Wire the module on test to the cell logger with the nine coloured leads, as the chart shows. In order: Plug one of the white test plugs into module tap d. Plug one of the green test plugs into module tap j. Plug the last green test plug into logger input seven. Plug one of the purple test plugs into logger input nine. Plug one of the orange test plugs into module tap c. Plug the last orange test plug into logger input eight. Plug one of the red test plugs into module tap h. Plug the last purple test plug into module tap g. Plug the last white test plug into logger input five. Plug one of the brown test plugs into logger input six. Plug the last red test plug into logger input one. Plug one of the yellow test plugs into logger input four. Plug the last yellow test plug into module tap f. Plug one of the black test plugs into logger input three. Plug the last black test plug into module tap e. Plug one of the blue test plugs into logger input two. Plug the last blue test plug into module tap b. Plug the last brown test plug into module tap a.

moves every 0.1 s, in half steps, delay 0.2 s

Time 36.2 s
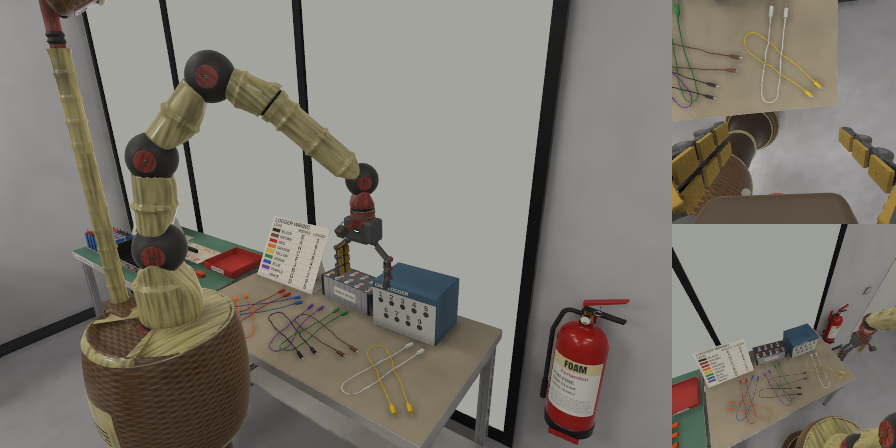C520 R513629500500600501574501433132e430496490

R496496500
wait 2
Re498510502
Re494516500
R496494500e492518500
Re492518500
Re492524500
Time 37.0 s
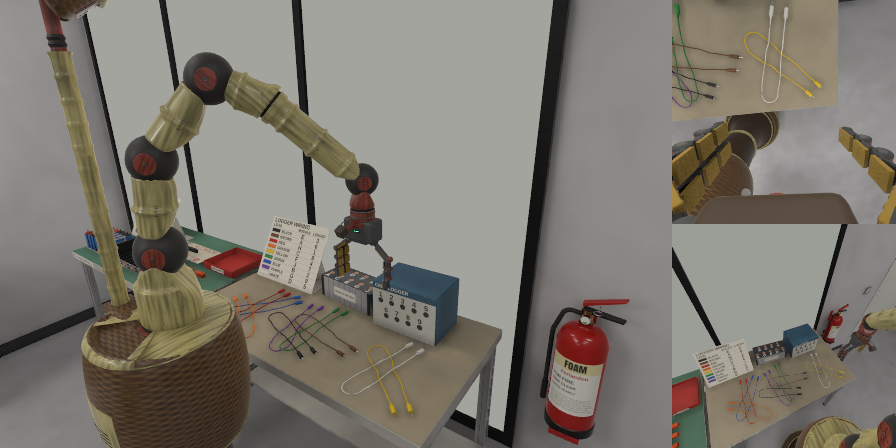C520 R513629500500600501574501433132e428498490

Re490528500
Re488530500
Re488530500
Re488530500
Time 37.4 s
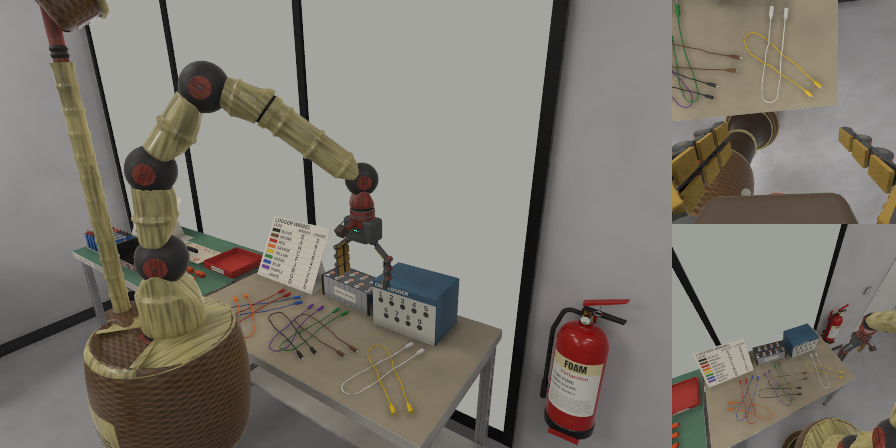C520 R513629500500600501574501433132e425503490

Re490530500
Re492530500
Re492528500
Re492528500
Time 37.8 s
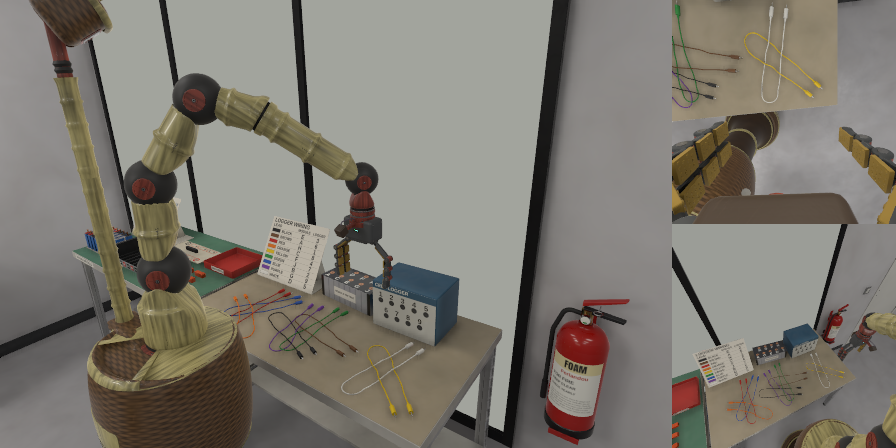C520 R513629500500600501574501433132e421509489

Re492528500
Re494528500
Re494528500
R496498500e494528500
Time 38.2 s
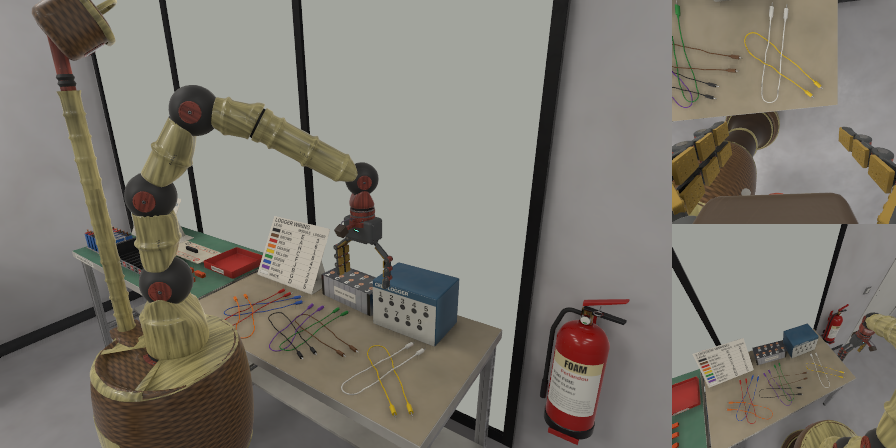C520 R513629500500600501574501433132e419515489

Re496528500
Re494528500
Re496528500
R496498500e496528500
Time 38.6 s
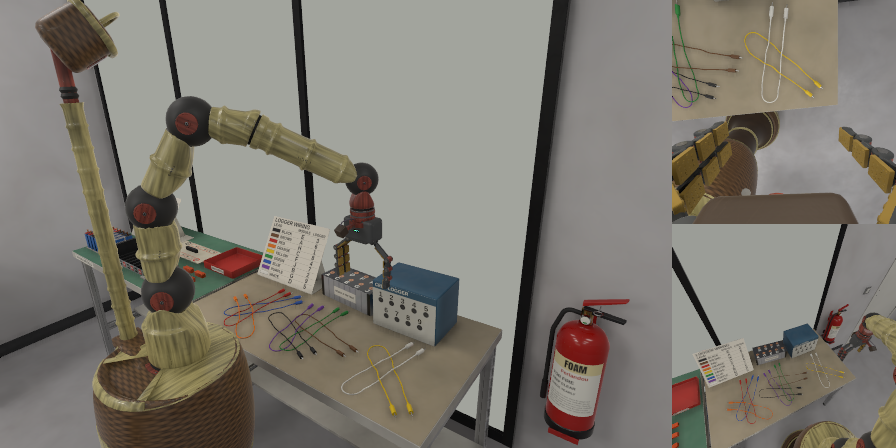C520 R513629500500600501574501433132e416521489

Re496528500
Re498522500
Re502512500
hold
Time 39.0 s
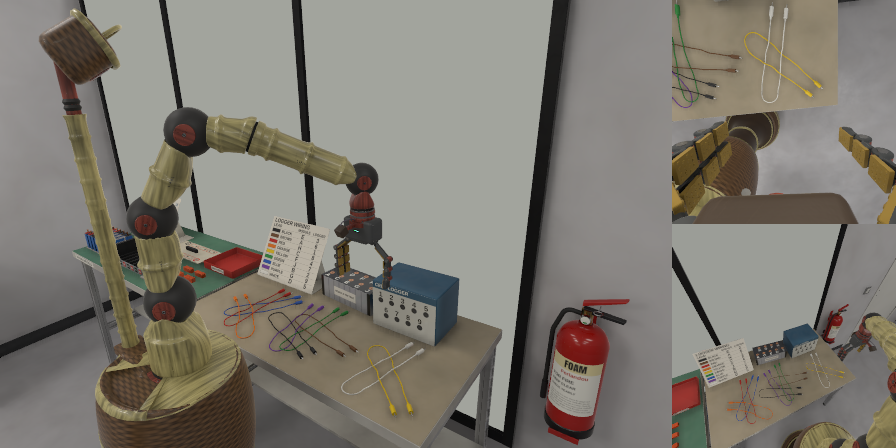C520 R513629500500600501574501433132e414526488

R496500500
hold
hold
hold
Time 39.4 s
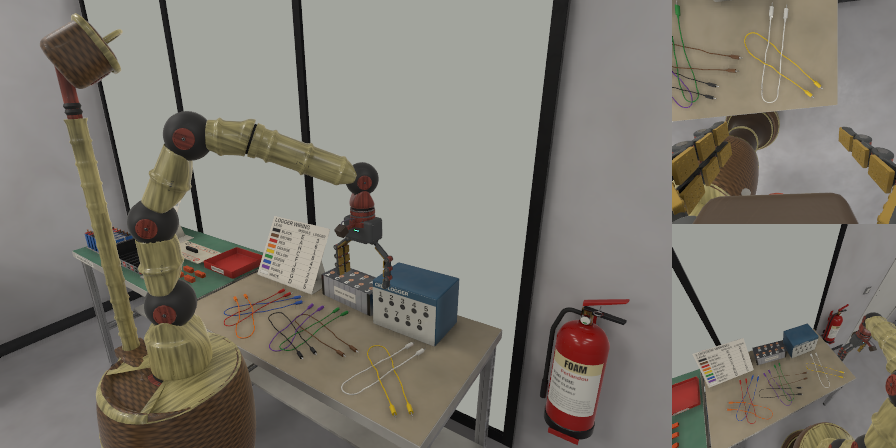C520 R513629500500600501574501433132e414527488

R509514518500500500460
R524534541500500500460
R538556560500498502460
R545566570500494504500
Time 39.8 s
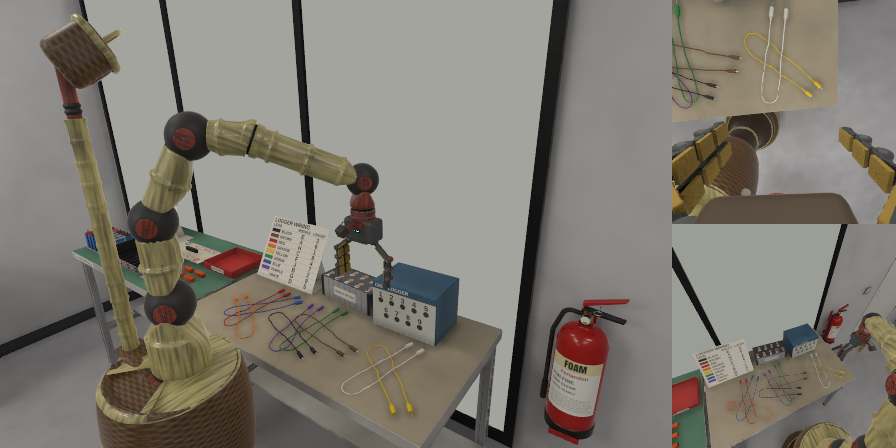C520 R516633504499600501574501433132e419528490

R545574572500494502460
R543574570500498500460
R543574570502502496460
R545572572504504494460
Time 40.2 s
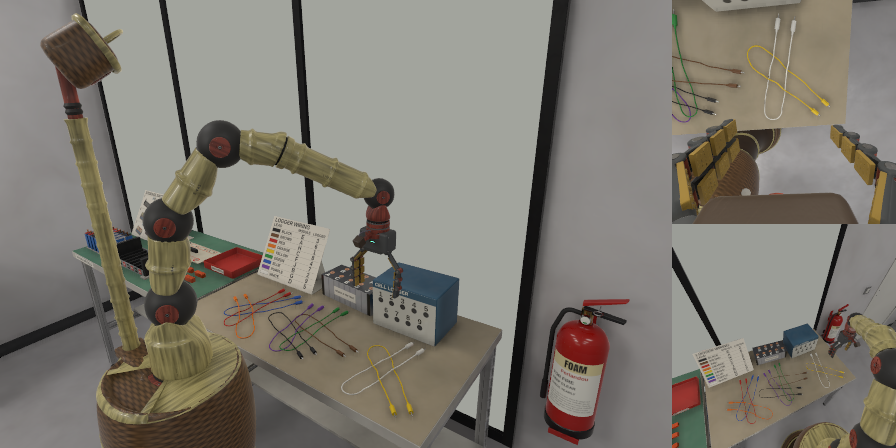C520 R525647518496600499576503435108e436536497

R545574572504506492460
R547574572504508490465
R547576570504510490500
R545578568506512490500
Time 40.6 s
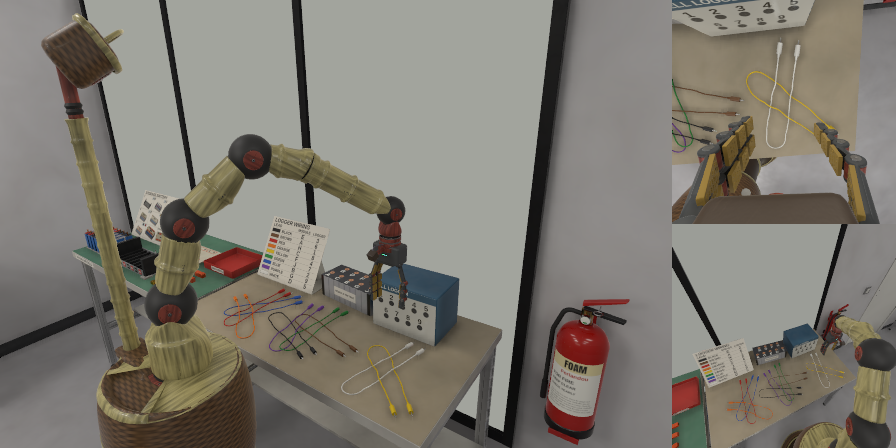C520 R536664534499600501574501432071e449547506

R542584562506512492500
R536588551504512492500
R528588541504510494500
R519584531504510496500
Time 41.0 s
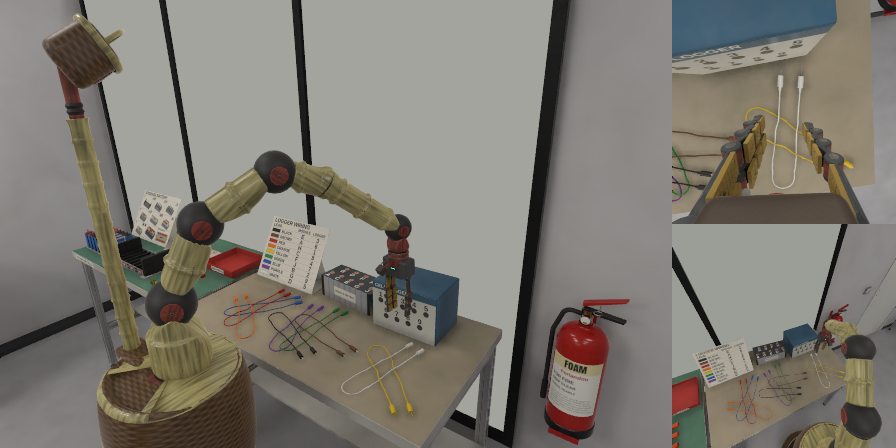C520 R547686549504600503567500425050e461560514

R511580518502508498500
R508576512500506500500
R506564506500504500500
R502548502
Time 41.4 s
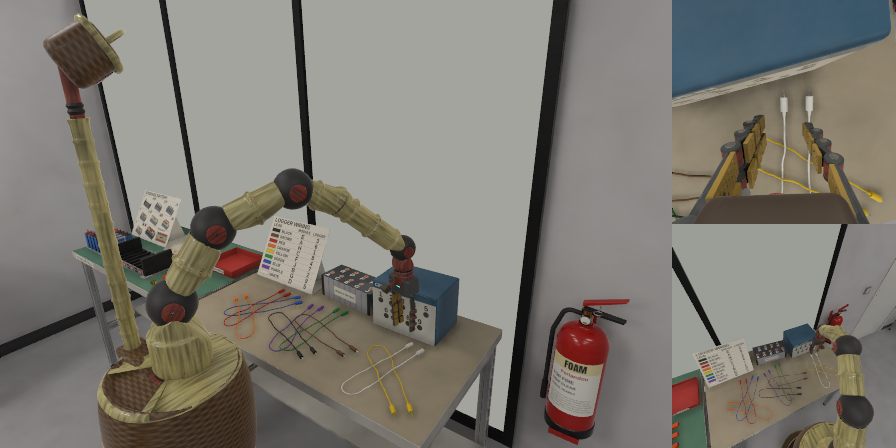C520 R550702554504600504562500422050e469572519

R498524500
hold
hold
hold
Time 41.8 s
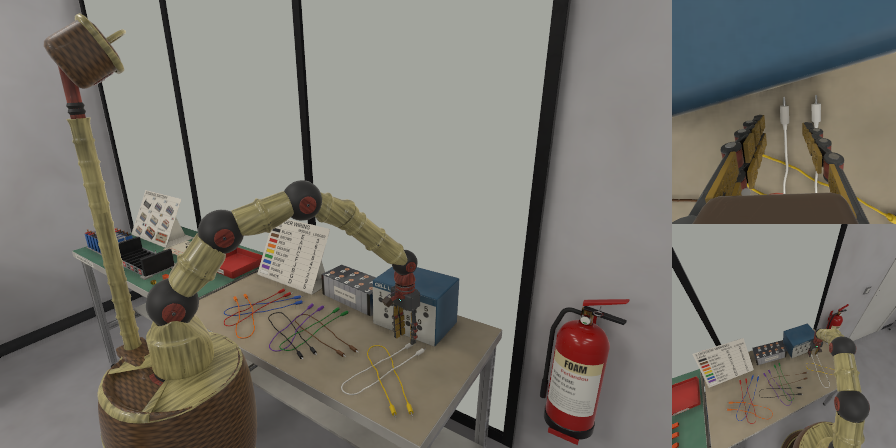C520 R551712555504600504561501421050e471577520

hold
R498496498
R496494498
hold
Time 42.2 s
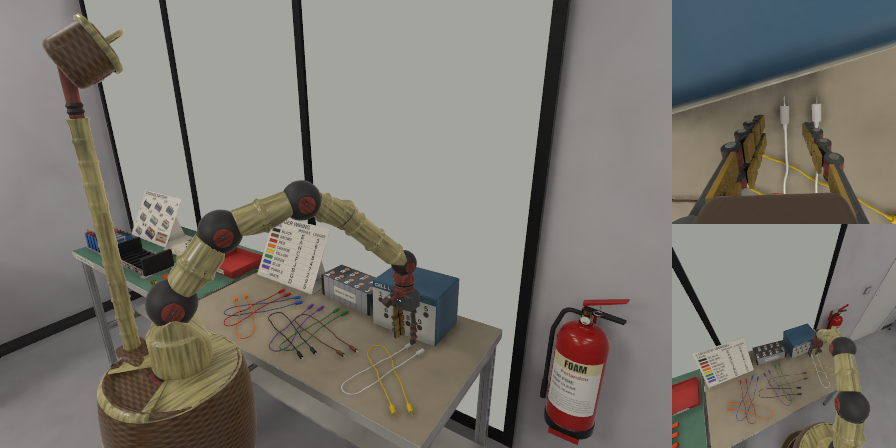C520 R551712555504600504561500421050e471577520

hold
hold
R498506500500502500478
R500518500
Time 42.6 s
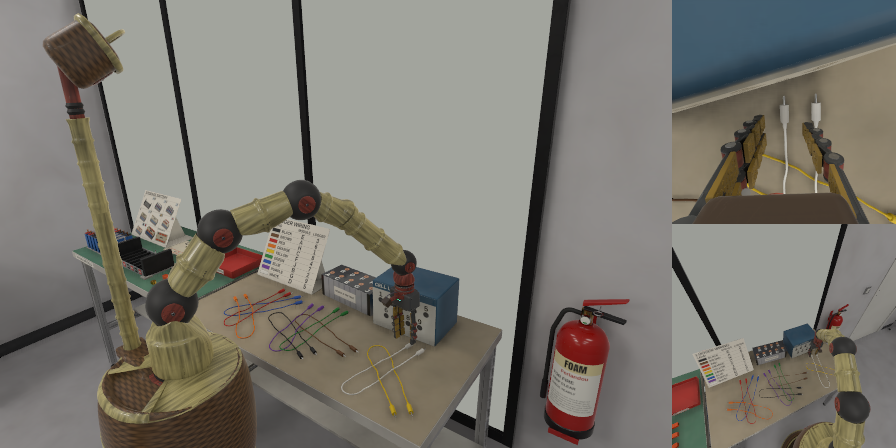C520 R551711555504600504561500421050e471576520

R500524498
R500522498
R498522500
R496522500
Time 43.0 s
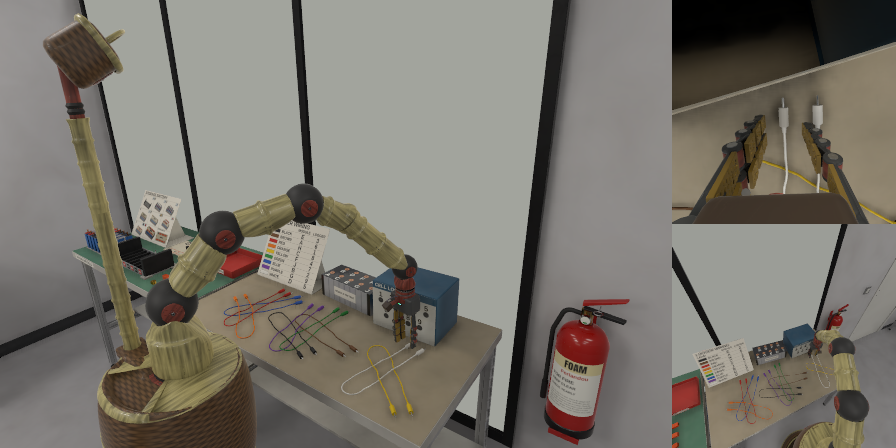C520 R552717555504600504561501421038e473580521

R498516500
R500508502
R498504500
hold
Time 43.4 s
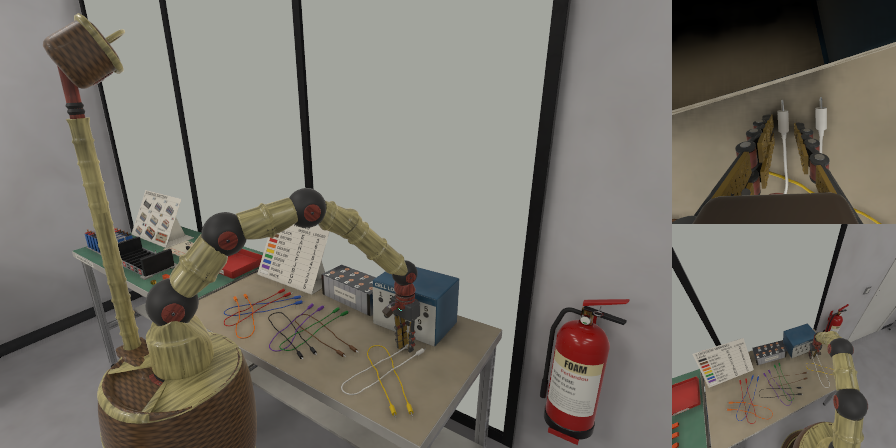C520 R551720555504600504561501421028e474582521

hold
R498504500500500498480
hold
hold
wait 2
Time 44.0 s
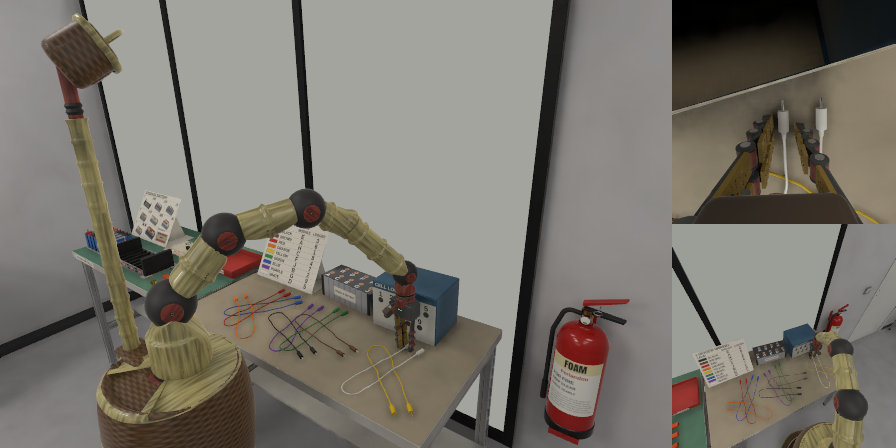C520 R551721555503600504561501421026e475583521

R500502498
hold
hold
hold
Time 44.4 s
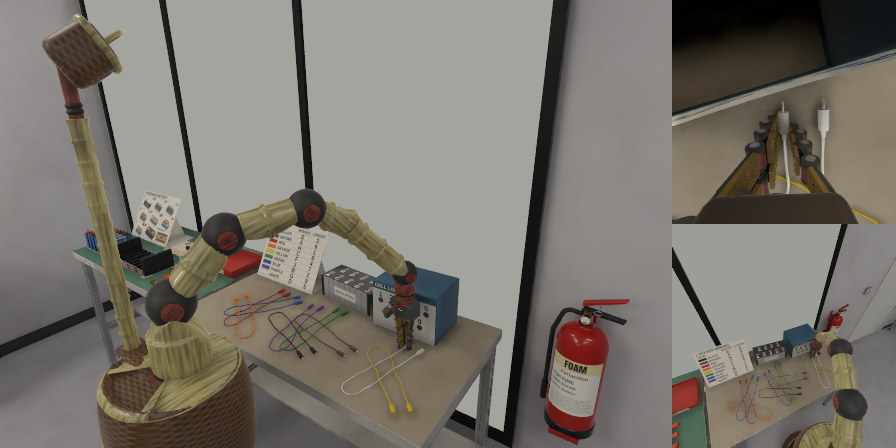C520 R551721555504600504561501421013e474583521

R498500496500500498500
hold
hold
R494470496
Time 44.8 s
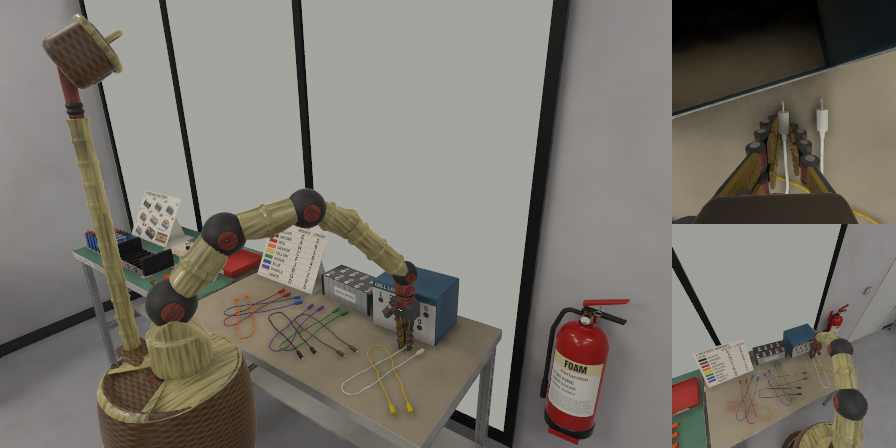C520 R552721555504600504561501420013e474583521

R492438492
R488408490
R479398485
R475380479500502498500
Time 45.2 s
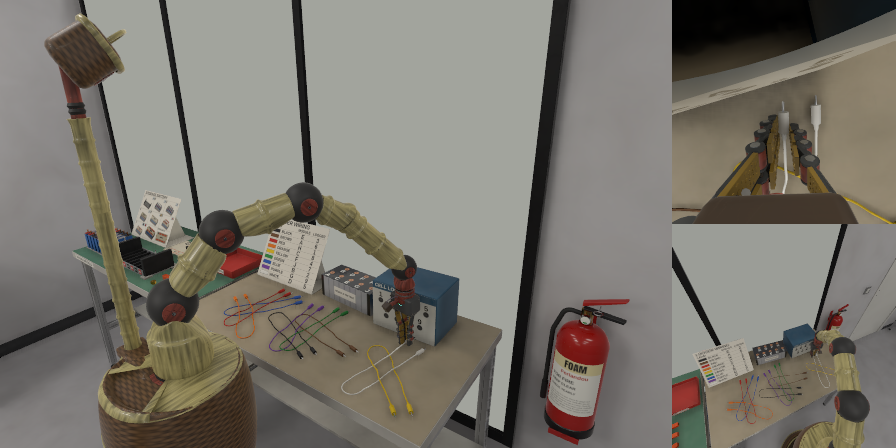C520 R551710553505600504561500421013e470574519

R473366473
R471358471
R469356471500502502500
R469358471500502500500
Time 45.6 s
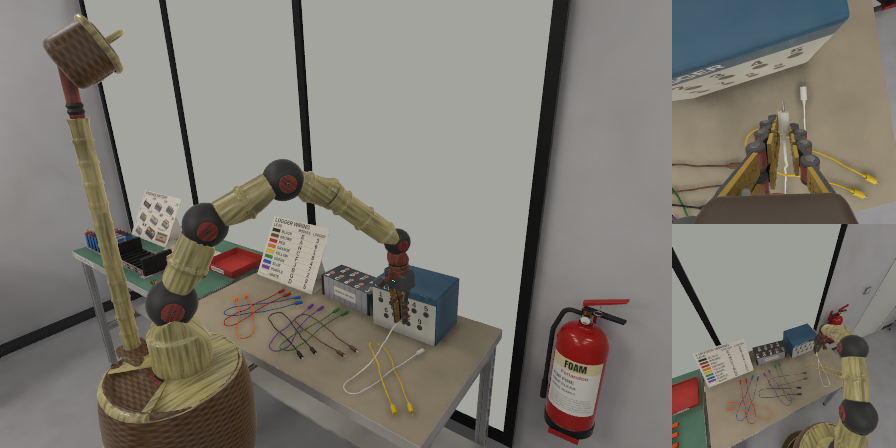C520 R545683548507600505560500420013e457556513

R469358471
R471356471500500500500
R477356473500500498500
R489356480500500498500
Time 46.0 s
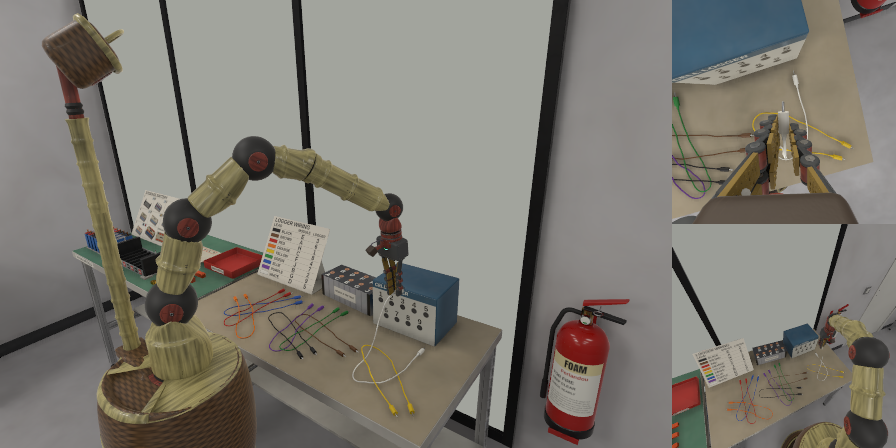C520 R539649541509599506560499420013e442541505

R497356486500500496500
R508358492500500494500
R514360499502500492500
R522362503502498490500
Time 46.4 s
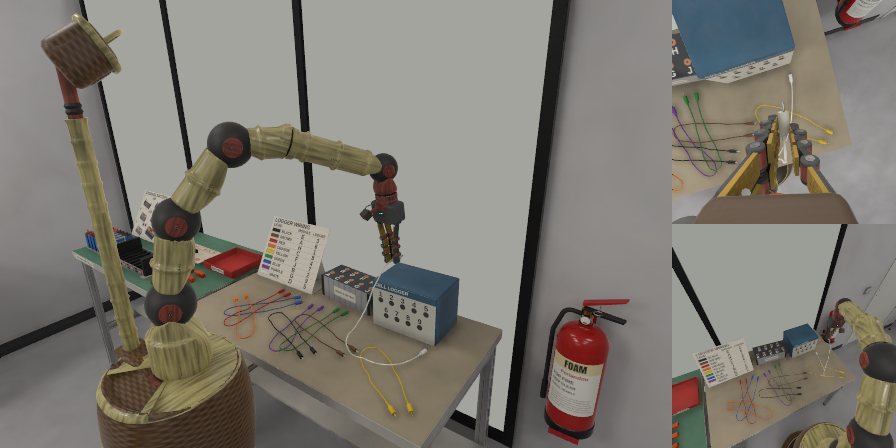C520 R539622539513599506560498420013e432533501

R526364505502498488500
R526364505502498488500
R524366505505498486500
R520372507505500486500
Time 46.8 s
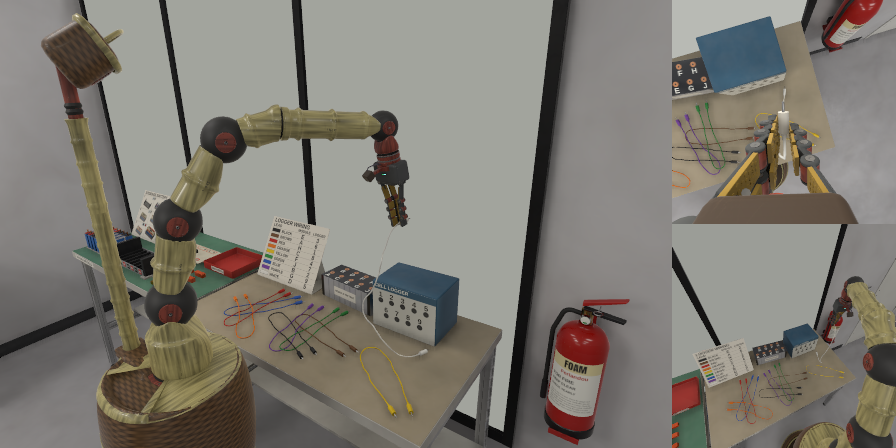C520 R544593539520598509560495420013e431531500

R514380505505500486500
R510394504505498486500
R506402502505498486500
R502406500503500484500
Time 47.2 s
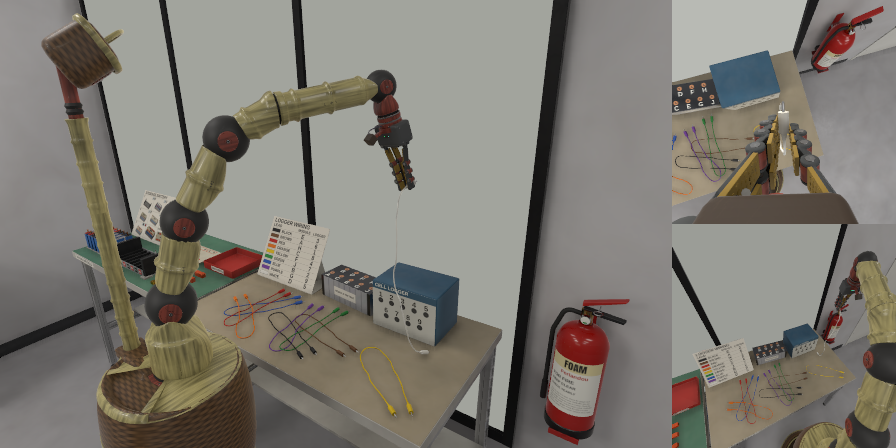C520 R549568541530595512560491421013e432531500

R500406500503500484500
R498406500505500484500
R500410500505498484500
R498422500505498486500
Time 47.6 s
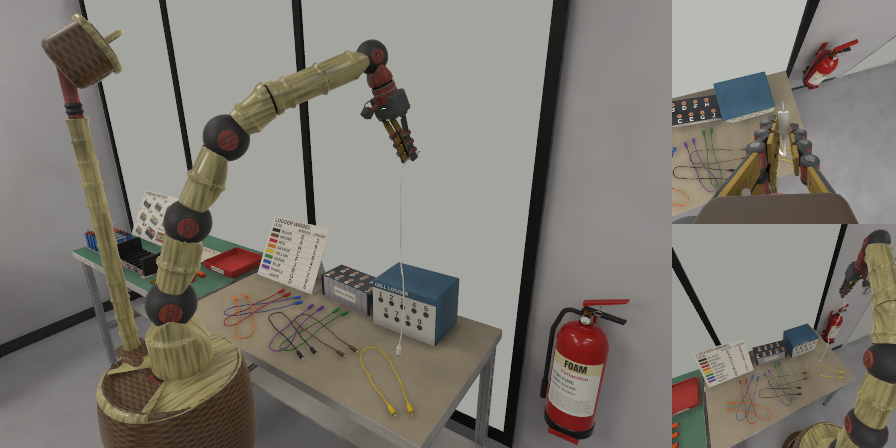C520 R550545541541590515559486421013e432530500

R496440500504500488500
R498466500
hold
hold
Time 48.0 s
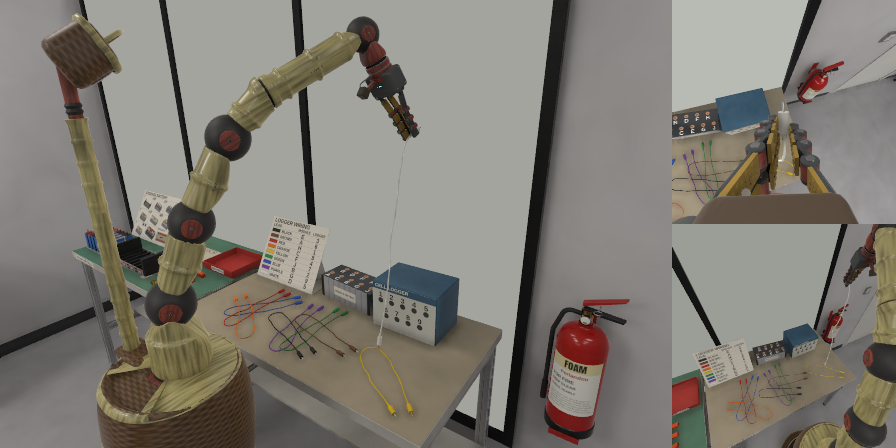C520 R550535541547587517559484421013e433530501

hold
R494496498
hold
R492496498
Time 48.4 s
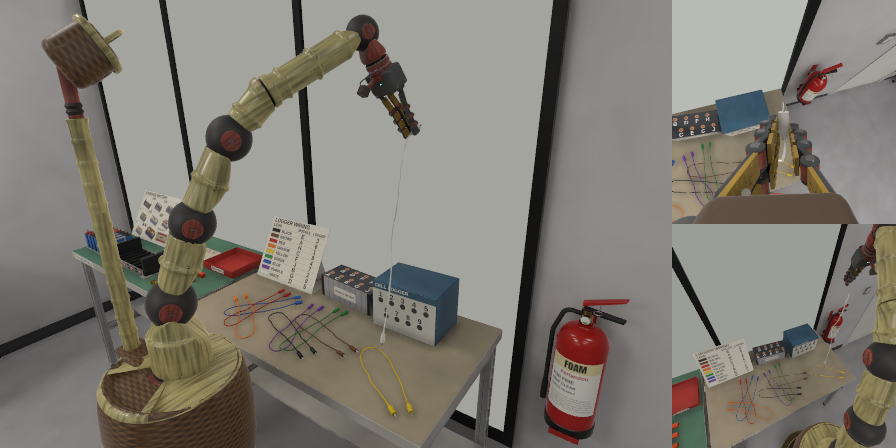C520 R550535541547587517559484421013e433531501

R490496498
hold
hold
R496496500
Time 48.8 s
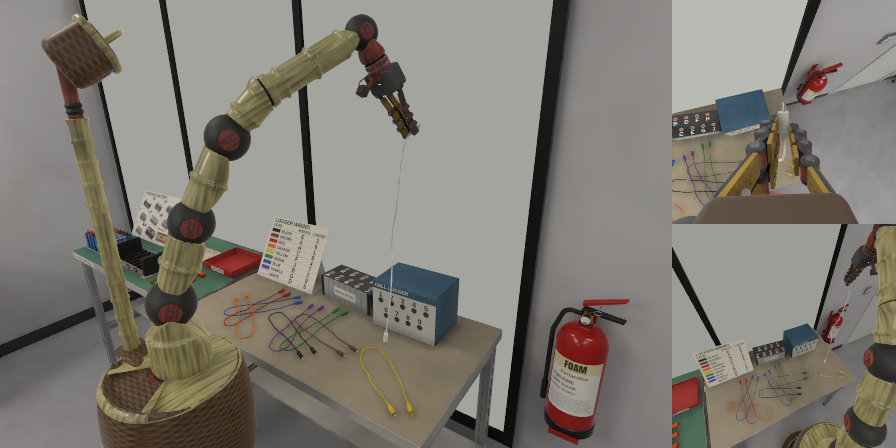C520 R549535540547587517559484420013e432530500

hold
hold
hold
hold
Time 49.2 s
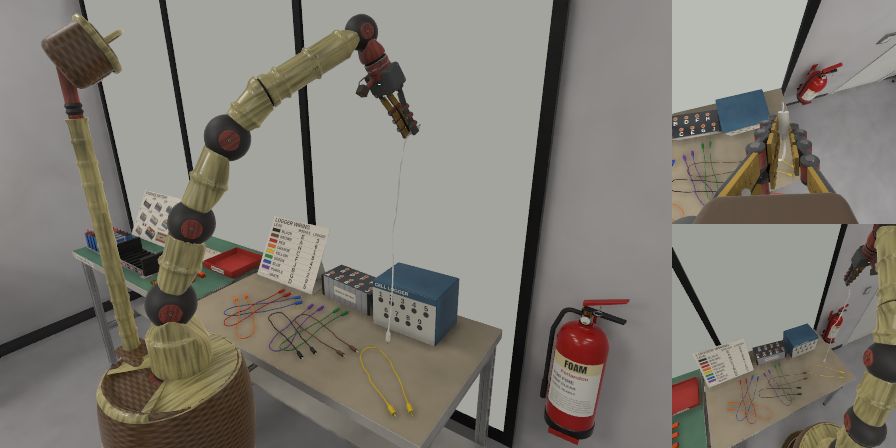C520 R550535540547587517559484421013e432530500

hold
hold
hold
hold
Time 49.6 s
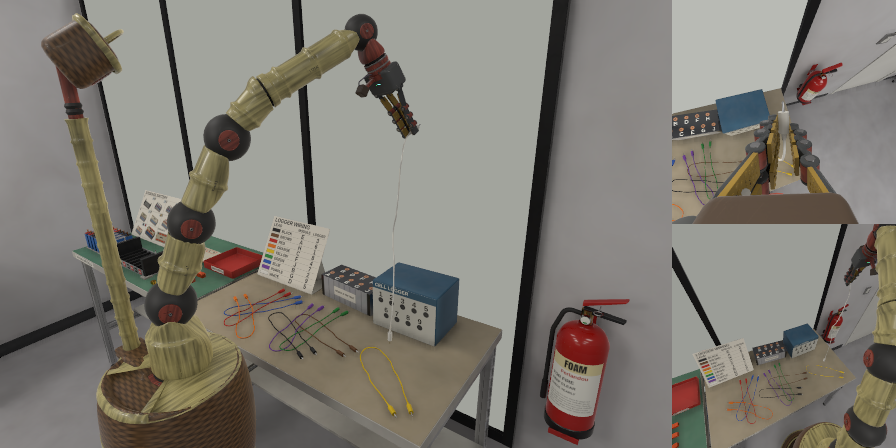C520 R550535540547587517559484420013e432530500

hold
hold
hold
hold
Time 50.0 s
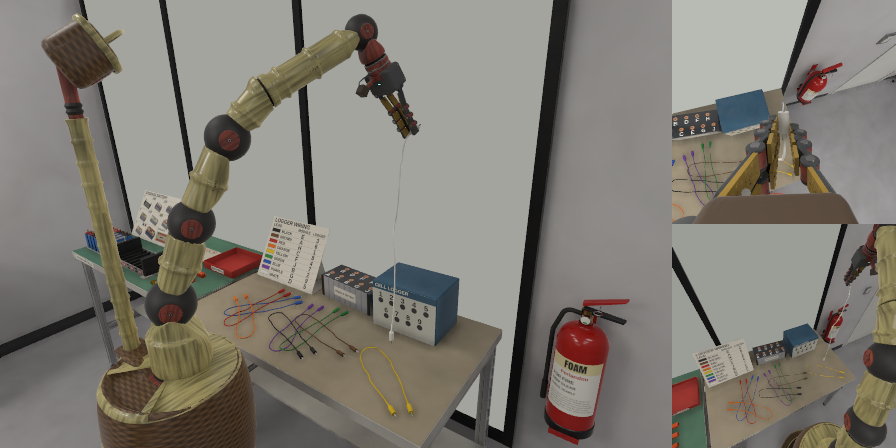C520 R550535540547587517559484420013e432530500

hold
hold
hold
hold
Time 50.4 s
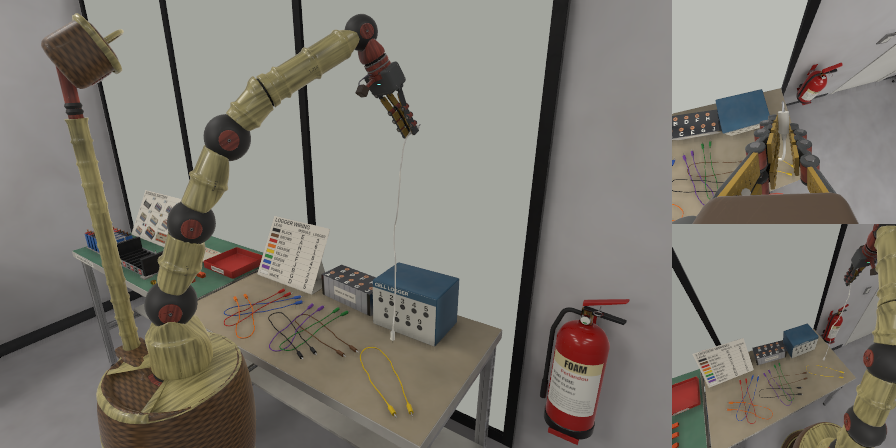C520 R550535540547587517559484420013e432530500

hold
hold
hold
hold
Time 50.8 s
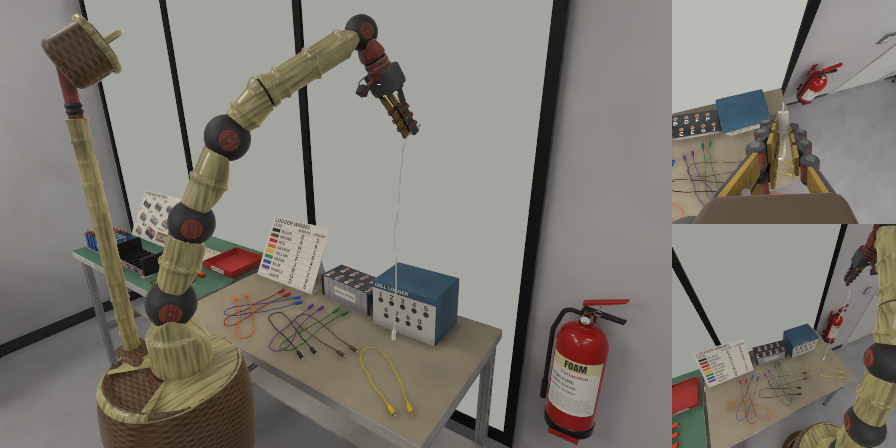C520 R550535540547587517559484421013e432530500

hold
hold
hold
hold
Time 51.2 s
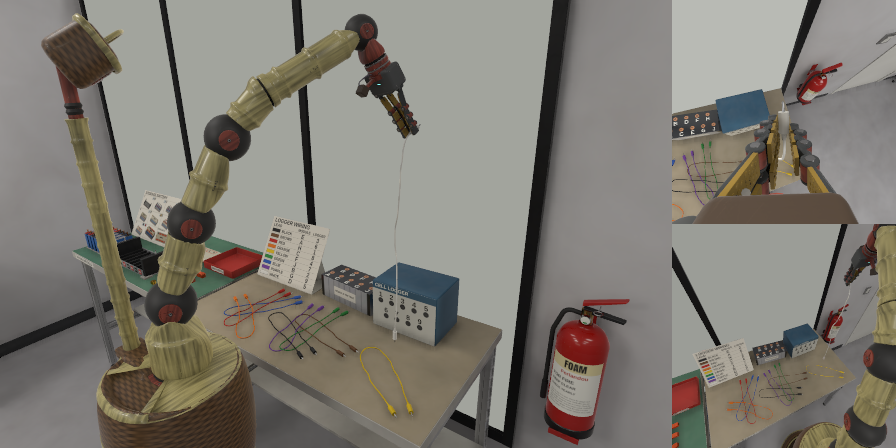C520 R550535540547587517559484420013e432530500

hold
hold
hold
hold
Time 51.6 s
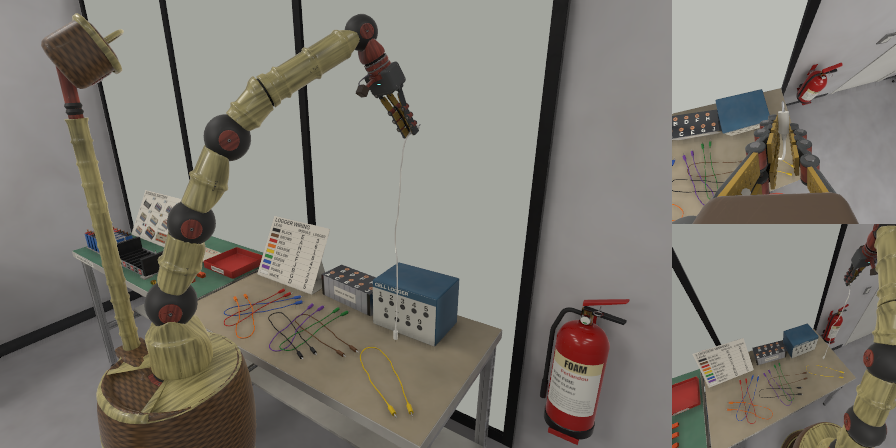C520 R550535540547587517559484420013e432530500

hold
hold
hold
hold
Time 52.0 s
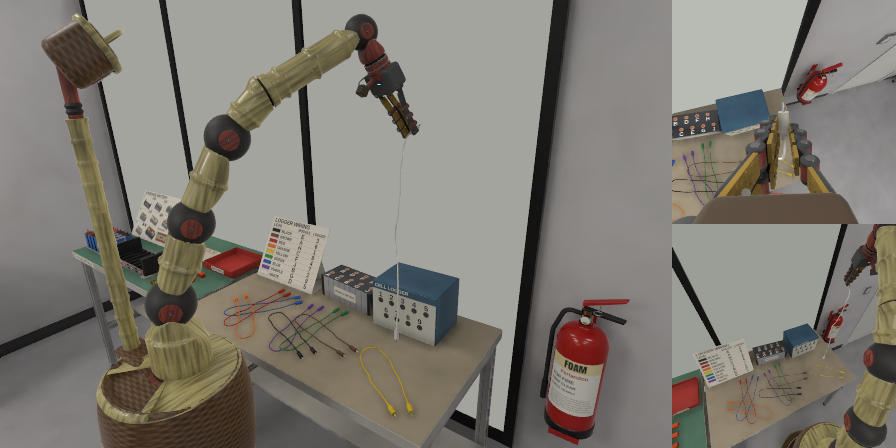C520 R550535540547587517559484420013e432530500

hold
hold
hold
hold
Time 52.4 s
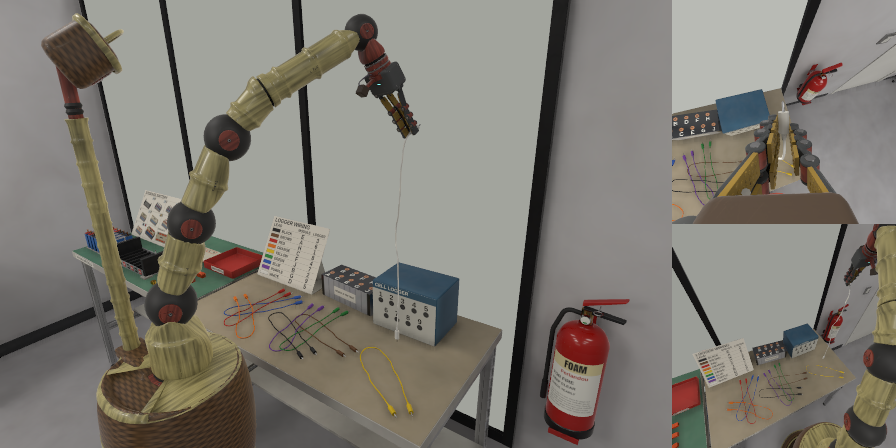C520 R550535540547587517559484420013e432530500

hold
hold
hold
hold
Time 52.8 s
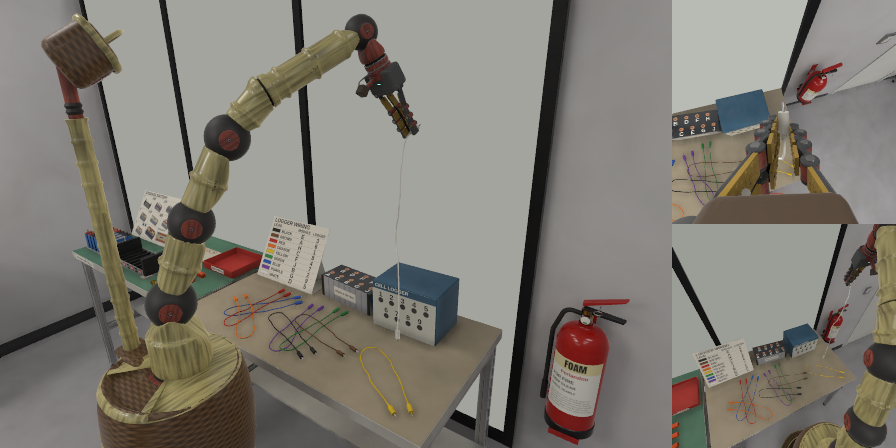C520 R550535540547587517559484420013e432530500

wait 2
R462500503498500500500
R426504507496498500500
R392504510490494500500
R376506509484490503500
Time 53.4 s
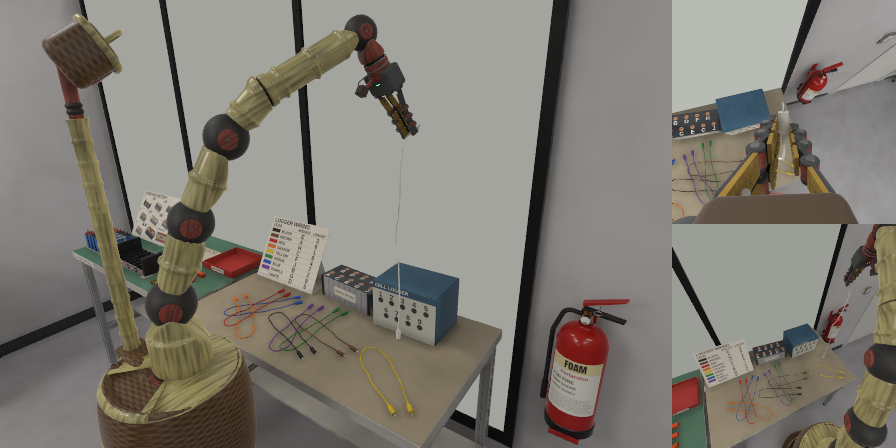C520 R546536541547587517559484421013e423526498

R377512511480486503500
R386516510476484503500
R388522508474482501500
R392528506470480499500
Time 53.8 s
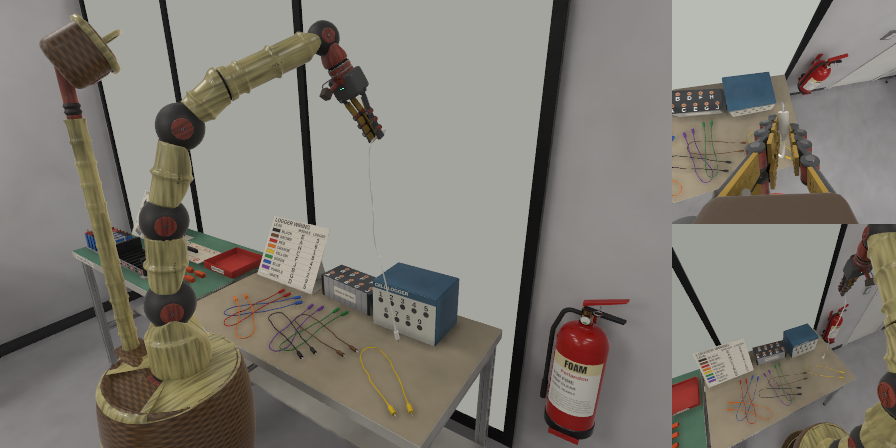C520 R520538543547588510565473428013e401521493

R408548504466480501500
R432572501462480503500
R460590500460482504500
R478598501460482506500
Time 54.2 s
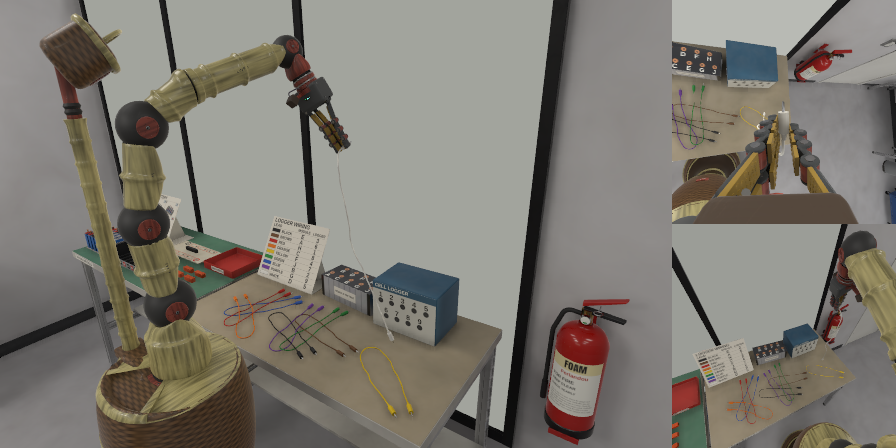C520 R497550544548587493574455450013e387520486

R486602505458480504500
R489600514454476500500
R493594534452472496500
R500590558450466494500
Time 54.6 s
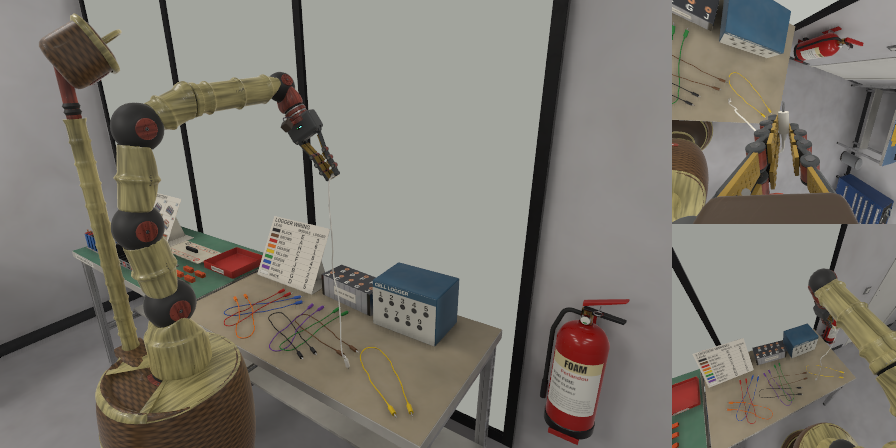C520 R493573546549582472581444479013e389521488

R509584576450464492500
R515580589452462490500
R514578591454460488500
R515576589454460488500
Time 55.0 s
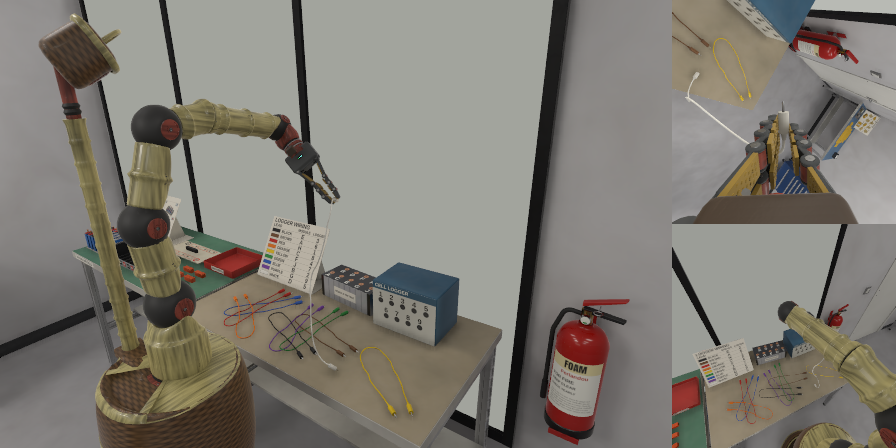C520 R495592563563565458577440523013e398525504

R515574587457460486500
R519574587460460486500
R519576587462460487500
R519574589462462487500
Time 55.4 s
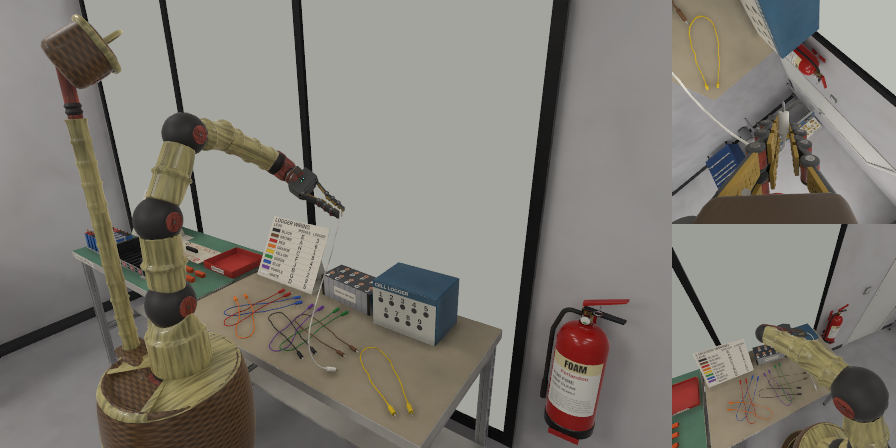C520 R498609583581544460559448562013e404532524

R516574591464462487500
R516574591468462487500
R517574589470464489500
R517576589472466489500
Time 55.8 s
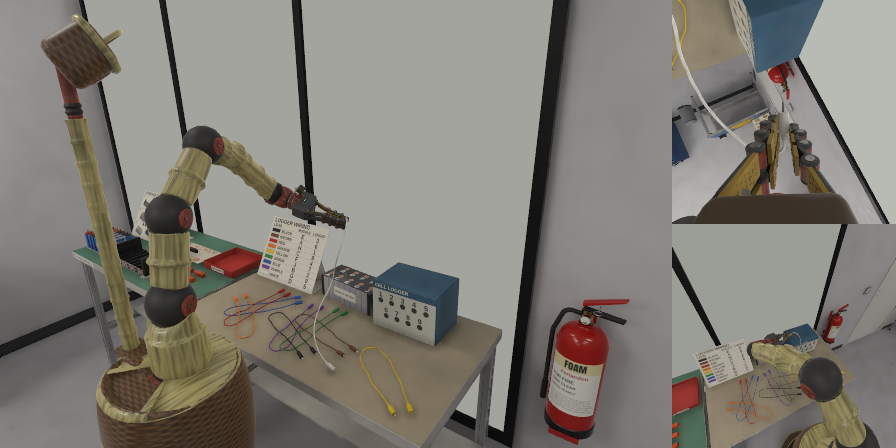C520 R502626604593526474534465587013e408544542

R517576589476466489500
R517576589478468489500
R517574587482470489500
R517574587484472489500
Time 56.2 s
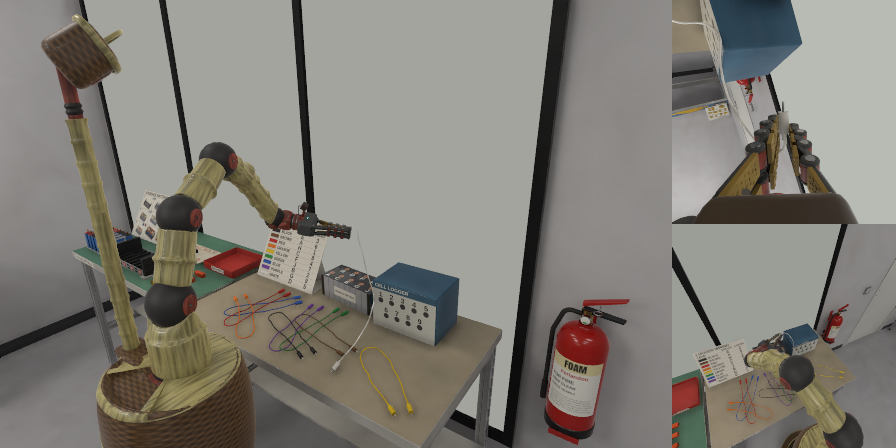C520 R505641622598516491512480597013e412559558

R519574589486474491500
R517576587490474492500
R513574575492478492500
R510572556492482494500
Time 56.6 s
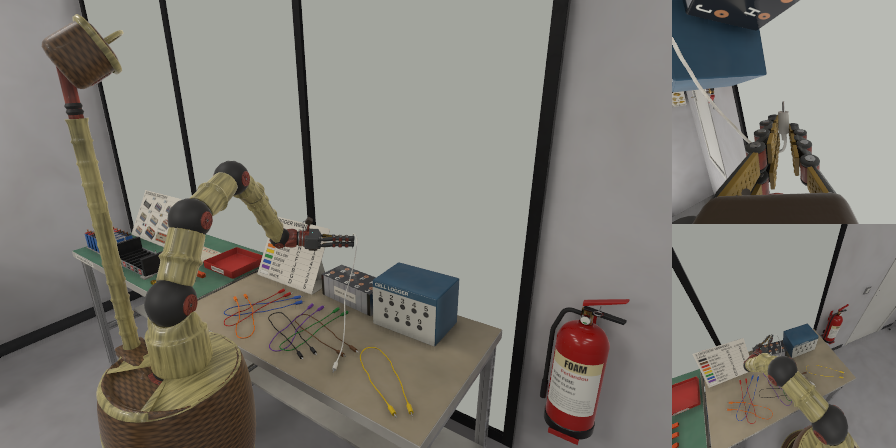C520 R508659642599509508493492599013e416576571

R509560536492486498500
R507552518494490500500
R506548506496492500500
R504550498496496500500
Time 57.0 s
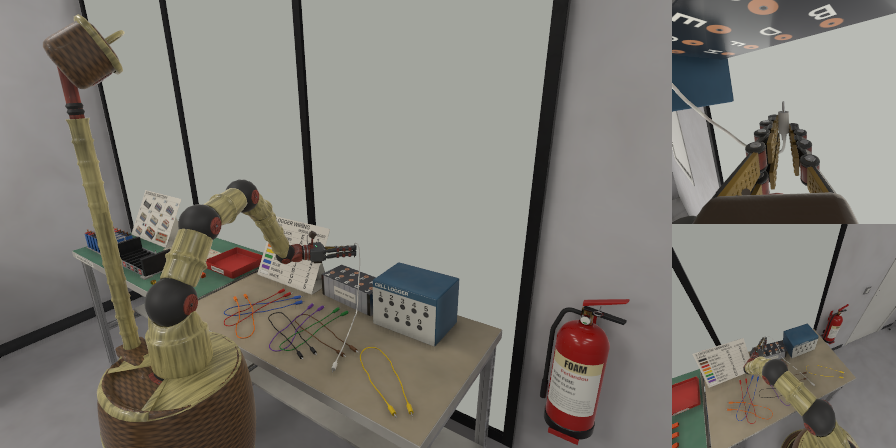C520 R510676655598506520480500598013e419590577

R502546496
R502540496
R500522496
R500502496
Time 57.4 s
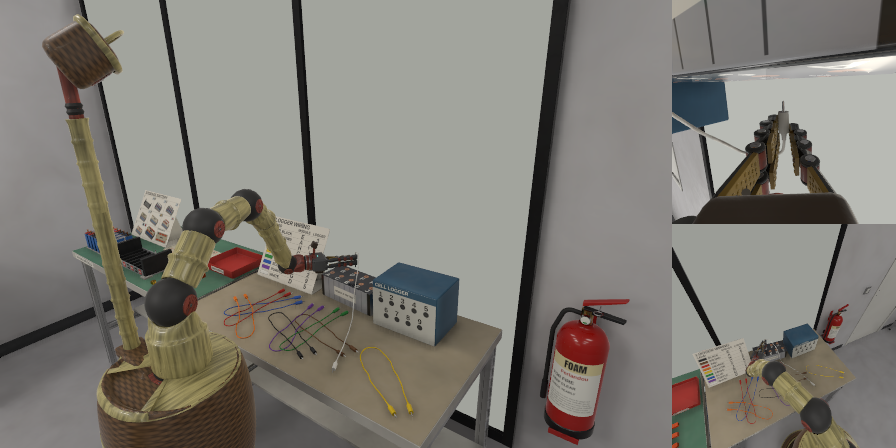C520 R510686655597506521478502598013e420598580

hold
hold
hold
hold
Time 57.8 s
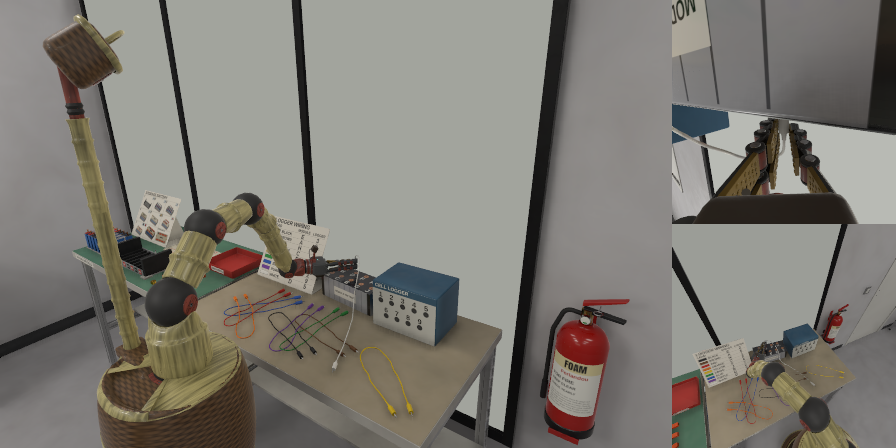C520 R510688655597506522478502598013e420599580

R502498498
R506498496
R506496496
hold
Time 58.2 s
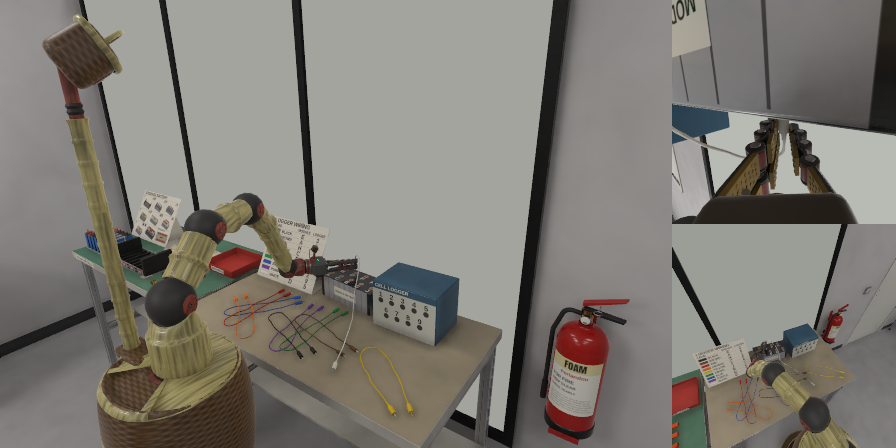C520 R511688655597506521478502598013e421599580

hold
hold
R500502496500500498500
R500508496
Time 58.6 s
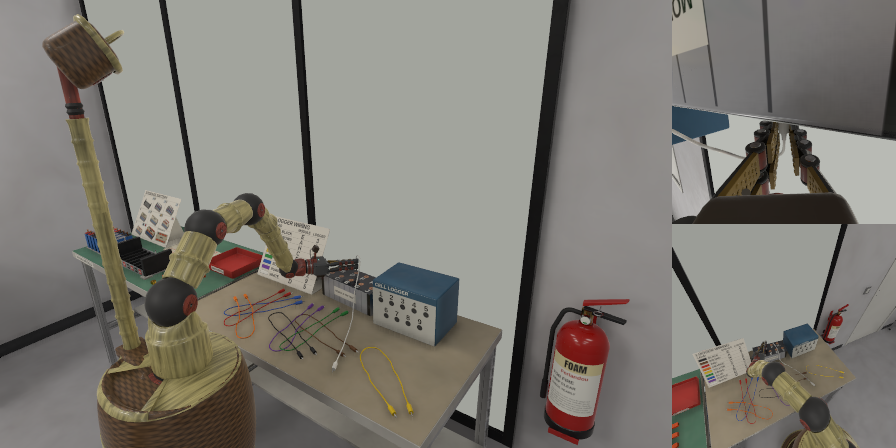C520 R511688655597506521478502598013e421599580

R500512496
R500510498
R498504496
hold
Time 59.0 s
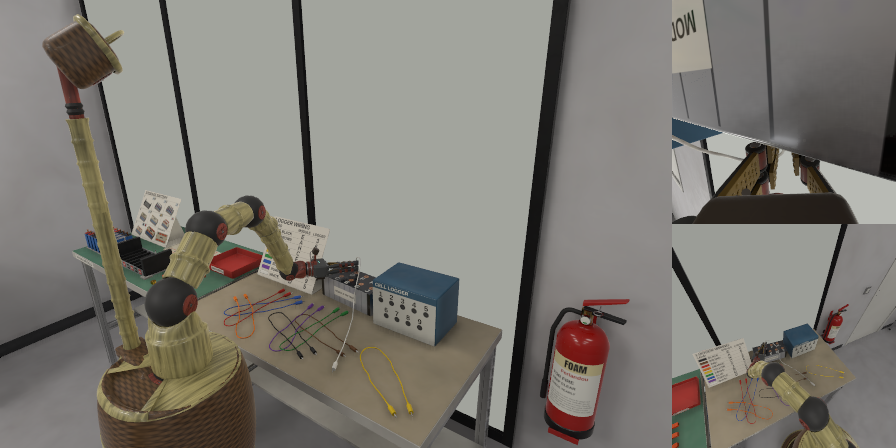C520 R511691655598505521479502598013e421602581

hold
hold
R500506498
R502512498
R502516498
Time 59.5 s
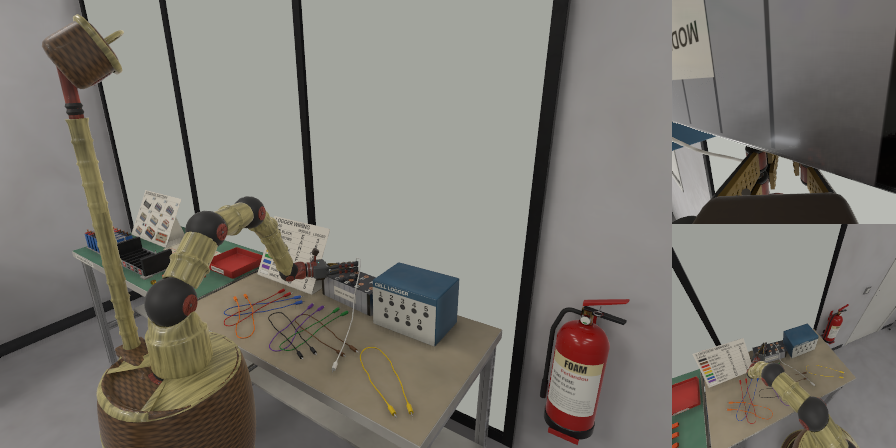C520 R511691655598505521478502598013e421603581

R500516498
R500516496498498502500
R500512496498498502500
R500502496
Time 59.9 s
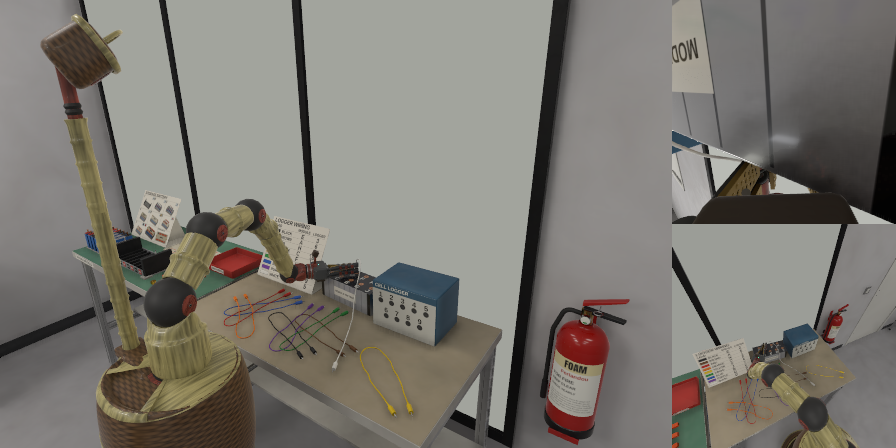C520 R511693655598504521479502598013e422606582

R500496496
hold
hold
R500496496500500500514
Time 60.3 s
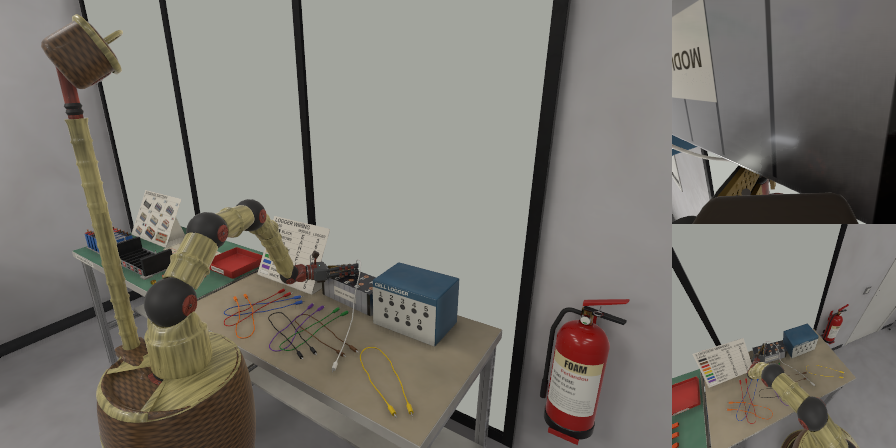C520 R511694655597505522478502598013e422605581

R500496496500500500508
hold
hold
hold
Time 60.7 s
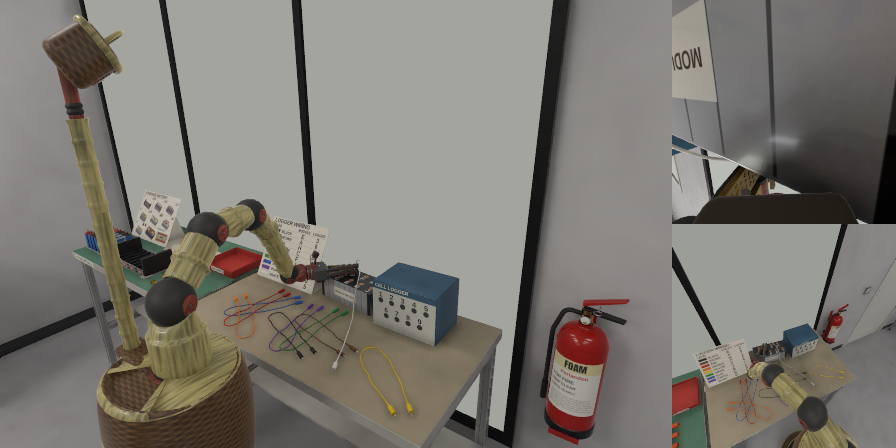C520 R511694655597505522478503598019e422605581

hold
R482494493
R455492486
R429488481
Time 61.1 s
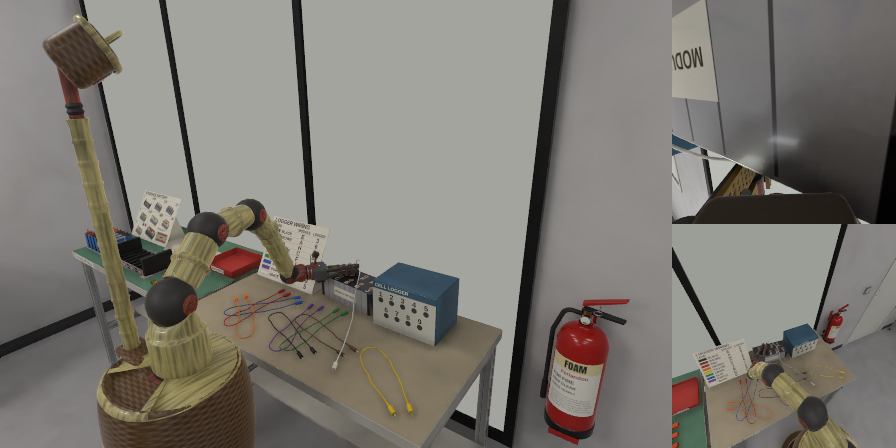C520 R510694654597505522478503598021e421604581

R415484479
R417468479502502500529
R429440481
R453420482510508508500
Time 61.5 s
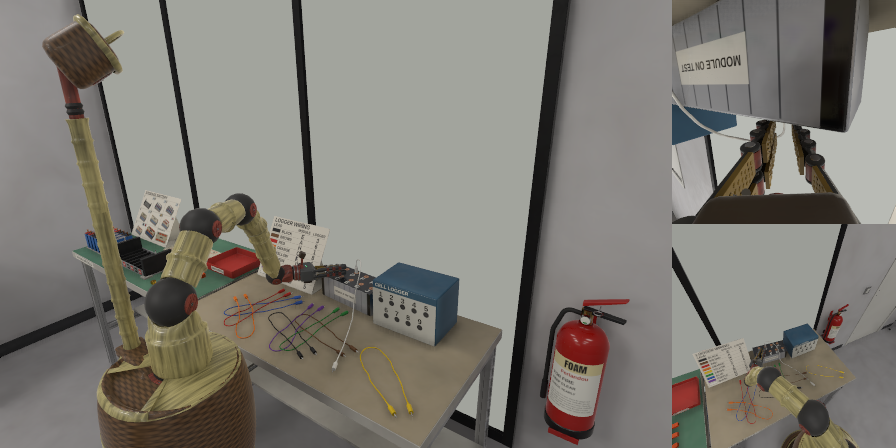C520 R493690651597505522478502597021e411597581

R483416479527522521500
R501430470539536534500
R506452456542542542500
R504472442544544544500
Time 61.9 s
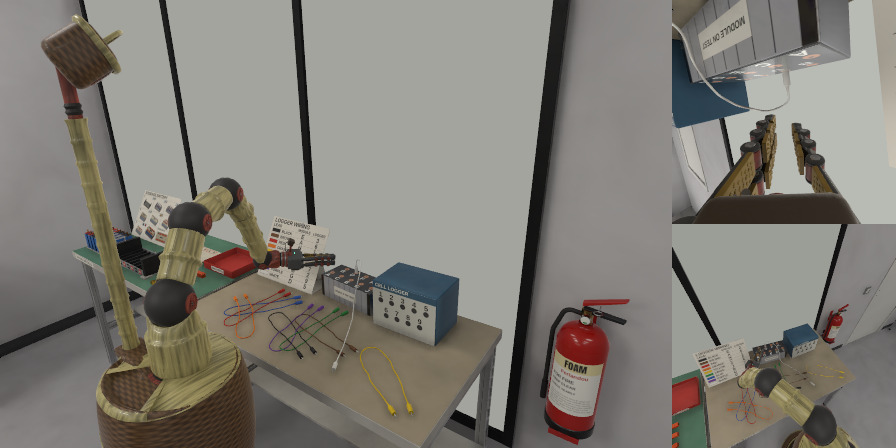C520 R487675646598516510493484598021e405581575

R503484432544548544500
R503494432544548542500
R504500442544548540500
R504506452544548540500
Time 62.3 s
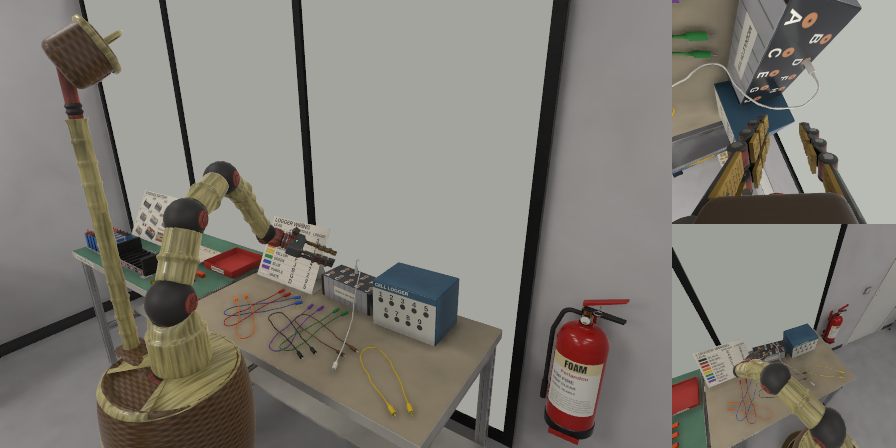C520 R487672633588546489533457584049e407567566

R504512458544550540500
R502518460545552538500
R501520466545552536500
R501526470543552536500
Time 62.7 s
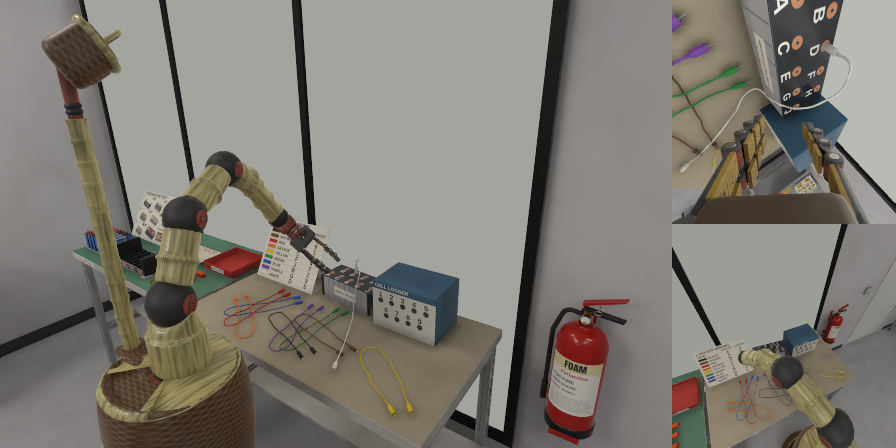C520 R487676623562576481575450542050e413559559

R503532472541554536500
R503540476541556534500
R503546480539560532500
R503556484535560531500
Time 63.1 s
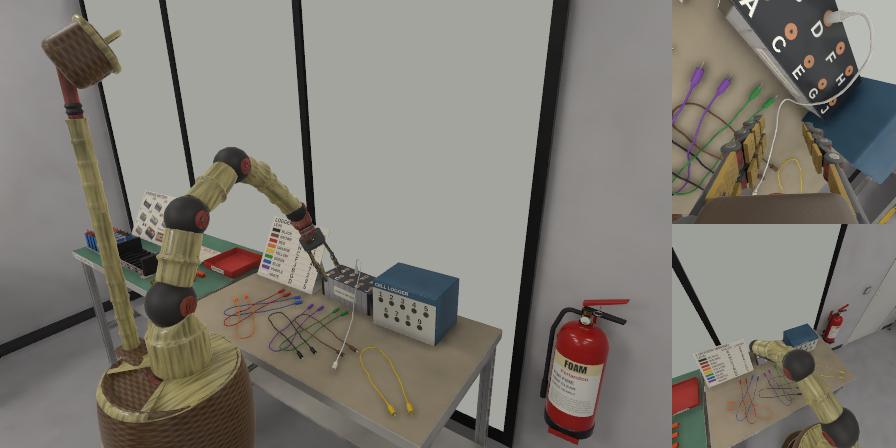C520 R487685618534593488593465493050e422557553

R502568488533560531500
R502578492529556529500
R502580496523552525500
R502572498517540519500
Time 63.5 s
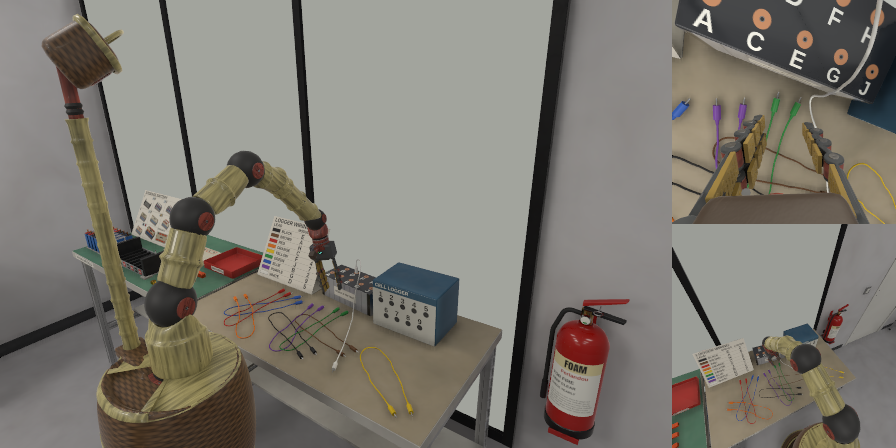C520 R487698617512599498587488453050e432562551

R502560500510522510500
R500538498504508504500
R498514498502502500500
R500500496
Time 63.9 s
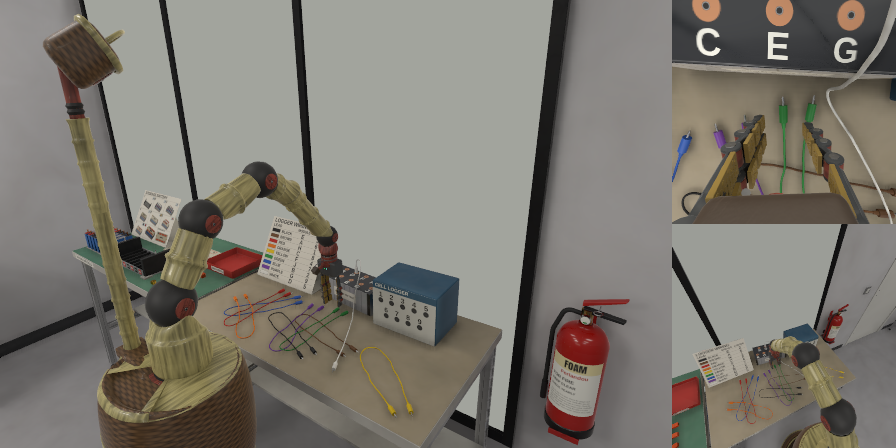C520 R488712618503600504577500436050e439570553

hold
hold
hold
R502506498500500500477
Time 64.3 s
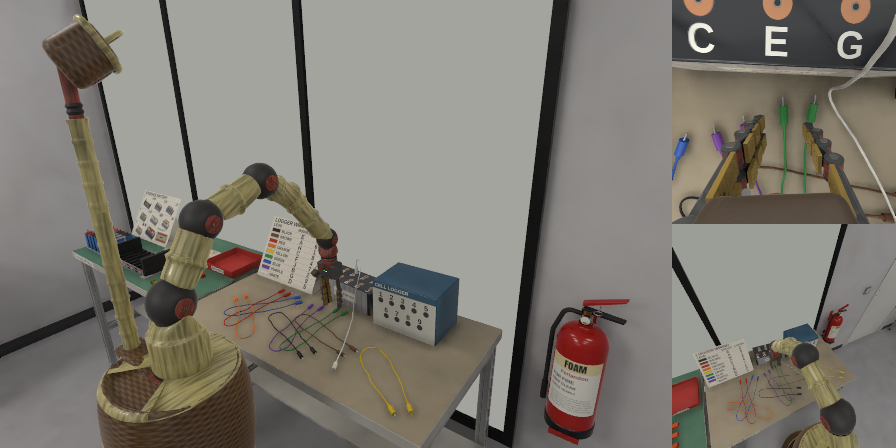C520 R488712617504600504577500436050e439570553

R502516498
R502520498500502500500
R502520500502502500500
R500522498
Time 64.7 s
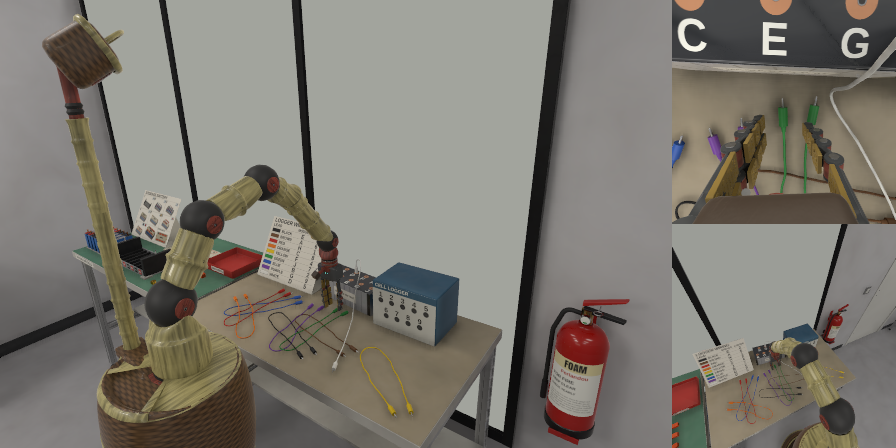C520 R488716617503600504576500436046e440572554

R500522498
R500514498
R500508498
R500504496
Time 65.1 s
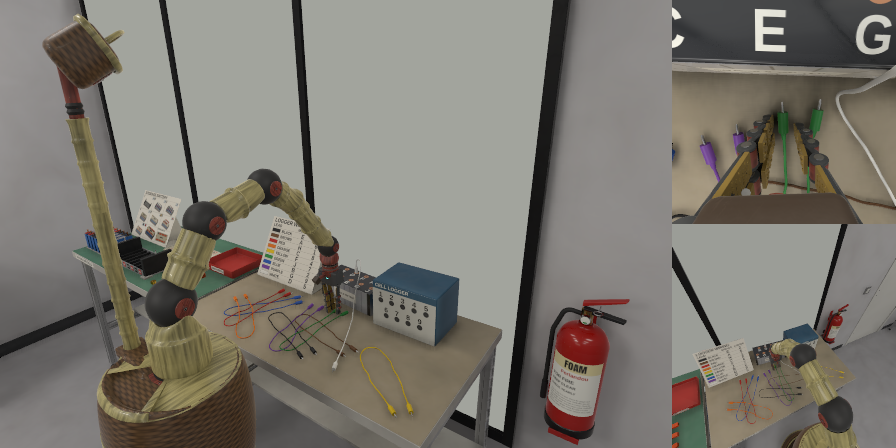C520 R488720618503600505576500435027e441575556

hold
hold
R500504498500500500481
hold
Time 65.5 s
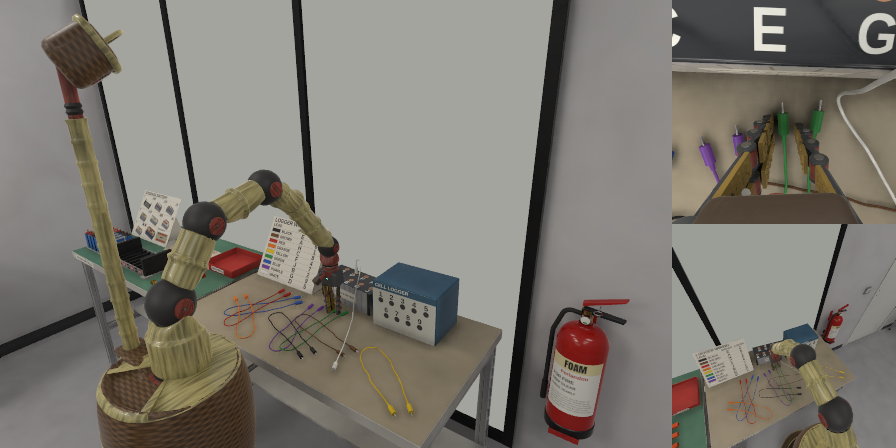C520 R488720618503600505576501435027e441575556

R500504496
hold
hold
hold
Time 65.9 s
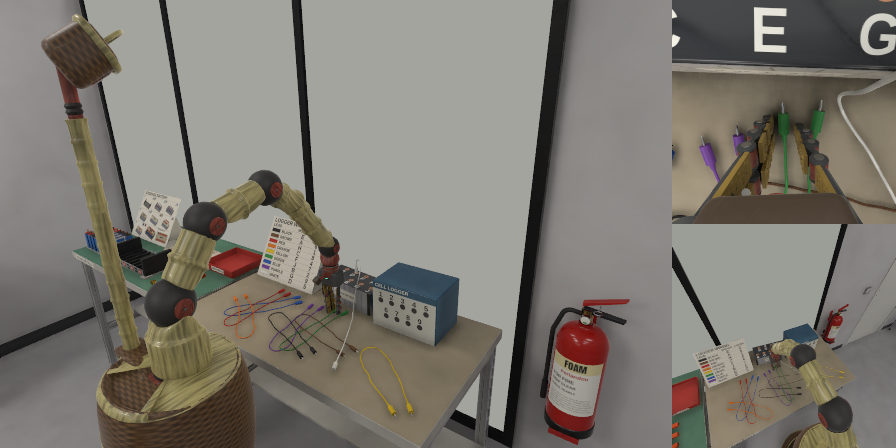C520 R488721618502600505576501435025e441576556

hold
hold
hold
hold
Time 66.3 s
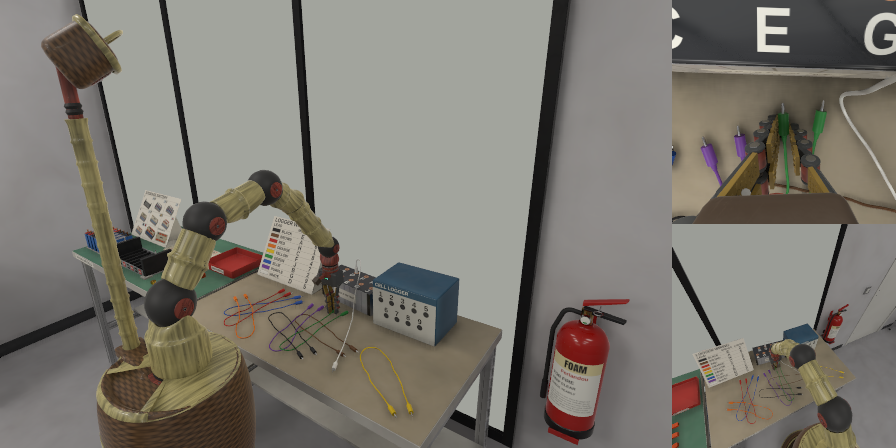C520 R488721618502600505576501435013e441576556

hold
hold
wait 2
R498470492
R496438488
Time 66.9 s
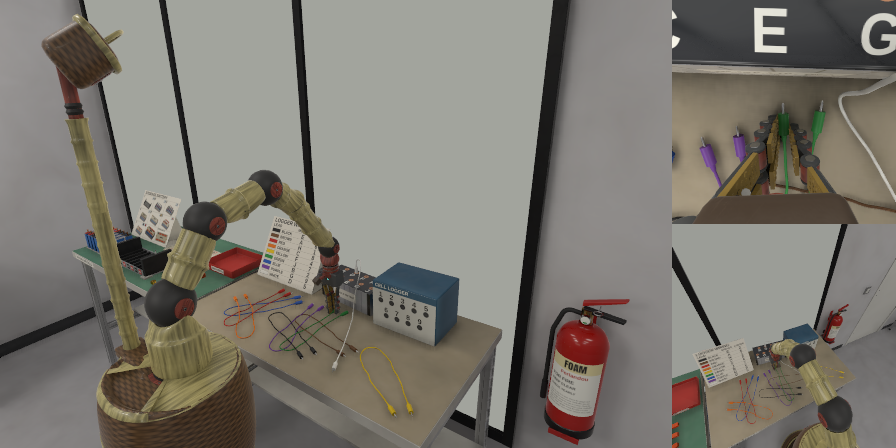C520 R488721618503600505576501435013e441576556

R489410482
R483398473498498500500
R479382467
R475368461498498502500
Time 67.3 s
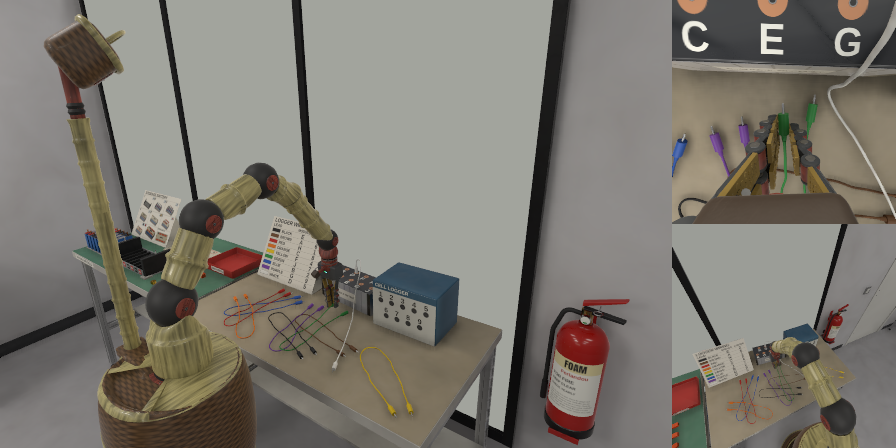C520 R487707615504600505576501436014e436563549

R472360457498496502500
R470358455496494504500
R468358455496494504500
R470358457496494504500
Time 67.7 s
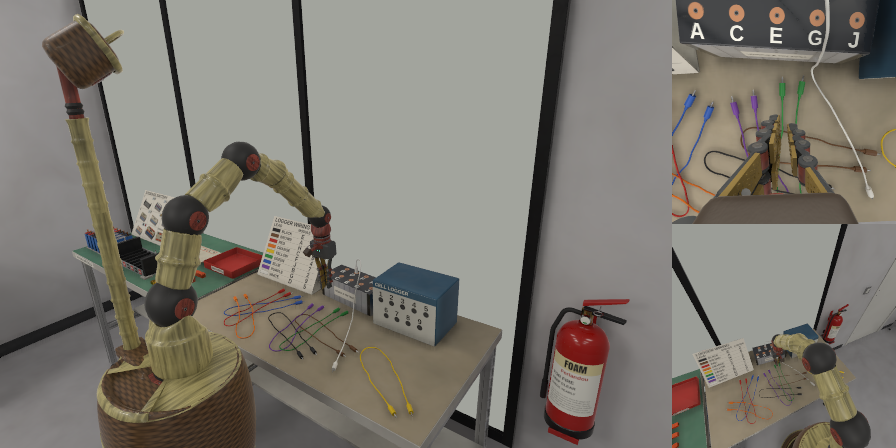C520 R481679607504600505578500438005e425545534

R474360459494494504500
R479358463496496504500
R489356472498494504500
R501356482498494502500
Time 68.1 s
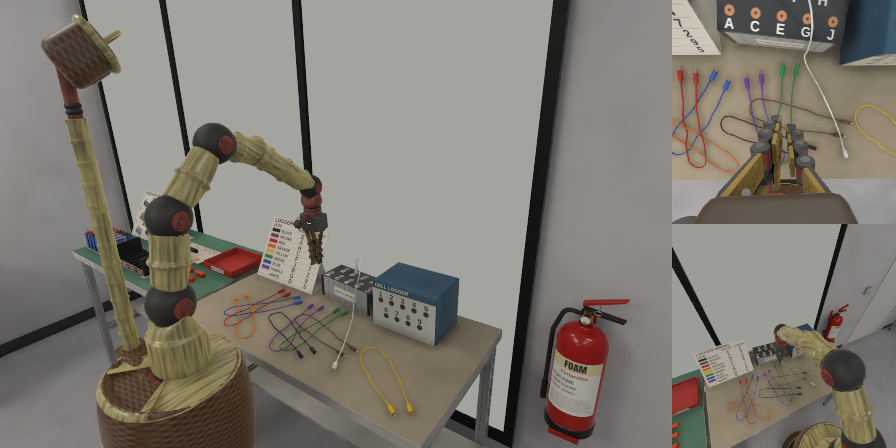C520 R475649598502600503581500441005e413533520

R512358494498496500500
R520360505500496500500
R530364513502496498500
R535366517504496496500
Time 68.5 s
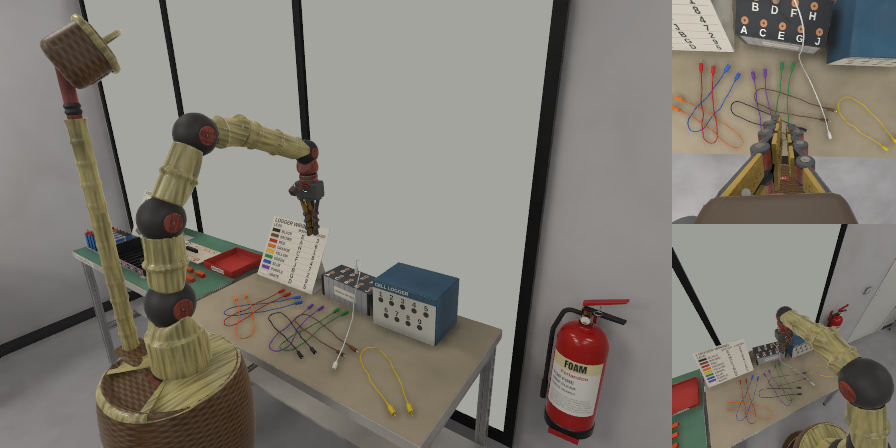C520 R475619596502600503583500444005e409528513

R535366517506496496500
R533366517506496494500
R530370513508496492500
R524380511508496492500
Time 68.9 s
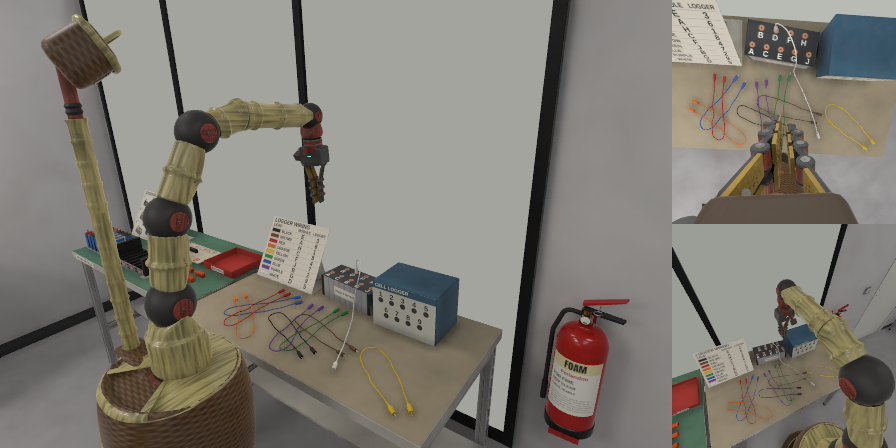C520 R483590600505600507585500447005e412528515

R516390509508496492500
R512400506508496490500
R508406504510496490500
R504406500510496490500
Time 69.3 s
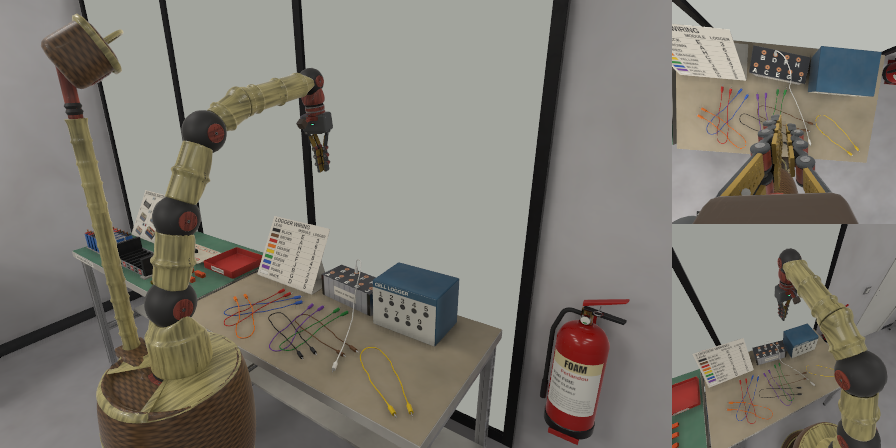C520 R487566603510599513586498449005e415528518

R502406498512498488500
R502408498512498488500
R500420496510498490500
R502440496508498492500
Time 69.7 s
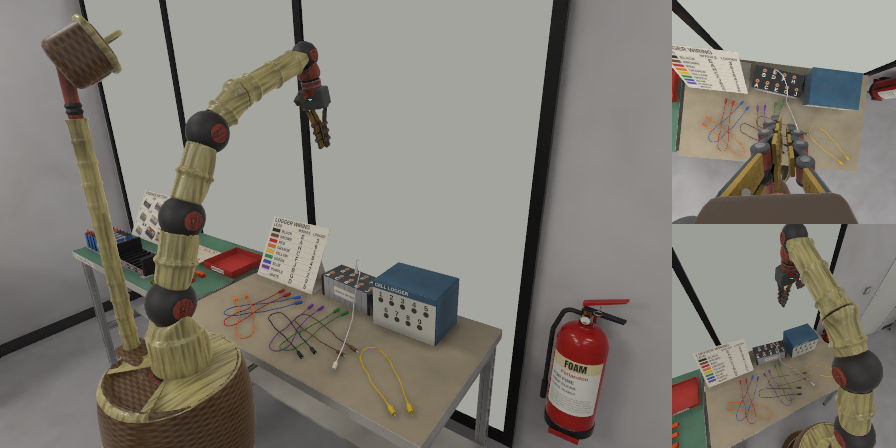C520 R488546604518596521587495450005e416529519

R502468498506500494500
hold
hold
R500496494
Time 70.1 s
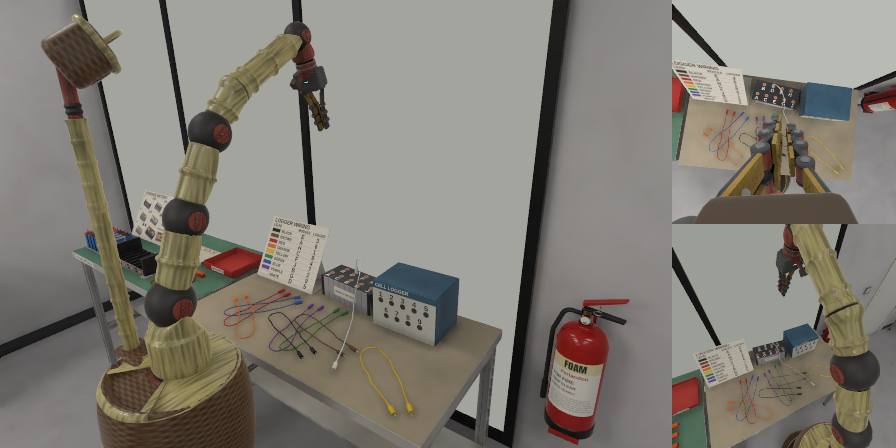C520 R488535604522594526587493451005e416529520

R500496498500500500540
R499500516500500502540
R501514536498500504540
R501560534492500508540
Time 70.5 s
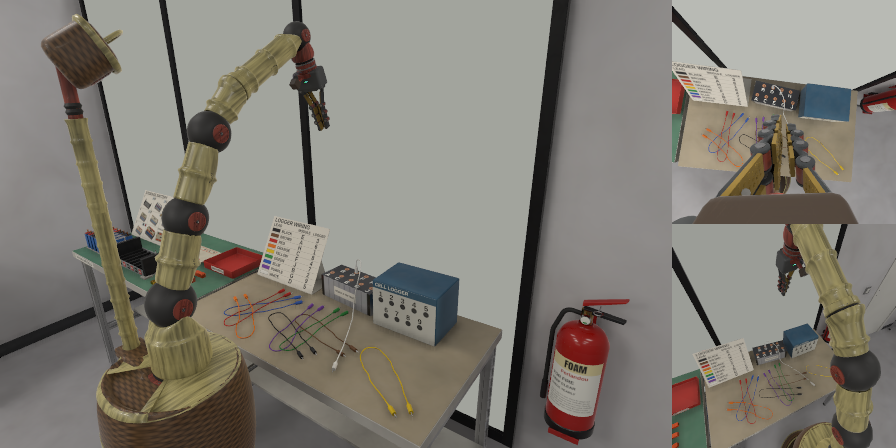C520 R488535605522594526587493451005e418530522

R499606522485500513540
R496624504483502515500
R496622496485504513500
R498622496488504510500
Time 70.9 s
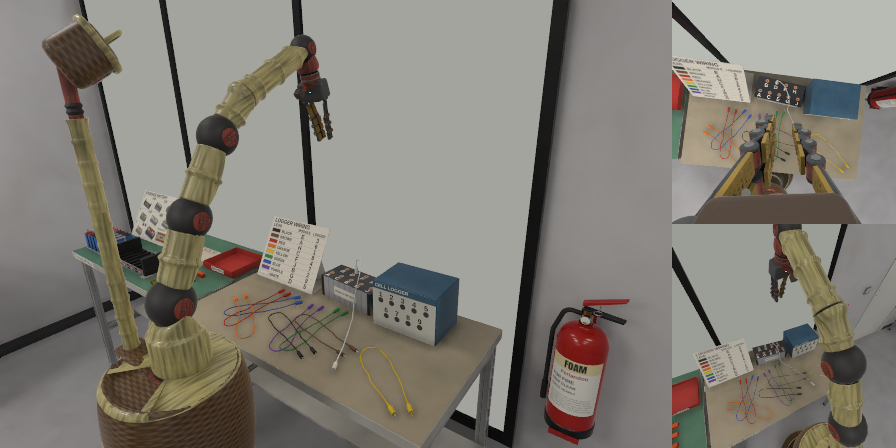C520 R488555612514598517587496451035e419532526

R500622498492504508500
R500624500494504508500
R500624500494506506500
R500626500496506504500
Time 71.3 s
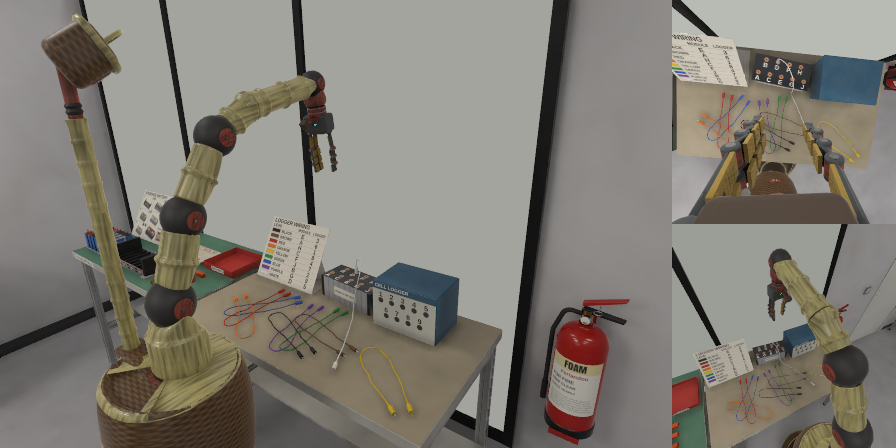C520 R488583612508599509585498448050e418532525

R498626498498506504500
R500624496500506502500
R502624498500506502500
R502624500502506500500
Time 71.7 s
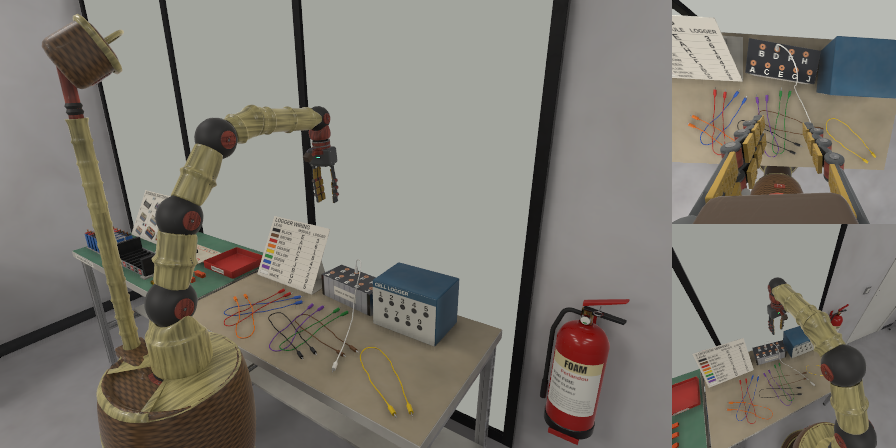C520 R488608613505600506583499444050e419535526

R500624502502506500500
R500622502502506500500
R500624502502506500500
R500624502502506500500
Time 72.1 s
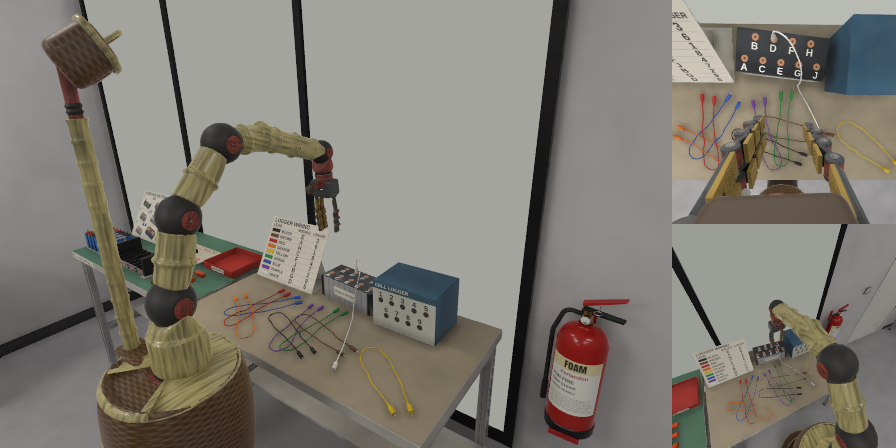C520 R488636614505600506580500441050e422540531

R500624502502506500500
R500624502502506498500
R500624500502506500500
R500622500502504500500
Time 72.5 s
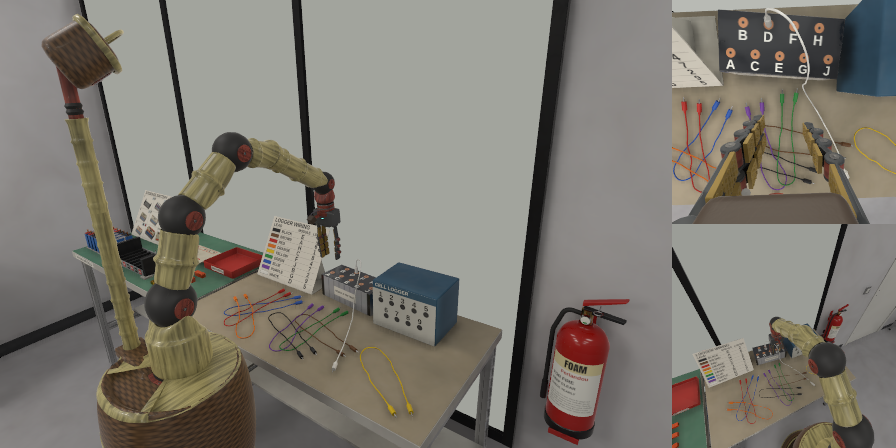C520 R488664615505600506578500437050e428548538

R500624502500504500500
R500624502500504502500
R504620502500502502500
R504596500500502500500
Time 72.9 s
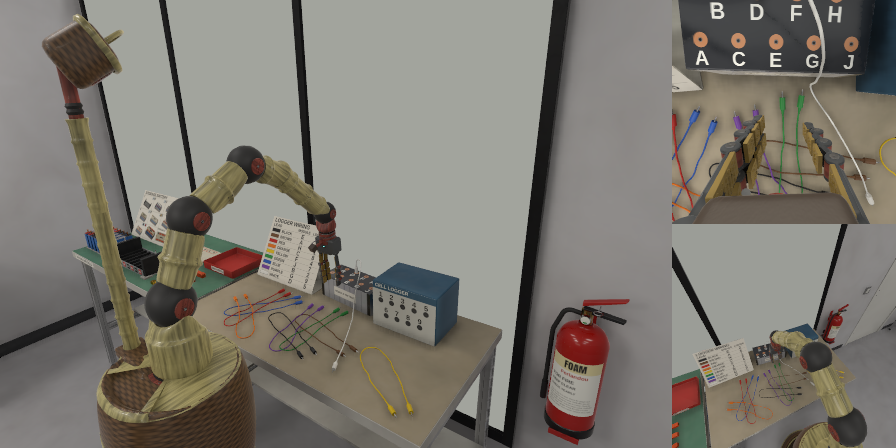C520 R488696616504600505575500434050e435561547

R502564500
R500528500
Re515508519
hold
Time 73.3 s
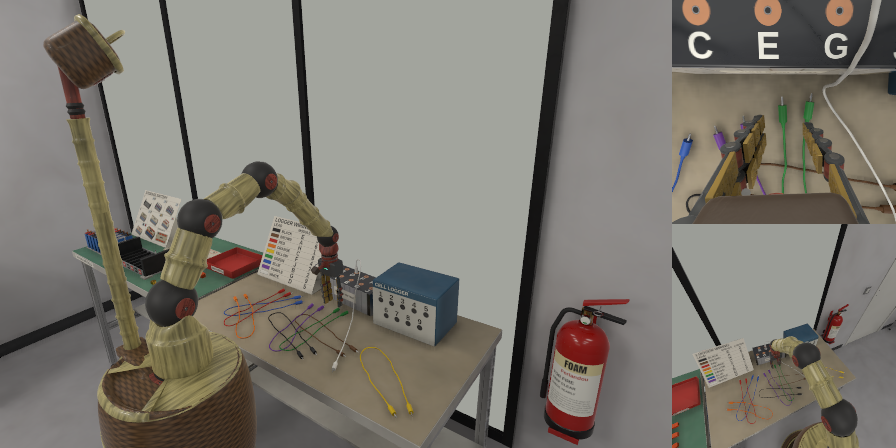C520 R488712617503600504574500433050e439570552

hold
R502508498500500500477
R502516498
R500522496
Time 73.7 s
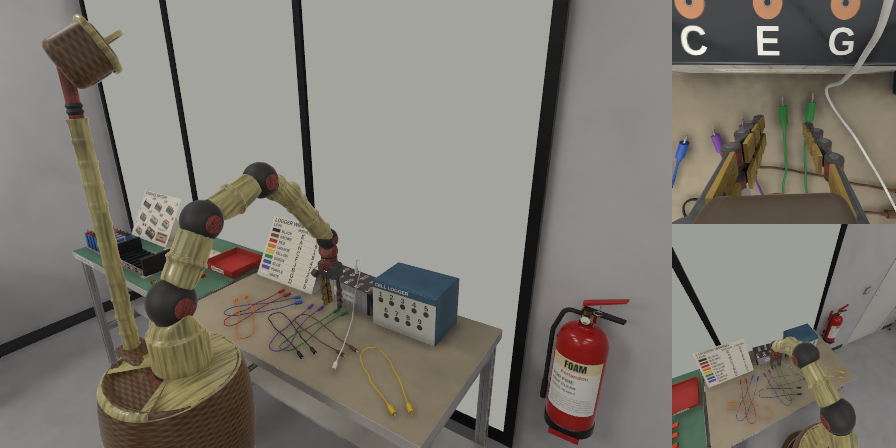C520 R488712617504600505574500433050e439570553

R500520496
R500522496
R500522498
R500518498
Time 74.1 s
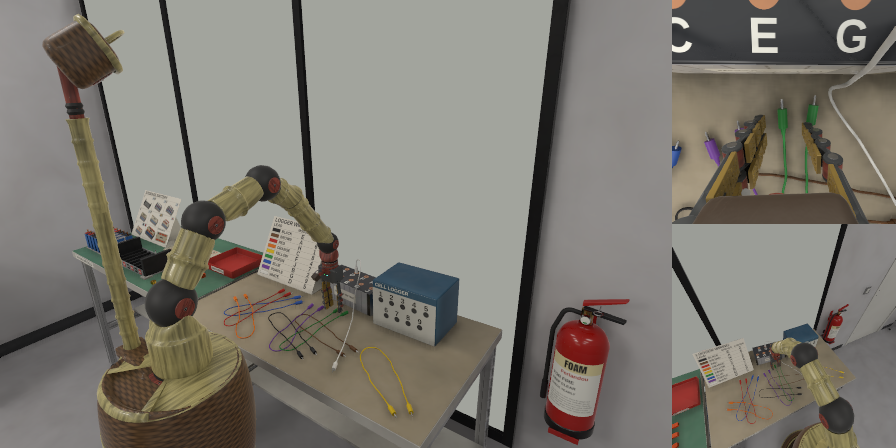C520 R489718617504600504574500433038e441573555

R500510498
hold
R500504496500498500500
hold
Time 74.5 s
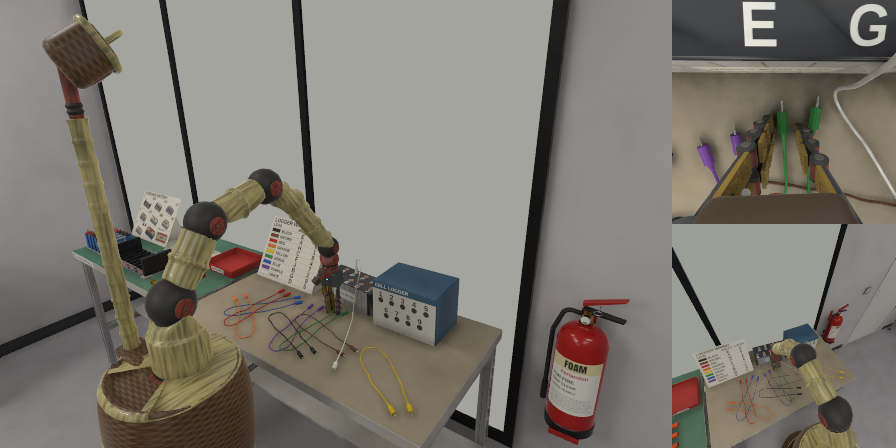C520 R488720617503600504574500433027e441575556

R500504496500500500480
hold
hold
hold
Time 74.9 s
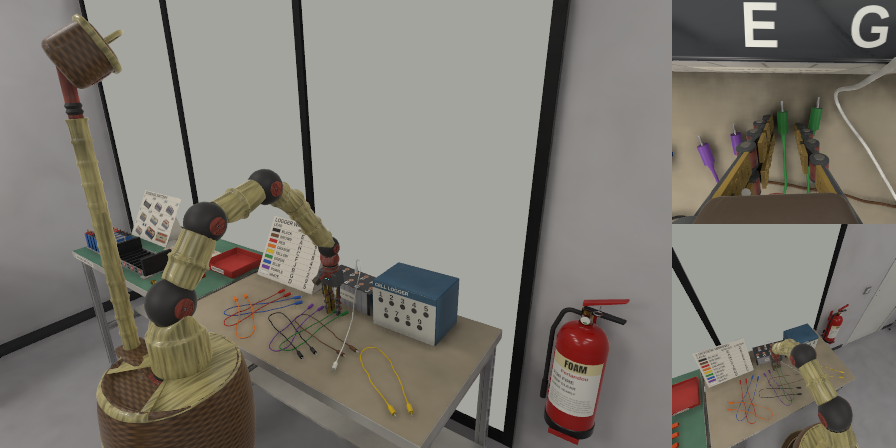C520 R488721617503600504575501434027e442575556

hold
hold
hold
hold
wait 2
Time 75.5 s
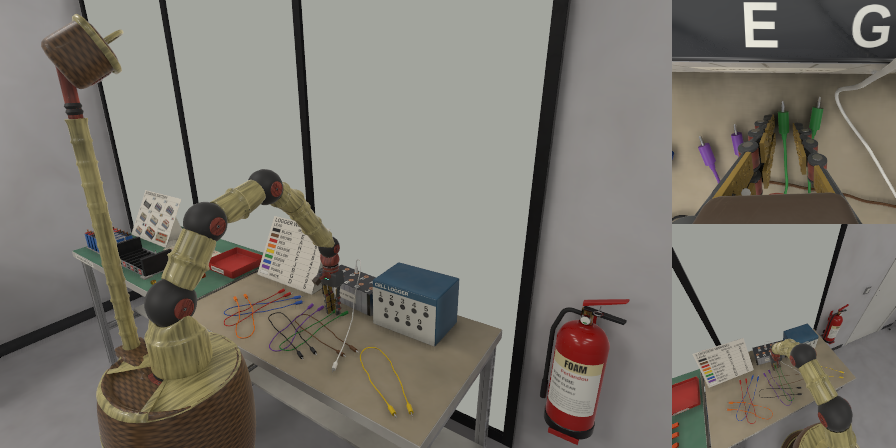C520 R488721617502600505575501433014e442575556

hold
hold
hold
hold
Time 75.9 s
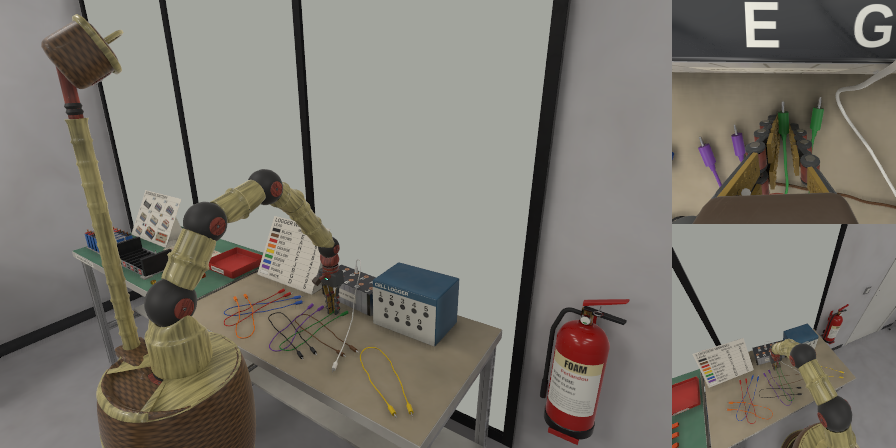C520 R488721617503600505575501433013e442575556

R496470492
R494436488
R489408484
R483400475500498500500
R477384469500496500500
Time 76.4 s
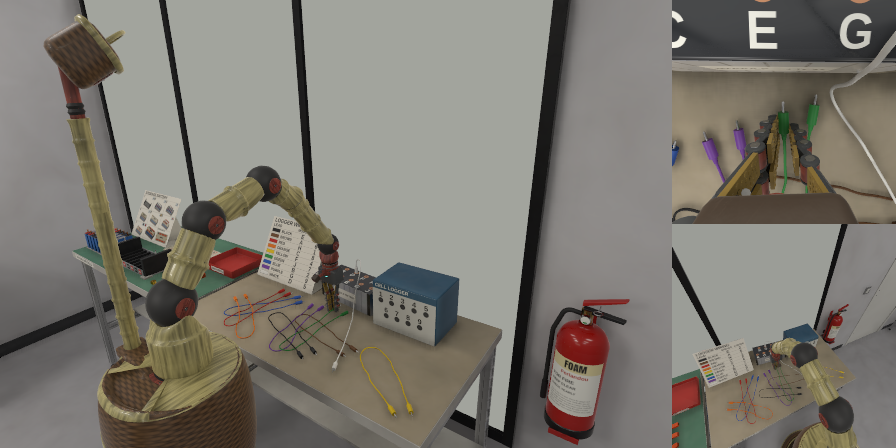C520 R487710615504600505575501434013e438567551

R471368463
R470358459498496502500
R470356457496494504500
R472358457494494504500
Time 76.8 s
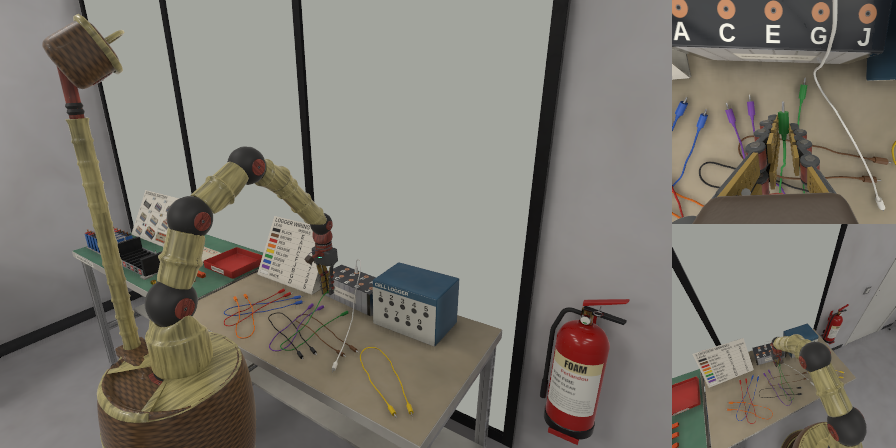C520 R481683608504600506577500436013e427549538

R474362457494496504500
R475360461496494504500
R479354463496494504500
R489352472498494504500
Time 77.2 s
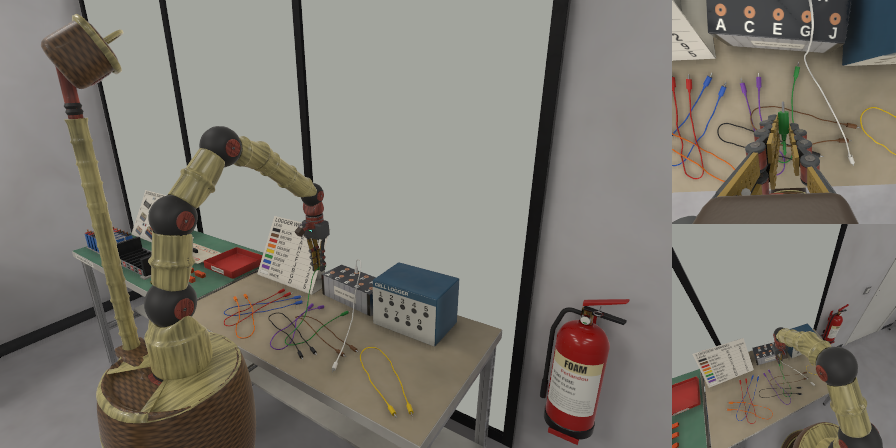C520 R476657600503600503579500438013e416535523

R501354482498494502500
R512358494500494500500
R522362505502494498500
R530364511502496498500
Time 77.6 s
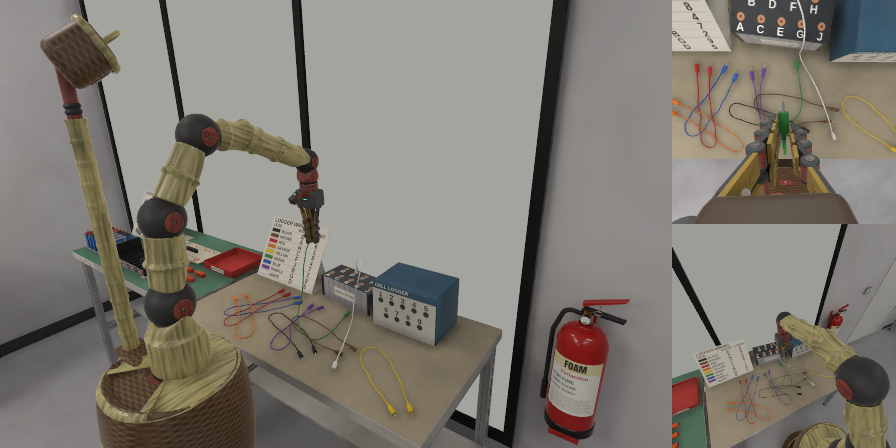C520 R474626595502600503582500442013e409528513

R535364515504496496500
R537364517506496494500
R535364517506496494500
R527370515508496492500
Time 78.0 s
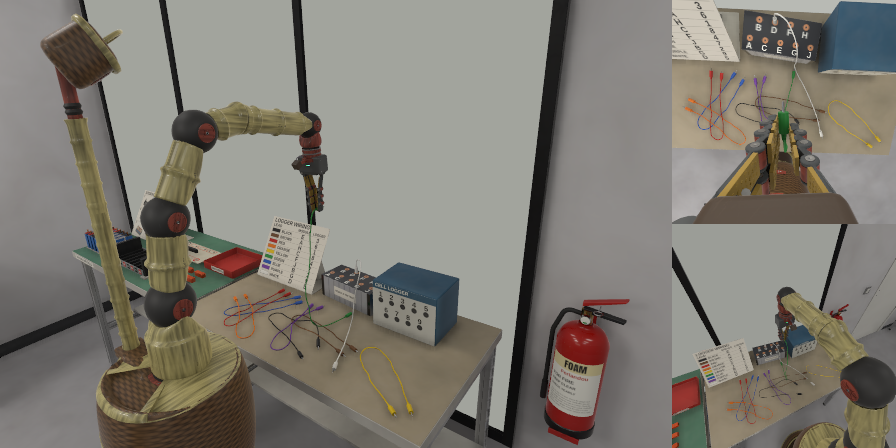C520 R481598599504600506584500445013e411527514

R522378513508496492500
R516388509508496492500
R512400504508496492500
R508406502510496490500
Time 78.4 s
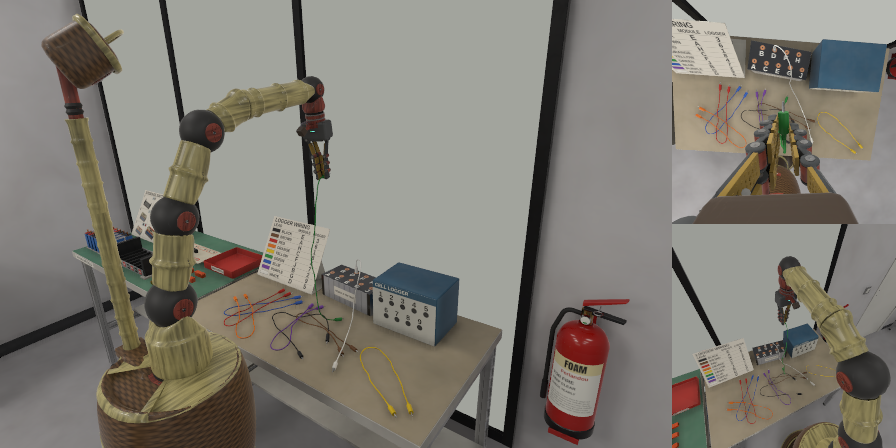C520 R487568603510599512585498448013e414528517

R506404502512498488500
R502404500512498488500
R502408500512496488500
R502422500510498490500
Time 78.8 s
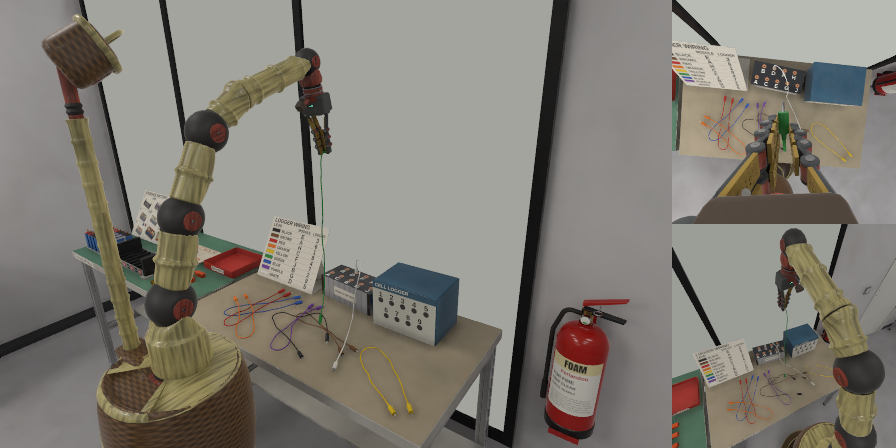C520 R488551604516597519586496449013e415528519

R500442498508500492500
R500468496
R500486496502498498500
hold
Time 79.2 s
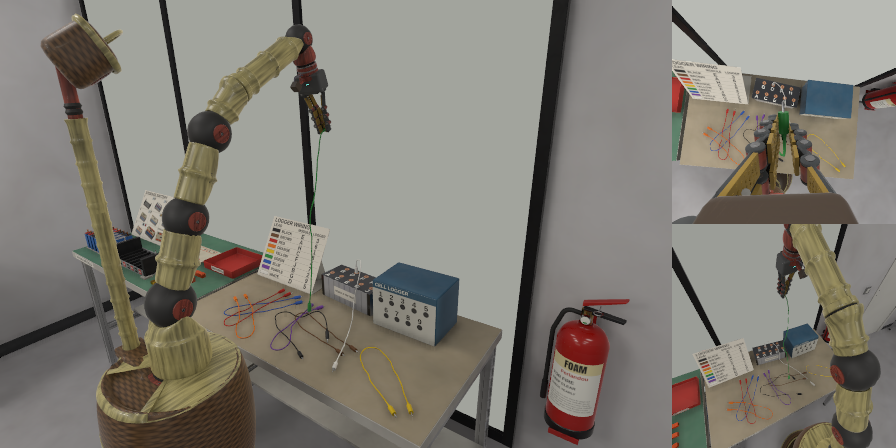C520 R489536604522594526586494450013e417529520

hold
hold
hold
R498498494
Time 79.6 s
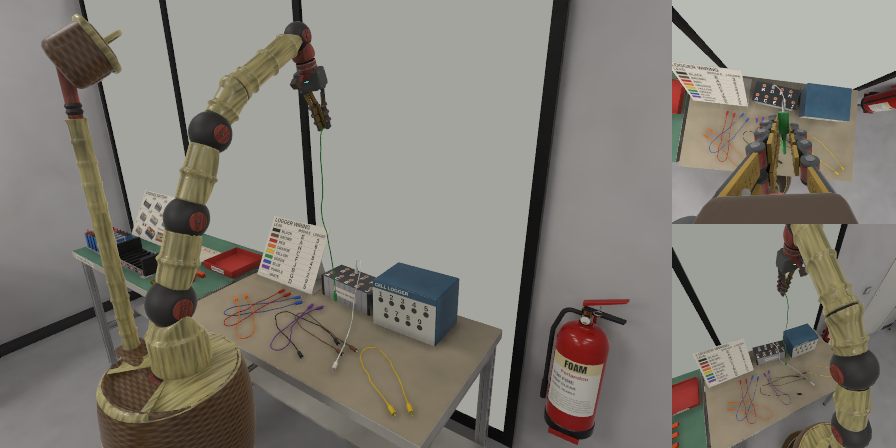C520 R489535604522594526587493450013e417529520

R498498492
hold
hold
R500498496
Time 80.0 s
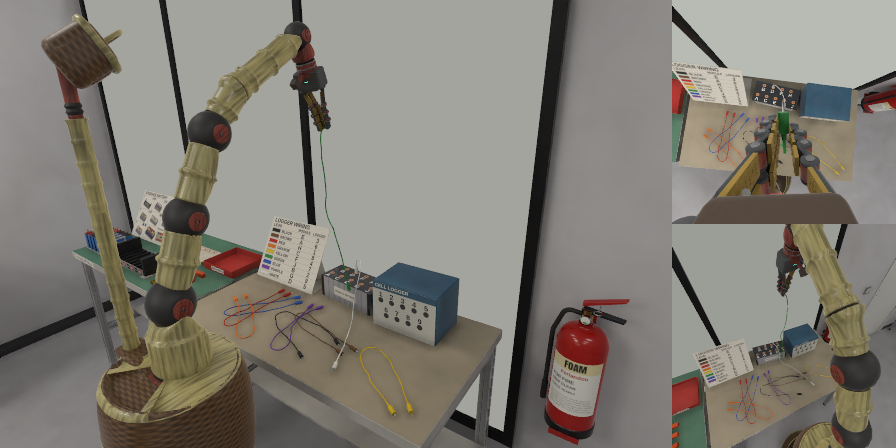C520 R488535604522594526587493450013e416529520

hold
hold
hold
hold
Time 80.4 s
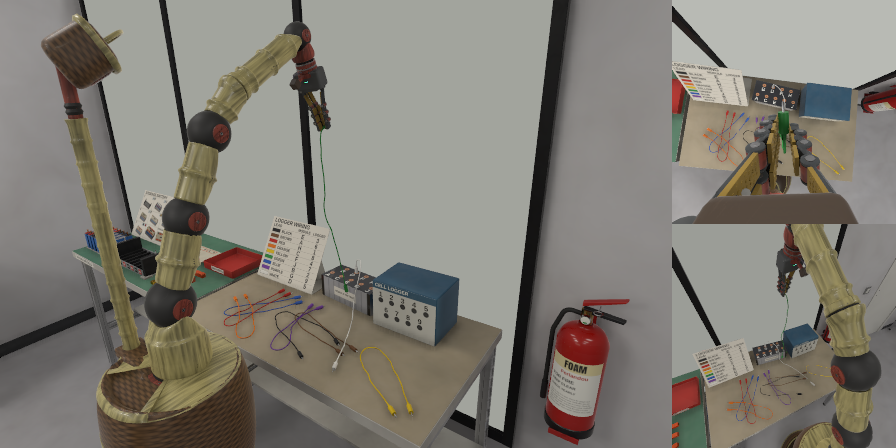C520 R488536604522594526587493450013e416529520

hold
hold
hold
hold
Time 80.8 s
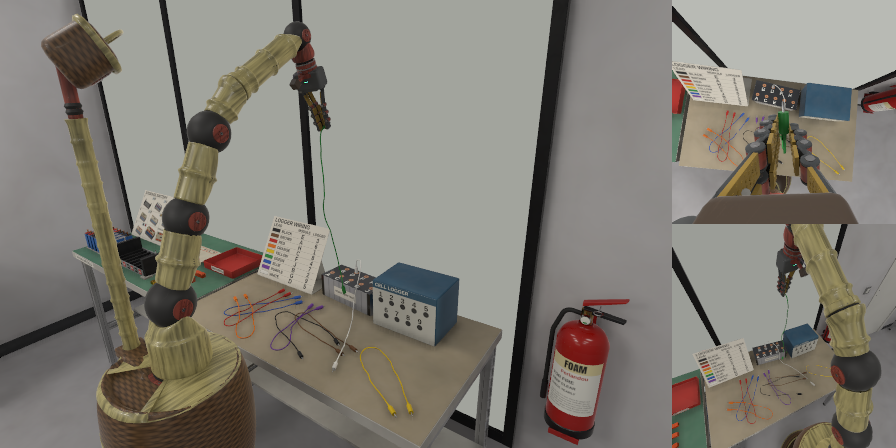C520 R488535604522594526587493450013e416529520

hold
hold
hold
hold
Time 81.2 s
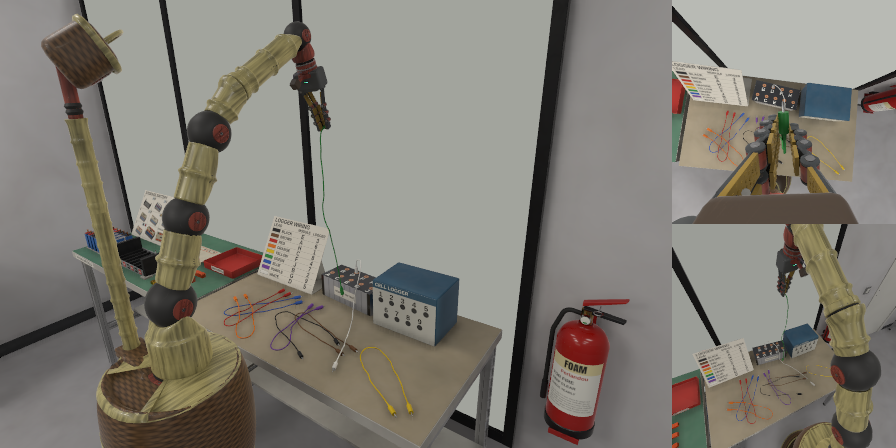C520 R488535604522594526587493450013e416529520

hold
hold
hold
hold
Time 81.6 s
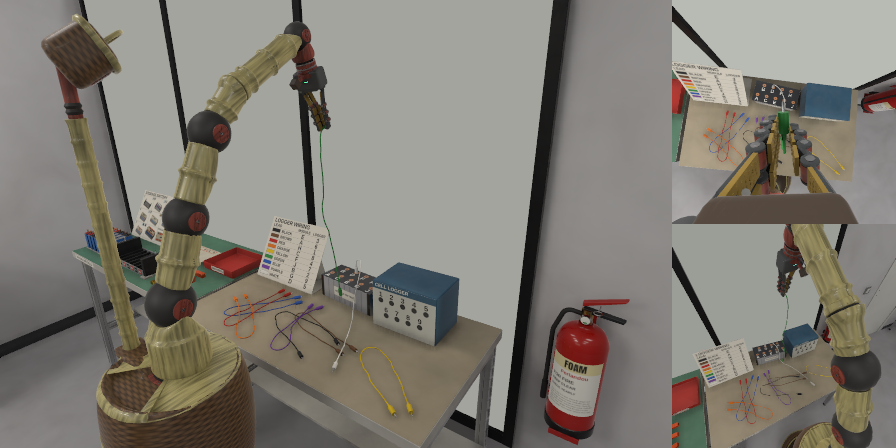C520 R488535604522594526587493450013e416529520

hold
hold
hold
hold
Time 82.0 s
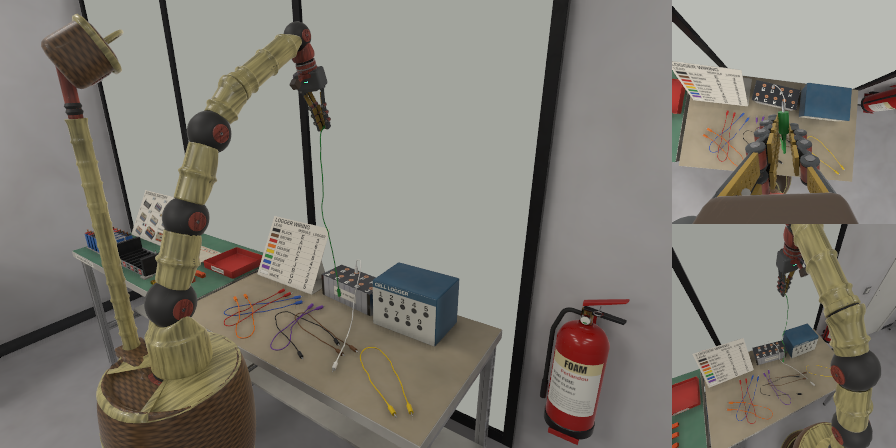C520 R488535604522594526587493450013e416529520

hold
hold
hold
hold
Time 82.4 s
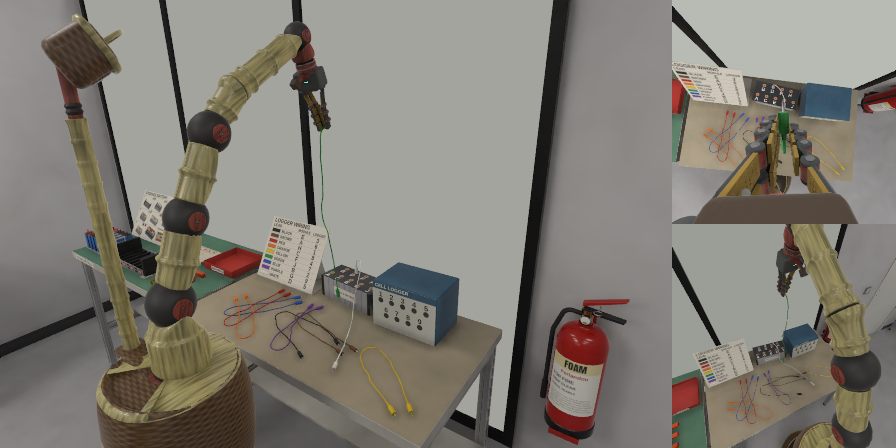C520 R488535604522594526587493450013e416529520

hold
hold
hold
hold
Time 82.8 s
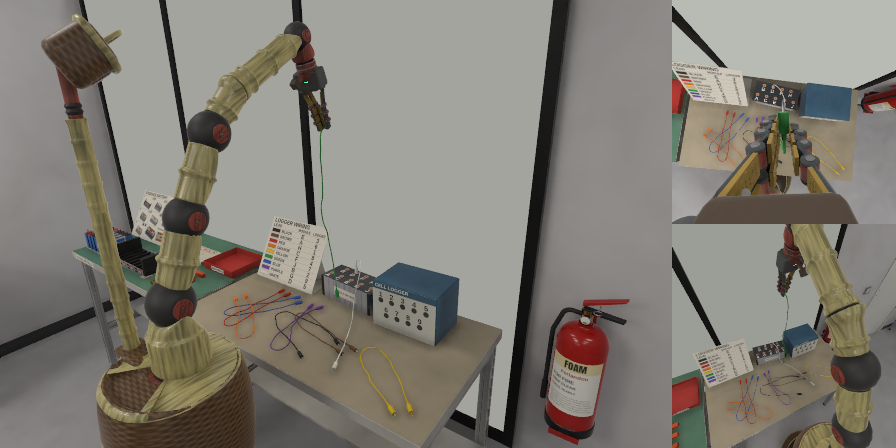C520 R488535604522594526587493450013e416529520

hold
hold
hold
hold
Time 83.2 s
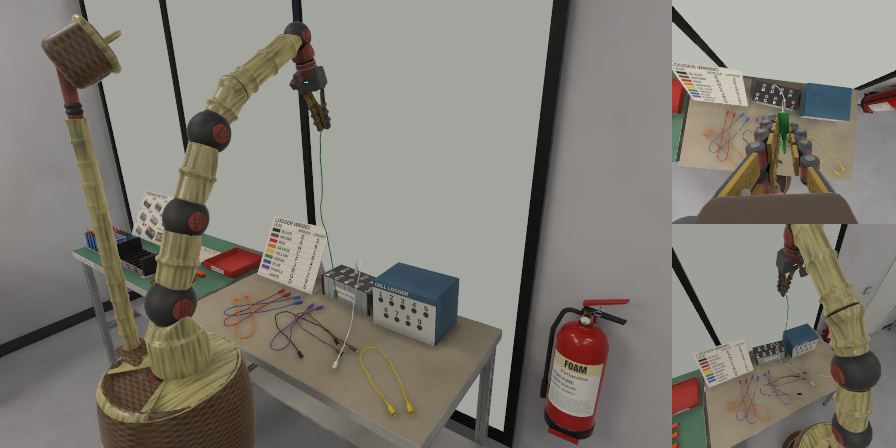C520 R488535604522594526587493450013e416529520

hold
hold
hold
hold
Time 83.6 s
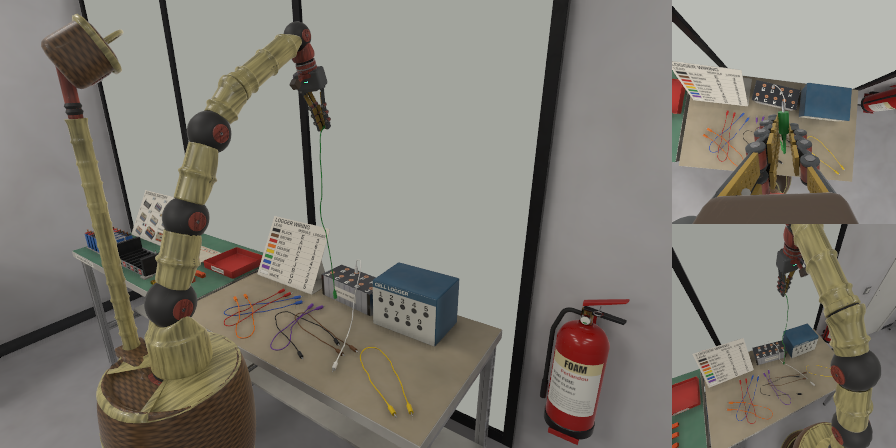C520 R488535604522594526587493450013e416529520

hold
hold
hold
hold
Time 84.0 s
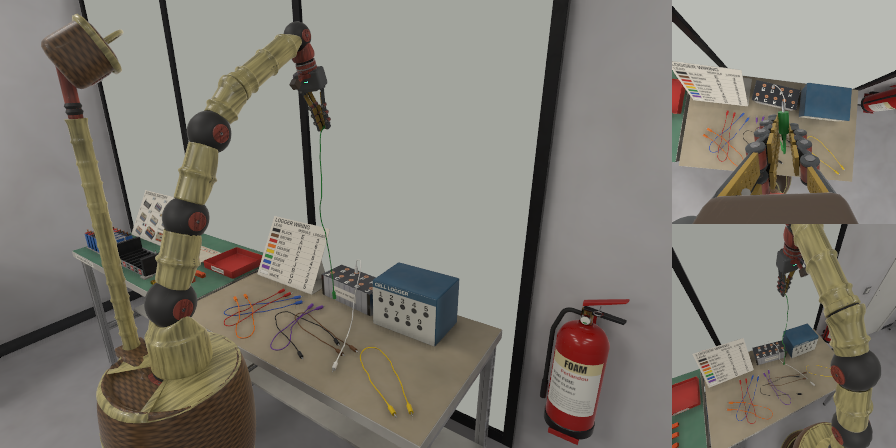C520 R488535604522594526587493450013e416529520

hold
hold
hold
hold
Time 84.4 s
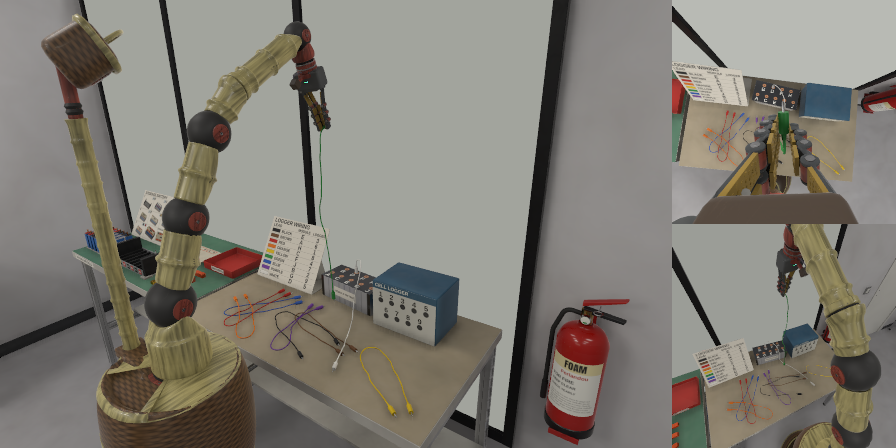C520 R488535604522594526587493450013e416529520

hold
hold
hold
hold
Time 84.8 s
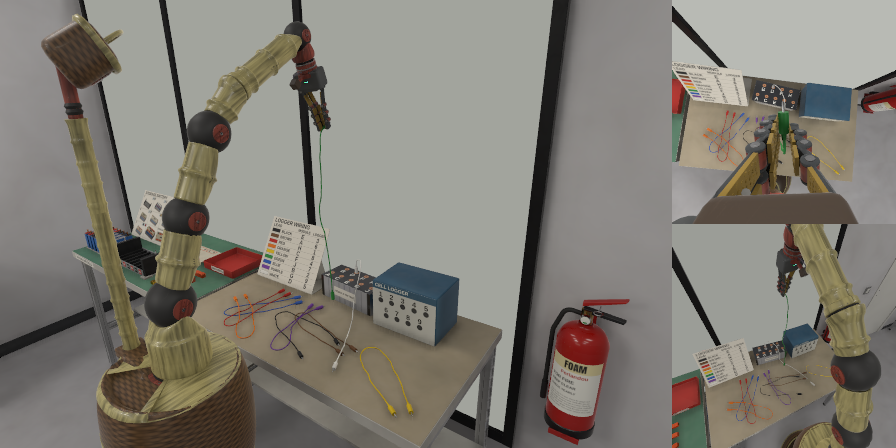C520 R488535604522594526587493450013e416529520

hold
hold
hold
hold
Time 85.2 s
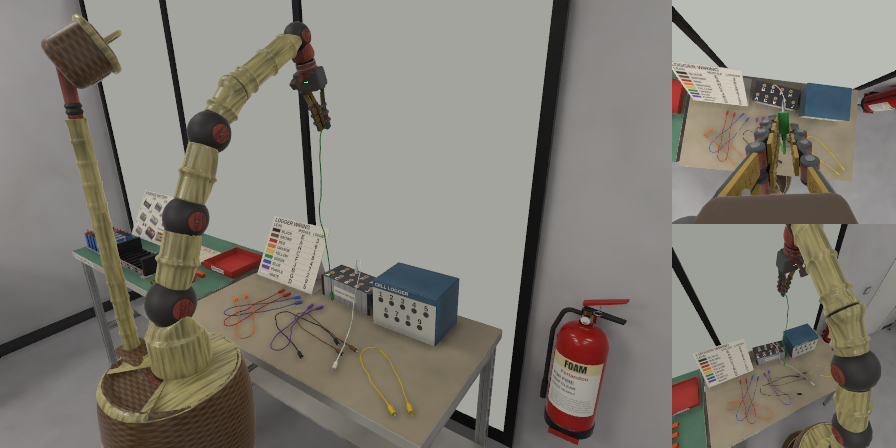C520 R488535604522594526587493450013e416529520

hold
hold
hold
hold
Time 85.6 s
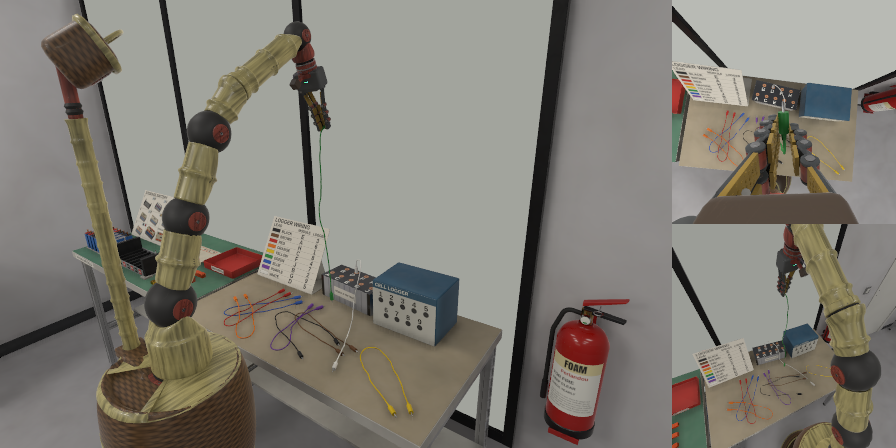C520 R488535604522594526587493450013e416529520

hold
R504498490
R523500471500502500500
R548500448500506498500
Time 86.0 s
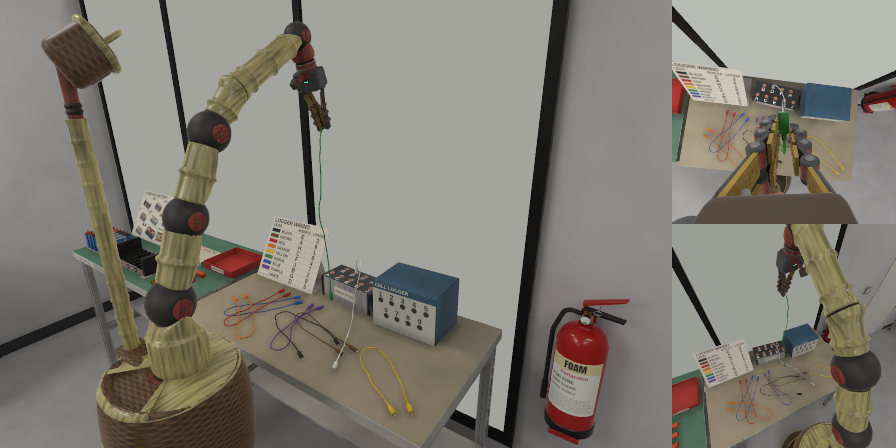C520 R489535604522594526587493450013e416529520

R573502423496512496500
R588502409492520492500
R594504408488522490500
R594506410486522487500
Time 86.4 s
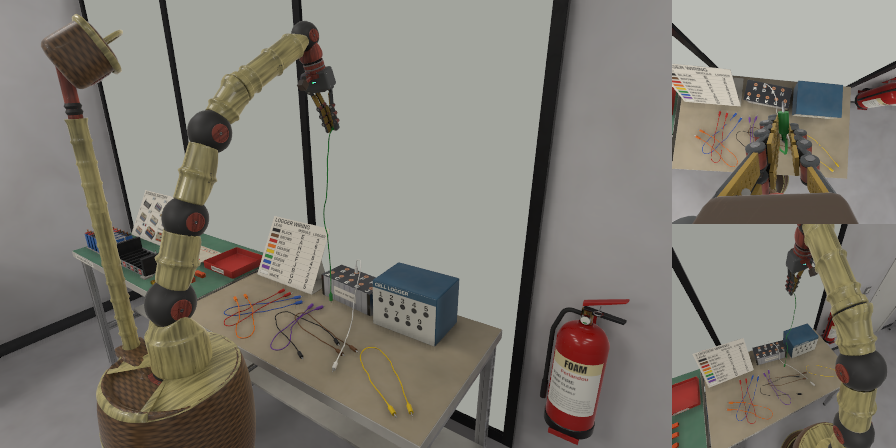C520 R501536592525594523583491445013e420528515

R594506410486522487500
R592504405487524485500
R592504403485522483500
R592504403483522483500
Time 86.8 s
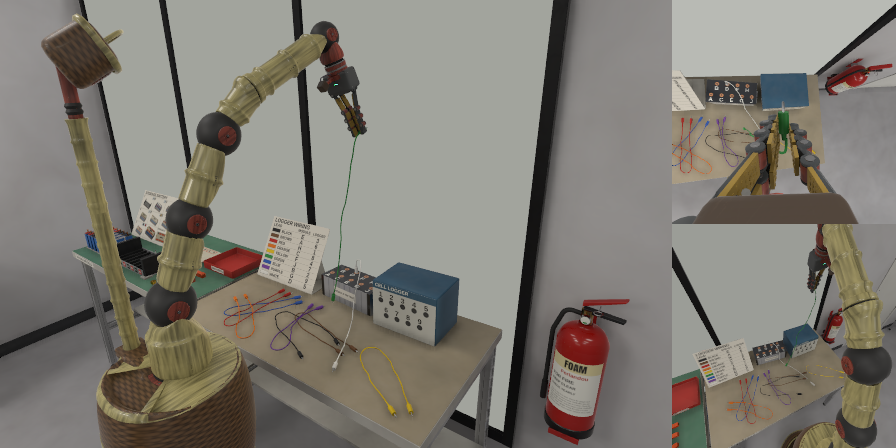C520 R522538573535593510572480434013e426530513

R592504405483520483500
R592506409481520483500
R592510407479520485500
R588516411474518487500
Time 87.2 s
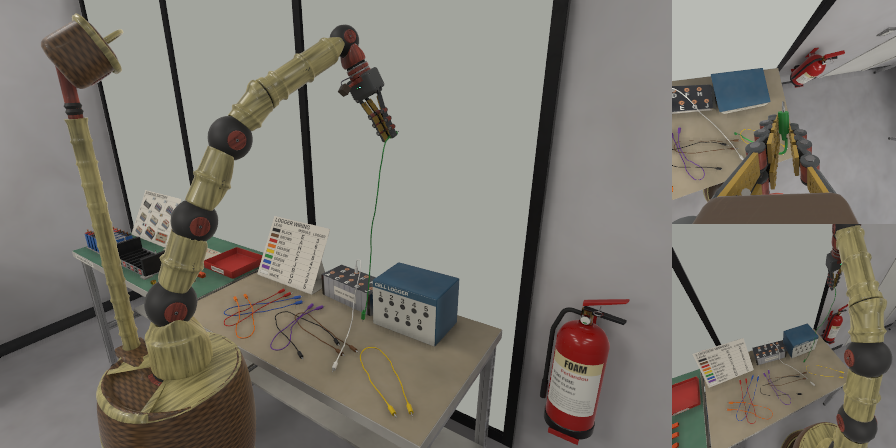C520 R542540552546589494558465427013e435534512

R575542423468514493500
R556568438464510501500
R532590461462504509500
R513600478461500515500
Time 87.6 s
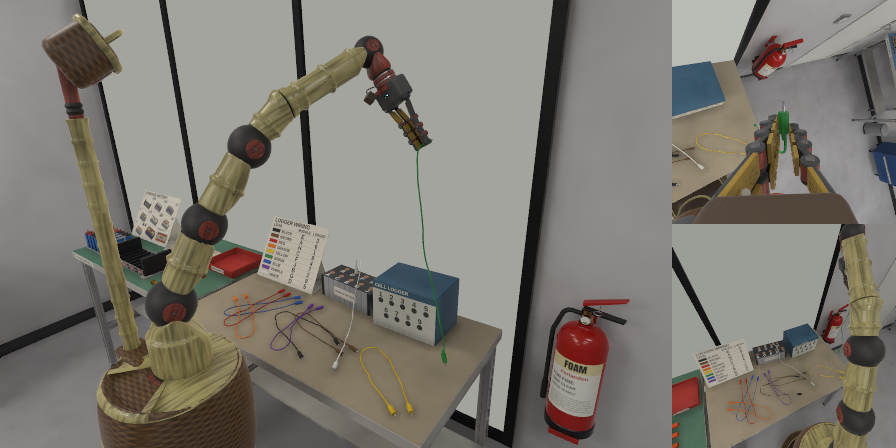C520 R562550533547582468547446431013e445540514

R498608494457496516500
R488608506455490518500
R467604529453482520500
R448598552451474522500
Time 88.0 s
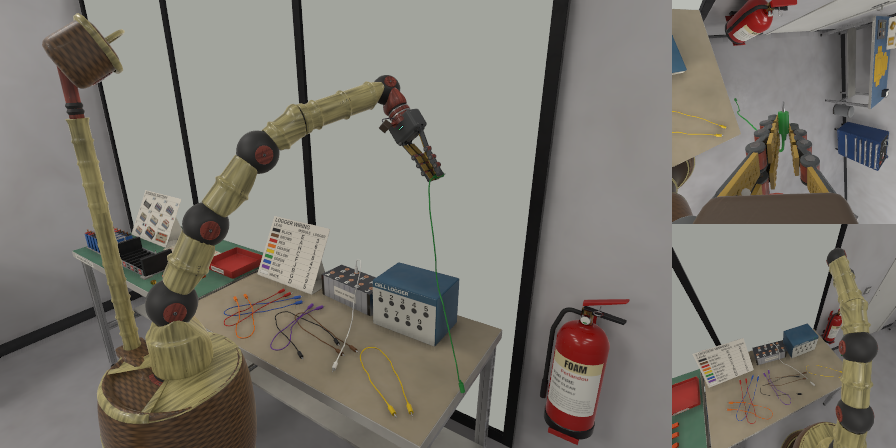C520 R564574530540574445557433451013e446543518

R433588571449468520500
R427580577451466518500
R427578577451464518500
R429578575451462516500
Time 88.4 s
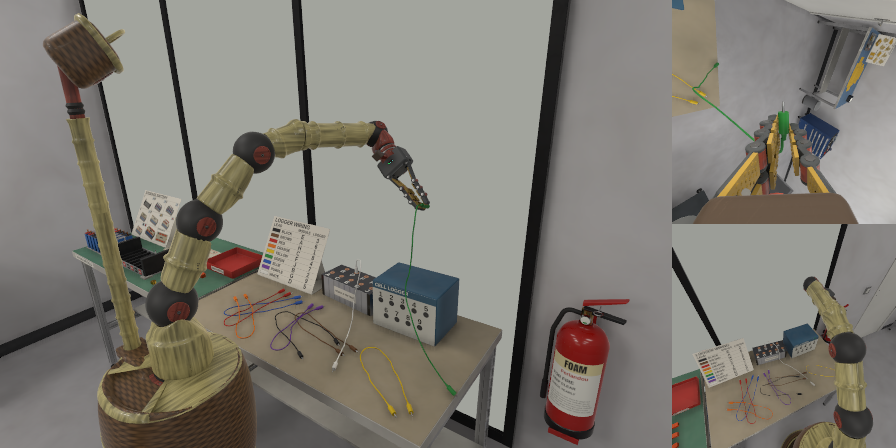C520 R554592541543558431572431487013e438543527

R431580575453460514500
R431580575453460514500
R433580575455460512500
R433580575458458510500
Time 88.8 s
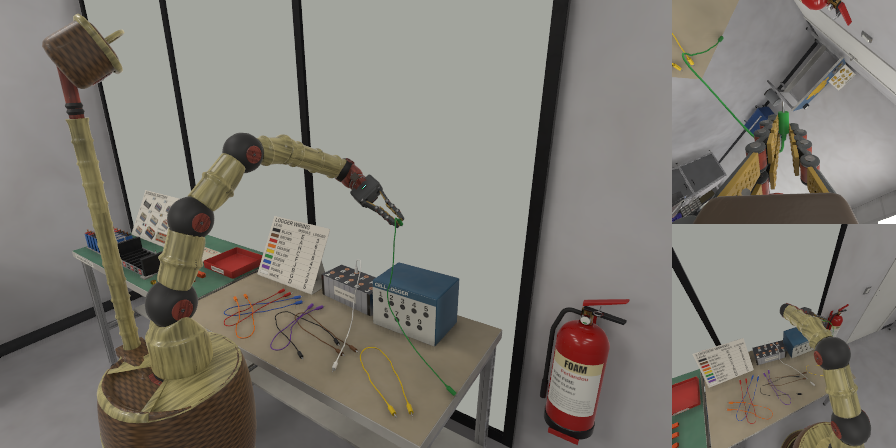C520 R538610558559537428576444533013e430546536

R433580573458458510500
R435582574460458510500
R439584576464458509500
R447584578466460505500
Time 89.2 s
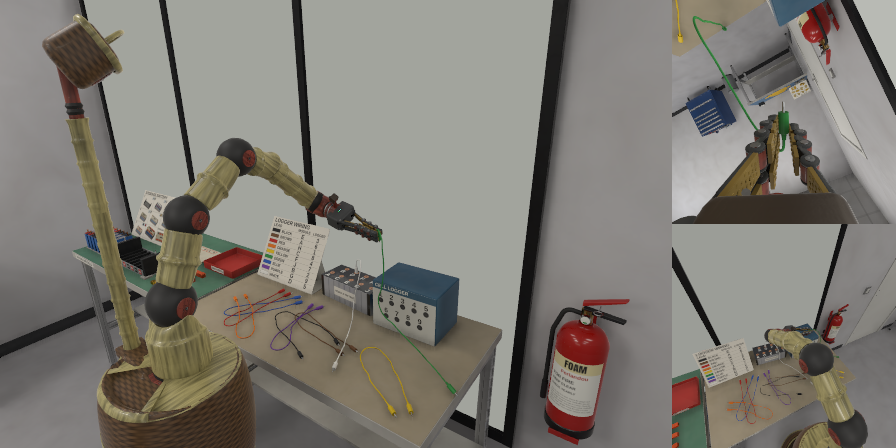C520 R522630578580518443560470574013e423552546

R469586585470464503500
R493590590476468501500
R518588591484472499500
R537584589490476498500
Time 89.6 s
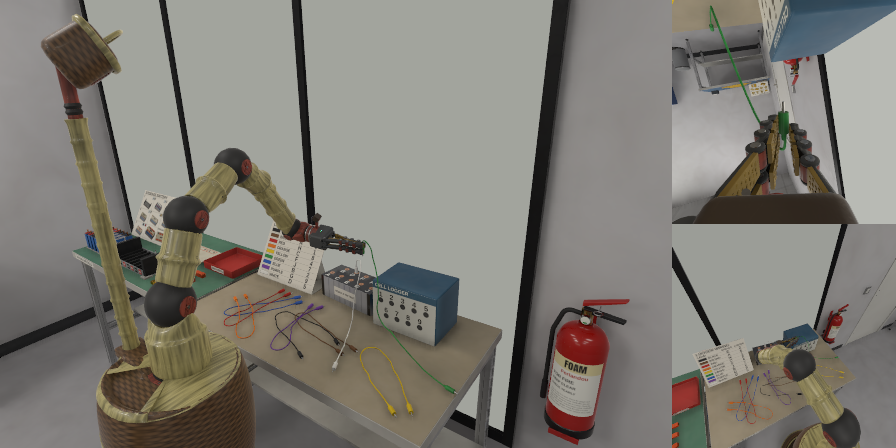C520 R514647594592510461540489591013e421564559

R541582580494482498500
R537580568494484498500
R526570545494486498500
R515558525496490500500
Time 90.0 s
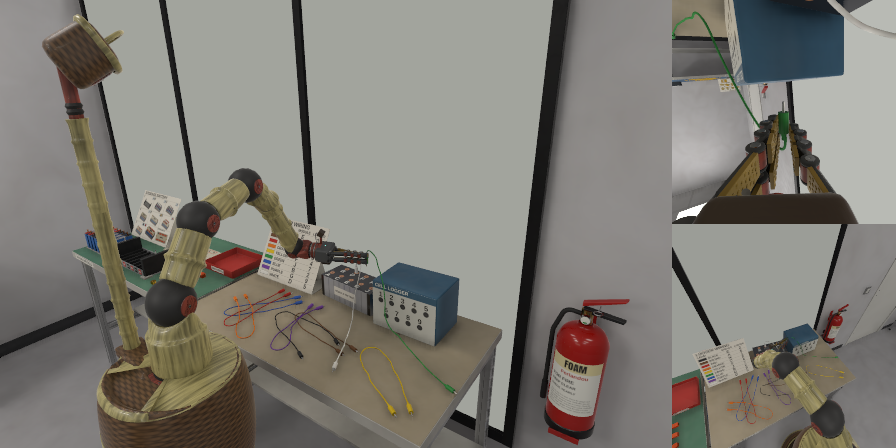C520 R521666614596506474526497596013e426583571

R508554508496494500500
R506554500498496500500
R504554498
R502546496500498502500
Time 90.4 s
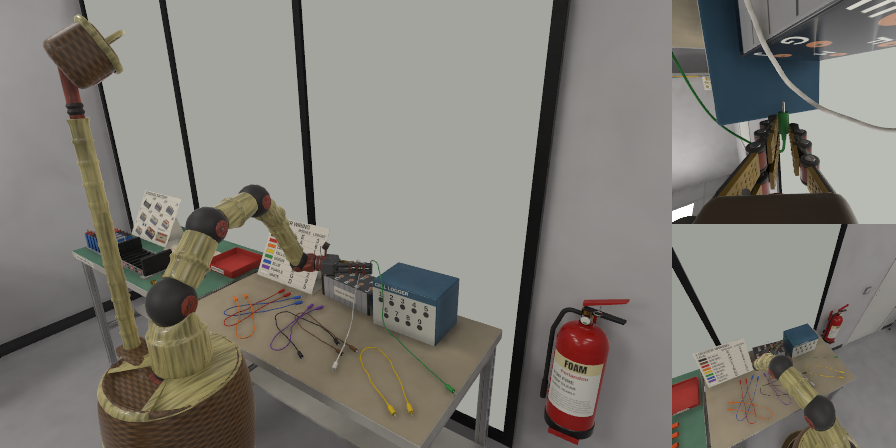C520 R524680619598504480520501598013e429595576

R500524496
R500504496500500500500
hold
hold
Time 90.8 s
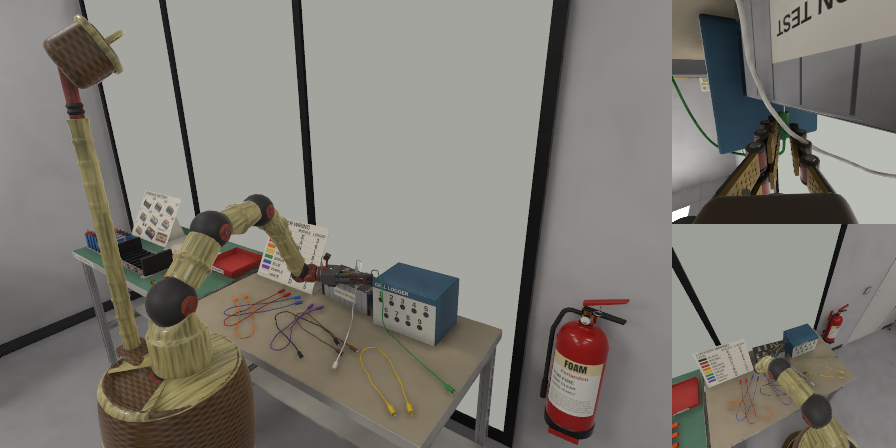C520 R524689620598504481519501598013e429600577

hold
hold
hold
R500496498
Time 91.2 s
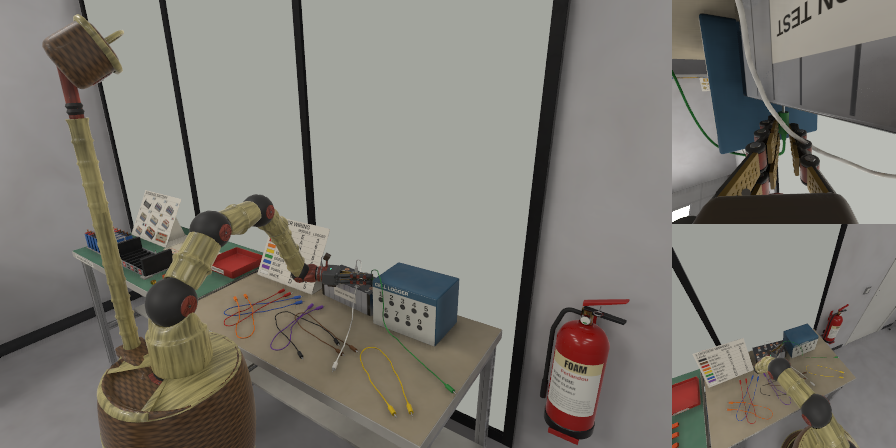C520 R524689620598504480519501598013e429600577

hold
R500496498
hold
hold
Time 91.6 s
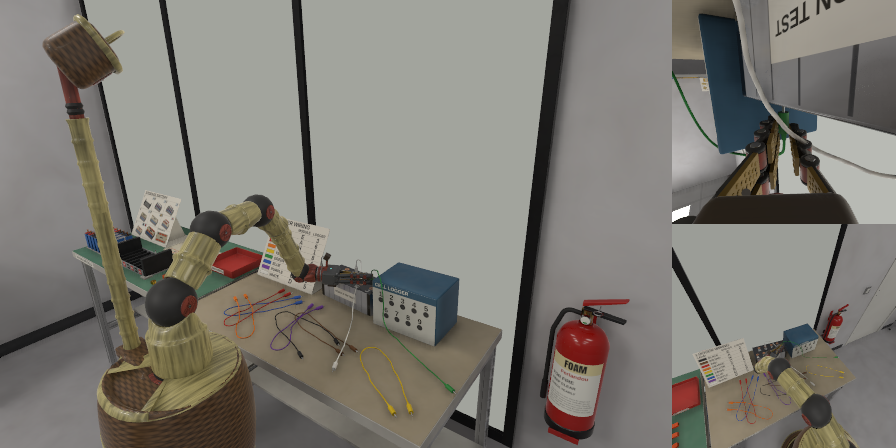C520 R524688620598504480520501598013e429600577

R500502498498500498500
R500508498
R500512498498500498500
R500510498
hold
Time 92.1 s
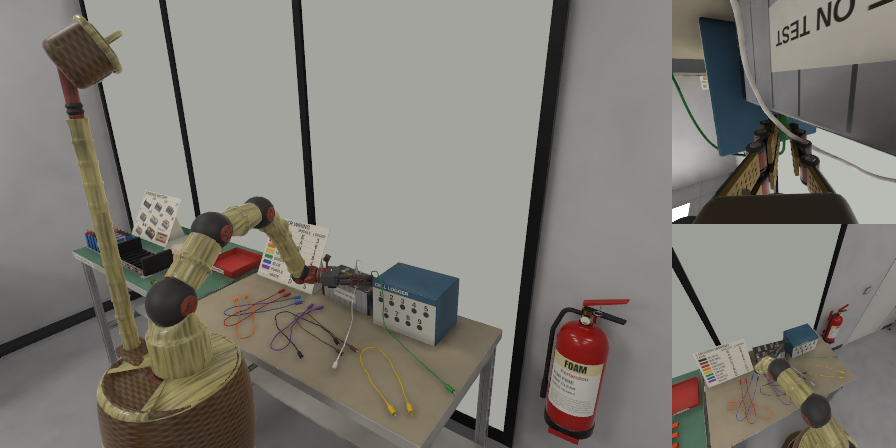C520 R524691620598502480520503598013e430603578

Re506504510
hold
hold
R500500496
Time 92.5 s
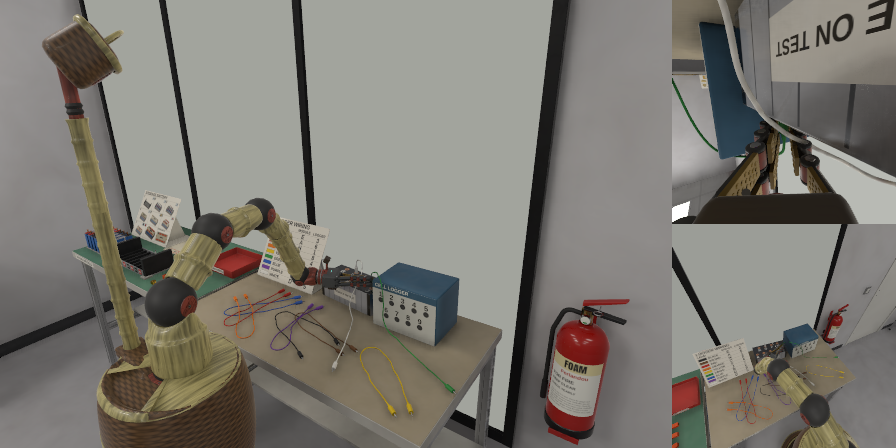C520 R524691620598502480520503598013e430603579

R500506496
R500512496
R502516496
R500518496
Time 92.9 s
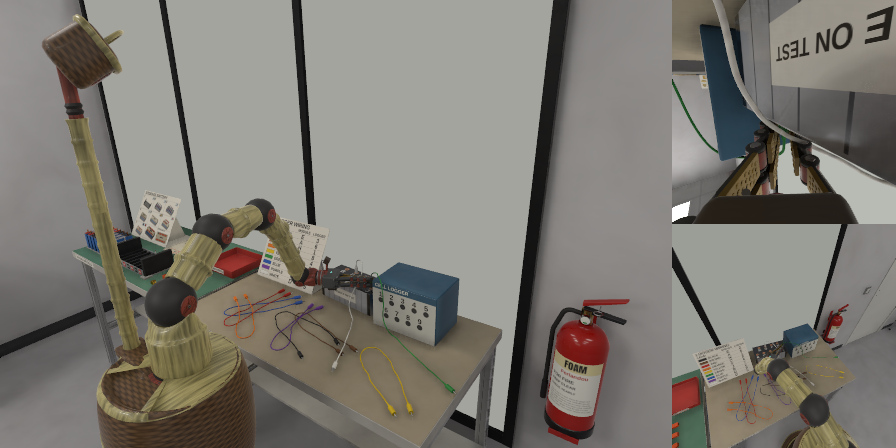C520 R524693620598502480520503598013e430605579

hold
hold
R500502496
R500498496
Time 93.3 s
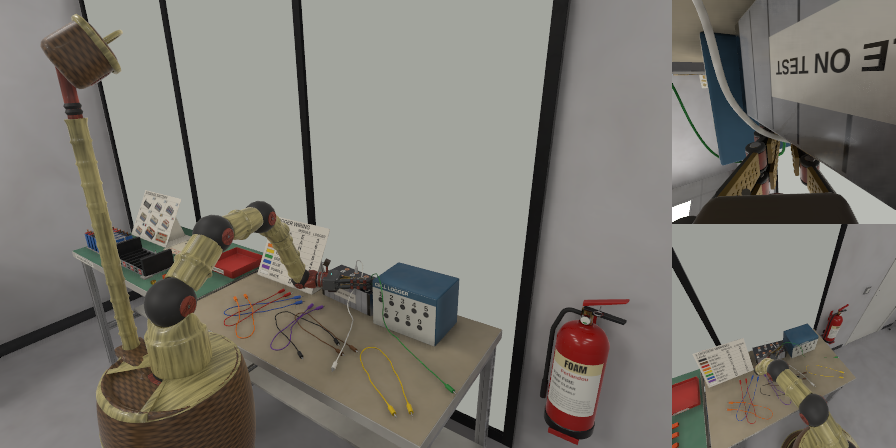C520 R524694620598501480520502598013e430607579

R500496496
hold
hold
R500496496500500500515
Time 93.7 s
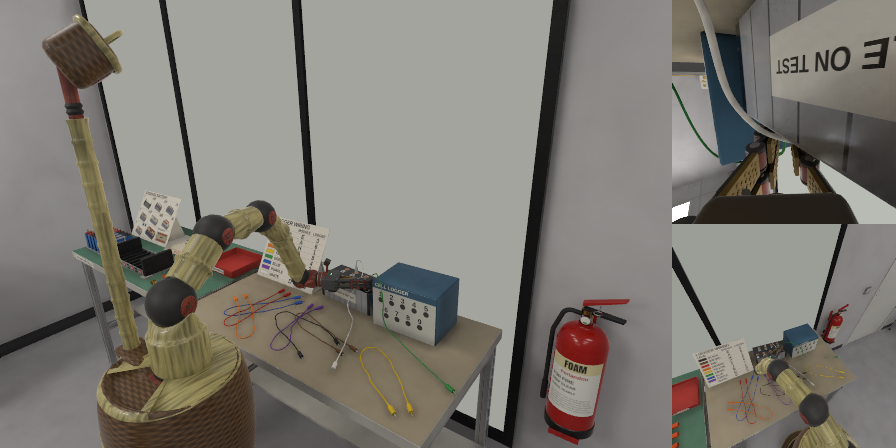C520 R524694620598502480520503598013e430606579

R500496496500500500508
hold
hold
hold
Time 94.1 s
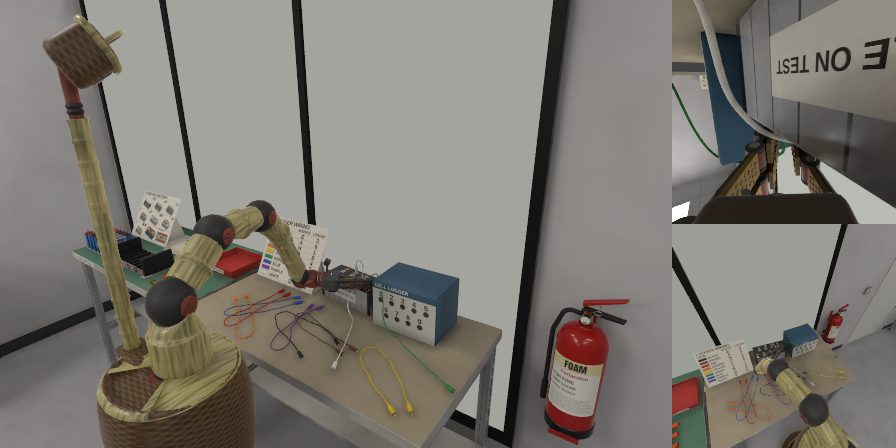C520 R524694620598502480520503598019e430606579

hold
R484496501
R454494506
R426490511
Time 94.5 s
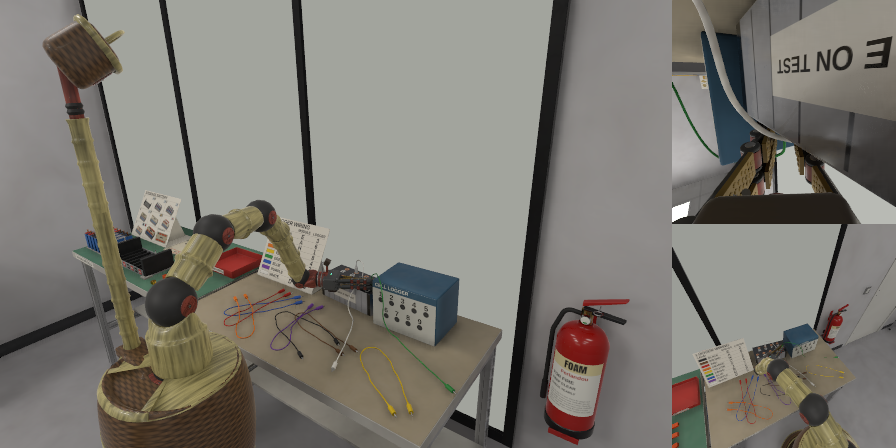C520 R523694620598502480520503598021e430605579

R409486514
R413466513502500500529
R430434509
R462412497518508505500
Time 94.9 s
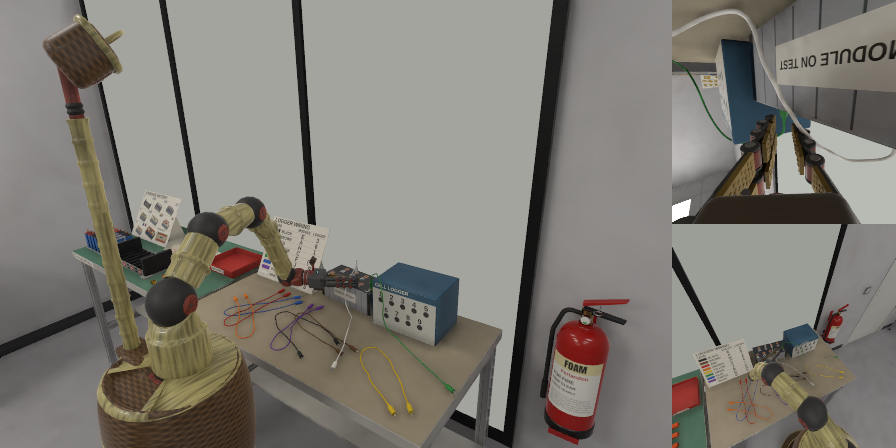C520 R505691624598502481519503598021e419601582

R497412480544520510500
R526430459562532510500
R542454440566540511500
R551476424564544510500
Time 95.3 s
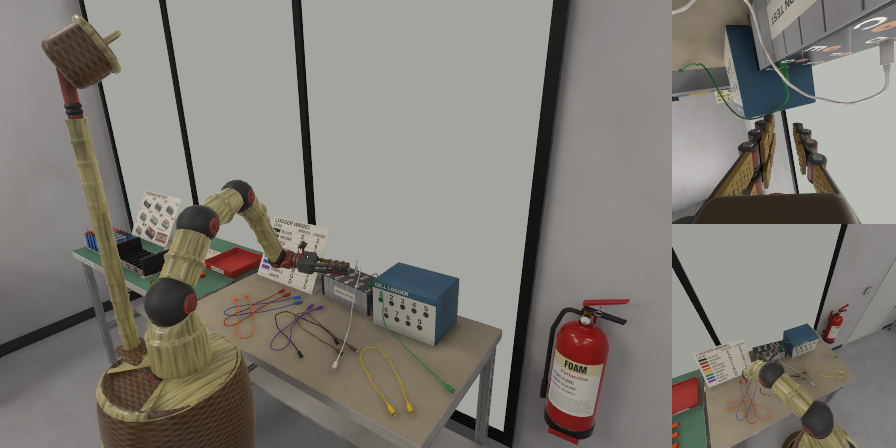C520 R502674620595514471531477592031e416583576

R557488414562548510500
R557496412562550506500
R551500420560550504500
R545504426558552502500
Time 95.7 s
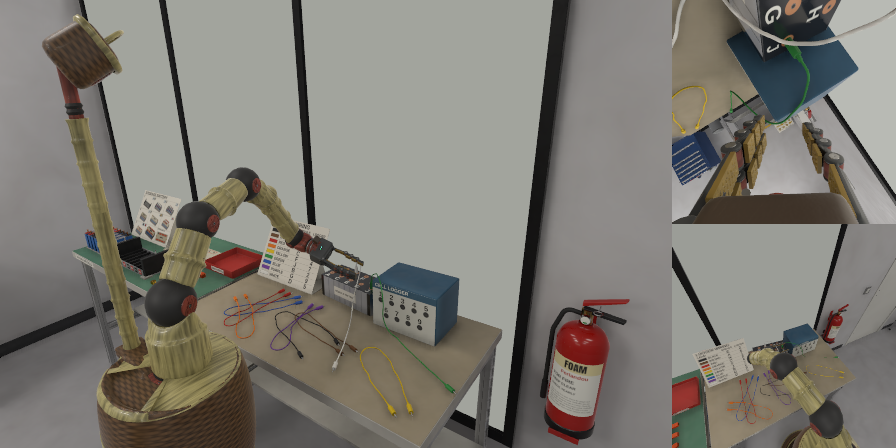C520 R515672601577541451563441550050e425573566

R541502432558554500500
R541504436556554498500
R539506435554556496500
R539508435554556494500
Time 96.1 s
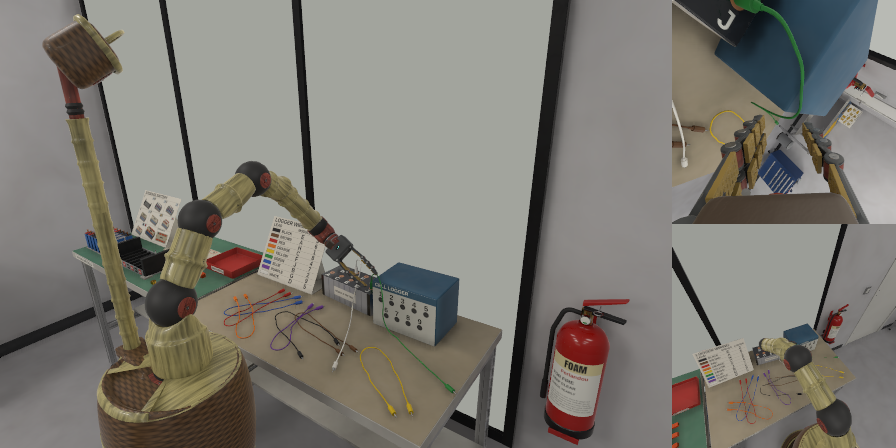C520 R524674587557563447572430494050e435568556

R540506438552558494500
R538508437550560494500
R538510439546560494500
R538512437544562494500
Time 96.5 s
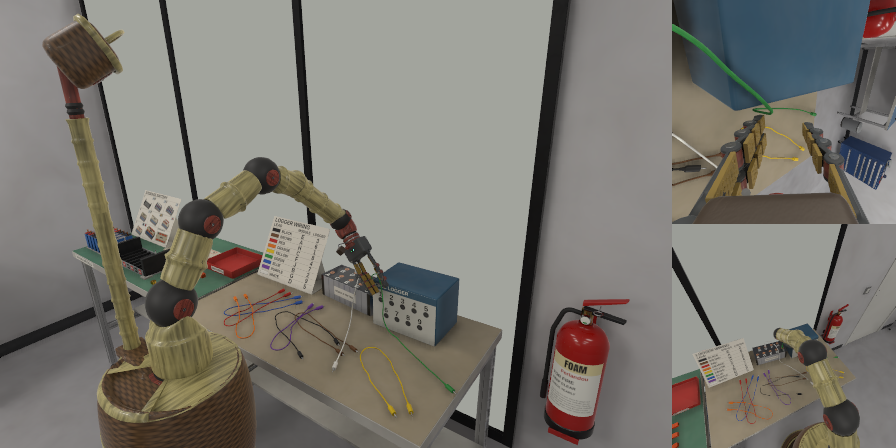C520 R532676576540579453556438445050e443563545

R538512437544564494500
R536514439542566494500
R534520445540566494500
R532530451538566495500
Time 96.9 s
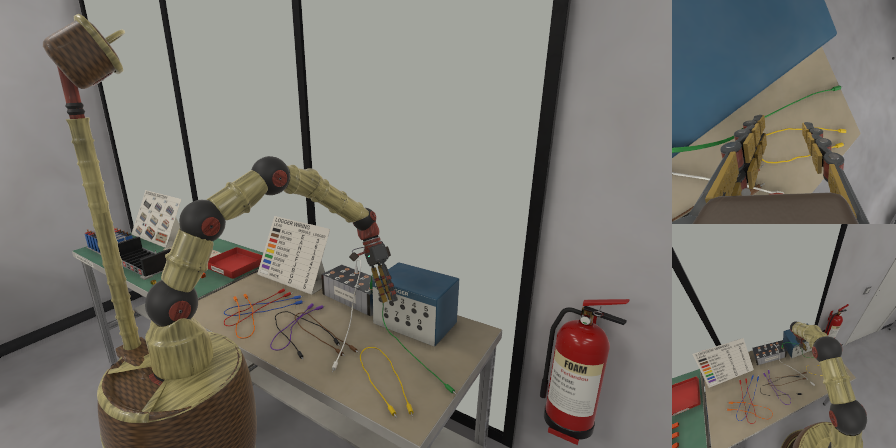C520 R541680563524591465516461409050e451562533

R530540453536568497500
R528552457534568497500
R523562463532568499500
R517570469526564501500
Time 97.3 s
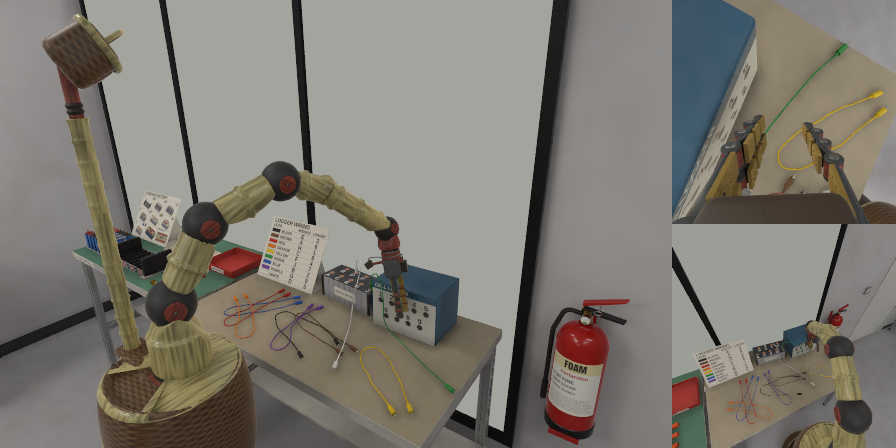C520 R549691552511598485460490409050e460565523

R511578476522554503500
R507574486516538503500
R502560494508522502500
R498538500504508500500
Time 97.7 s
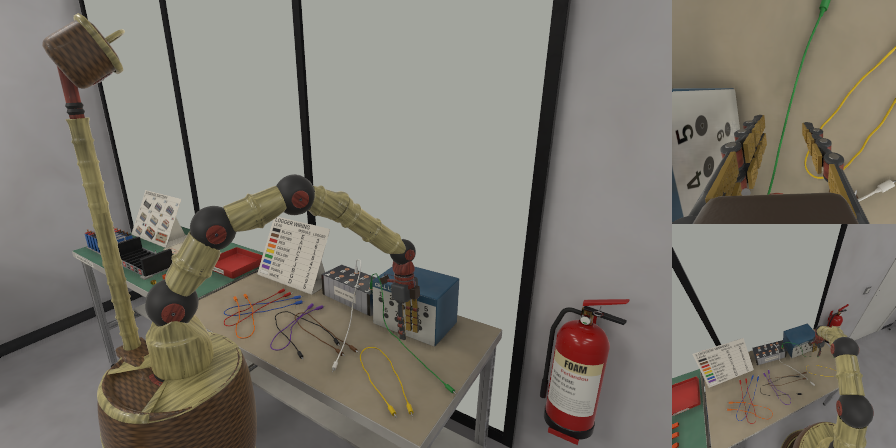C520 R552706547505600495431500427050e469575519

R496514500
R496498498500500498500
hold
Re514506509
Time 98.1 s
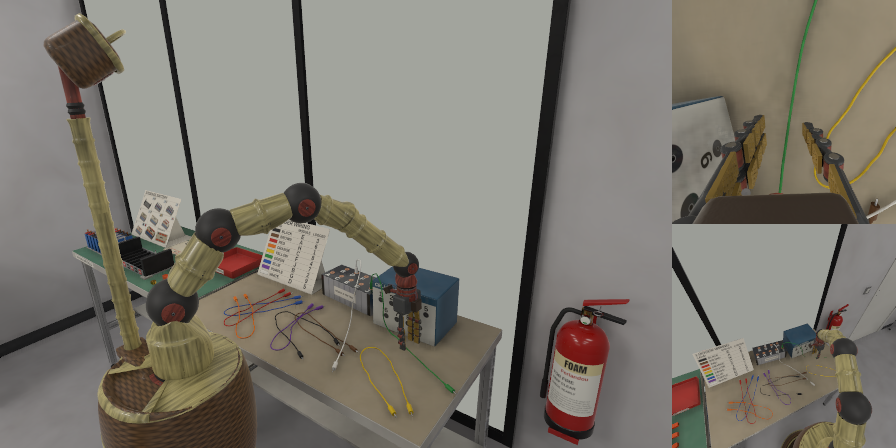C520 R552712547505600496429501430050e471578519

hold
hold
hold
hold
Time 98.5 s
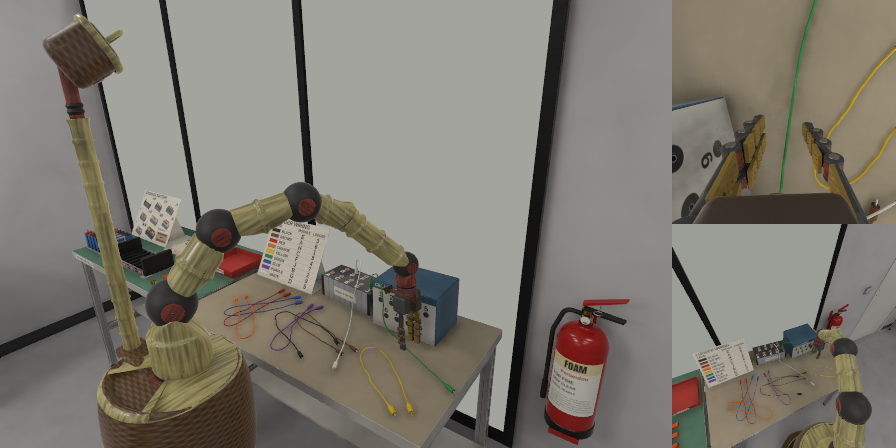C520 R552712547505600496429501430050e471577519

hold
R494496502
R492496502
hold
hold
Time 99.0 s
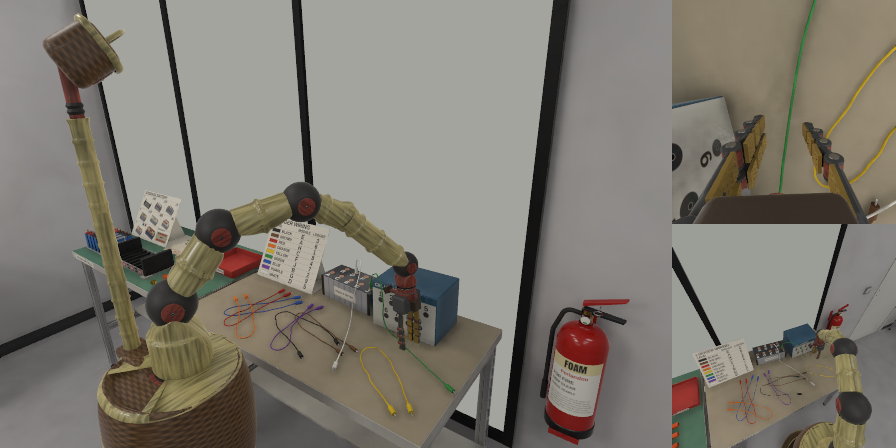C520 R552712547505600496429501430050e471577519

hold
R511488474500504500500
R526478447500508500500
R539476421500514500500
R544480410500518500500
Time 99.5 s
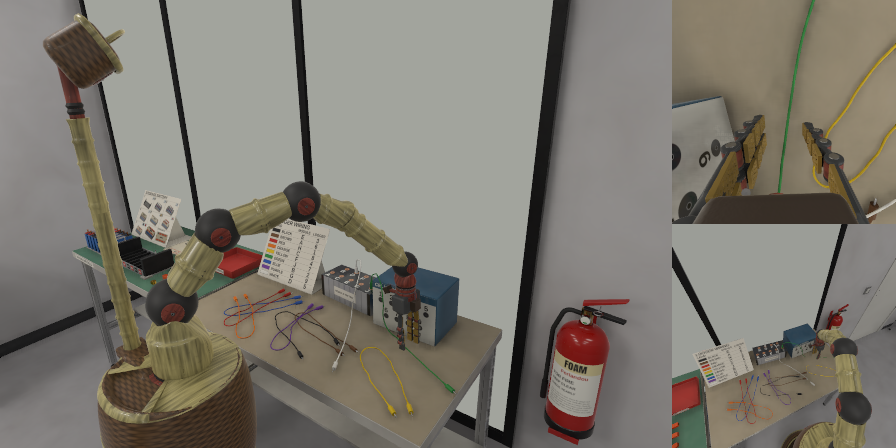C520 R554710544505600496427501431050e472576516

R548488406500520500500
R550494406500522500500
R548506408500522500500
R547512414498518498500
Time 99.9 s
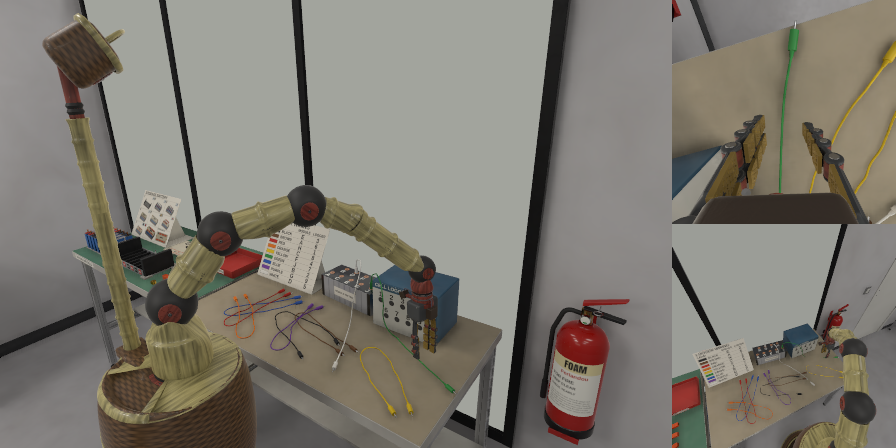C520 R564708524504600496419501442050e478579505

R535516429498512498500
R522512451500508498500
R511502476
R500496494
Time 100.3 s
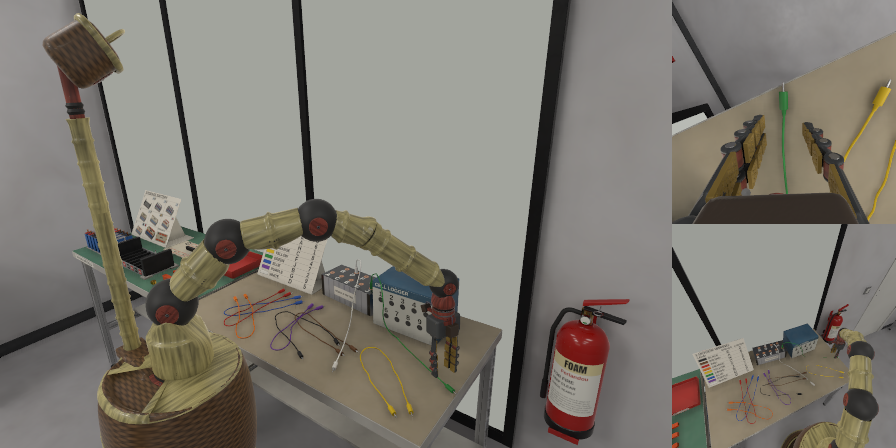C520 R574711507503600496412500452050e483586497

R496496500
hold
hold
hold
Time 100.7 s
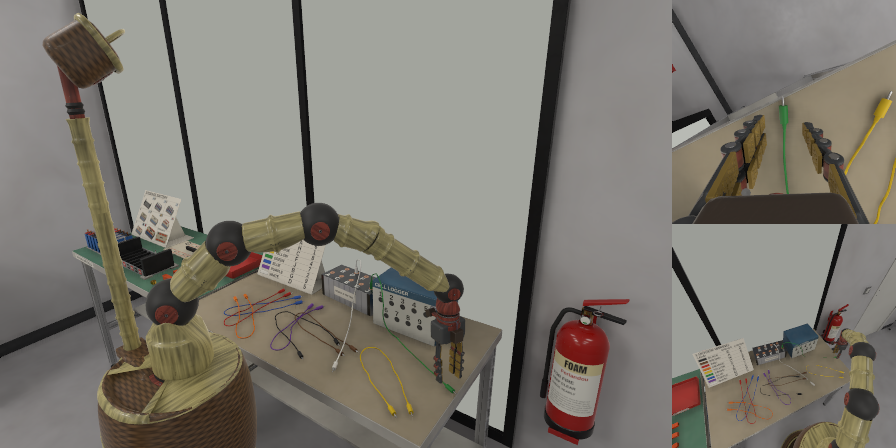C520 R574712505503600496412501453050e483586497

hold
R498496500
hold
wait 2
R496506500500500500477
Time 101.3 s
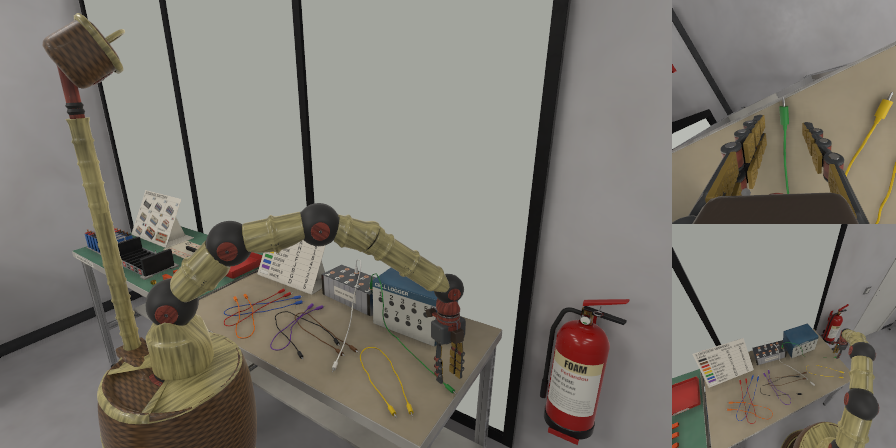C520 R575712505503600496412501453050e483586497

R494516500500498500500
R494522500
R496520500
R496520498
R498520498
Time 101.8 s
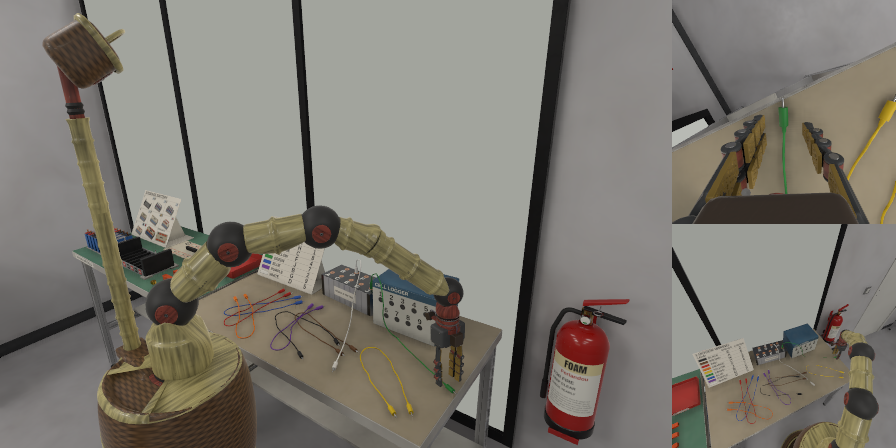C520 R574717505503600496412501452042e484589497

R498516498
R498510500
R498502500
R496502500498498500500
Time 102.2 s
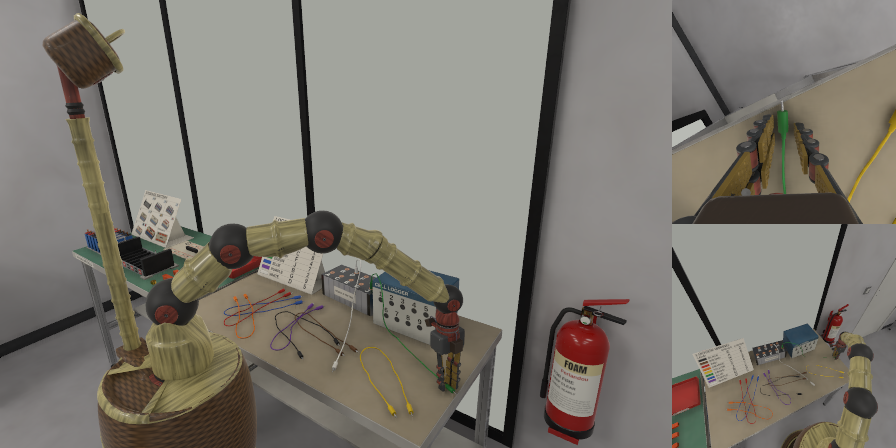C520 R575720505503600496412501452027e485591497

hold
R496502500500500500481
hold
hold
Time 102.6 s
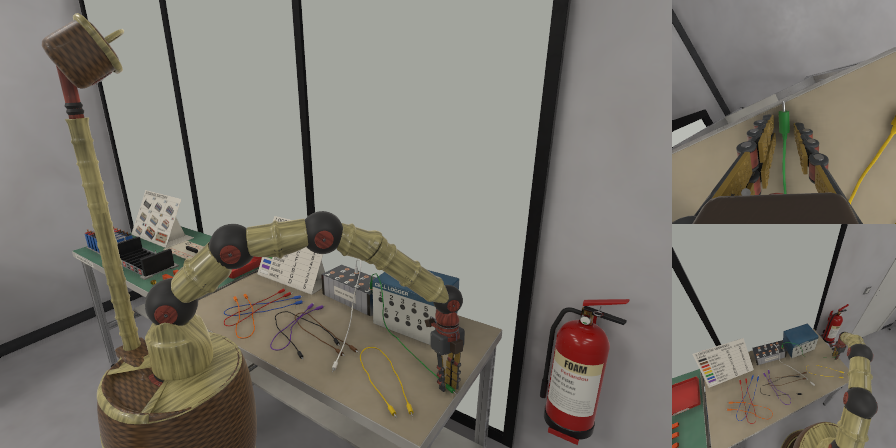C520 R575721505504600496413501452026e486592497

hold
hold
hold
hold
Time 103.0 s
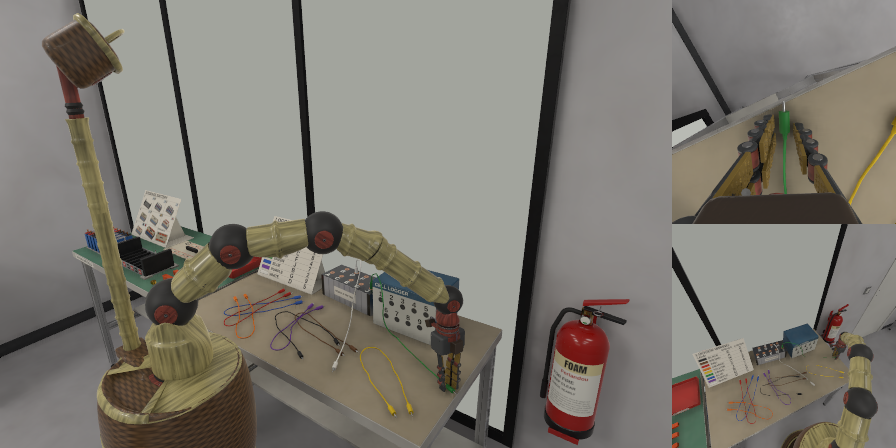C520 R575721505504600496412502452016e486592497

hold
hold
hold
hold
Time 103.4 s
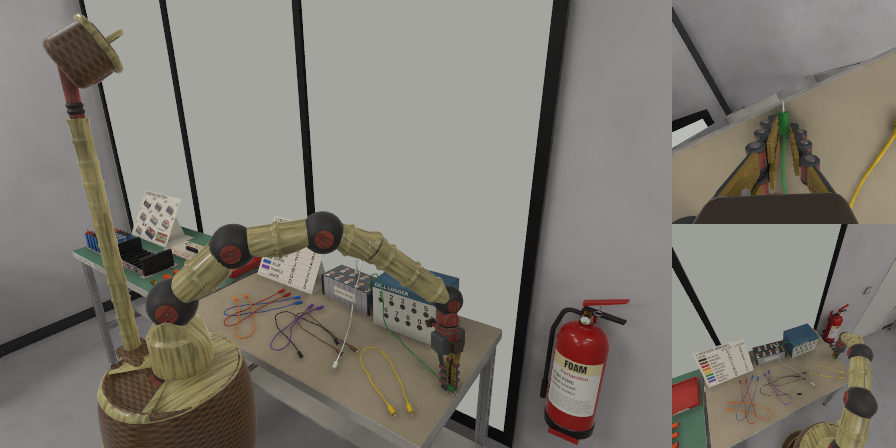C520 R575721505504600496412502452013e485591497

hold
R476472505498498502500
R455442512498496502500
R445410520500490500500
R435398523500484502500
R437392528500480502500
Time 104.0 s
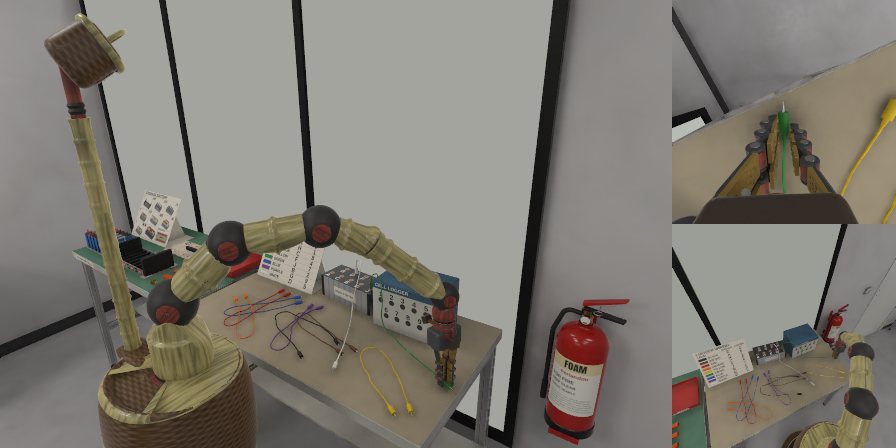C520 R568711507504600496414501448013e479580498

R437394528500478502500
R437394526500476502500
R435392525500476500500
R433392527502474498500
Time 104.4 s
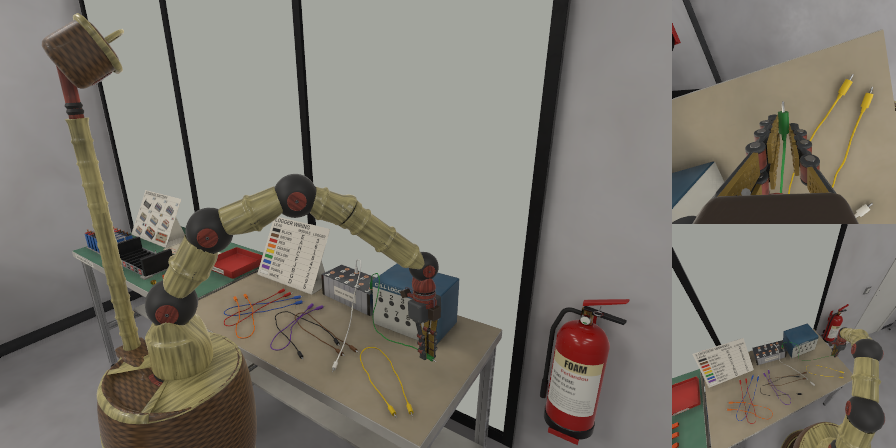C520 R556691512505600496422502437013e464561500

R431392529502472496500
R431396531500470496500
R429400533500466496500
R422412541500462496500
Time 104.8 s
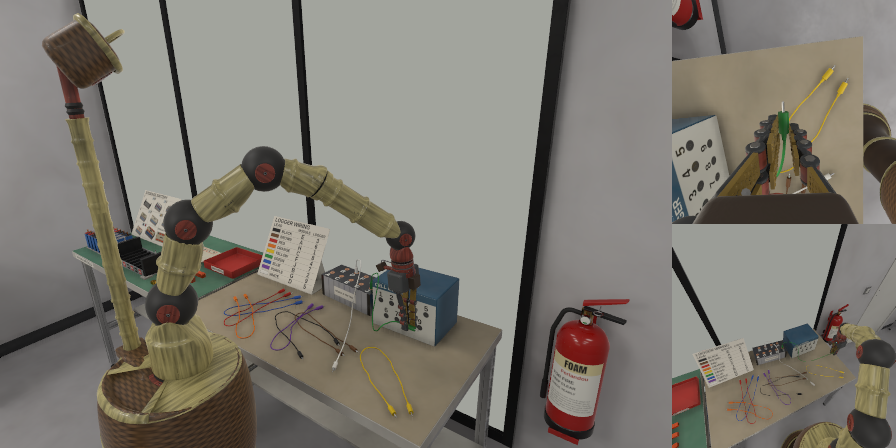C520 R542669519510599498437505423013e444544499

R414422551500460498500
R408440562498456500500
R403454570498454500500
R401464572498452500500
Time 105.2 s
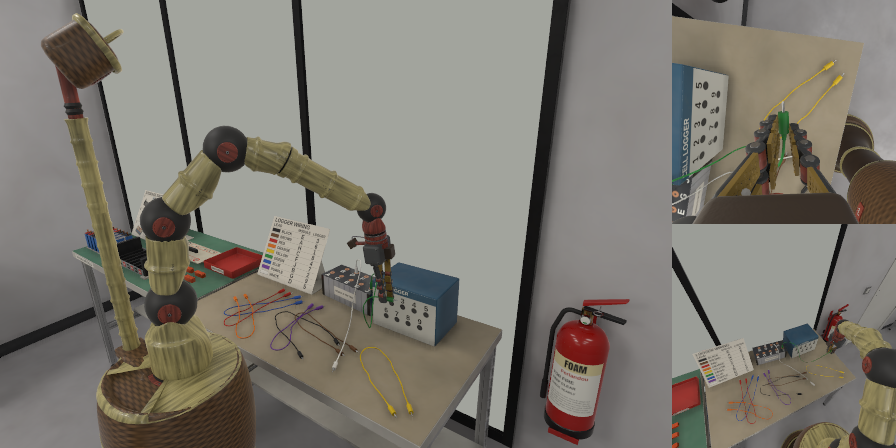C520 R525651528514599501461506408013e425534498

R401466572498450502500
R401468572500448502500
R401470572500448500500
R401468570500446498500
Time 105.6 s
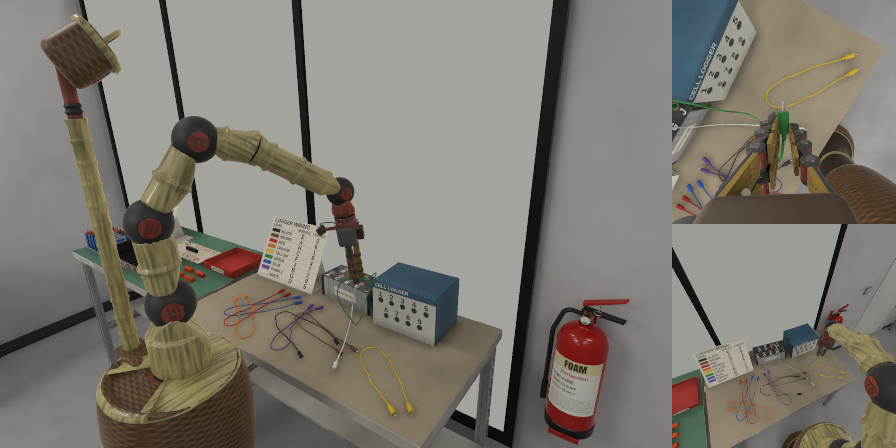C520 R502644546514599504502504400013e409529498

R401466570500446498500
R403466572502446498500
R413472569502446498500
R454494548498450502500
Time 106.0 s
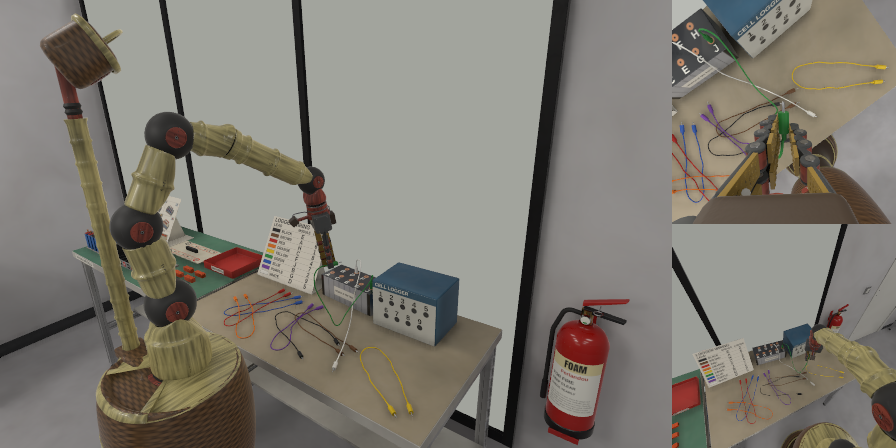C520 R481637562514599509540502409013e397526494

R503516524494456504500
R552536496494472506500
R581546473494488506500
R587548463494496506500
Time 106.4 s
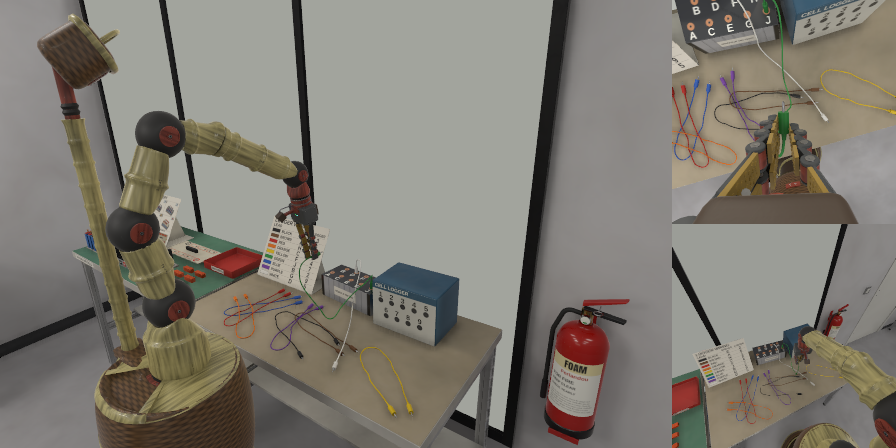C520 R477639569510599509565500424013e402527499

R585546463494498504500
R585546465496498502500
R587550473496496502500
R593556488496492500500
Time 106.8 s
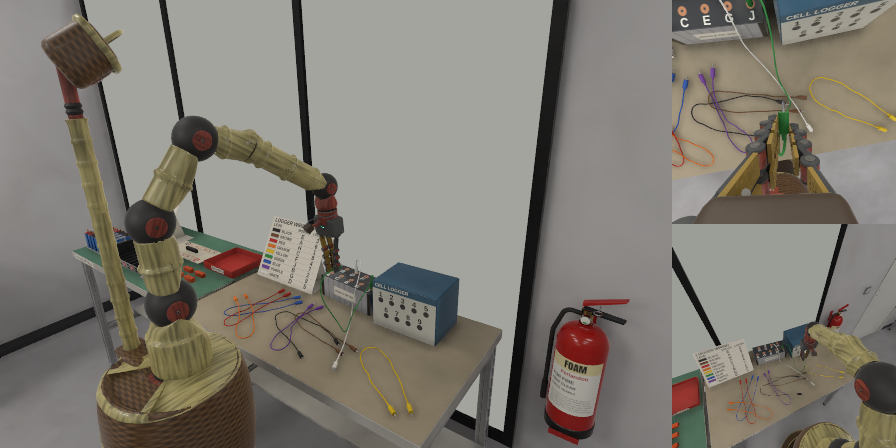C520 R496650562504600505568501427013e418533506

R596562504498490500500
R595568520500488500500
R593570532500488498500
R589572535500488496500
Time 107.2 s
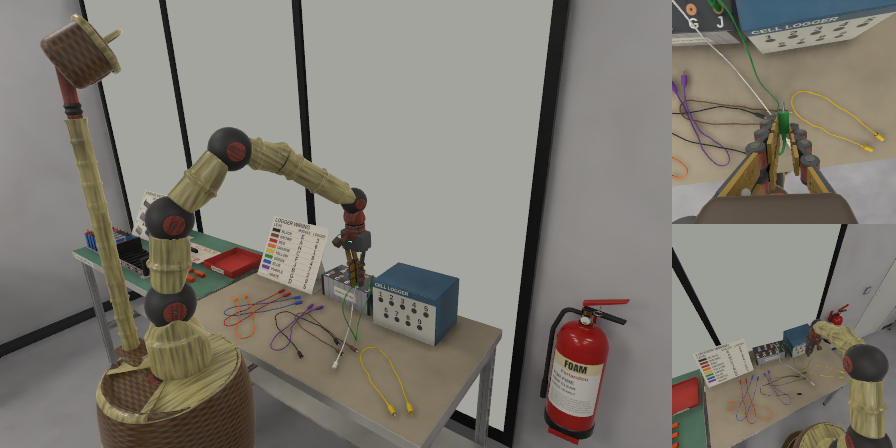C520 R517664561501600503572502431013e439544514

R583574535500488496500
R557580524502492496500
R530584513
R508572504
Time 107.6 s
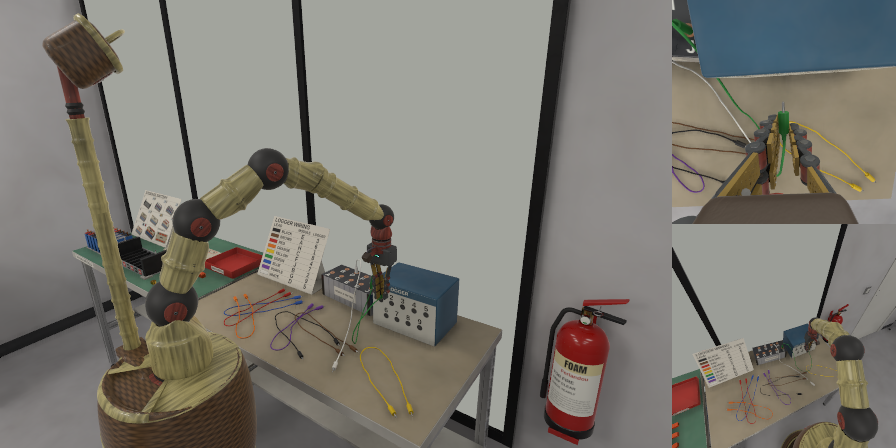C520 R537683569500600503578502438013e456560523

R498558502
R494554502
R496556502
R498550502
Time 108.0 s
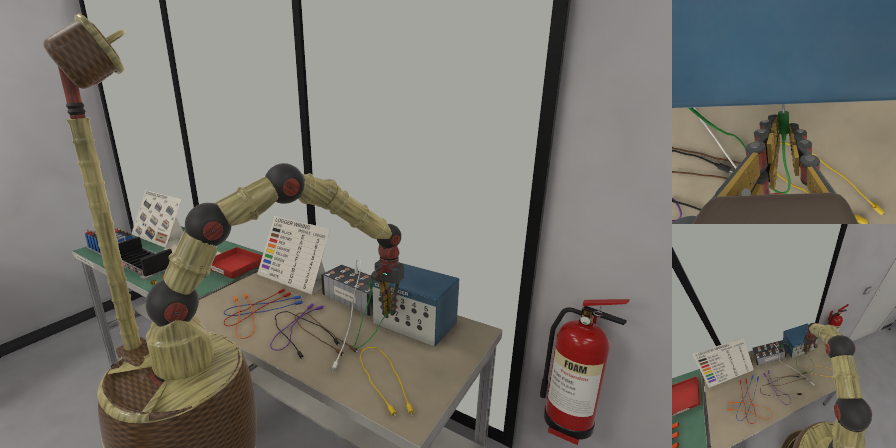C520 R538697569501600504579501438013e461568525

R496542500
R496522500
hold
R498494500
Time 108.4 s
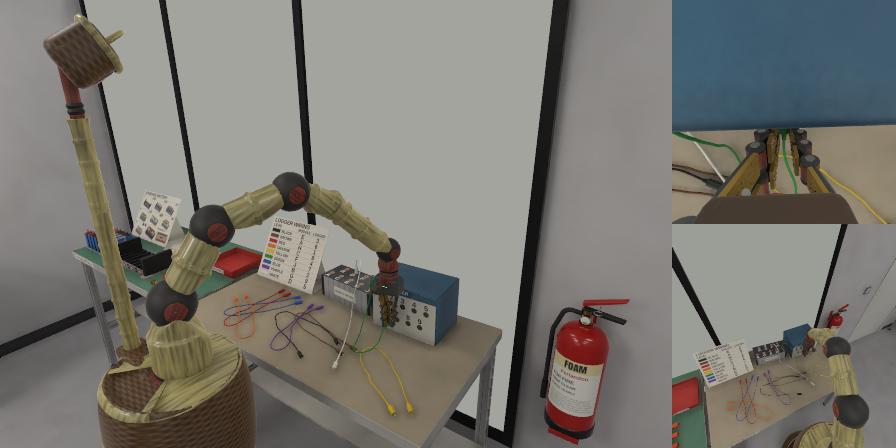C520 R538708569501600504579501438013e464573527

hold
hold
R502496504498498500500
R506494506498496500500
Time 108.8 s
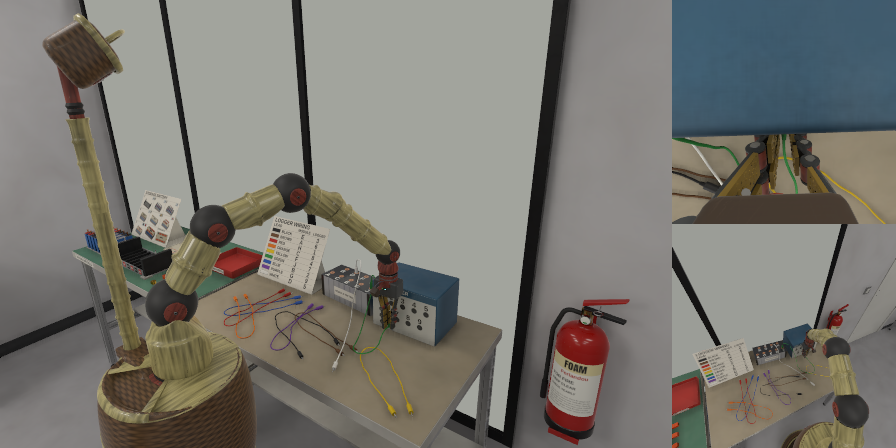C520 R538708569502600504579501438013e464573527

R508494510
R506496510
R502498506
hold
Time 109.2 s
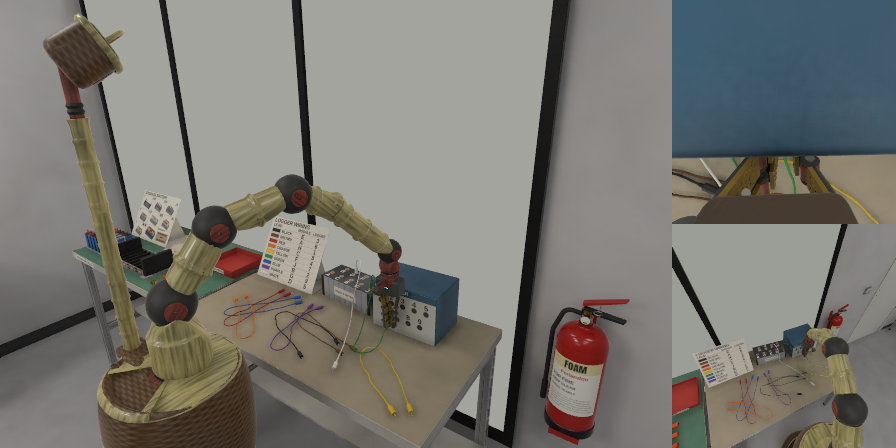C520 R540708571501600503580501439013e465575528

hold
hold
R504492506
R510490512
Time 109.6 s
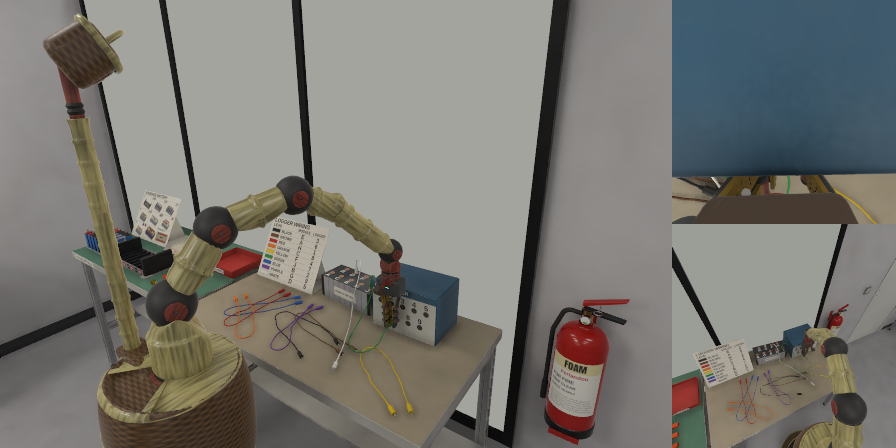C520 R540708571501600503580501439013e465575528

R513490517
R513492517
hold
hold
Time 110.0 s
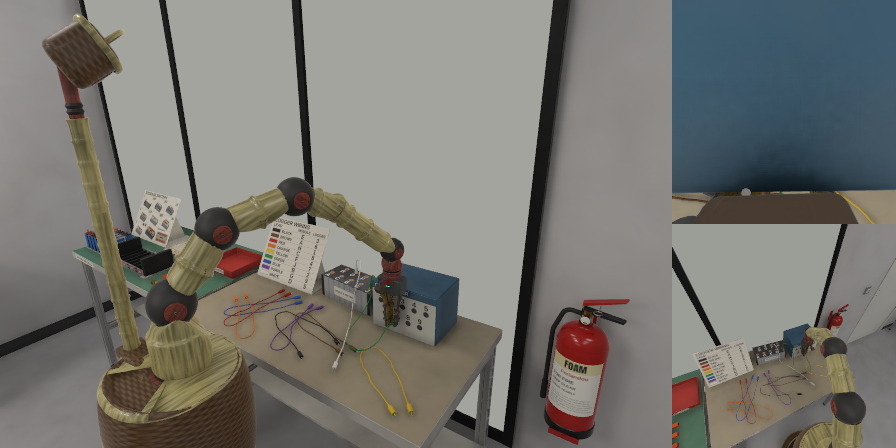C520 R542708573500600502580501440013e467577530

R502492502
R498492498
R496492496
hold
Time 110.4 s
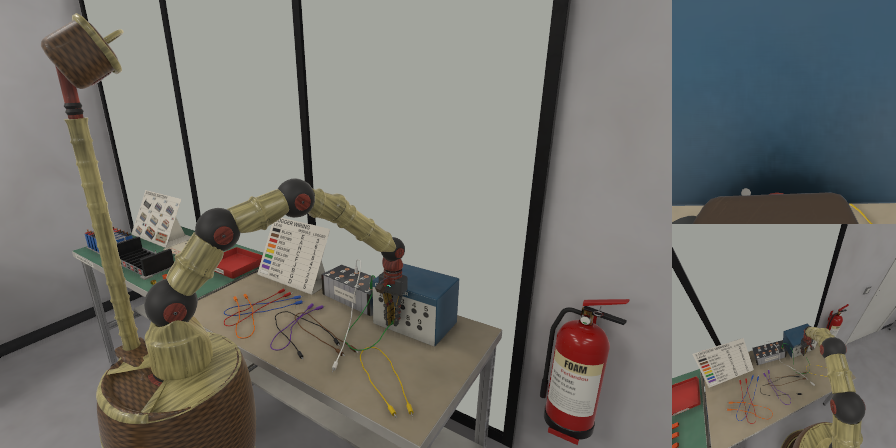C520 R542708574501600502580501440013e466577530

hold
R496492498500500500515
R496492498500500500508
hold
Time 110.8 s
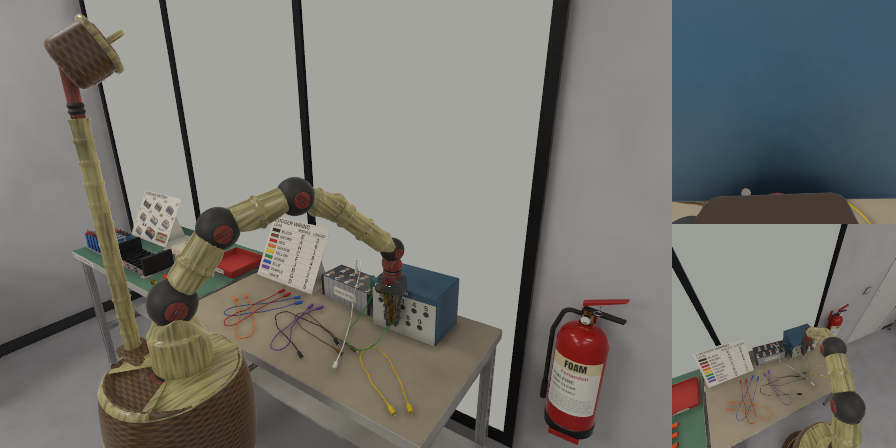C520 R542708574501600503580501440013e466576529

hold
hold
hold
hold
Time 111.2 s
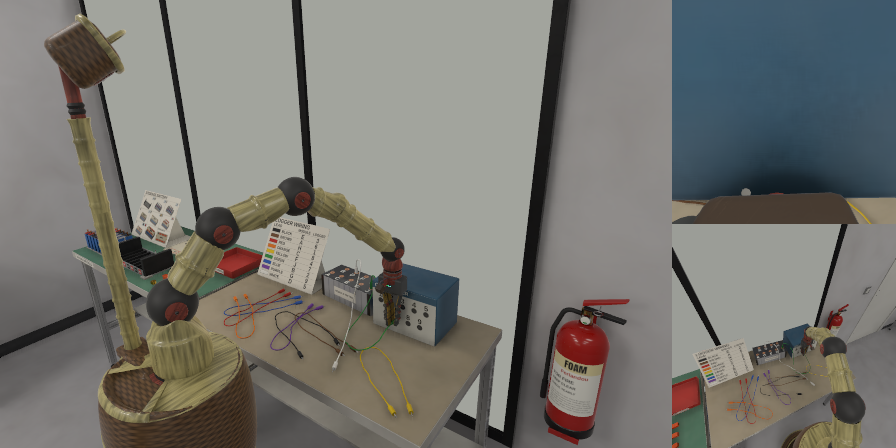C520 R542707573501600503580501440021e466576529

hold
R496484498
R492458492
R490434490500500498529
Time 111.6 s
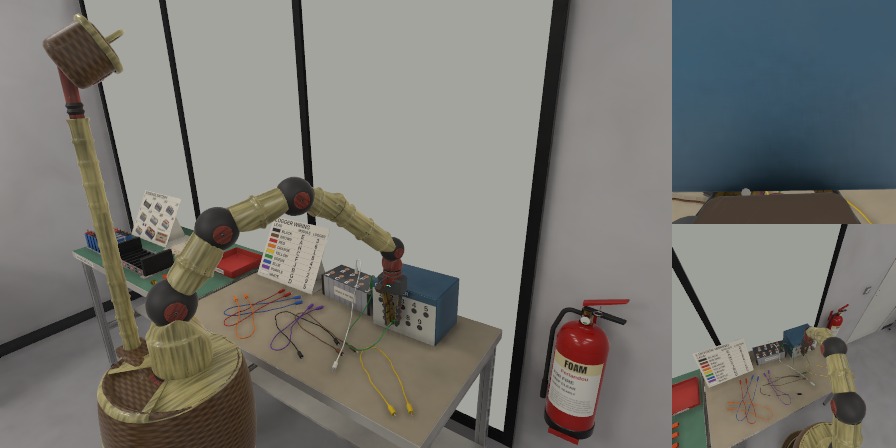C520 R542707573501600503580501440021e466575529

R488426488
R486412493500502500500
R484394499502504500500
R465396521502504498500
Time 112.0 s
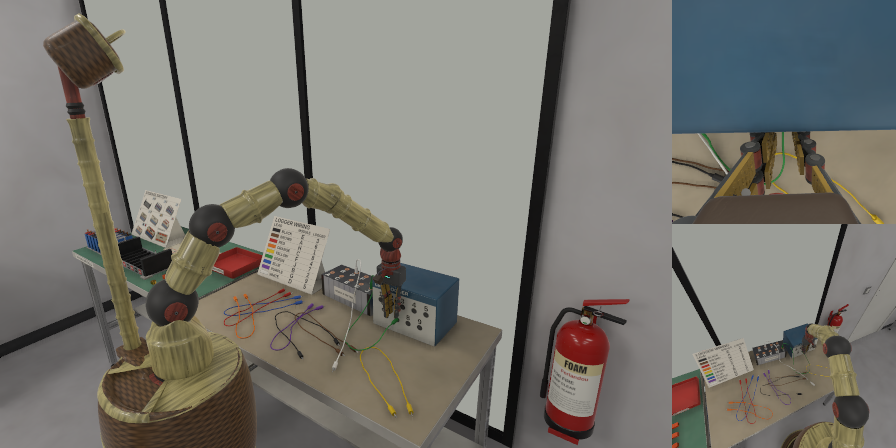C520 R540694571502600503580500439021e460565525

R430426549500504498500
R403460570500504498500
R395482578
R393494578502502500500
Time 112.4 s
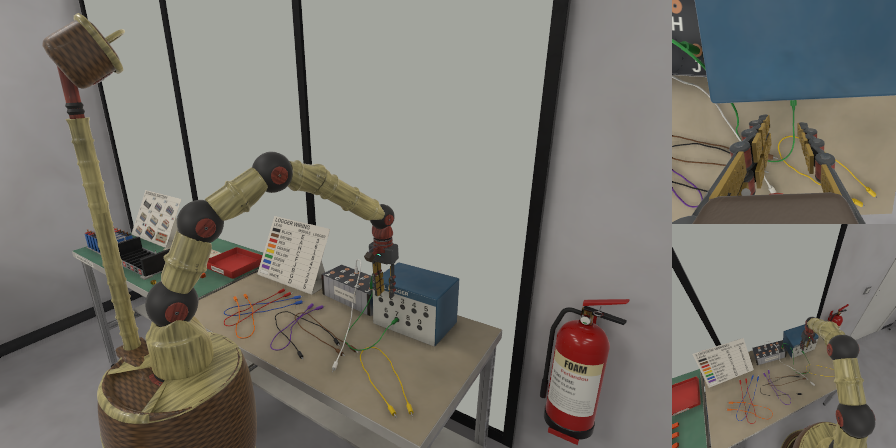C520 R527675580505600504577499437049e447554526

R393500576502502500500
R393500574504504500500
R393498574504506500500
R393502574506506498500
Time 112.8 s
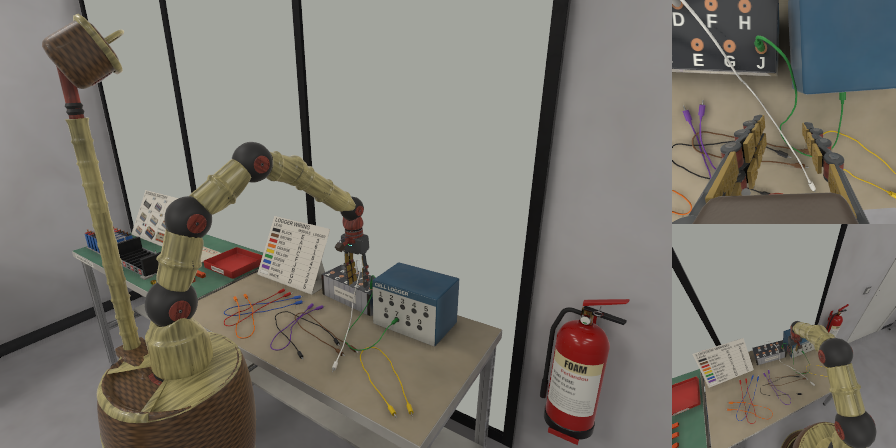C520 R507675595506600505576499435050e435549531

R395510576506508498500
R401524572506510500500
R411546565504514504500
R432568549502516506500
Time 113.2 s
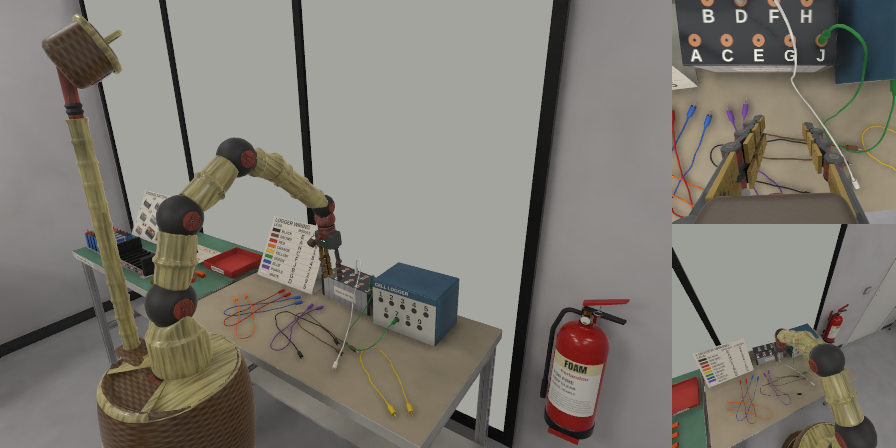C520 R484677612508599508572499431050e425549538

R455586536500516506500
R473594521498514506500
R488594510498512504500
R498582502498510504500
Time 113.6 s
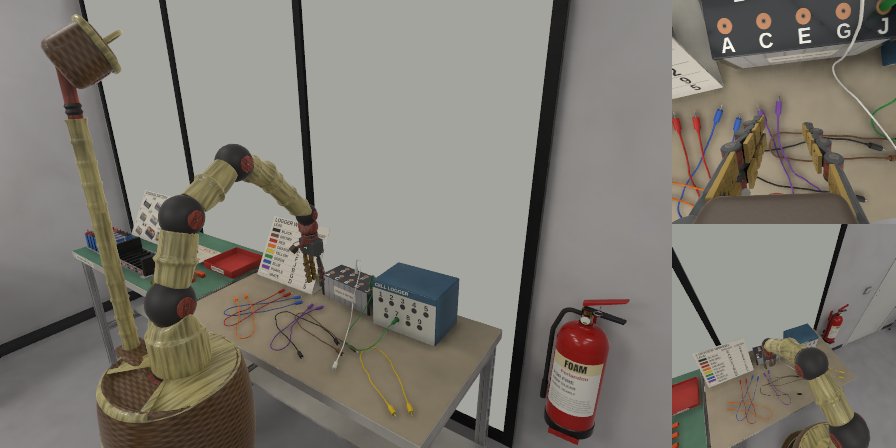C520 R470696623506600505563500422050e425558549

R502568498
R504544496500504500500
R502518496500502500500
R502498498502500500500
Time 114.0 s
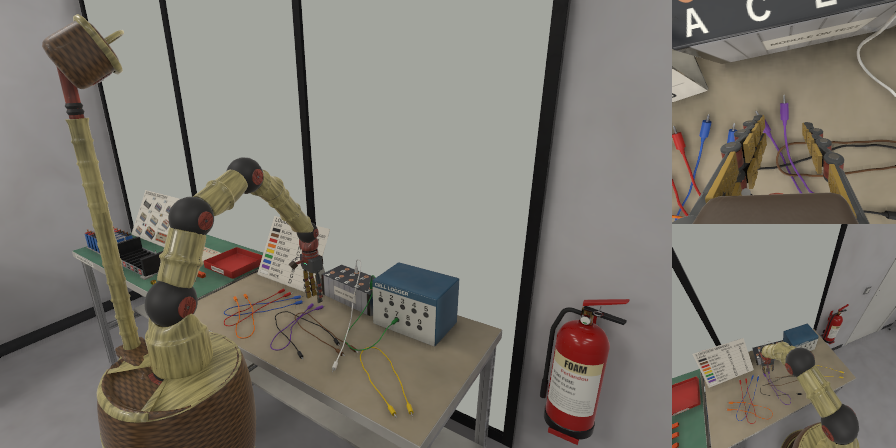C520 R470711623504600503559500419050e428568556

R500496496
hold
R502502496500500500477
R502508496
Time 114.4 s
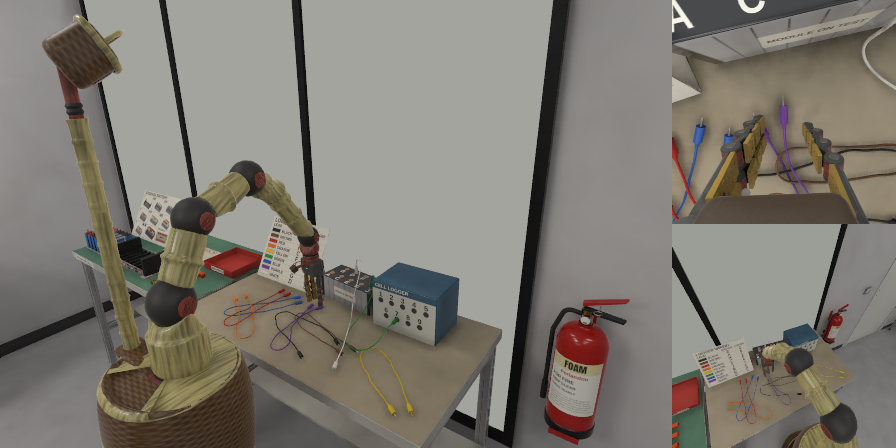C520 R470712623504600504559500419050e429568556

R504514494
R504514492
R502514492
R500518494
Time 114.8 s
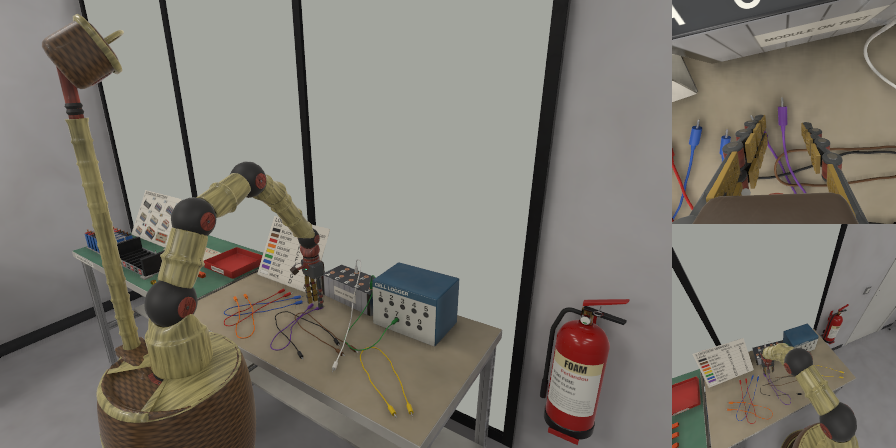C520 R471715623504600503559500419036e430570557

R500520496
R500516498
R500510498
R500508498
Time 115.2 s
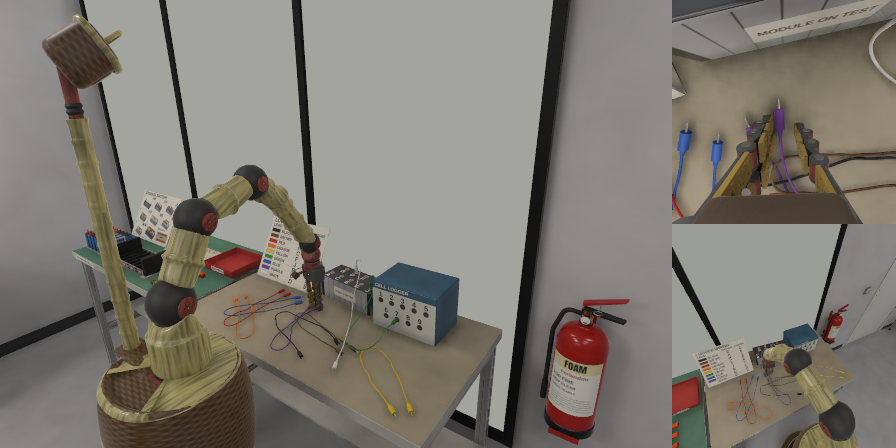C520 R471719622504600503559500419027e431573558

R498504500
R498502502
R498502502
R498504500
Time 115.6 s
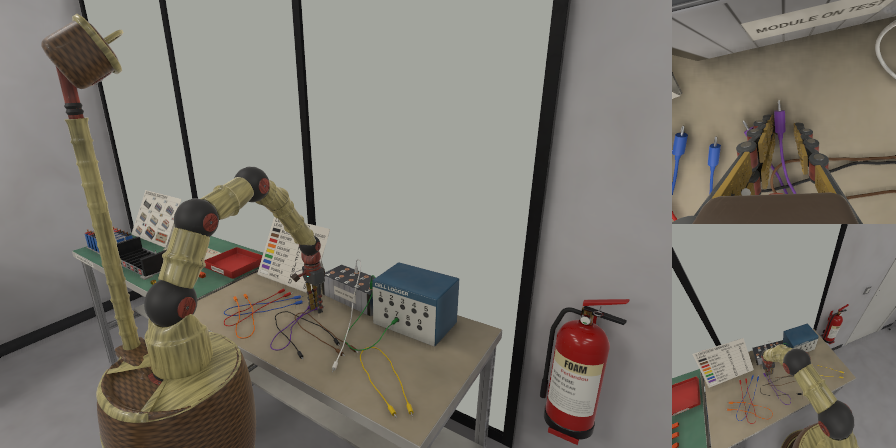C520 R471721623504600504559500419026e431574559

hold
R500504496500502500490
R500504496500502500490
R500504496502500498490
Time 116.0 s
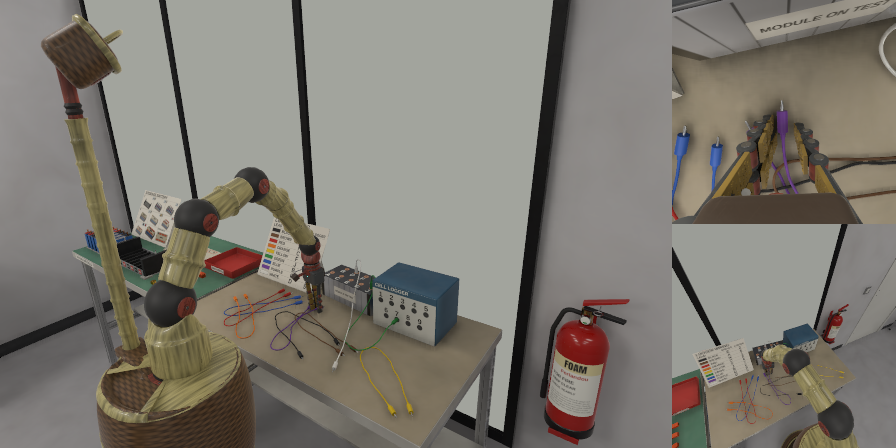C520 R471721623504600503559500419026e431574559

R500504498502500498500
hold
R500504498500500500490
R502502496500500498490
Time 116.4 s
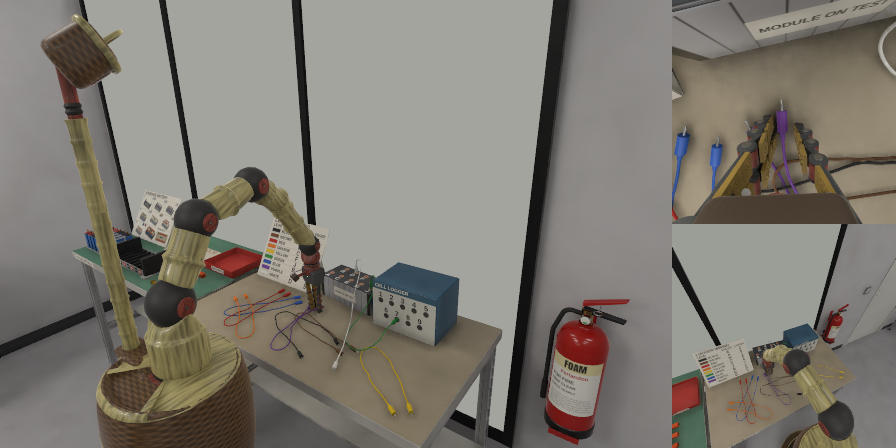C520 R470721623504600504558501419021e431574559

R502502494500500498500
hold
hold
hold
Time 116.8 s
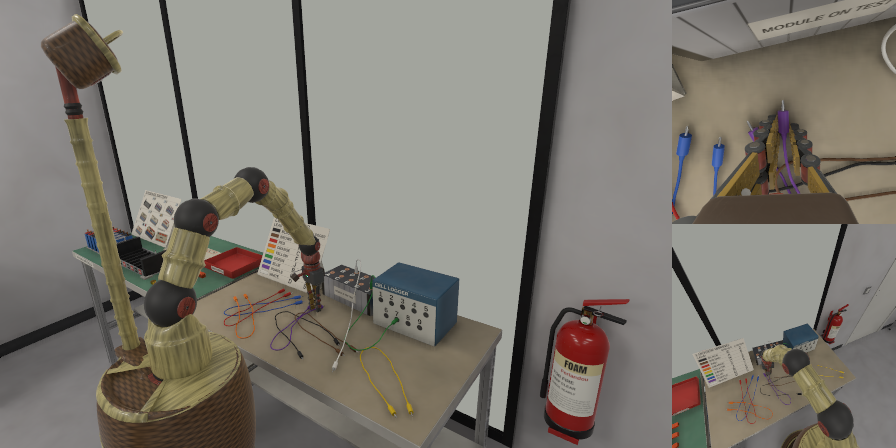C520 R470721624504600504558501419013e431574559

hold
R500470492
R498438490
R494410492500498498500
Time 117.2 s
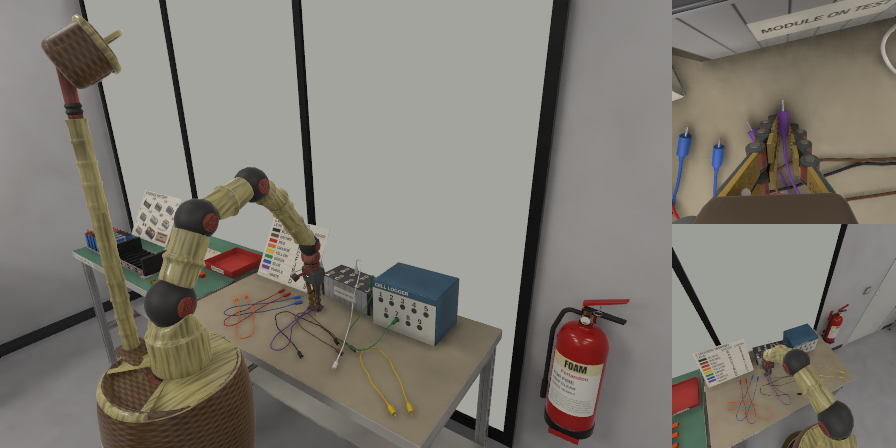C520 R471719623504600504558501419013e430572558

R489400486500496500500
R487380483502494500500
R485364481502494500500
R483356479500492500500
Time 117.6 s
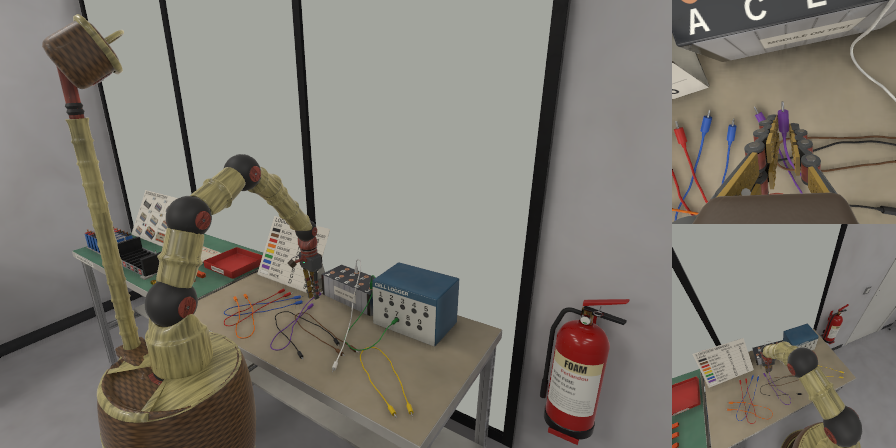C520 R468694621506600506561501421014e424558549

R481356477498490500500
R481356477498488500500
R481356479498488500500
R483356481498488500500
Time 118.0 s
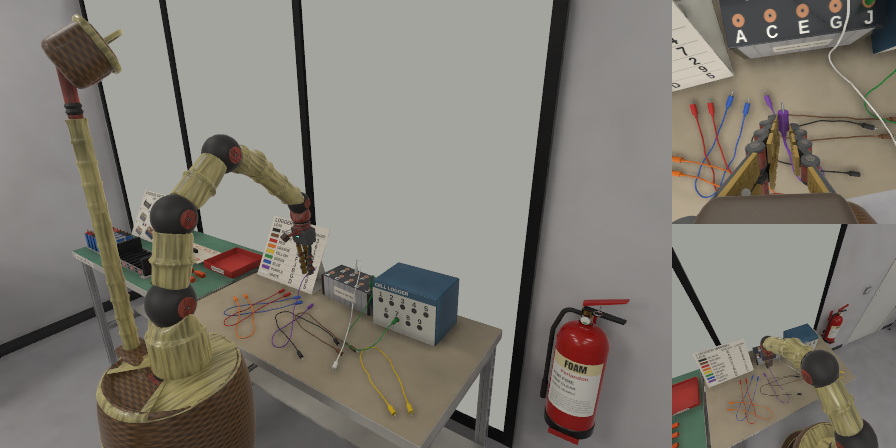C520 R464667617506600507566501425013e415542534

R485356481498488500500
R487356483498488502500
R488356488500486502500
R488358494500486500500
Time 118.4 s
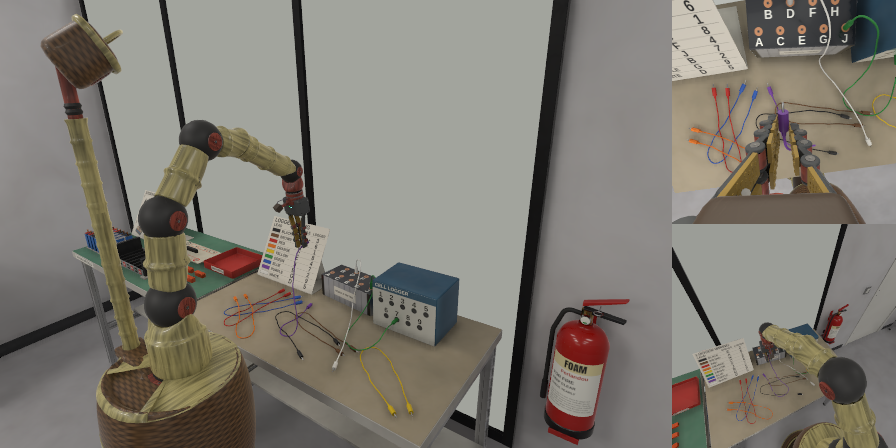C520 R461637613506600507573500431013e407533522

R488362498500486498500
R488362500502486498500
R490362500504486498500
R492362500504486498500
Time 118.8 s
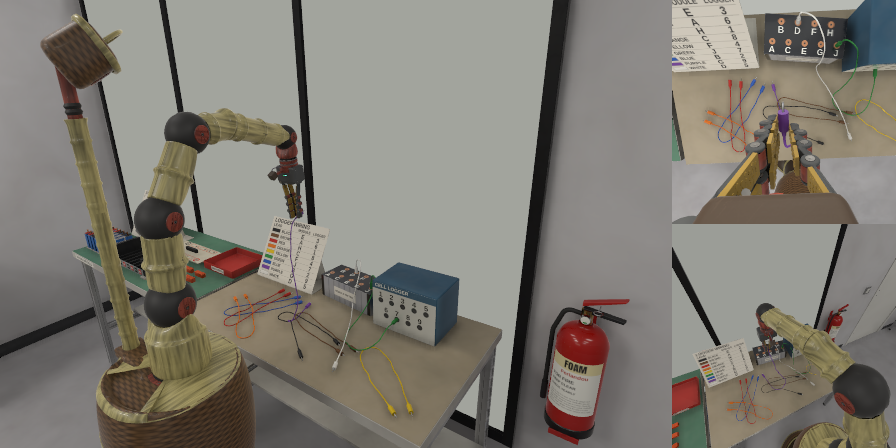C520 R458608613506599509580500439013e403528515

R492364500504488498500
R494372500506488496500
R496382498506490494500
R496394498508492494500
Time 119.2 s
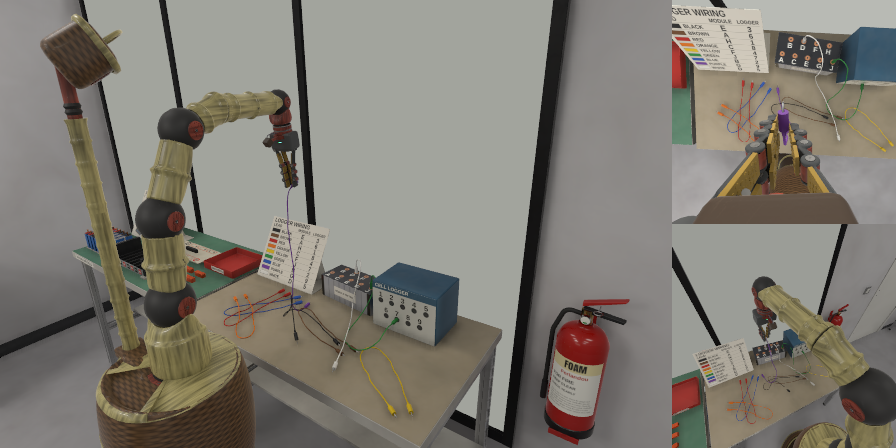C520 R456579613508599513585500447013e401525512

R498402498508492494500
R500406498508494494500
R500408498510494494500
R500408498512494492500
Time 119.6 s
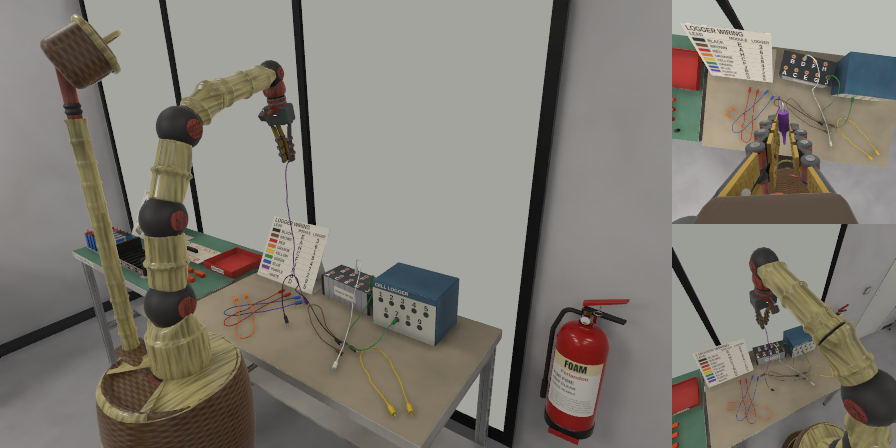C520 R456558614511597520588500452013e401525513

R502410498512496492500
R500422496510498494500
R500442496508498494500
R502468498506498496500
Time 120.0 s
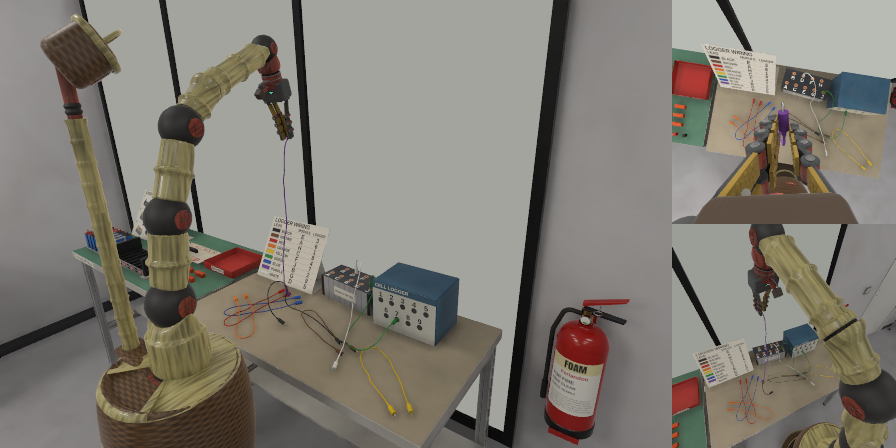C520 R456539614515595528589499455013e402524514

hold
R500498496
hold
hold
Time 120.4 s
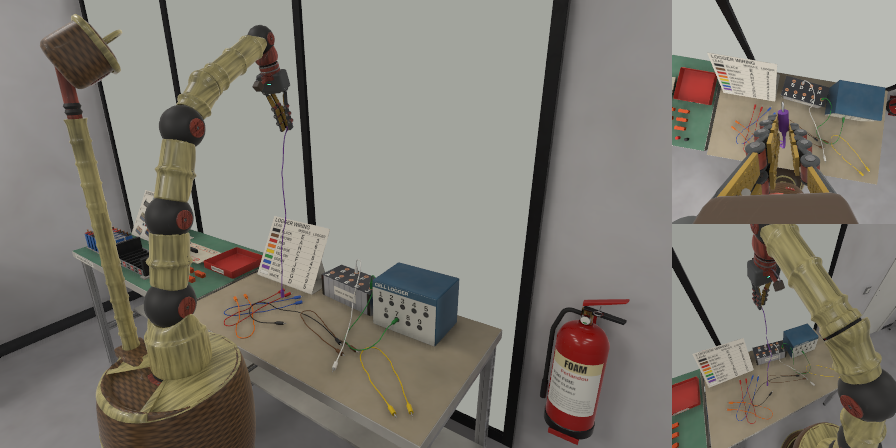C520 R456536614516594530590499456013e402524514

hold
R500496492
R502498492
hold
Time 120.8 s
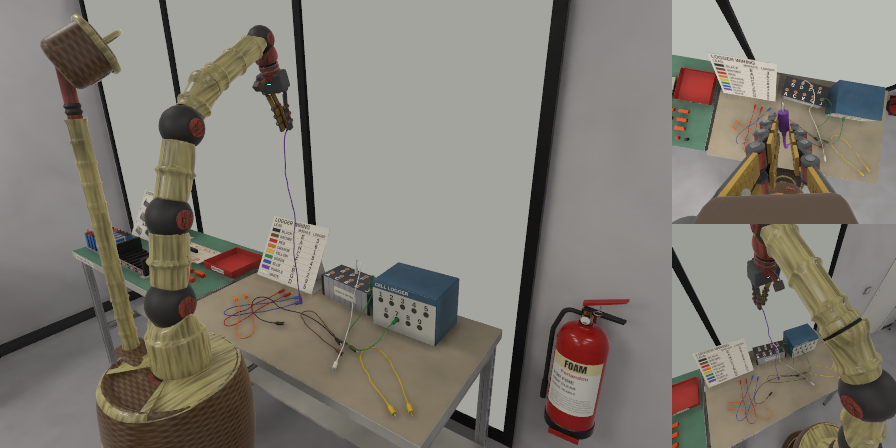C520 R456536614516594530590499456013e402524514

hold
hold
R500496494
R500496494
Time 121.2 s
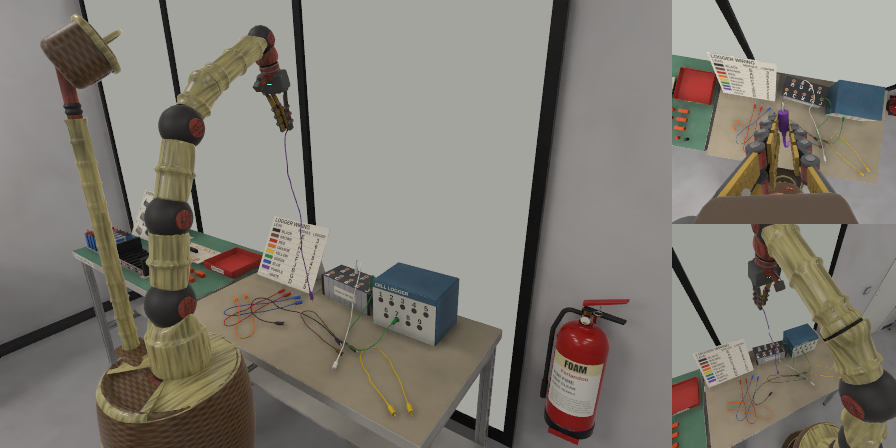C520 R456536614516594530590499456013e402524514

hold
hold
hold
hold
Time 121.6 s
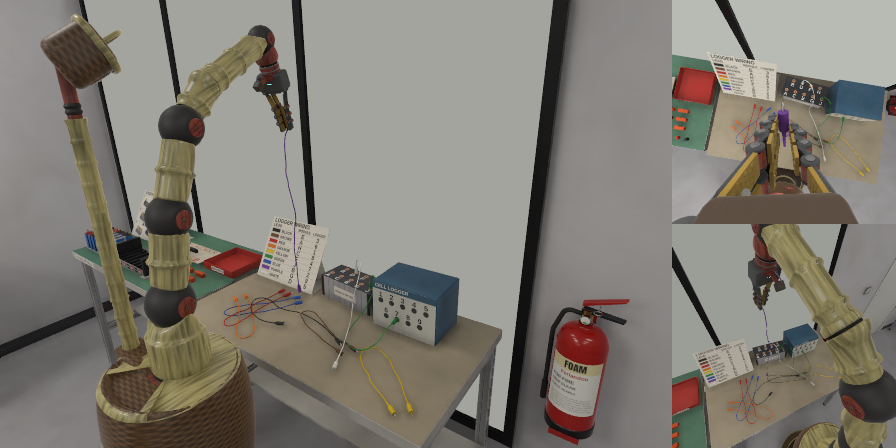C520 R456536614516594530590499456013e402524513

hold
hold
hold
hold
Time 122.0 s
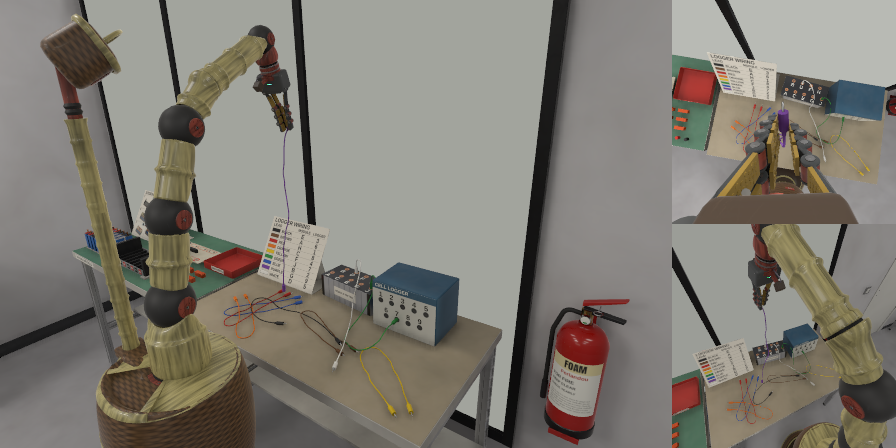C520 R456536614516594530590499456013e402524513

hold
hold
hold
hold
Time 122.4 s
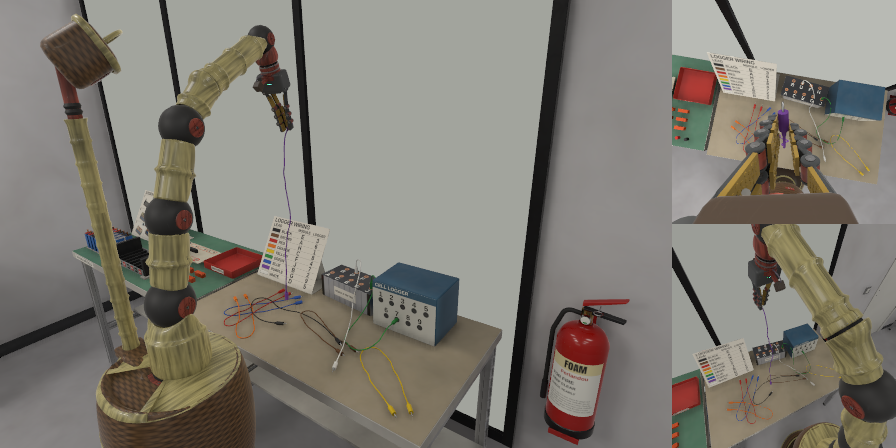C520 R456536614516594530590499456013e402524513

hold
hold
hold
hold
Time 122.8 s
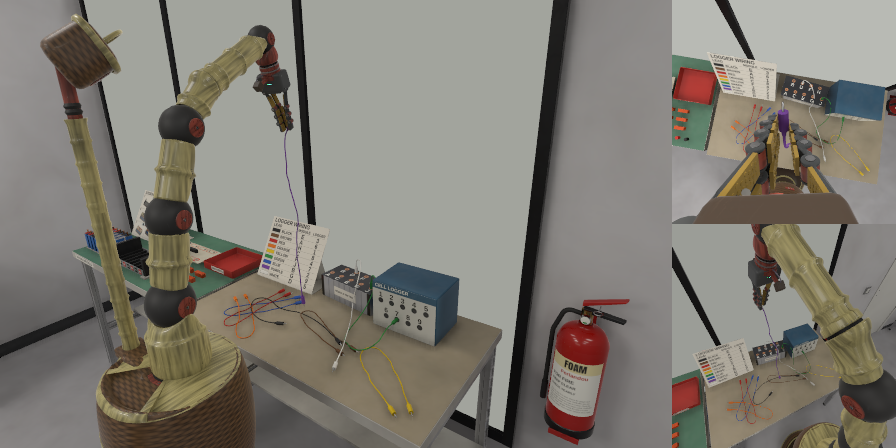C520 R456536614516594530590499456013e402524513

hold
hold
hold
hold
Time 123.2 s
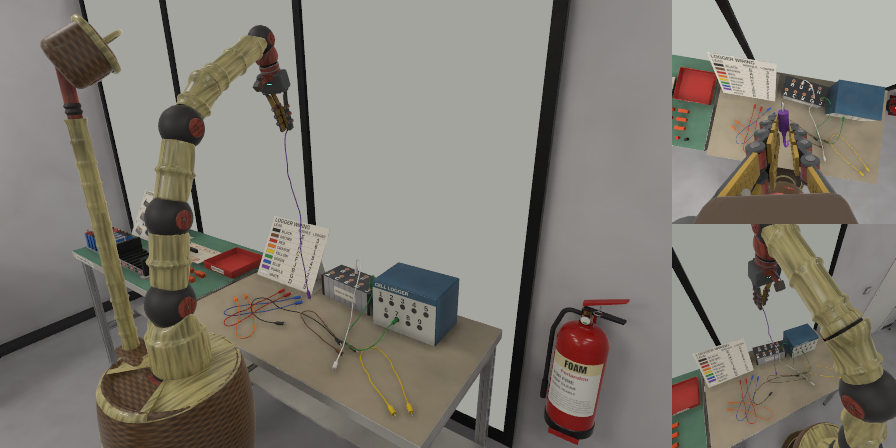C520 R456536614516594530590499456013e402524513

hold
hold
hold
hold
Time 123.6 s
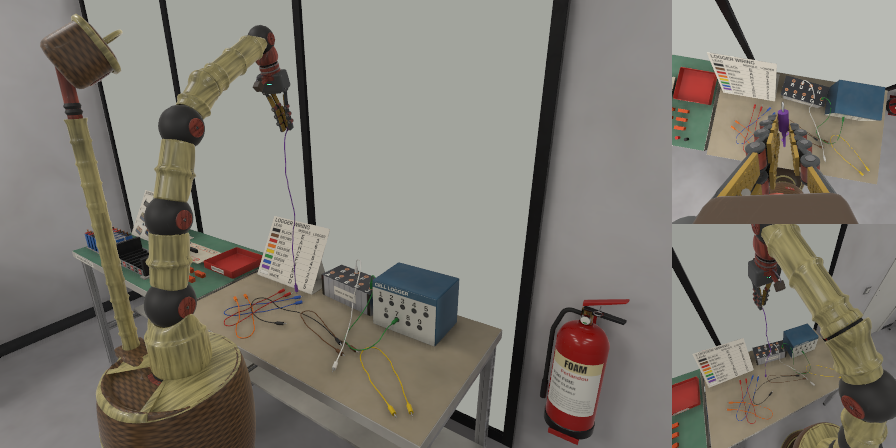C520 R456536614516594530590499456013e402524513

hold
hold
hold
hold
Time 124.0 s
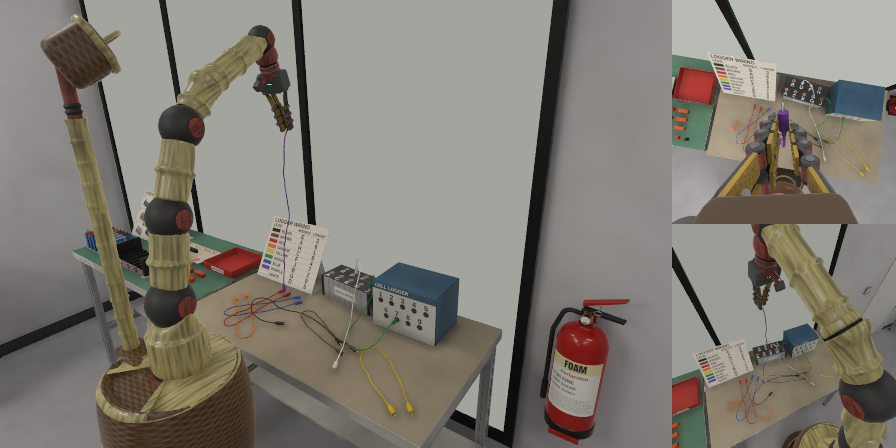C520 R456536614516594530590499456013e402524513

hold
hold
hold
hold
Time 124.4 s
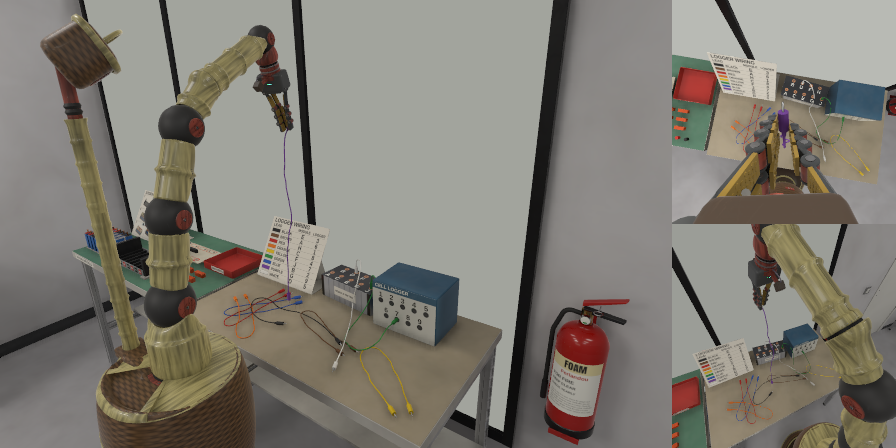C520 R456536614516594530590499456013e402524513

hold
hold
hold
hold
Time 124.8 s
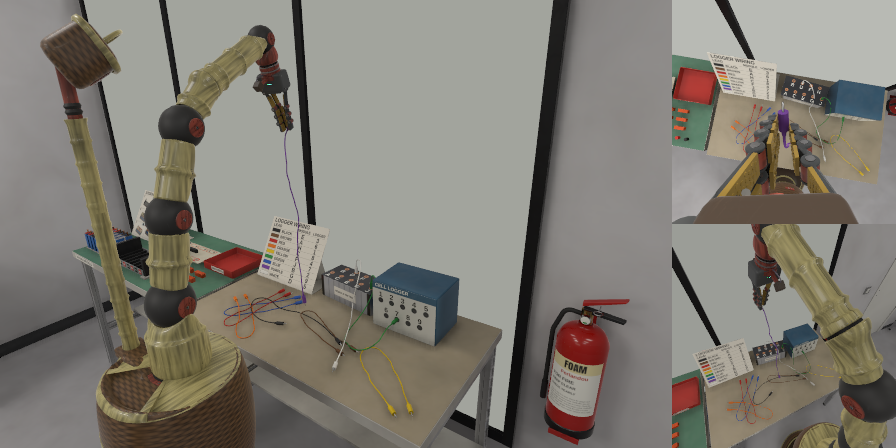C520 R456536614516594530590499456013e402524513

hold
hold
hold
hold
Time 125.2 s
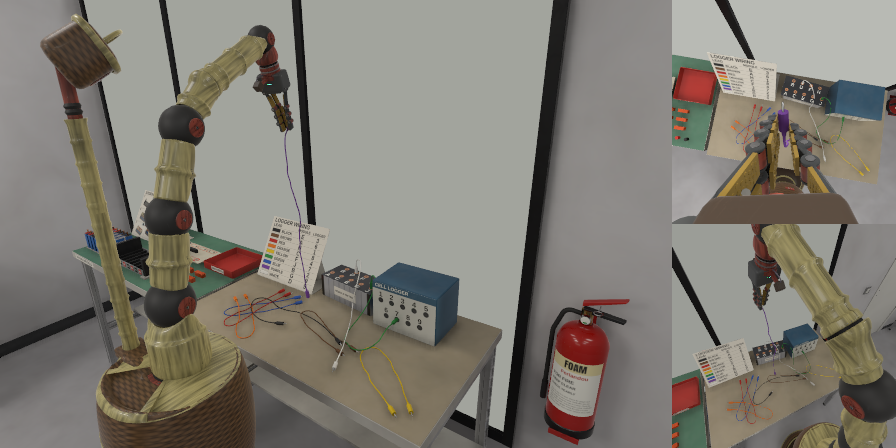C520 R456536614516594530590499456013e402524513

hold
hold
hold
hold
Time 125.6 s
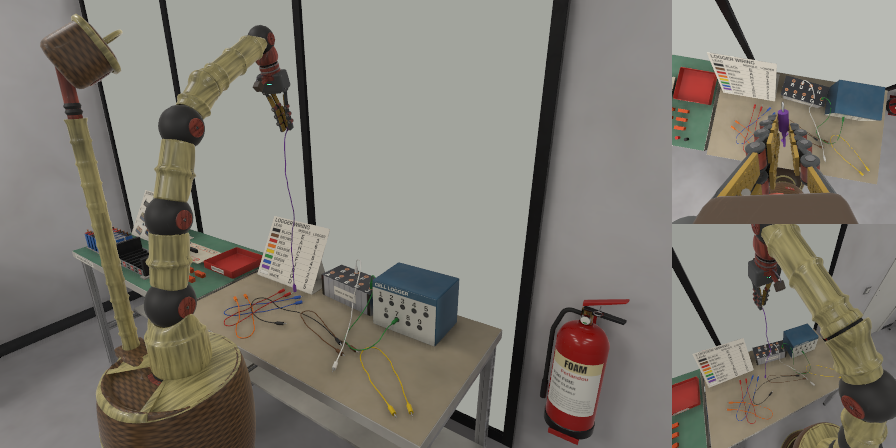C520 R456536614516594530590499456013e402524513

R515498463500502500500
R535502427500504500500
R548502396500512500500
R557502378498518500500
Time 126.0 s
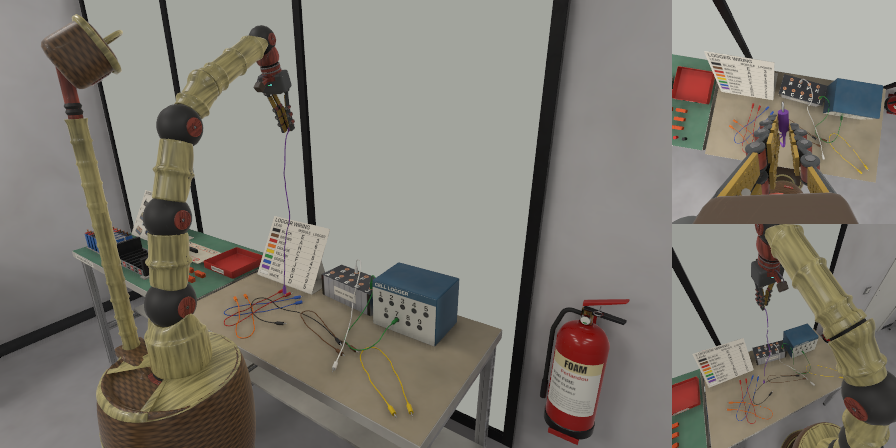C520 R460537607517594530589499454013e400523508

R559502376498522498500
R561504380498524496500
R561506384498524496500
R561508382498524496500
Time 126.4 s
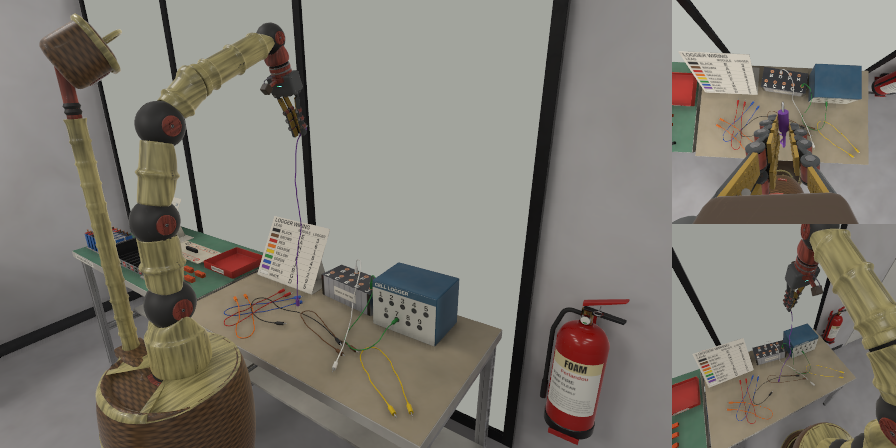C520 R474538578522593528580499440013e394520494

R561506378498526494500
R559504376498526492500
R559504374498526492500
R561504376498526492500
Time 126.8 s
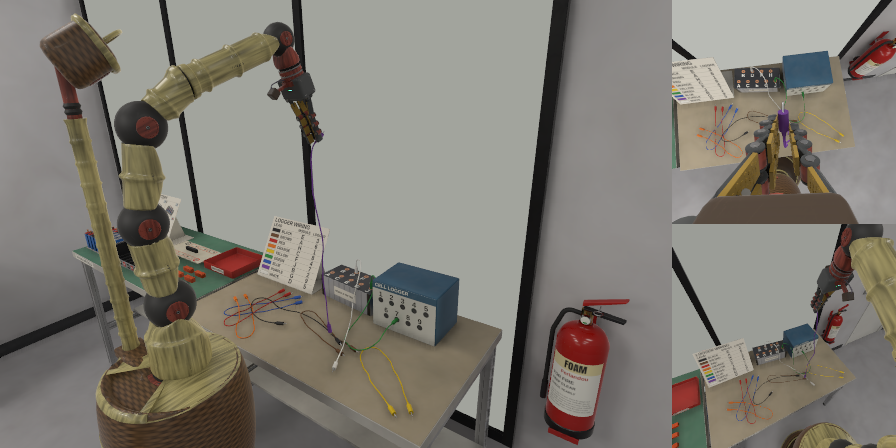C520 R486540556529593524569497428013e387520486

R563510378498526492500
R561520384496524494500
R548550404494518500500
R535580429492512506500
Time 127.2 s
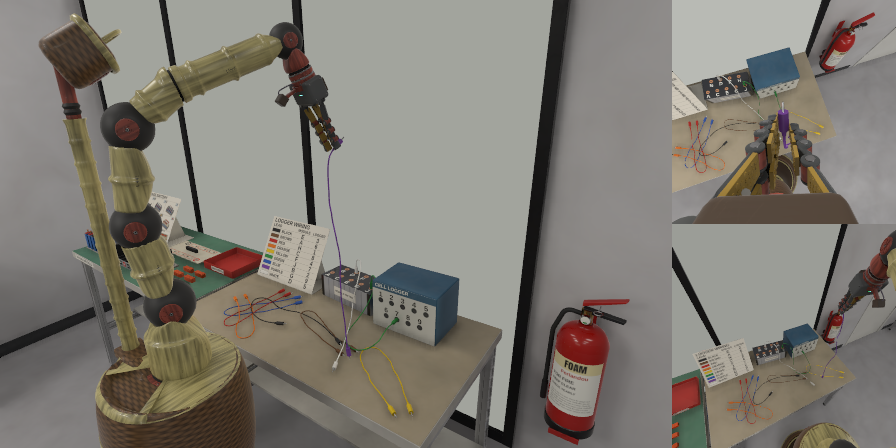C520 R501544527537591518554494416013e383520484

R520602457490506510500
R511610474491500514500
R517614483491498516500
R529612483493498516500
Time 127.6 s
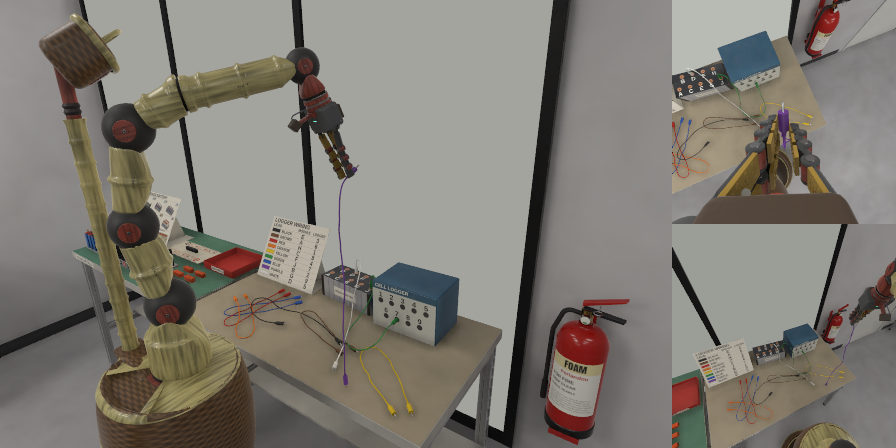C520 R505564519531594512551494414013e385521485

R551610486495498514500
R571608487496498512500
R581606485496498510500
R583606487496498506500
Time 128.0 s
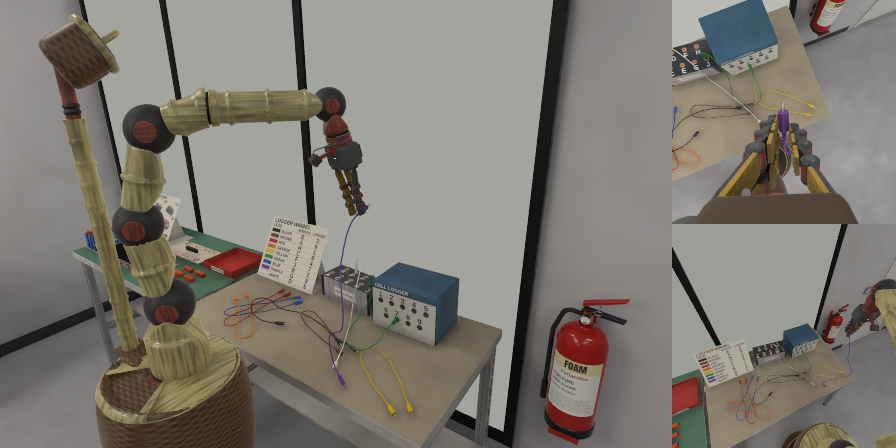C520 R516589516520598508553496415013e400523488

R580604493498496504500
R574606501498494504500
R567608519498492504500
R559610538498488504500
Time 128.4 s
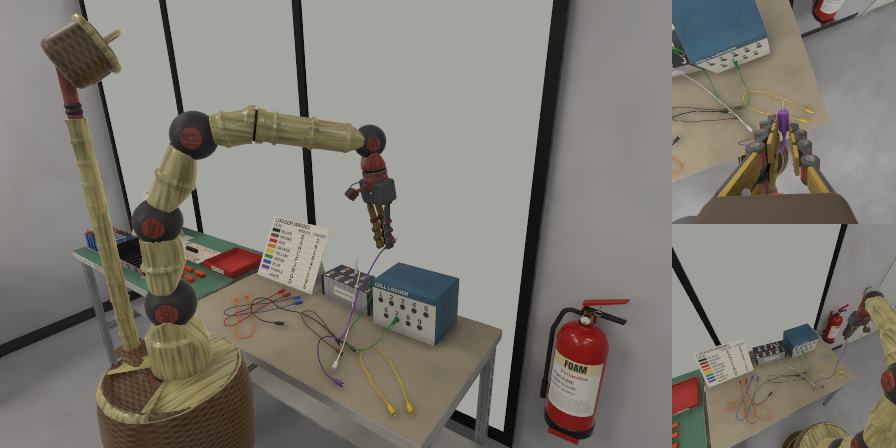C520 R534613514514599506556498417013e422529492

R546610560498484502500
R535606573500482502500
R529604579500482502500
R531600579500482500500
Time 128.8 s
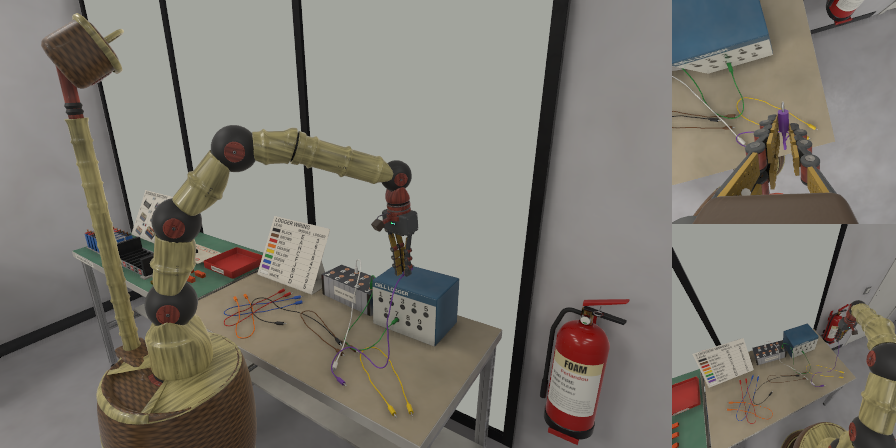C520 R546641528508600506566499425013e441539498

R533602581500482500500
R531604581500484500500
R527606575500486500500
R521606565500486500500
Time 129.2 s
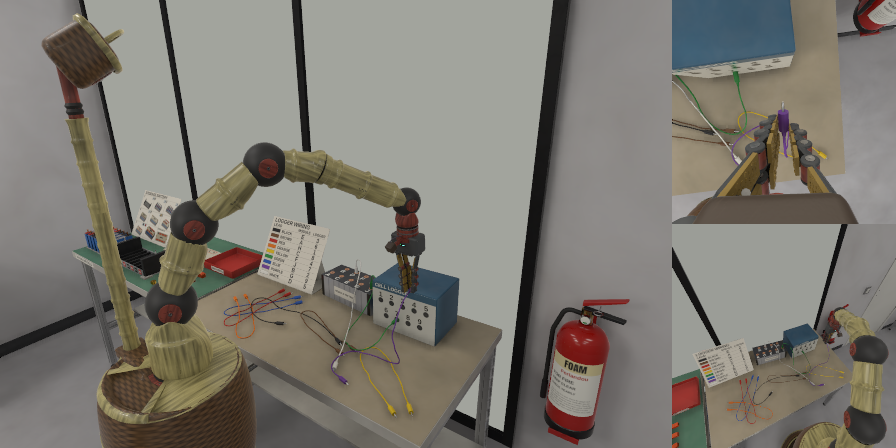C520 R553661543505600505574500433013e456552508

R512608545502490500500
R505606524502496500500
R500590510
R498570506
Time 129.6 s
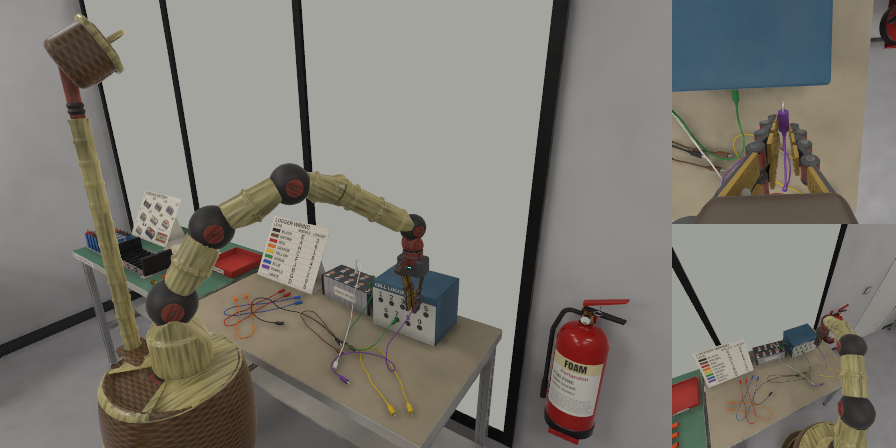C520 R557686553503600505578501438013e467567516

R496560504
R496558504
R498554502
R498546500
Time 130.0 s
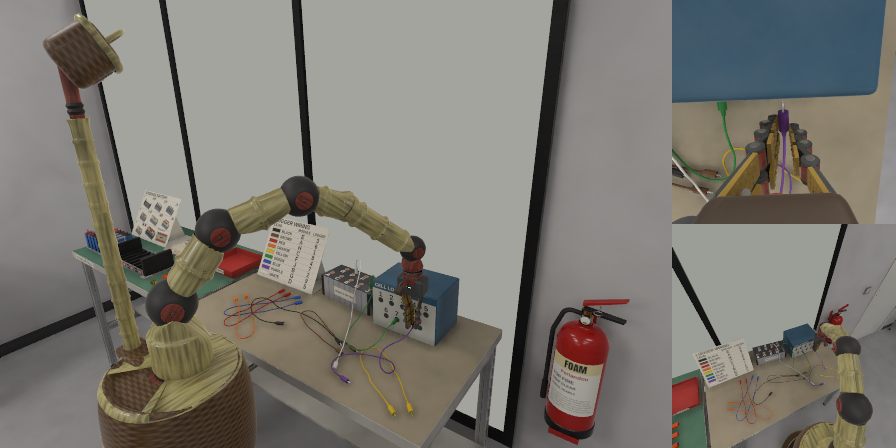C520 R557701554503600506578501438013e471574518

R498524500
R496504500
hold
hold
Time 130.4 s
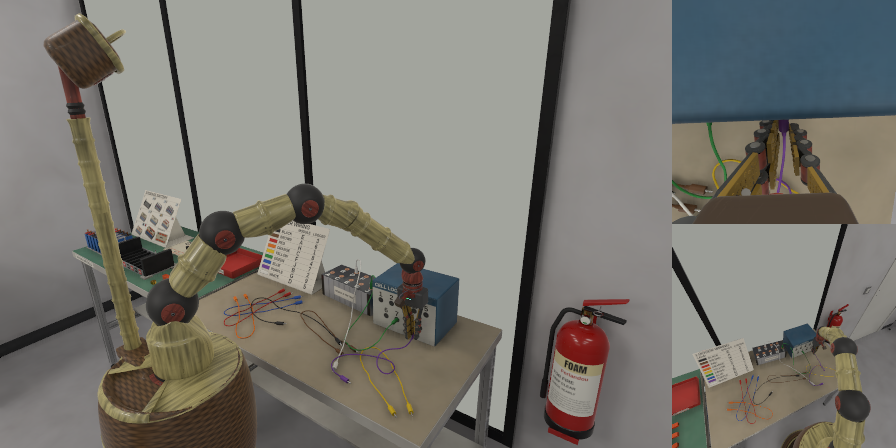C520 R557708554504600506578501438013e473578518

hold
hold
R498496502
R496496504
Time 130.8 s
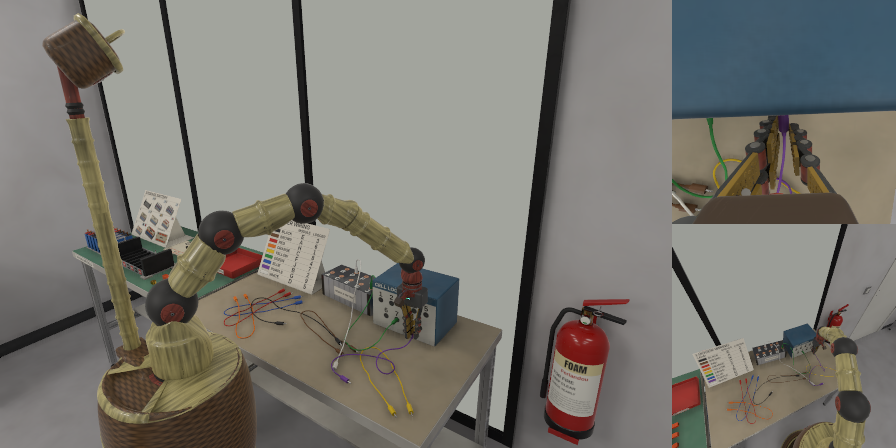C520 R557708554504600506578501438013e473578518

hold
hold
R498494500
hold
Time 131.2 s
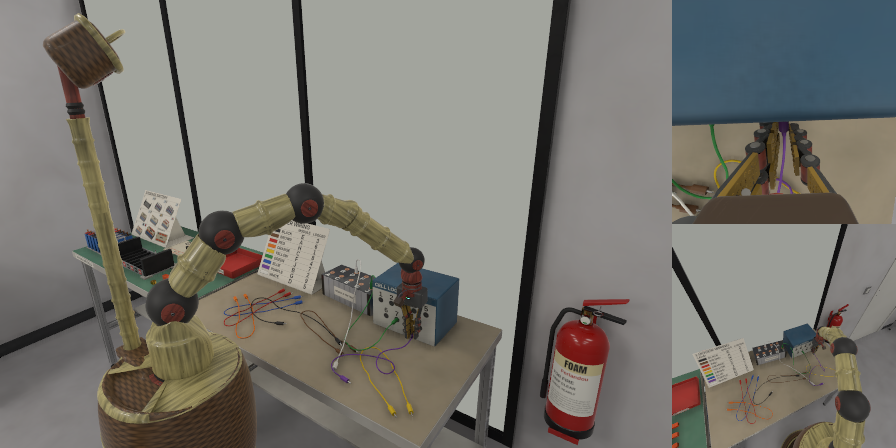C520 R556708554504600506578501438013e473578519

R498498502498498502500
R500502506490498510500
R504504508483500513500
R504502508
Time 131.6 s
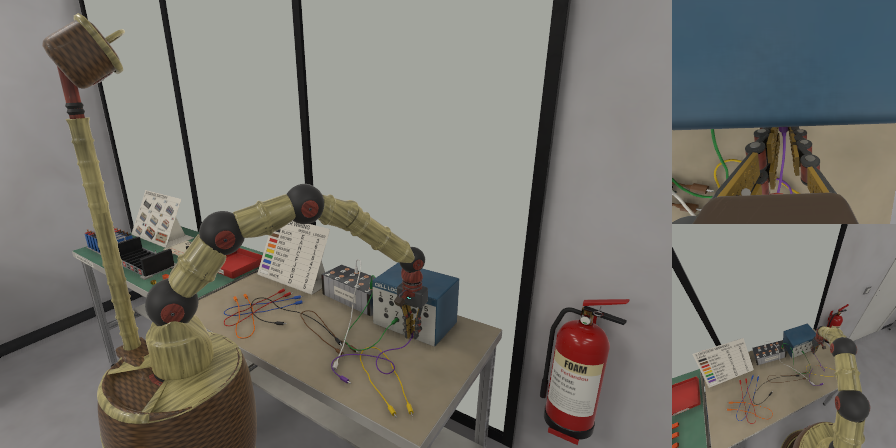C520 R557709555499600501579501439013e474581520

R504498508496500502500
R500494506
R504492508
hold
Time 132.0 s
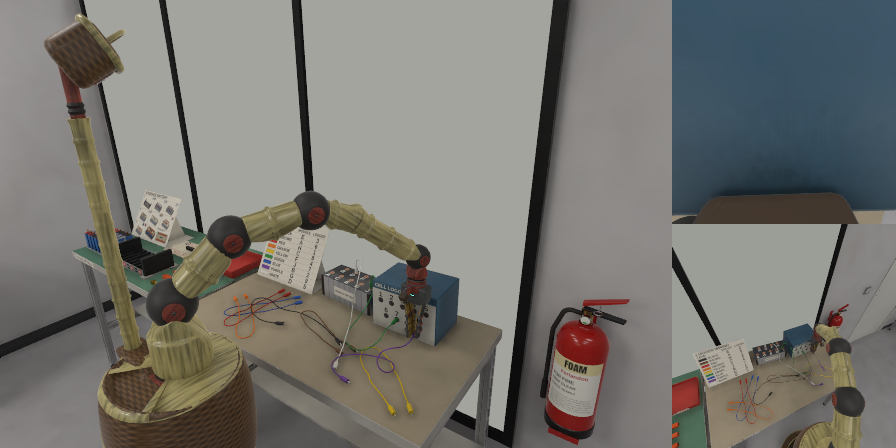C520 R558709556496600497579501438013e477585523

R502496506
hold
hold
hold
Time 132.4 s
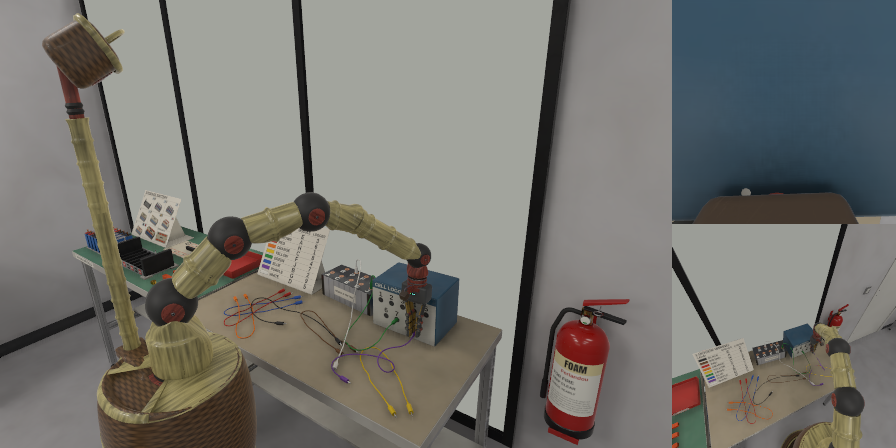C520 R558709557496600497579501438013e477586524

R500494502504502496500
R500492502506502492500
R500488502508500492500
R502484502508500492500
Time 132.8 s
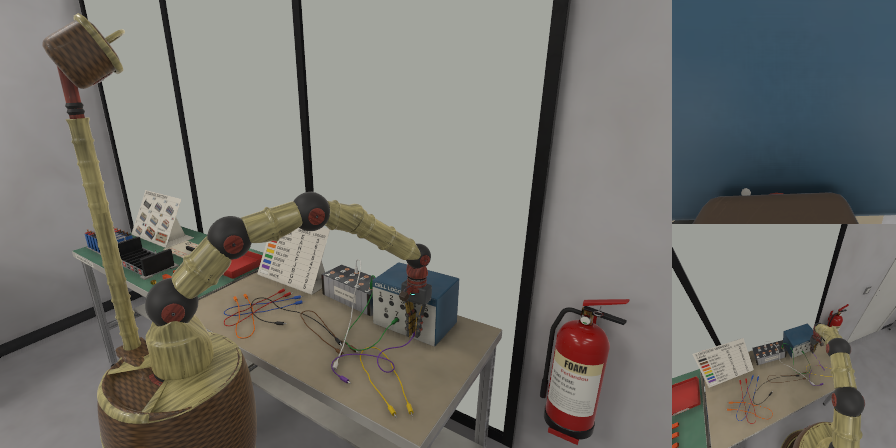C520 R558709557499600499578501438013e476585523

R502484502508502492500
R502484502508502492500
hold
hold
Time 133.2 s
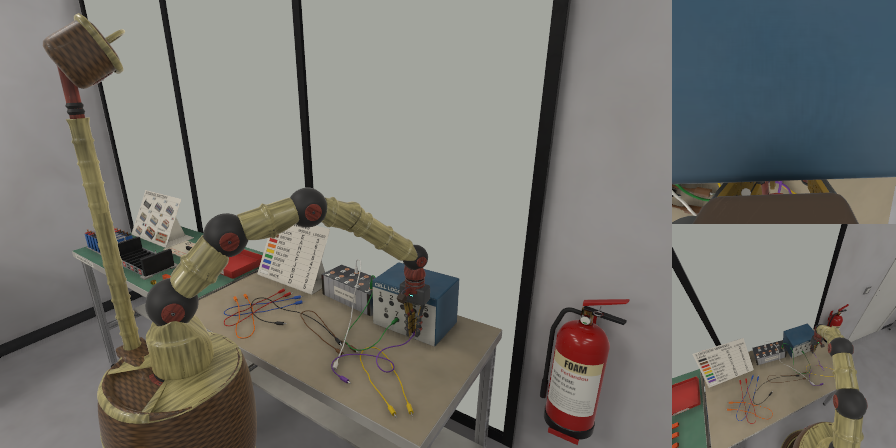C520 R558708557502600504578501438013e474581521

hold
R504490504
R508488506
R510486510
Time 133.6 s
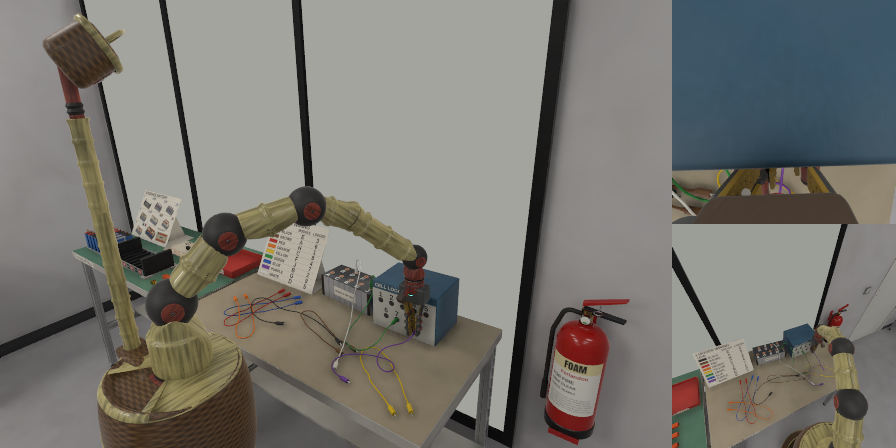C520 R559708557502600504578501438013e474581521

R513488517
R517488519
R515490517
R510490510
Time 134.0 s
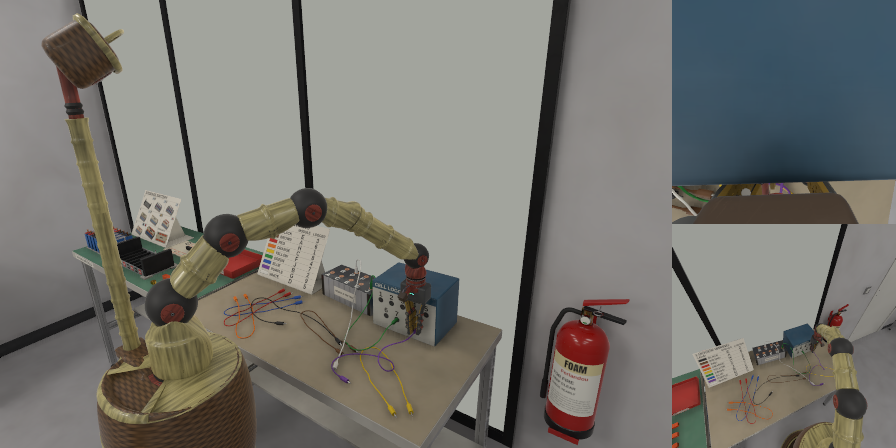C520 R560707559501600503578501438013e476583522

R506490504
R500490500
hold
R500490500
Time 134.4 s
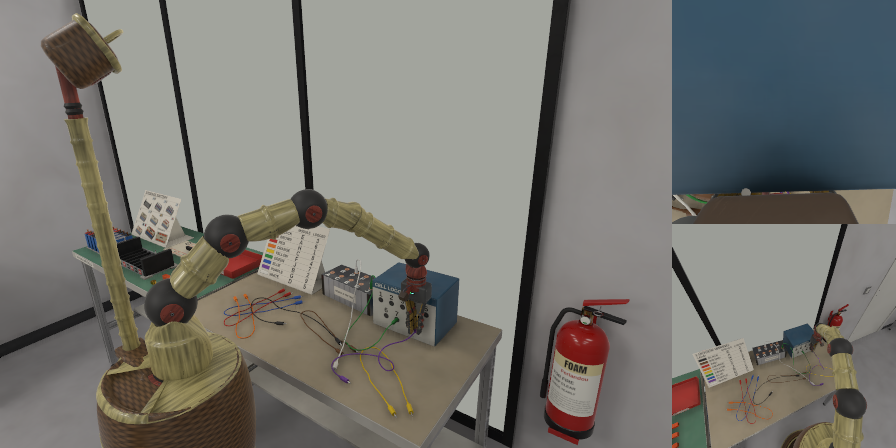C520 R560707559502600504578501438013e475583522

hold
hold
R500490500502500498515
R500490500502500498508
hold
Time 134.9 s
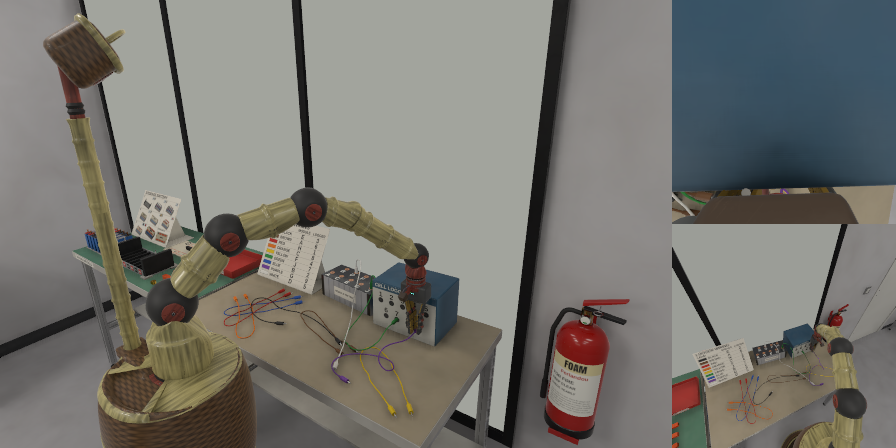C520 R560707559502600504579501438013e475582522

hold
hold
hold
hold
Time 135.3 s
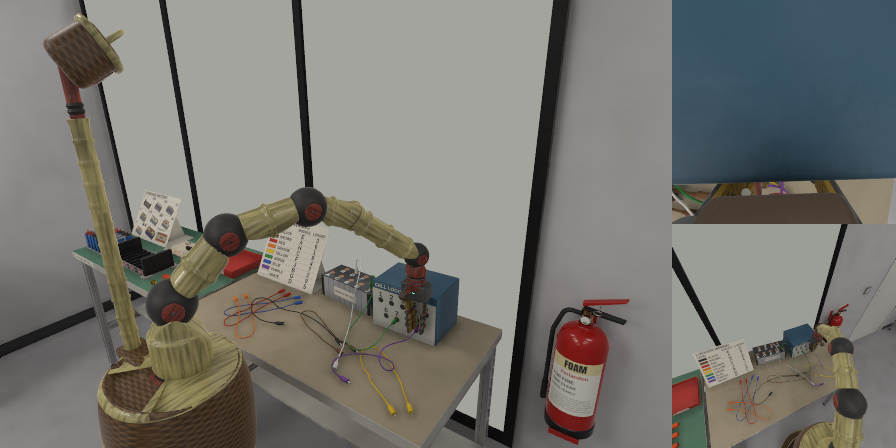C520 R560707559503600505578501438022e475582521

hold
R494482498
R490458492
R488436488
R486428487
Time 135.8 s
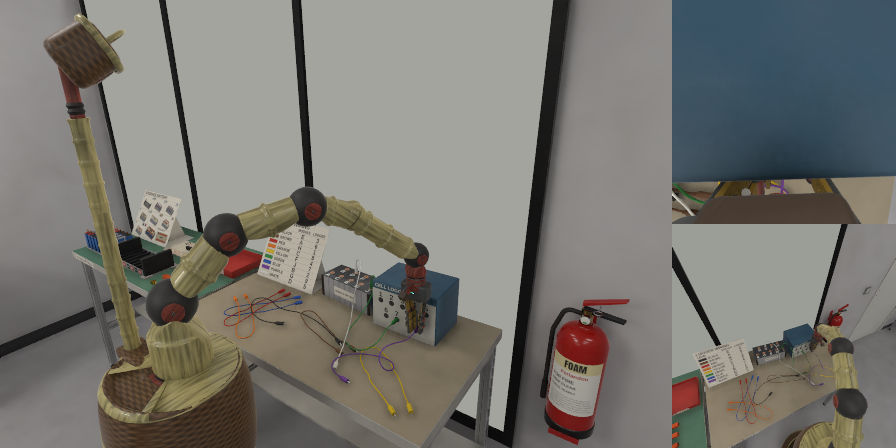C520 R560705559503600505578501438021e473579520

R488416492500500500529
R488400496
R468402511500498500500
R431424533498492500500
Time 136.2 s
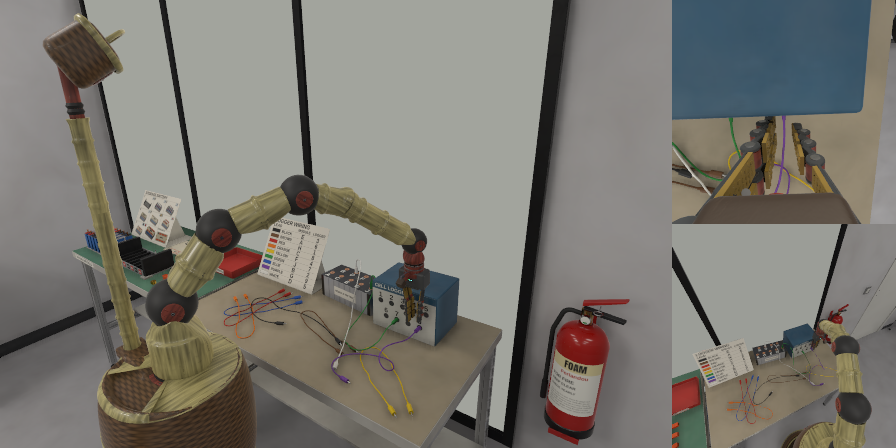C520 R558688556503600505578501438021e467568517

R402454550498488502500
R390476560498486504500
R388492560496484508500
R386498558496482508500
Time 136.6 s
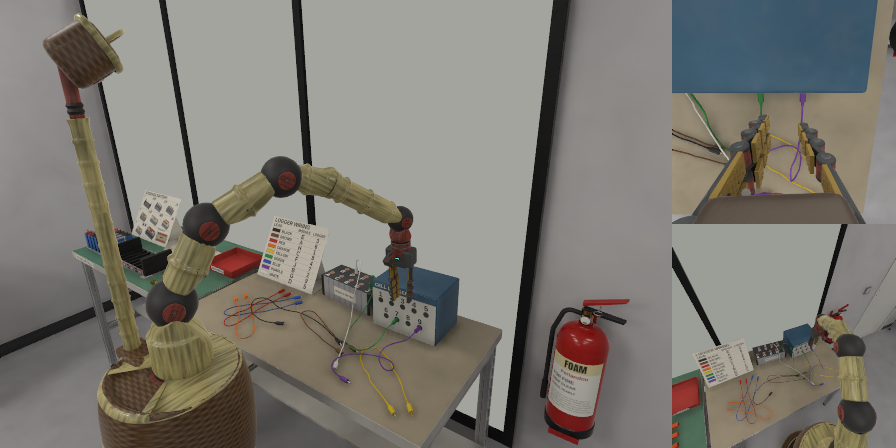C520 R542675564503600505582500443047e454556520

R386500556498482506500
R384500556498482506500
R386500556498480506500
R388502556498480504500
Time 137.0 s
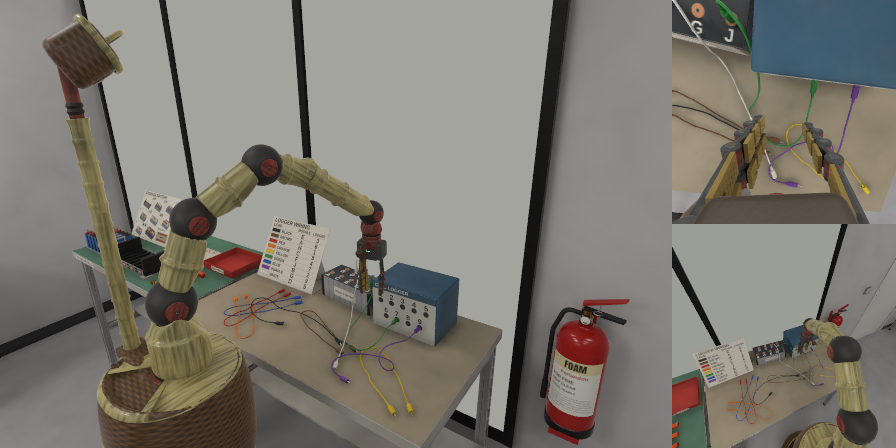C520 R515675578499600502590502456050e442550525

R388504558500480504500
R388504558500478504500
R388504556500478502500
R388504556500478502500
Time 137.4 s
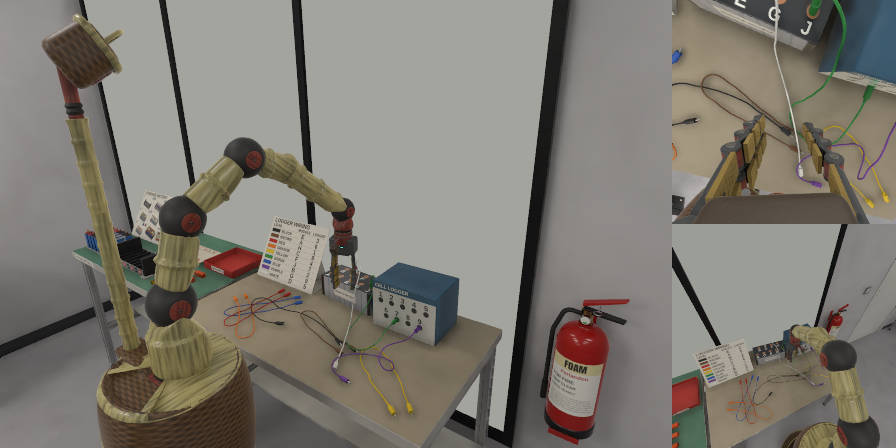C520 R493676589497600500595503468050e431546529

R388506556502476502500
R388504558502476502500
R388504556502478500500
R388504554504476500500
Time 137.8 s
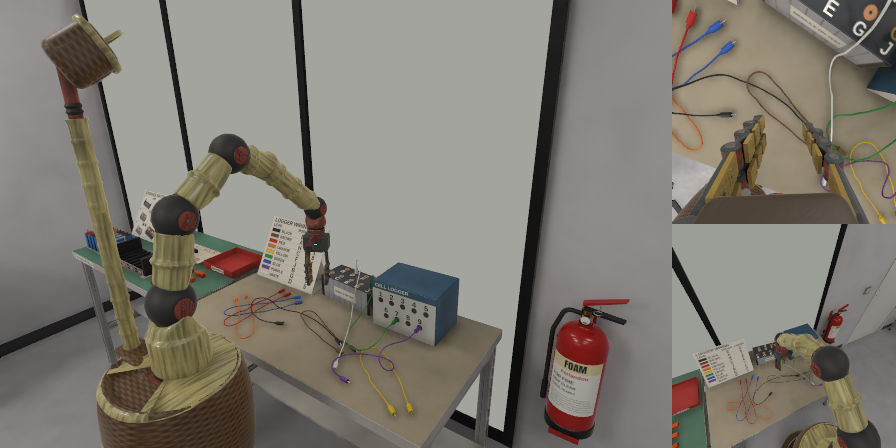C520 R466677603497600499599503487050e420545534

R388506554506476500500
R388504556506476500500
R388506556504476500500
R388506556506476500500
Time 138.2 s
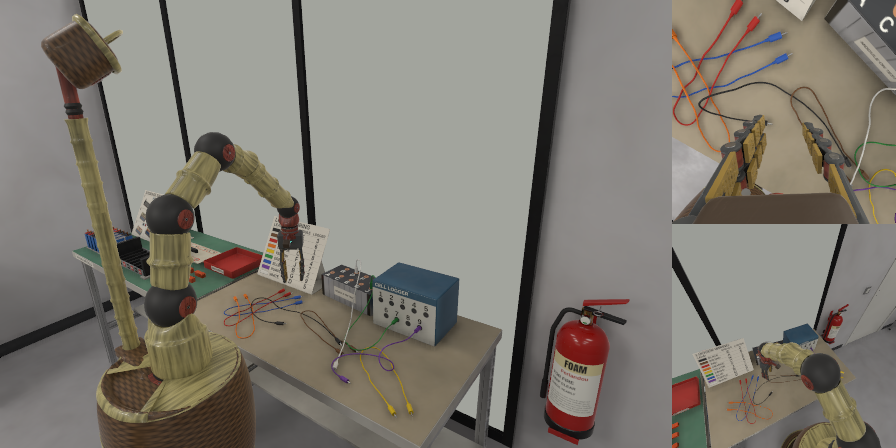C520 R444679614499600501600501502050e409544538

R390506556508476502500
R390504556508476502500
R390504556508478500500
R390506556508478500500
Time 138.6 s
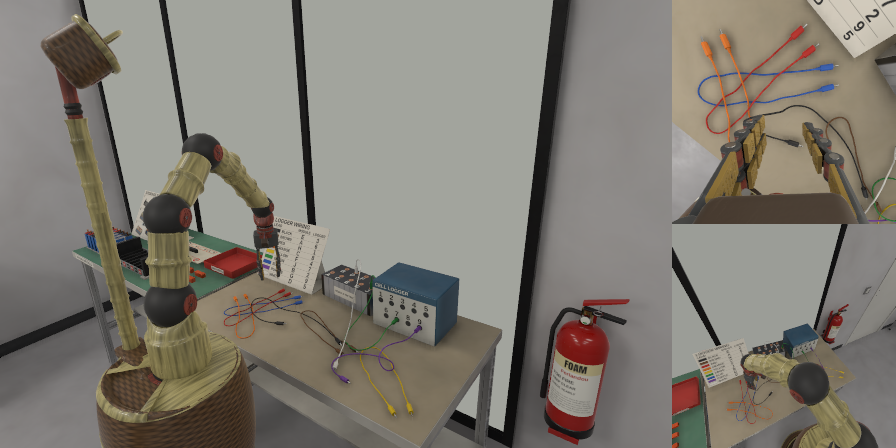C520 R417681628499600505597500522050e400546544

R394516554508480500500
R398530554506480502500
R410550547504484502500
R430568537500488502500
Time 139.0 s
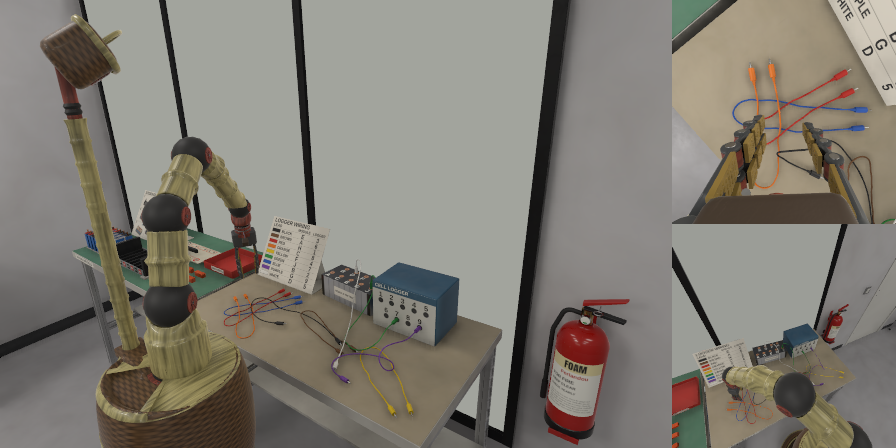C520 R396684639499600508594498535050e390550551

R451580526498492502500
R469582519496494502500
R484576509
R494564504500500502500
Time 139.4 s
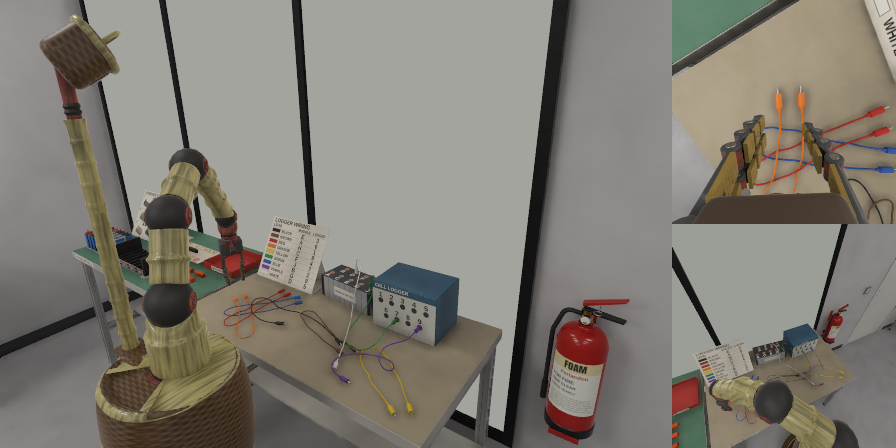C520 R382702647498600505590500543050e385562564

R500542500500500502500
R500516498
hold
R500496496
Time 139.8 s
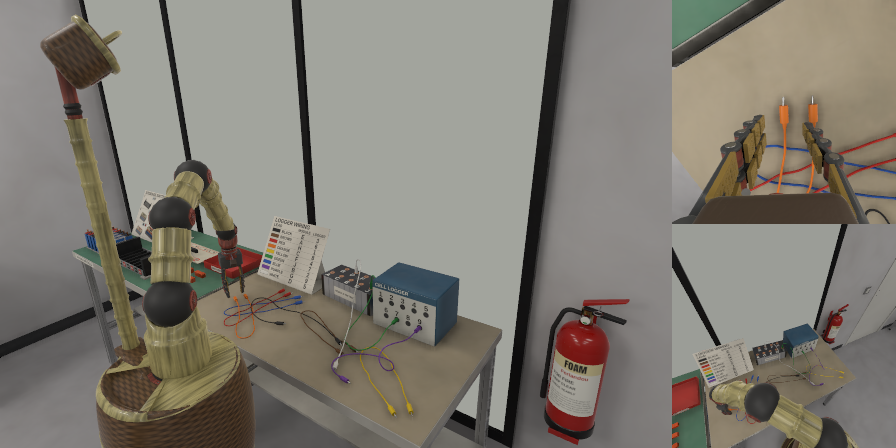C520 R381712648497600504590501544050e385569569

hold
hold
hold
R502496498
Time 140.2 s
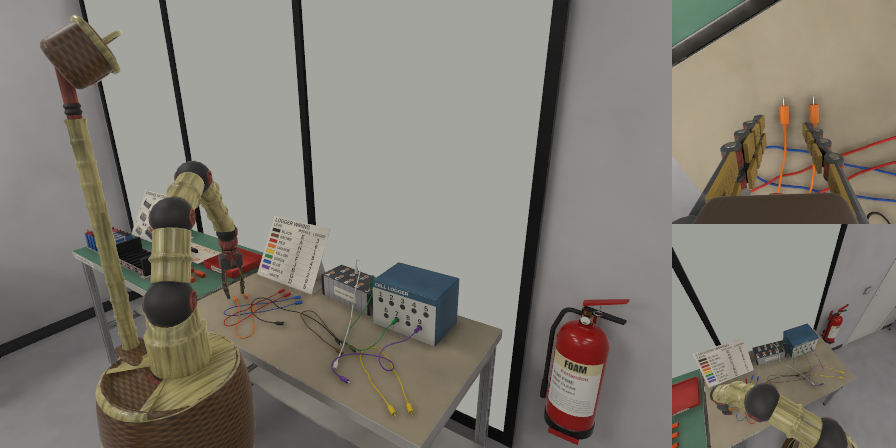C520 R381712648497600505590501544050e385569569

R502496496
hold
hold
hold
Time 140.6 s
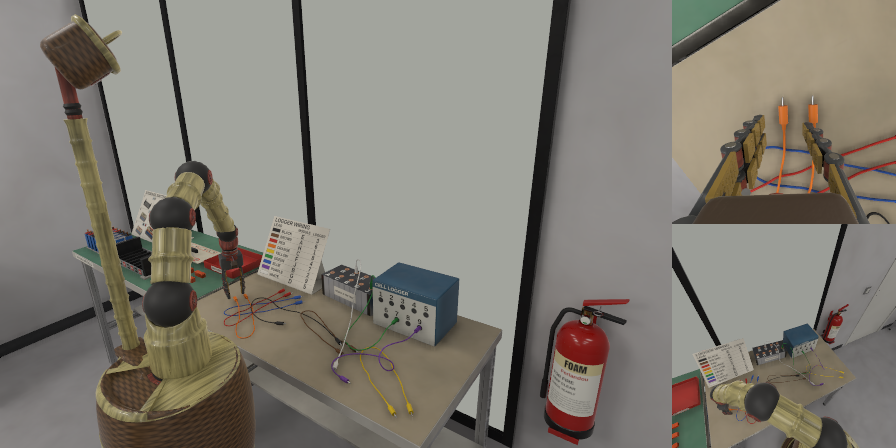C520 R381712648497600505590501544050e385569568

R500506498500500500477
R500516500
R500520500
R498518500
R498520498
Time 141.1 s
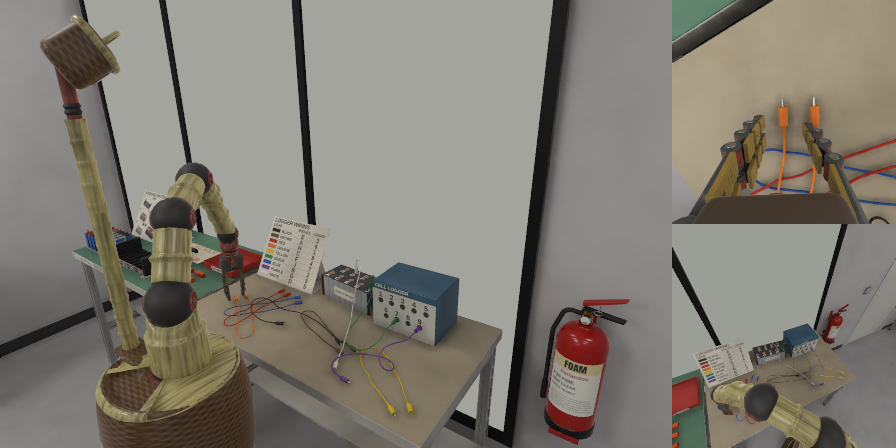C520 R381716648497600504590501544047e385571570

R500520498
R500516498
R500510498
hold
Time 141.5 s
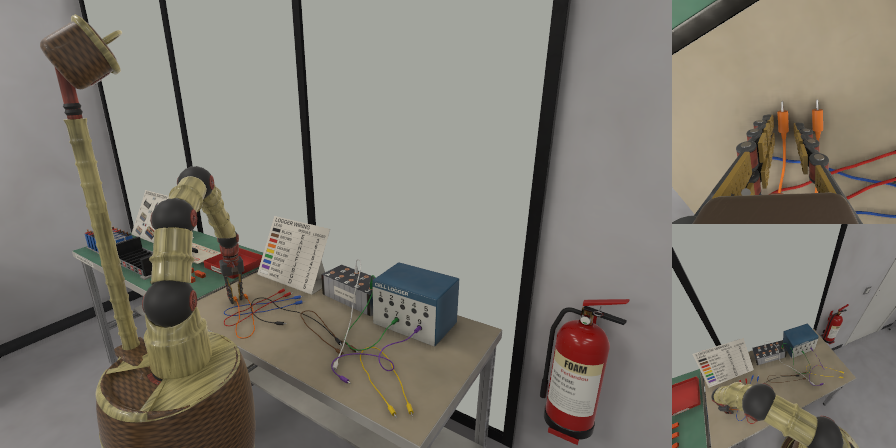C520 R381720648497600504590501544027e385574572

R500502498502500500481
hold
hold
hold
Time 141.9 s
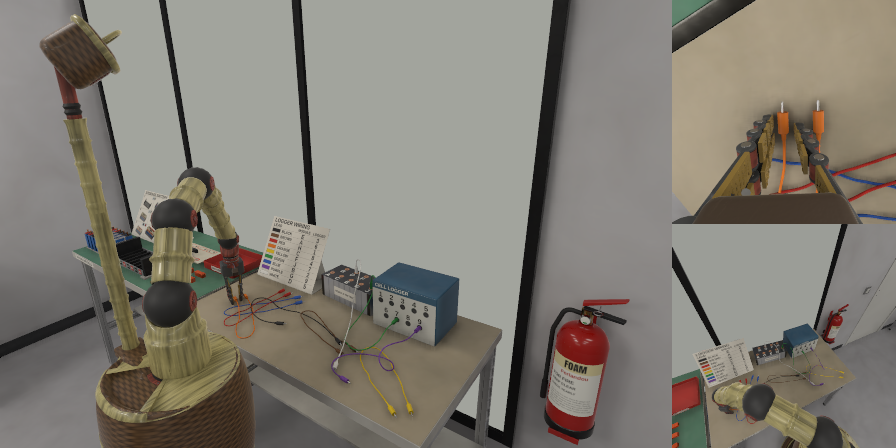C520 R381720648497600504590501544027e385574572

hold
R504502498502500498500
hold
hold
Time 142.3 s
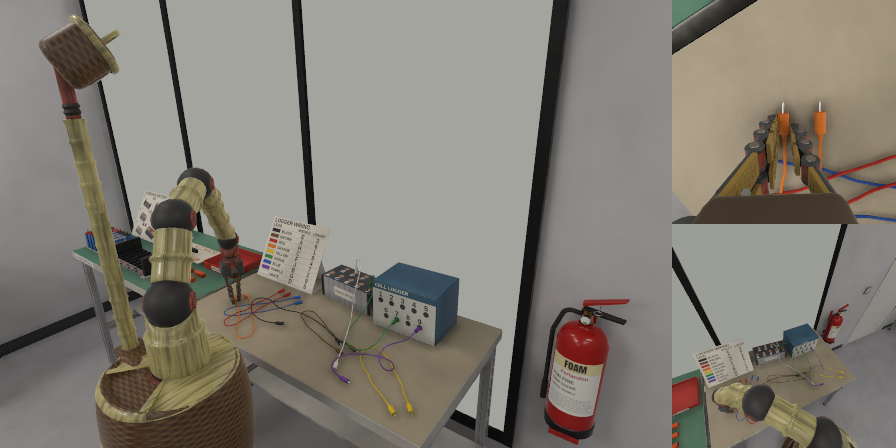C520 R380721648497600504590501544013e385575573

hold
hold
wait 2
R504470494
R506438490
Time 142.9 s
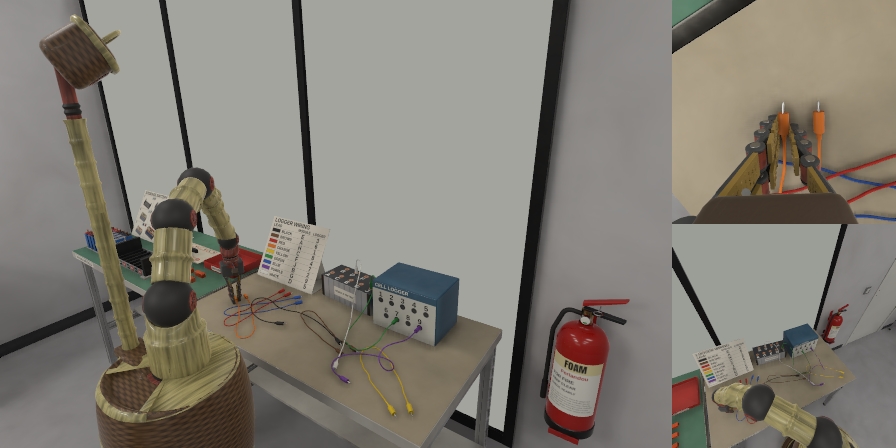C520 R380721648497600504590501543013e385575573

R507410486
R509398480500502500500
R515380479
R521366475500502500500
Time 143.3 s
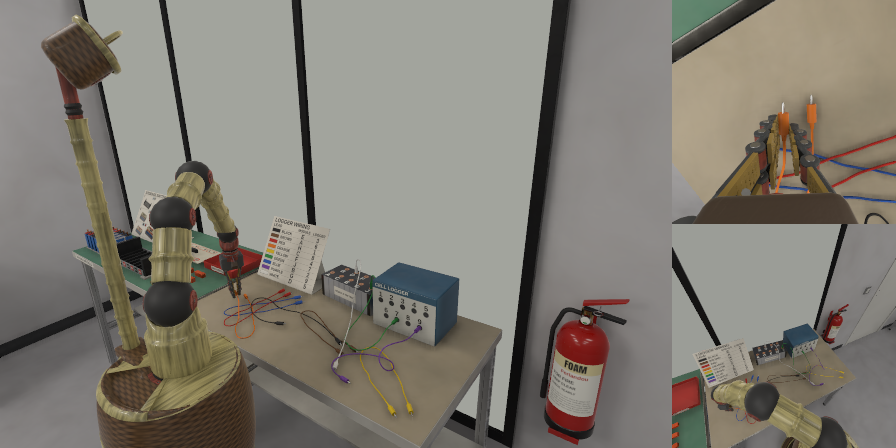C520 R382708647497600506590500544013e385563564

R523358473
R521356471
R521356471
R521358471
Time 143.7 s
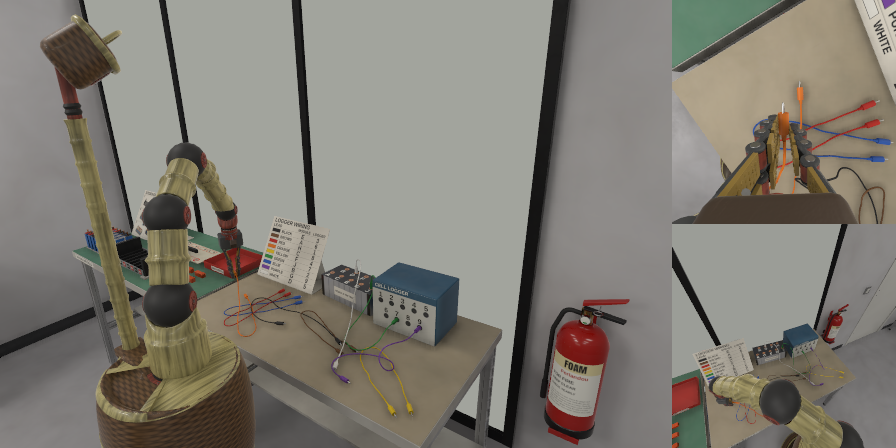C520 R387675641497600507591500543013e388547548

R521356473
R521354477
R519354483496500498500
R516356489
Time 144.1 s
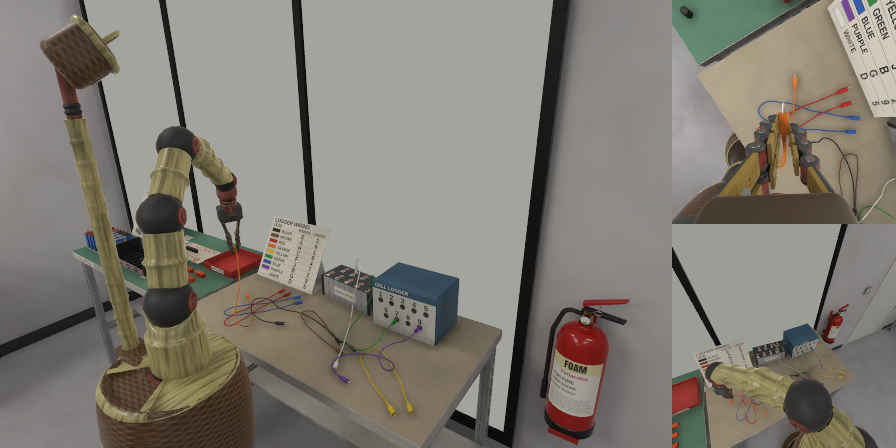C520 R391645636497600507591500542013e389535533

R510360498498498498500
R506362506500496498500
R503362514502496498500
R503362520504498498500
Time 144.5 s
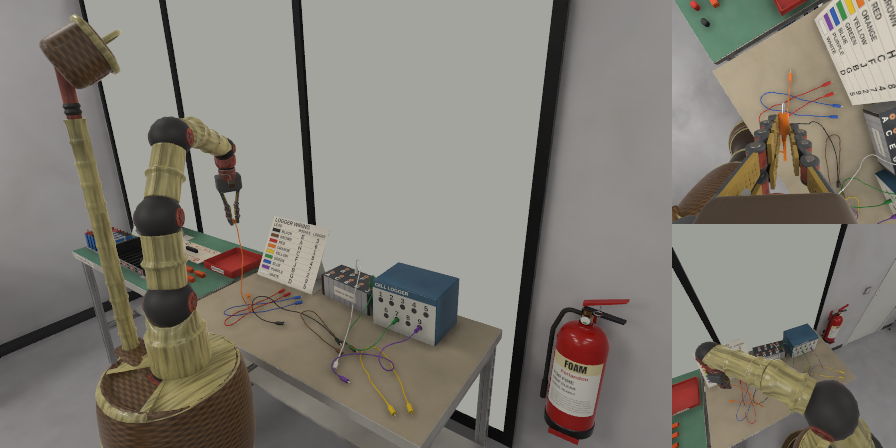C520 R394615635499600506590498544013e389530526

R503364520506498498500
R501364518508496498500
R501372514510496498500
R502382510510498498500
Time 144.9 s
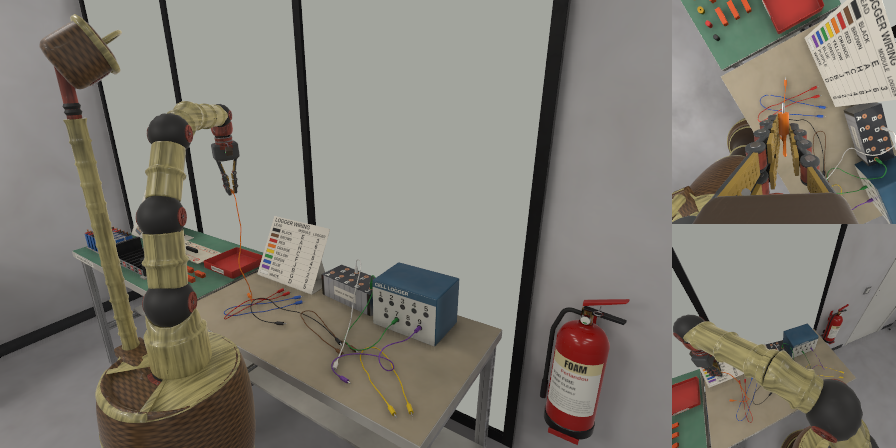C520 R395590640500600510589496545013e389529528

R500394506510498498500
R500402504510498498500
R500406502512500498500
R500406502514500499500
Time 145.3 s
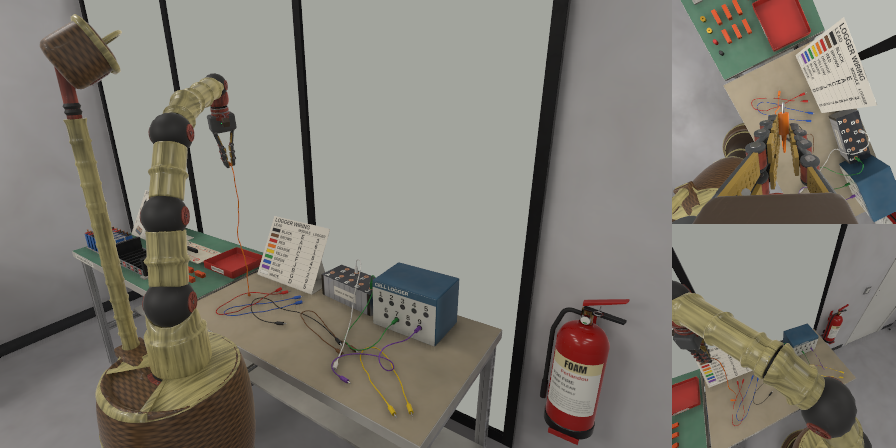C520 R395565642501599517588491547013e389530531

R498406500514498499500
R498410498516498499500
R498424498516500499500
R500440496512500498500
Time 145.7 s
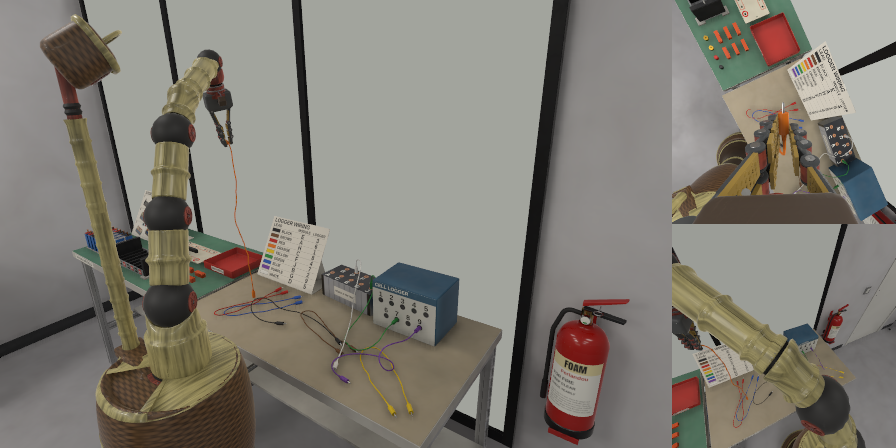C520 R395545643501596527588486546013e389530533

R500466496
R500488496502500500500
hold
hold
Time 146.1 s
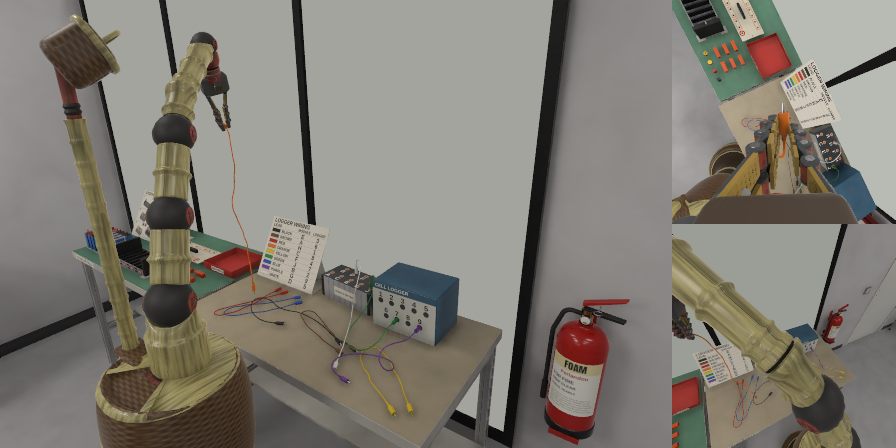C520 R395535643502594534587482545013e389531535

hold
hold
R500498494
R500498492
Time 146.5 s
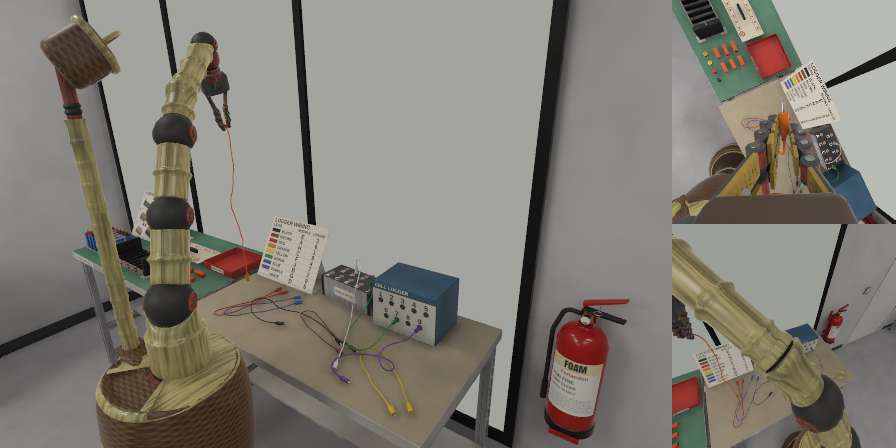C520 R395535644502594534587482545013e389531535

hold
hold
hold
hold
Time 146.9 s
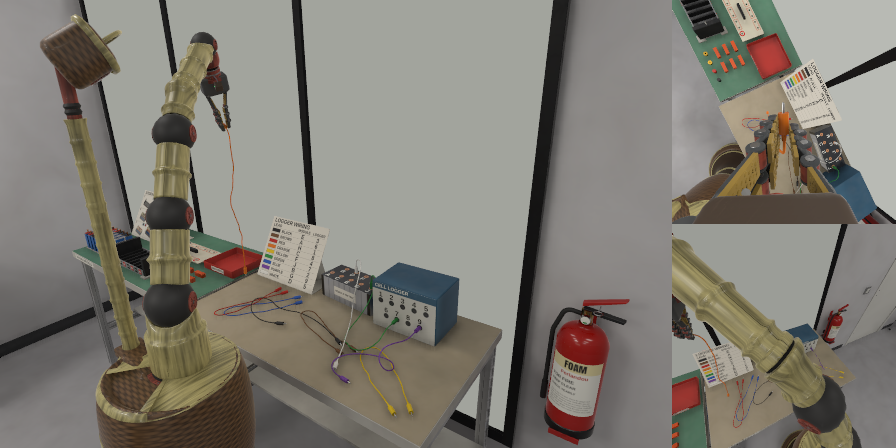C520 R395535643502594534587482545013e389530534

hold
hold
hold
hold
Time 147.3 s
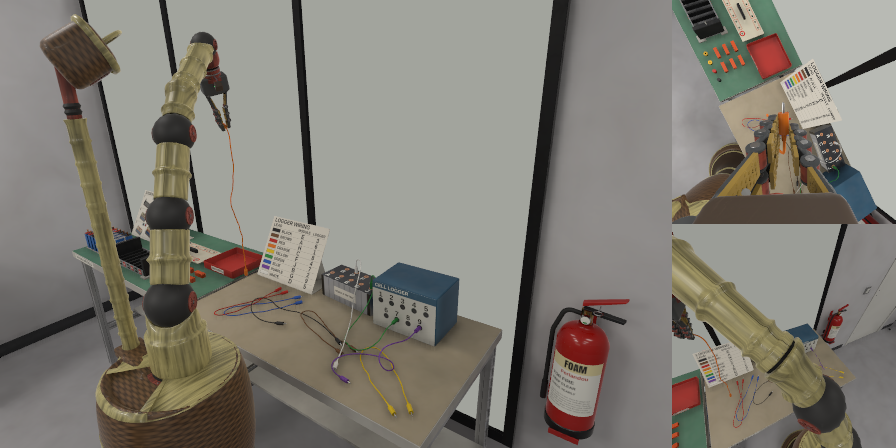C520 R395535643502594534587482545013e389530534

hold
hold
hold
hold
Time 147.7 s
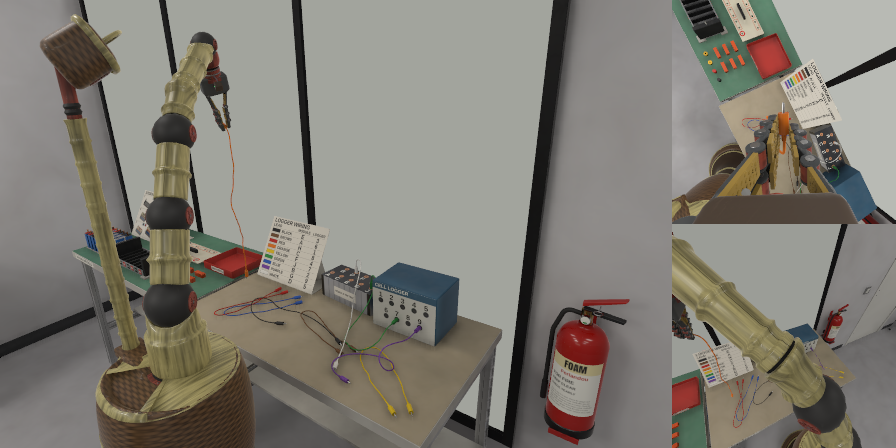C520 R395535643502594534587482545013e389530534

hold
hold
hold
hold
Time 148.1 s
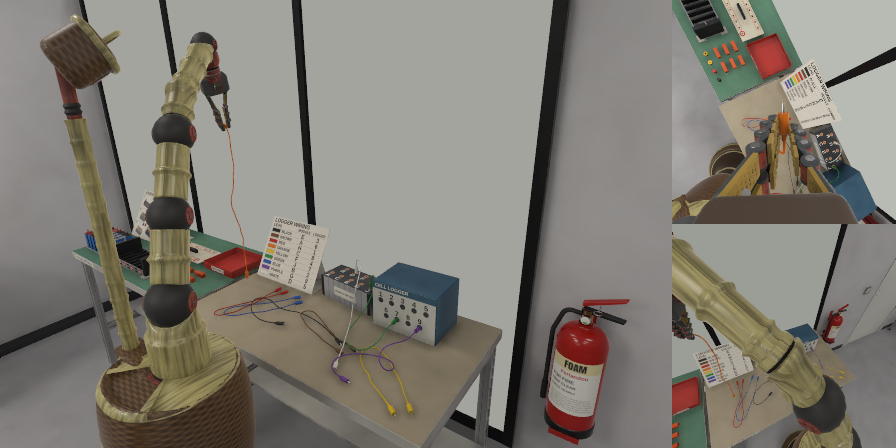C520 R395535643502594534587482545013e389530534

hold
hold
hold
hold
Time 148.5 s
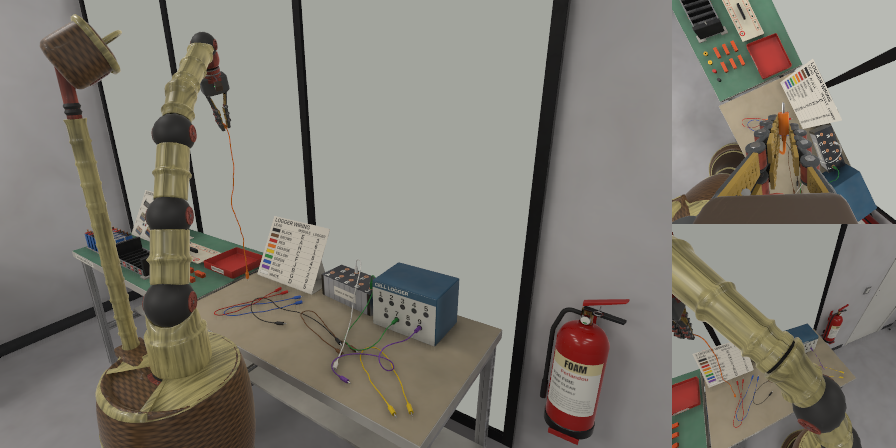C520 R395535643502594534587482545013e389530534

hold
hold
hold
hold
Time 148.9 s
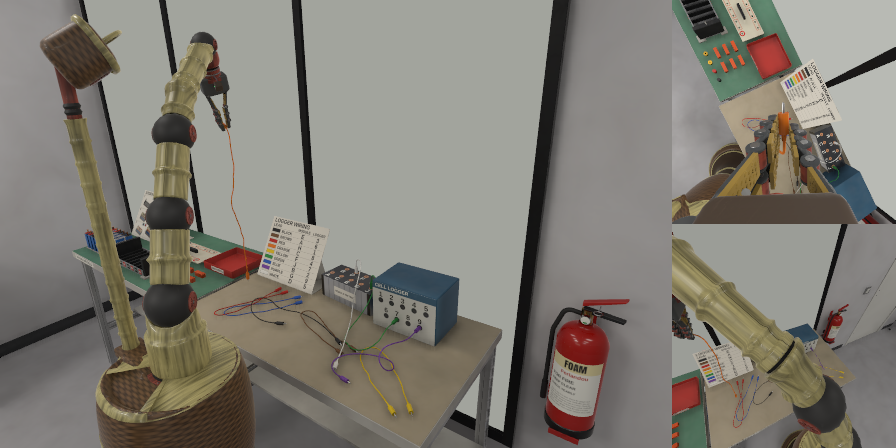C520 R395535643502594534587482545013e389530534

hold
hold
hold
hold
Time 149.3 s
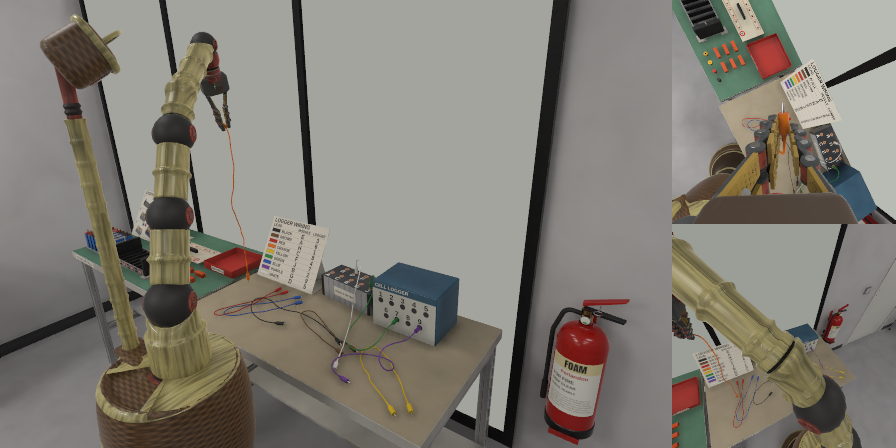C520 R395535643502594534587482545013e389530534

hold
hold
hold
hold
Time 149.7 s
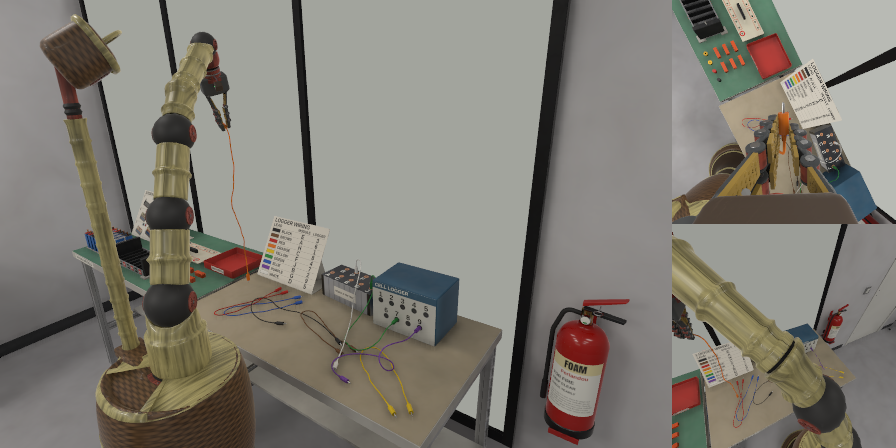C520 R395535643502594534587482545013e389530534

hold
hold
hold
hold
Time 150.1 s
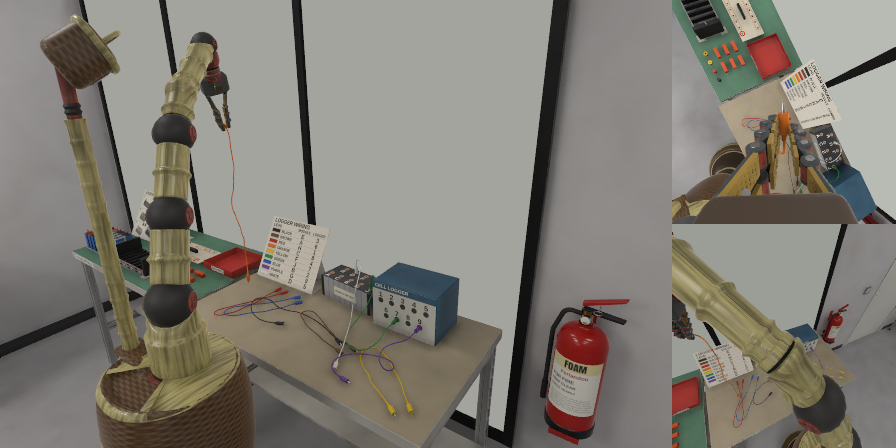C520 R395535643502594534587482545013e389530534

hold
hold
hold
hold
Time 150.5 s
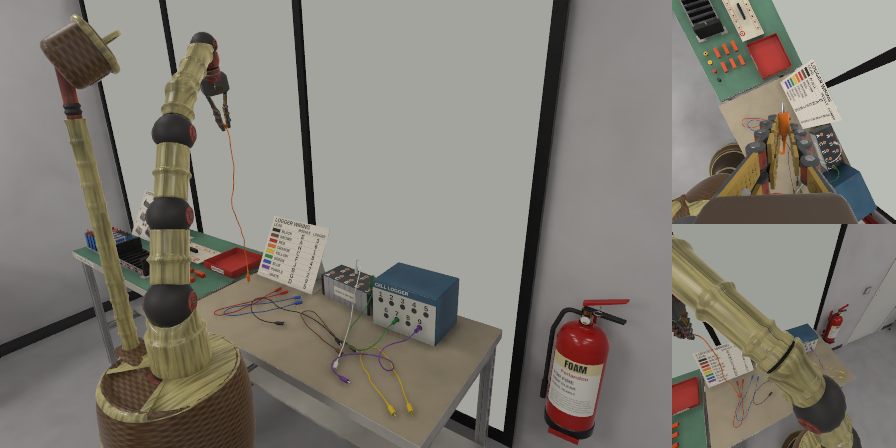C520 R395535643502594534587482545013e389530534

hold
hold
hold
hold
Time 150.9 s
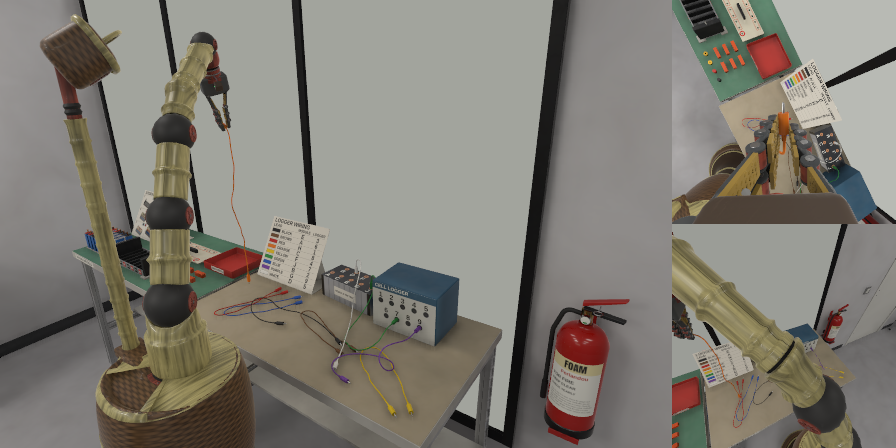C520 R395535643502594534587482545013e389530534

hold
hold
hold
hold
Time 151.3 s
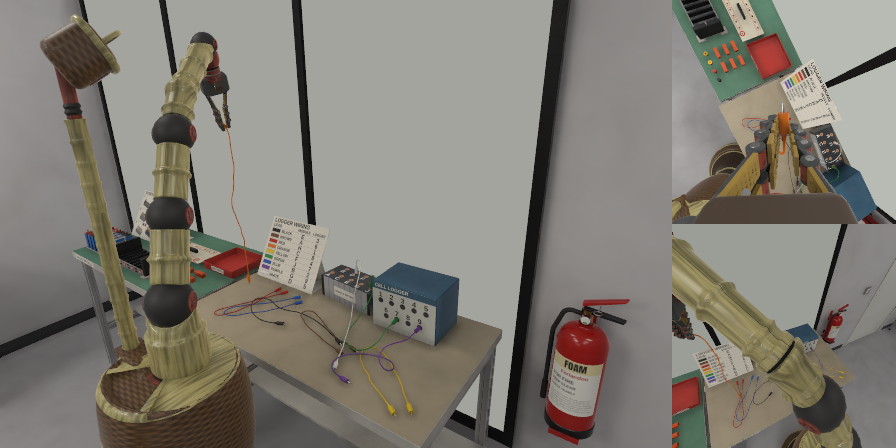C520 R395535643502594534587482545013e389530534

hold
hold
hold
hold
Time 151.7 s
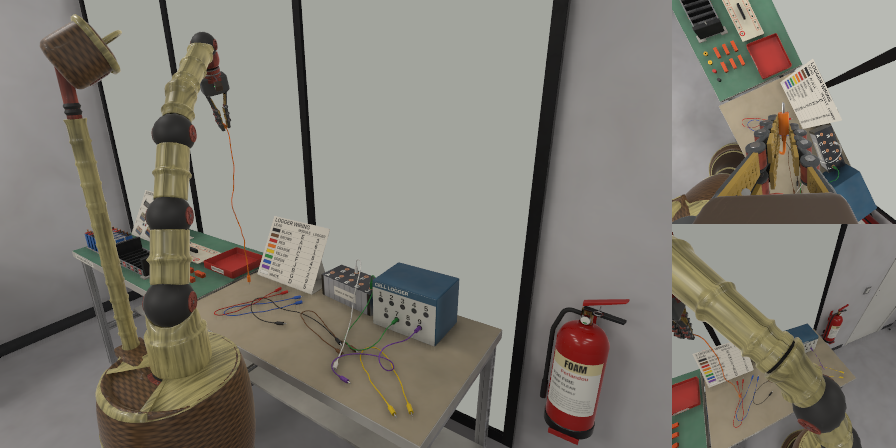C520 R395535643502594534587482545013e389530534

hold
hold
hold
hold
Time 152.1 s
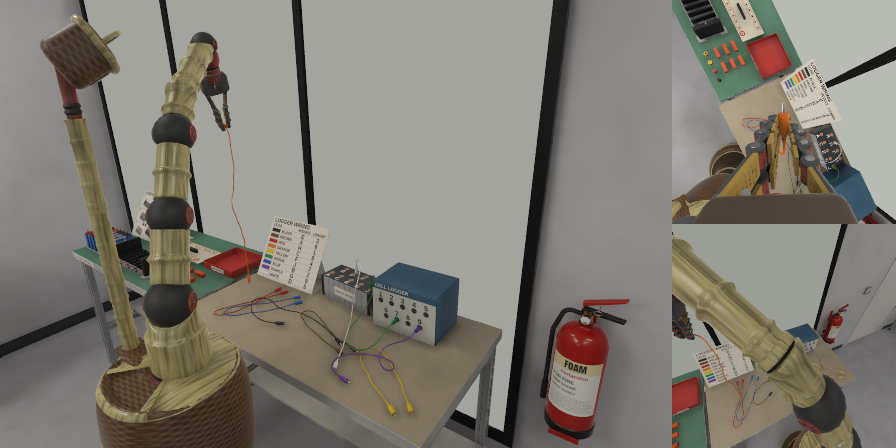C520 R395535643502594534587482545013e389530534

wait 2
R515500465500500498500
R535502431498502498500
R552498402496508496500
R562500388492512490500
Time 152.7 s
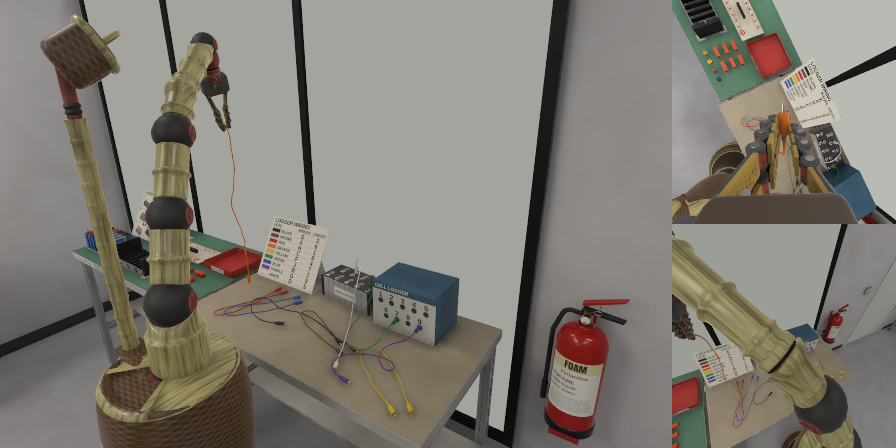C520 R397537640503594533587482545013e390526524

R562506390488514488500
R558510396487514485500
R560510398487514483500
R562508394489514484500
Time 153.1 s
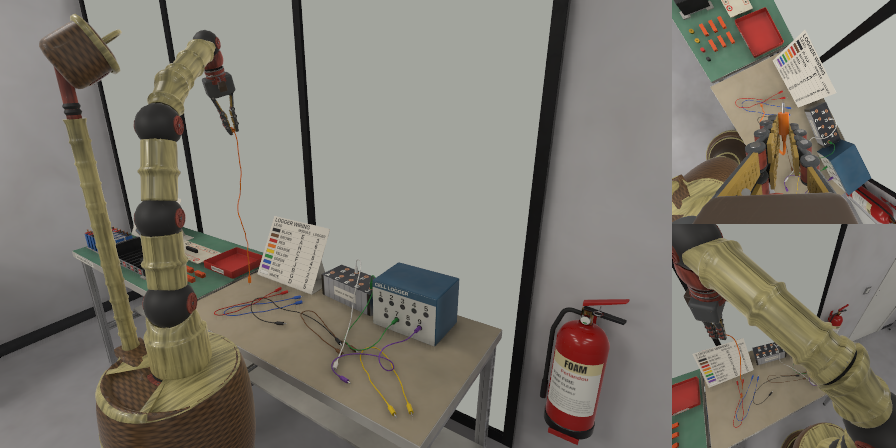C520 R410538616511595528590478538013e389521504

R562504388489516482500
R564504386489516480500
R564508390487514479500
R560522396483512479500
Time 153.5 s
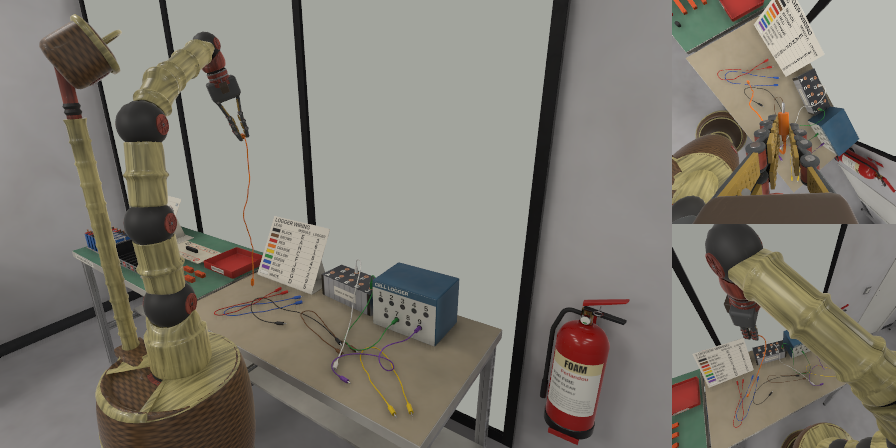C520 R423540594526595519590469531013e387520486

R549548416475508479500
R536572439469502479500
R521590463463498481500
R515598477459494482500
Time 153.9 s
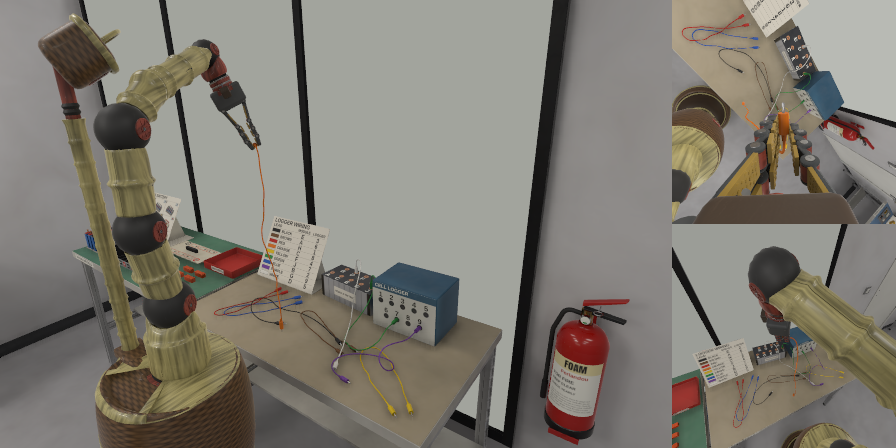C520 R435549573541591504587460530013e384521475

R514602489457490484500
R518604499457486484500
R529600519457486482500
R540594542457486478500
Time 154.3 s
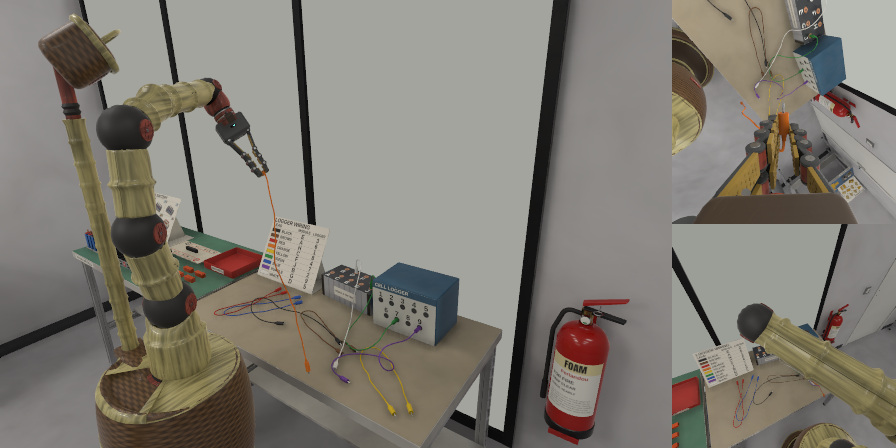C520 R439571570553582480579461547013e386522482

R548590562459484478500
R551586572461484478500
R551584572465484481500
R551584570467482481500
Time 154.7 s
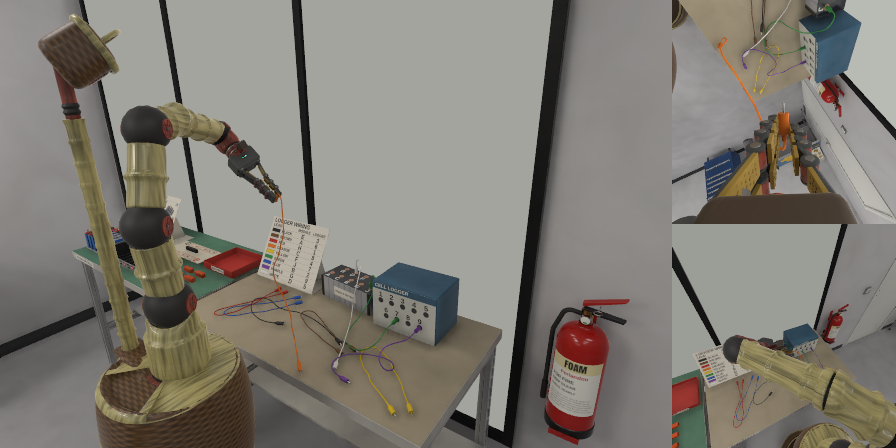C520 R449592580567564462567469567013e389525509

R549580570469482481500
R549580570471482483500
R551582572475480483500
R553584572477480483500
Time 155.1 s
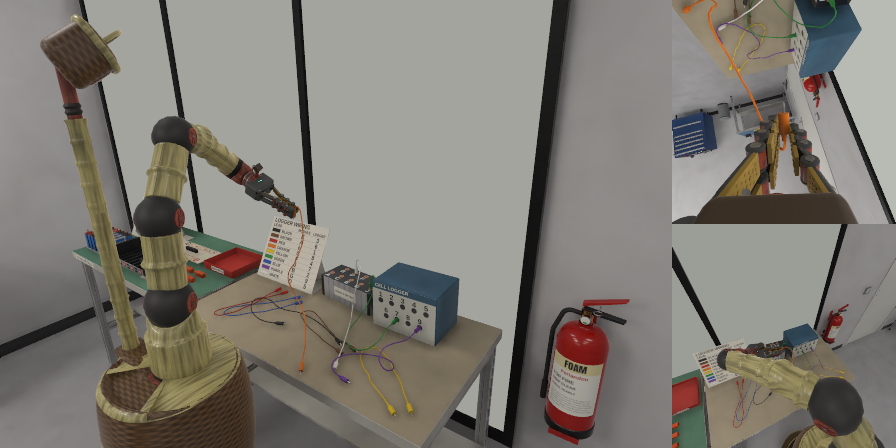C520 R460610597579543457555480581013e393536536

R551584574479480485500
R551584574480482487500
R551582572484482487500
R551582572486482487500
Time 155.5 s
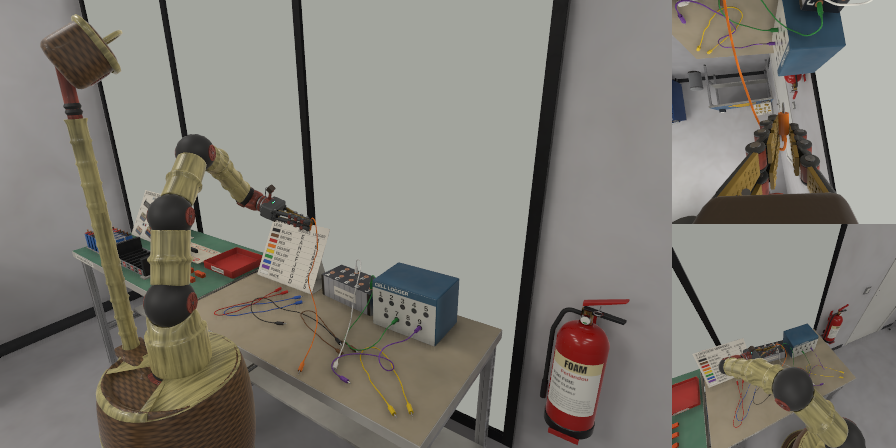C520 R471629613588526461543490590013e397553557

R549582574488484490500
R549582574492484490500
R549582574496484490500
R547582572496486490500
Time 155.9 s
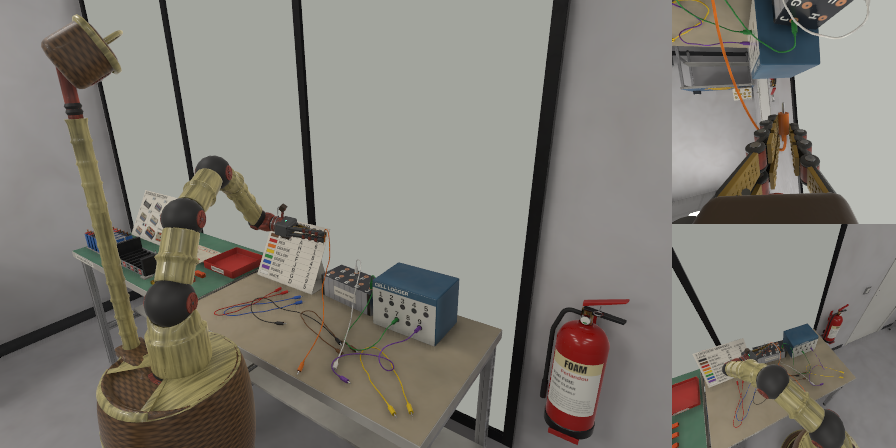C520 R483651632594513469531498595013e403573574

R542580562496488490500
R534580547498488492500
R521568529498490496500
R511556514496492498500
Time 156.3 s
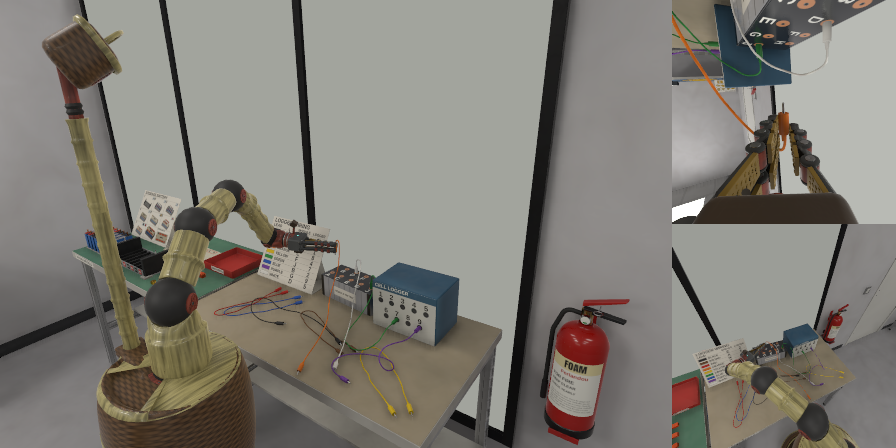C520 R491667645597506475525499597013e408595585

R506550506496494498500
R504552502498496500500
R502550500
R502542498500498500500
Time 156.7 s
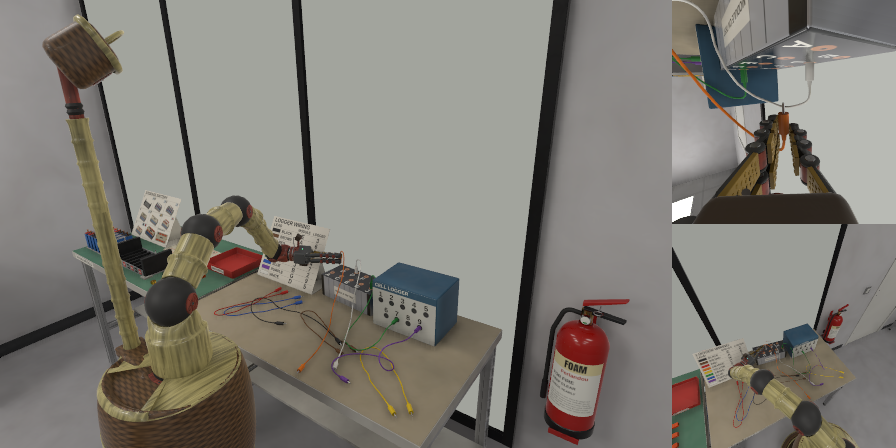C520 R494682649598503480520502598013e409607588

R500524498
hold
hold
hold
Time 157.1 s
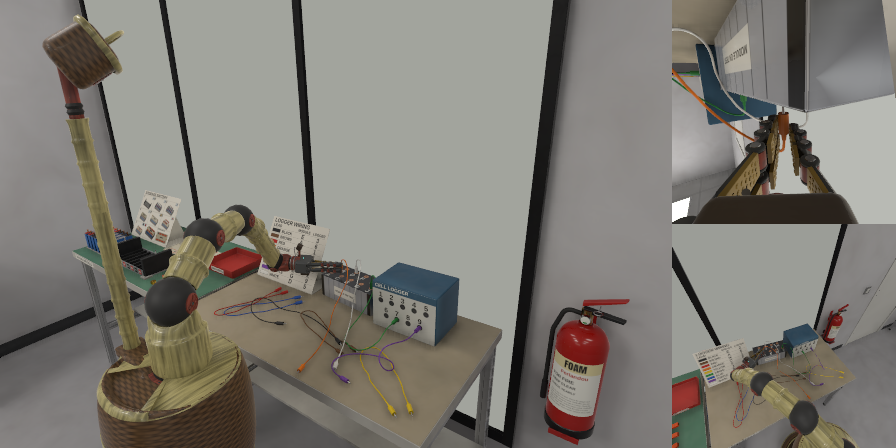C520 R494689649598503481519502598013e409612589

hold
hold
R502496498
R502496500
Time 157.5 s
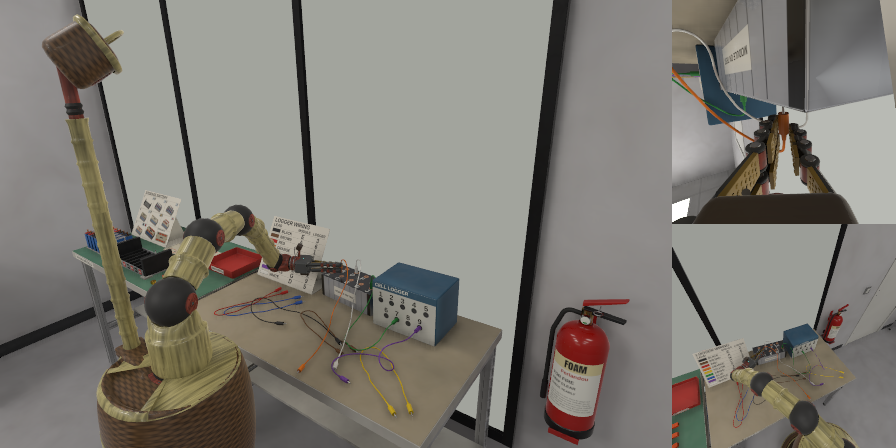C520 R494689649598503481519502598013e409612589

hold
hold
hold
R498500496498500496500
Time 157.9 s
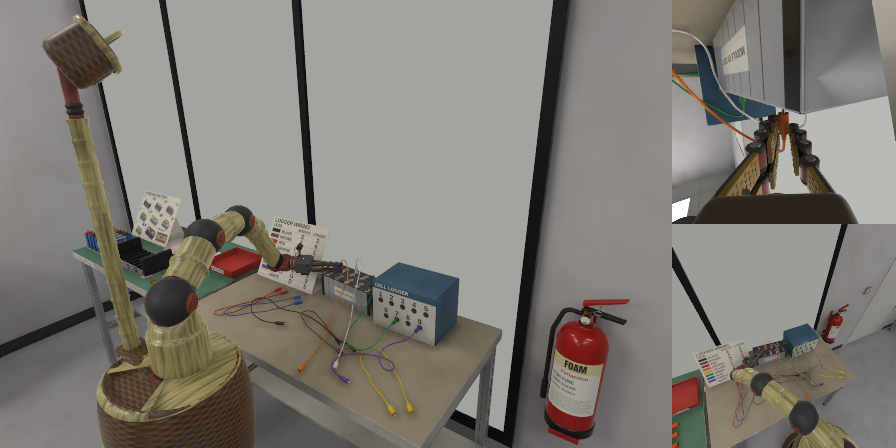C520 R494689650598503481519502598013e409612589

R498504496498500494500
R498510498498500496500
R500510498
R500504496
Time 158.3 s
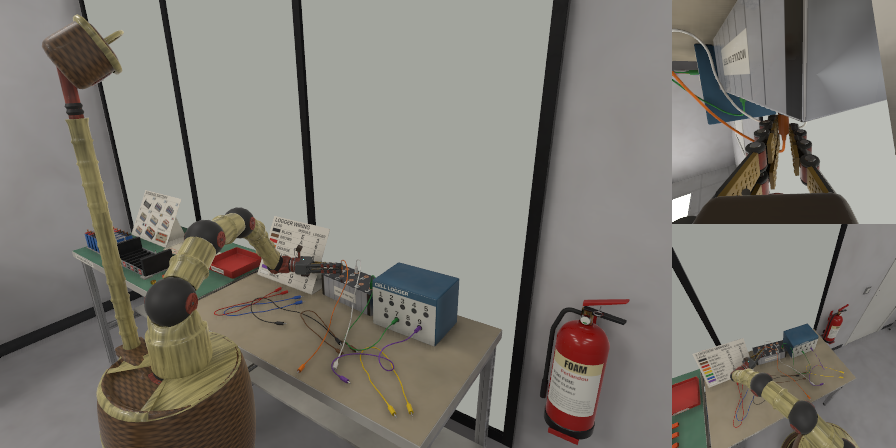C520 R494691650598500480520503598013e409615590

hold
hold
R500510496
R500518496
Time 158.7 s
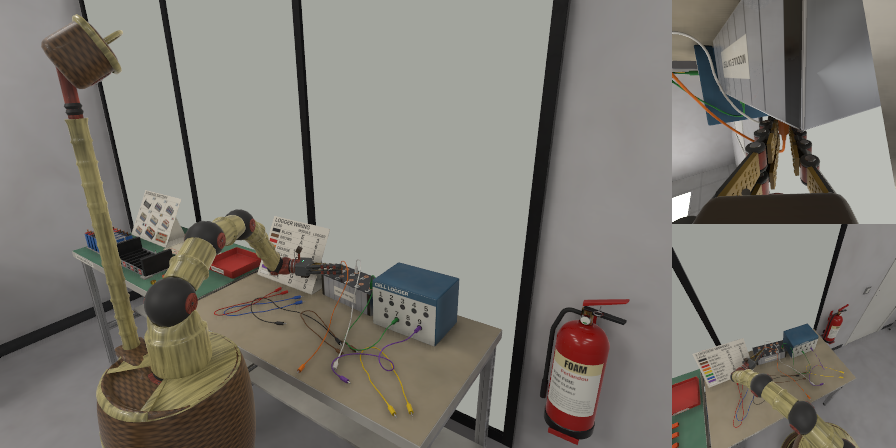C520 R494691650598500480520502598013e409616590

R500524496
R500530494
hold
hold
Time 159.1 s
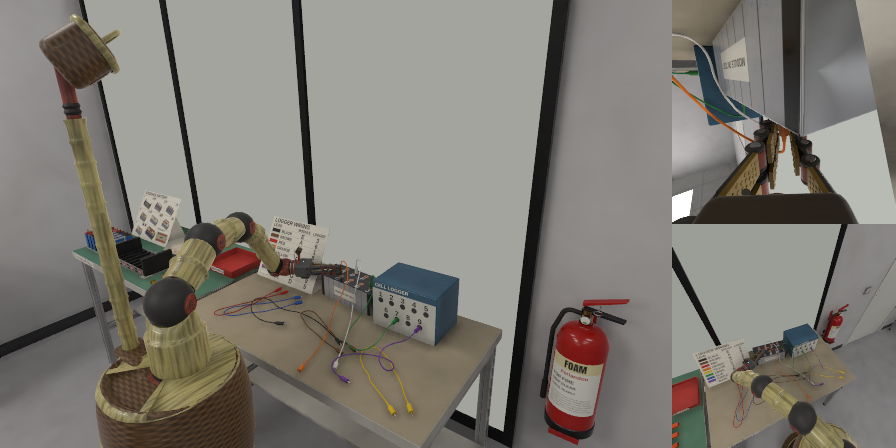C520 R494691650598498480520502598013e410619590

R500522496
R500518496
R500516494
hold
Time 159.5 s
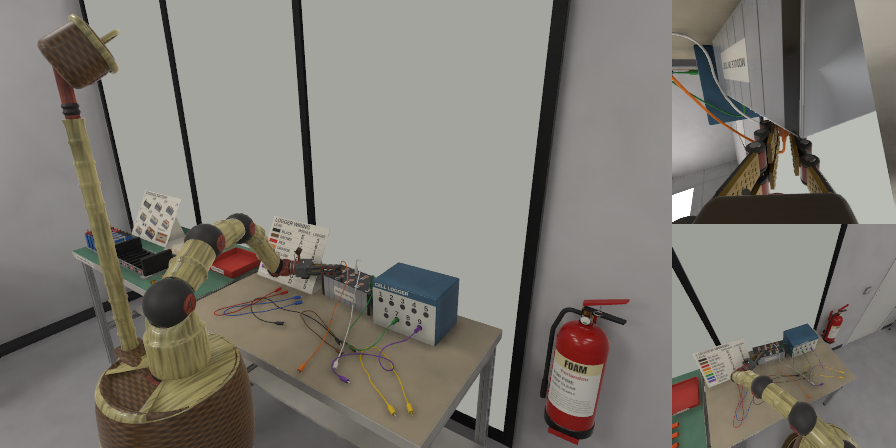C520 R494691650598498480520502598013e410620591

hold
R500506494
R500496494
R500488494
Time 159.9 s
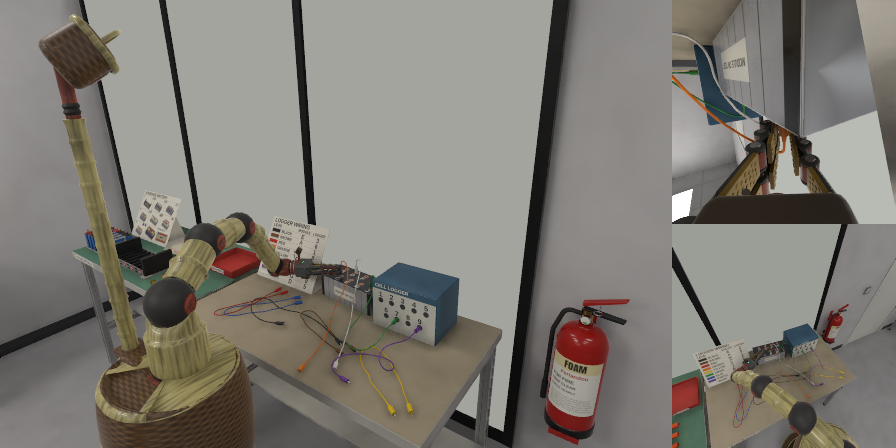C520 R494691650598499480520502598013e410619590

R498480494
R498480494
hold
hold
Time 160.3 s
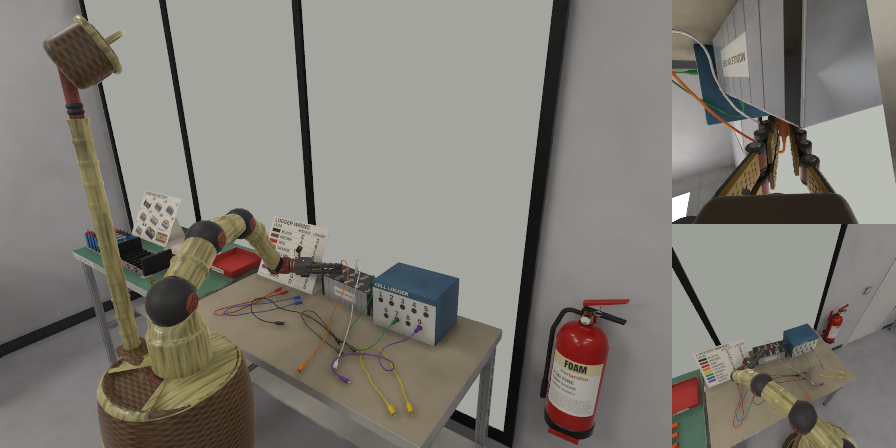C520 R494689650598500481519503598013e409614590

hold
R502496498498500494500
R502498498498500488500
R502504496
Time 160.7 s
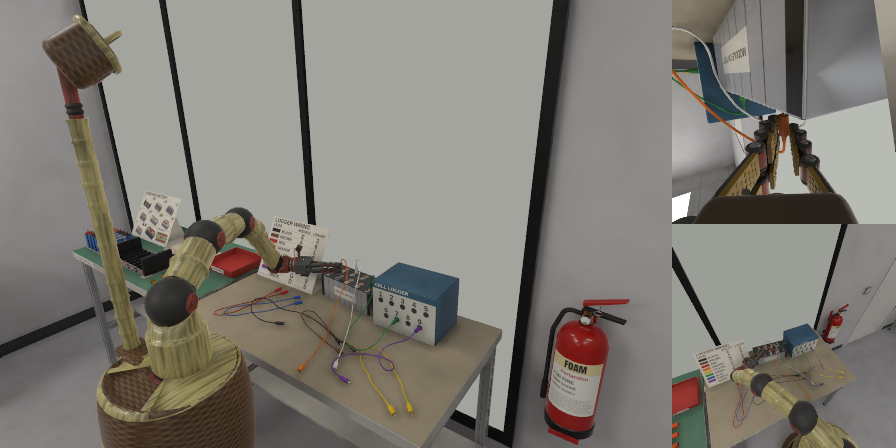C520 R494689650598499480520503598013e409615590

R502508496500500496500
R500508496
R498508496
R498504496
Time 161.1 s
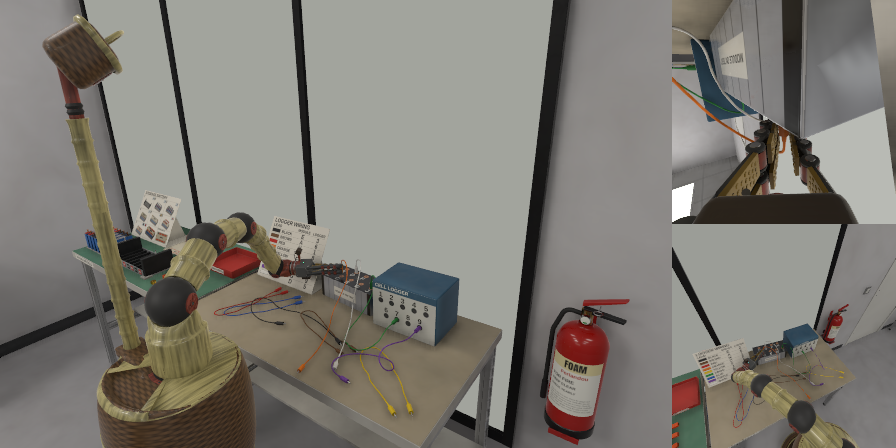C520 R494692650598494480520502598013e410620590

R500500496
hold
hold
R498504496
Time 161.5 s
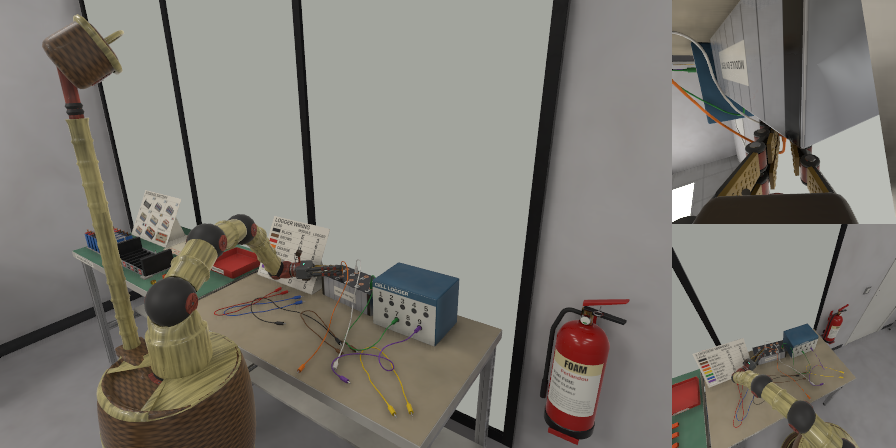C520 R494692650598494480520502598013e410621590

R496512496
R496516496
R498516496
R498514496
hold
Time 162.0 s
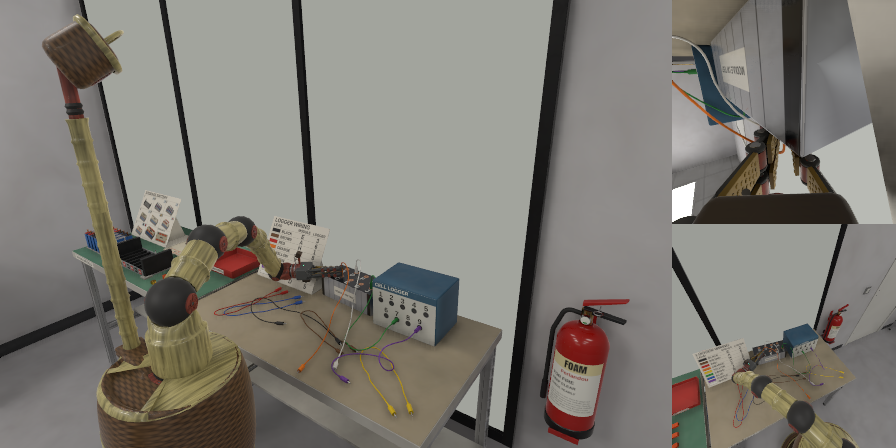C520 R494694650598493480520502598013e410624591

R498506496
R498502496
hold
R498500496
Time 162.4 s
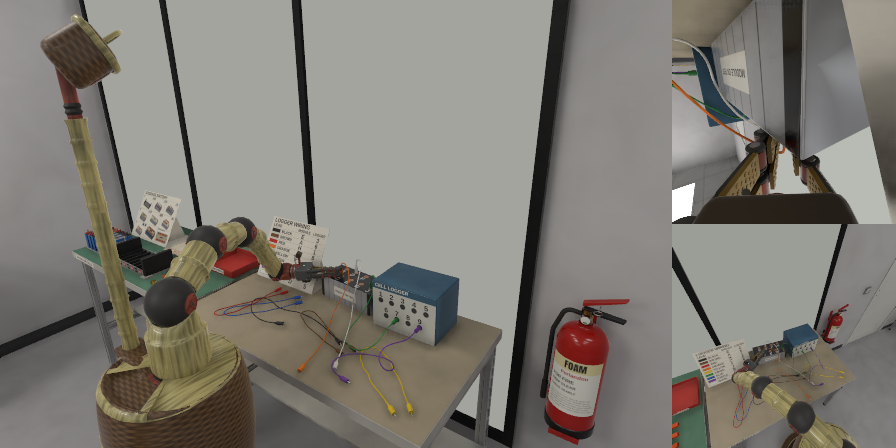C520 R494694650598494480520502598013e410623591

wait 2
R496500496
R496502496
R496508496
R496514496
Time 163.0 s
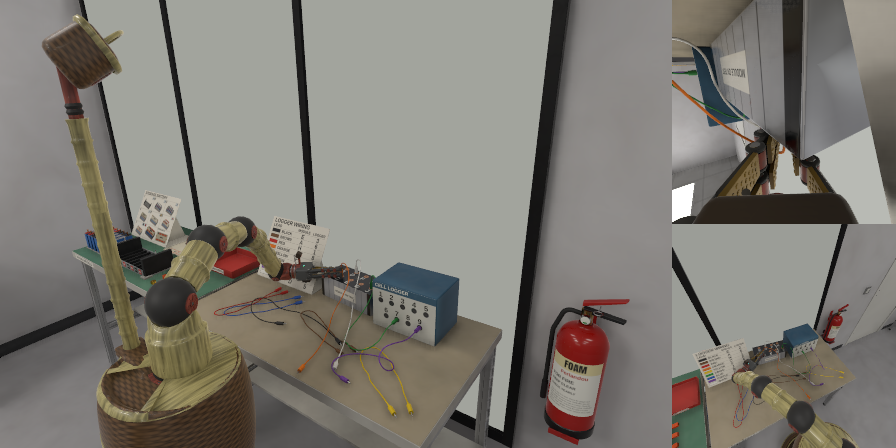C520 R494694650598494480520502598013e410623591

hold
hold
R496508496
R496504496
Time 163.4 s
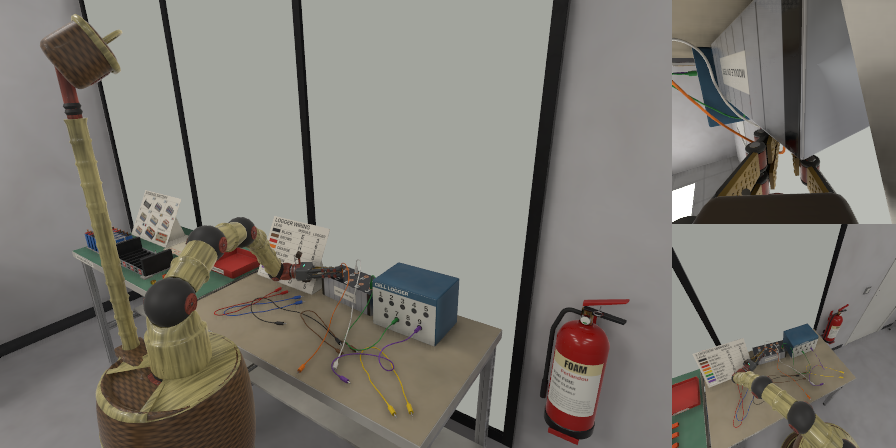C520 R494694650598494480520502598013e410624591

R496502496
hold
hold
R498498496504500508500
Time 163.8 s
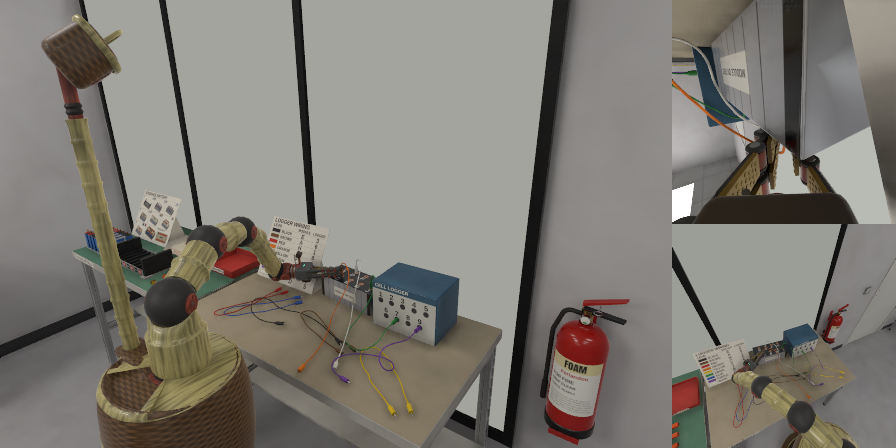C520 R494694650598494480520502598013e410623591

R498496496505500514500
R498494496507500520500
R498496496507500518500
R498502498504498512500
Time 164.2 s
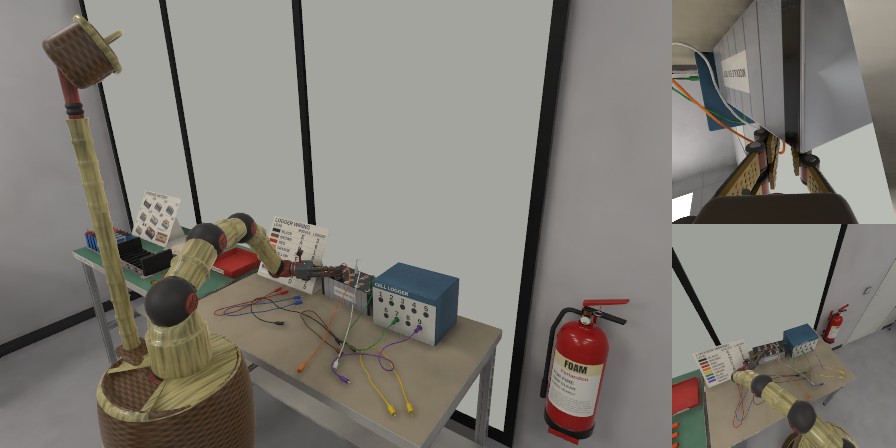C520 R495694649598506480520501598013e410617590

R496508498
R496510498
R498508498
R498500498
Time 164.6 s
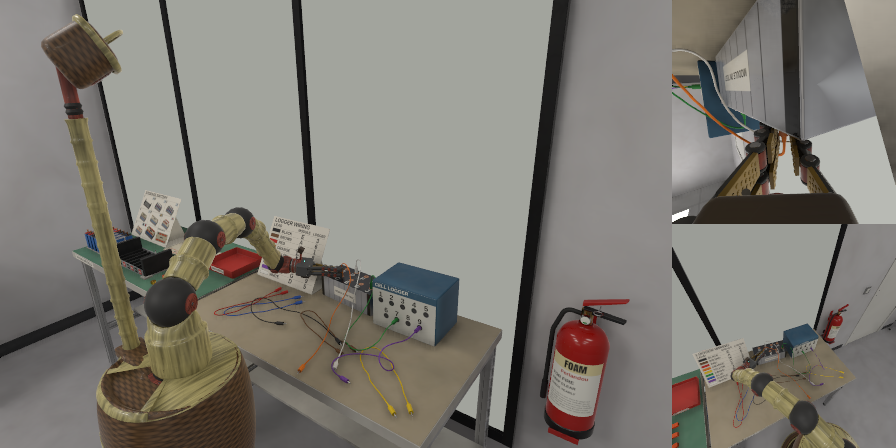C520 R495694649598508481519500598013e410615590

R498496496
R498496496502500502500
hold
hold
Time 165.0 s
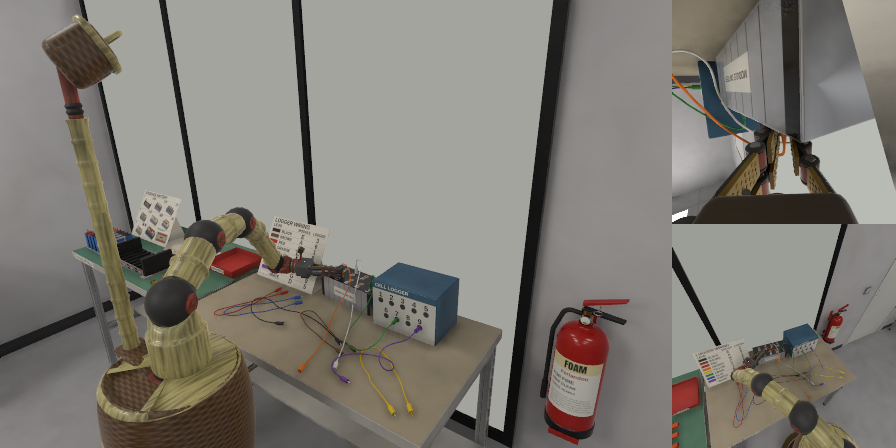C520 R495694649598509481519500598013e410614589

R498496498500500500514
R498496498500500500508
hold
R498496496502500502500
hold
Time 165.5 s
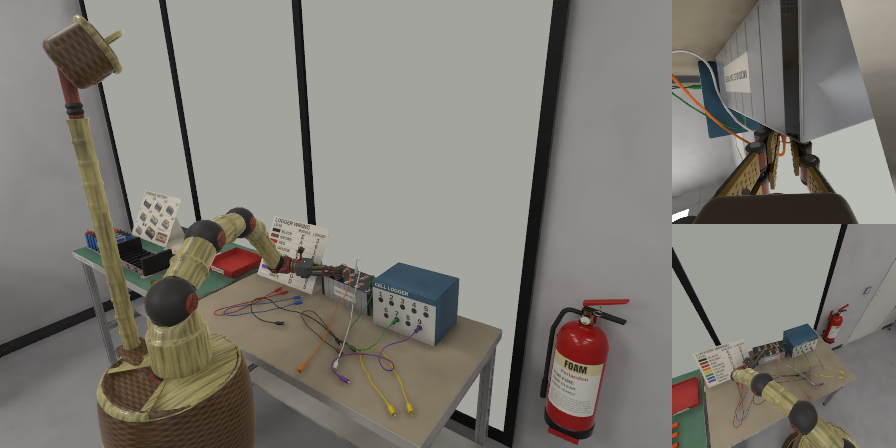C520 R495694649598508481519501598013e410614589

hold
hold
hold
R484492499
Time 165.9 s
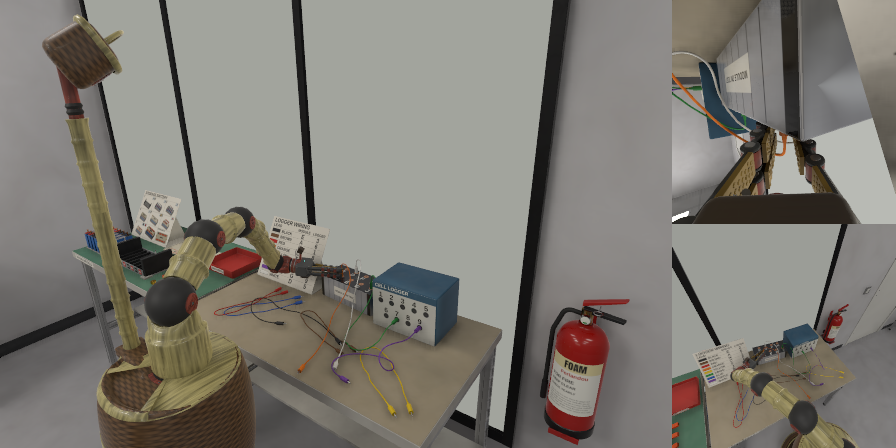C520 R494695649598509481519500598021e410613589

R456488506
R430484511
R413482513
R415468513500500500529
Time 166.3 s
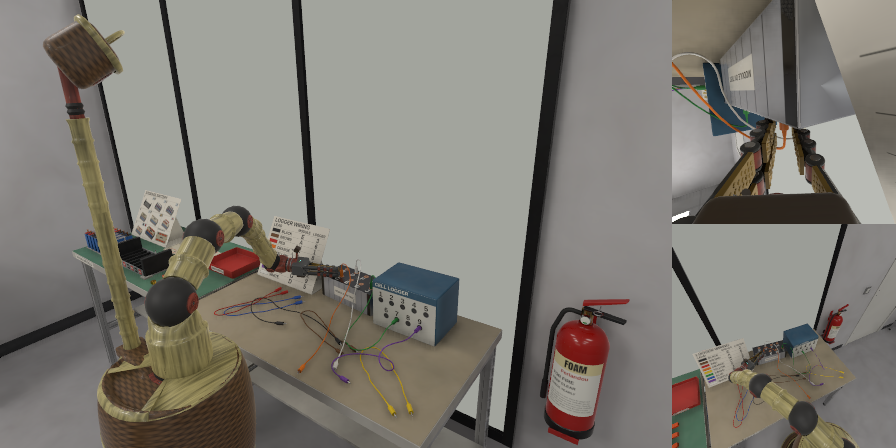C520 R483693651598509481519500598021e405612590

R428440511
R452420500514504505500
R481418483538510509500
R498432456557516514500
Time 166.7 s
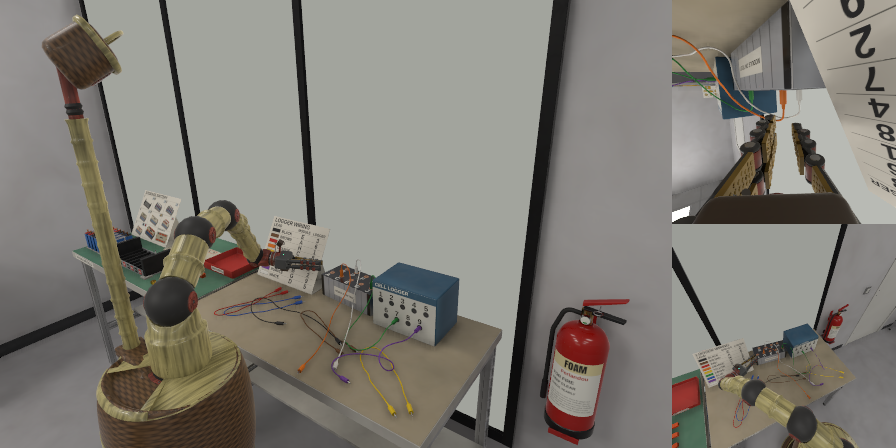C520 R469681653597513481520493598021e395603589

R501454424565522519500
R498474398565528521500
R499490382561534520500
R499500384557540518500
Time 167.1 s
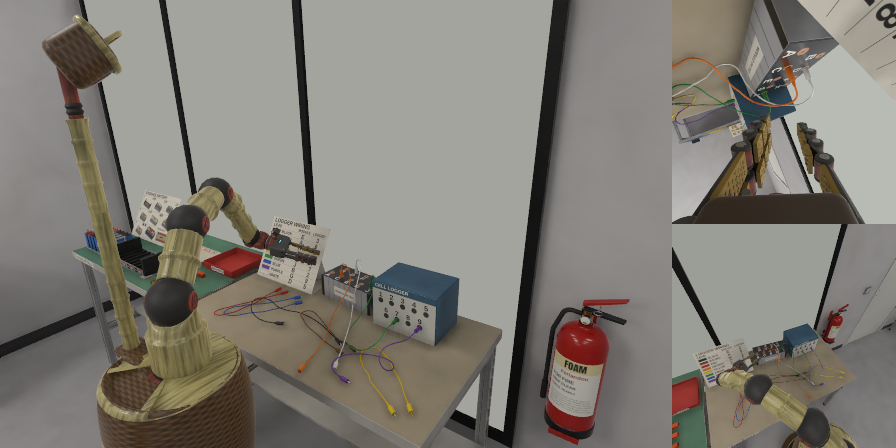C520 R469673639592532477536458584044e396579577

R498504398557546514500
R497506412558548512500
R495506418558550510500
R495504420556554510500
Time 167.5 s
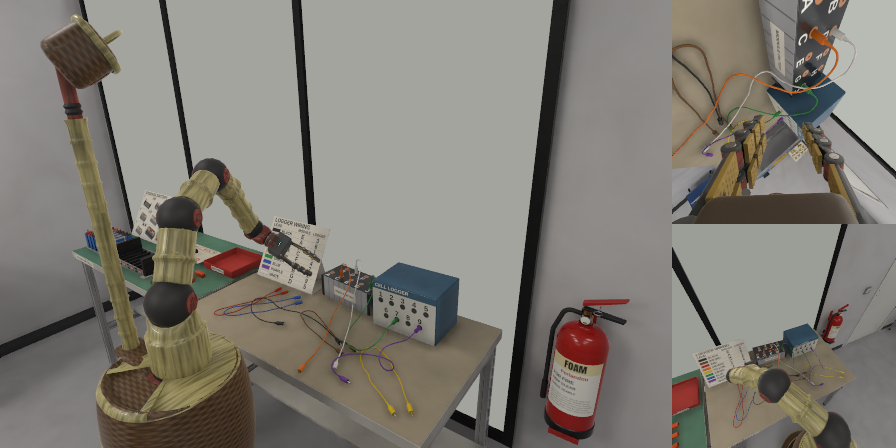C520 R468675618579554470561434544050e400564563

R497504422554556508500
R499504426552556506500
R497504430548558504500
R497502432546560504500
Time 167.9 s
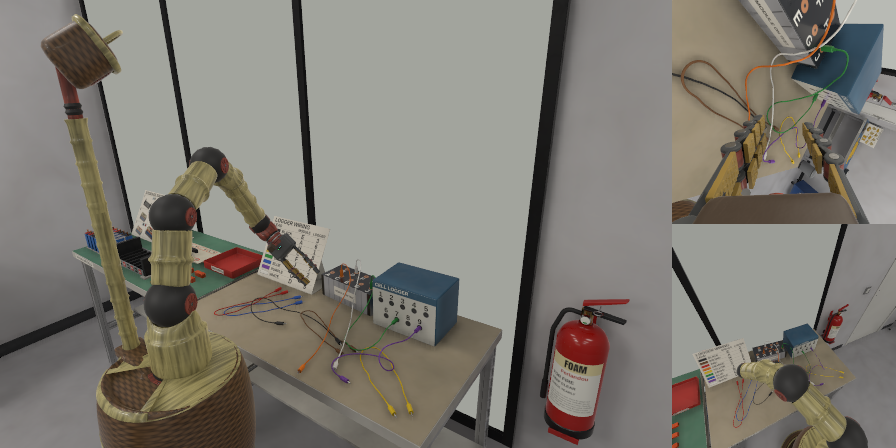C520 R467676602563571468571431488050e404554550

R497504434544560504500
R498504436542562502500
R498504436540564502500
R496502438538564501500
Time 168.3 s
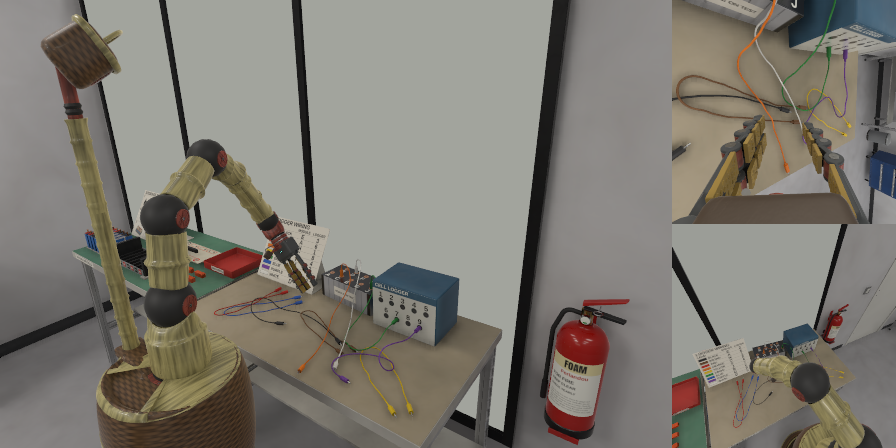C520 R467678588547582469554445437050e407548538

R496502438536566499500
R496502438534566499500
R496504438532566499500
R498502440530568499500
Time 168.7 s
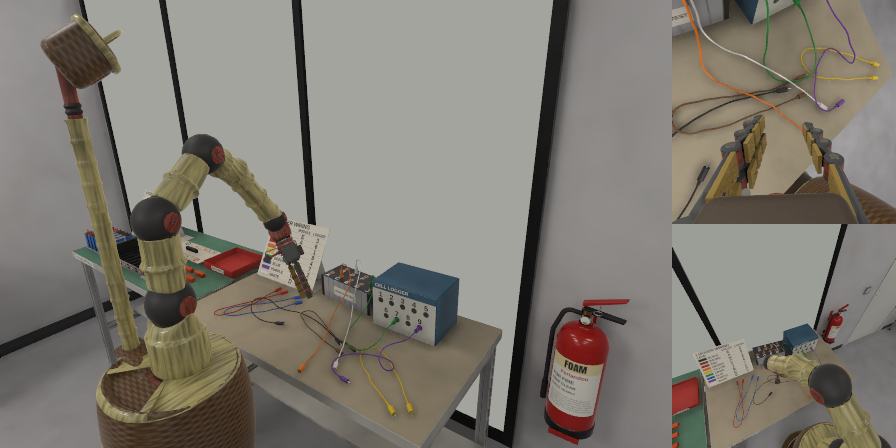C520 R466679573531591475508471405050e408543526

R498502440530570499500
R496502440528570499500
R496504440524570499500
R496508442522570499500
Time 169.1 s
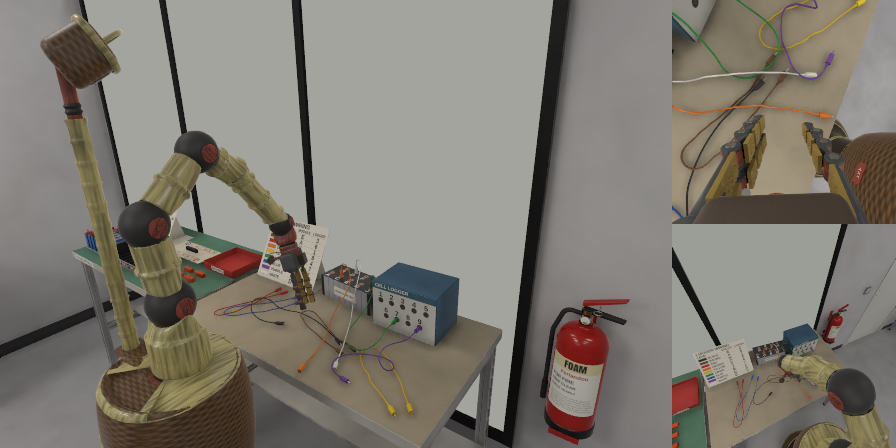C520 R466680562522596481463490408050e407540514

R498512444522570499500
R496516446520570499500
R496520450518572499500
R498526452516572501500
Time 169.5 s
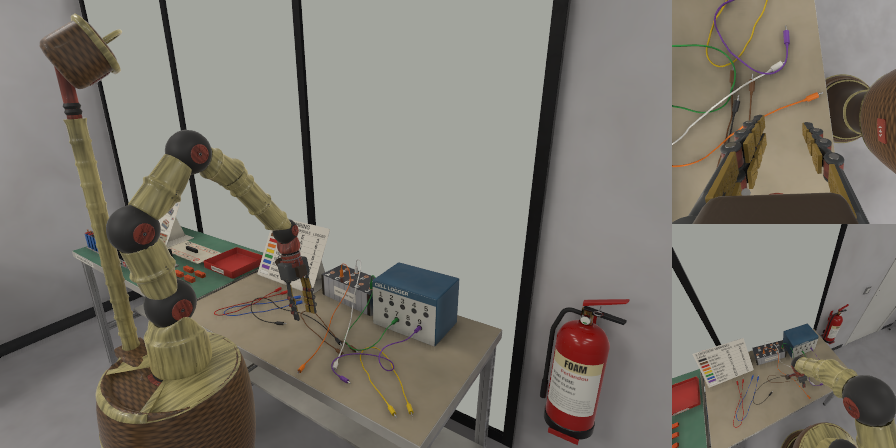C520 R465684550514598488421504439050e406539506

R498534452514572503500
R498542456512572502500
R495550462510572504500
R495560468506570506500
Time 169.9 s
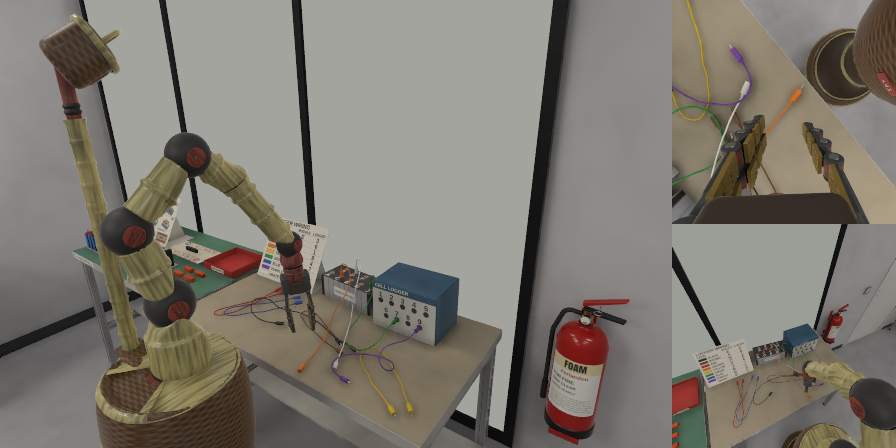C520 R464691540507600493401506491050e408541503

R497570476502564506500
R497570484500546506500
R496558490500524502500
R498536494500510500500
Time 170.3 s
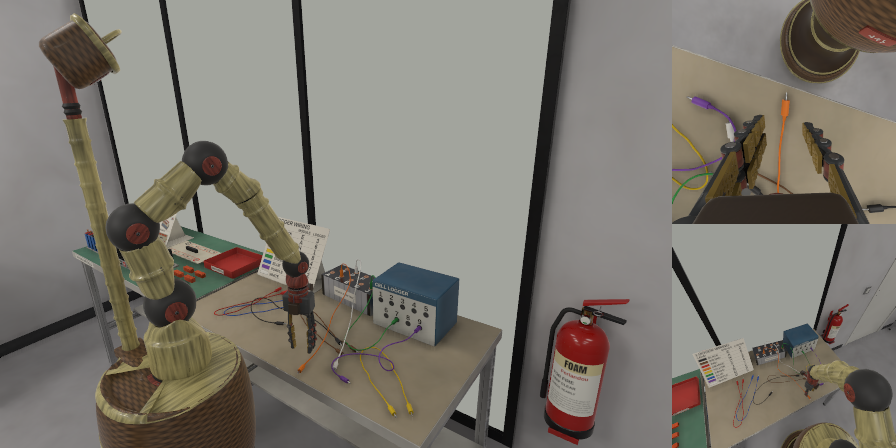C520 R463708534498600494408501539050e419548507

hold
R498498498
hold
hold
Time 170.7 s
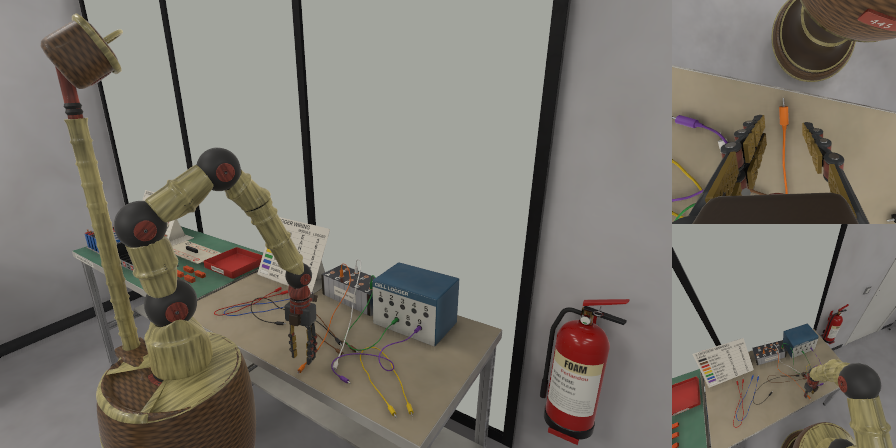C520 R463712534498600494409501541050e422551509

hold
hold
R500498500
hold
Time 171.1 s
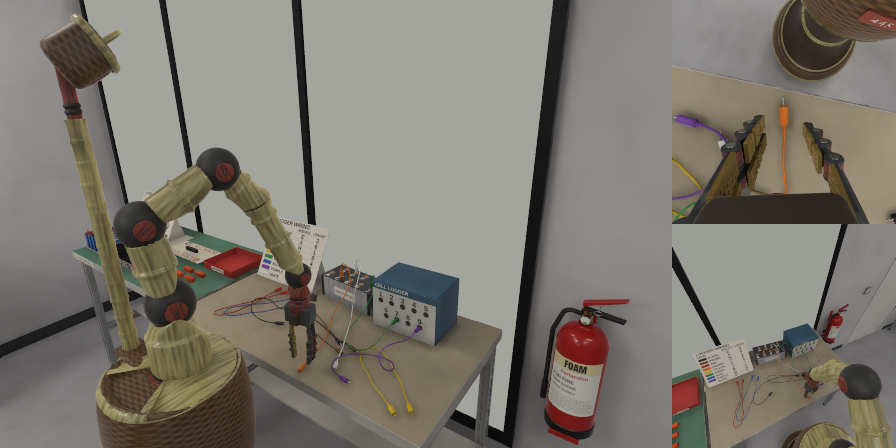C520 R463712534498600494409501541050e422551509

hold
hold
R498508498502502500477
R498518498
R500522496
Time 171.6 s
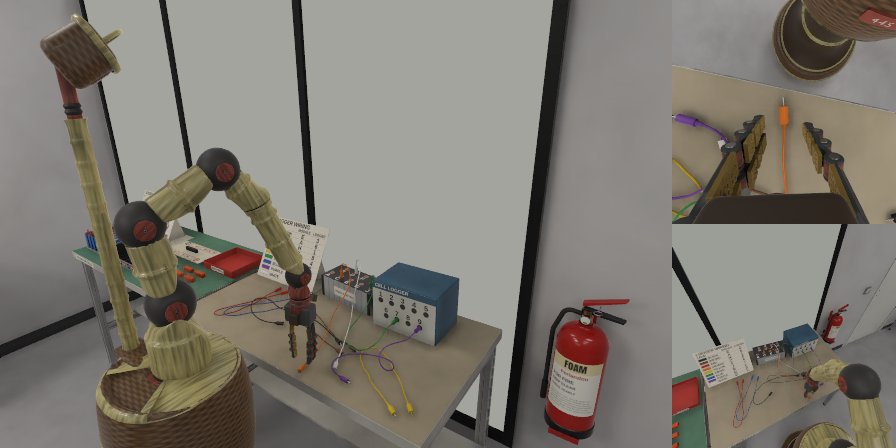C520 R463712534498600494409501541050e423551510

R500520498
R498522498
R496522498
R498518496
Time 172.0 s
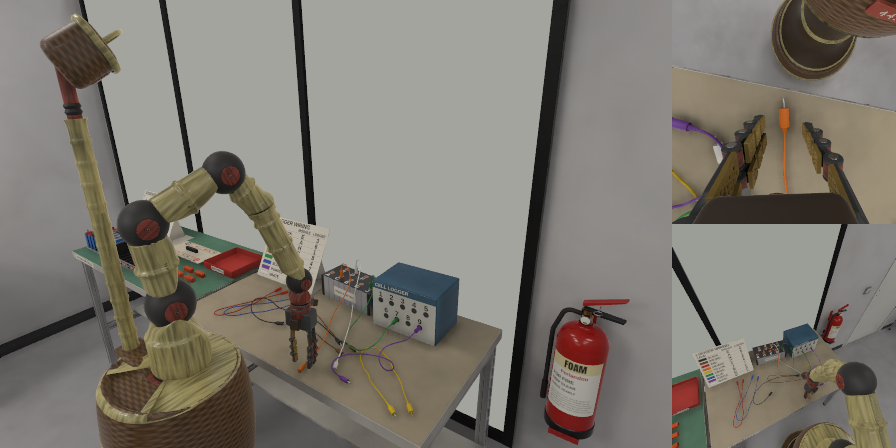C520 R463718534498600495409500542040e426555512

R500510498
R500504498
R498502498500500500481
hold
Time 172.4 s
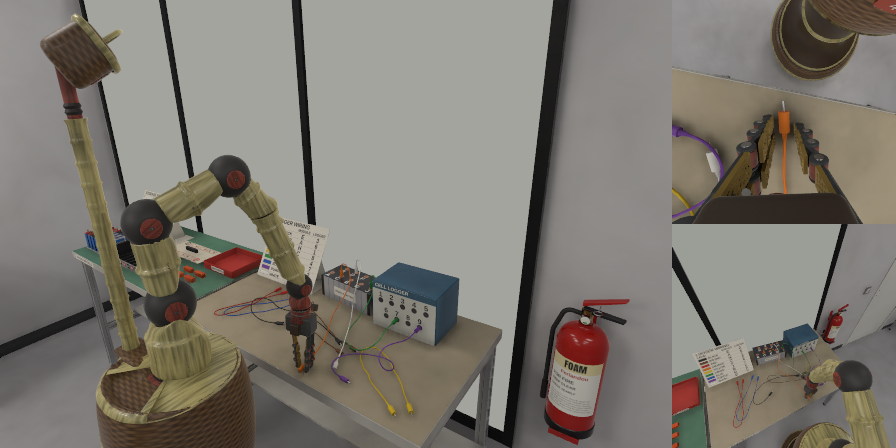C520 R463721534498600495409501542027e428556513

hold
hold
hold
hold
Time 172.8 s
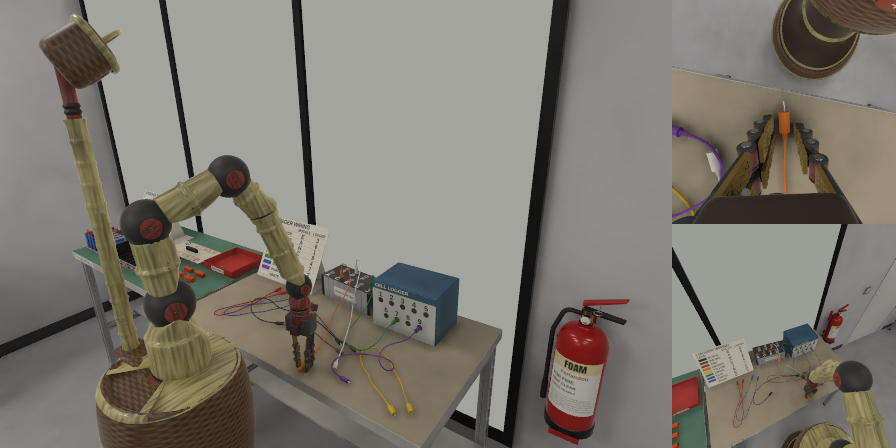C520 R464721534499600495409501542020e427556513

Re515500515
Re515500515
hold
hold
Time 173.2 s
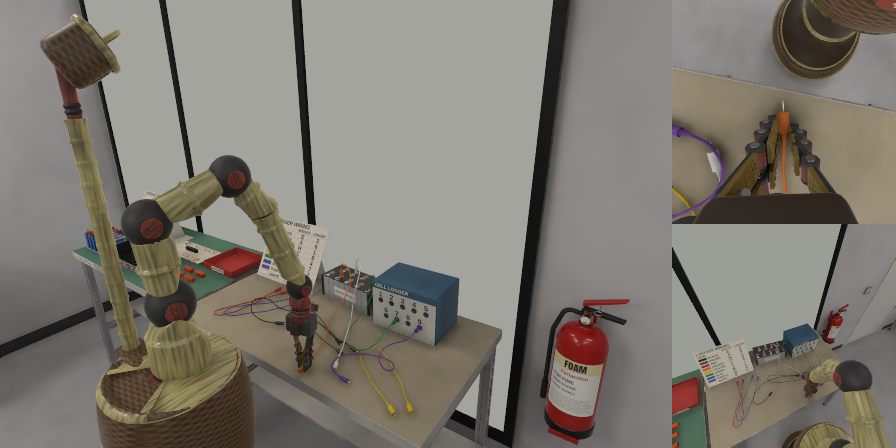C520 R464721534499600495409501542013e429556513

hold
hold
R496470498500498500500
R496438500500492498500
R502406500504474494500
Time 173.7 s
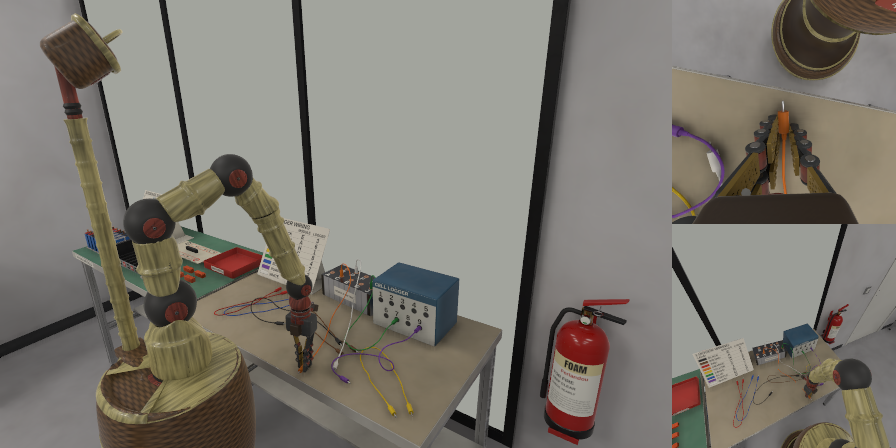C520 R464720534498600495409501542013e427554512

R506394500506454492500
R520394505504438492500
R534408511500430492500
R545424516498426494500
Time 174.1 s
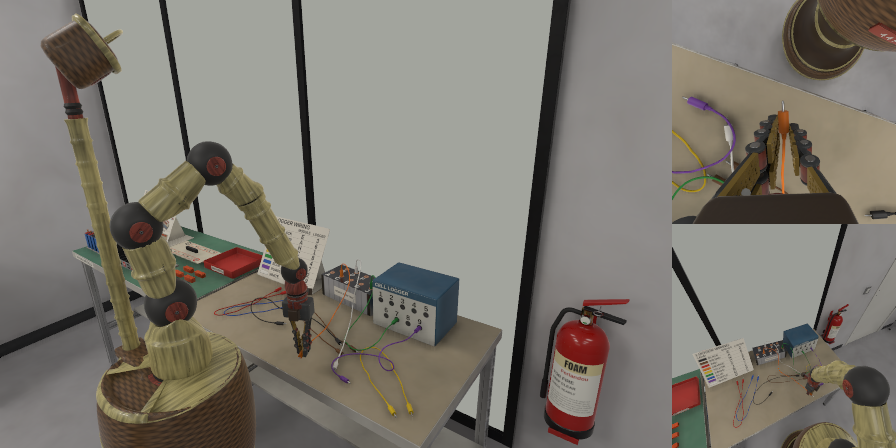C520 R465701535505600499402505518013e412542502

R555438518496426496500
R561450518494426498500
R567460519494426500500
R573470519494426502500
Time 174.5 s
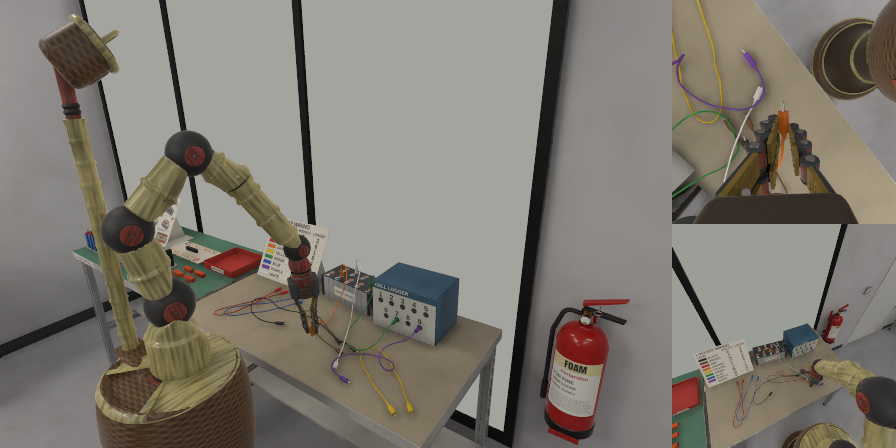C520 R475685538509600501407509463013e411538500

R581478521494426502500
R585484523494426500500
R585486525496426500500
R585486527496426500500
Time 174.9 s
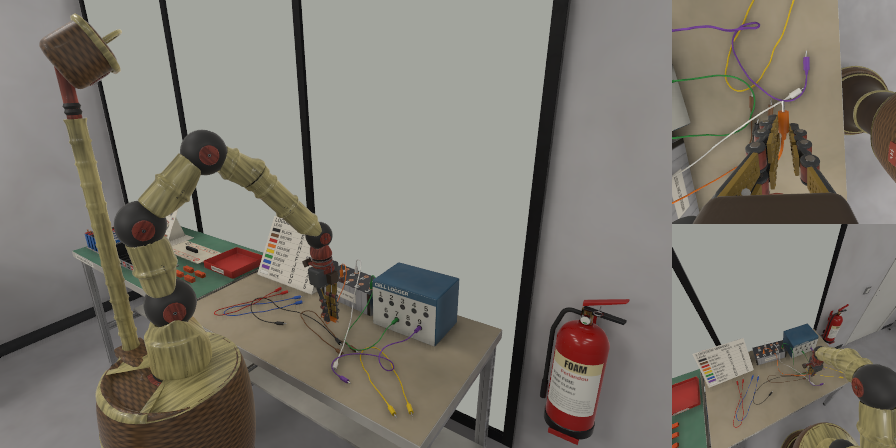C520 R492680544506600501441505419013e422540505

R587488527496428500500
R589488527498426500500
R591486528500426500500
R599484528500432496500
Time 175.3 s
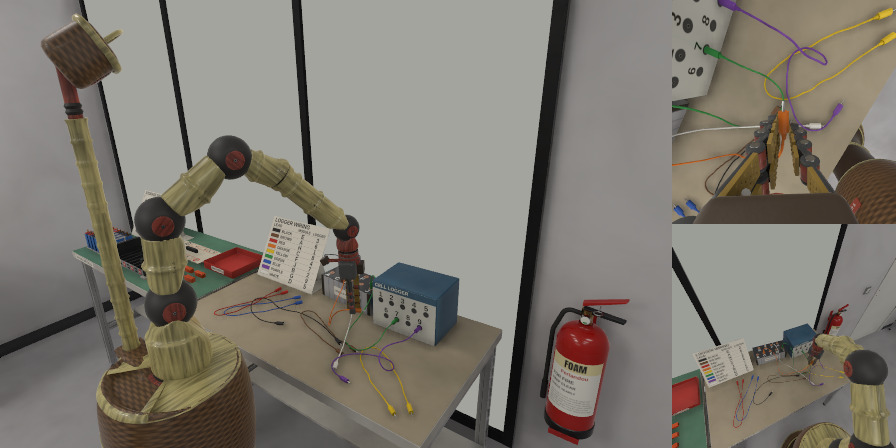C520 R514678551504600501500501400013e436546511

R605484530500436494500
R601486530500434494500
R589494527500430494500
R567520521500436498500
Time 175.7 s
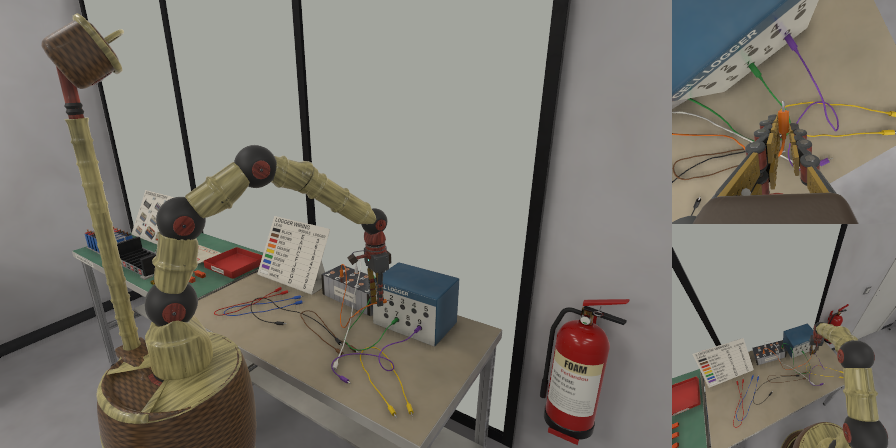C520 R536675558504600503549501413013e450554516

R543548514498446502500
R522570507498468502500
R504576502
R494568500
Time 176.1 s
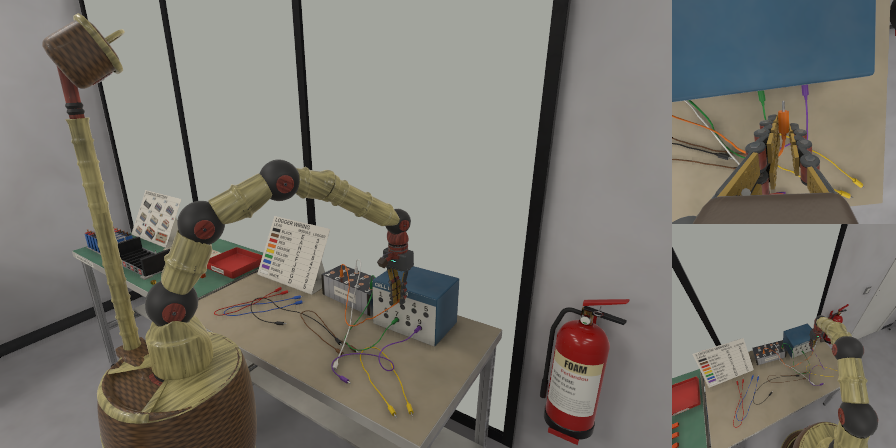C520 R547682561501600503578501437013e462566520

R492556500
R494552500
R496552500
R496552500
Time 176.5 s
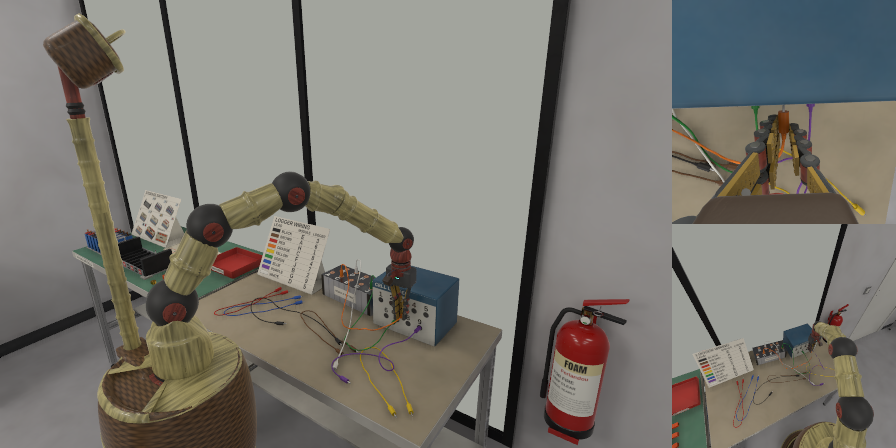C520 R548697562502600503579501438013e465573522

R498542500
R496522500
hold
hold
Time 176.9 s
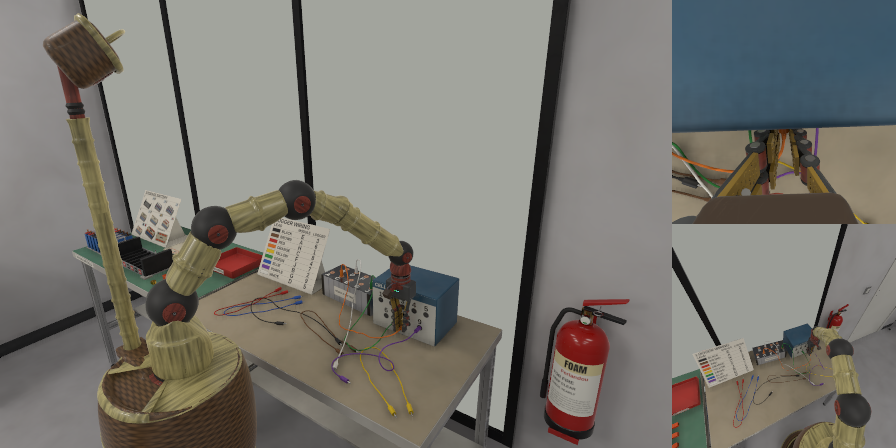C520 R548708562501600503578501438013e468578523

hold
hold
hold
hold
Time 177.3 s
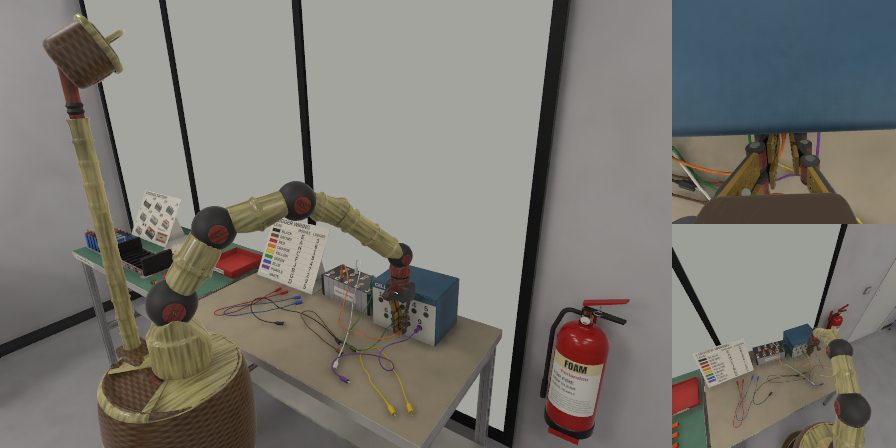C520 R547708562502600503578501438013e468578523

R496494500
hold
hold
hold
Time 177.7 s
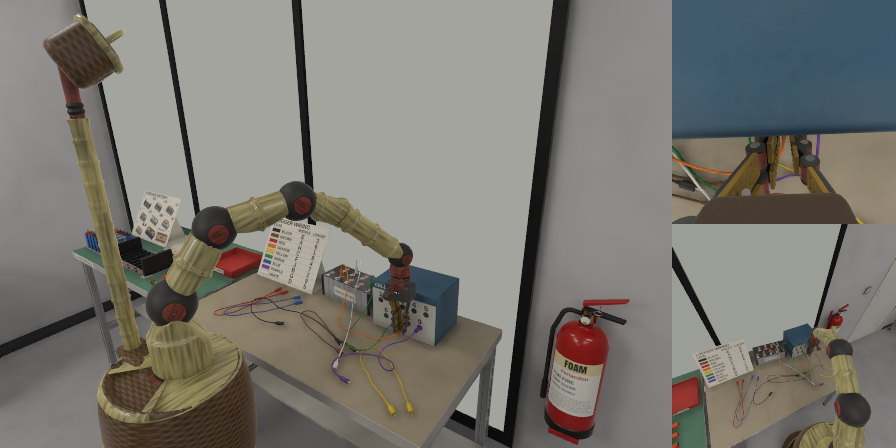C520 R547708562502600503578501438013e467577523

R502496506498498502500
R506496510498496502500
R508498510498496502500
R506498508
R502494506
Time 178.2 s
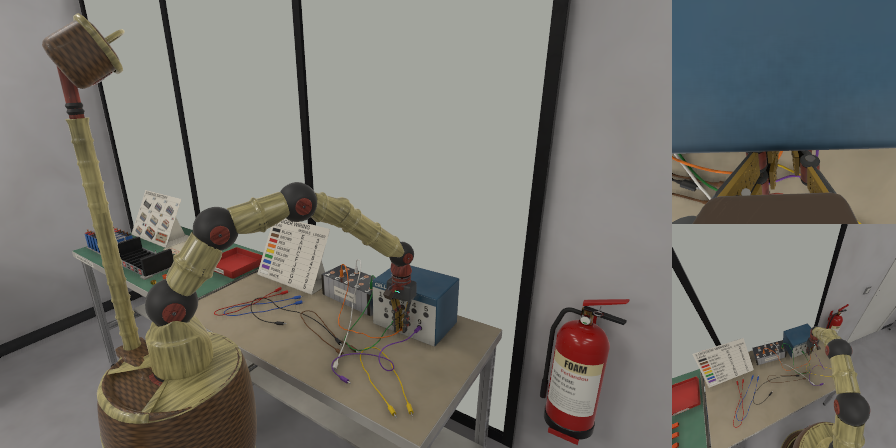C520 R549708564500600502580501440013e469580524

hold
hold
hold
R504494506
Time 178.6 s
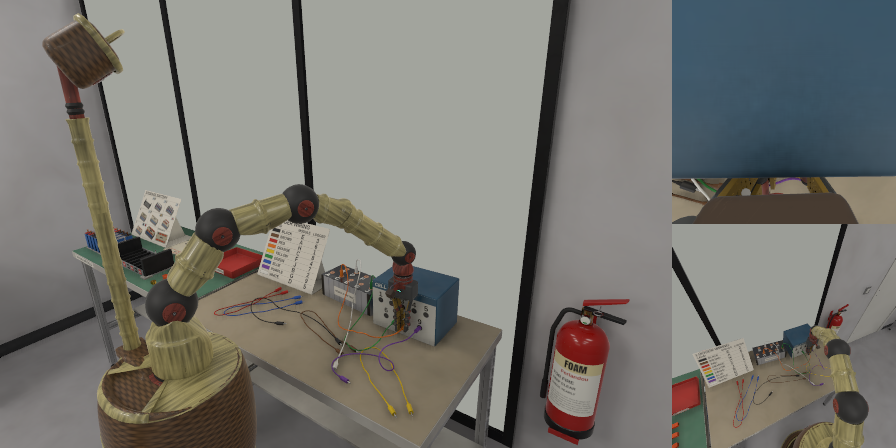C520 R549708564500600502580501440013e469580525

R508494512
R511492516
R511494516
R509494514
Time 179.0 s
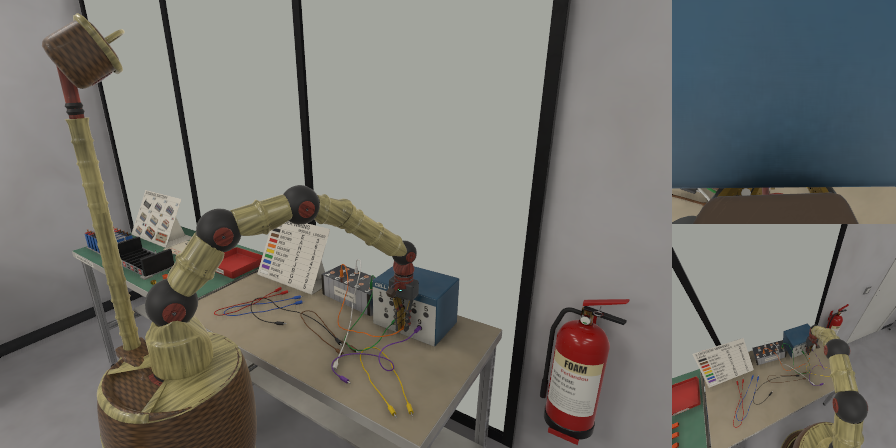C520 R550708565499600501580501440013e470582526

hold
R500494504
R498492498
R496492498
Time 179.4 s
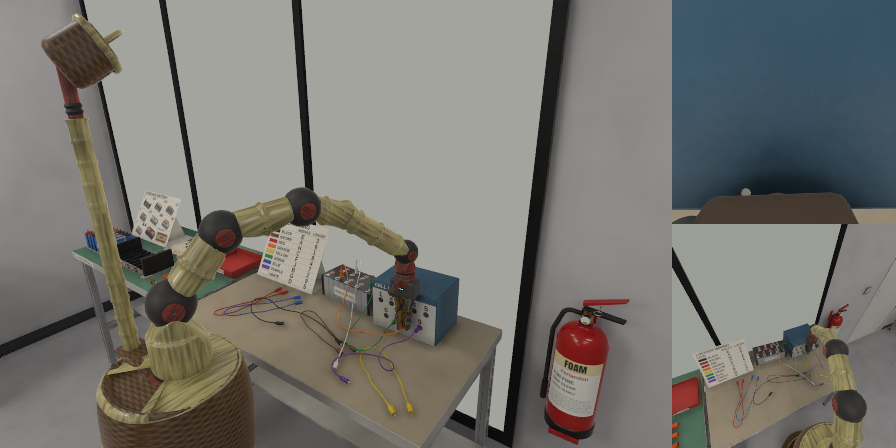C520 R551708566499600501580501440013e471583526

R496492498
hold
hold
R496492498500500498514
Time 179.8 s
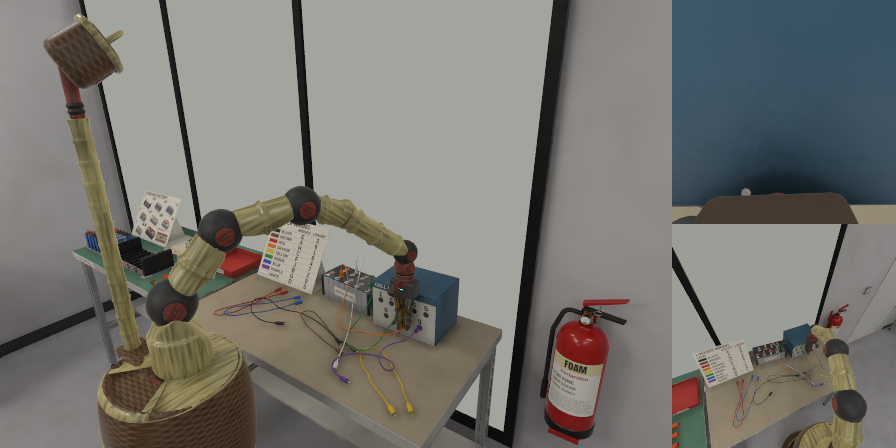C520 R551708566500600502580501440013e470582526

R496492498500500498508
hold
hold
hold
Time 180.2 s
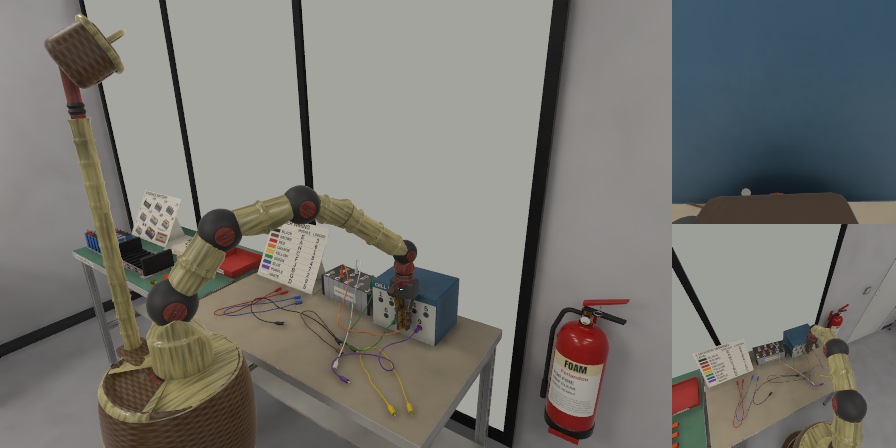C520 R551708566501600502580501440013e470581526

hold
hold
R498500502
R496484500
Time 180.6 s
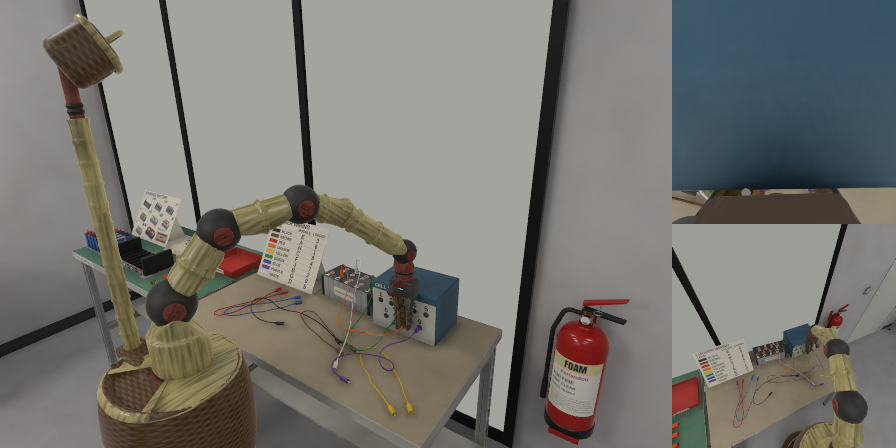C520 R551707566501600502580501440021e470581525

R492458494
R488436490
R486430487
R486418491500500500529
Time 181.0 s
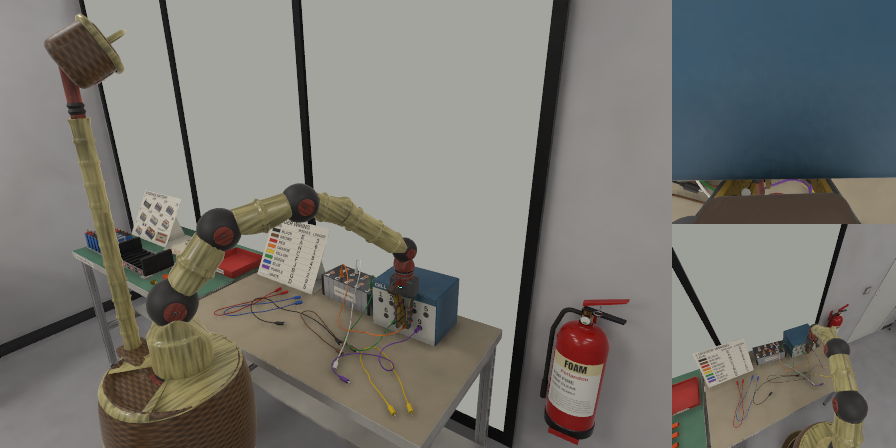C520 R551702565501600502580500440021e467576524

R490396498500502500500
R471396517
R440420546500504500500
R411454571498504500500
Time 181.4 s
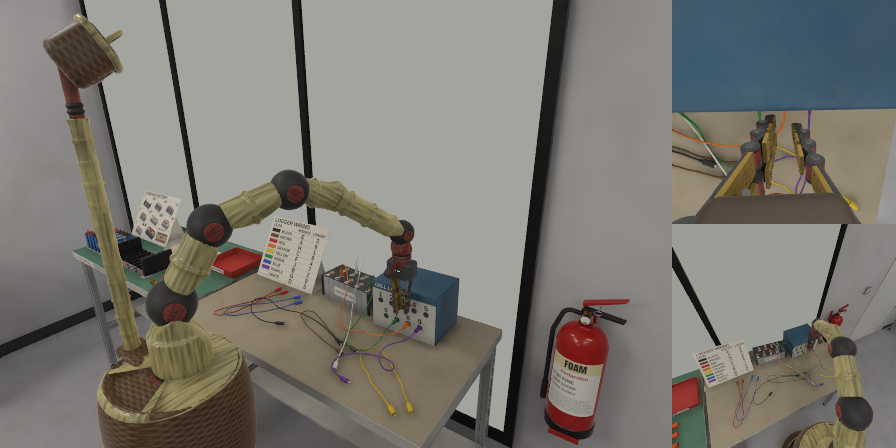C520 R548683564502600502579500439021e460564521

R401476580498502502500
R401490580
R403498580498500504500
R399500578498502504500
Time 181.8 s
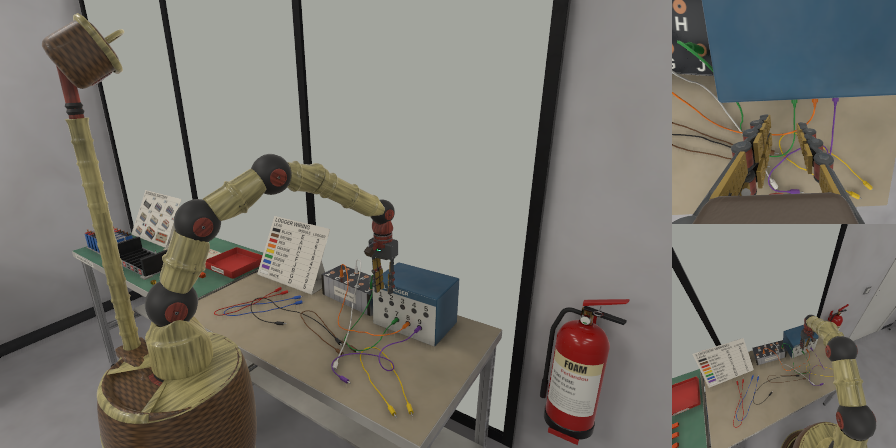C520 R527674581502600501578499438047e448557527

R399500578500504502500
R399498578500506500500
R399498576500506500500
R401500576502506500500
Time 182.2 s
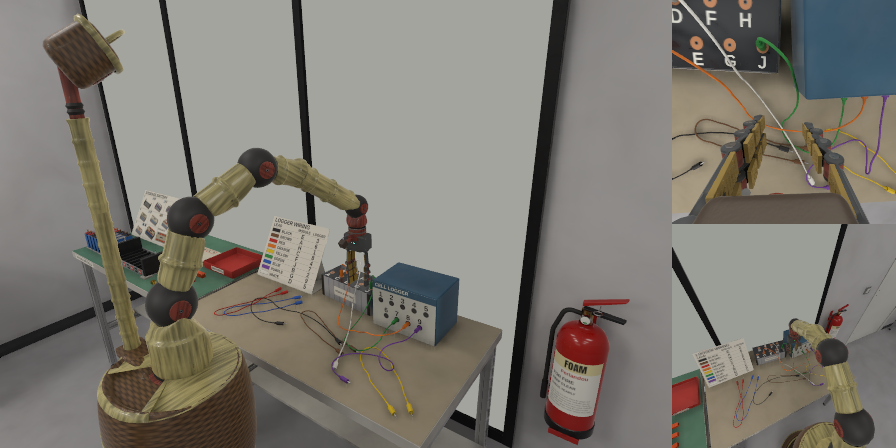C520 R508675597501600500577499436050e438554535

R401502576504508500500
R403500576504508498500
R403498576504508498500
R401498576506508500500
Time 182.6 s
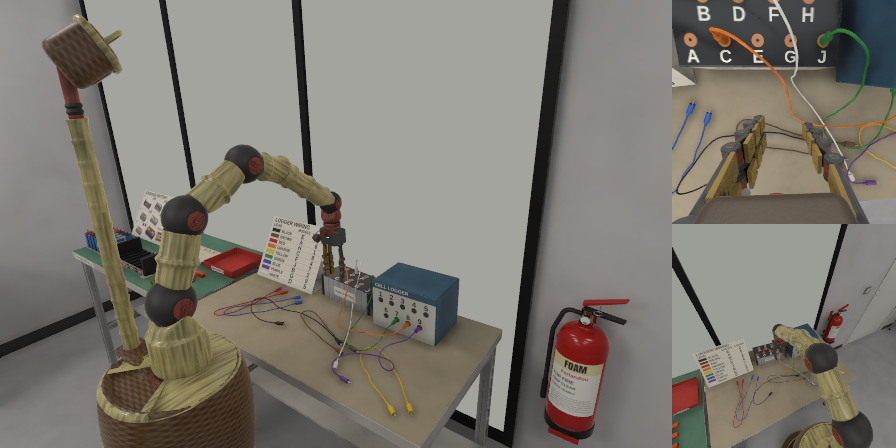C520 R484676616503600501573498431050e428553541

R403500576508508500500
R403500574508506498500
R401502574506506498500
R401506572508506500500
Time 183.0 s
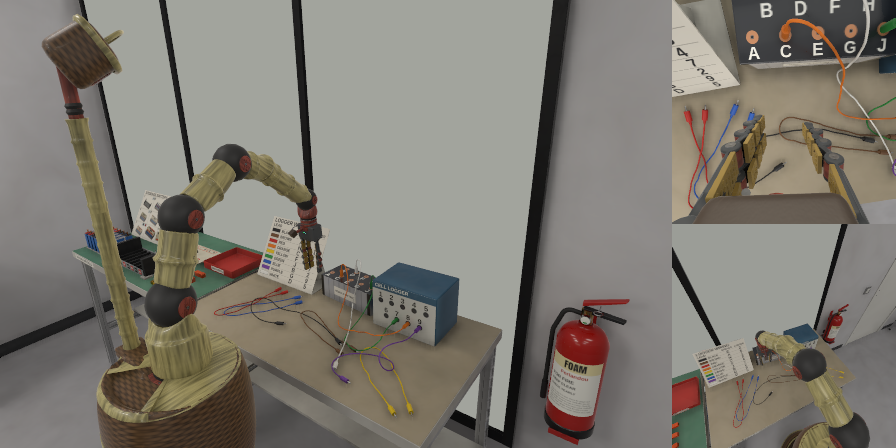C520 R465676632505600504569499427050e418554548

R401510572508506500500
R405520568508508500500
R411540563506512502500
R430562551502514504500
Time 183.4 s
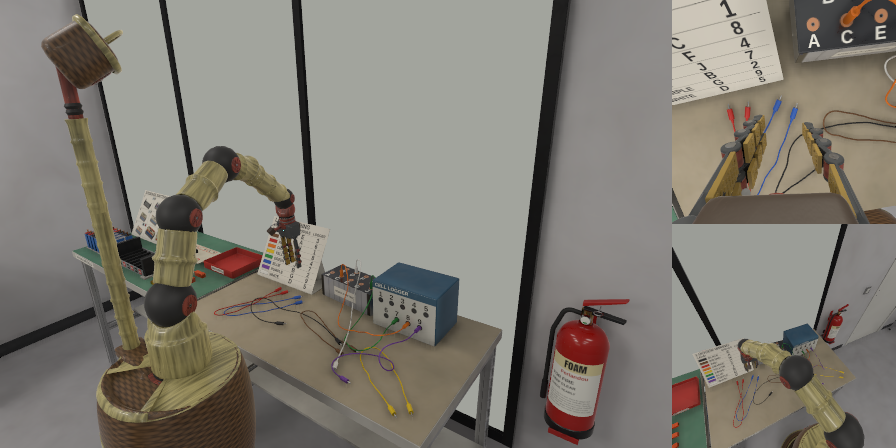C520 R440680650507599508564502423050e409558556

R455580536500514504500
R479590521498512504500
R492590508496510504500
R500578502496508502500
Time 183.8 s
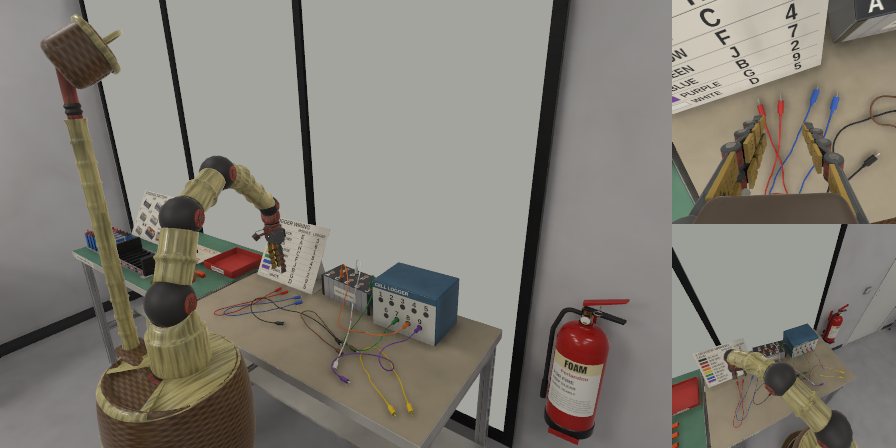C520 R429694659506600507557502418050e406570568

R502564498
R504540498
R502516494
hold
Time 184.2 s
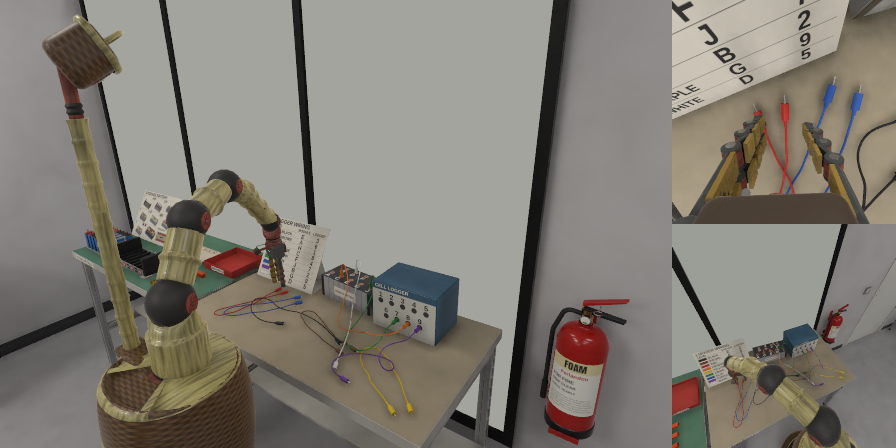C520 R429712660505600503553500415050e407579574

R500496496500500500500
hold
hold
R502506498500500500477
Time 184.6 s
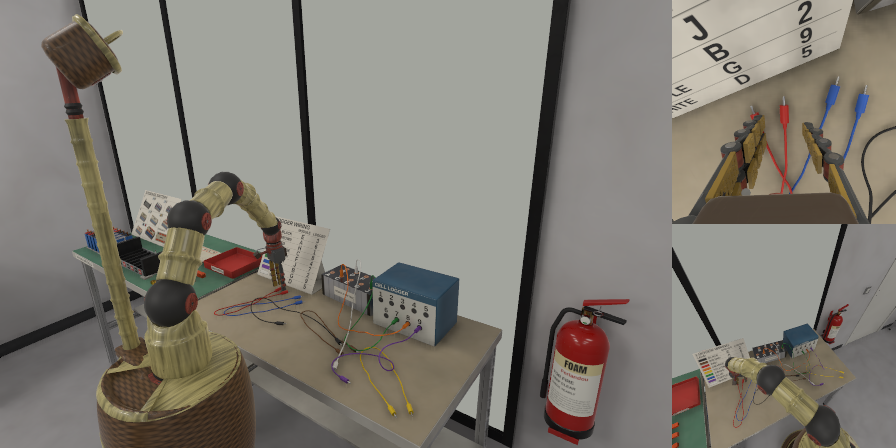C520 R429712660505600503553500415050e407580574

R502516496
R502520496500498500500
R500520498
R500520498
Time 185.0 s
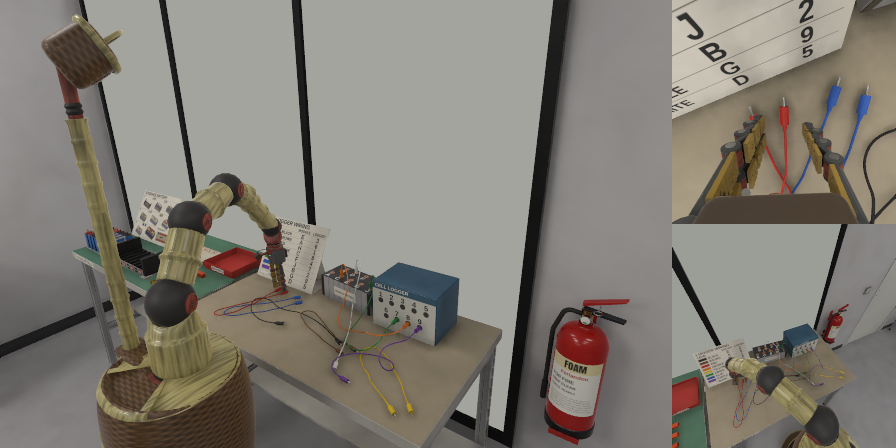C520 R429715660505600503553500415048e407582575

R500522496
R500516496
R500510496
hold
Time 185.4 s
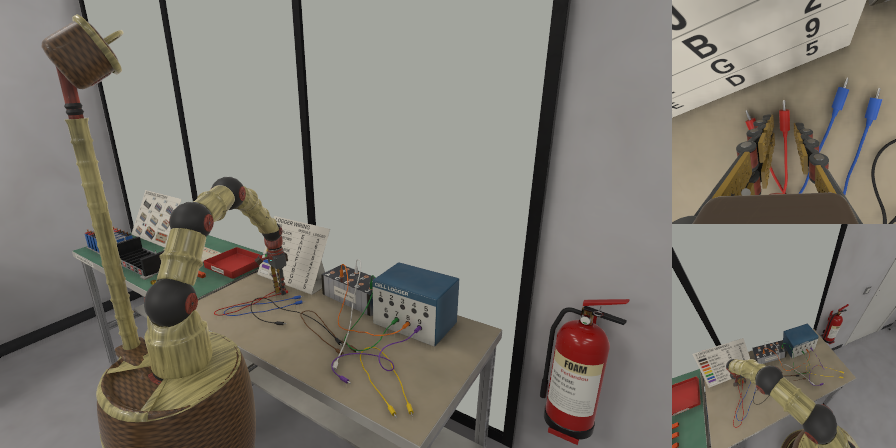C520 R429720660505600503554500416027e408585577

R502502496
hold
R502502498500500500481
hold
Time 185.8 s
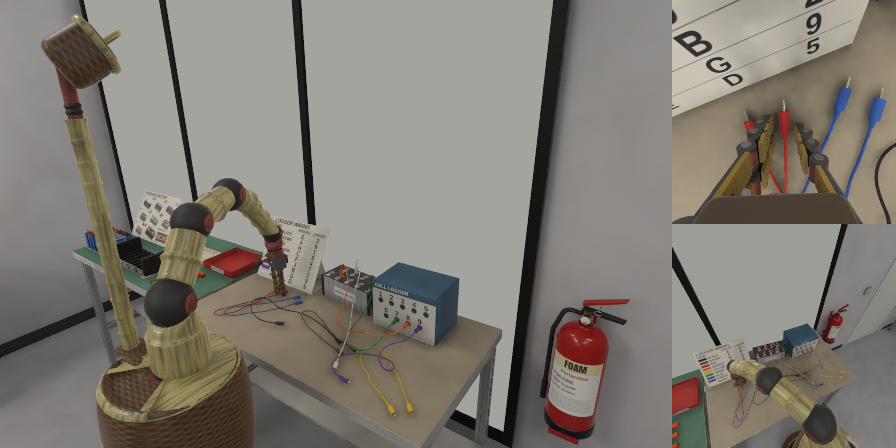C520 R429720660504600503554500416027e408585577

hold
hold
hold
hold
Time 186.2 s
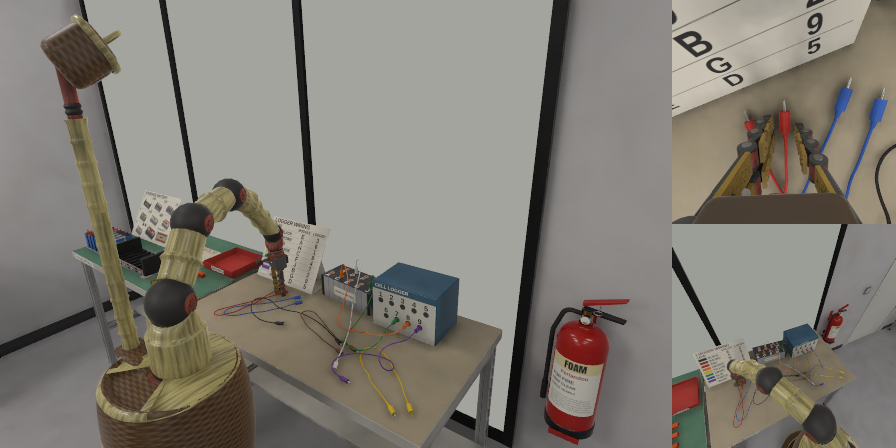C520 R429721661504600503554501416018e408586577

hold
hold
hold
hold
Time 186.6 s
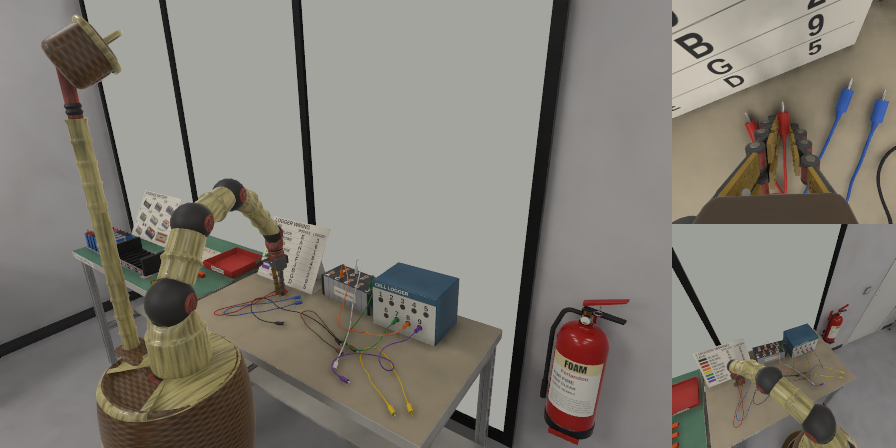C520 R430721661504600504554501416013e408586577

R498468492
R496436490
R494408492502496498500
R492398488502494500500e491454474
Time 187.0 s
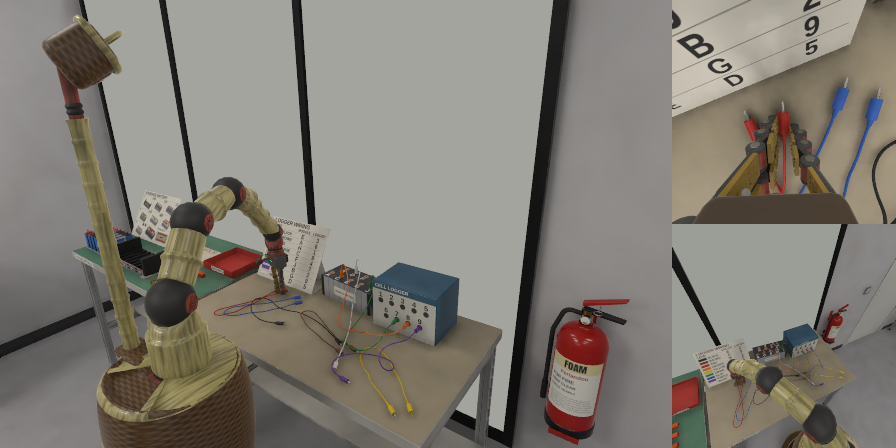C520 R429715660504600504554501416013e407581574

R492380488502494500500e489446464
R493364486502492498500e488438455
R491352484504490498500
R489352480502490500500
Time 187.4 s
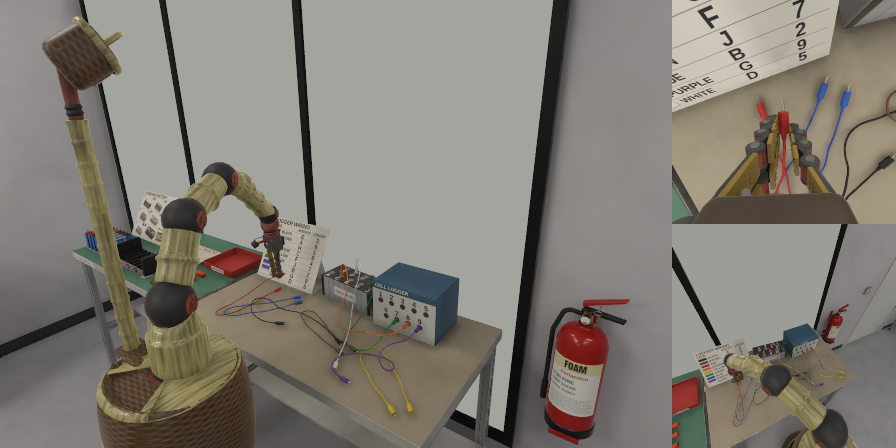C520 R427686657506600507559503419013e404566564

R487354479500488500500
R487356481500486498500
R489356484502486498500
R489354486504486498500
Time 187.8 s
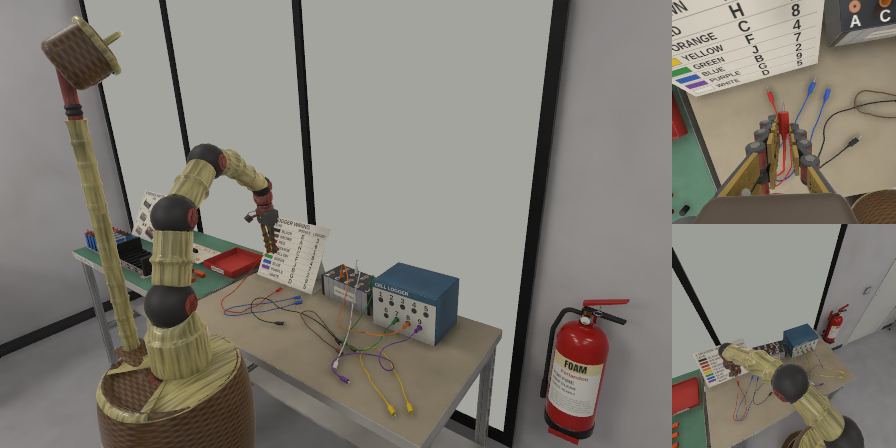C520 R425659654506599510565504424013e400550551

R490354488504484498500
R492354494504484498500
R492358500504484498500
R492362506506486498500
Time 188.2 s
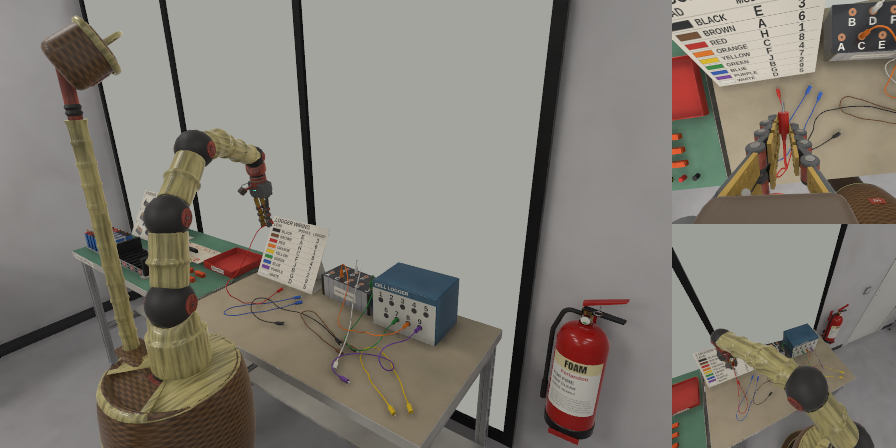C520 R423629652506599514574505432013e398540540

R492364508508486498500
R494362508510484496500
R496362508512486494500
R498366506512486494500
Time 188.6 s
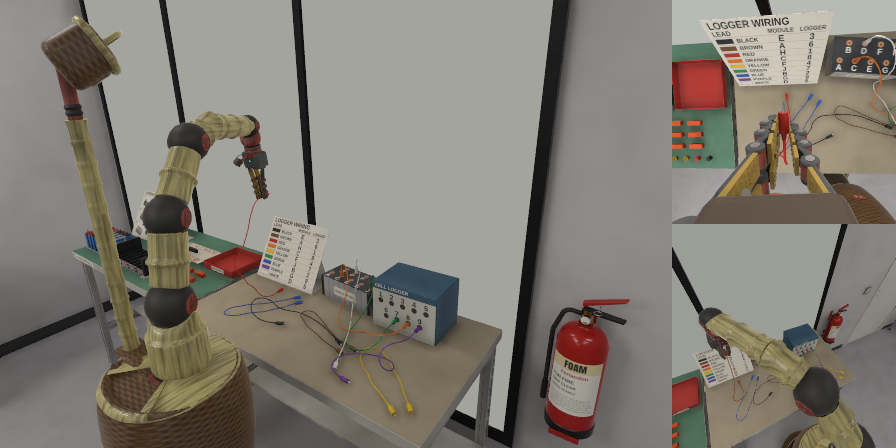C520 R421599654506598521581507442013e396536535

R498376504512488496500
R498386504512490496500
R498398504512492494500
R498406502512492494500
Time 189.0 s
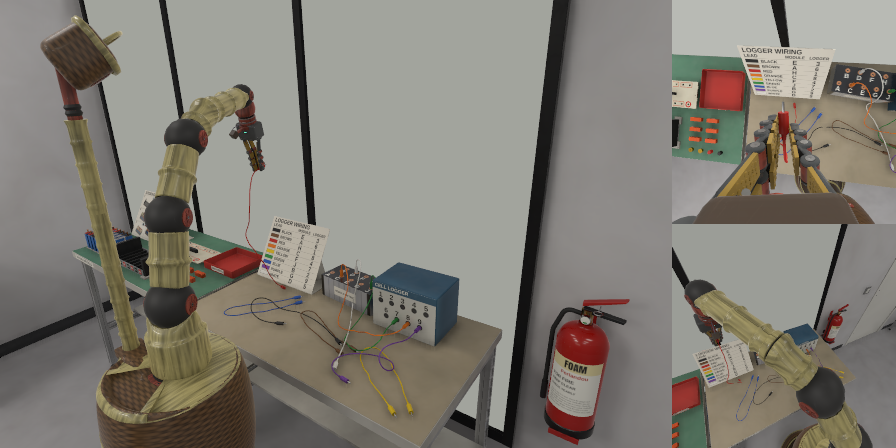C520 R420572656507595530586509450013e396534535

R498408500512494494500
R500408498514494497500
R500408498516494497500
R502410496516496495500
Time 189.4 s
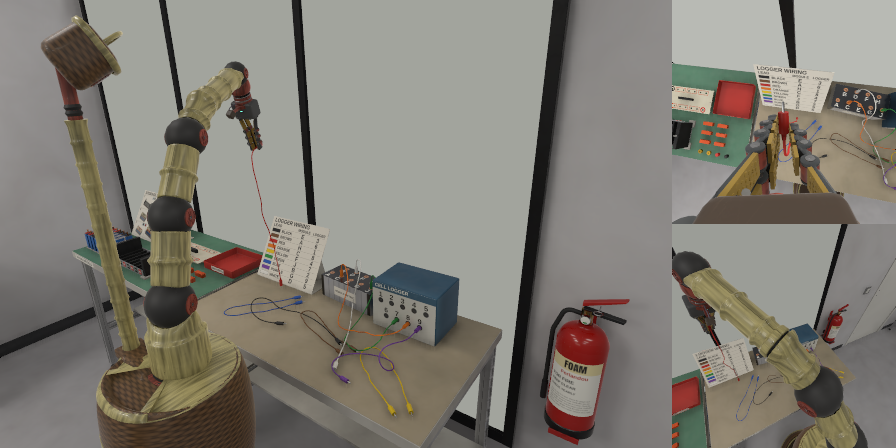C520 R420552657509592539589510456013e396533535

R502422496514496495500
R500440496510498496500
R502468498506498498500
hold
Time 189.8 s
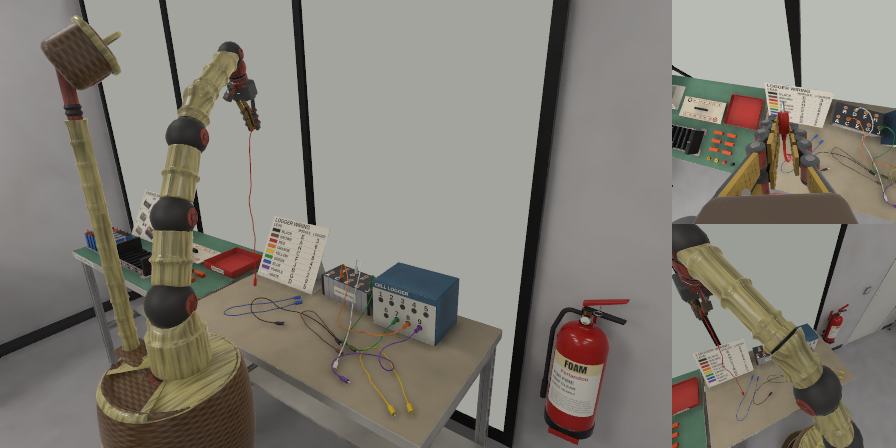C520 R420535657511587549591512459013e397533537

hold
hold
hold
hold
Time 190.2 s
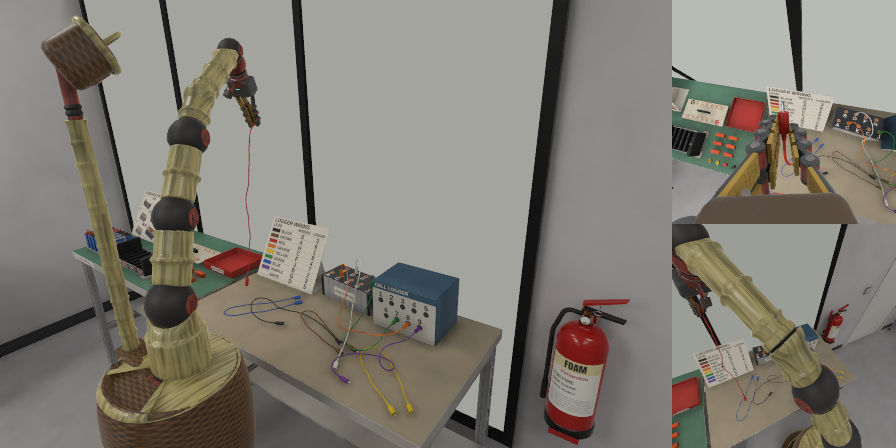C520 R420535657510586549591512460013e397533537

R500496492
R500496490
hold
hold
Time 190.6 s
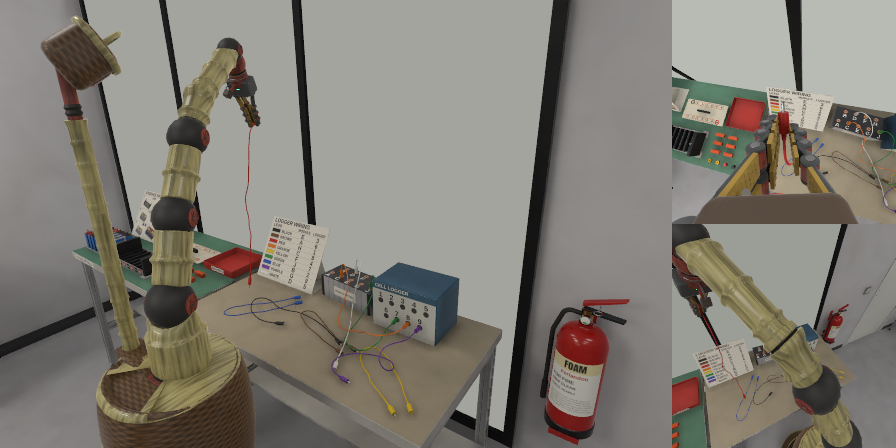C520 R420535657510586549591512460013e397533536

hold
hold
hold
hold
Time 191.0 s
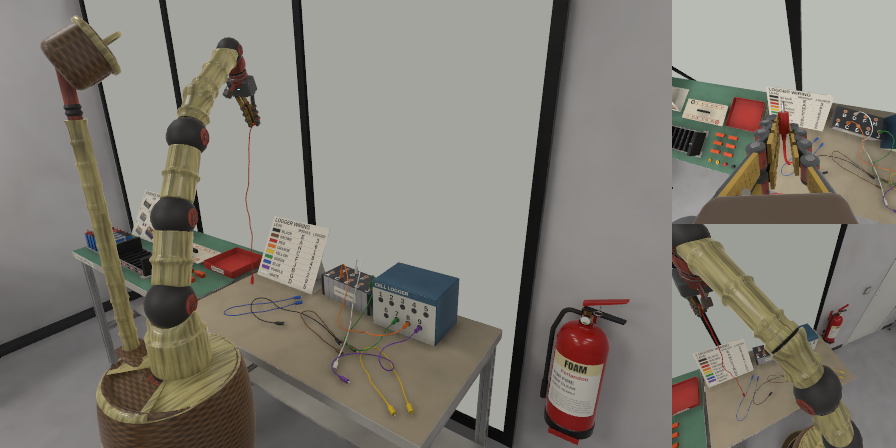C520 R420535657510586549591512460013e397533536

hold
hold
hold
hold
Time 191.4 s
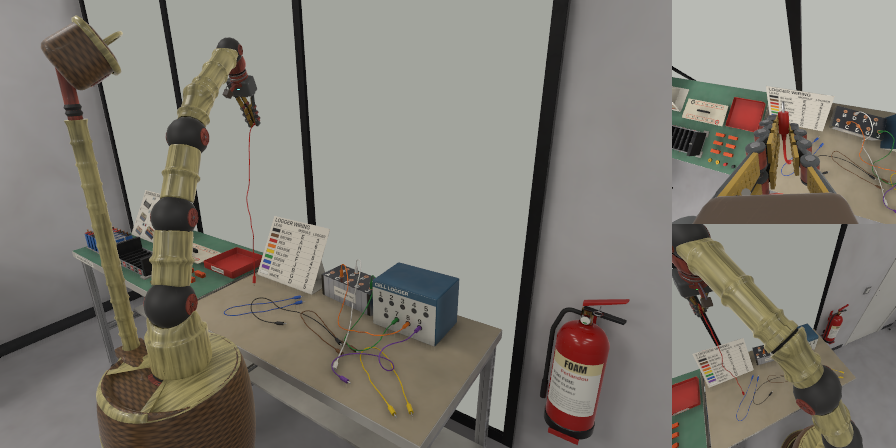C520 R420535656510586549591512460013e397533536

hold
hold
hold
hold
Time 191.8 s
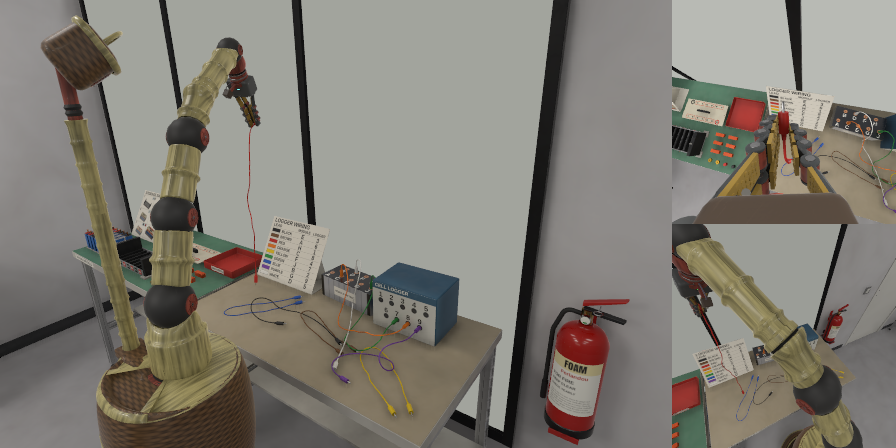C520 R420535657510586549591512460013e397533536

hold
hold
hold
hold
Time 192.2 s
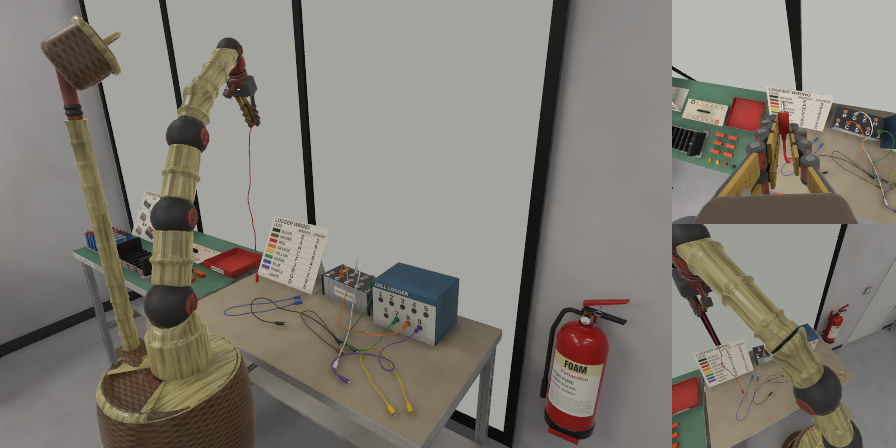C520 R420535657510586549591512460013e397533536

hold
hold
hold
hold
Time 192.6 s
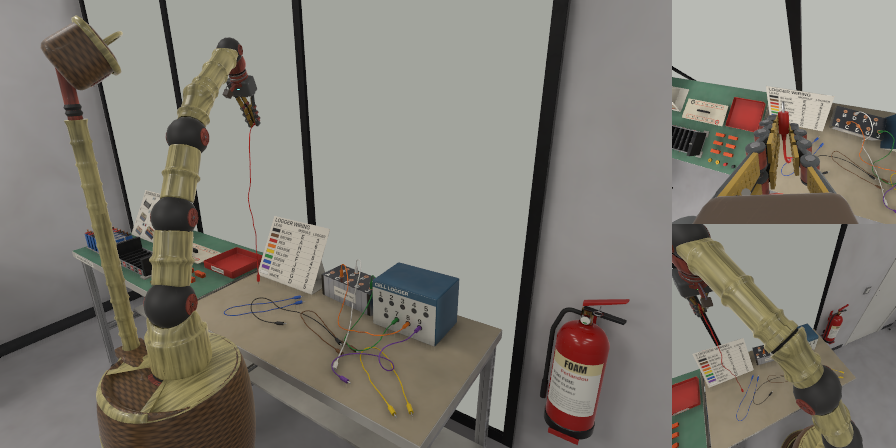C520 R420535657510586549591512460013e397533536

hold
hold
hold
hold
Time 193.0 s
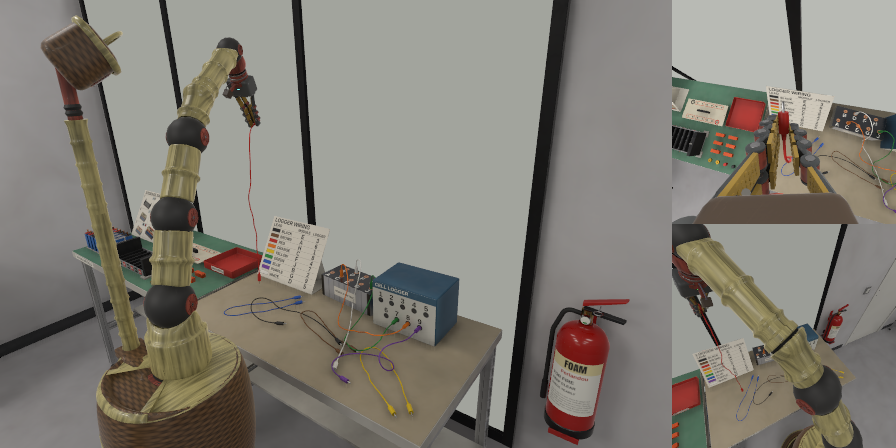C520 R420535657510586549591512460013e397533536

hold
hold
hold
hold
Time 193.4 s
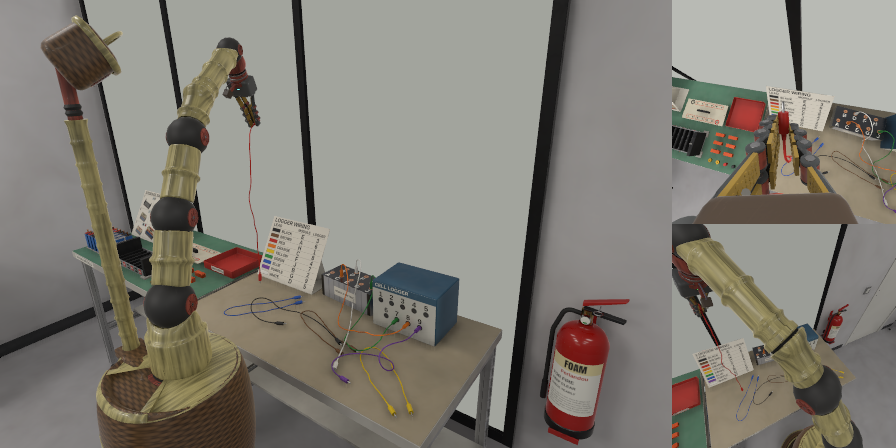C520 R420535657510586549591512460013e397533536

hold
hold
hold
hold
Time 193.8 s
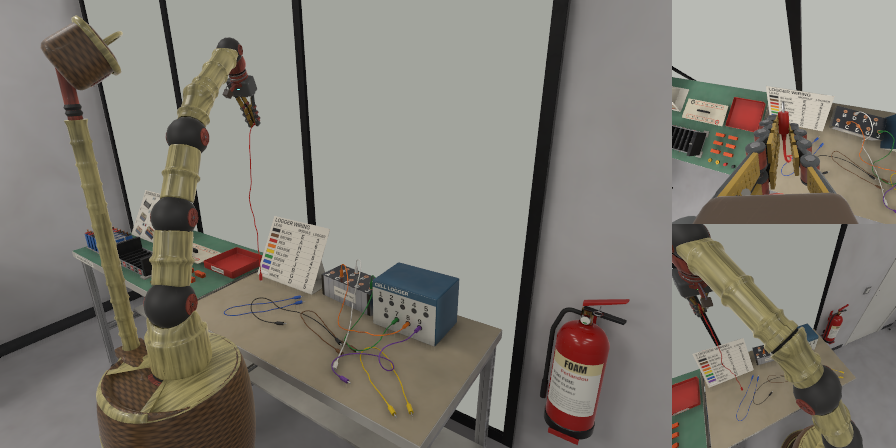C520 R420535657510586549591512460013e397533536

hold
hold
hold
hold
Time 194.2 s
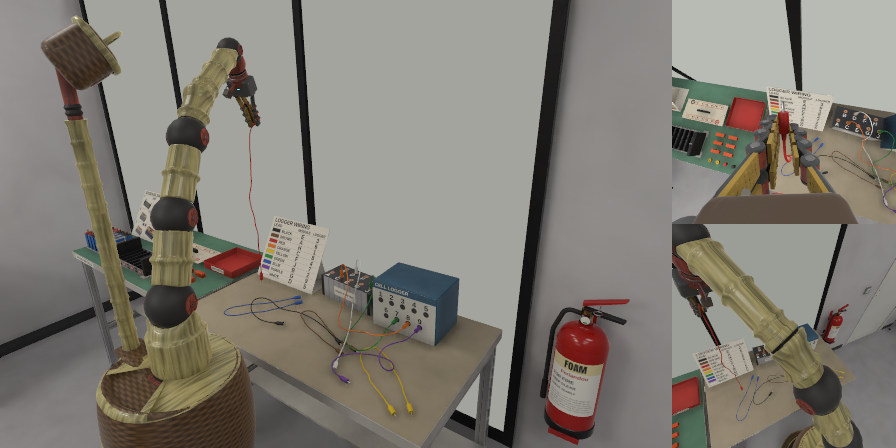C520 R420535657510586549591512460013e397533536

hold
hold
hold
hold
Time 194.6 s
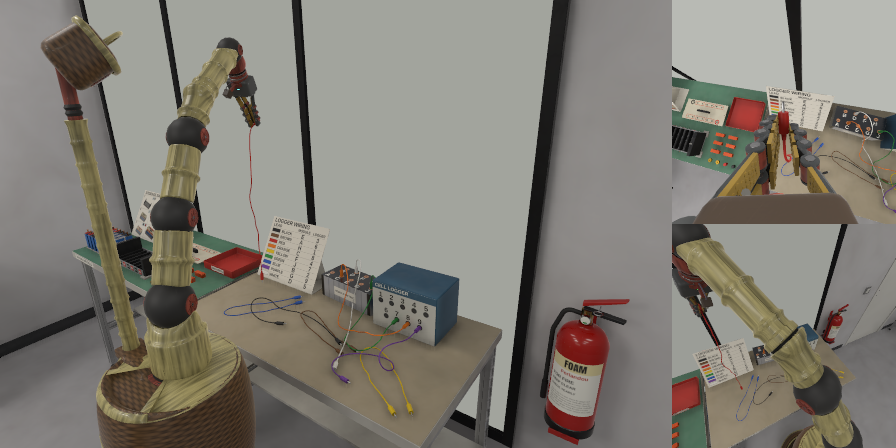C520 R420535657510586549591512460013e397533536

hold
hold
hold
hold
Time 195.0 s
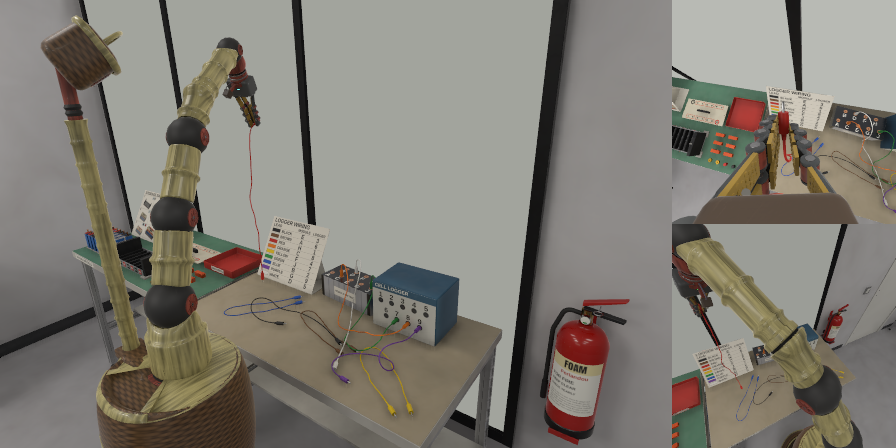C520 R420535657510586549591512460013e397533536

hold
hold
hold
hold
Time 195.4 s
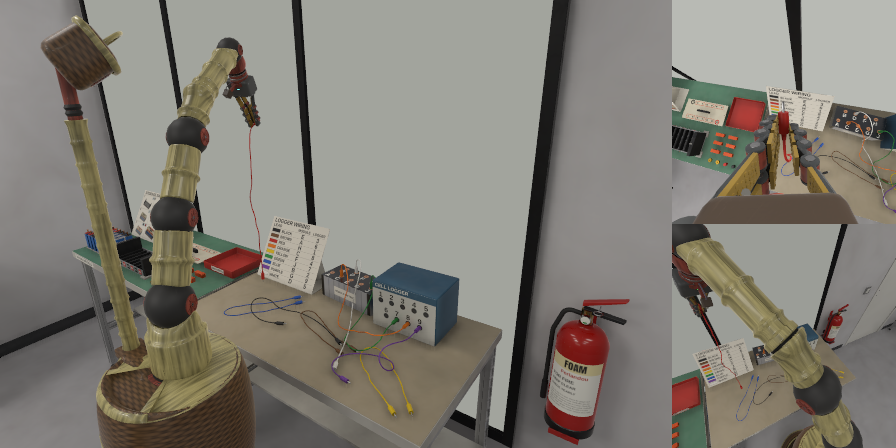C520 R420535657510586549591512460013e397533536

hold
hold
hold
hold
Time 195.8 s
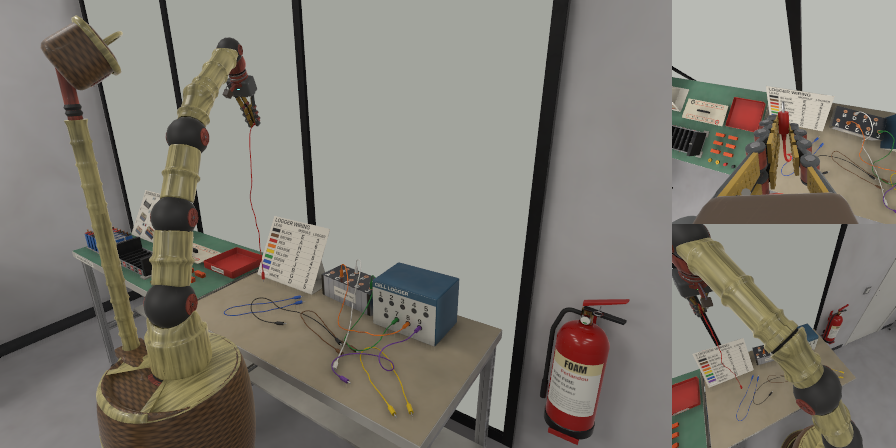C520 R420535657510586549591512460013e397533536

R511500462500502500500
R523502429498502498500
R532500395494504492500
R537502381489508486500
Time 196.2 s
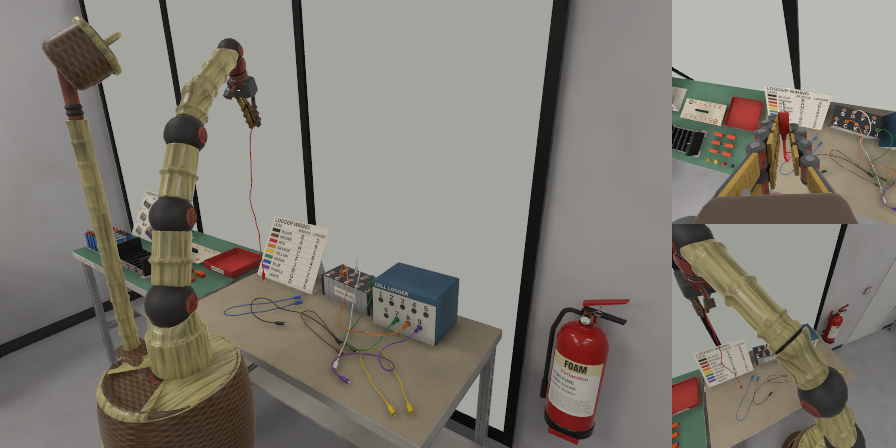C520 R423536651511587549591511459013e396529527

R539508383485508481500
R540512391481506479500
R544510392481506477500
R546508388483506475500
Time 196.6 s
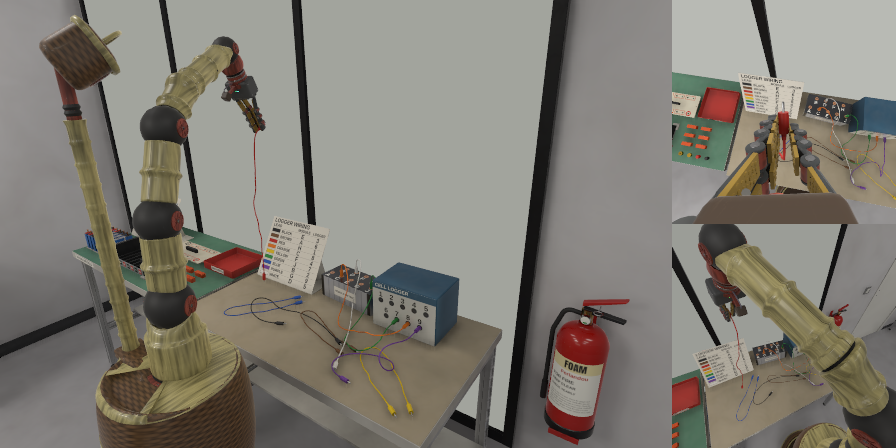C520 R433538623527588539589493454013e392523506

R547504380483506473500
R545506378481504471500
R540518385475500469500
R538534397469498467500
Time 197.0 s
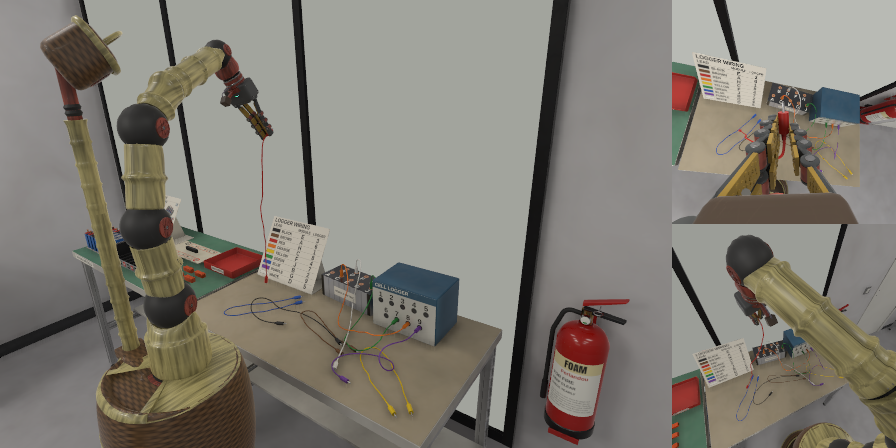C520 R441540601543585529585473454013e387522487

R531560423463494469500
R522580447459488470500
R515594467455484472500
R511600478451482472500
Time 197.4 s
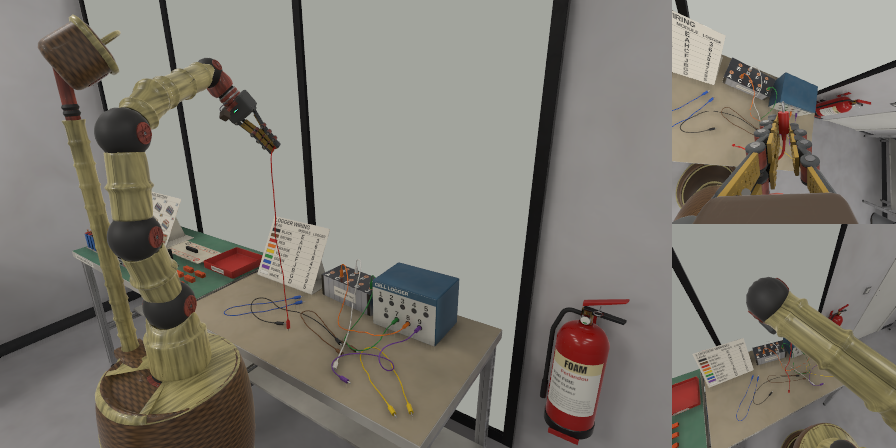C520 R448553583561578512577444469013e385523476

R516600489449482472500
R528598499447480472500
R545594516445478472500
R561590530443478470500
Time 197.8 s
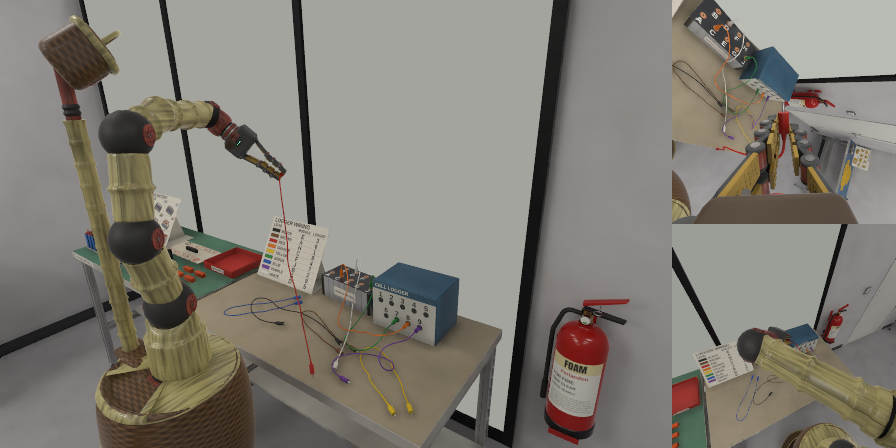C520 R453575581576564495565424505013e386524481

R570586541445480470500
R572584547447480472500
R572582547449478476500
R570580547451478478500
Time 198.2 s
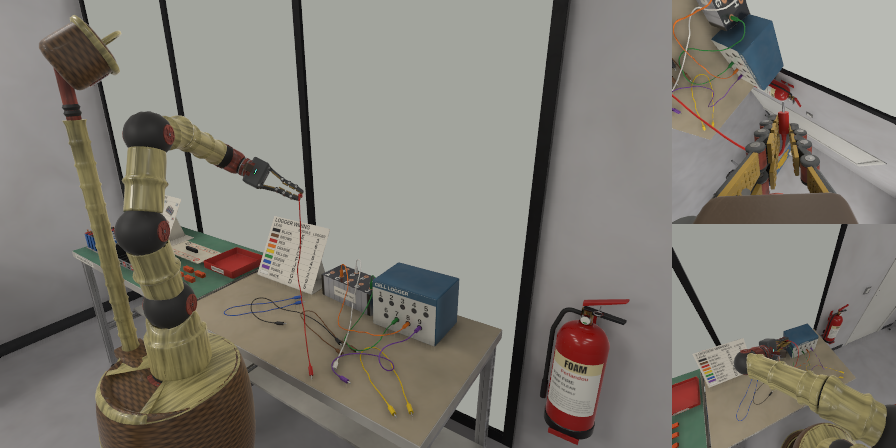C520 R469598591591539484542425551013e390528504

R572580545453476480500
R574580547455476482500
R574582547459476484500
R574582547460478486500
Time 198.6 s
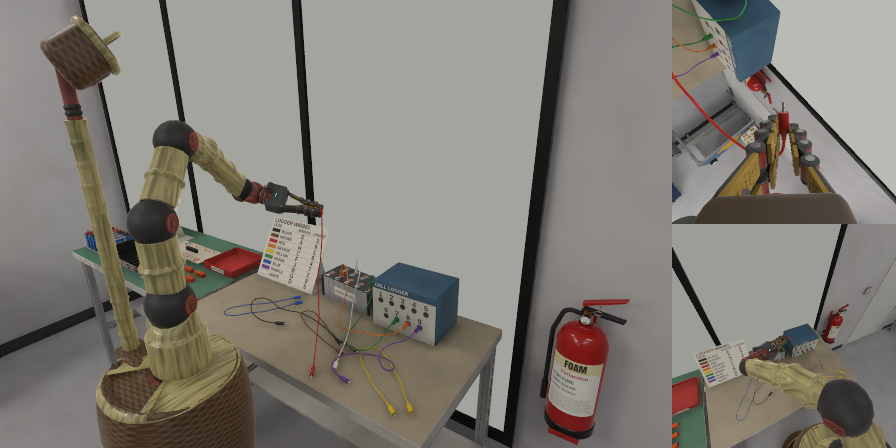C520 R483613601597523488524442578013e396536526

R572582549464478487500
R572582549466478489500
R572584549468478491500
R572584547472480491500
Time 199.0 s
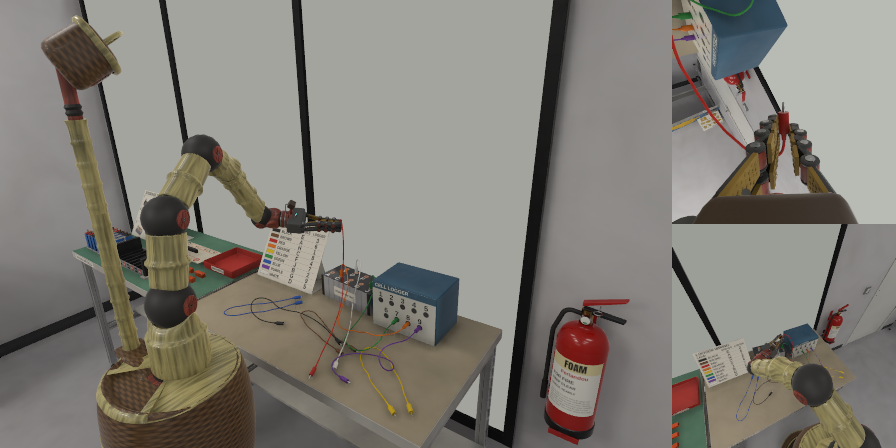C520 R499632612599511498506465593013e406549543

R572584547476482491500
R570582549478482493500
R570582549480482493500
R568580547484484493500
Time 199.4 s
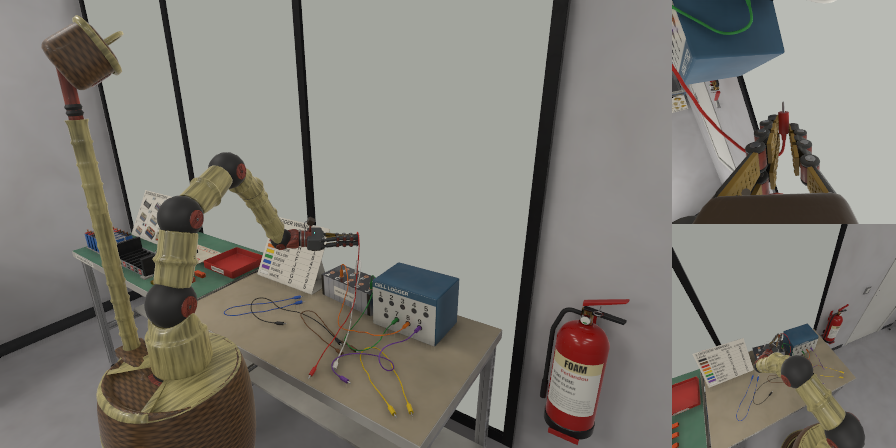C520 R517653625599505510491486599013e418565556

R560580540486486495500
R549576532488488496500
R531566519490490498500
R516556511492492500500
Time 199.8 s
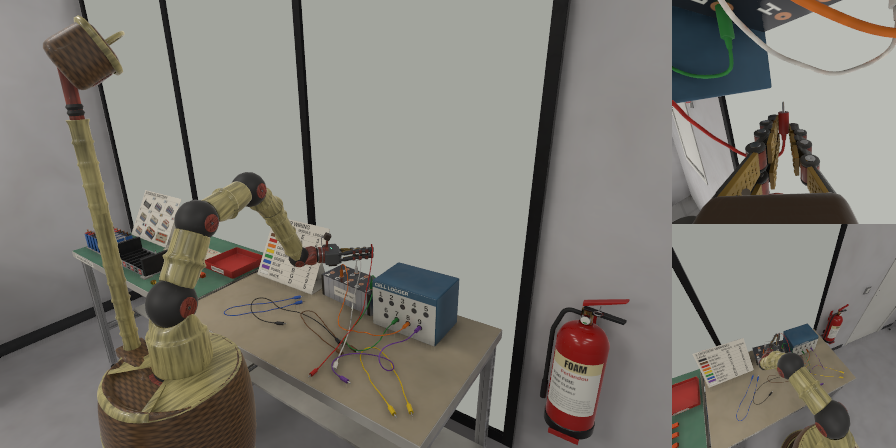C520 R528669633598503517483497598013e429582565

R508550502494494500500
R506552498496496500500
R504548498
R502542498
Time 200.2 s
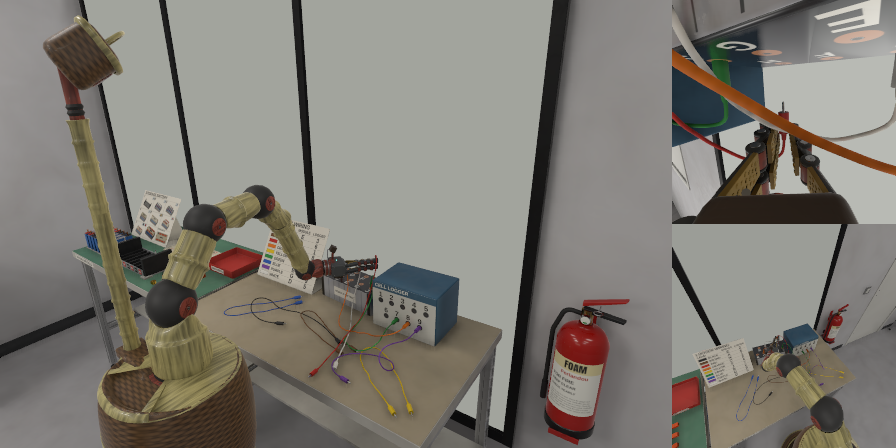C520 R530682635598504522478502598013e433592568

R500522498
hold
hold
hold
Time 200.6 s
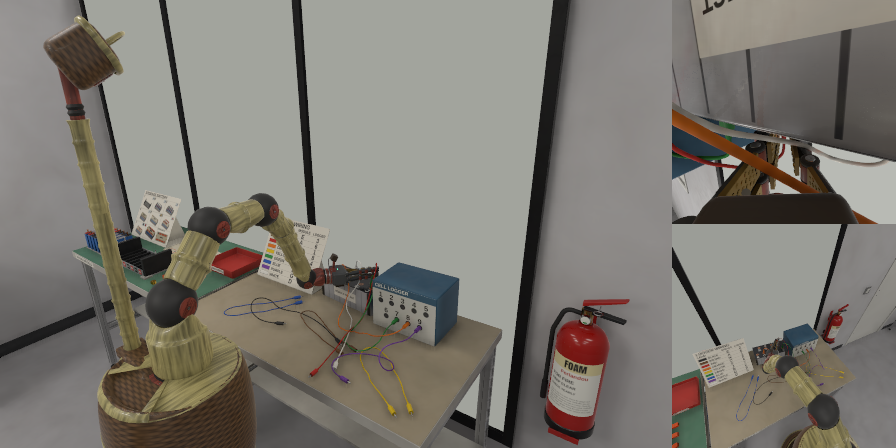C520 R531688635598504522478502598013e434597569

hold
hold
R502498500
hold
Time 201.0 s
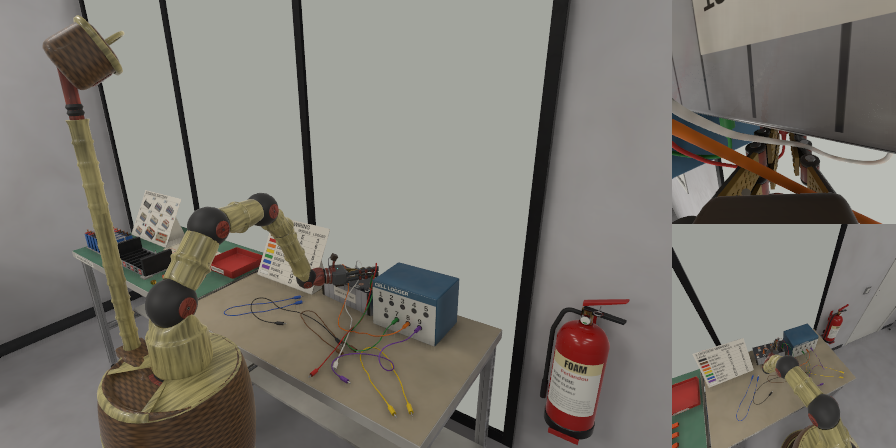C520 R531688635598504522478502598013e434597569

hold
hold
R500502498498500500500
R500508500
R500512500
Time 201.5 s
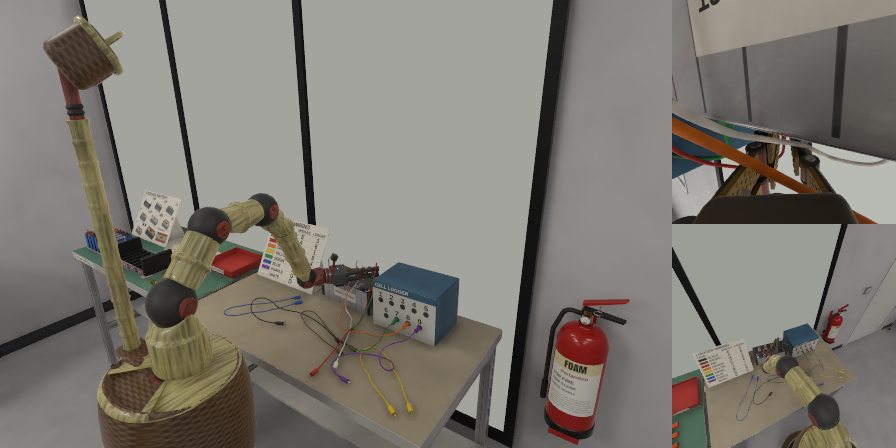C520 R531689635598504522478503598013e434598570

R500510498
R500504496500500502500
hold
hold
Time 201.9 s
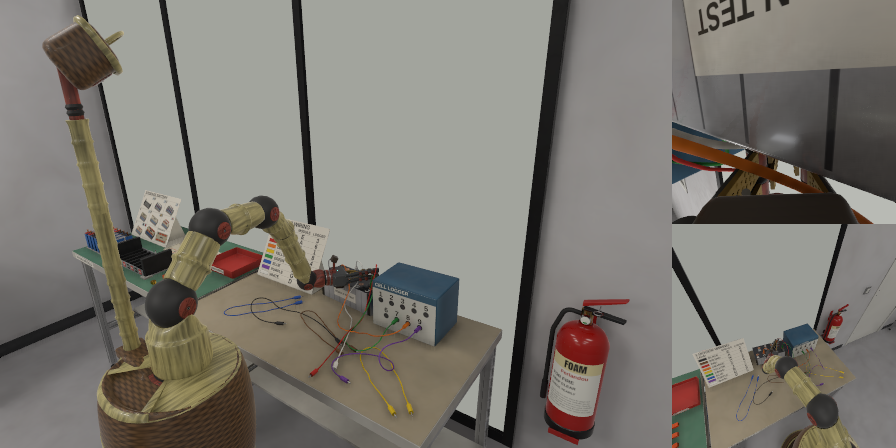C520 R531691635598504522478503598013e435600570

R500514496
R500524494
R500530494
R500524496
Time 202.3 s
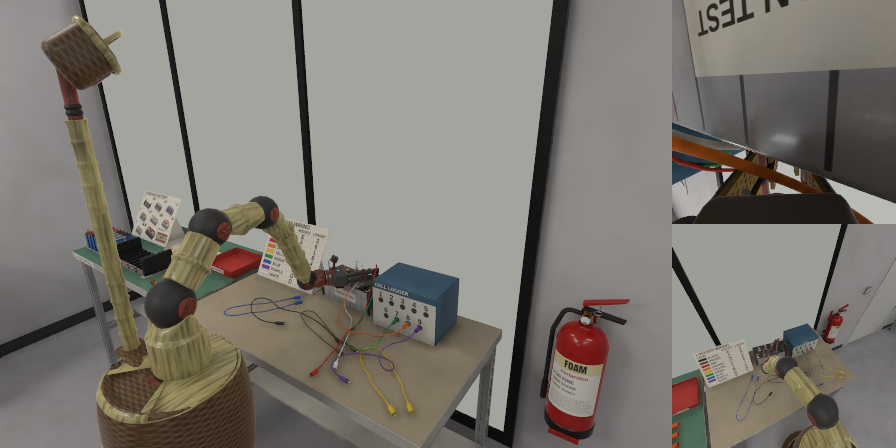C520 R531692635598504521478503598013e435601571

R498520496
hold
R500508496
R500504496
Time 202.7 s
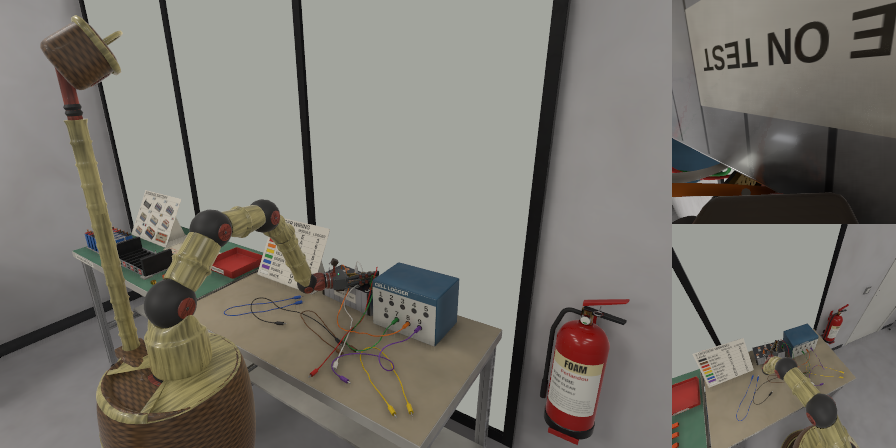C520 R531694635598503521479503598013e435603571

R500502496
hold
hold
R498502496500498502514
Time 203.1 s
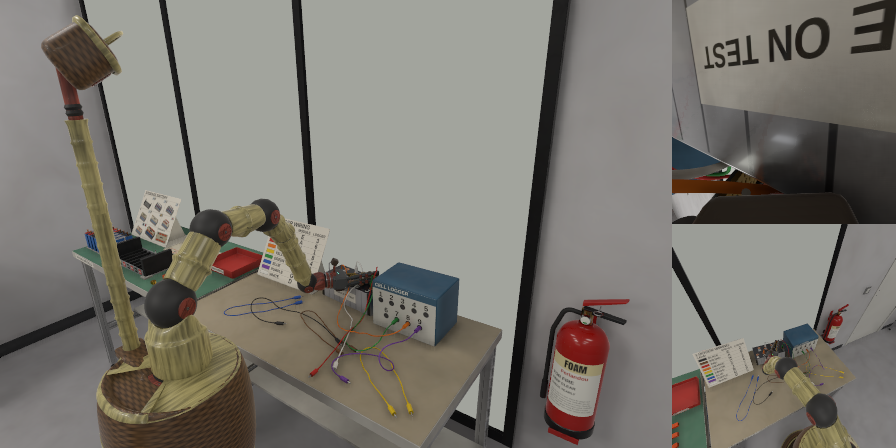C520 R531694635598504521478503598013e435602571

R498502496500498502508
hold
R500500496
R500494496500500500500
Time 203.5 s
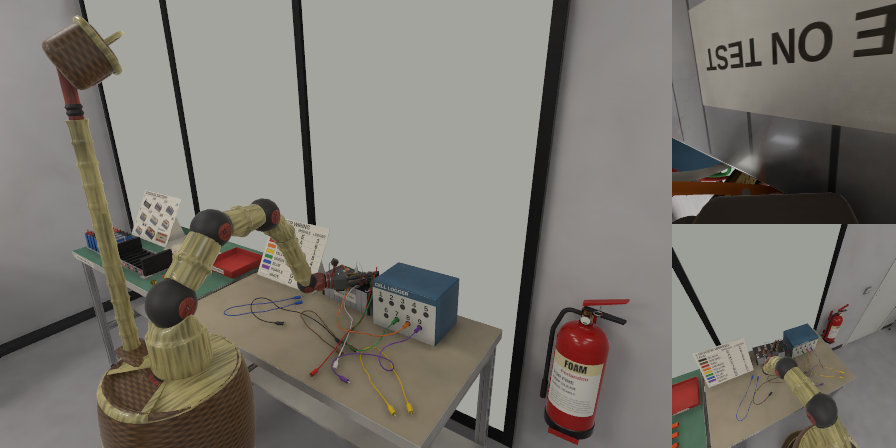C520 R531695635597505522478503597021e435602571

hold
R484494491
R457492486
R431488481
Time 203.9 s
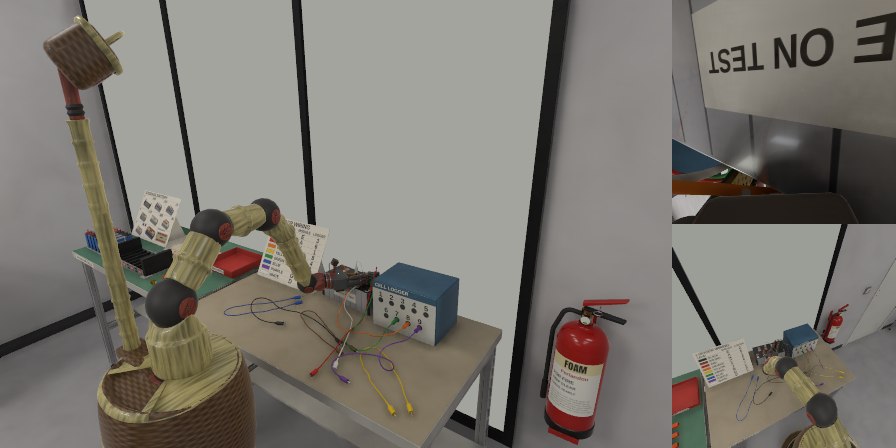C520 R530695635597505522478503597021e435601571

R415486477
R417470479500502500529
R429442481
R453418478512508504500
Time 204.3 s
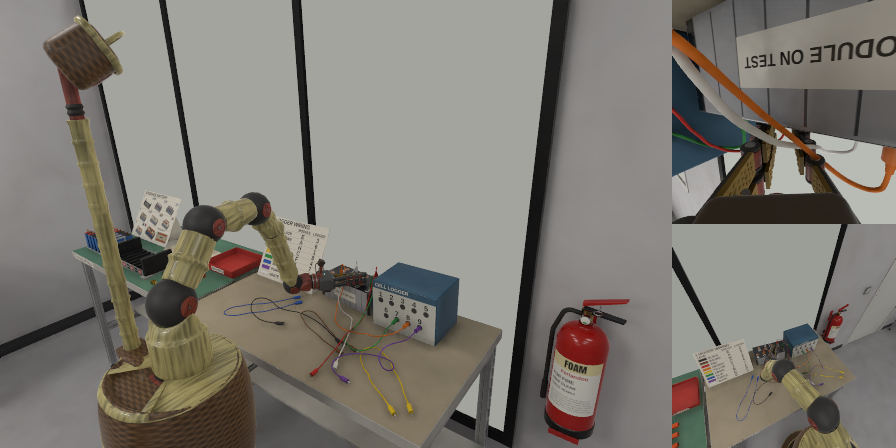C520 R513691631597505522477503597021e425594571

R479412469531518515500
R494426450545530526500
R495450420549538532500
R492476396549542534500
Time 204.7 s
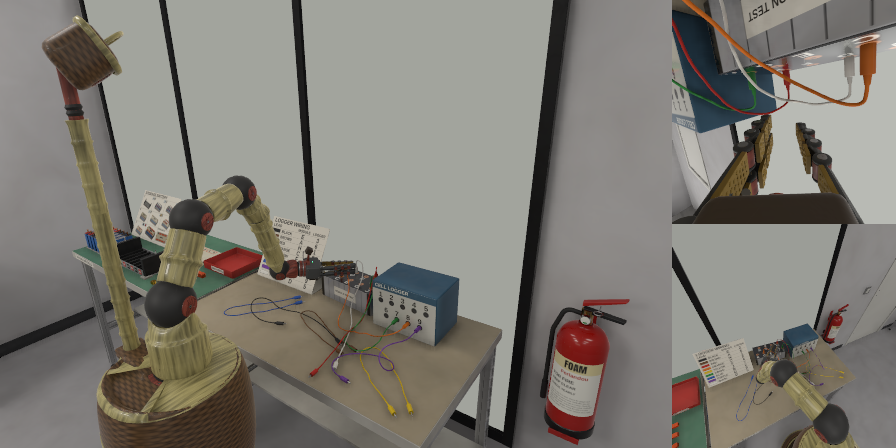C520 R506674622598515510494478597045e417577564

R489494381547546534500
R489504381547548532500
R490506392549550528500
R490506404549554526500
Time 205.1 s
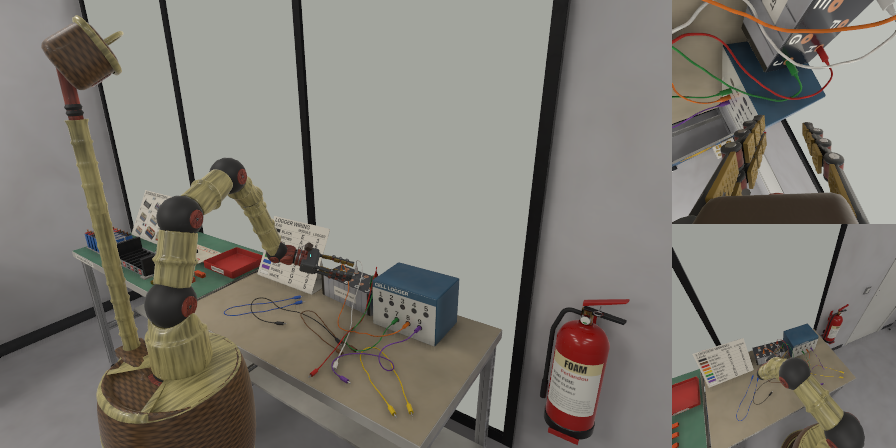C520 R503674598592538488532448579050e415562552

R490508410549556524500
R491508414549556520500
R491508414549556518500
R491506418549558516500
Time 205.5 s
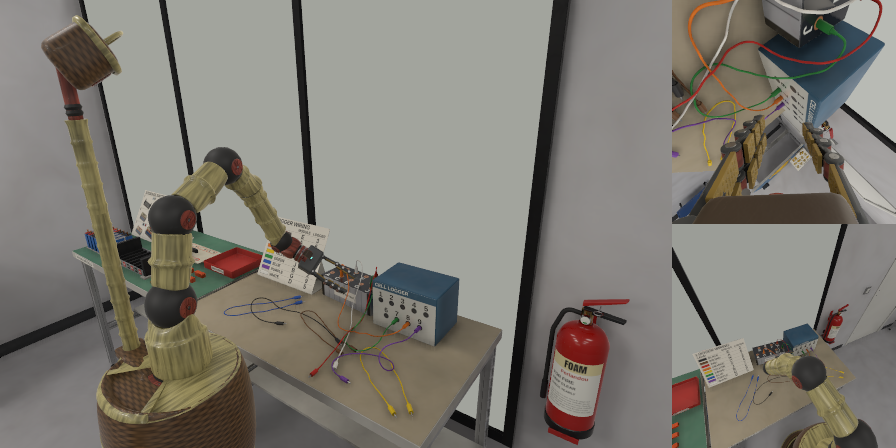C520 R501676579576559473565434537050e416554541

R491504422547560514500
R493504426546562512500
R493506428544562510500
R491506428544562508500
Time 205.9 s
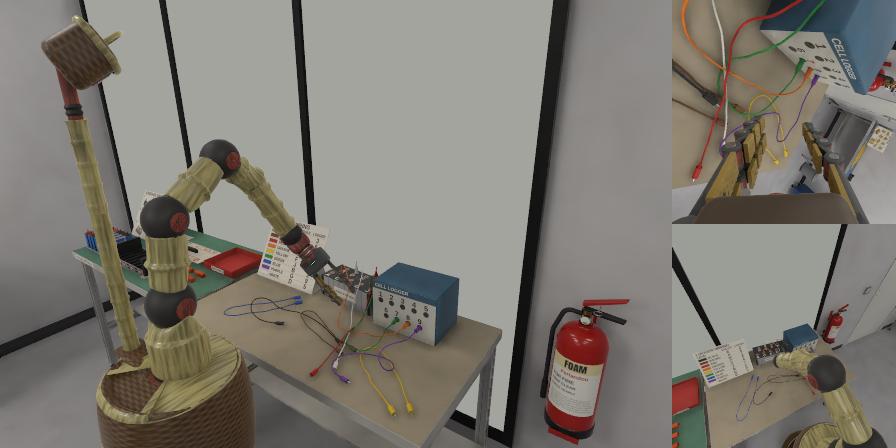C520 R499678565558575468576436488050e418547530

R491506428542562508500
R491504428540564508500
R493504430538564505500
R493506432536566503500
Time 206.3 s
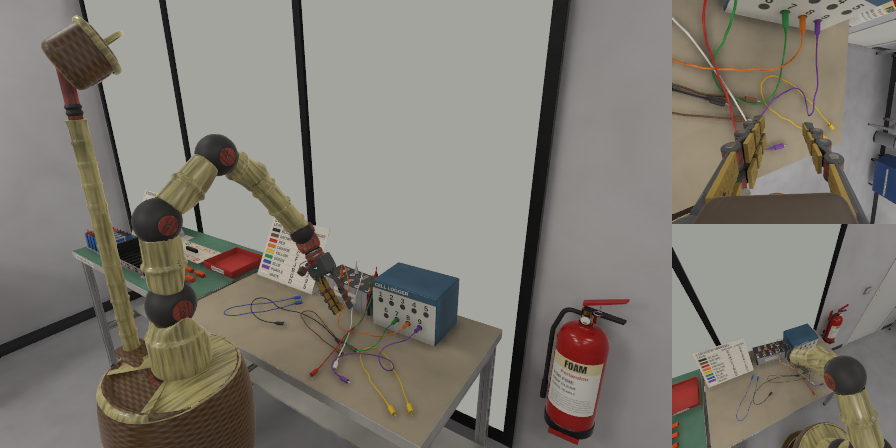C520 R497680548537589472556455431050e419543518

R493508434534566501500
R492514436532566501500
R492520440530568503500
R494526444528568503500
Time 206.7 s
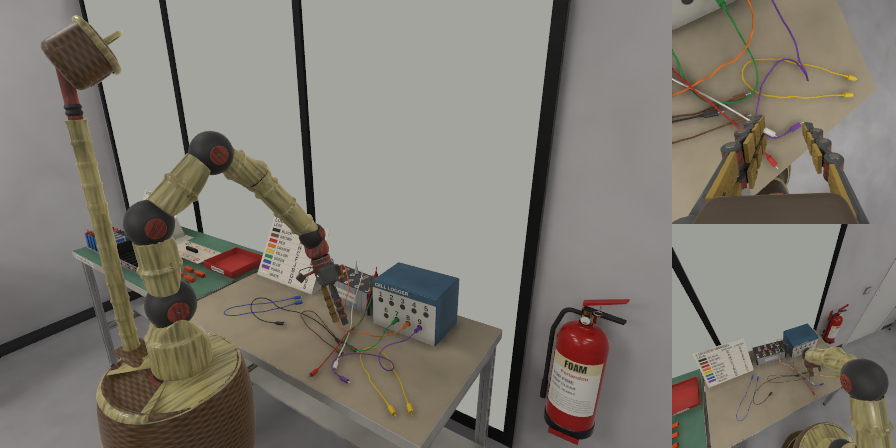C520 R496682536526595480520474405050e419540508

R494534448526568503500
R494546452524570505500
R496556458522570505500
R497568466518564507500
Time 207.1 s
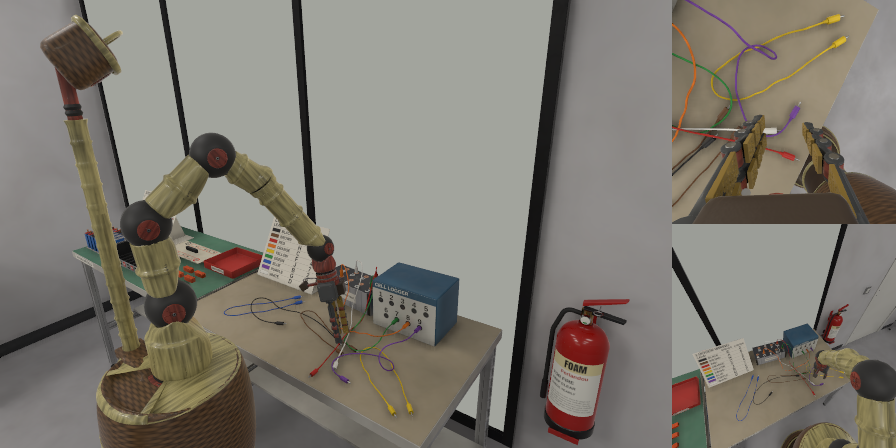C520 R495690525514598489468494405050e424542503

R499574474514556509500
R499572482510540506500
R500558492504522502500
R496536496502510500500
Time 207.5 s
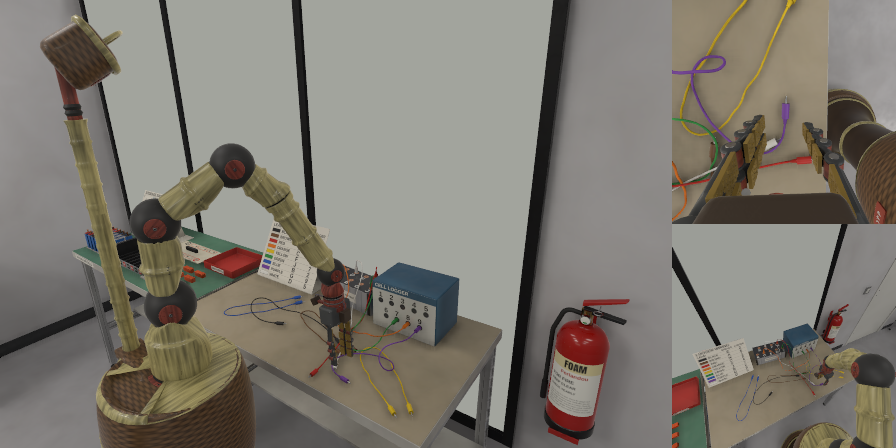C520 R495707519505600496433501426050e436550502

R496512500
R496498500
hold
hold
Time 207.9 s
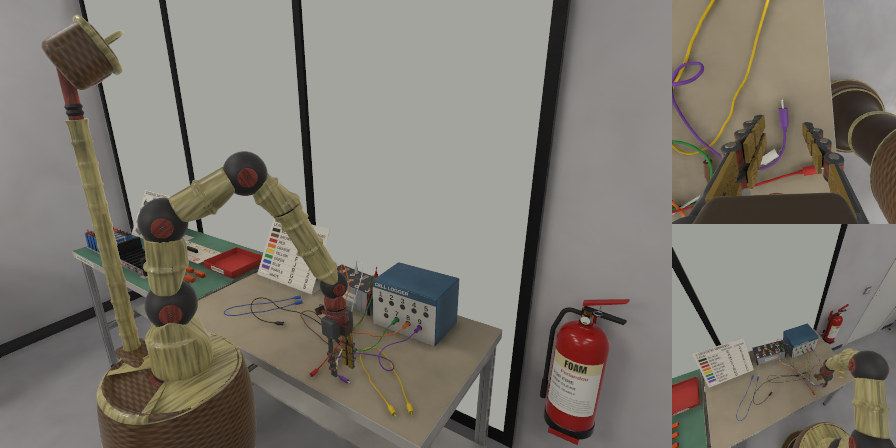C520 R495712518505600497429501429050e440553503

hold
R498498500
R496498502
hold
hold
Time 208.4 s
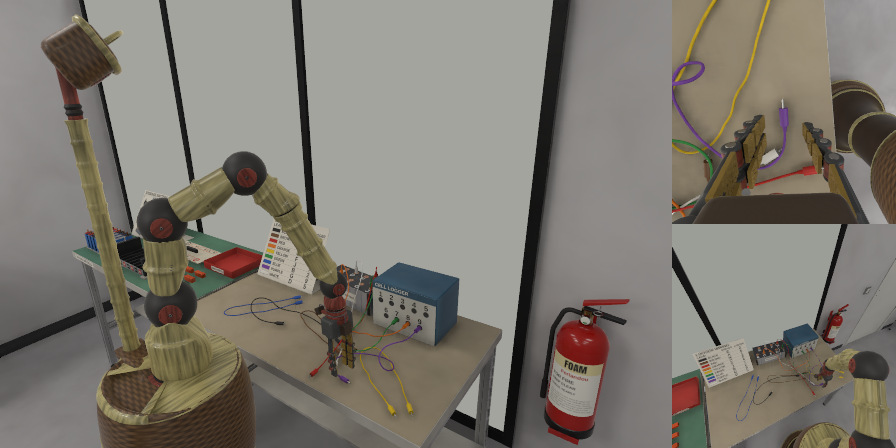C520 R495712518505600497429501429050e440553503

hold
R498506498500498500477
R498516498
R496522498500498500500
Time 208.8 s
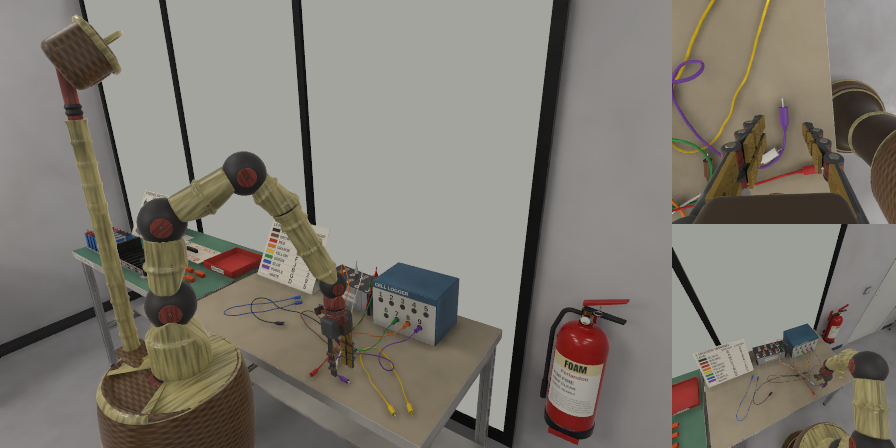C520 R495713519505600497430501429050e440553503

R496520498500498500500
R496522498500498500500
R498522498
R500516498
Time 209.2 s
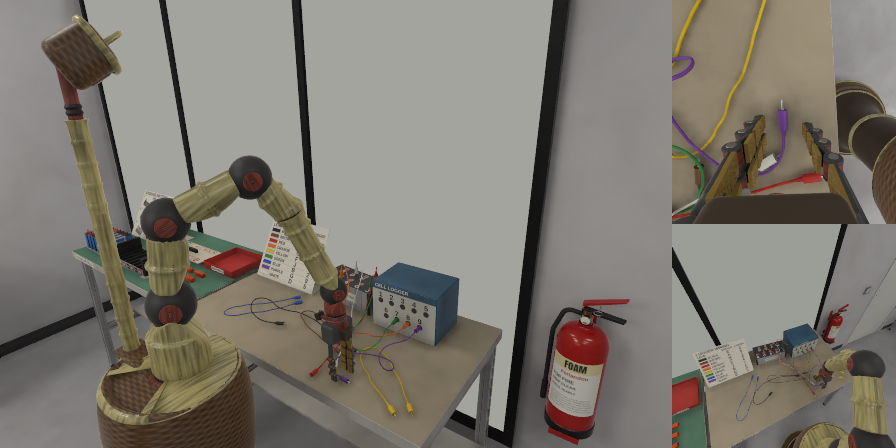C520 R495718518504600497431500428043e443557504

R500510500
hold
hold
R494502498498500500481
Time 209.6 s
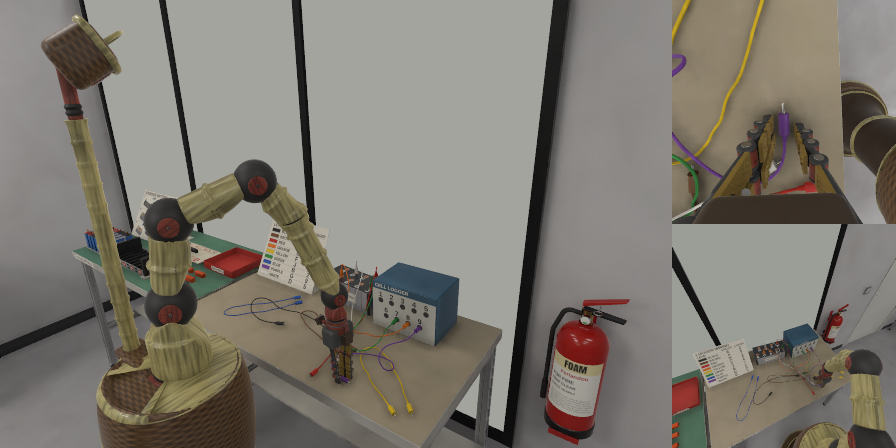C520 R495721518505600497431501428027e445558505

hold
hold
hold
hold
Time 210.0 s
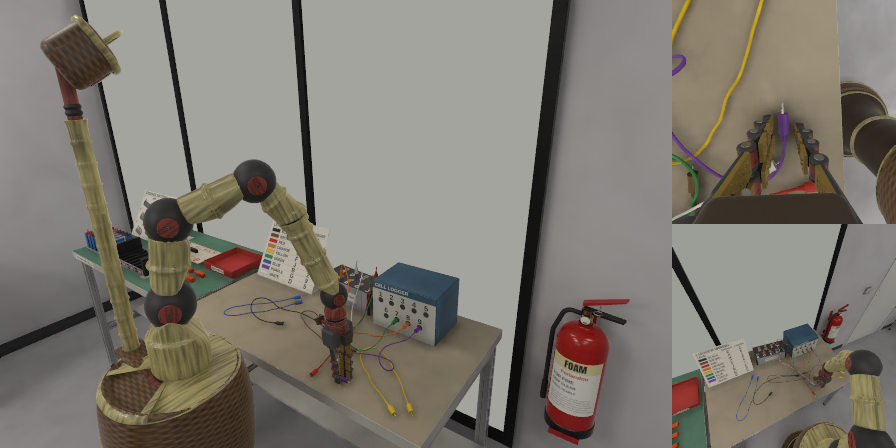C520 R495720518505600497431501428025e445558505

hold
hold
hold
hold
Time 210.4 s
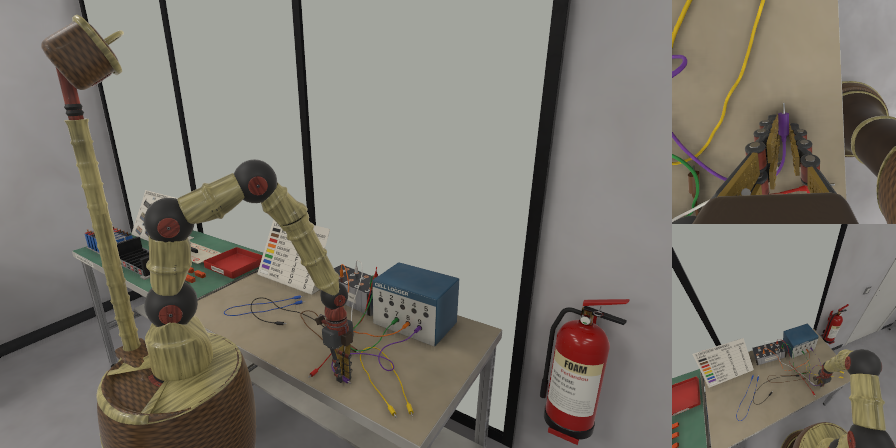C520 R495721519505600497431501428013e445559505

hold
hold
hold
R496468498500498500500
R496432500498490498500
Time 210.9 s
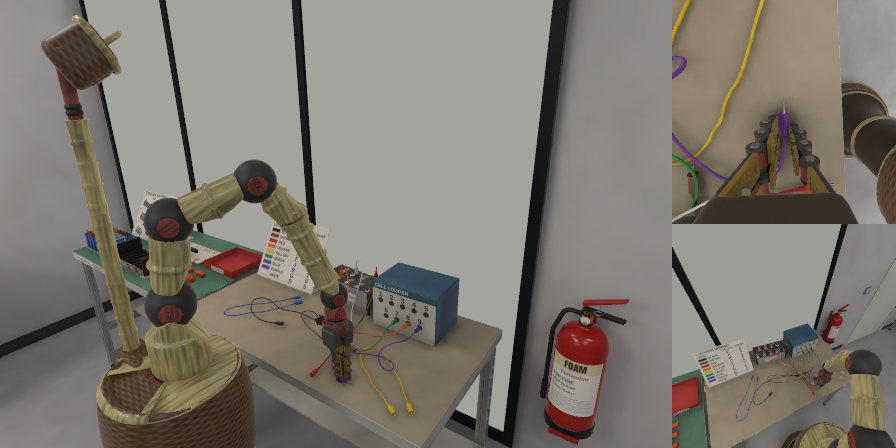C520 R495721518505600497431501428013e445559505

R500396502494472494500
R498382506490452492500
R501388518484436493500
R503404530478428495500
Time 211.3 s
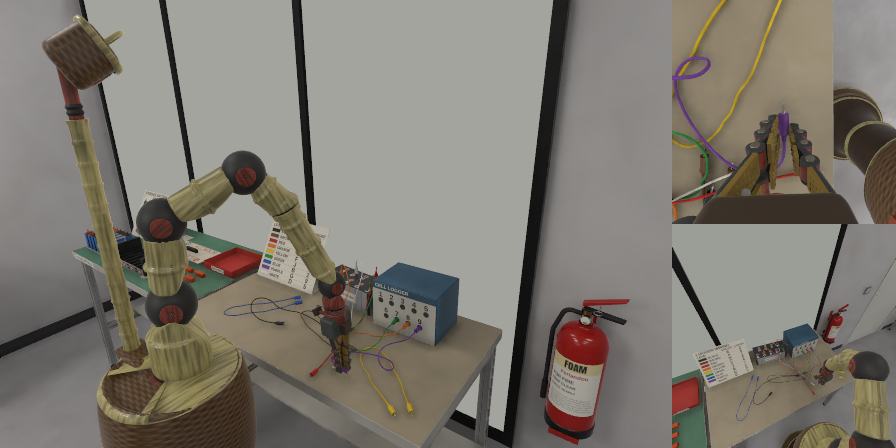C520 R495702519511599495447501415013e431547502

R506424542474426497500
R508440548472426499500
R508454554472428501500
R508464558470428503500
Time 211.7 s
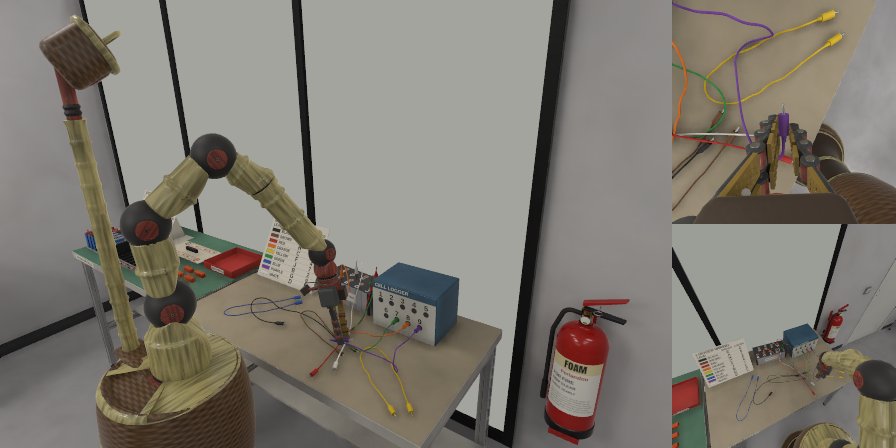C520 R496686526518597486492488401013e421540504

R510472562468428503500
R509478566466430503500
R511484570464432503500
R513490575462434501500
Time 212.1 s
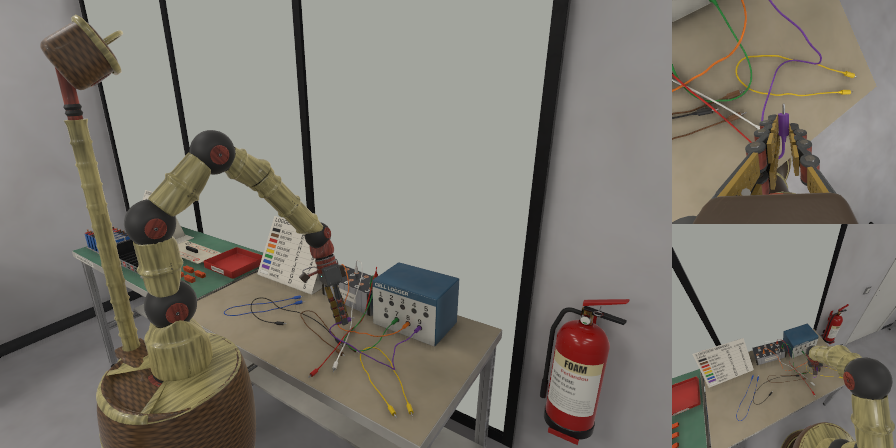C520 R498679539527593475544466417013e421541513

R513492577460434500500
R513490579458434498500
R513488579456436498500
R513488579454438496500
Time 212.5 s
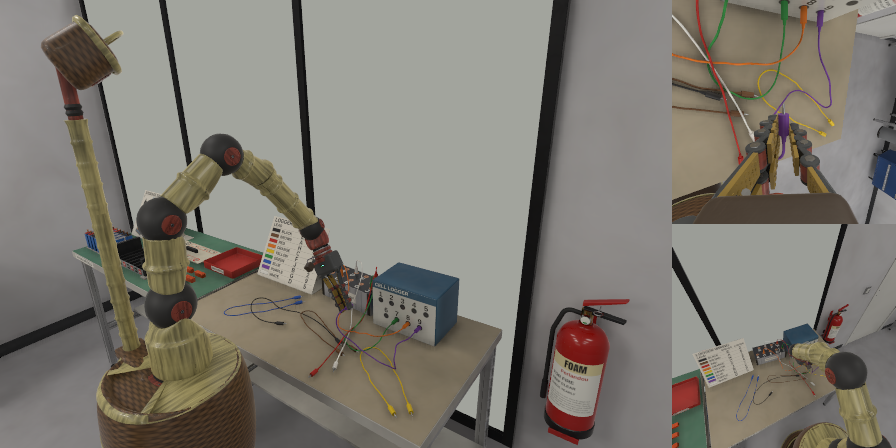C520 R502677559543583464578446469013e422546527

R513490581452440496500
R515490583450442494500
R517488587446444492500
R516488591444446490500
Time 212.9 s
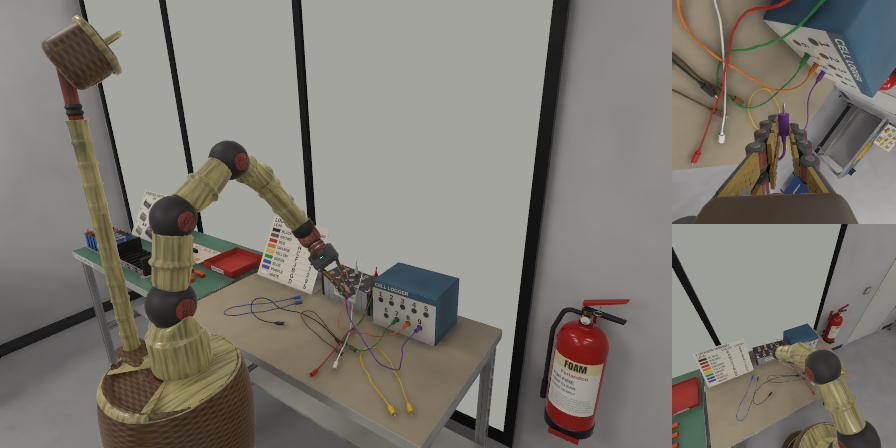C520 R504676574560570460580443520013e422553542

R518488597445448486500
R520488605445450482500
R522486613445454480500
R521486617445458476500
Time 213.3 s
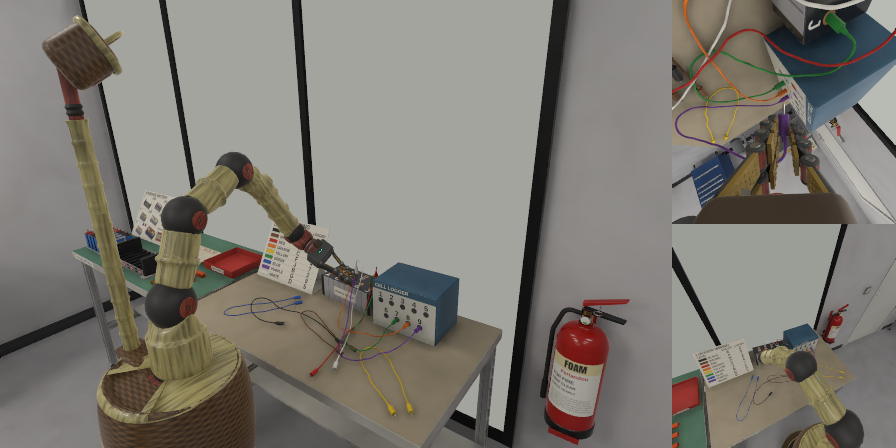C520 R508673596580547463558458570013e420566558

R520492611451464476500
R518504599457472476500
R513520569465480481500
R509538538471484485500
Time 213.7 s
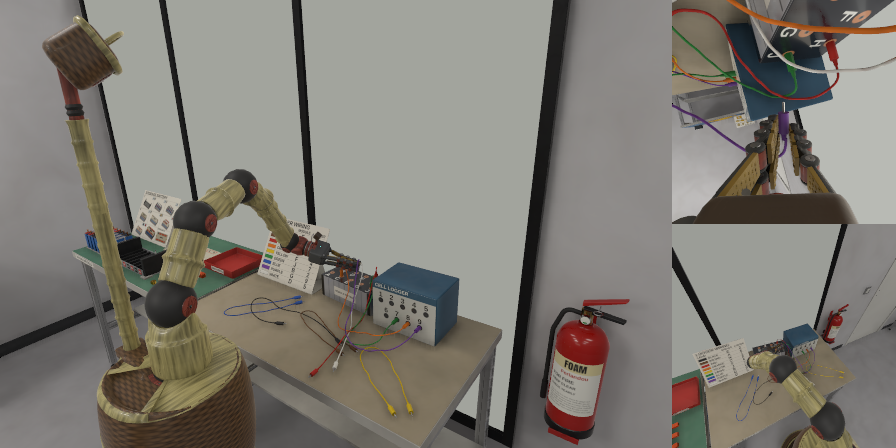C520 R513672624595517474528488595013e420584573

R505548516478490491500
R504554502486494495500
R502552496
R502544494
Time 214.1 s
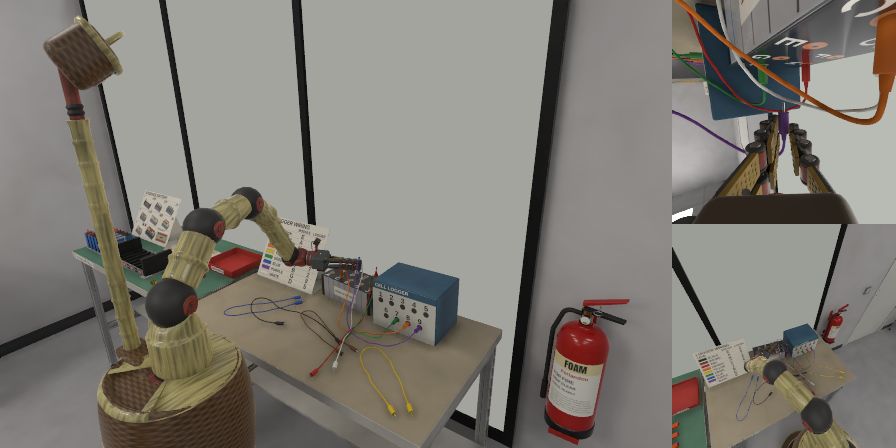C520 R514682630598505480520503598013e421598579

R502524496
hold
hold
hold
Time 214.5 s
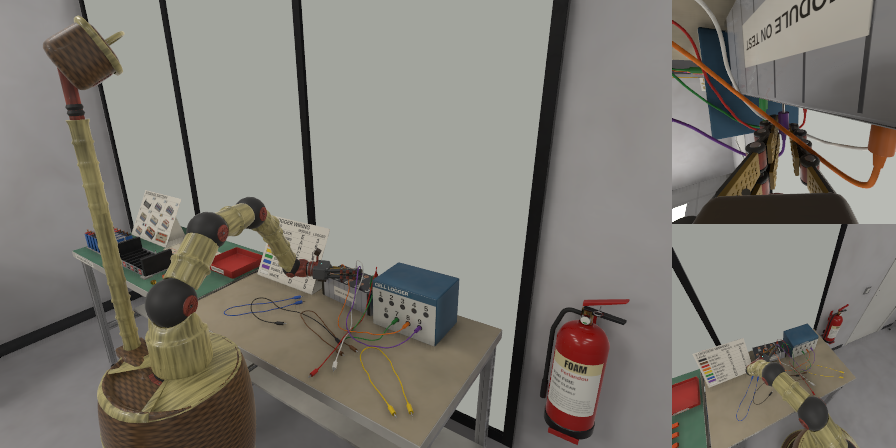C520 R514689630598505480519503598013e422603581

hold
hold
R500496496
R500496494
hold
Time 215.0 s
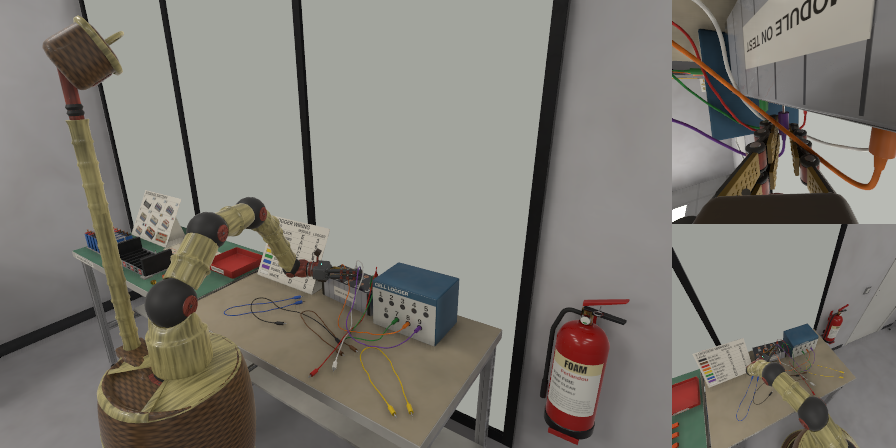C520 R514689630598505480519503598013e422603581

hold
R500496496
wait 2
R504496496500500498500
R506498496498500494500
R504502496
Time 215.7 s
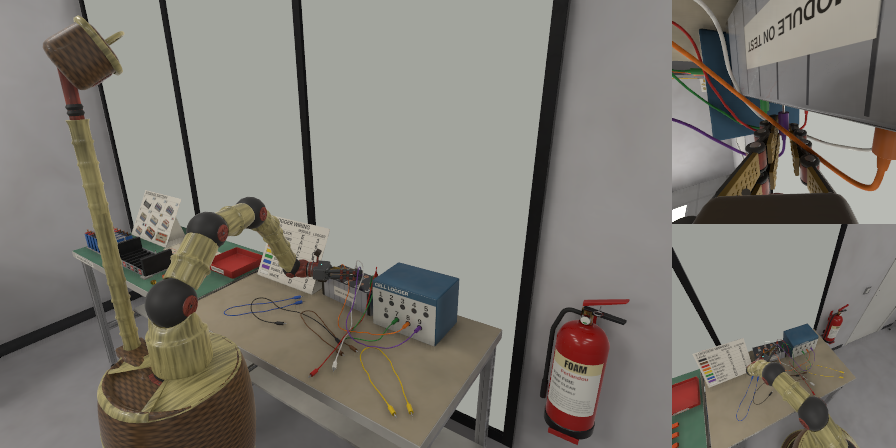C520 R514689630598505480519503598013e422603580

R500508498
R500510498
R500510496
R500506496
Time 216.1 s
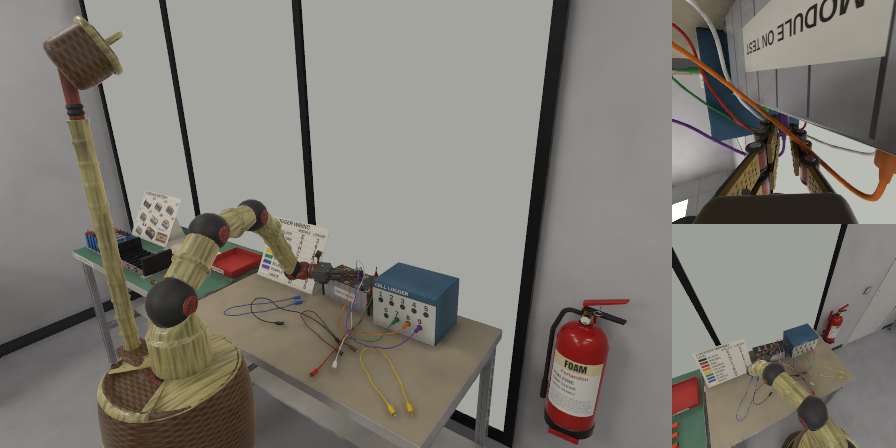C520 R515690630598503480520504598013e423606581

hold
hold
R500498496
R500490496
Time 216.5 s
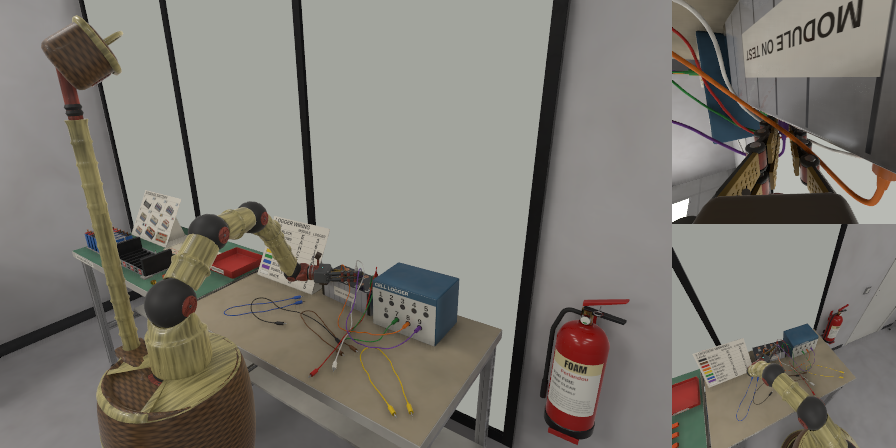C520 R515691630598502480520503598013e423607582

R500492496
R500496496
R498504496
R498508496
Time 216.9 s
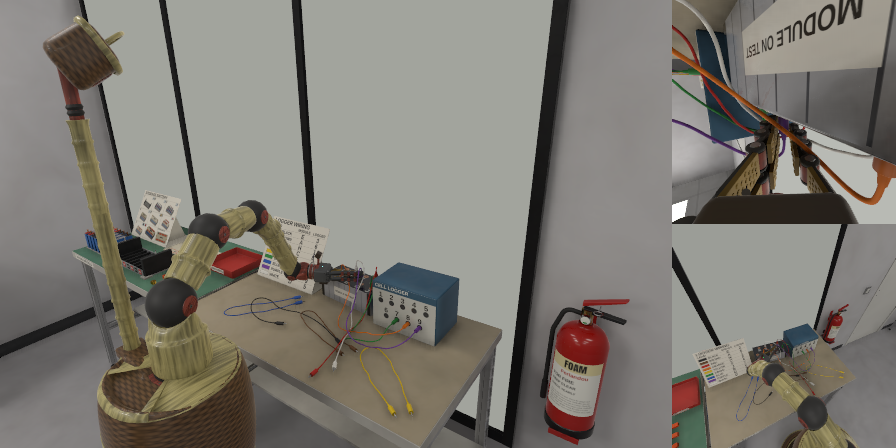C520 R515690630598503480520504598013e423606581

hold
hold
R498498498
R498492498
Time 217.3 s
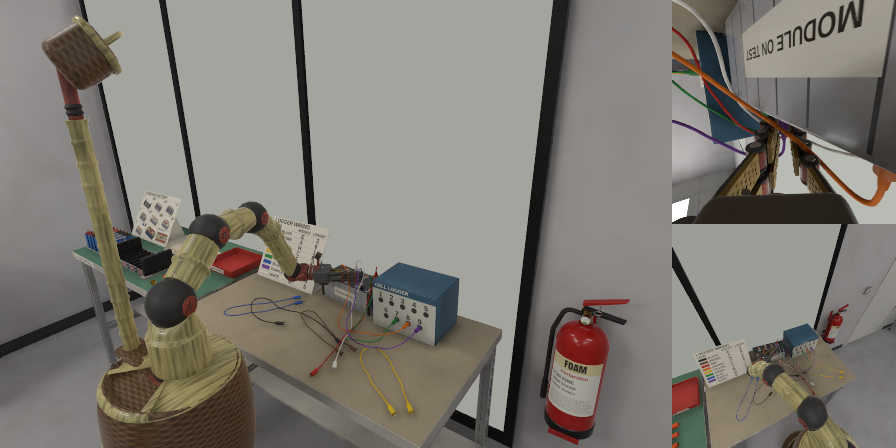C520 R515691630598502480520503598013e423607581

hold
R498496496
R498502496
R498508496
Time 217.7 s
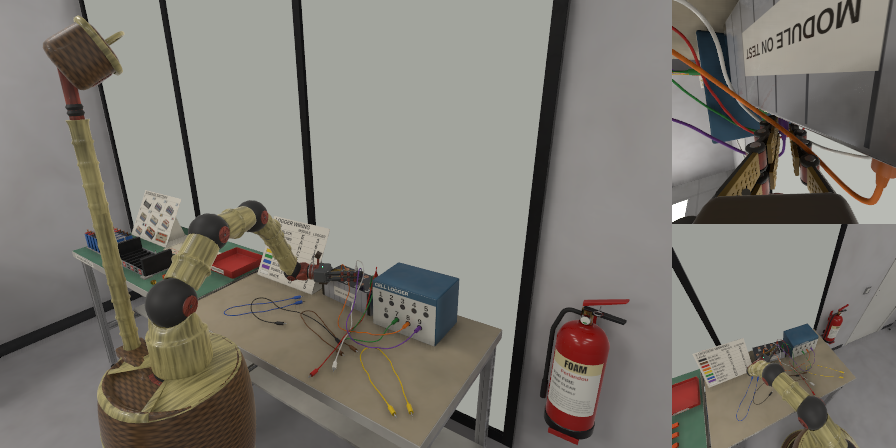C520 R515690630598503480520504598013e423606581

hold
hold
hold
hold
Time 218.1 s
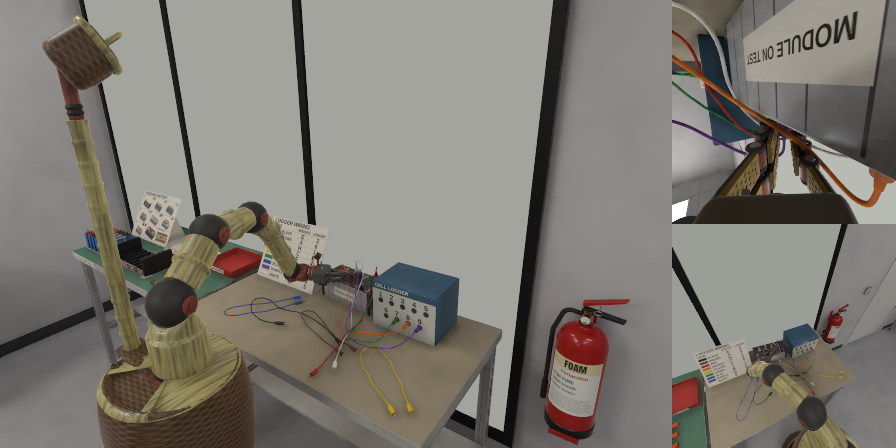C520 R515692630598502480520503598013e423607582

hold
R500506496
R498512496
R498518496
R498518496
R500516496
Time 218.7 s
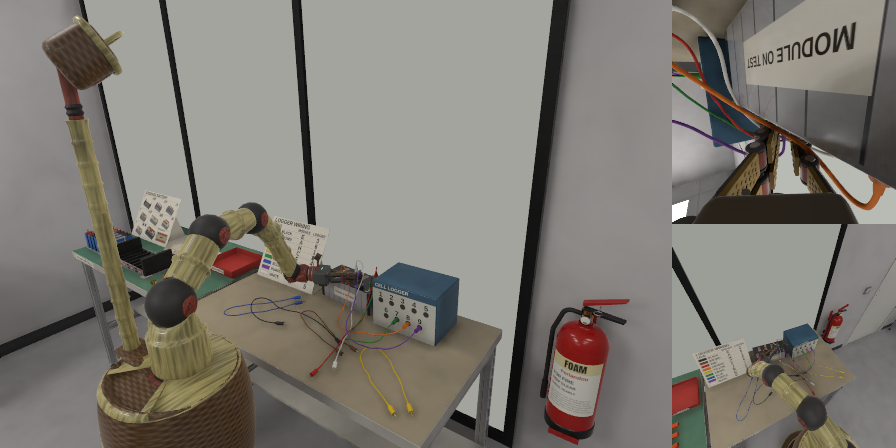C520 R514693630598502480520503598013e423609582

hold
R500504496
R500498496
hold
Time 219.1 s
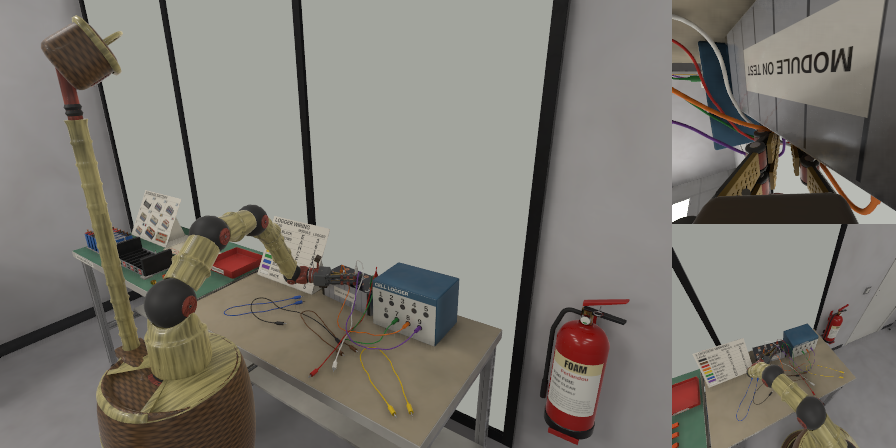C520 R514694630598502480520503598013e423610582

hold
R500498496502500502514
R500498496502500502508
R500498496500500500500
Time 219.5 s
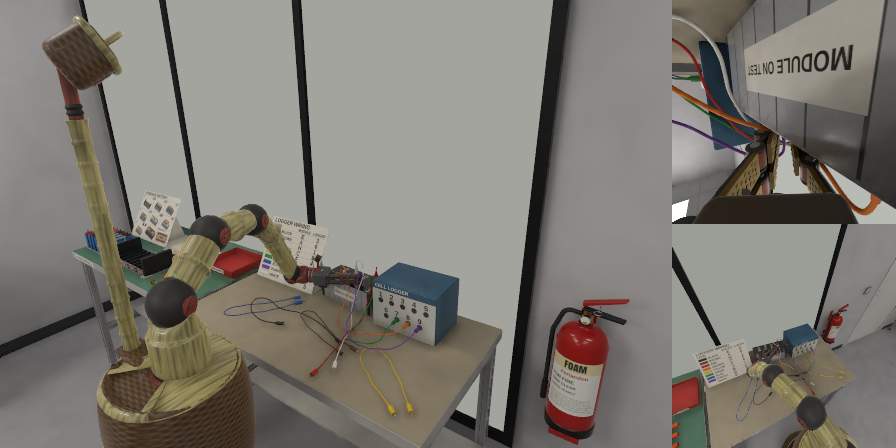C520 R514694630598503480520503598013e423609582

hold
hold
hold
hold
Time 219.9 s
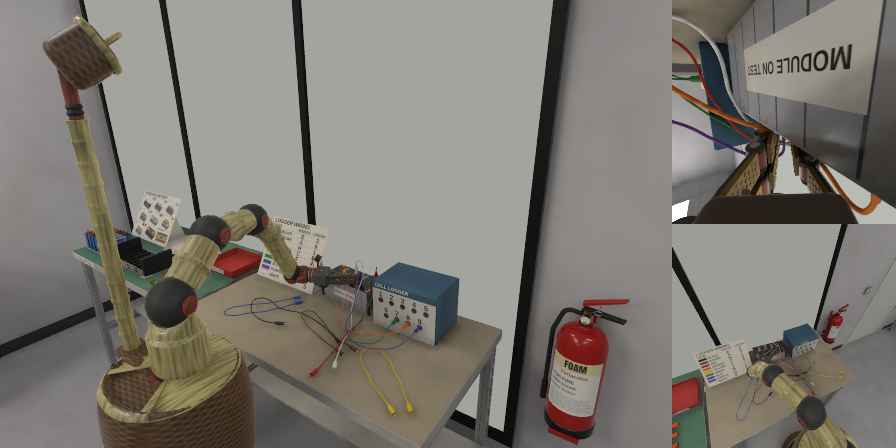C520 R514694630598502480520503598016e423609582

hold
R484496499
R456494504
R430490511
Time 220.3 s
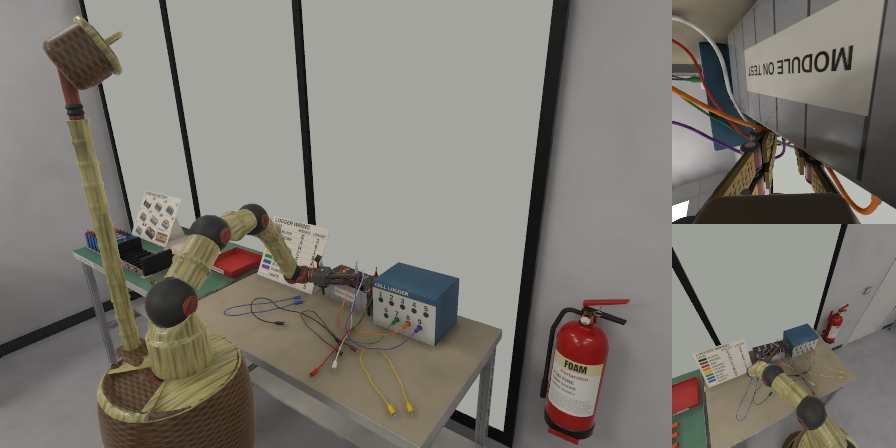C520 R514694630598503480520503598021e422609582

R413486515
R415470513500500500529
R428440511
R452422500516504503500
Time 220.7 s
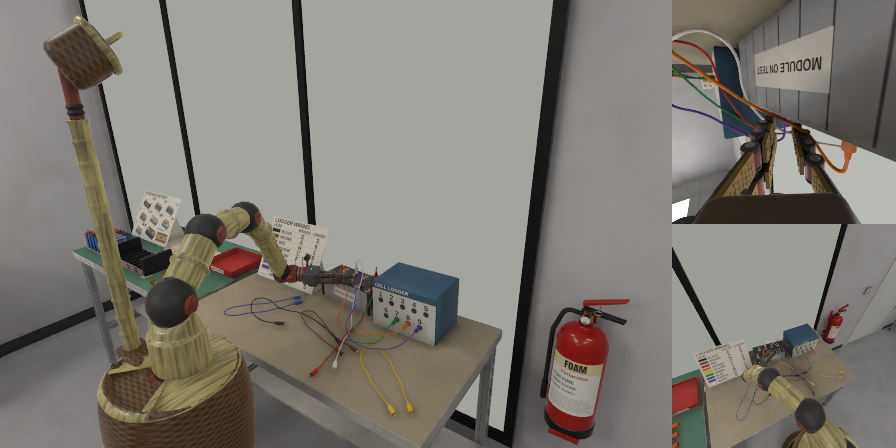C520 R498693633598503481519504598021e412605584

R480420487542512508500
R499432470560518512500
R506452452567524515500
R505470434567530515500
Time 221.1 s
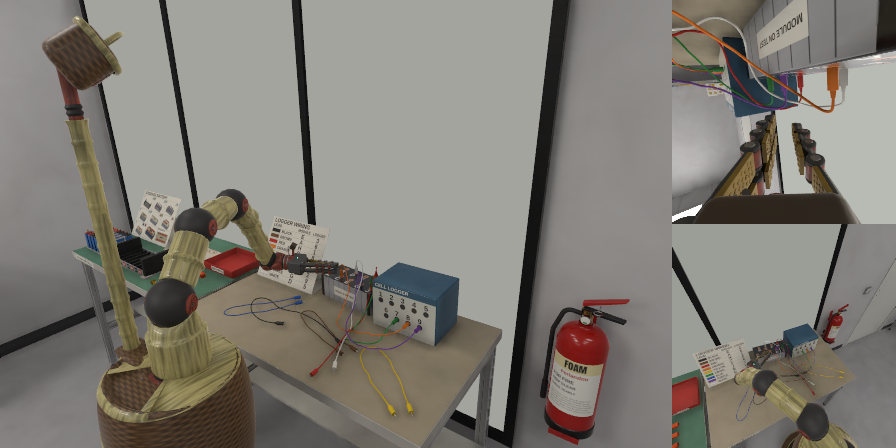C520 R489678632597510478524485596026e407588579

R501482420565534515500
R500494410564538512500
R502500402562544510500
R504504406560548508500
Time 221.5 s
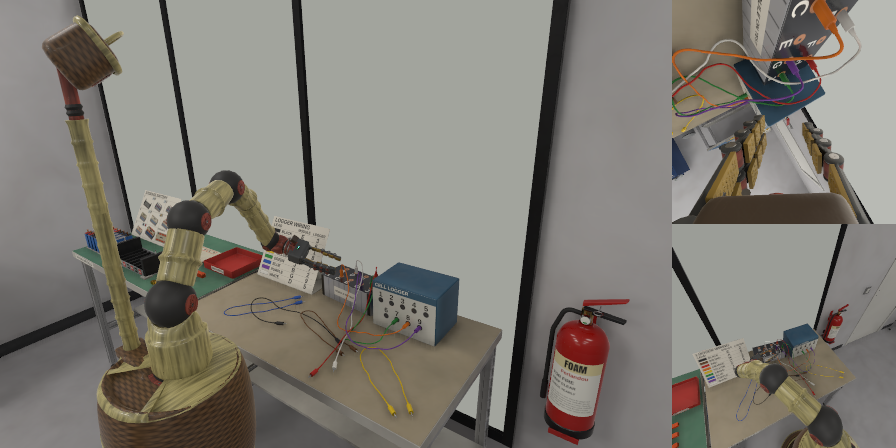C520 R490673618589534468546446570050e409572567

R503506418558550506500
R501506426556550504500
R501504432556552502500
R501504434554554500500
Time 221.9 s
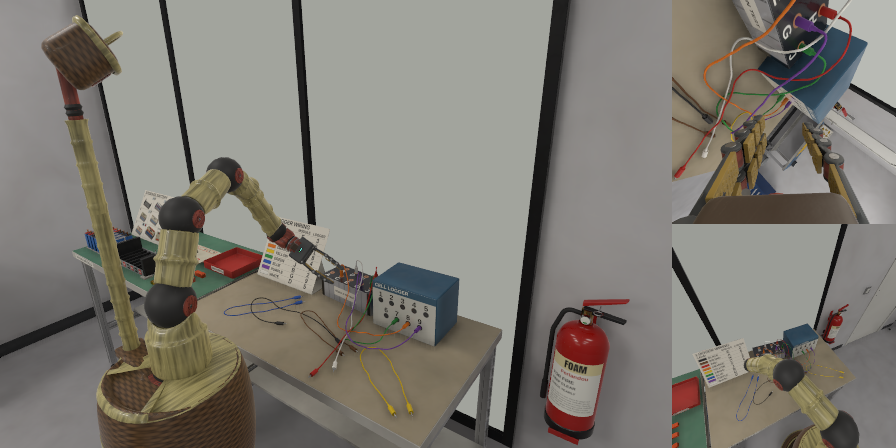C520 R490675600574555460565427521050e413562555

R500504436550556500500
R498504436548558500500
R500504438546560498500
R500504440544560498500
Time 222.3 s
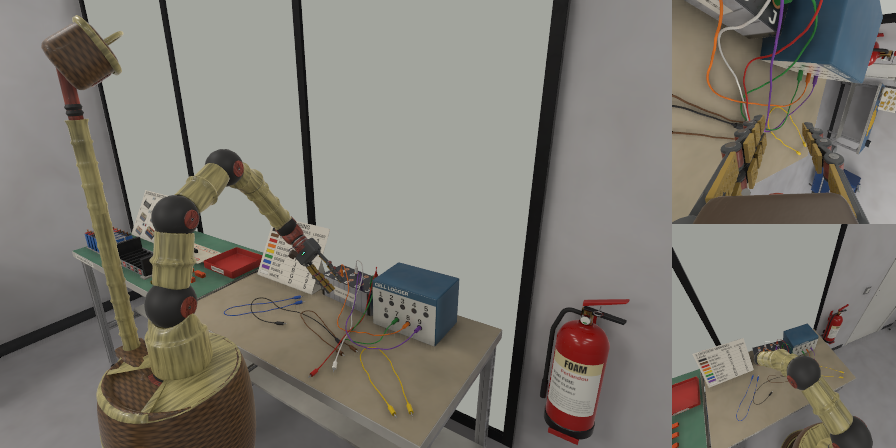C520 R490677586557571459562430465050e416555544

R500504440542562498500
R500502442540562496500
R500504442538564495500
R500506444536566495500
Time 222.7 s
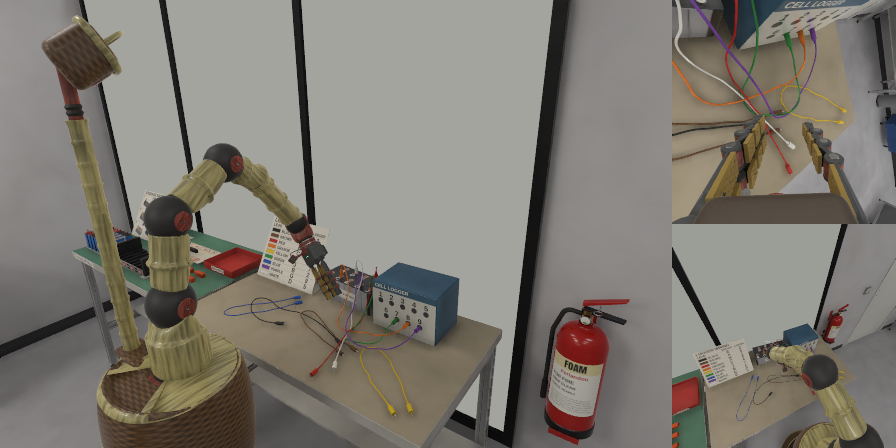C520 R490679572539584463527451417050e419550533

R502504444534566495500
R502504444532566495500
R500508446530568495500
R500512448528568495500
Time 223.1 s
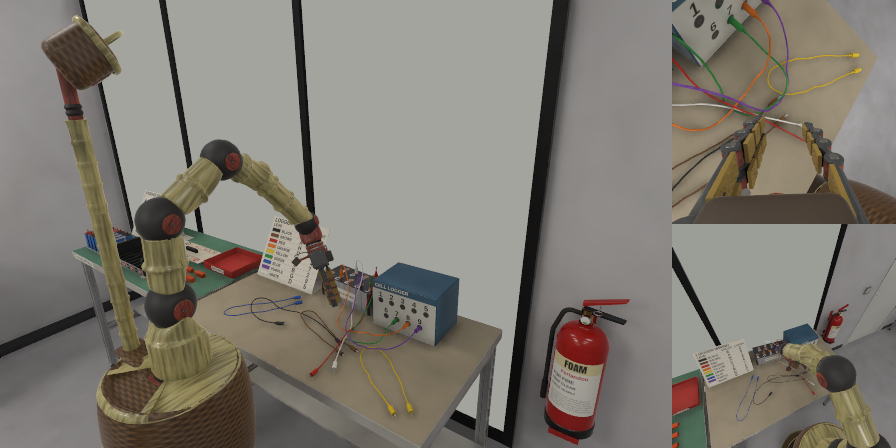C520 R491680562527591469486472405050e420547522

R500514450526568495500
R498518452524570495500
R500520456524570497500
R498528458522570499500
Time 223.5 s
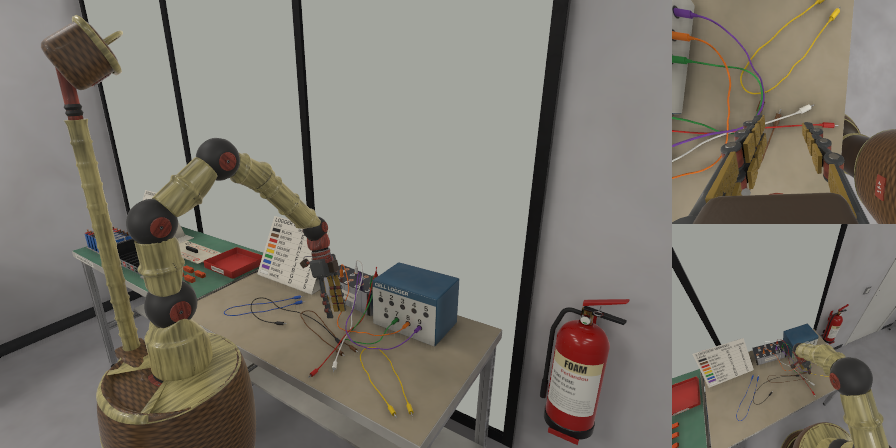C520 R491683551516596478438493422050e421546514

R500532460520572499500
R499540464518572499500
R497550466516572501500
R497560472512570502500
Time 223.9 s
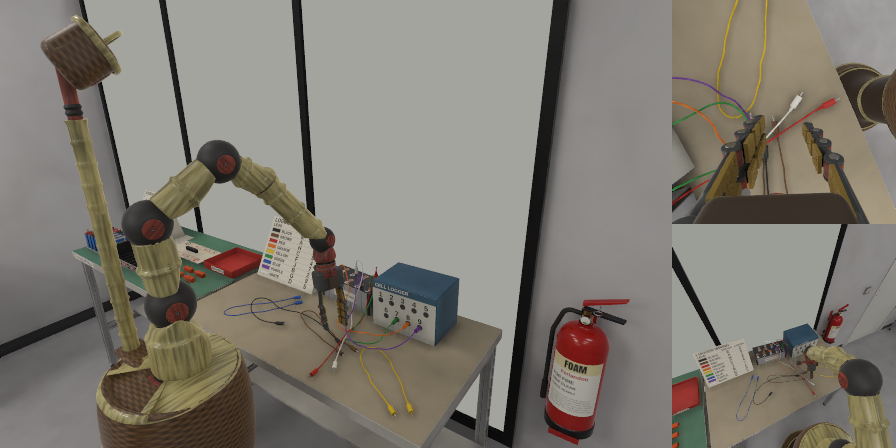C520 R491690542508599488406503465050e424547509

R499568478508564504500
R499568486506548504500
R496558490504528502500
R496534494502512500500
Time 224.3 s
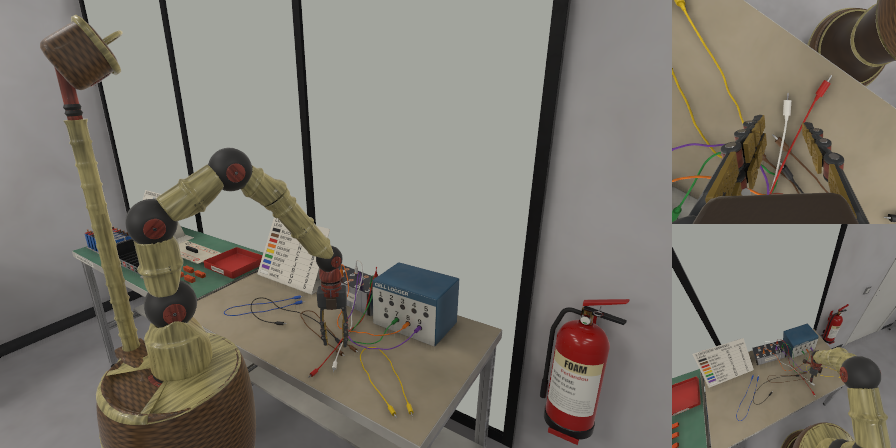C520 R491707536500600494402501519050e434555510

R496512496
hold
hold
hold
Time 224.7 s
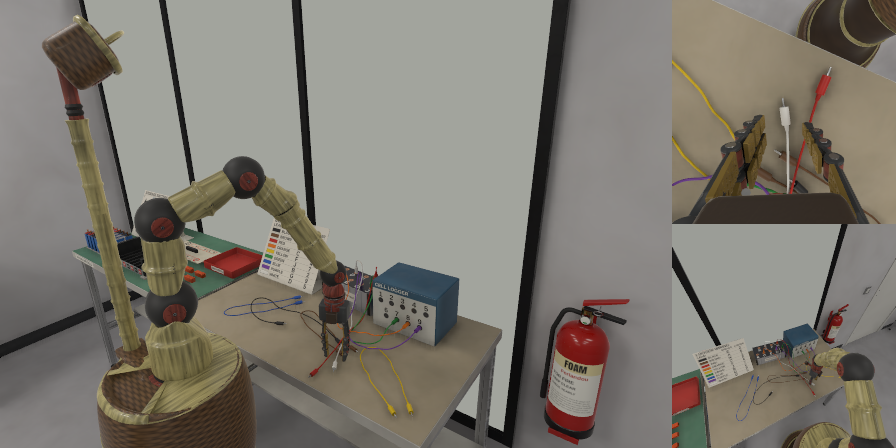C520 R491712535499600495403500524050e436557511

hold
hold
R498496502
hold
hold
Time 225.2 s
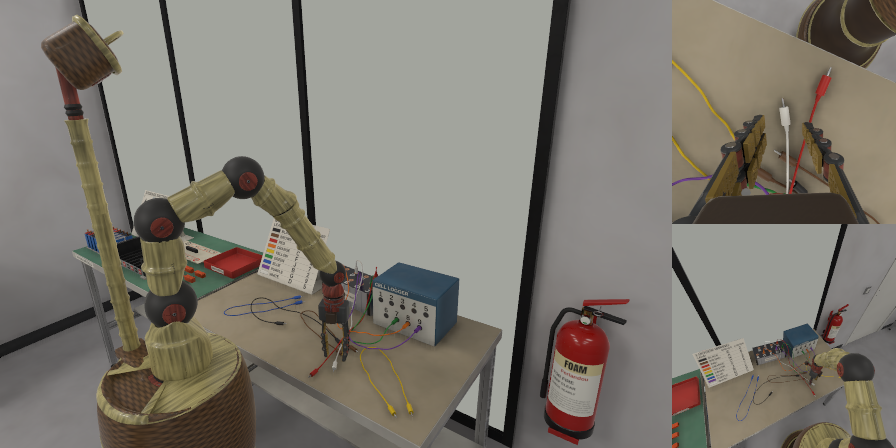C520 R490712536499600495403500524050e436557511

hold
R496508500500494500478
R494518500500490500500
R494522500500488500500
R498520500500488498500
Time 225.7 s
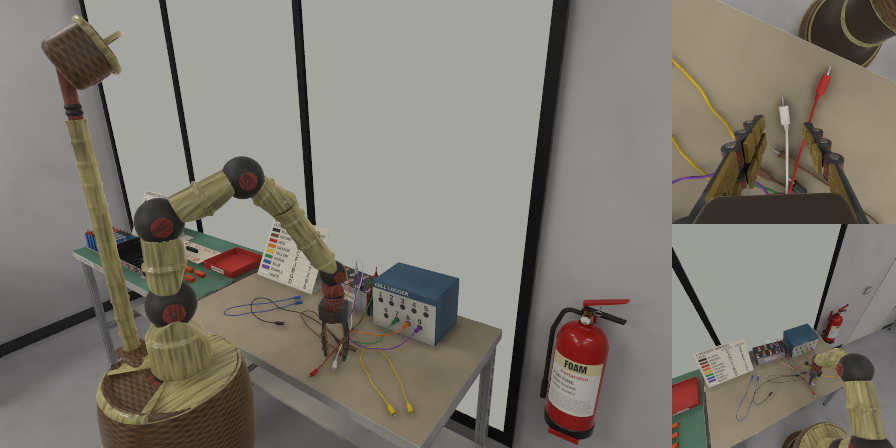C520 R490713536499600494402500521050e437558512

R496520498500492498500
R496522498
R498518498
R498510498500500500500
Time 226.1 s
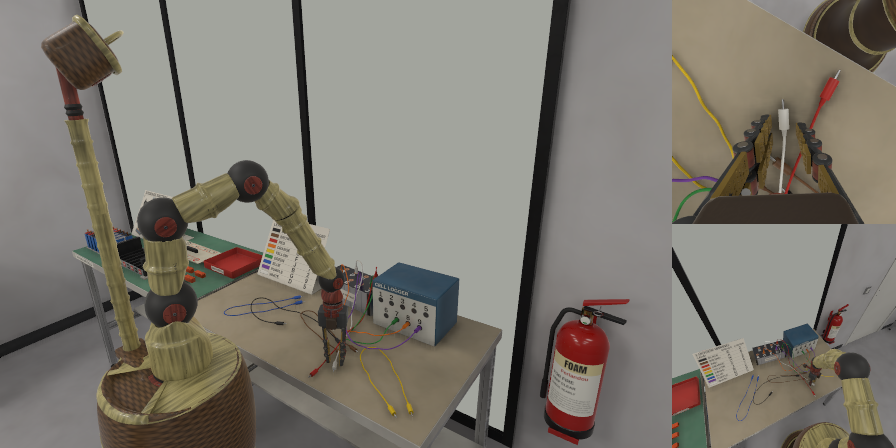C520 R490719536500600494401501514028e440561513

R498502498
R498502498500500500480
hold
hold
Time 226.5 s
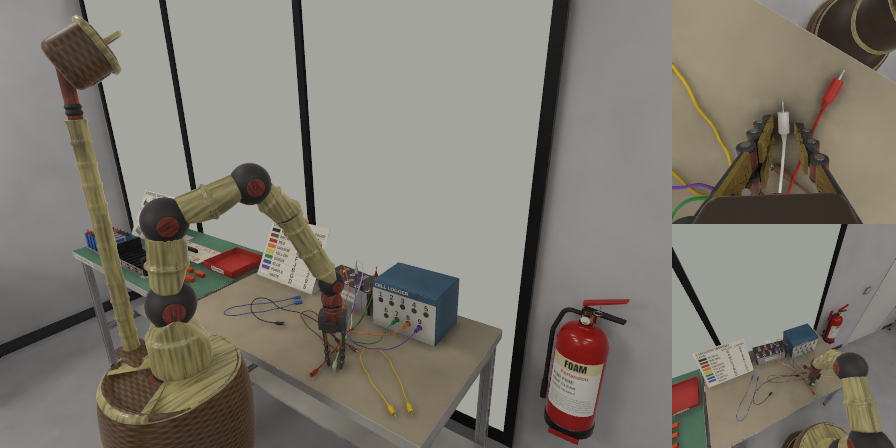C520 R490721536500600494401501514028e440562513

hold
hold
hold
hold
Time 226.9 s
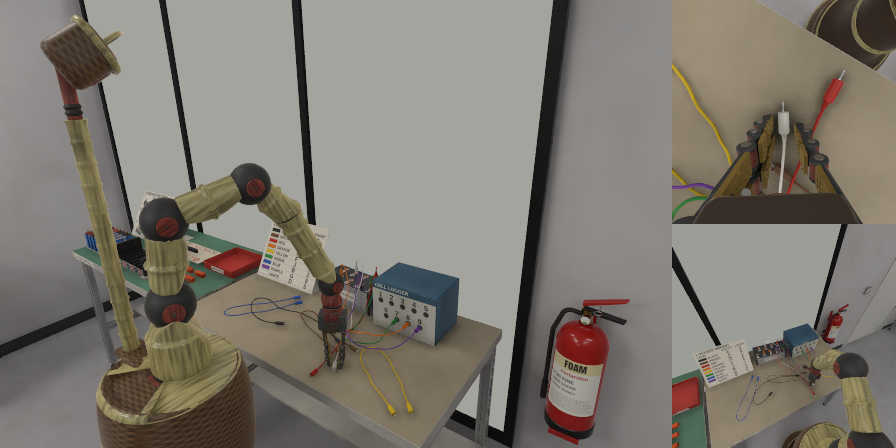C520 R490721536501600495401501514022e440562513

hold
hold
hold
hold
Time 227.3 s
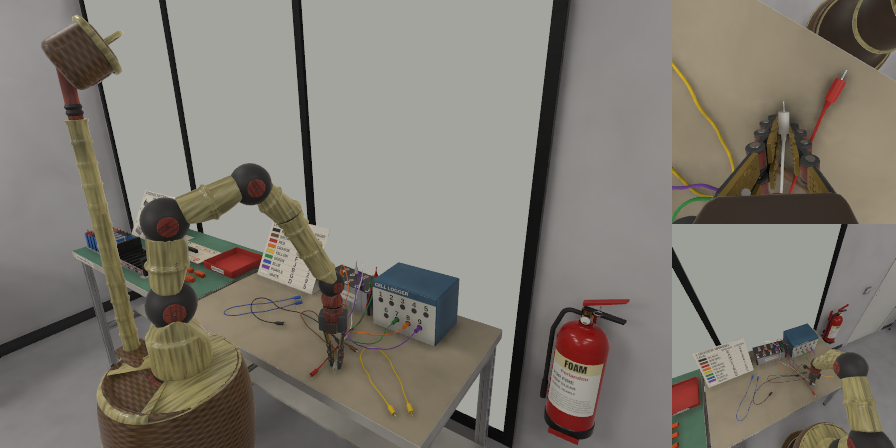C520 R490721536501600494401501514013e440562513

hold
R494468500500496502500e484488493
R496432500500490500500
R504398500502470496500
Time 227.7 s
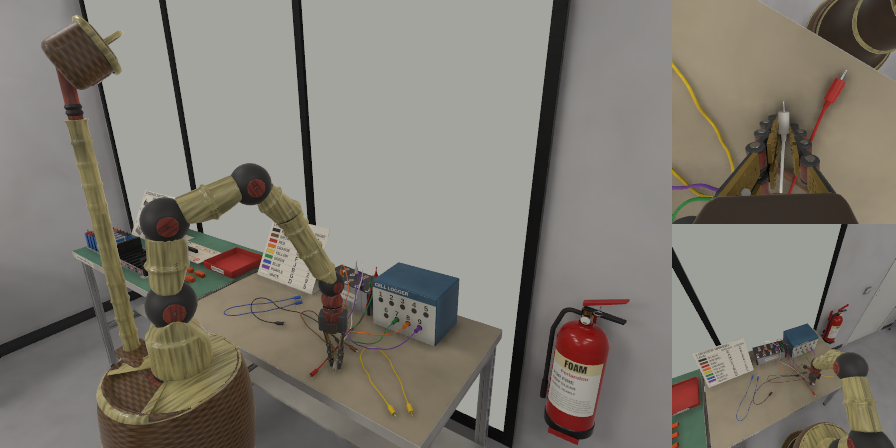C520 R490719536500600494401501513013e439561513

R508388500504448494500
R520394503502432494500
R534408505500424496500
R546426510498422498500
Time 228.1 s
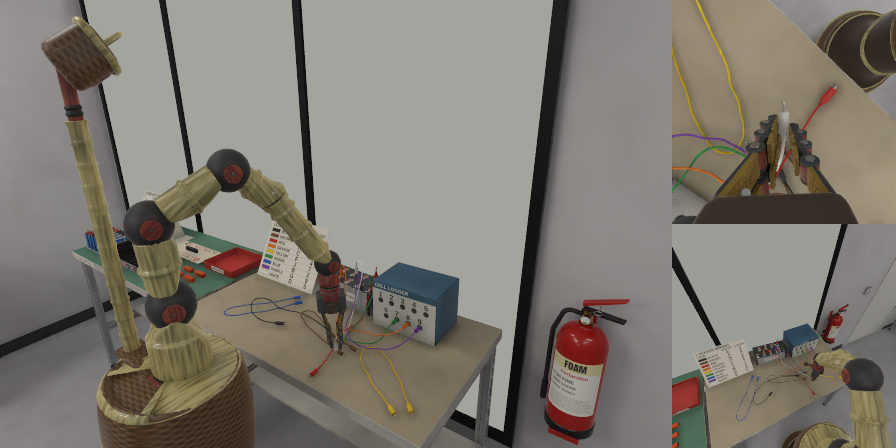C520 R492697536506600498402506479013e426549506

R554438510498422498500
R558450508498422500500
R562458508498422500500
R570468511496424498500
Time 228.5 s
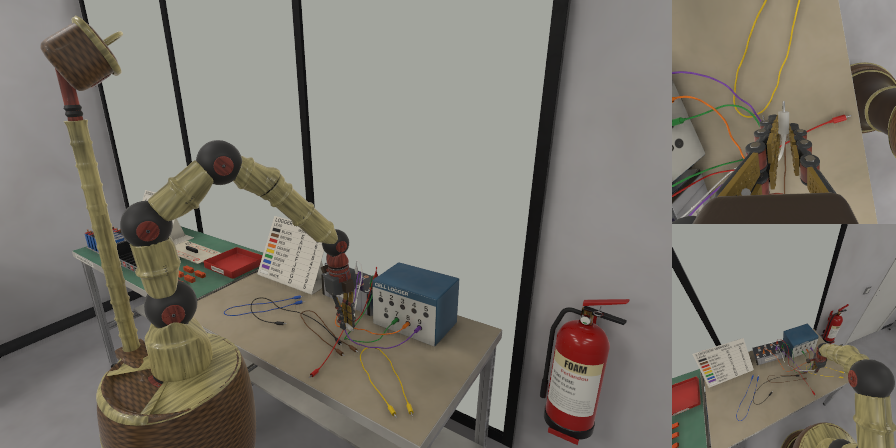C520 R503683539508600501431506428013e426545504

R577474515496424498500
R583480517498422498500
R589482517500422496500
R599480518500422494500
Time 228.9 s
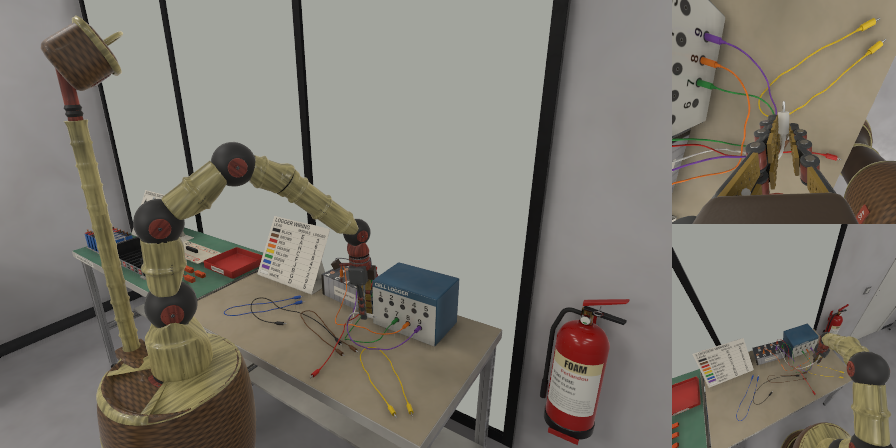C520 R520678543506600503483504402013e436549506

R603480520498422492500
R601484520498424490500
R593490518500426490500
R583498515500432492500
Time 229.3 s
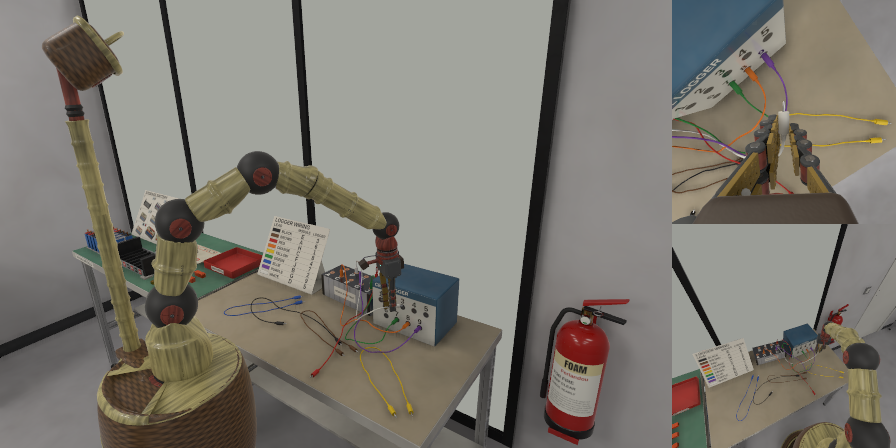C520 R543675547507600506540503408013e450556509

R572510513498440494500
R550528508498454496500
R528542505500468498500
R508550504500484498500
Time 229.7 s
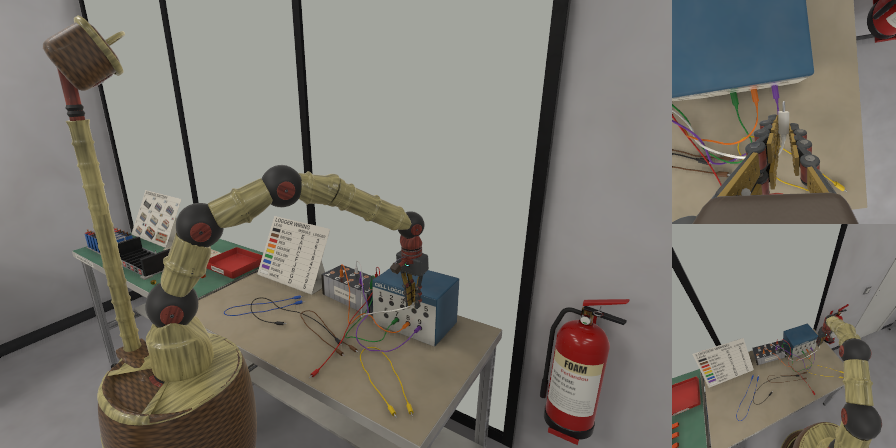C520 R559678550506599509576501435013e463566512

R498550502
R496550502
R498544502
R498526500
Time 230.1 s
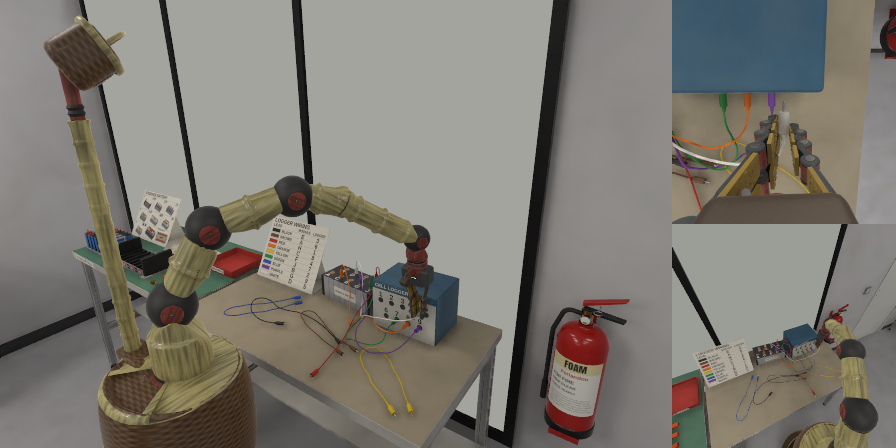C520 R561690551506599509580500441013e467573513

hold
hold
hold
hold
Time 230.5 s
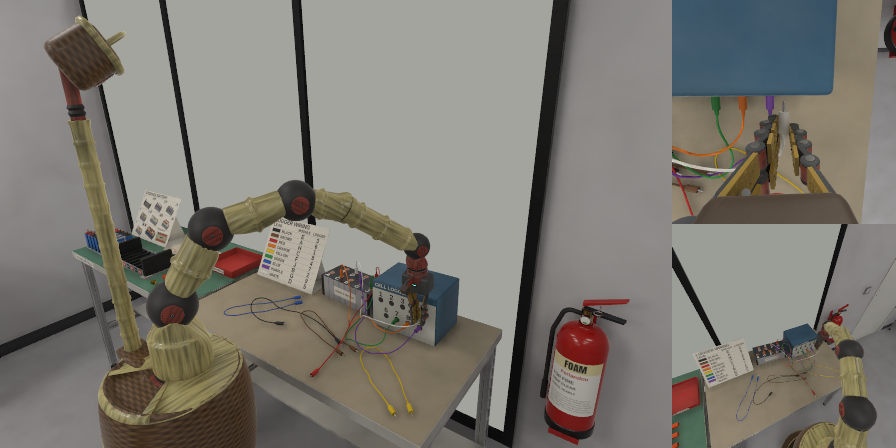C520 R561693551506599509580500440013e468574513

hold
hold
hold
R496496500
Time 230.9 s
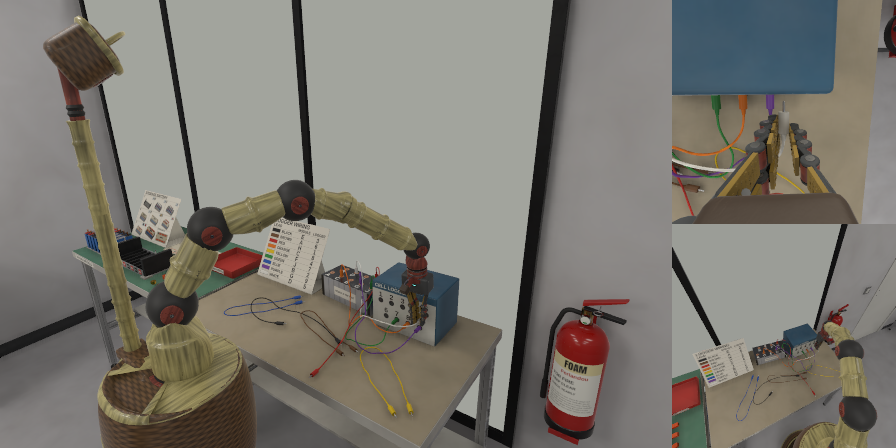C520 R561694551506599509580500440013e468574513

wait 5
R502496506500498500500
R508496510
R510496512
R508496510
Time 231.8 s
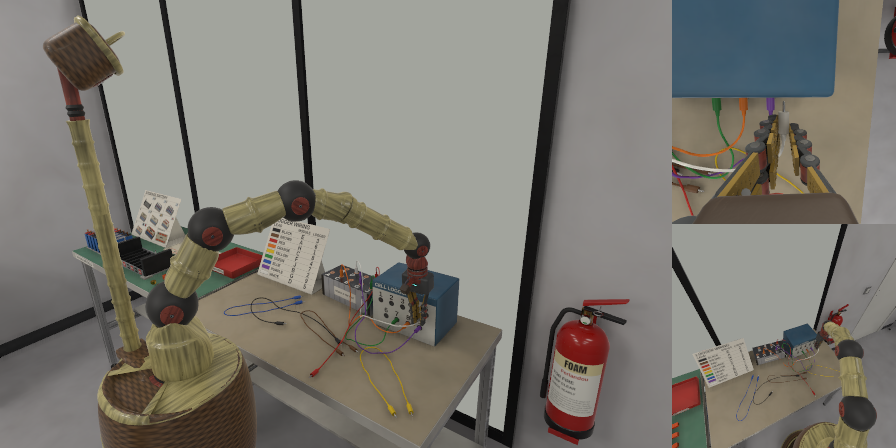C520 R562694552506599509581501441013e469576514

R502494506
hold
hold
hold
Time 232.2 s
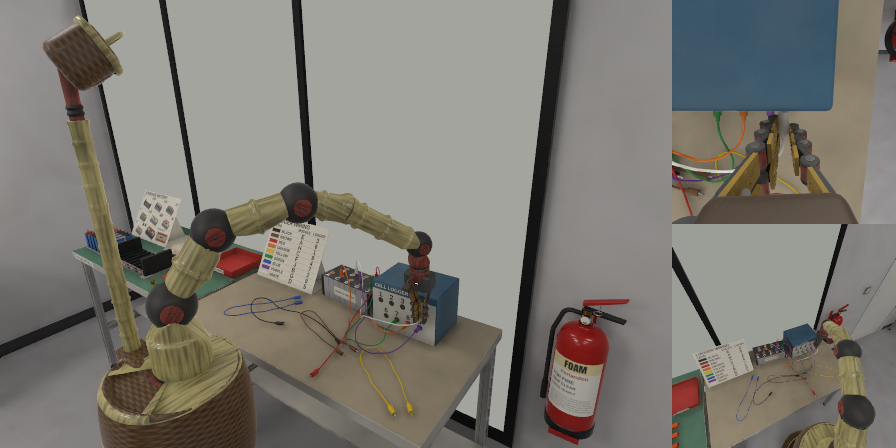C520 R563693553506599509581501441013e470577515

R502496506
R508494512
R509494516
R511494516
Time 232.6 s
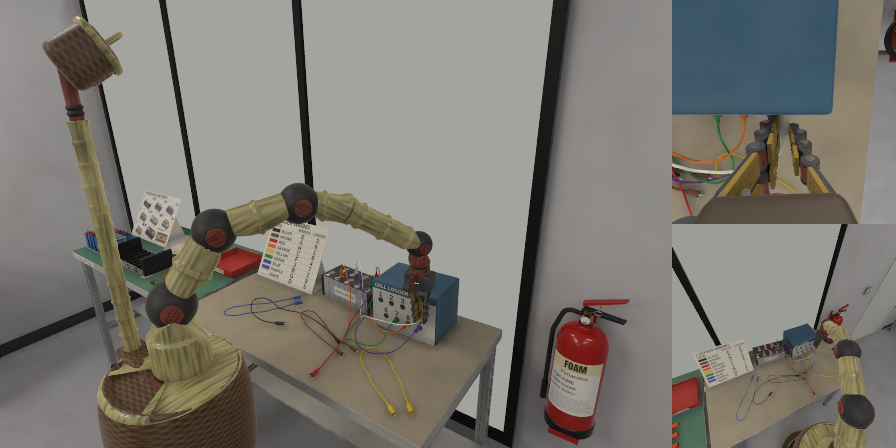C520 R564693554505599509581501441013e470578516

R509494516
R506494510
R500494504
R496494498
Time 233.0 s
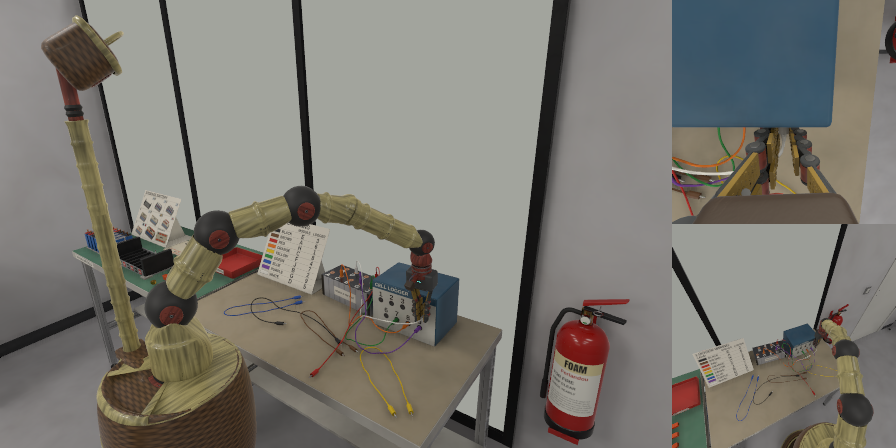C520 R565693555505600508581501441013e472579517

hold
hold
R496494500500498500514
R496494500500498500508
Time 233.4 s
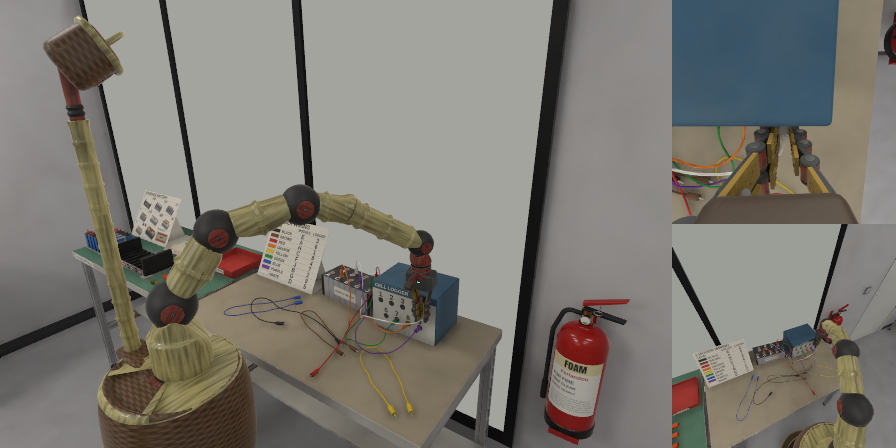C520 R565694555506599509581500441013e471578516

hold
R494494500502500498500
hold
R496496498
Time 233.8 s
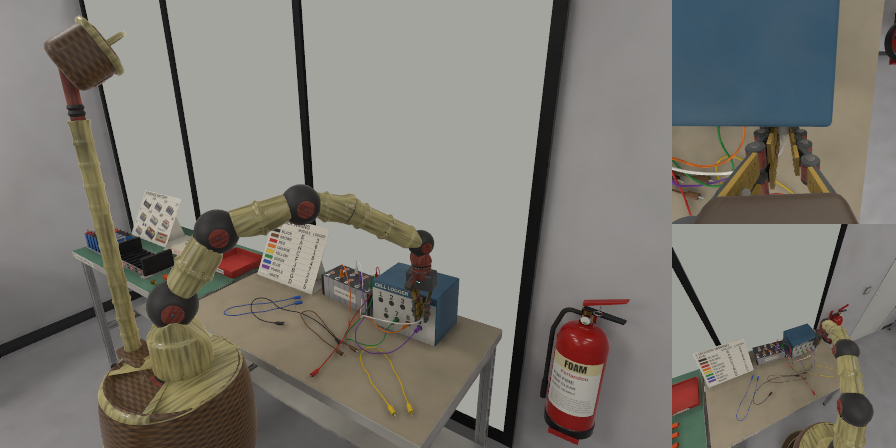C520 R564693556506599509581501441018e470578516

R498492496
R494472492
R488450488
R485434485500502500500
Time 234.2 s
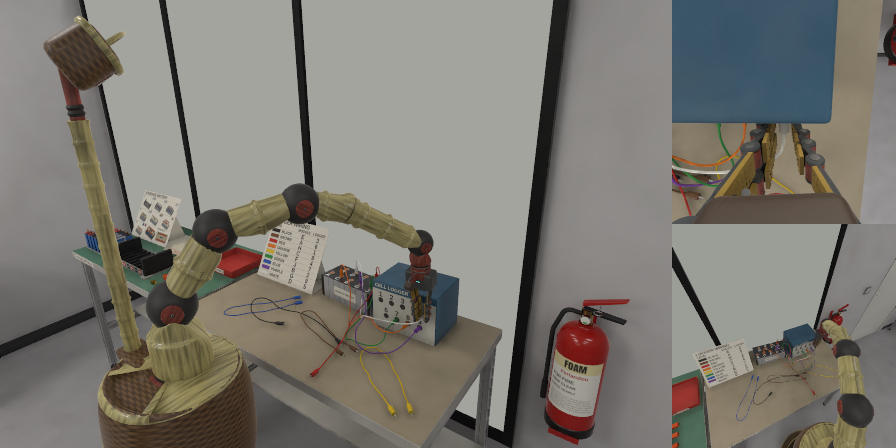C520 R564691555506599510581501441021e470576515

R481432485500506500530
R472438491500524498500
R458450498502542498500
R426472507502550502500
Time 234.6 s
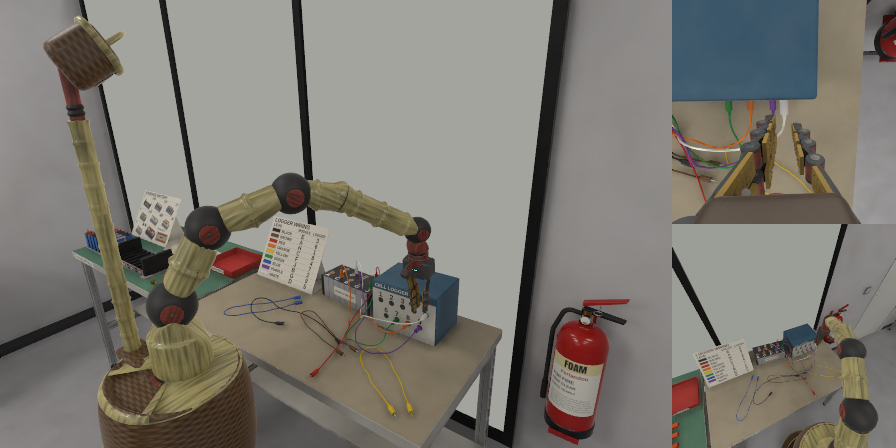C520 R560678552508599509576500435021e463567512

R397490512500550508500
R383500513500556508500
R381502513500566506500
R379506513500572506500
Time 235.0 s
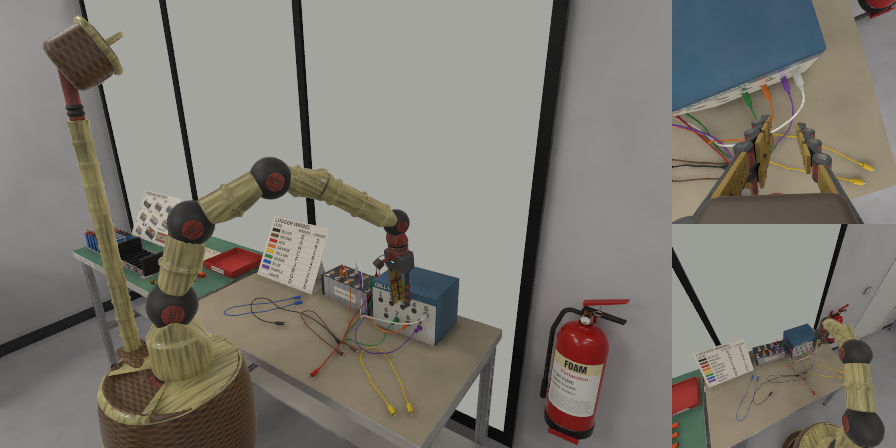C520 R541675554509599507545502410040e449556512

R385510516502572504500
R401514516504572502500
R419520513504570502500
R434538507504572504500
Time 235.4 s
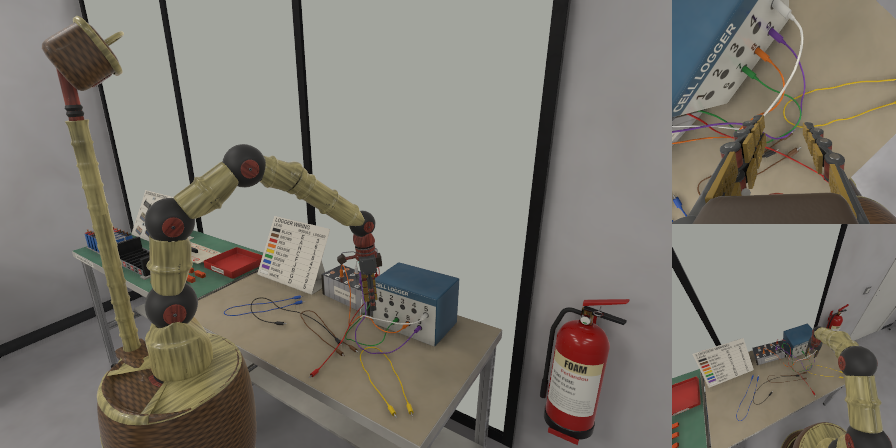C520 R517678557510599503492504400051e435549512

R444556504504572504500
R458574502502566504500
R470584499500558506500
R482586497498544506500
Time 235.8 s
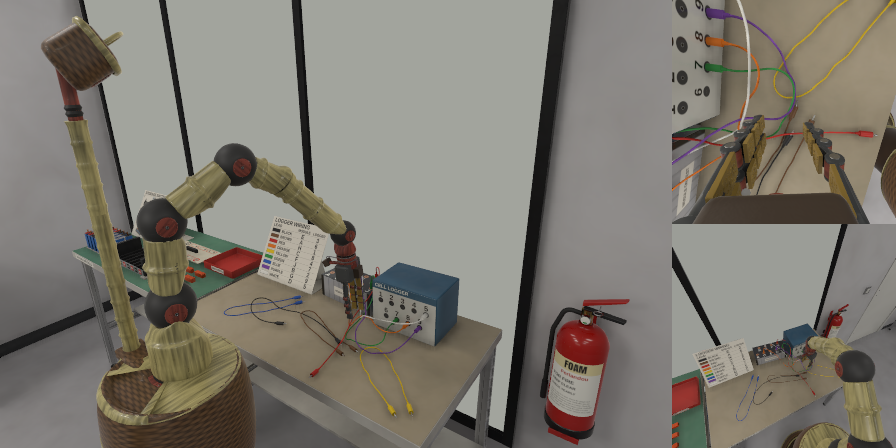C520 R505693558508600499438505422051e433551515

R488582496498532506500
R494568496498520504500
R498550496500510502500
R498526498500504500500
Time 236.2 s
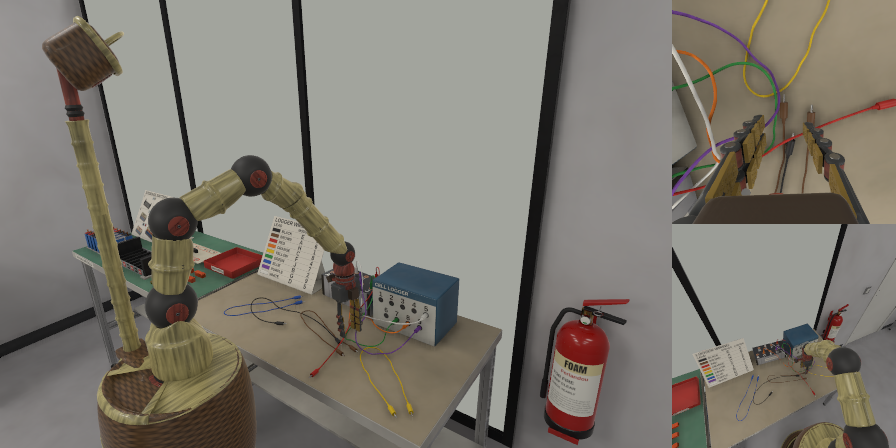C520 R503710558504600496423500437051e441560522

hold
hold
R498496498
hold
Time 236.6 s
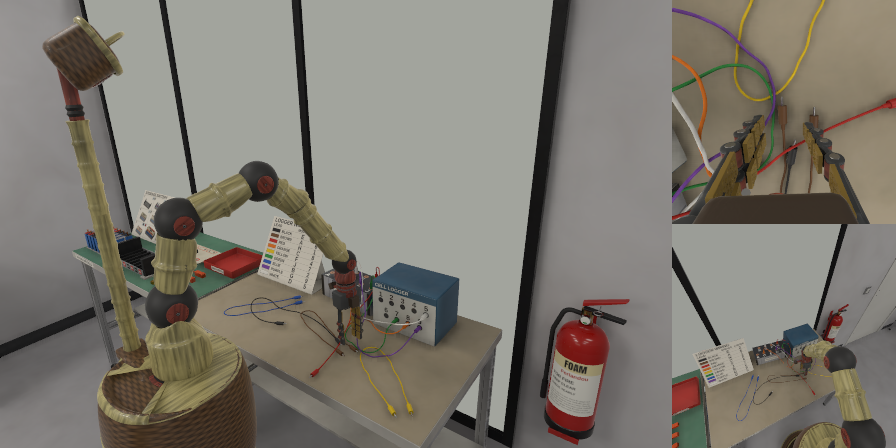C520 R503712558504600496422500438051e443563523

hold
R498470500
R494444500
R474442497
R448462490
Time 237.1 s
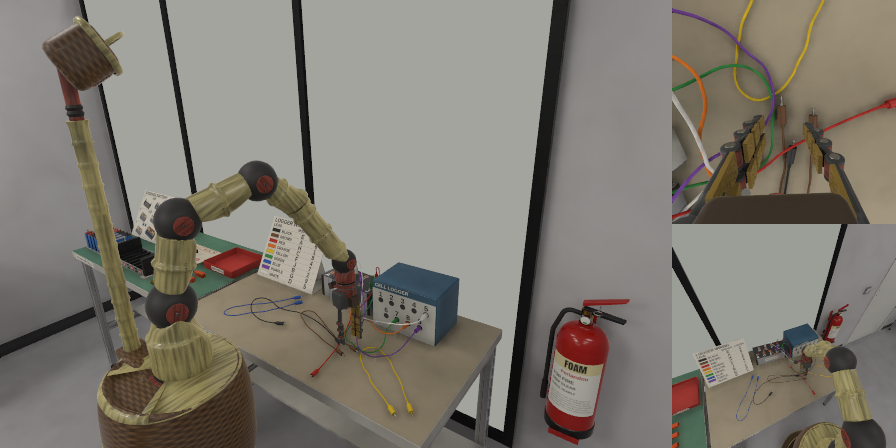C520 R503708558504600496422501437051e440559521

R438494492
R440524494
R462542495
R486540495
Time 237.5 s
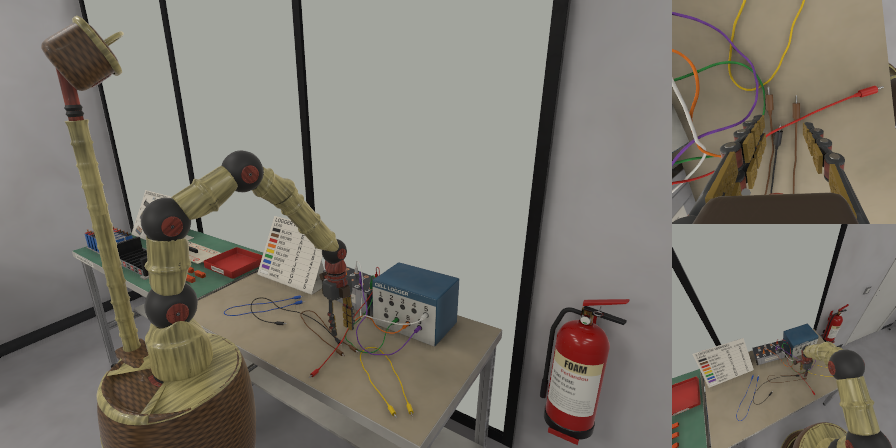C520 R492704556505600496422501437051e433555519

R498524498
hold
hold
hold
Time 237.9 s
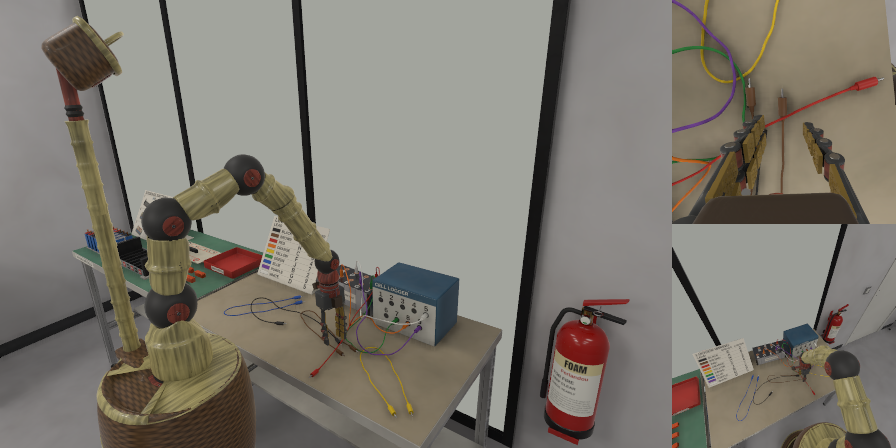C520 R489711556504600495422500437051e435558521

hold
R500498498
hold
R500498496
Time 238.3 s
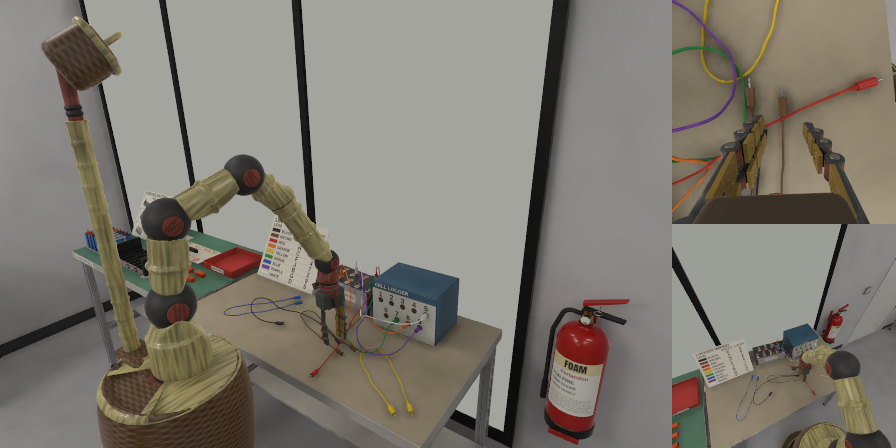C520 R489711556504600496422500437051e435558521

hold
hold
hold
R488500510500498500472
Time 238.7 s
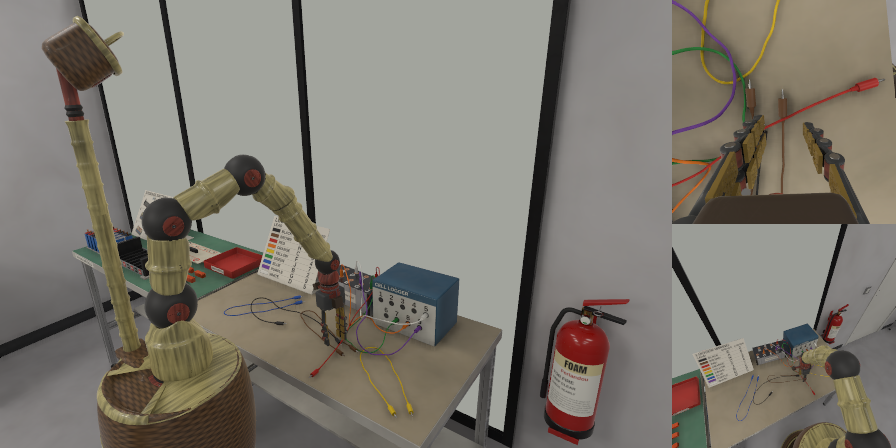C520 R489711556504600496422500437051e435558521

R477502521
R473506525500496500500
R477514523
R485530513502498500500
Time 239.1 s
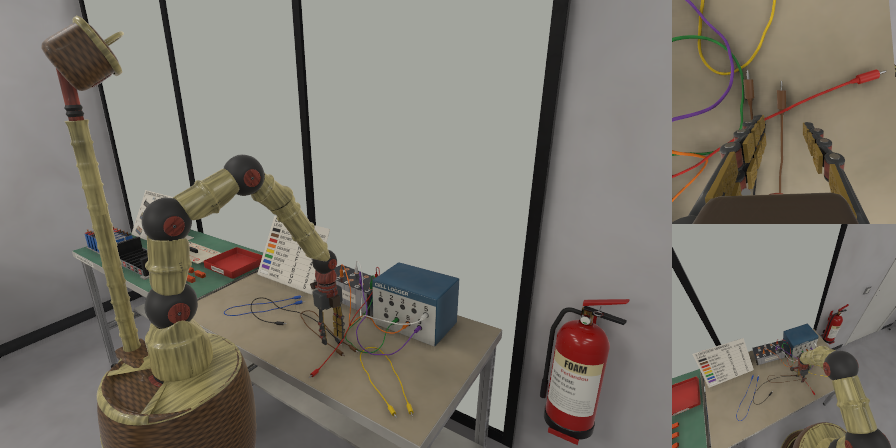C520 R485712560504600495423500436045e434558523

R496540500
R511532482
R523514471
R527502463
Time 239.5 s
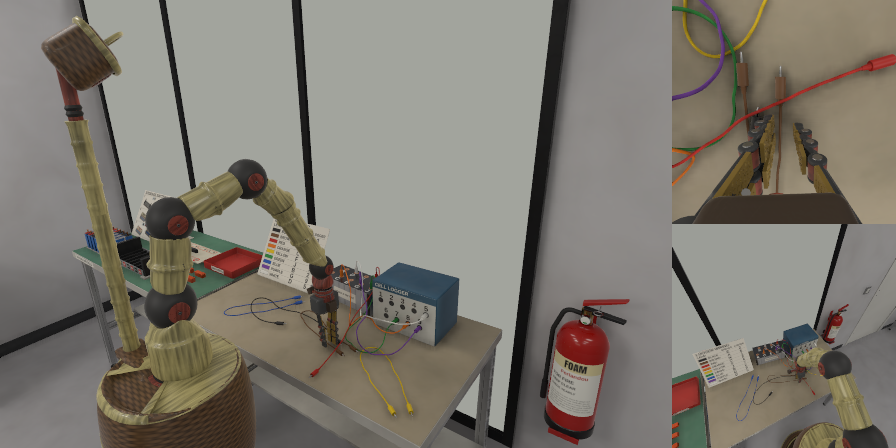C520 R485719560504600496424500435023e437563526

R527498463
R525496465
R521498471
R506498488
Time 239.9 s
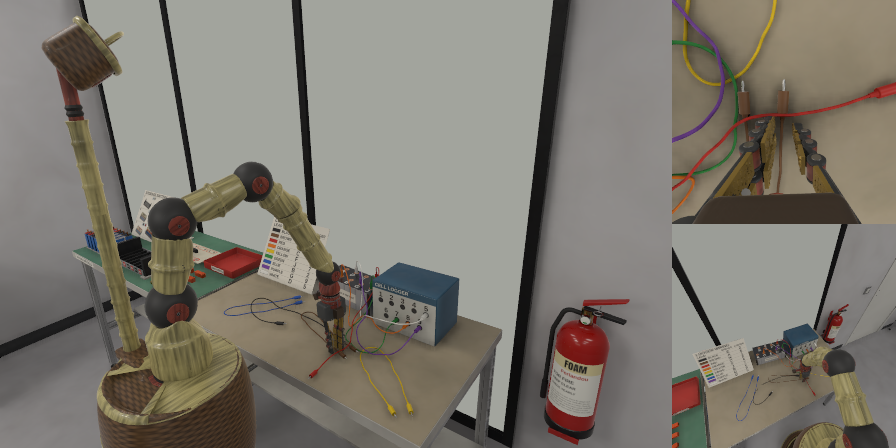C520 R491720553504600497424501435023e440563522

R494498506
R490500512
R492504508
hold
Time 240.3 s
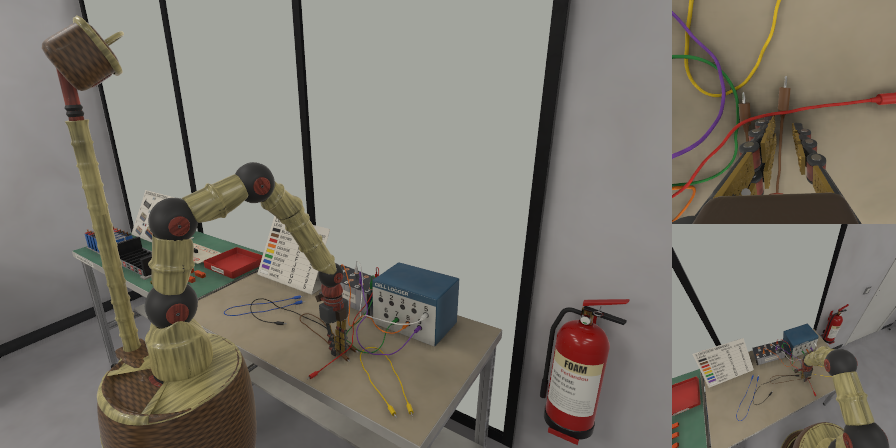C520 R492720553504600496424501435023e441563522

hold
R496504500500500500485
hold
hold
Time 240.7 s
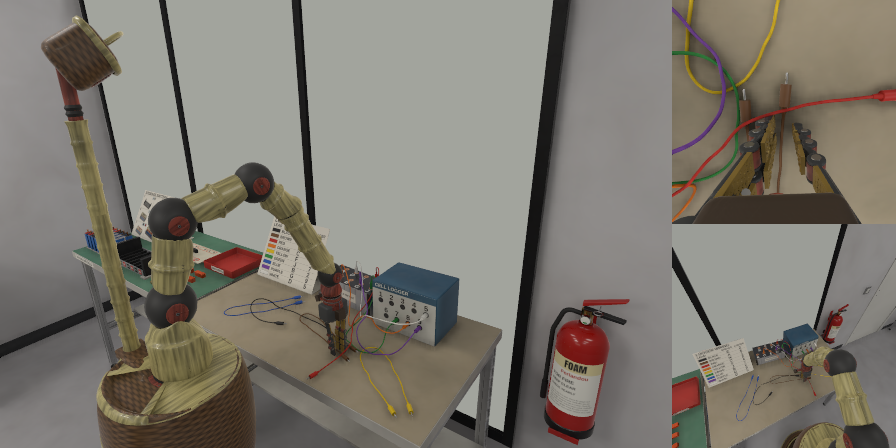C520 R492721553505600497423502436023e441564522

hold
hold
hold
R492502496
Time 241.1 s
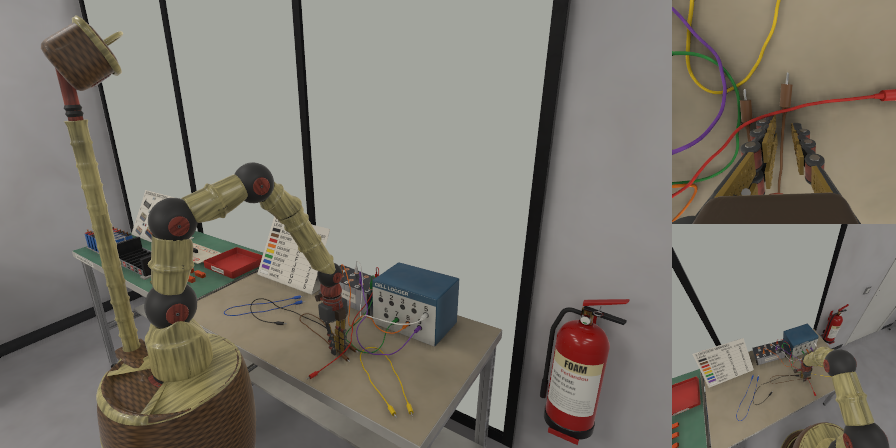C520 R492721553505600497423502436014e441564522

hold
hold
hold
hold
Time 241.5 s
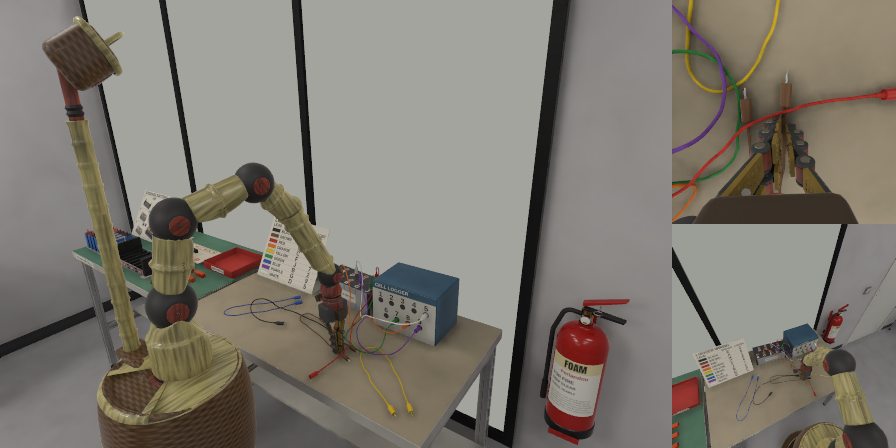C520 R491721553505600497423502436005e440564522

Re496518500
Re496518500
hold
hold
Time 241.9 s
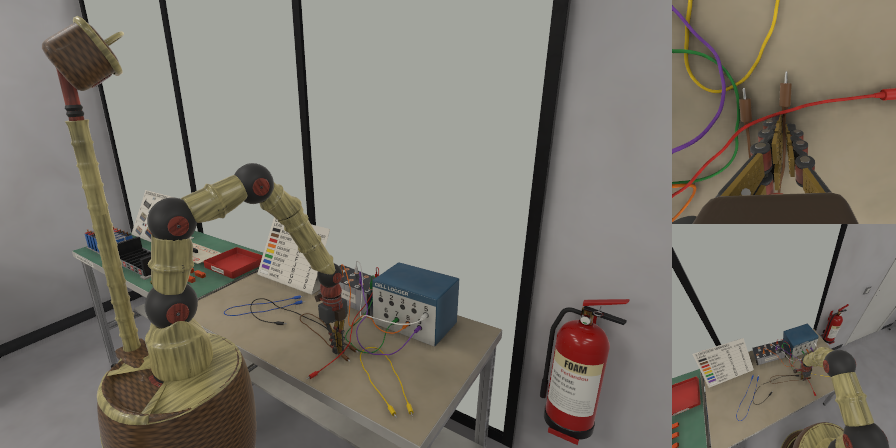C520 R491721553505600497423501436005e440564522

hold
R496500496498500502517
hold
hold
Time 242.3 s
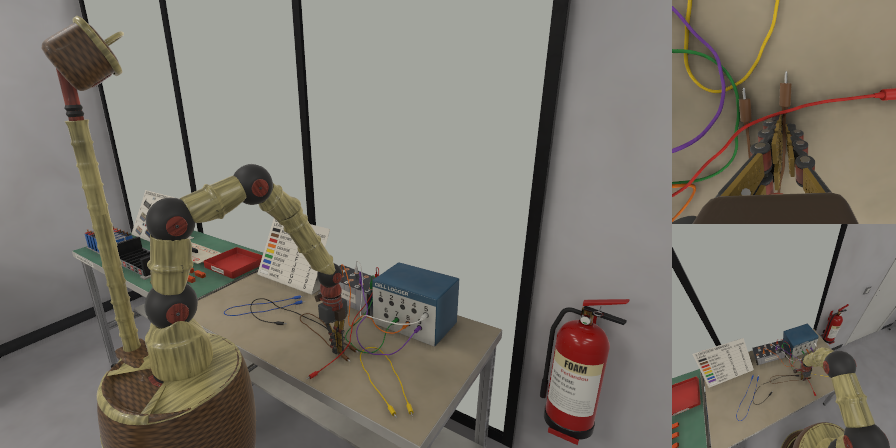C520 R491721553504600496423501436005e440565522

hold
hold
hold
hold
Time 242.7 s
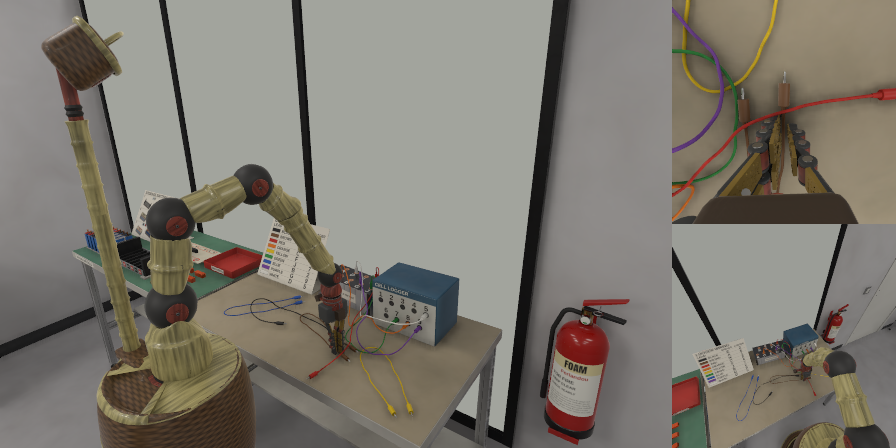C520 R491721553504600496423500436016e440564522

hold
R498502500
R494502502
R492492504500500498523
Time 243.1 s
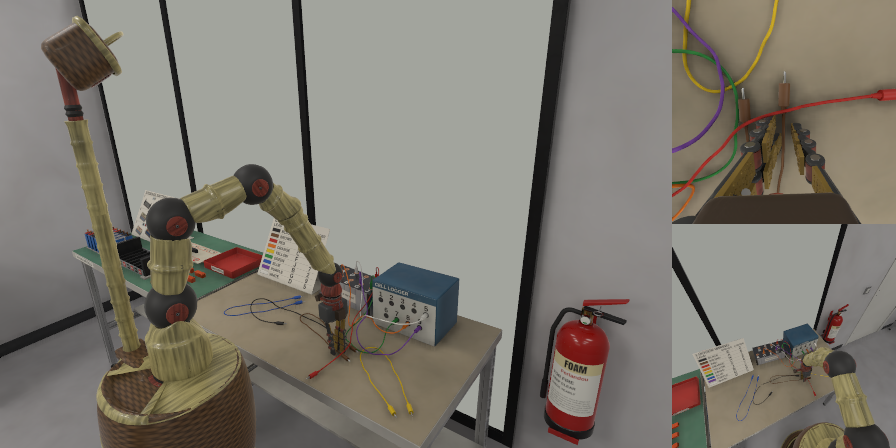C520 R491721553504600496423500436021e440565522

R492468502500502498500
R500448494500506500500
R515446477502508500500
R526464461500510500500
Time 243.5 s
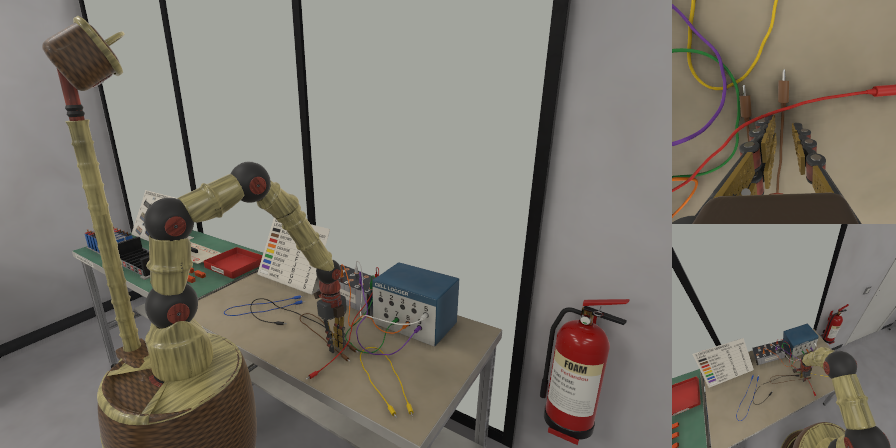C520 R491715553504600496422501437022e437561520

R534484455500508500500
R530498461500504502500
R515500479
hold
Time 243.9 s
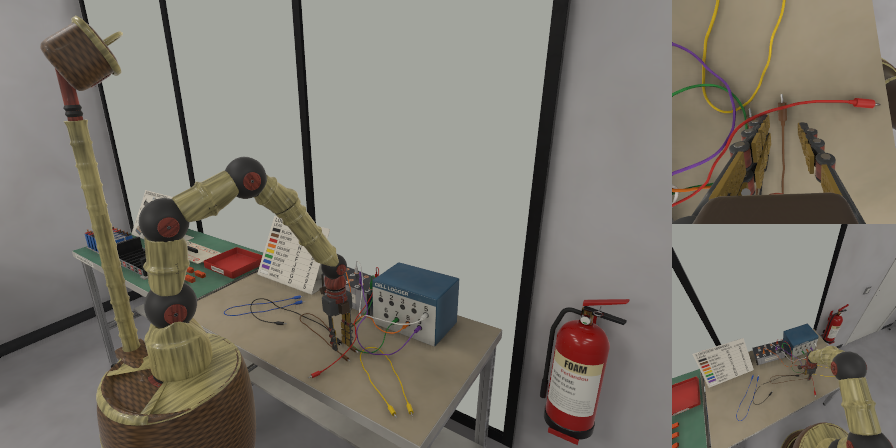C520 R497711544503600496419500442045e438559515

hold
hold
hold
hold
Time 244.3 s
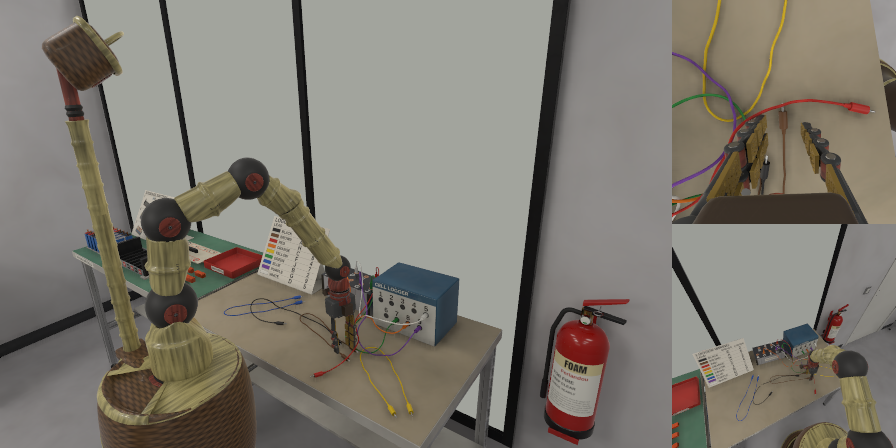C520 R497711544503600496419500441045e439559515

R498496500
hold
hold
hold
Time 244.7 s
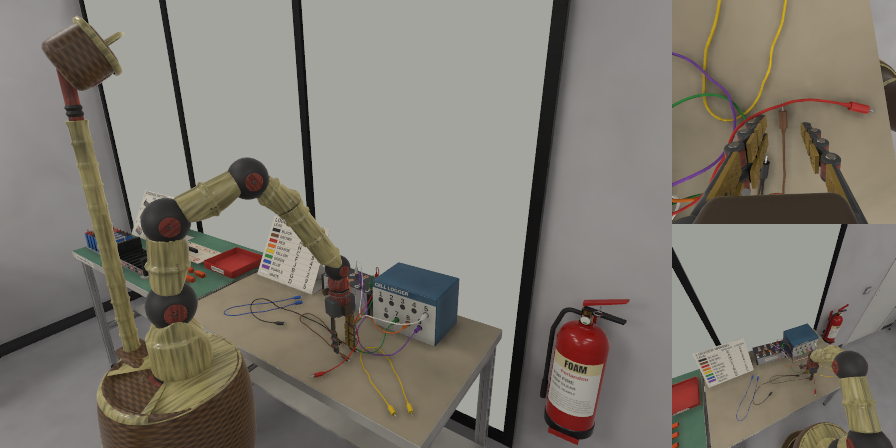C520 R497711544503600496419500441045e438559515

R496508502500500498482
R494520506500498498500
R492528506500496500500
R494526506
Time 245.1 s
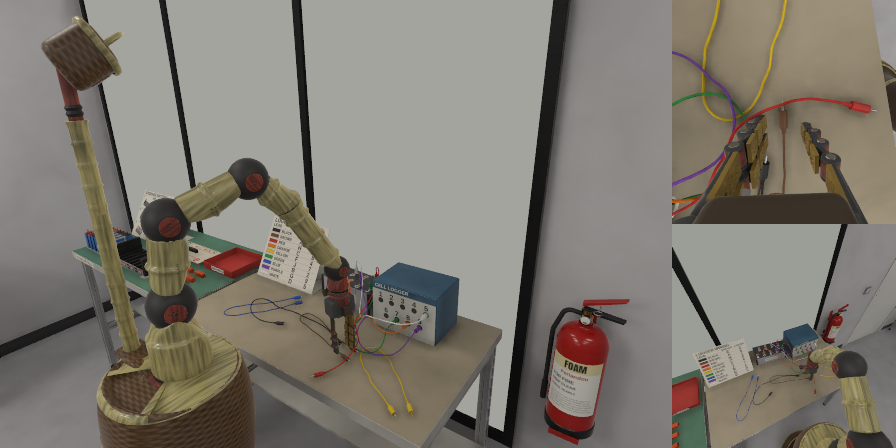C520 R497713545504600496419501441045e439560516

R496524502
R498522498
R500516496
R500508498
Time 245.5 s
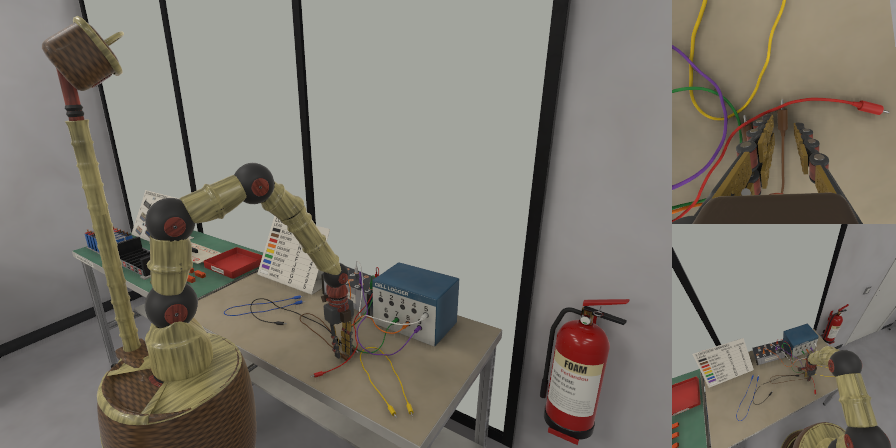C520 R496720546504600496420500440027e442564518

R498504498
hold
hold
R498502498498500500481
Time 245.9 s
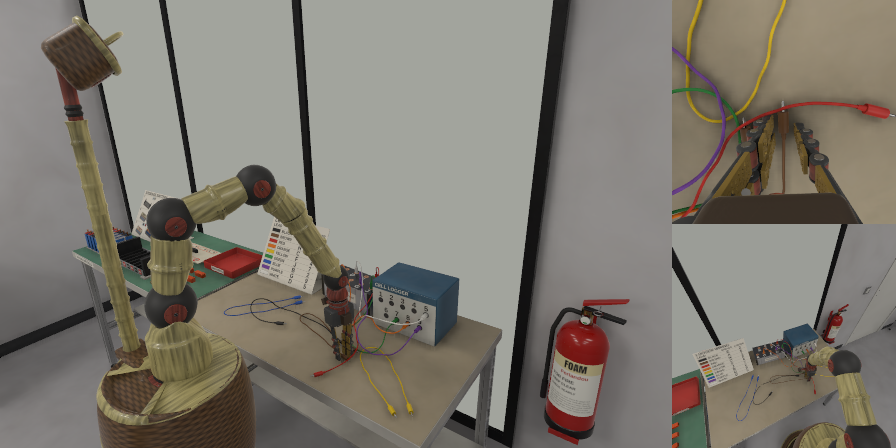C520 R496721546504600496420501440027e442564518

hold
hold
hold
hold
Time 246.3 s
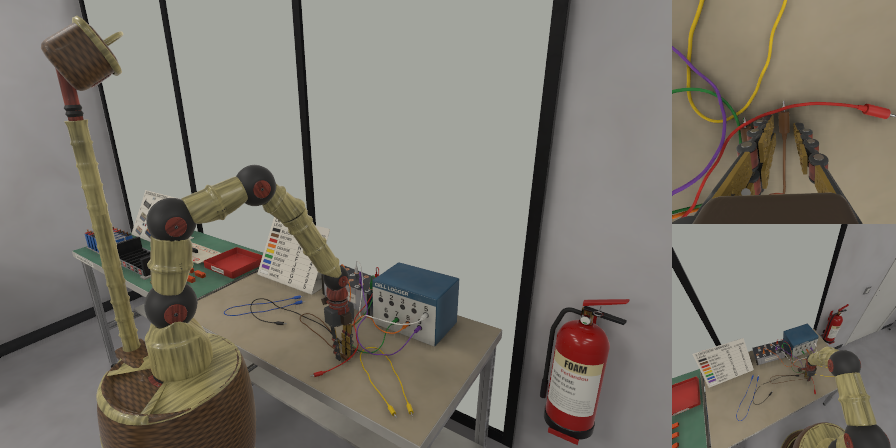C520 R497721546504600496420501440021e442564518

hold
R494502496
hold
hold
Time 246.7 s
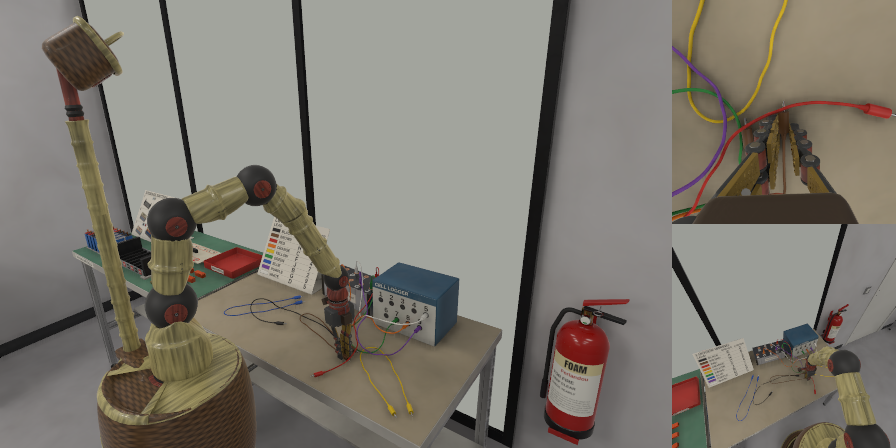C520 R497721546505600496420501440013e442565518

hold
R481500513
R467496533
R460490544
R466478543
R477452527
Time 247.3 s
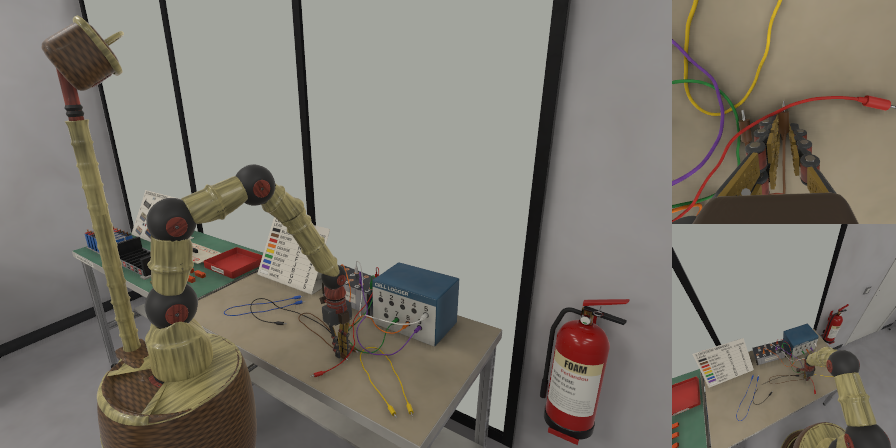C520 R492721551504600495420501440013e439564522

R488430512
R496432502502500502500
R498448498
R500472498
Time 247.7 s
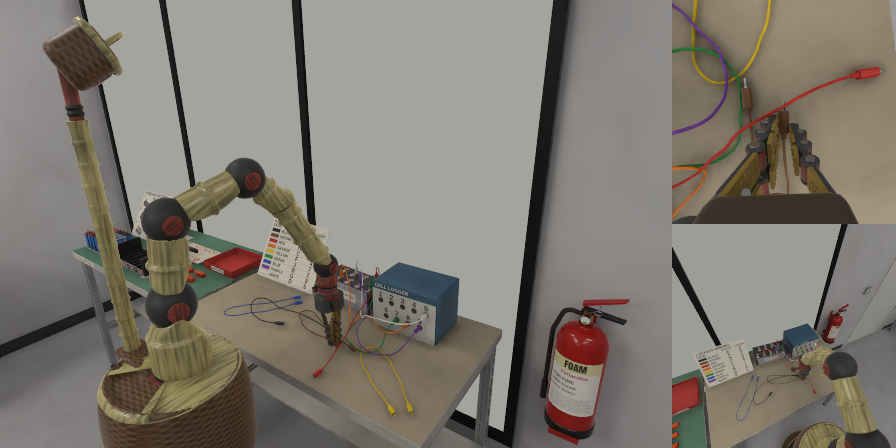C520 R488710556505600496420501440013e433557520

hold
hold
hold
hold
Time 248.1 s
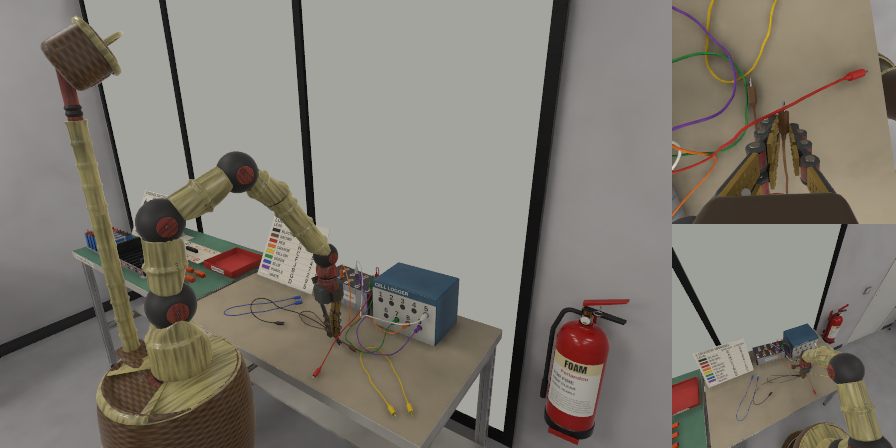C520 R488705556504600496420500440013e432555519

hold
hold
R500496496
hold
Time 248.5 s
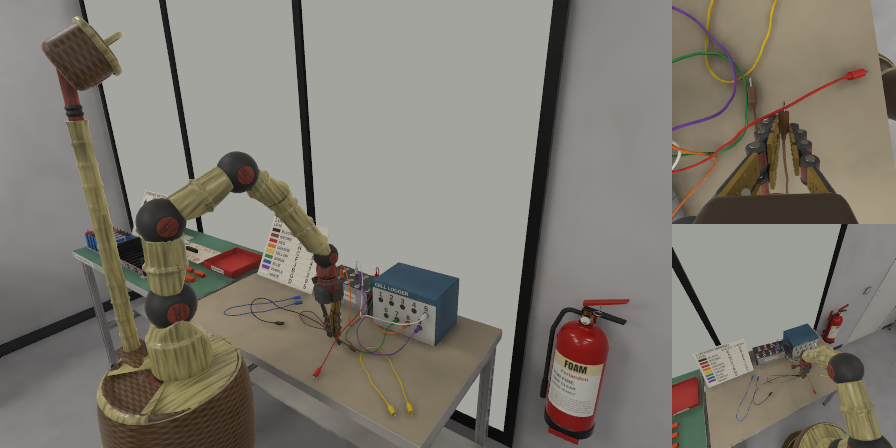C520 R488705556504600496420500440013e432555519

hold
hold
R492492506512500508500
R483488513527500519500
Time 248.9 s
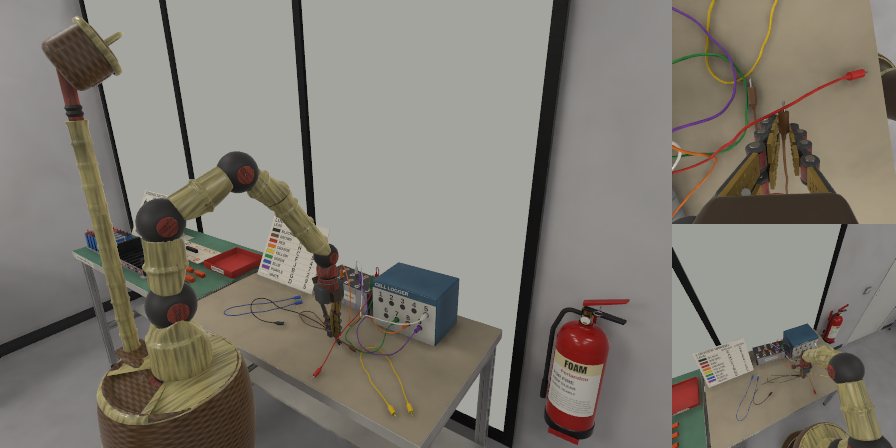C520 R488705556504600496420500440013e432555518

R479482517539500530500
R475480521547500536500
R475478523551500538500
R477478523551500536500
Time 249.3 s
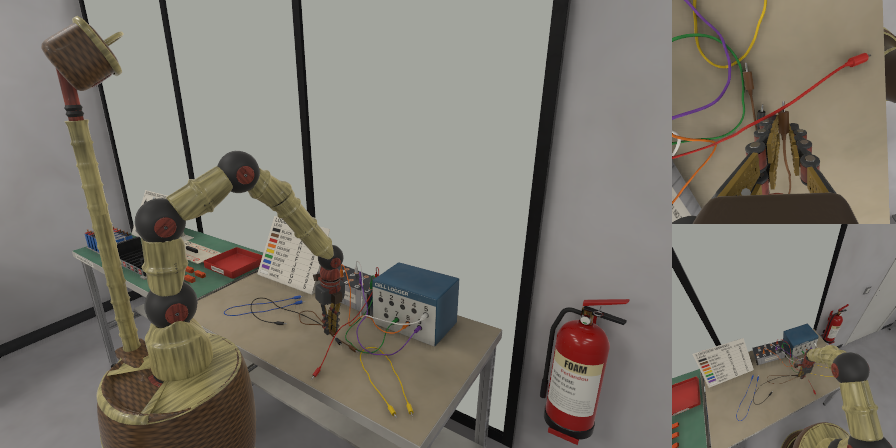C520 R485703559488598516420500440013e435555512

R483480519541502528500
R485486513527502519500
R492490508514500511500
Re500516496
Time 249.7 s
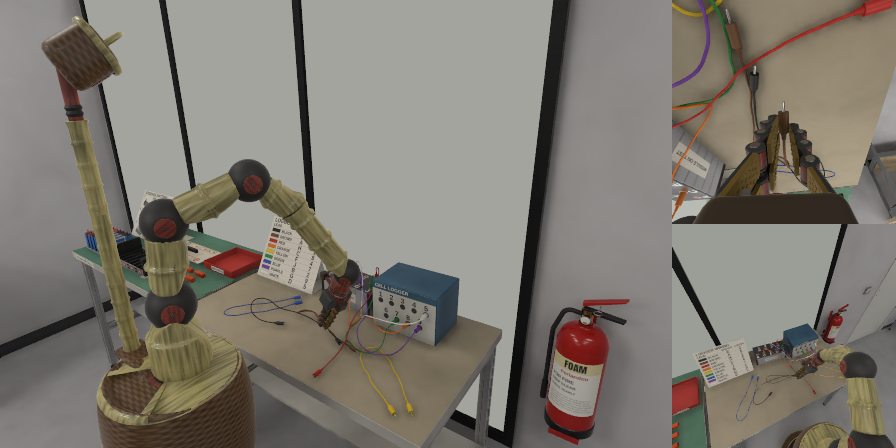C520 R480699565466582547420501440013e442560507

hold
hold
hold
hold
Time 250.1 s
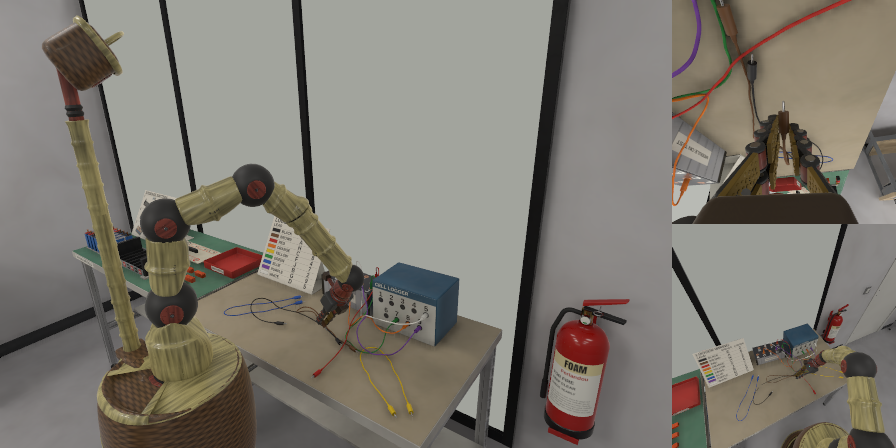C520 R480699565464580548420500440013e443562507

hold
R498498502
hold
hold
hold
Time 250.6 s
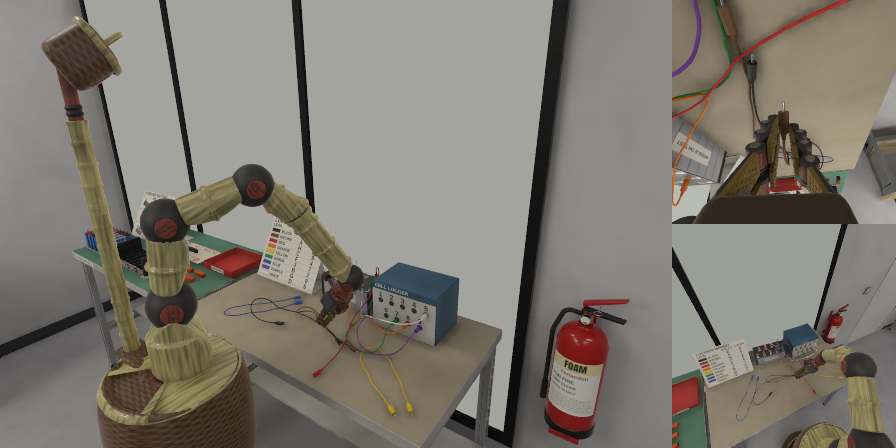C520 R480699565464580548420500440013e443562507

R492462502502500498500
R488426508502496496500
R484388511504486488500
R477368515509474480500
R477356517511464476500
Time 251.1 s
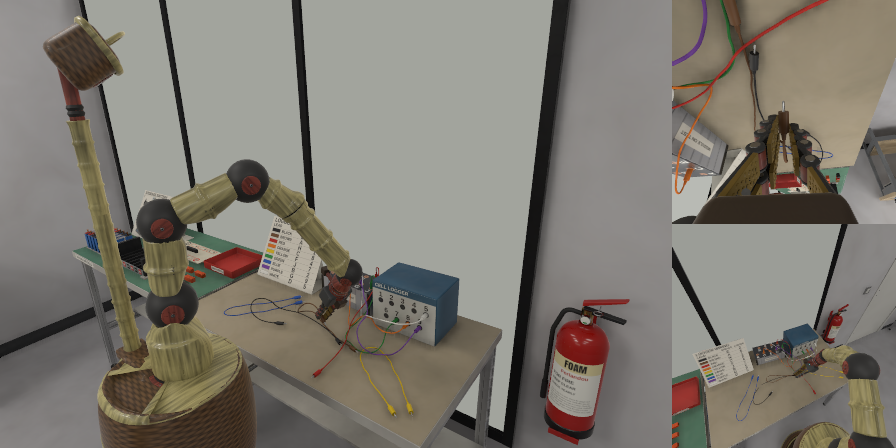C520 R479689566466581548421503439013e434553505

R479354517511458474500
R483352519509454472500
R483352519507450472500
R481354519503448472500
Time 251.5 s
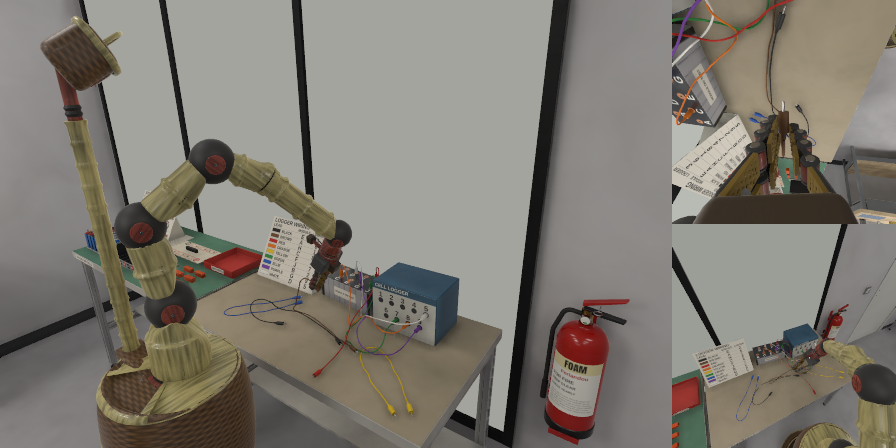C520 R474658570470583546443522421013e415540499

R483354519501446470500
R481358519499446470500
R481362517499448470500
R481364517497452470500
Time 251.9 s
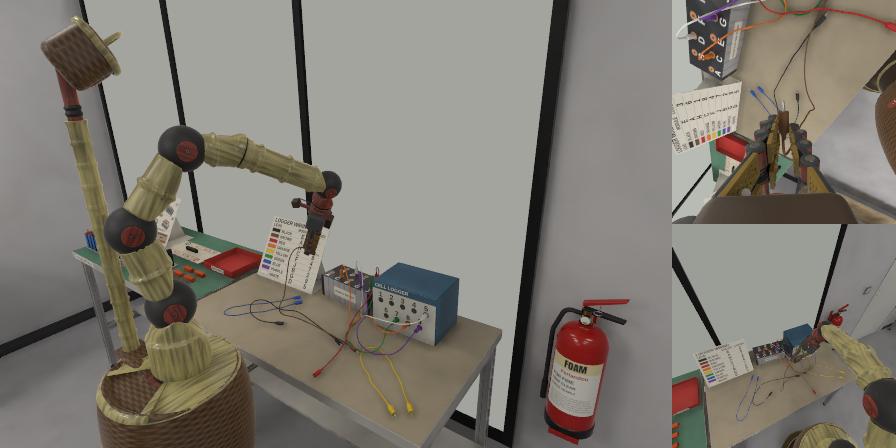C520 R470623575474590535489533406013e403533496

R481364517497454468500
R481362517495456468500
R481362513495458470500
R488370510495464472500
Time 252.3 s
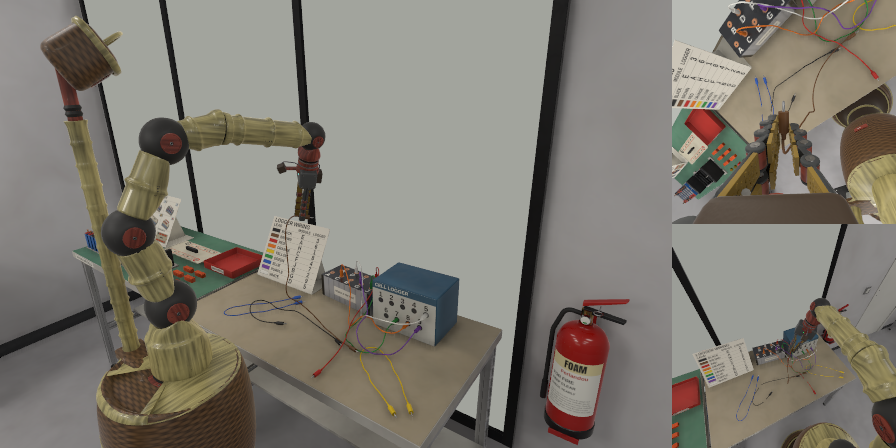C520 R466598579485595527525530408013e396529493

R492382508497472474500
R496394506499478478500
R498402502501482480500
R500406500503486480500
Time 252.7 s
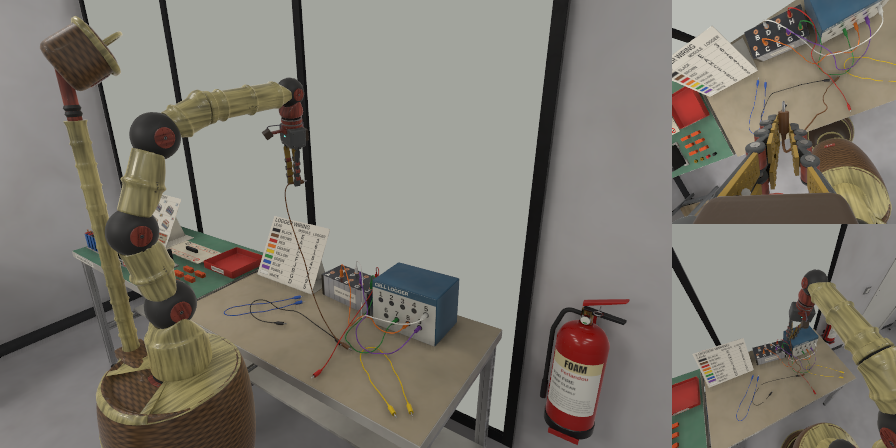C520 R463571582500598521552518416013e393526493

R500408500503488480500
R500408498503490480500
R500408498505492482500
R500422496507496486500
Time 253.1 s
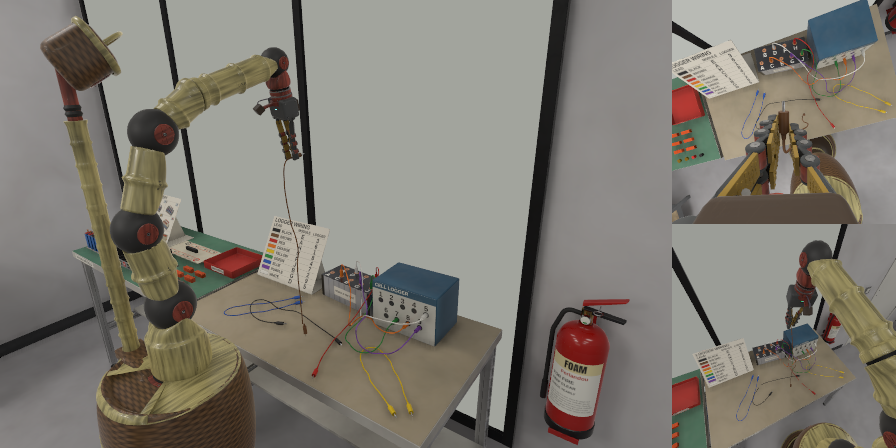C520 R463551582512597523563510423013e393524493

R500440496506498488500
R502466496
R502486496
hold
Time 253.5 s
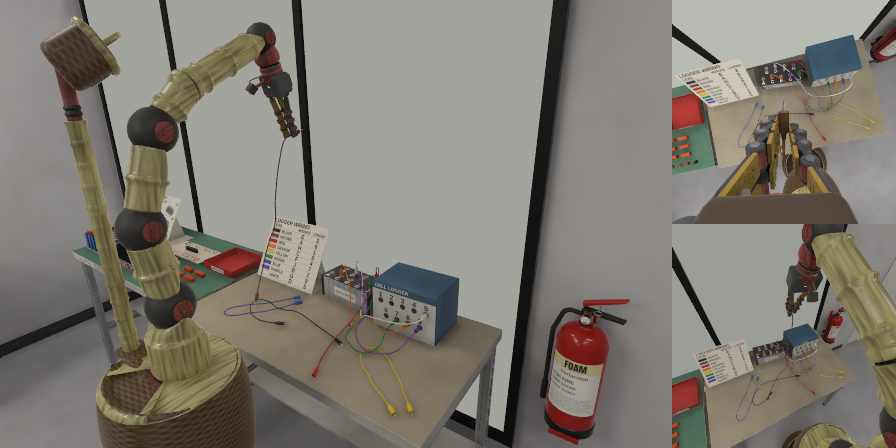C520 R463535583521594527566507425013e393524493

R500498496
hold
hold
R500496492
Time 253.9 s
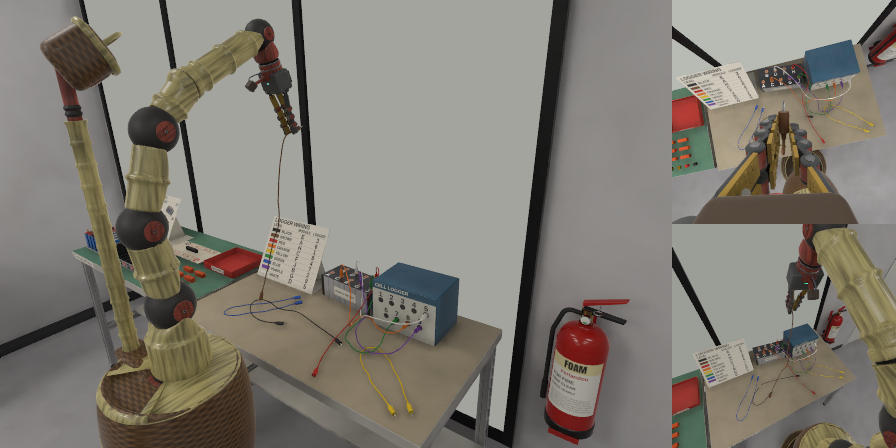C520 R463535583521594527566507425013e393524493

R500496492
hold
hold
R500498494500498500500
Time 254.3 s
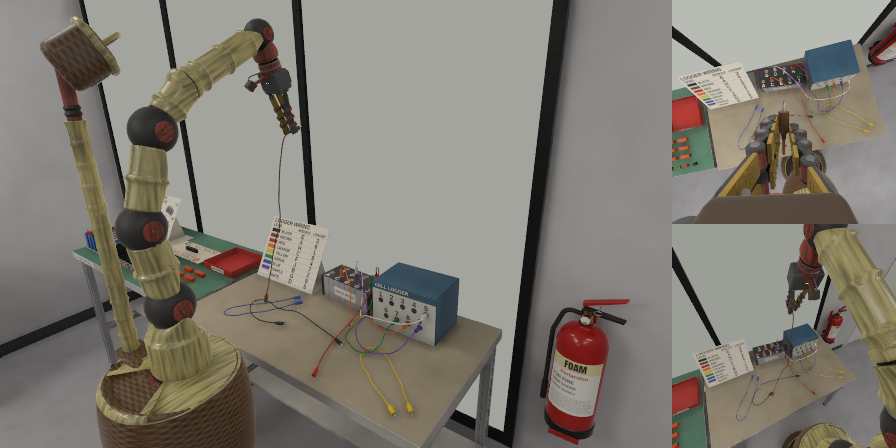C520 R463535582521594527566507425013e393524493

hold
hold
R500496496
hold
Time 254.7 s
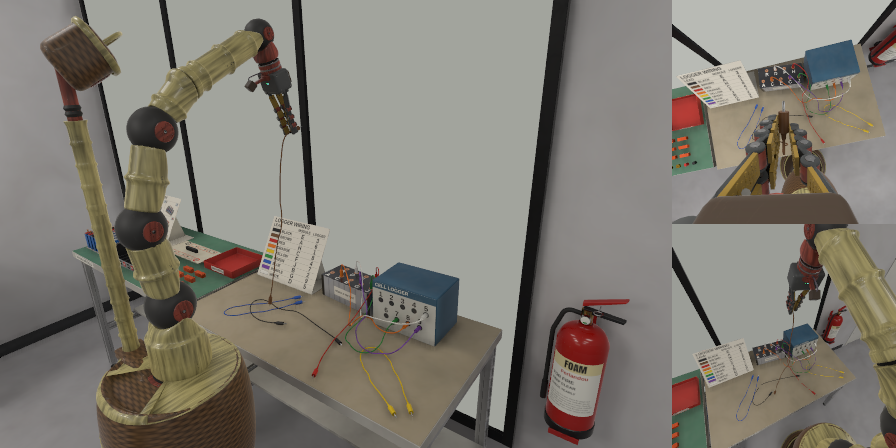C520 R463535582521594527566507426013e393524493

hold
hold
hold
hold
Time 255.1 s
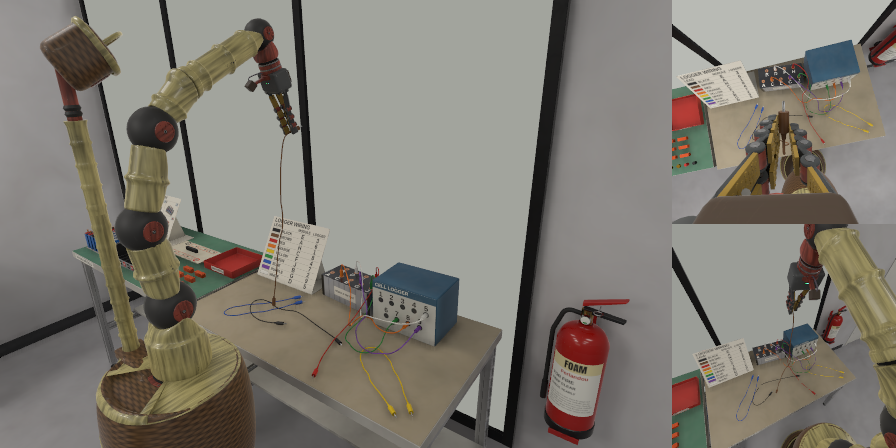C520 R463535582521594527566507426013e393524493

hold
hold
hold
hold
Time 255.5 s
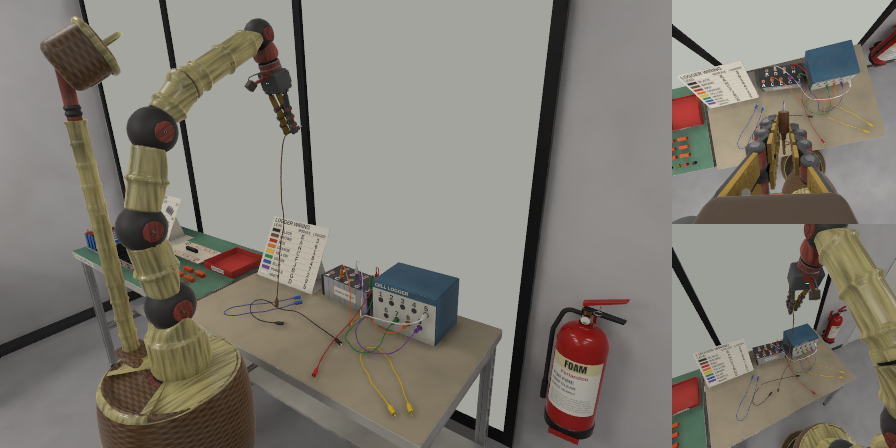C520 R463535582521594527566507426013e393524493

hold
hold
hold
hold
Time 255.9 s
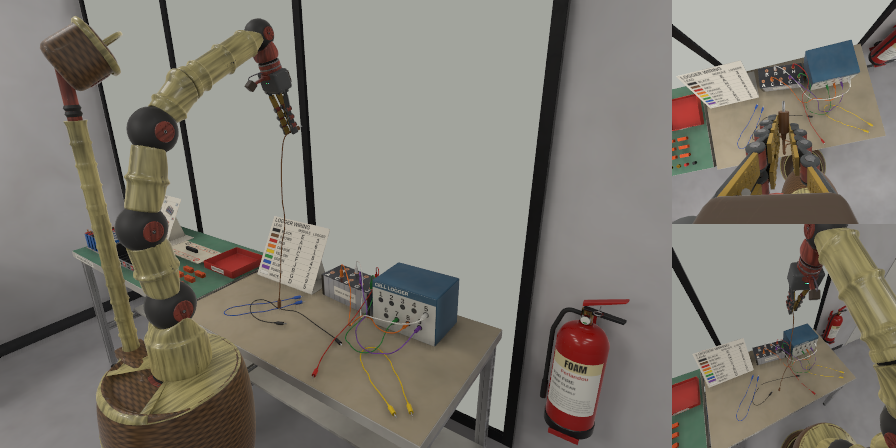C520 R463535582521594527566507426013e393524493

hold
hold
hold
hold
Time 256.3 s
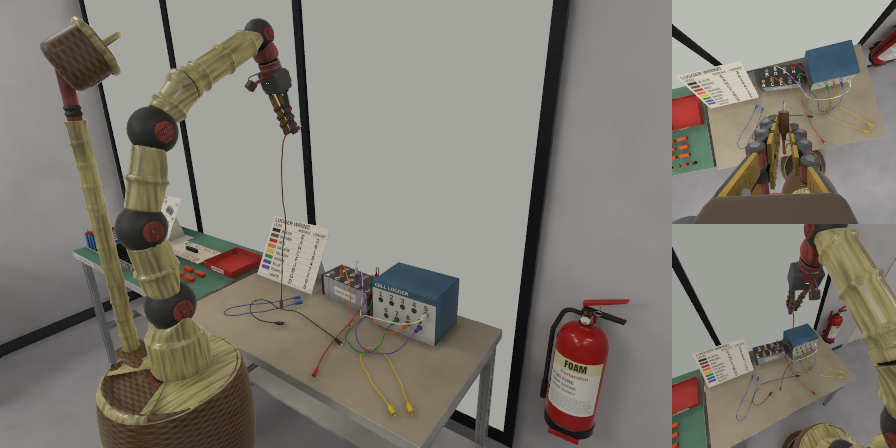C520 R463535582521594527566507426013e393524493

hold
hold
hold
hold
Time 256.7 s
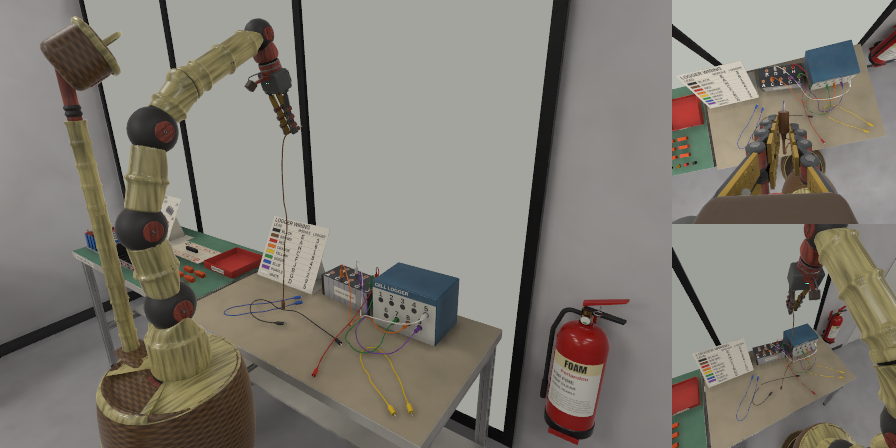C520 R463535582521594527566507426013e393524493

hold
hold
hold
hold
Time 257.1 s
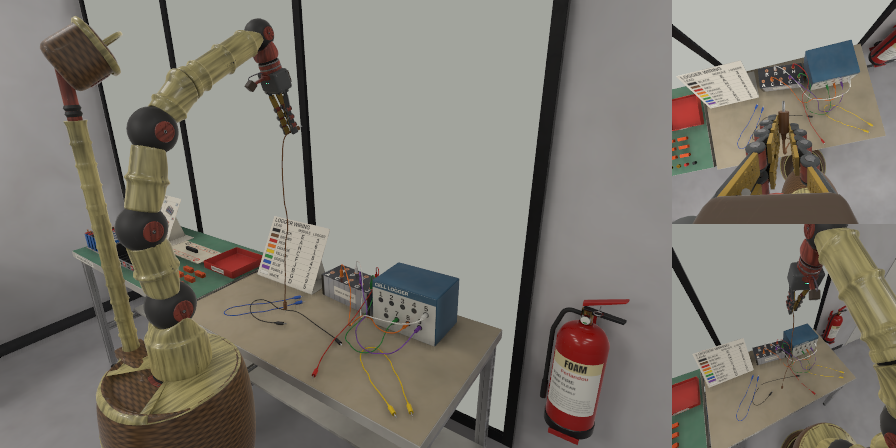C520 R463535582521594527566507426013e393524493

hold
hold
hold
hold
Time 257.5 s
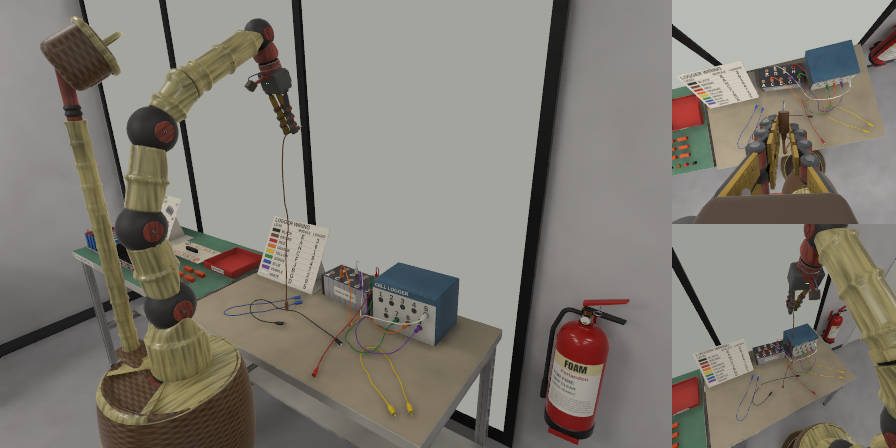C520 R463535582521594527566507426013e393524493

hold
hold
hold
hold
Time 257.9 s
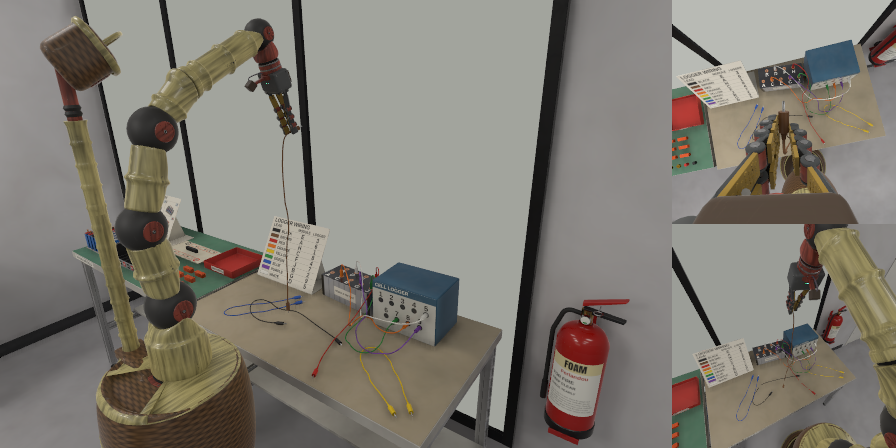C520 R463535582521594527566507426013e393524493

hold
hold
hold
hold
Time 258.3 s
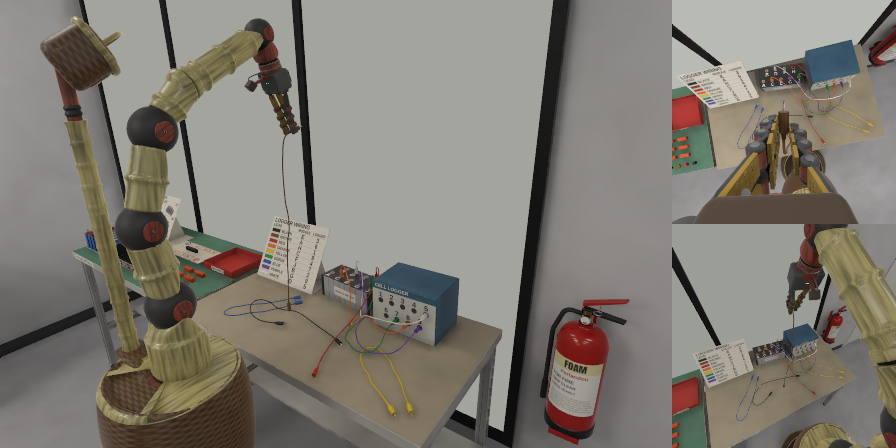C520 R463535582521594527566507426013e393524493

hold
hold
hold
hold
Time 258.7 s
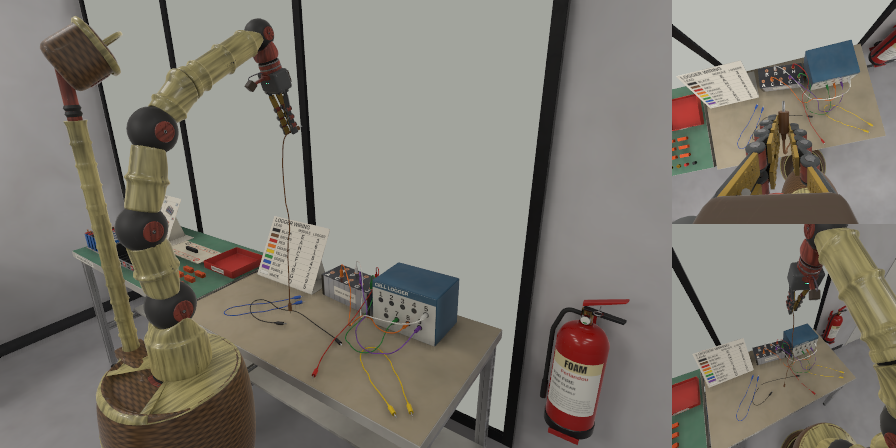C520 R463535582521594527566507426013e393524493

hold
R519500469500502500500
R540502442500506500500
R559502416502512498500
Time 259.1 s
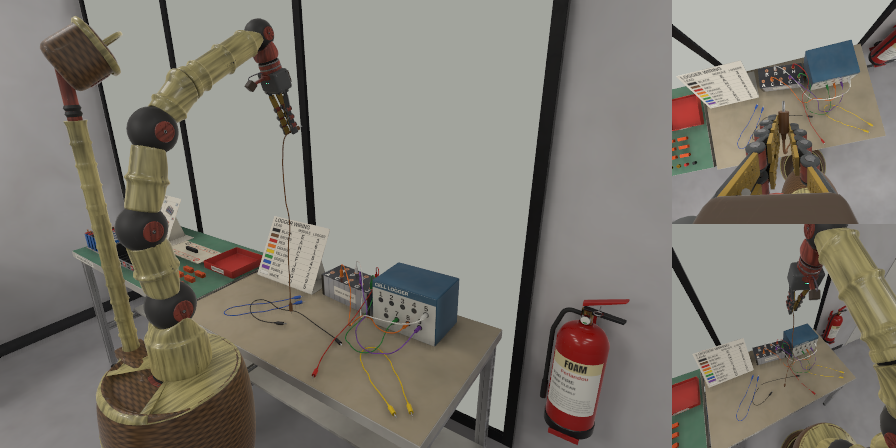C520 R464535582521594527566507425013e393524492

R570502403500520496500
R574506401500524496500
R574508403498526494500
R574510405498526494500
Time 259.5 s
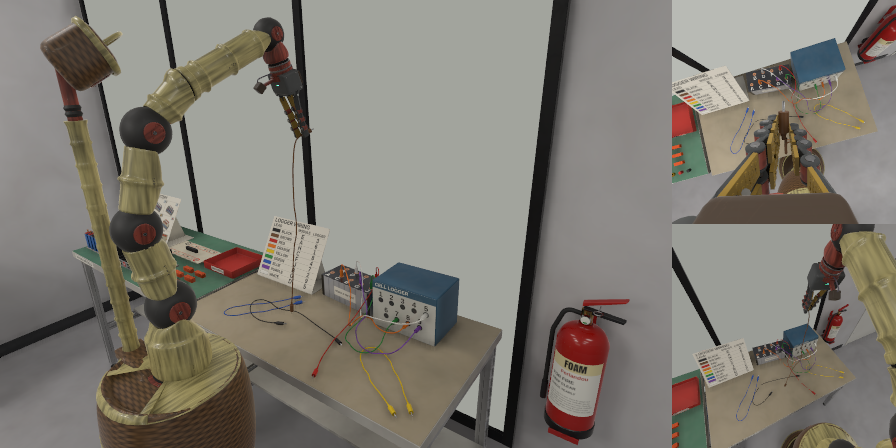C520 R477536564525593526558507419013e390523488

R572506405498524492500
R572506403498522492500
R572504401498522492500
R574504401496522490500
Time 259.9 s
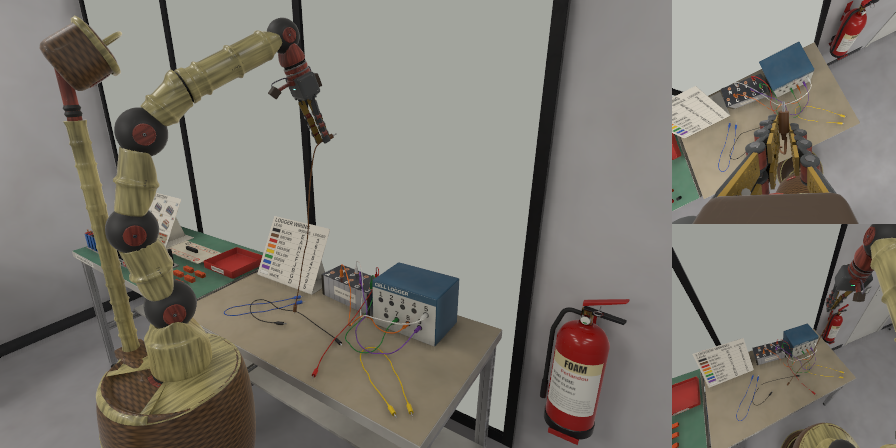C520 R493539544532592522543506410013e389524486

R574508403496522490500
R568524409496518494500
R559540418494514498500
R544566440492508502500
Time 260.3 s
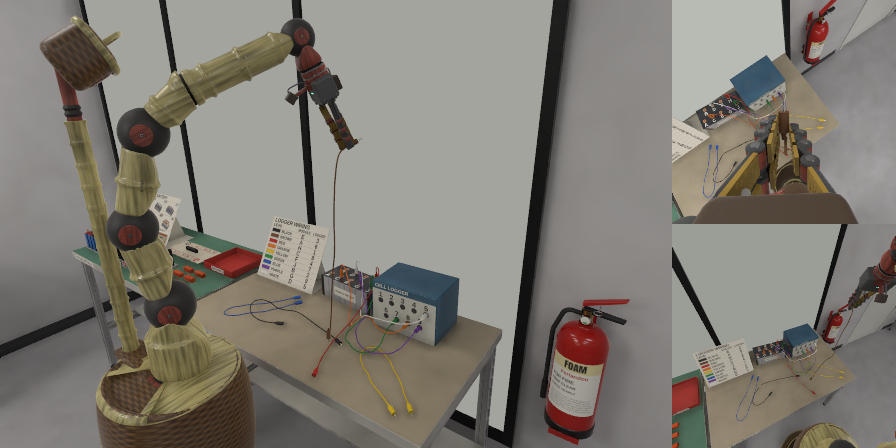C520 R511542521540590515528504404013e392524487

R527588463492502506500
R515598479494498510500
R508602488494496512500
R510604498494494512500
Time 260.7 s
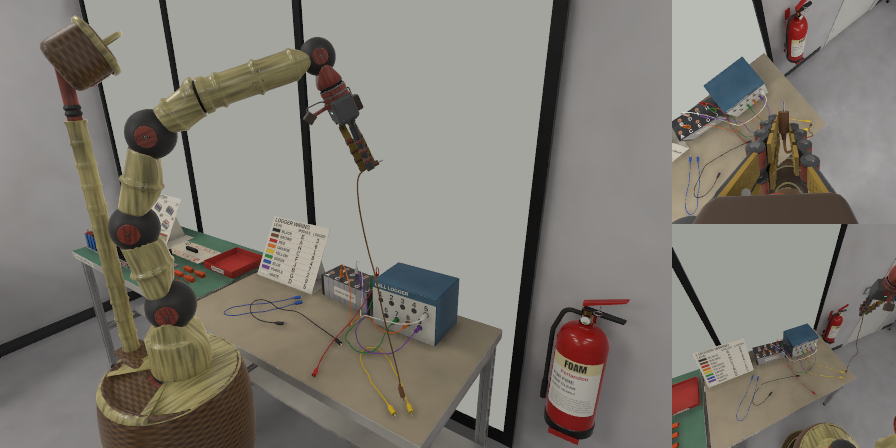C520 R519560511537593510525500403013e395525487

R514604511496490512500
R521602531496486510500
R524602549496482510500
R524600563496480508500
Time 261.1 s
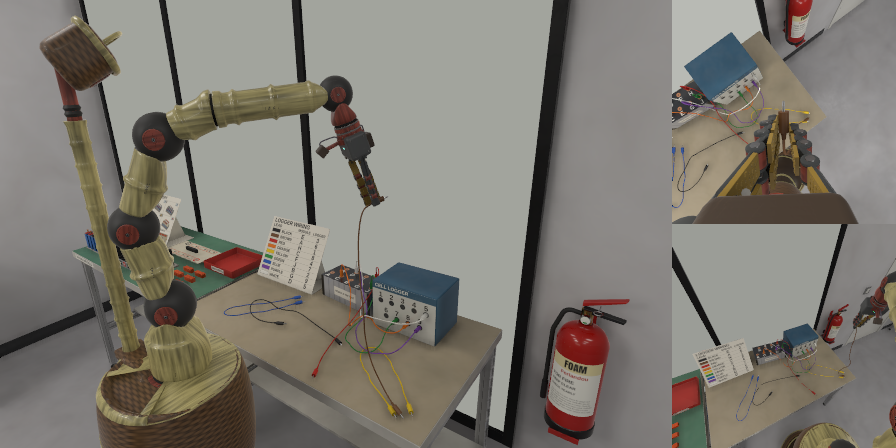C520 R523584514528596508533499405013e402527488

R519598567496480506500
R511594568496480506500
R505594568498478506500
R501594568498478506500
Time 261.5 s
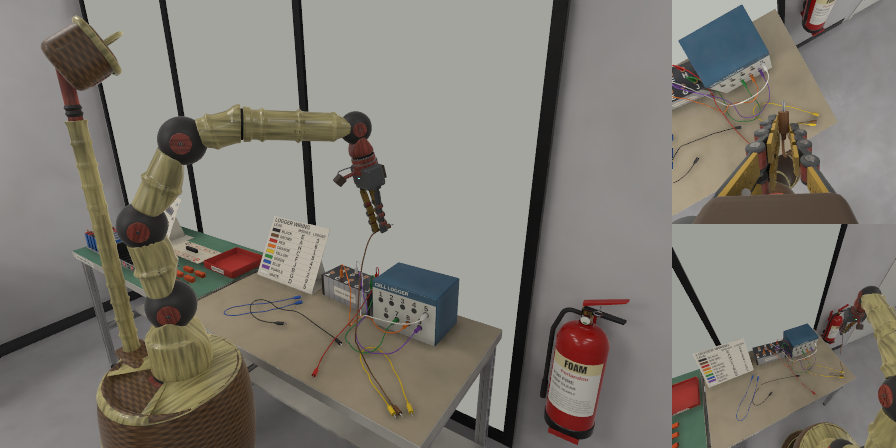C520 R528606528520598508546497411013e413531493

R499596568498480506500
R497596570498480506500
R497598570498480506500
R499598570498480506500
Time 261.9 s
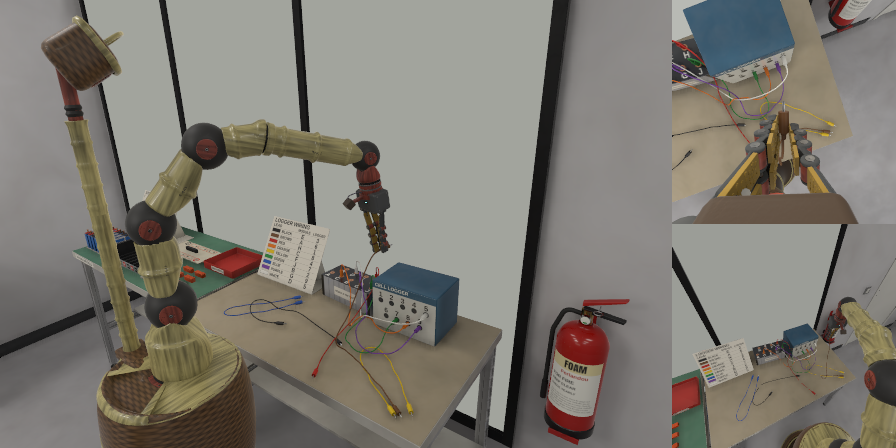C520 R529625541514599508558498419013e424536500

R499596570498480504500
R499596570498482504500
R499594570498482504500
R499596568498484504500
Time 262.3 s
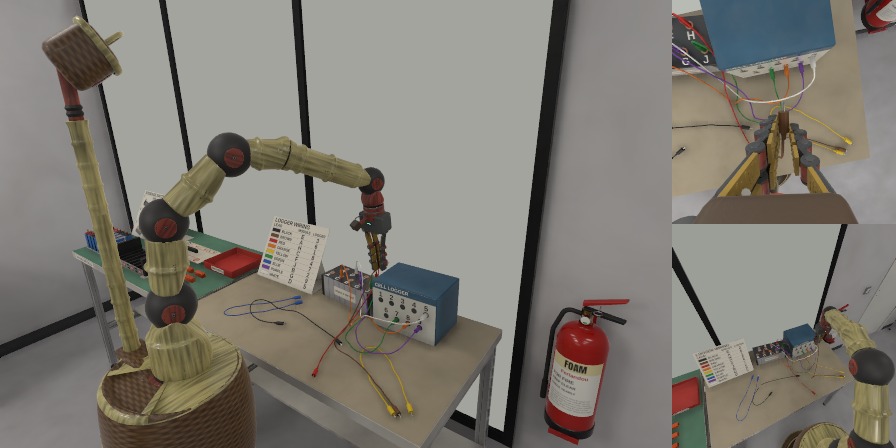C520 R529648557508599506570499428013e435545510

R497598566498484502500
R498600554498486504500
R498600540498490504500
R499594520
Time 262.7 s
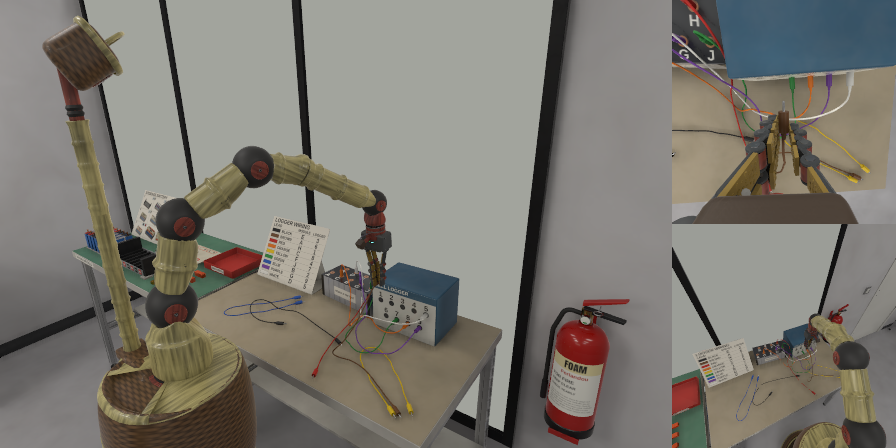C520 R529670572504600504578500438013e446556521

R498584508502498500500
R498570500
R498560496
R500554498
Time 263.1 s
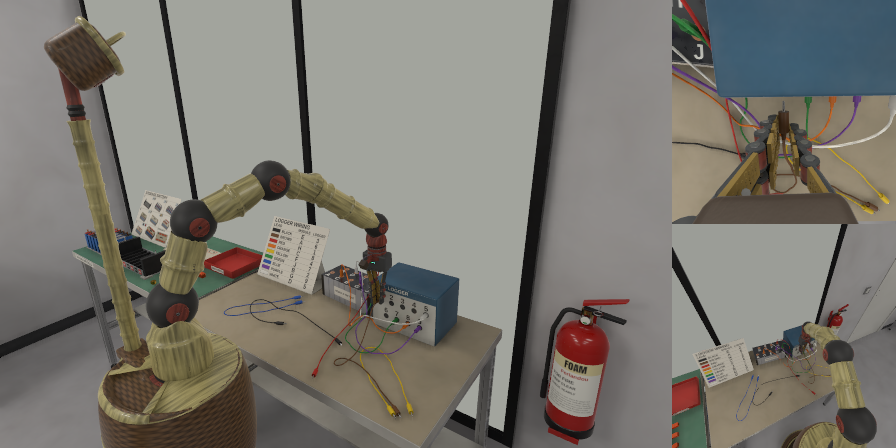C520 R529691576501600503580501440013e452566526

R498552500
R498548500
R498542498
R498522498
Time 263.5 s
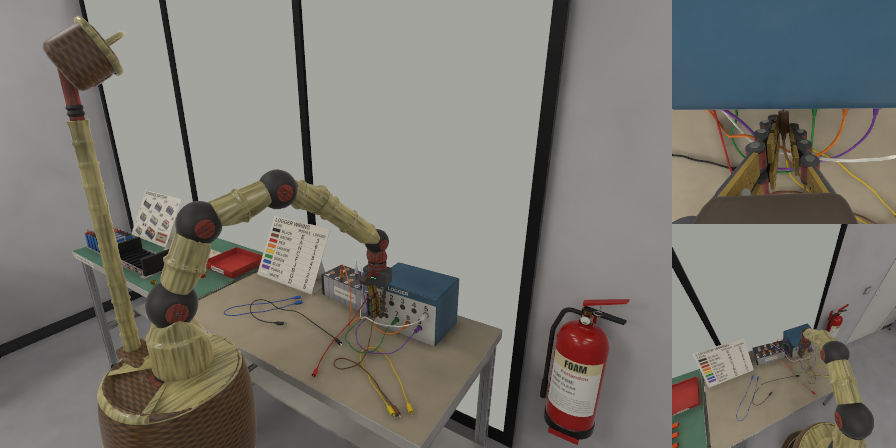C520 R529705576501600503580501440013e456572528

hold
hold
hold
hold
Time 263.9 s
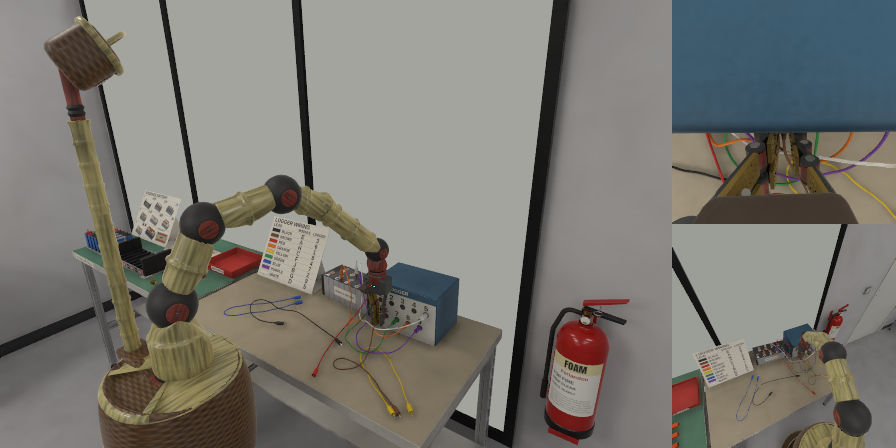C520 R529708576502600504580501440013e457574529

R498498500
R498498502
R498498504
hold
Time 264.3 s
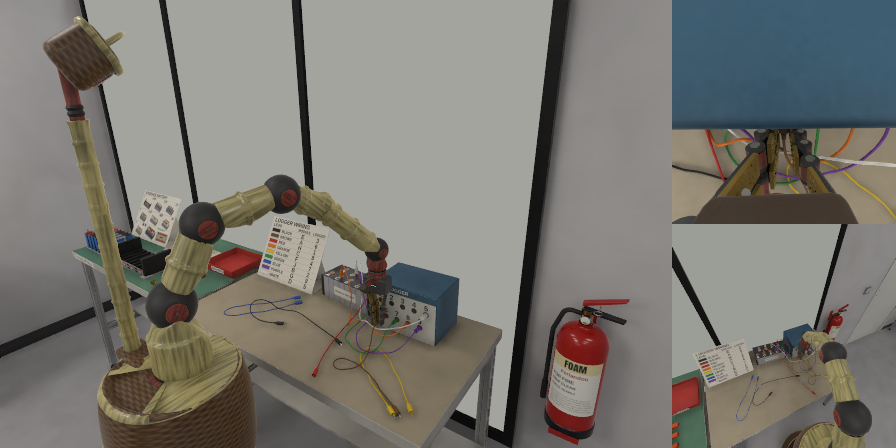C520 R529708576502600504580501440013e457574529

hold
hold
R502494504
R508494508500502500500
R508496510
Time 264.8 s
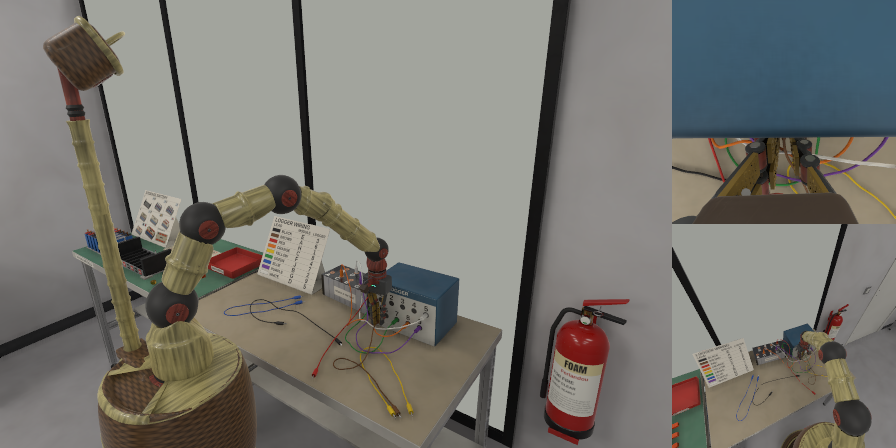C520 R530708577502600504580501440013e457574529

R506498510
R504496506
hold
hold
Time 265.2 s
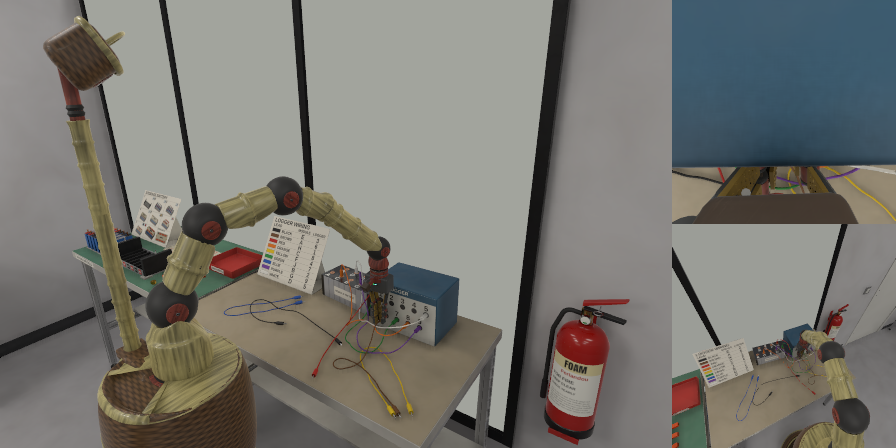C520 R531708578501600503580501439013e458576531

hold
R504496504
R508494510
R511494514
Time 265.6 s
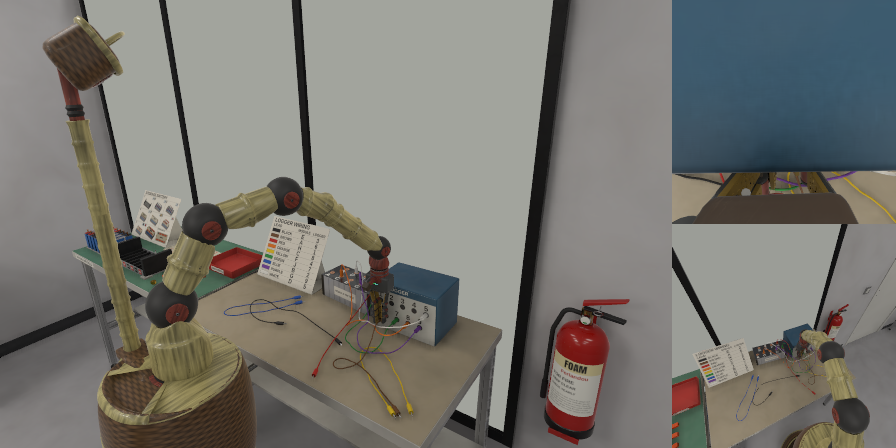C520 R532708579501600503580501440013e459576531

R511494516
R509494514
hold
R502494502
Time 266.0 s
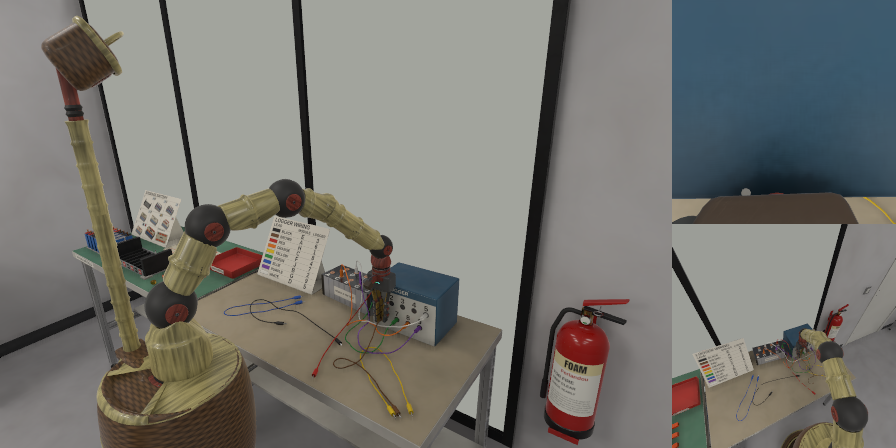C520 R533708581500600502580501440013e460578532

R498494498
R496494496
hold
hold
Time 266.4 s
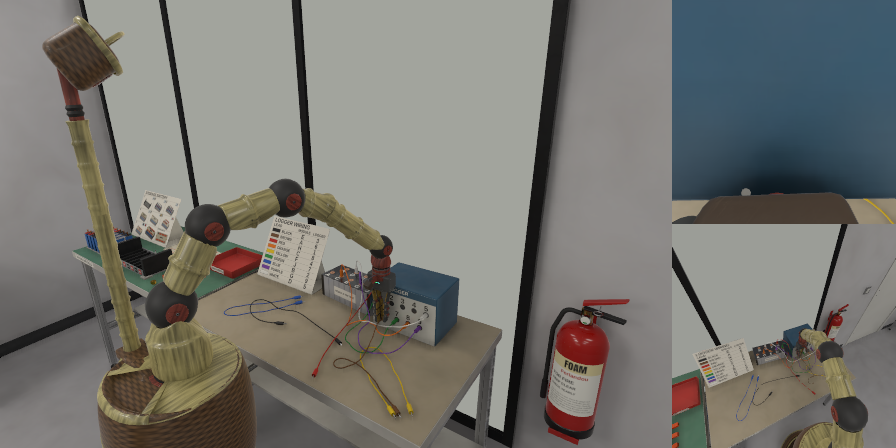C520 R533708581501600503580501440013e459577532

R496494498500500498514
R496494498500500498508
hold
hold
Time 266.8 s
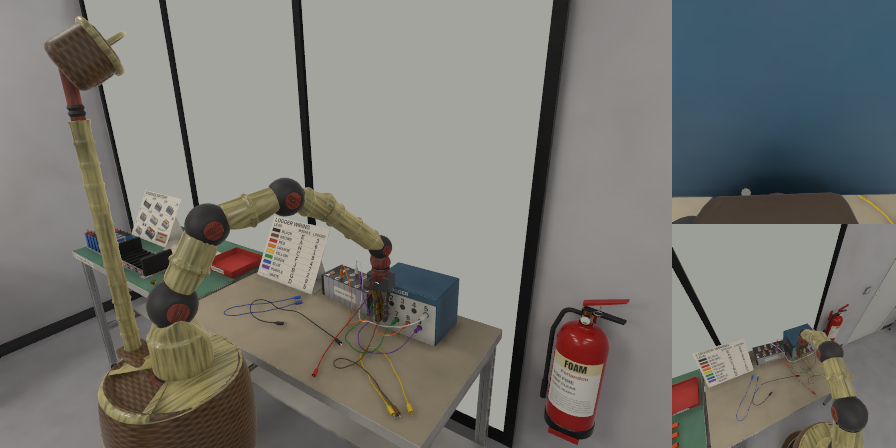C520 R533708581502600503580500440014e459577531

hold
hold
hold
hold
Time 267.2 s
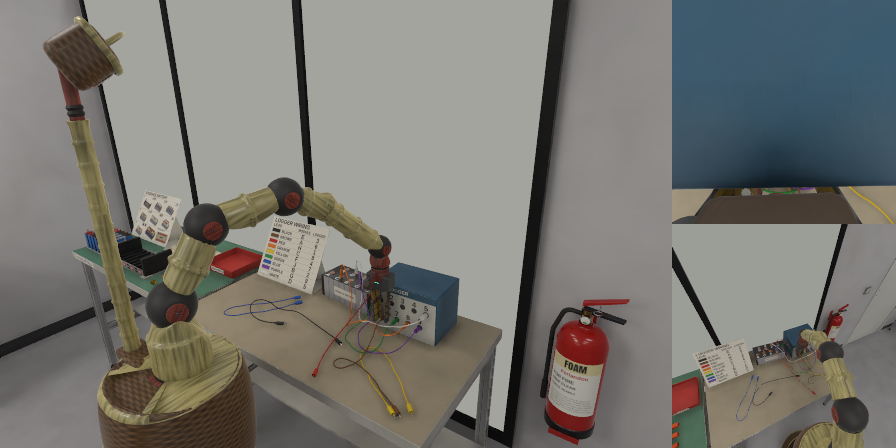C520 R533708580502600503580500440021e459577531

R496482496
R492460492
R490438490
R490430488
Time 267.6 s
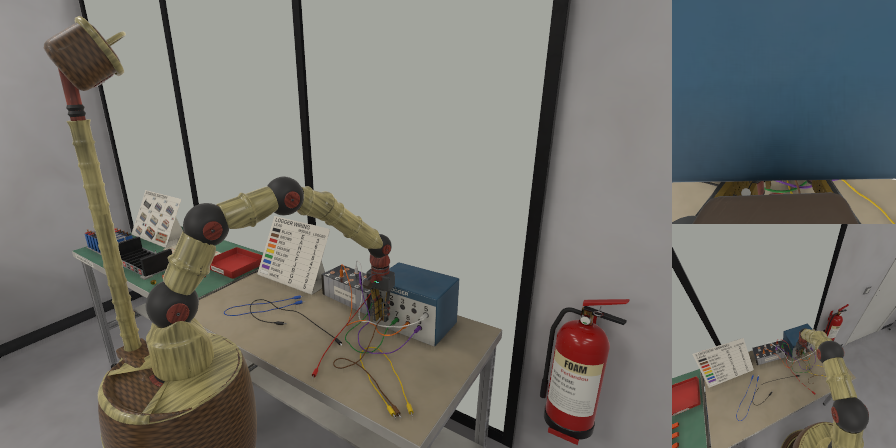C520 R533704580502600504580500440021e457574530

R490420490500502500529
R492404492
R483400485502518500500
R463416469504544498500
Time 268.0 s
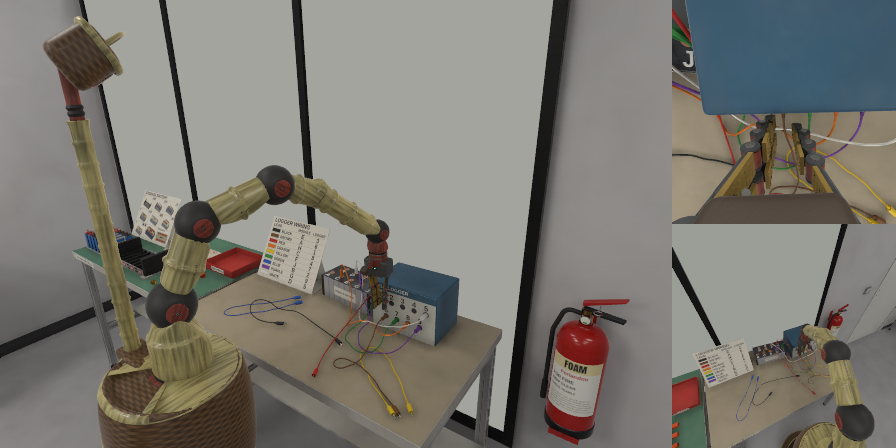C520 R531684577503600504578500438021e452564526

R446448454502562498500
R440478450502570500500
R436500449502572502500
R434508447502574502500
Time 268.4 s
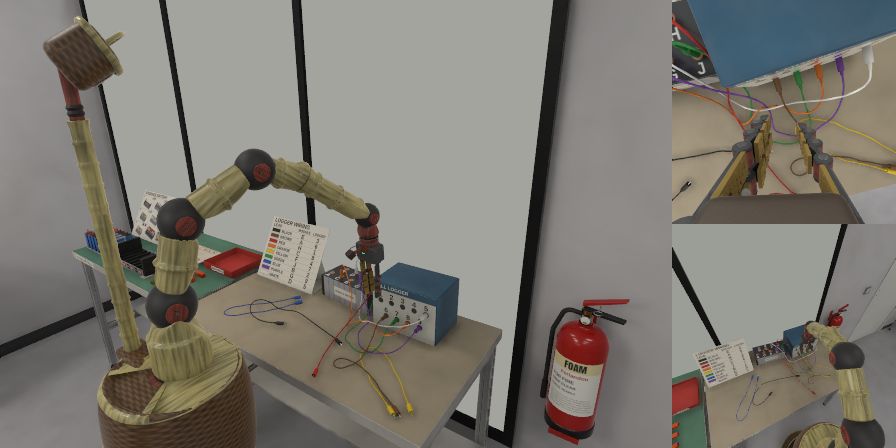C520 R521675569506600505548501412042e440552518

R430508443500576504500
R424508439502576504500
R426508439502574502500
R430506443502574500500
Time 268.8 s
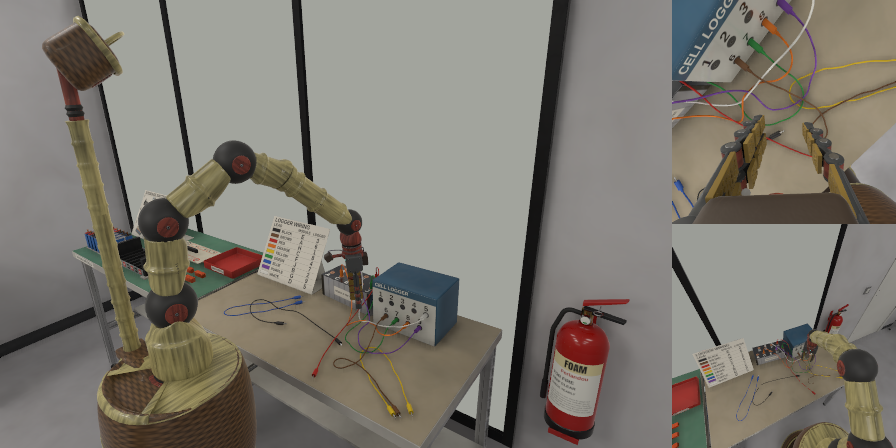C520 R507678557507600503492503400050e429546511

R436508447504576500500
R440512450504576502500
R444516452504574502500
R446522456504574500500
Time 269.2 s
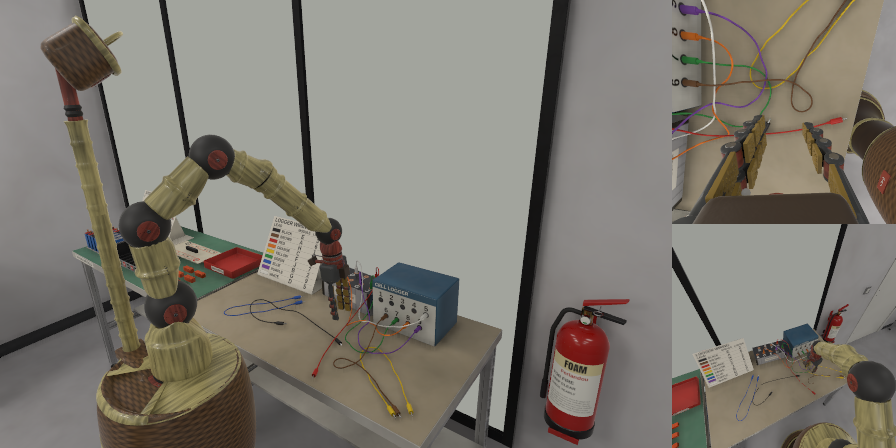C520 R493680545509600502440506421050e419542504

R450530458504576502500
R454536460502576502500
R459548464502574504500
R461560468500574506500
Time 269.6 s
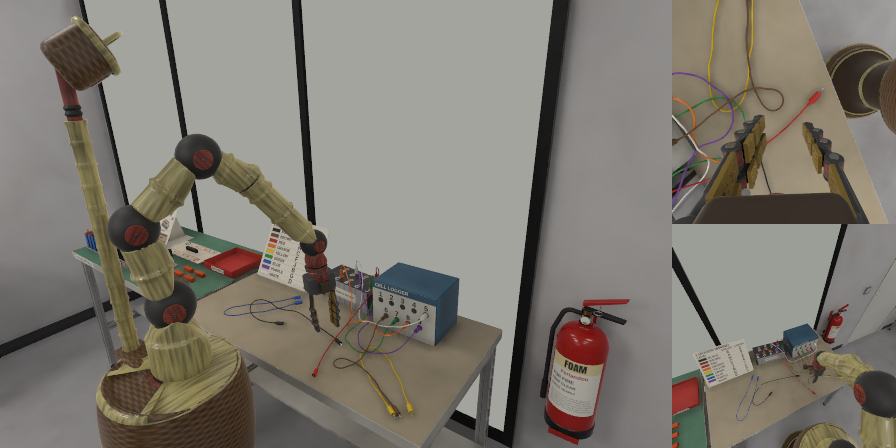C520 R482687535508600500406508466050e414541500

R469570473498568508500
R479578481496558508500
R488574488496542506500
R492560492498524504500
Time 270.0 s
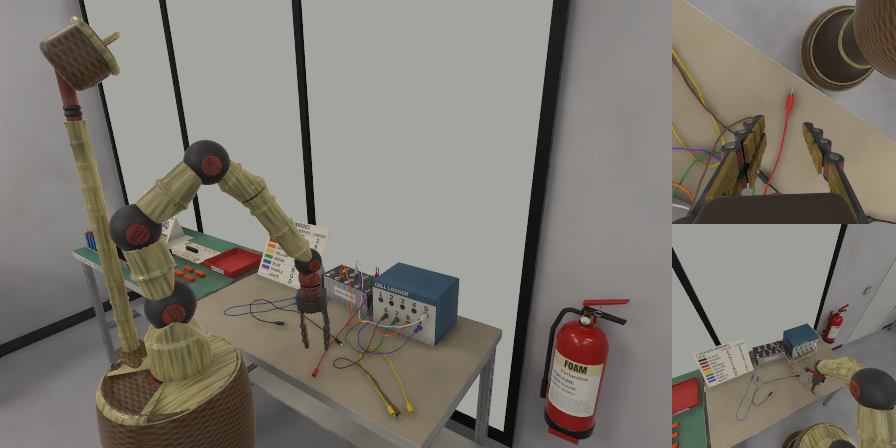C520 R475703530502600496401502516050e422547504

R494536494500510502500
R496512496
R498500498
hold
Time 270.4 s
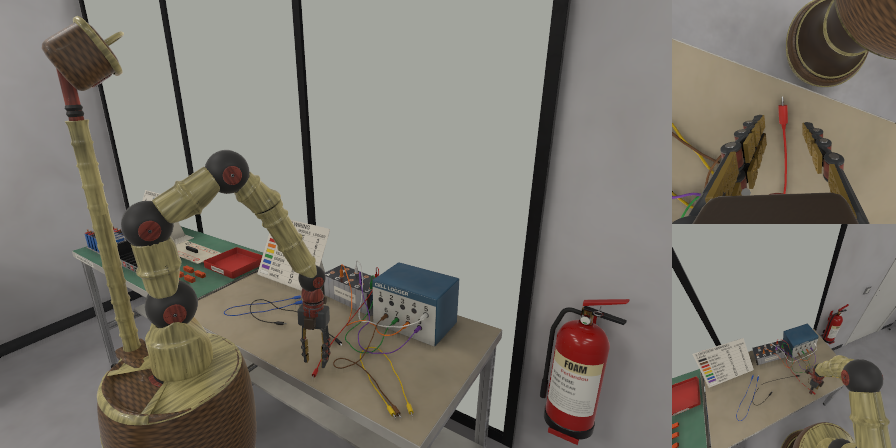C520 R474712529499600494404500527050e428552507

hold
R498506498500500500477
R498516498
R498520496
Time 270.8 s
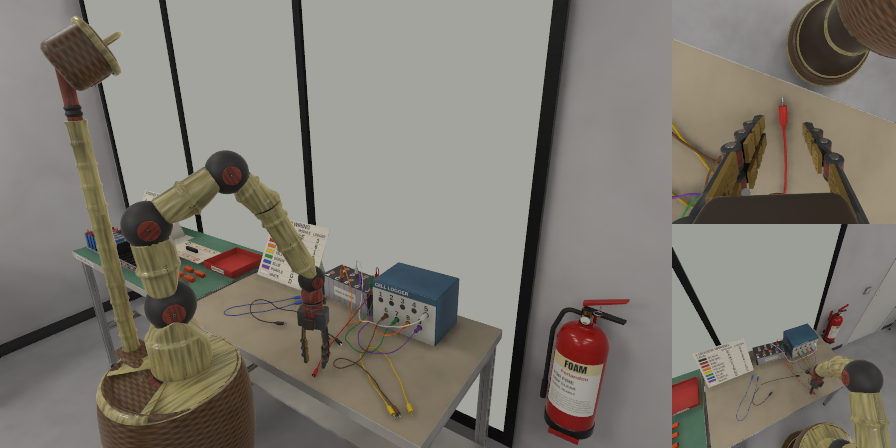C520 R474713528499600494404500527050e428553507

R498520498
R496520498
R496520498
R498516498
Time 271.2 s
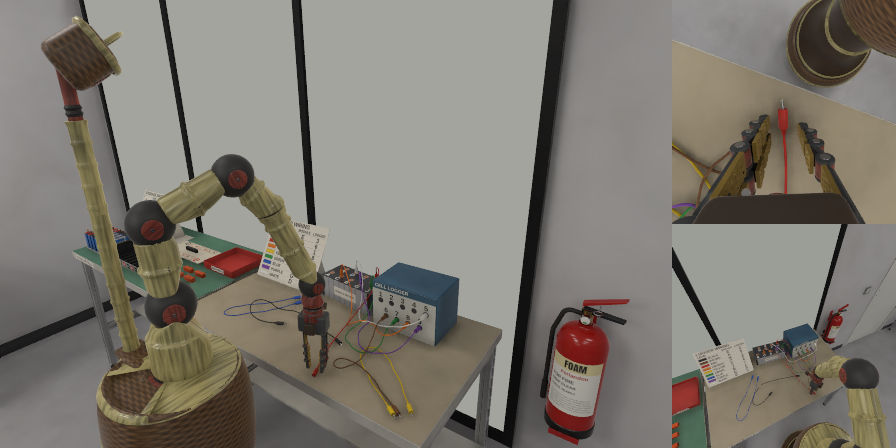C520 R474718528499600494404500527028e432556509

R498510498
R498504498
hold
hold
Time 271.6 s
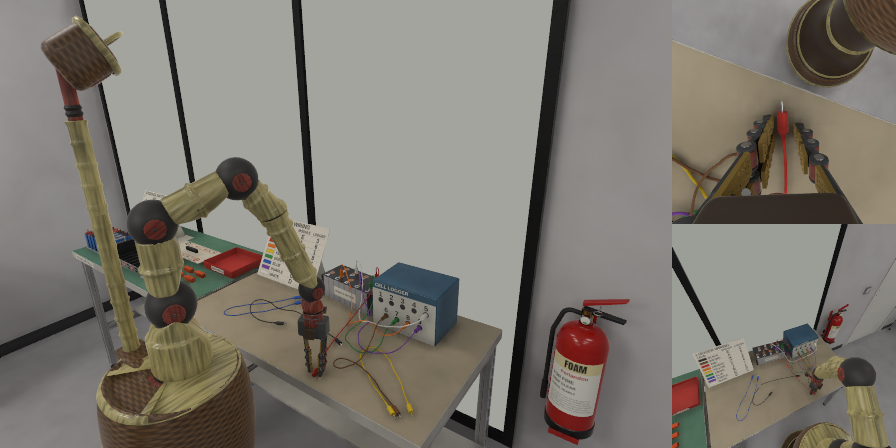C520 R474720528499600495404501527027e433557510

R496502498500500500481
Re496512502
hold
hold
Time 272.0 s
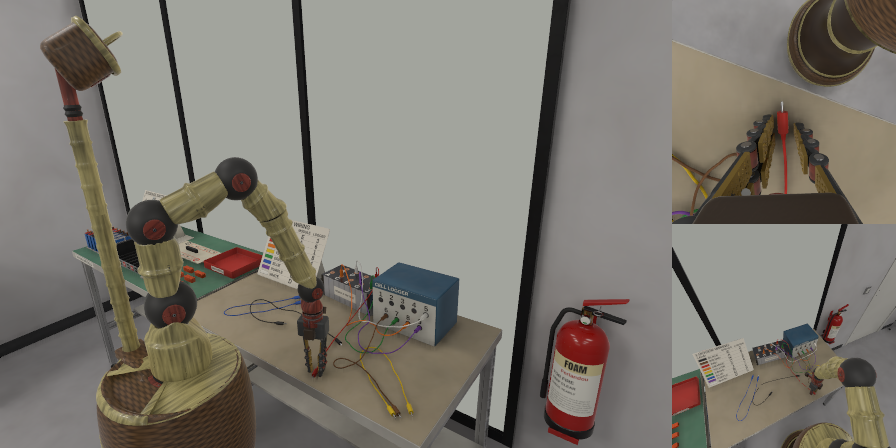C520 R474721528500600495404501527027e432558509

hold
R496502498
hold
hold
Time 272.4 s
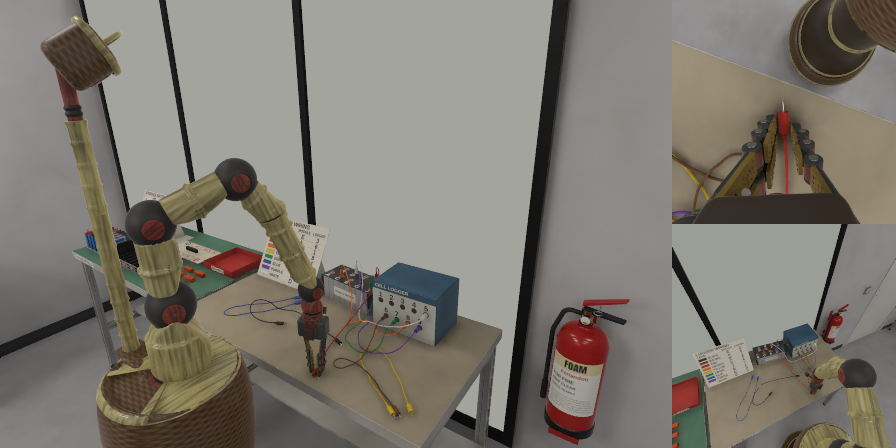C520 R474721528500600495404501528013e432558509

hold
hold
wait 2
R494468498500498502500
R496434498500492500500
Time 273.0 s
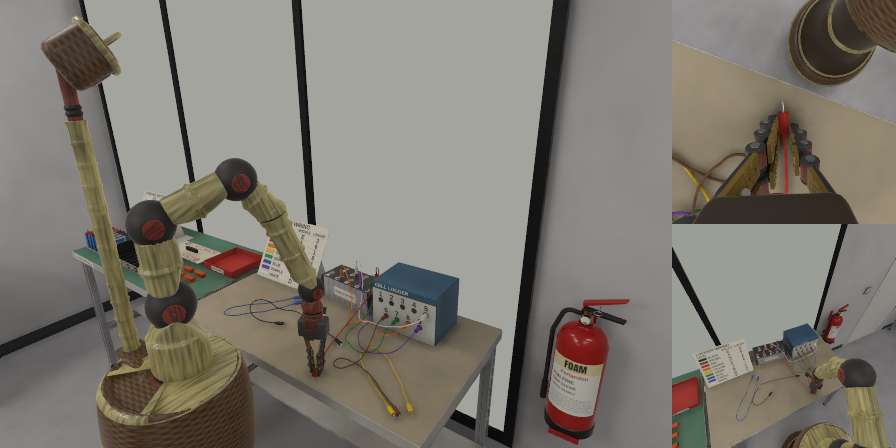C520 R474721528500600495404501527013e432558509

R502402500502476492500
R506386502504458488500
R522384505504444488500
R538394507500432492500
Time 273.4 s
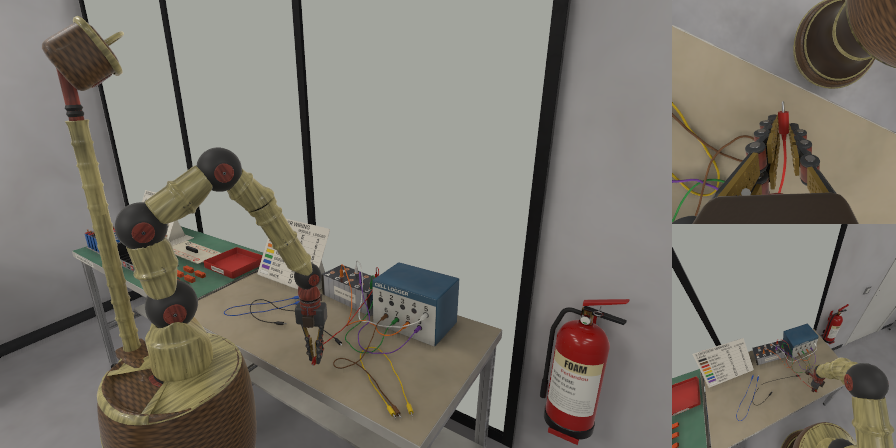C520 R475702528506600497401506510013e418546502

R554416512496426494500
R565438517494424496500
R573458517492424498500
R581470519492426500500
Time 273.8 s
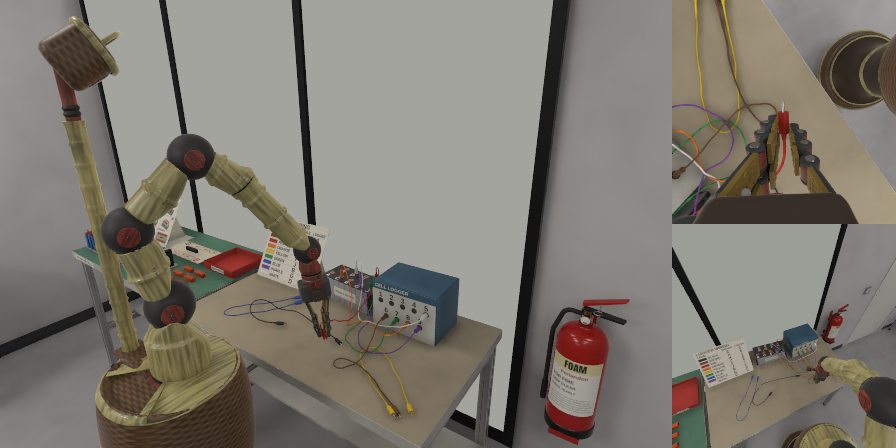C520 R485684531512599501410511458013e412540498

R585478523492426500500
R585482529494426500500
R577486539494426500500
R564486547494424500500
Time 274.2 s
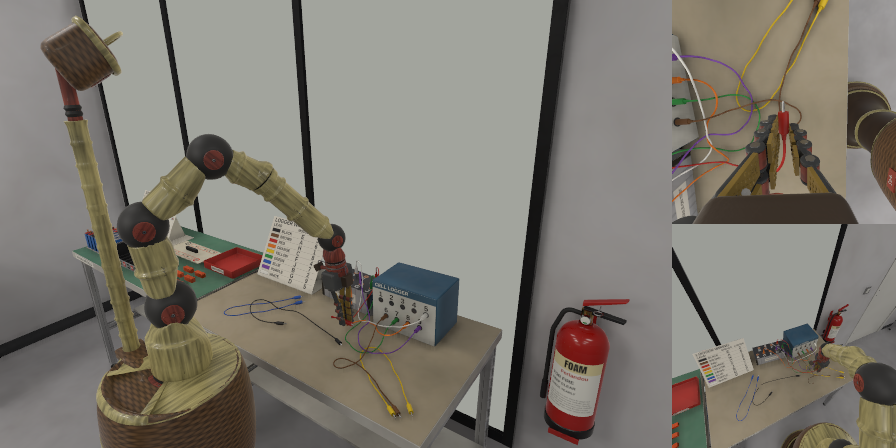C520 R504679537510600501447506416013e424542503

R552486558496424500500
R543486566498426500500
R533486573498428498500
R525486581498432498500
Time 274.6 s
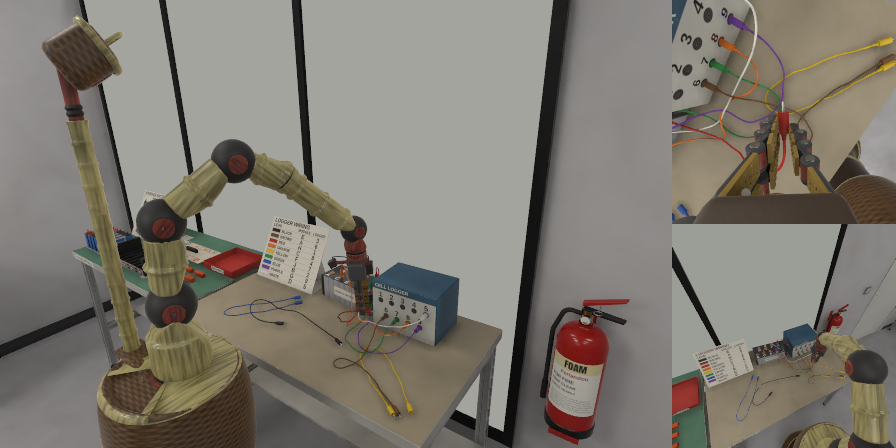C520 R517677550507600503501503400013e435547509

R524486593498430498500
R524488599500428498500
R521496587500432498500
R516506563500440500500
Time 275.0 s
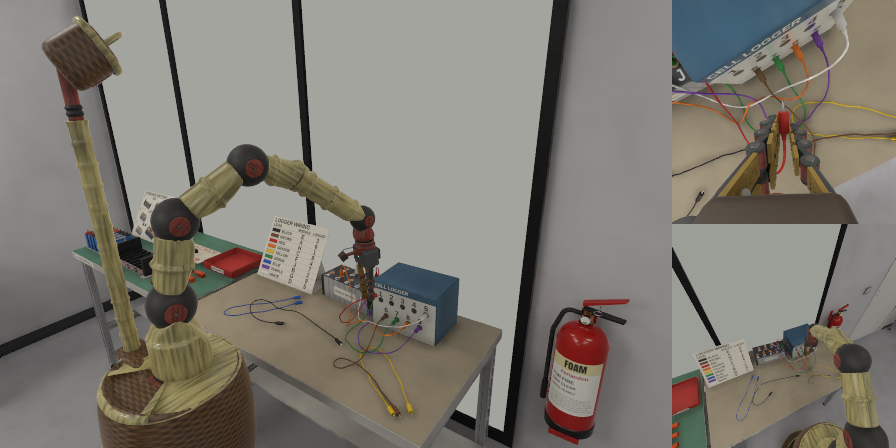C520 R522675570506600504552500414013e441552519

R507524536498456504500
R503540518498472504500
R500552504
R498554500500496500500
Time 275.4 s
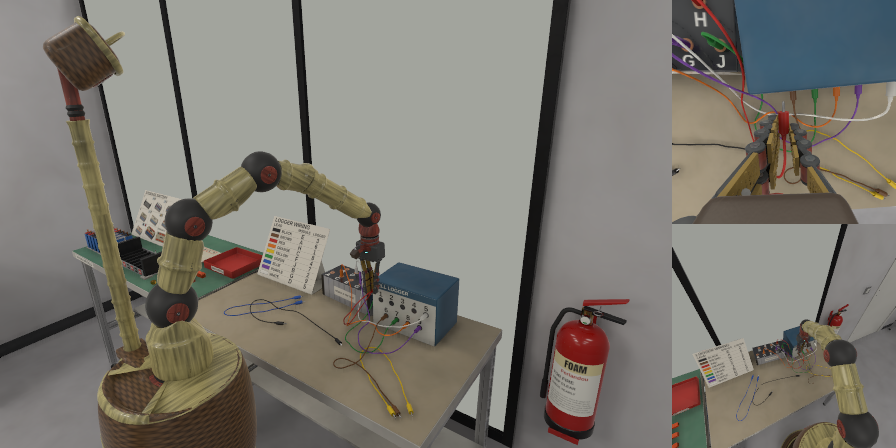C520 R525682580502600504579501438013e447559526

R496550498
R498542498
R498522498
hold
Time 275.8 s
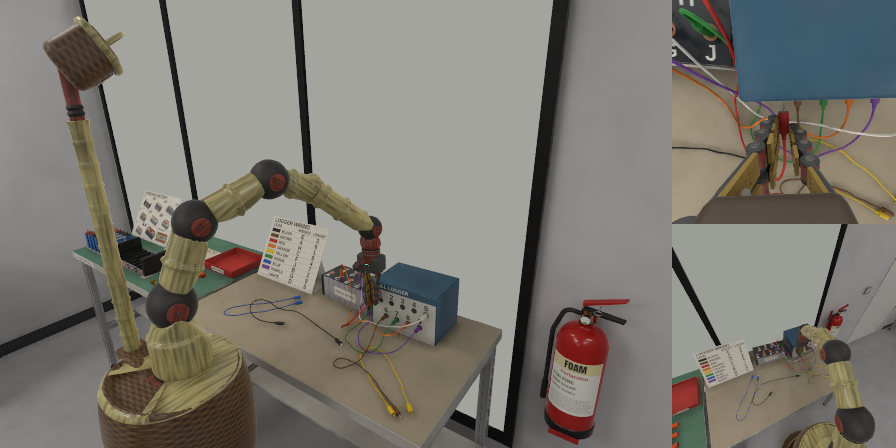C520 R525692580502600504579501439013e450564528

hold
hold
hold
R504498504498500502500
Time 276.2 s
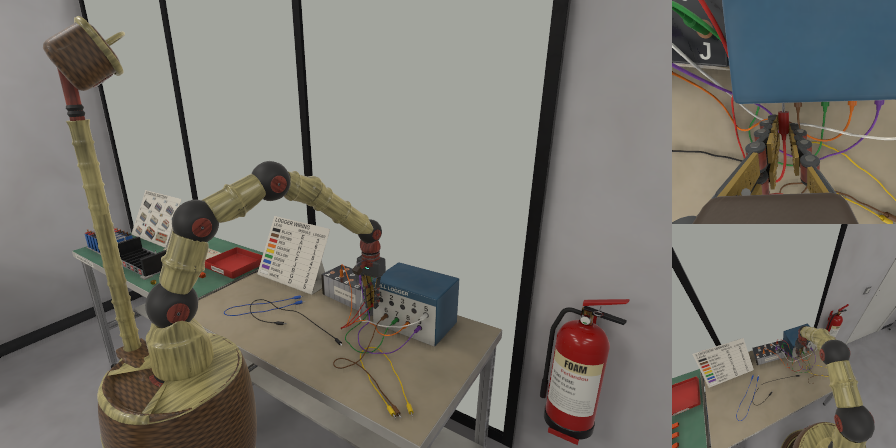C520 R525693580502600504579500439013e450564528

R510498508498498502500
R512498510
R508496510
hold
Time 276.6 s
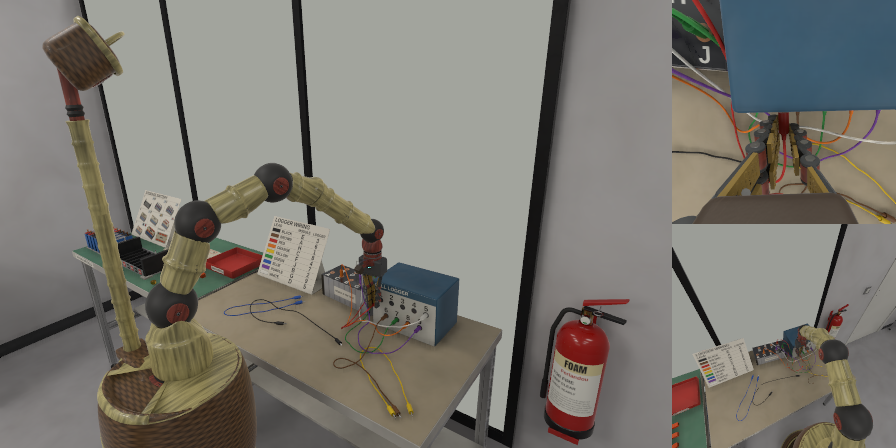C520 R527693582501600502580501439013e452566530

R504494506
hold
hold
R498496500
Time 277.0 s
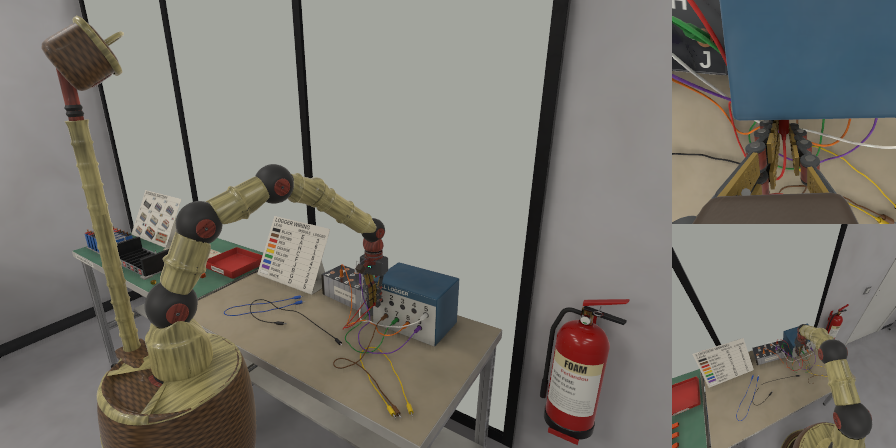C520 R527693583501600503580501439013e453567530

hold
R502494504
R506492510
R511492514
R513494517
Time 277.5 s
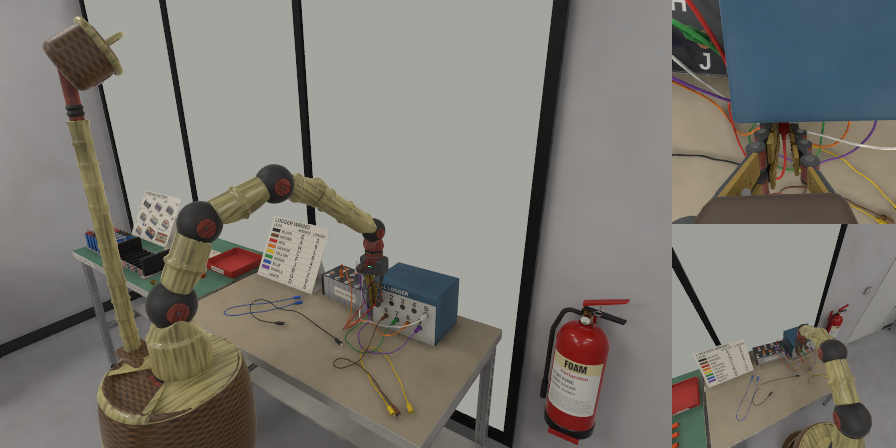C520 R528693583501600502580501439013e453567531

R511494516
hold
R504494506
R498494500
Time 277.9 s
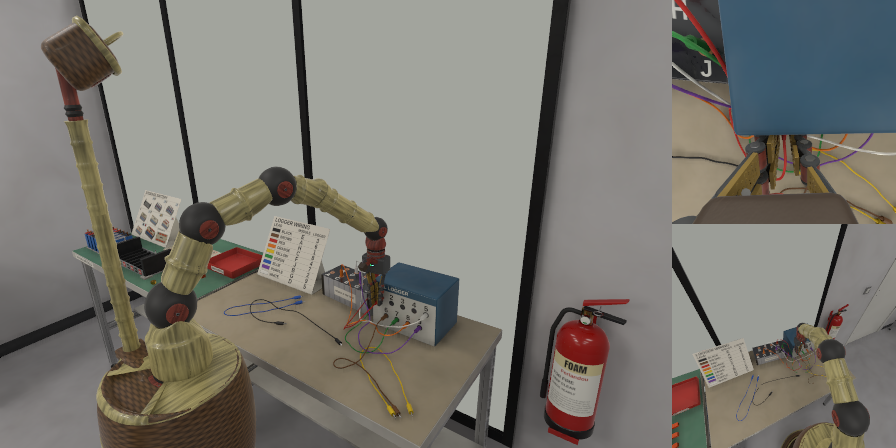C520 R529693584500600501580501439013e455569532

R498494498
hold
hold
R498494500500500500514
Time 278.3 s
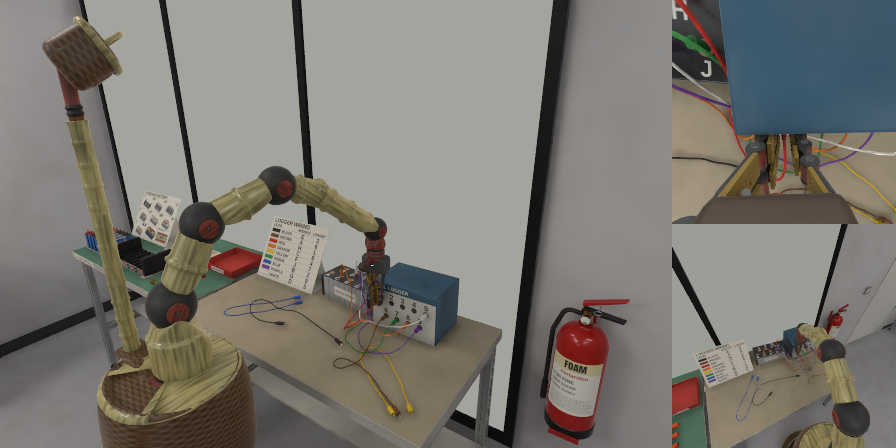C520 R529693584501600502580501439013e454568531

R498494500500500500508
hold
hold
hold
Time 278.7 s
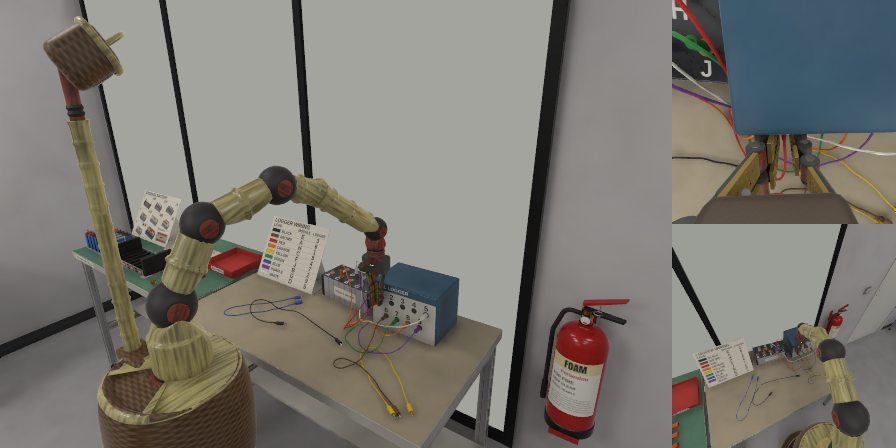C520 R529693584501600502580501439013e454568532

hold
R496490496
R494468492
R490444490
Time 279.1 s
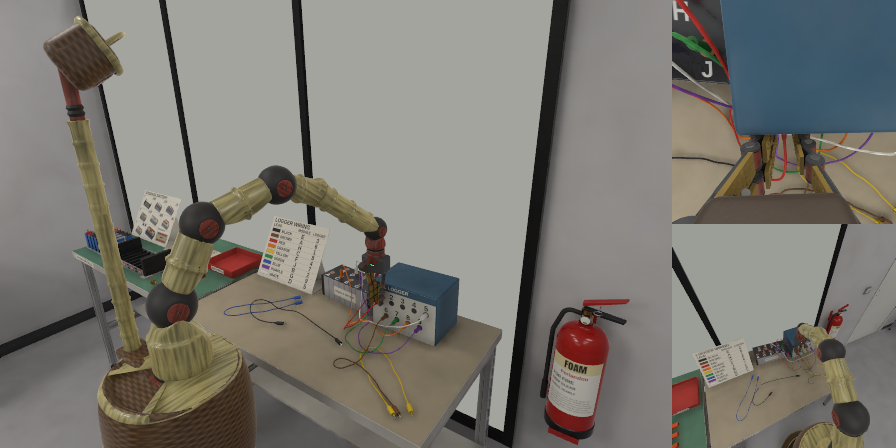C520 R529693584501600502580501439021e454568531

R488434488
R491436482502506498529
R499442466502522498500
R504454444502538498500
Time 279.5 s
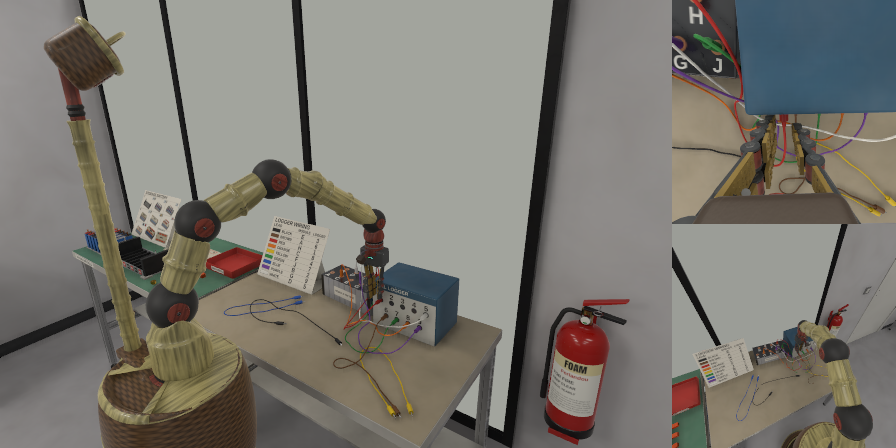C520 R527680582502600503579500438021e449560527

R511476418500550498500
R514494398500556500500
R516504389500562502500
R519508383498568500500
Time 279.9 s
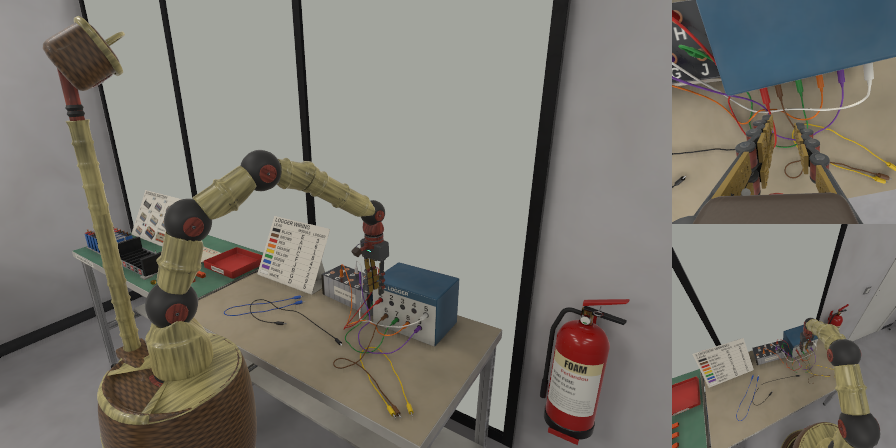C520 R529674568504600503557500418036e446554518

R517510383498570500500
R514508386500568500500
R512508390500570498500
R512510394500572498500
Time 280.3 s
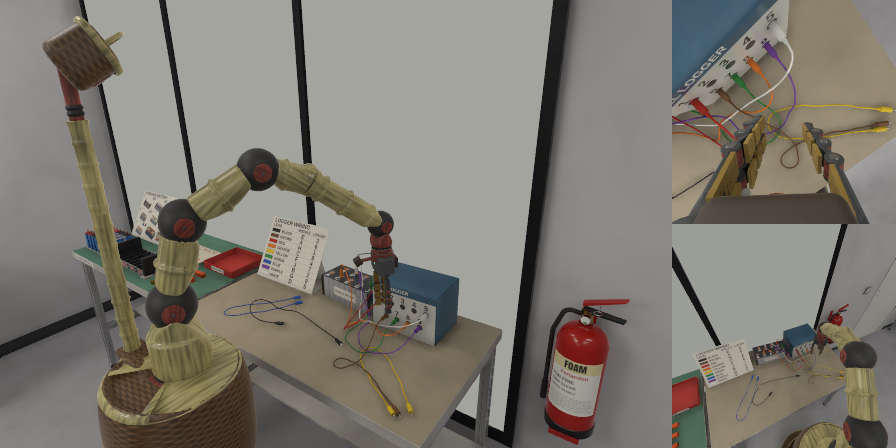C520 R534677543505600501509501400050e447552507

R514510394500572496500
R512512394500572496500
R512514396500572496500
R514520400500572496500
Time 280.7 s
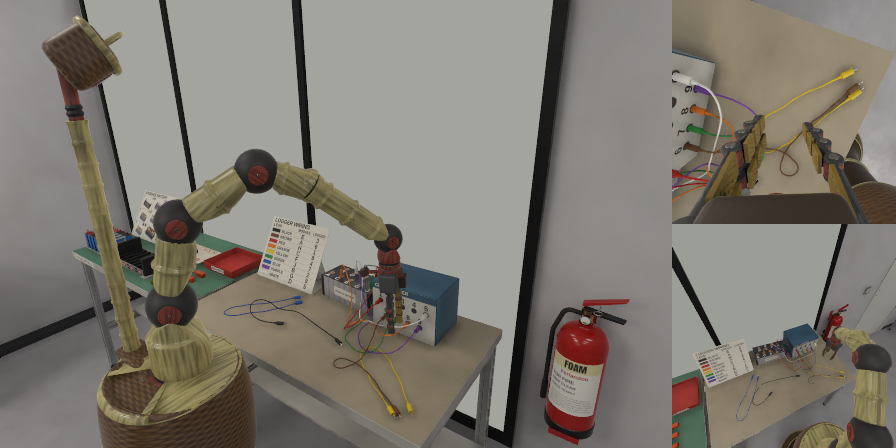C520 R537680519507600500456503410050e448551498

R514536406500572498500
R511552416500570498500
R509566434498560500500
R506572452498550502500
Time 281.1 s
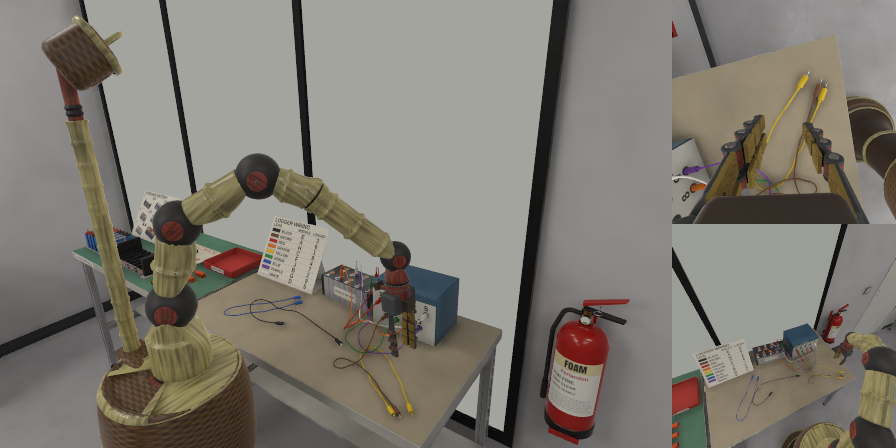C520 R541688495507600497412505452050e453555491

R499578470500538504500
R499576482500528504500
R498564492498516502500
R498544498498506500500
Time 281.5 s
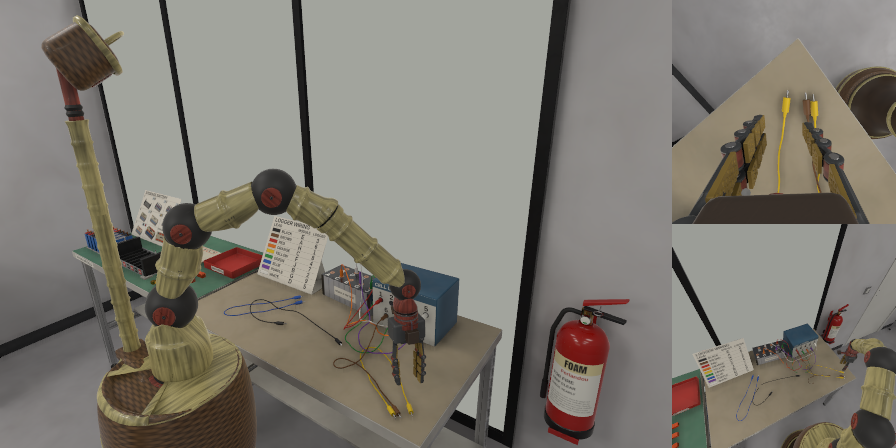C520 R542703488503600495402502479050e462565488

R496520500
hold
hold
R498496500500500500500
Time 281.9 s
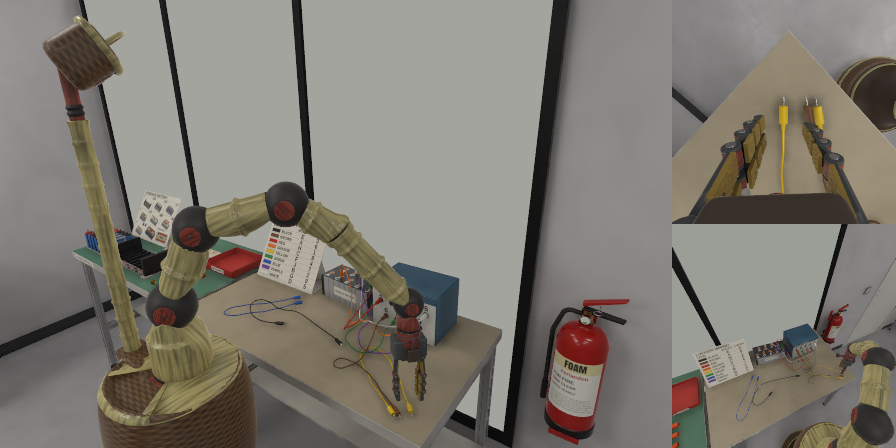C520 R542712487501600494401501484050e465569488

R498498500500500500477
R498504500500502500500
R498512498500504500500
R498518496500506500500
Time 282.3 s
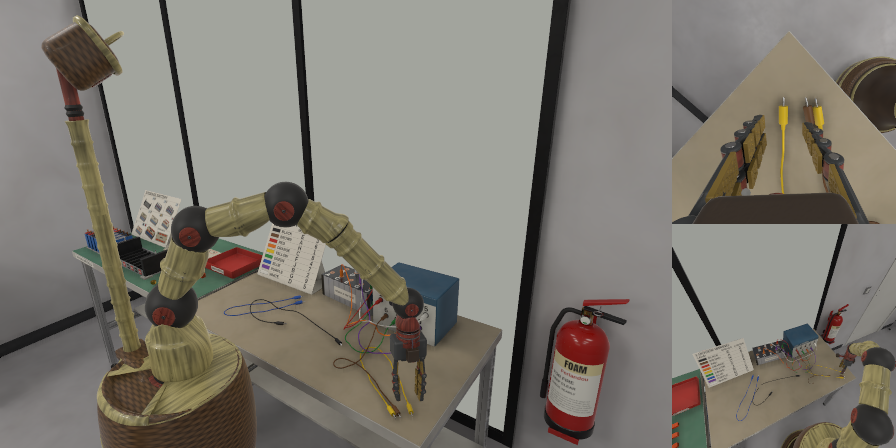C520 R542712487502600494401501484050e466570488

R498520496500508500500
R496522498
R496524498
R498518498
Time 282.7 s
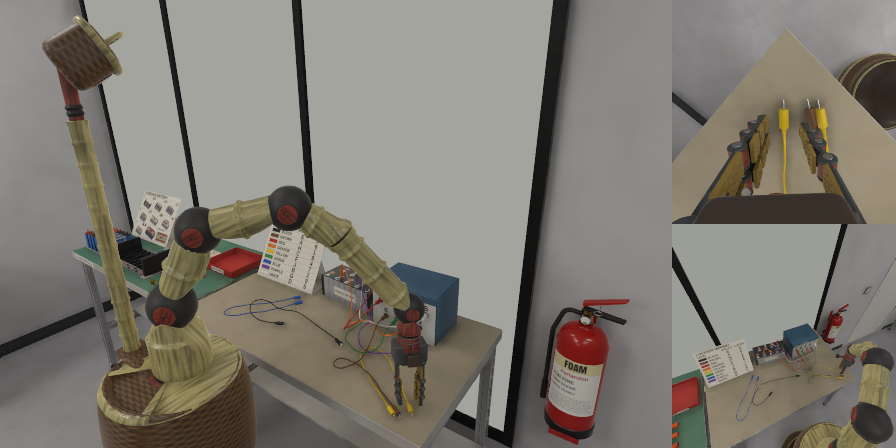C520 R542718486500600494401500489028e468573488

R498512500
R498504500
hold
hold
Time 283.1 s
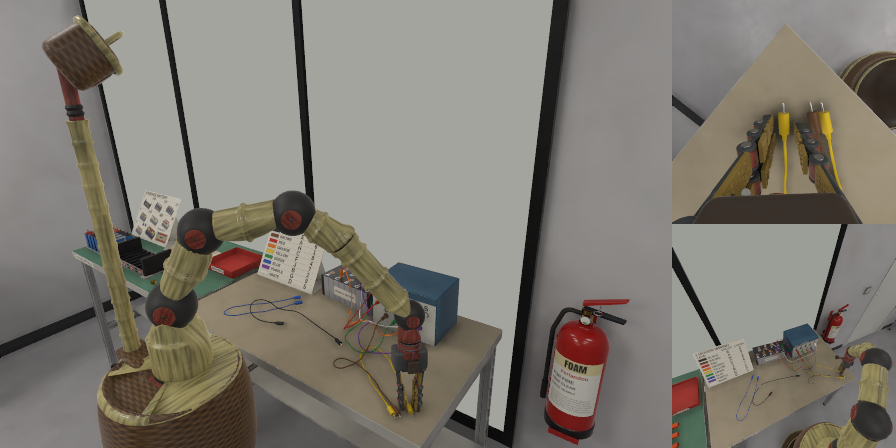C520 R543721486501600494401501489027e469575488

R494504500500502500481
hold
hold
hold
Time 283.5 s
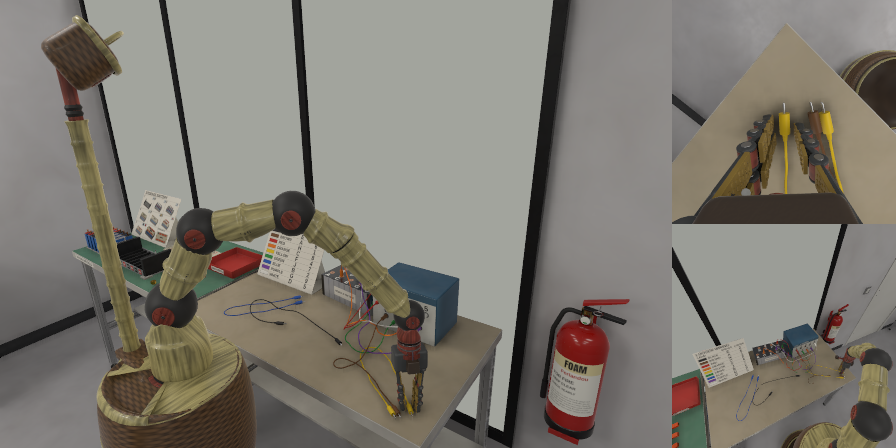C520 R543721486502600495401501490026e469575487

hold
R492502500
hold
hold
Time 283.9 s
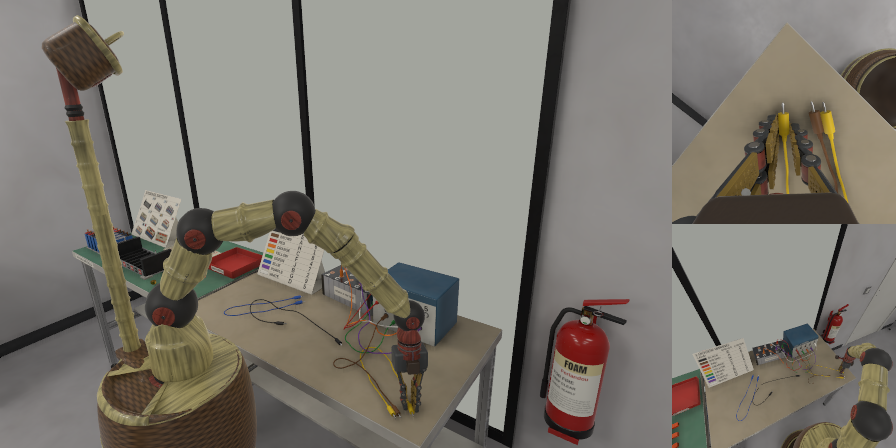C520 R543721486502600495400502490013e469575487

hold
hold
R492470500
R494438502500498502500
R500410502500494498500
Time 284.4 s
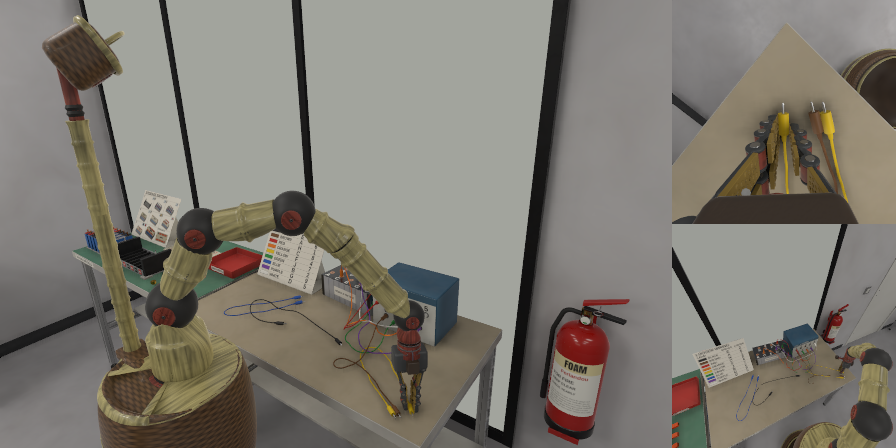C520 R543721486502600495400501490013e468574487

R498400502500492496500
R502380498500490494500
R504362496498488492500
R506352498498486492500
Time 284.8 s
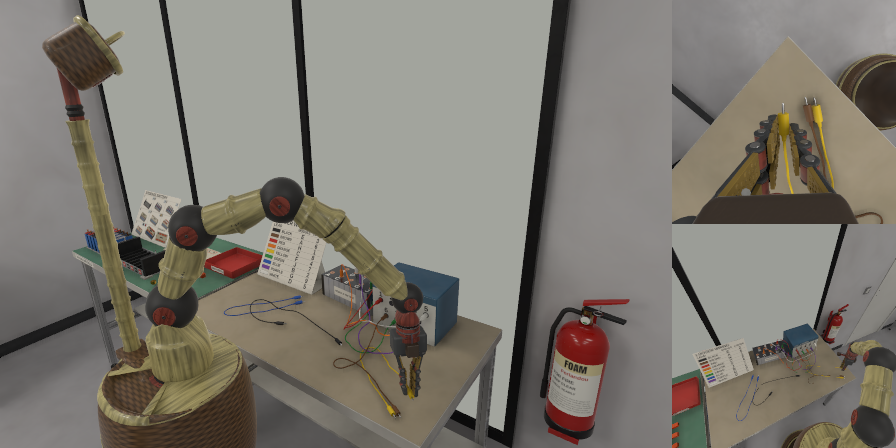C520 R543698486505600495401505484013e458561487

R506352500498482492500
R508352500498480494500
R508354500498478496500
R508354502498476496500
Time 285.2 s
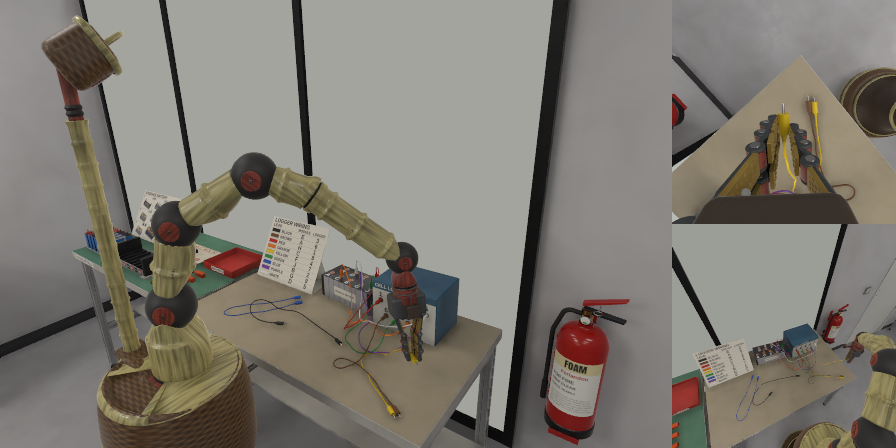C520 R545671486512599495404510474013e444547487

R508354504498474494500
R506354510498472494500
R503356516498472494500
R503360522498472494500
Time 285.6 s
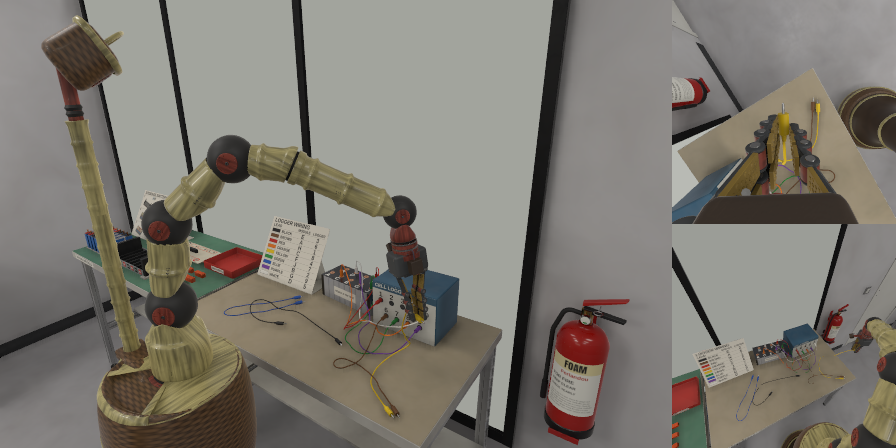C520 R547640487518598496411514456013e433538487

R503364524498470494500
R503366528496470494500
R505366530496470492500
R505366530496470490500
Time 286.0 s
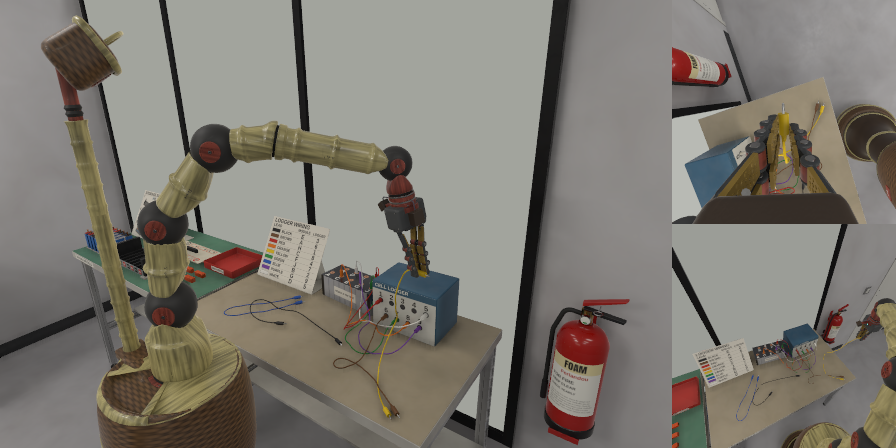C520 R548610492523597499424517438013e427533487

R503368526498472490500
R503376520498476490500e506502504
R503386516496478488500e510504504
R502398512496482488500
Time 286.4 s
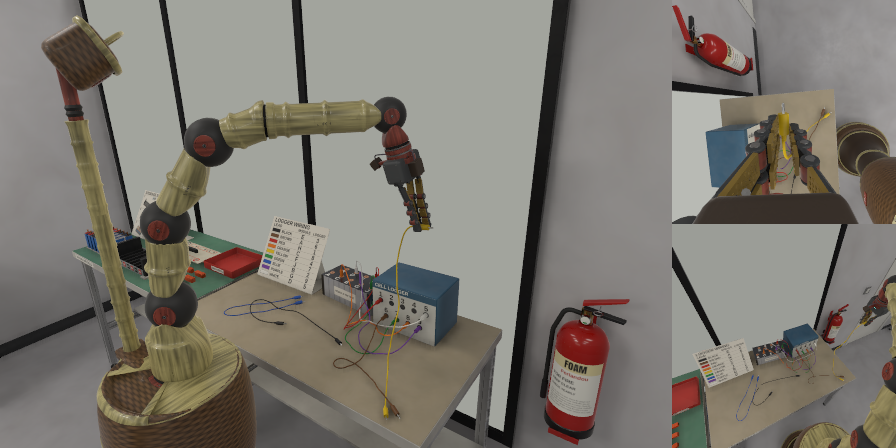C520 R549582498530595502440520422013e425531488

R498404508498486488500
R496410504498488488500
R496408500499488486500
R498408500499490486500
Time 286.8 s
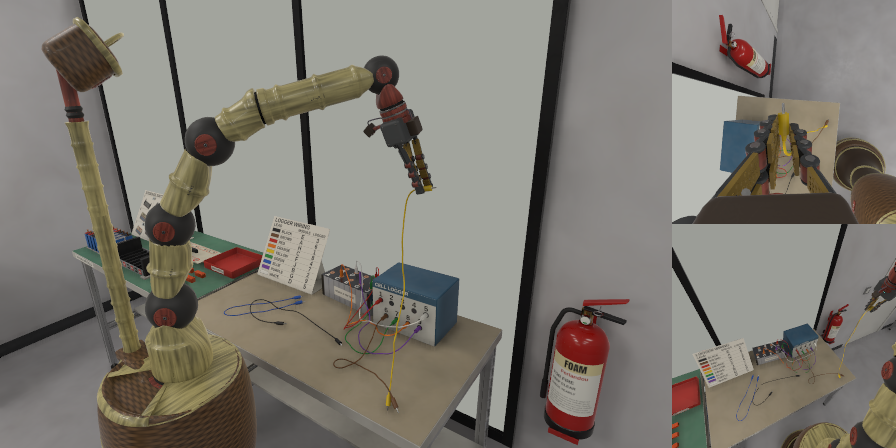C520 R550560501537593504453523415013e425530489

R498410500497492486500
R498424500497492486500
R498442502498494488500
R496466500
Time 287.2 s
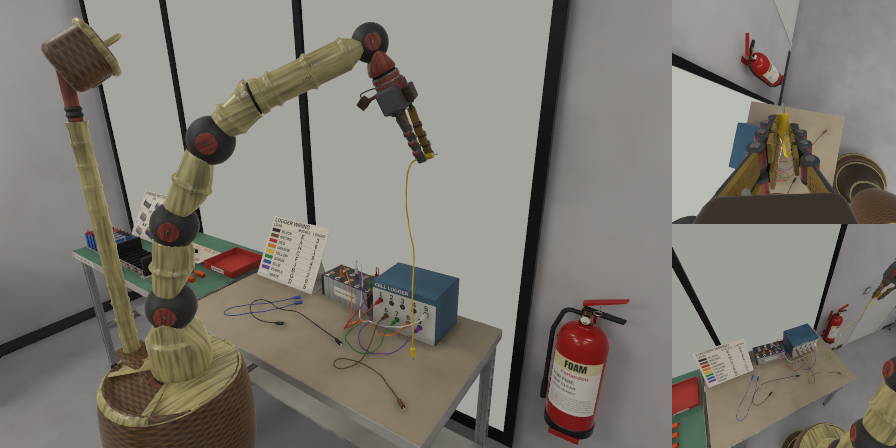C520 R550541501546588506462526411013e427530489

hold
hold
hold
hold
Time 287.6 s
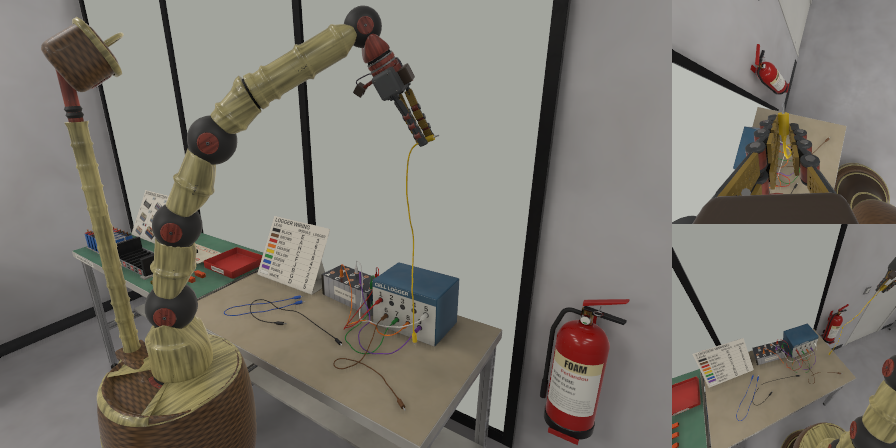C520 R551535501550587506464527411013e427530489

hold
R492494500
R492494500
hold
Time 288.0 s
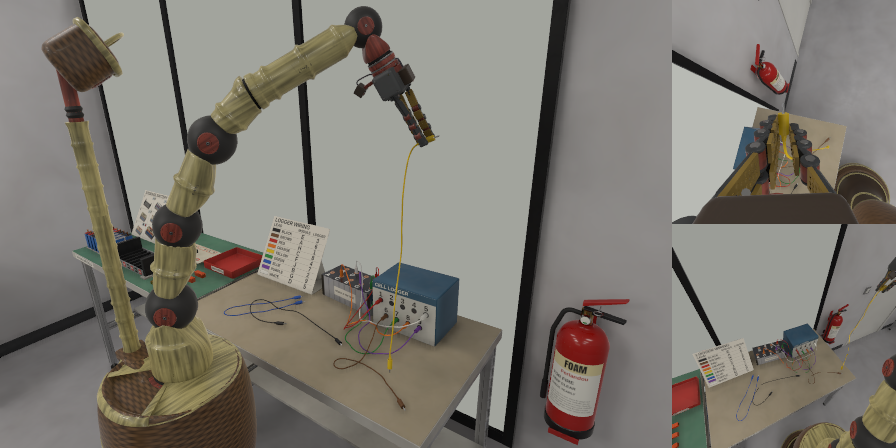C520 R550535501550587506464527411013e427530489

hold
hold
hold
hold
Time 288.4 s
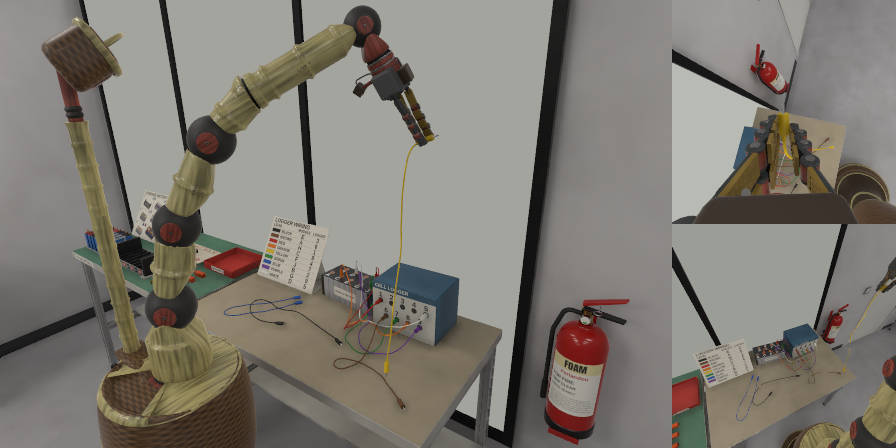C520 R550535501550587506464527411013e427530489

hold
hold
hold
hold
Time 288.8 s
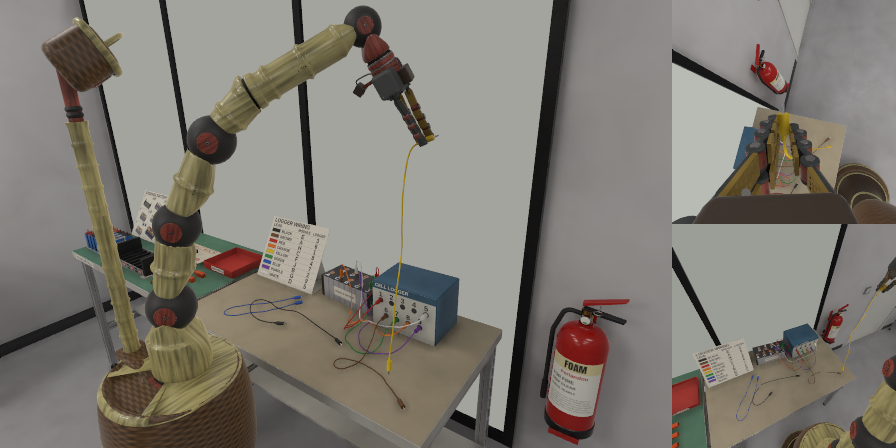C520 R550535501550587506464527411013e427530489

hold
hold
hold
hold
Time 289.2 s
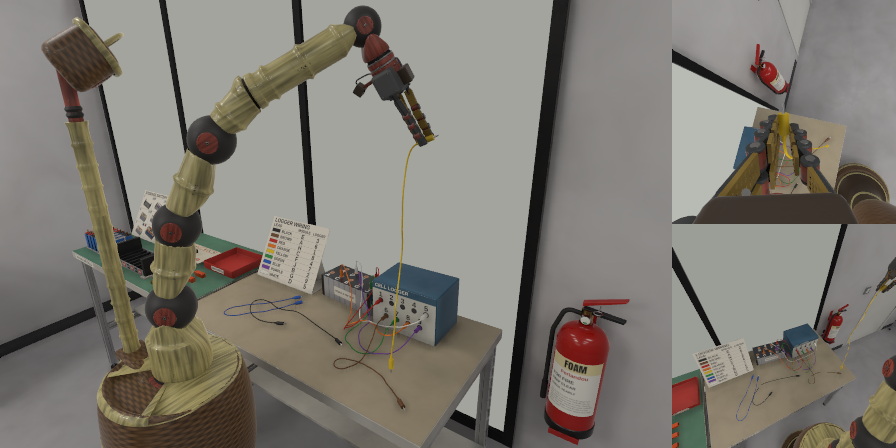C520 R550535501550587506464527411013e427530489

hold
hold
hold
hold
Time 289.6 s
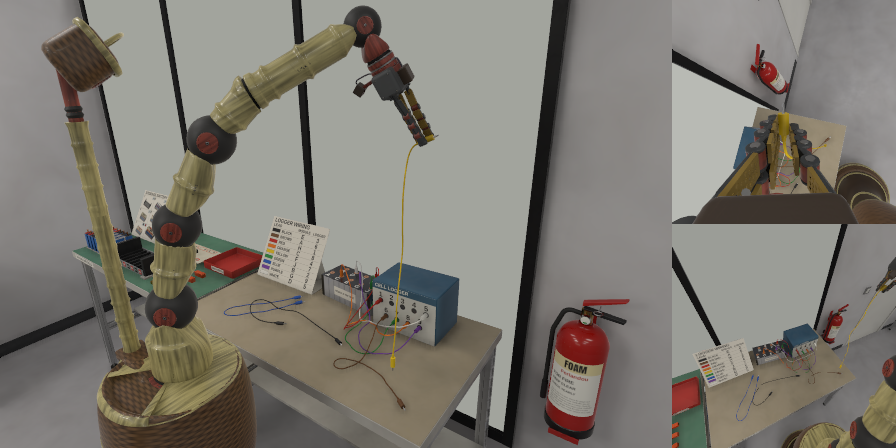C520 R550535501550587506464527411013e427530489

hold
hold
hold
hold
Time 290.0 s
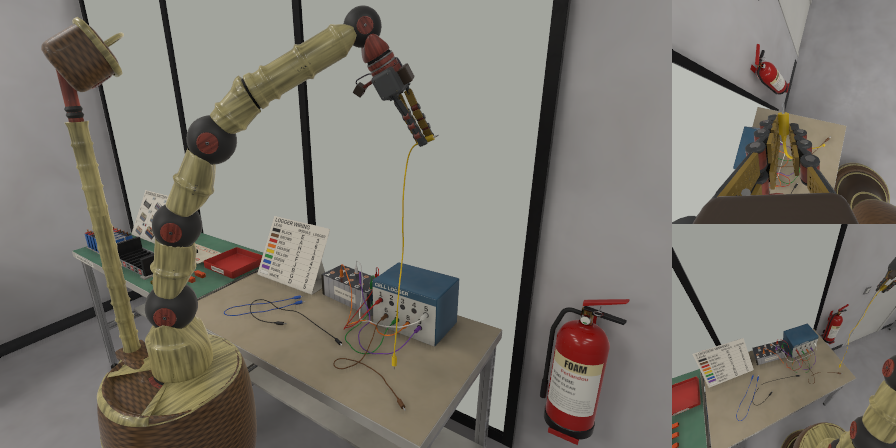C520 R550535501550587506464527411013e427530489

hold
hold
hold
hold
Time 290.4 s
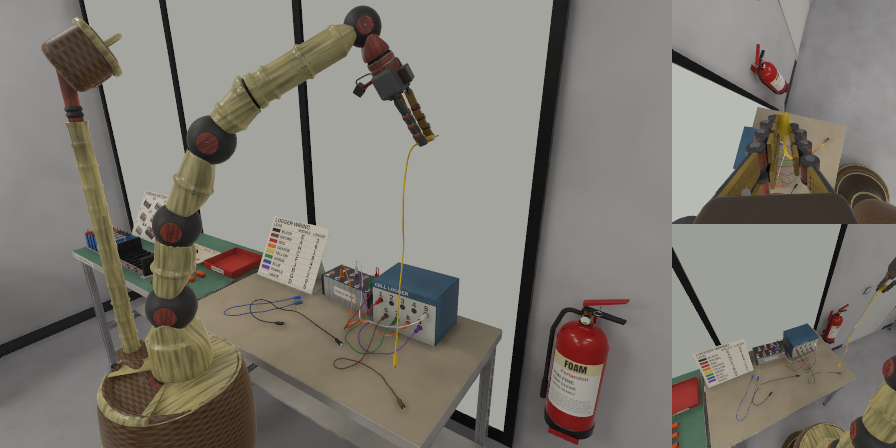C520 R550535501550587506464527411013e427530489

hold
hold
hold
hold
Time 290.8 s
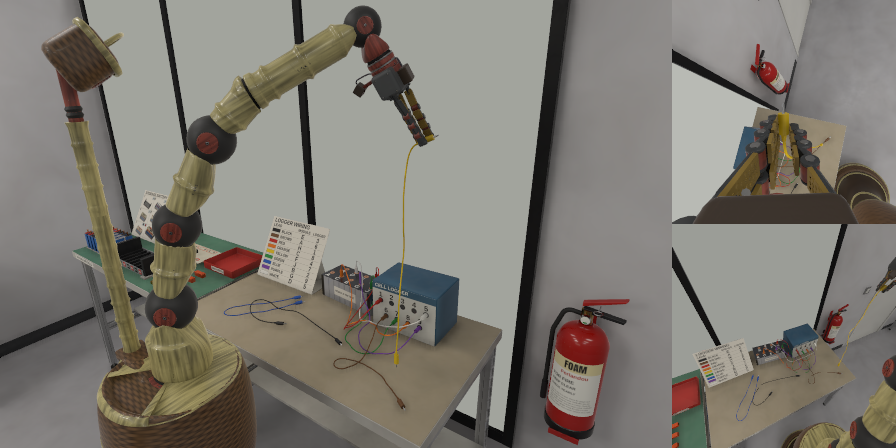C520 R550535501550587506464527411013e427530489

hold
hold
hold
hold
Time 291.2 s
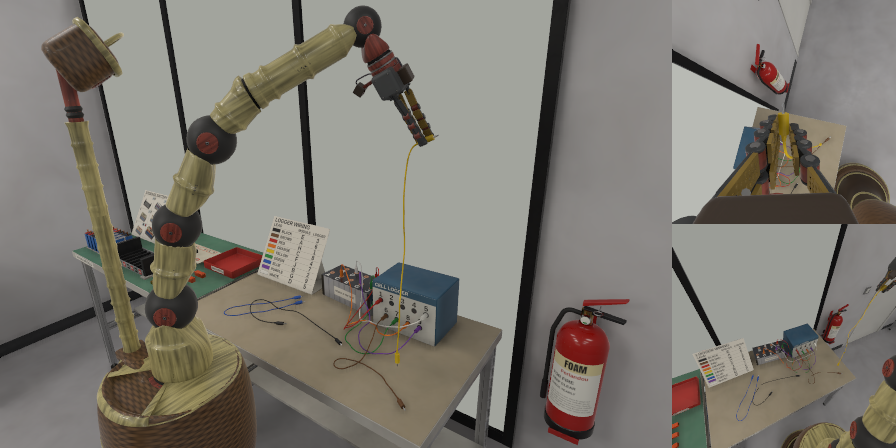C520 R550535501550587506464527411013e427530489

hold
hold
hold
hold
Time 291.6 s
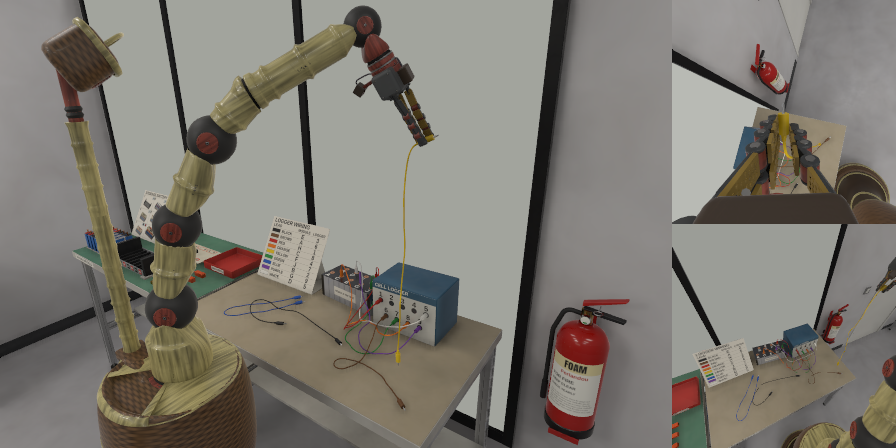C520 R550535501550587506464527411013e427530489

hold
hold
hold
hold
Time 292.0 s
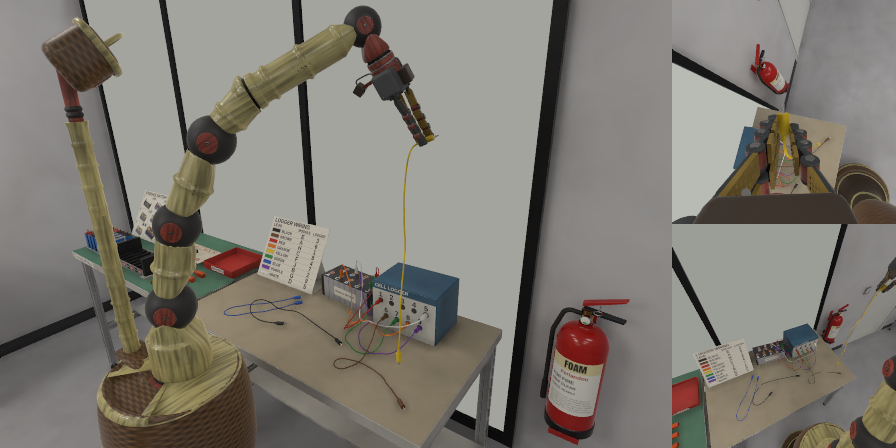C520 R550535501550587506464527411013e427530489

hold
hold
hold
hold
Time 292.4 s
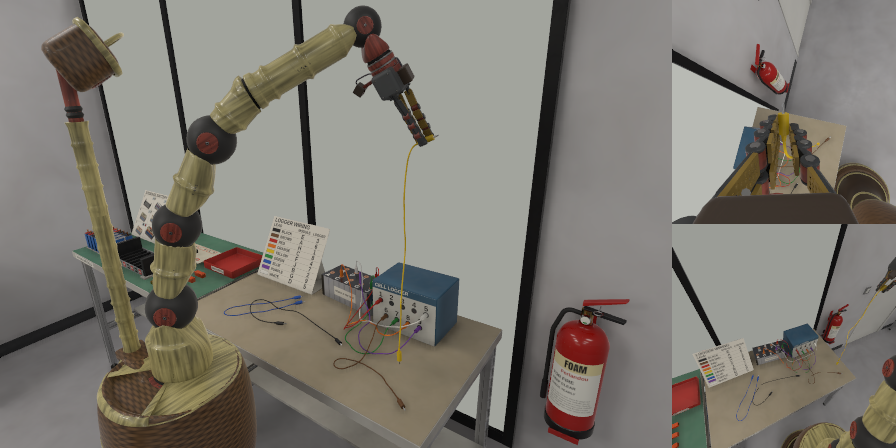C520 R550535501550587506464527411013e427530489

hold
hold
hold
R467498519500498500500
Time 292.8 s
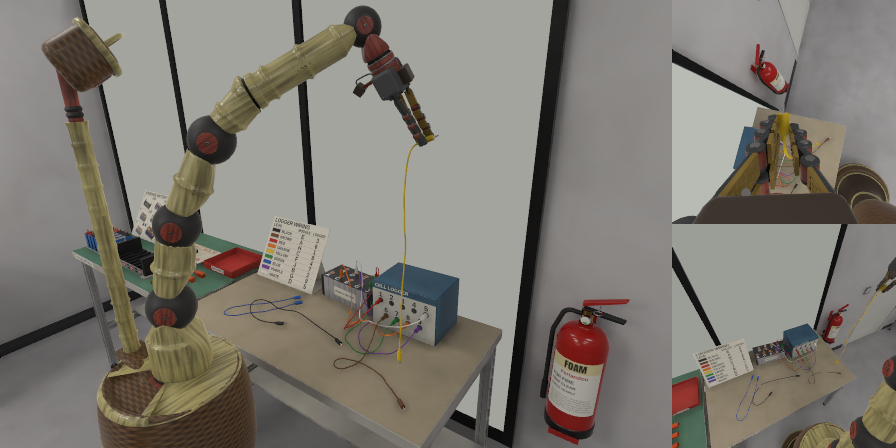C520 R550535501550587506464527411013e427530489

R436502540500496500500
R408500556498488500500
R393498566496480502500
R393502568496474504500
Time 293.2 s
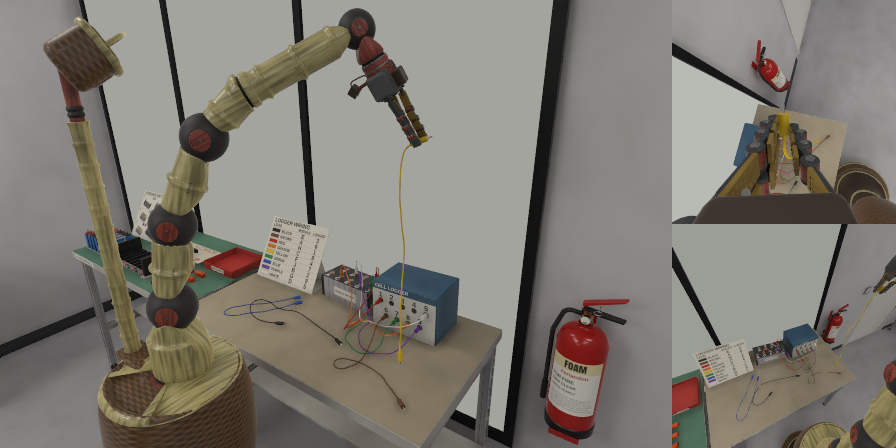C520 R542536506550586507467527410013e413526489

R399508566496472506500
R401510566496470504500
R399508568496468502500
R397506568496466498500
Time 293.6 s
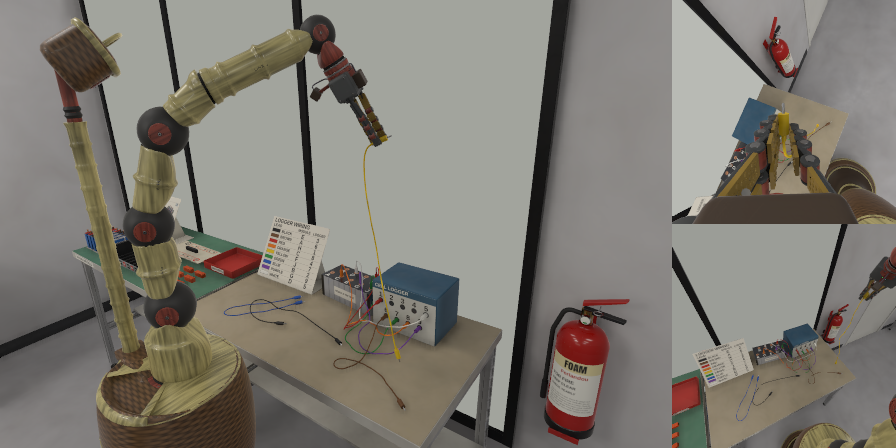C520 R519538521547587512484522404013e394523488

R397504568496464498500
R395504568496462496500
R399506568496460496500
R405518564494458498500
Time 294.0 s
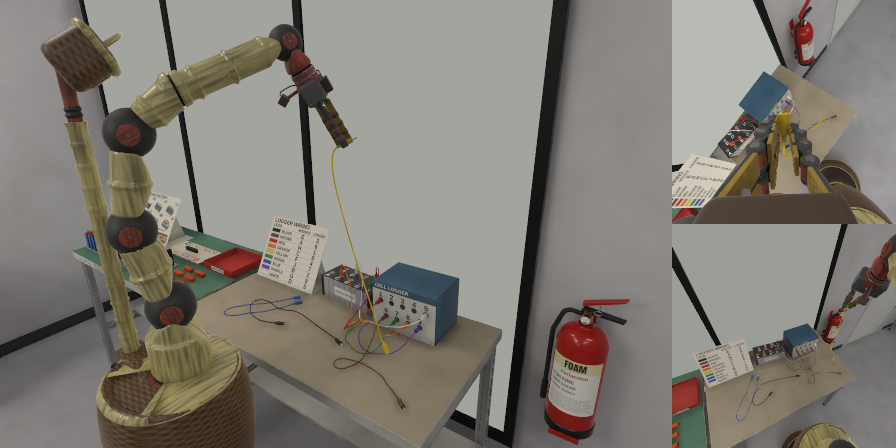C520 R494540539546586522513517402013e378524481

R414536557492458500500
R436564540490464504500
R459586522488470510500
R476602511485476513500
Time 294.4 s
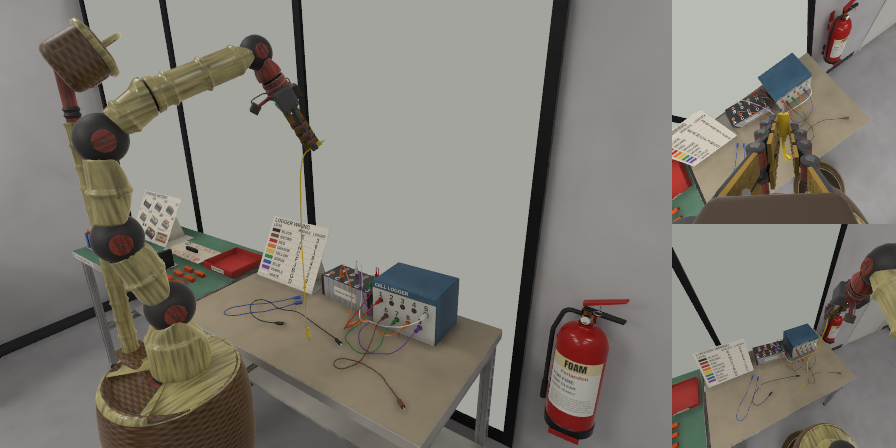C520 R477546550541587528538511408013e370526473

R488604508485480513500
R502604504484482511500
R518604503484484511500
R542604504486488511500
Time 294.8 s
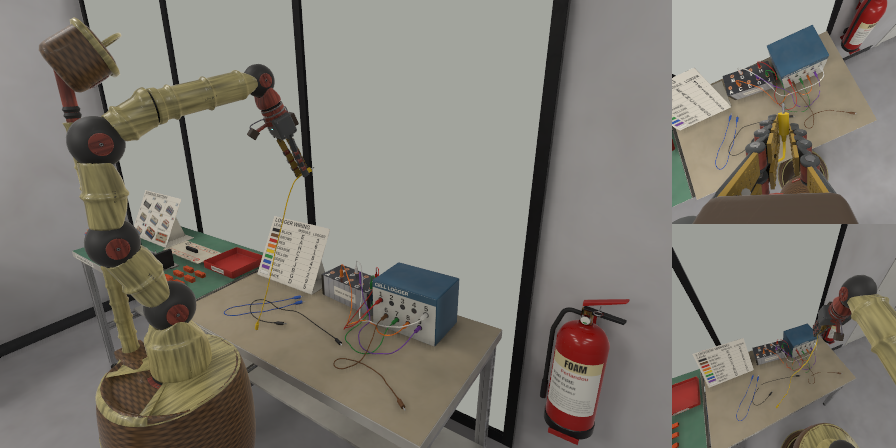C520 R472569554529593524553506415013e373526474

R564602502486490511500
R578598501486490509500
R580594499488492510500
R578590499490492508500
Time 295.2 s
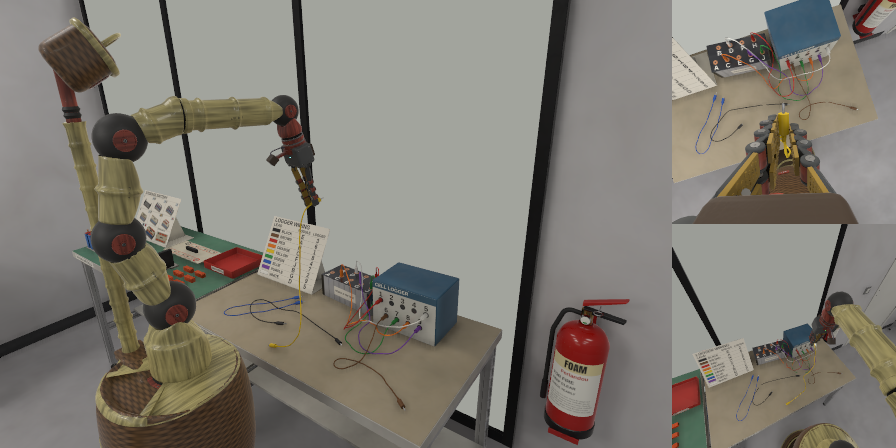C520 R483592555518597515561501420013e387526486

R578592497492490506500
R578592499494490506500
R580592503494490506500
R582592503494490504500
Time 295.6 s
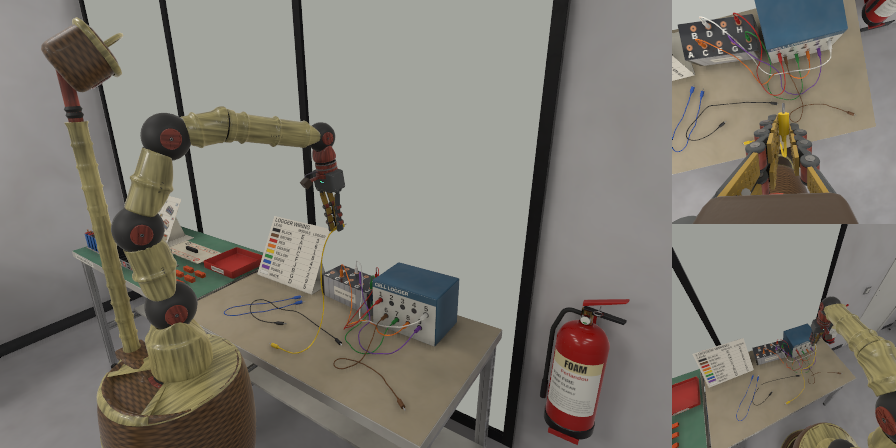C520 R503616556509599508567500426013e407529497

R584592503496492502500
R582592503496492502500
R578592501498490502500
R578592503498490500500
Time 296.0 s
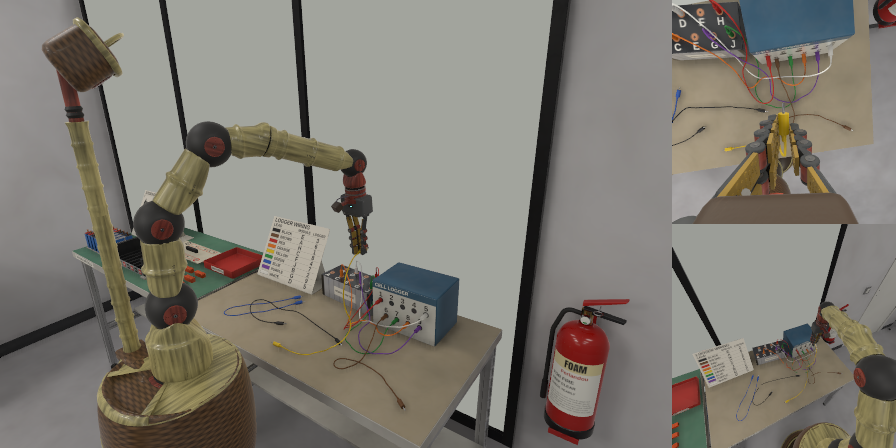C520 R519635557504600505571500430013e428538507

R578590503498492498500
R578590505500494498500
R576590505500494498500
R568588503500494498500
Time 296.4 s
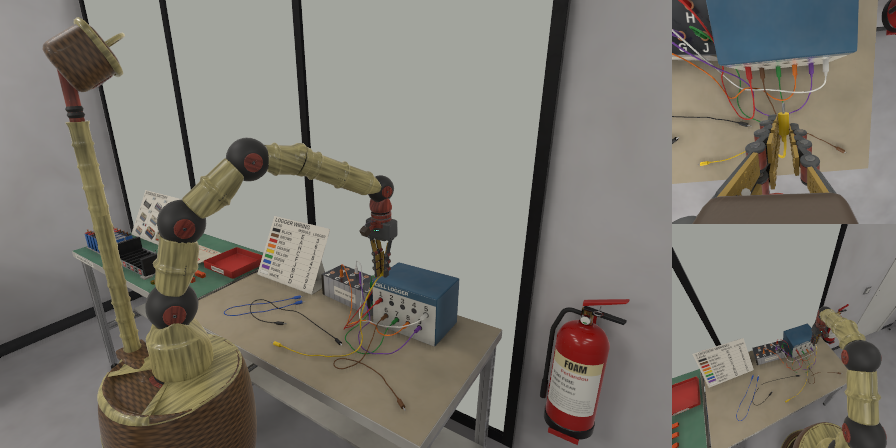C520 R538658558501600503576501435013e448551514

R556582502500494498500
R536568503500496498500
R516556503500498498500
R504550502500498498500
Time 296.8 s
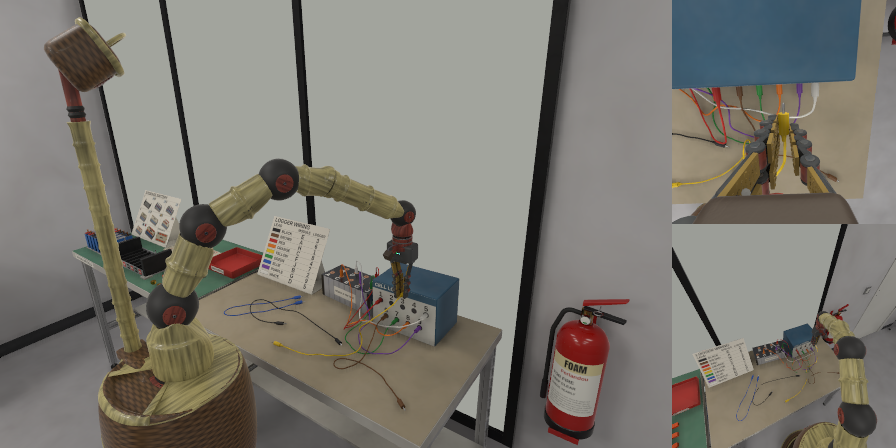C520 R550676558500600503579502438013e462565518

R500550500
R500548500
R498542500
R498522502
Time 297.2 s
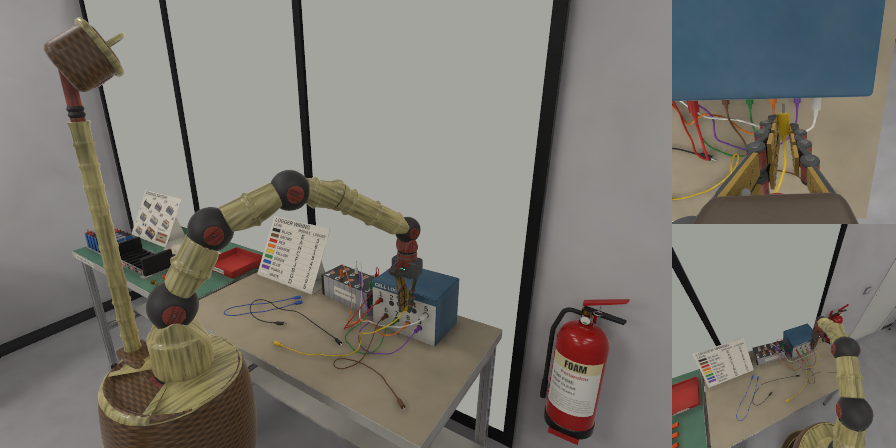C520 R552688559500600502579501439013e465571519

hold
hold
hold
hold
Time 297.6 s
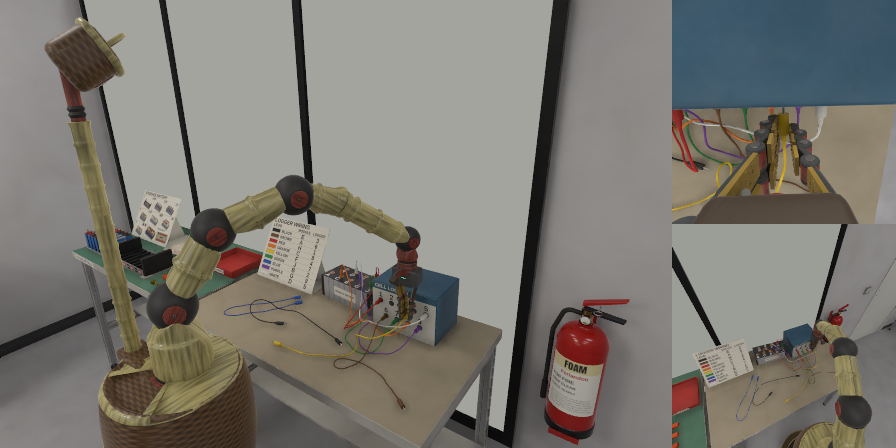C520 R552693559501600503579501439013e466572520

hold
R500498500
hold
hold
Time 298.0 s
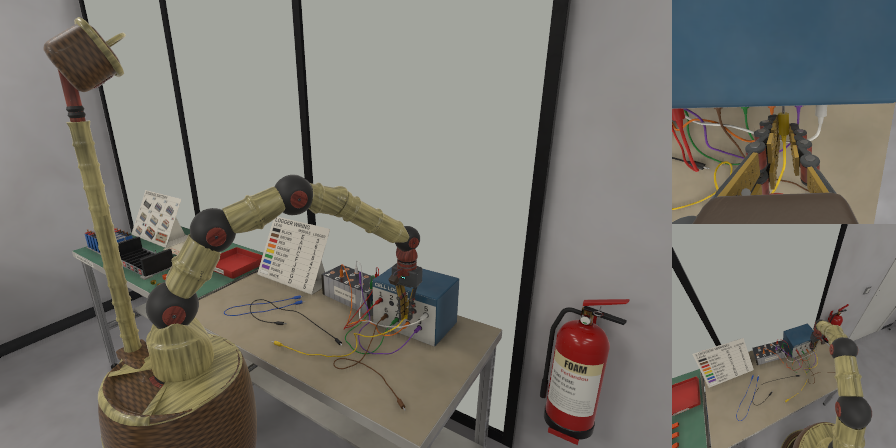C520 R552693559501600503579501439013e466573520

hold
R502494504
R508494508498500500500
R510496510
R506498512
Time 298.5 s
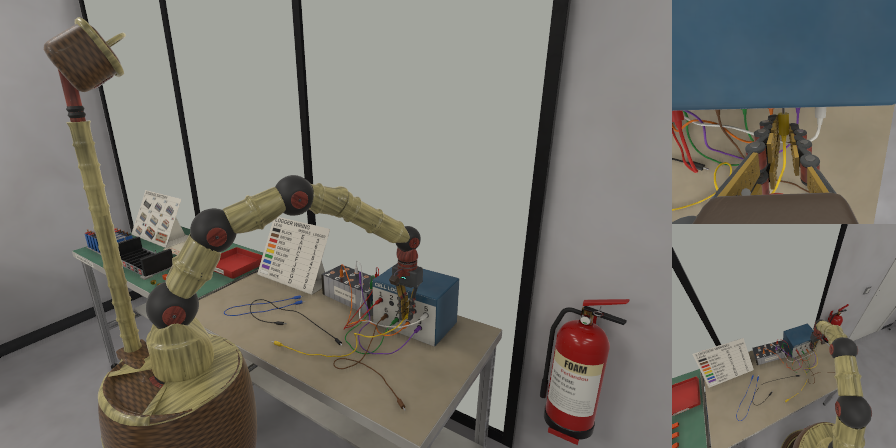C520 R553693559501600503579501439013e467574521

R502496508
hold
hold
hold
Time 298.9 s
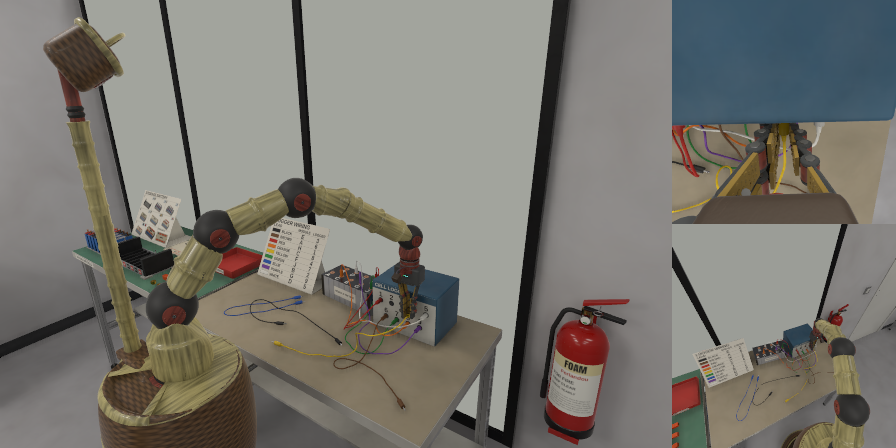C520 R554693561500600502579501439013e468575522

R504494506
R508494510
R511492514
R511494516
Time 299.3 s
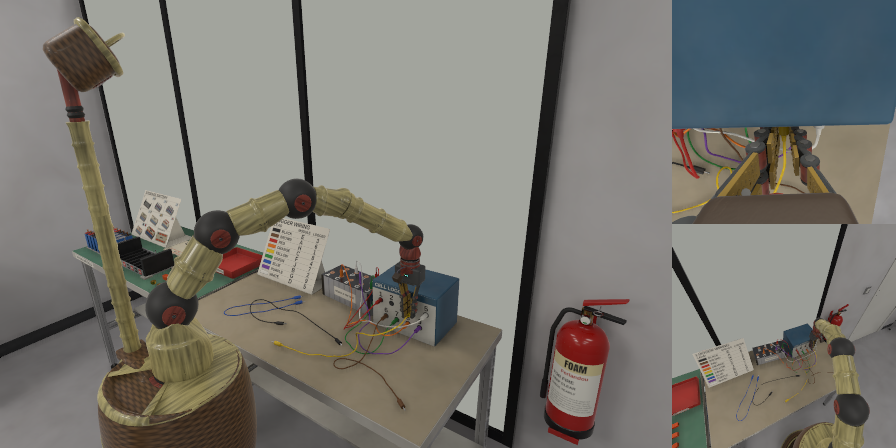C520 R555693562500600501579501439013e469576522

R511494514
hold
R502492502
R498492498
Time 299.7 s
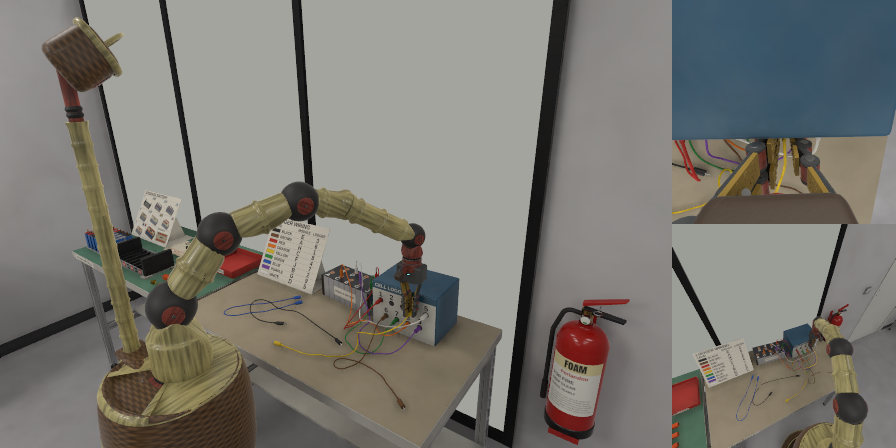C520 R556693563499600501579501439013e470578523

R496492498
R496492498502500498500
hold
hold
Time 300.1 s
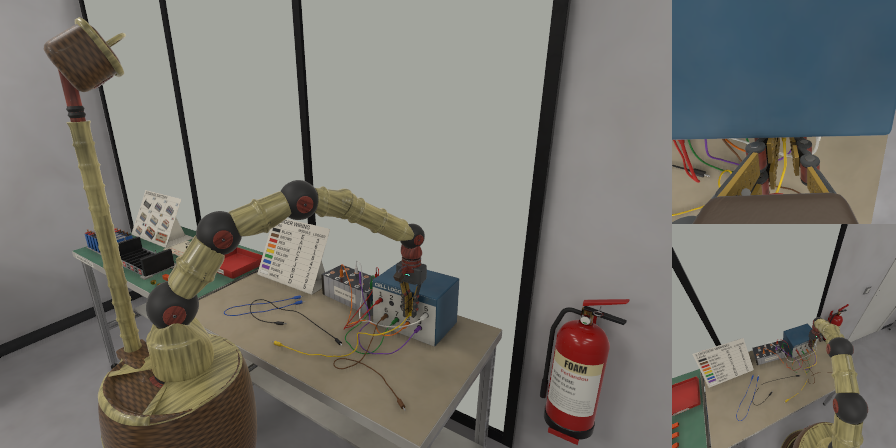C520 R556693563500600502579501439013e469577523

R496492498500500498514
R496492498500500498508
R496492498500500500500
hold
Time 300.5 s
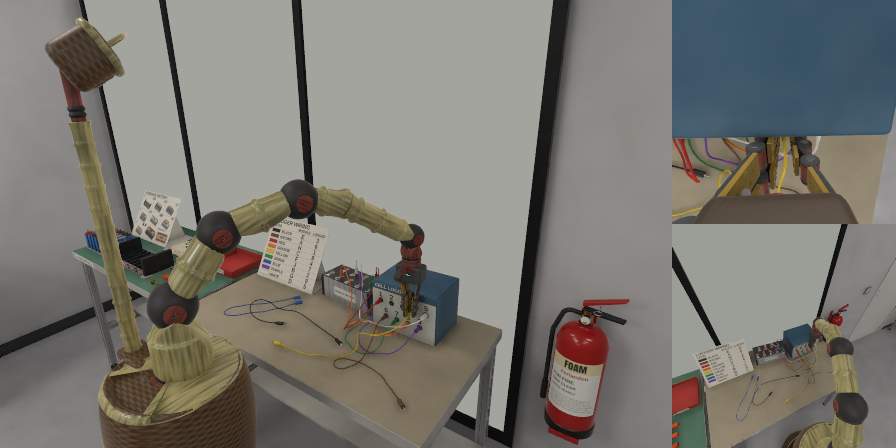C520 R556693563501600502580501439014e469576522

hold
hold
hold
hold
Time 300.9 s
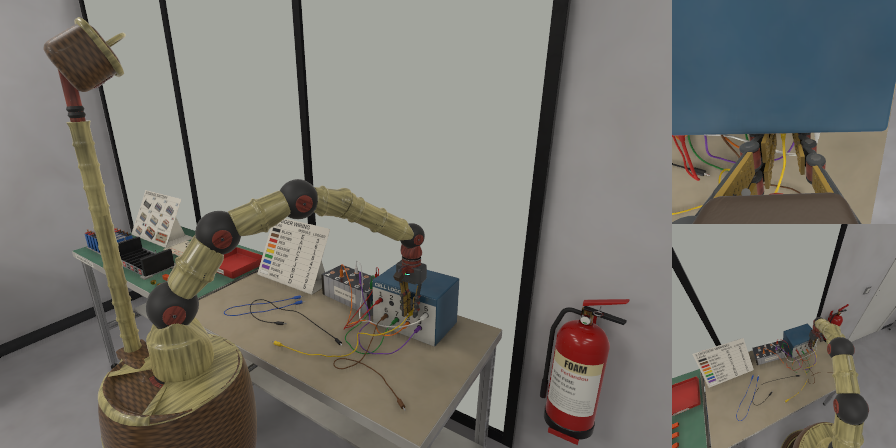C520 R556692563500600502579501439021e469576522

R494482498
R490458492
R488436488
R488426488500498498500
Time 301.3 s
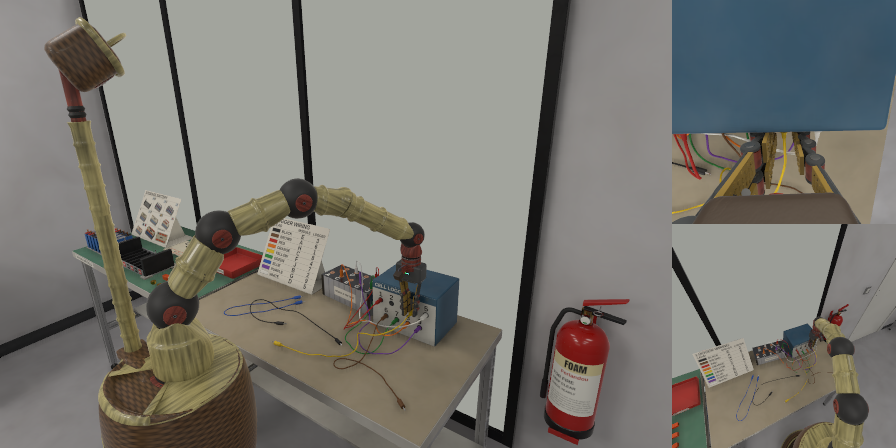C520 R555689562500600502580501439021e467574521

R470434491502492498529
R440452496502482498500
R408470500502472500500
R386484506500466502500
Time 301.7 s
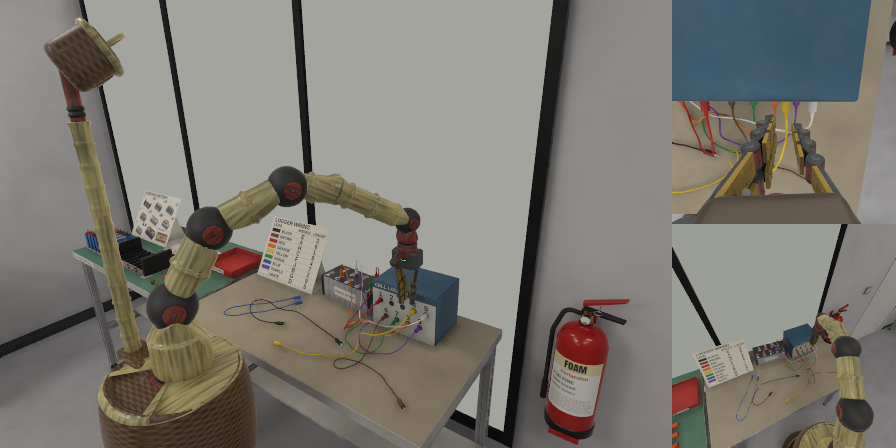C520 R549676560502600503584500445021e459563518

R376496505500464504500
R372502505502460504500
R372504503502458502500
R372506503502456500500
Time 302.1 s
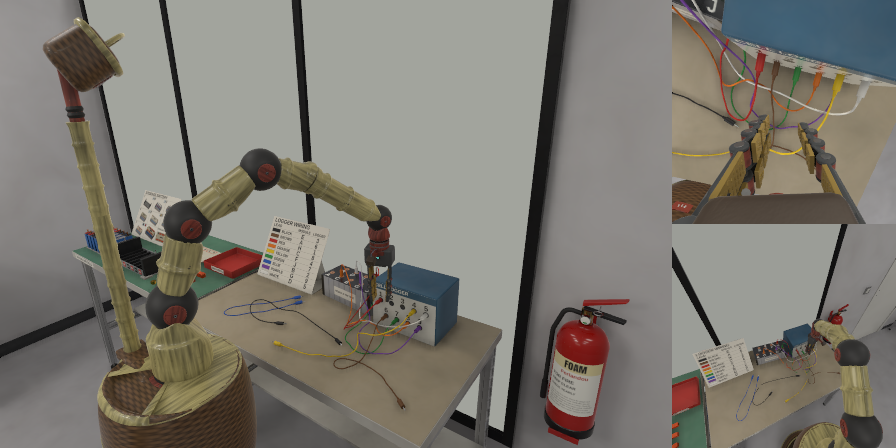C520 R523675561500600505595501470046e443551515

R372508505502454500500
R374510505504452500500
R374510505504450498500
R374510505504448496500
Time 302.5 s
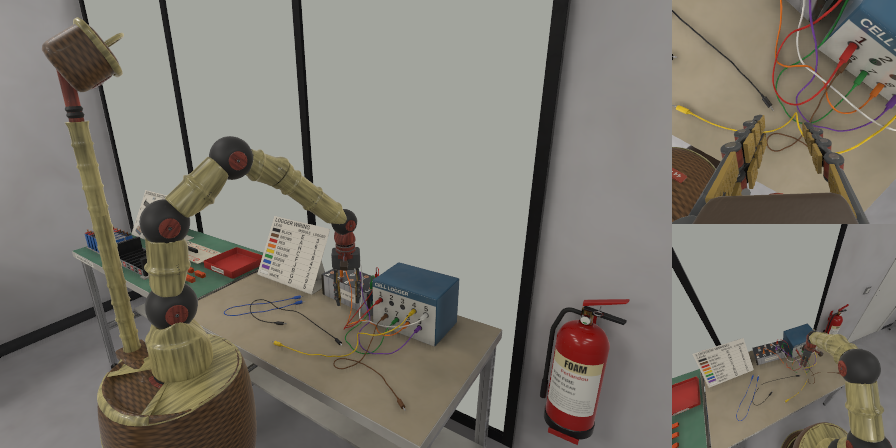C520 R492678562500600507600499509050e426543512

R374510505504446494500
R374512505504444494500
R376522503504442496500
R384536503502442496500
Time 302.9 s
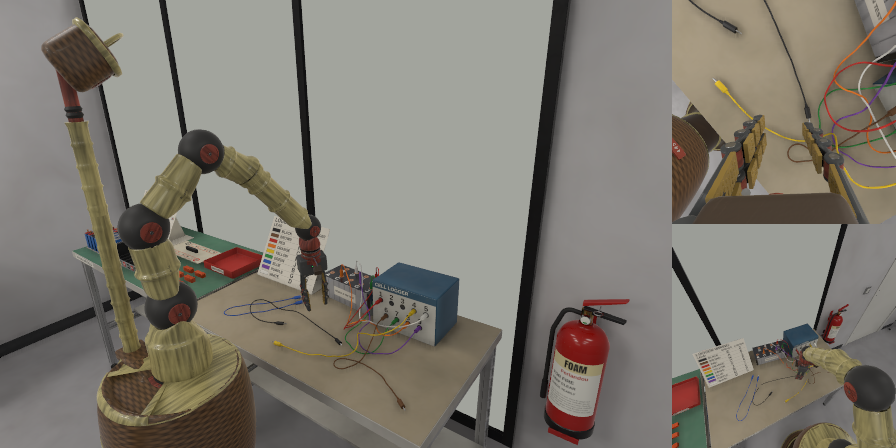C520 R464681563503599510587493548050e410538506

R400554504498444500500
R420570505496452504500
R444580504494462506500
R464584501492472508500
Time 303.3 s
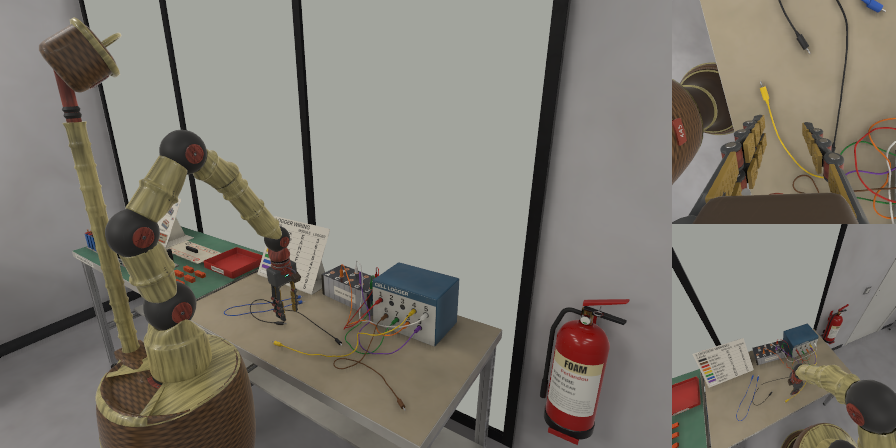C520 R444694564500600508563494578050e405540508

R480578497492480508500
R490564498496490504500
R494542498500496502500
R496516496
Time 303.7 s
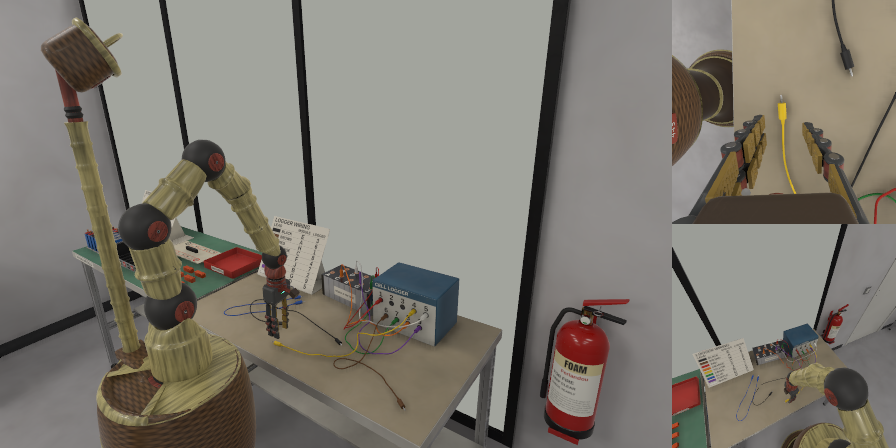C520 R440710565495600502552501585050e413548521

hold
hold
hold
hold
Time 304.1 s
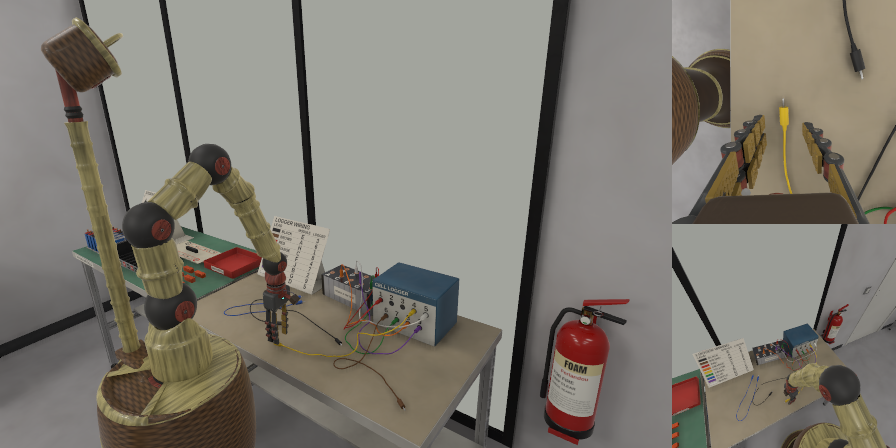C520 R439711564495600502552501585050e413550522

R502498498
R504498496
hold
hold
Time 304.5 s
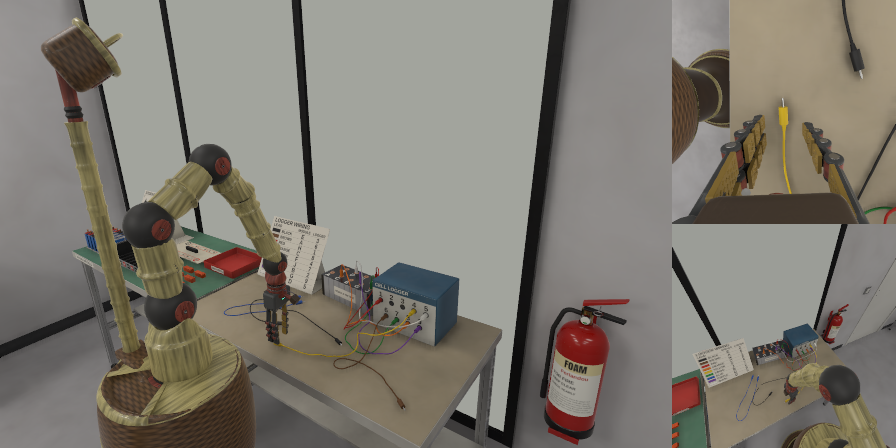C520 R440712564495600502552501585050e414550522

hold
R498508500500500500477
R498518500
R498522498
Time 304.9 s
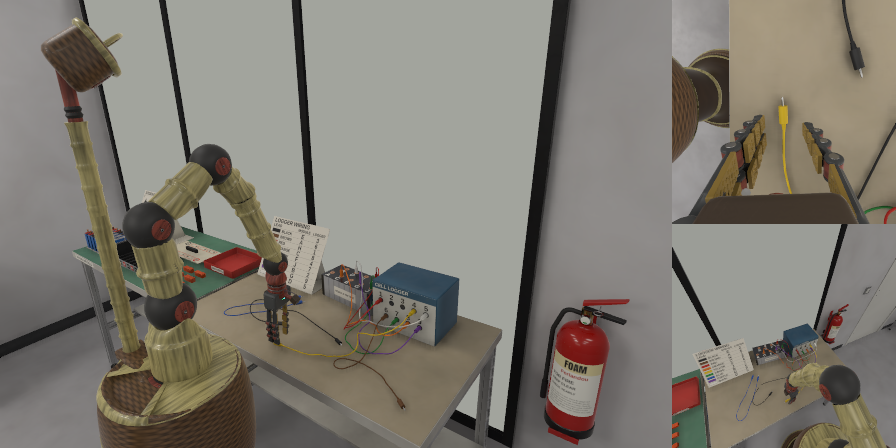C520 R440712565495600502552501585050e414551523

R498522496
R498522496
R498520498
R498516498
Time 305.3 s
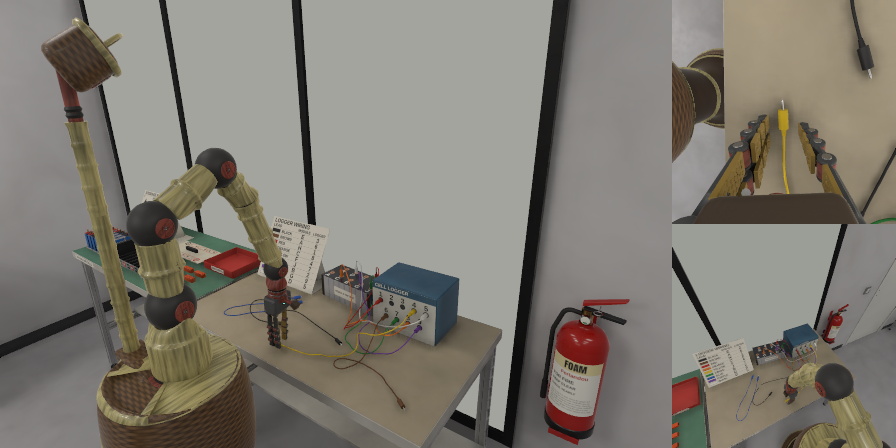C520 R440718565495600502552501585030e416554526

R500512498
R500504498
R500504498500500500481
hold
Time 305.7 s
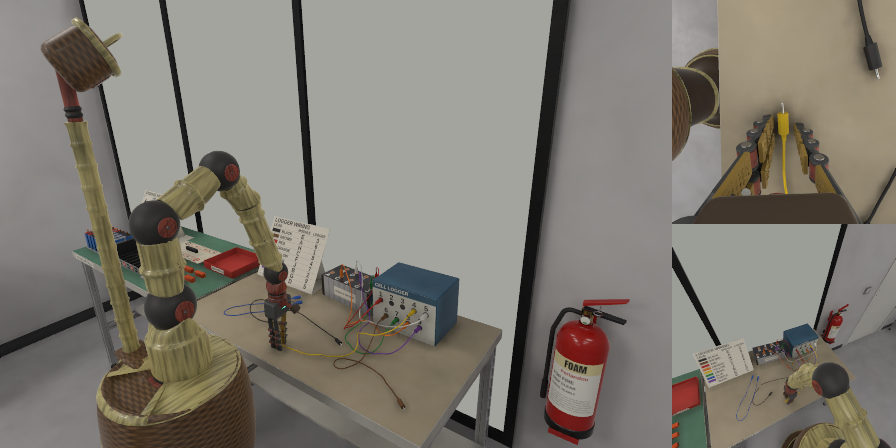C520 R439720565495600502552501585027e417556528

hold
hold
hold
hold
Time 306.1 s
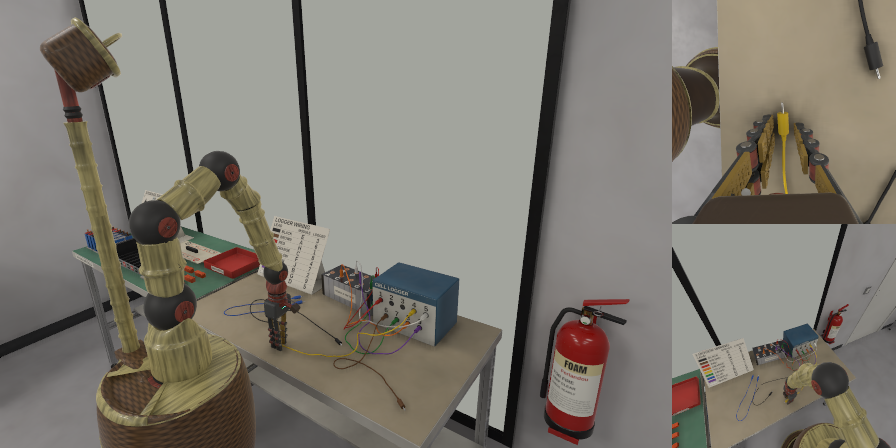C520 R439721564495600501553502585023e418556528

hold
hold
hold
hold
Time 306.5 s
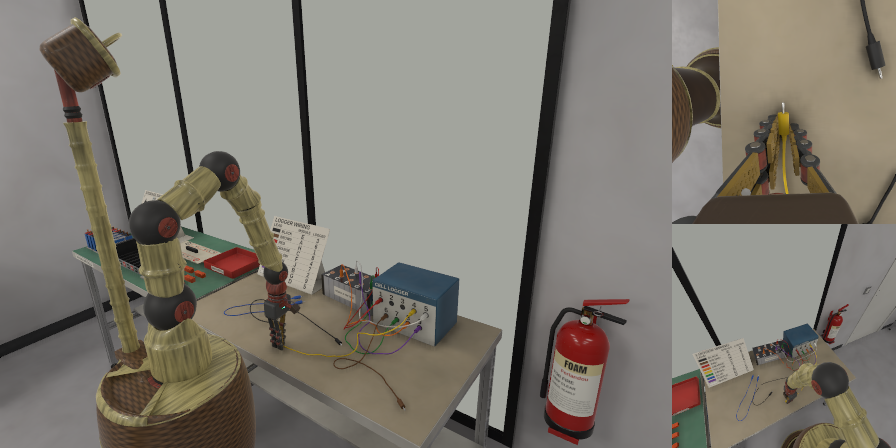C520 R439721565495600501553502585013e418556528

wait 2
R502468500
R502432500504496496500
R502400498504488490500
R504384502505480484500
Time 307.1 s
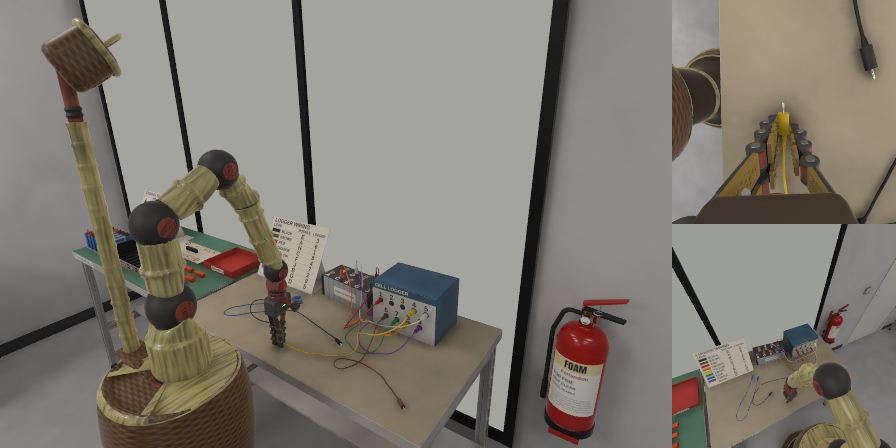C520 R440712565497600503550499586013e414551524

R517380515499472478500
R535388529493466472500
R556408550485462463500
R572426565478462457500
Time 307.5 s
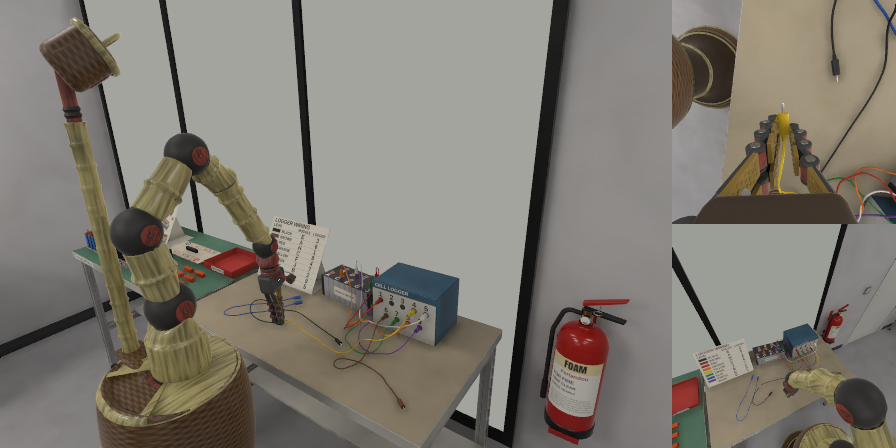C520 R443690568512599504533492594013e401539509

R583450577476464453500
R591466584478468449500
R593478584480472445500
R591482586484472443500
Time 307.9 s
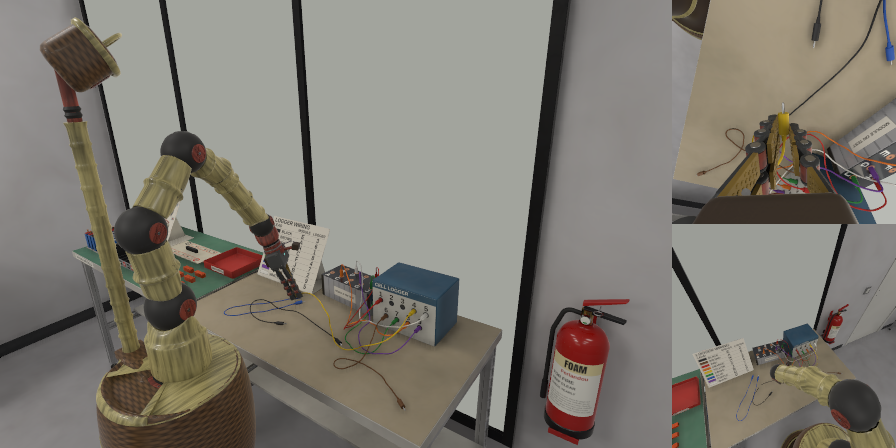C520 R461679584543590495505503600013e401542519

R589482586490472442500
R587482585496472442500
R587482585502472444500
R587480587508472446500
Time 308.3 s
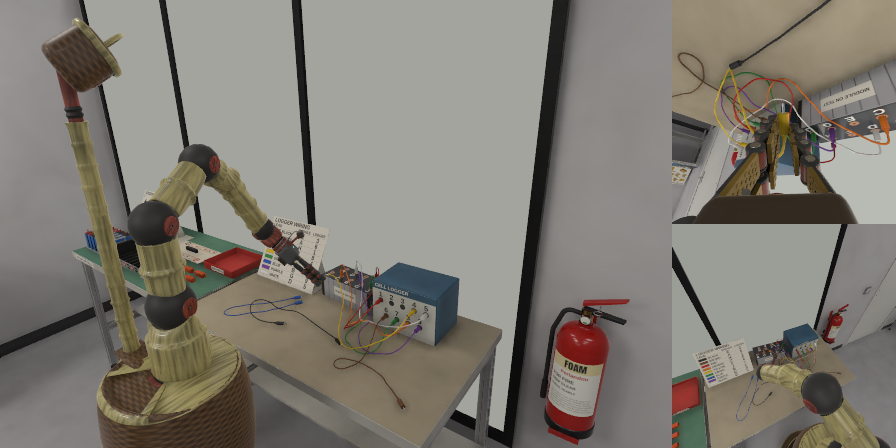C520 R483675605579562500488515598013e404554535

R589482590514472451500
R589484590520472457500
R587486587524472461500
R583488585525472465500
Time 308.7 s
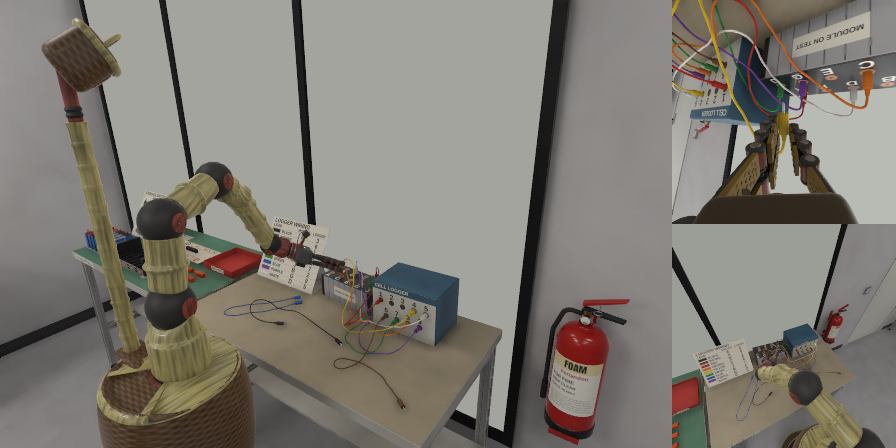C520 R503672625593531521474511596013e410569545

R575496577525472471500
R564508565521474477500
R542526544515478483500
R525538525510482488500
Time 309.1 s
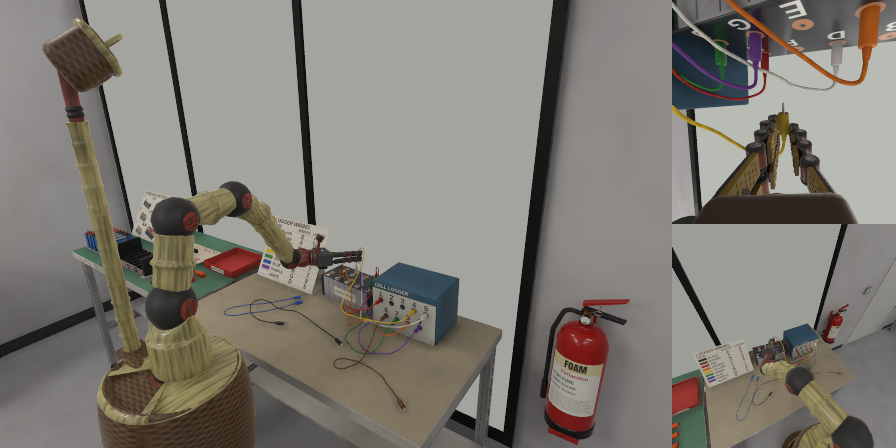C520 R517672640592510539461503592013e421586551

R512548510506486494500
R504552502
R500550498
R500542498500498500500
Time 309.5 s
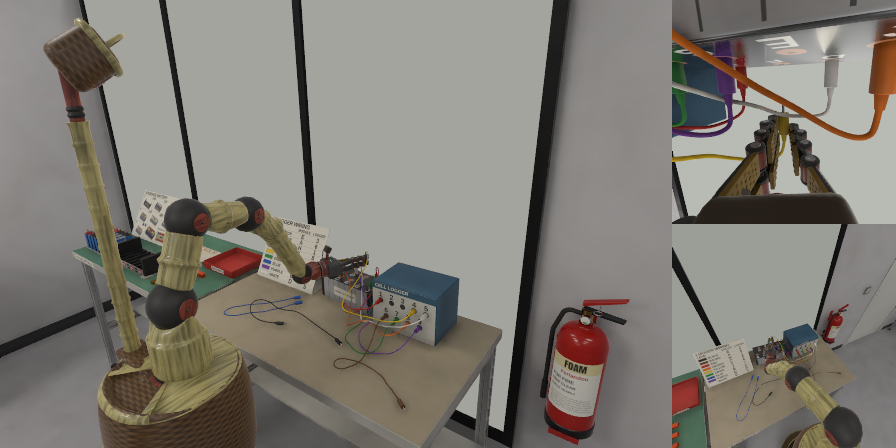C520 R521682644588504547453501588013e426598554

R500524498
R500506496
Re496520496
hold
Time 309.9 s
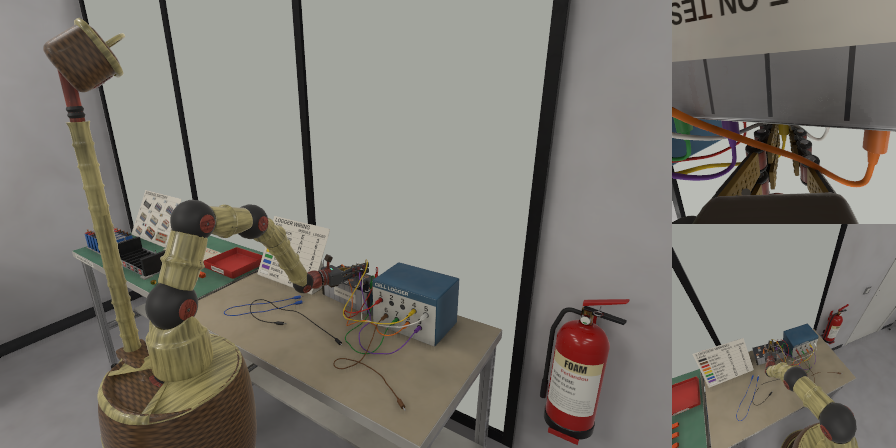C520 R521689645588504548452501588013e428602555

hold
hold
hold
hold
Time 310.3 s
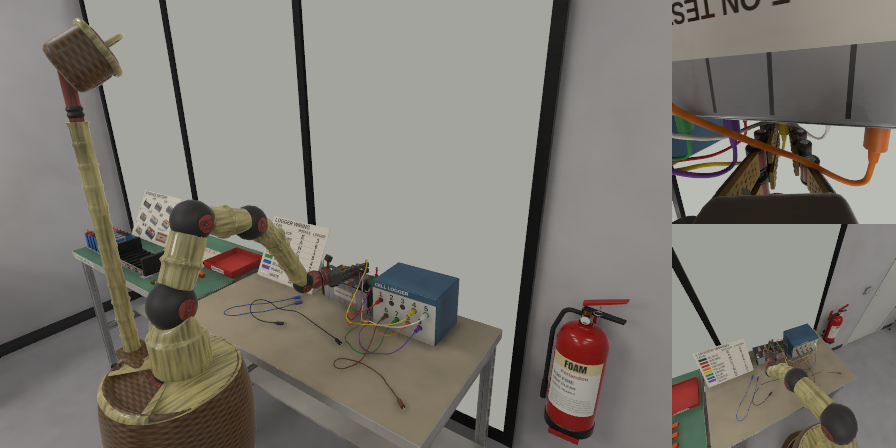C520 R521689645588504548452501588013e427603555

hold
R498496496
hold
hold
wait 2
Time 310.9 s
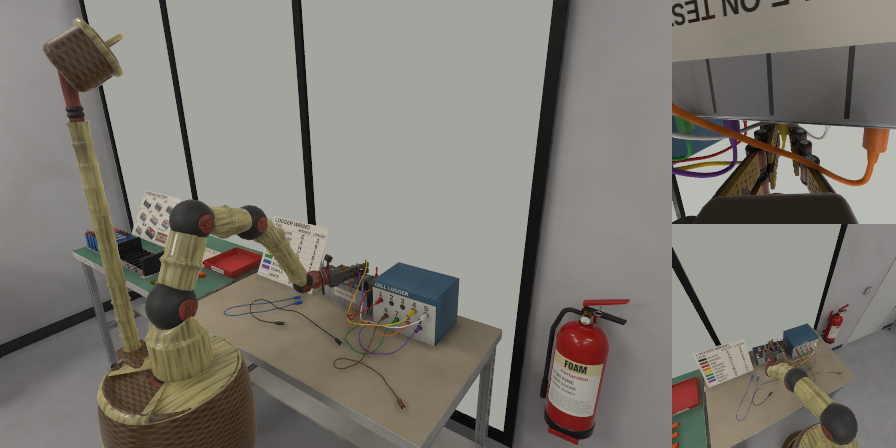C520 R521689644588504548452501588013e427603555

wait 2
R500502496500500496500
R502508494
R502512496502500496500
R500510496
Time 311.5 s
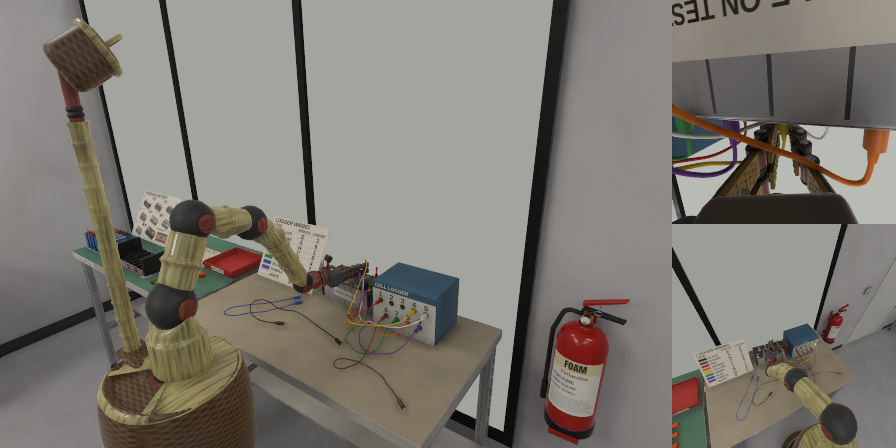C520 R521689644588502548452502588013e427605555

R498506496
Re500512498
hold
hold
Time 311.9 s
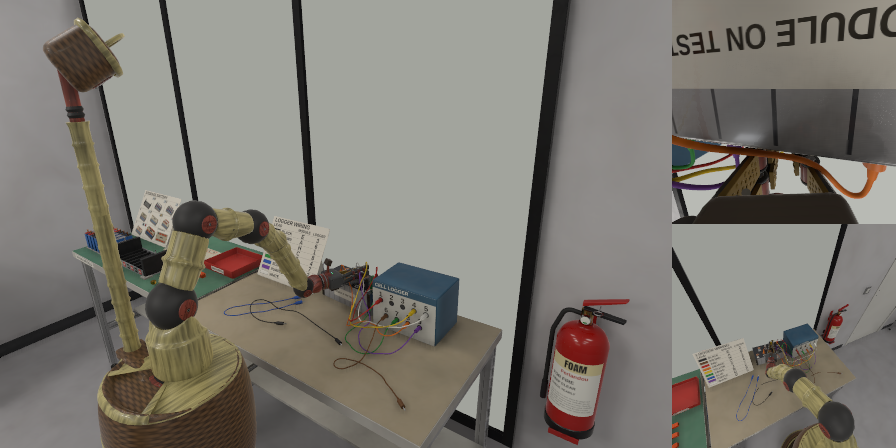C520 R521691644588501548452502588013e428607556

R500506496
R500514496
R500518496
R500518496
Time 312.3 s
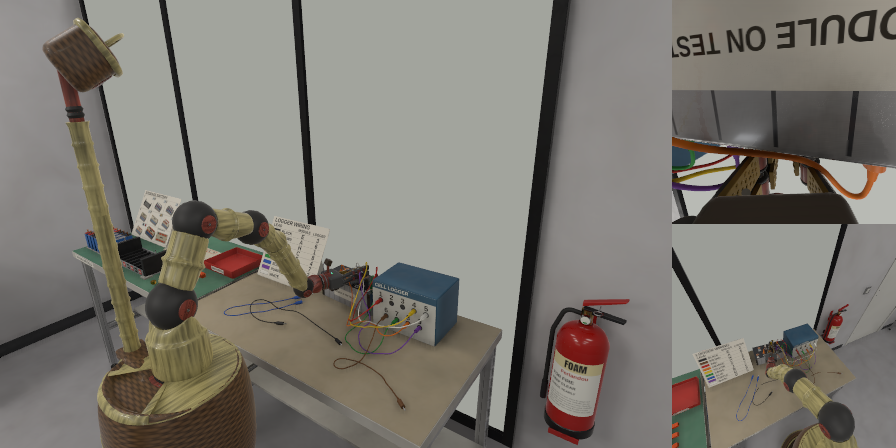C520 R521692644588500548452502588013e428608556

R500516496
hold
R500508496
R500500496
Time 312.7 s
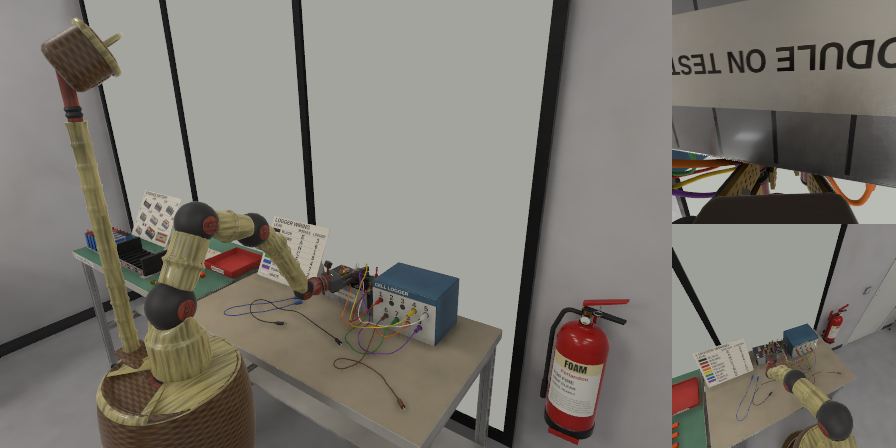C520 R521694644588500548452502588013e428610557

hold
hold
R498500496
R498500494
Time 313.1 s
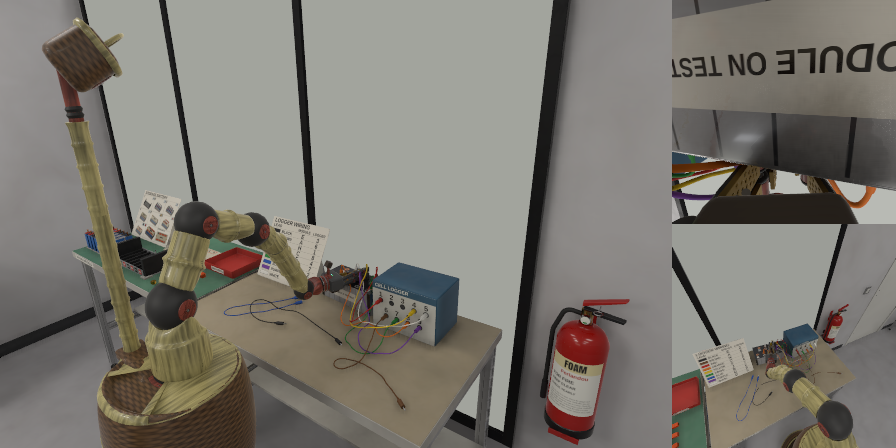C520 R521694644588501548452502588013e428609556

R496506494
R498512494
R498514494498500502500
R498512494
R498506494
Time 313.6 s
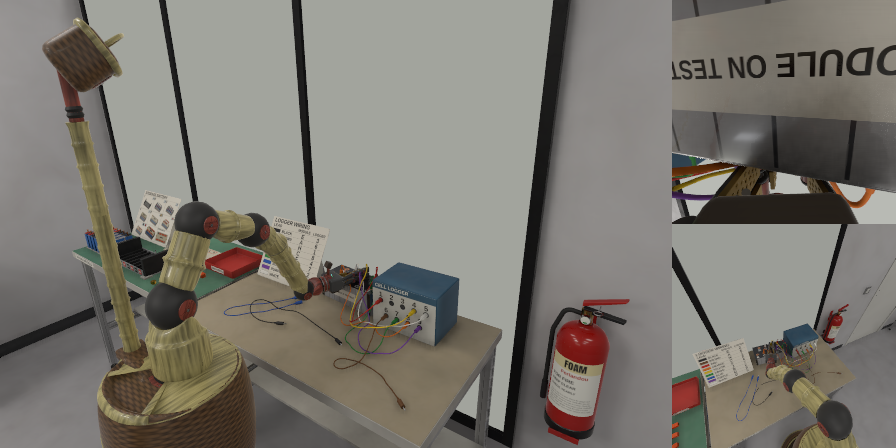C520 R521694644588500548452502588013e428610557

R498500494
hold
hold
R498498496498500506500
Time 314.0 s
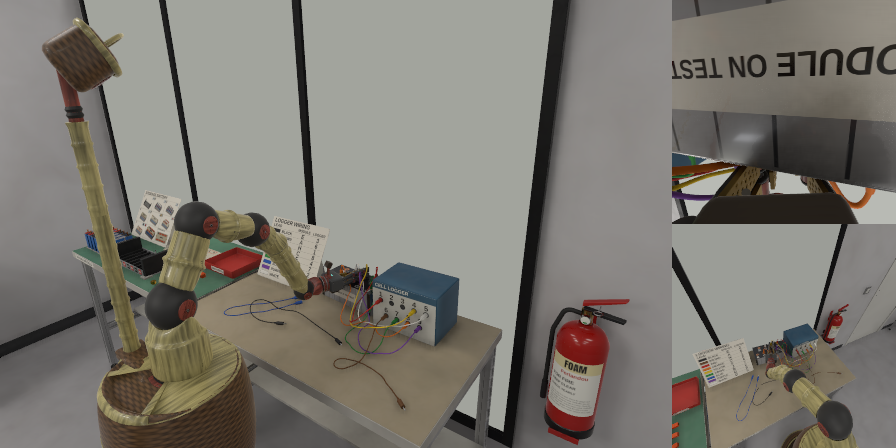C520 R521694644588501548452502588013e428609556

R498496498496500510500
R498496498496500512500
R498498498498500512500
R496502498
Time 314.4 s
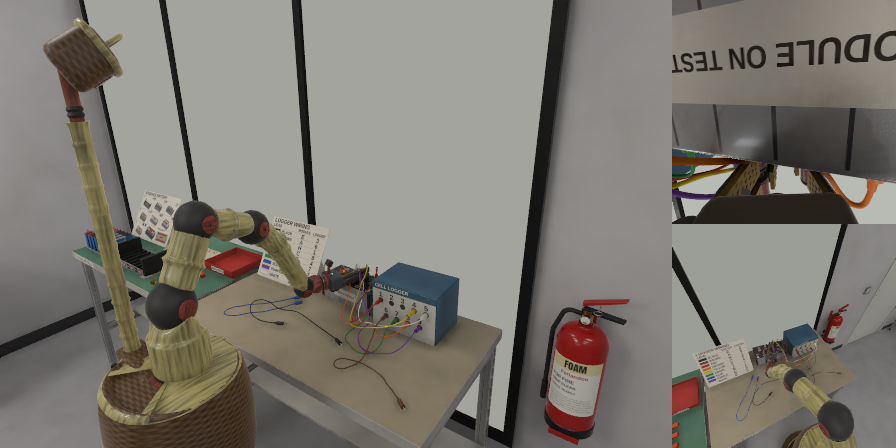C520 R521694644588506548452502588013e428605556

R496508498500498504500
hold
hold
R496504498
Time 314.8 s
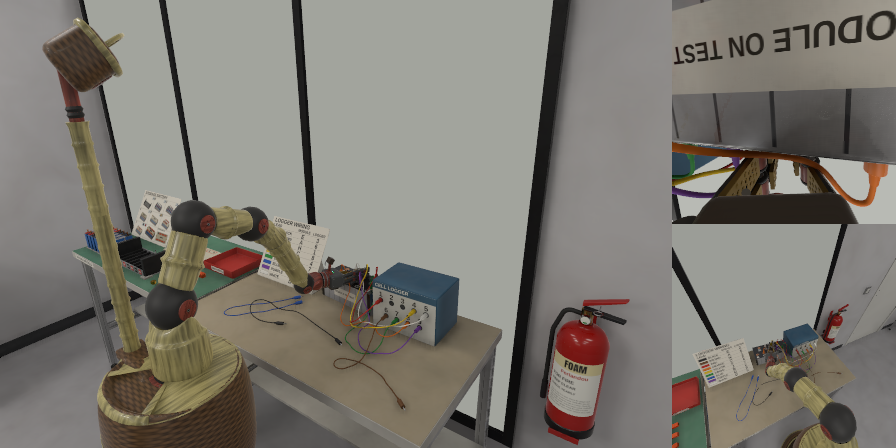C520 R521694644587510548452500588013e428604555

R496498498
hold
R496498498500500502500
hold
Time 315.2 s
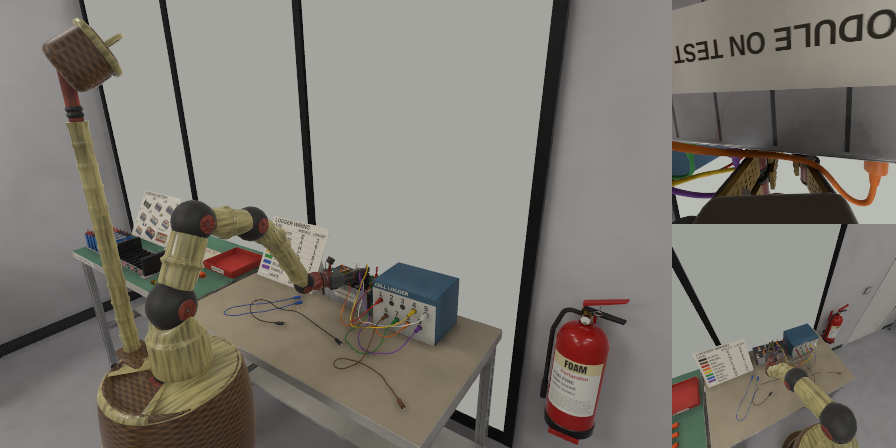C520 R522694644587510548452501588013e428603555

hold
R496498498500498502514
R496498498500500502508
hold
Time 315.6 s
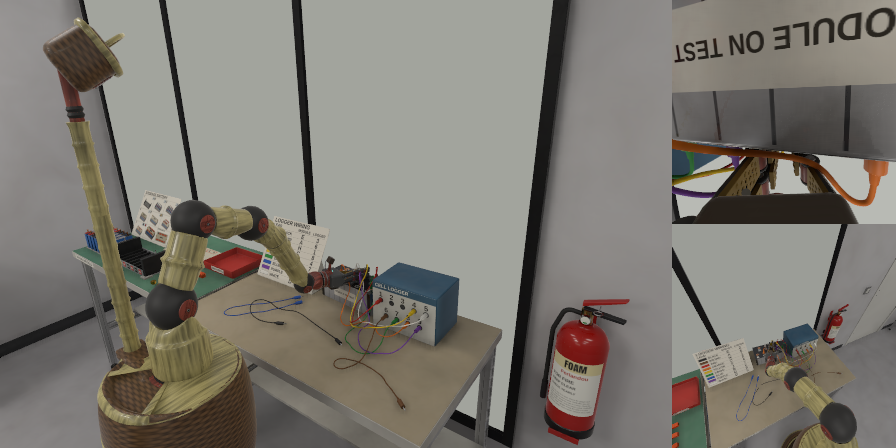C520 R521694644587511548452501588013e428603555

hold
hold
hold
R496494494
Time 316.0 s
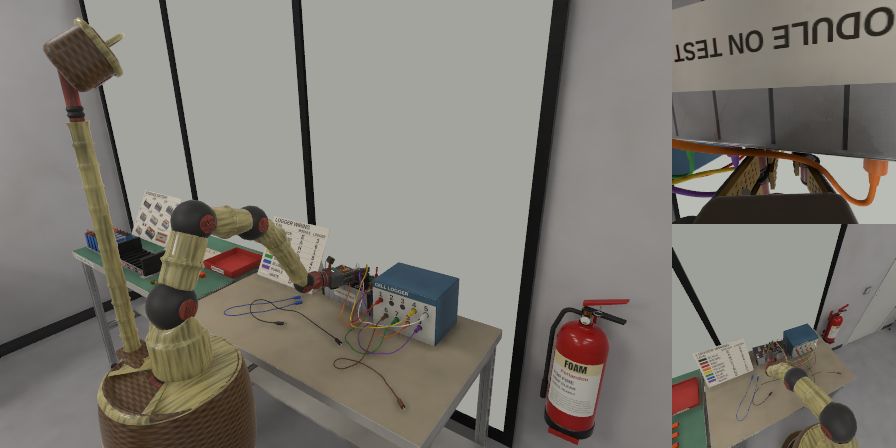C520 R521694645587511547452501588016e427603555

R475490481
R449484468
R428480457e463476481
R420474453500500498529
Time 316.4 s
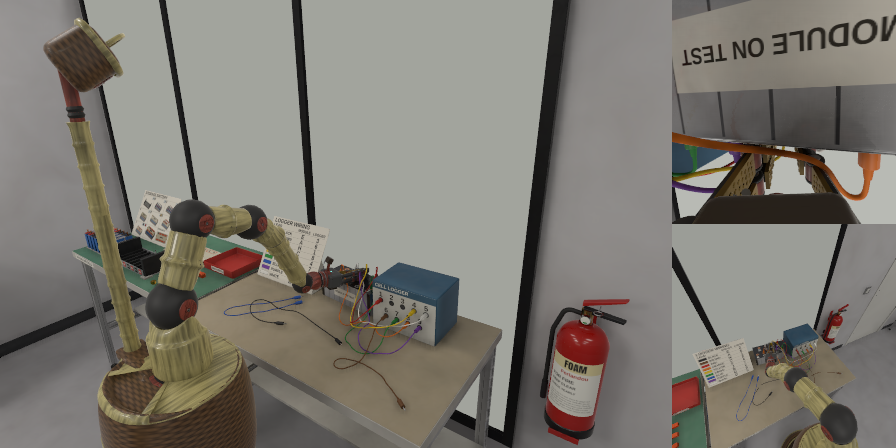C520 R517693642587511548452500588021e424600553

R428448459
R449422468504504502500
R475424477523516515500
R493446480543532528500
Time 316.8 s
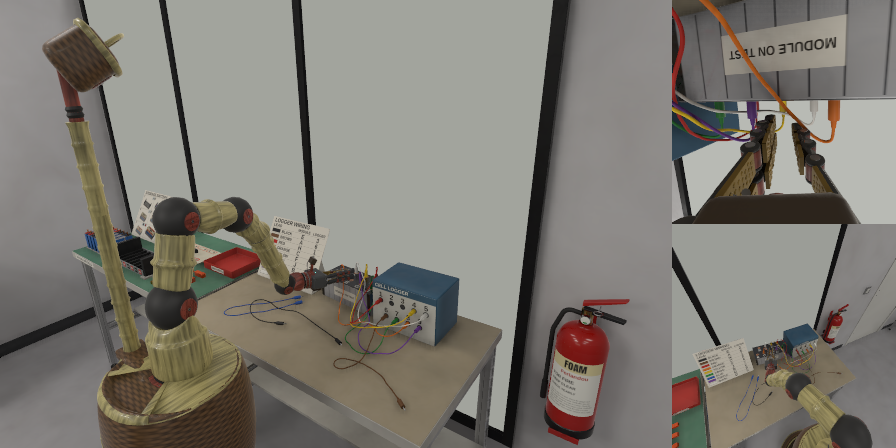C520 R501685634587511548452500588022e415588546

R499464478553540532500
R497474472557544534500
R495482462557544532500
R494486458557544530500
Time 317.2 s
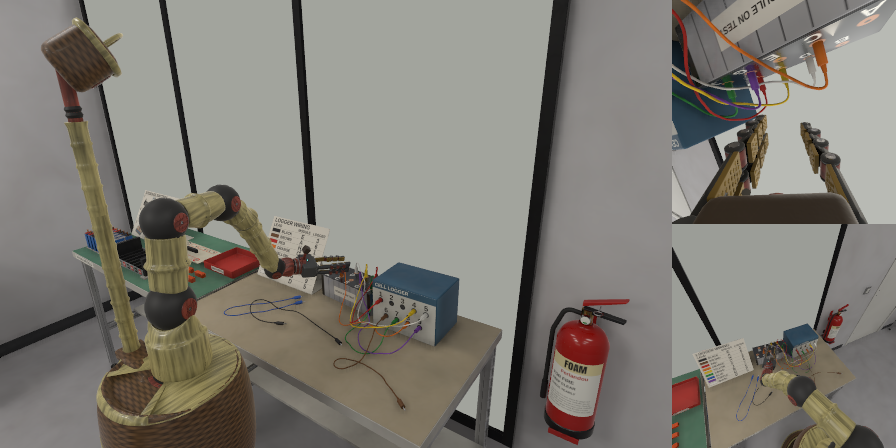C520 R499675628594518528481459589050e409581545

R494492454557546530500
R494494454557548530500
R494496454557550528500
R494500450555550526500
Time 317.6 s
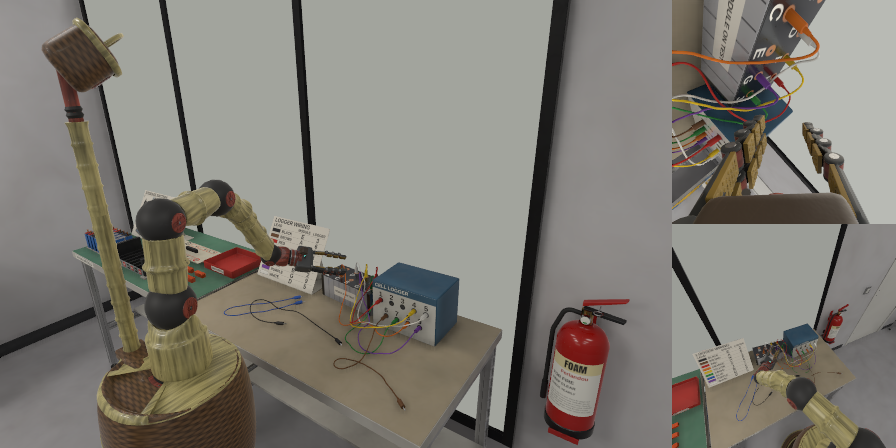C520 R497674620595530510516429568050e407577543

R494502448555552524500
R492502446553554522500
R492504448553556522500
R494504450553556520500
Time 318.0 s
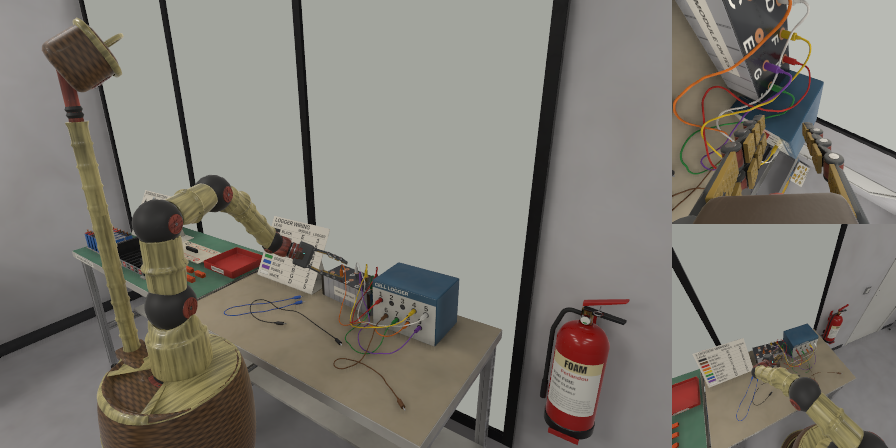C520 R496675610588547492548415522050e407573540

R494504454551558518500
R492504458549558518500
R491504462549560516500
R493504462547562516500
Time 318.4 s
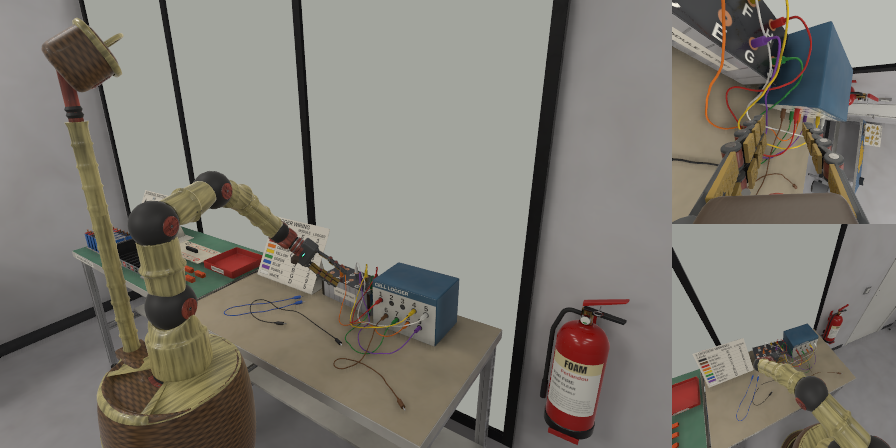C520 R494676600574565480557425468050e409570535

R493504462545562516500
R493502462543562514500
R493502462542564512500
R491504462540566512500
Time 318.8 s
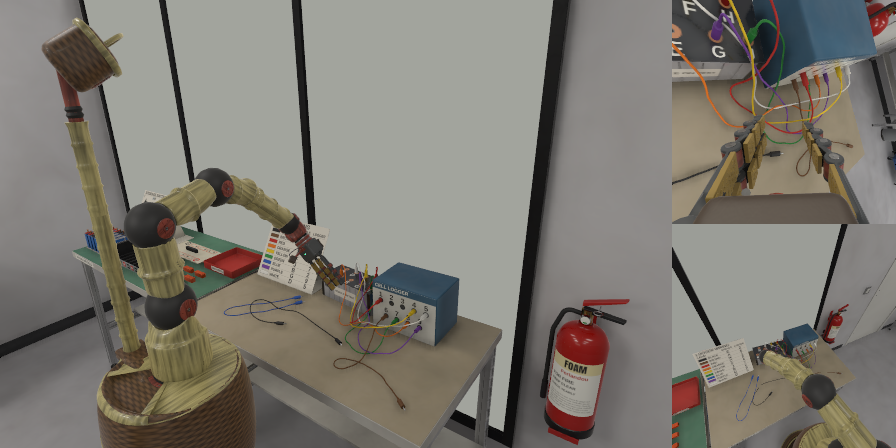C520 R492678591553581476534454418050e411567530

R491504462540566512500
R492506460538568513500
R492508458534568513500
R493510462530568513500
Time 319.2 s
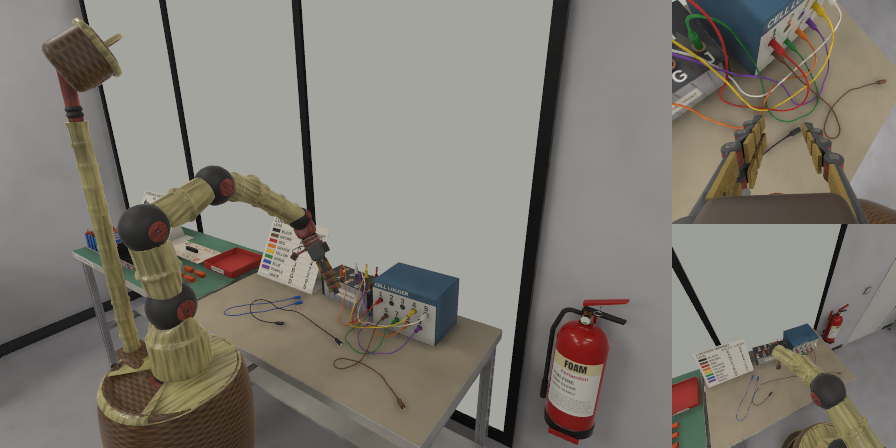C520 R490680585536591479496479402050e413564523

R493516466528570513500
R493522468526572513500
R495530472524570513500
R497536478522564513500
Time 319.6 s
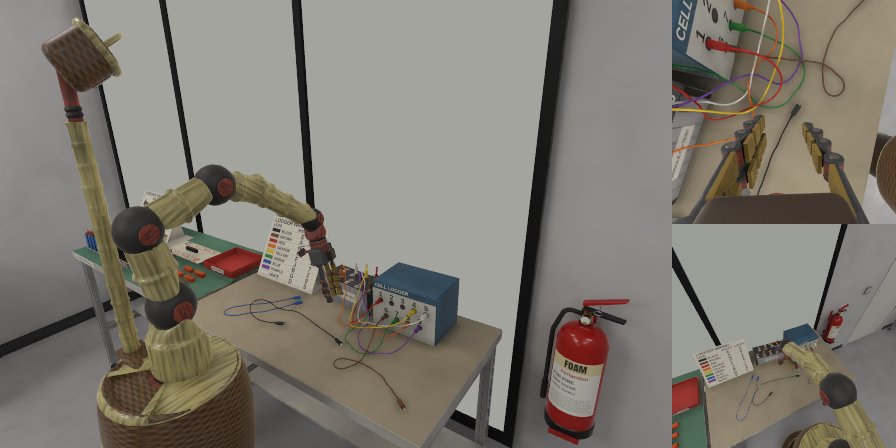C520 R489683577517598487447498415050e416563517

R499534486514550511500
R500524494508534508500
R500512498504516504500
Re496522496
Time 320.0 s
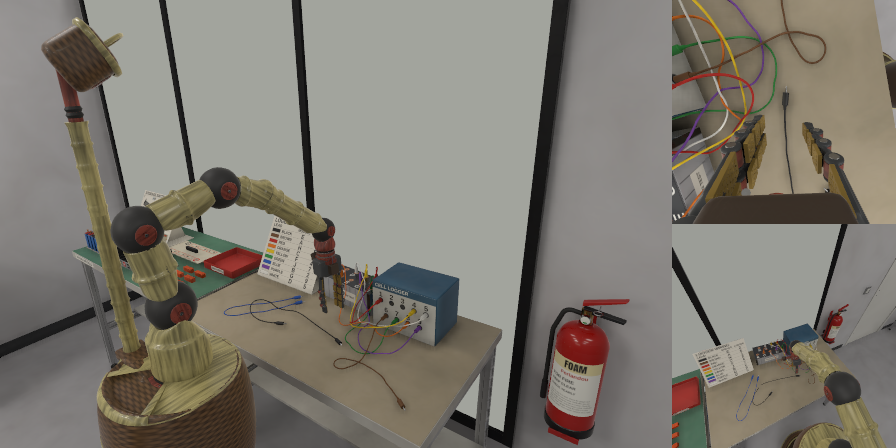C520 R488691573505600494416501446050e421566517

hold
hold
R504528488500500500478
R511564478
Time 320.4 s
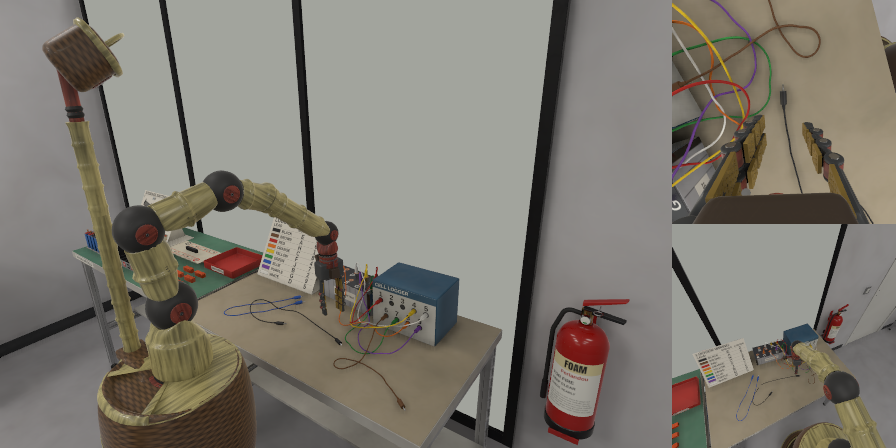C520 R488692573503600495414501449050e420567516

R511586476
R511584482
R506574488
R502558492
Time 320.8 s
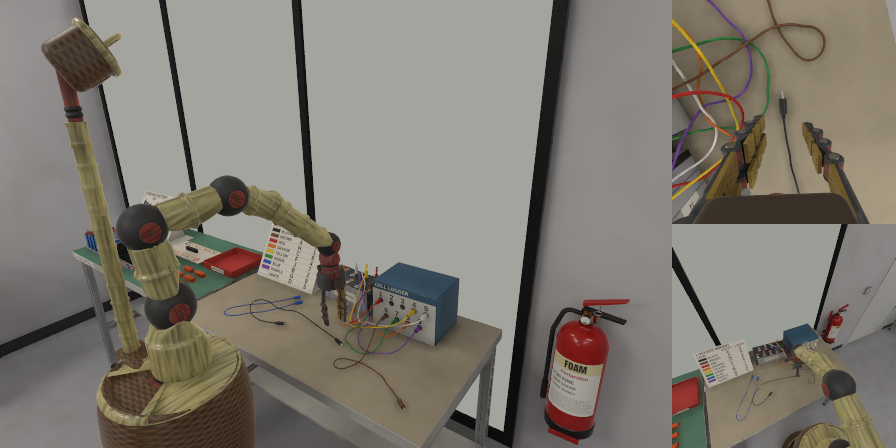C520 R491706570502600495414500449049e426574519

R498540496
R498528496
R498518498
R498510498
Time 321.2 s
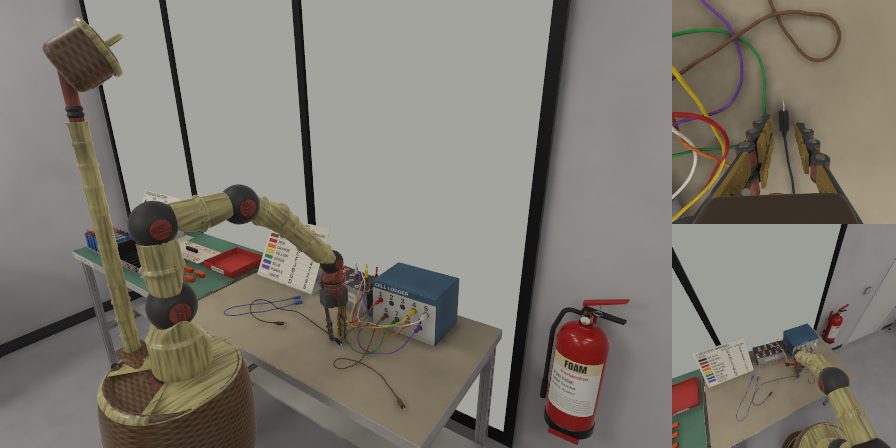C520 R491719569503600495414500449028e430579522

R500504498
Re494520496
hold
R496502498500502500480
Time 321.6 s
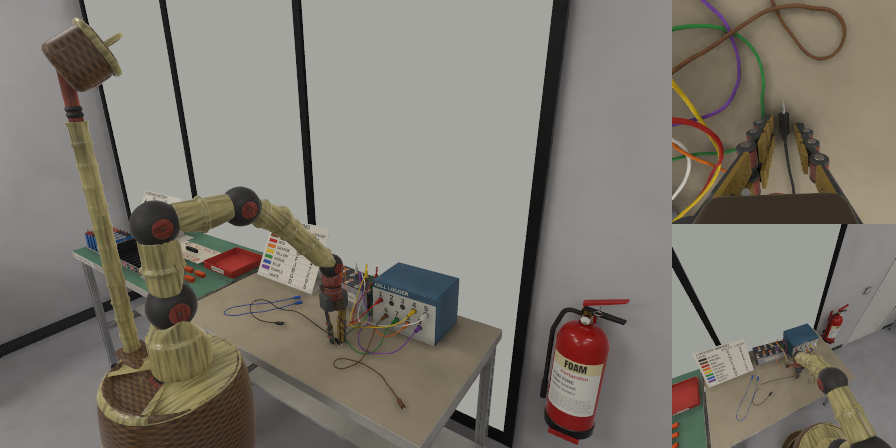C520 R492721569503600496414501449027e430580521

hold
hold
hold
hold
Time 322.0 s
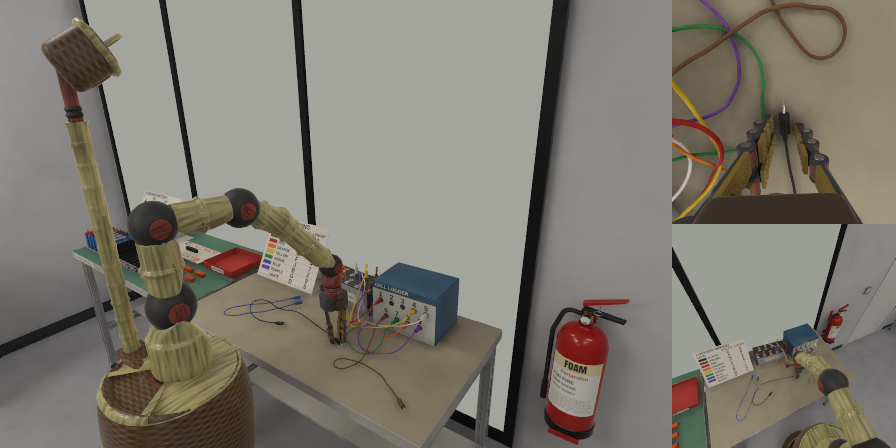C520 R491721569504600496413501450027e429581521

hold
hold
hold
hold
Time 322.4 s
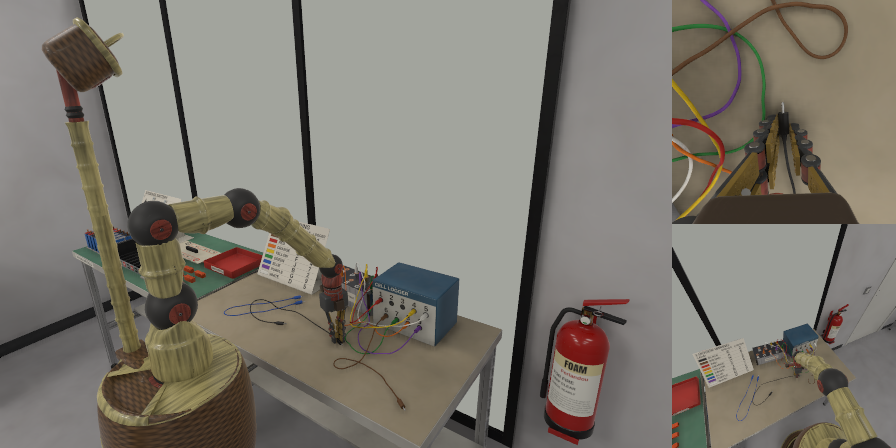C520 R492721569504600496413501450013e429581521

hold
hold
hold
R496468496498496500500e492492494
R496432496500490500500e479476483
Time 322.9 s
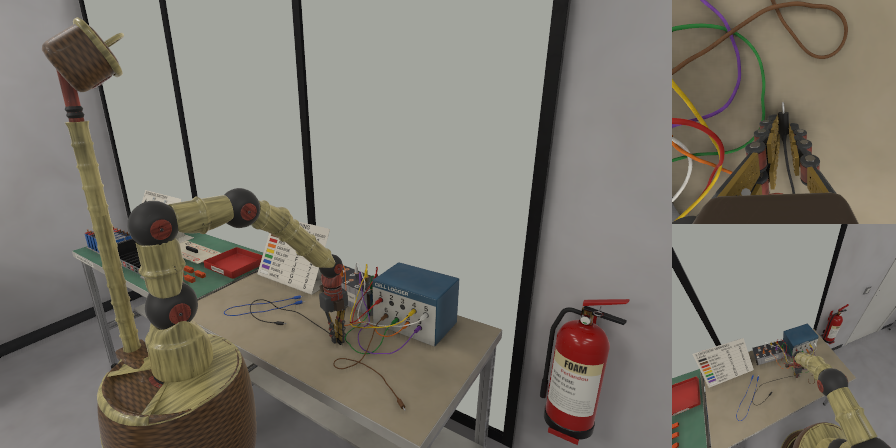C520 R491720569504600496413501450013e429581521

R500396500502474498500e465456471
R502382498504458496500
R512380498502442496500
R522388497500430496500
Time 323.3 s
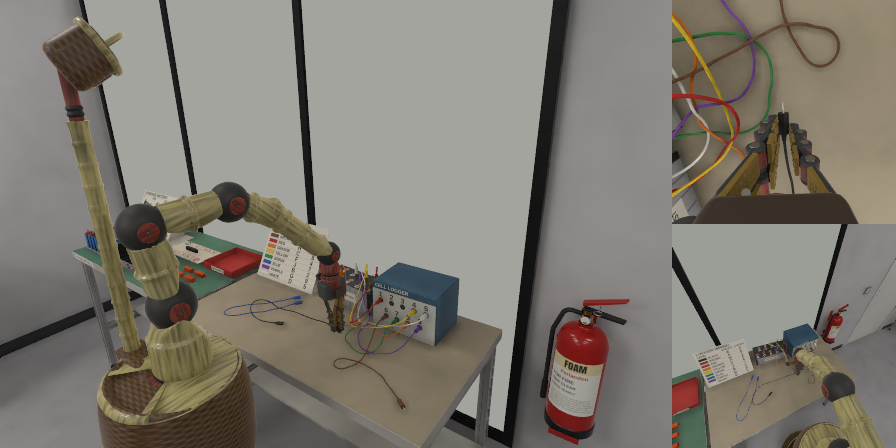C520 R491702569507600499424505435013e421571514

R536408497498424498500
R544428496496424500500
R552450496494424502500
R560462492494426502500
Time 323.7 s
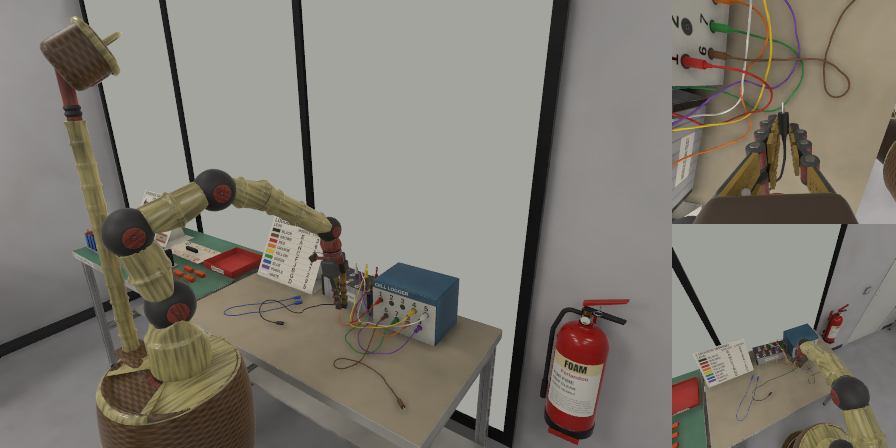C520 R498682569508600503470505405013e419564510

R578472491494426500500e553516516
R598476492496424500500e565526519
R610482490498424500500e577534521
R614486490500426498500
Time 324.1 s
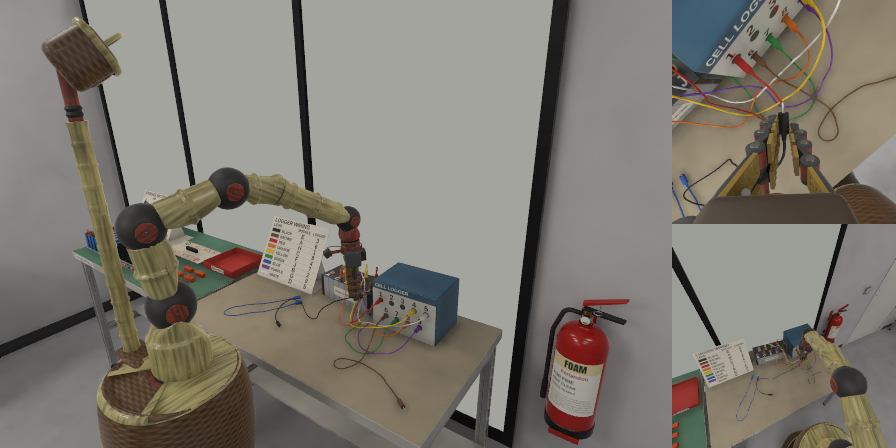C520 R515676568505600502526501403013e430566513

R606498490500434496500
R592508490500444496500
R562524492500458498500
R532538497500470500500
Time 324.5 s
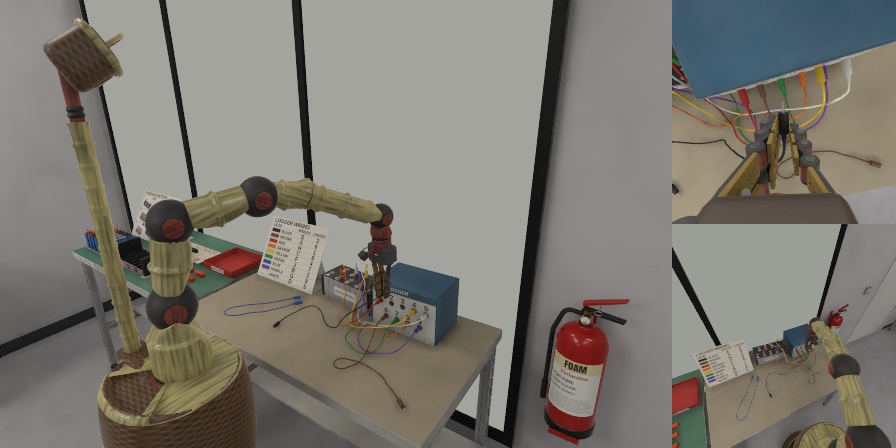C520 R540677566503600504572501430013e447574517

R510548498498484498500
R500550502
R496550502
R498544500
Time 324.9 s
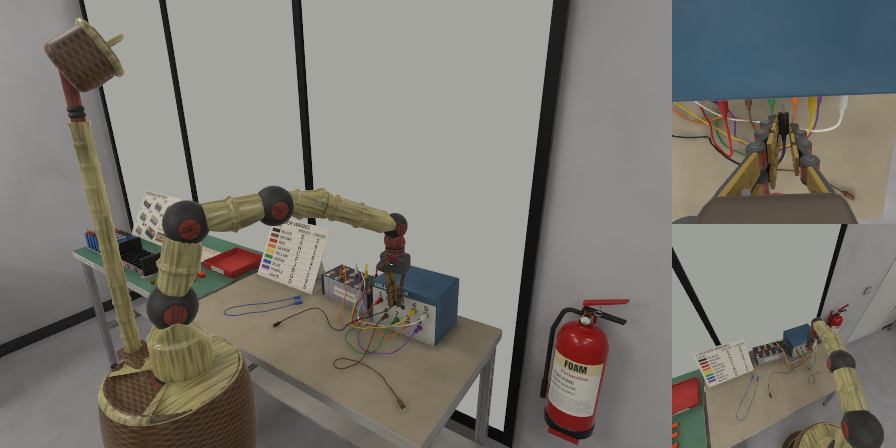C520 R543687566502600504579501438013e453580518

R498524498
hold
hold
hold
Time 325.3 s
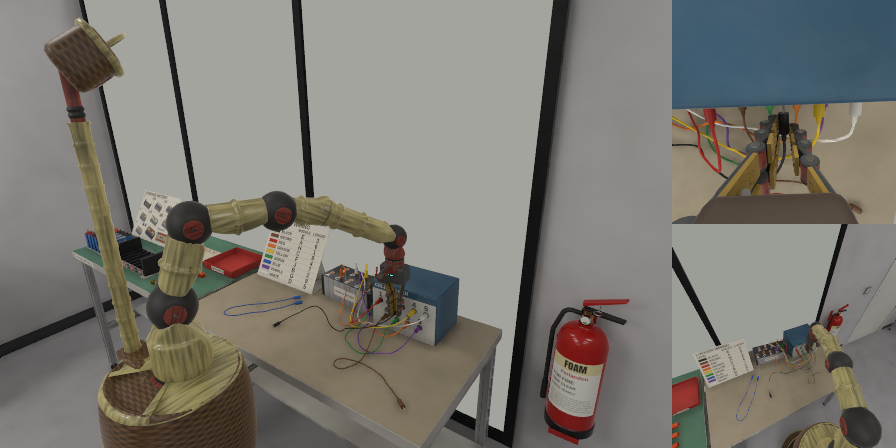C520 R544693566503600504578500438013e454583519

R496498500
hold
R496498502
R494496502
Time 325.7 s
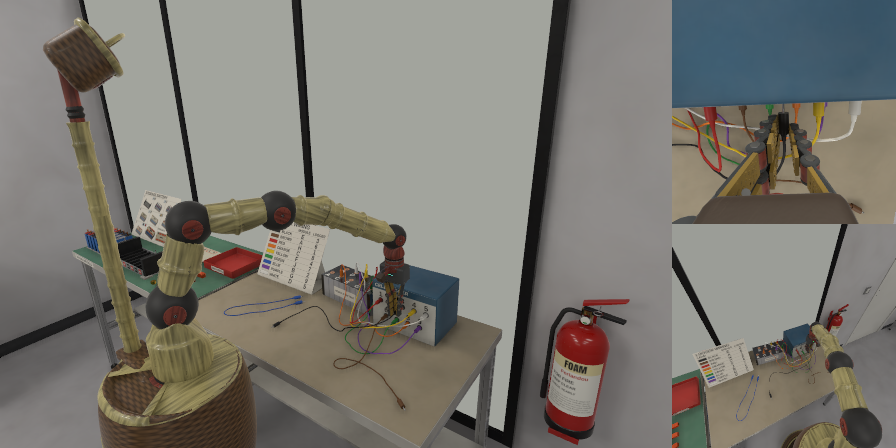C520 R543693566503600504578500438013e454583519

hold
R496496500
hold
hold
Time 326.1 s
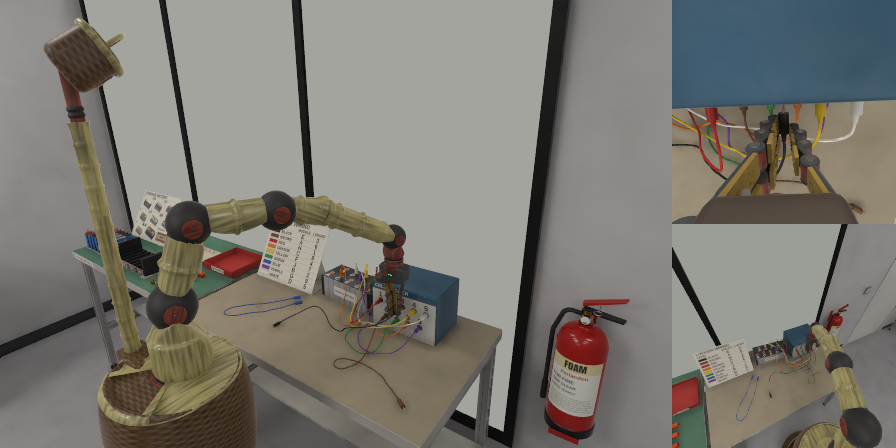C520 R543693566503600504578500438013e454583519

R502496504500498502500
R506496506
R510496510500498500500
R506496510
R502496506
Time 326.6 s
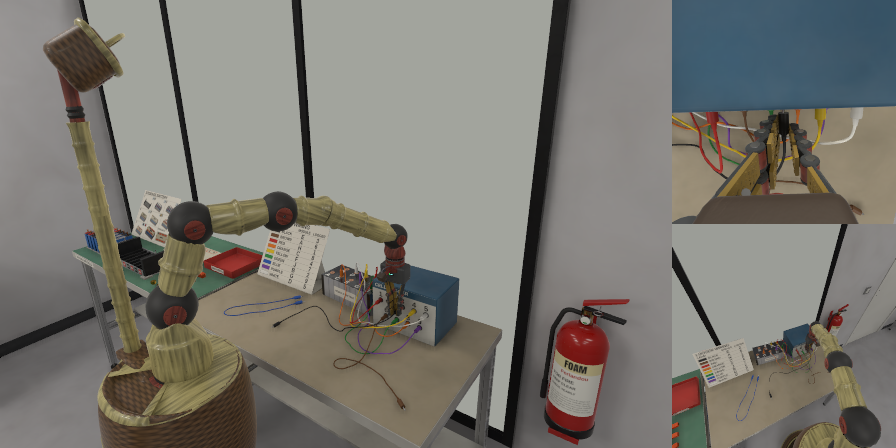C520 R544693567502600504579501439013e456584520

hold
hold
hold
R502496506
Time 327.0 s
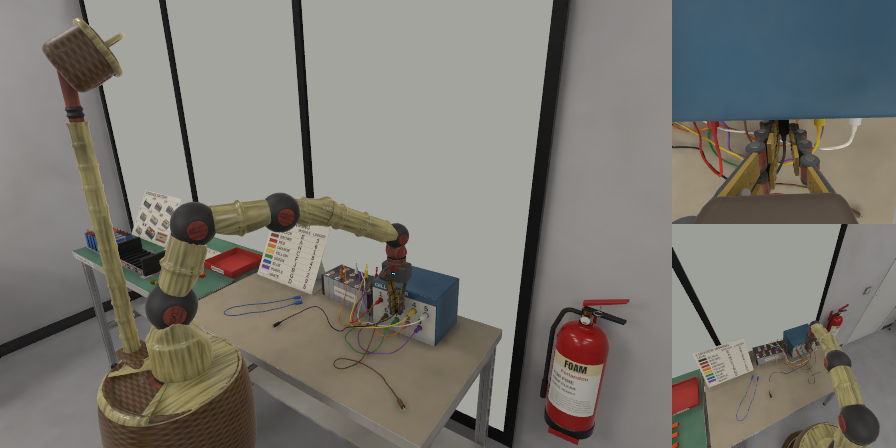C520 R545693568502600504579501439013e456585521

R508496512
R511496516
R511496516
R511494514
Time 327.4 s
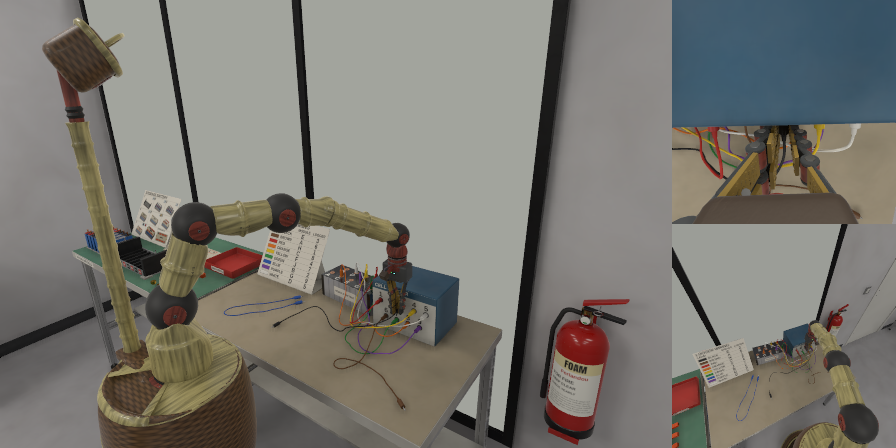C520 R546693569501600503579501439013e458586522

R508494510
R502494502
R498494498
R496494498
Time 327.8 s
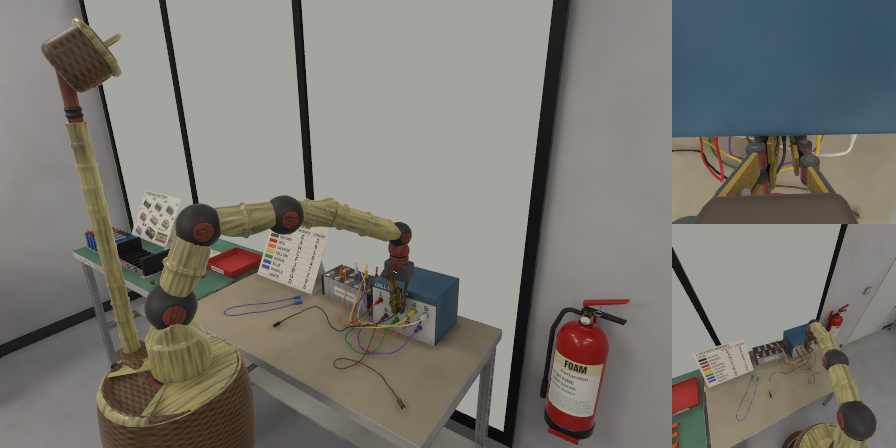C520 R547693570500600503579501439013e459587523

R496494498e500512502
Re504512504
hold
Re506516504
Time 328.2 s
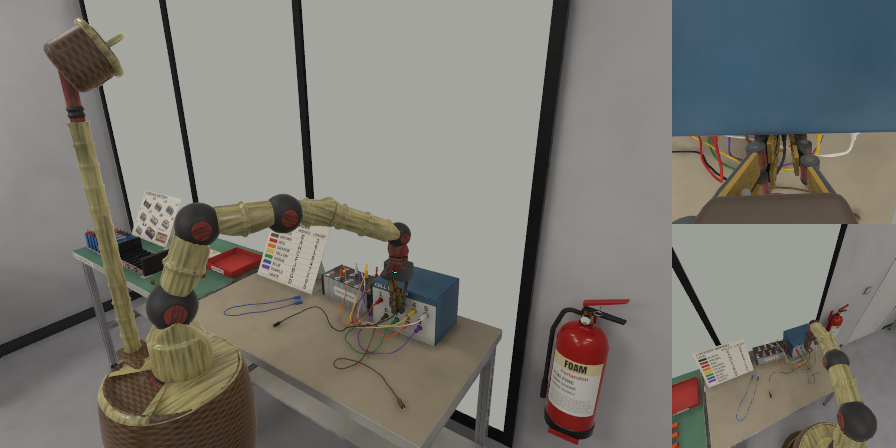C520 R547693570502600504579501439013e458586522

hold
R496494498500500500514
R496494498500500500508
hold
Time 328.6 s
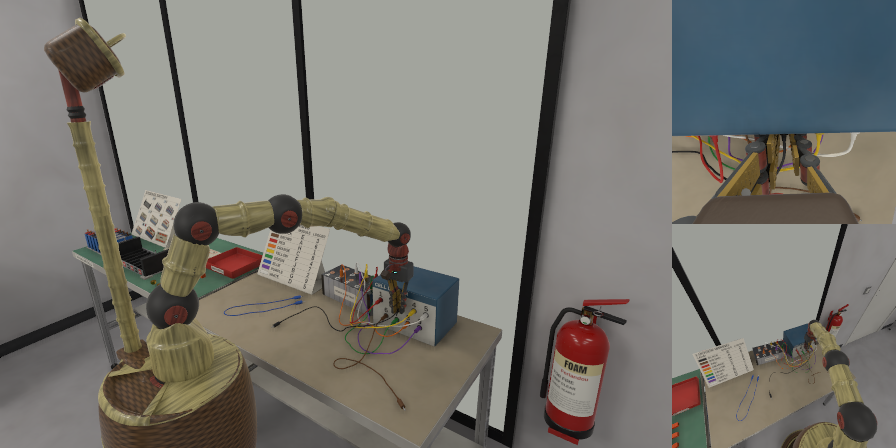C520 R547693570501600504579501439013e458586522

hold
hold
hold
R496484500
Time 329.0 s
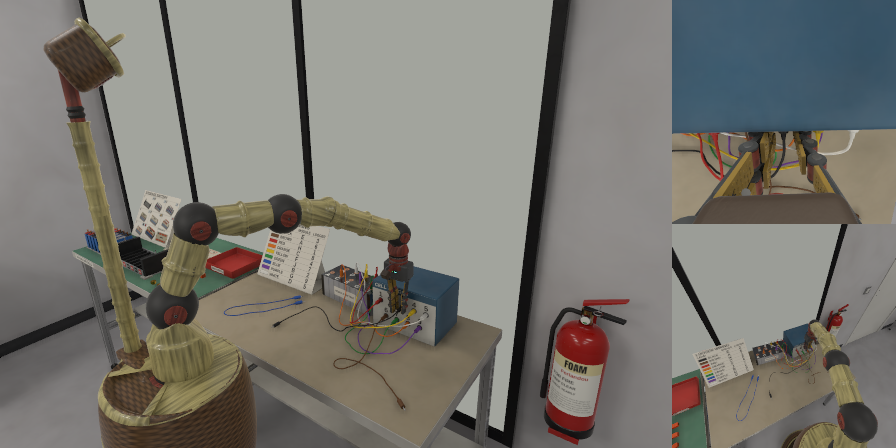C520 R547693570501600504579501439025e458586522

R492460494
R488438490
R486430487500498498500
R476436493500486498529
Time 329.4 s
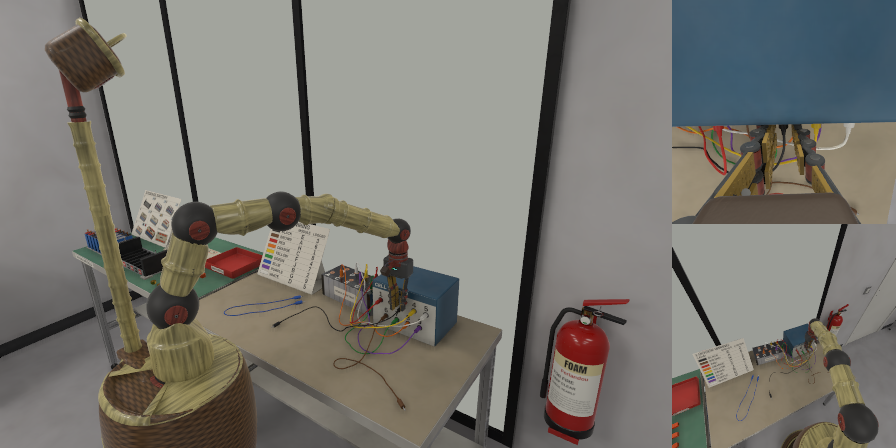C520 R546686569502600504579501439021e455582520

R458448504500468498500
R431464517498456498500
R407478528498450500500
R391492534496444502500
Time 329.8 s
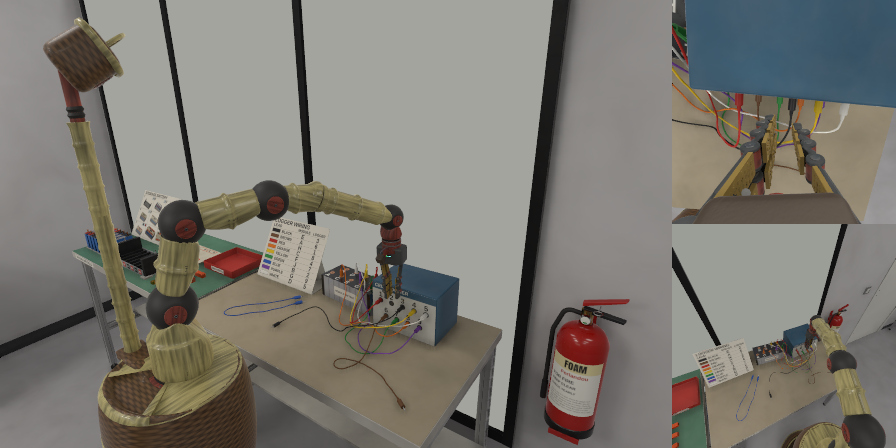C520 R535675570503600504592499461029e447573518

R385498534496434502500
R385502536498428502500
R386504538498426502500
R391506536498424502500
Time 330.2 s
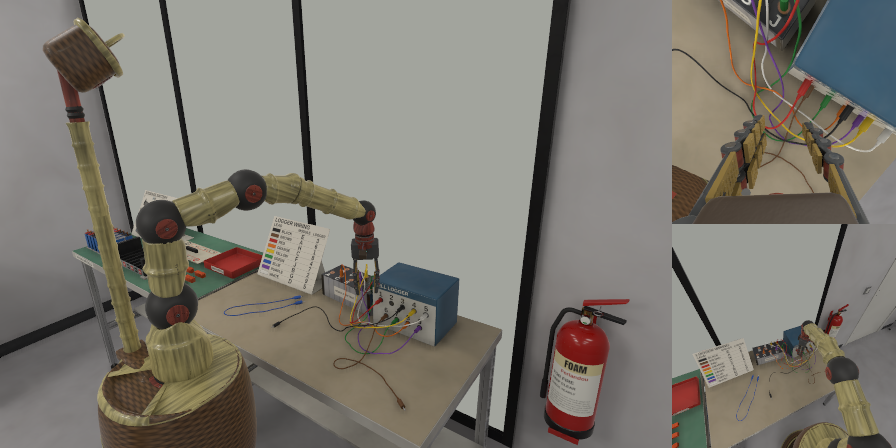C520 R513675577501600503600498504050e432566518

R395508534500424502500
R399508530500424502500
R401508528500424500500
R405508528502424500500
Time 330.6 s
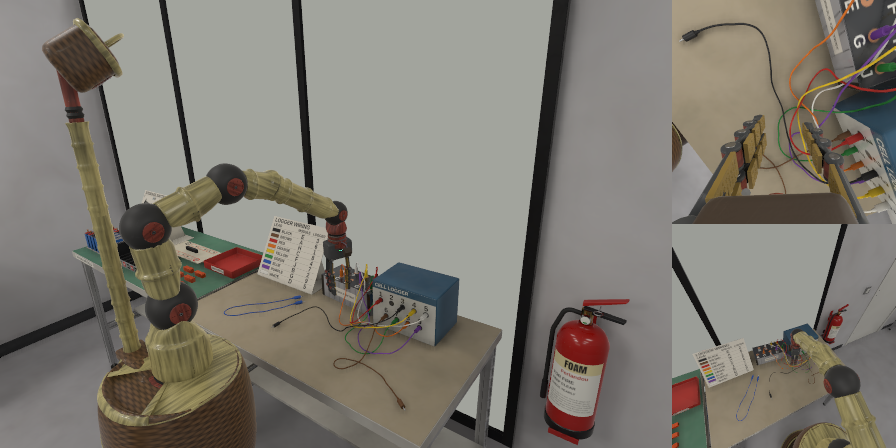C520 R490677584500600502582499557050e421562517

R407510528502426500500
R409508528502426498500
R409508528502424498500
R407510526502424498500
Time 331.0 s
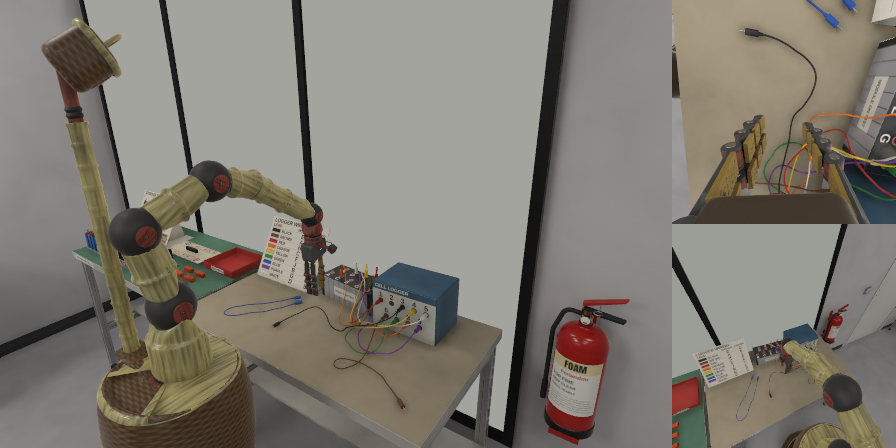C520 R467680592501600503531497595050e411559516

R409512526502426498500
R415520525500426500500
R421534521498426502500
R429552517498428502500
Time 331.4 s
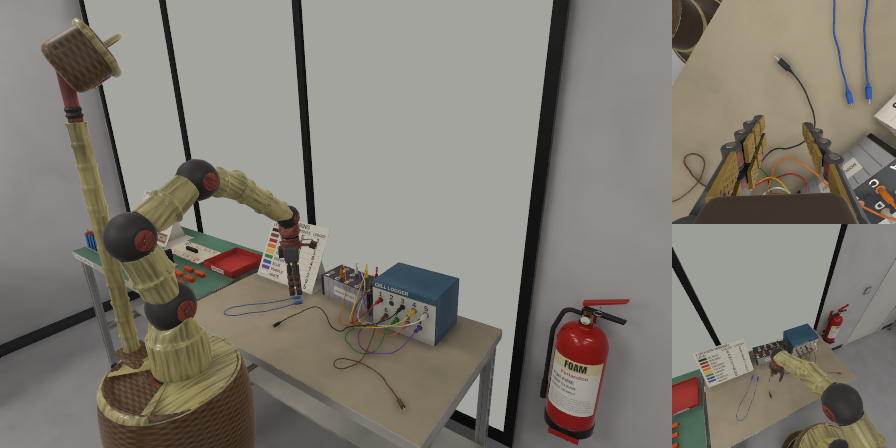C520 R450683597502600504481497598050e404559517

R439568514496434504500
R454578506494444506500
R468582501494456506500
R482574497494470504500
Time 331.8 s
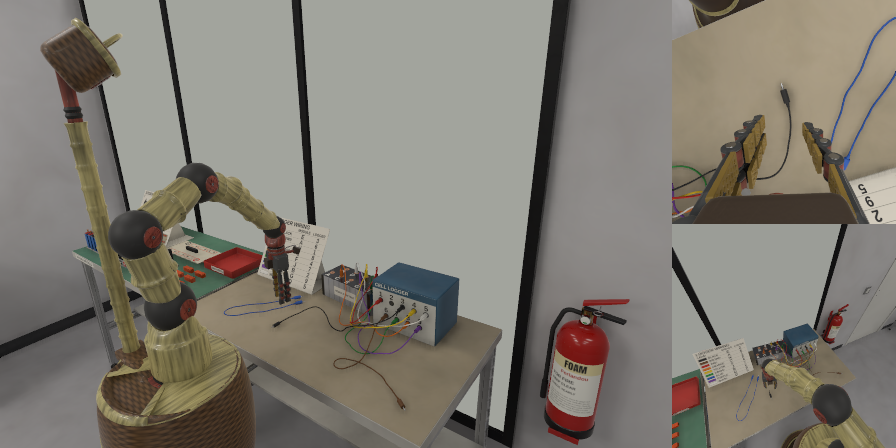C520 R436698600499600499436500577050e404564525

R492560494496486504500
R498538496500494502500
R498516496
hold
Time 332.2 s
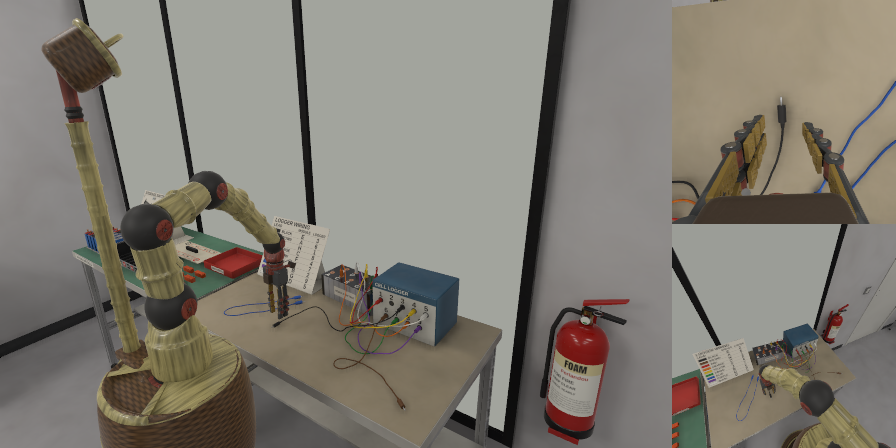C520 R434712600497600495425501566050e406571532

hold
hold
hold
R502496498
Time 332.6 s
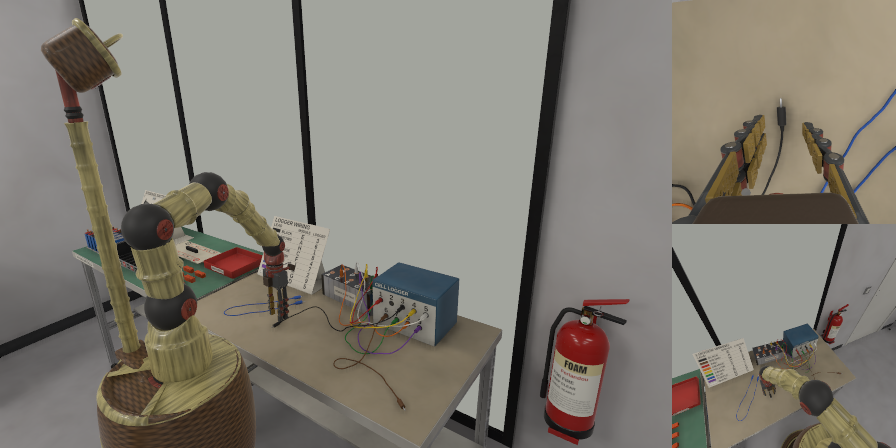C520 R434712600497600495425501566050e406571532

R504494496
hold
hold
hold
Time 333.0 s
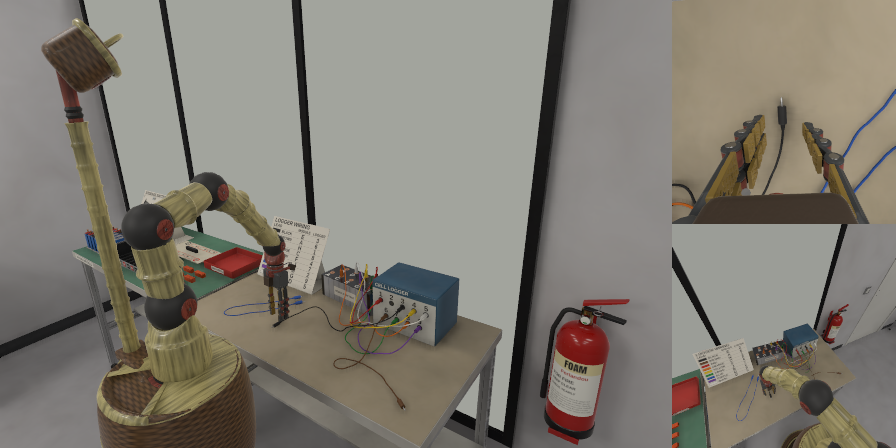C520 R434712600497600495425501566050e407571532

R500506496500500500477
R498516494
R498522494
R498522496
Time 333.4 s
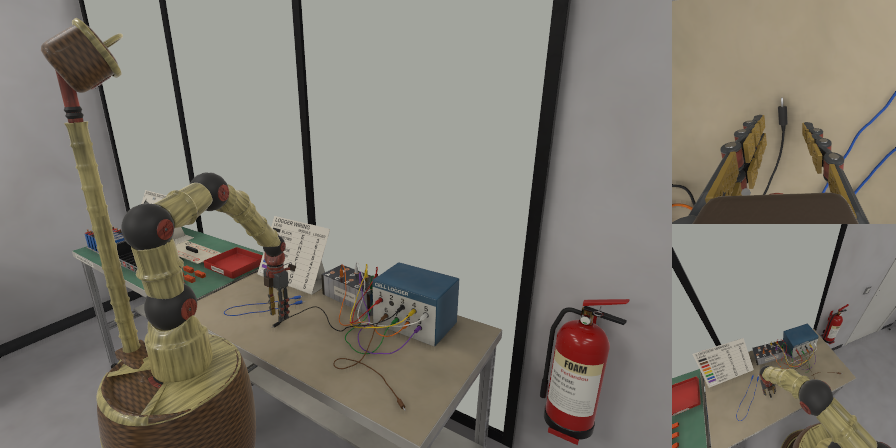C520 R434714600497600495425501566049e407572533

R498522496
R498520496
R500516498
R500510496
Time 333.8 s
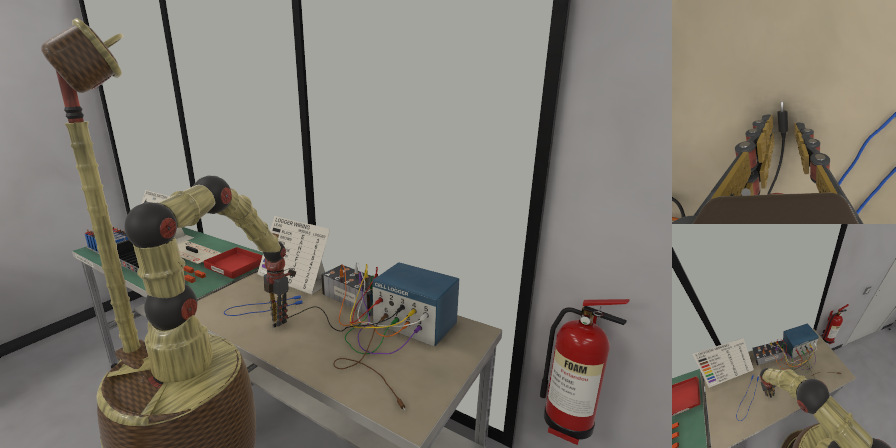C520 R434720600497600495425501566027e408574535

R500504496
R500504498500498500481
hold
hold
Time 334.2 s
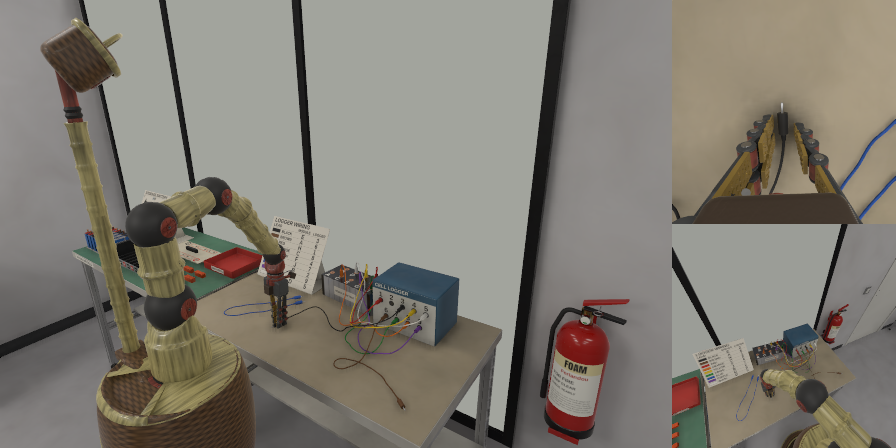C520 R434721599497600495425501566027e408575536

hold
hold
hold
hold
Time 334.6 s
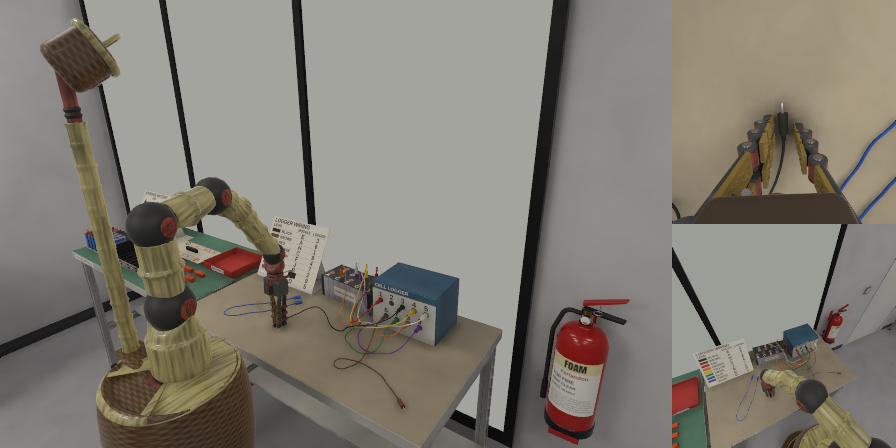C520 R434721599498600495425502566021e408575536

hold
R496500498
R496500498502500502500
hold
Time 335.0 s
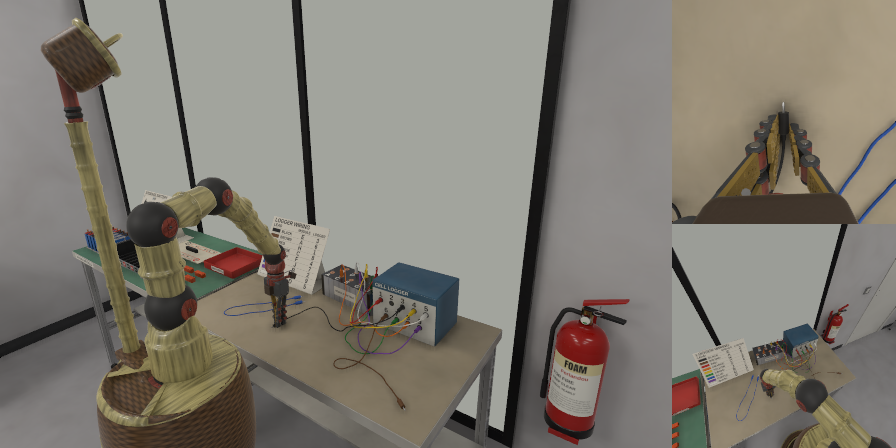C520 R434721600498600495425502566013e408575536

hold
R498470496
R498436496500498498500
R504400498500498488500
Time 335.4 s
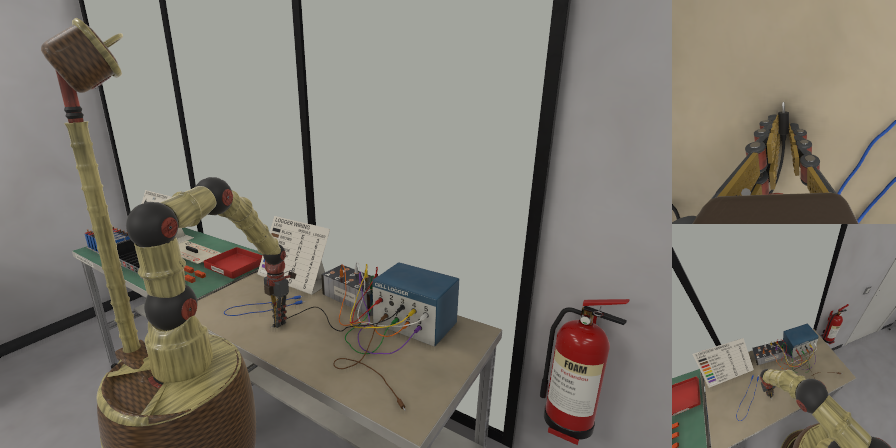C520 R434719599497600495425501566013e407574535

R508386498499500478500
R522380507495502464500e461458466
R539388516494504452500e465476481
R561404528496510442500
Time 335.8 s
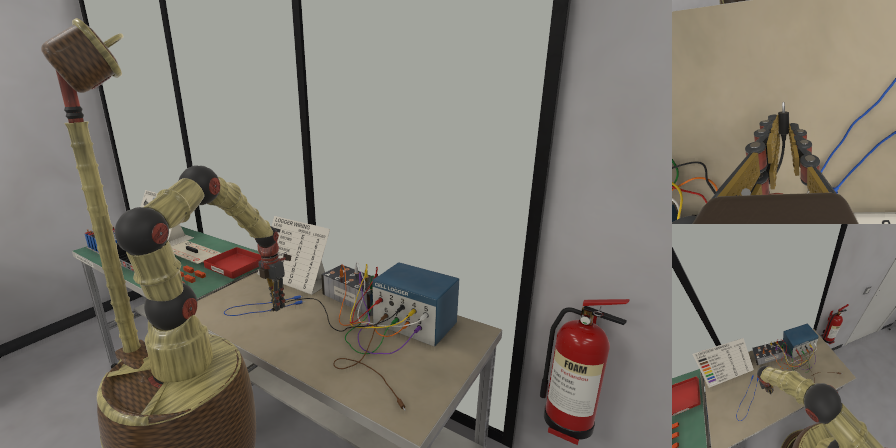C520 R436697600513599495426513566013e400563525

R577422539501514432500
R590442546507514428500
R596456552515512427500
R602468554525508429500
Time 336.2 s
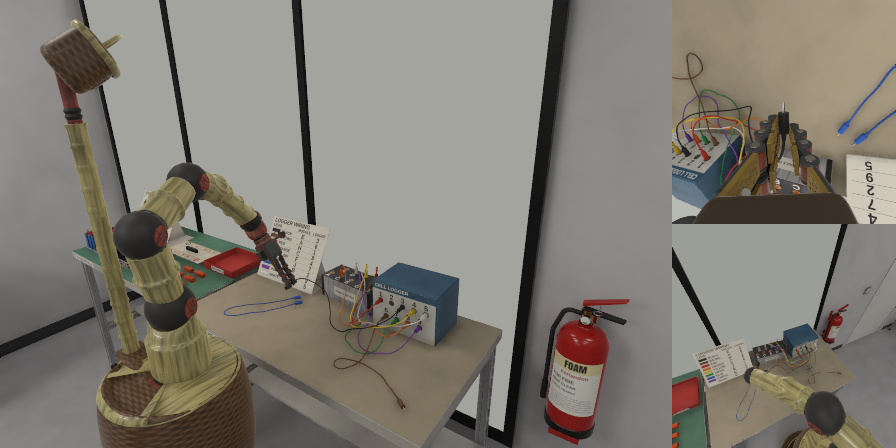C520 R452680608555583492446543572013e395564528

R606476556535504433500
R608478556542500438500
R606478556546496444500e526564545
R604478556550490452500
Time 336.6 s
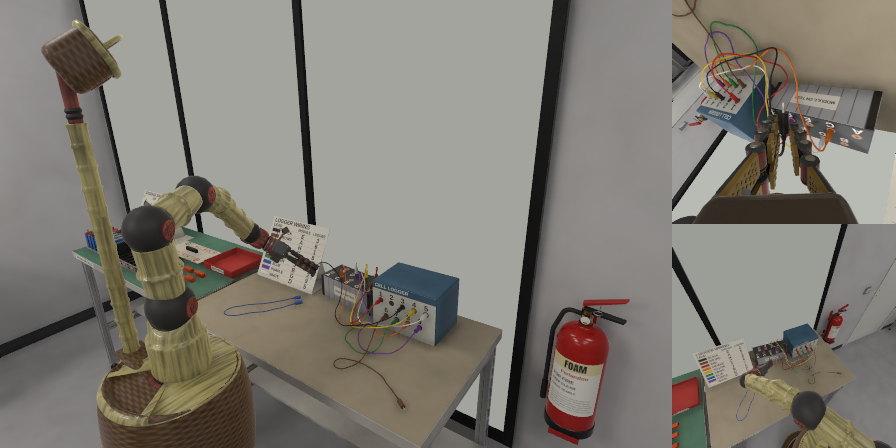C520 R478674623590544505474543587013e397577536

R600482556554486460500e543560538
R588496547551482470500e547558536
R572508541543480478500
R549524526533482487500e537554525
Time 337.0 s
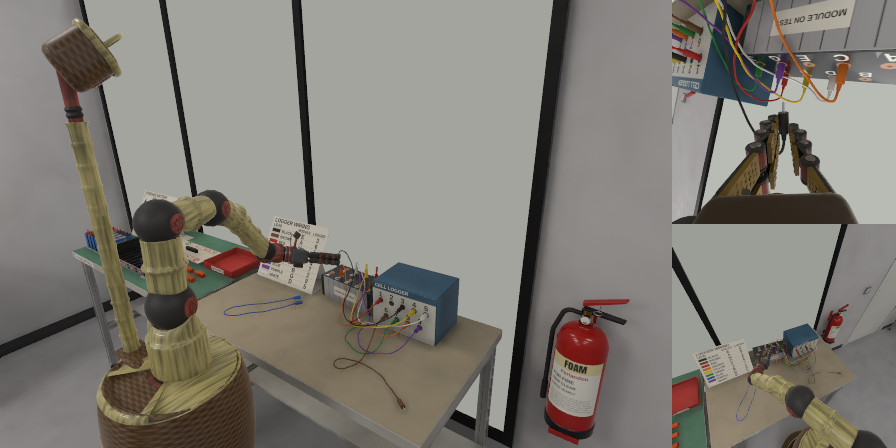C520 R496672634596517522475519595013e406589544

R528534513522484493500
R514544505512488496500
R506552498506494498500
R504548498
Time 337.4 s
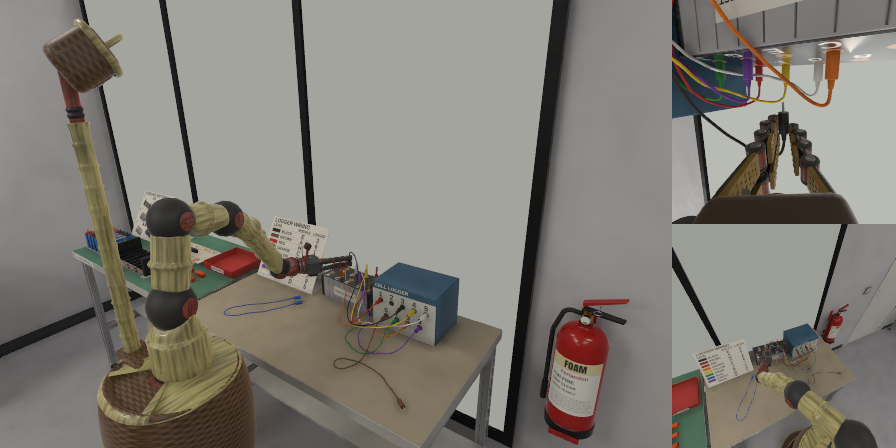C520 R504680638594506534466504594013e412599548

R502542496502498500500
R500522496
hold
R500496496
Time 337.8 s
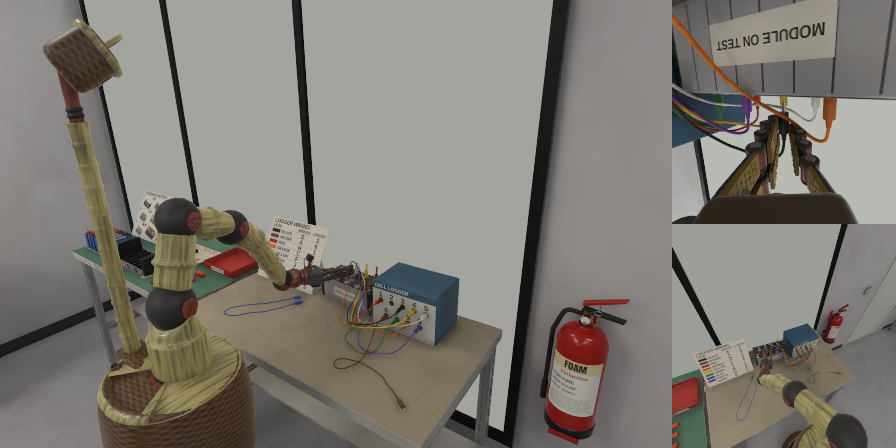C520 R505689638593505535465503593013e413605550

hold
hold
R500502498
R500506498500500498500
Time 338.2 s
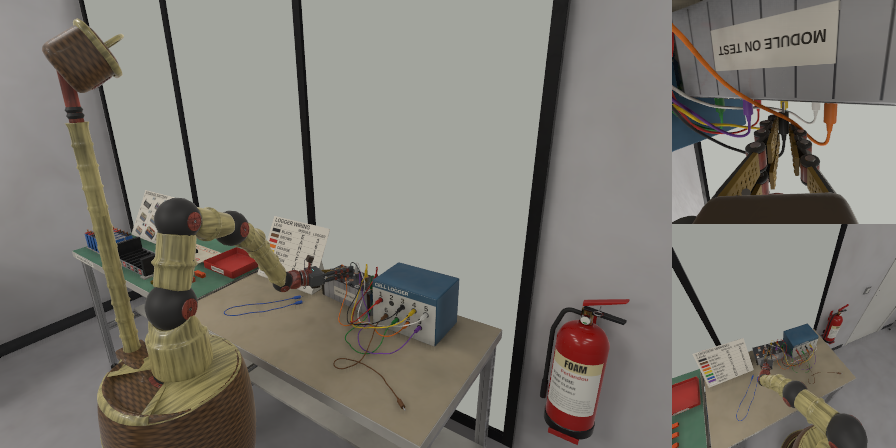C520 R505689638593505535464503593013e413605550

R500508498
R500510498
R498508496
hold
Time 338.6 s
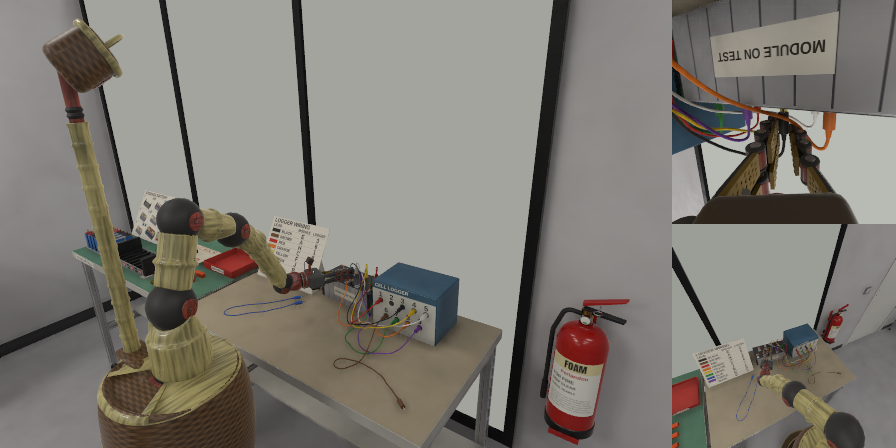C520 R505691639594504535465503594013e414607551

Re509500518
hold
hold
R500506496
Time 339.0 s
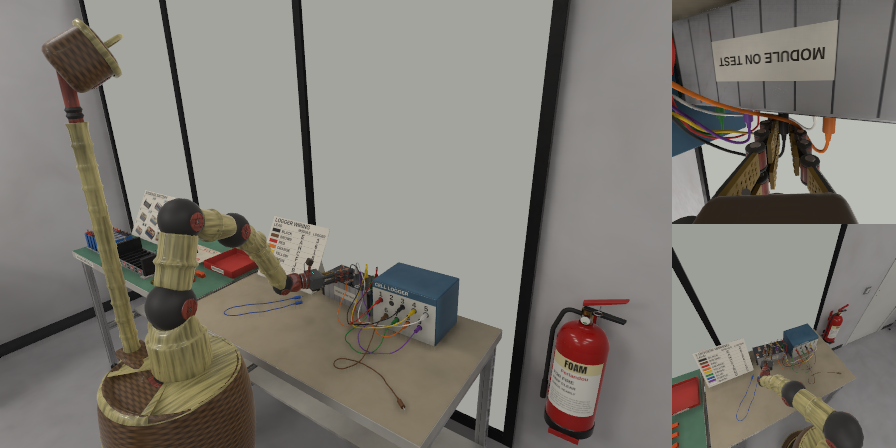C520 R505692638593504535465503593013e414607552

R500512496
R500516496
R500516496
R500516496
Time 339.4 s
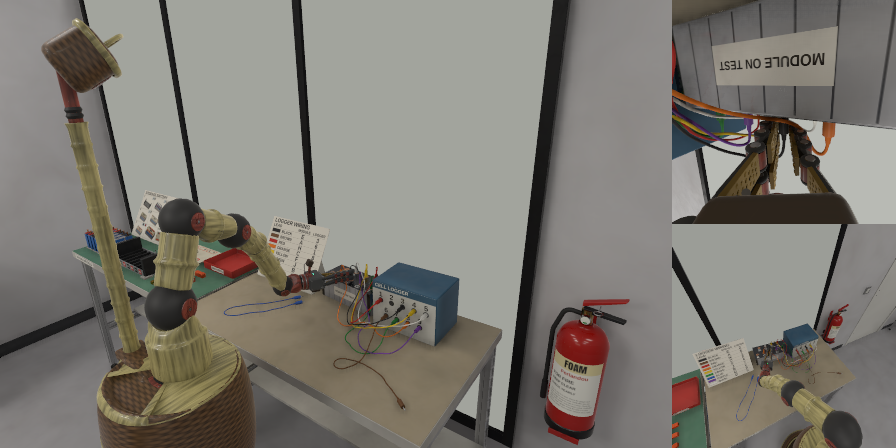C520 R505693638594503535465503594013e414609553

hold
R500504496500500502500
R500498496
R500496496
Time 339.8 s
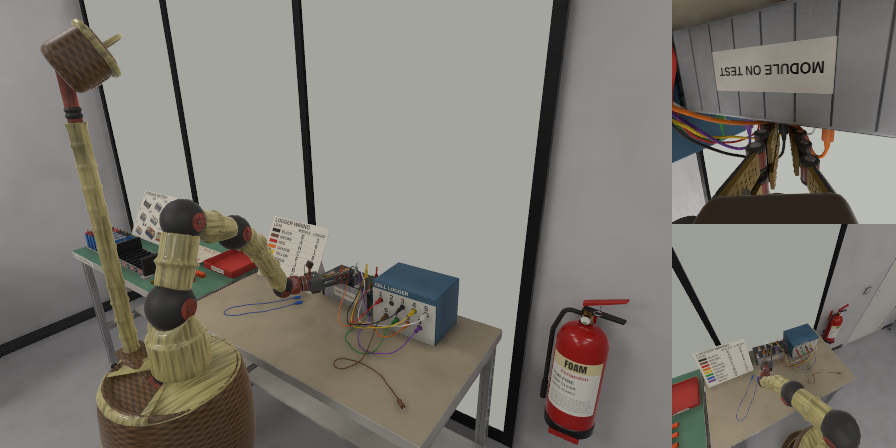C520 R505694638594503535465503594013e414610553

hold
hold
R500496496500500500515
R500496496500500500508
hold
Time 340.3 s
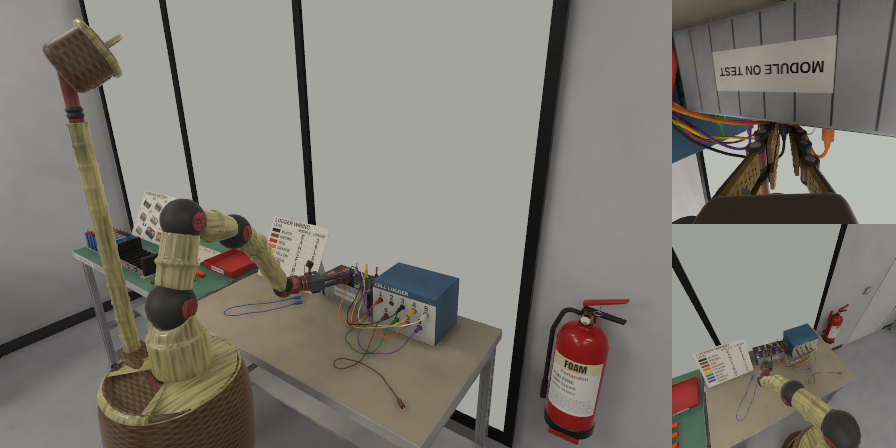C520 R505694638594504535465503594013e414609553

hold
hold
hold
R484496491
R457492480
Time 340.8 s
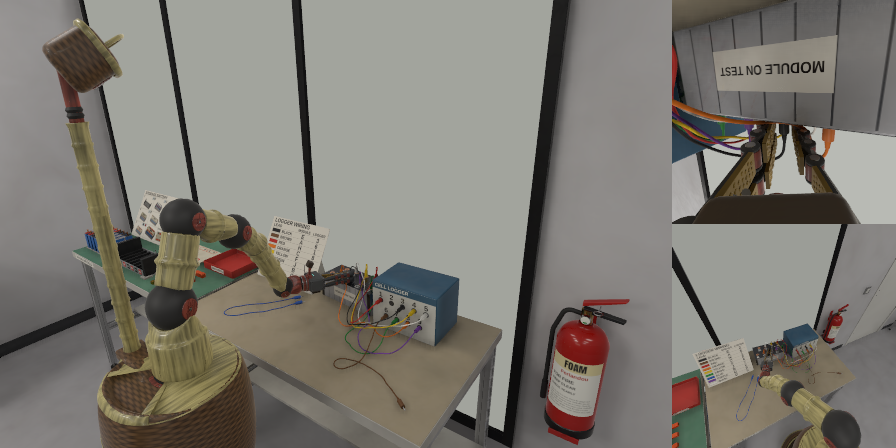C520 R505694638594504535465503594021e414609553

R429488469
R413484465
R419464465502500500529
R437432474502502500500
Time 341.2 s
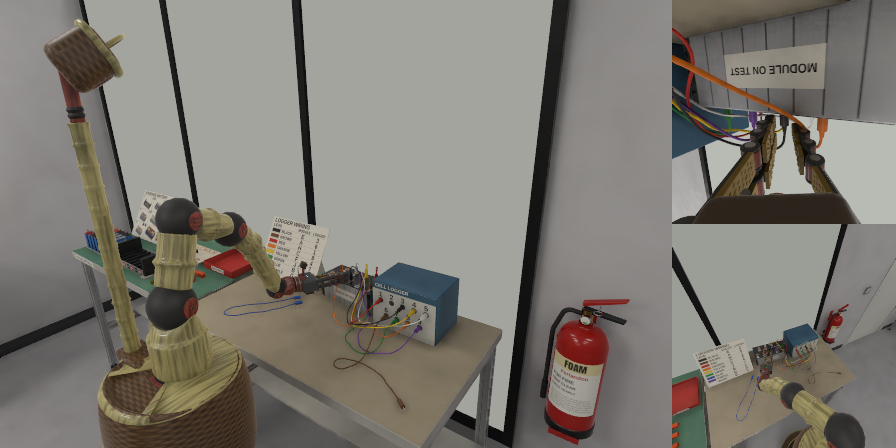C520 R494693634593504535464503593021e407604550

R459416482514512509500
R474422491535526521500
R476440501551536532500
R468460505557540536500
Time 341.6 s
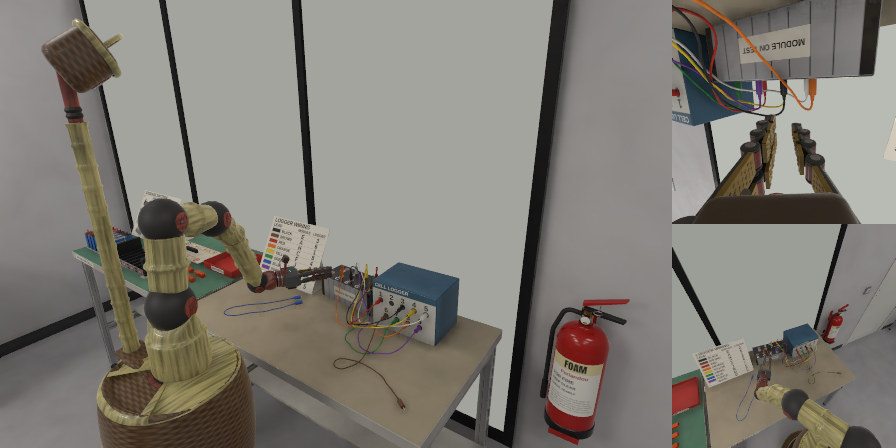C520 R481680629595506531469494595021e399591544

R458478506557540538500
R450490506556540540500
R448496508556540540500
R448502508556540540500
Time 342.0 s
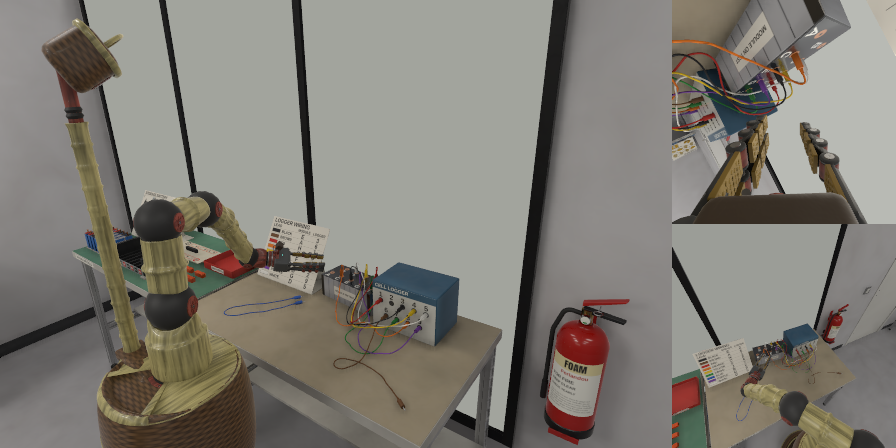C520 R471673630596528507509447585050e394586546

R454508506554542542500
R460508504552544542500
R466512505550546540500
R470514505550550540500
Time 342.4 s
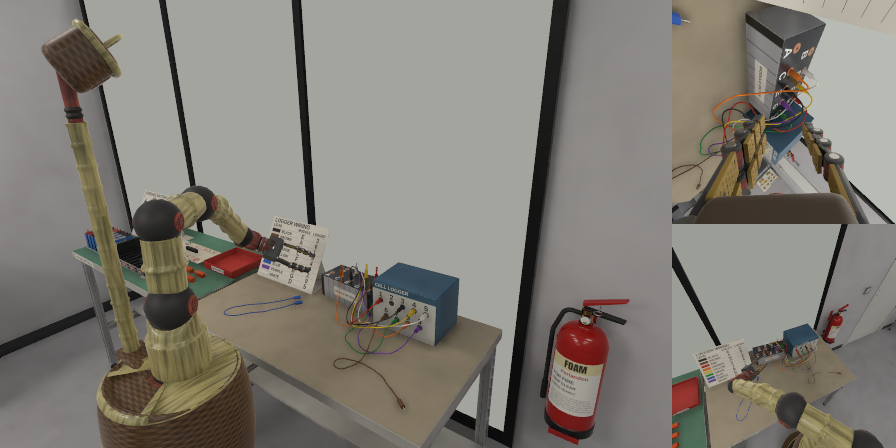C520 R462675632586551497544429555050e393582546

R472518505548552540500
R474520505546552540500
R474526503543556538500
R476528503541558538500
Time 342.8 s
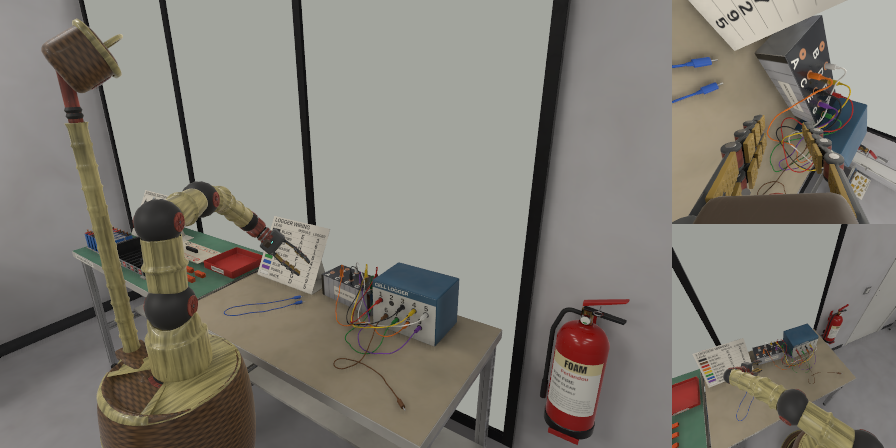C520 R455680634565575492576435506050e396579546

R480532503539560538500
R482536503537562537500
R484546501533564535500
R488554502529566533500
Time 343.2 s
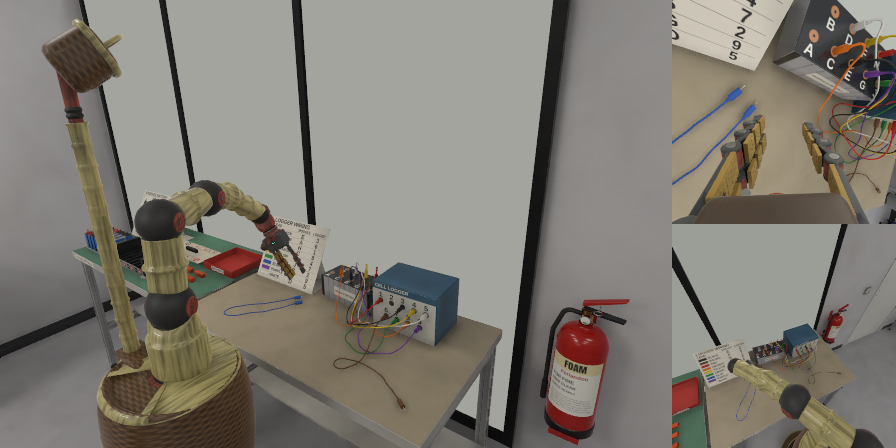C520 R449688635535593494579467449050e401580546

R492562502525564533500
R496572504521562531500
R498570502513550523500
R500558500507530514500
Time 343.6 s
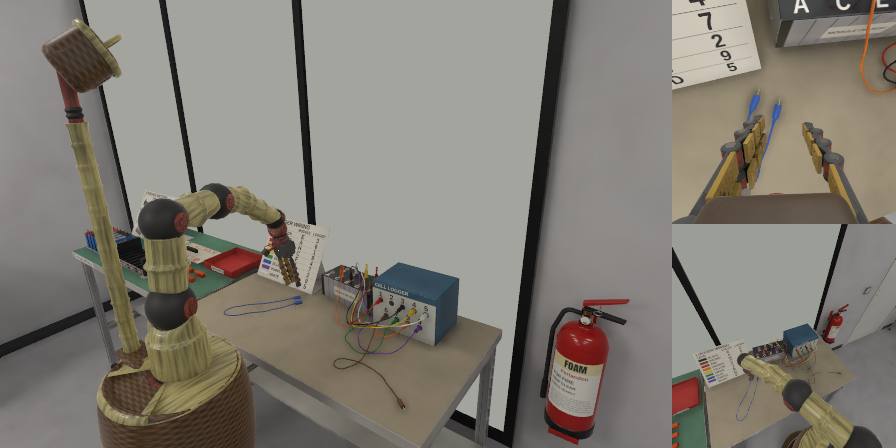C520 R447700636514599500555492417050e408585548

R502536500506514506500
R502514496
hold
hold
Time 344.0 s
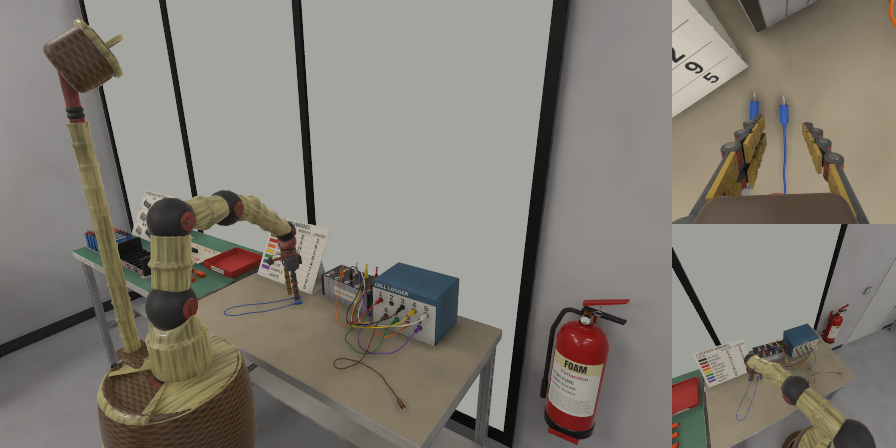C520 R447712637505600502537500407050e411589550

hold
R500508498500500500477
R500516498
R500522496
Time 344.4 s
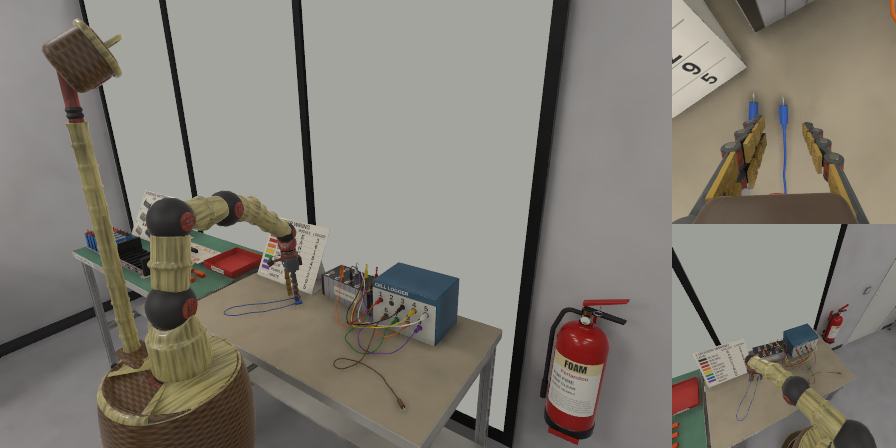C520 R447712637505600503537501407050e411589550

R502520496
R502520496
R502520498
R500518498
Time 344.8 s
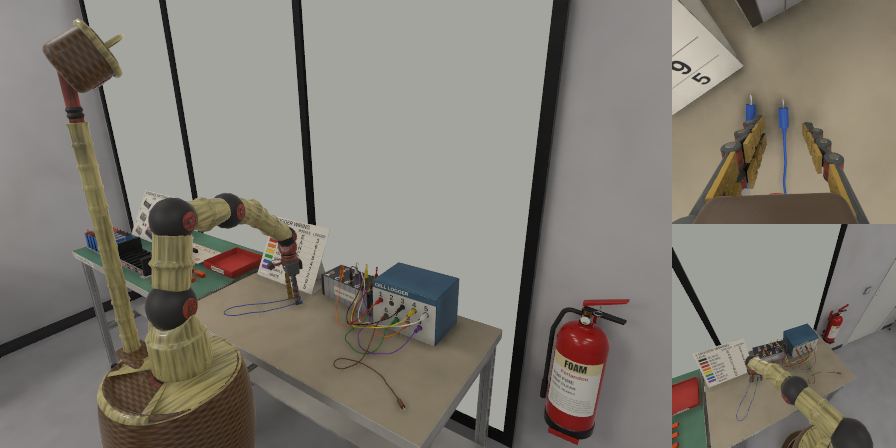C520 R448717637505600503537500407050e412592551

R500510498
hold
R502504492
R502504490498500500473
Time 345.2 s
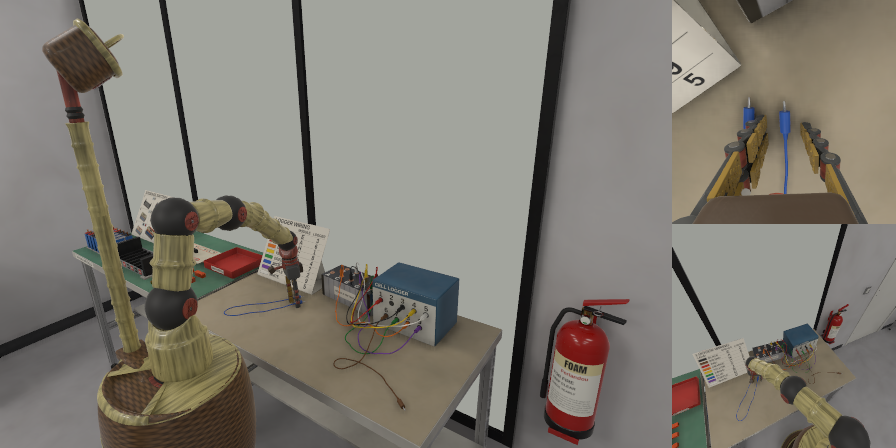C520 R447720638505600503537501407038e412594552

hold
hold
hold
hold
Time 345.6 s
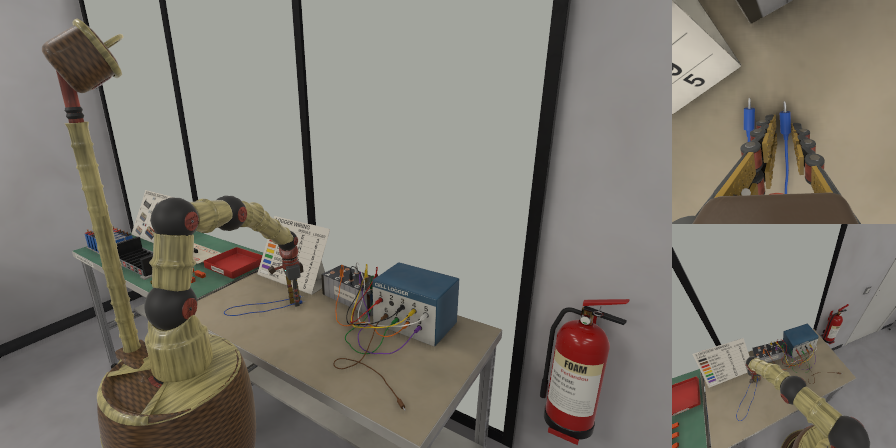C520 R448721637504600503537501407014e413594552

hold
hold
hold
R500470494
R500434494500496498500
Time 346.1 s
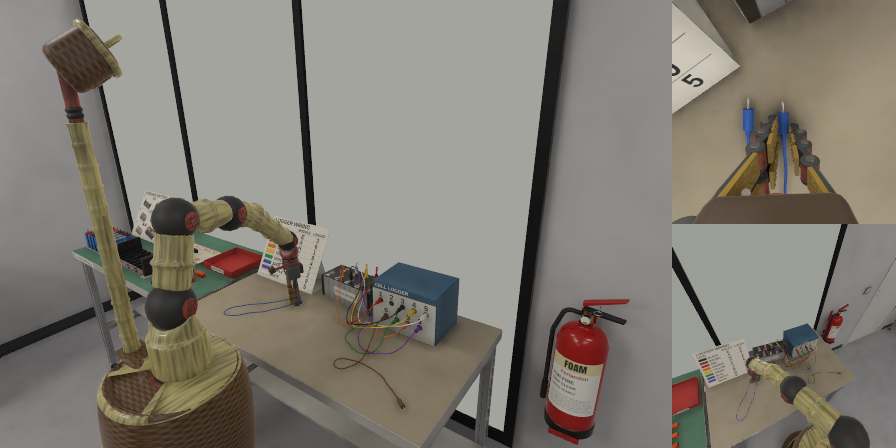C520 R448721637504600503537501407013e413594552

R502394498506490496500
R504378494508486496500e487446463
R517376487506480496500e492450458
R533386475504478496500e500456458
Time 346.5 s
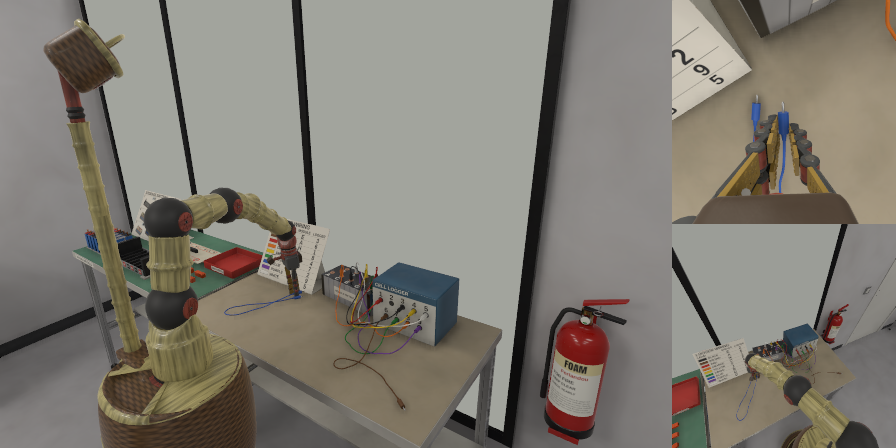C520 R449699636507599508545504411013e410583544

R556400460502476498500
R572420445498476498500
R585446433494480498500
R593466428494484500500
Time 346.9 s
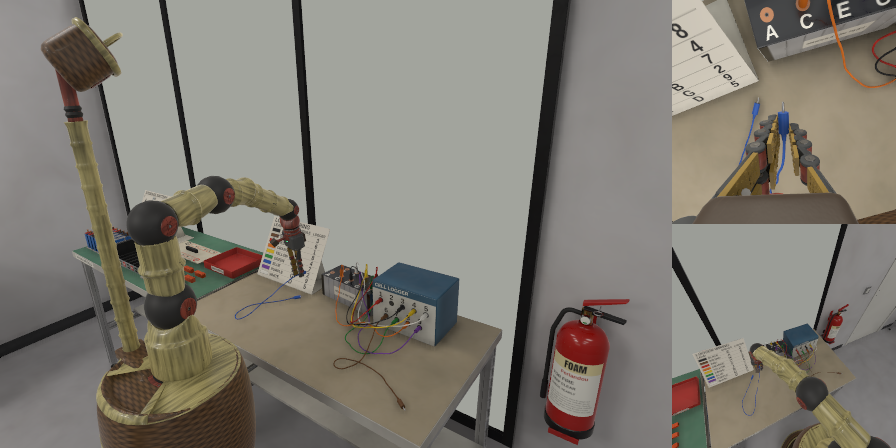C520 R459681629507599511558505419013e410572533

R597482424492486500500
R599490422492488500500e540506490
R597494424494488500500e542510492
R597494426496488502500e548510490
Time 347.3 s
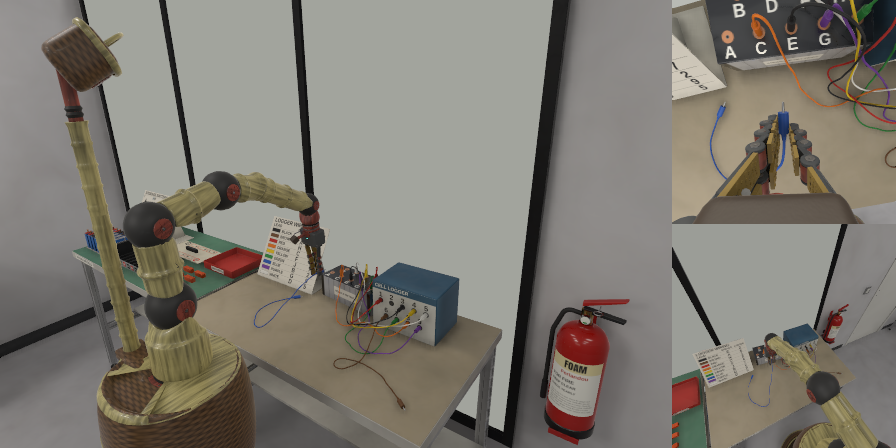C520 R482677611506600507568501426013e418570528

R597492426496490500500e550510492
R597496424496490500500e548514492
R597494424498490500500e550514490
R597492424498492500500e553514488
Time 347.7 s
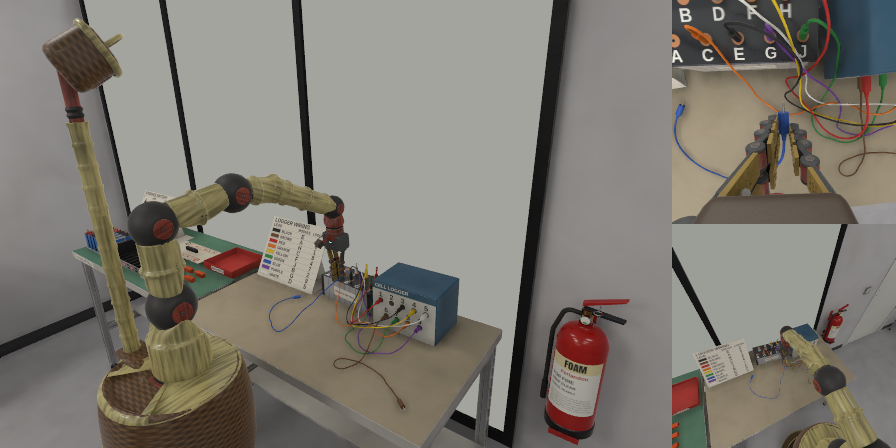C520 R501676598504600505573501432013e427571524

R597492424498494498500e553516488
R597494426500494496500e553518488
R589502433e552522490
R574510443500496498500
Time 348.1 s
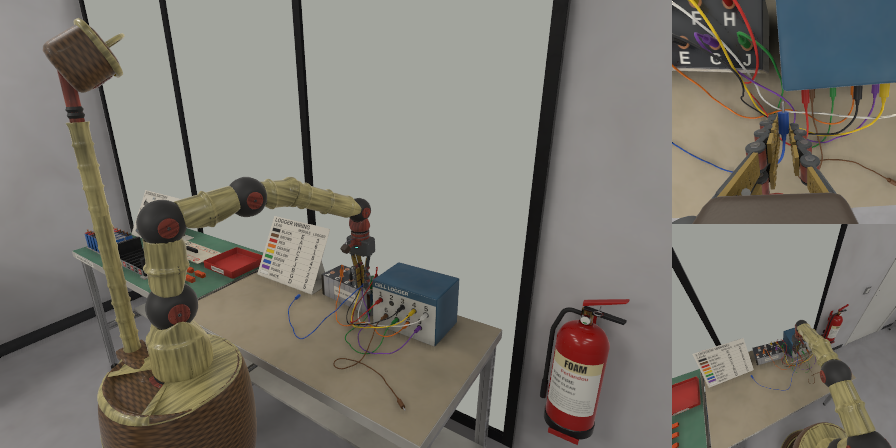C520 R522675582503600505577501436013e437574520

R548526462498496500500
R523540479496496502500
R506550492
R498552500
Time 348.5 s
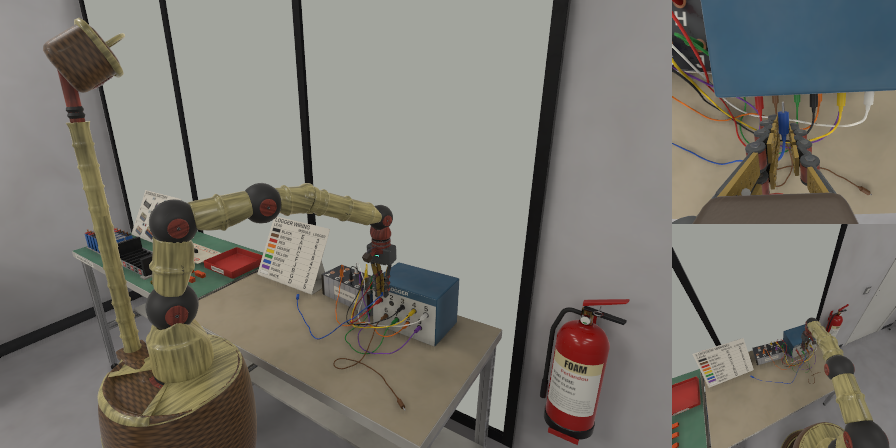C520 R534681573502600504579501438013e446579520

R496548500
R496540498
R498522498
hold
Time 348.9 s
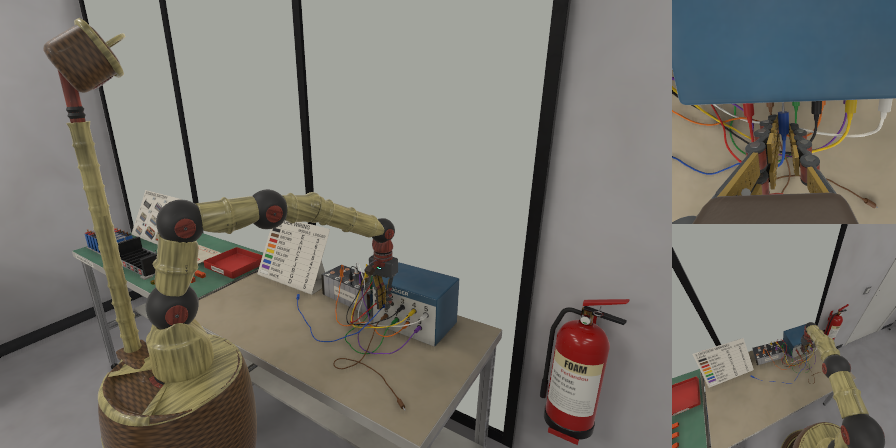C520 R534693573502600503579501438013e448583521

hold
R496496500
hold
hold
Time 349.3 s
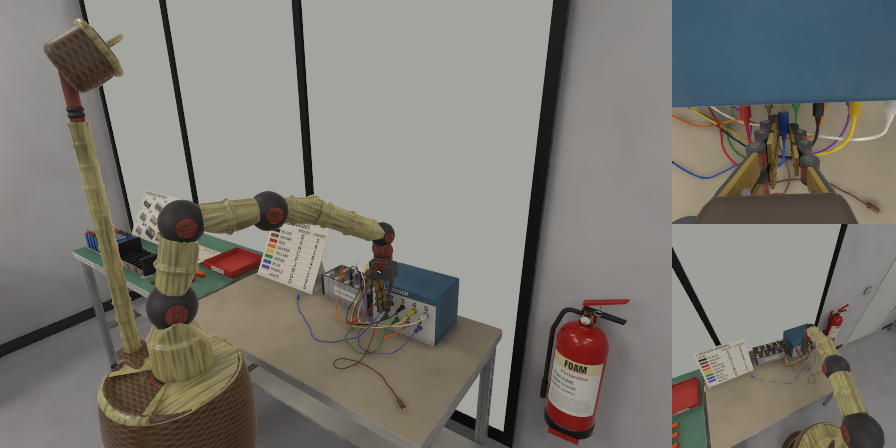C520 R534693573502600504579500438013e448583521

R496496500
R494496502
hold
hold
hold
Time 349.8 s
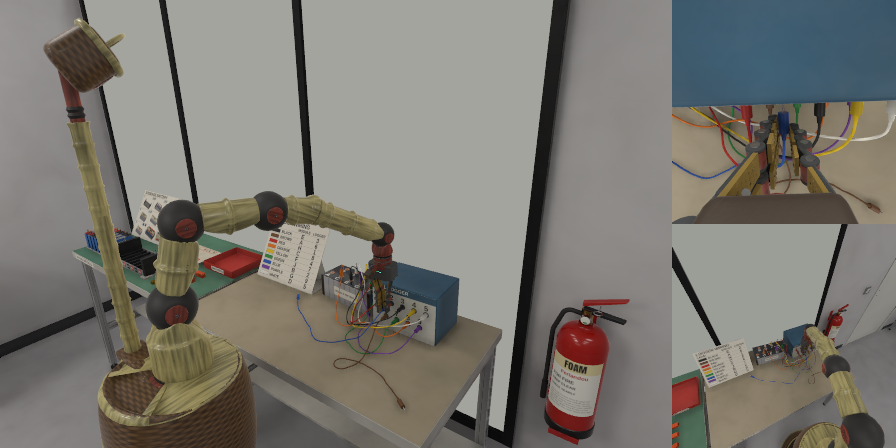C520 R534693573502600504579500438013e448583521

R504494502
R510492506500500502500
R512494510
R508498510
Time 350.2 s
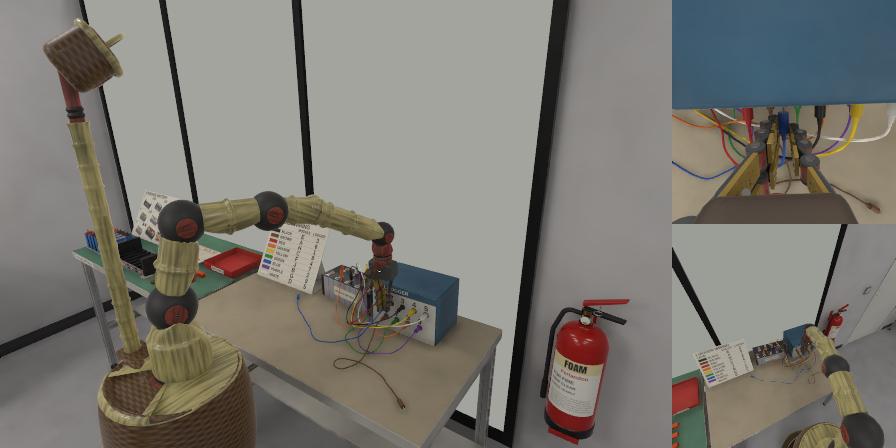C520 R535693574502600504579501438013e449584522

hold
R502494504500500498500
hold
R500496500500500498500
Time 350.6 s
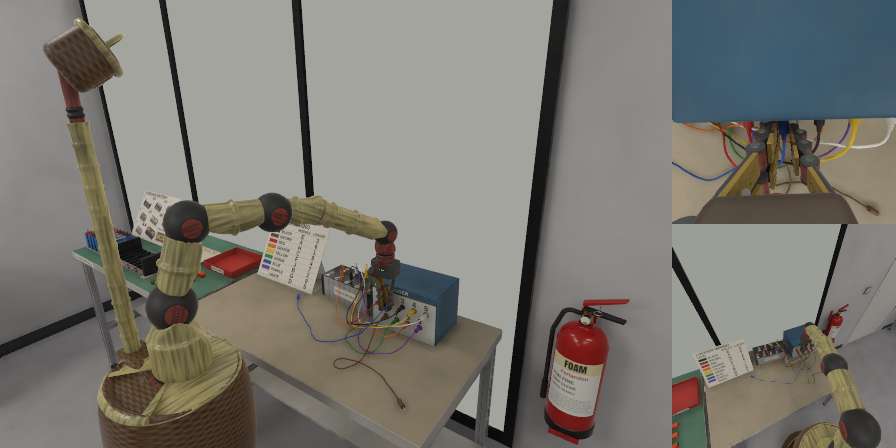C520 R536693575501600503579501439013e451585523

hold
R504494504
R510492510
R513494515
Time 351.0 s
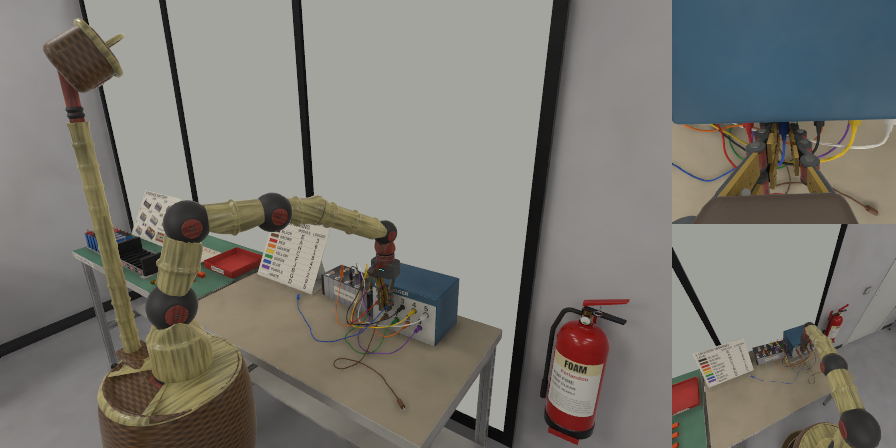C520 R536693576501600503579501439013e451585523

R513494515
R512494512
R508494506
R504494500
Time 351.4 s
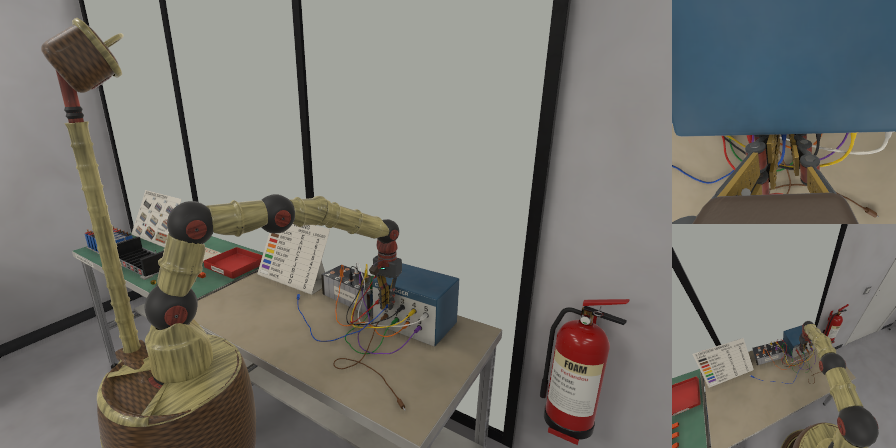C520 R538693577500600502579501439013e453587525

R498494496
hold
hold
R498492496500500498514
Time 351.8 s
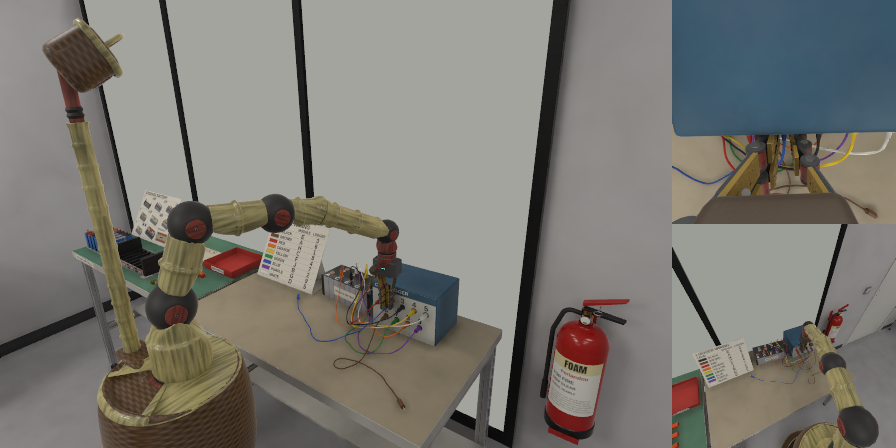C520 R538693577501600503579501439013e452586524

R498492496500500498508
Re506514504
hold
hold
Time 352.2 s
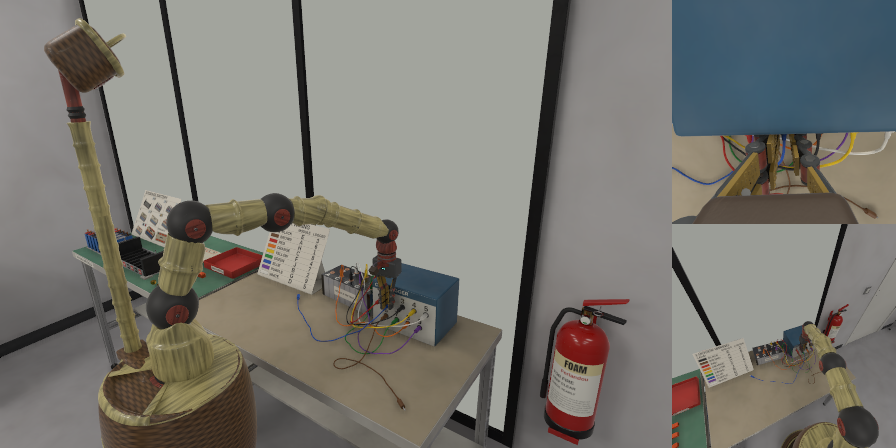C520 R538693577502600502579500439017e452586524

hold
R496494500
R494470496
R490444492502500500529
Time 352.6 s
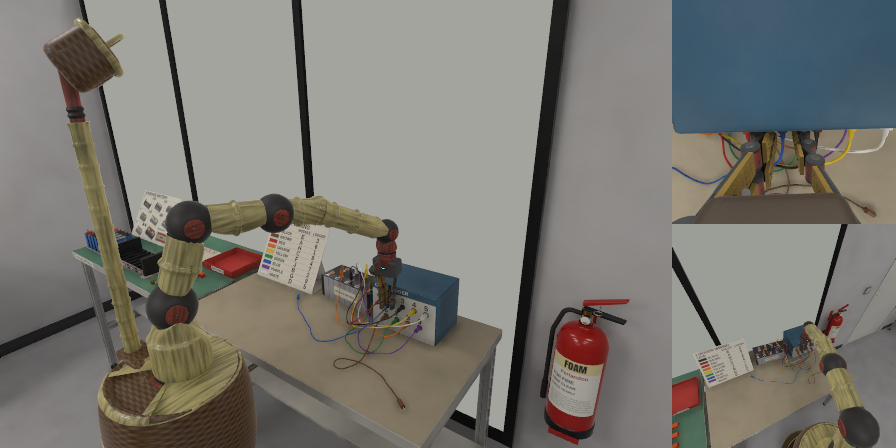C520 R538692577502600503579500439021e452586524

R488428490
R482428491
R459442518500494498500
R432464549500486498500
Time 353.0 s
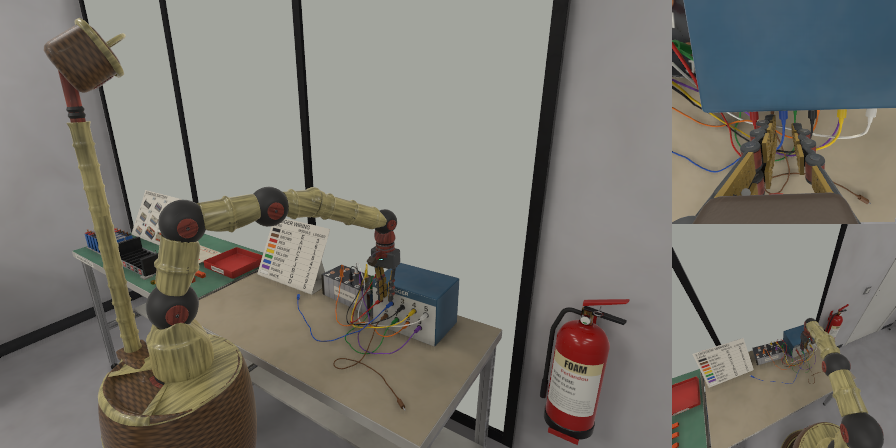C520 R536679575502600504579501439021e447578521

R409484573500482500500
R399492580500480500500
R395498580500478502500
R397498580500478502500
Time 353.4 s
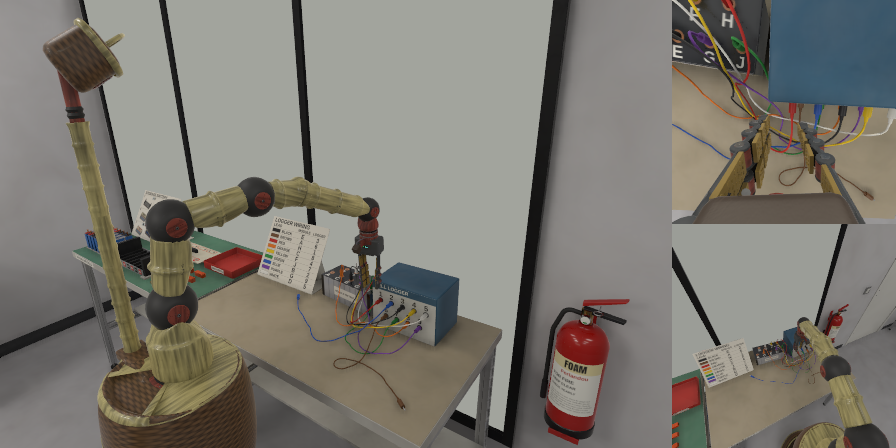C520 R518675589503600504586500449045e437573524

R399498578502478500500
R399500578504478500500
R399500578504476500500
R399502580504476500500
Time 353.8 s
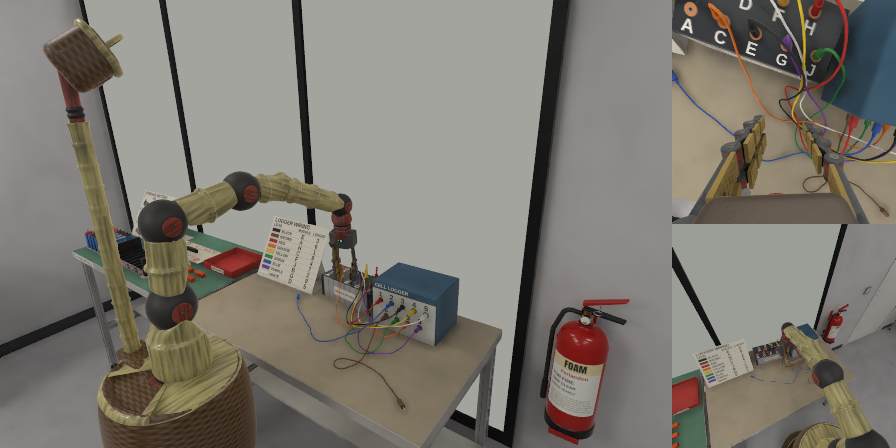C520 R493675609503600505594499466050e427570529

R399500582506478498500
R401500580506478498500
R401504578506478498500
R403512576506478500500
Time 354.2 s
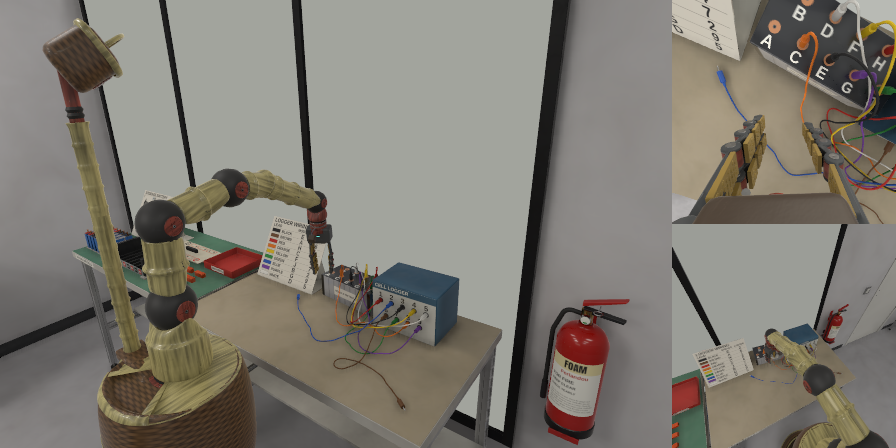C520 R474676625504600508598498481050e418569535

R411534571504480500500
R424556561502482502500
R442576546500488504500
R461586532498492504500
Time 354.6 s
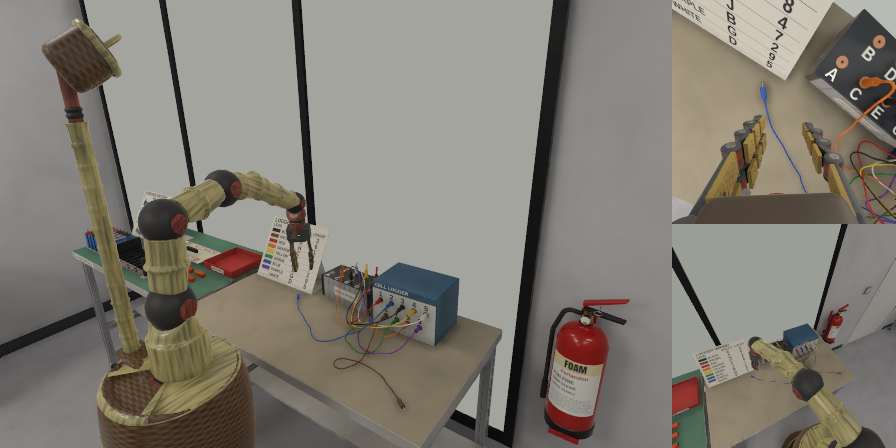C520 R452686642502599510600498497050e413573545

R477592517496494504500
R492588510496498504500
R498576502498500502500
R500558500
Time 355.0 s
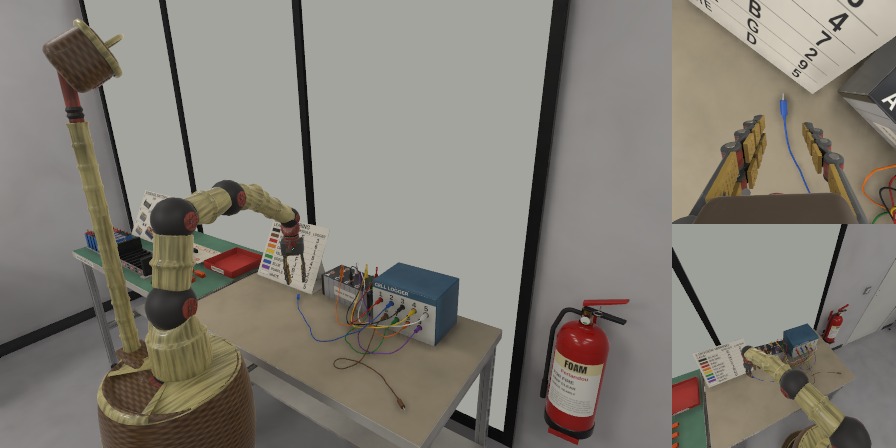C520 R448703646500600506600500500050e414584555

R500530496500500500500
R500508496
R502496498502500500500
hold
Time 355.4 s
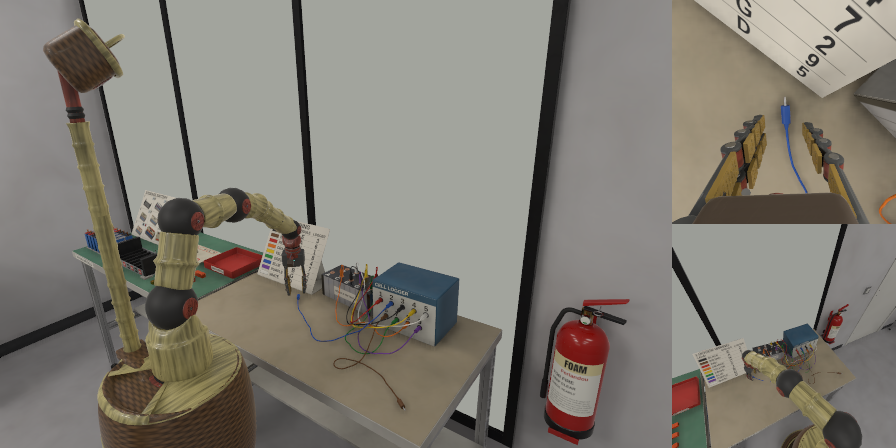C520 R448712647500600505600500500050e415589558

R502498496500500500478
R502506496
R502516498500498500500
R502520498
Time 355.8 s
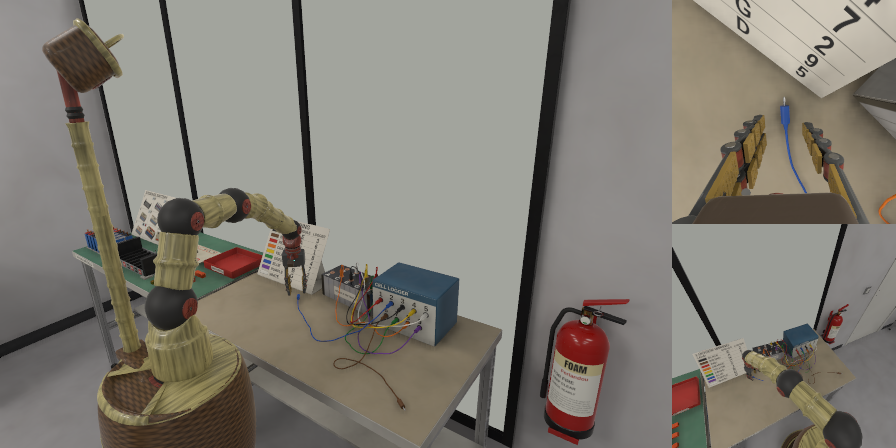C520 R448713647499600505600500501050e415589558

R504518498502498500500
R502520498
R500522496
R500516498
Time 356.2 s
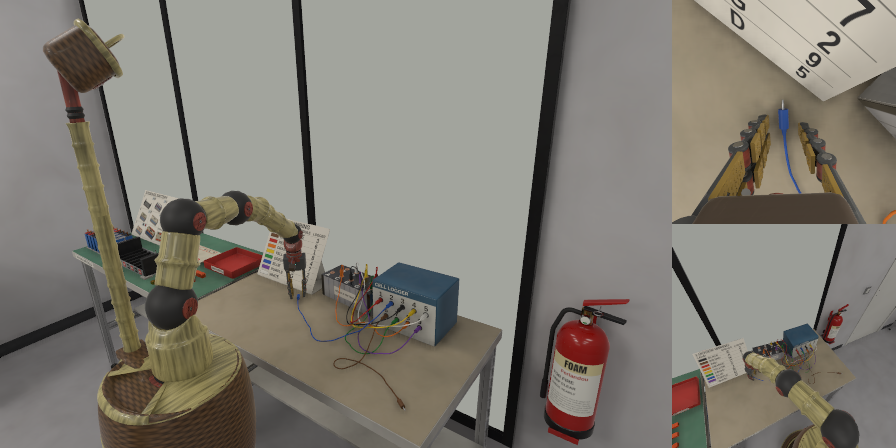C520 R449719647499600505600501502028e416592559

R500508498
R500502498
R500502498500500500480
hold
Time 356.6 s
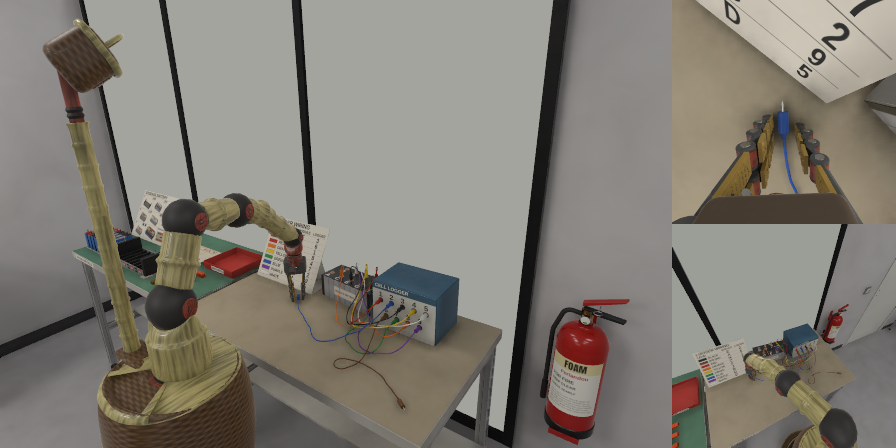C520 R449720647499600505600501502028e416594560

hold
hold
hold
hold
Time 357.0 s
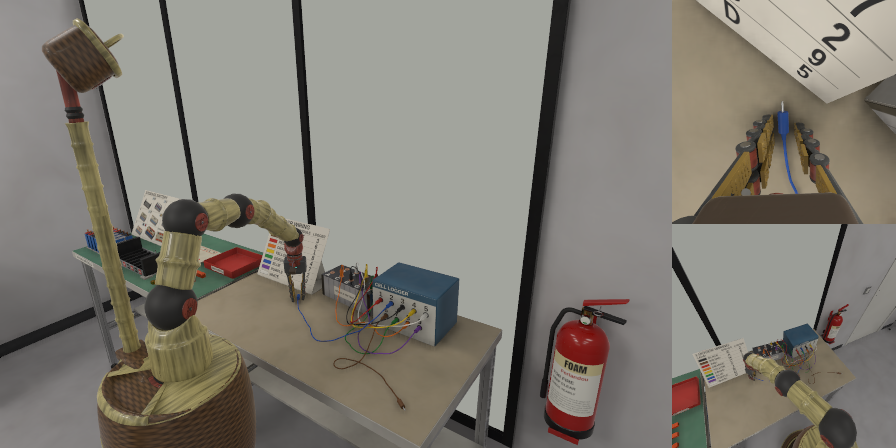C520 R449721647499600505600501502027e417595561

hold
hold
hold
hold
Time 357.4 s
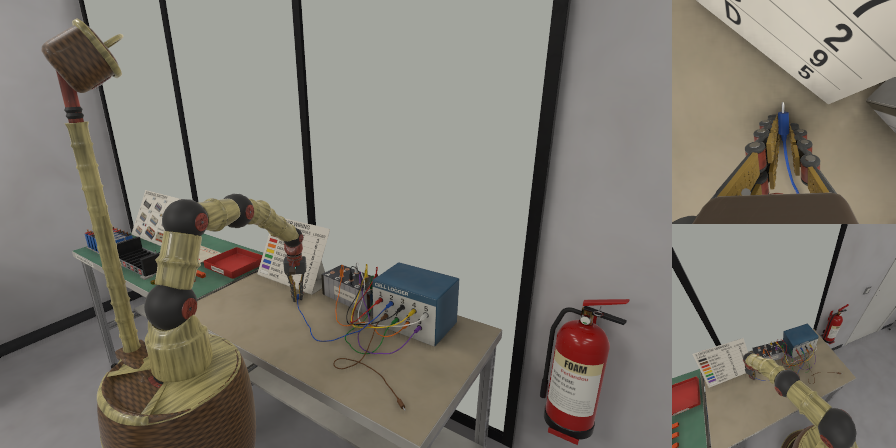C520 R448721647499600505600501502013e417595561

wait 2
R502466494500496498500
R502428494500492494500
R500392496499478484500
R500378494493464472500
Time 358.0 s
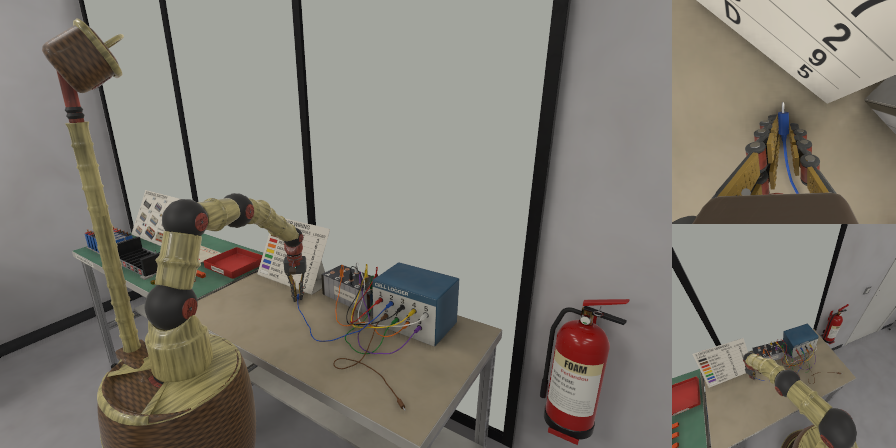C520 R449714647501600506600499505013e415590558

R506370494489456464500e457450484
R514376493484450457500e457460482
R522396489478448451500
R529418485474448449500
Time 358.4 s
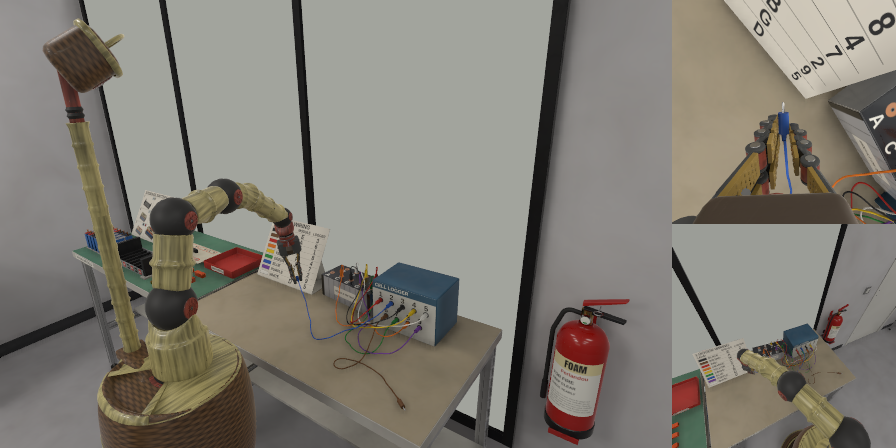C520 R451688646524597503590476536013e406577551

R533446481468450447500
R537464479464452447500
R549478484462454446500
R562484490462454444500
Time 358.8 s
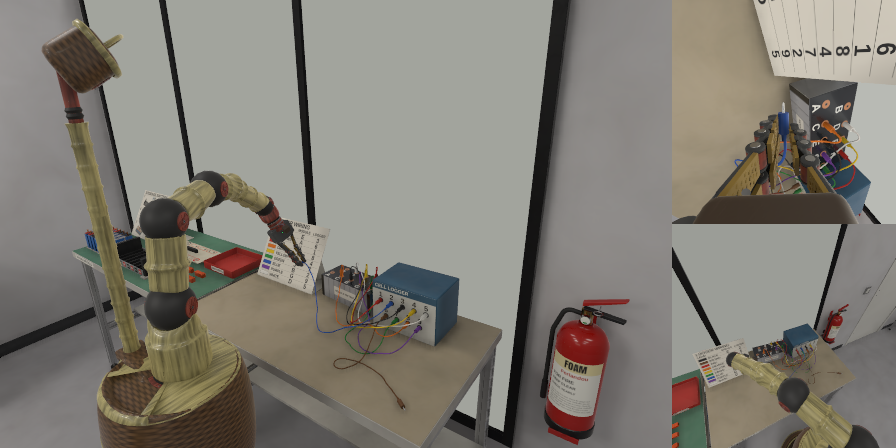C520 R458676642558581499557461572013e399574550

R578488509464456443500
R589486531466458441500
R598482556470458439500
R599486570476458441500
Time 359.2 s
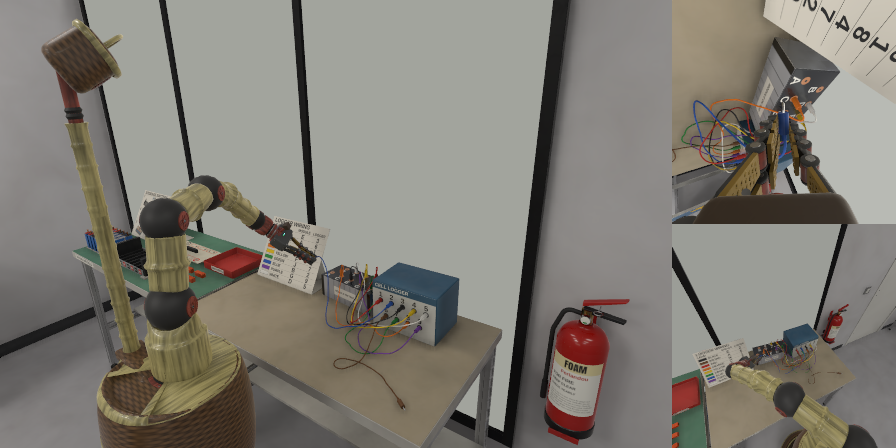C520 R472674644583556502519467593013e399581554

R595492570480460443500
R584500561482464449500
R558518542484470459500
R535532525485476471500
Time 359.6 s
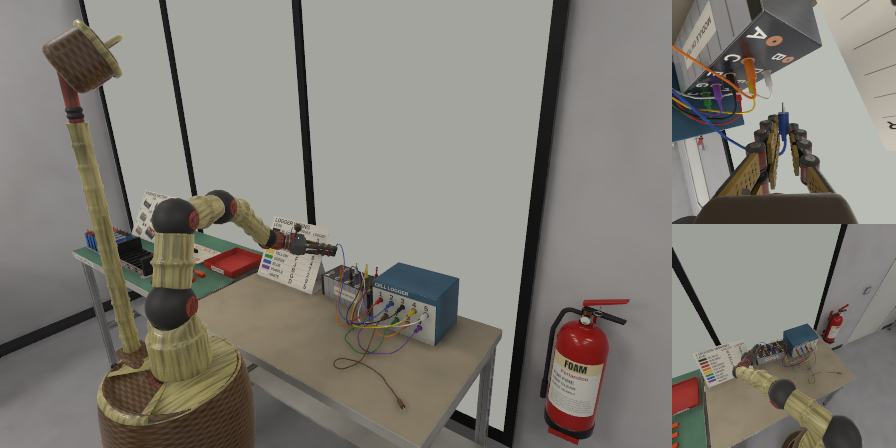C520 R493672659596520521482485597013e407597562

R516546511489482482500
R508550502492488490500
R502552498
R500544498
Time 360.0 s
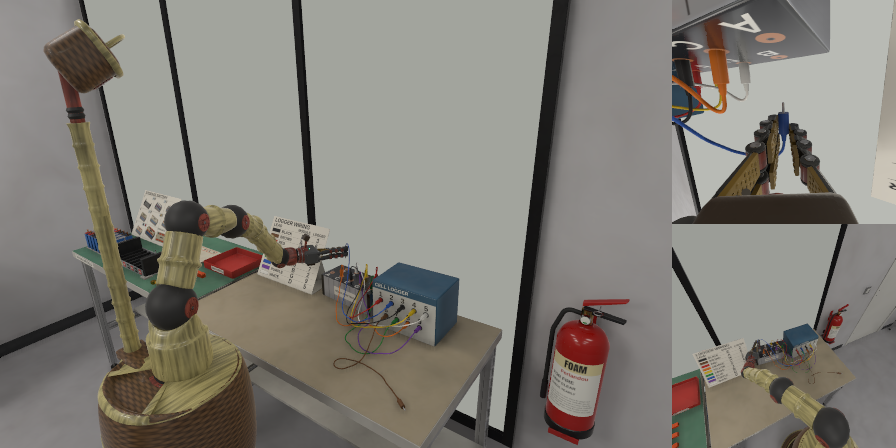C520 R500680664594506534466500594013e411608565

R500526498
hold
hold
hold
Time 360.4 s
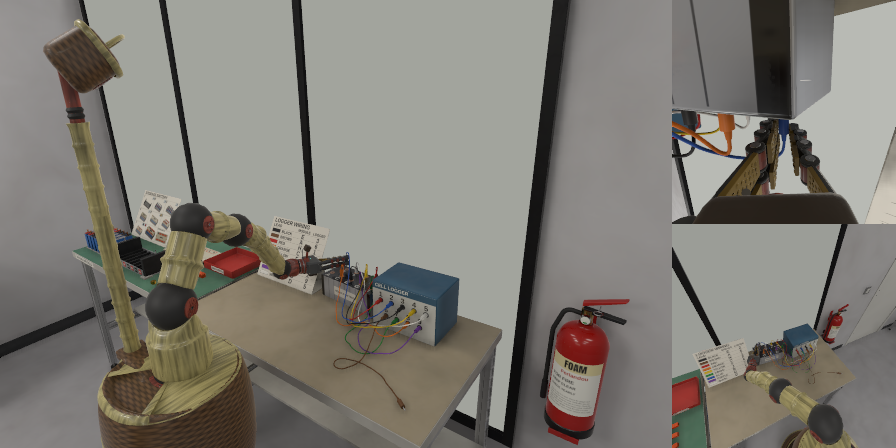C520 R501688665594505535465501594013e412613566

hold
hold
R502496496
R502496494
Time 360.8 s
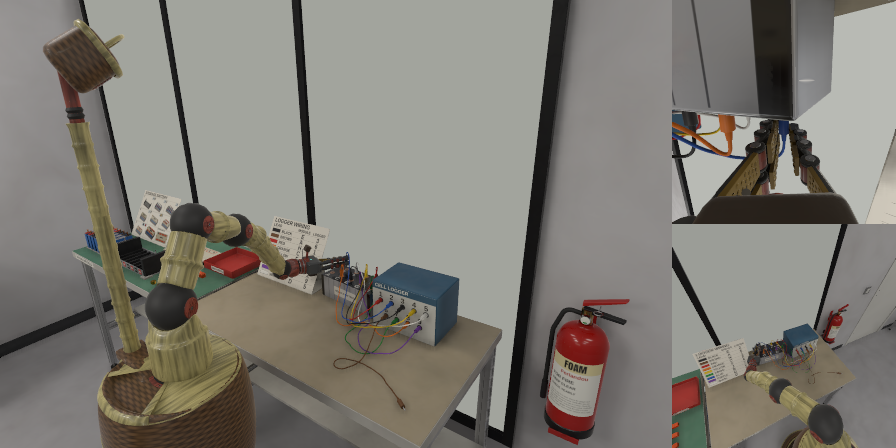C520 R501688665593505535465501594013e412613566

hold
hold
hold
R500502498498500498500
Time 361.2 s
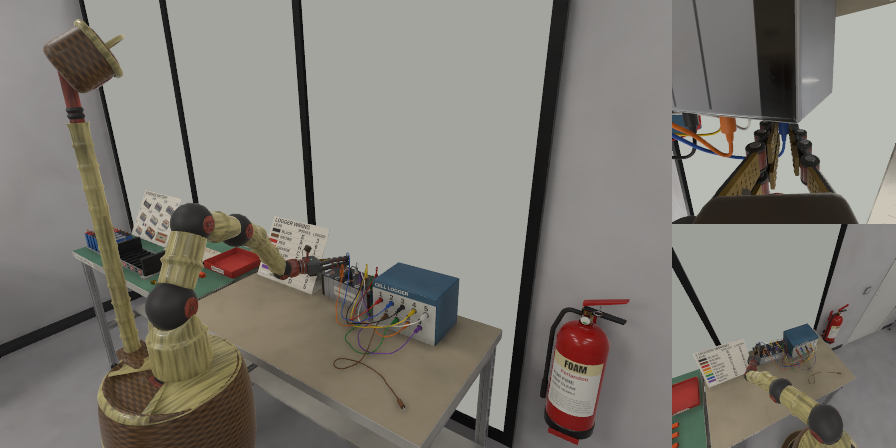C520 R501688664593505535465501594013e412613566

R500508498498500496500
R500512496
R498512496
hold
hold
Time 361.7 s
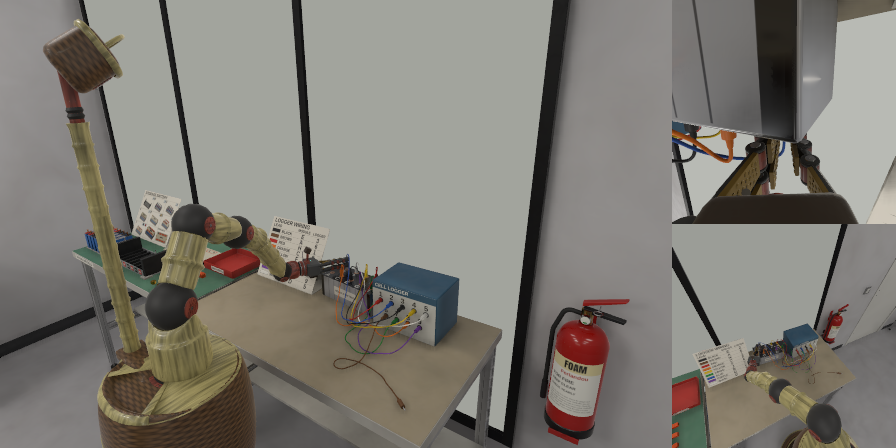C520 R501691664594504535465503594013e413616567

R500498496
hold
R500500496
R500506496
R500512494
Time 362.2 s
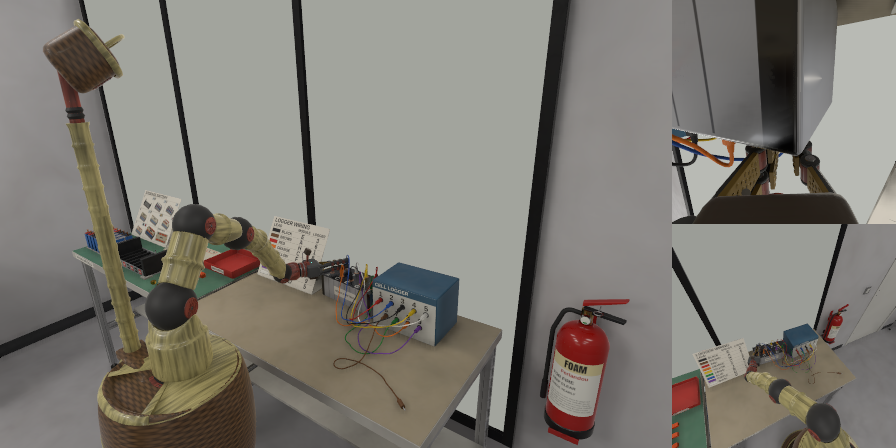C520 R501692664594503535465503594013e413616567

R500516494
R500518496
hold
hold
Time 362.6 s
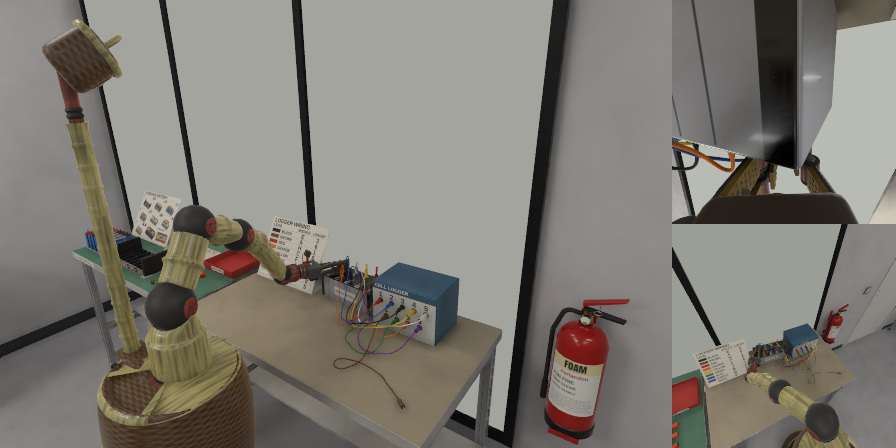C520 R501693664594502535465502594013e413618568

R500504494
R500498494
R500496494
hold
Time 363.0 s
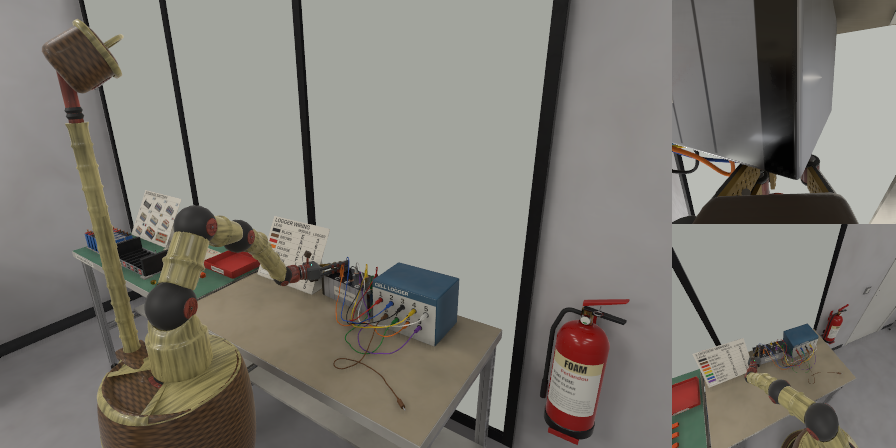C520 R501694664594503535465502594013e413618568

hold
R498496494500500500514
R498496494500500500508
hold
hold
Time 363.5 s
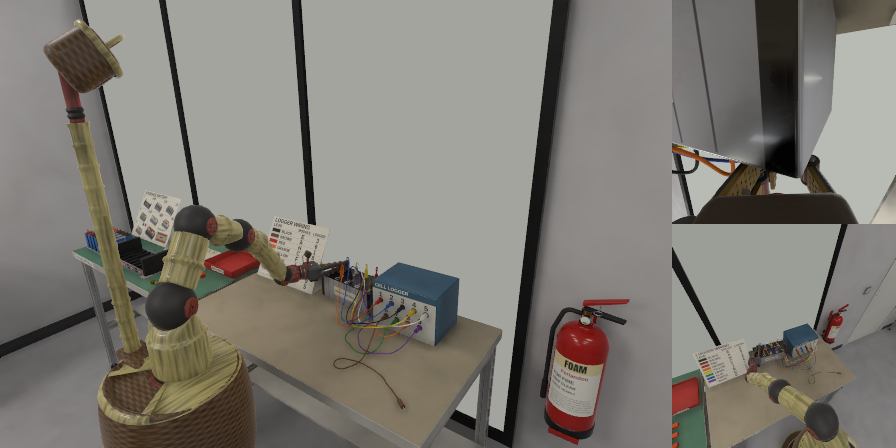C520 R501694664593503535464502593014e413618568

hold
hold
R484494493
R457492482
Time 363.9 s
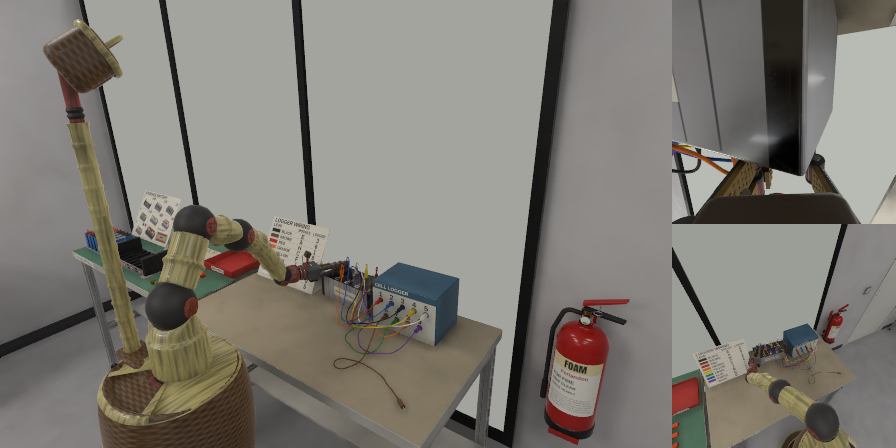C520 R501694664593503535465503593021e413618567

R429488471
R415484463
R419464465500500500529
R435434473
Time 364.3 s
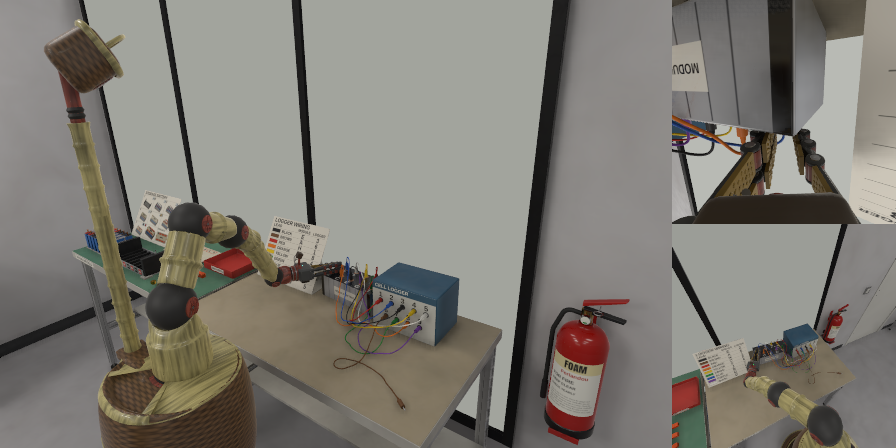C520 R487693659593504536464503593021e406612565

R465410469512510506500
R498406448529522519500
R525424421537530527500
R540452397535534529500
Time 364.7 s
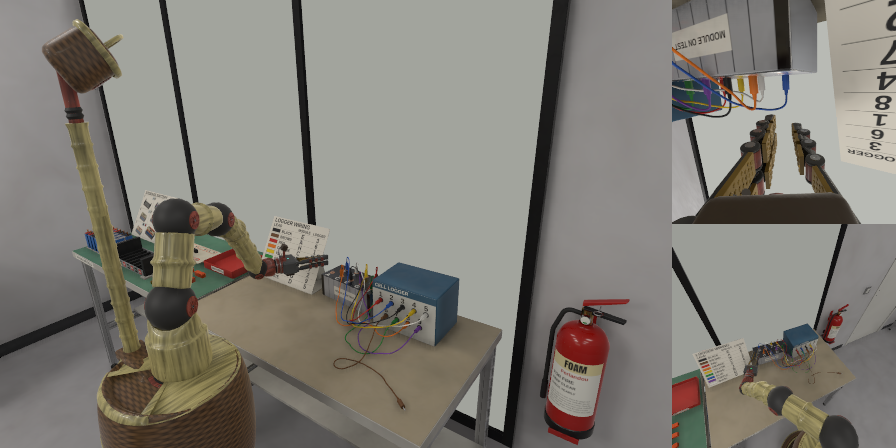C520 R479677651595507530470491595024e400596558

R545480382531538527500
R547496376529542525500
R545502376533546525500
R545504374541550526500
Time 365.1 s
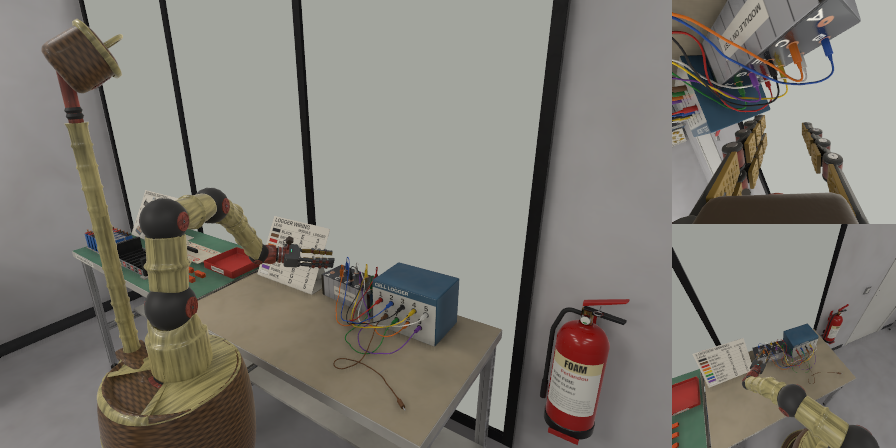C520 R487672627597522508500465594050e402584547

R545506376545554524500
R543504380547558520500
R540504387549562518500
R538504391549562516500
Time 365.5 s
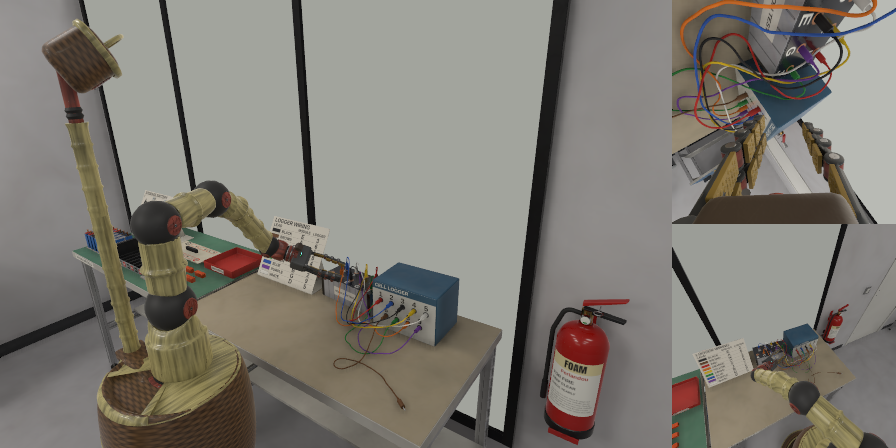C520 R498674599588542480545438565050e406577539

R538504395550562512500
R534502397550564508500
R532502401548564506500
R532502407546564504500
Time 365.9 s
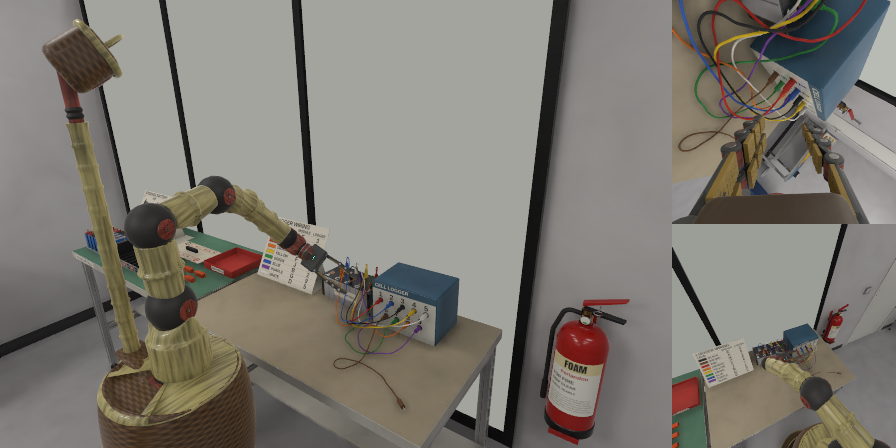C520 R504676580573558464567428519050e412573531

R534502409544566502500
R532504409544566502500
R529504411542566500500
R527502413540568496500
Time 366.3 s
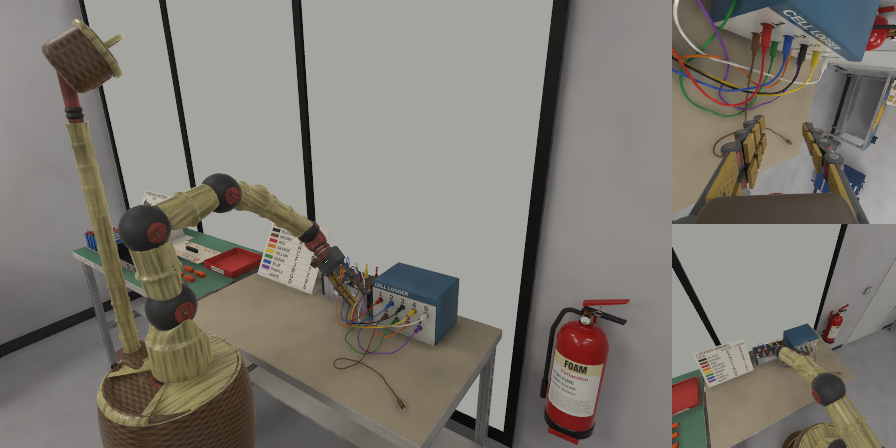C520 R512677560551574456564433462050e418570523

R527504413538568495500
R529506413536568493500
R529504413536568493500
R527504413534568491500
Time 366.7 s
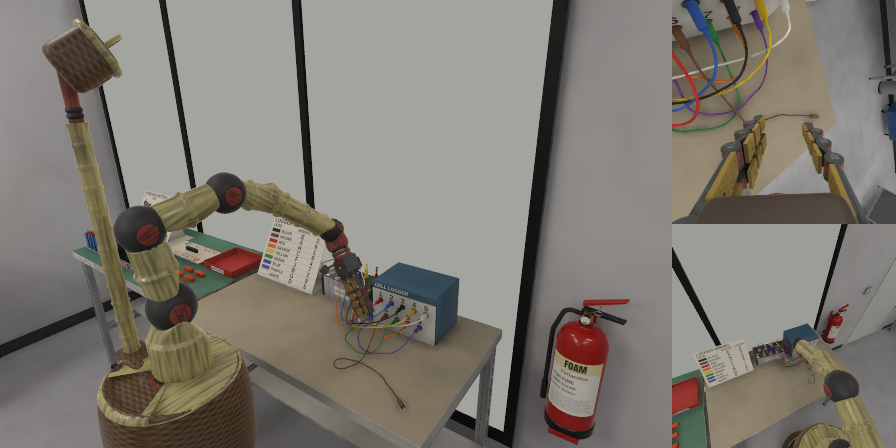C520 R519679539530586459524452415050e424568514

R529504411532568491500
R531506411530568491500
R533506411528570489500
R533510411528570489500
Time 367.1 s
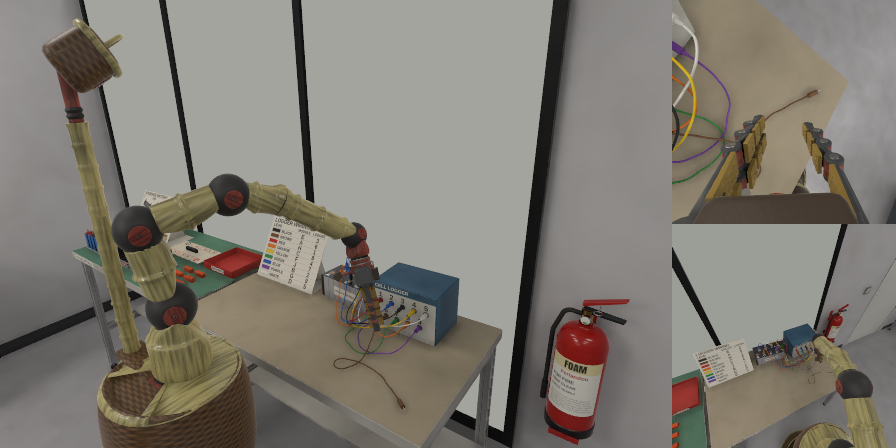C520 R526681520517594470473475407050e428567505

R531518413528570491500
R527530417526572493500
R523546427522570495500
R520562439520564497500
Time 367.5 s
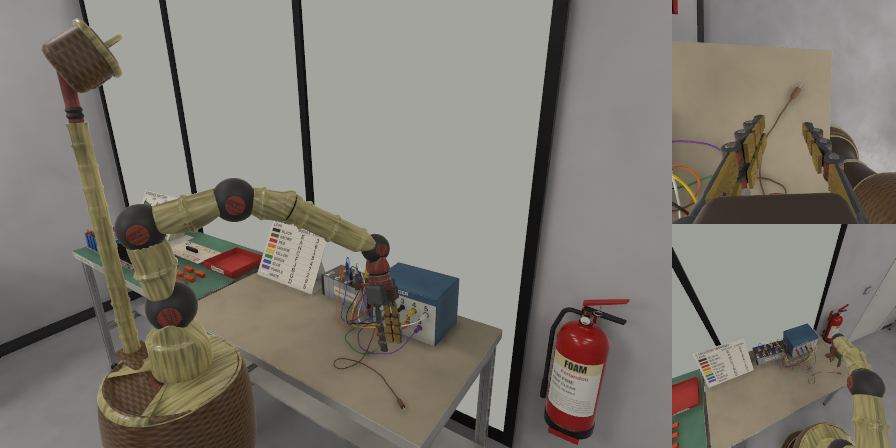C520 R533685504510598482432494427050e435569496

R514574453518556499500
R507580468514546503500
R501576484508532502500
R498564494504516500500
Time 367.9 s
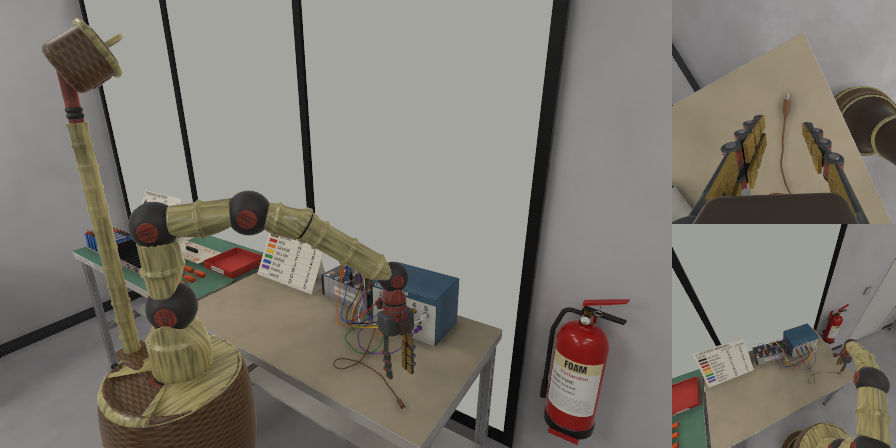C520 R537701492503600493407501463050e445577490

R496542498502506498500
R496516500
hold
hold
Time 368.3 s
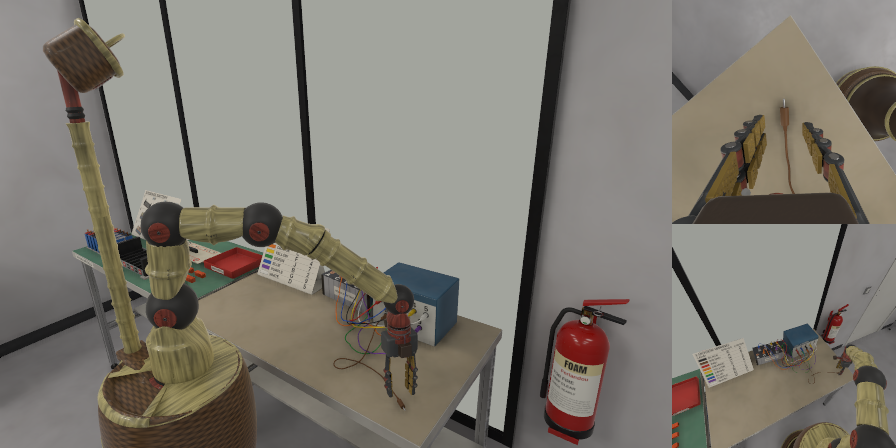C520 R537712491502600495404501471050e449582489

R496496500500500500500
R496502500500500500477
R496512502500498500500
R494518502
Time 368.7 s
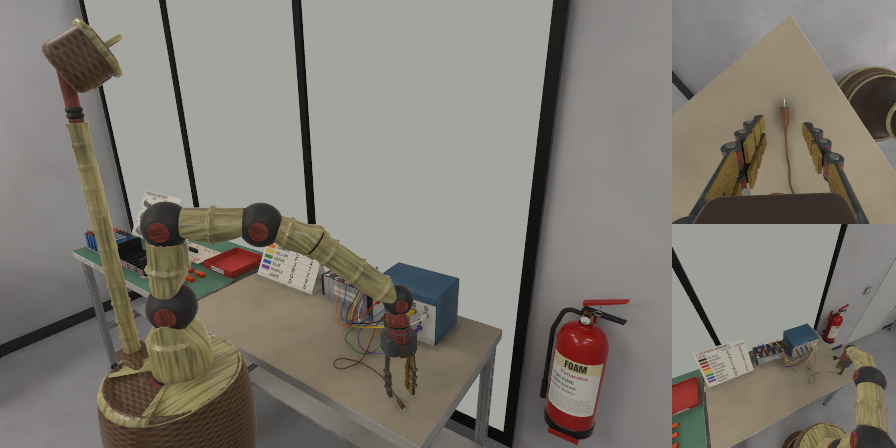C520 R537713492502600495404501471050e449582489

R494520502500498500500
R496520500
R496522498
R496520498
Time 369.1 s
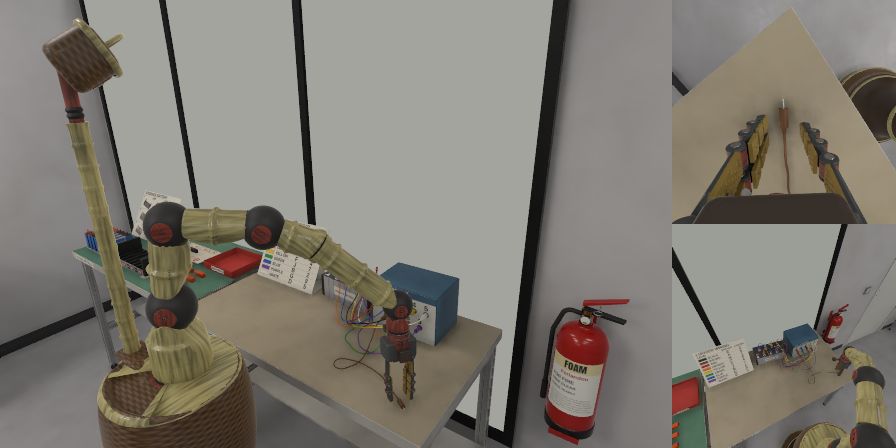C520 R537718492502600495405501470030e451585490

R496514500
R498506500
hold
R496502500
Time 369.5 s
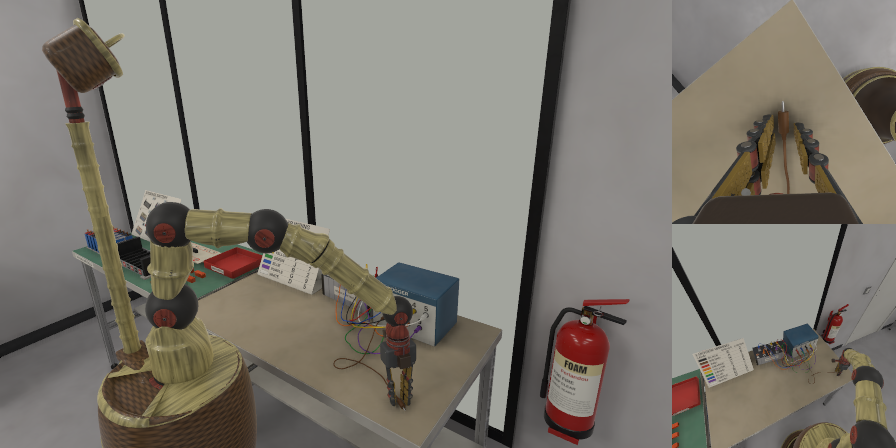C520 R537721492502600495405501470027e452586490

hold
R496502500500500500481
hold
hold
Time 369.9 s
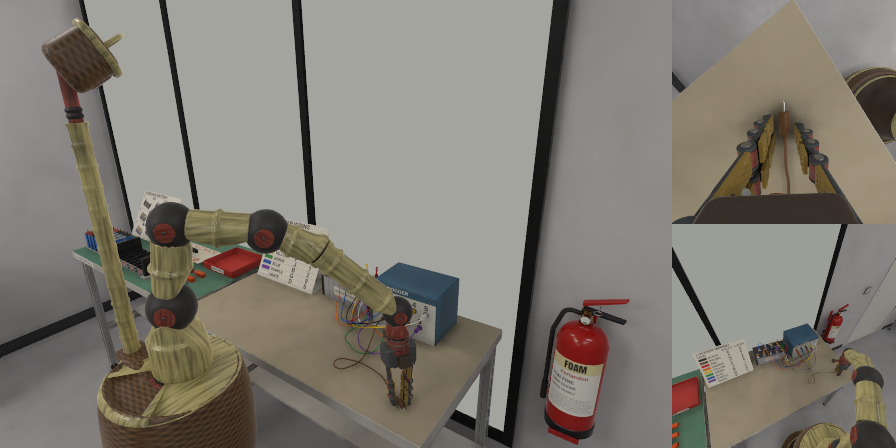C520 R537721492503600495405501470027e452586489

hold
hold
hold
R494502500498500502500
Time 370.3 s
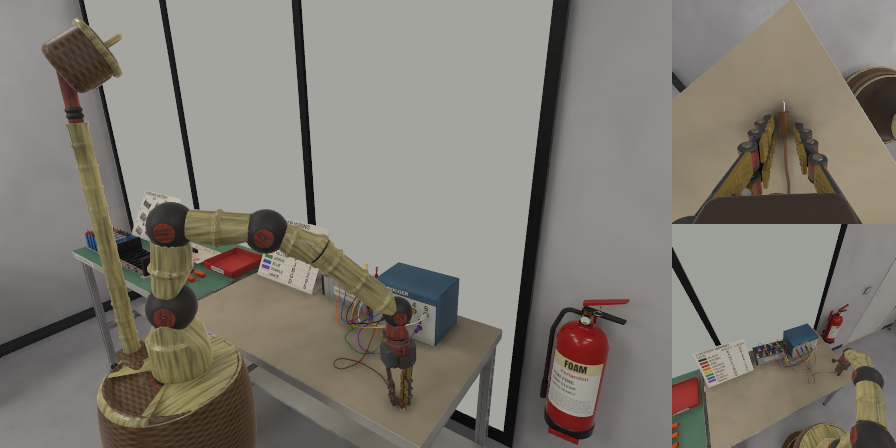C520 R537721492503600496405502470020e452587489

hold
hold
R492500498
hold
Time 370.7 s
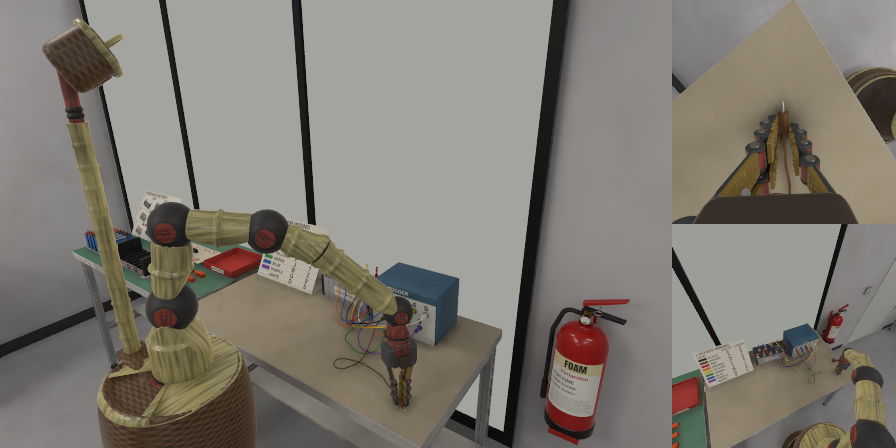C520 R537721492503600495405501470013e452587490

hold
R494500500
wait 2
R494466500500498500500
R494430500498492498500
R496392502494480496500
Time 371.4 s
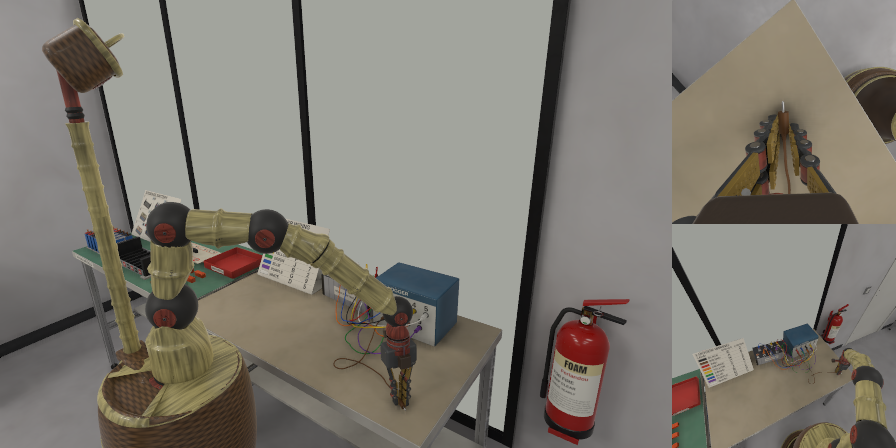C520 R536719492502600495405501469013e451585489

R492380506490466496500
R483378521484450495500e445446516
R471390537480438499500e439456524
R458412552476430505500
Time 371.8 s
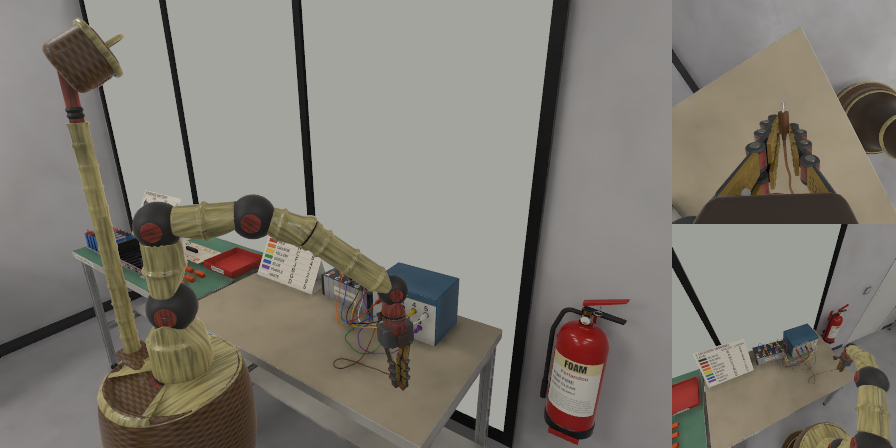C520 R536698493508599491412503452013e439572491

R448434562474428511500
R443458570473428513500
R441472574473428515500
R439482576473428517500
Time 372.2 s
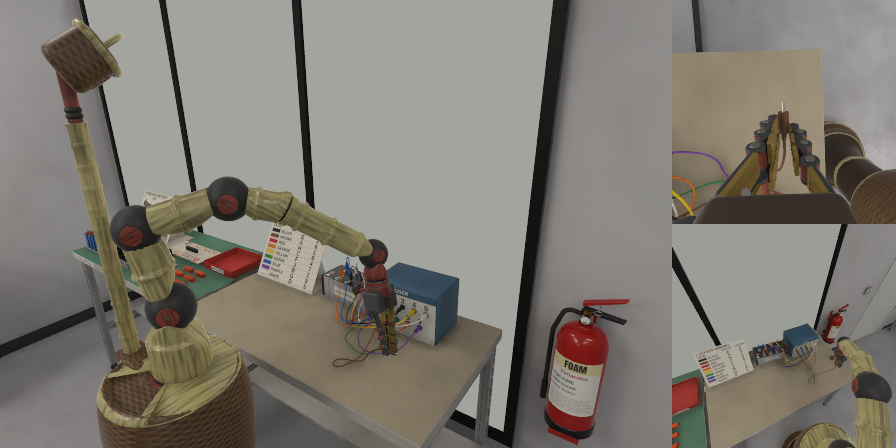C520 R526681505513597478448488415013e427564497

R437488578471430517500
R439492576471430517500
R441494574471430517500
R443492570469430515500e479502533
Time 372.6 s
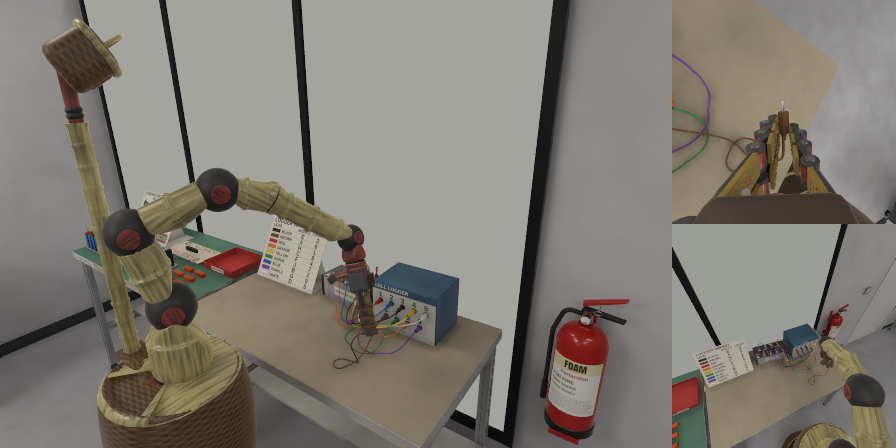C520 R512678524518592464507462408013e420562504

R443492568469432515500e477504533
R443494568467432513500e477504533
R445494568465432513500e479504535
R449494570466432511500
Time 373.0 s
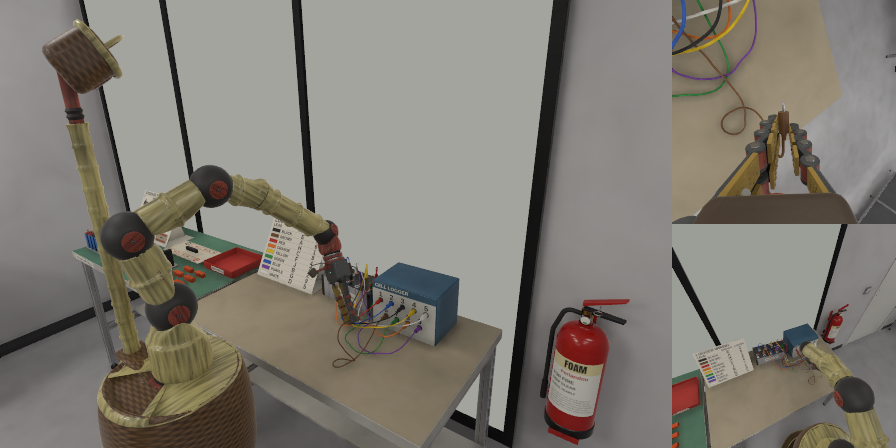C520 R499677539530584455555446436013e414561510

R455492572466434509500
R461492575462434507500
R467490581462434507500
R475492589460436502500
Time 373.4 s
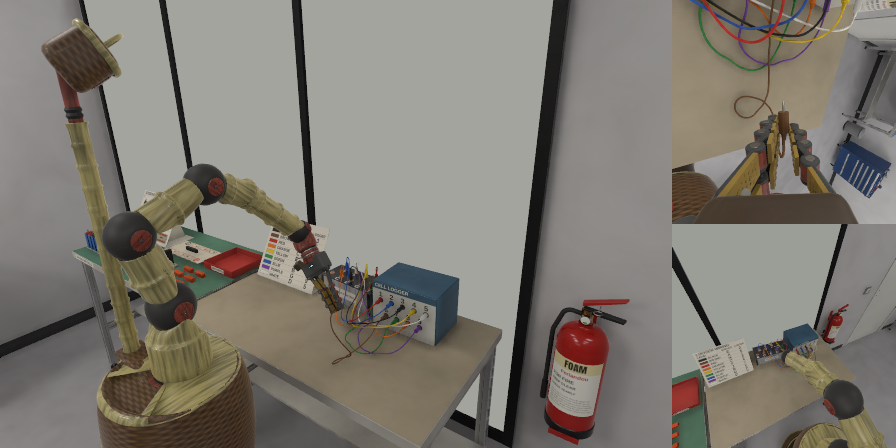C520 R490676553547575453577440481013e408562518

R484492595460436498500
R492492606458438496500
R500488614456438494500
R501488620456440490500
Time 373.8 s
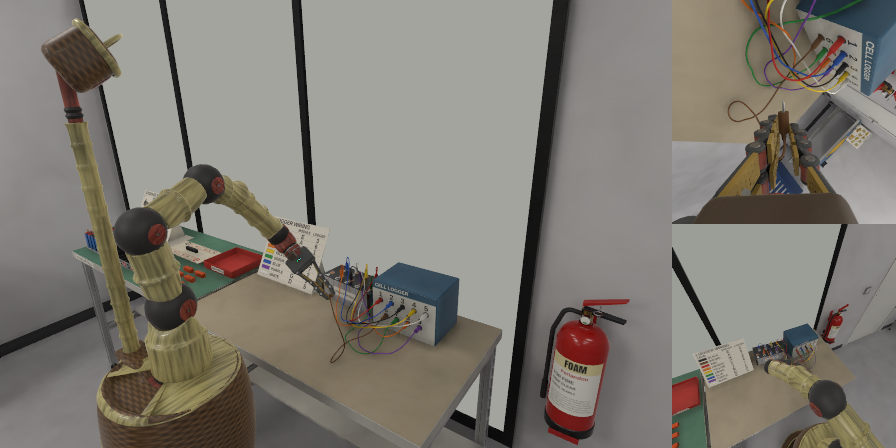C520 R485675574568561459574444538013e405566530

R499490622458444486500
R497490624461450482500
R499490626463454481500
R501488626467458481500
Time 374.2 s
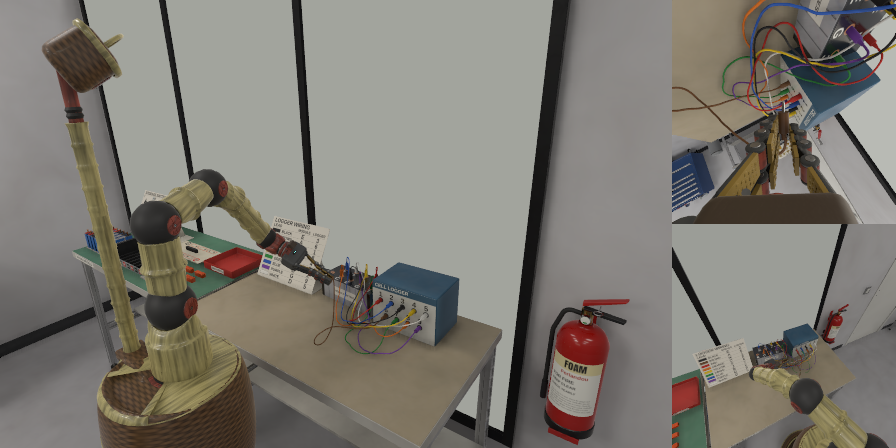C520 R485673604588541476540463583013e403574546

R501488626471462479500
R501488622475468479500
R501492618479472477500
R502496614483476477500
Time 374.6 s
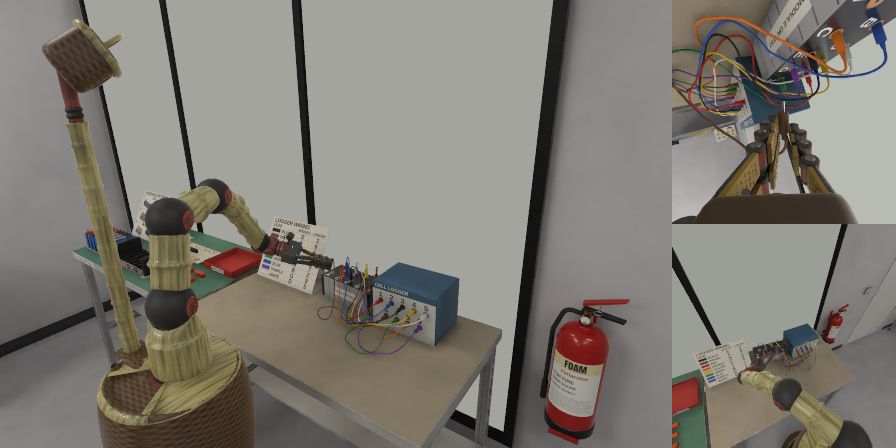C520 R484671629596526491514479597013e401585560

R500506604485478479500
R501520574485484483500
R502536540486488487500
R503546516490492492500
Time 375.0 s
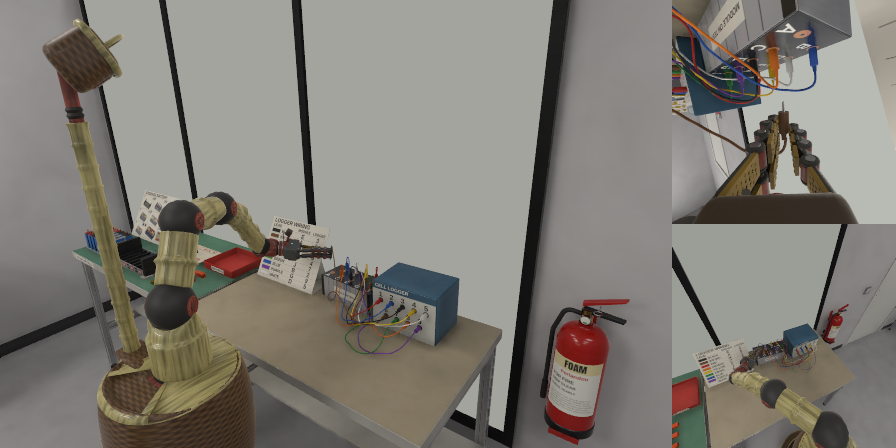C520 R484672654599510504497493600013e401599572

R504550504492494496500
R504550498
R502542496
R502524496
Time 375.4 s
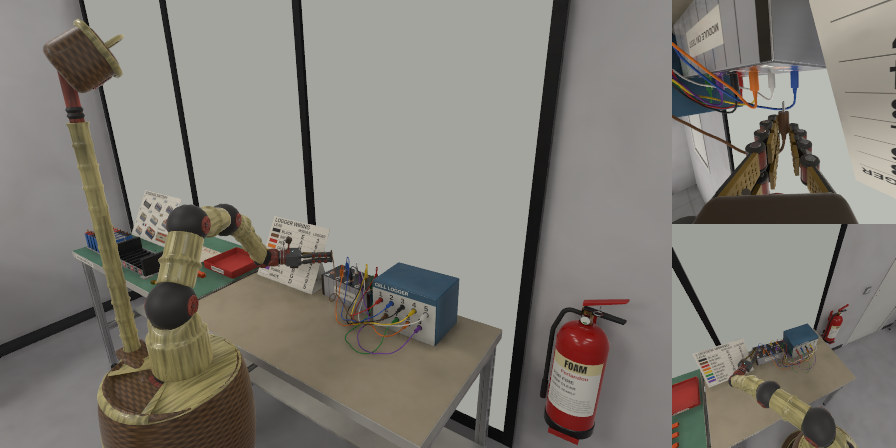C520 R484683659600505508492501600013e402609576

hold
hold
hold
hold
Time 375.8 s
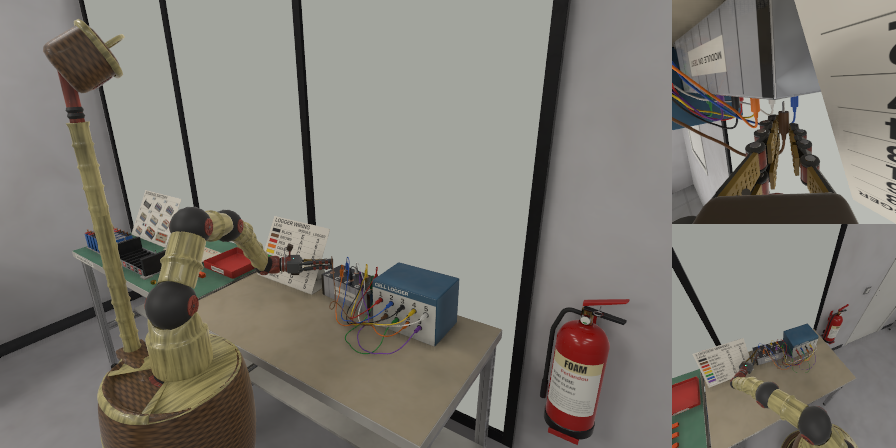C520 R484688659600505508491501600013e402612577

Re498526500
hold
hold
hold
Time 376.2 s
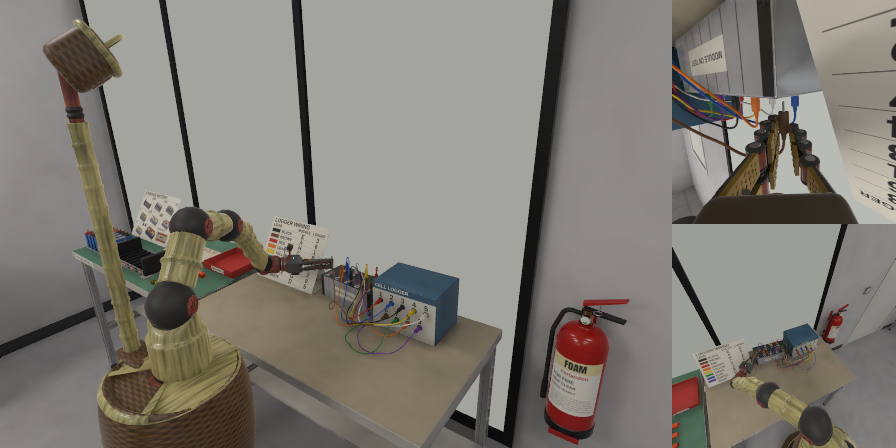C520 R484688659600505508492501600013e402613576

hold
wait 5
R500496496500500498500
R498502496498500494500
R498508498496500492500
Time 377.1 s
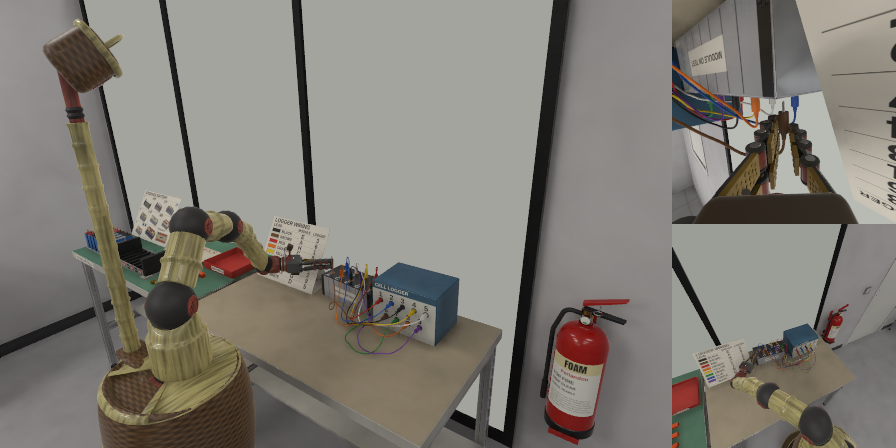C520 R484688658600504508492501600013e402613576

R498510498498500494500
R500508498
R500504496
hold
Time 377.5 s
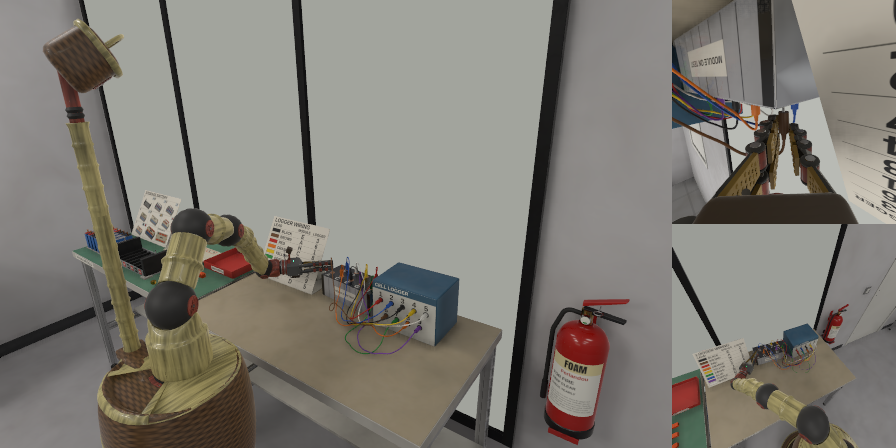C520 R484691659600501508492503600013e402617577

hold
R500510496
R500516496
R500520496
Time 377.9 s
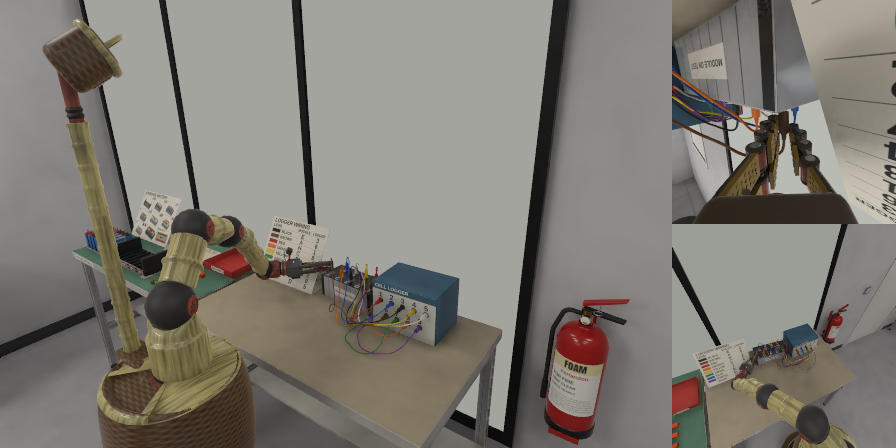C520 R484692659600501508492503600013e402618578

R500518496
R500516496
hold
R500504496
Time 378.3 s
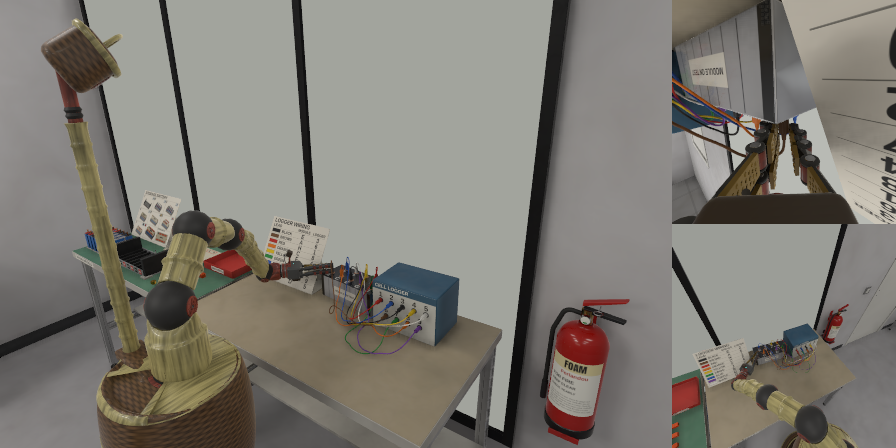C520 R484694659600500508492503600013e402621578

R500498496
hold
hold
R500498496500500500514
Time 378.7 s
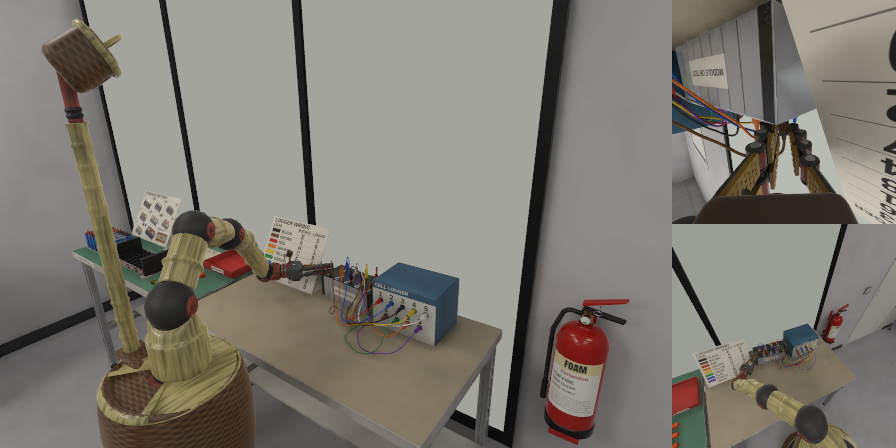C520 R484694659600501508492503600013e402620578

R500498496500500500508
hold
hold
hold
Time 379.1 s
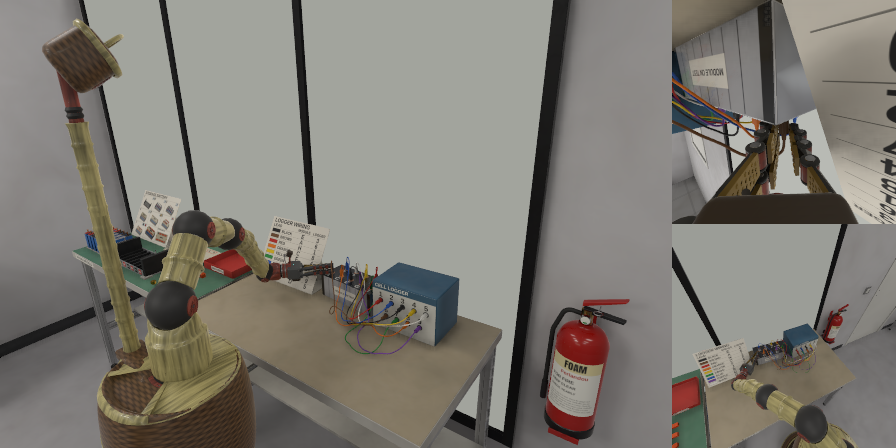C520 R484694659600500508492503600016e402620578

hold
R486492493
R464492493
R446492492e470504501
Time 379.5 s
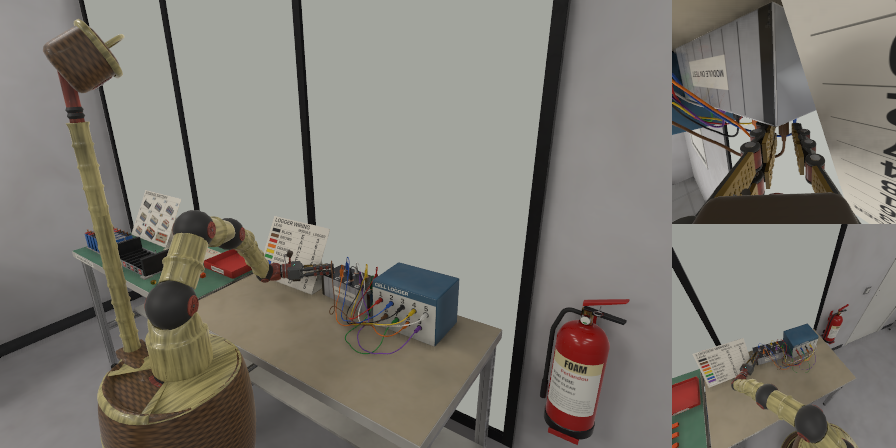C520 R482694658600501508492503600021e402620578

R438494492e466506499
R438492492e466506501
R438490492
R444484492
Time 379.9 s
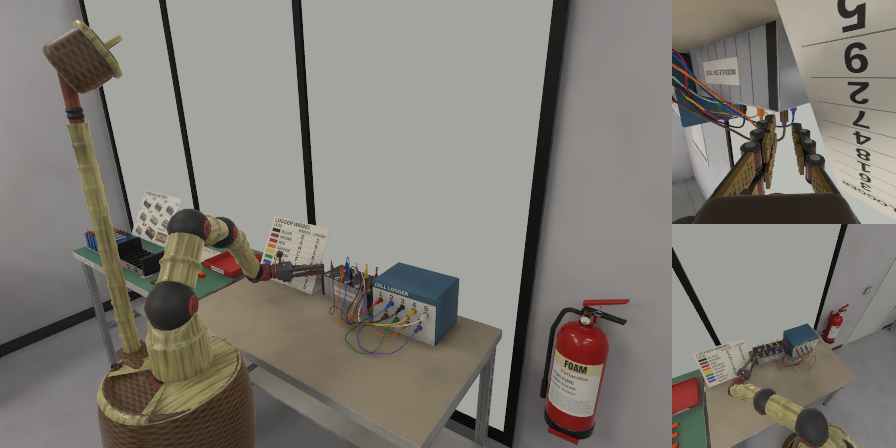C520 R471693657600501508492503600021e395618577

R450468492
R464440495
R484414495
R498396496500500500540
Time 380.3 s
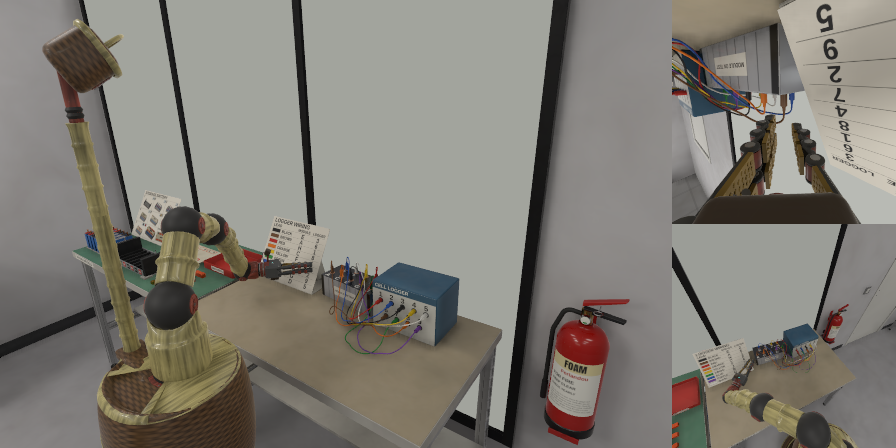C520 R460687656600500509491503600021e389612575

R500390496500500500540
R500392496500502500540
R500394498500502500540
R500408498500502500540e501458482
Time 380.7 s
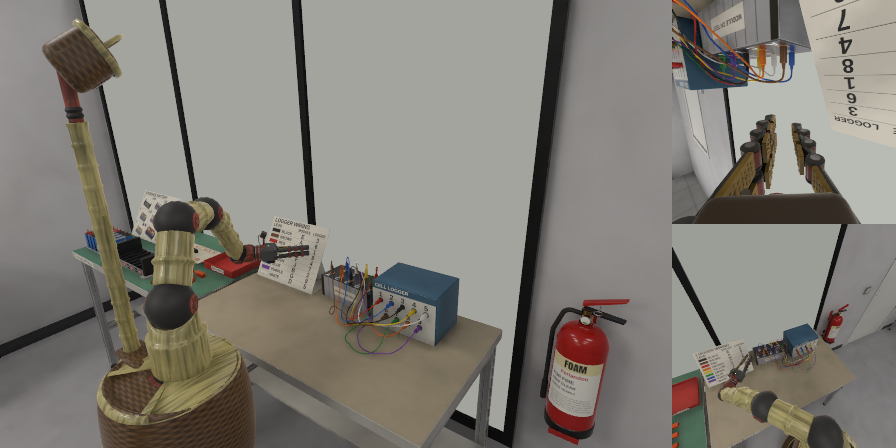C520 R459665656600501509491503600021e388595569

R500430498502502500540e501476486
R502458496500500500540
R502478498500500498539
hold
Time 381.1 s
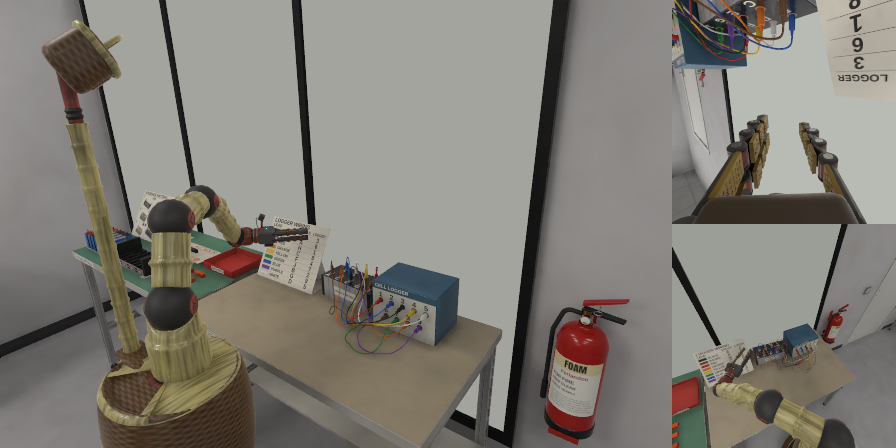C520 R459649656600501509491503600054e388586565

hold
hold
hold
R500496494
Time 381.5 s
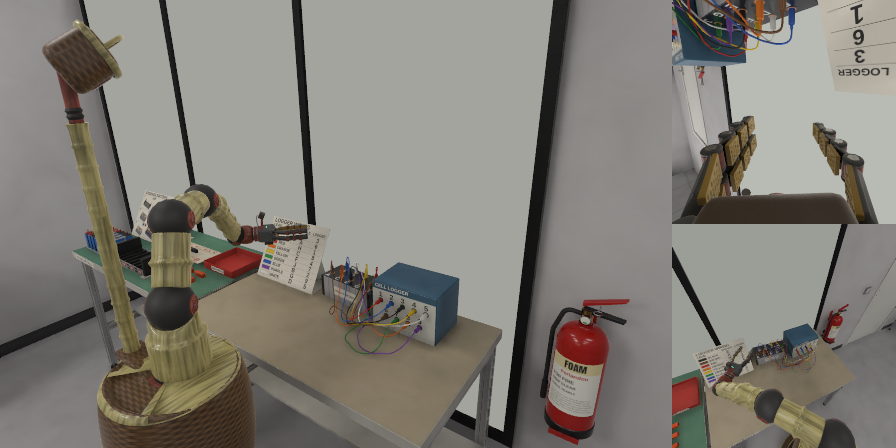C520 R459649657600501508492503600080e388586565

R500496494
R500496494
hold
hold
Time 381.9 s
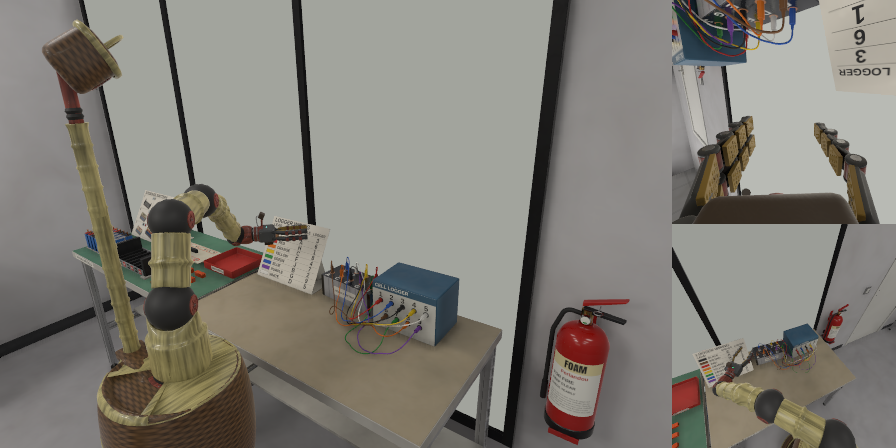C520 R459649656600500508492503600080e388586565

hold
hold
hold
hold
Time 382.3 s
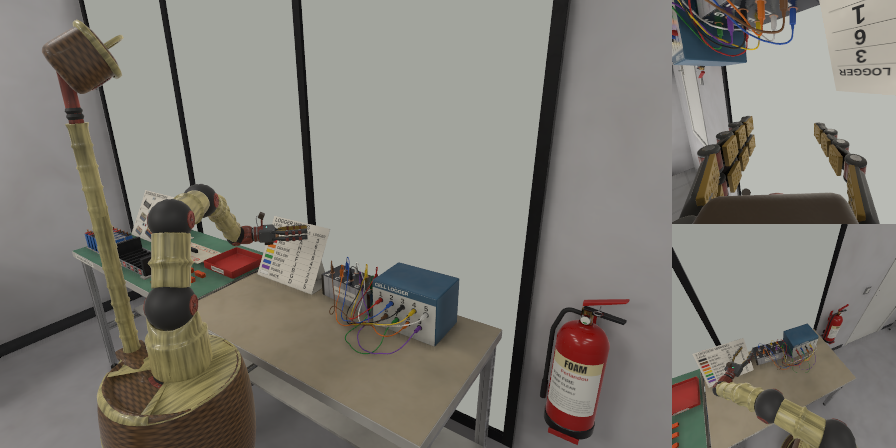C520 R459649656600500508492503600080e388586565

hold
hold
hold
hold
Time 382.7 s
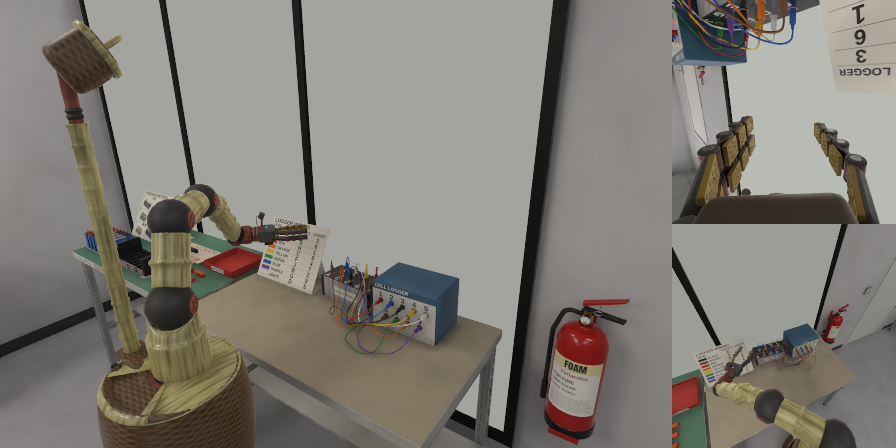C520 R459649656600500508492503600080e388586565

done
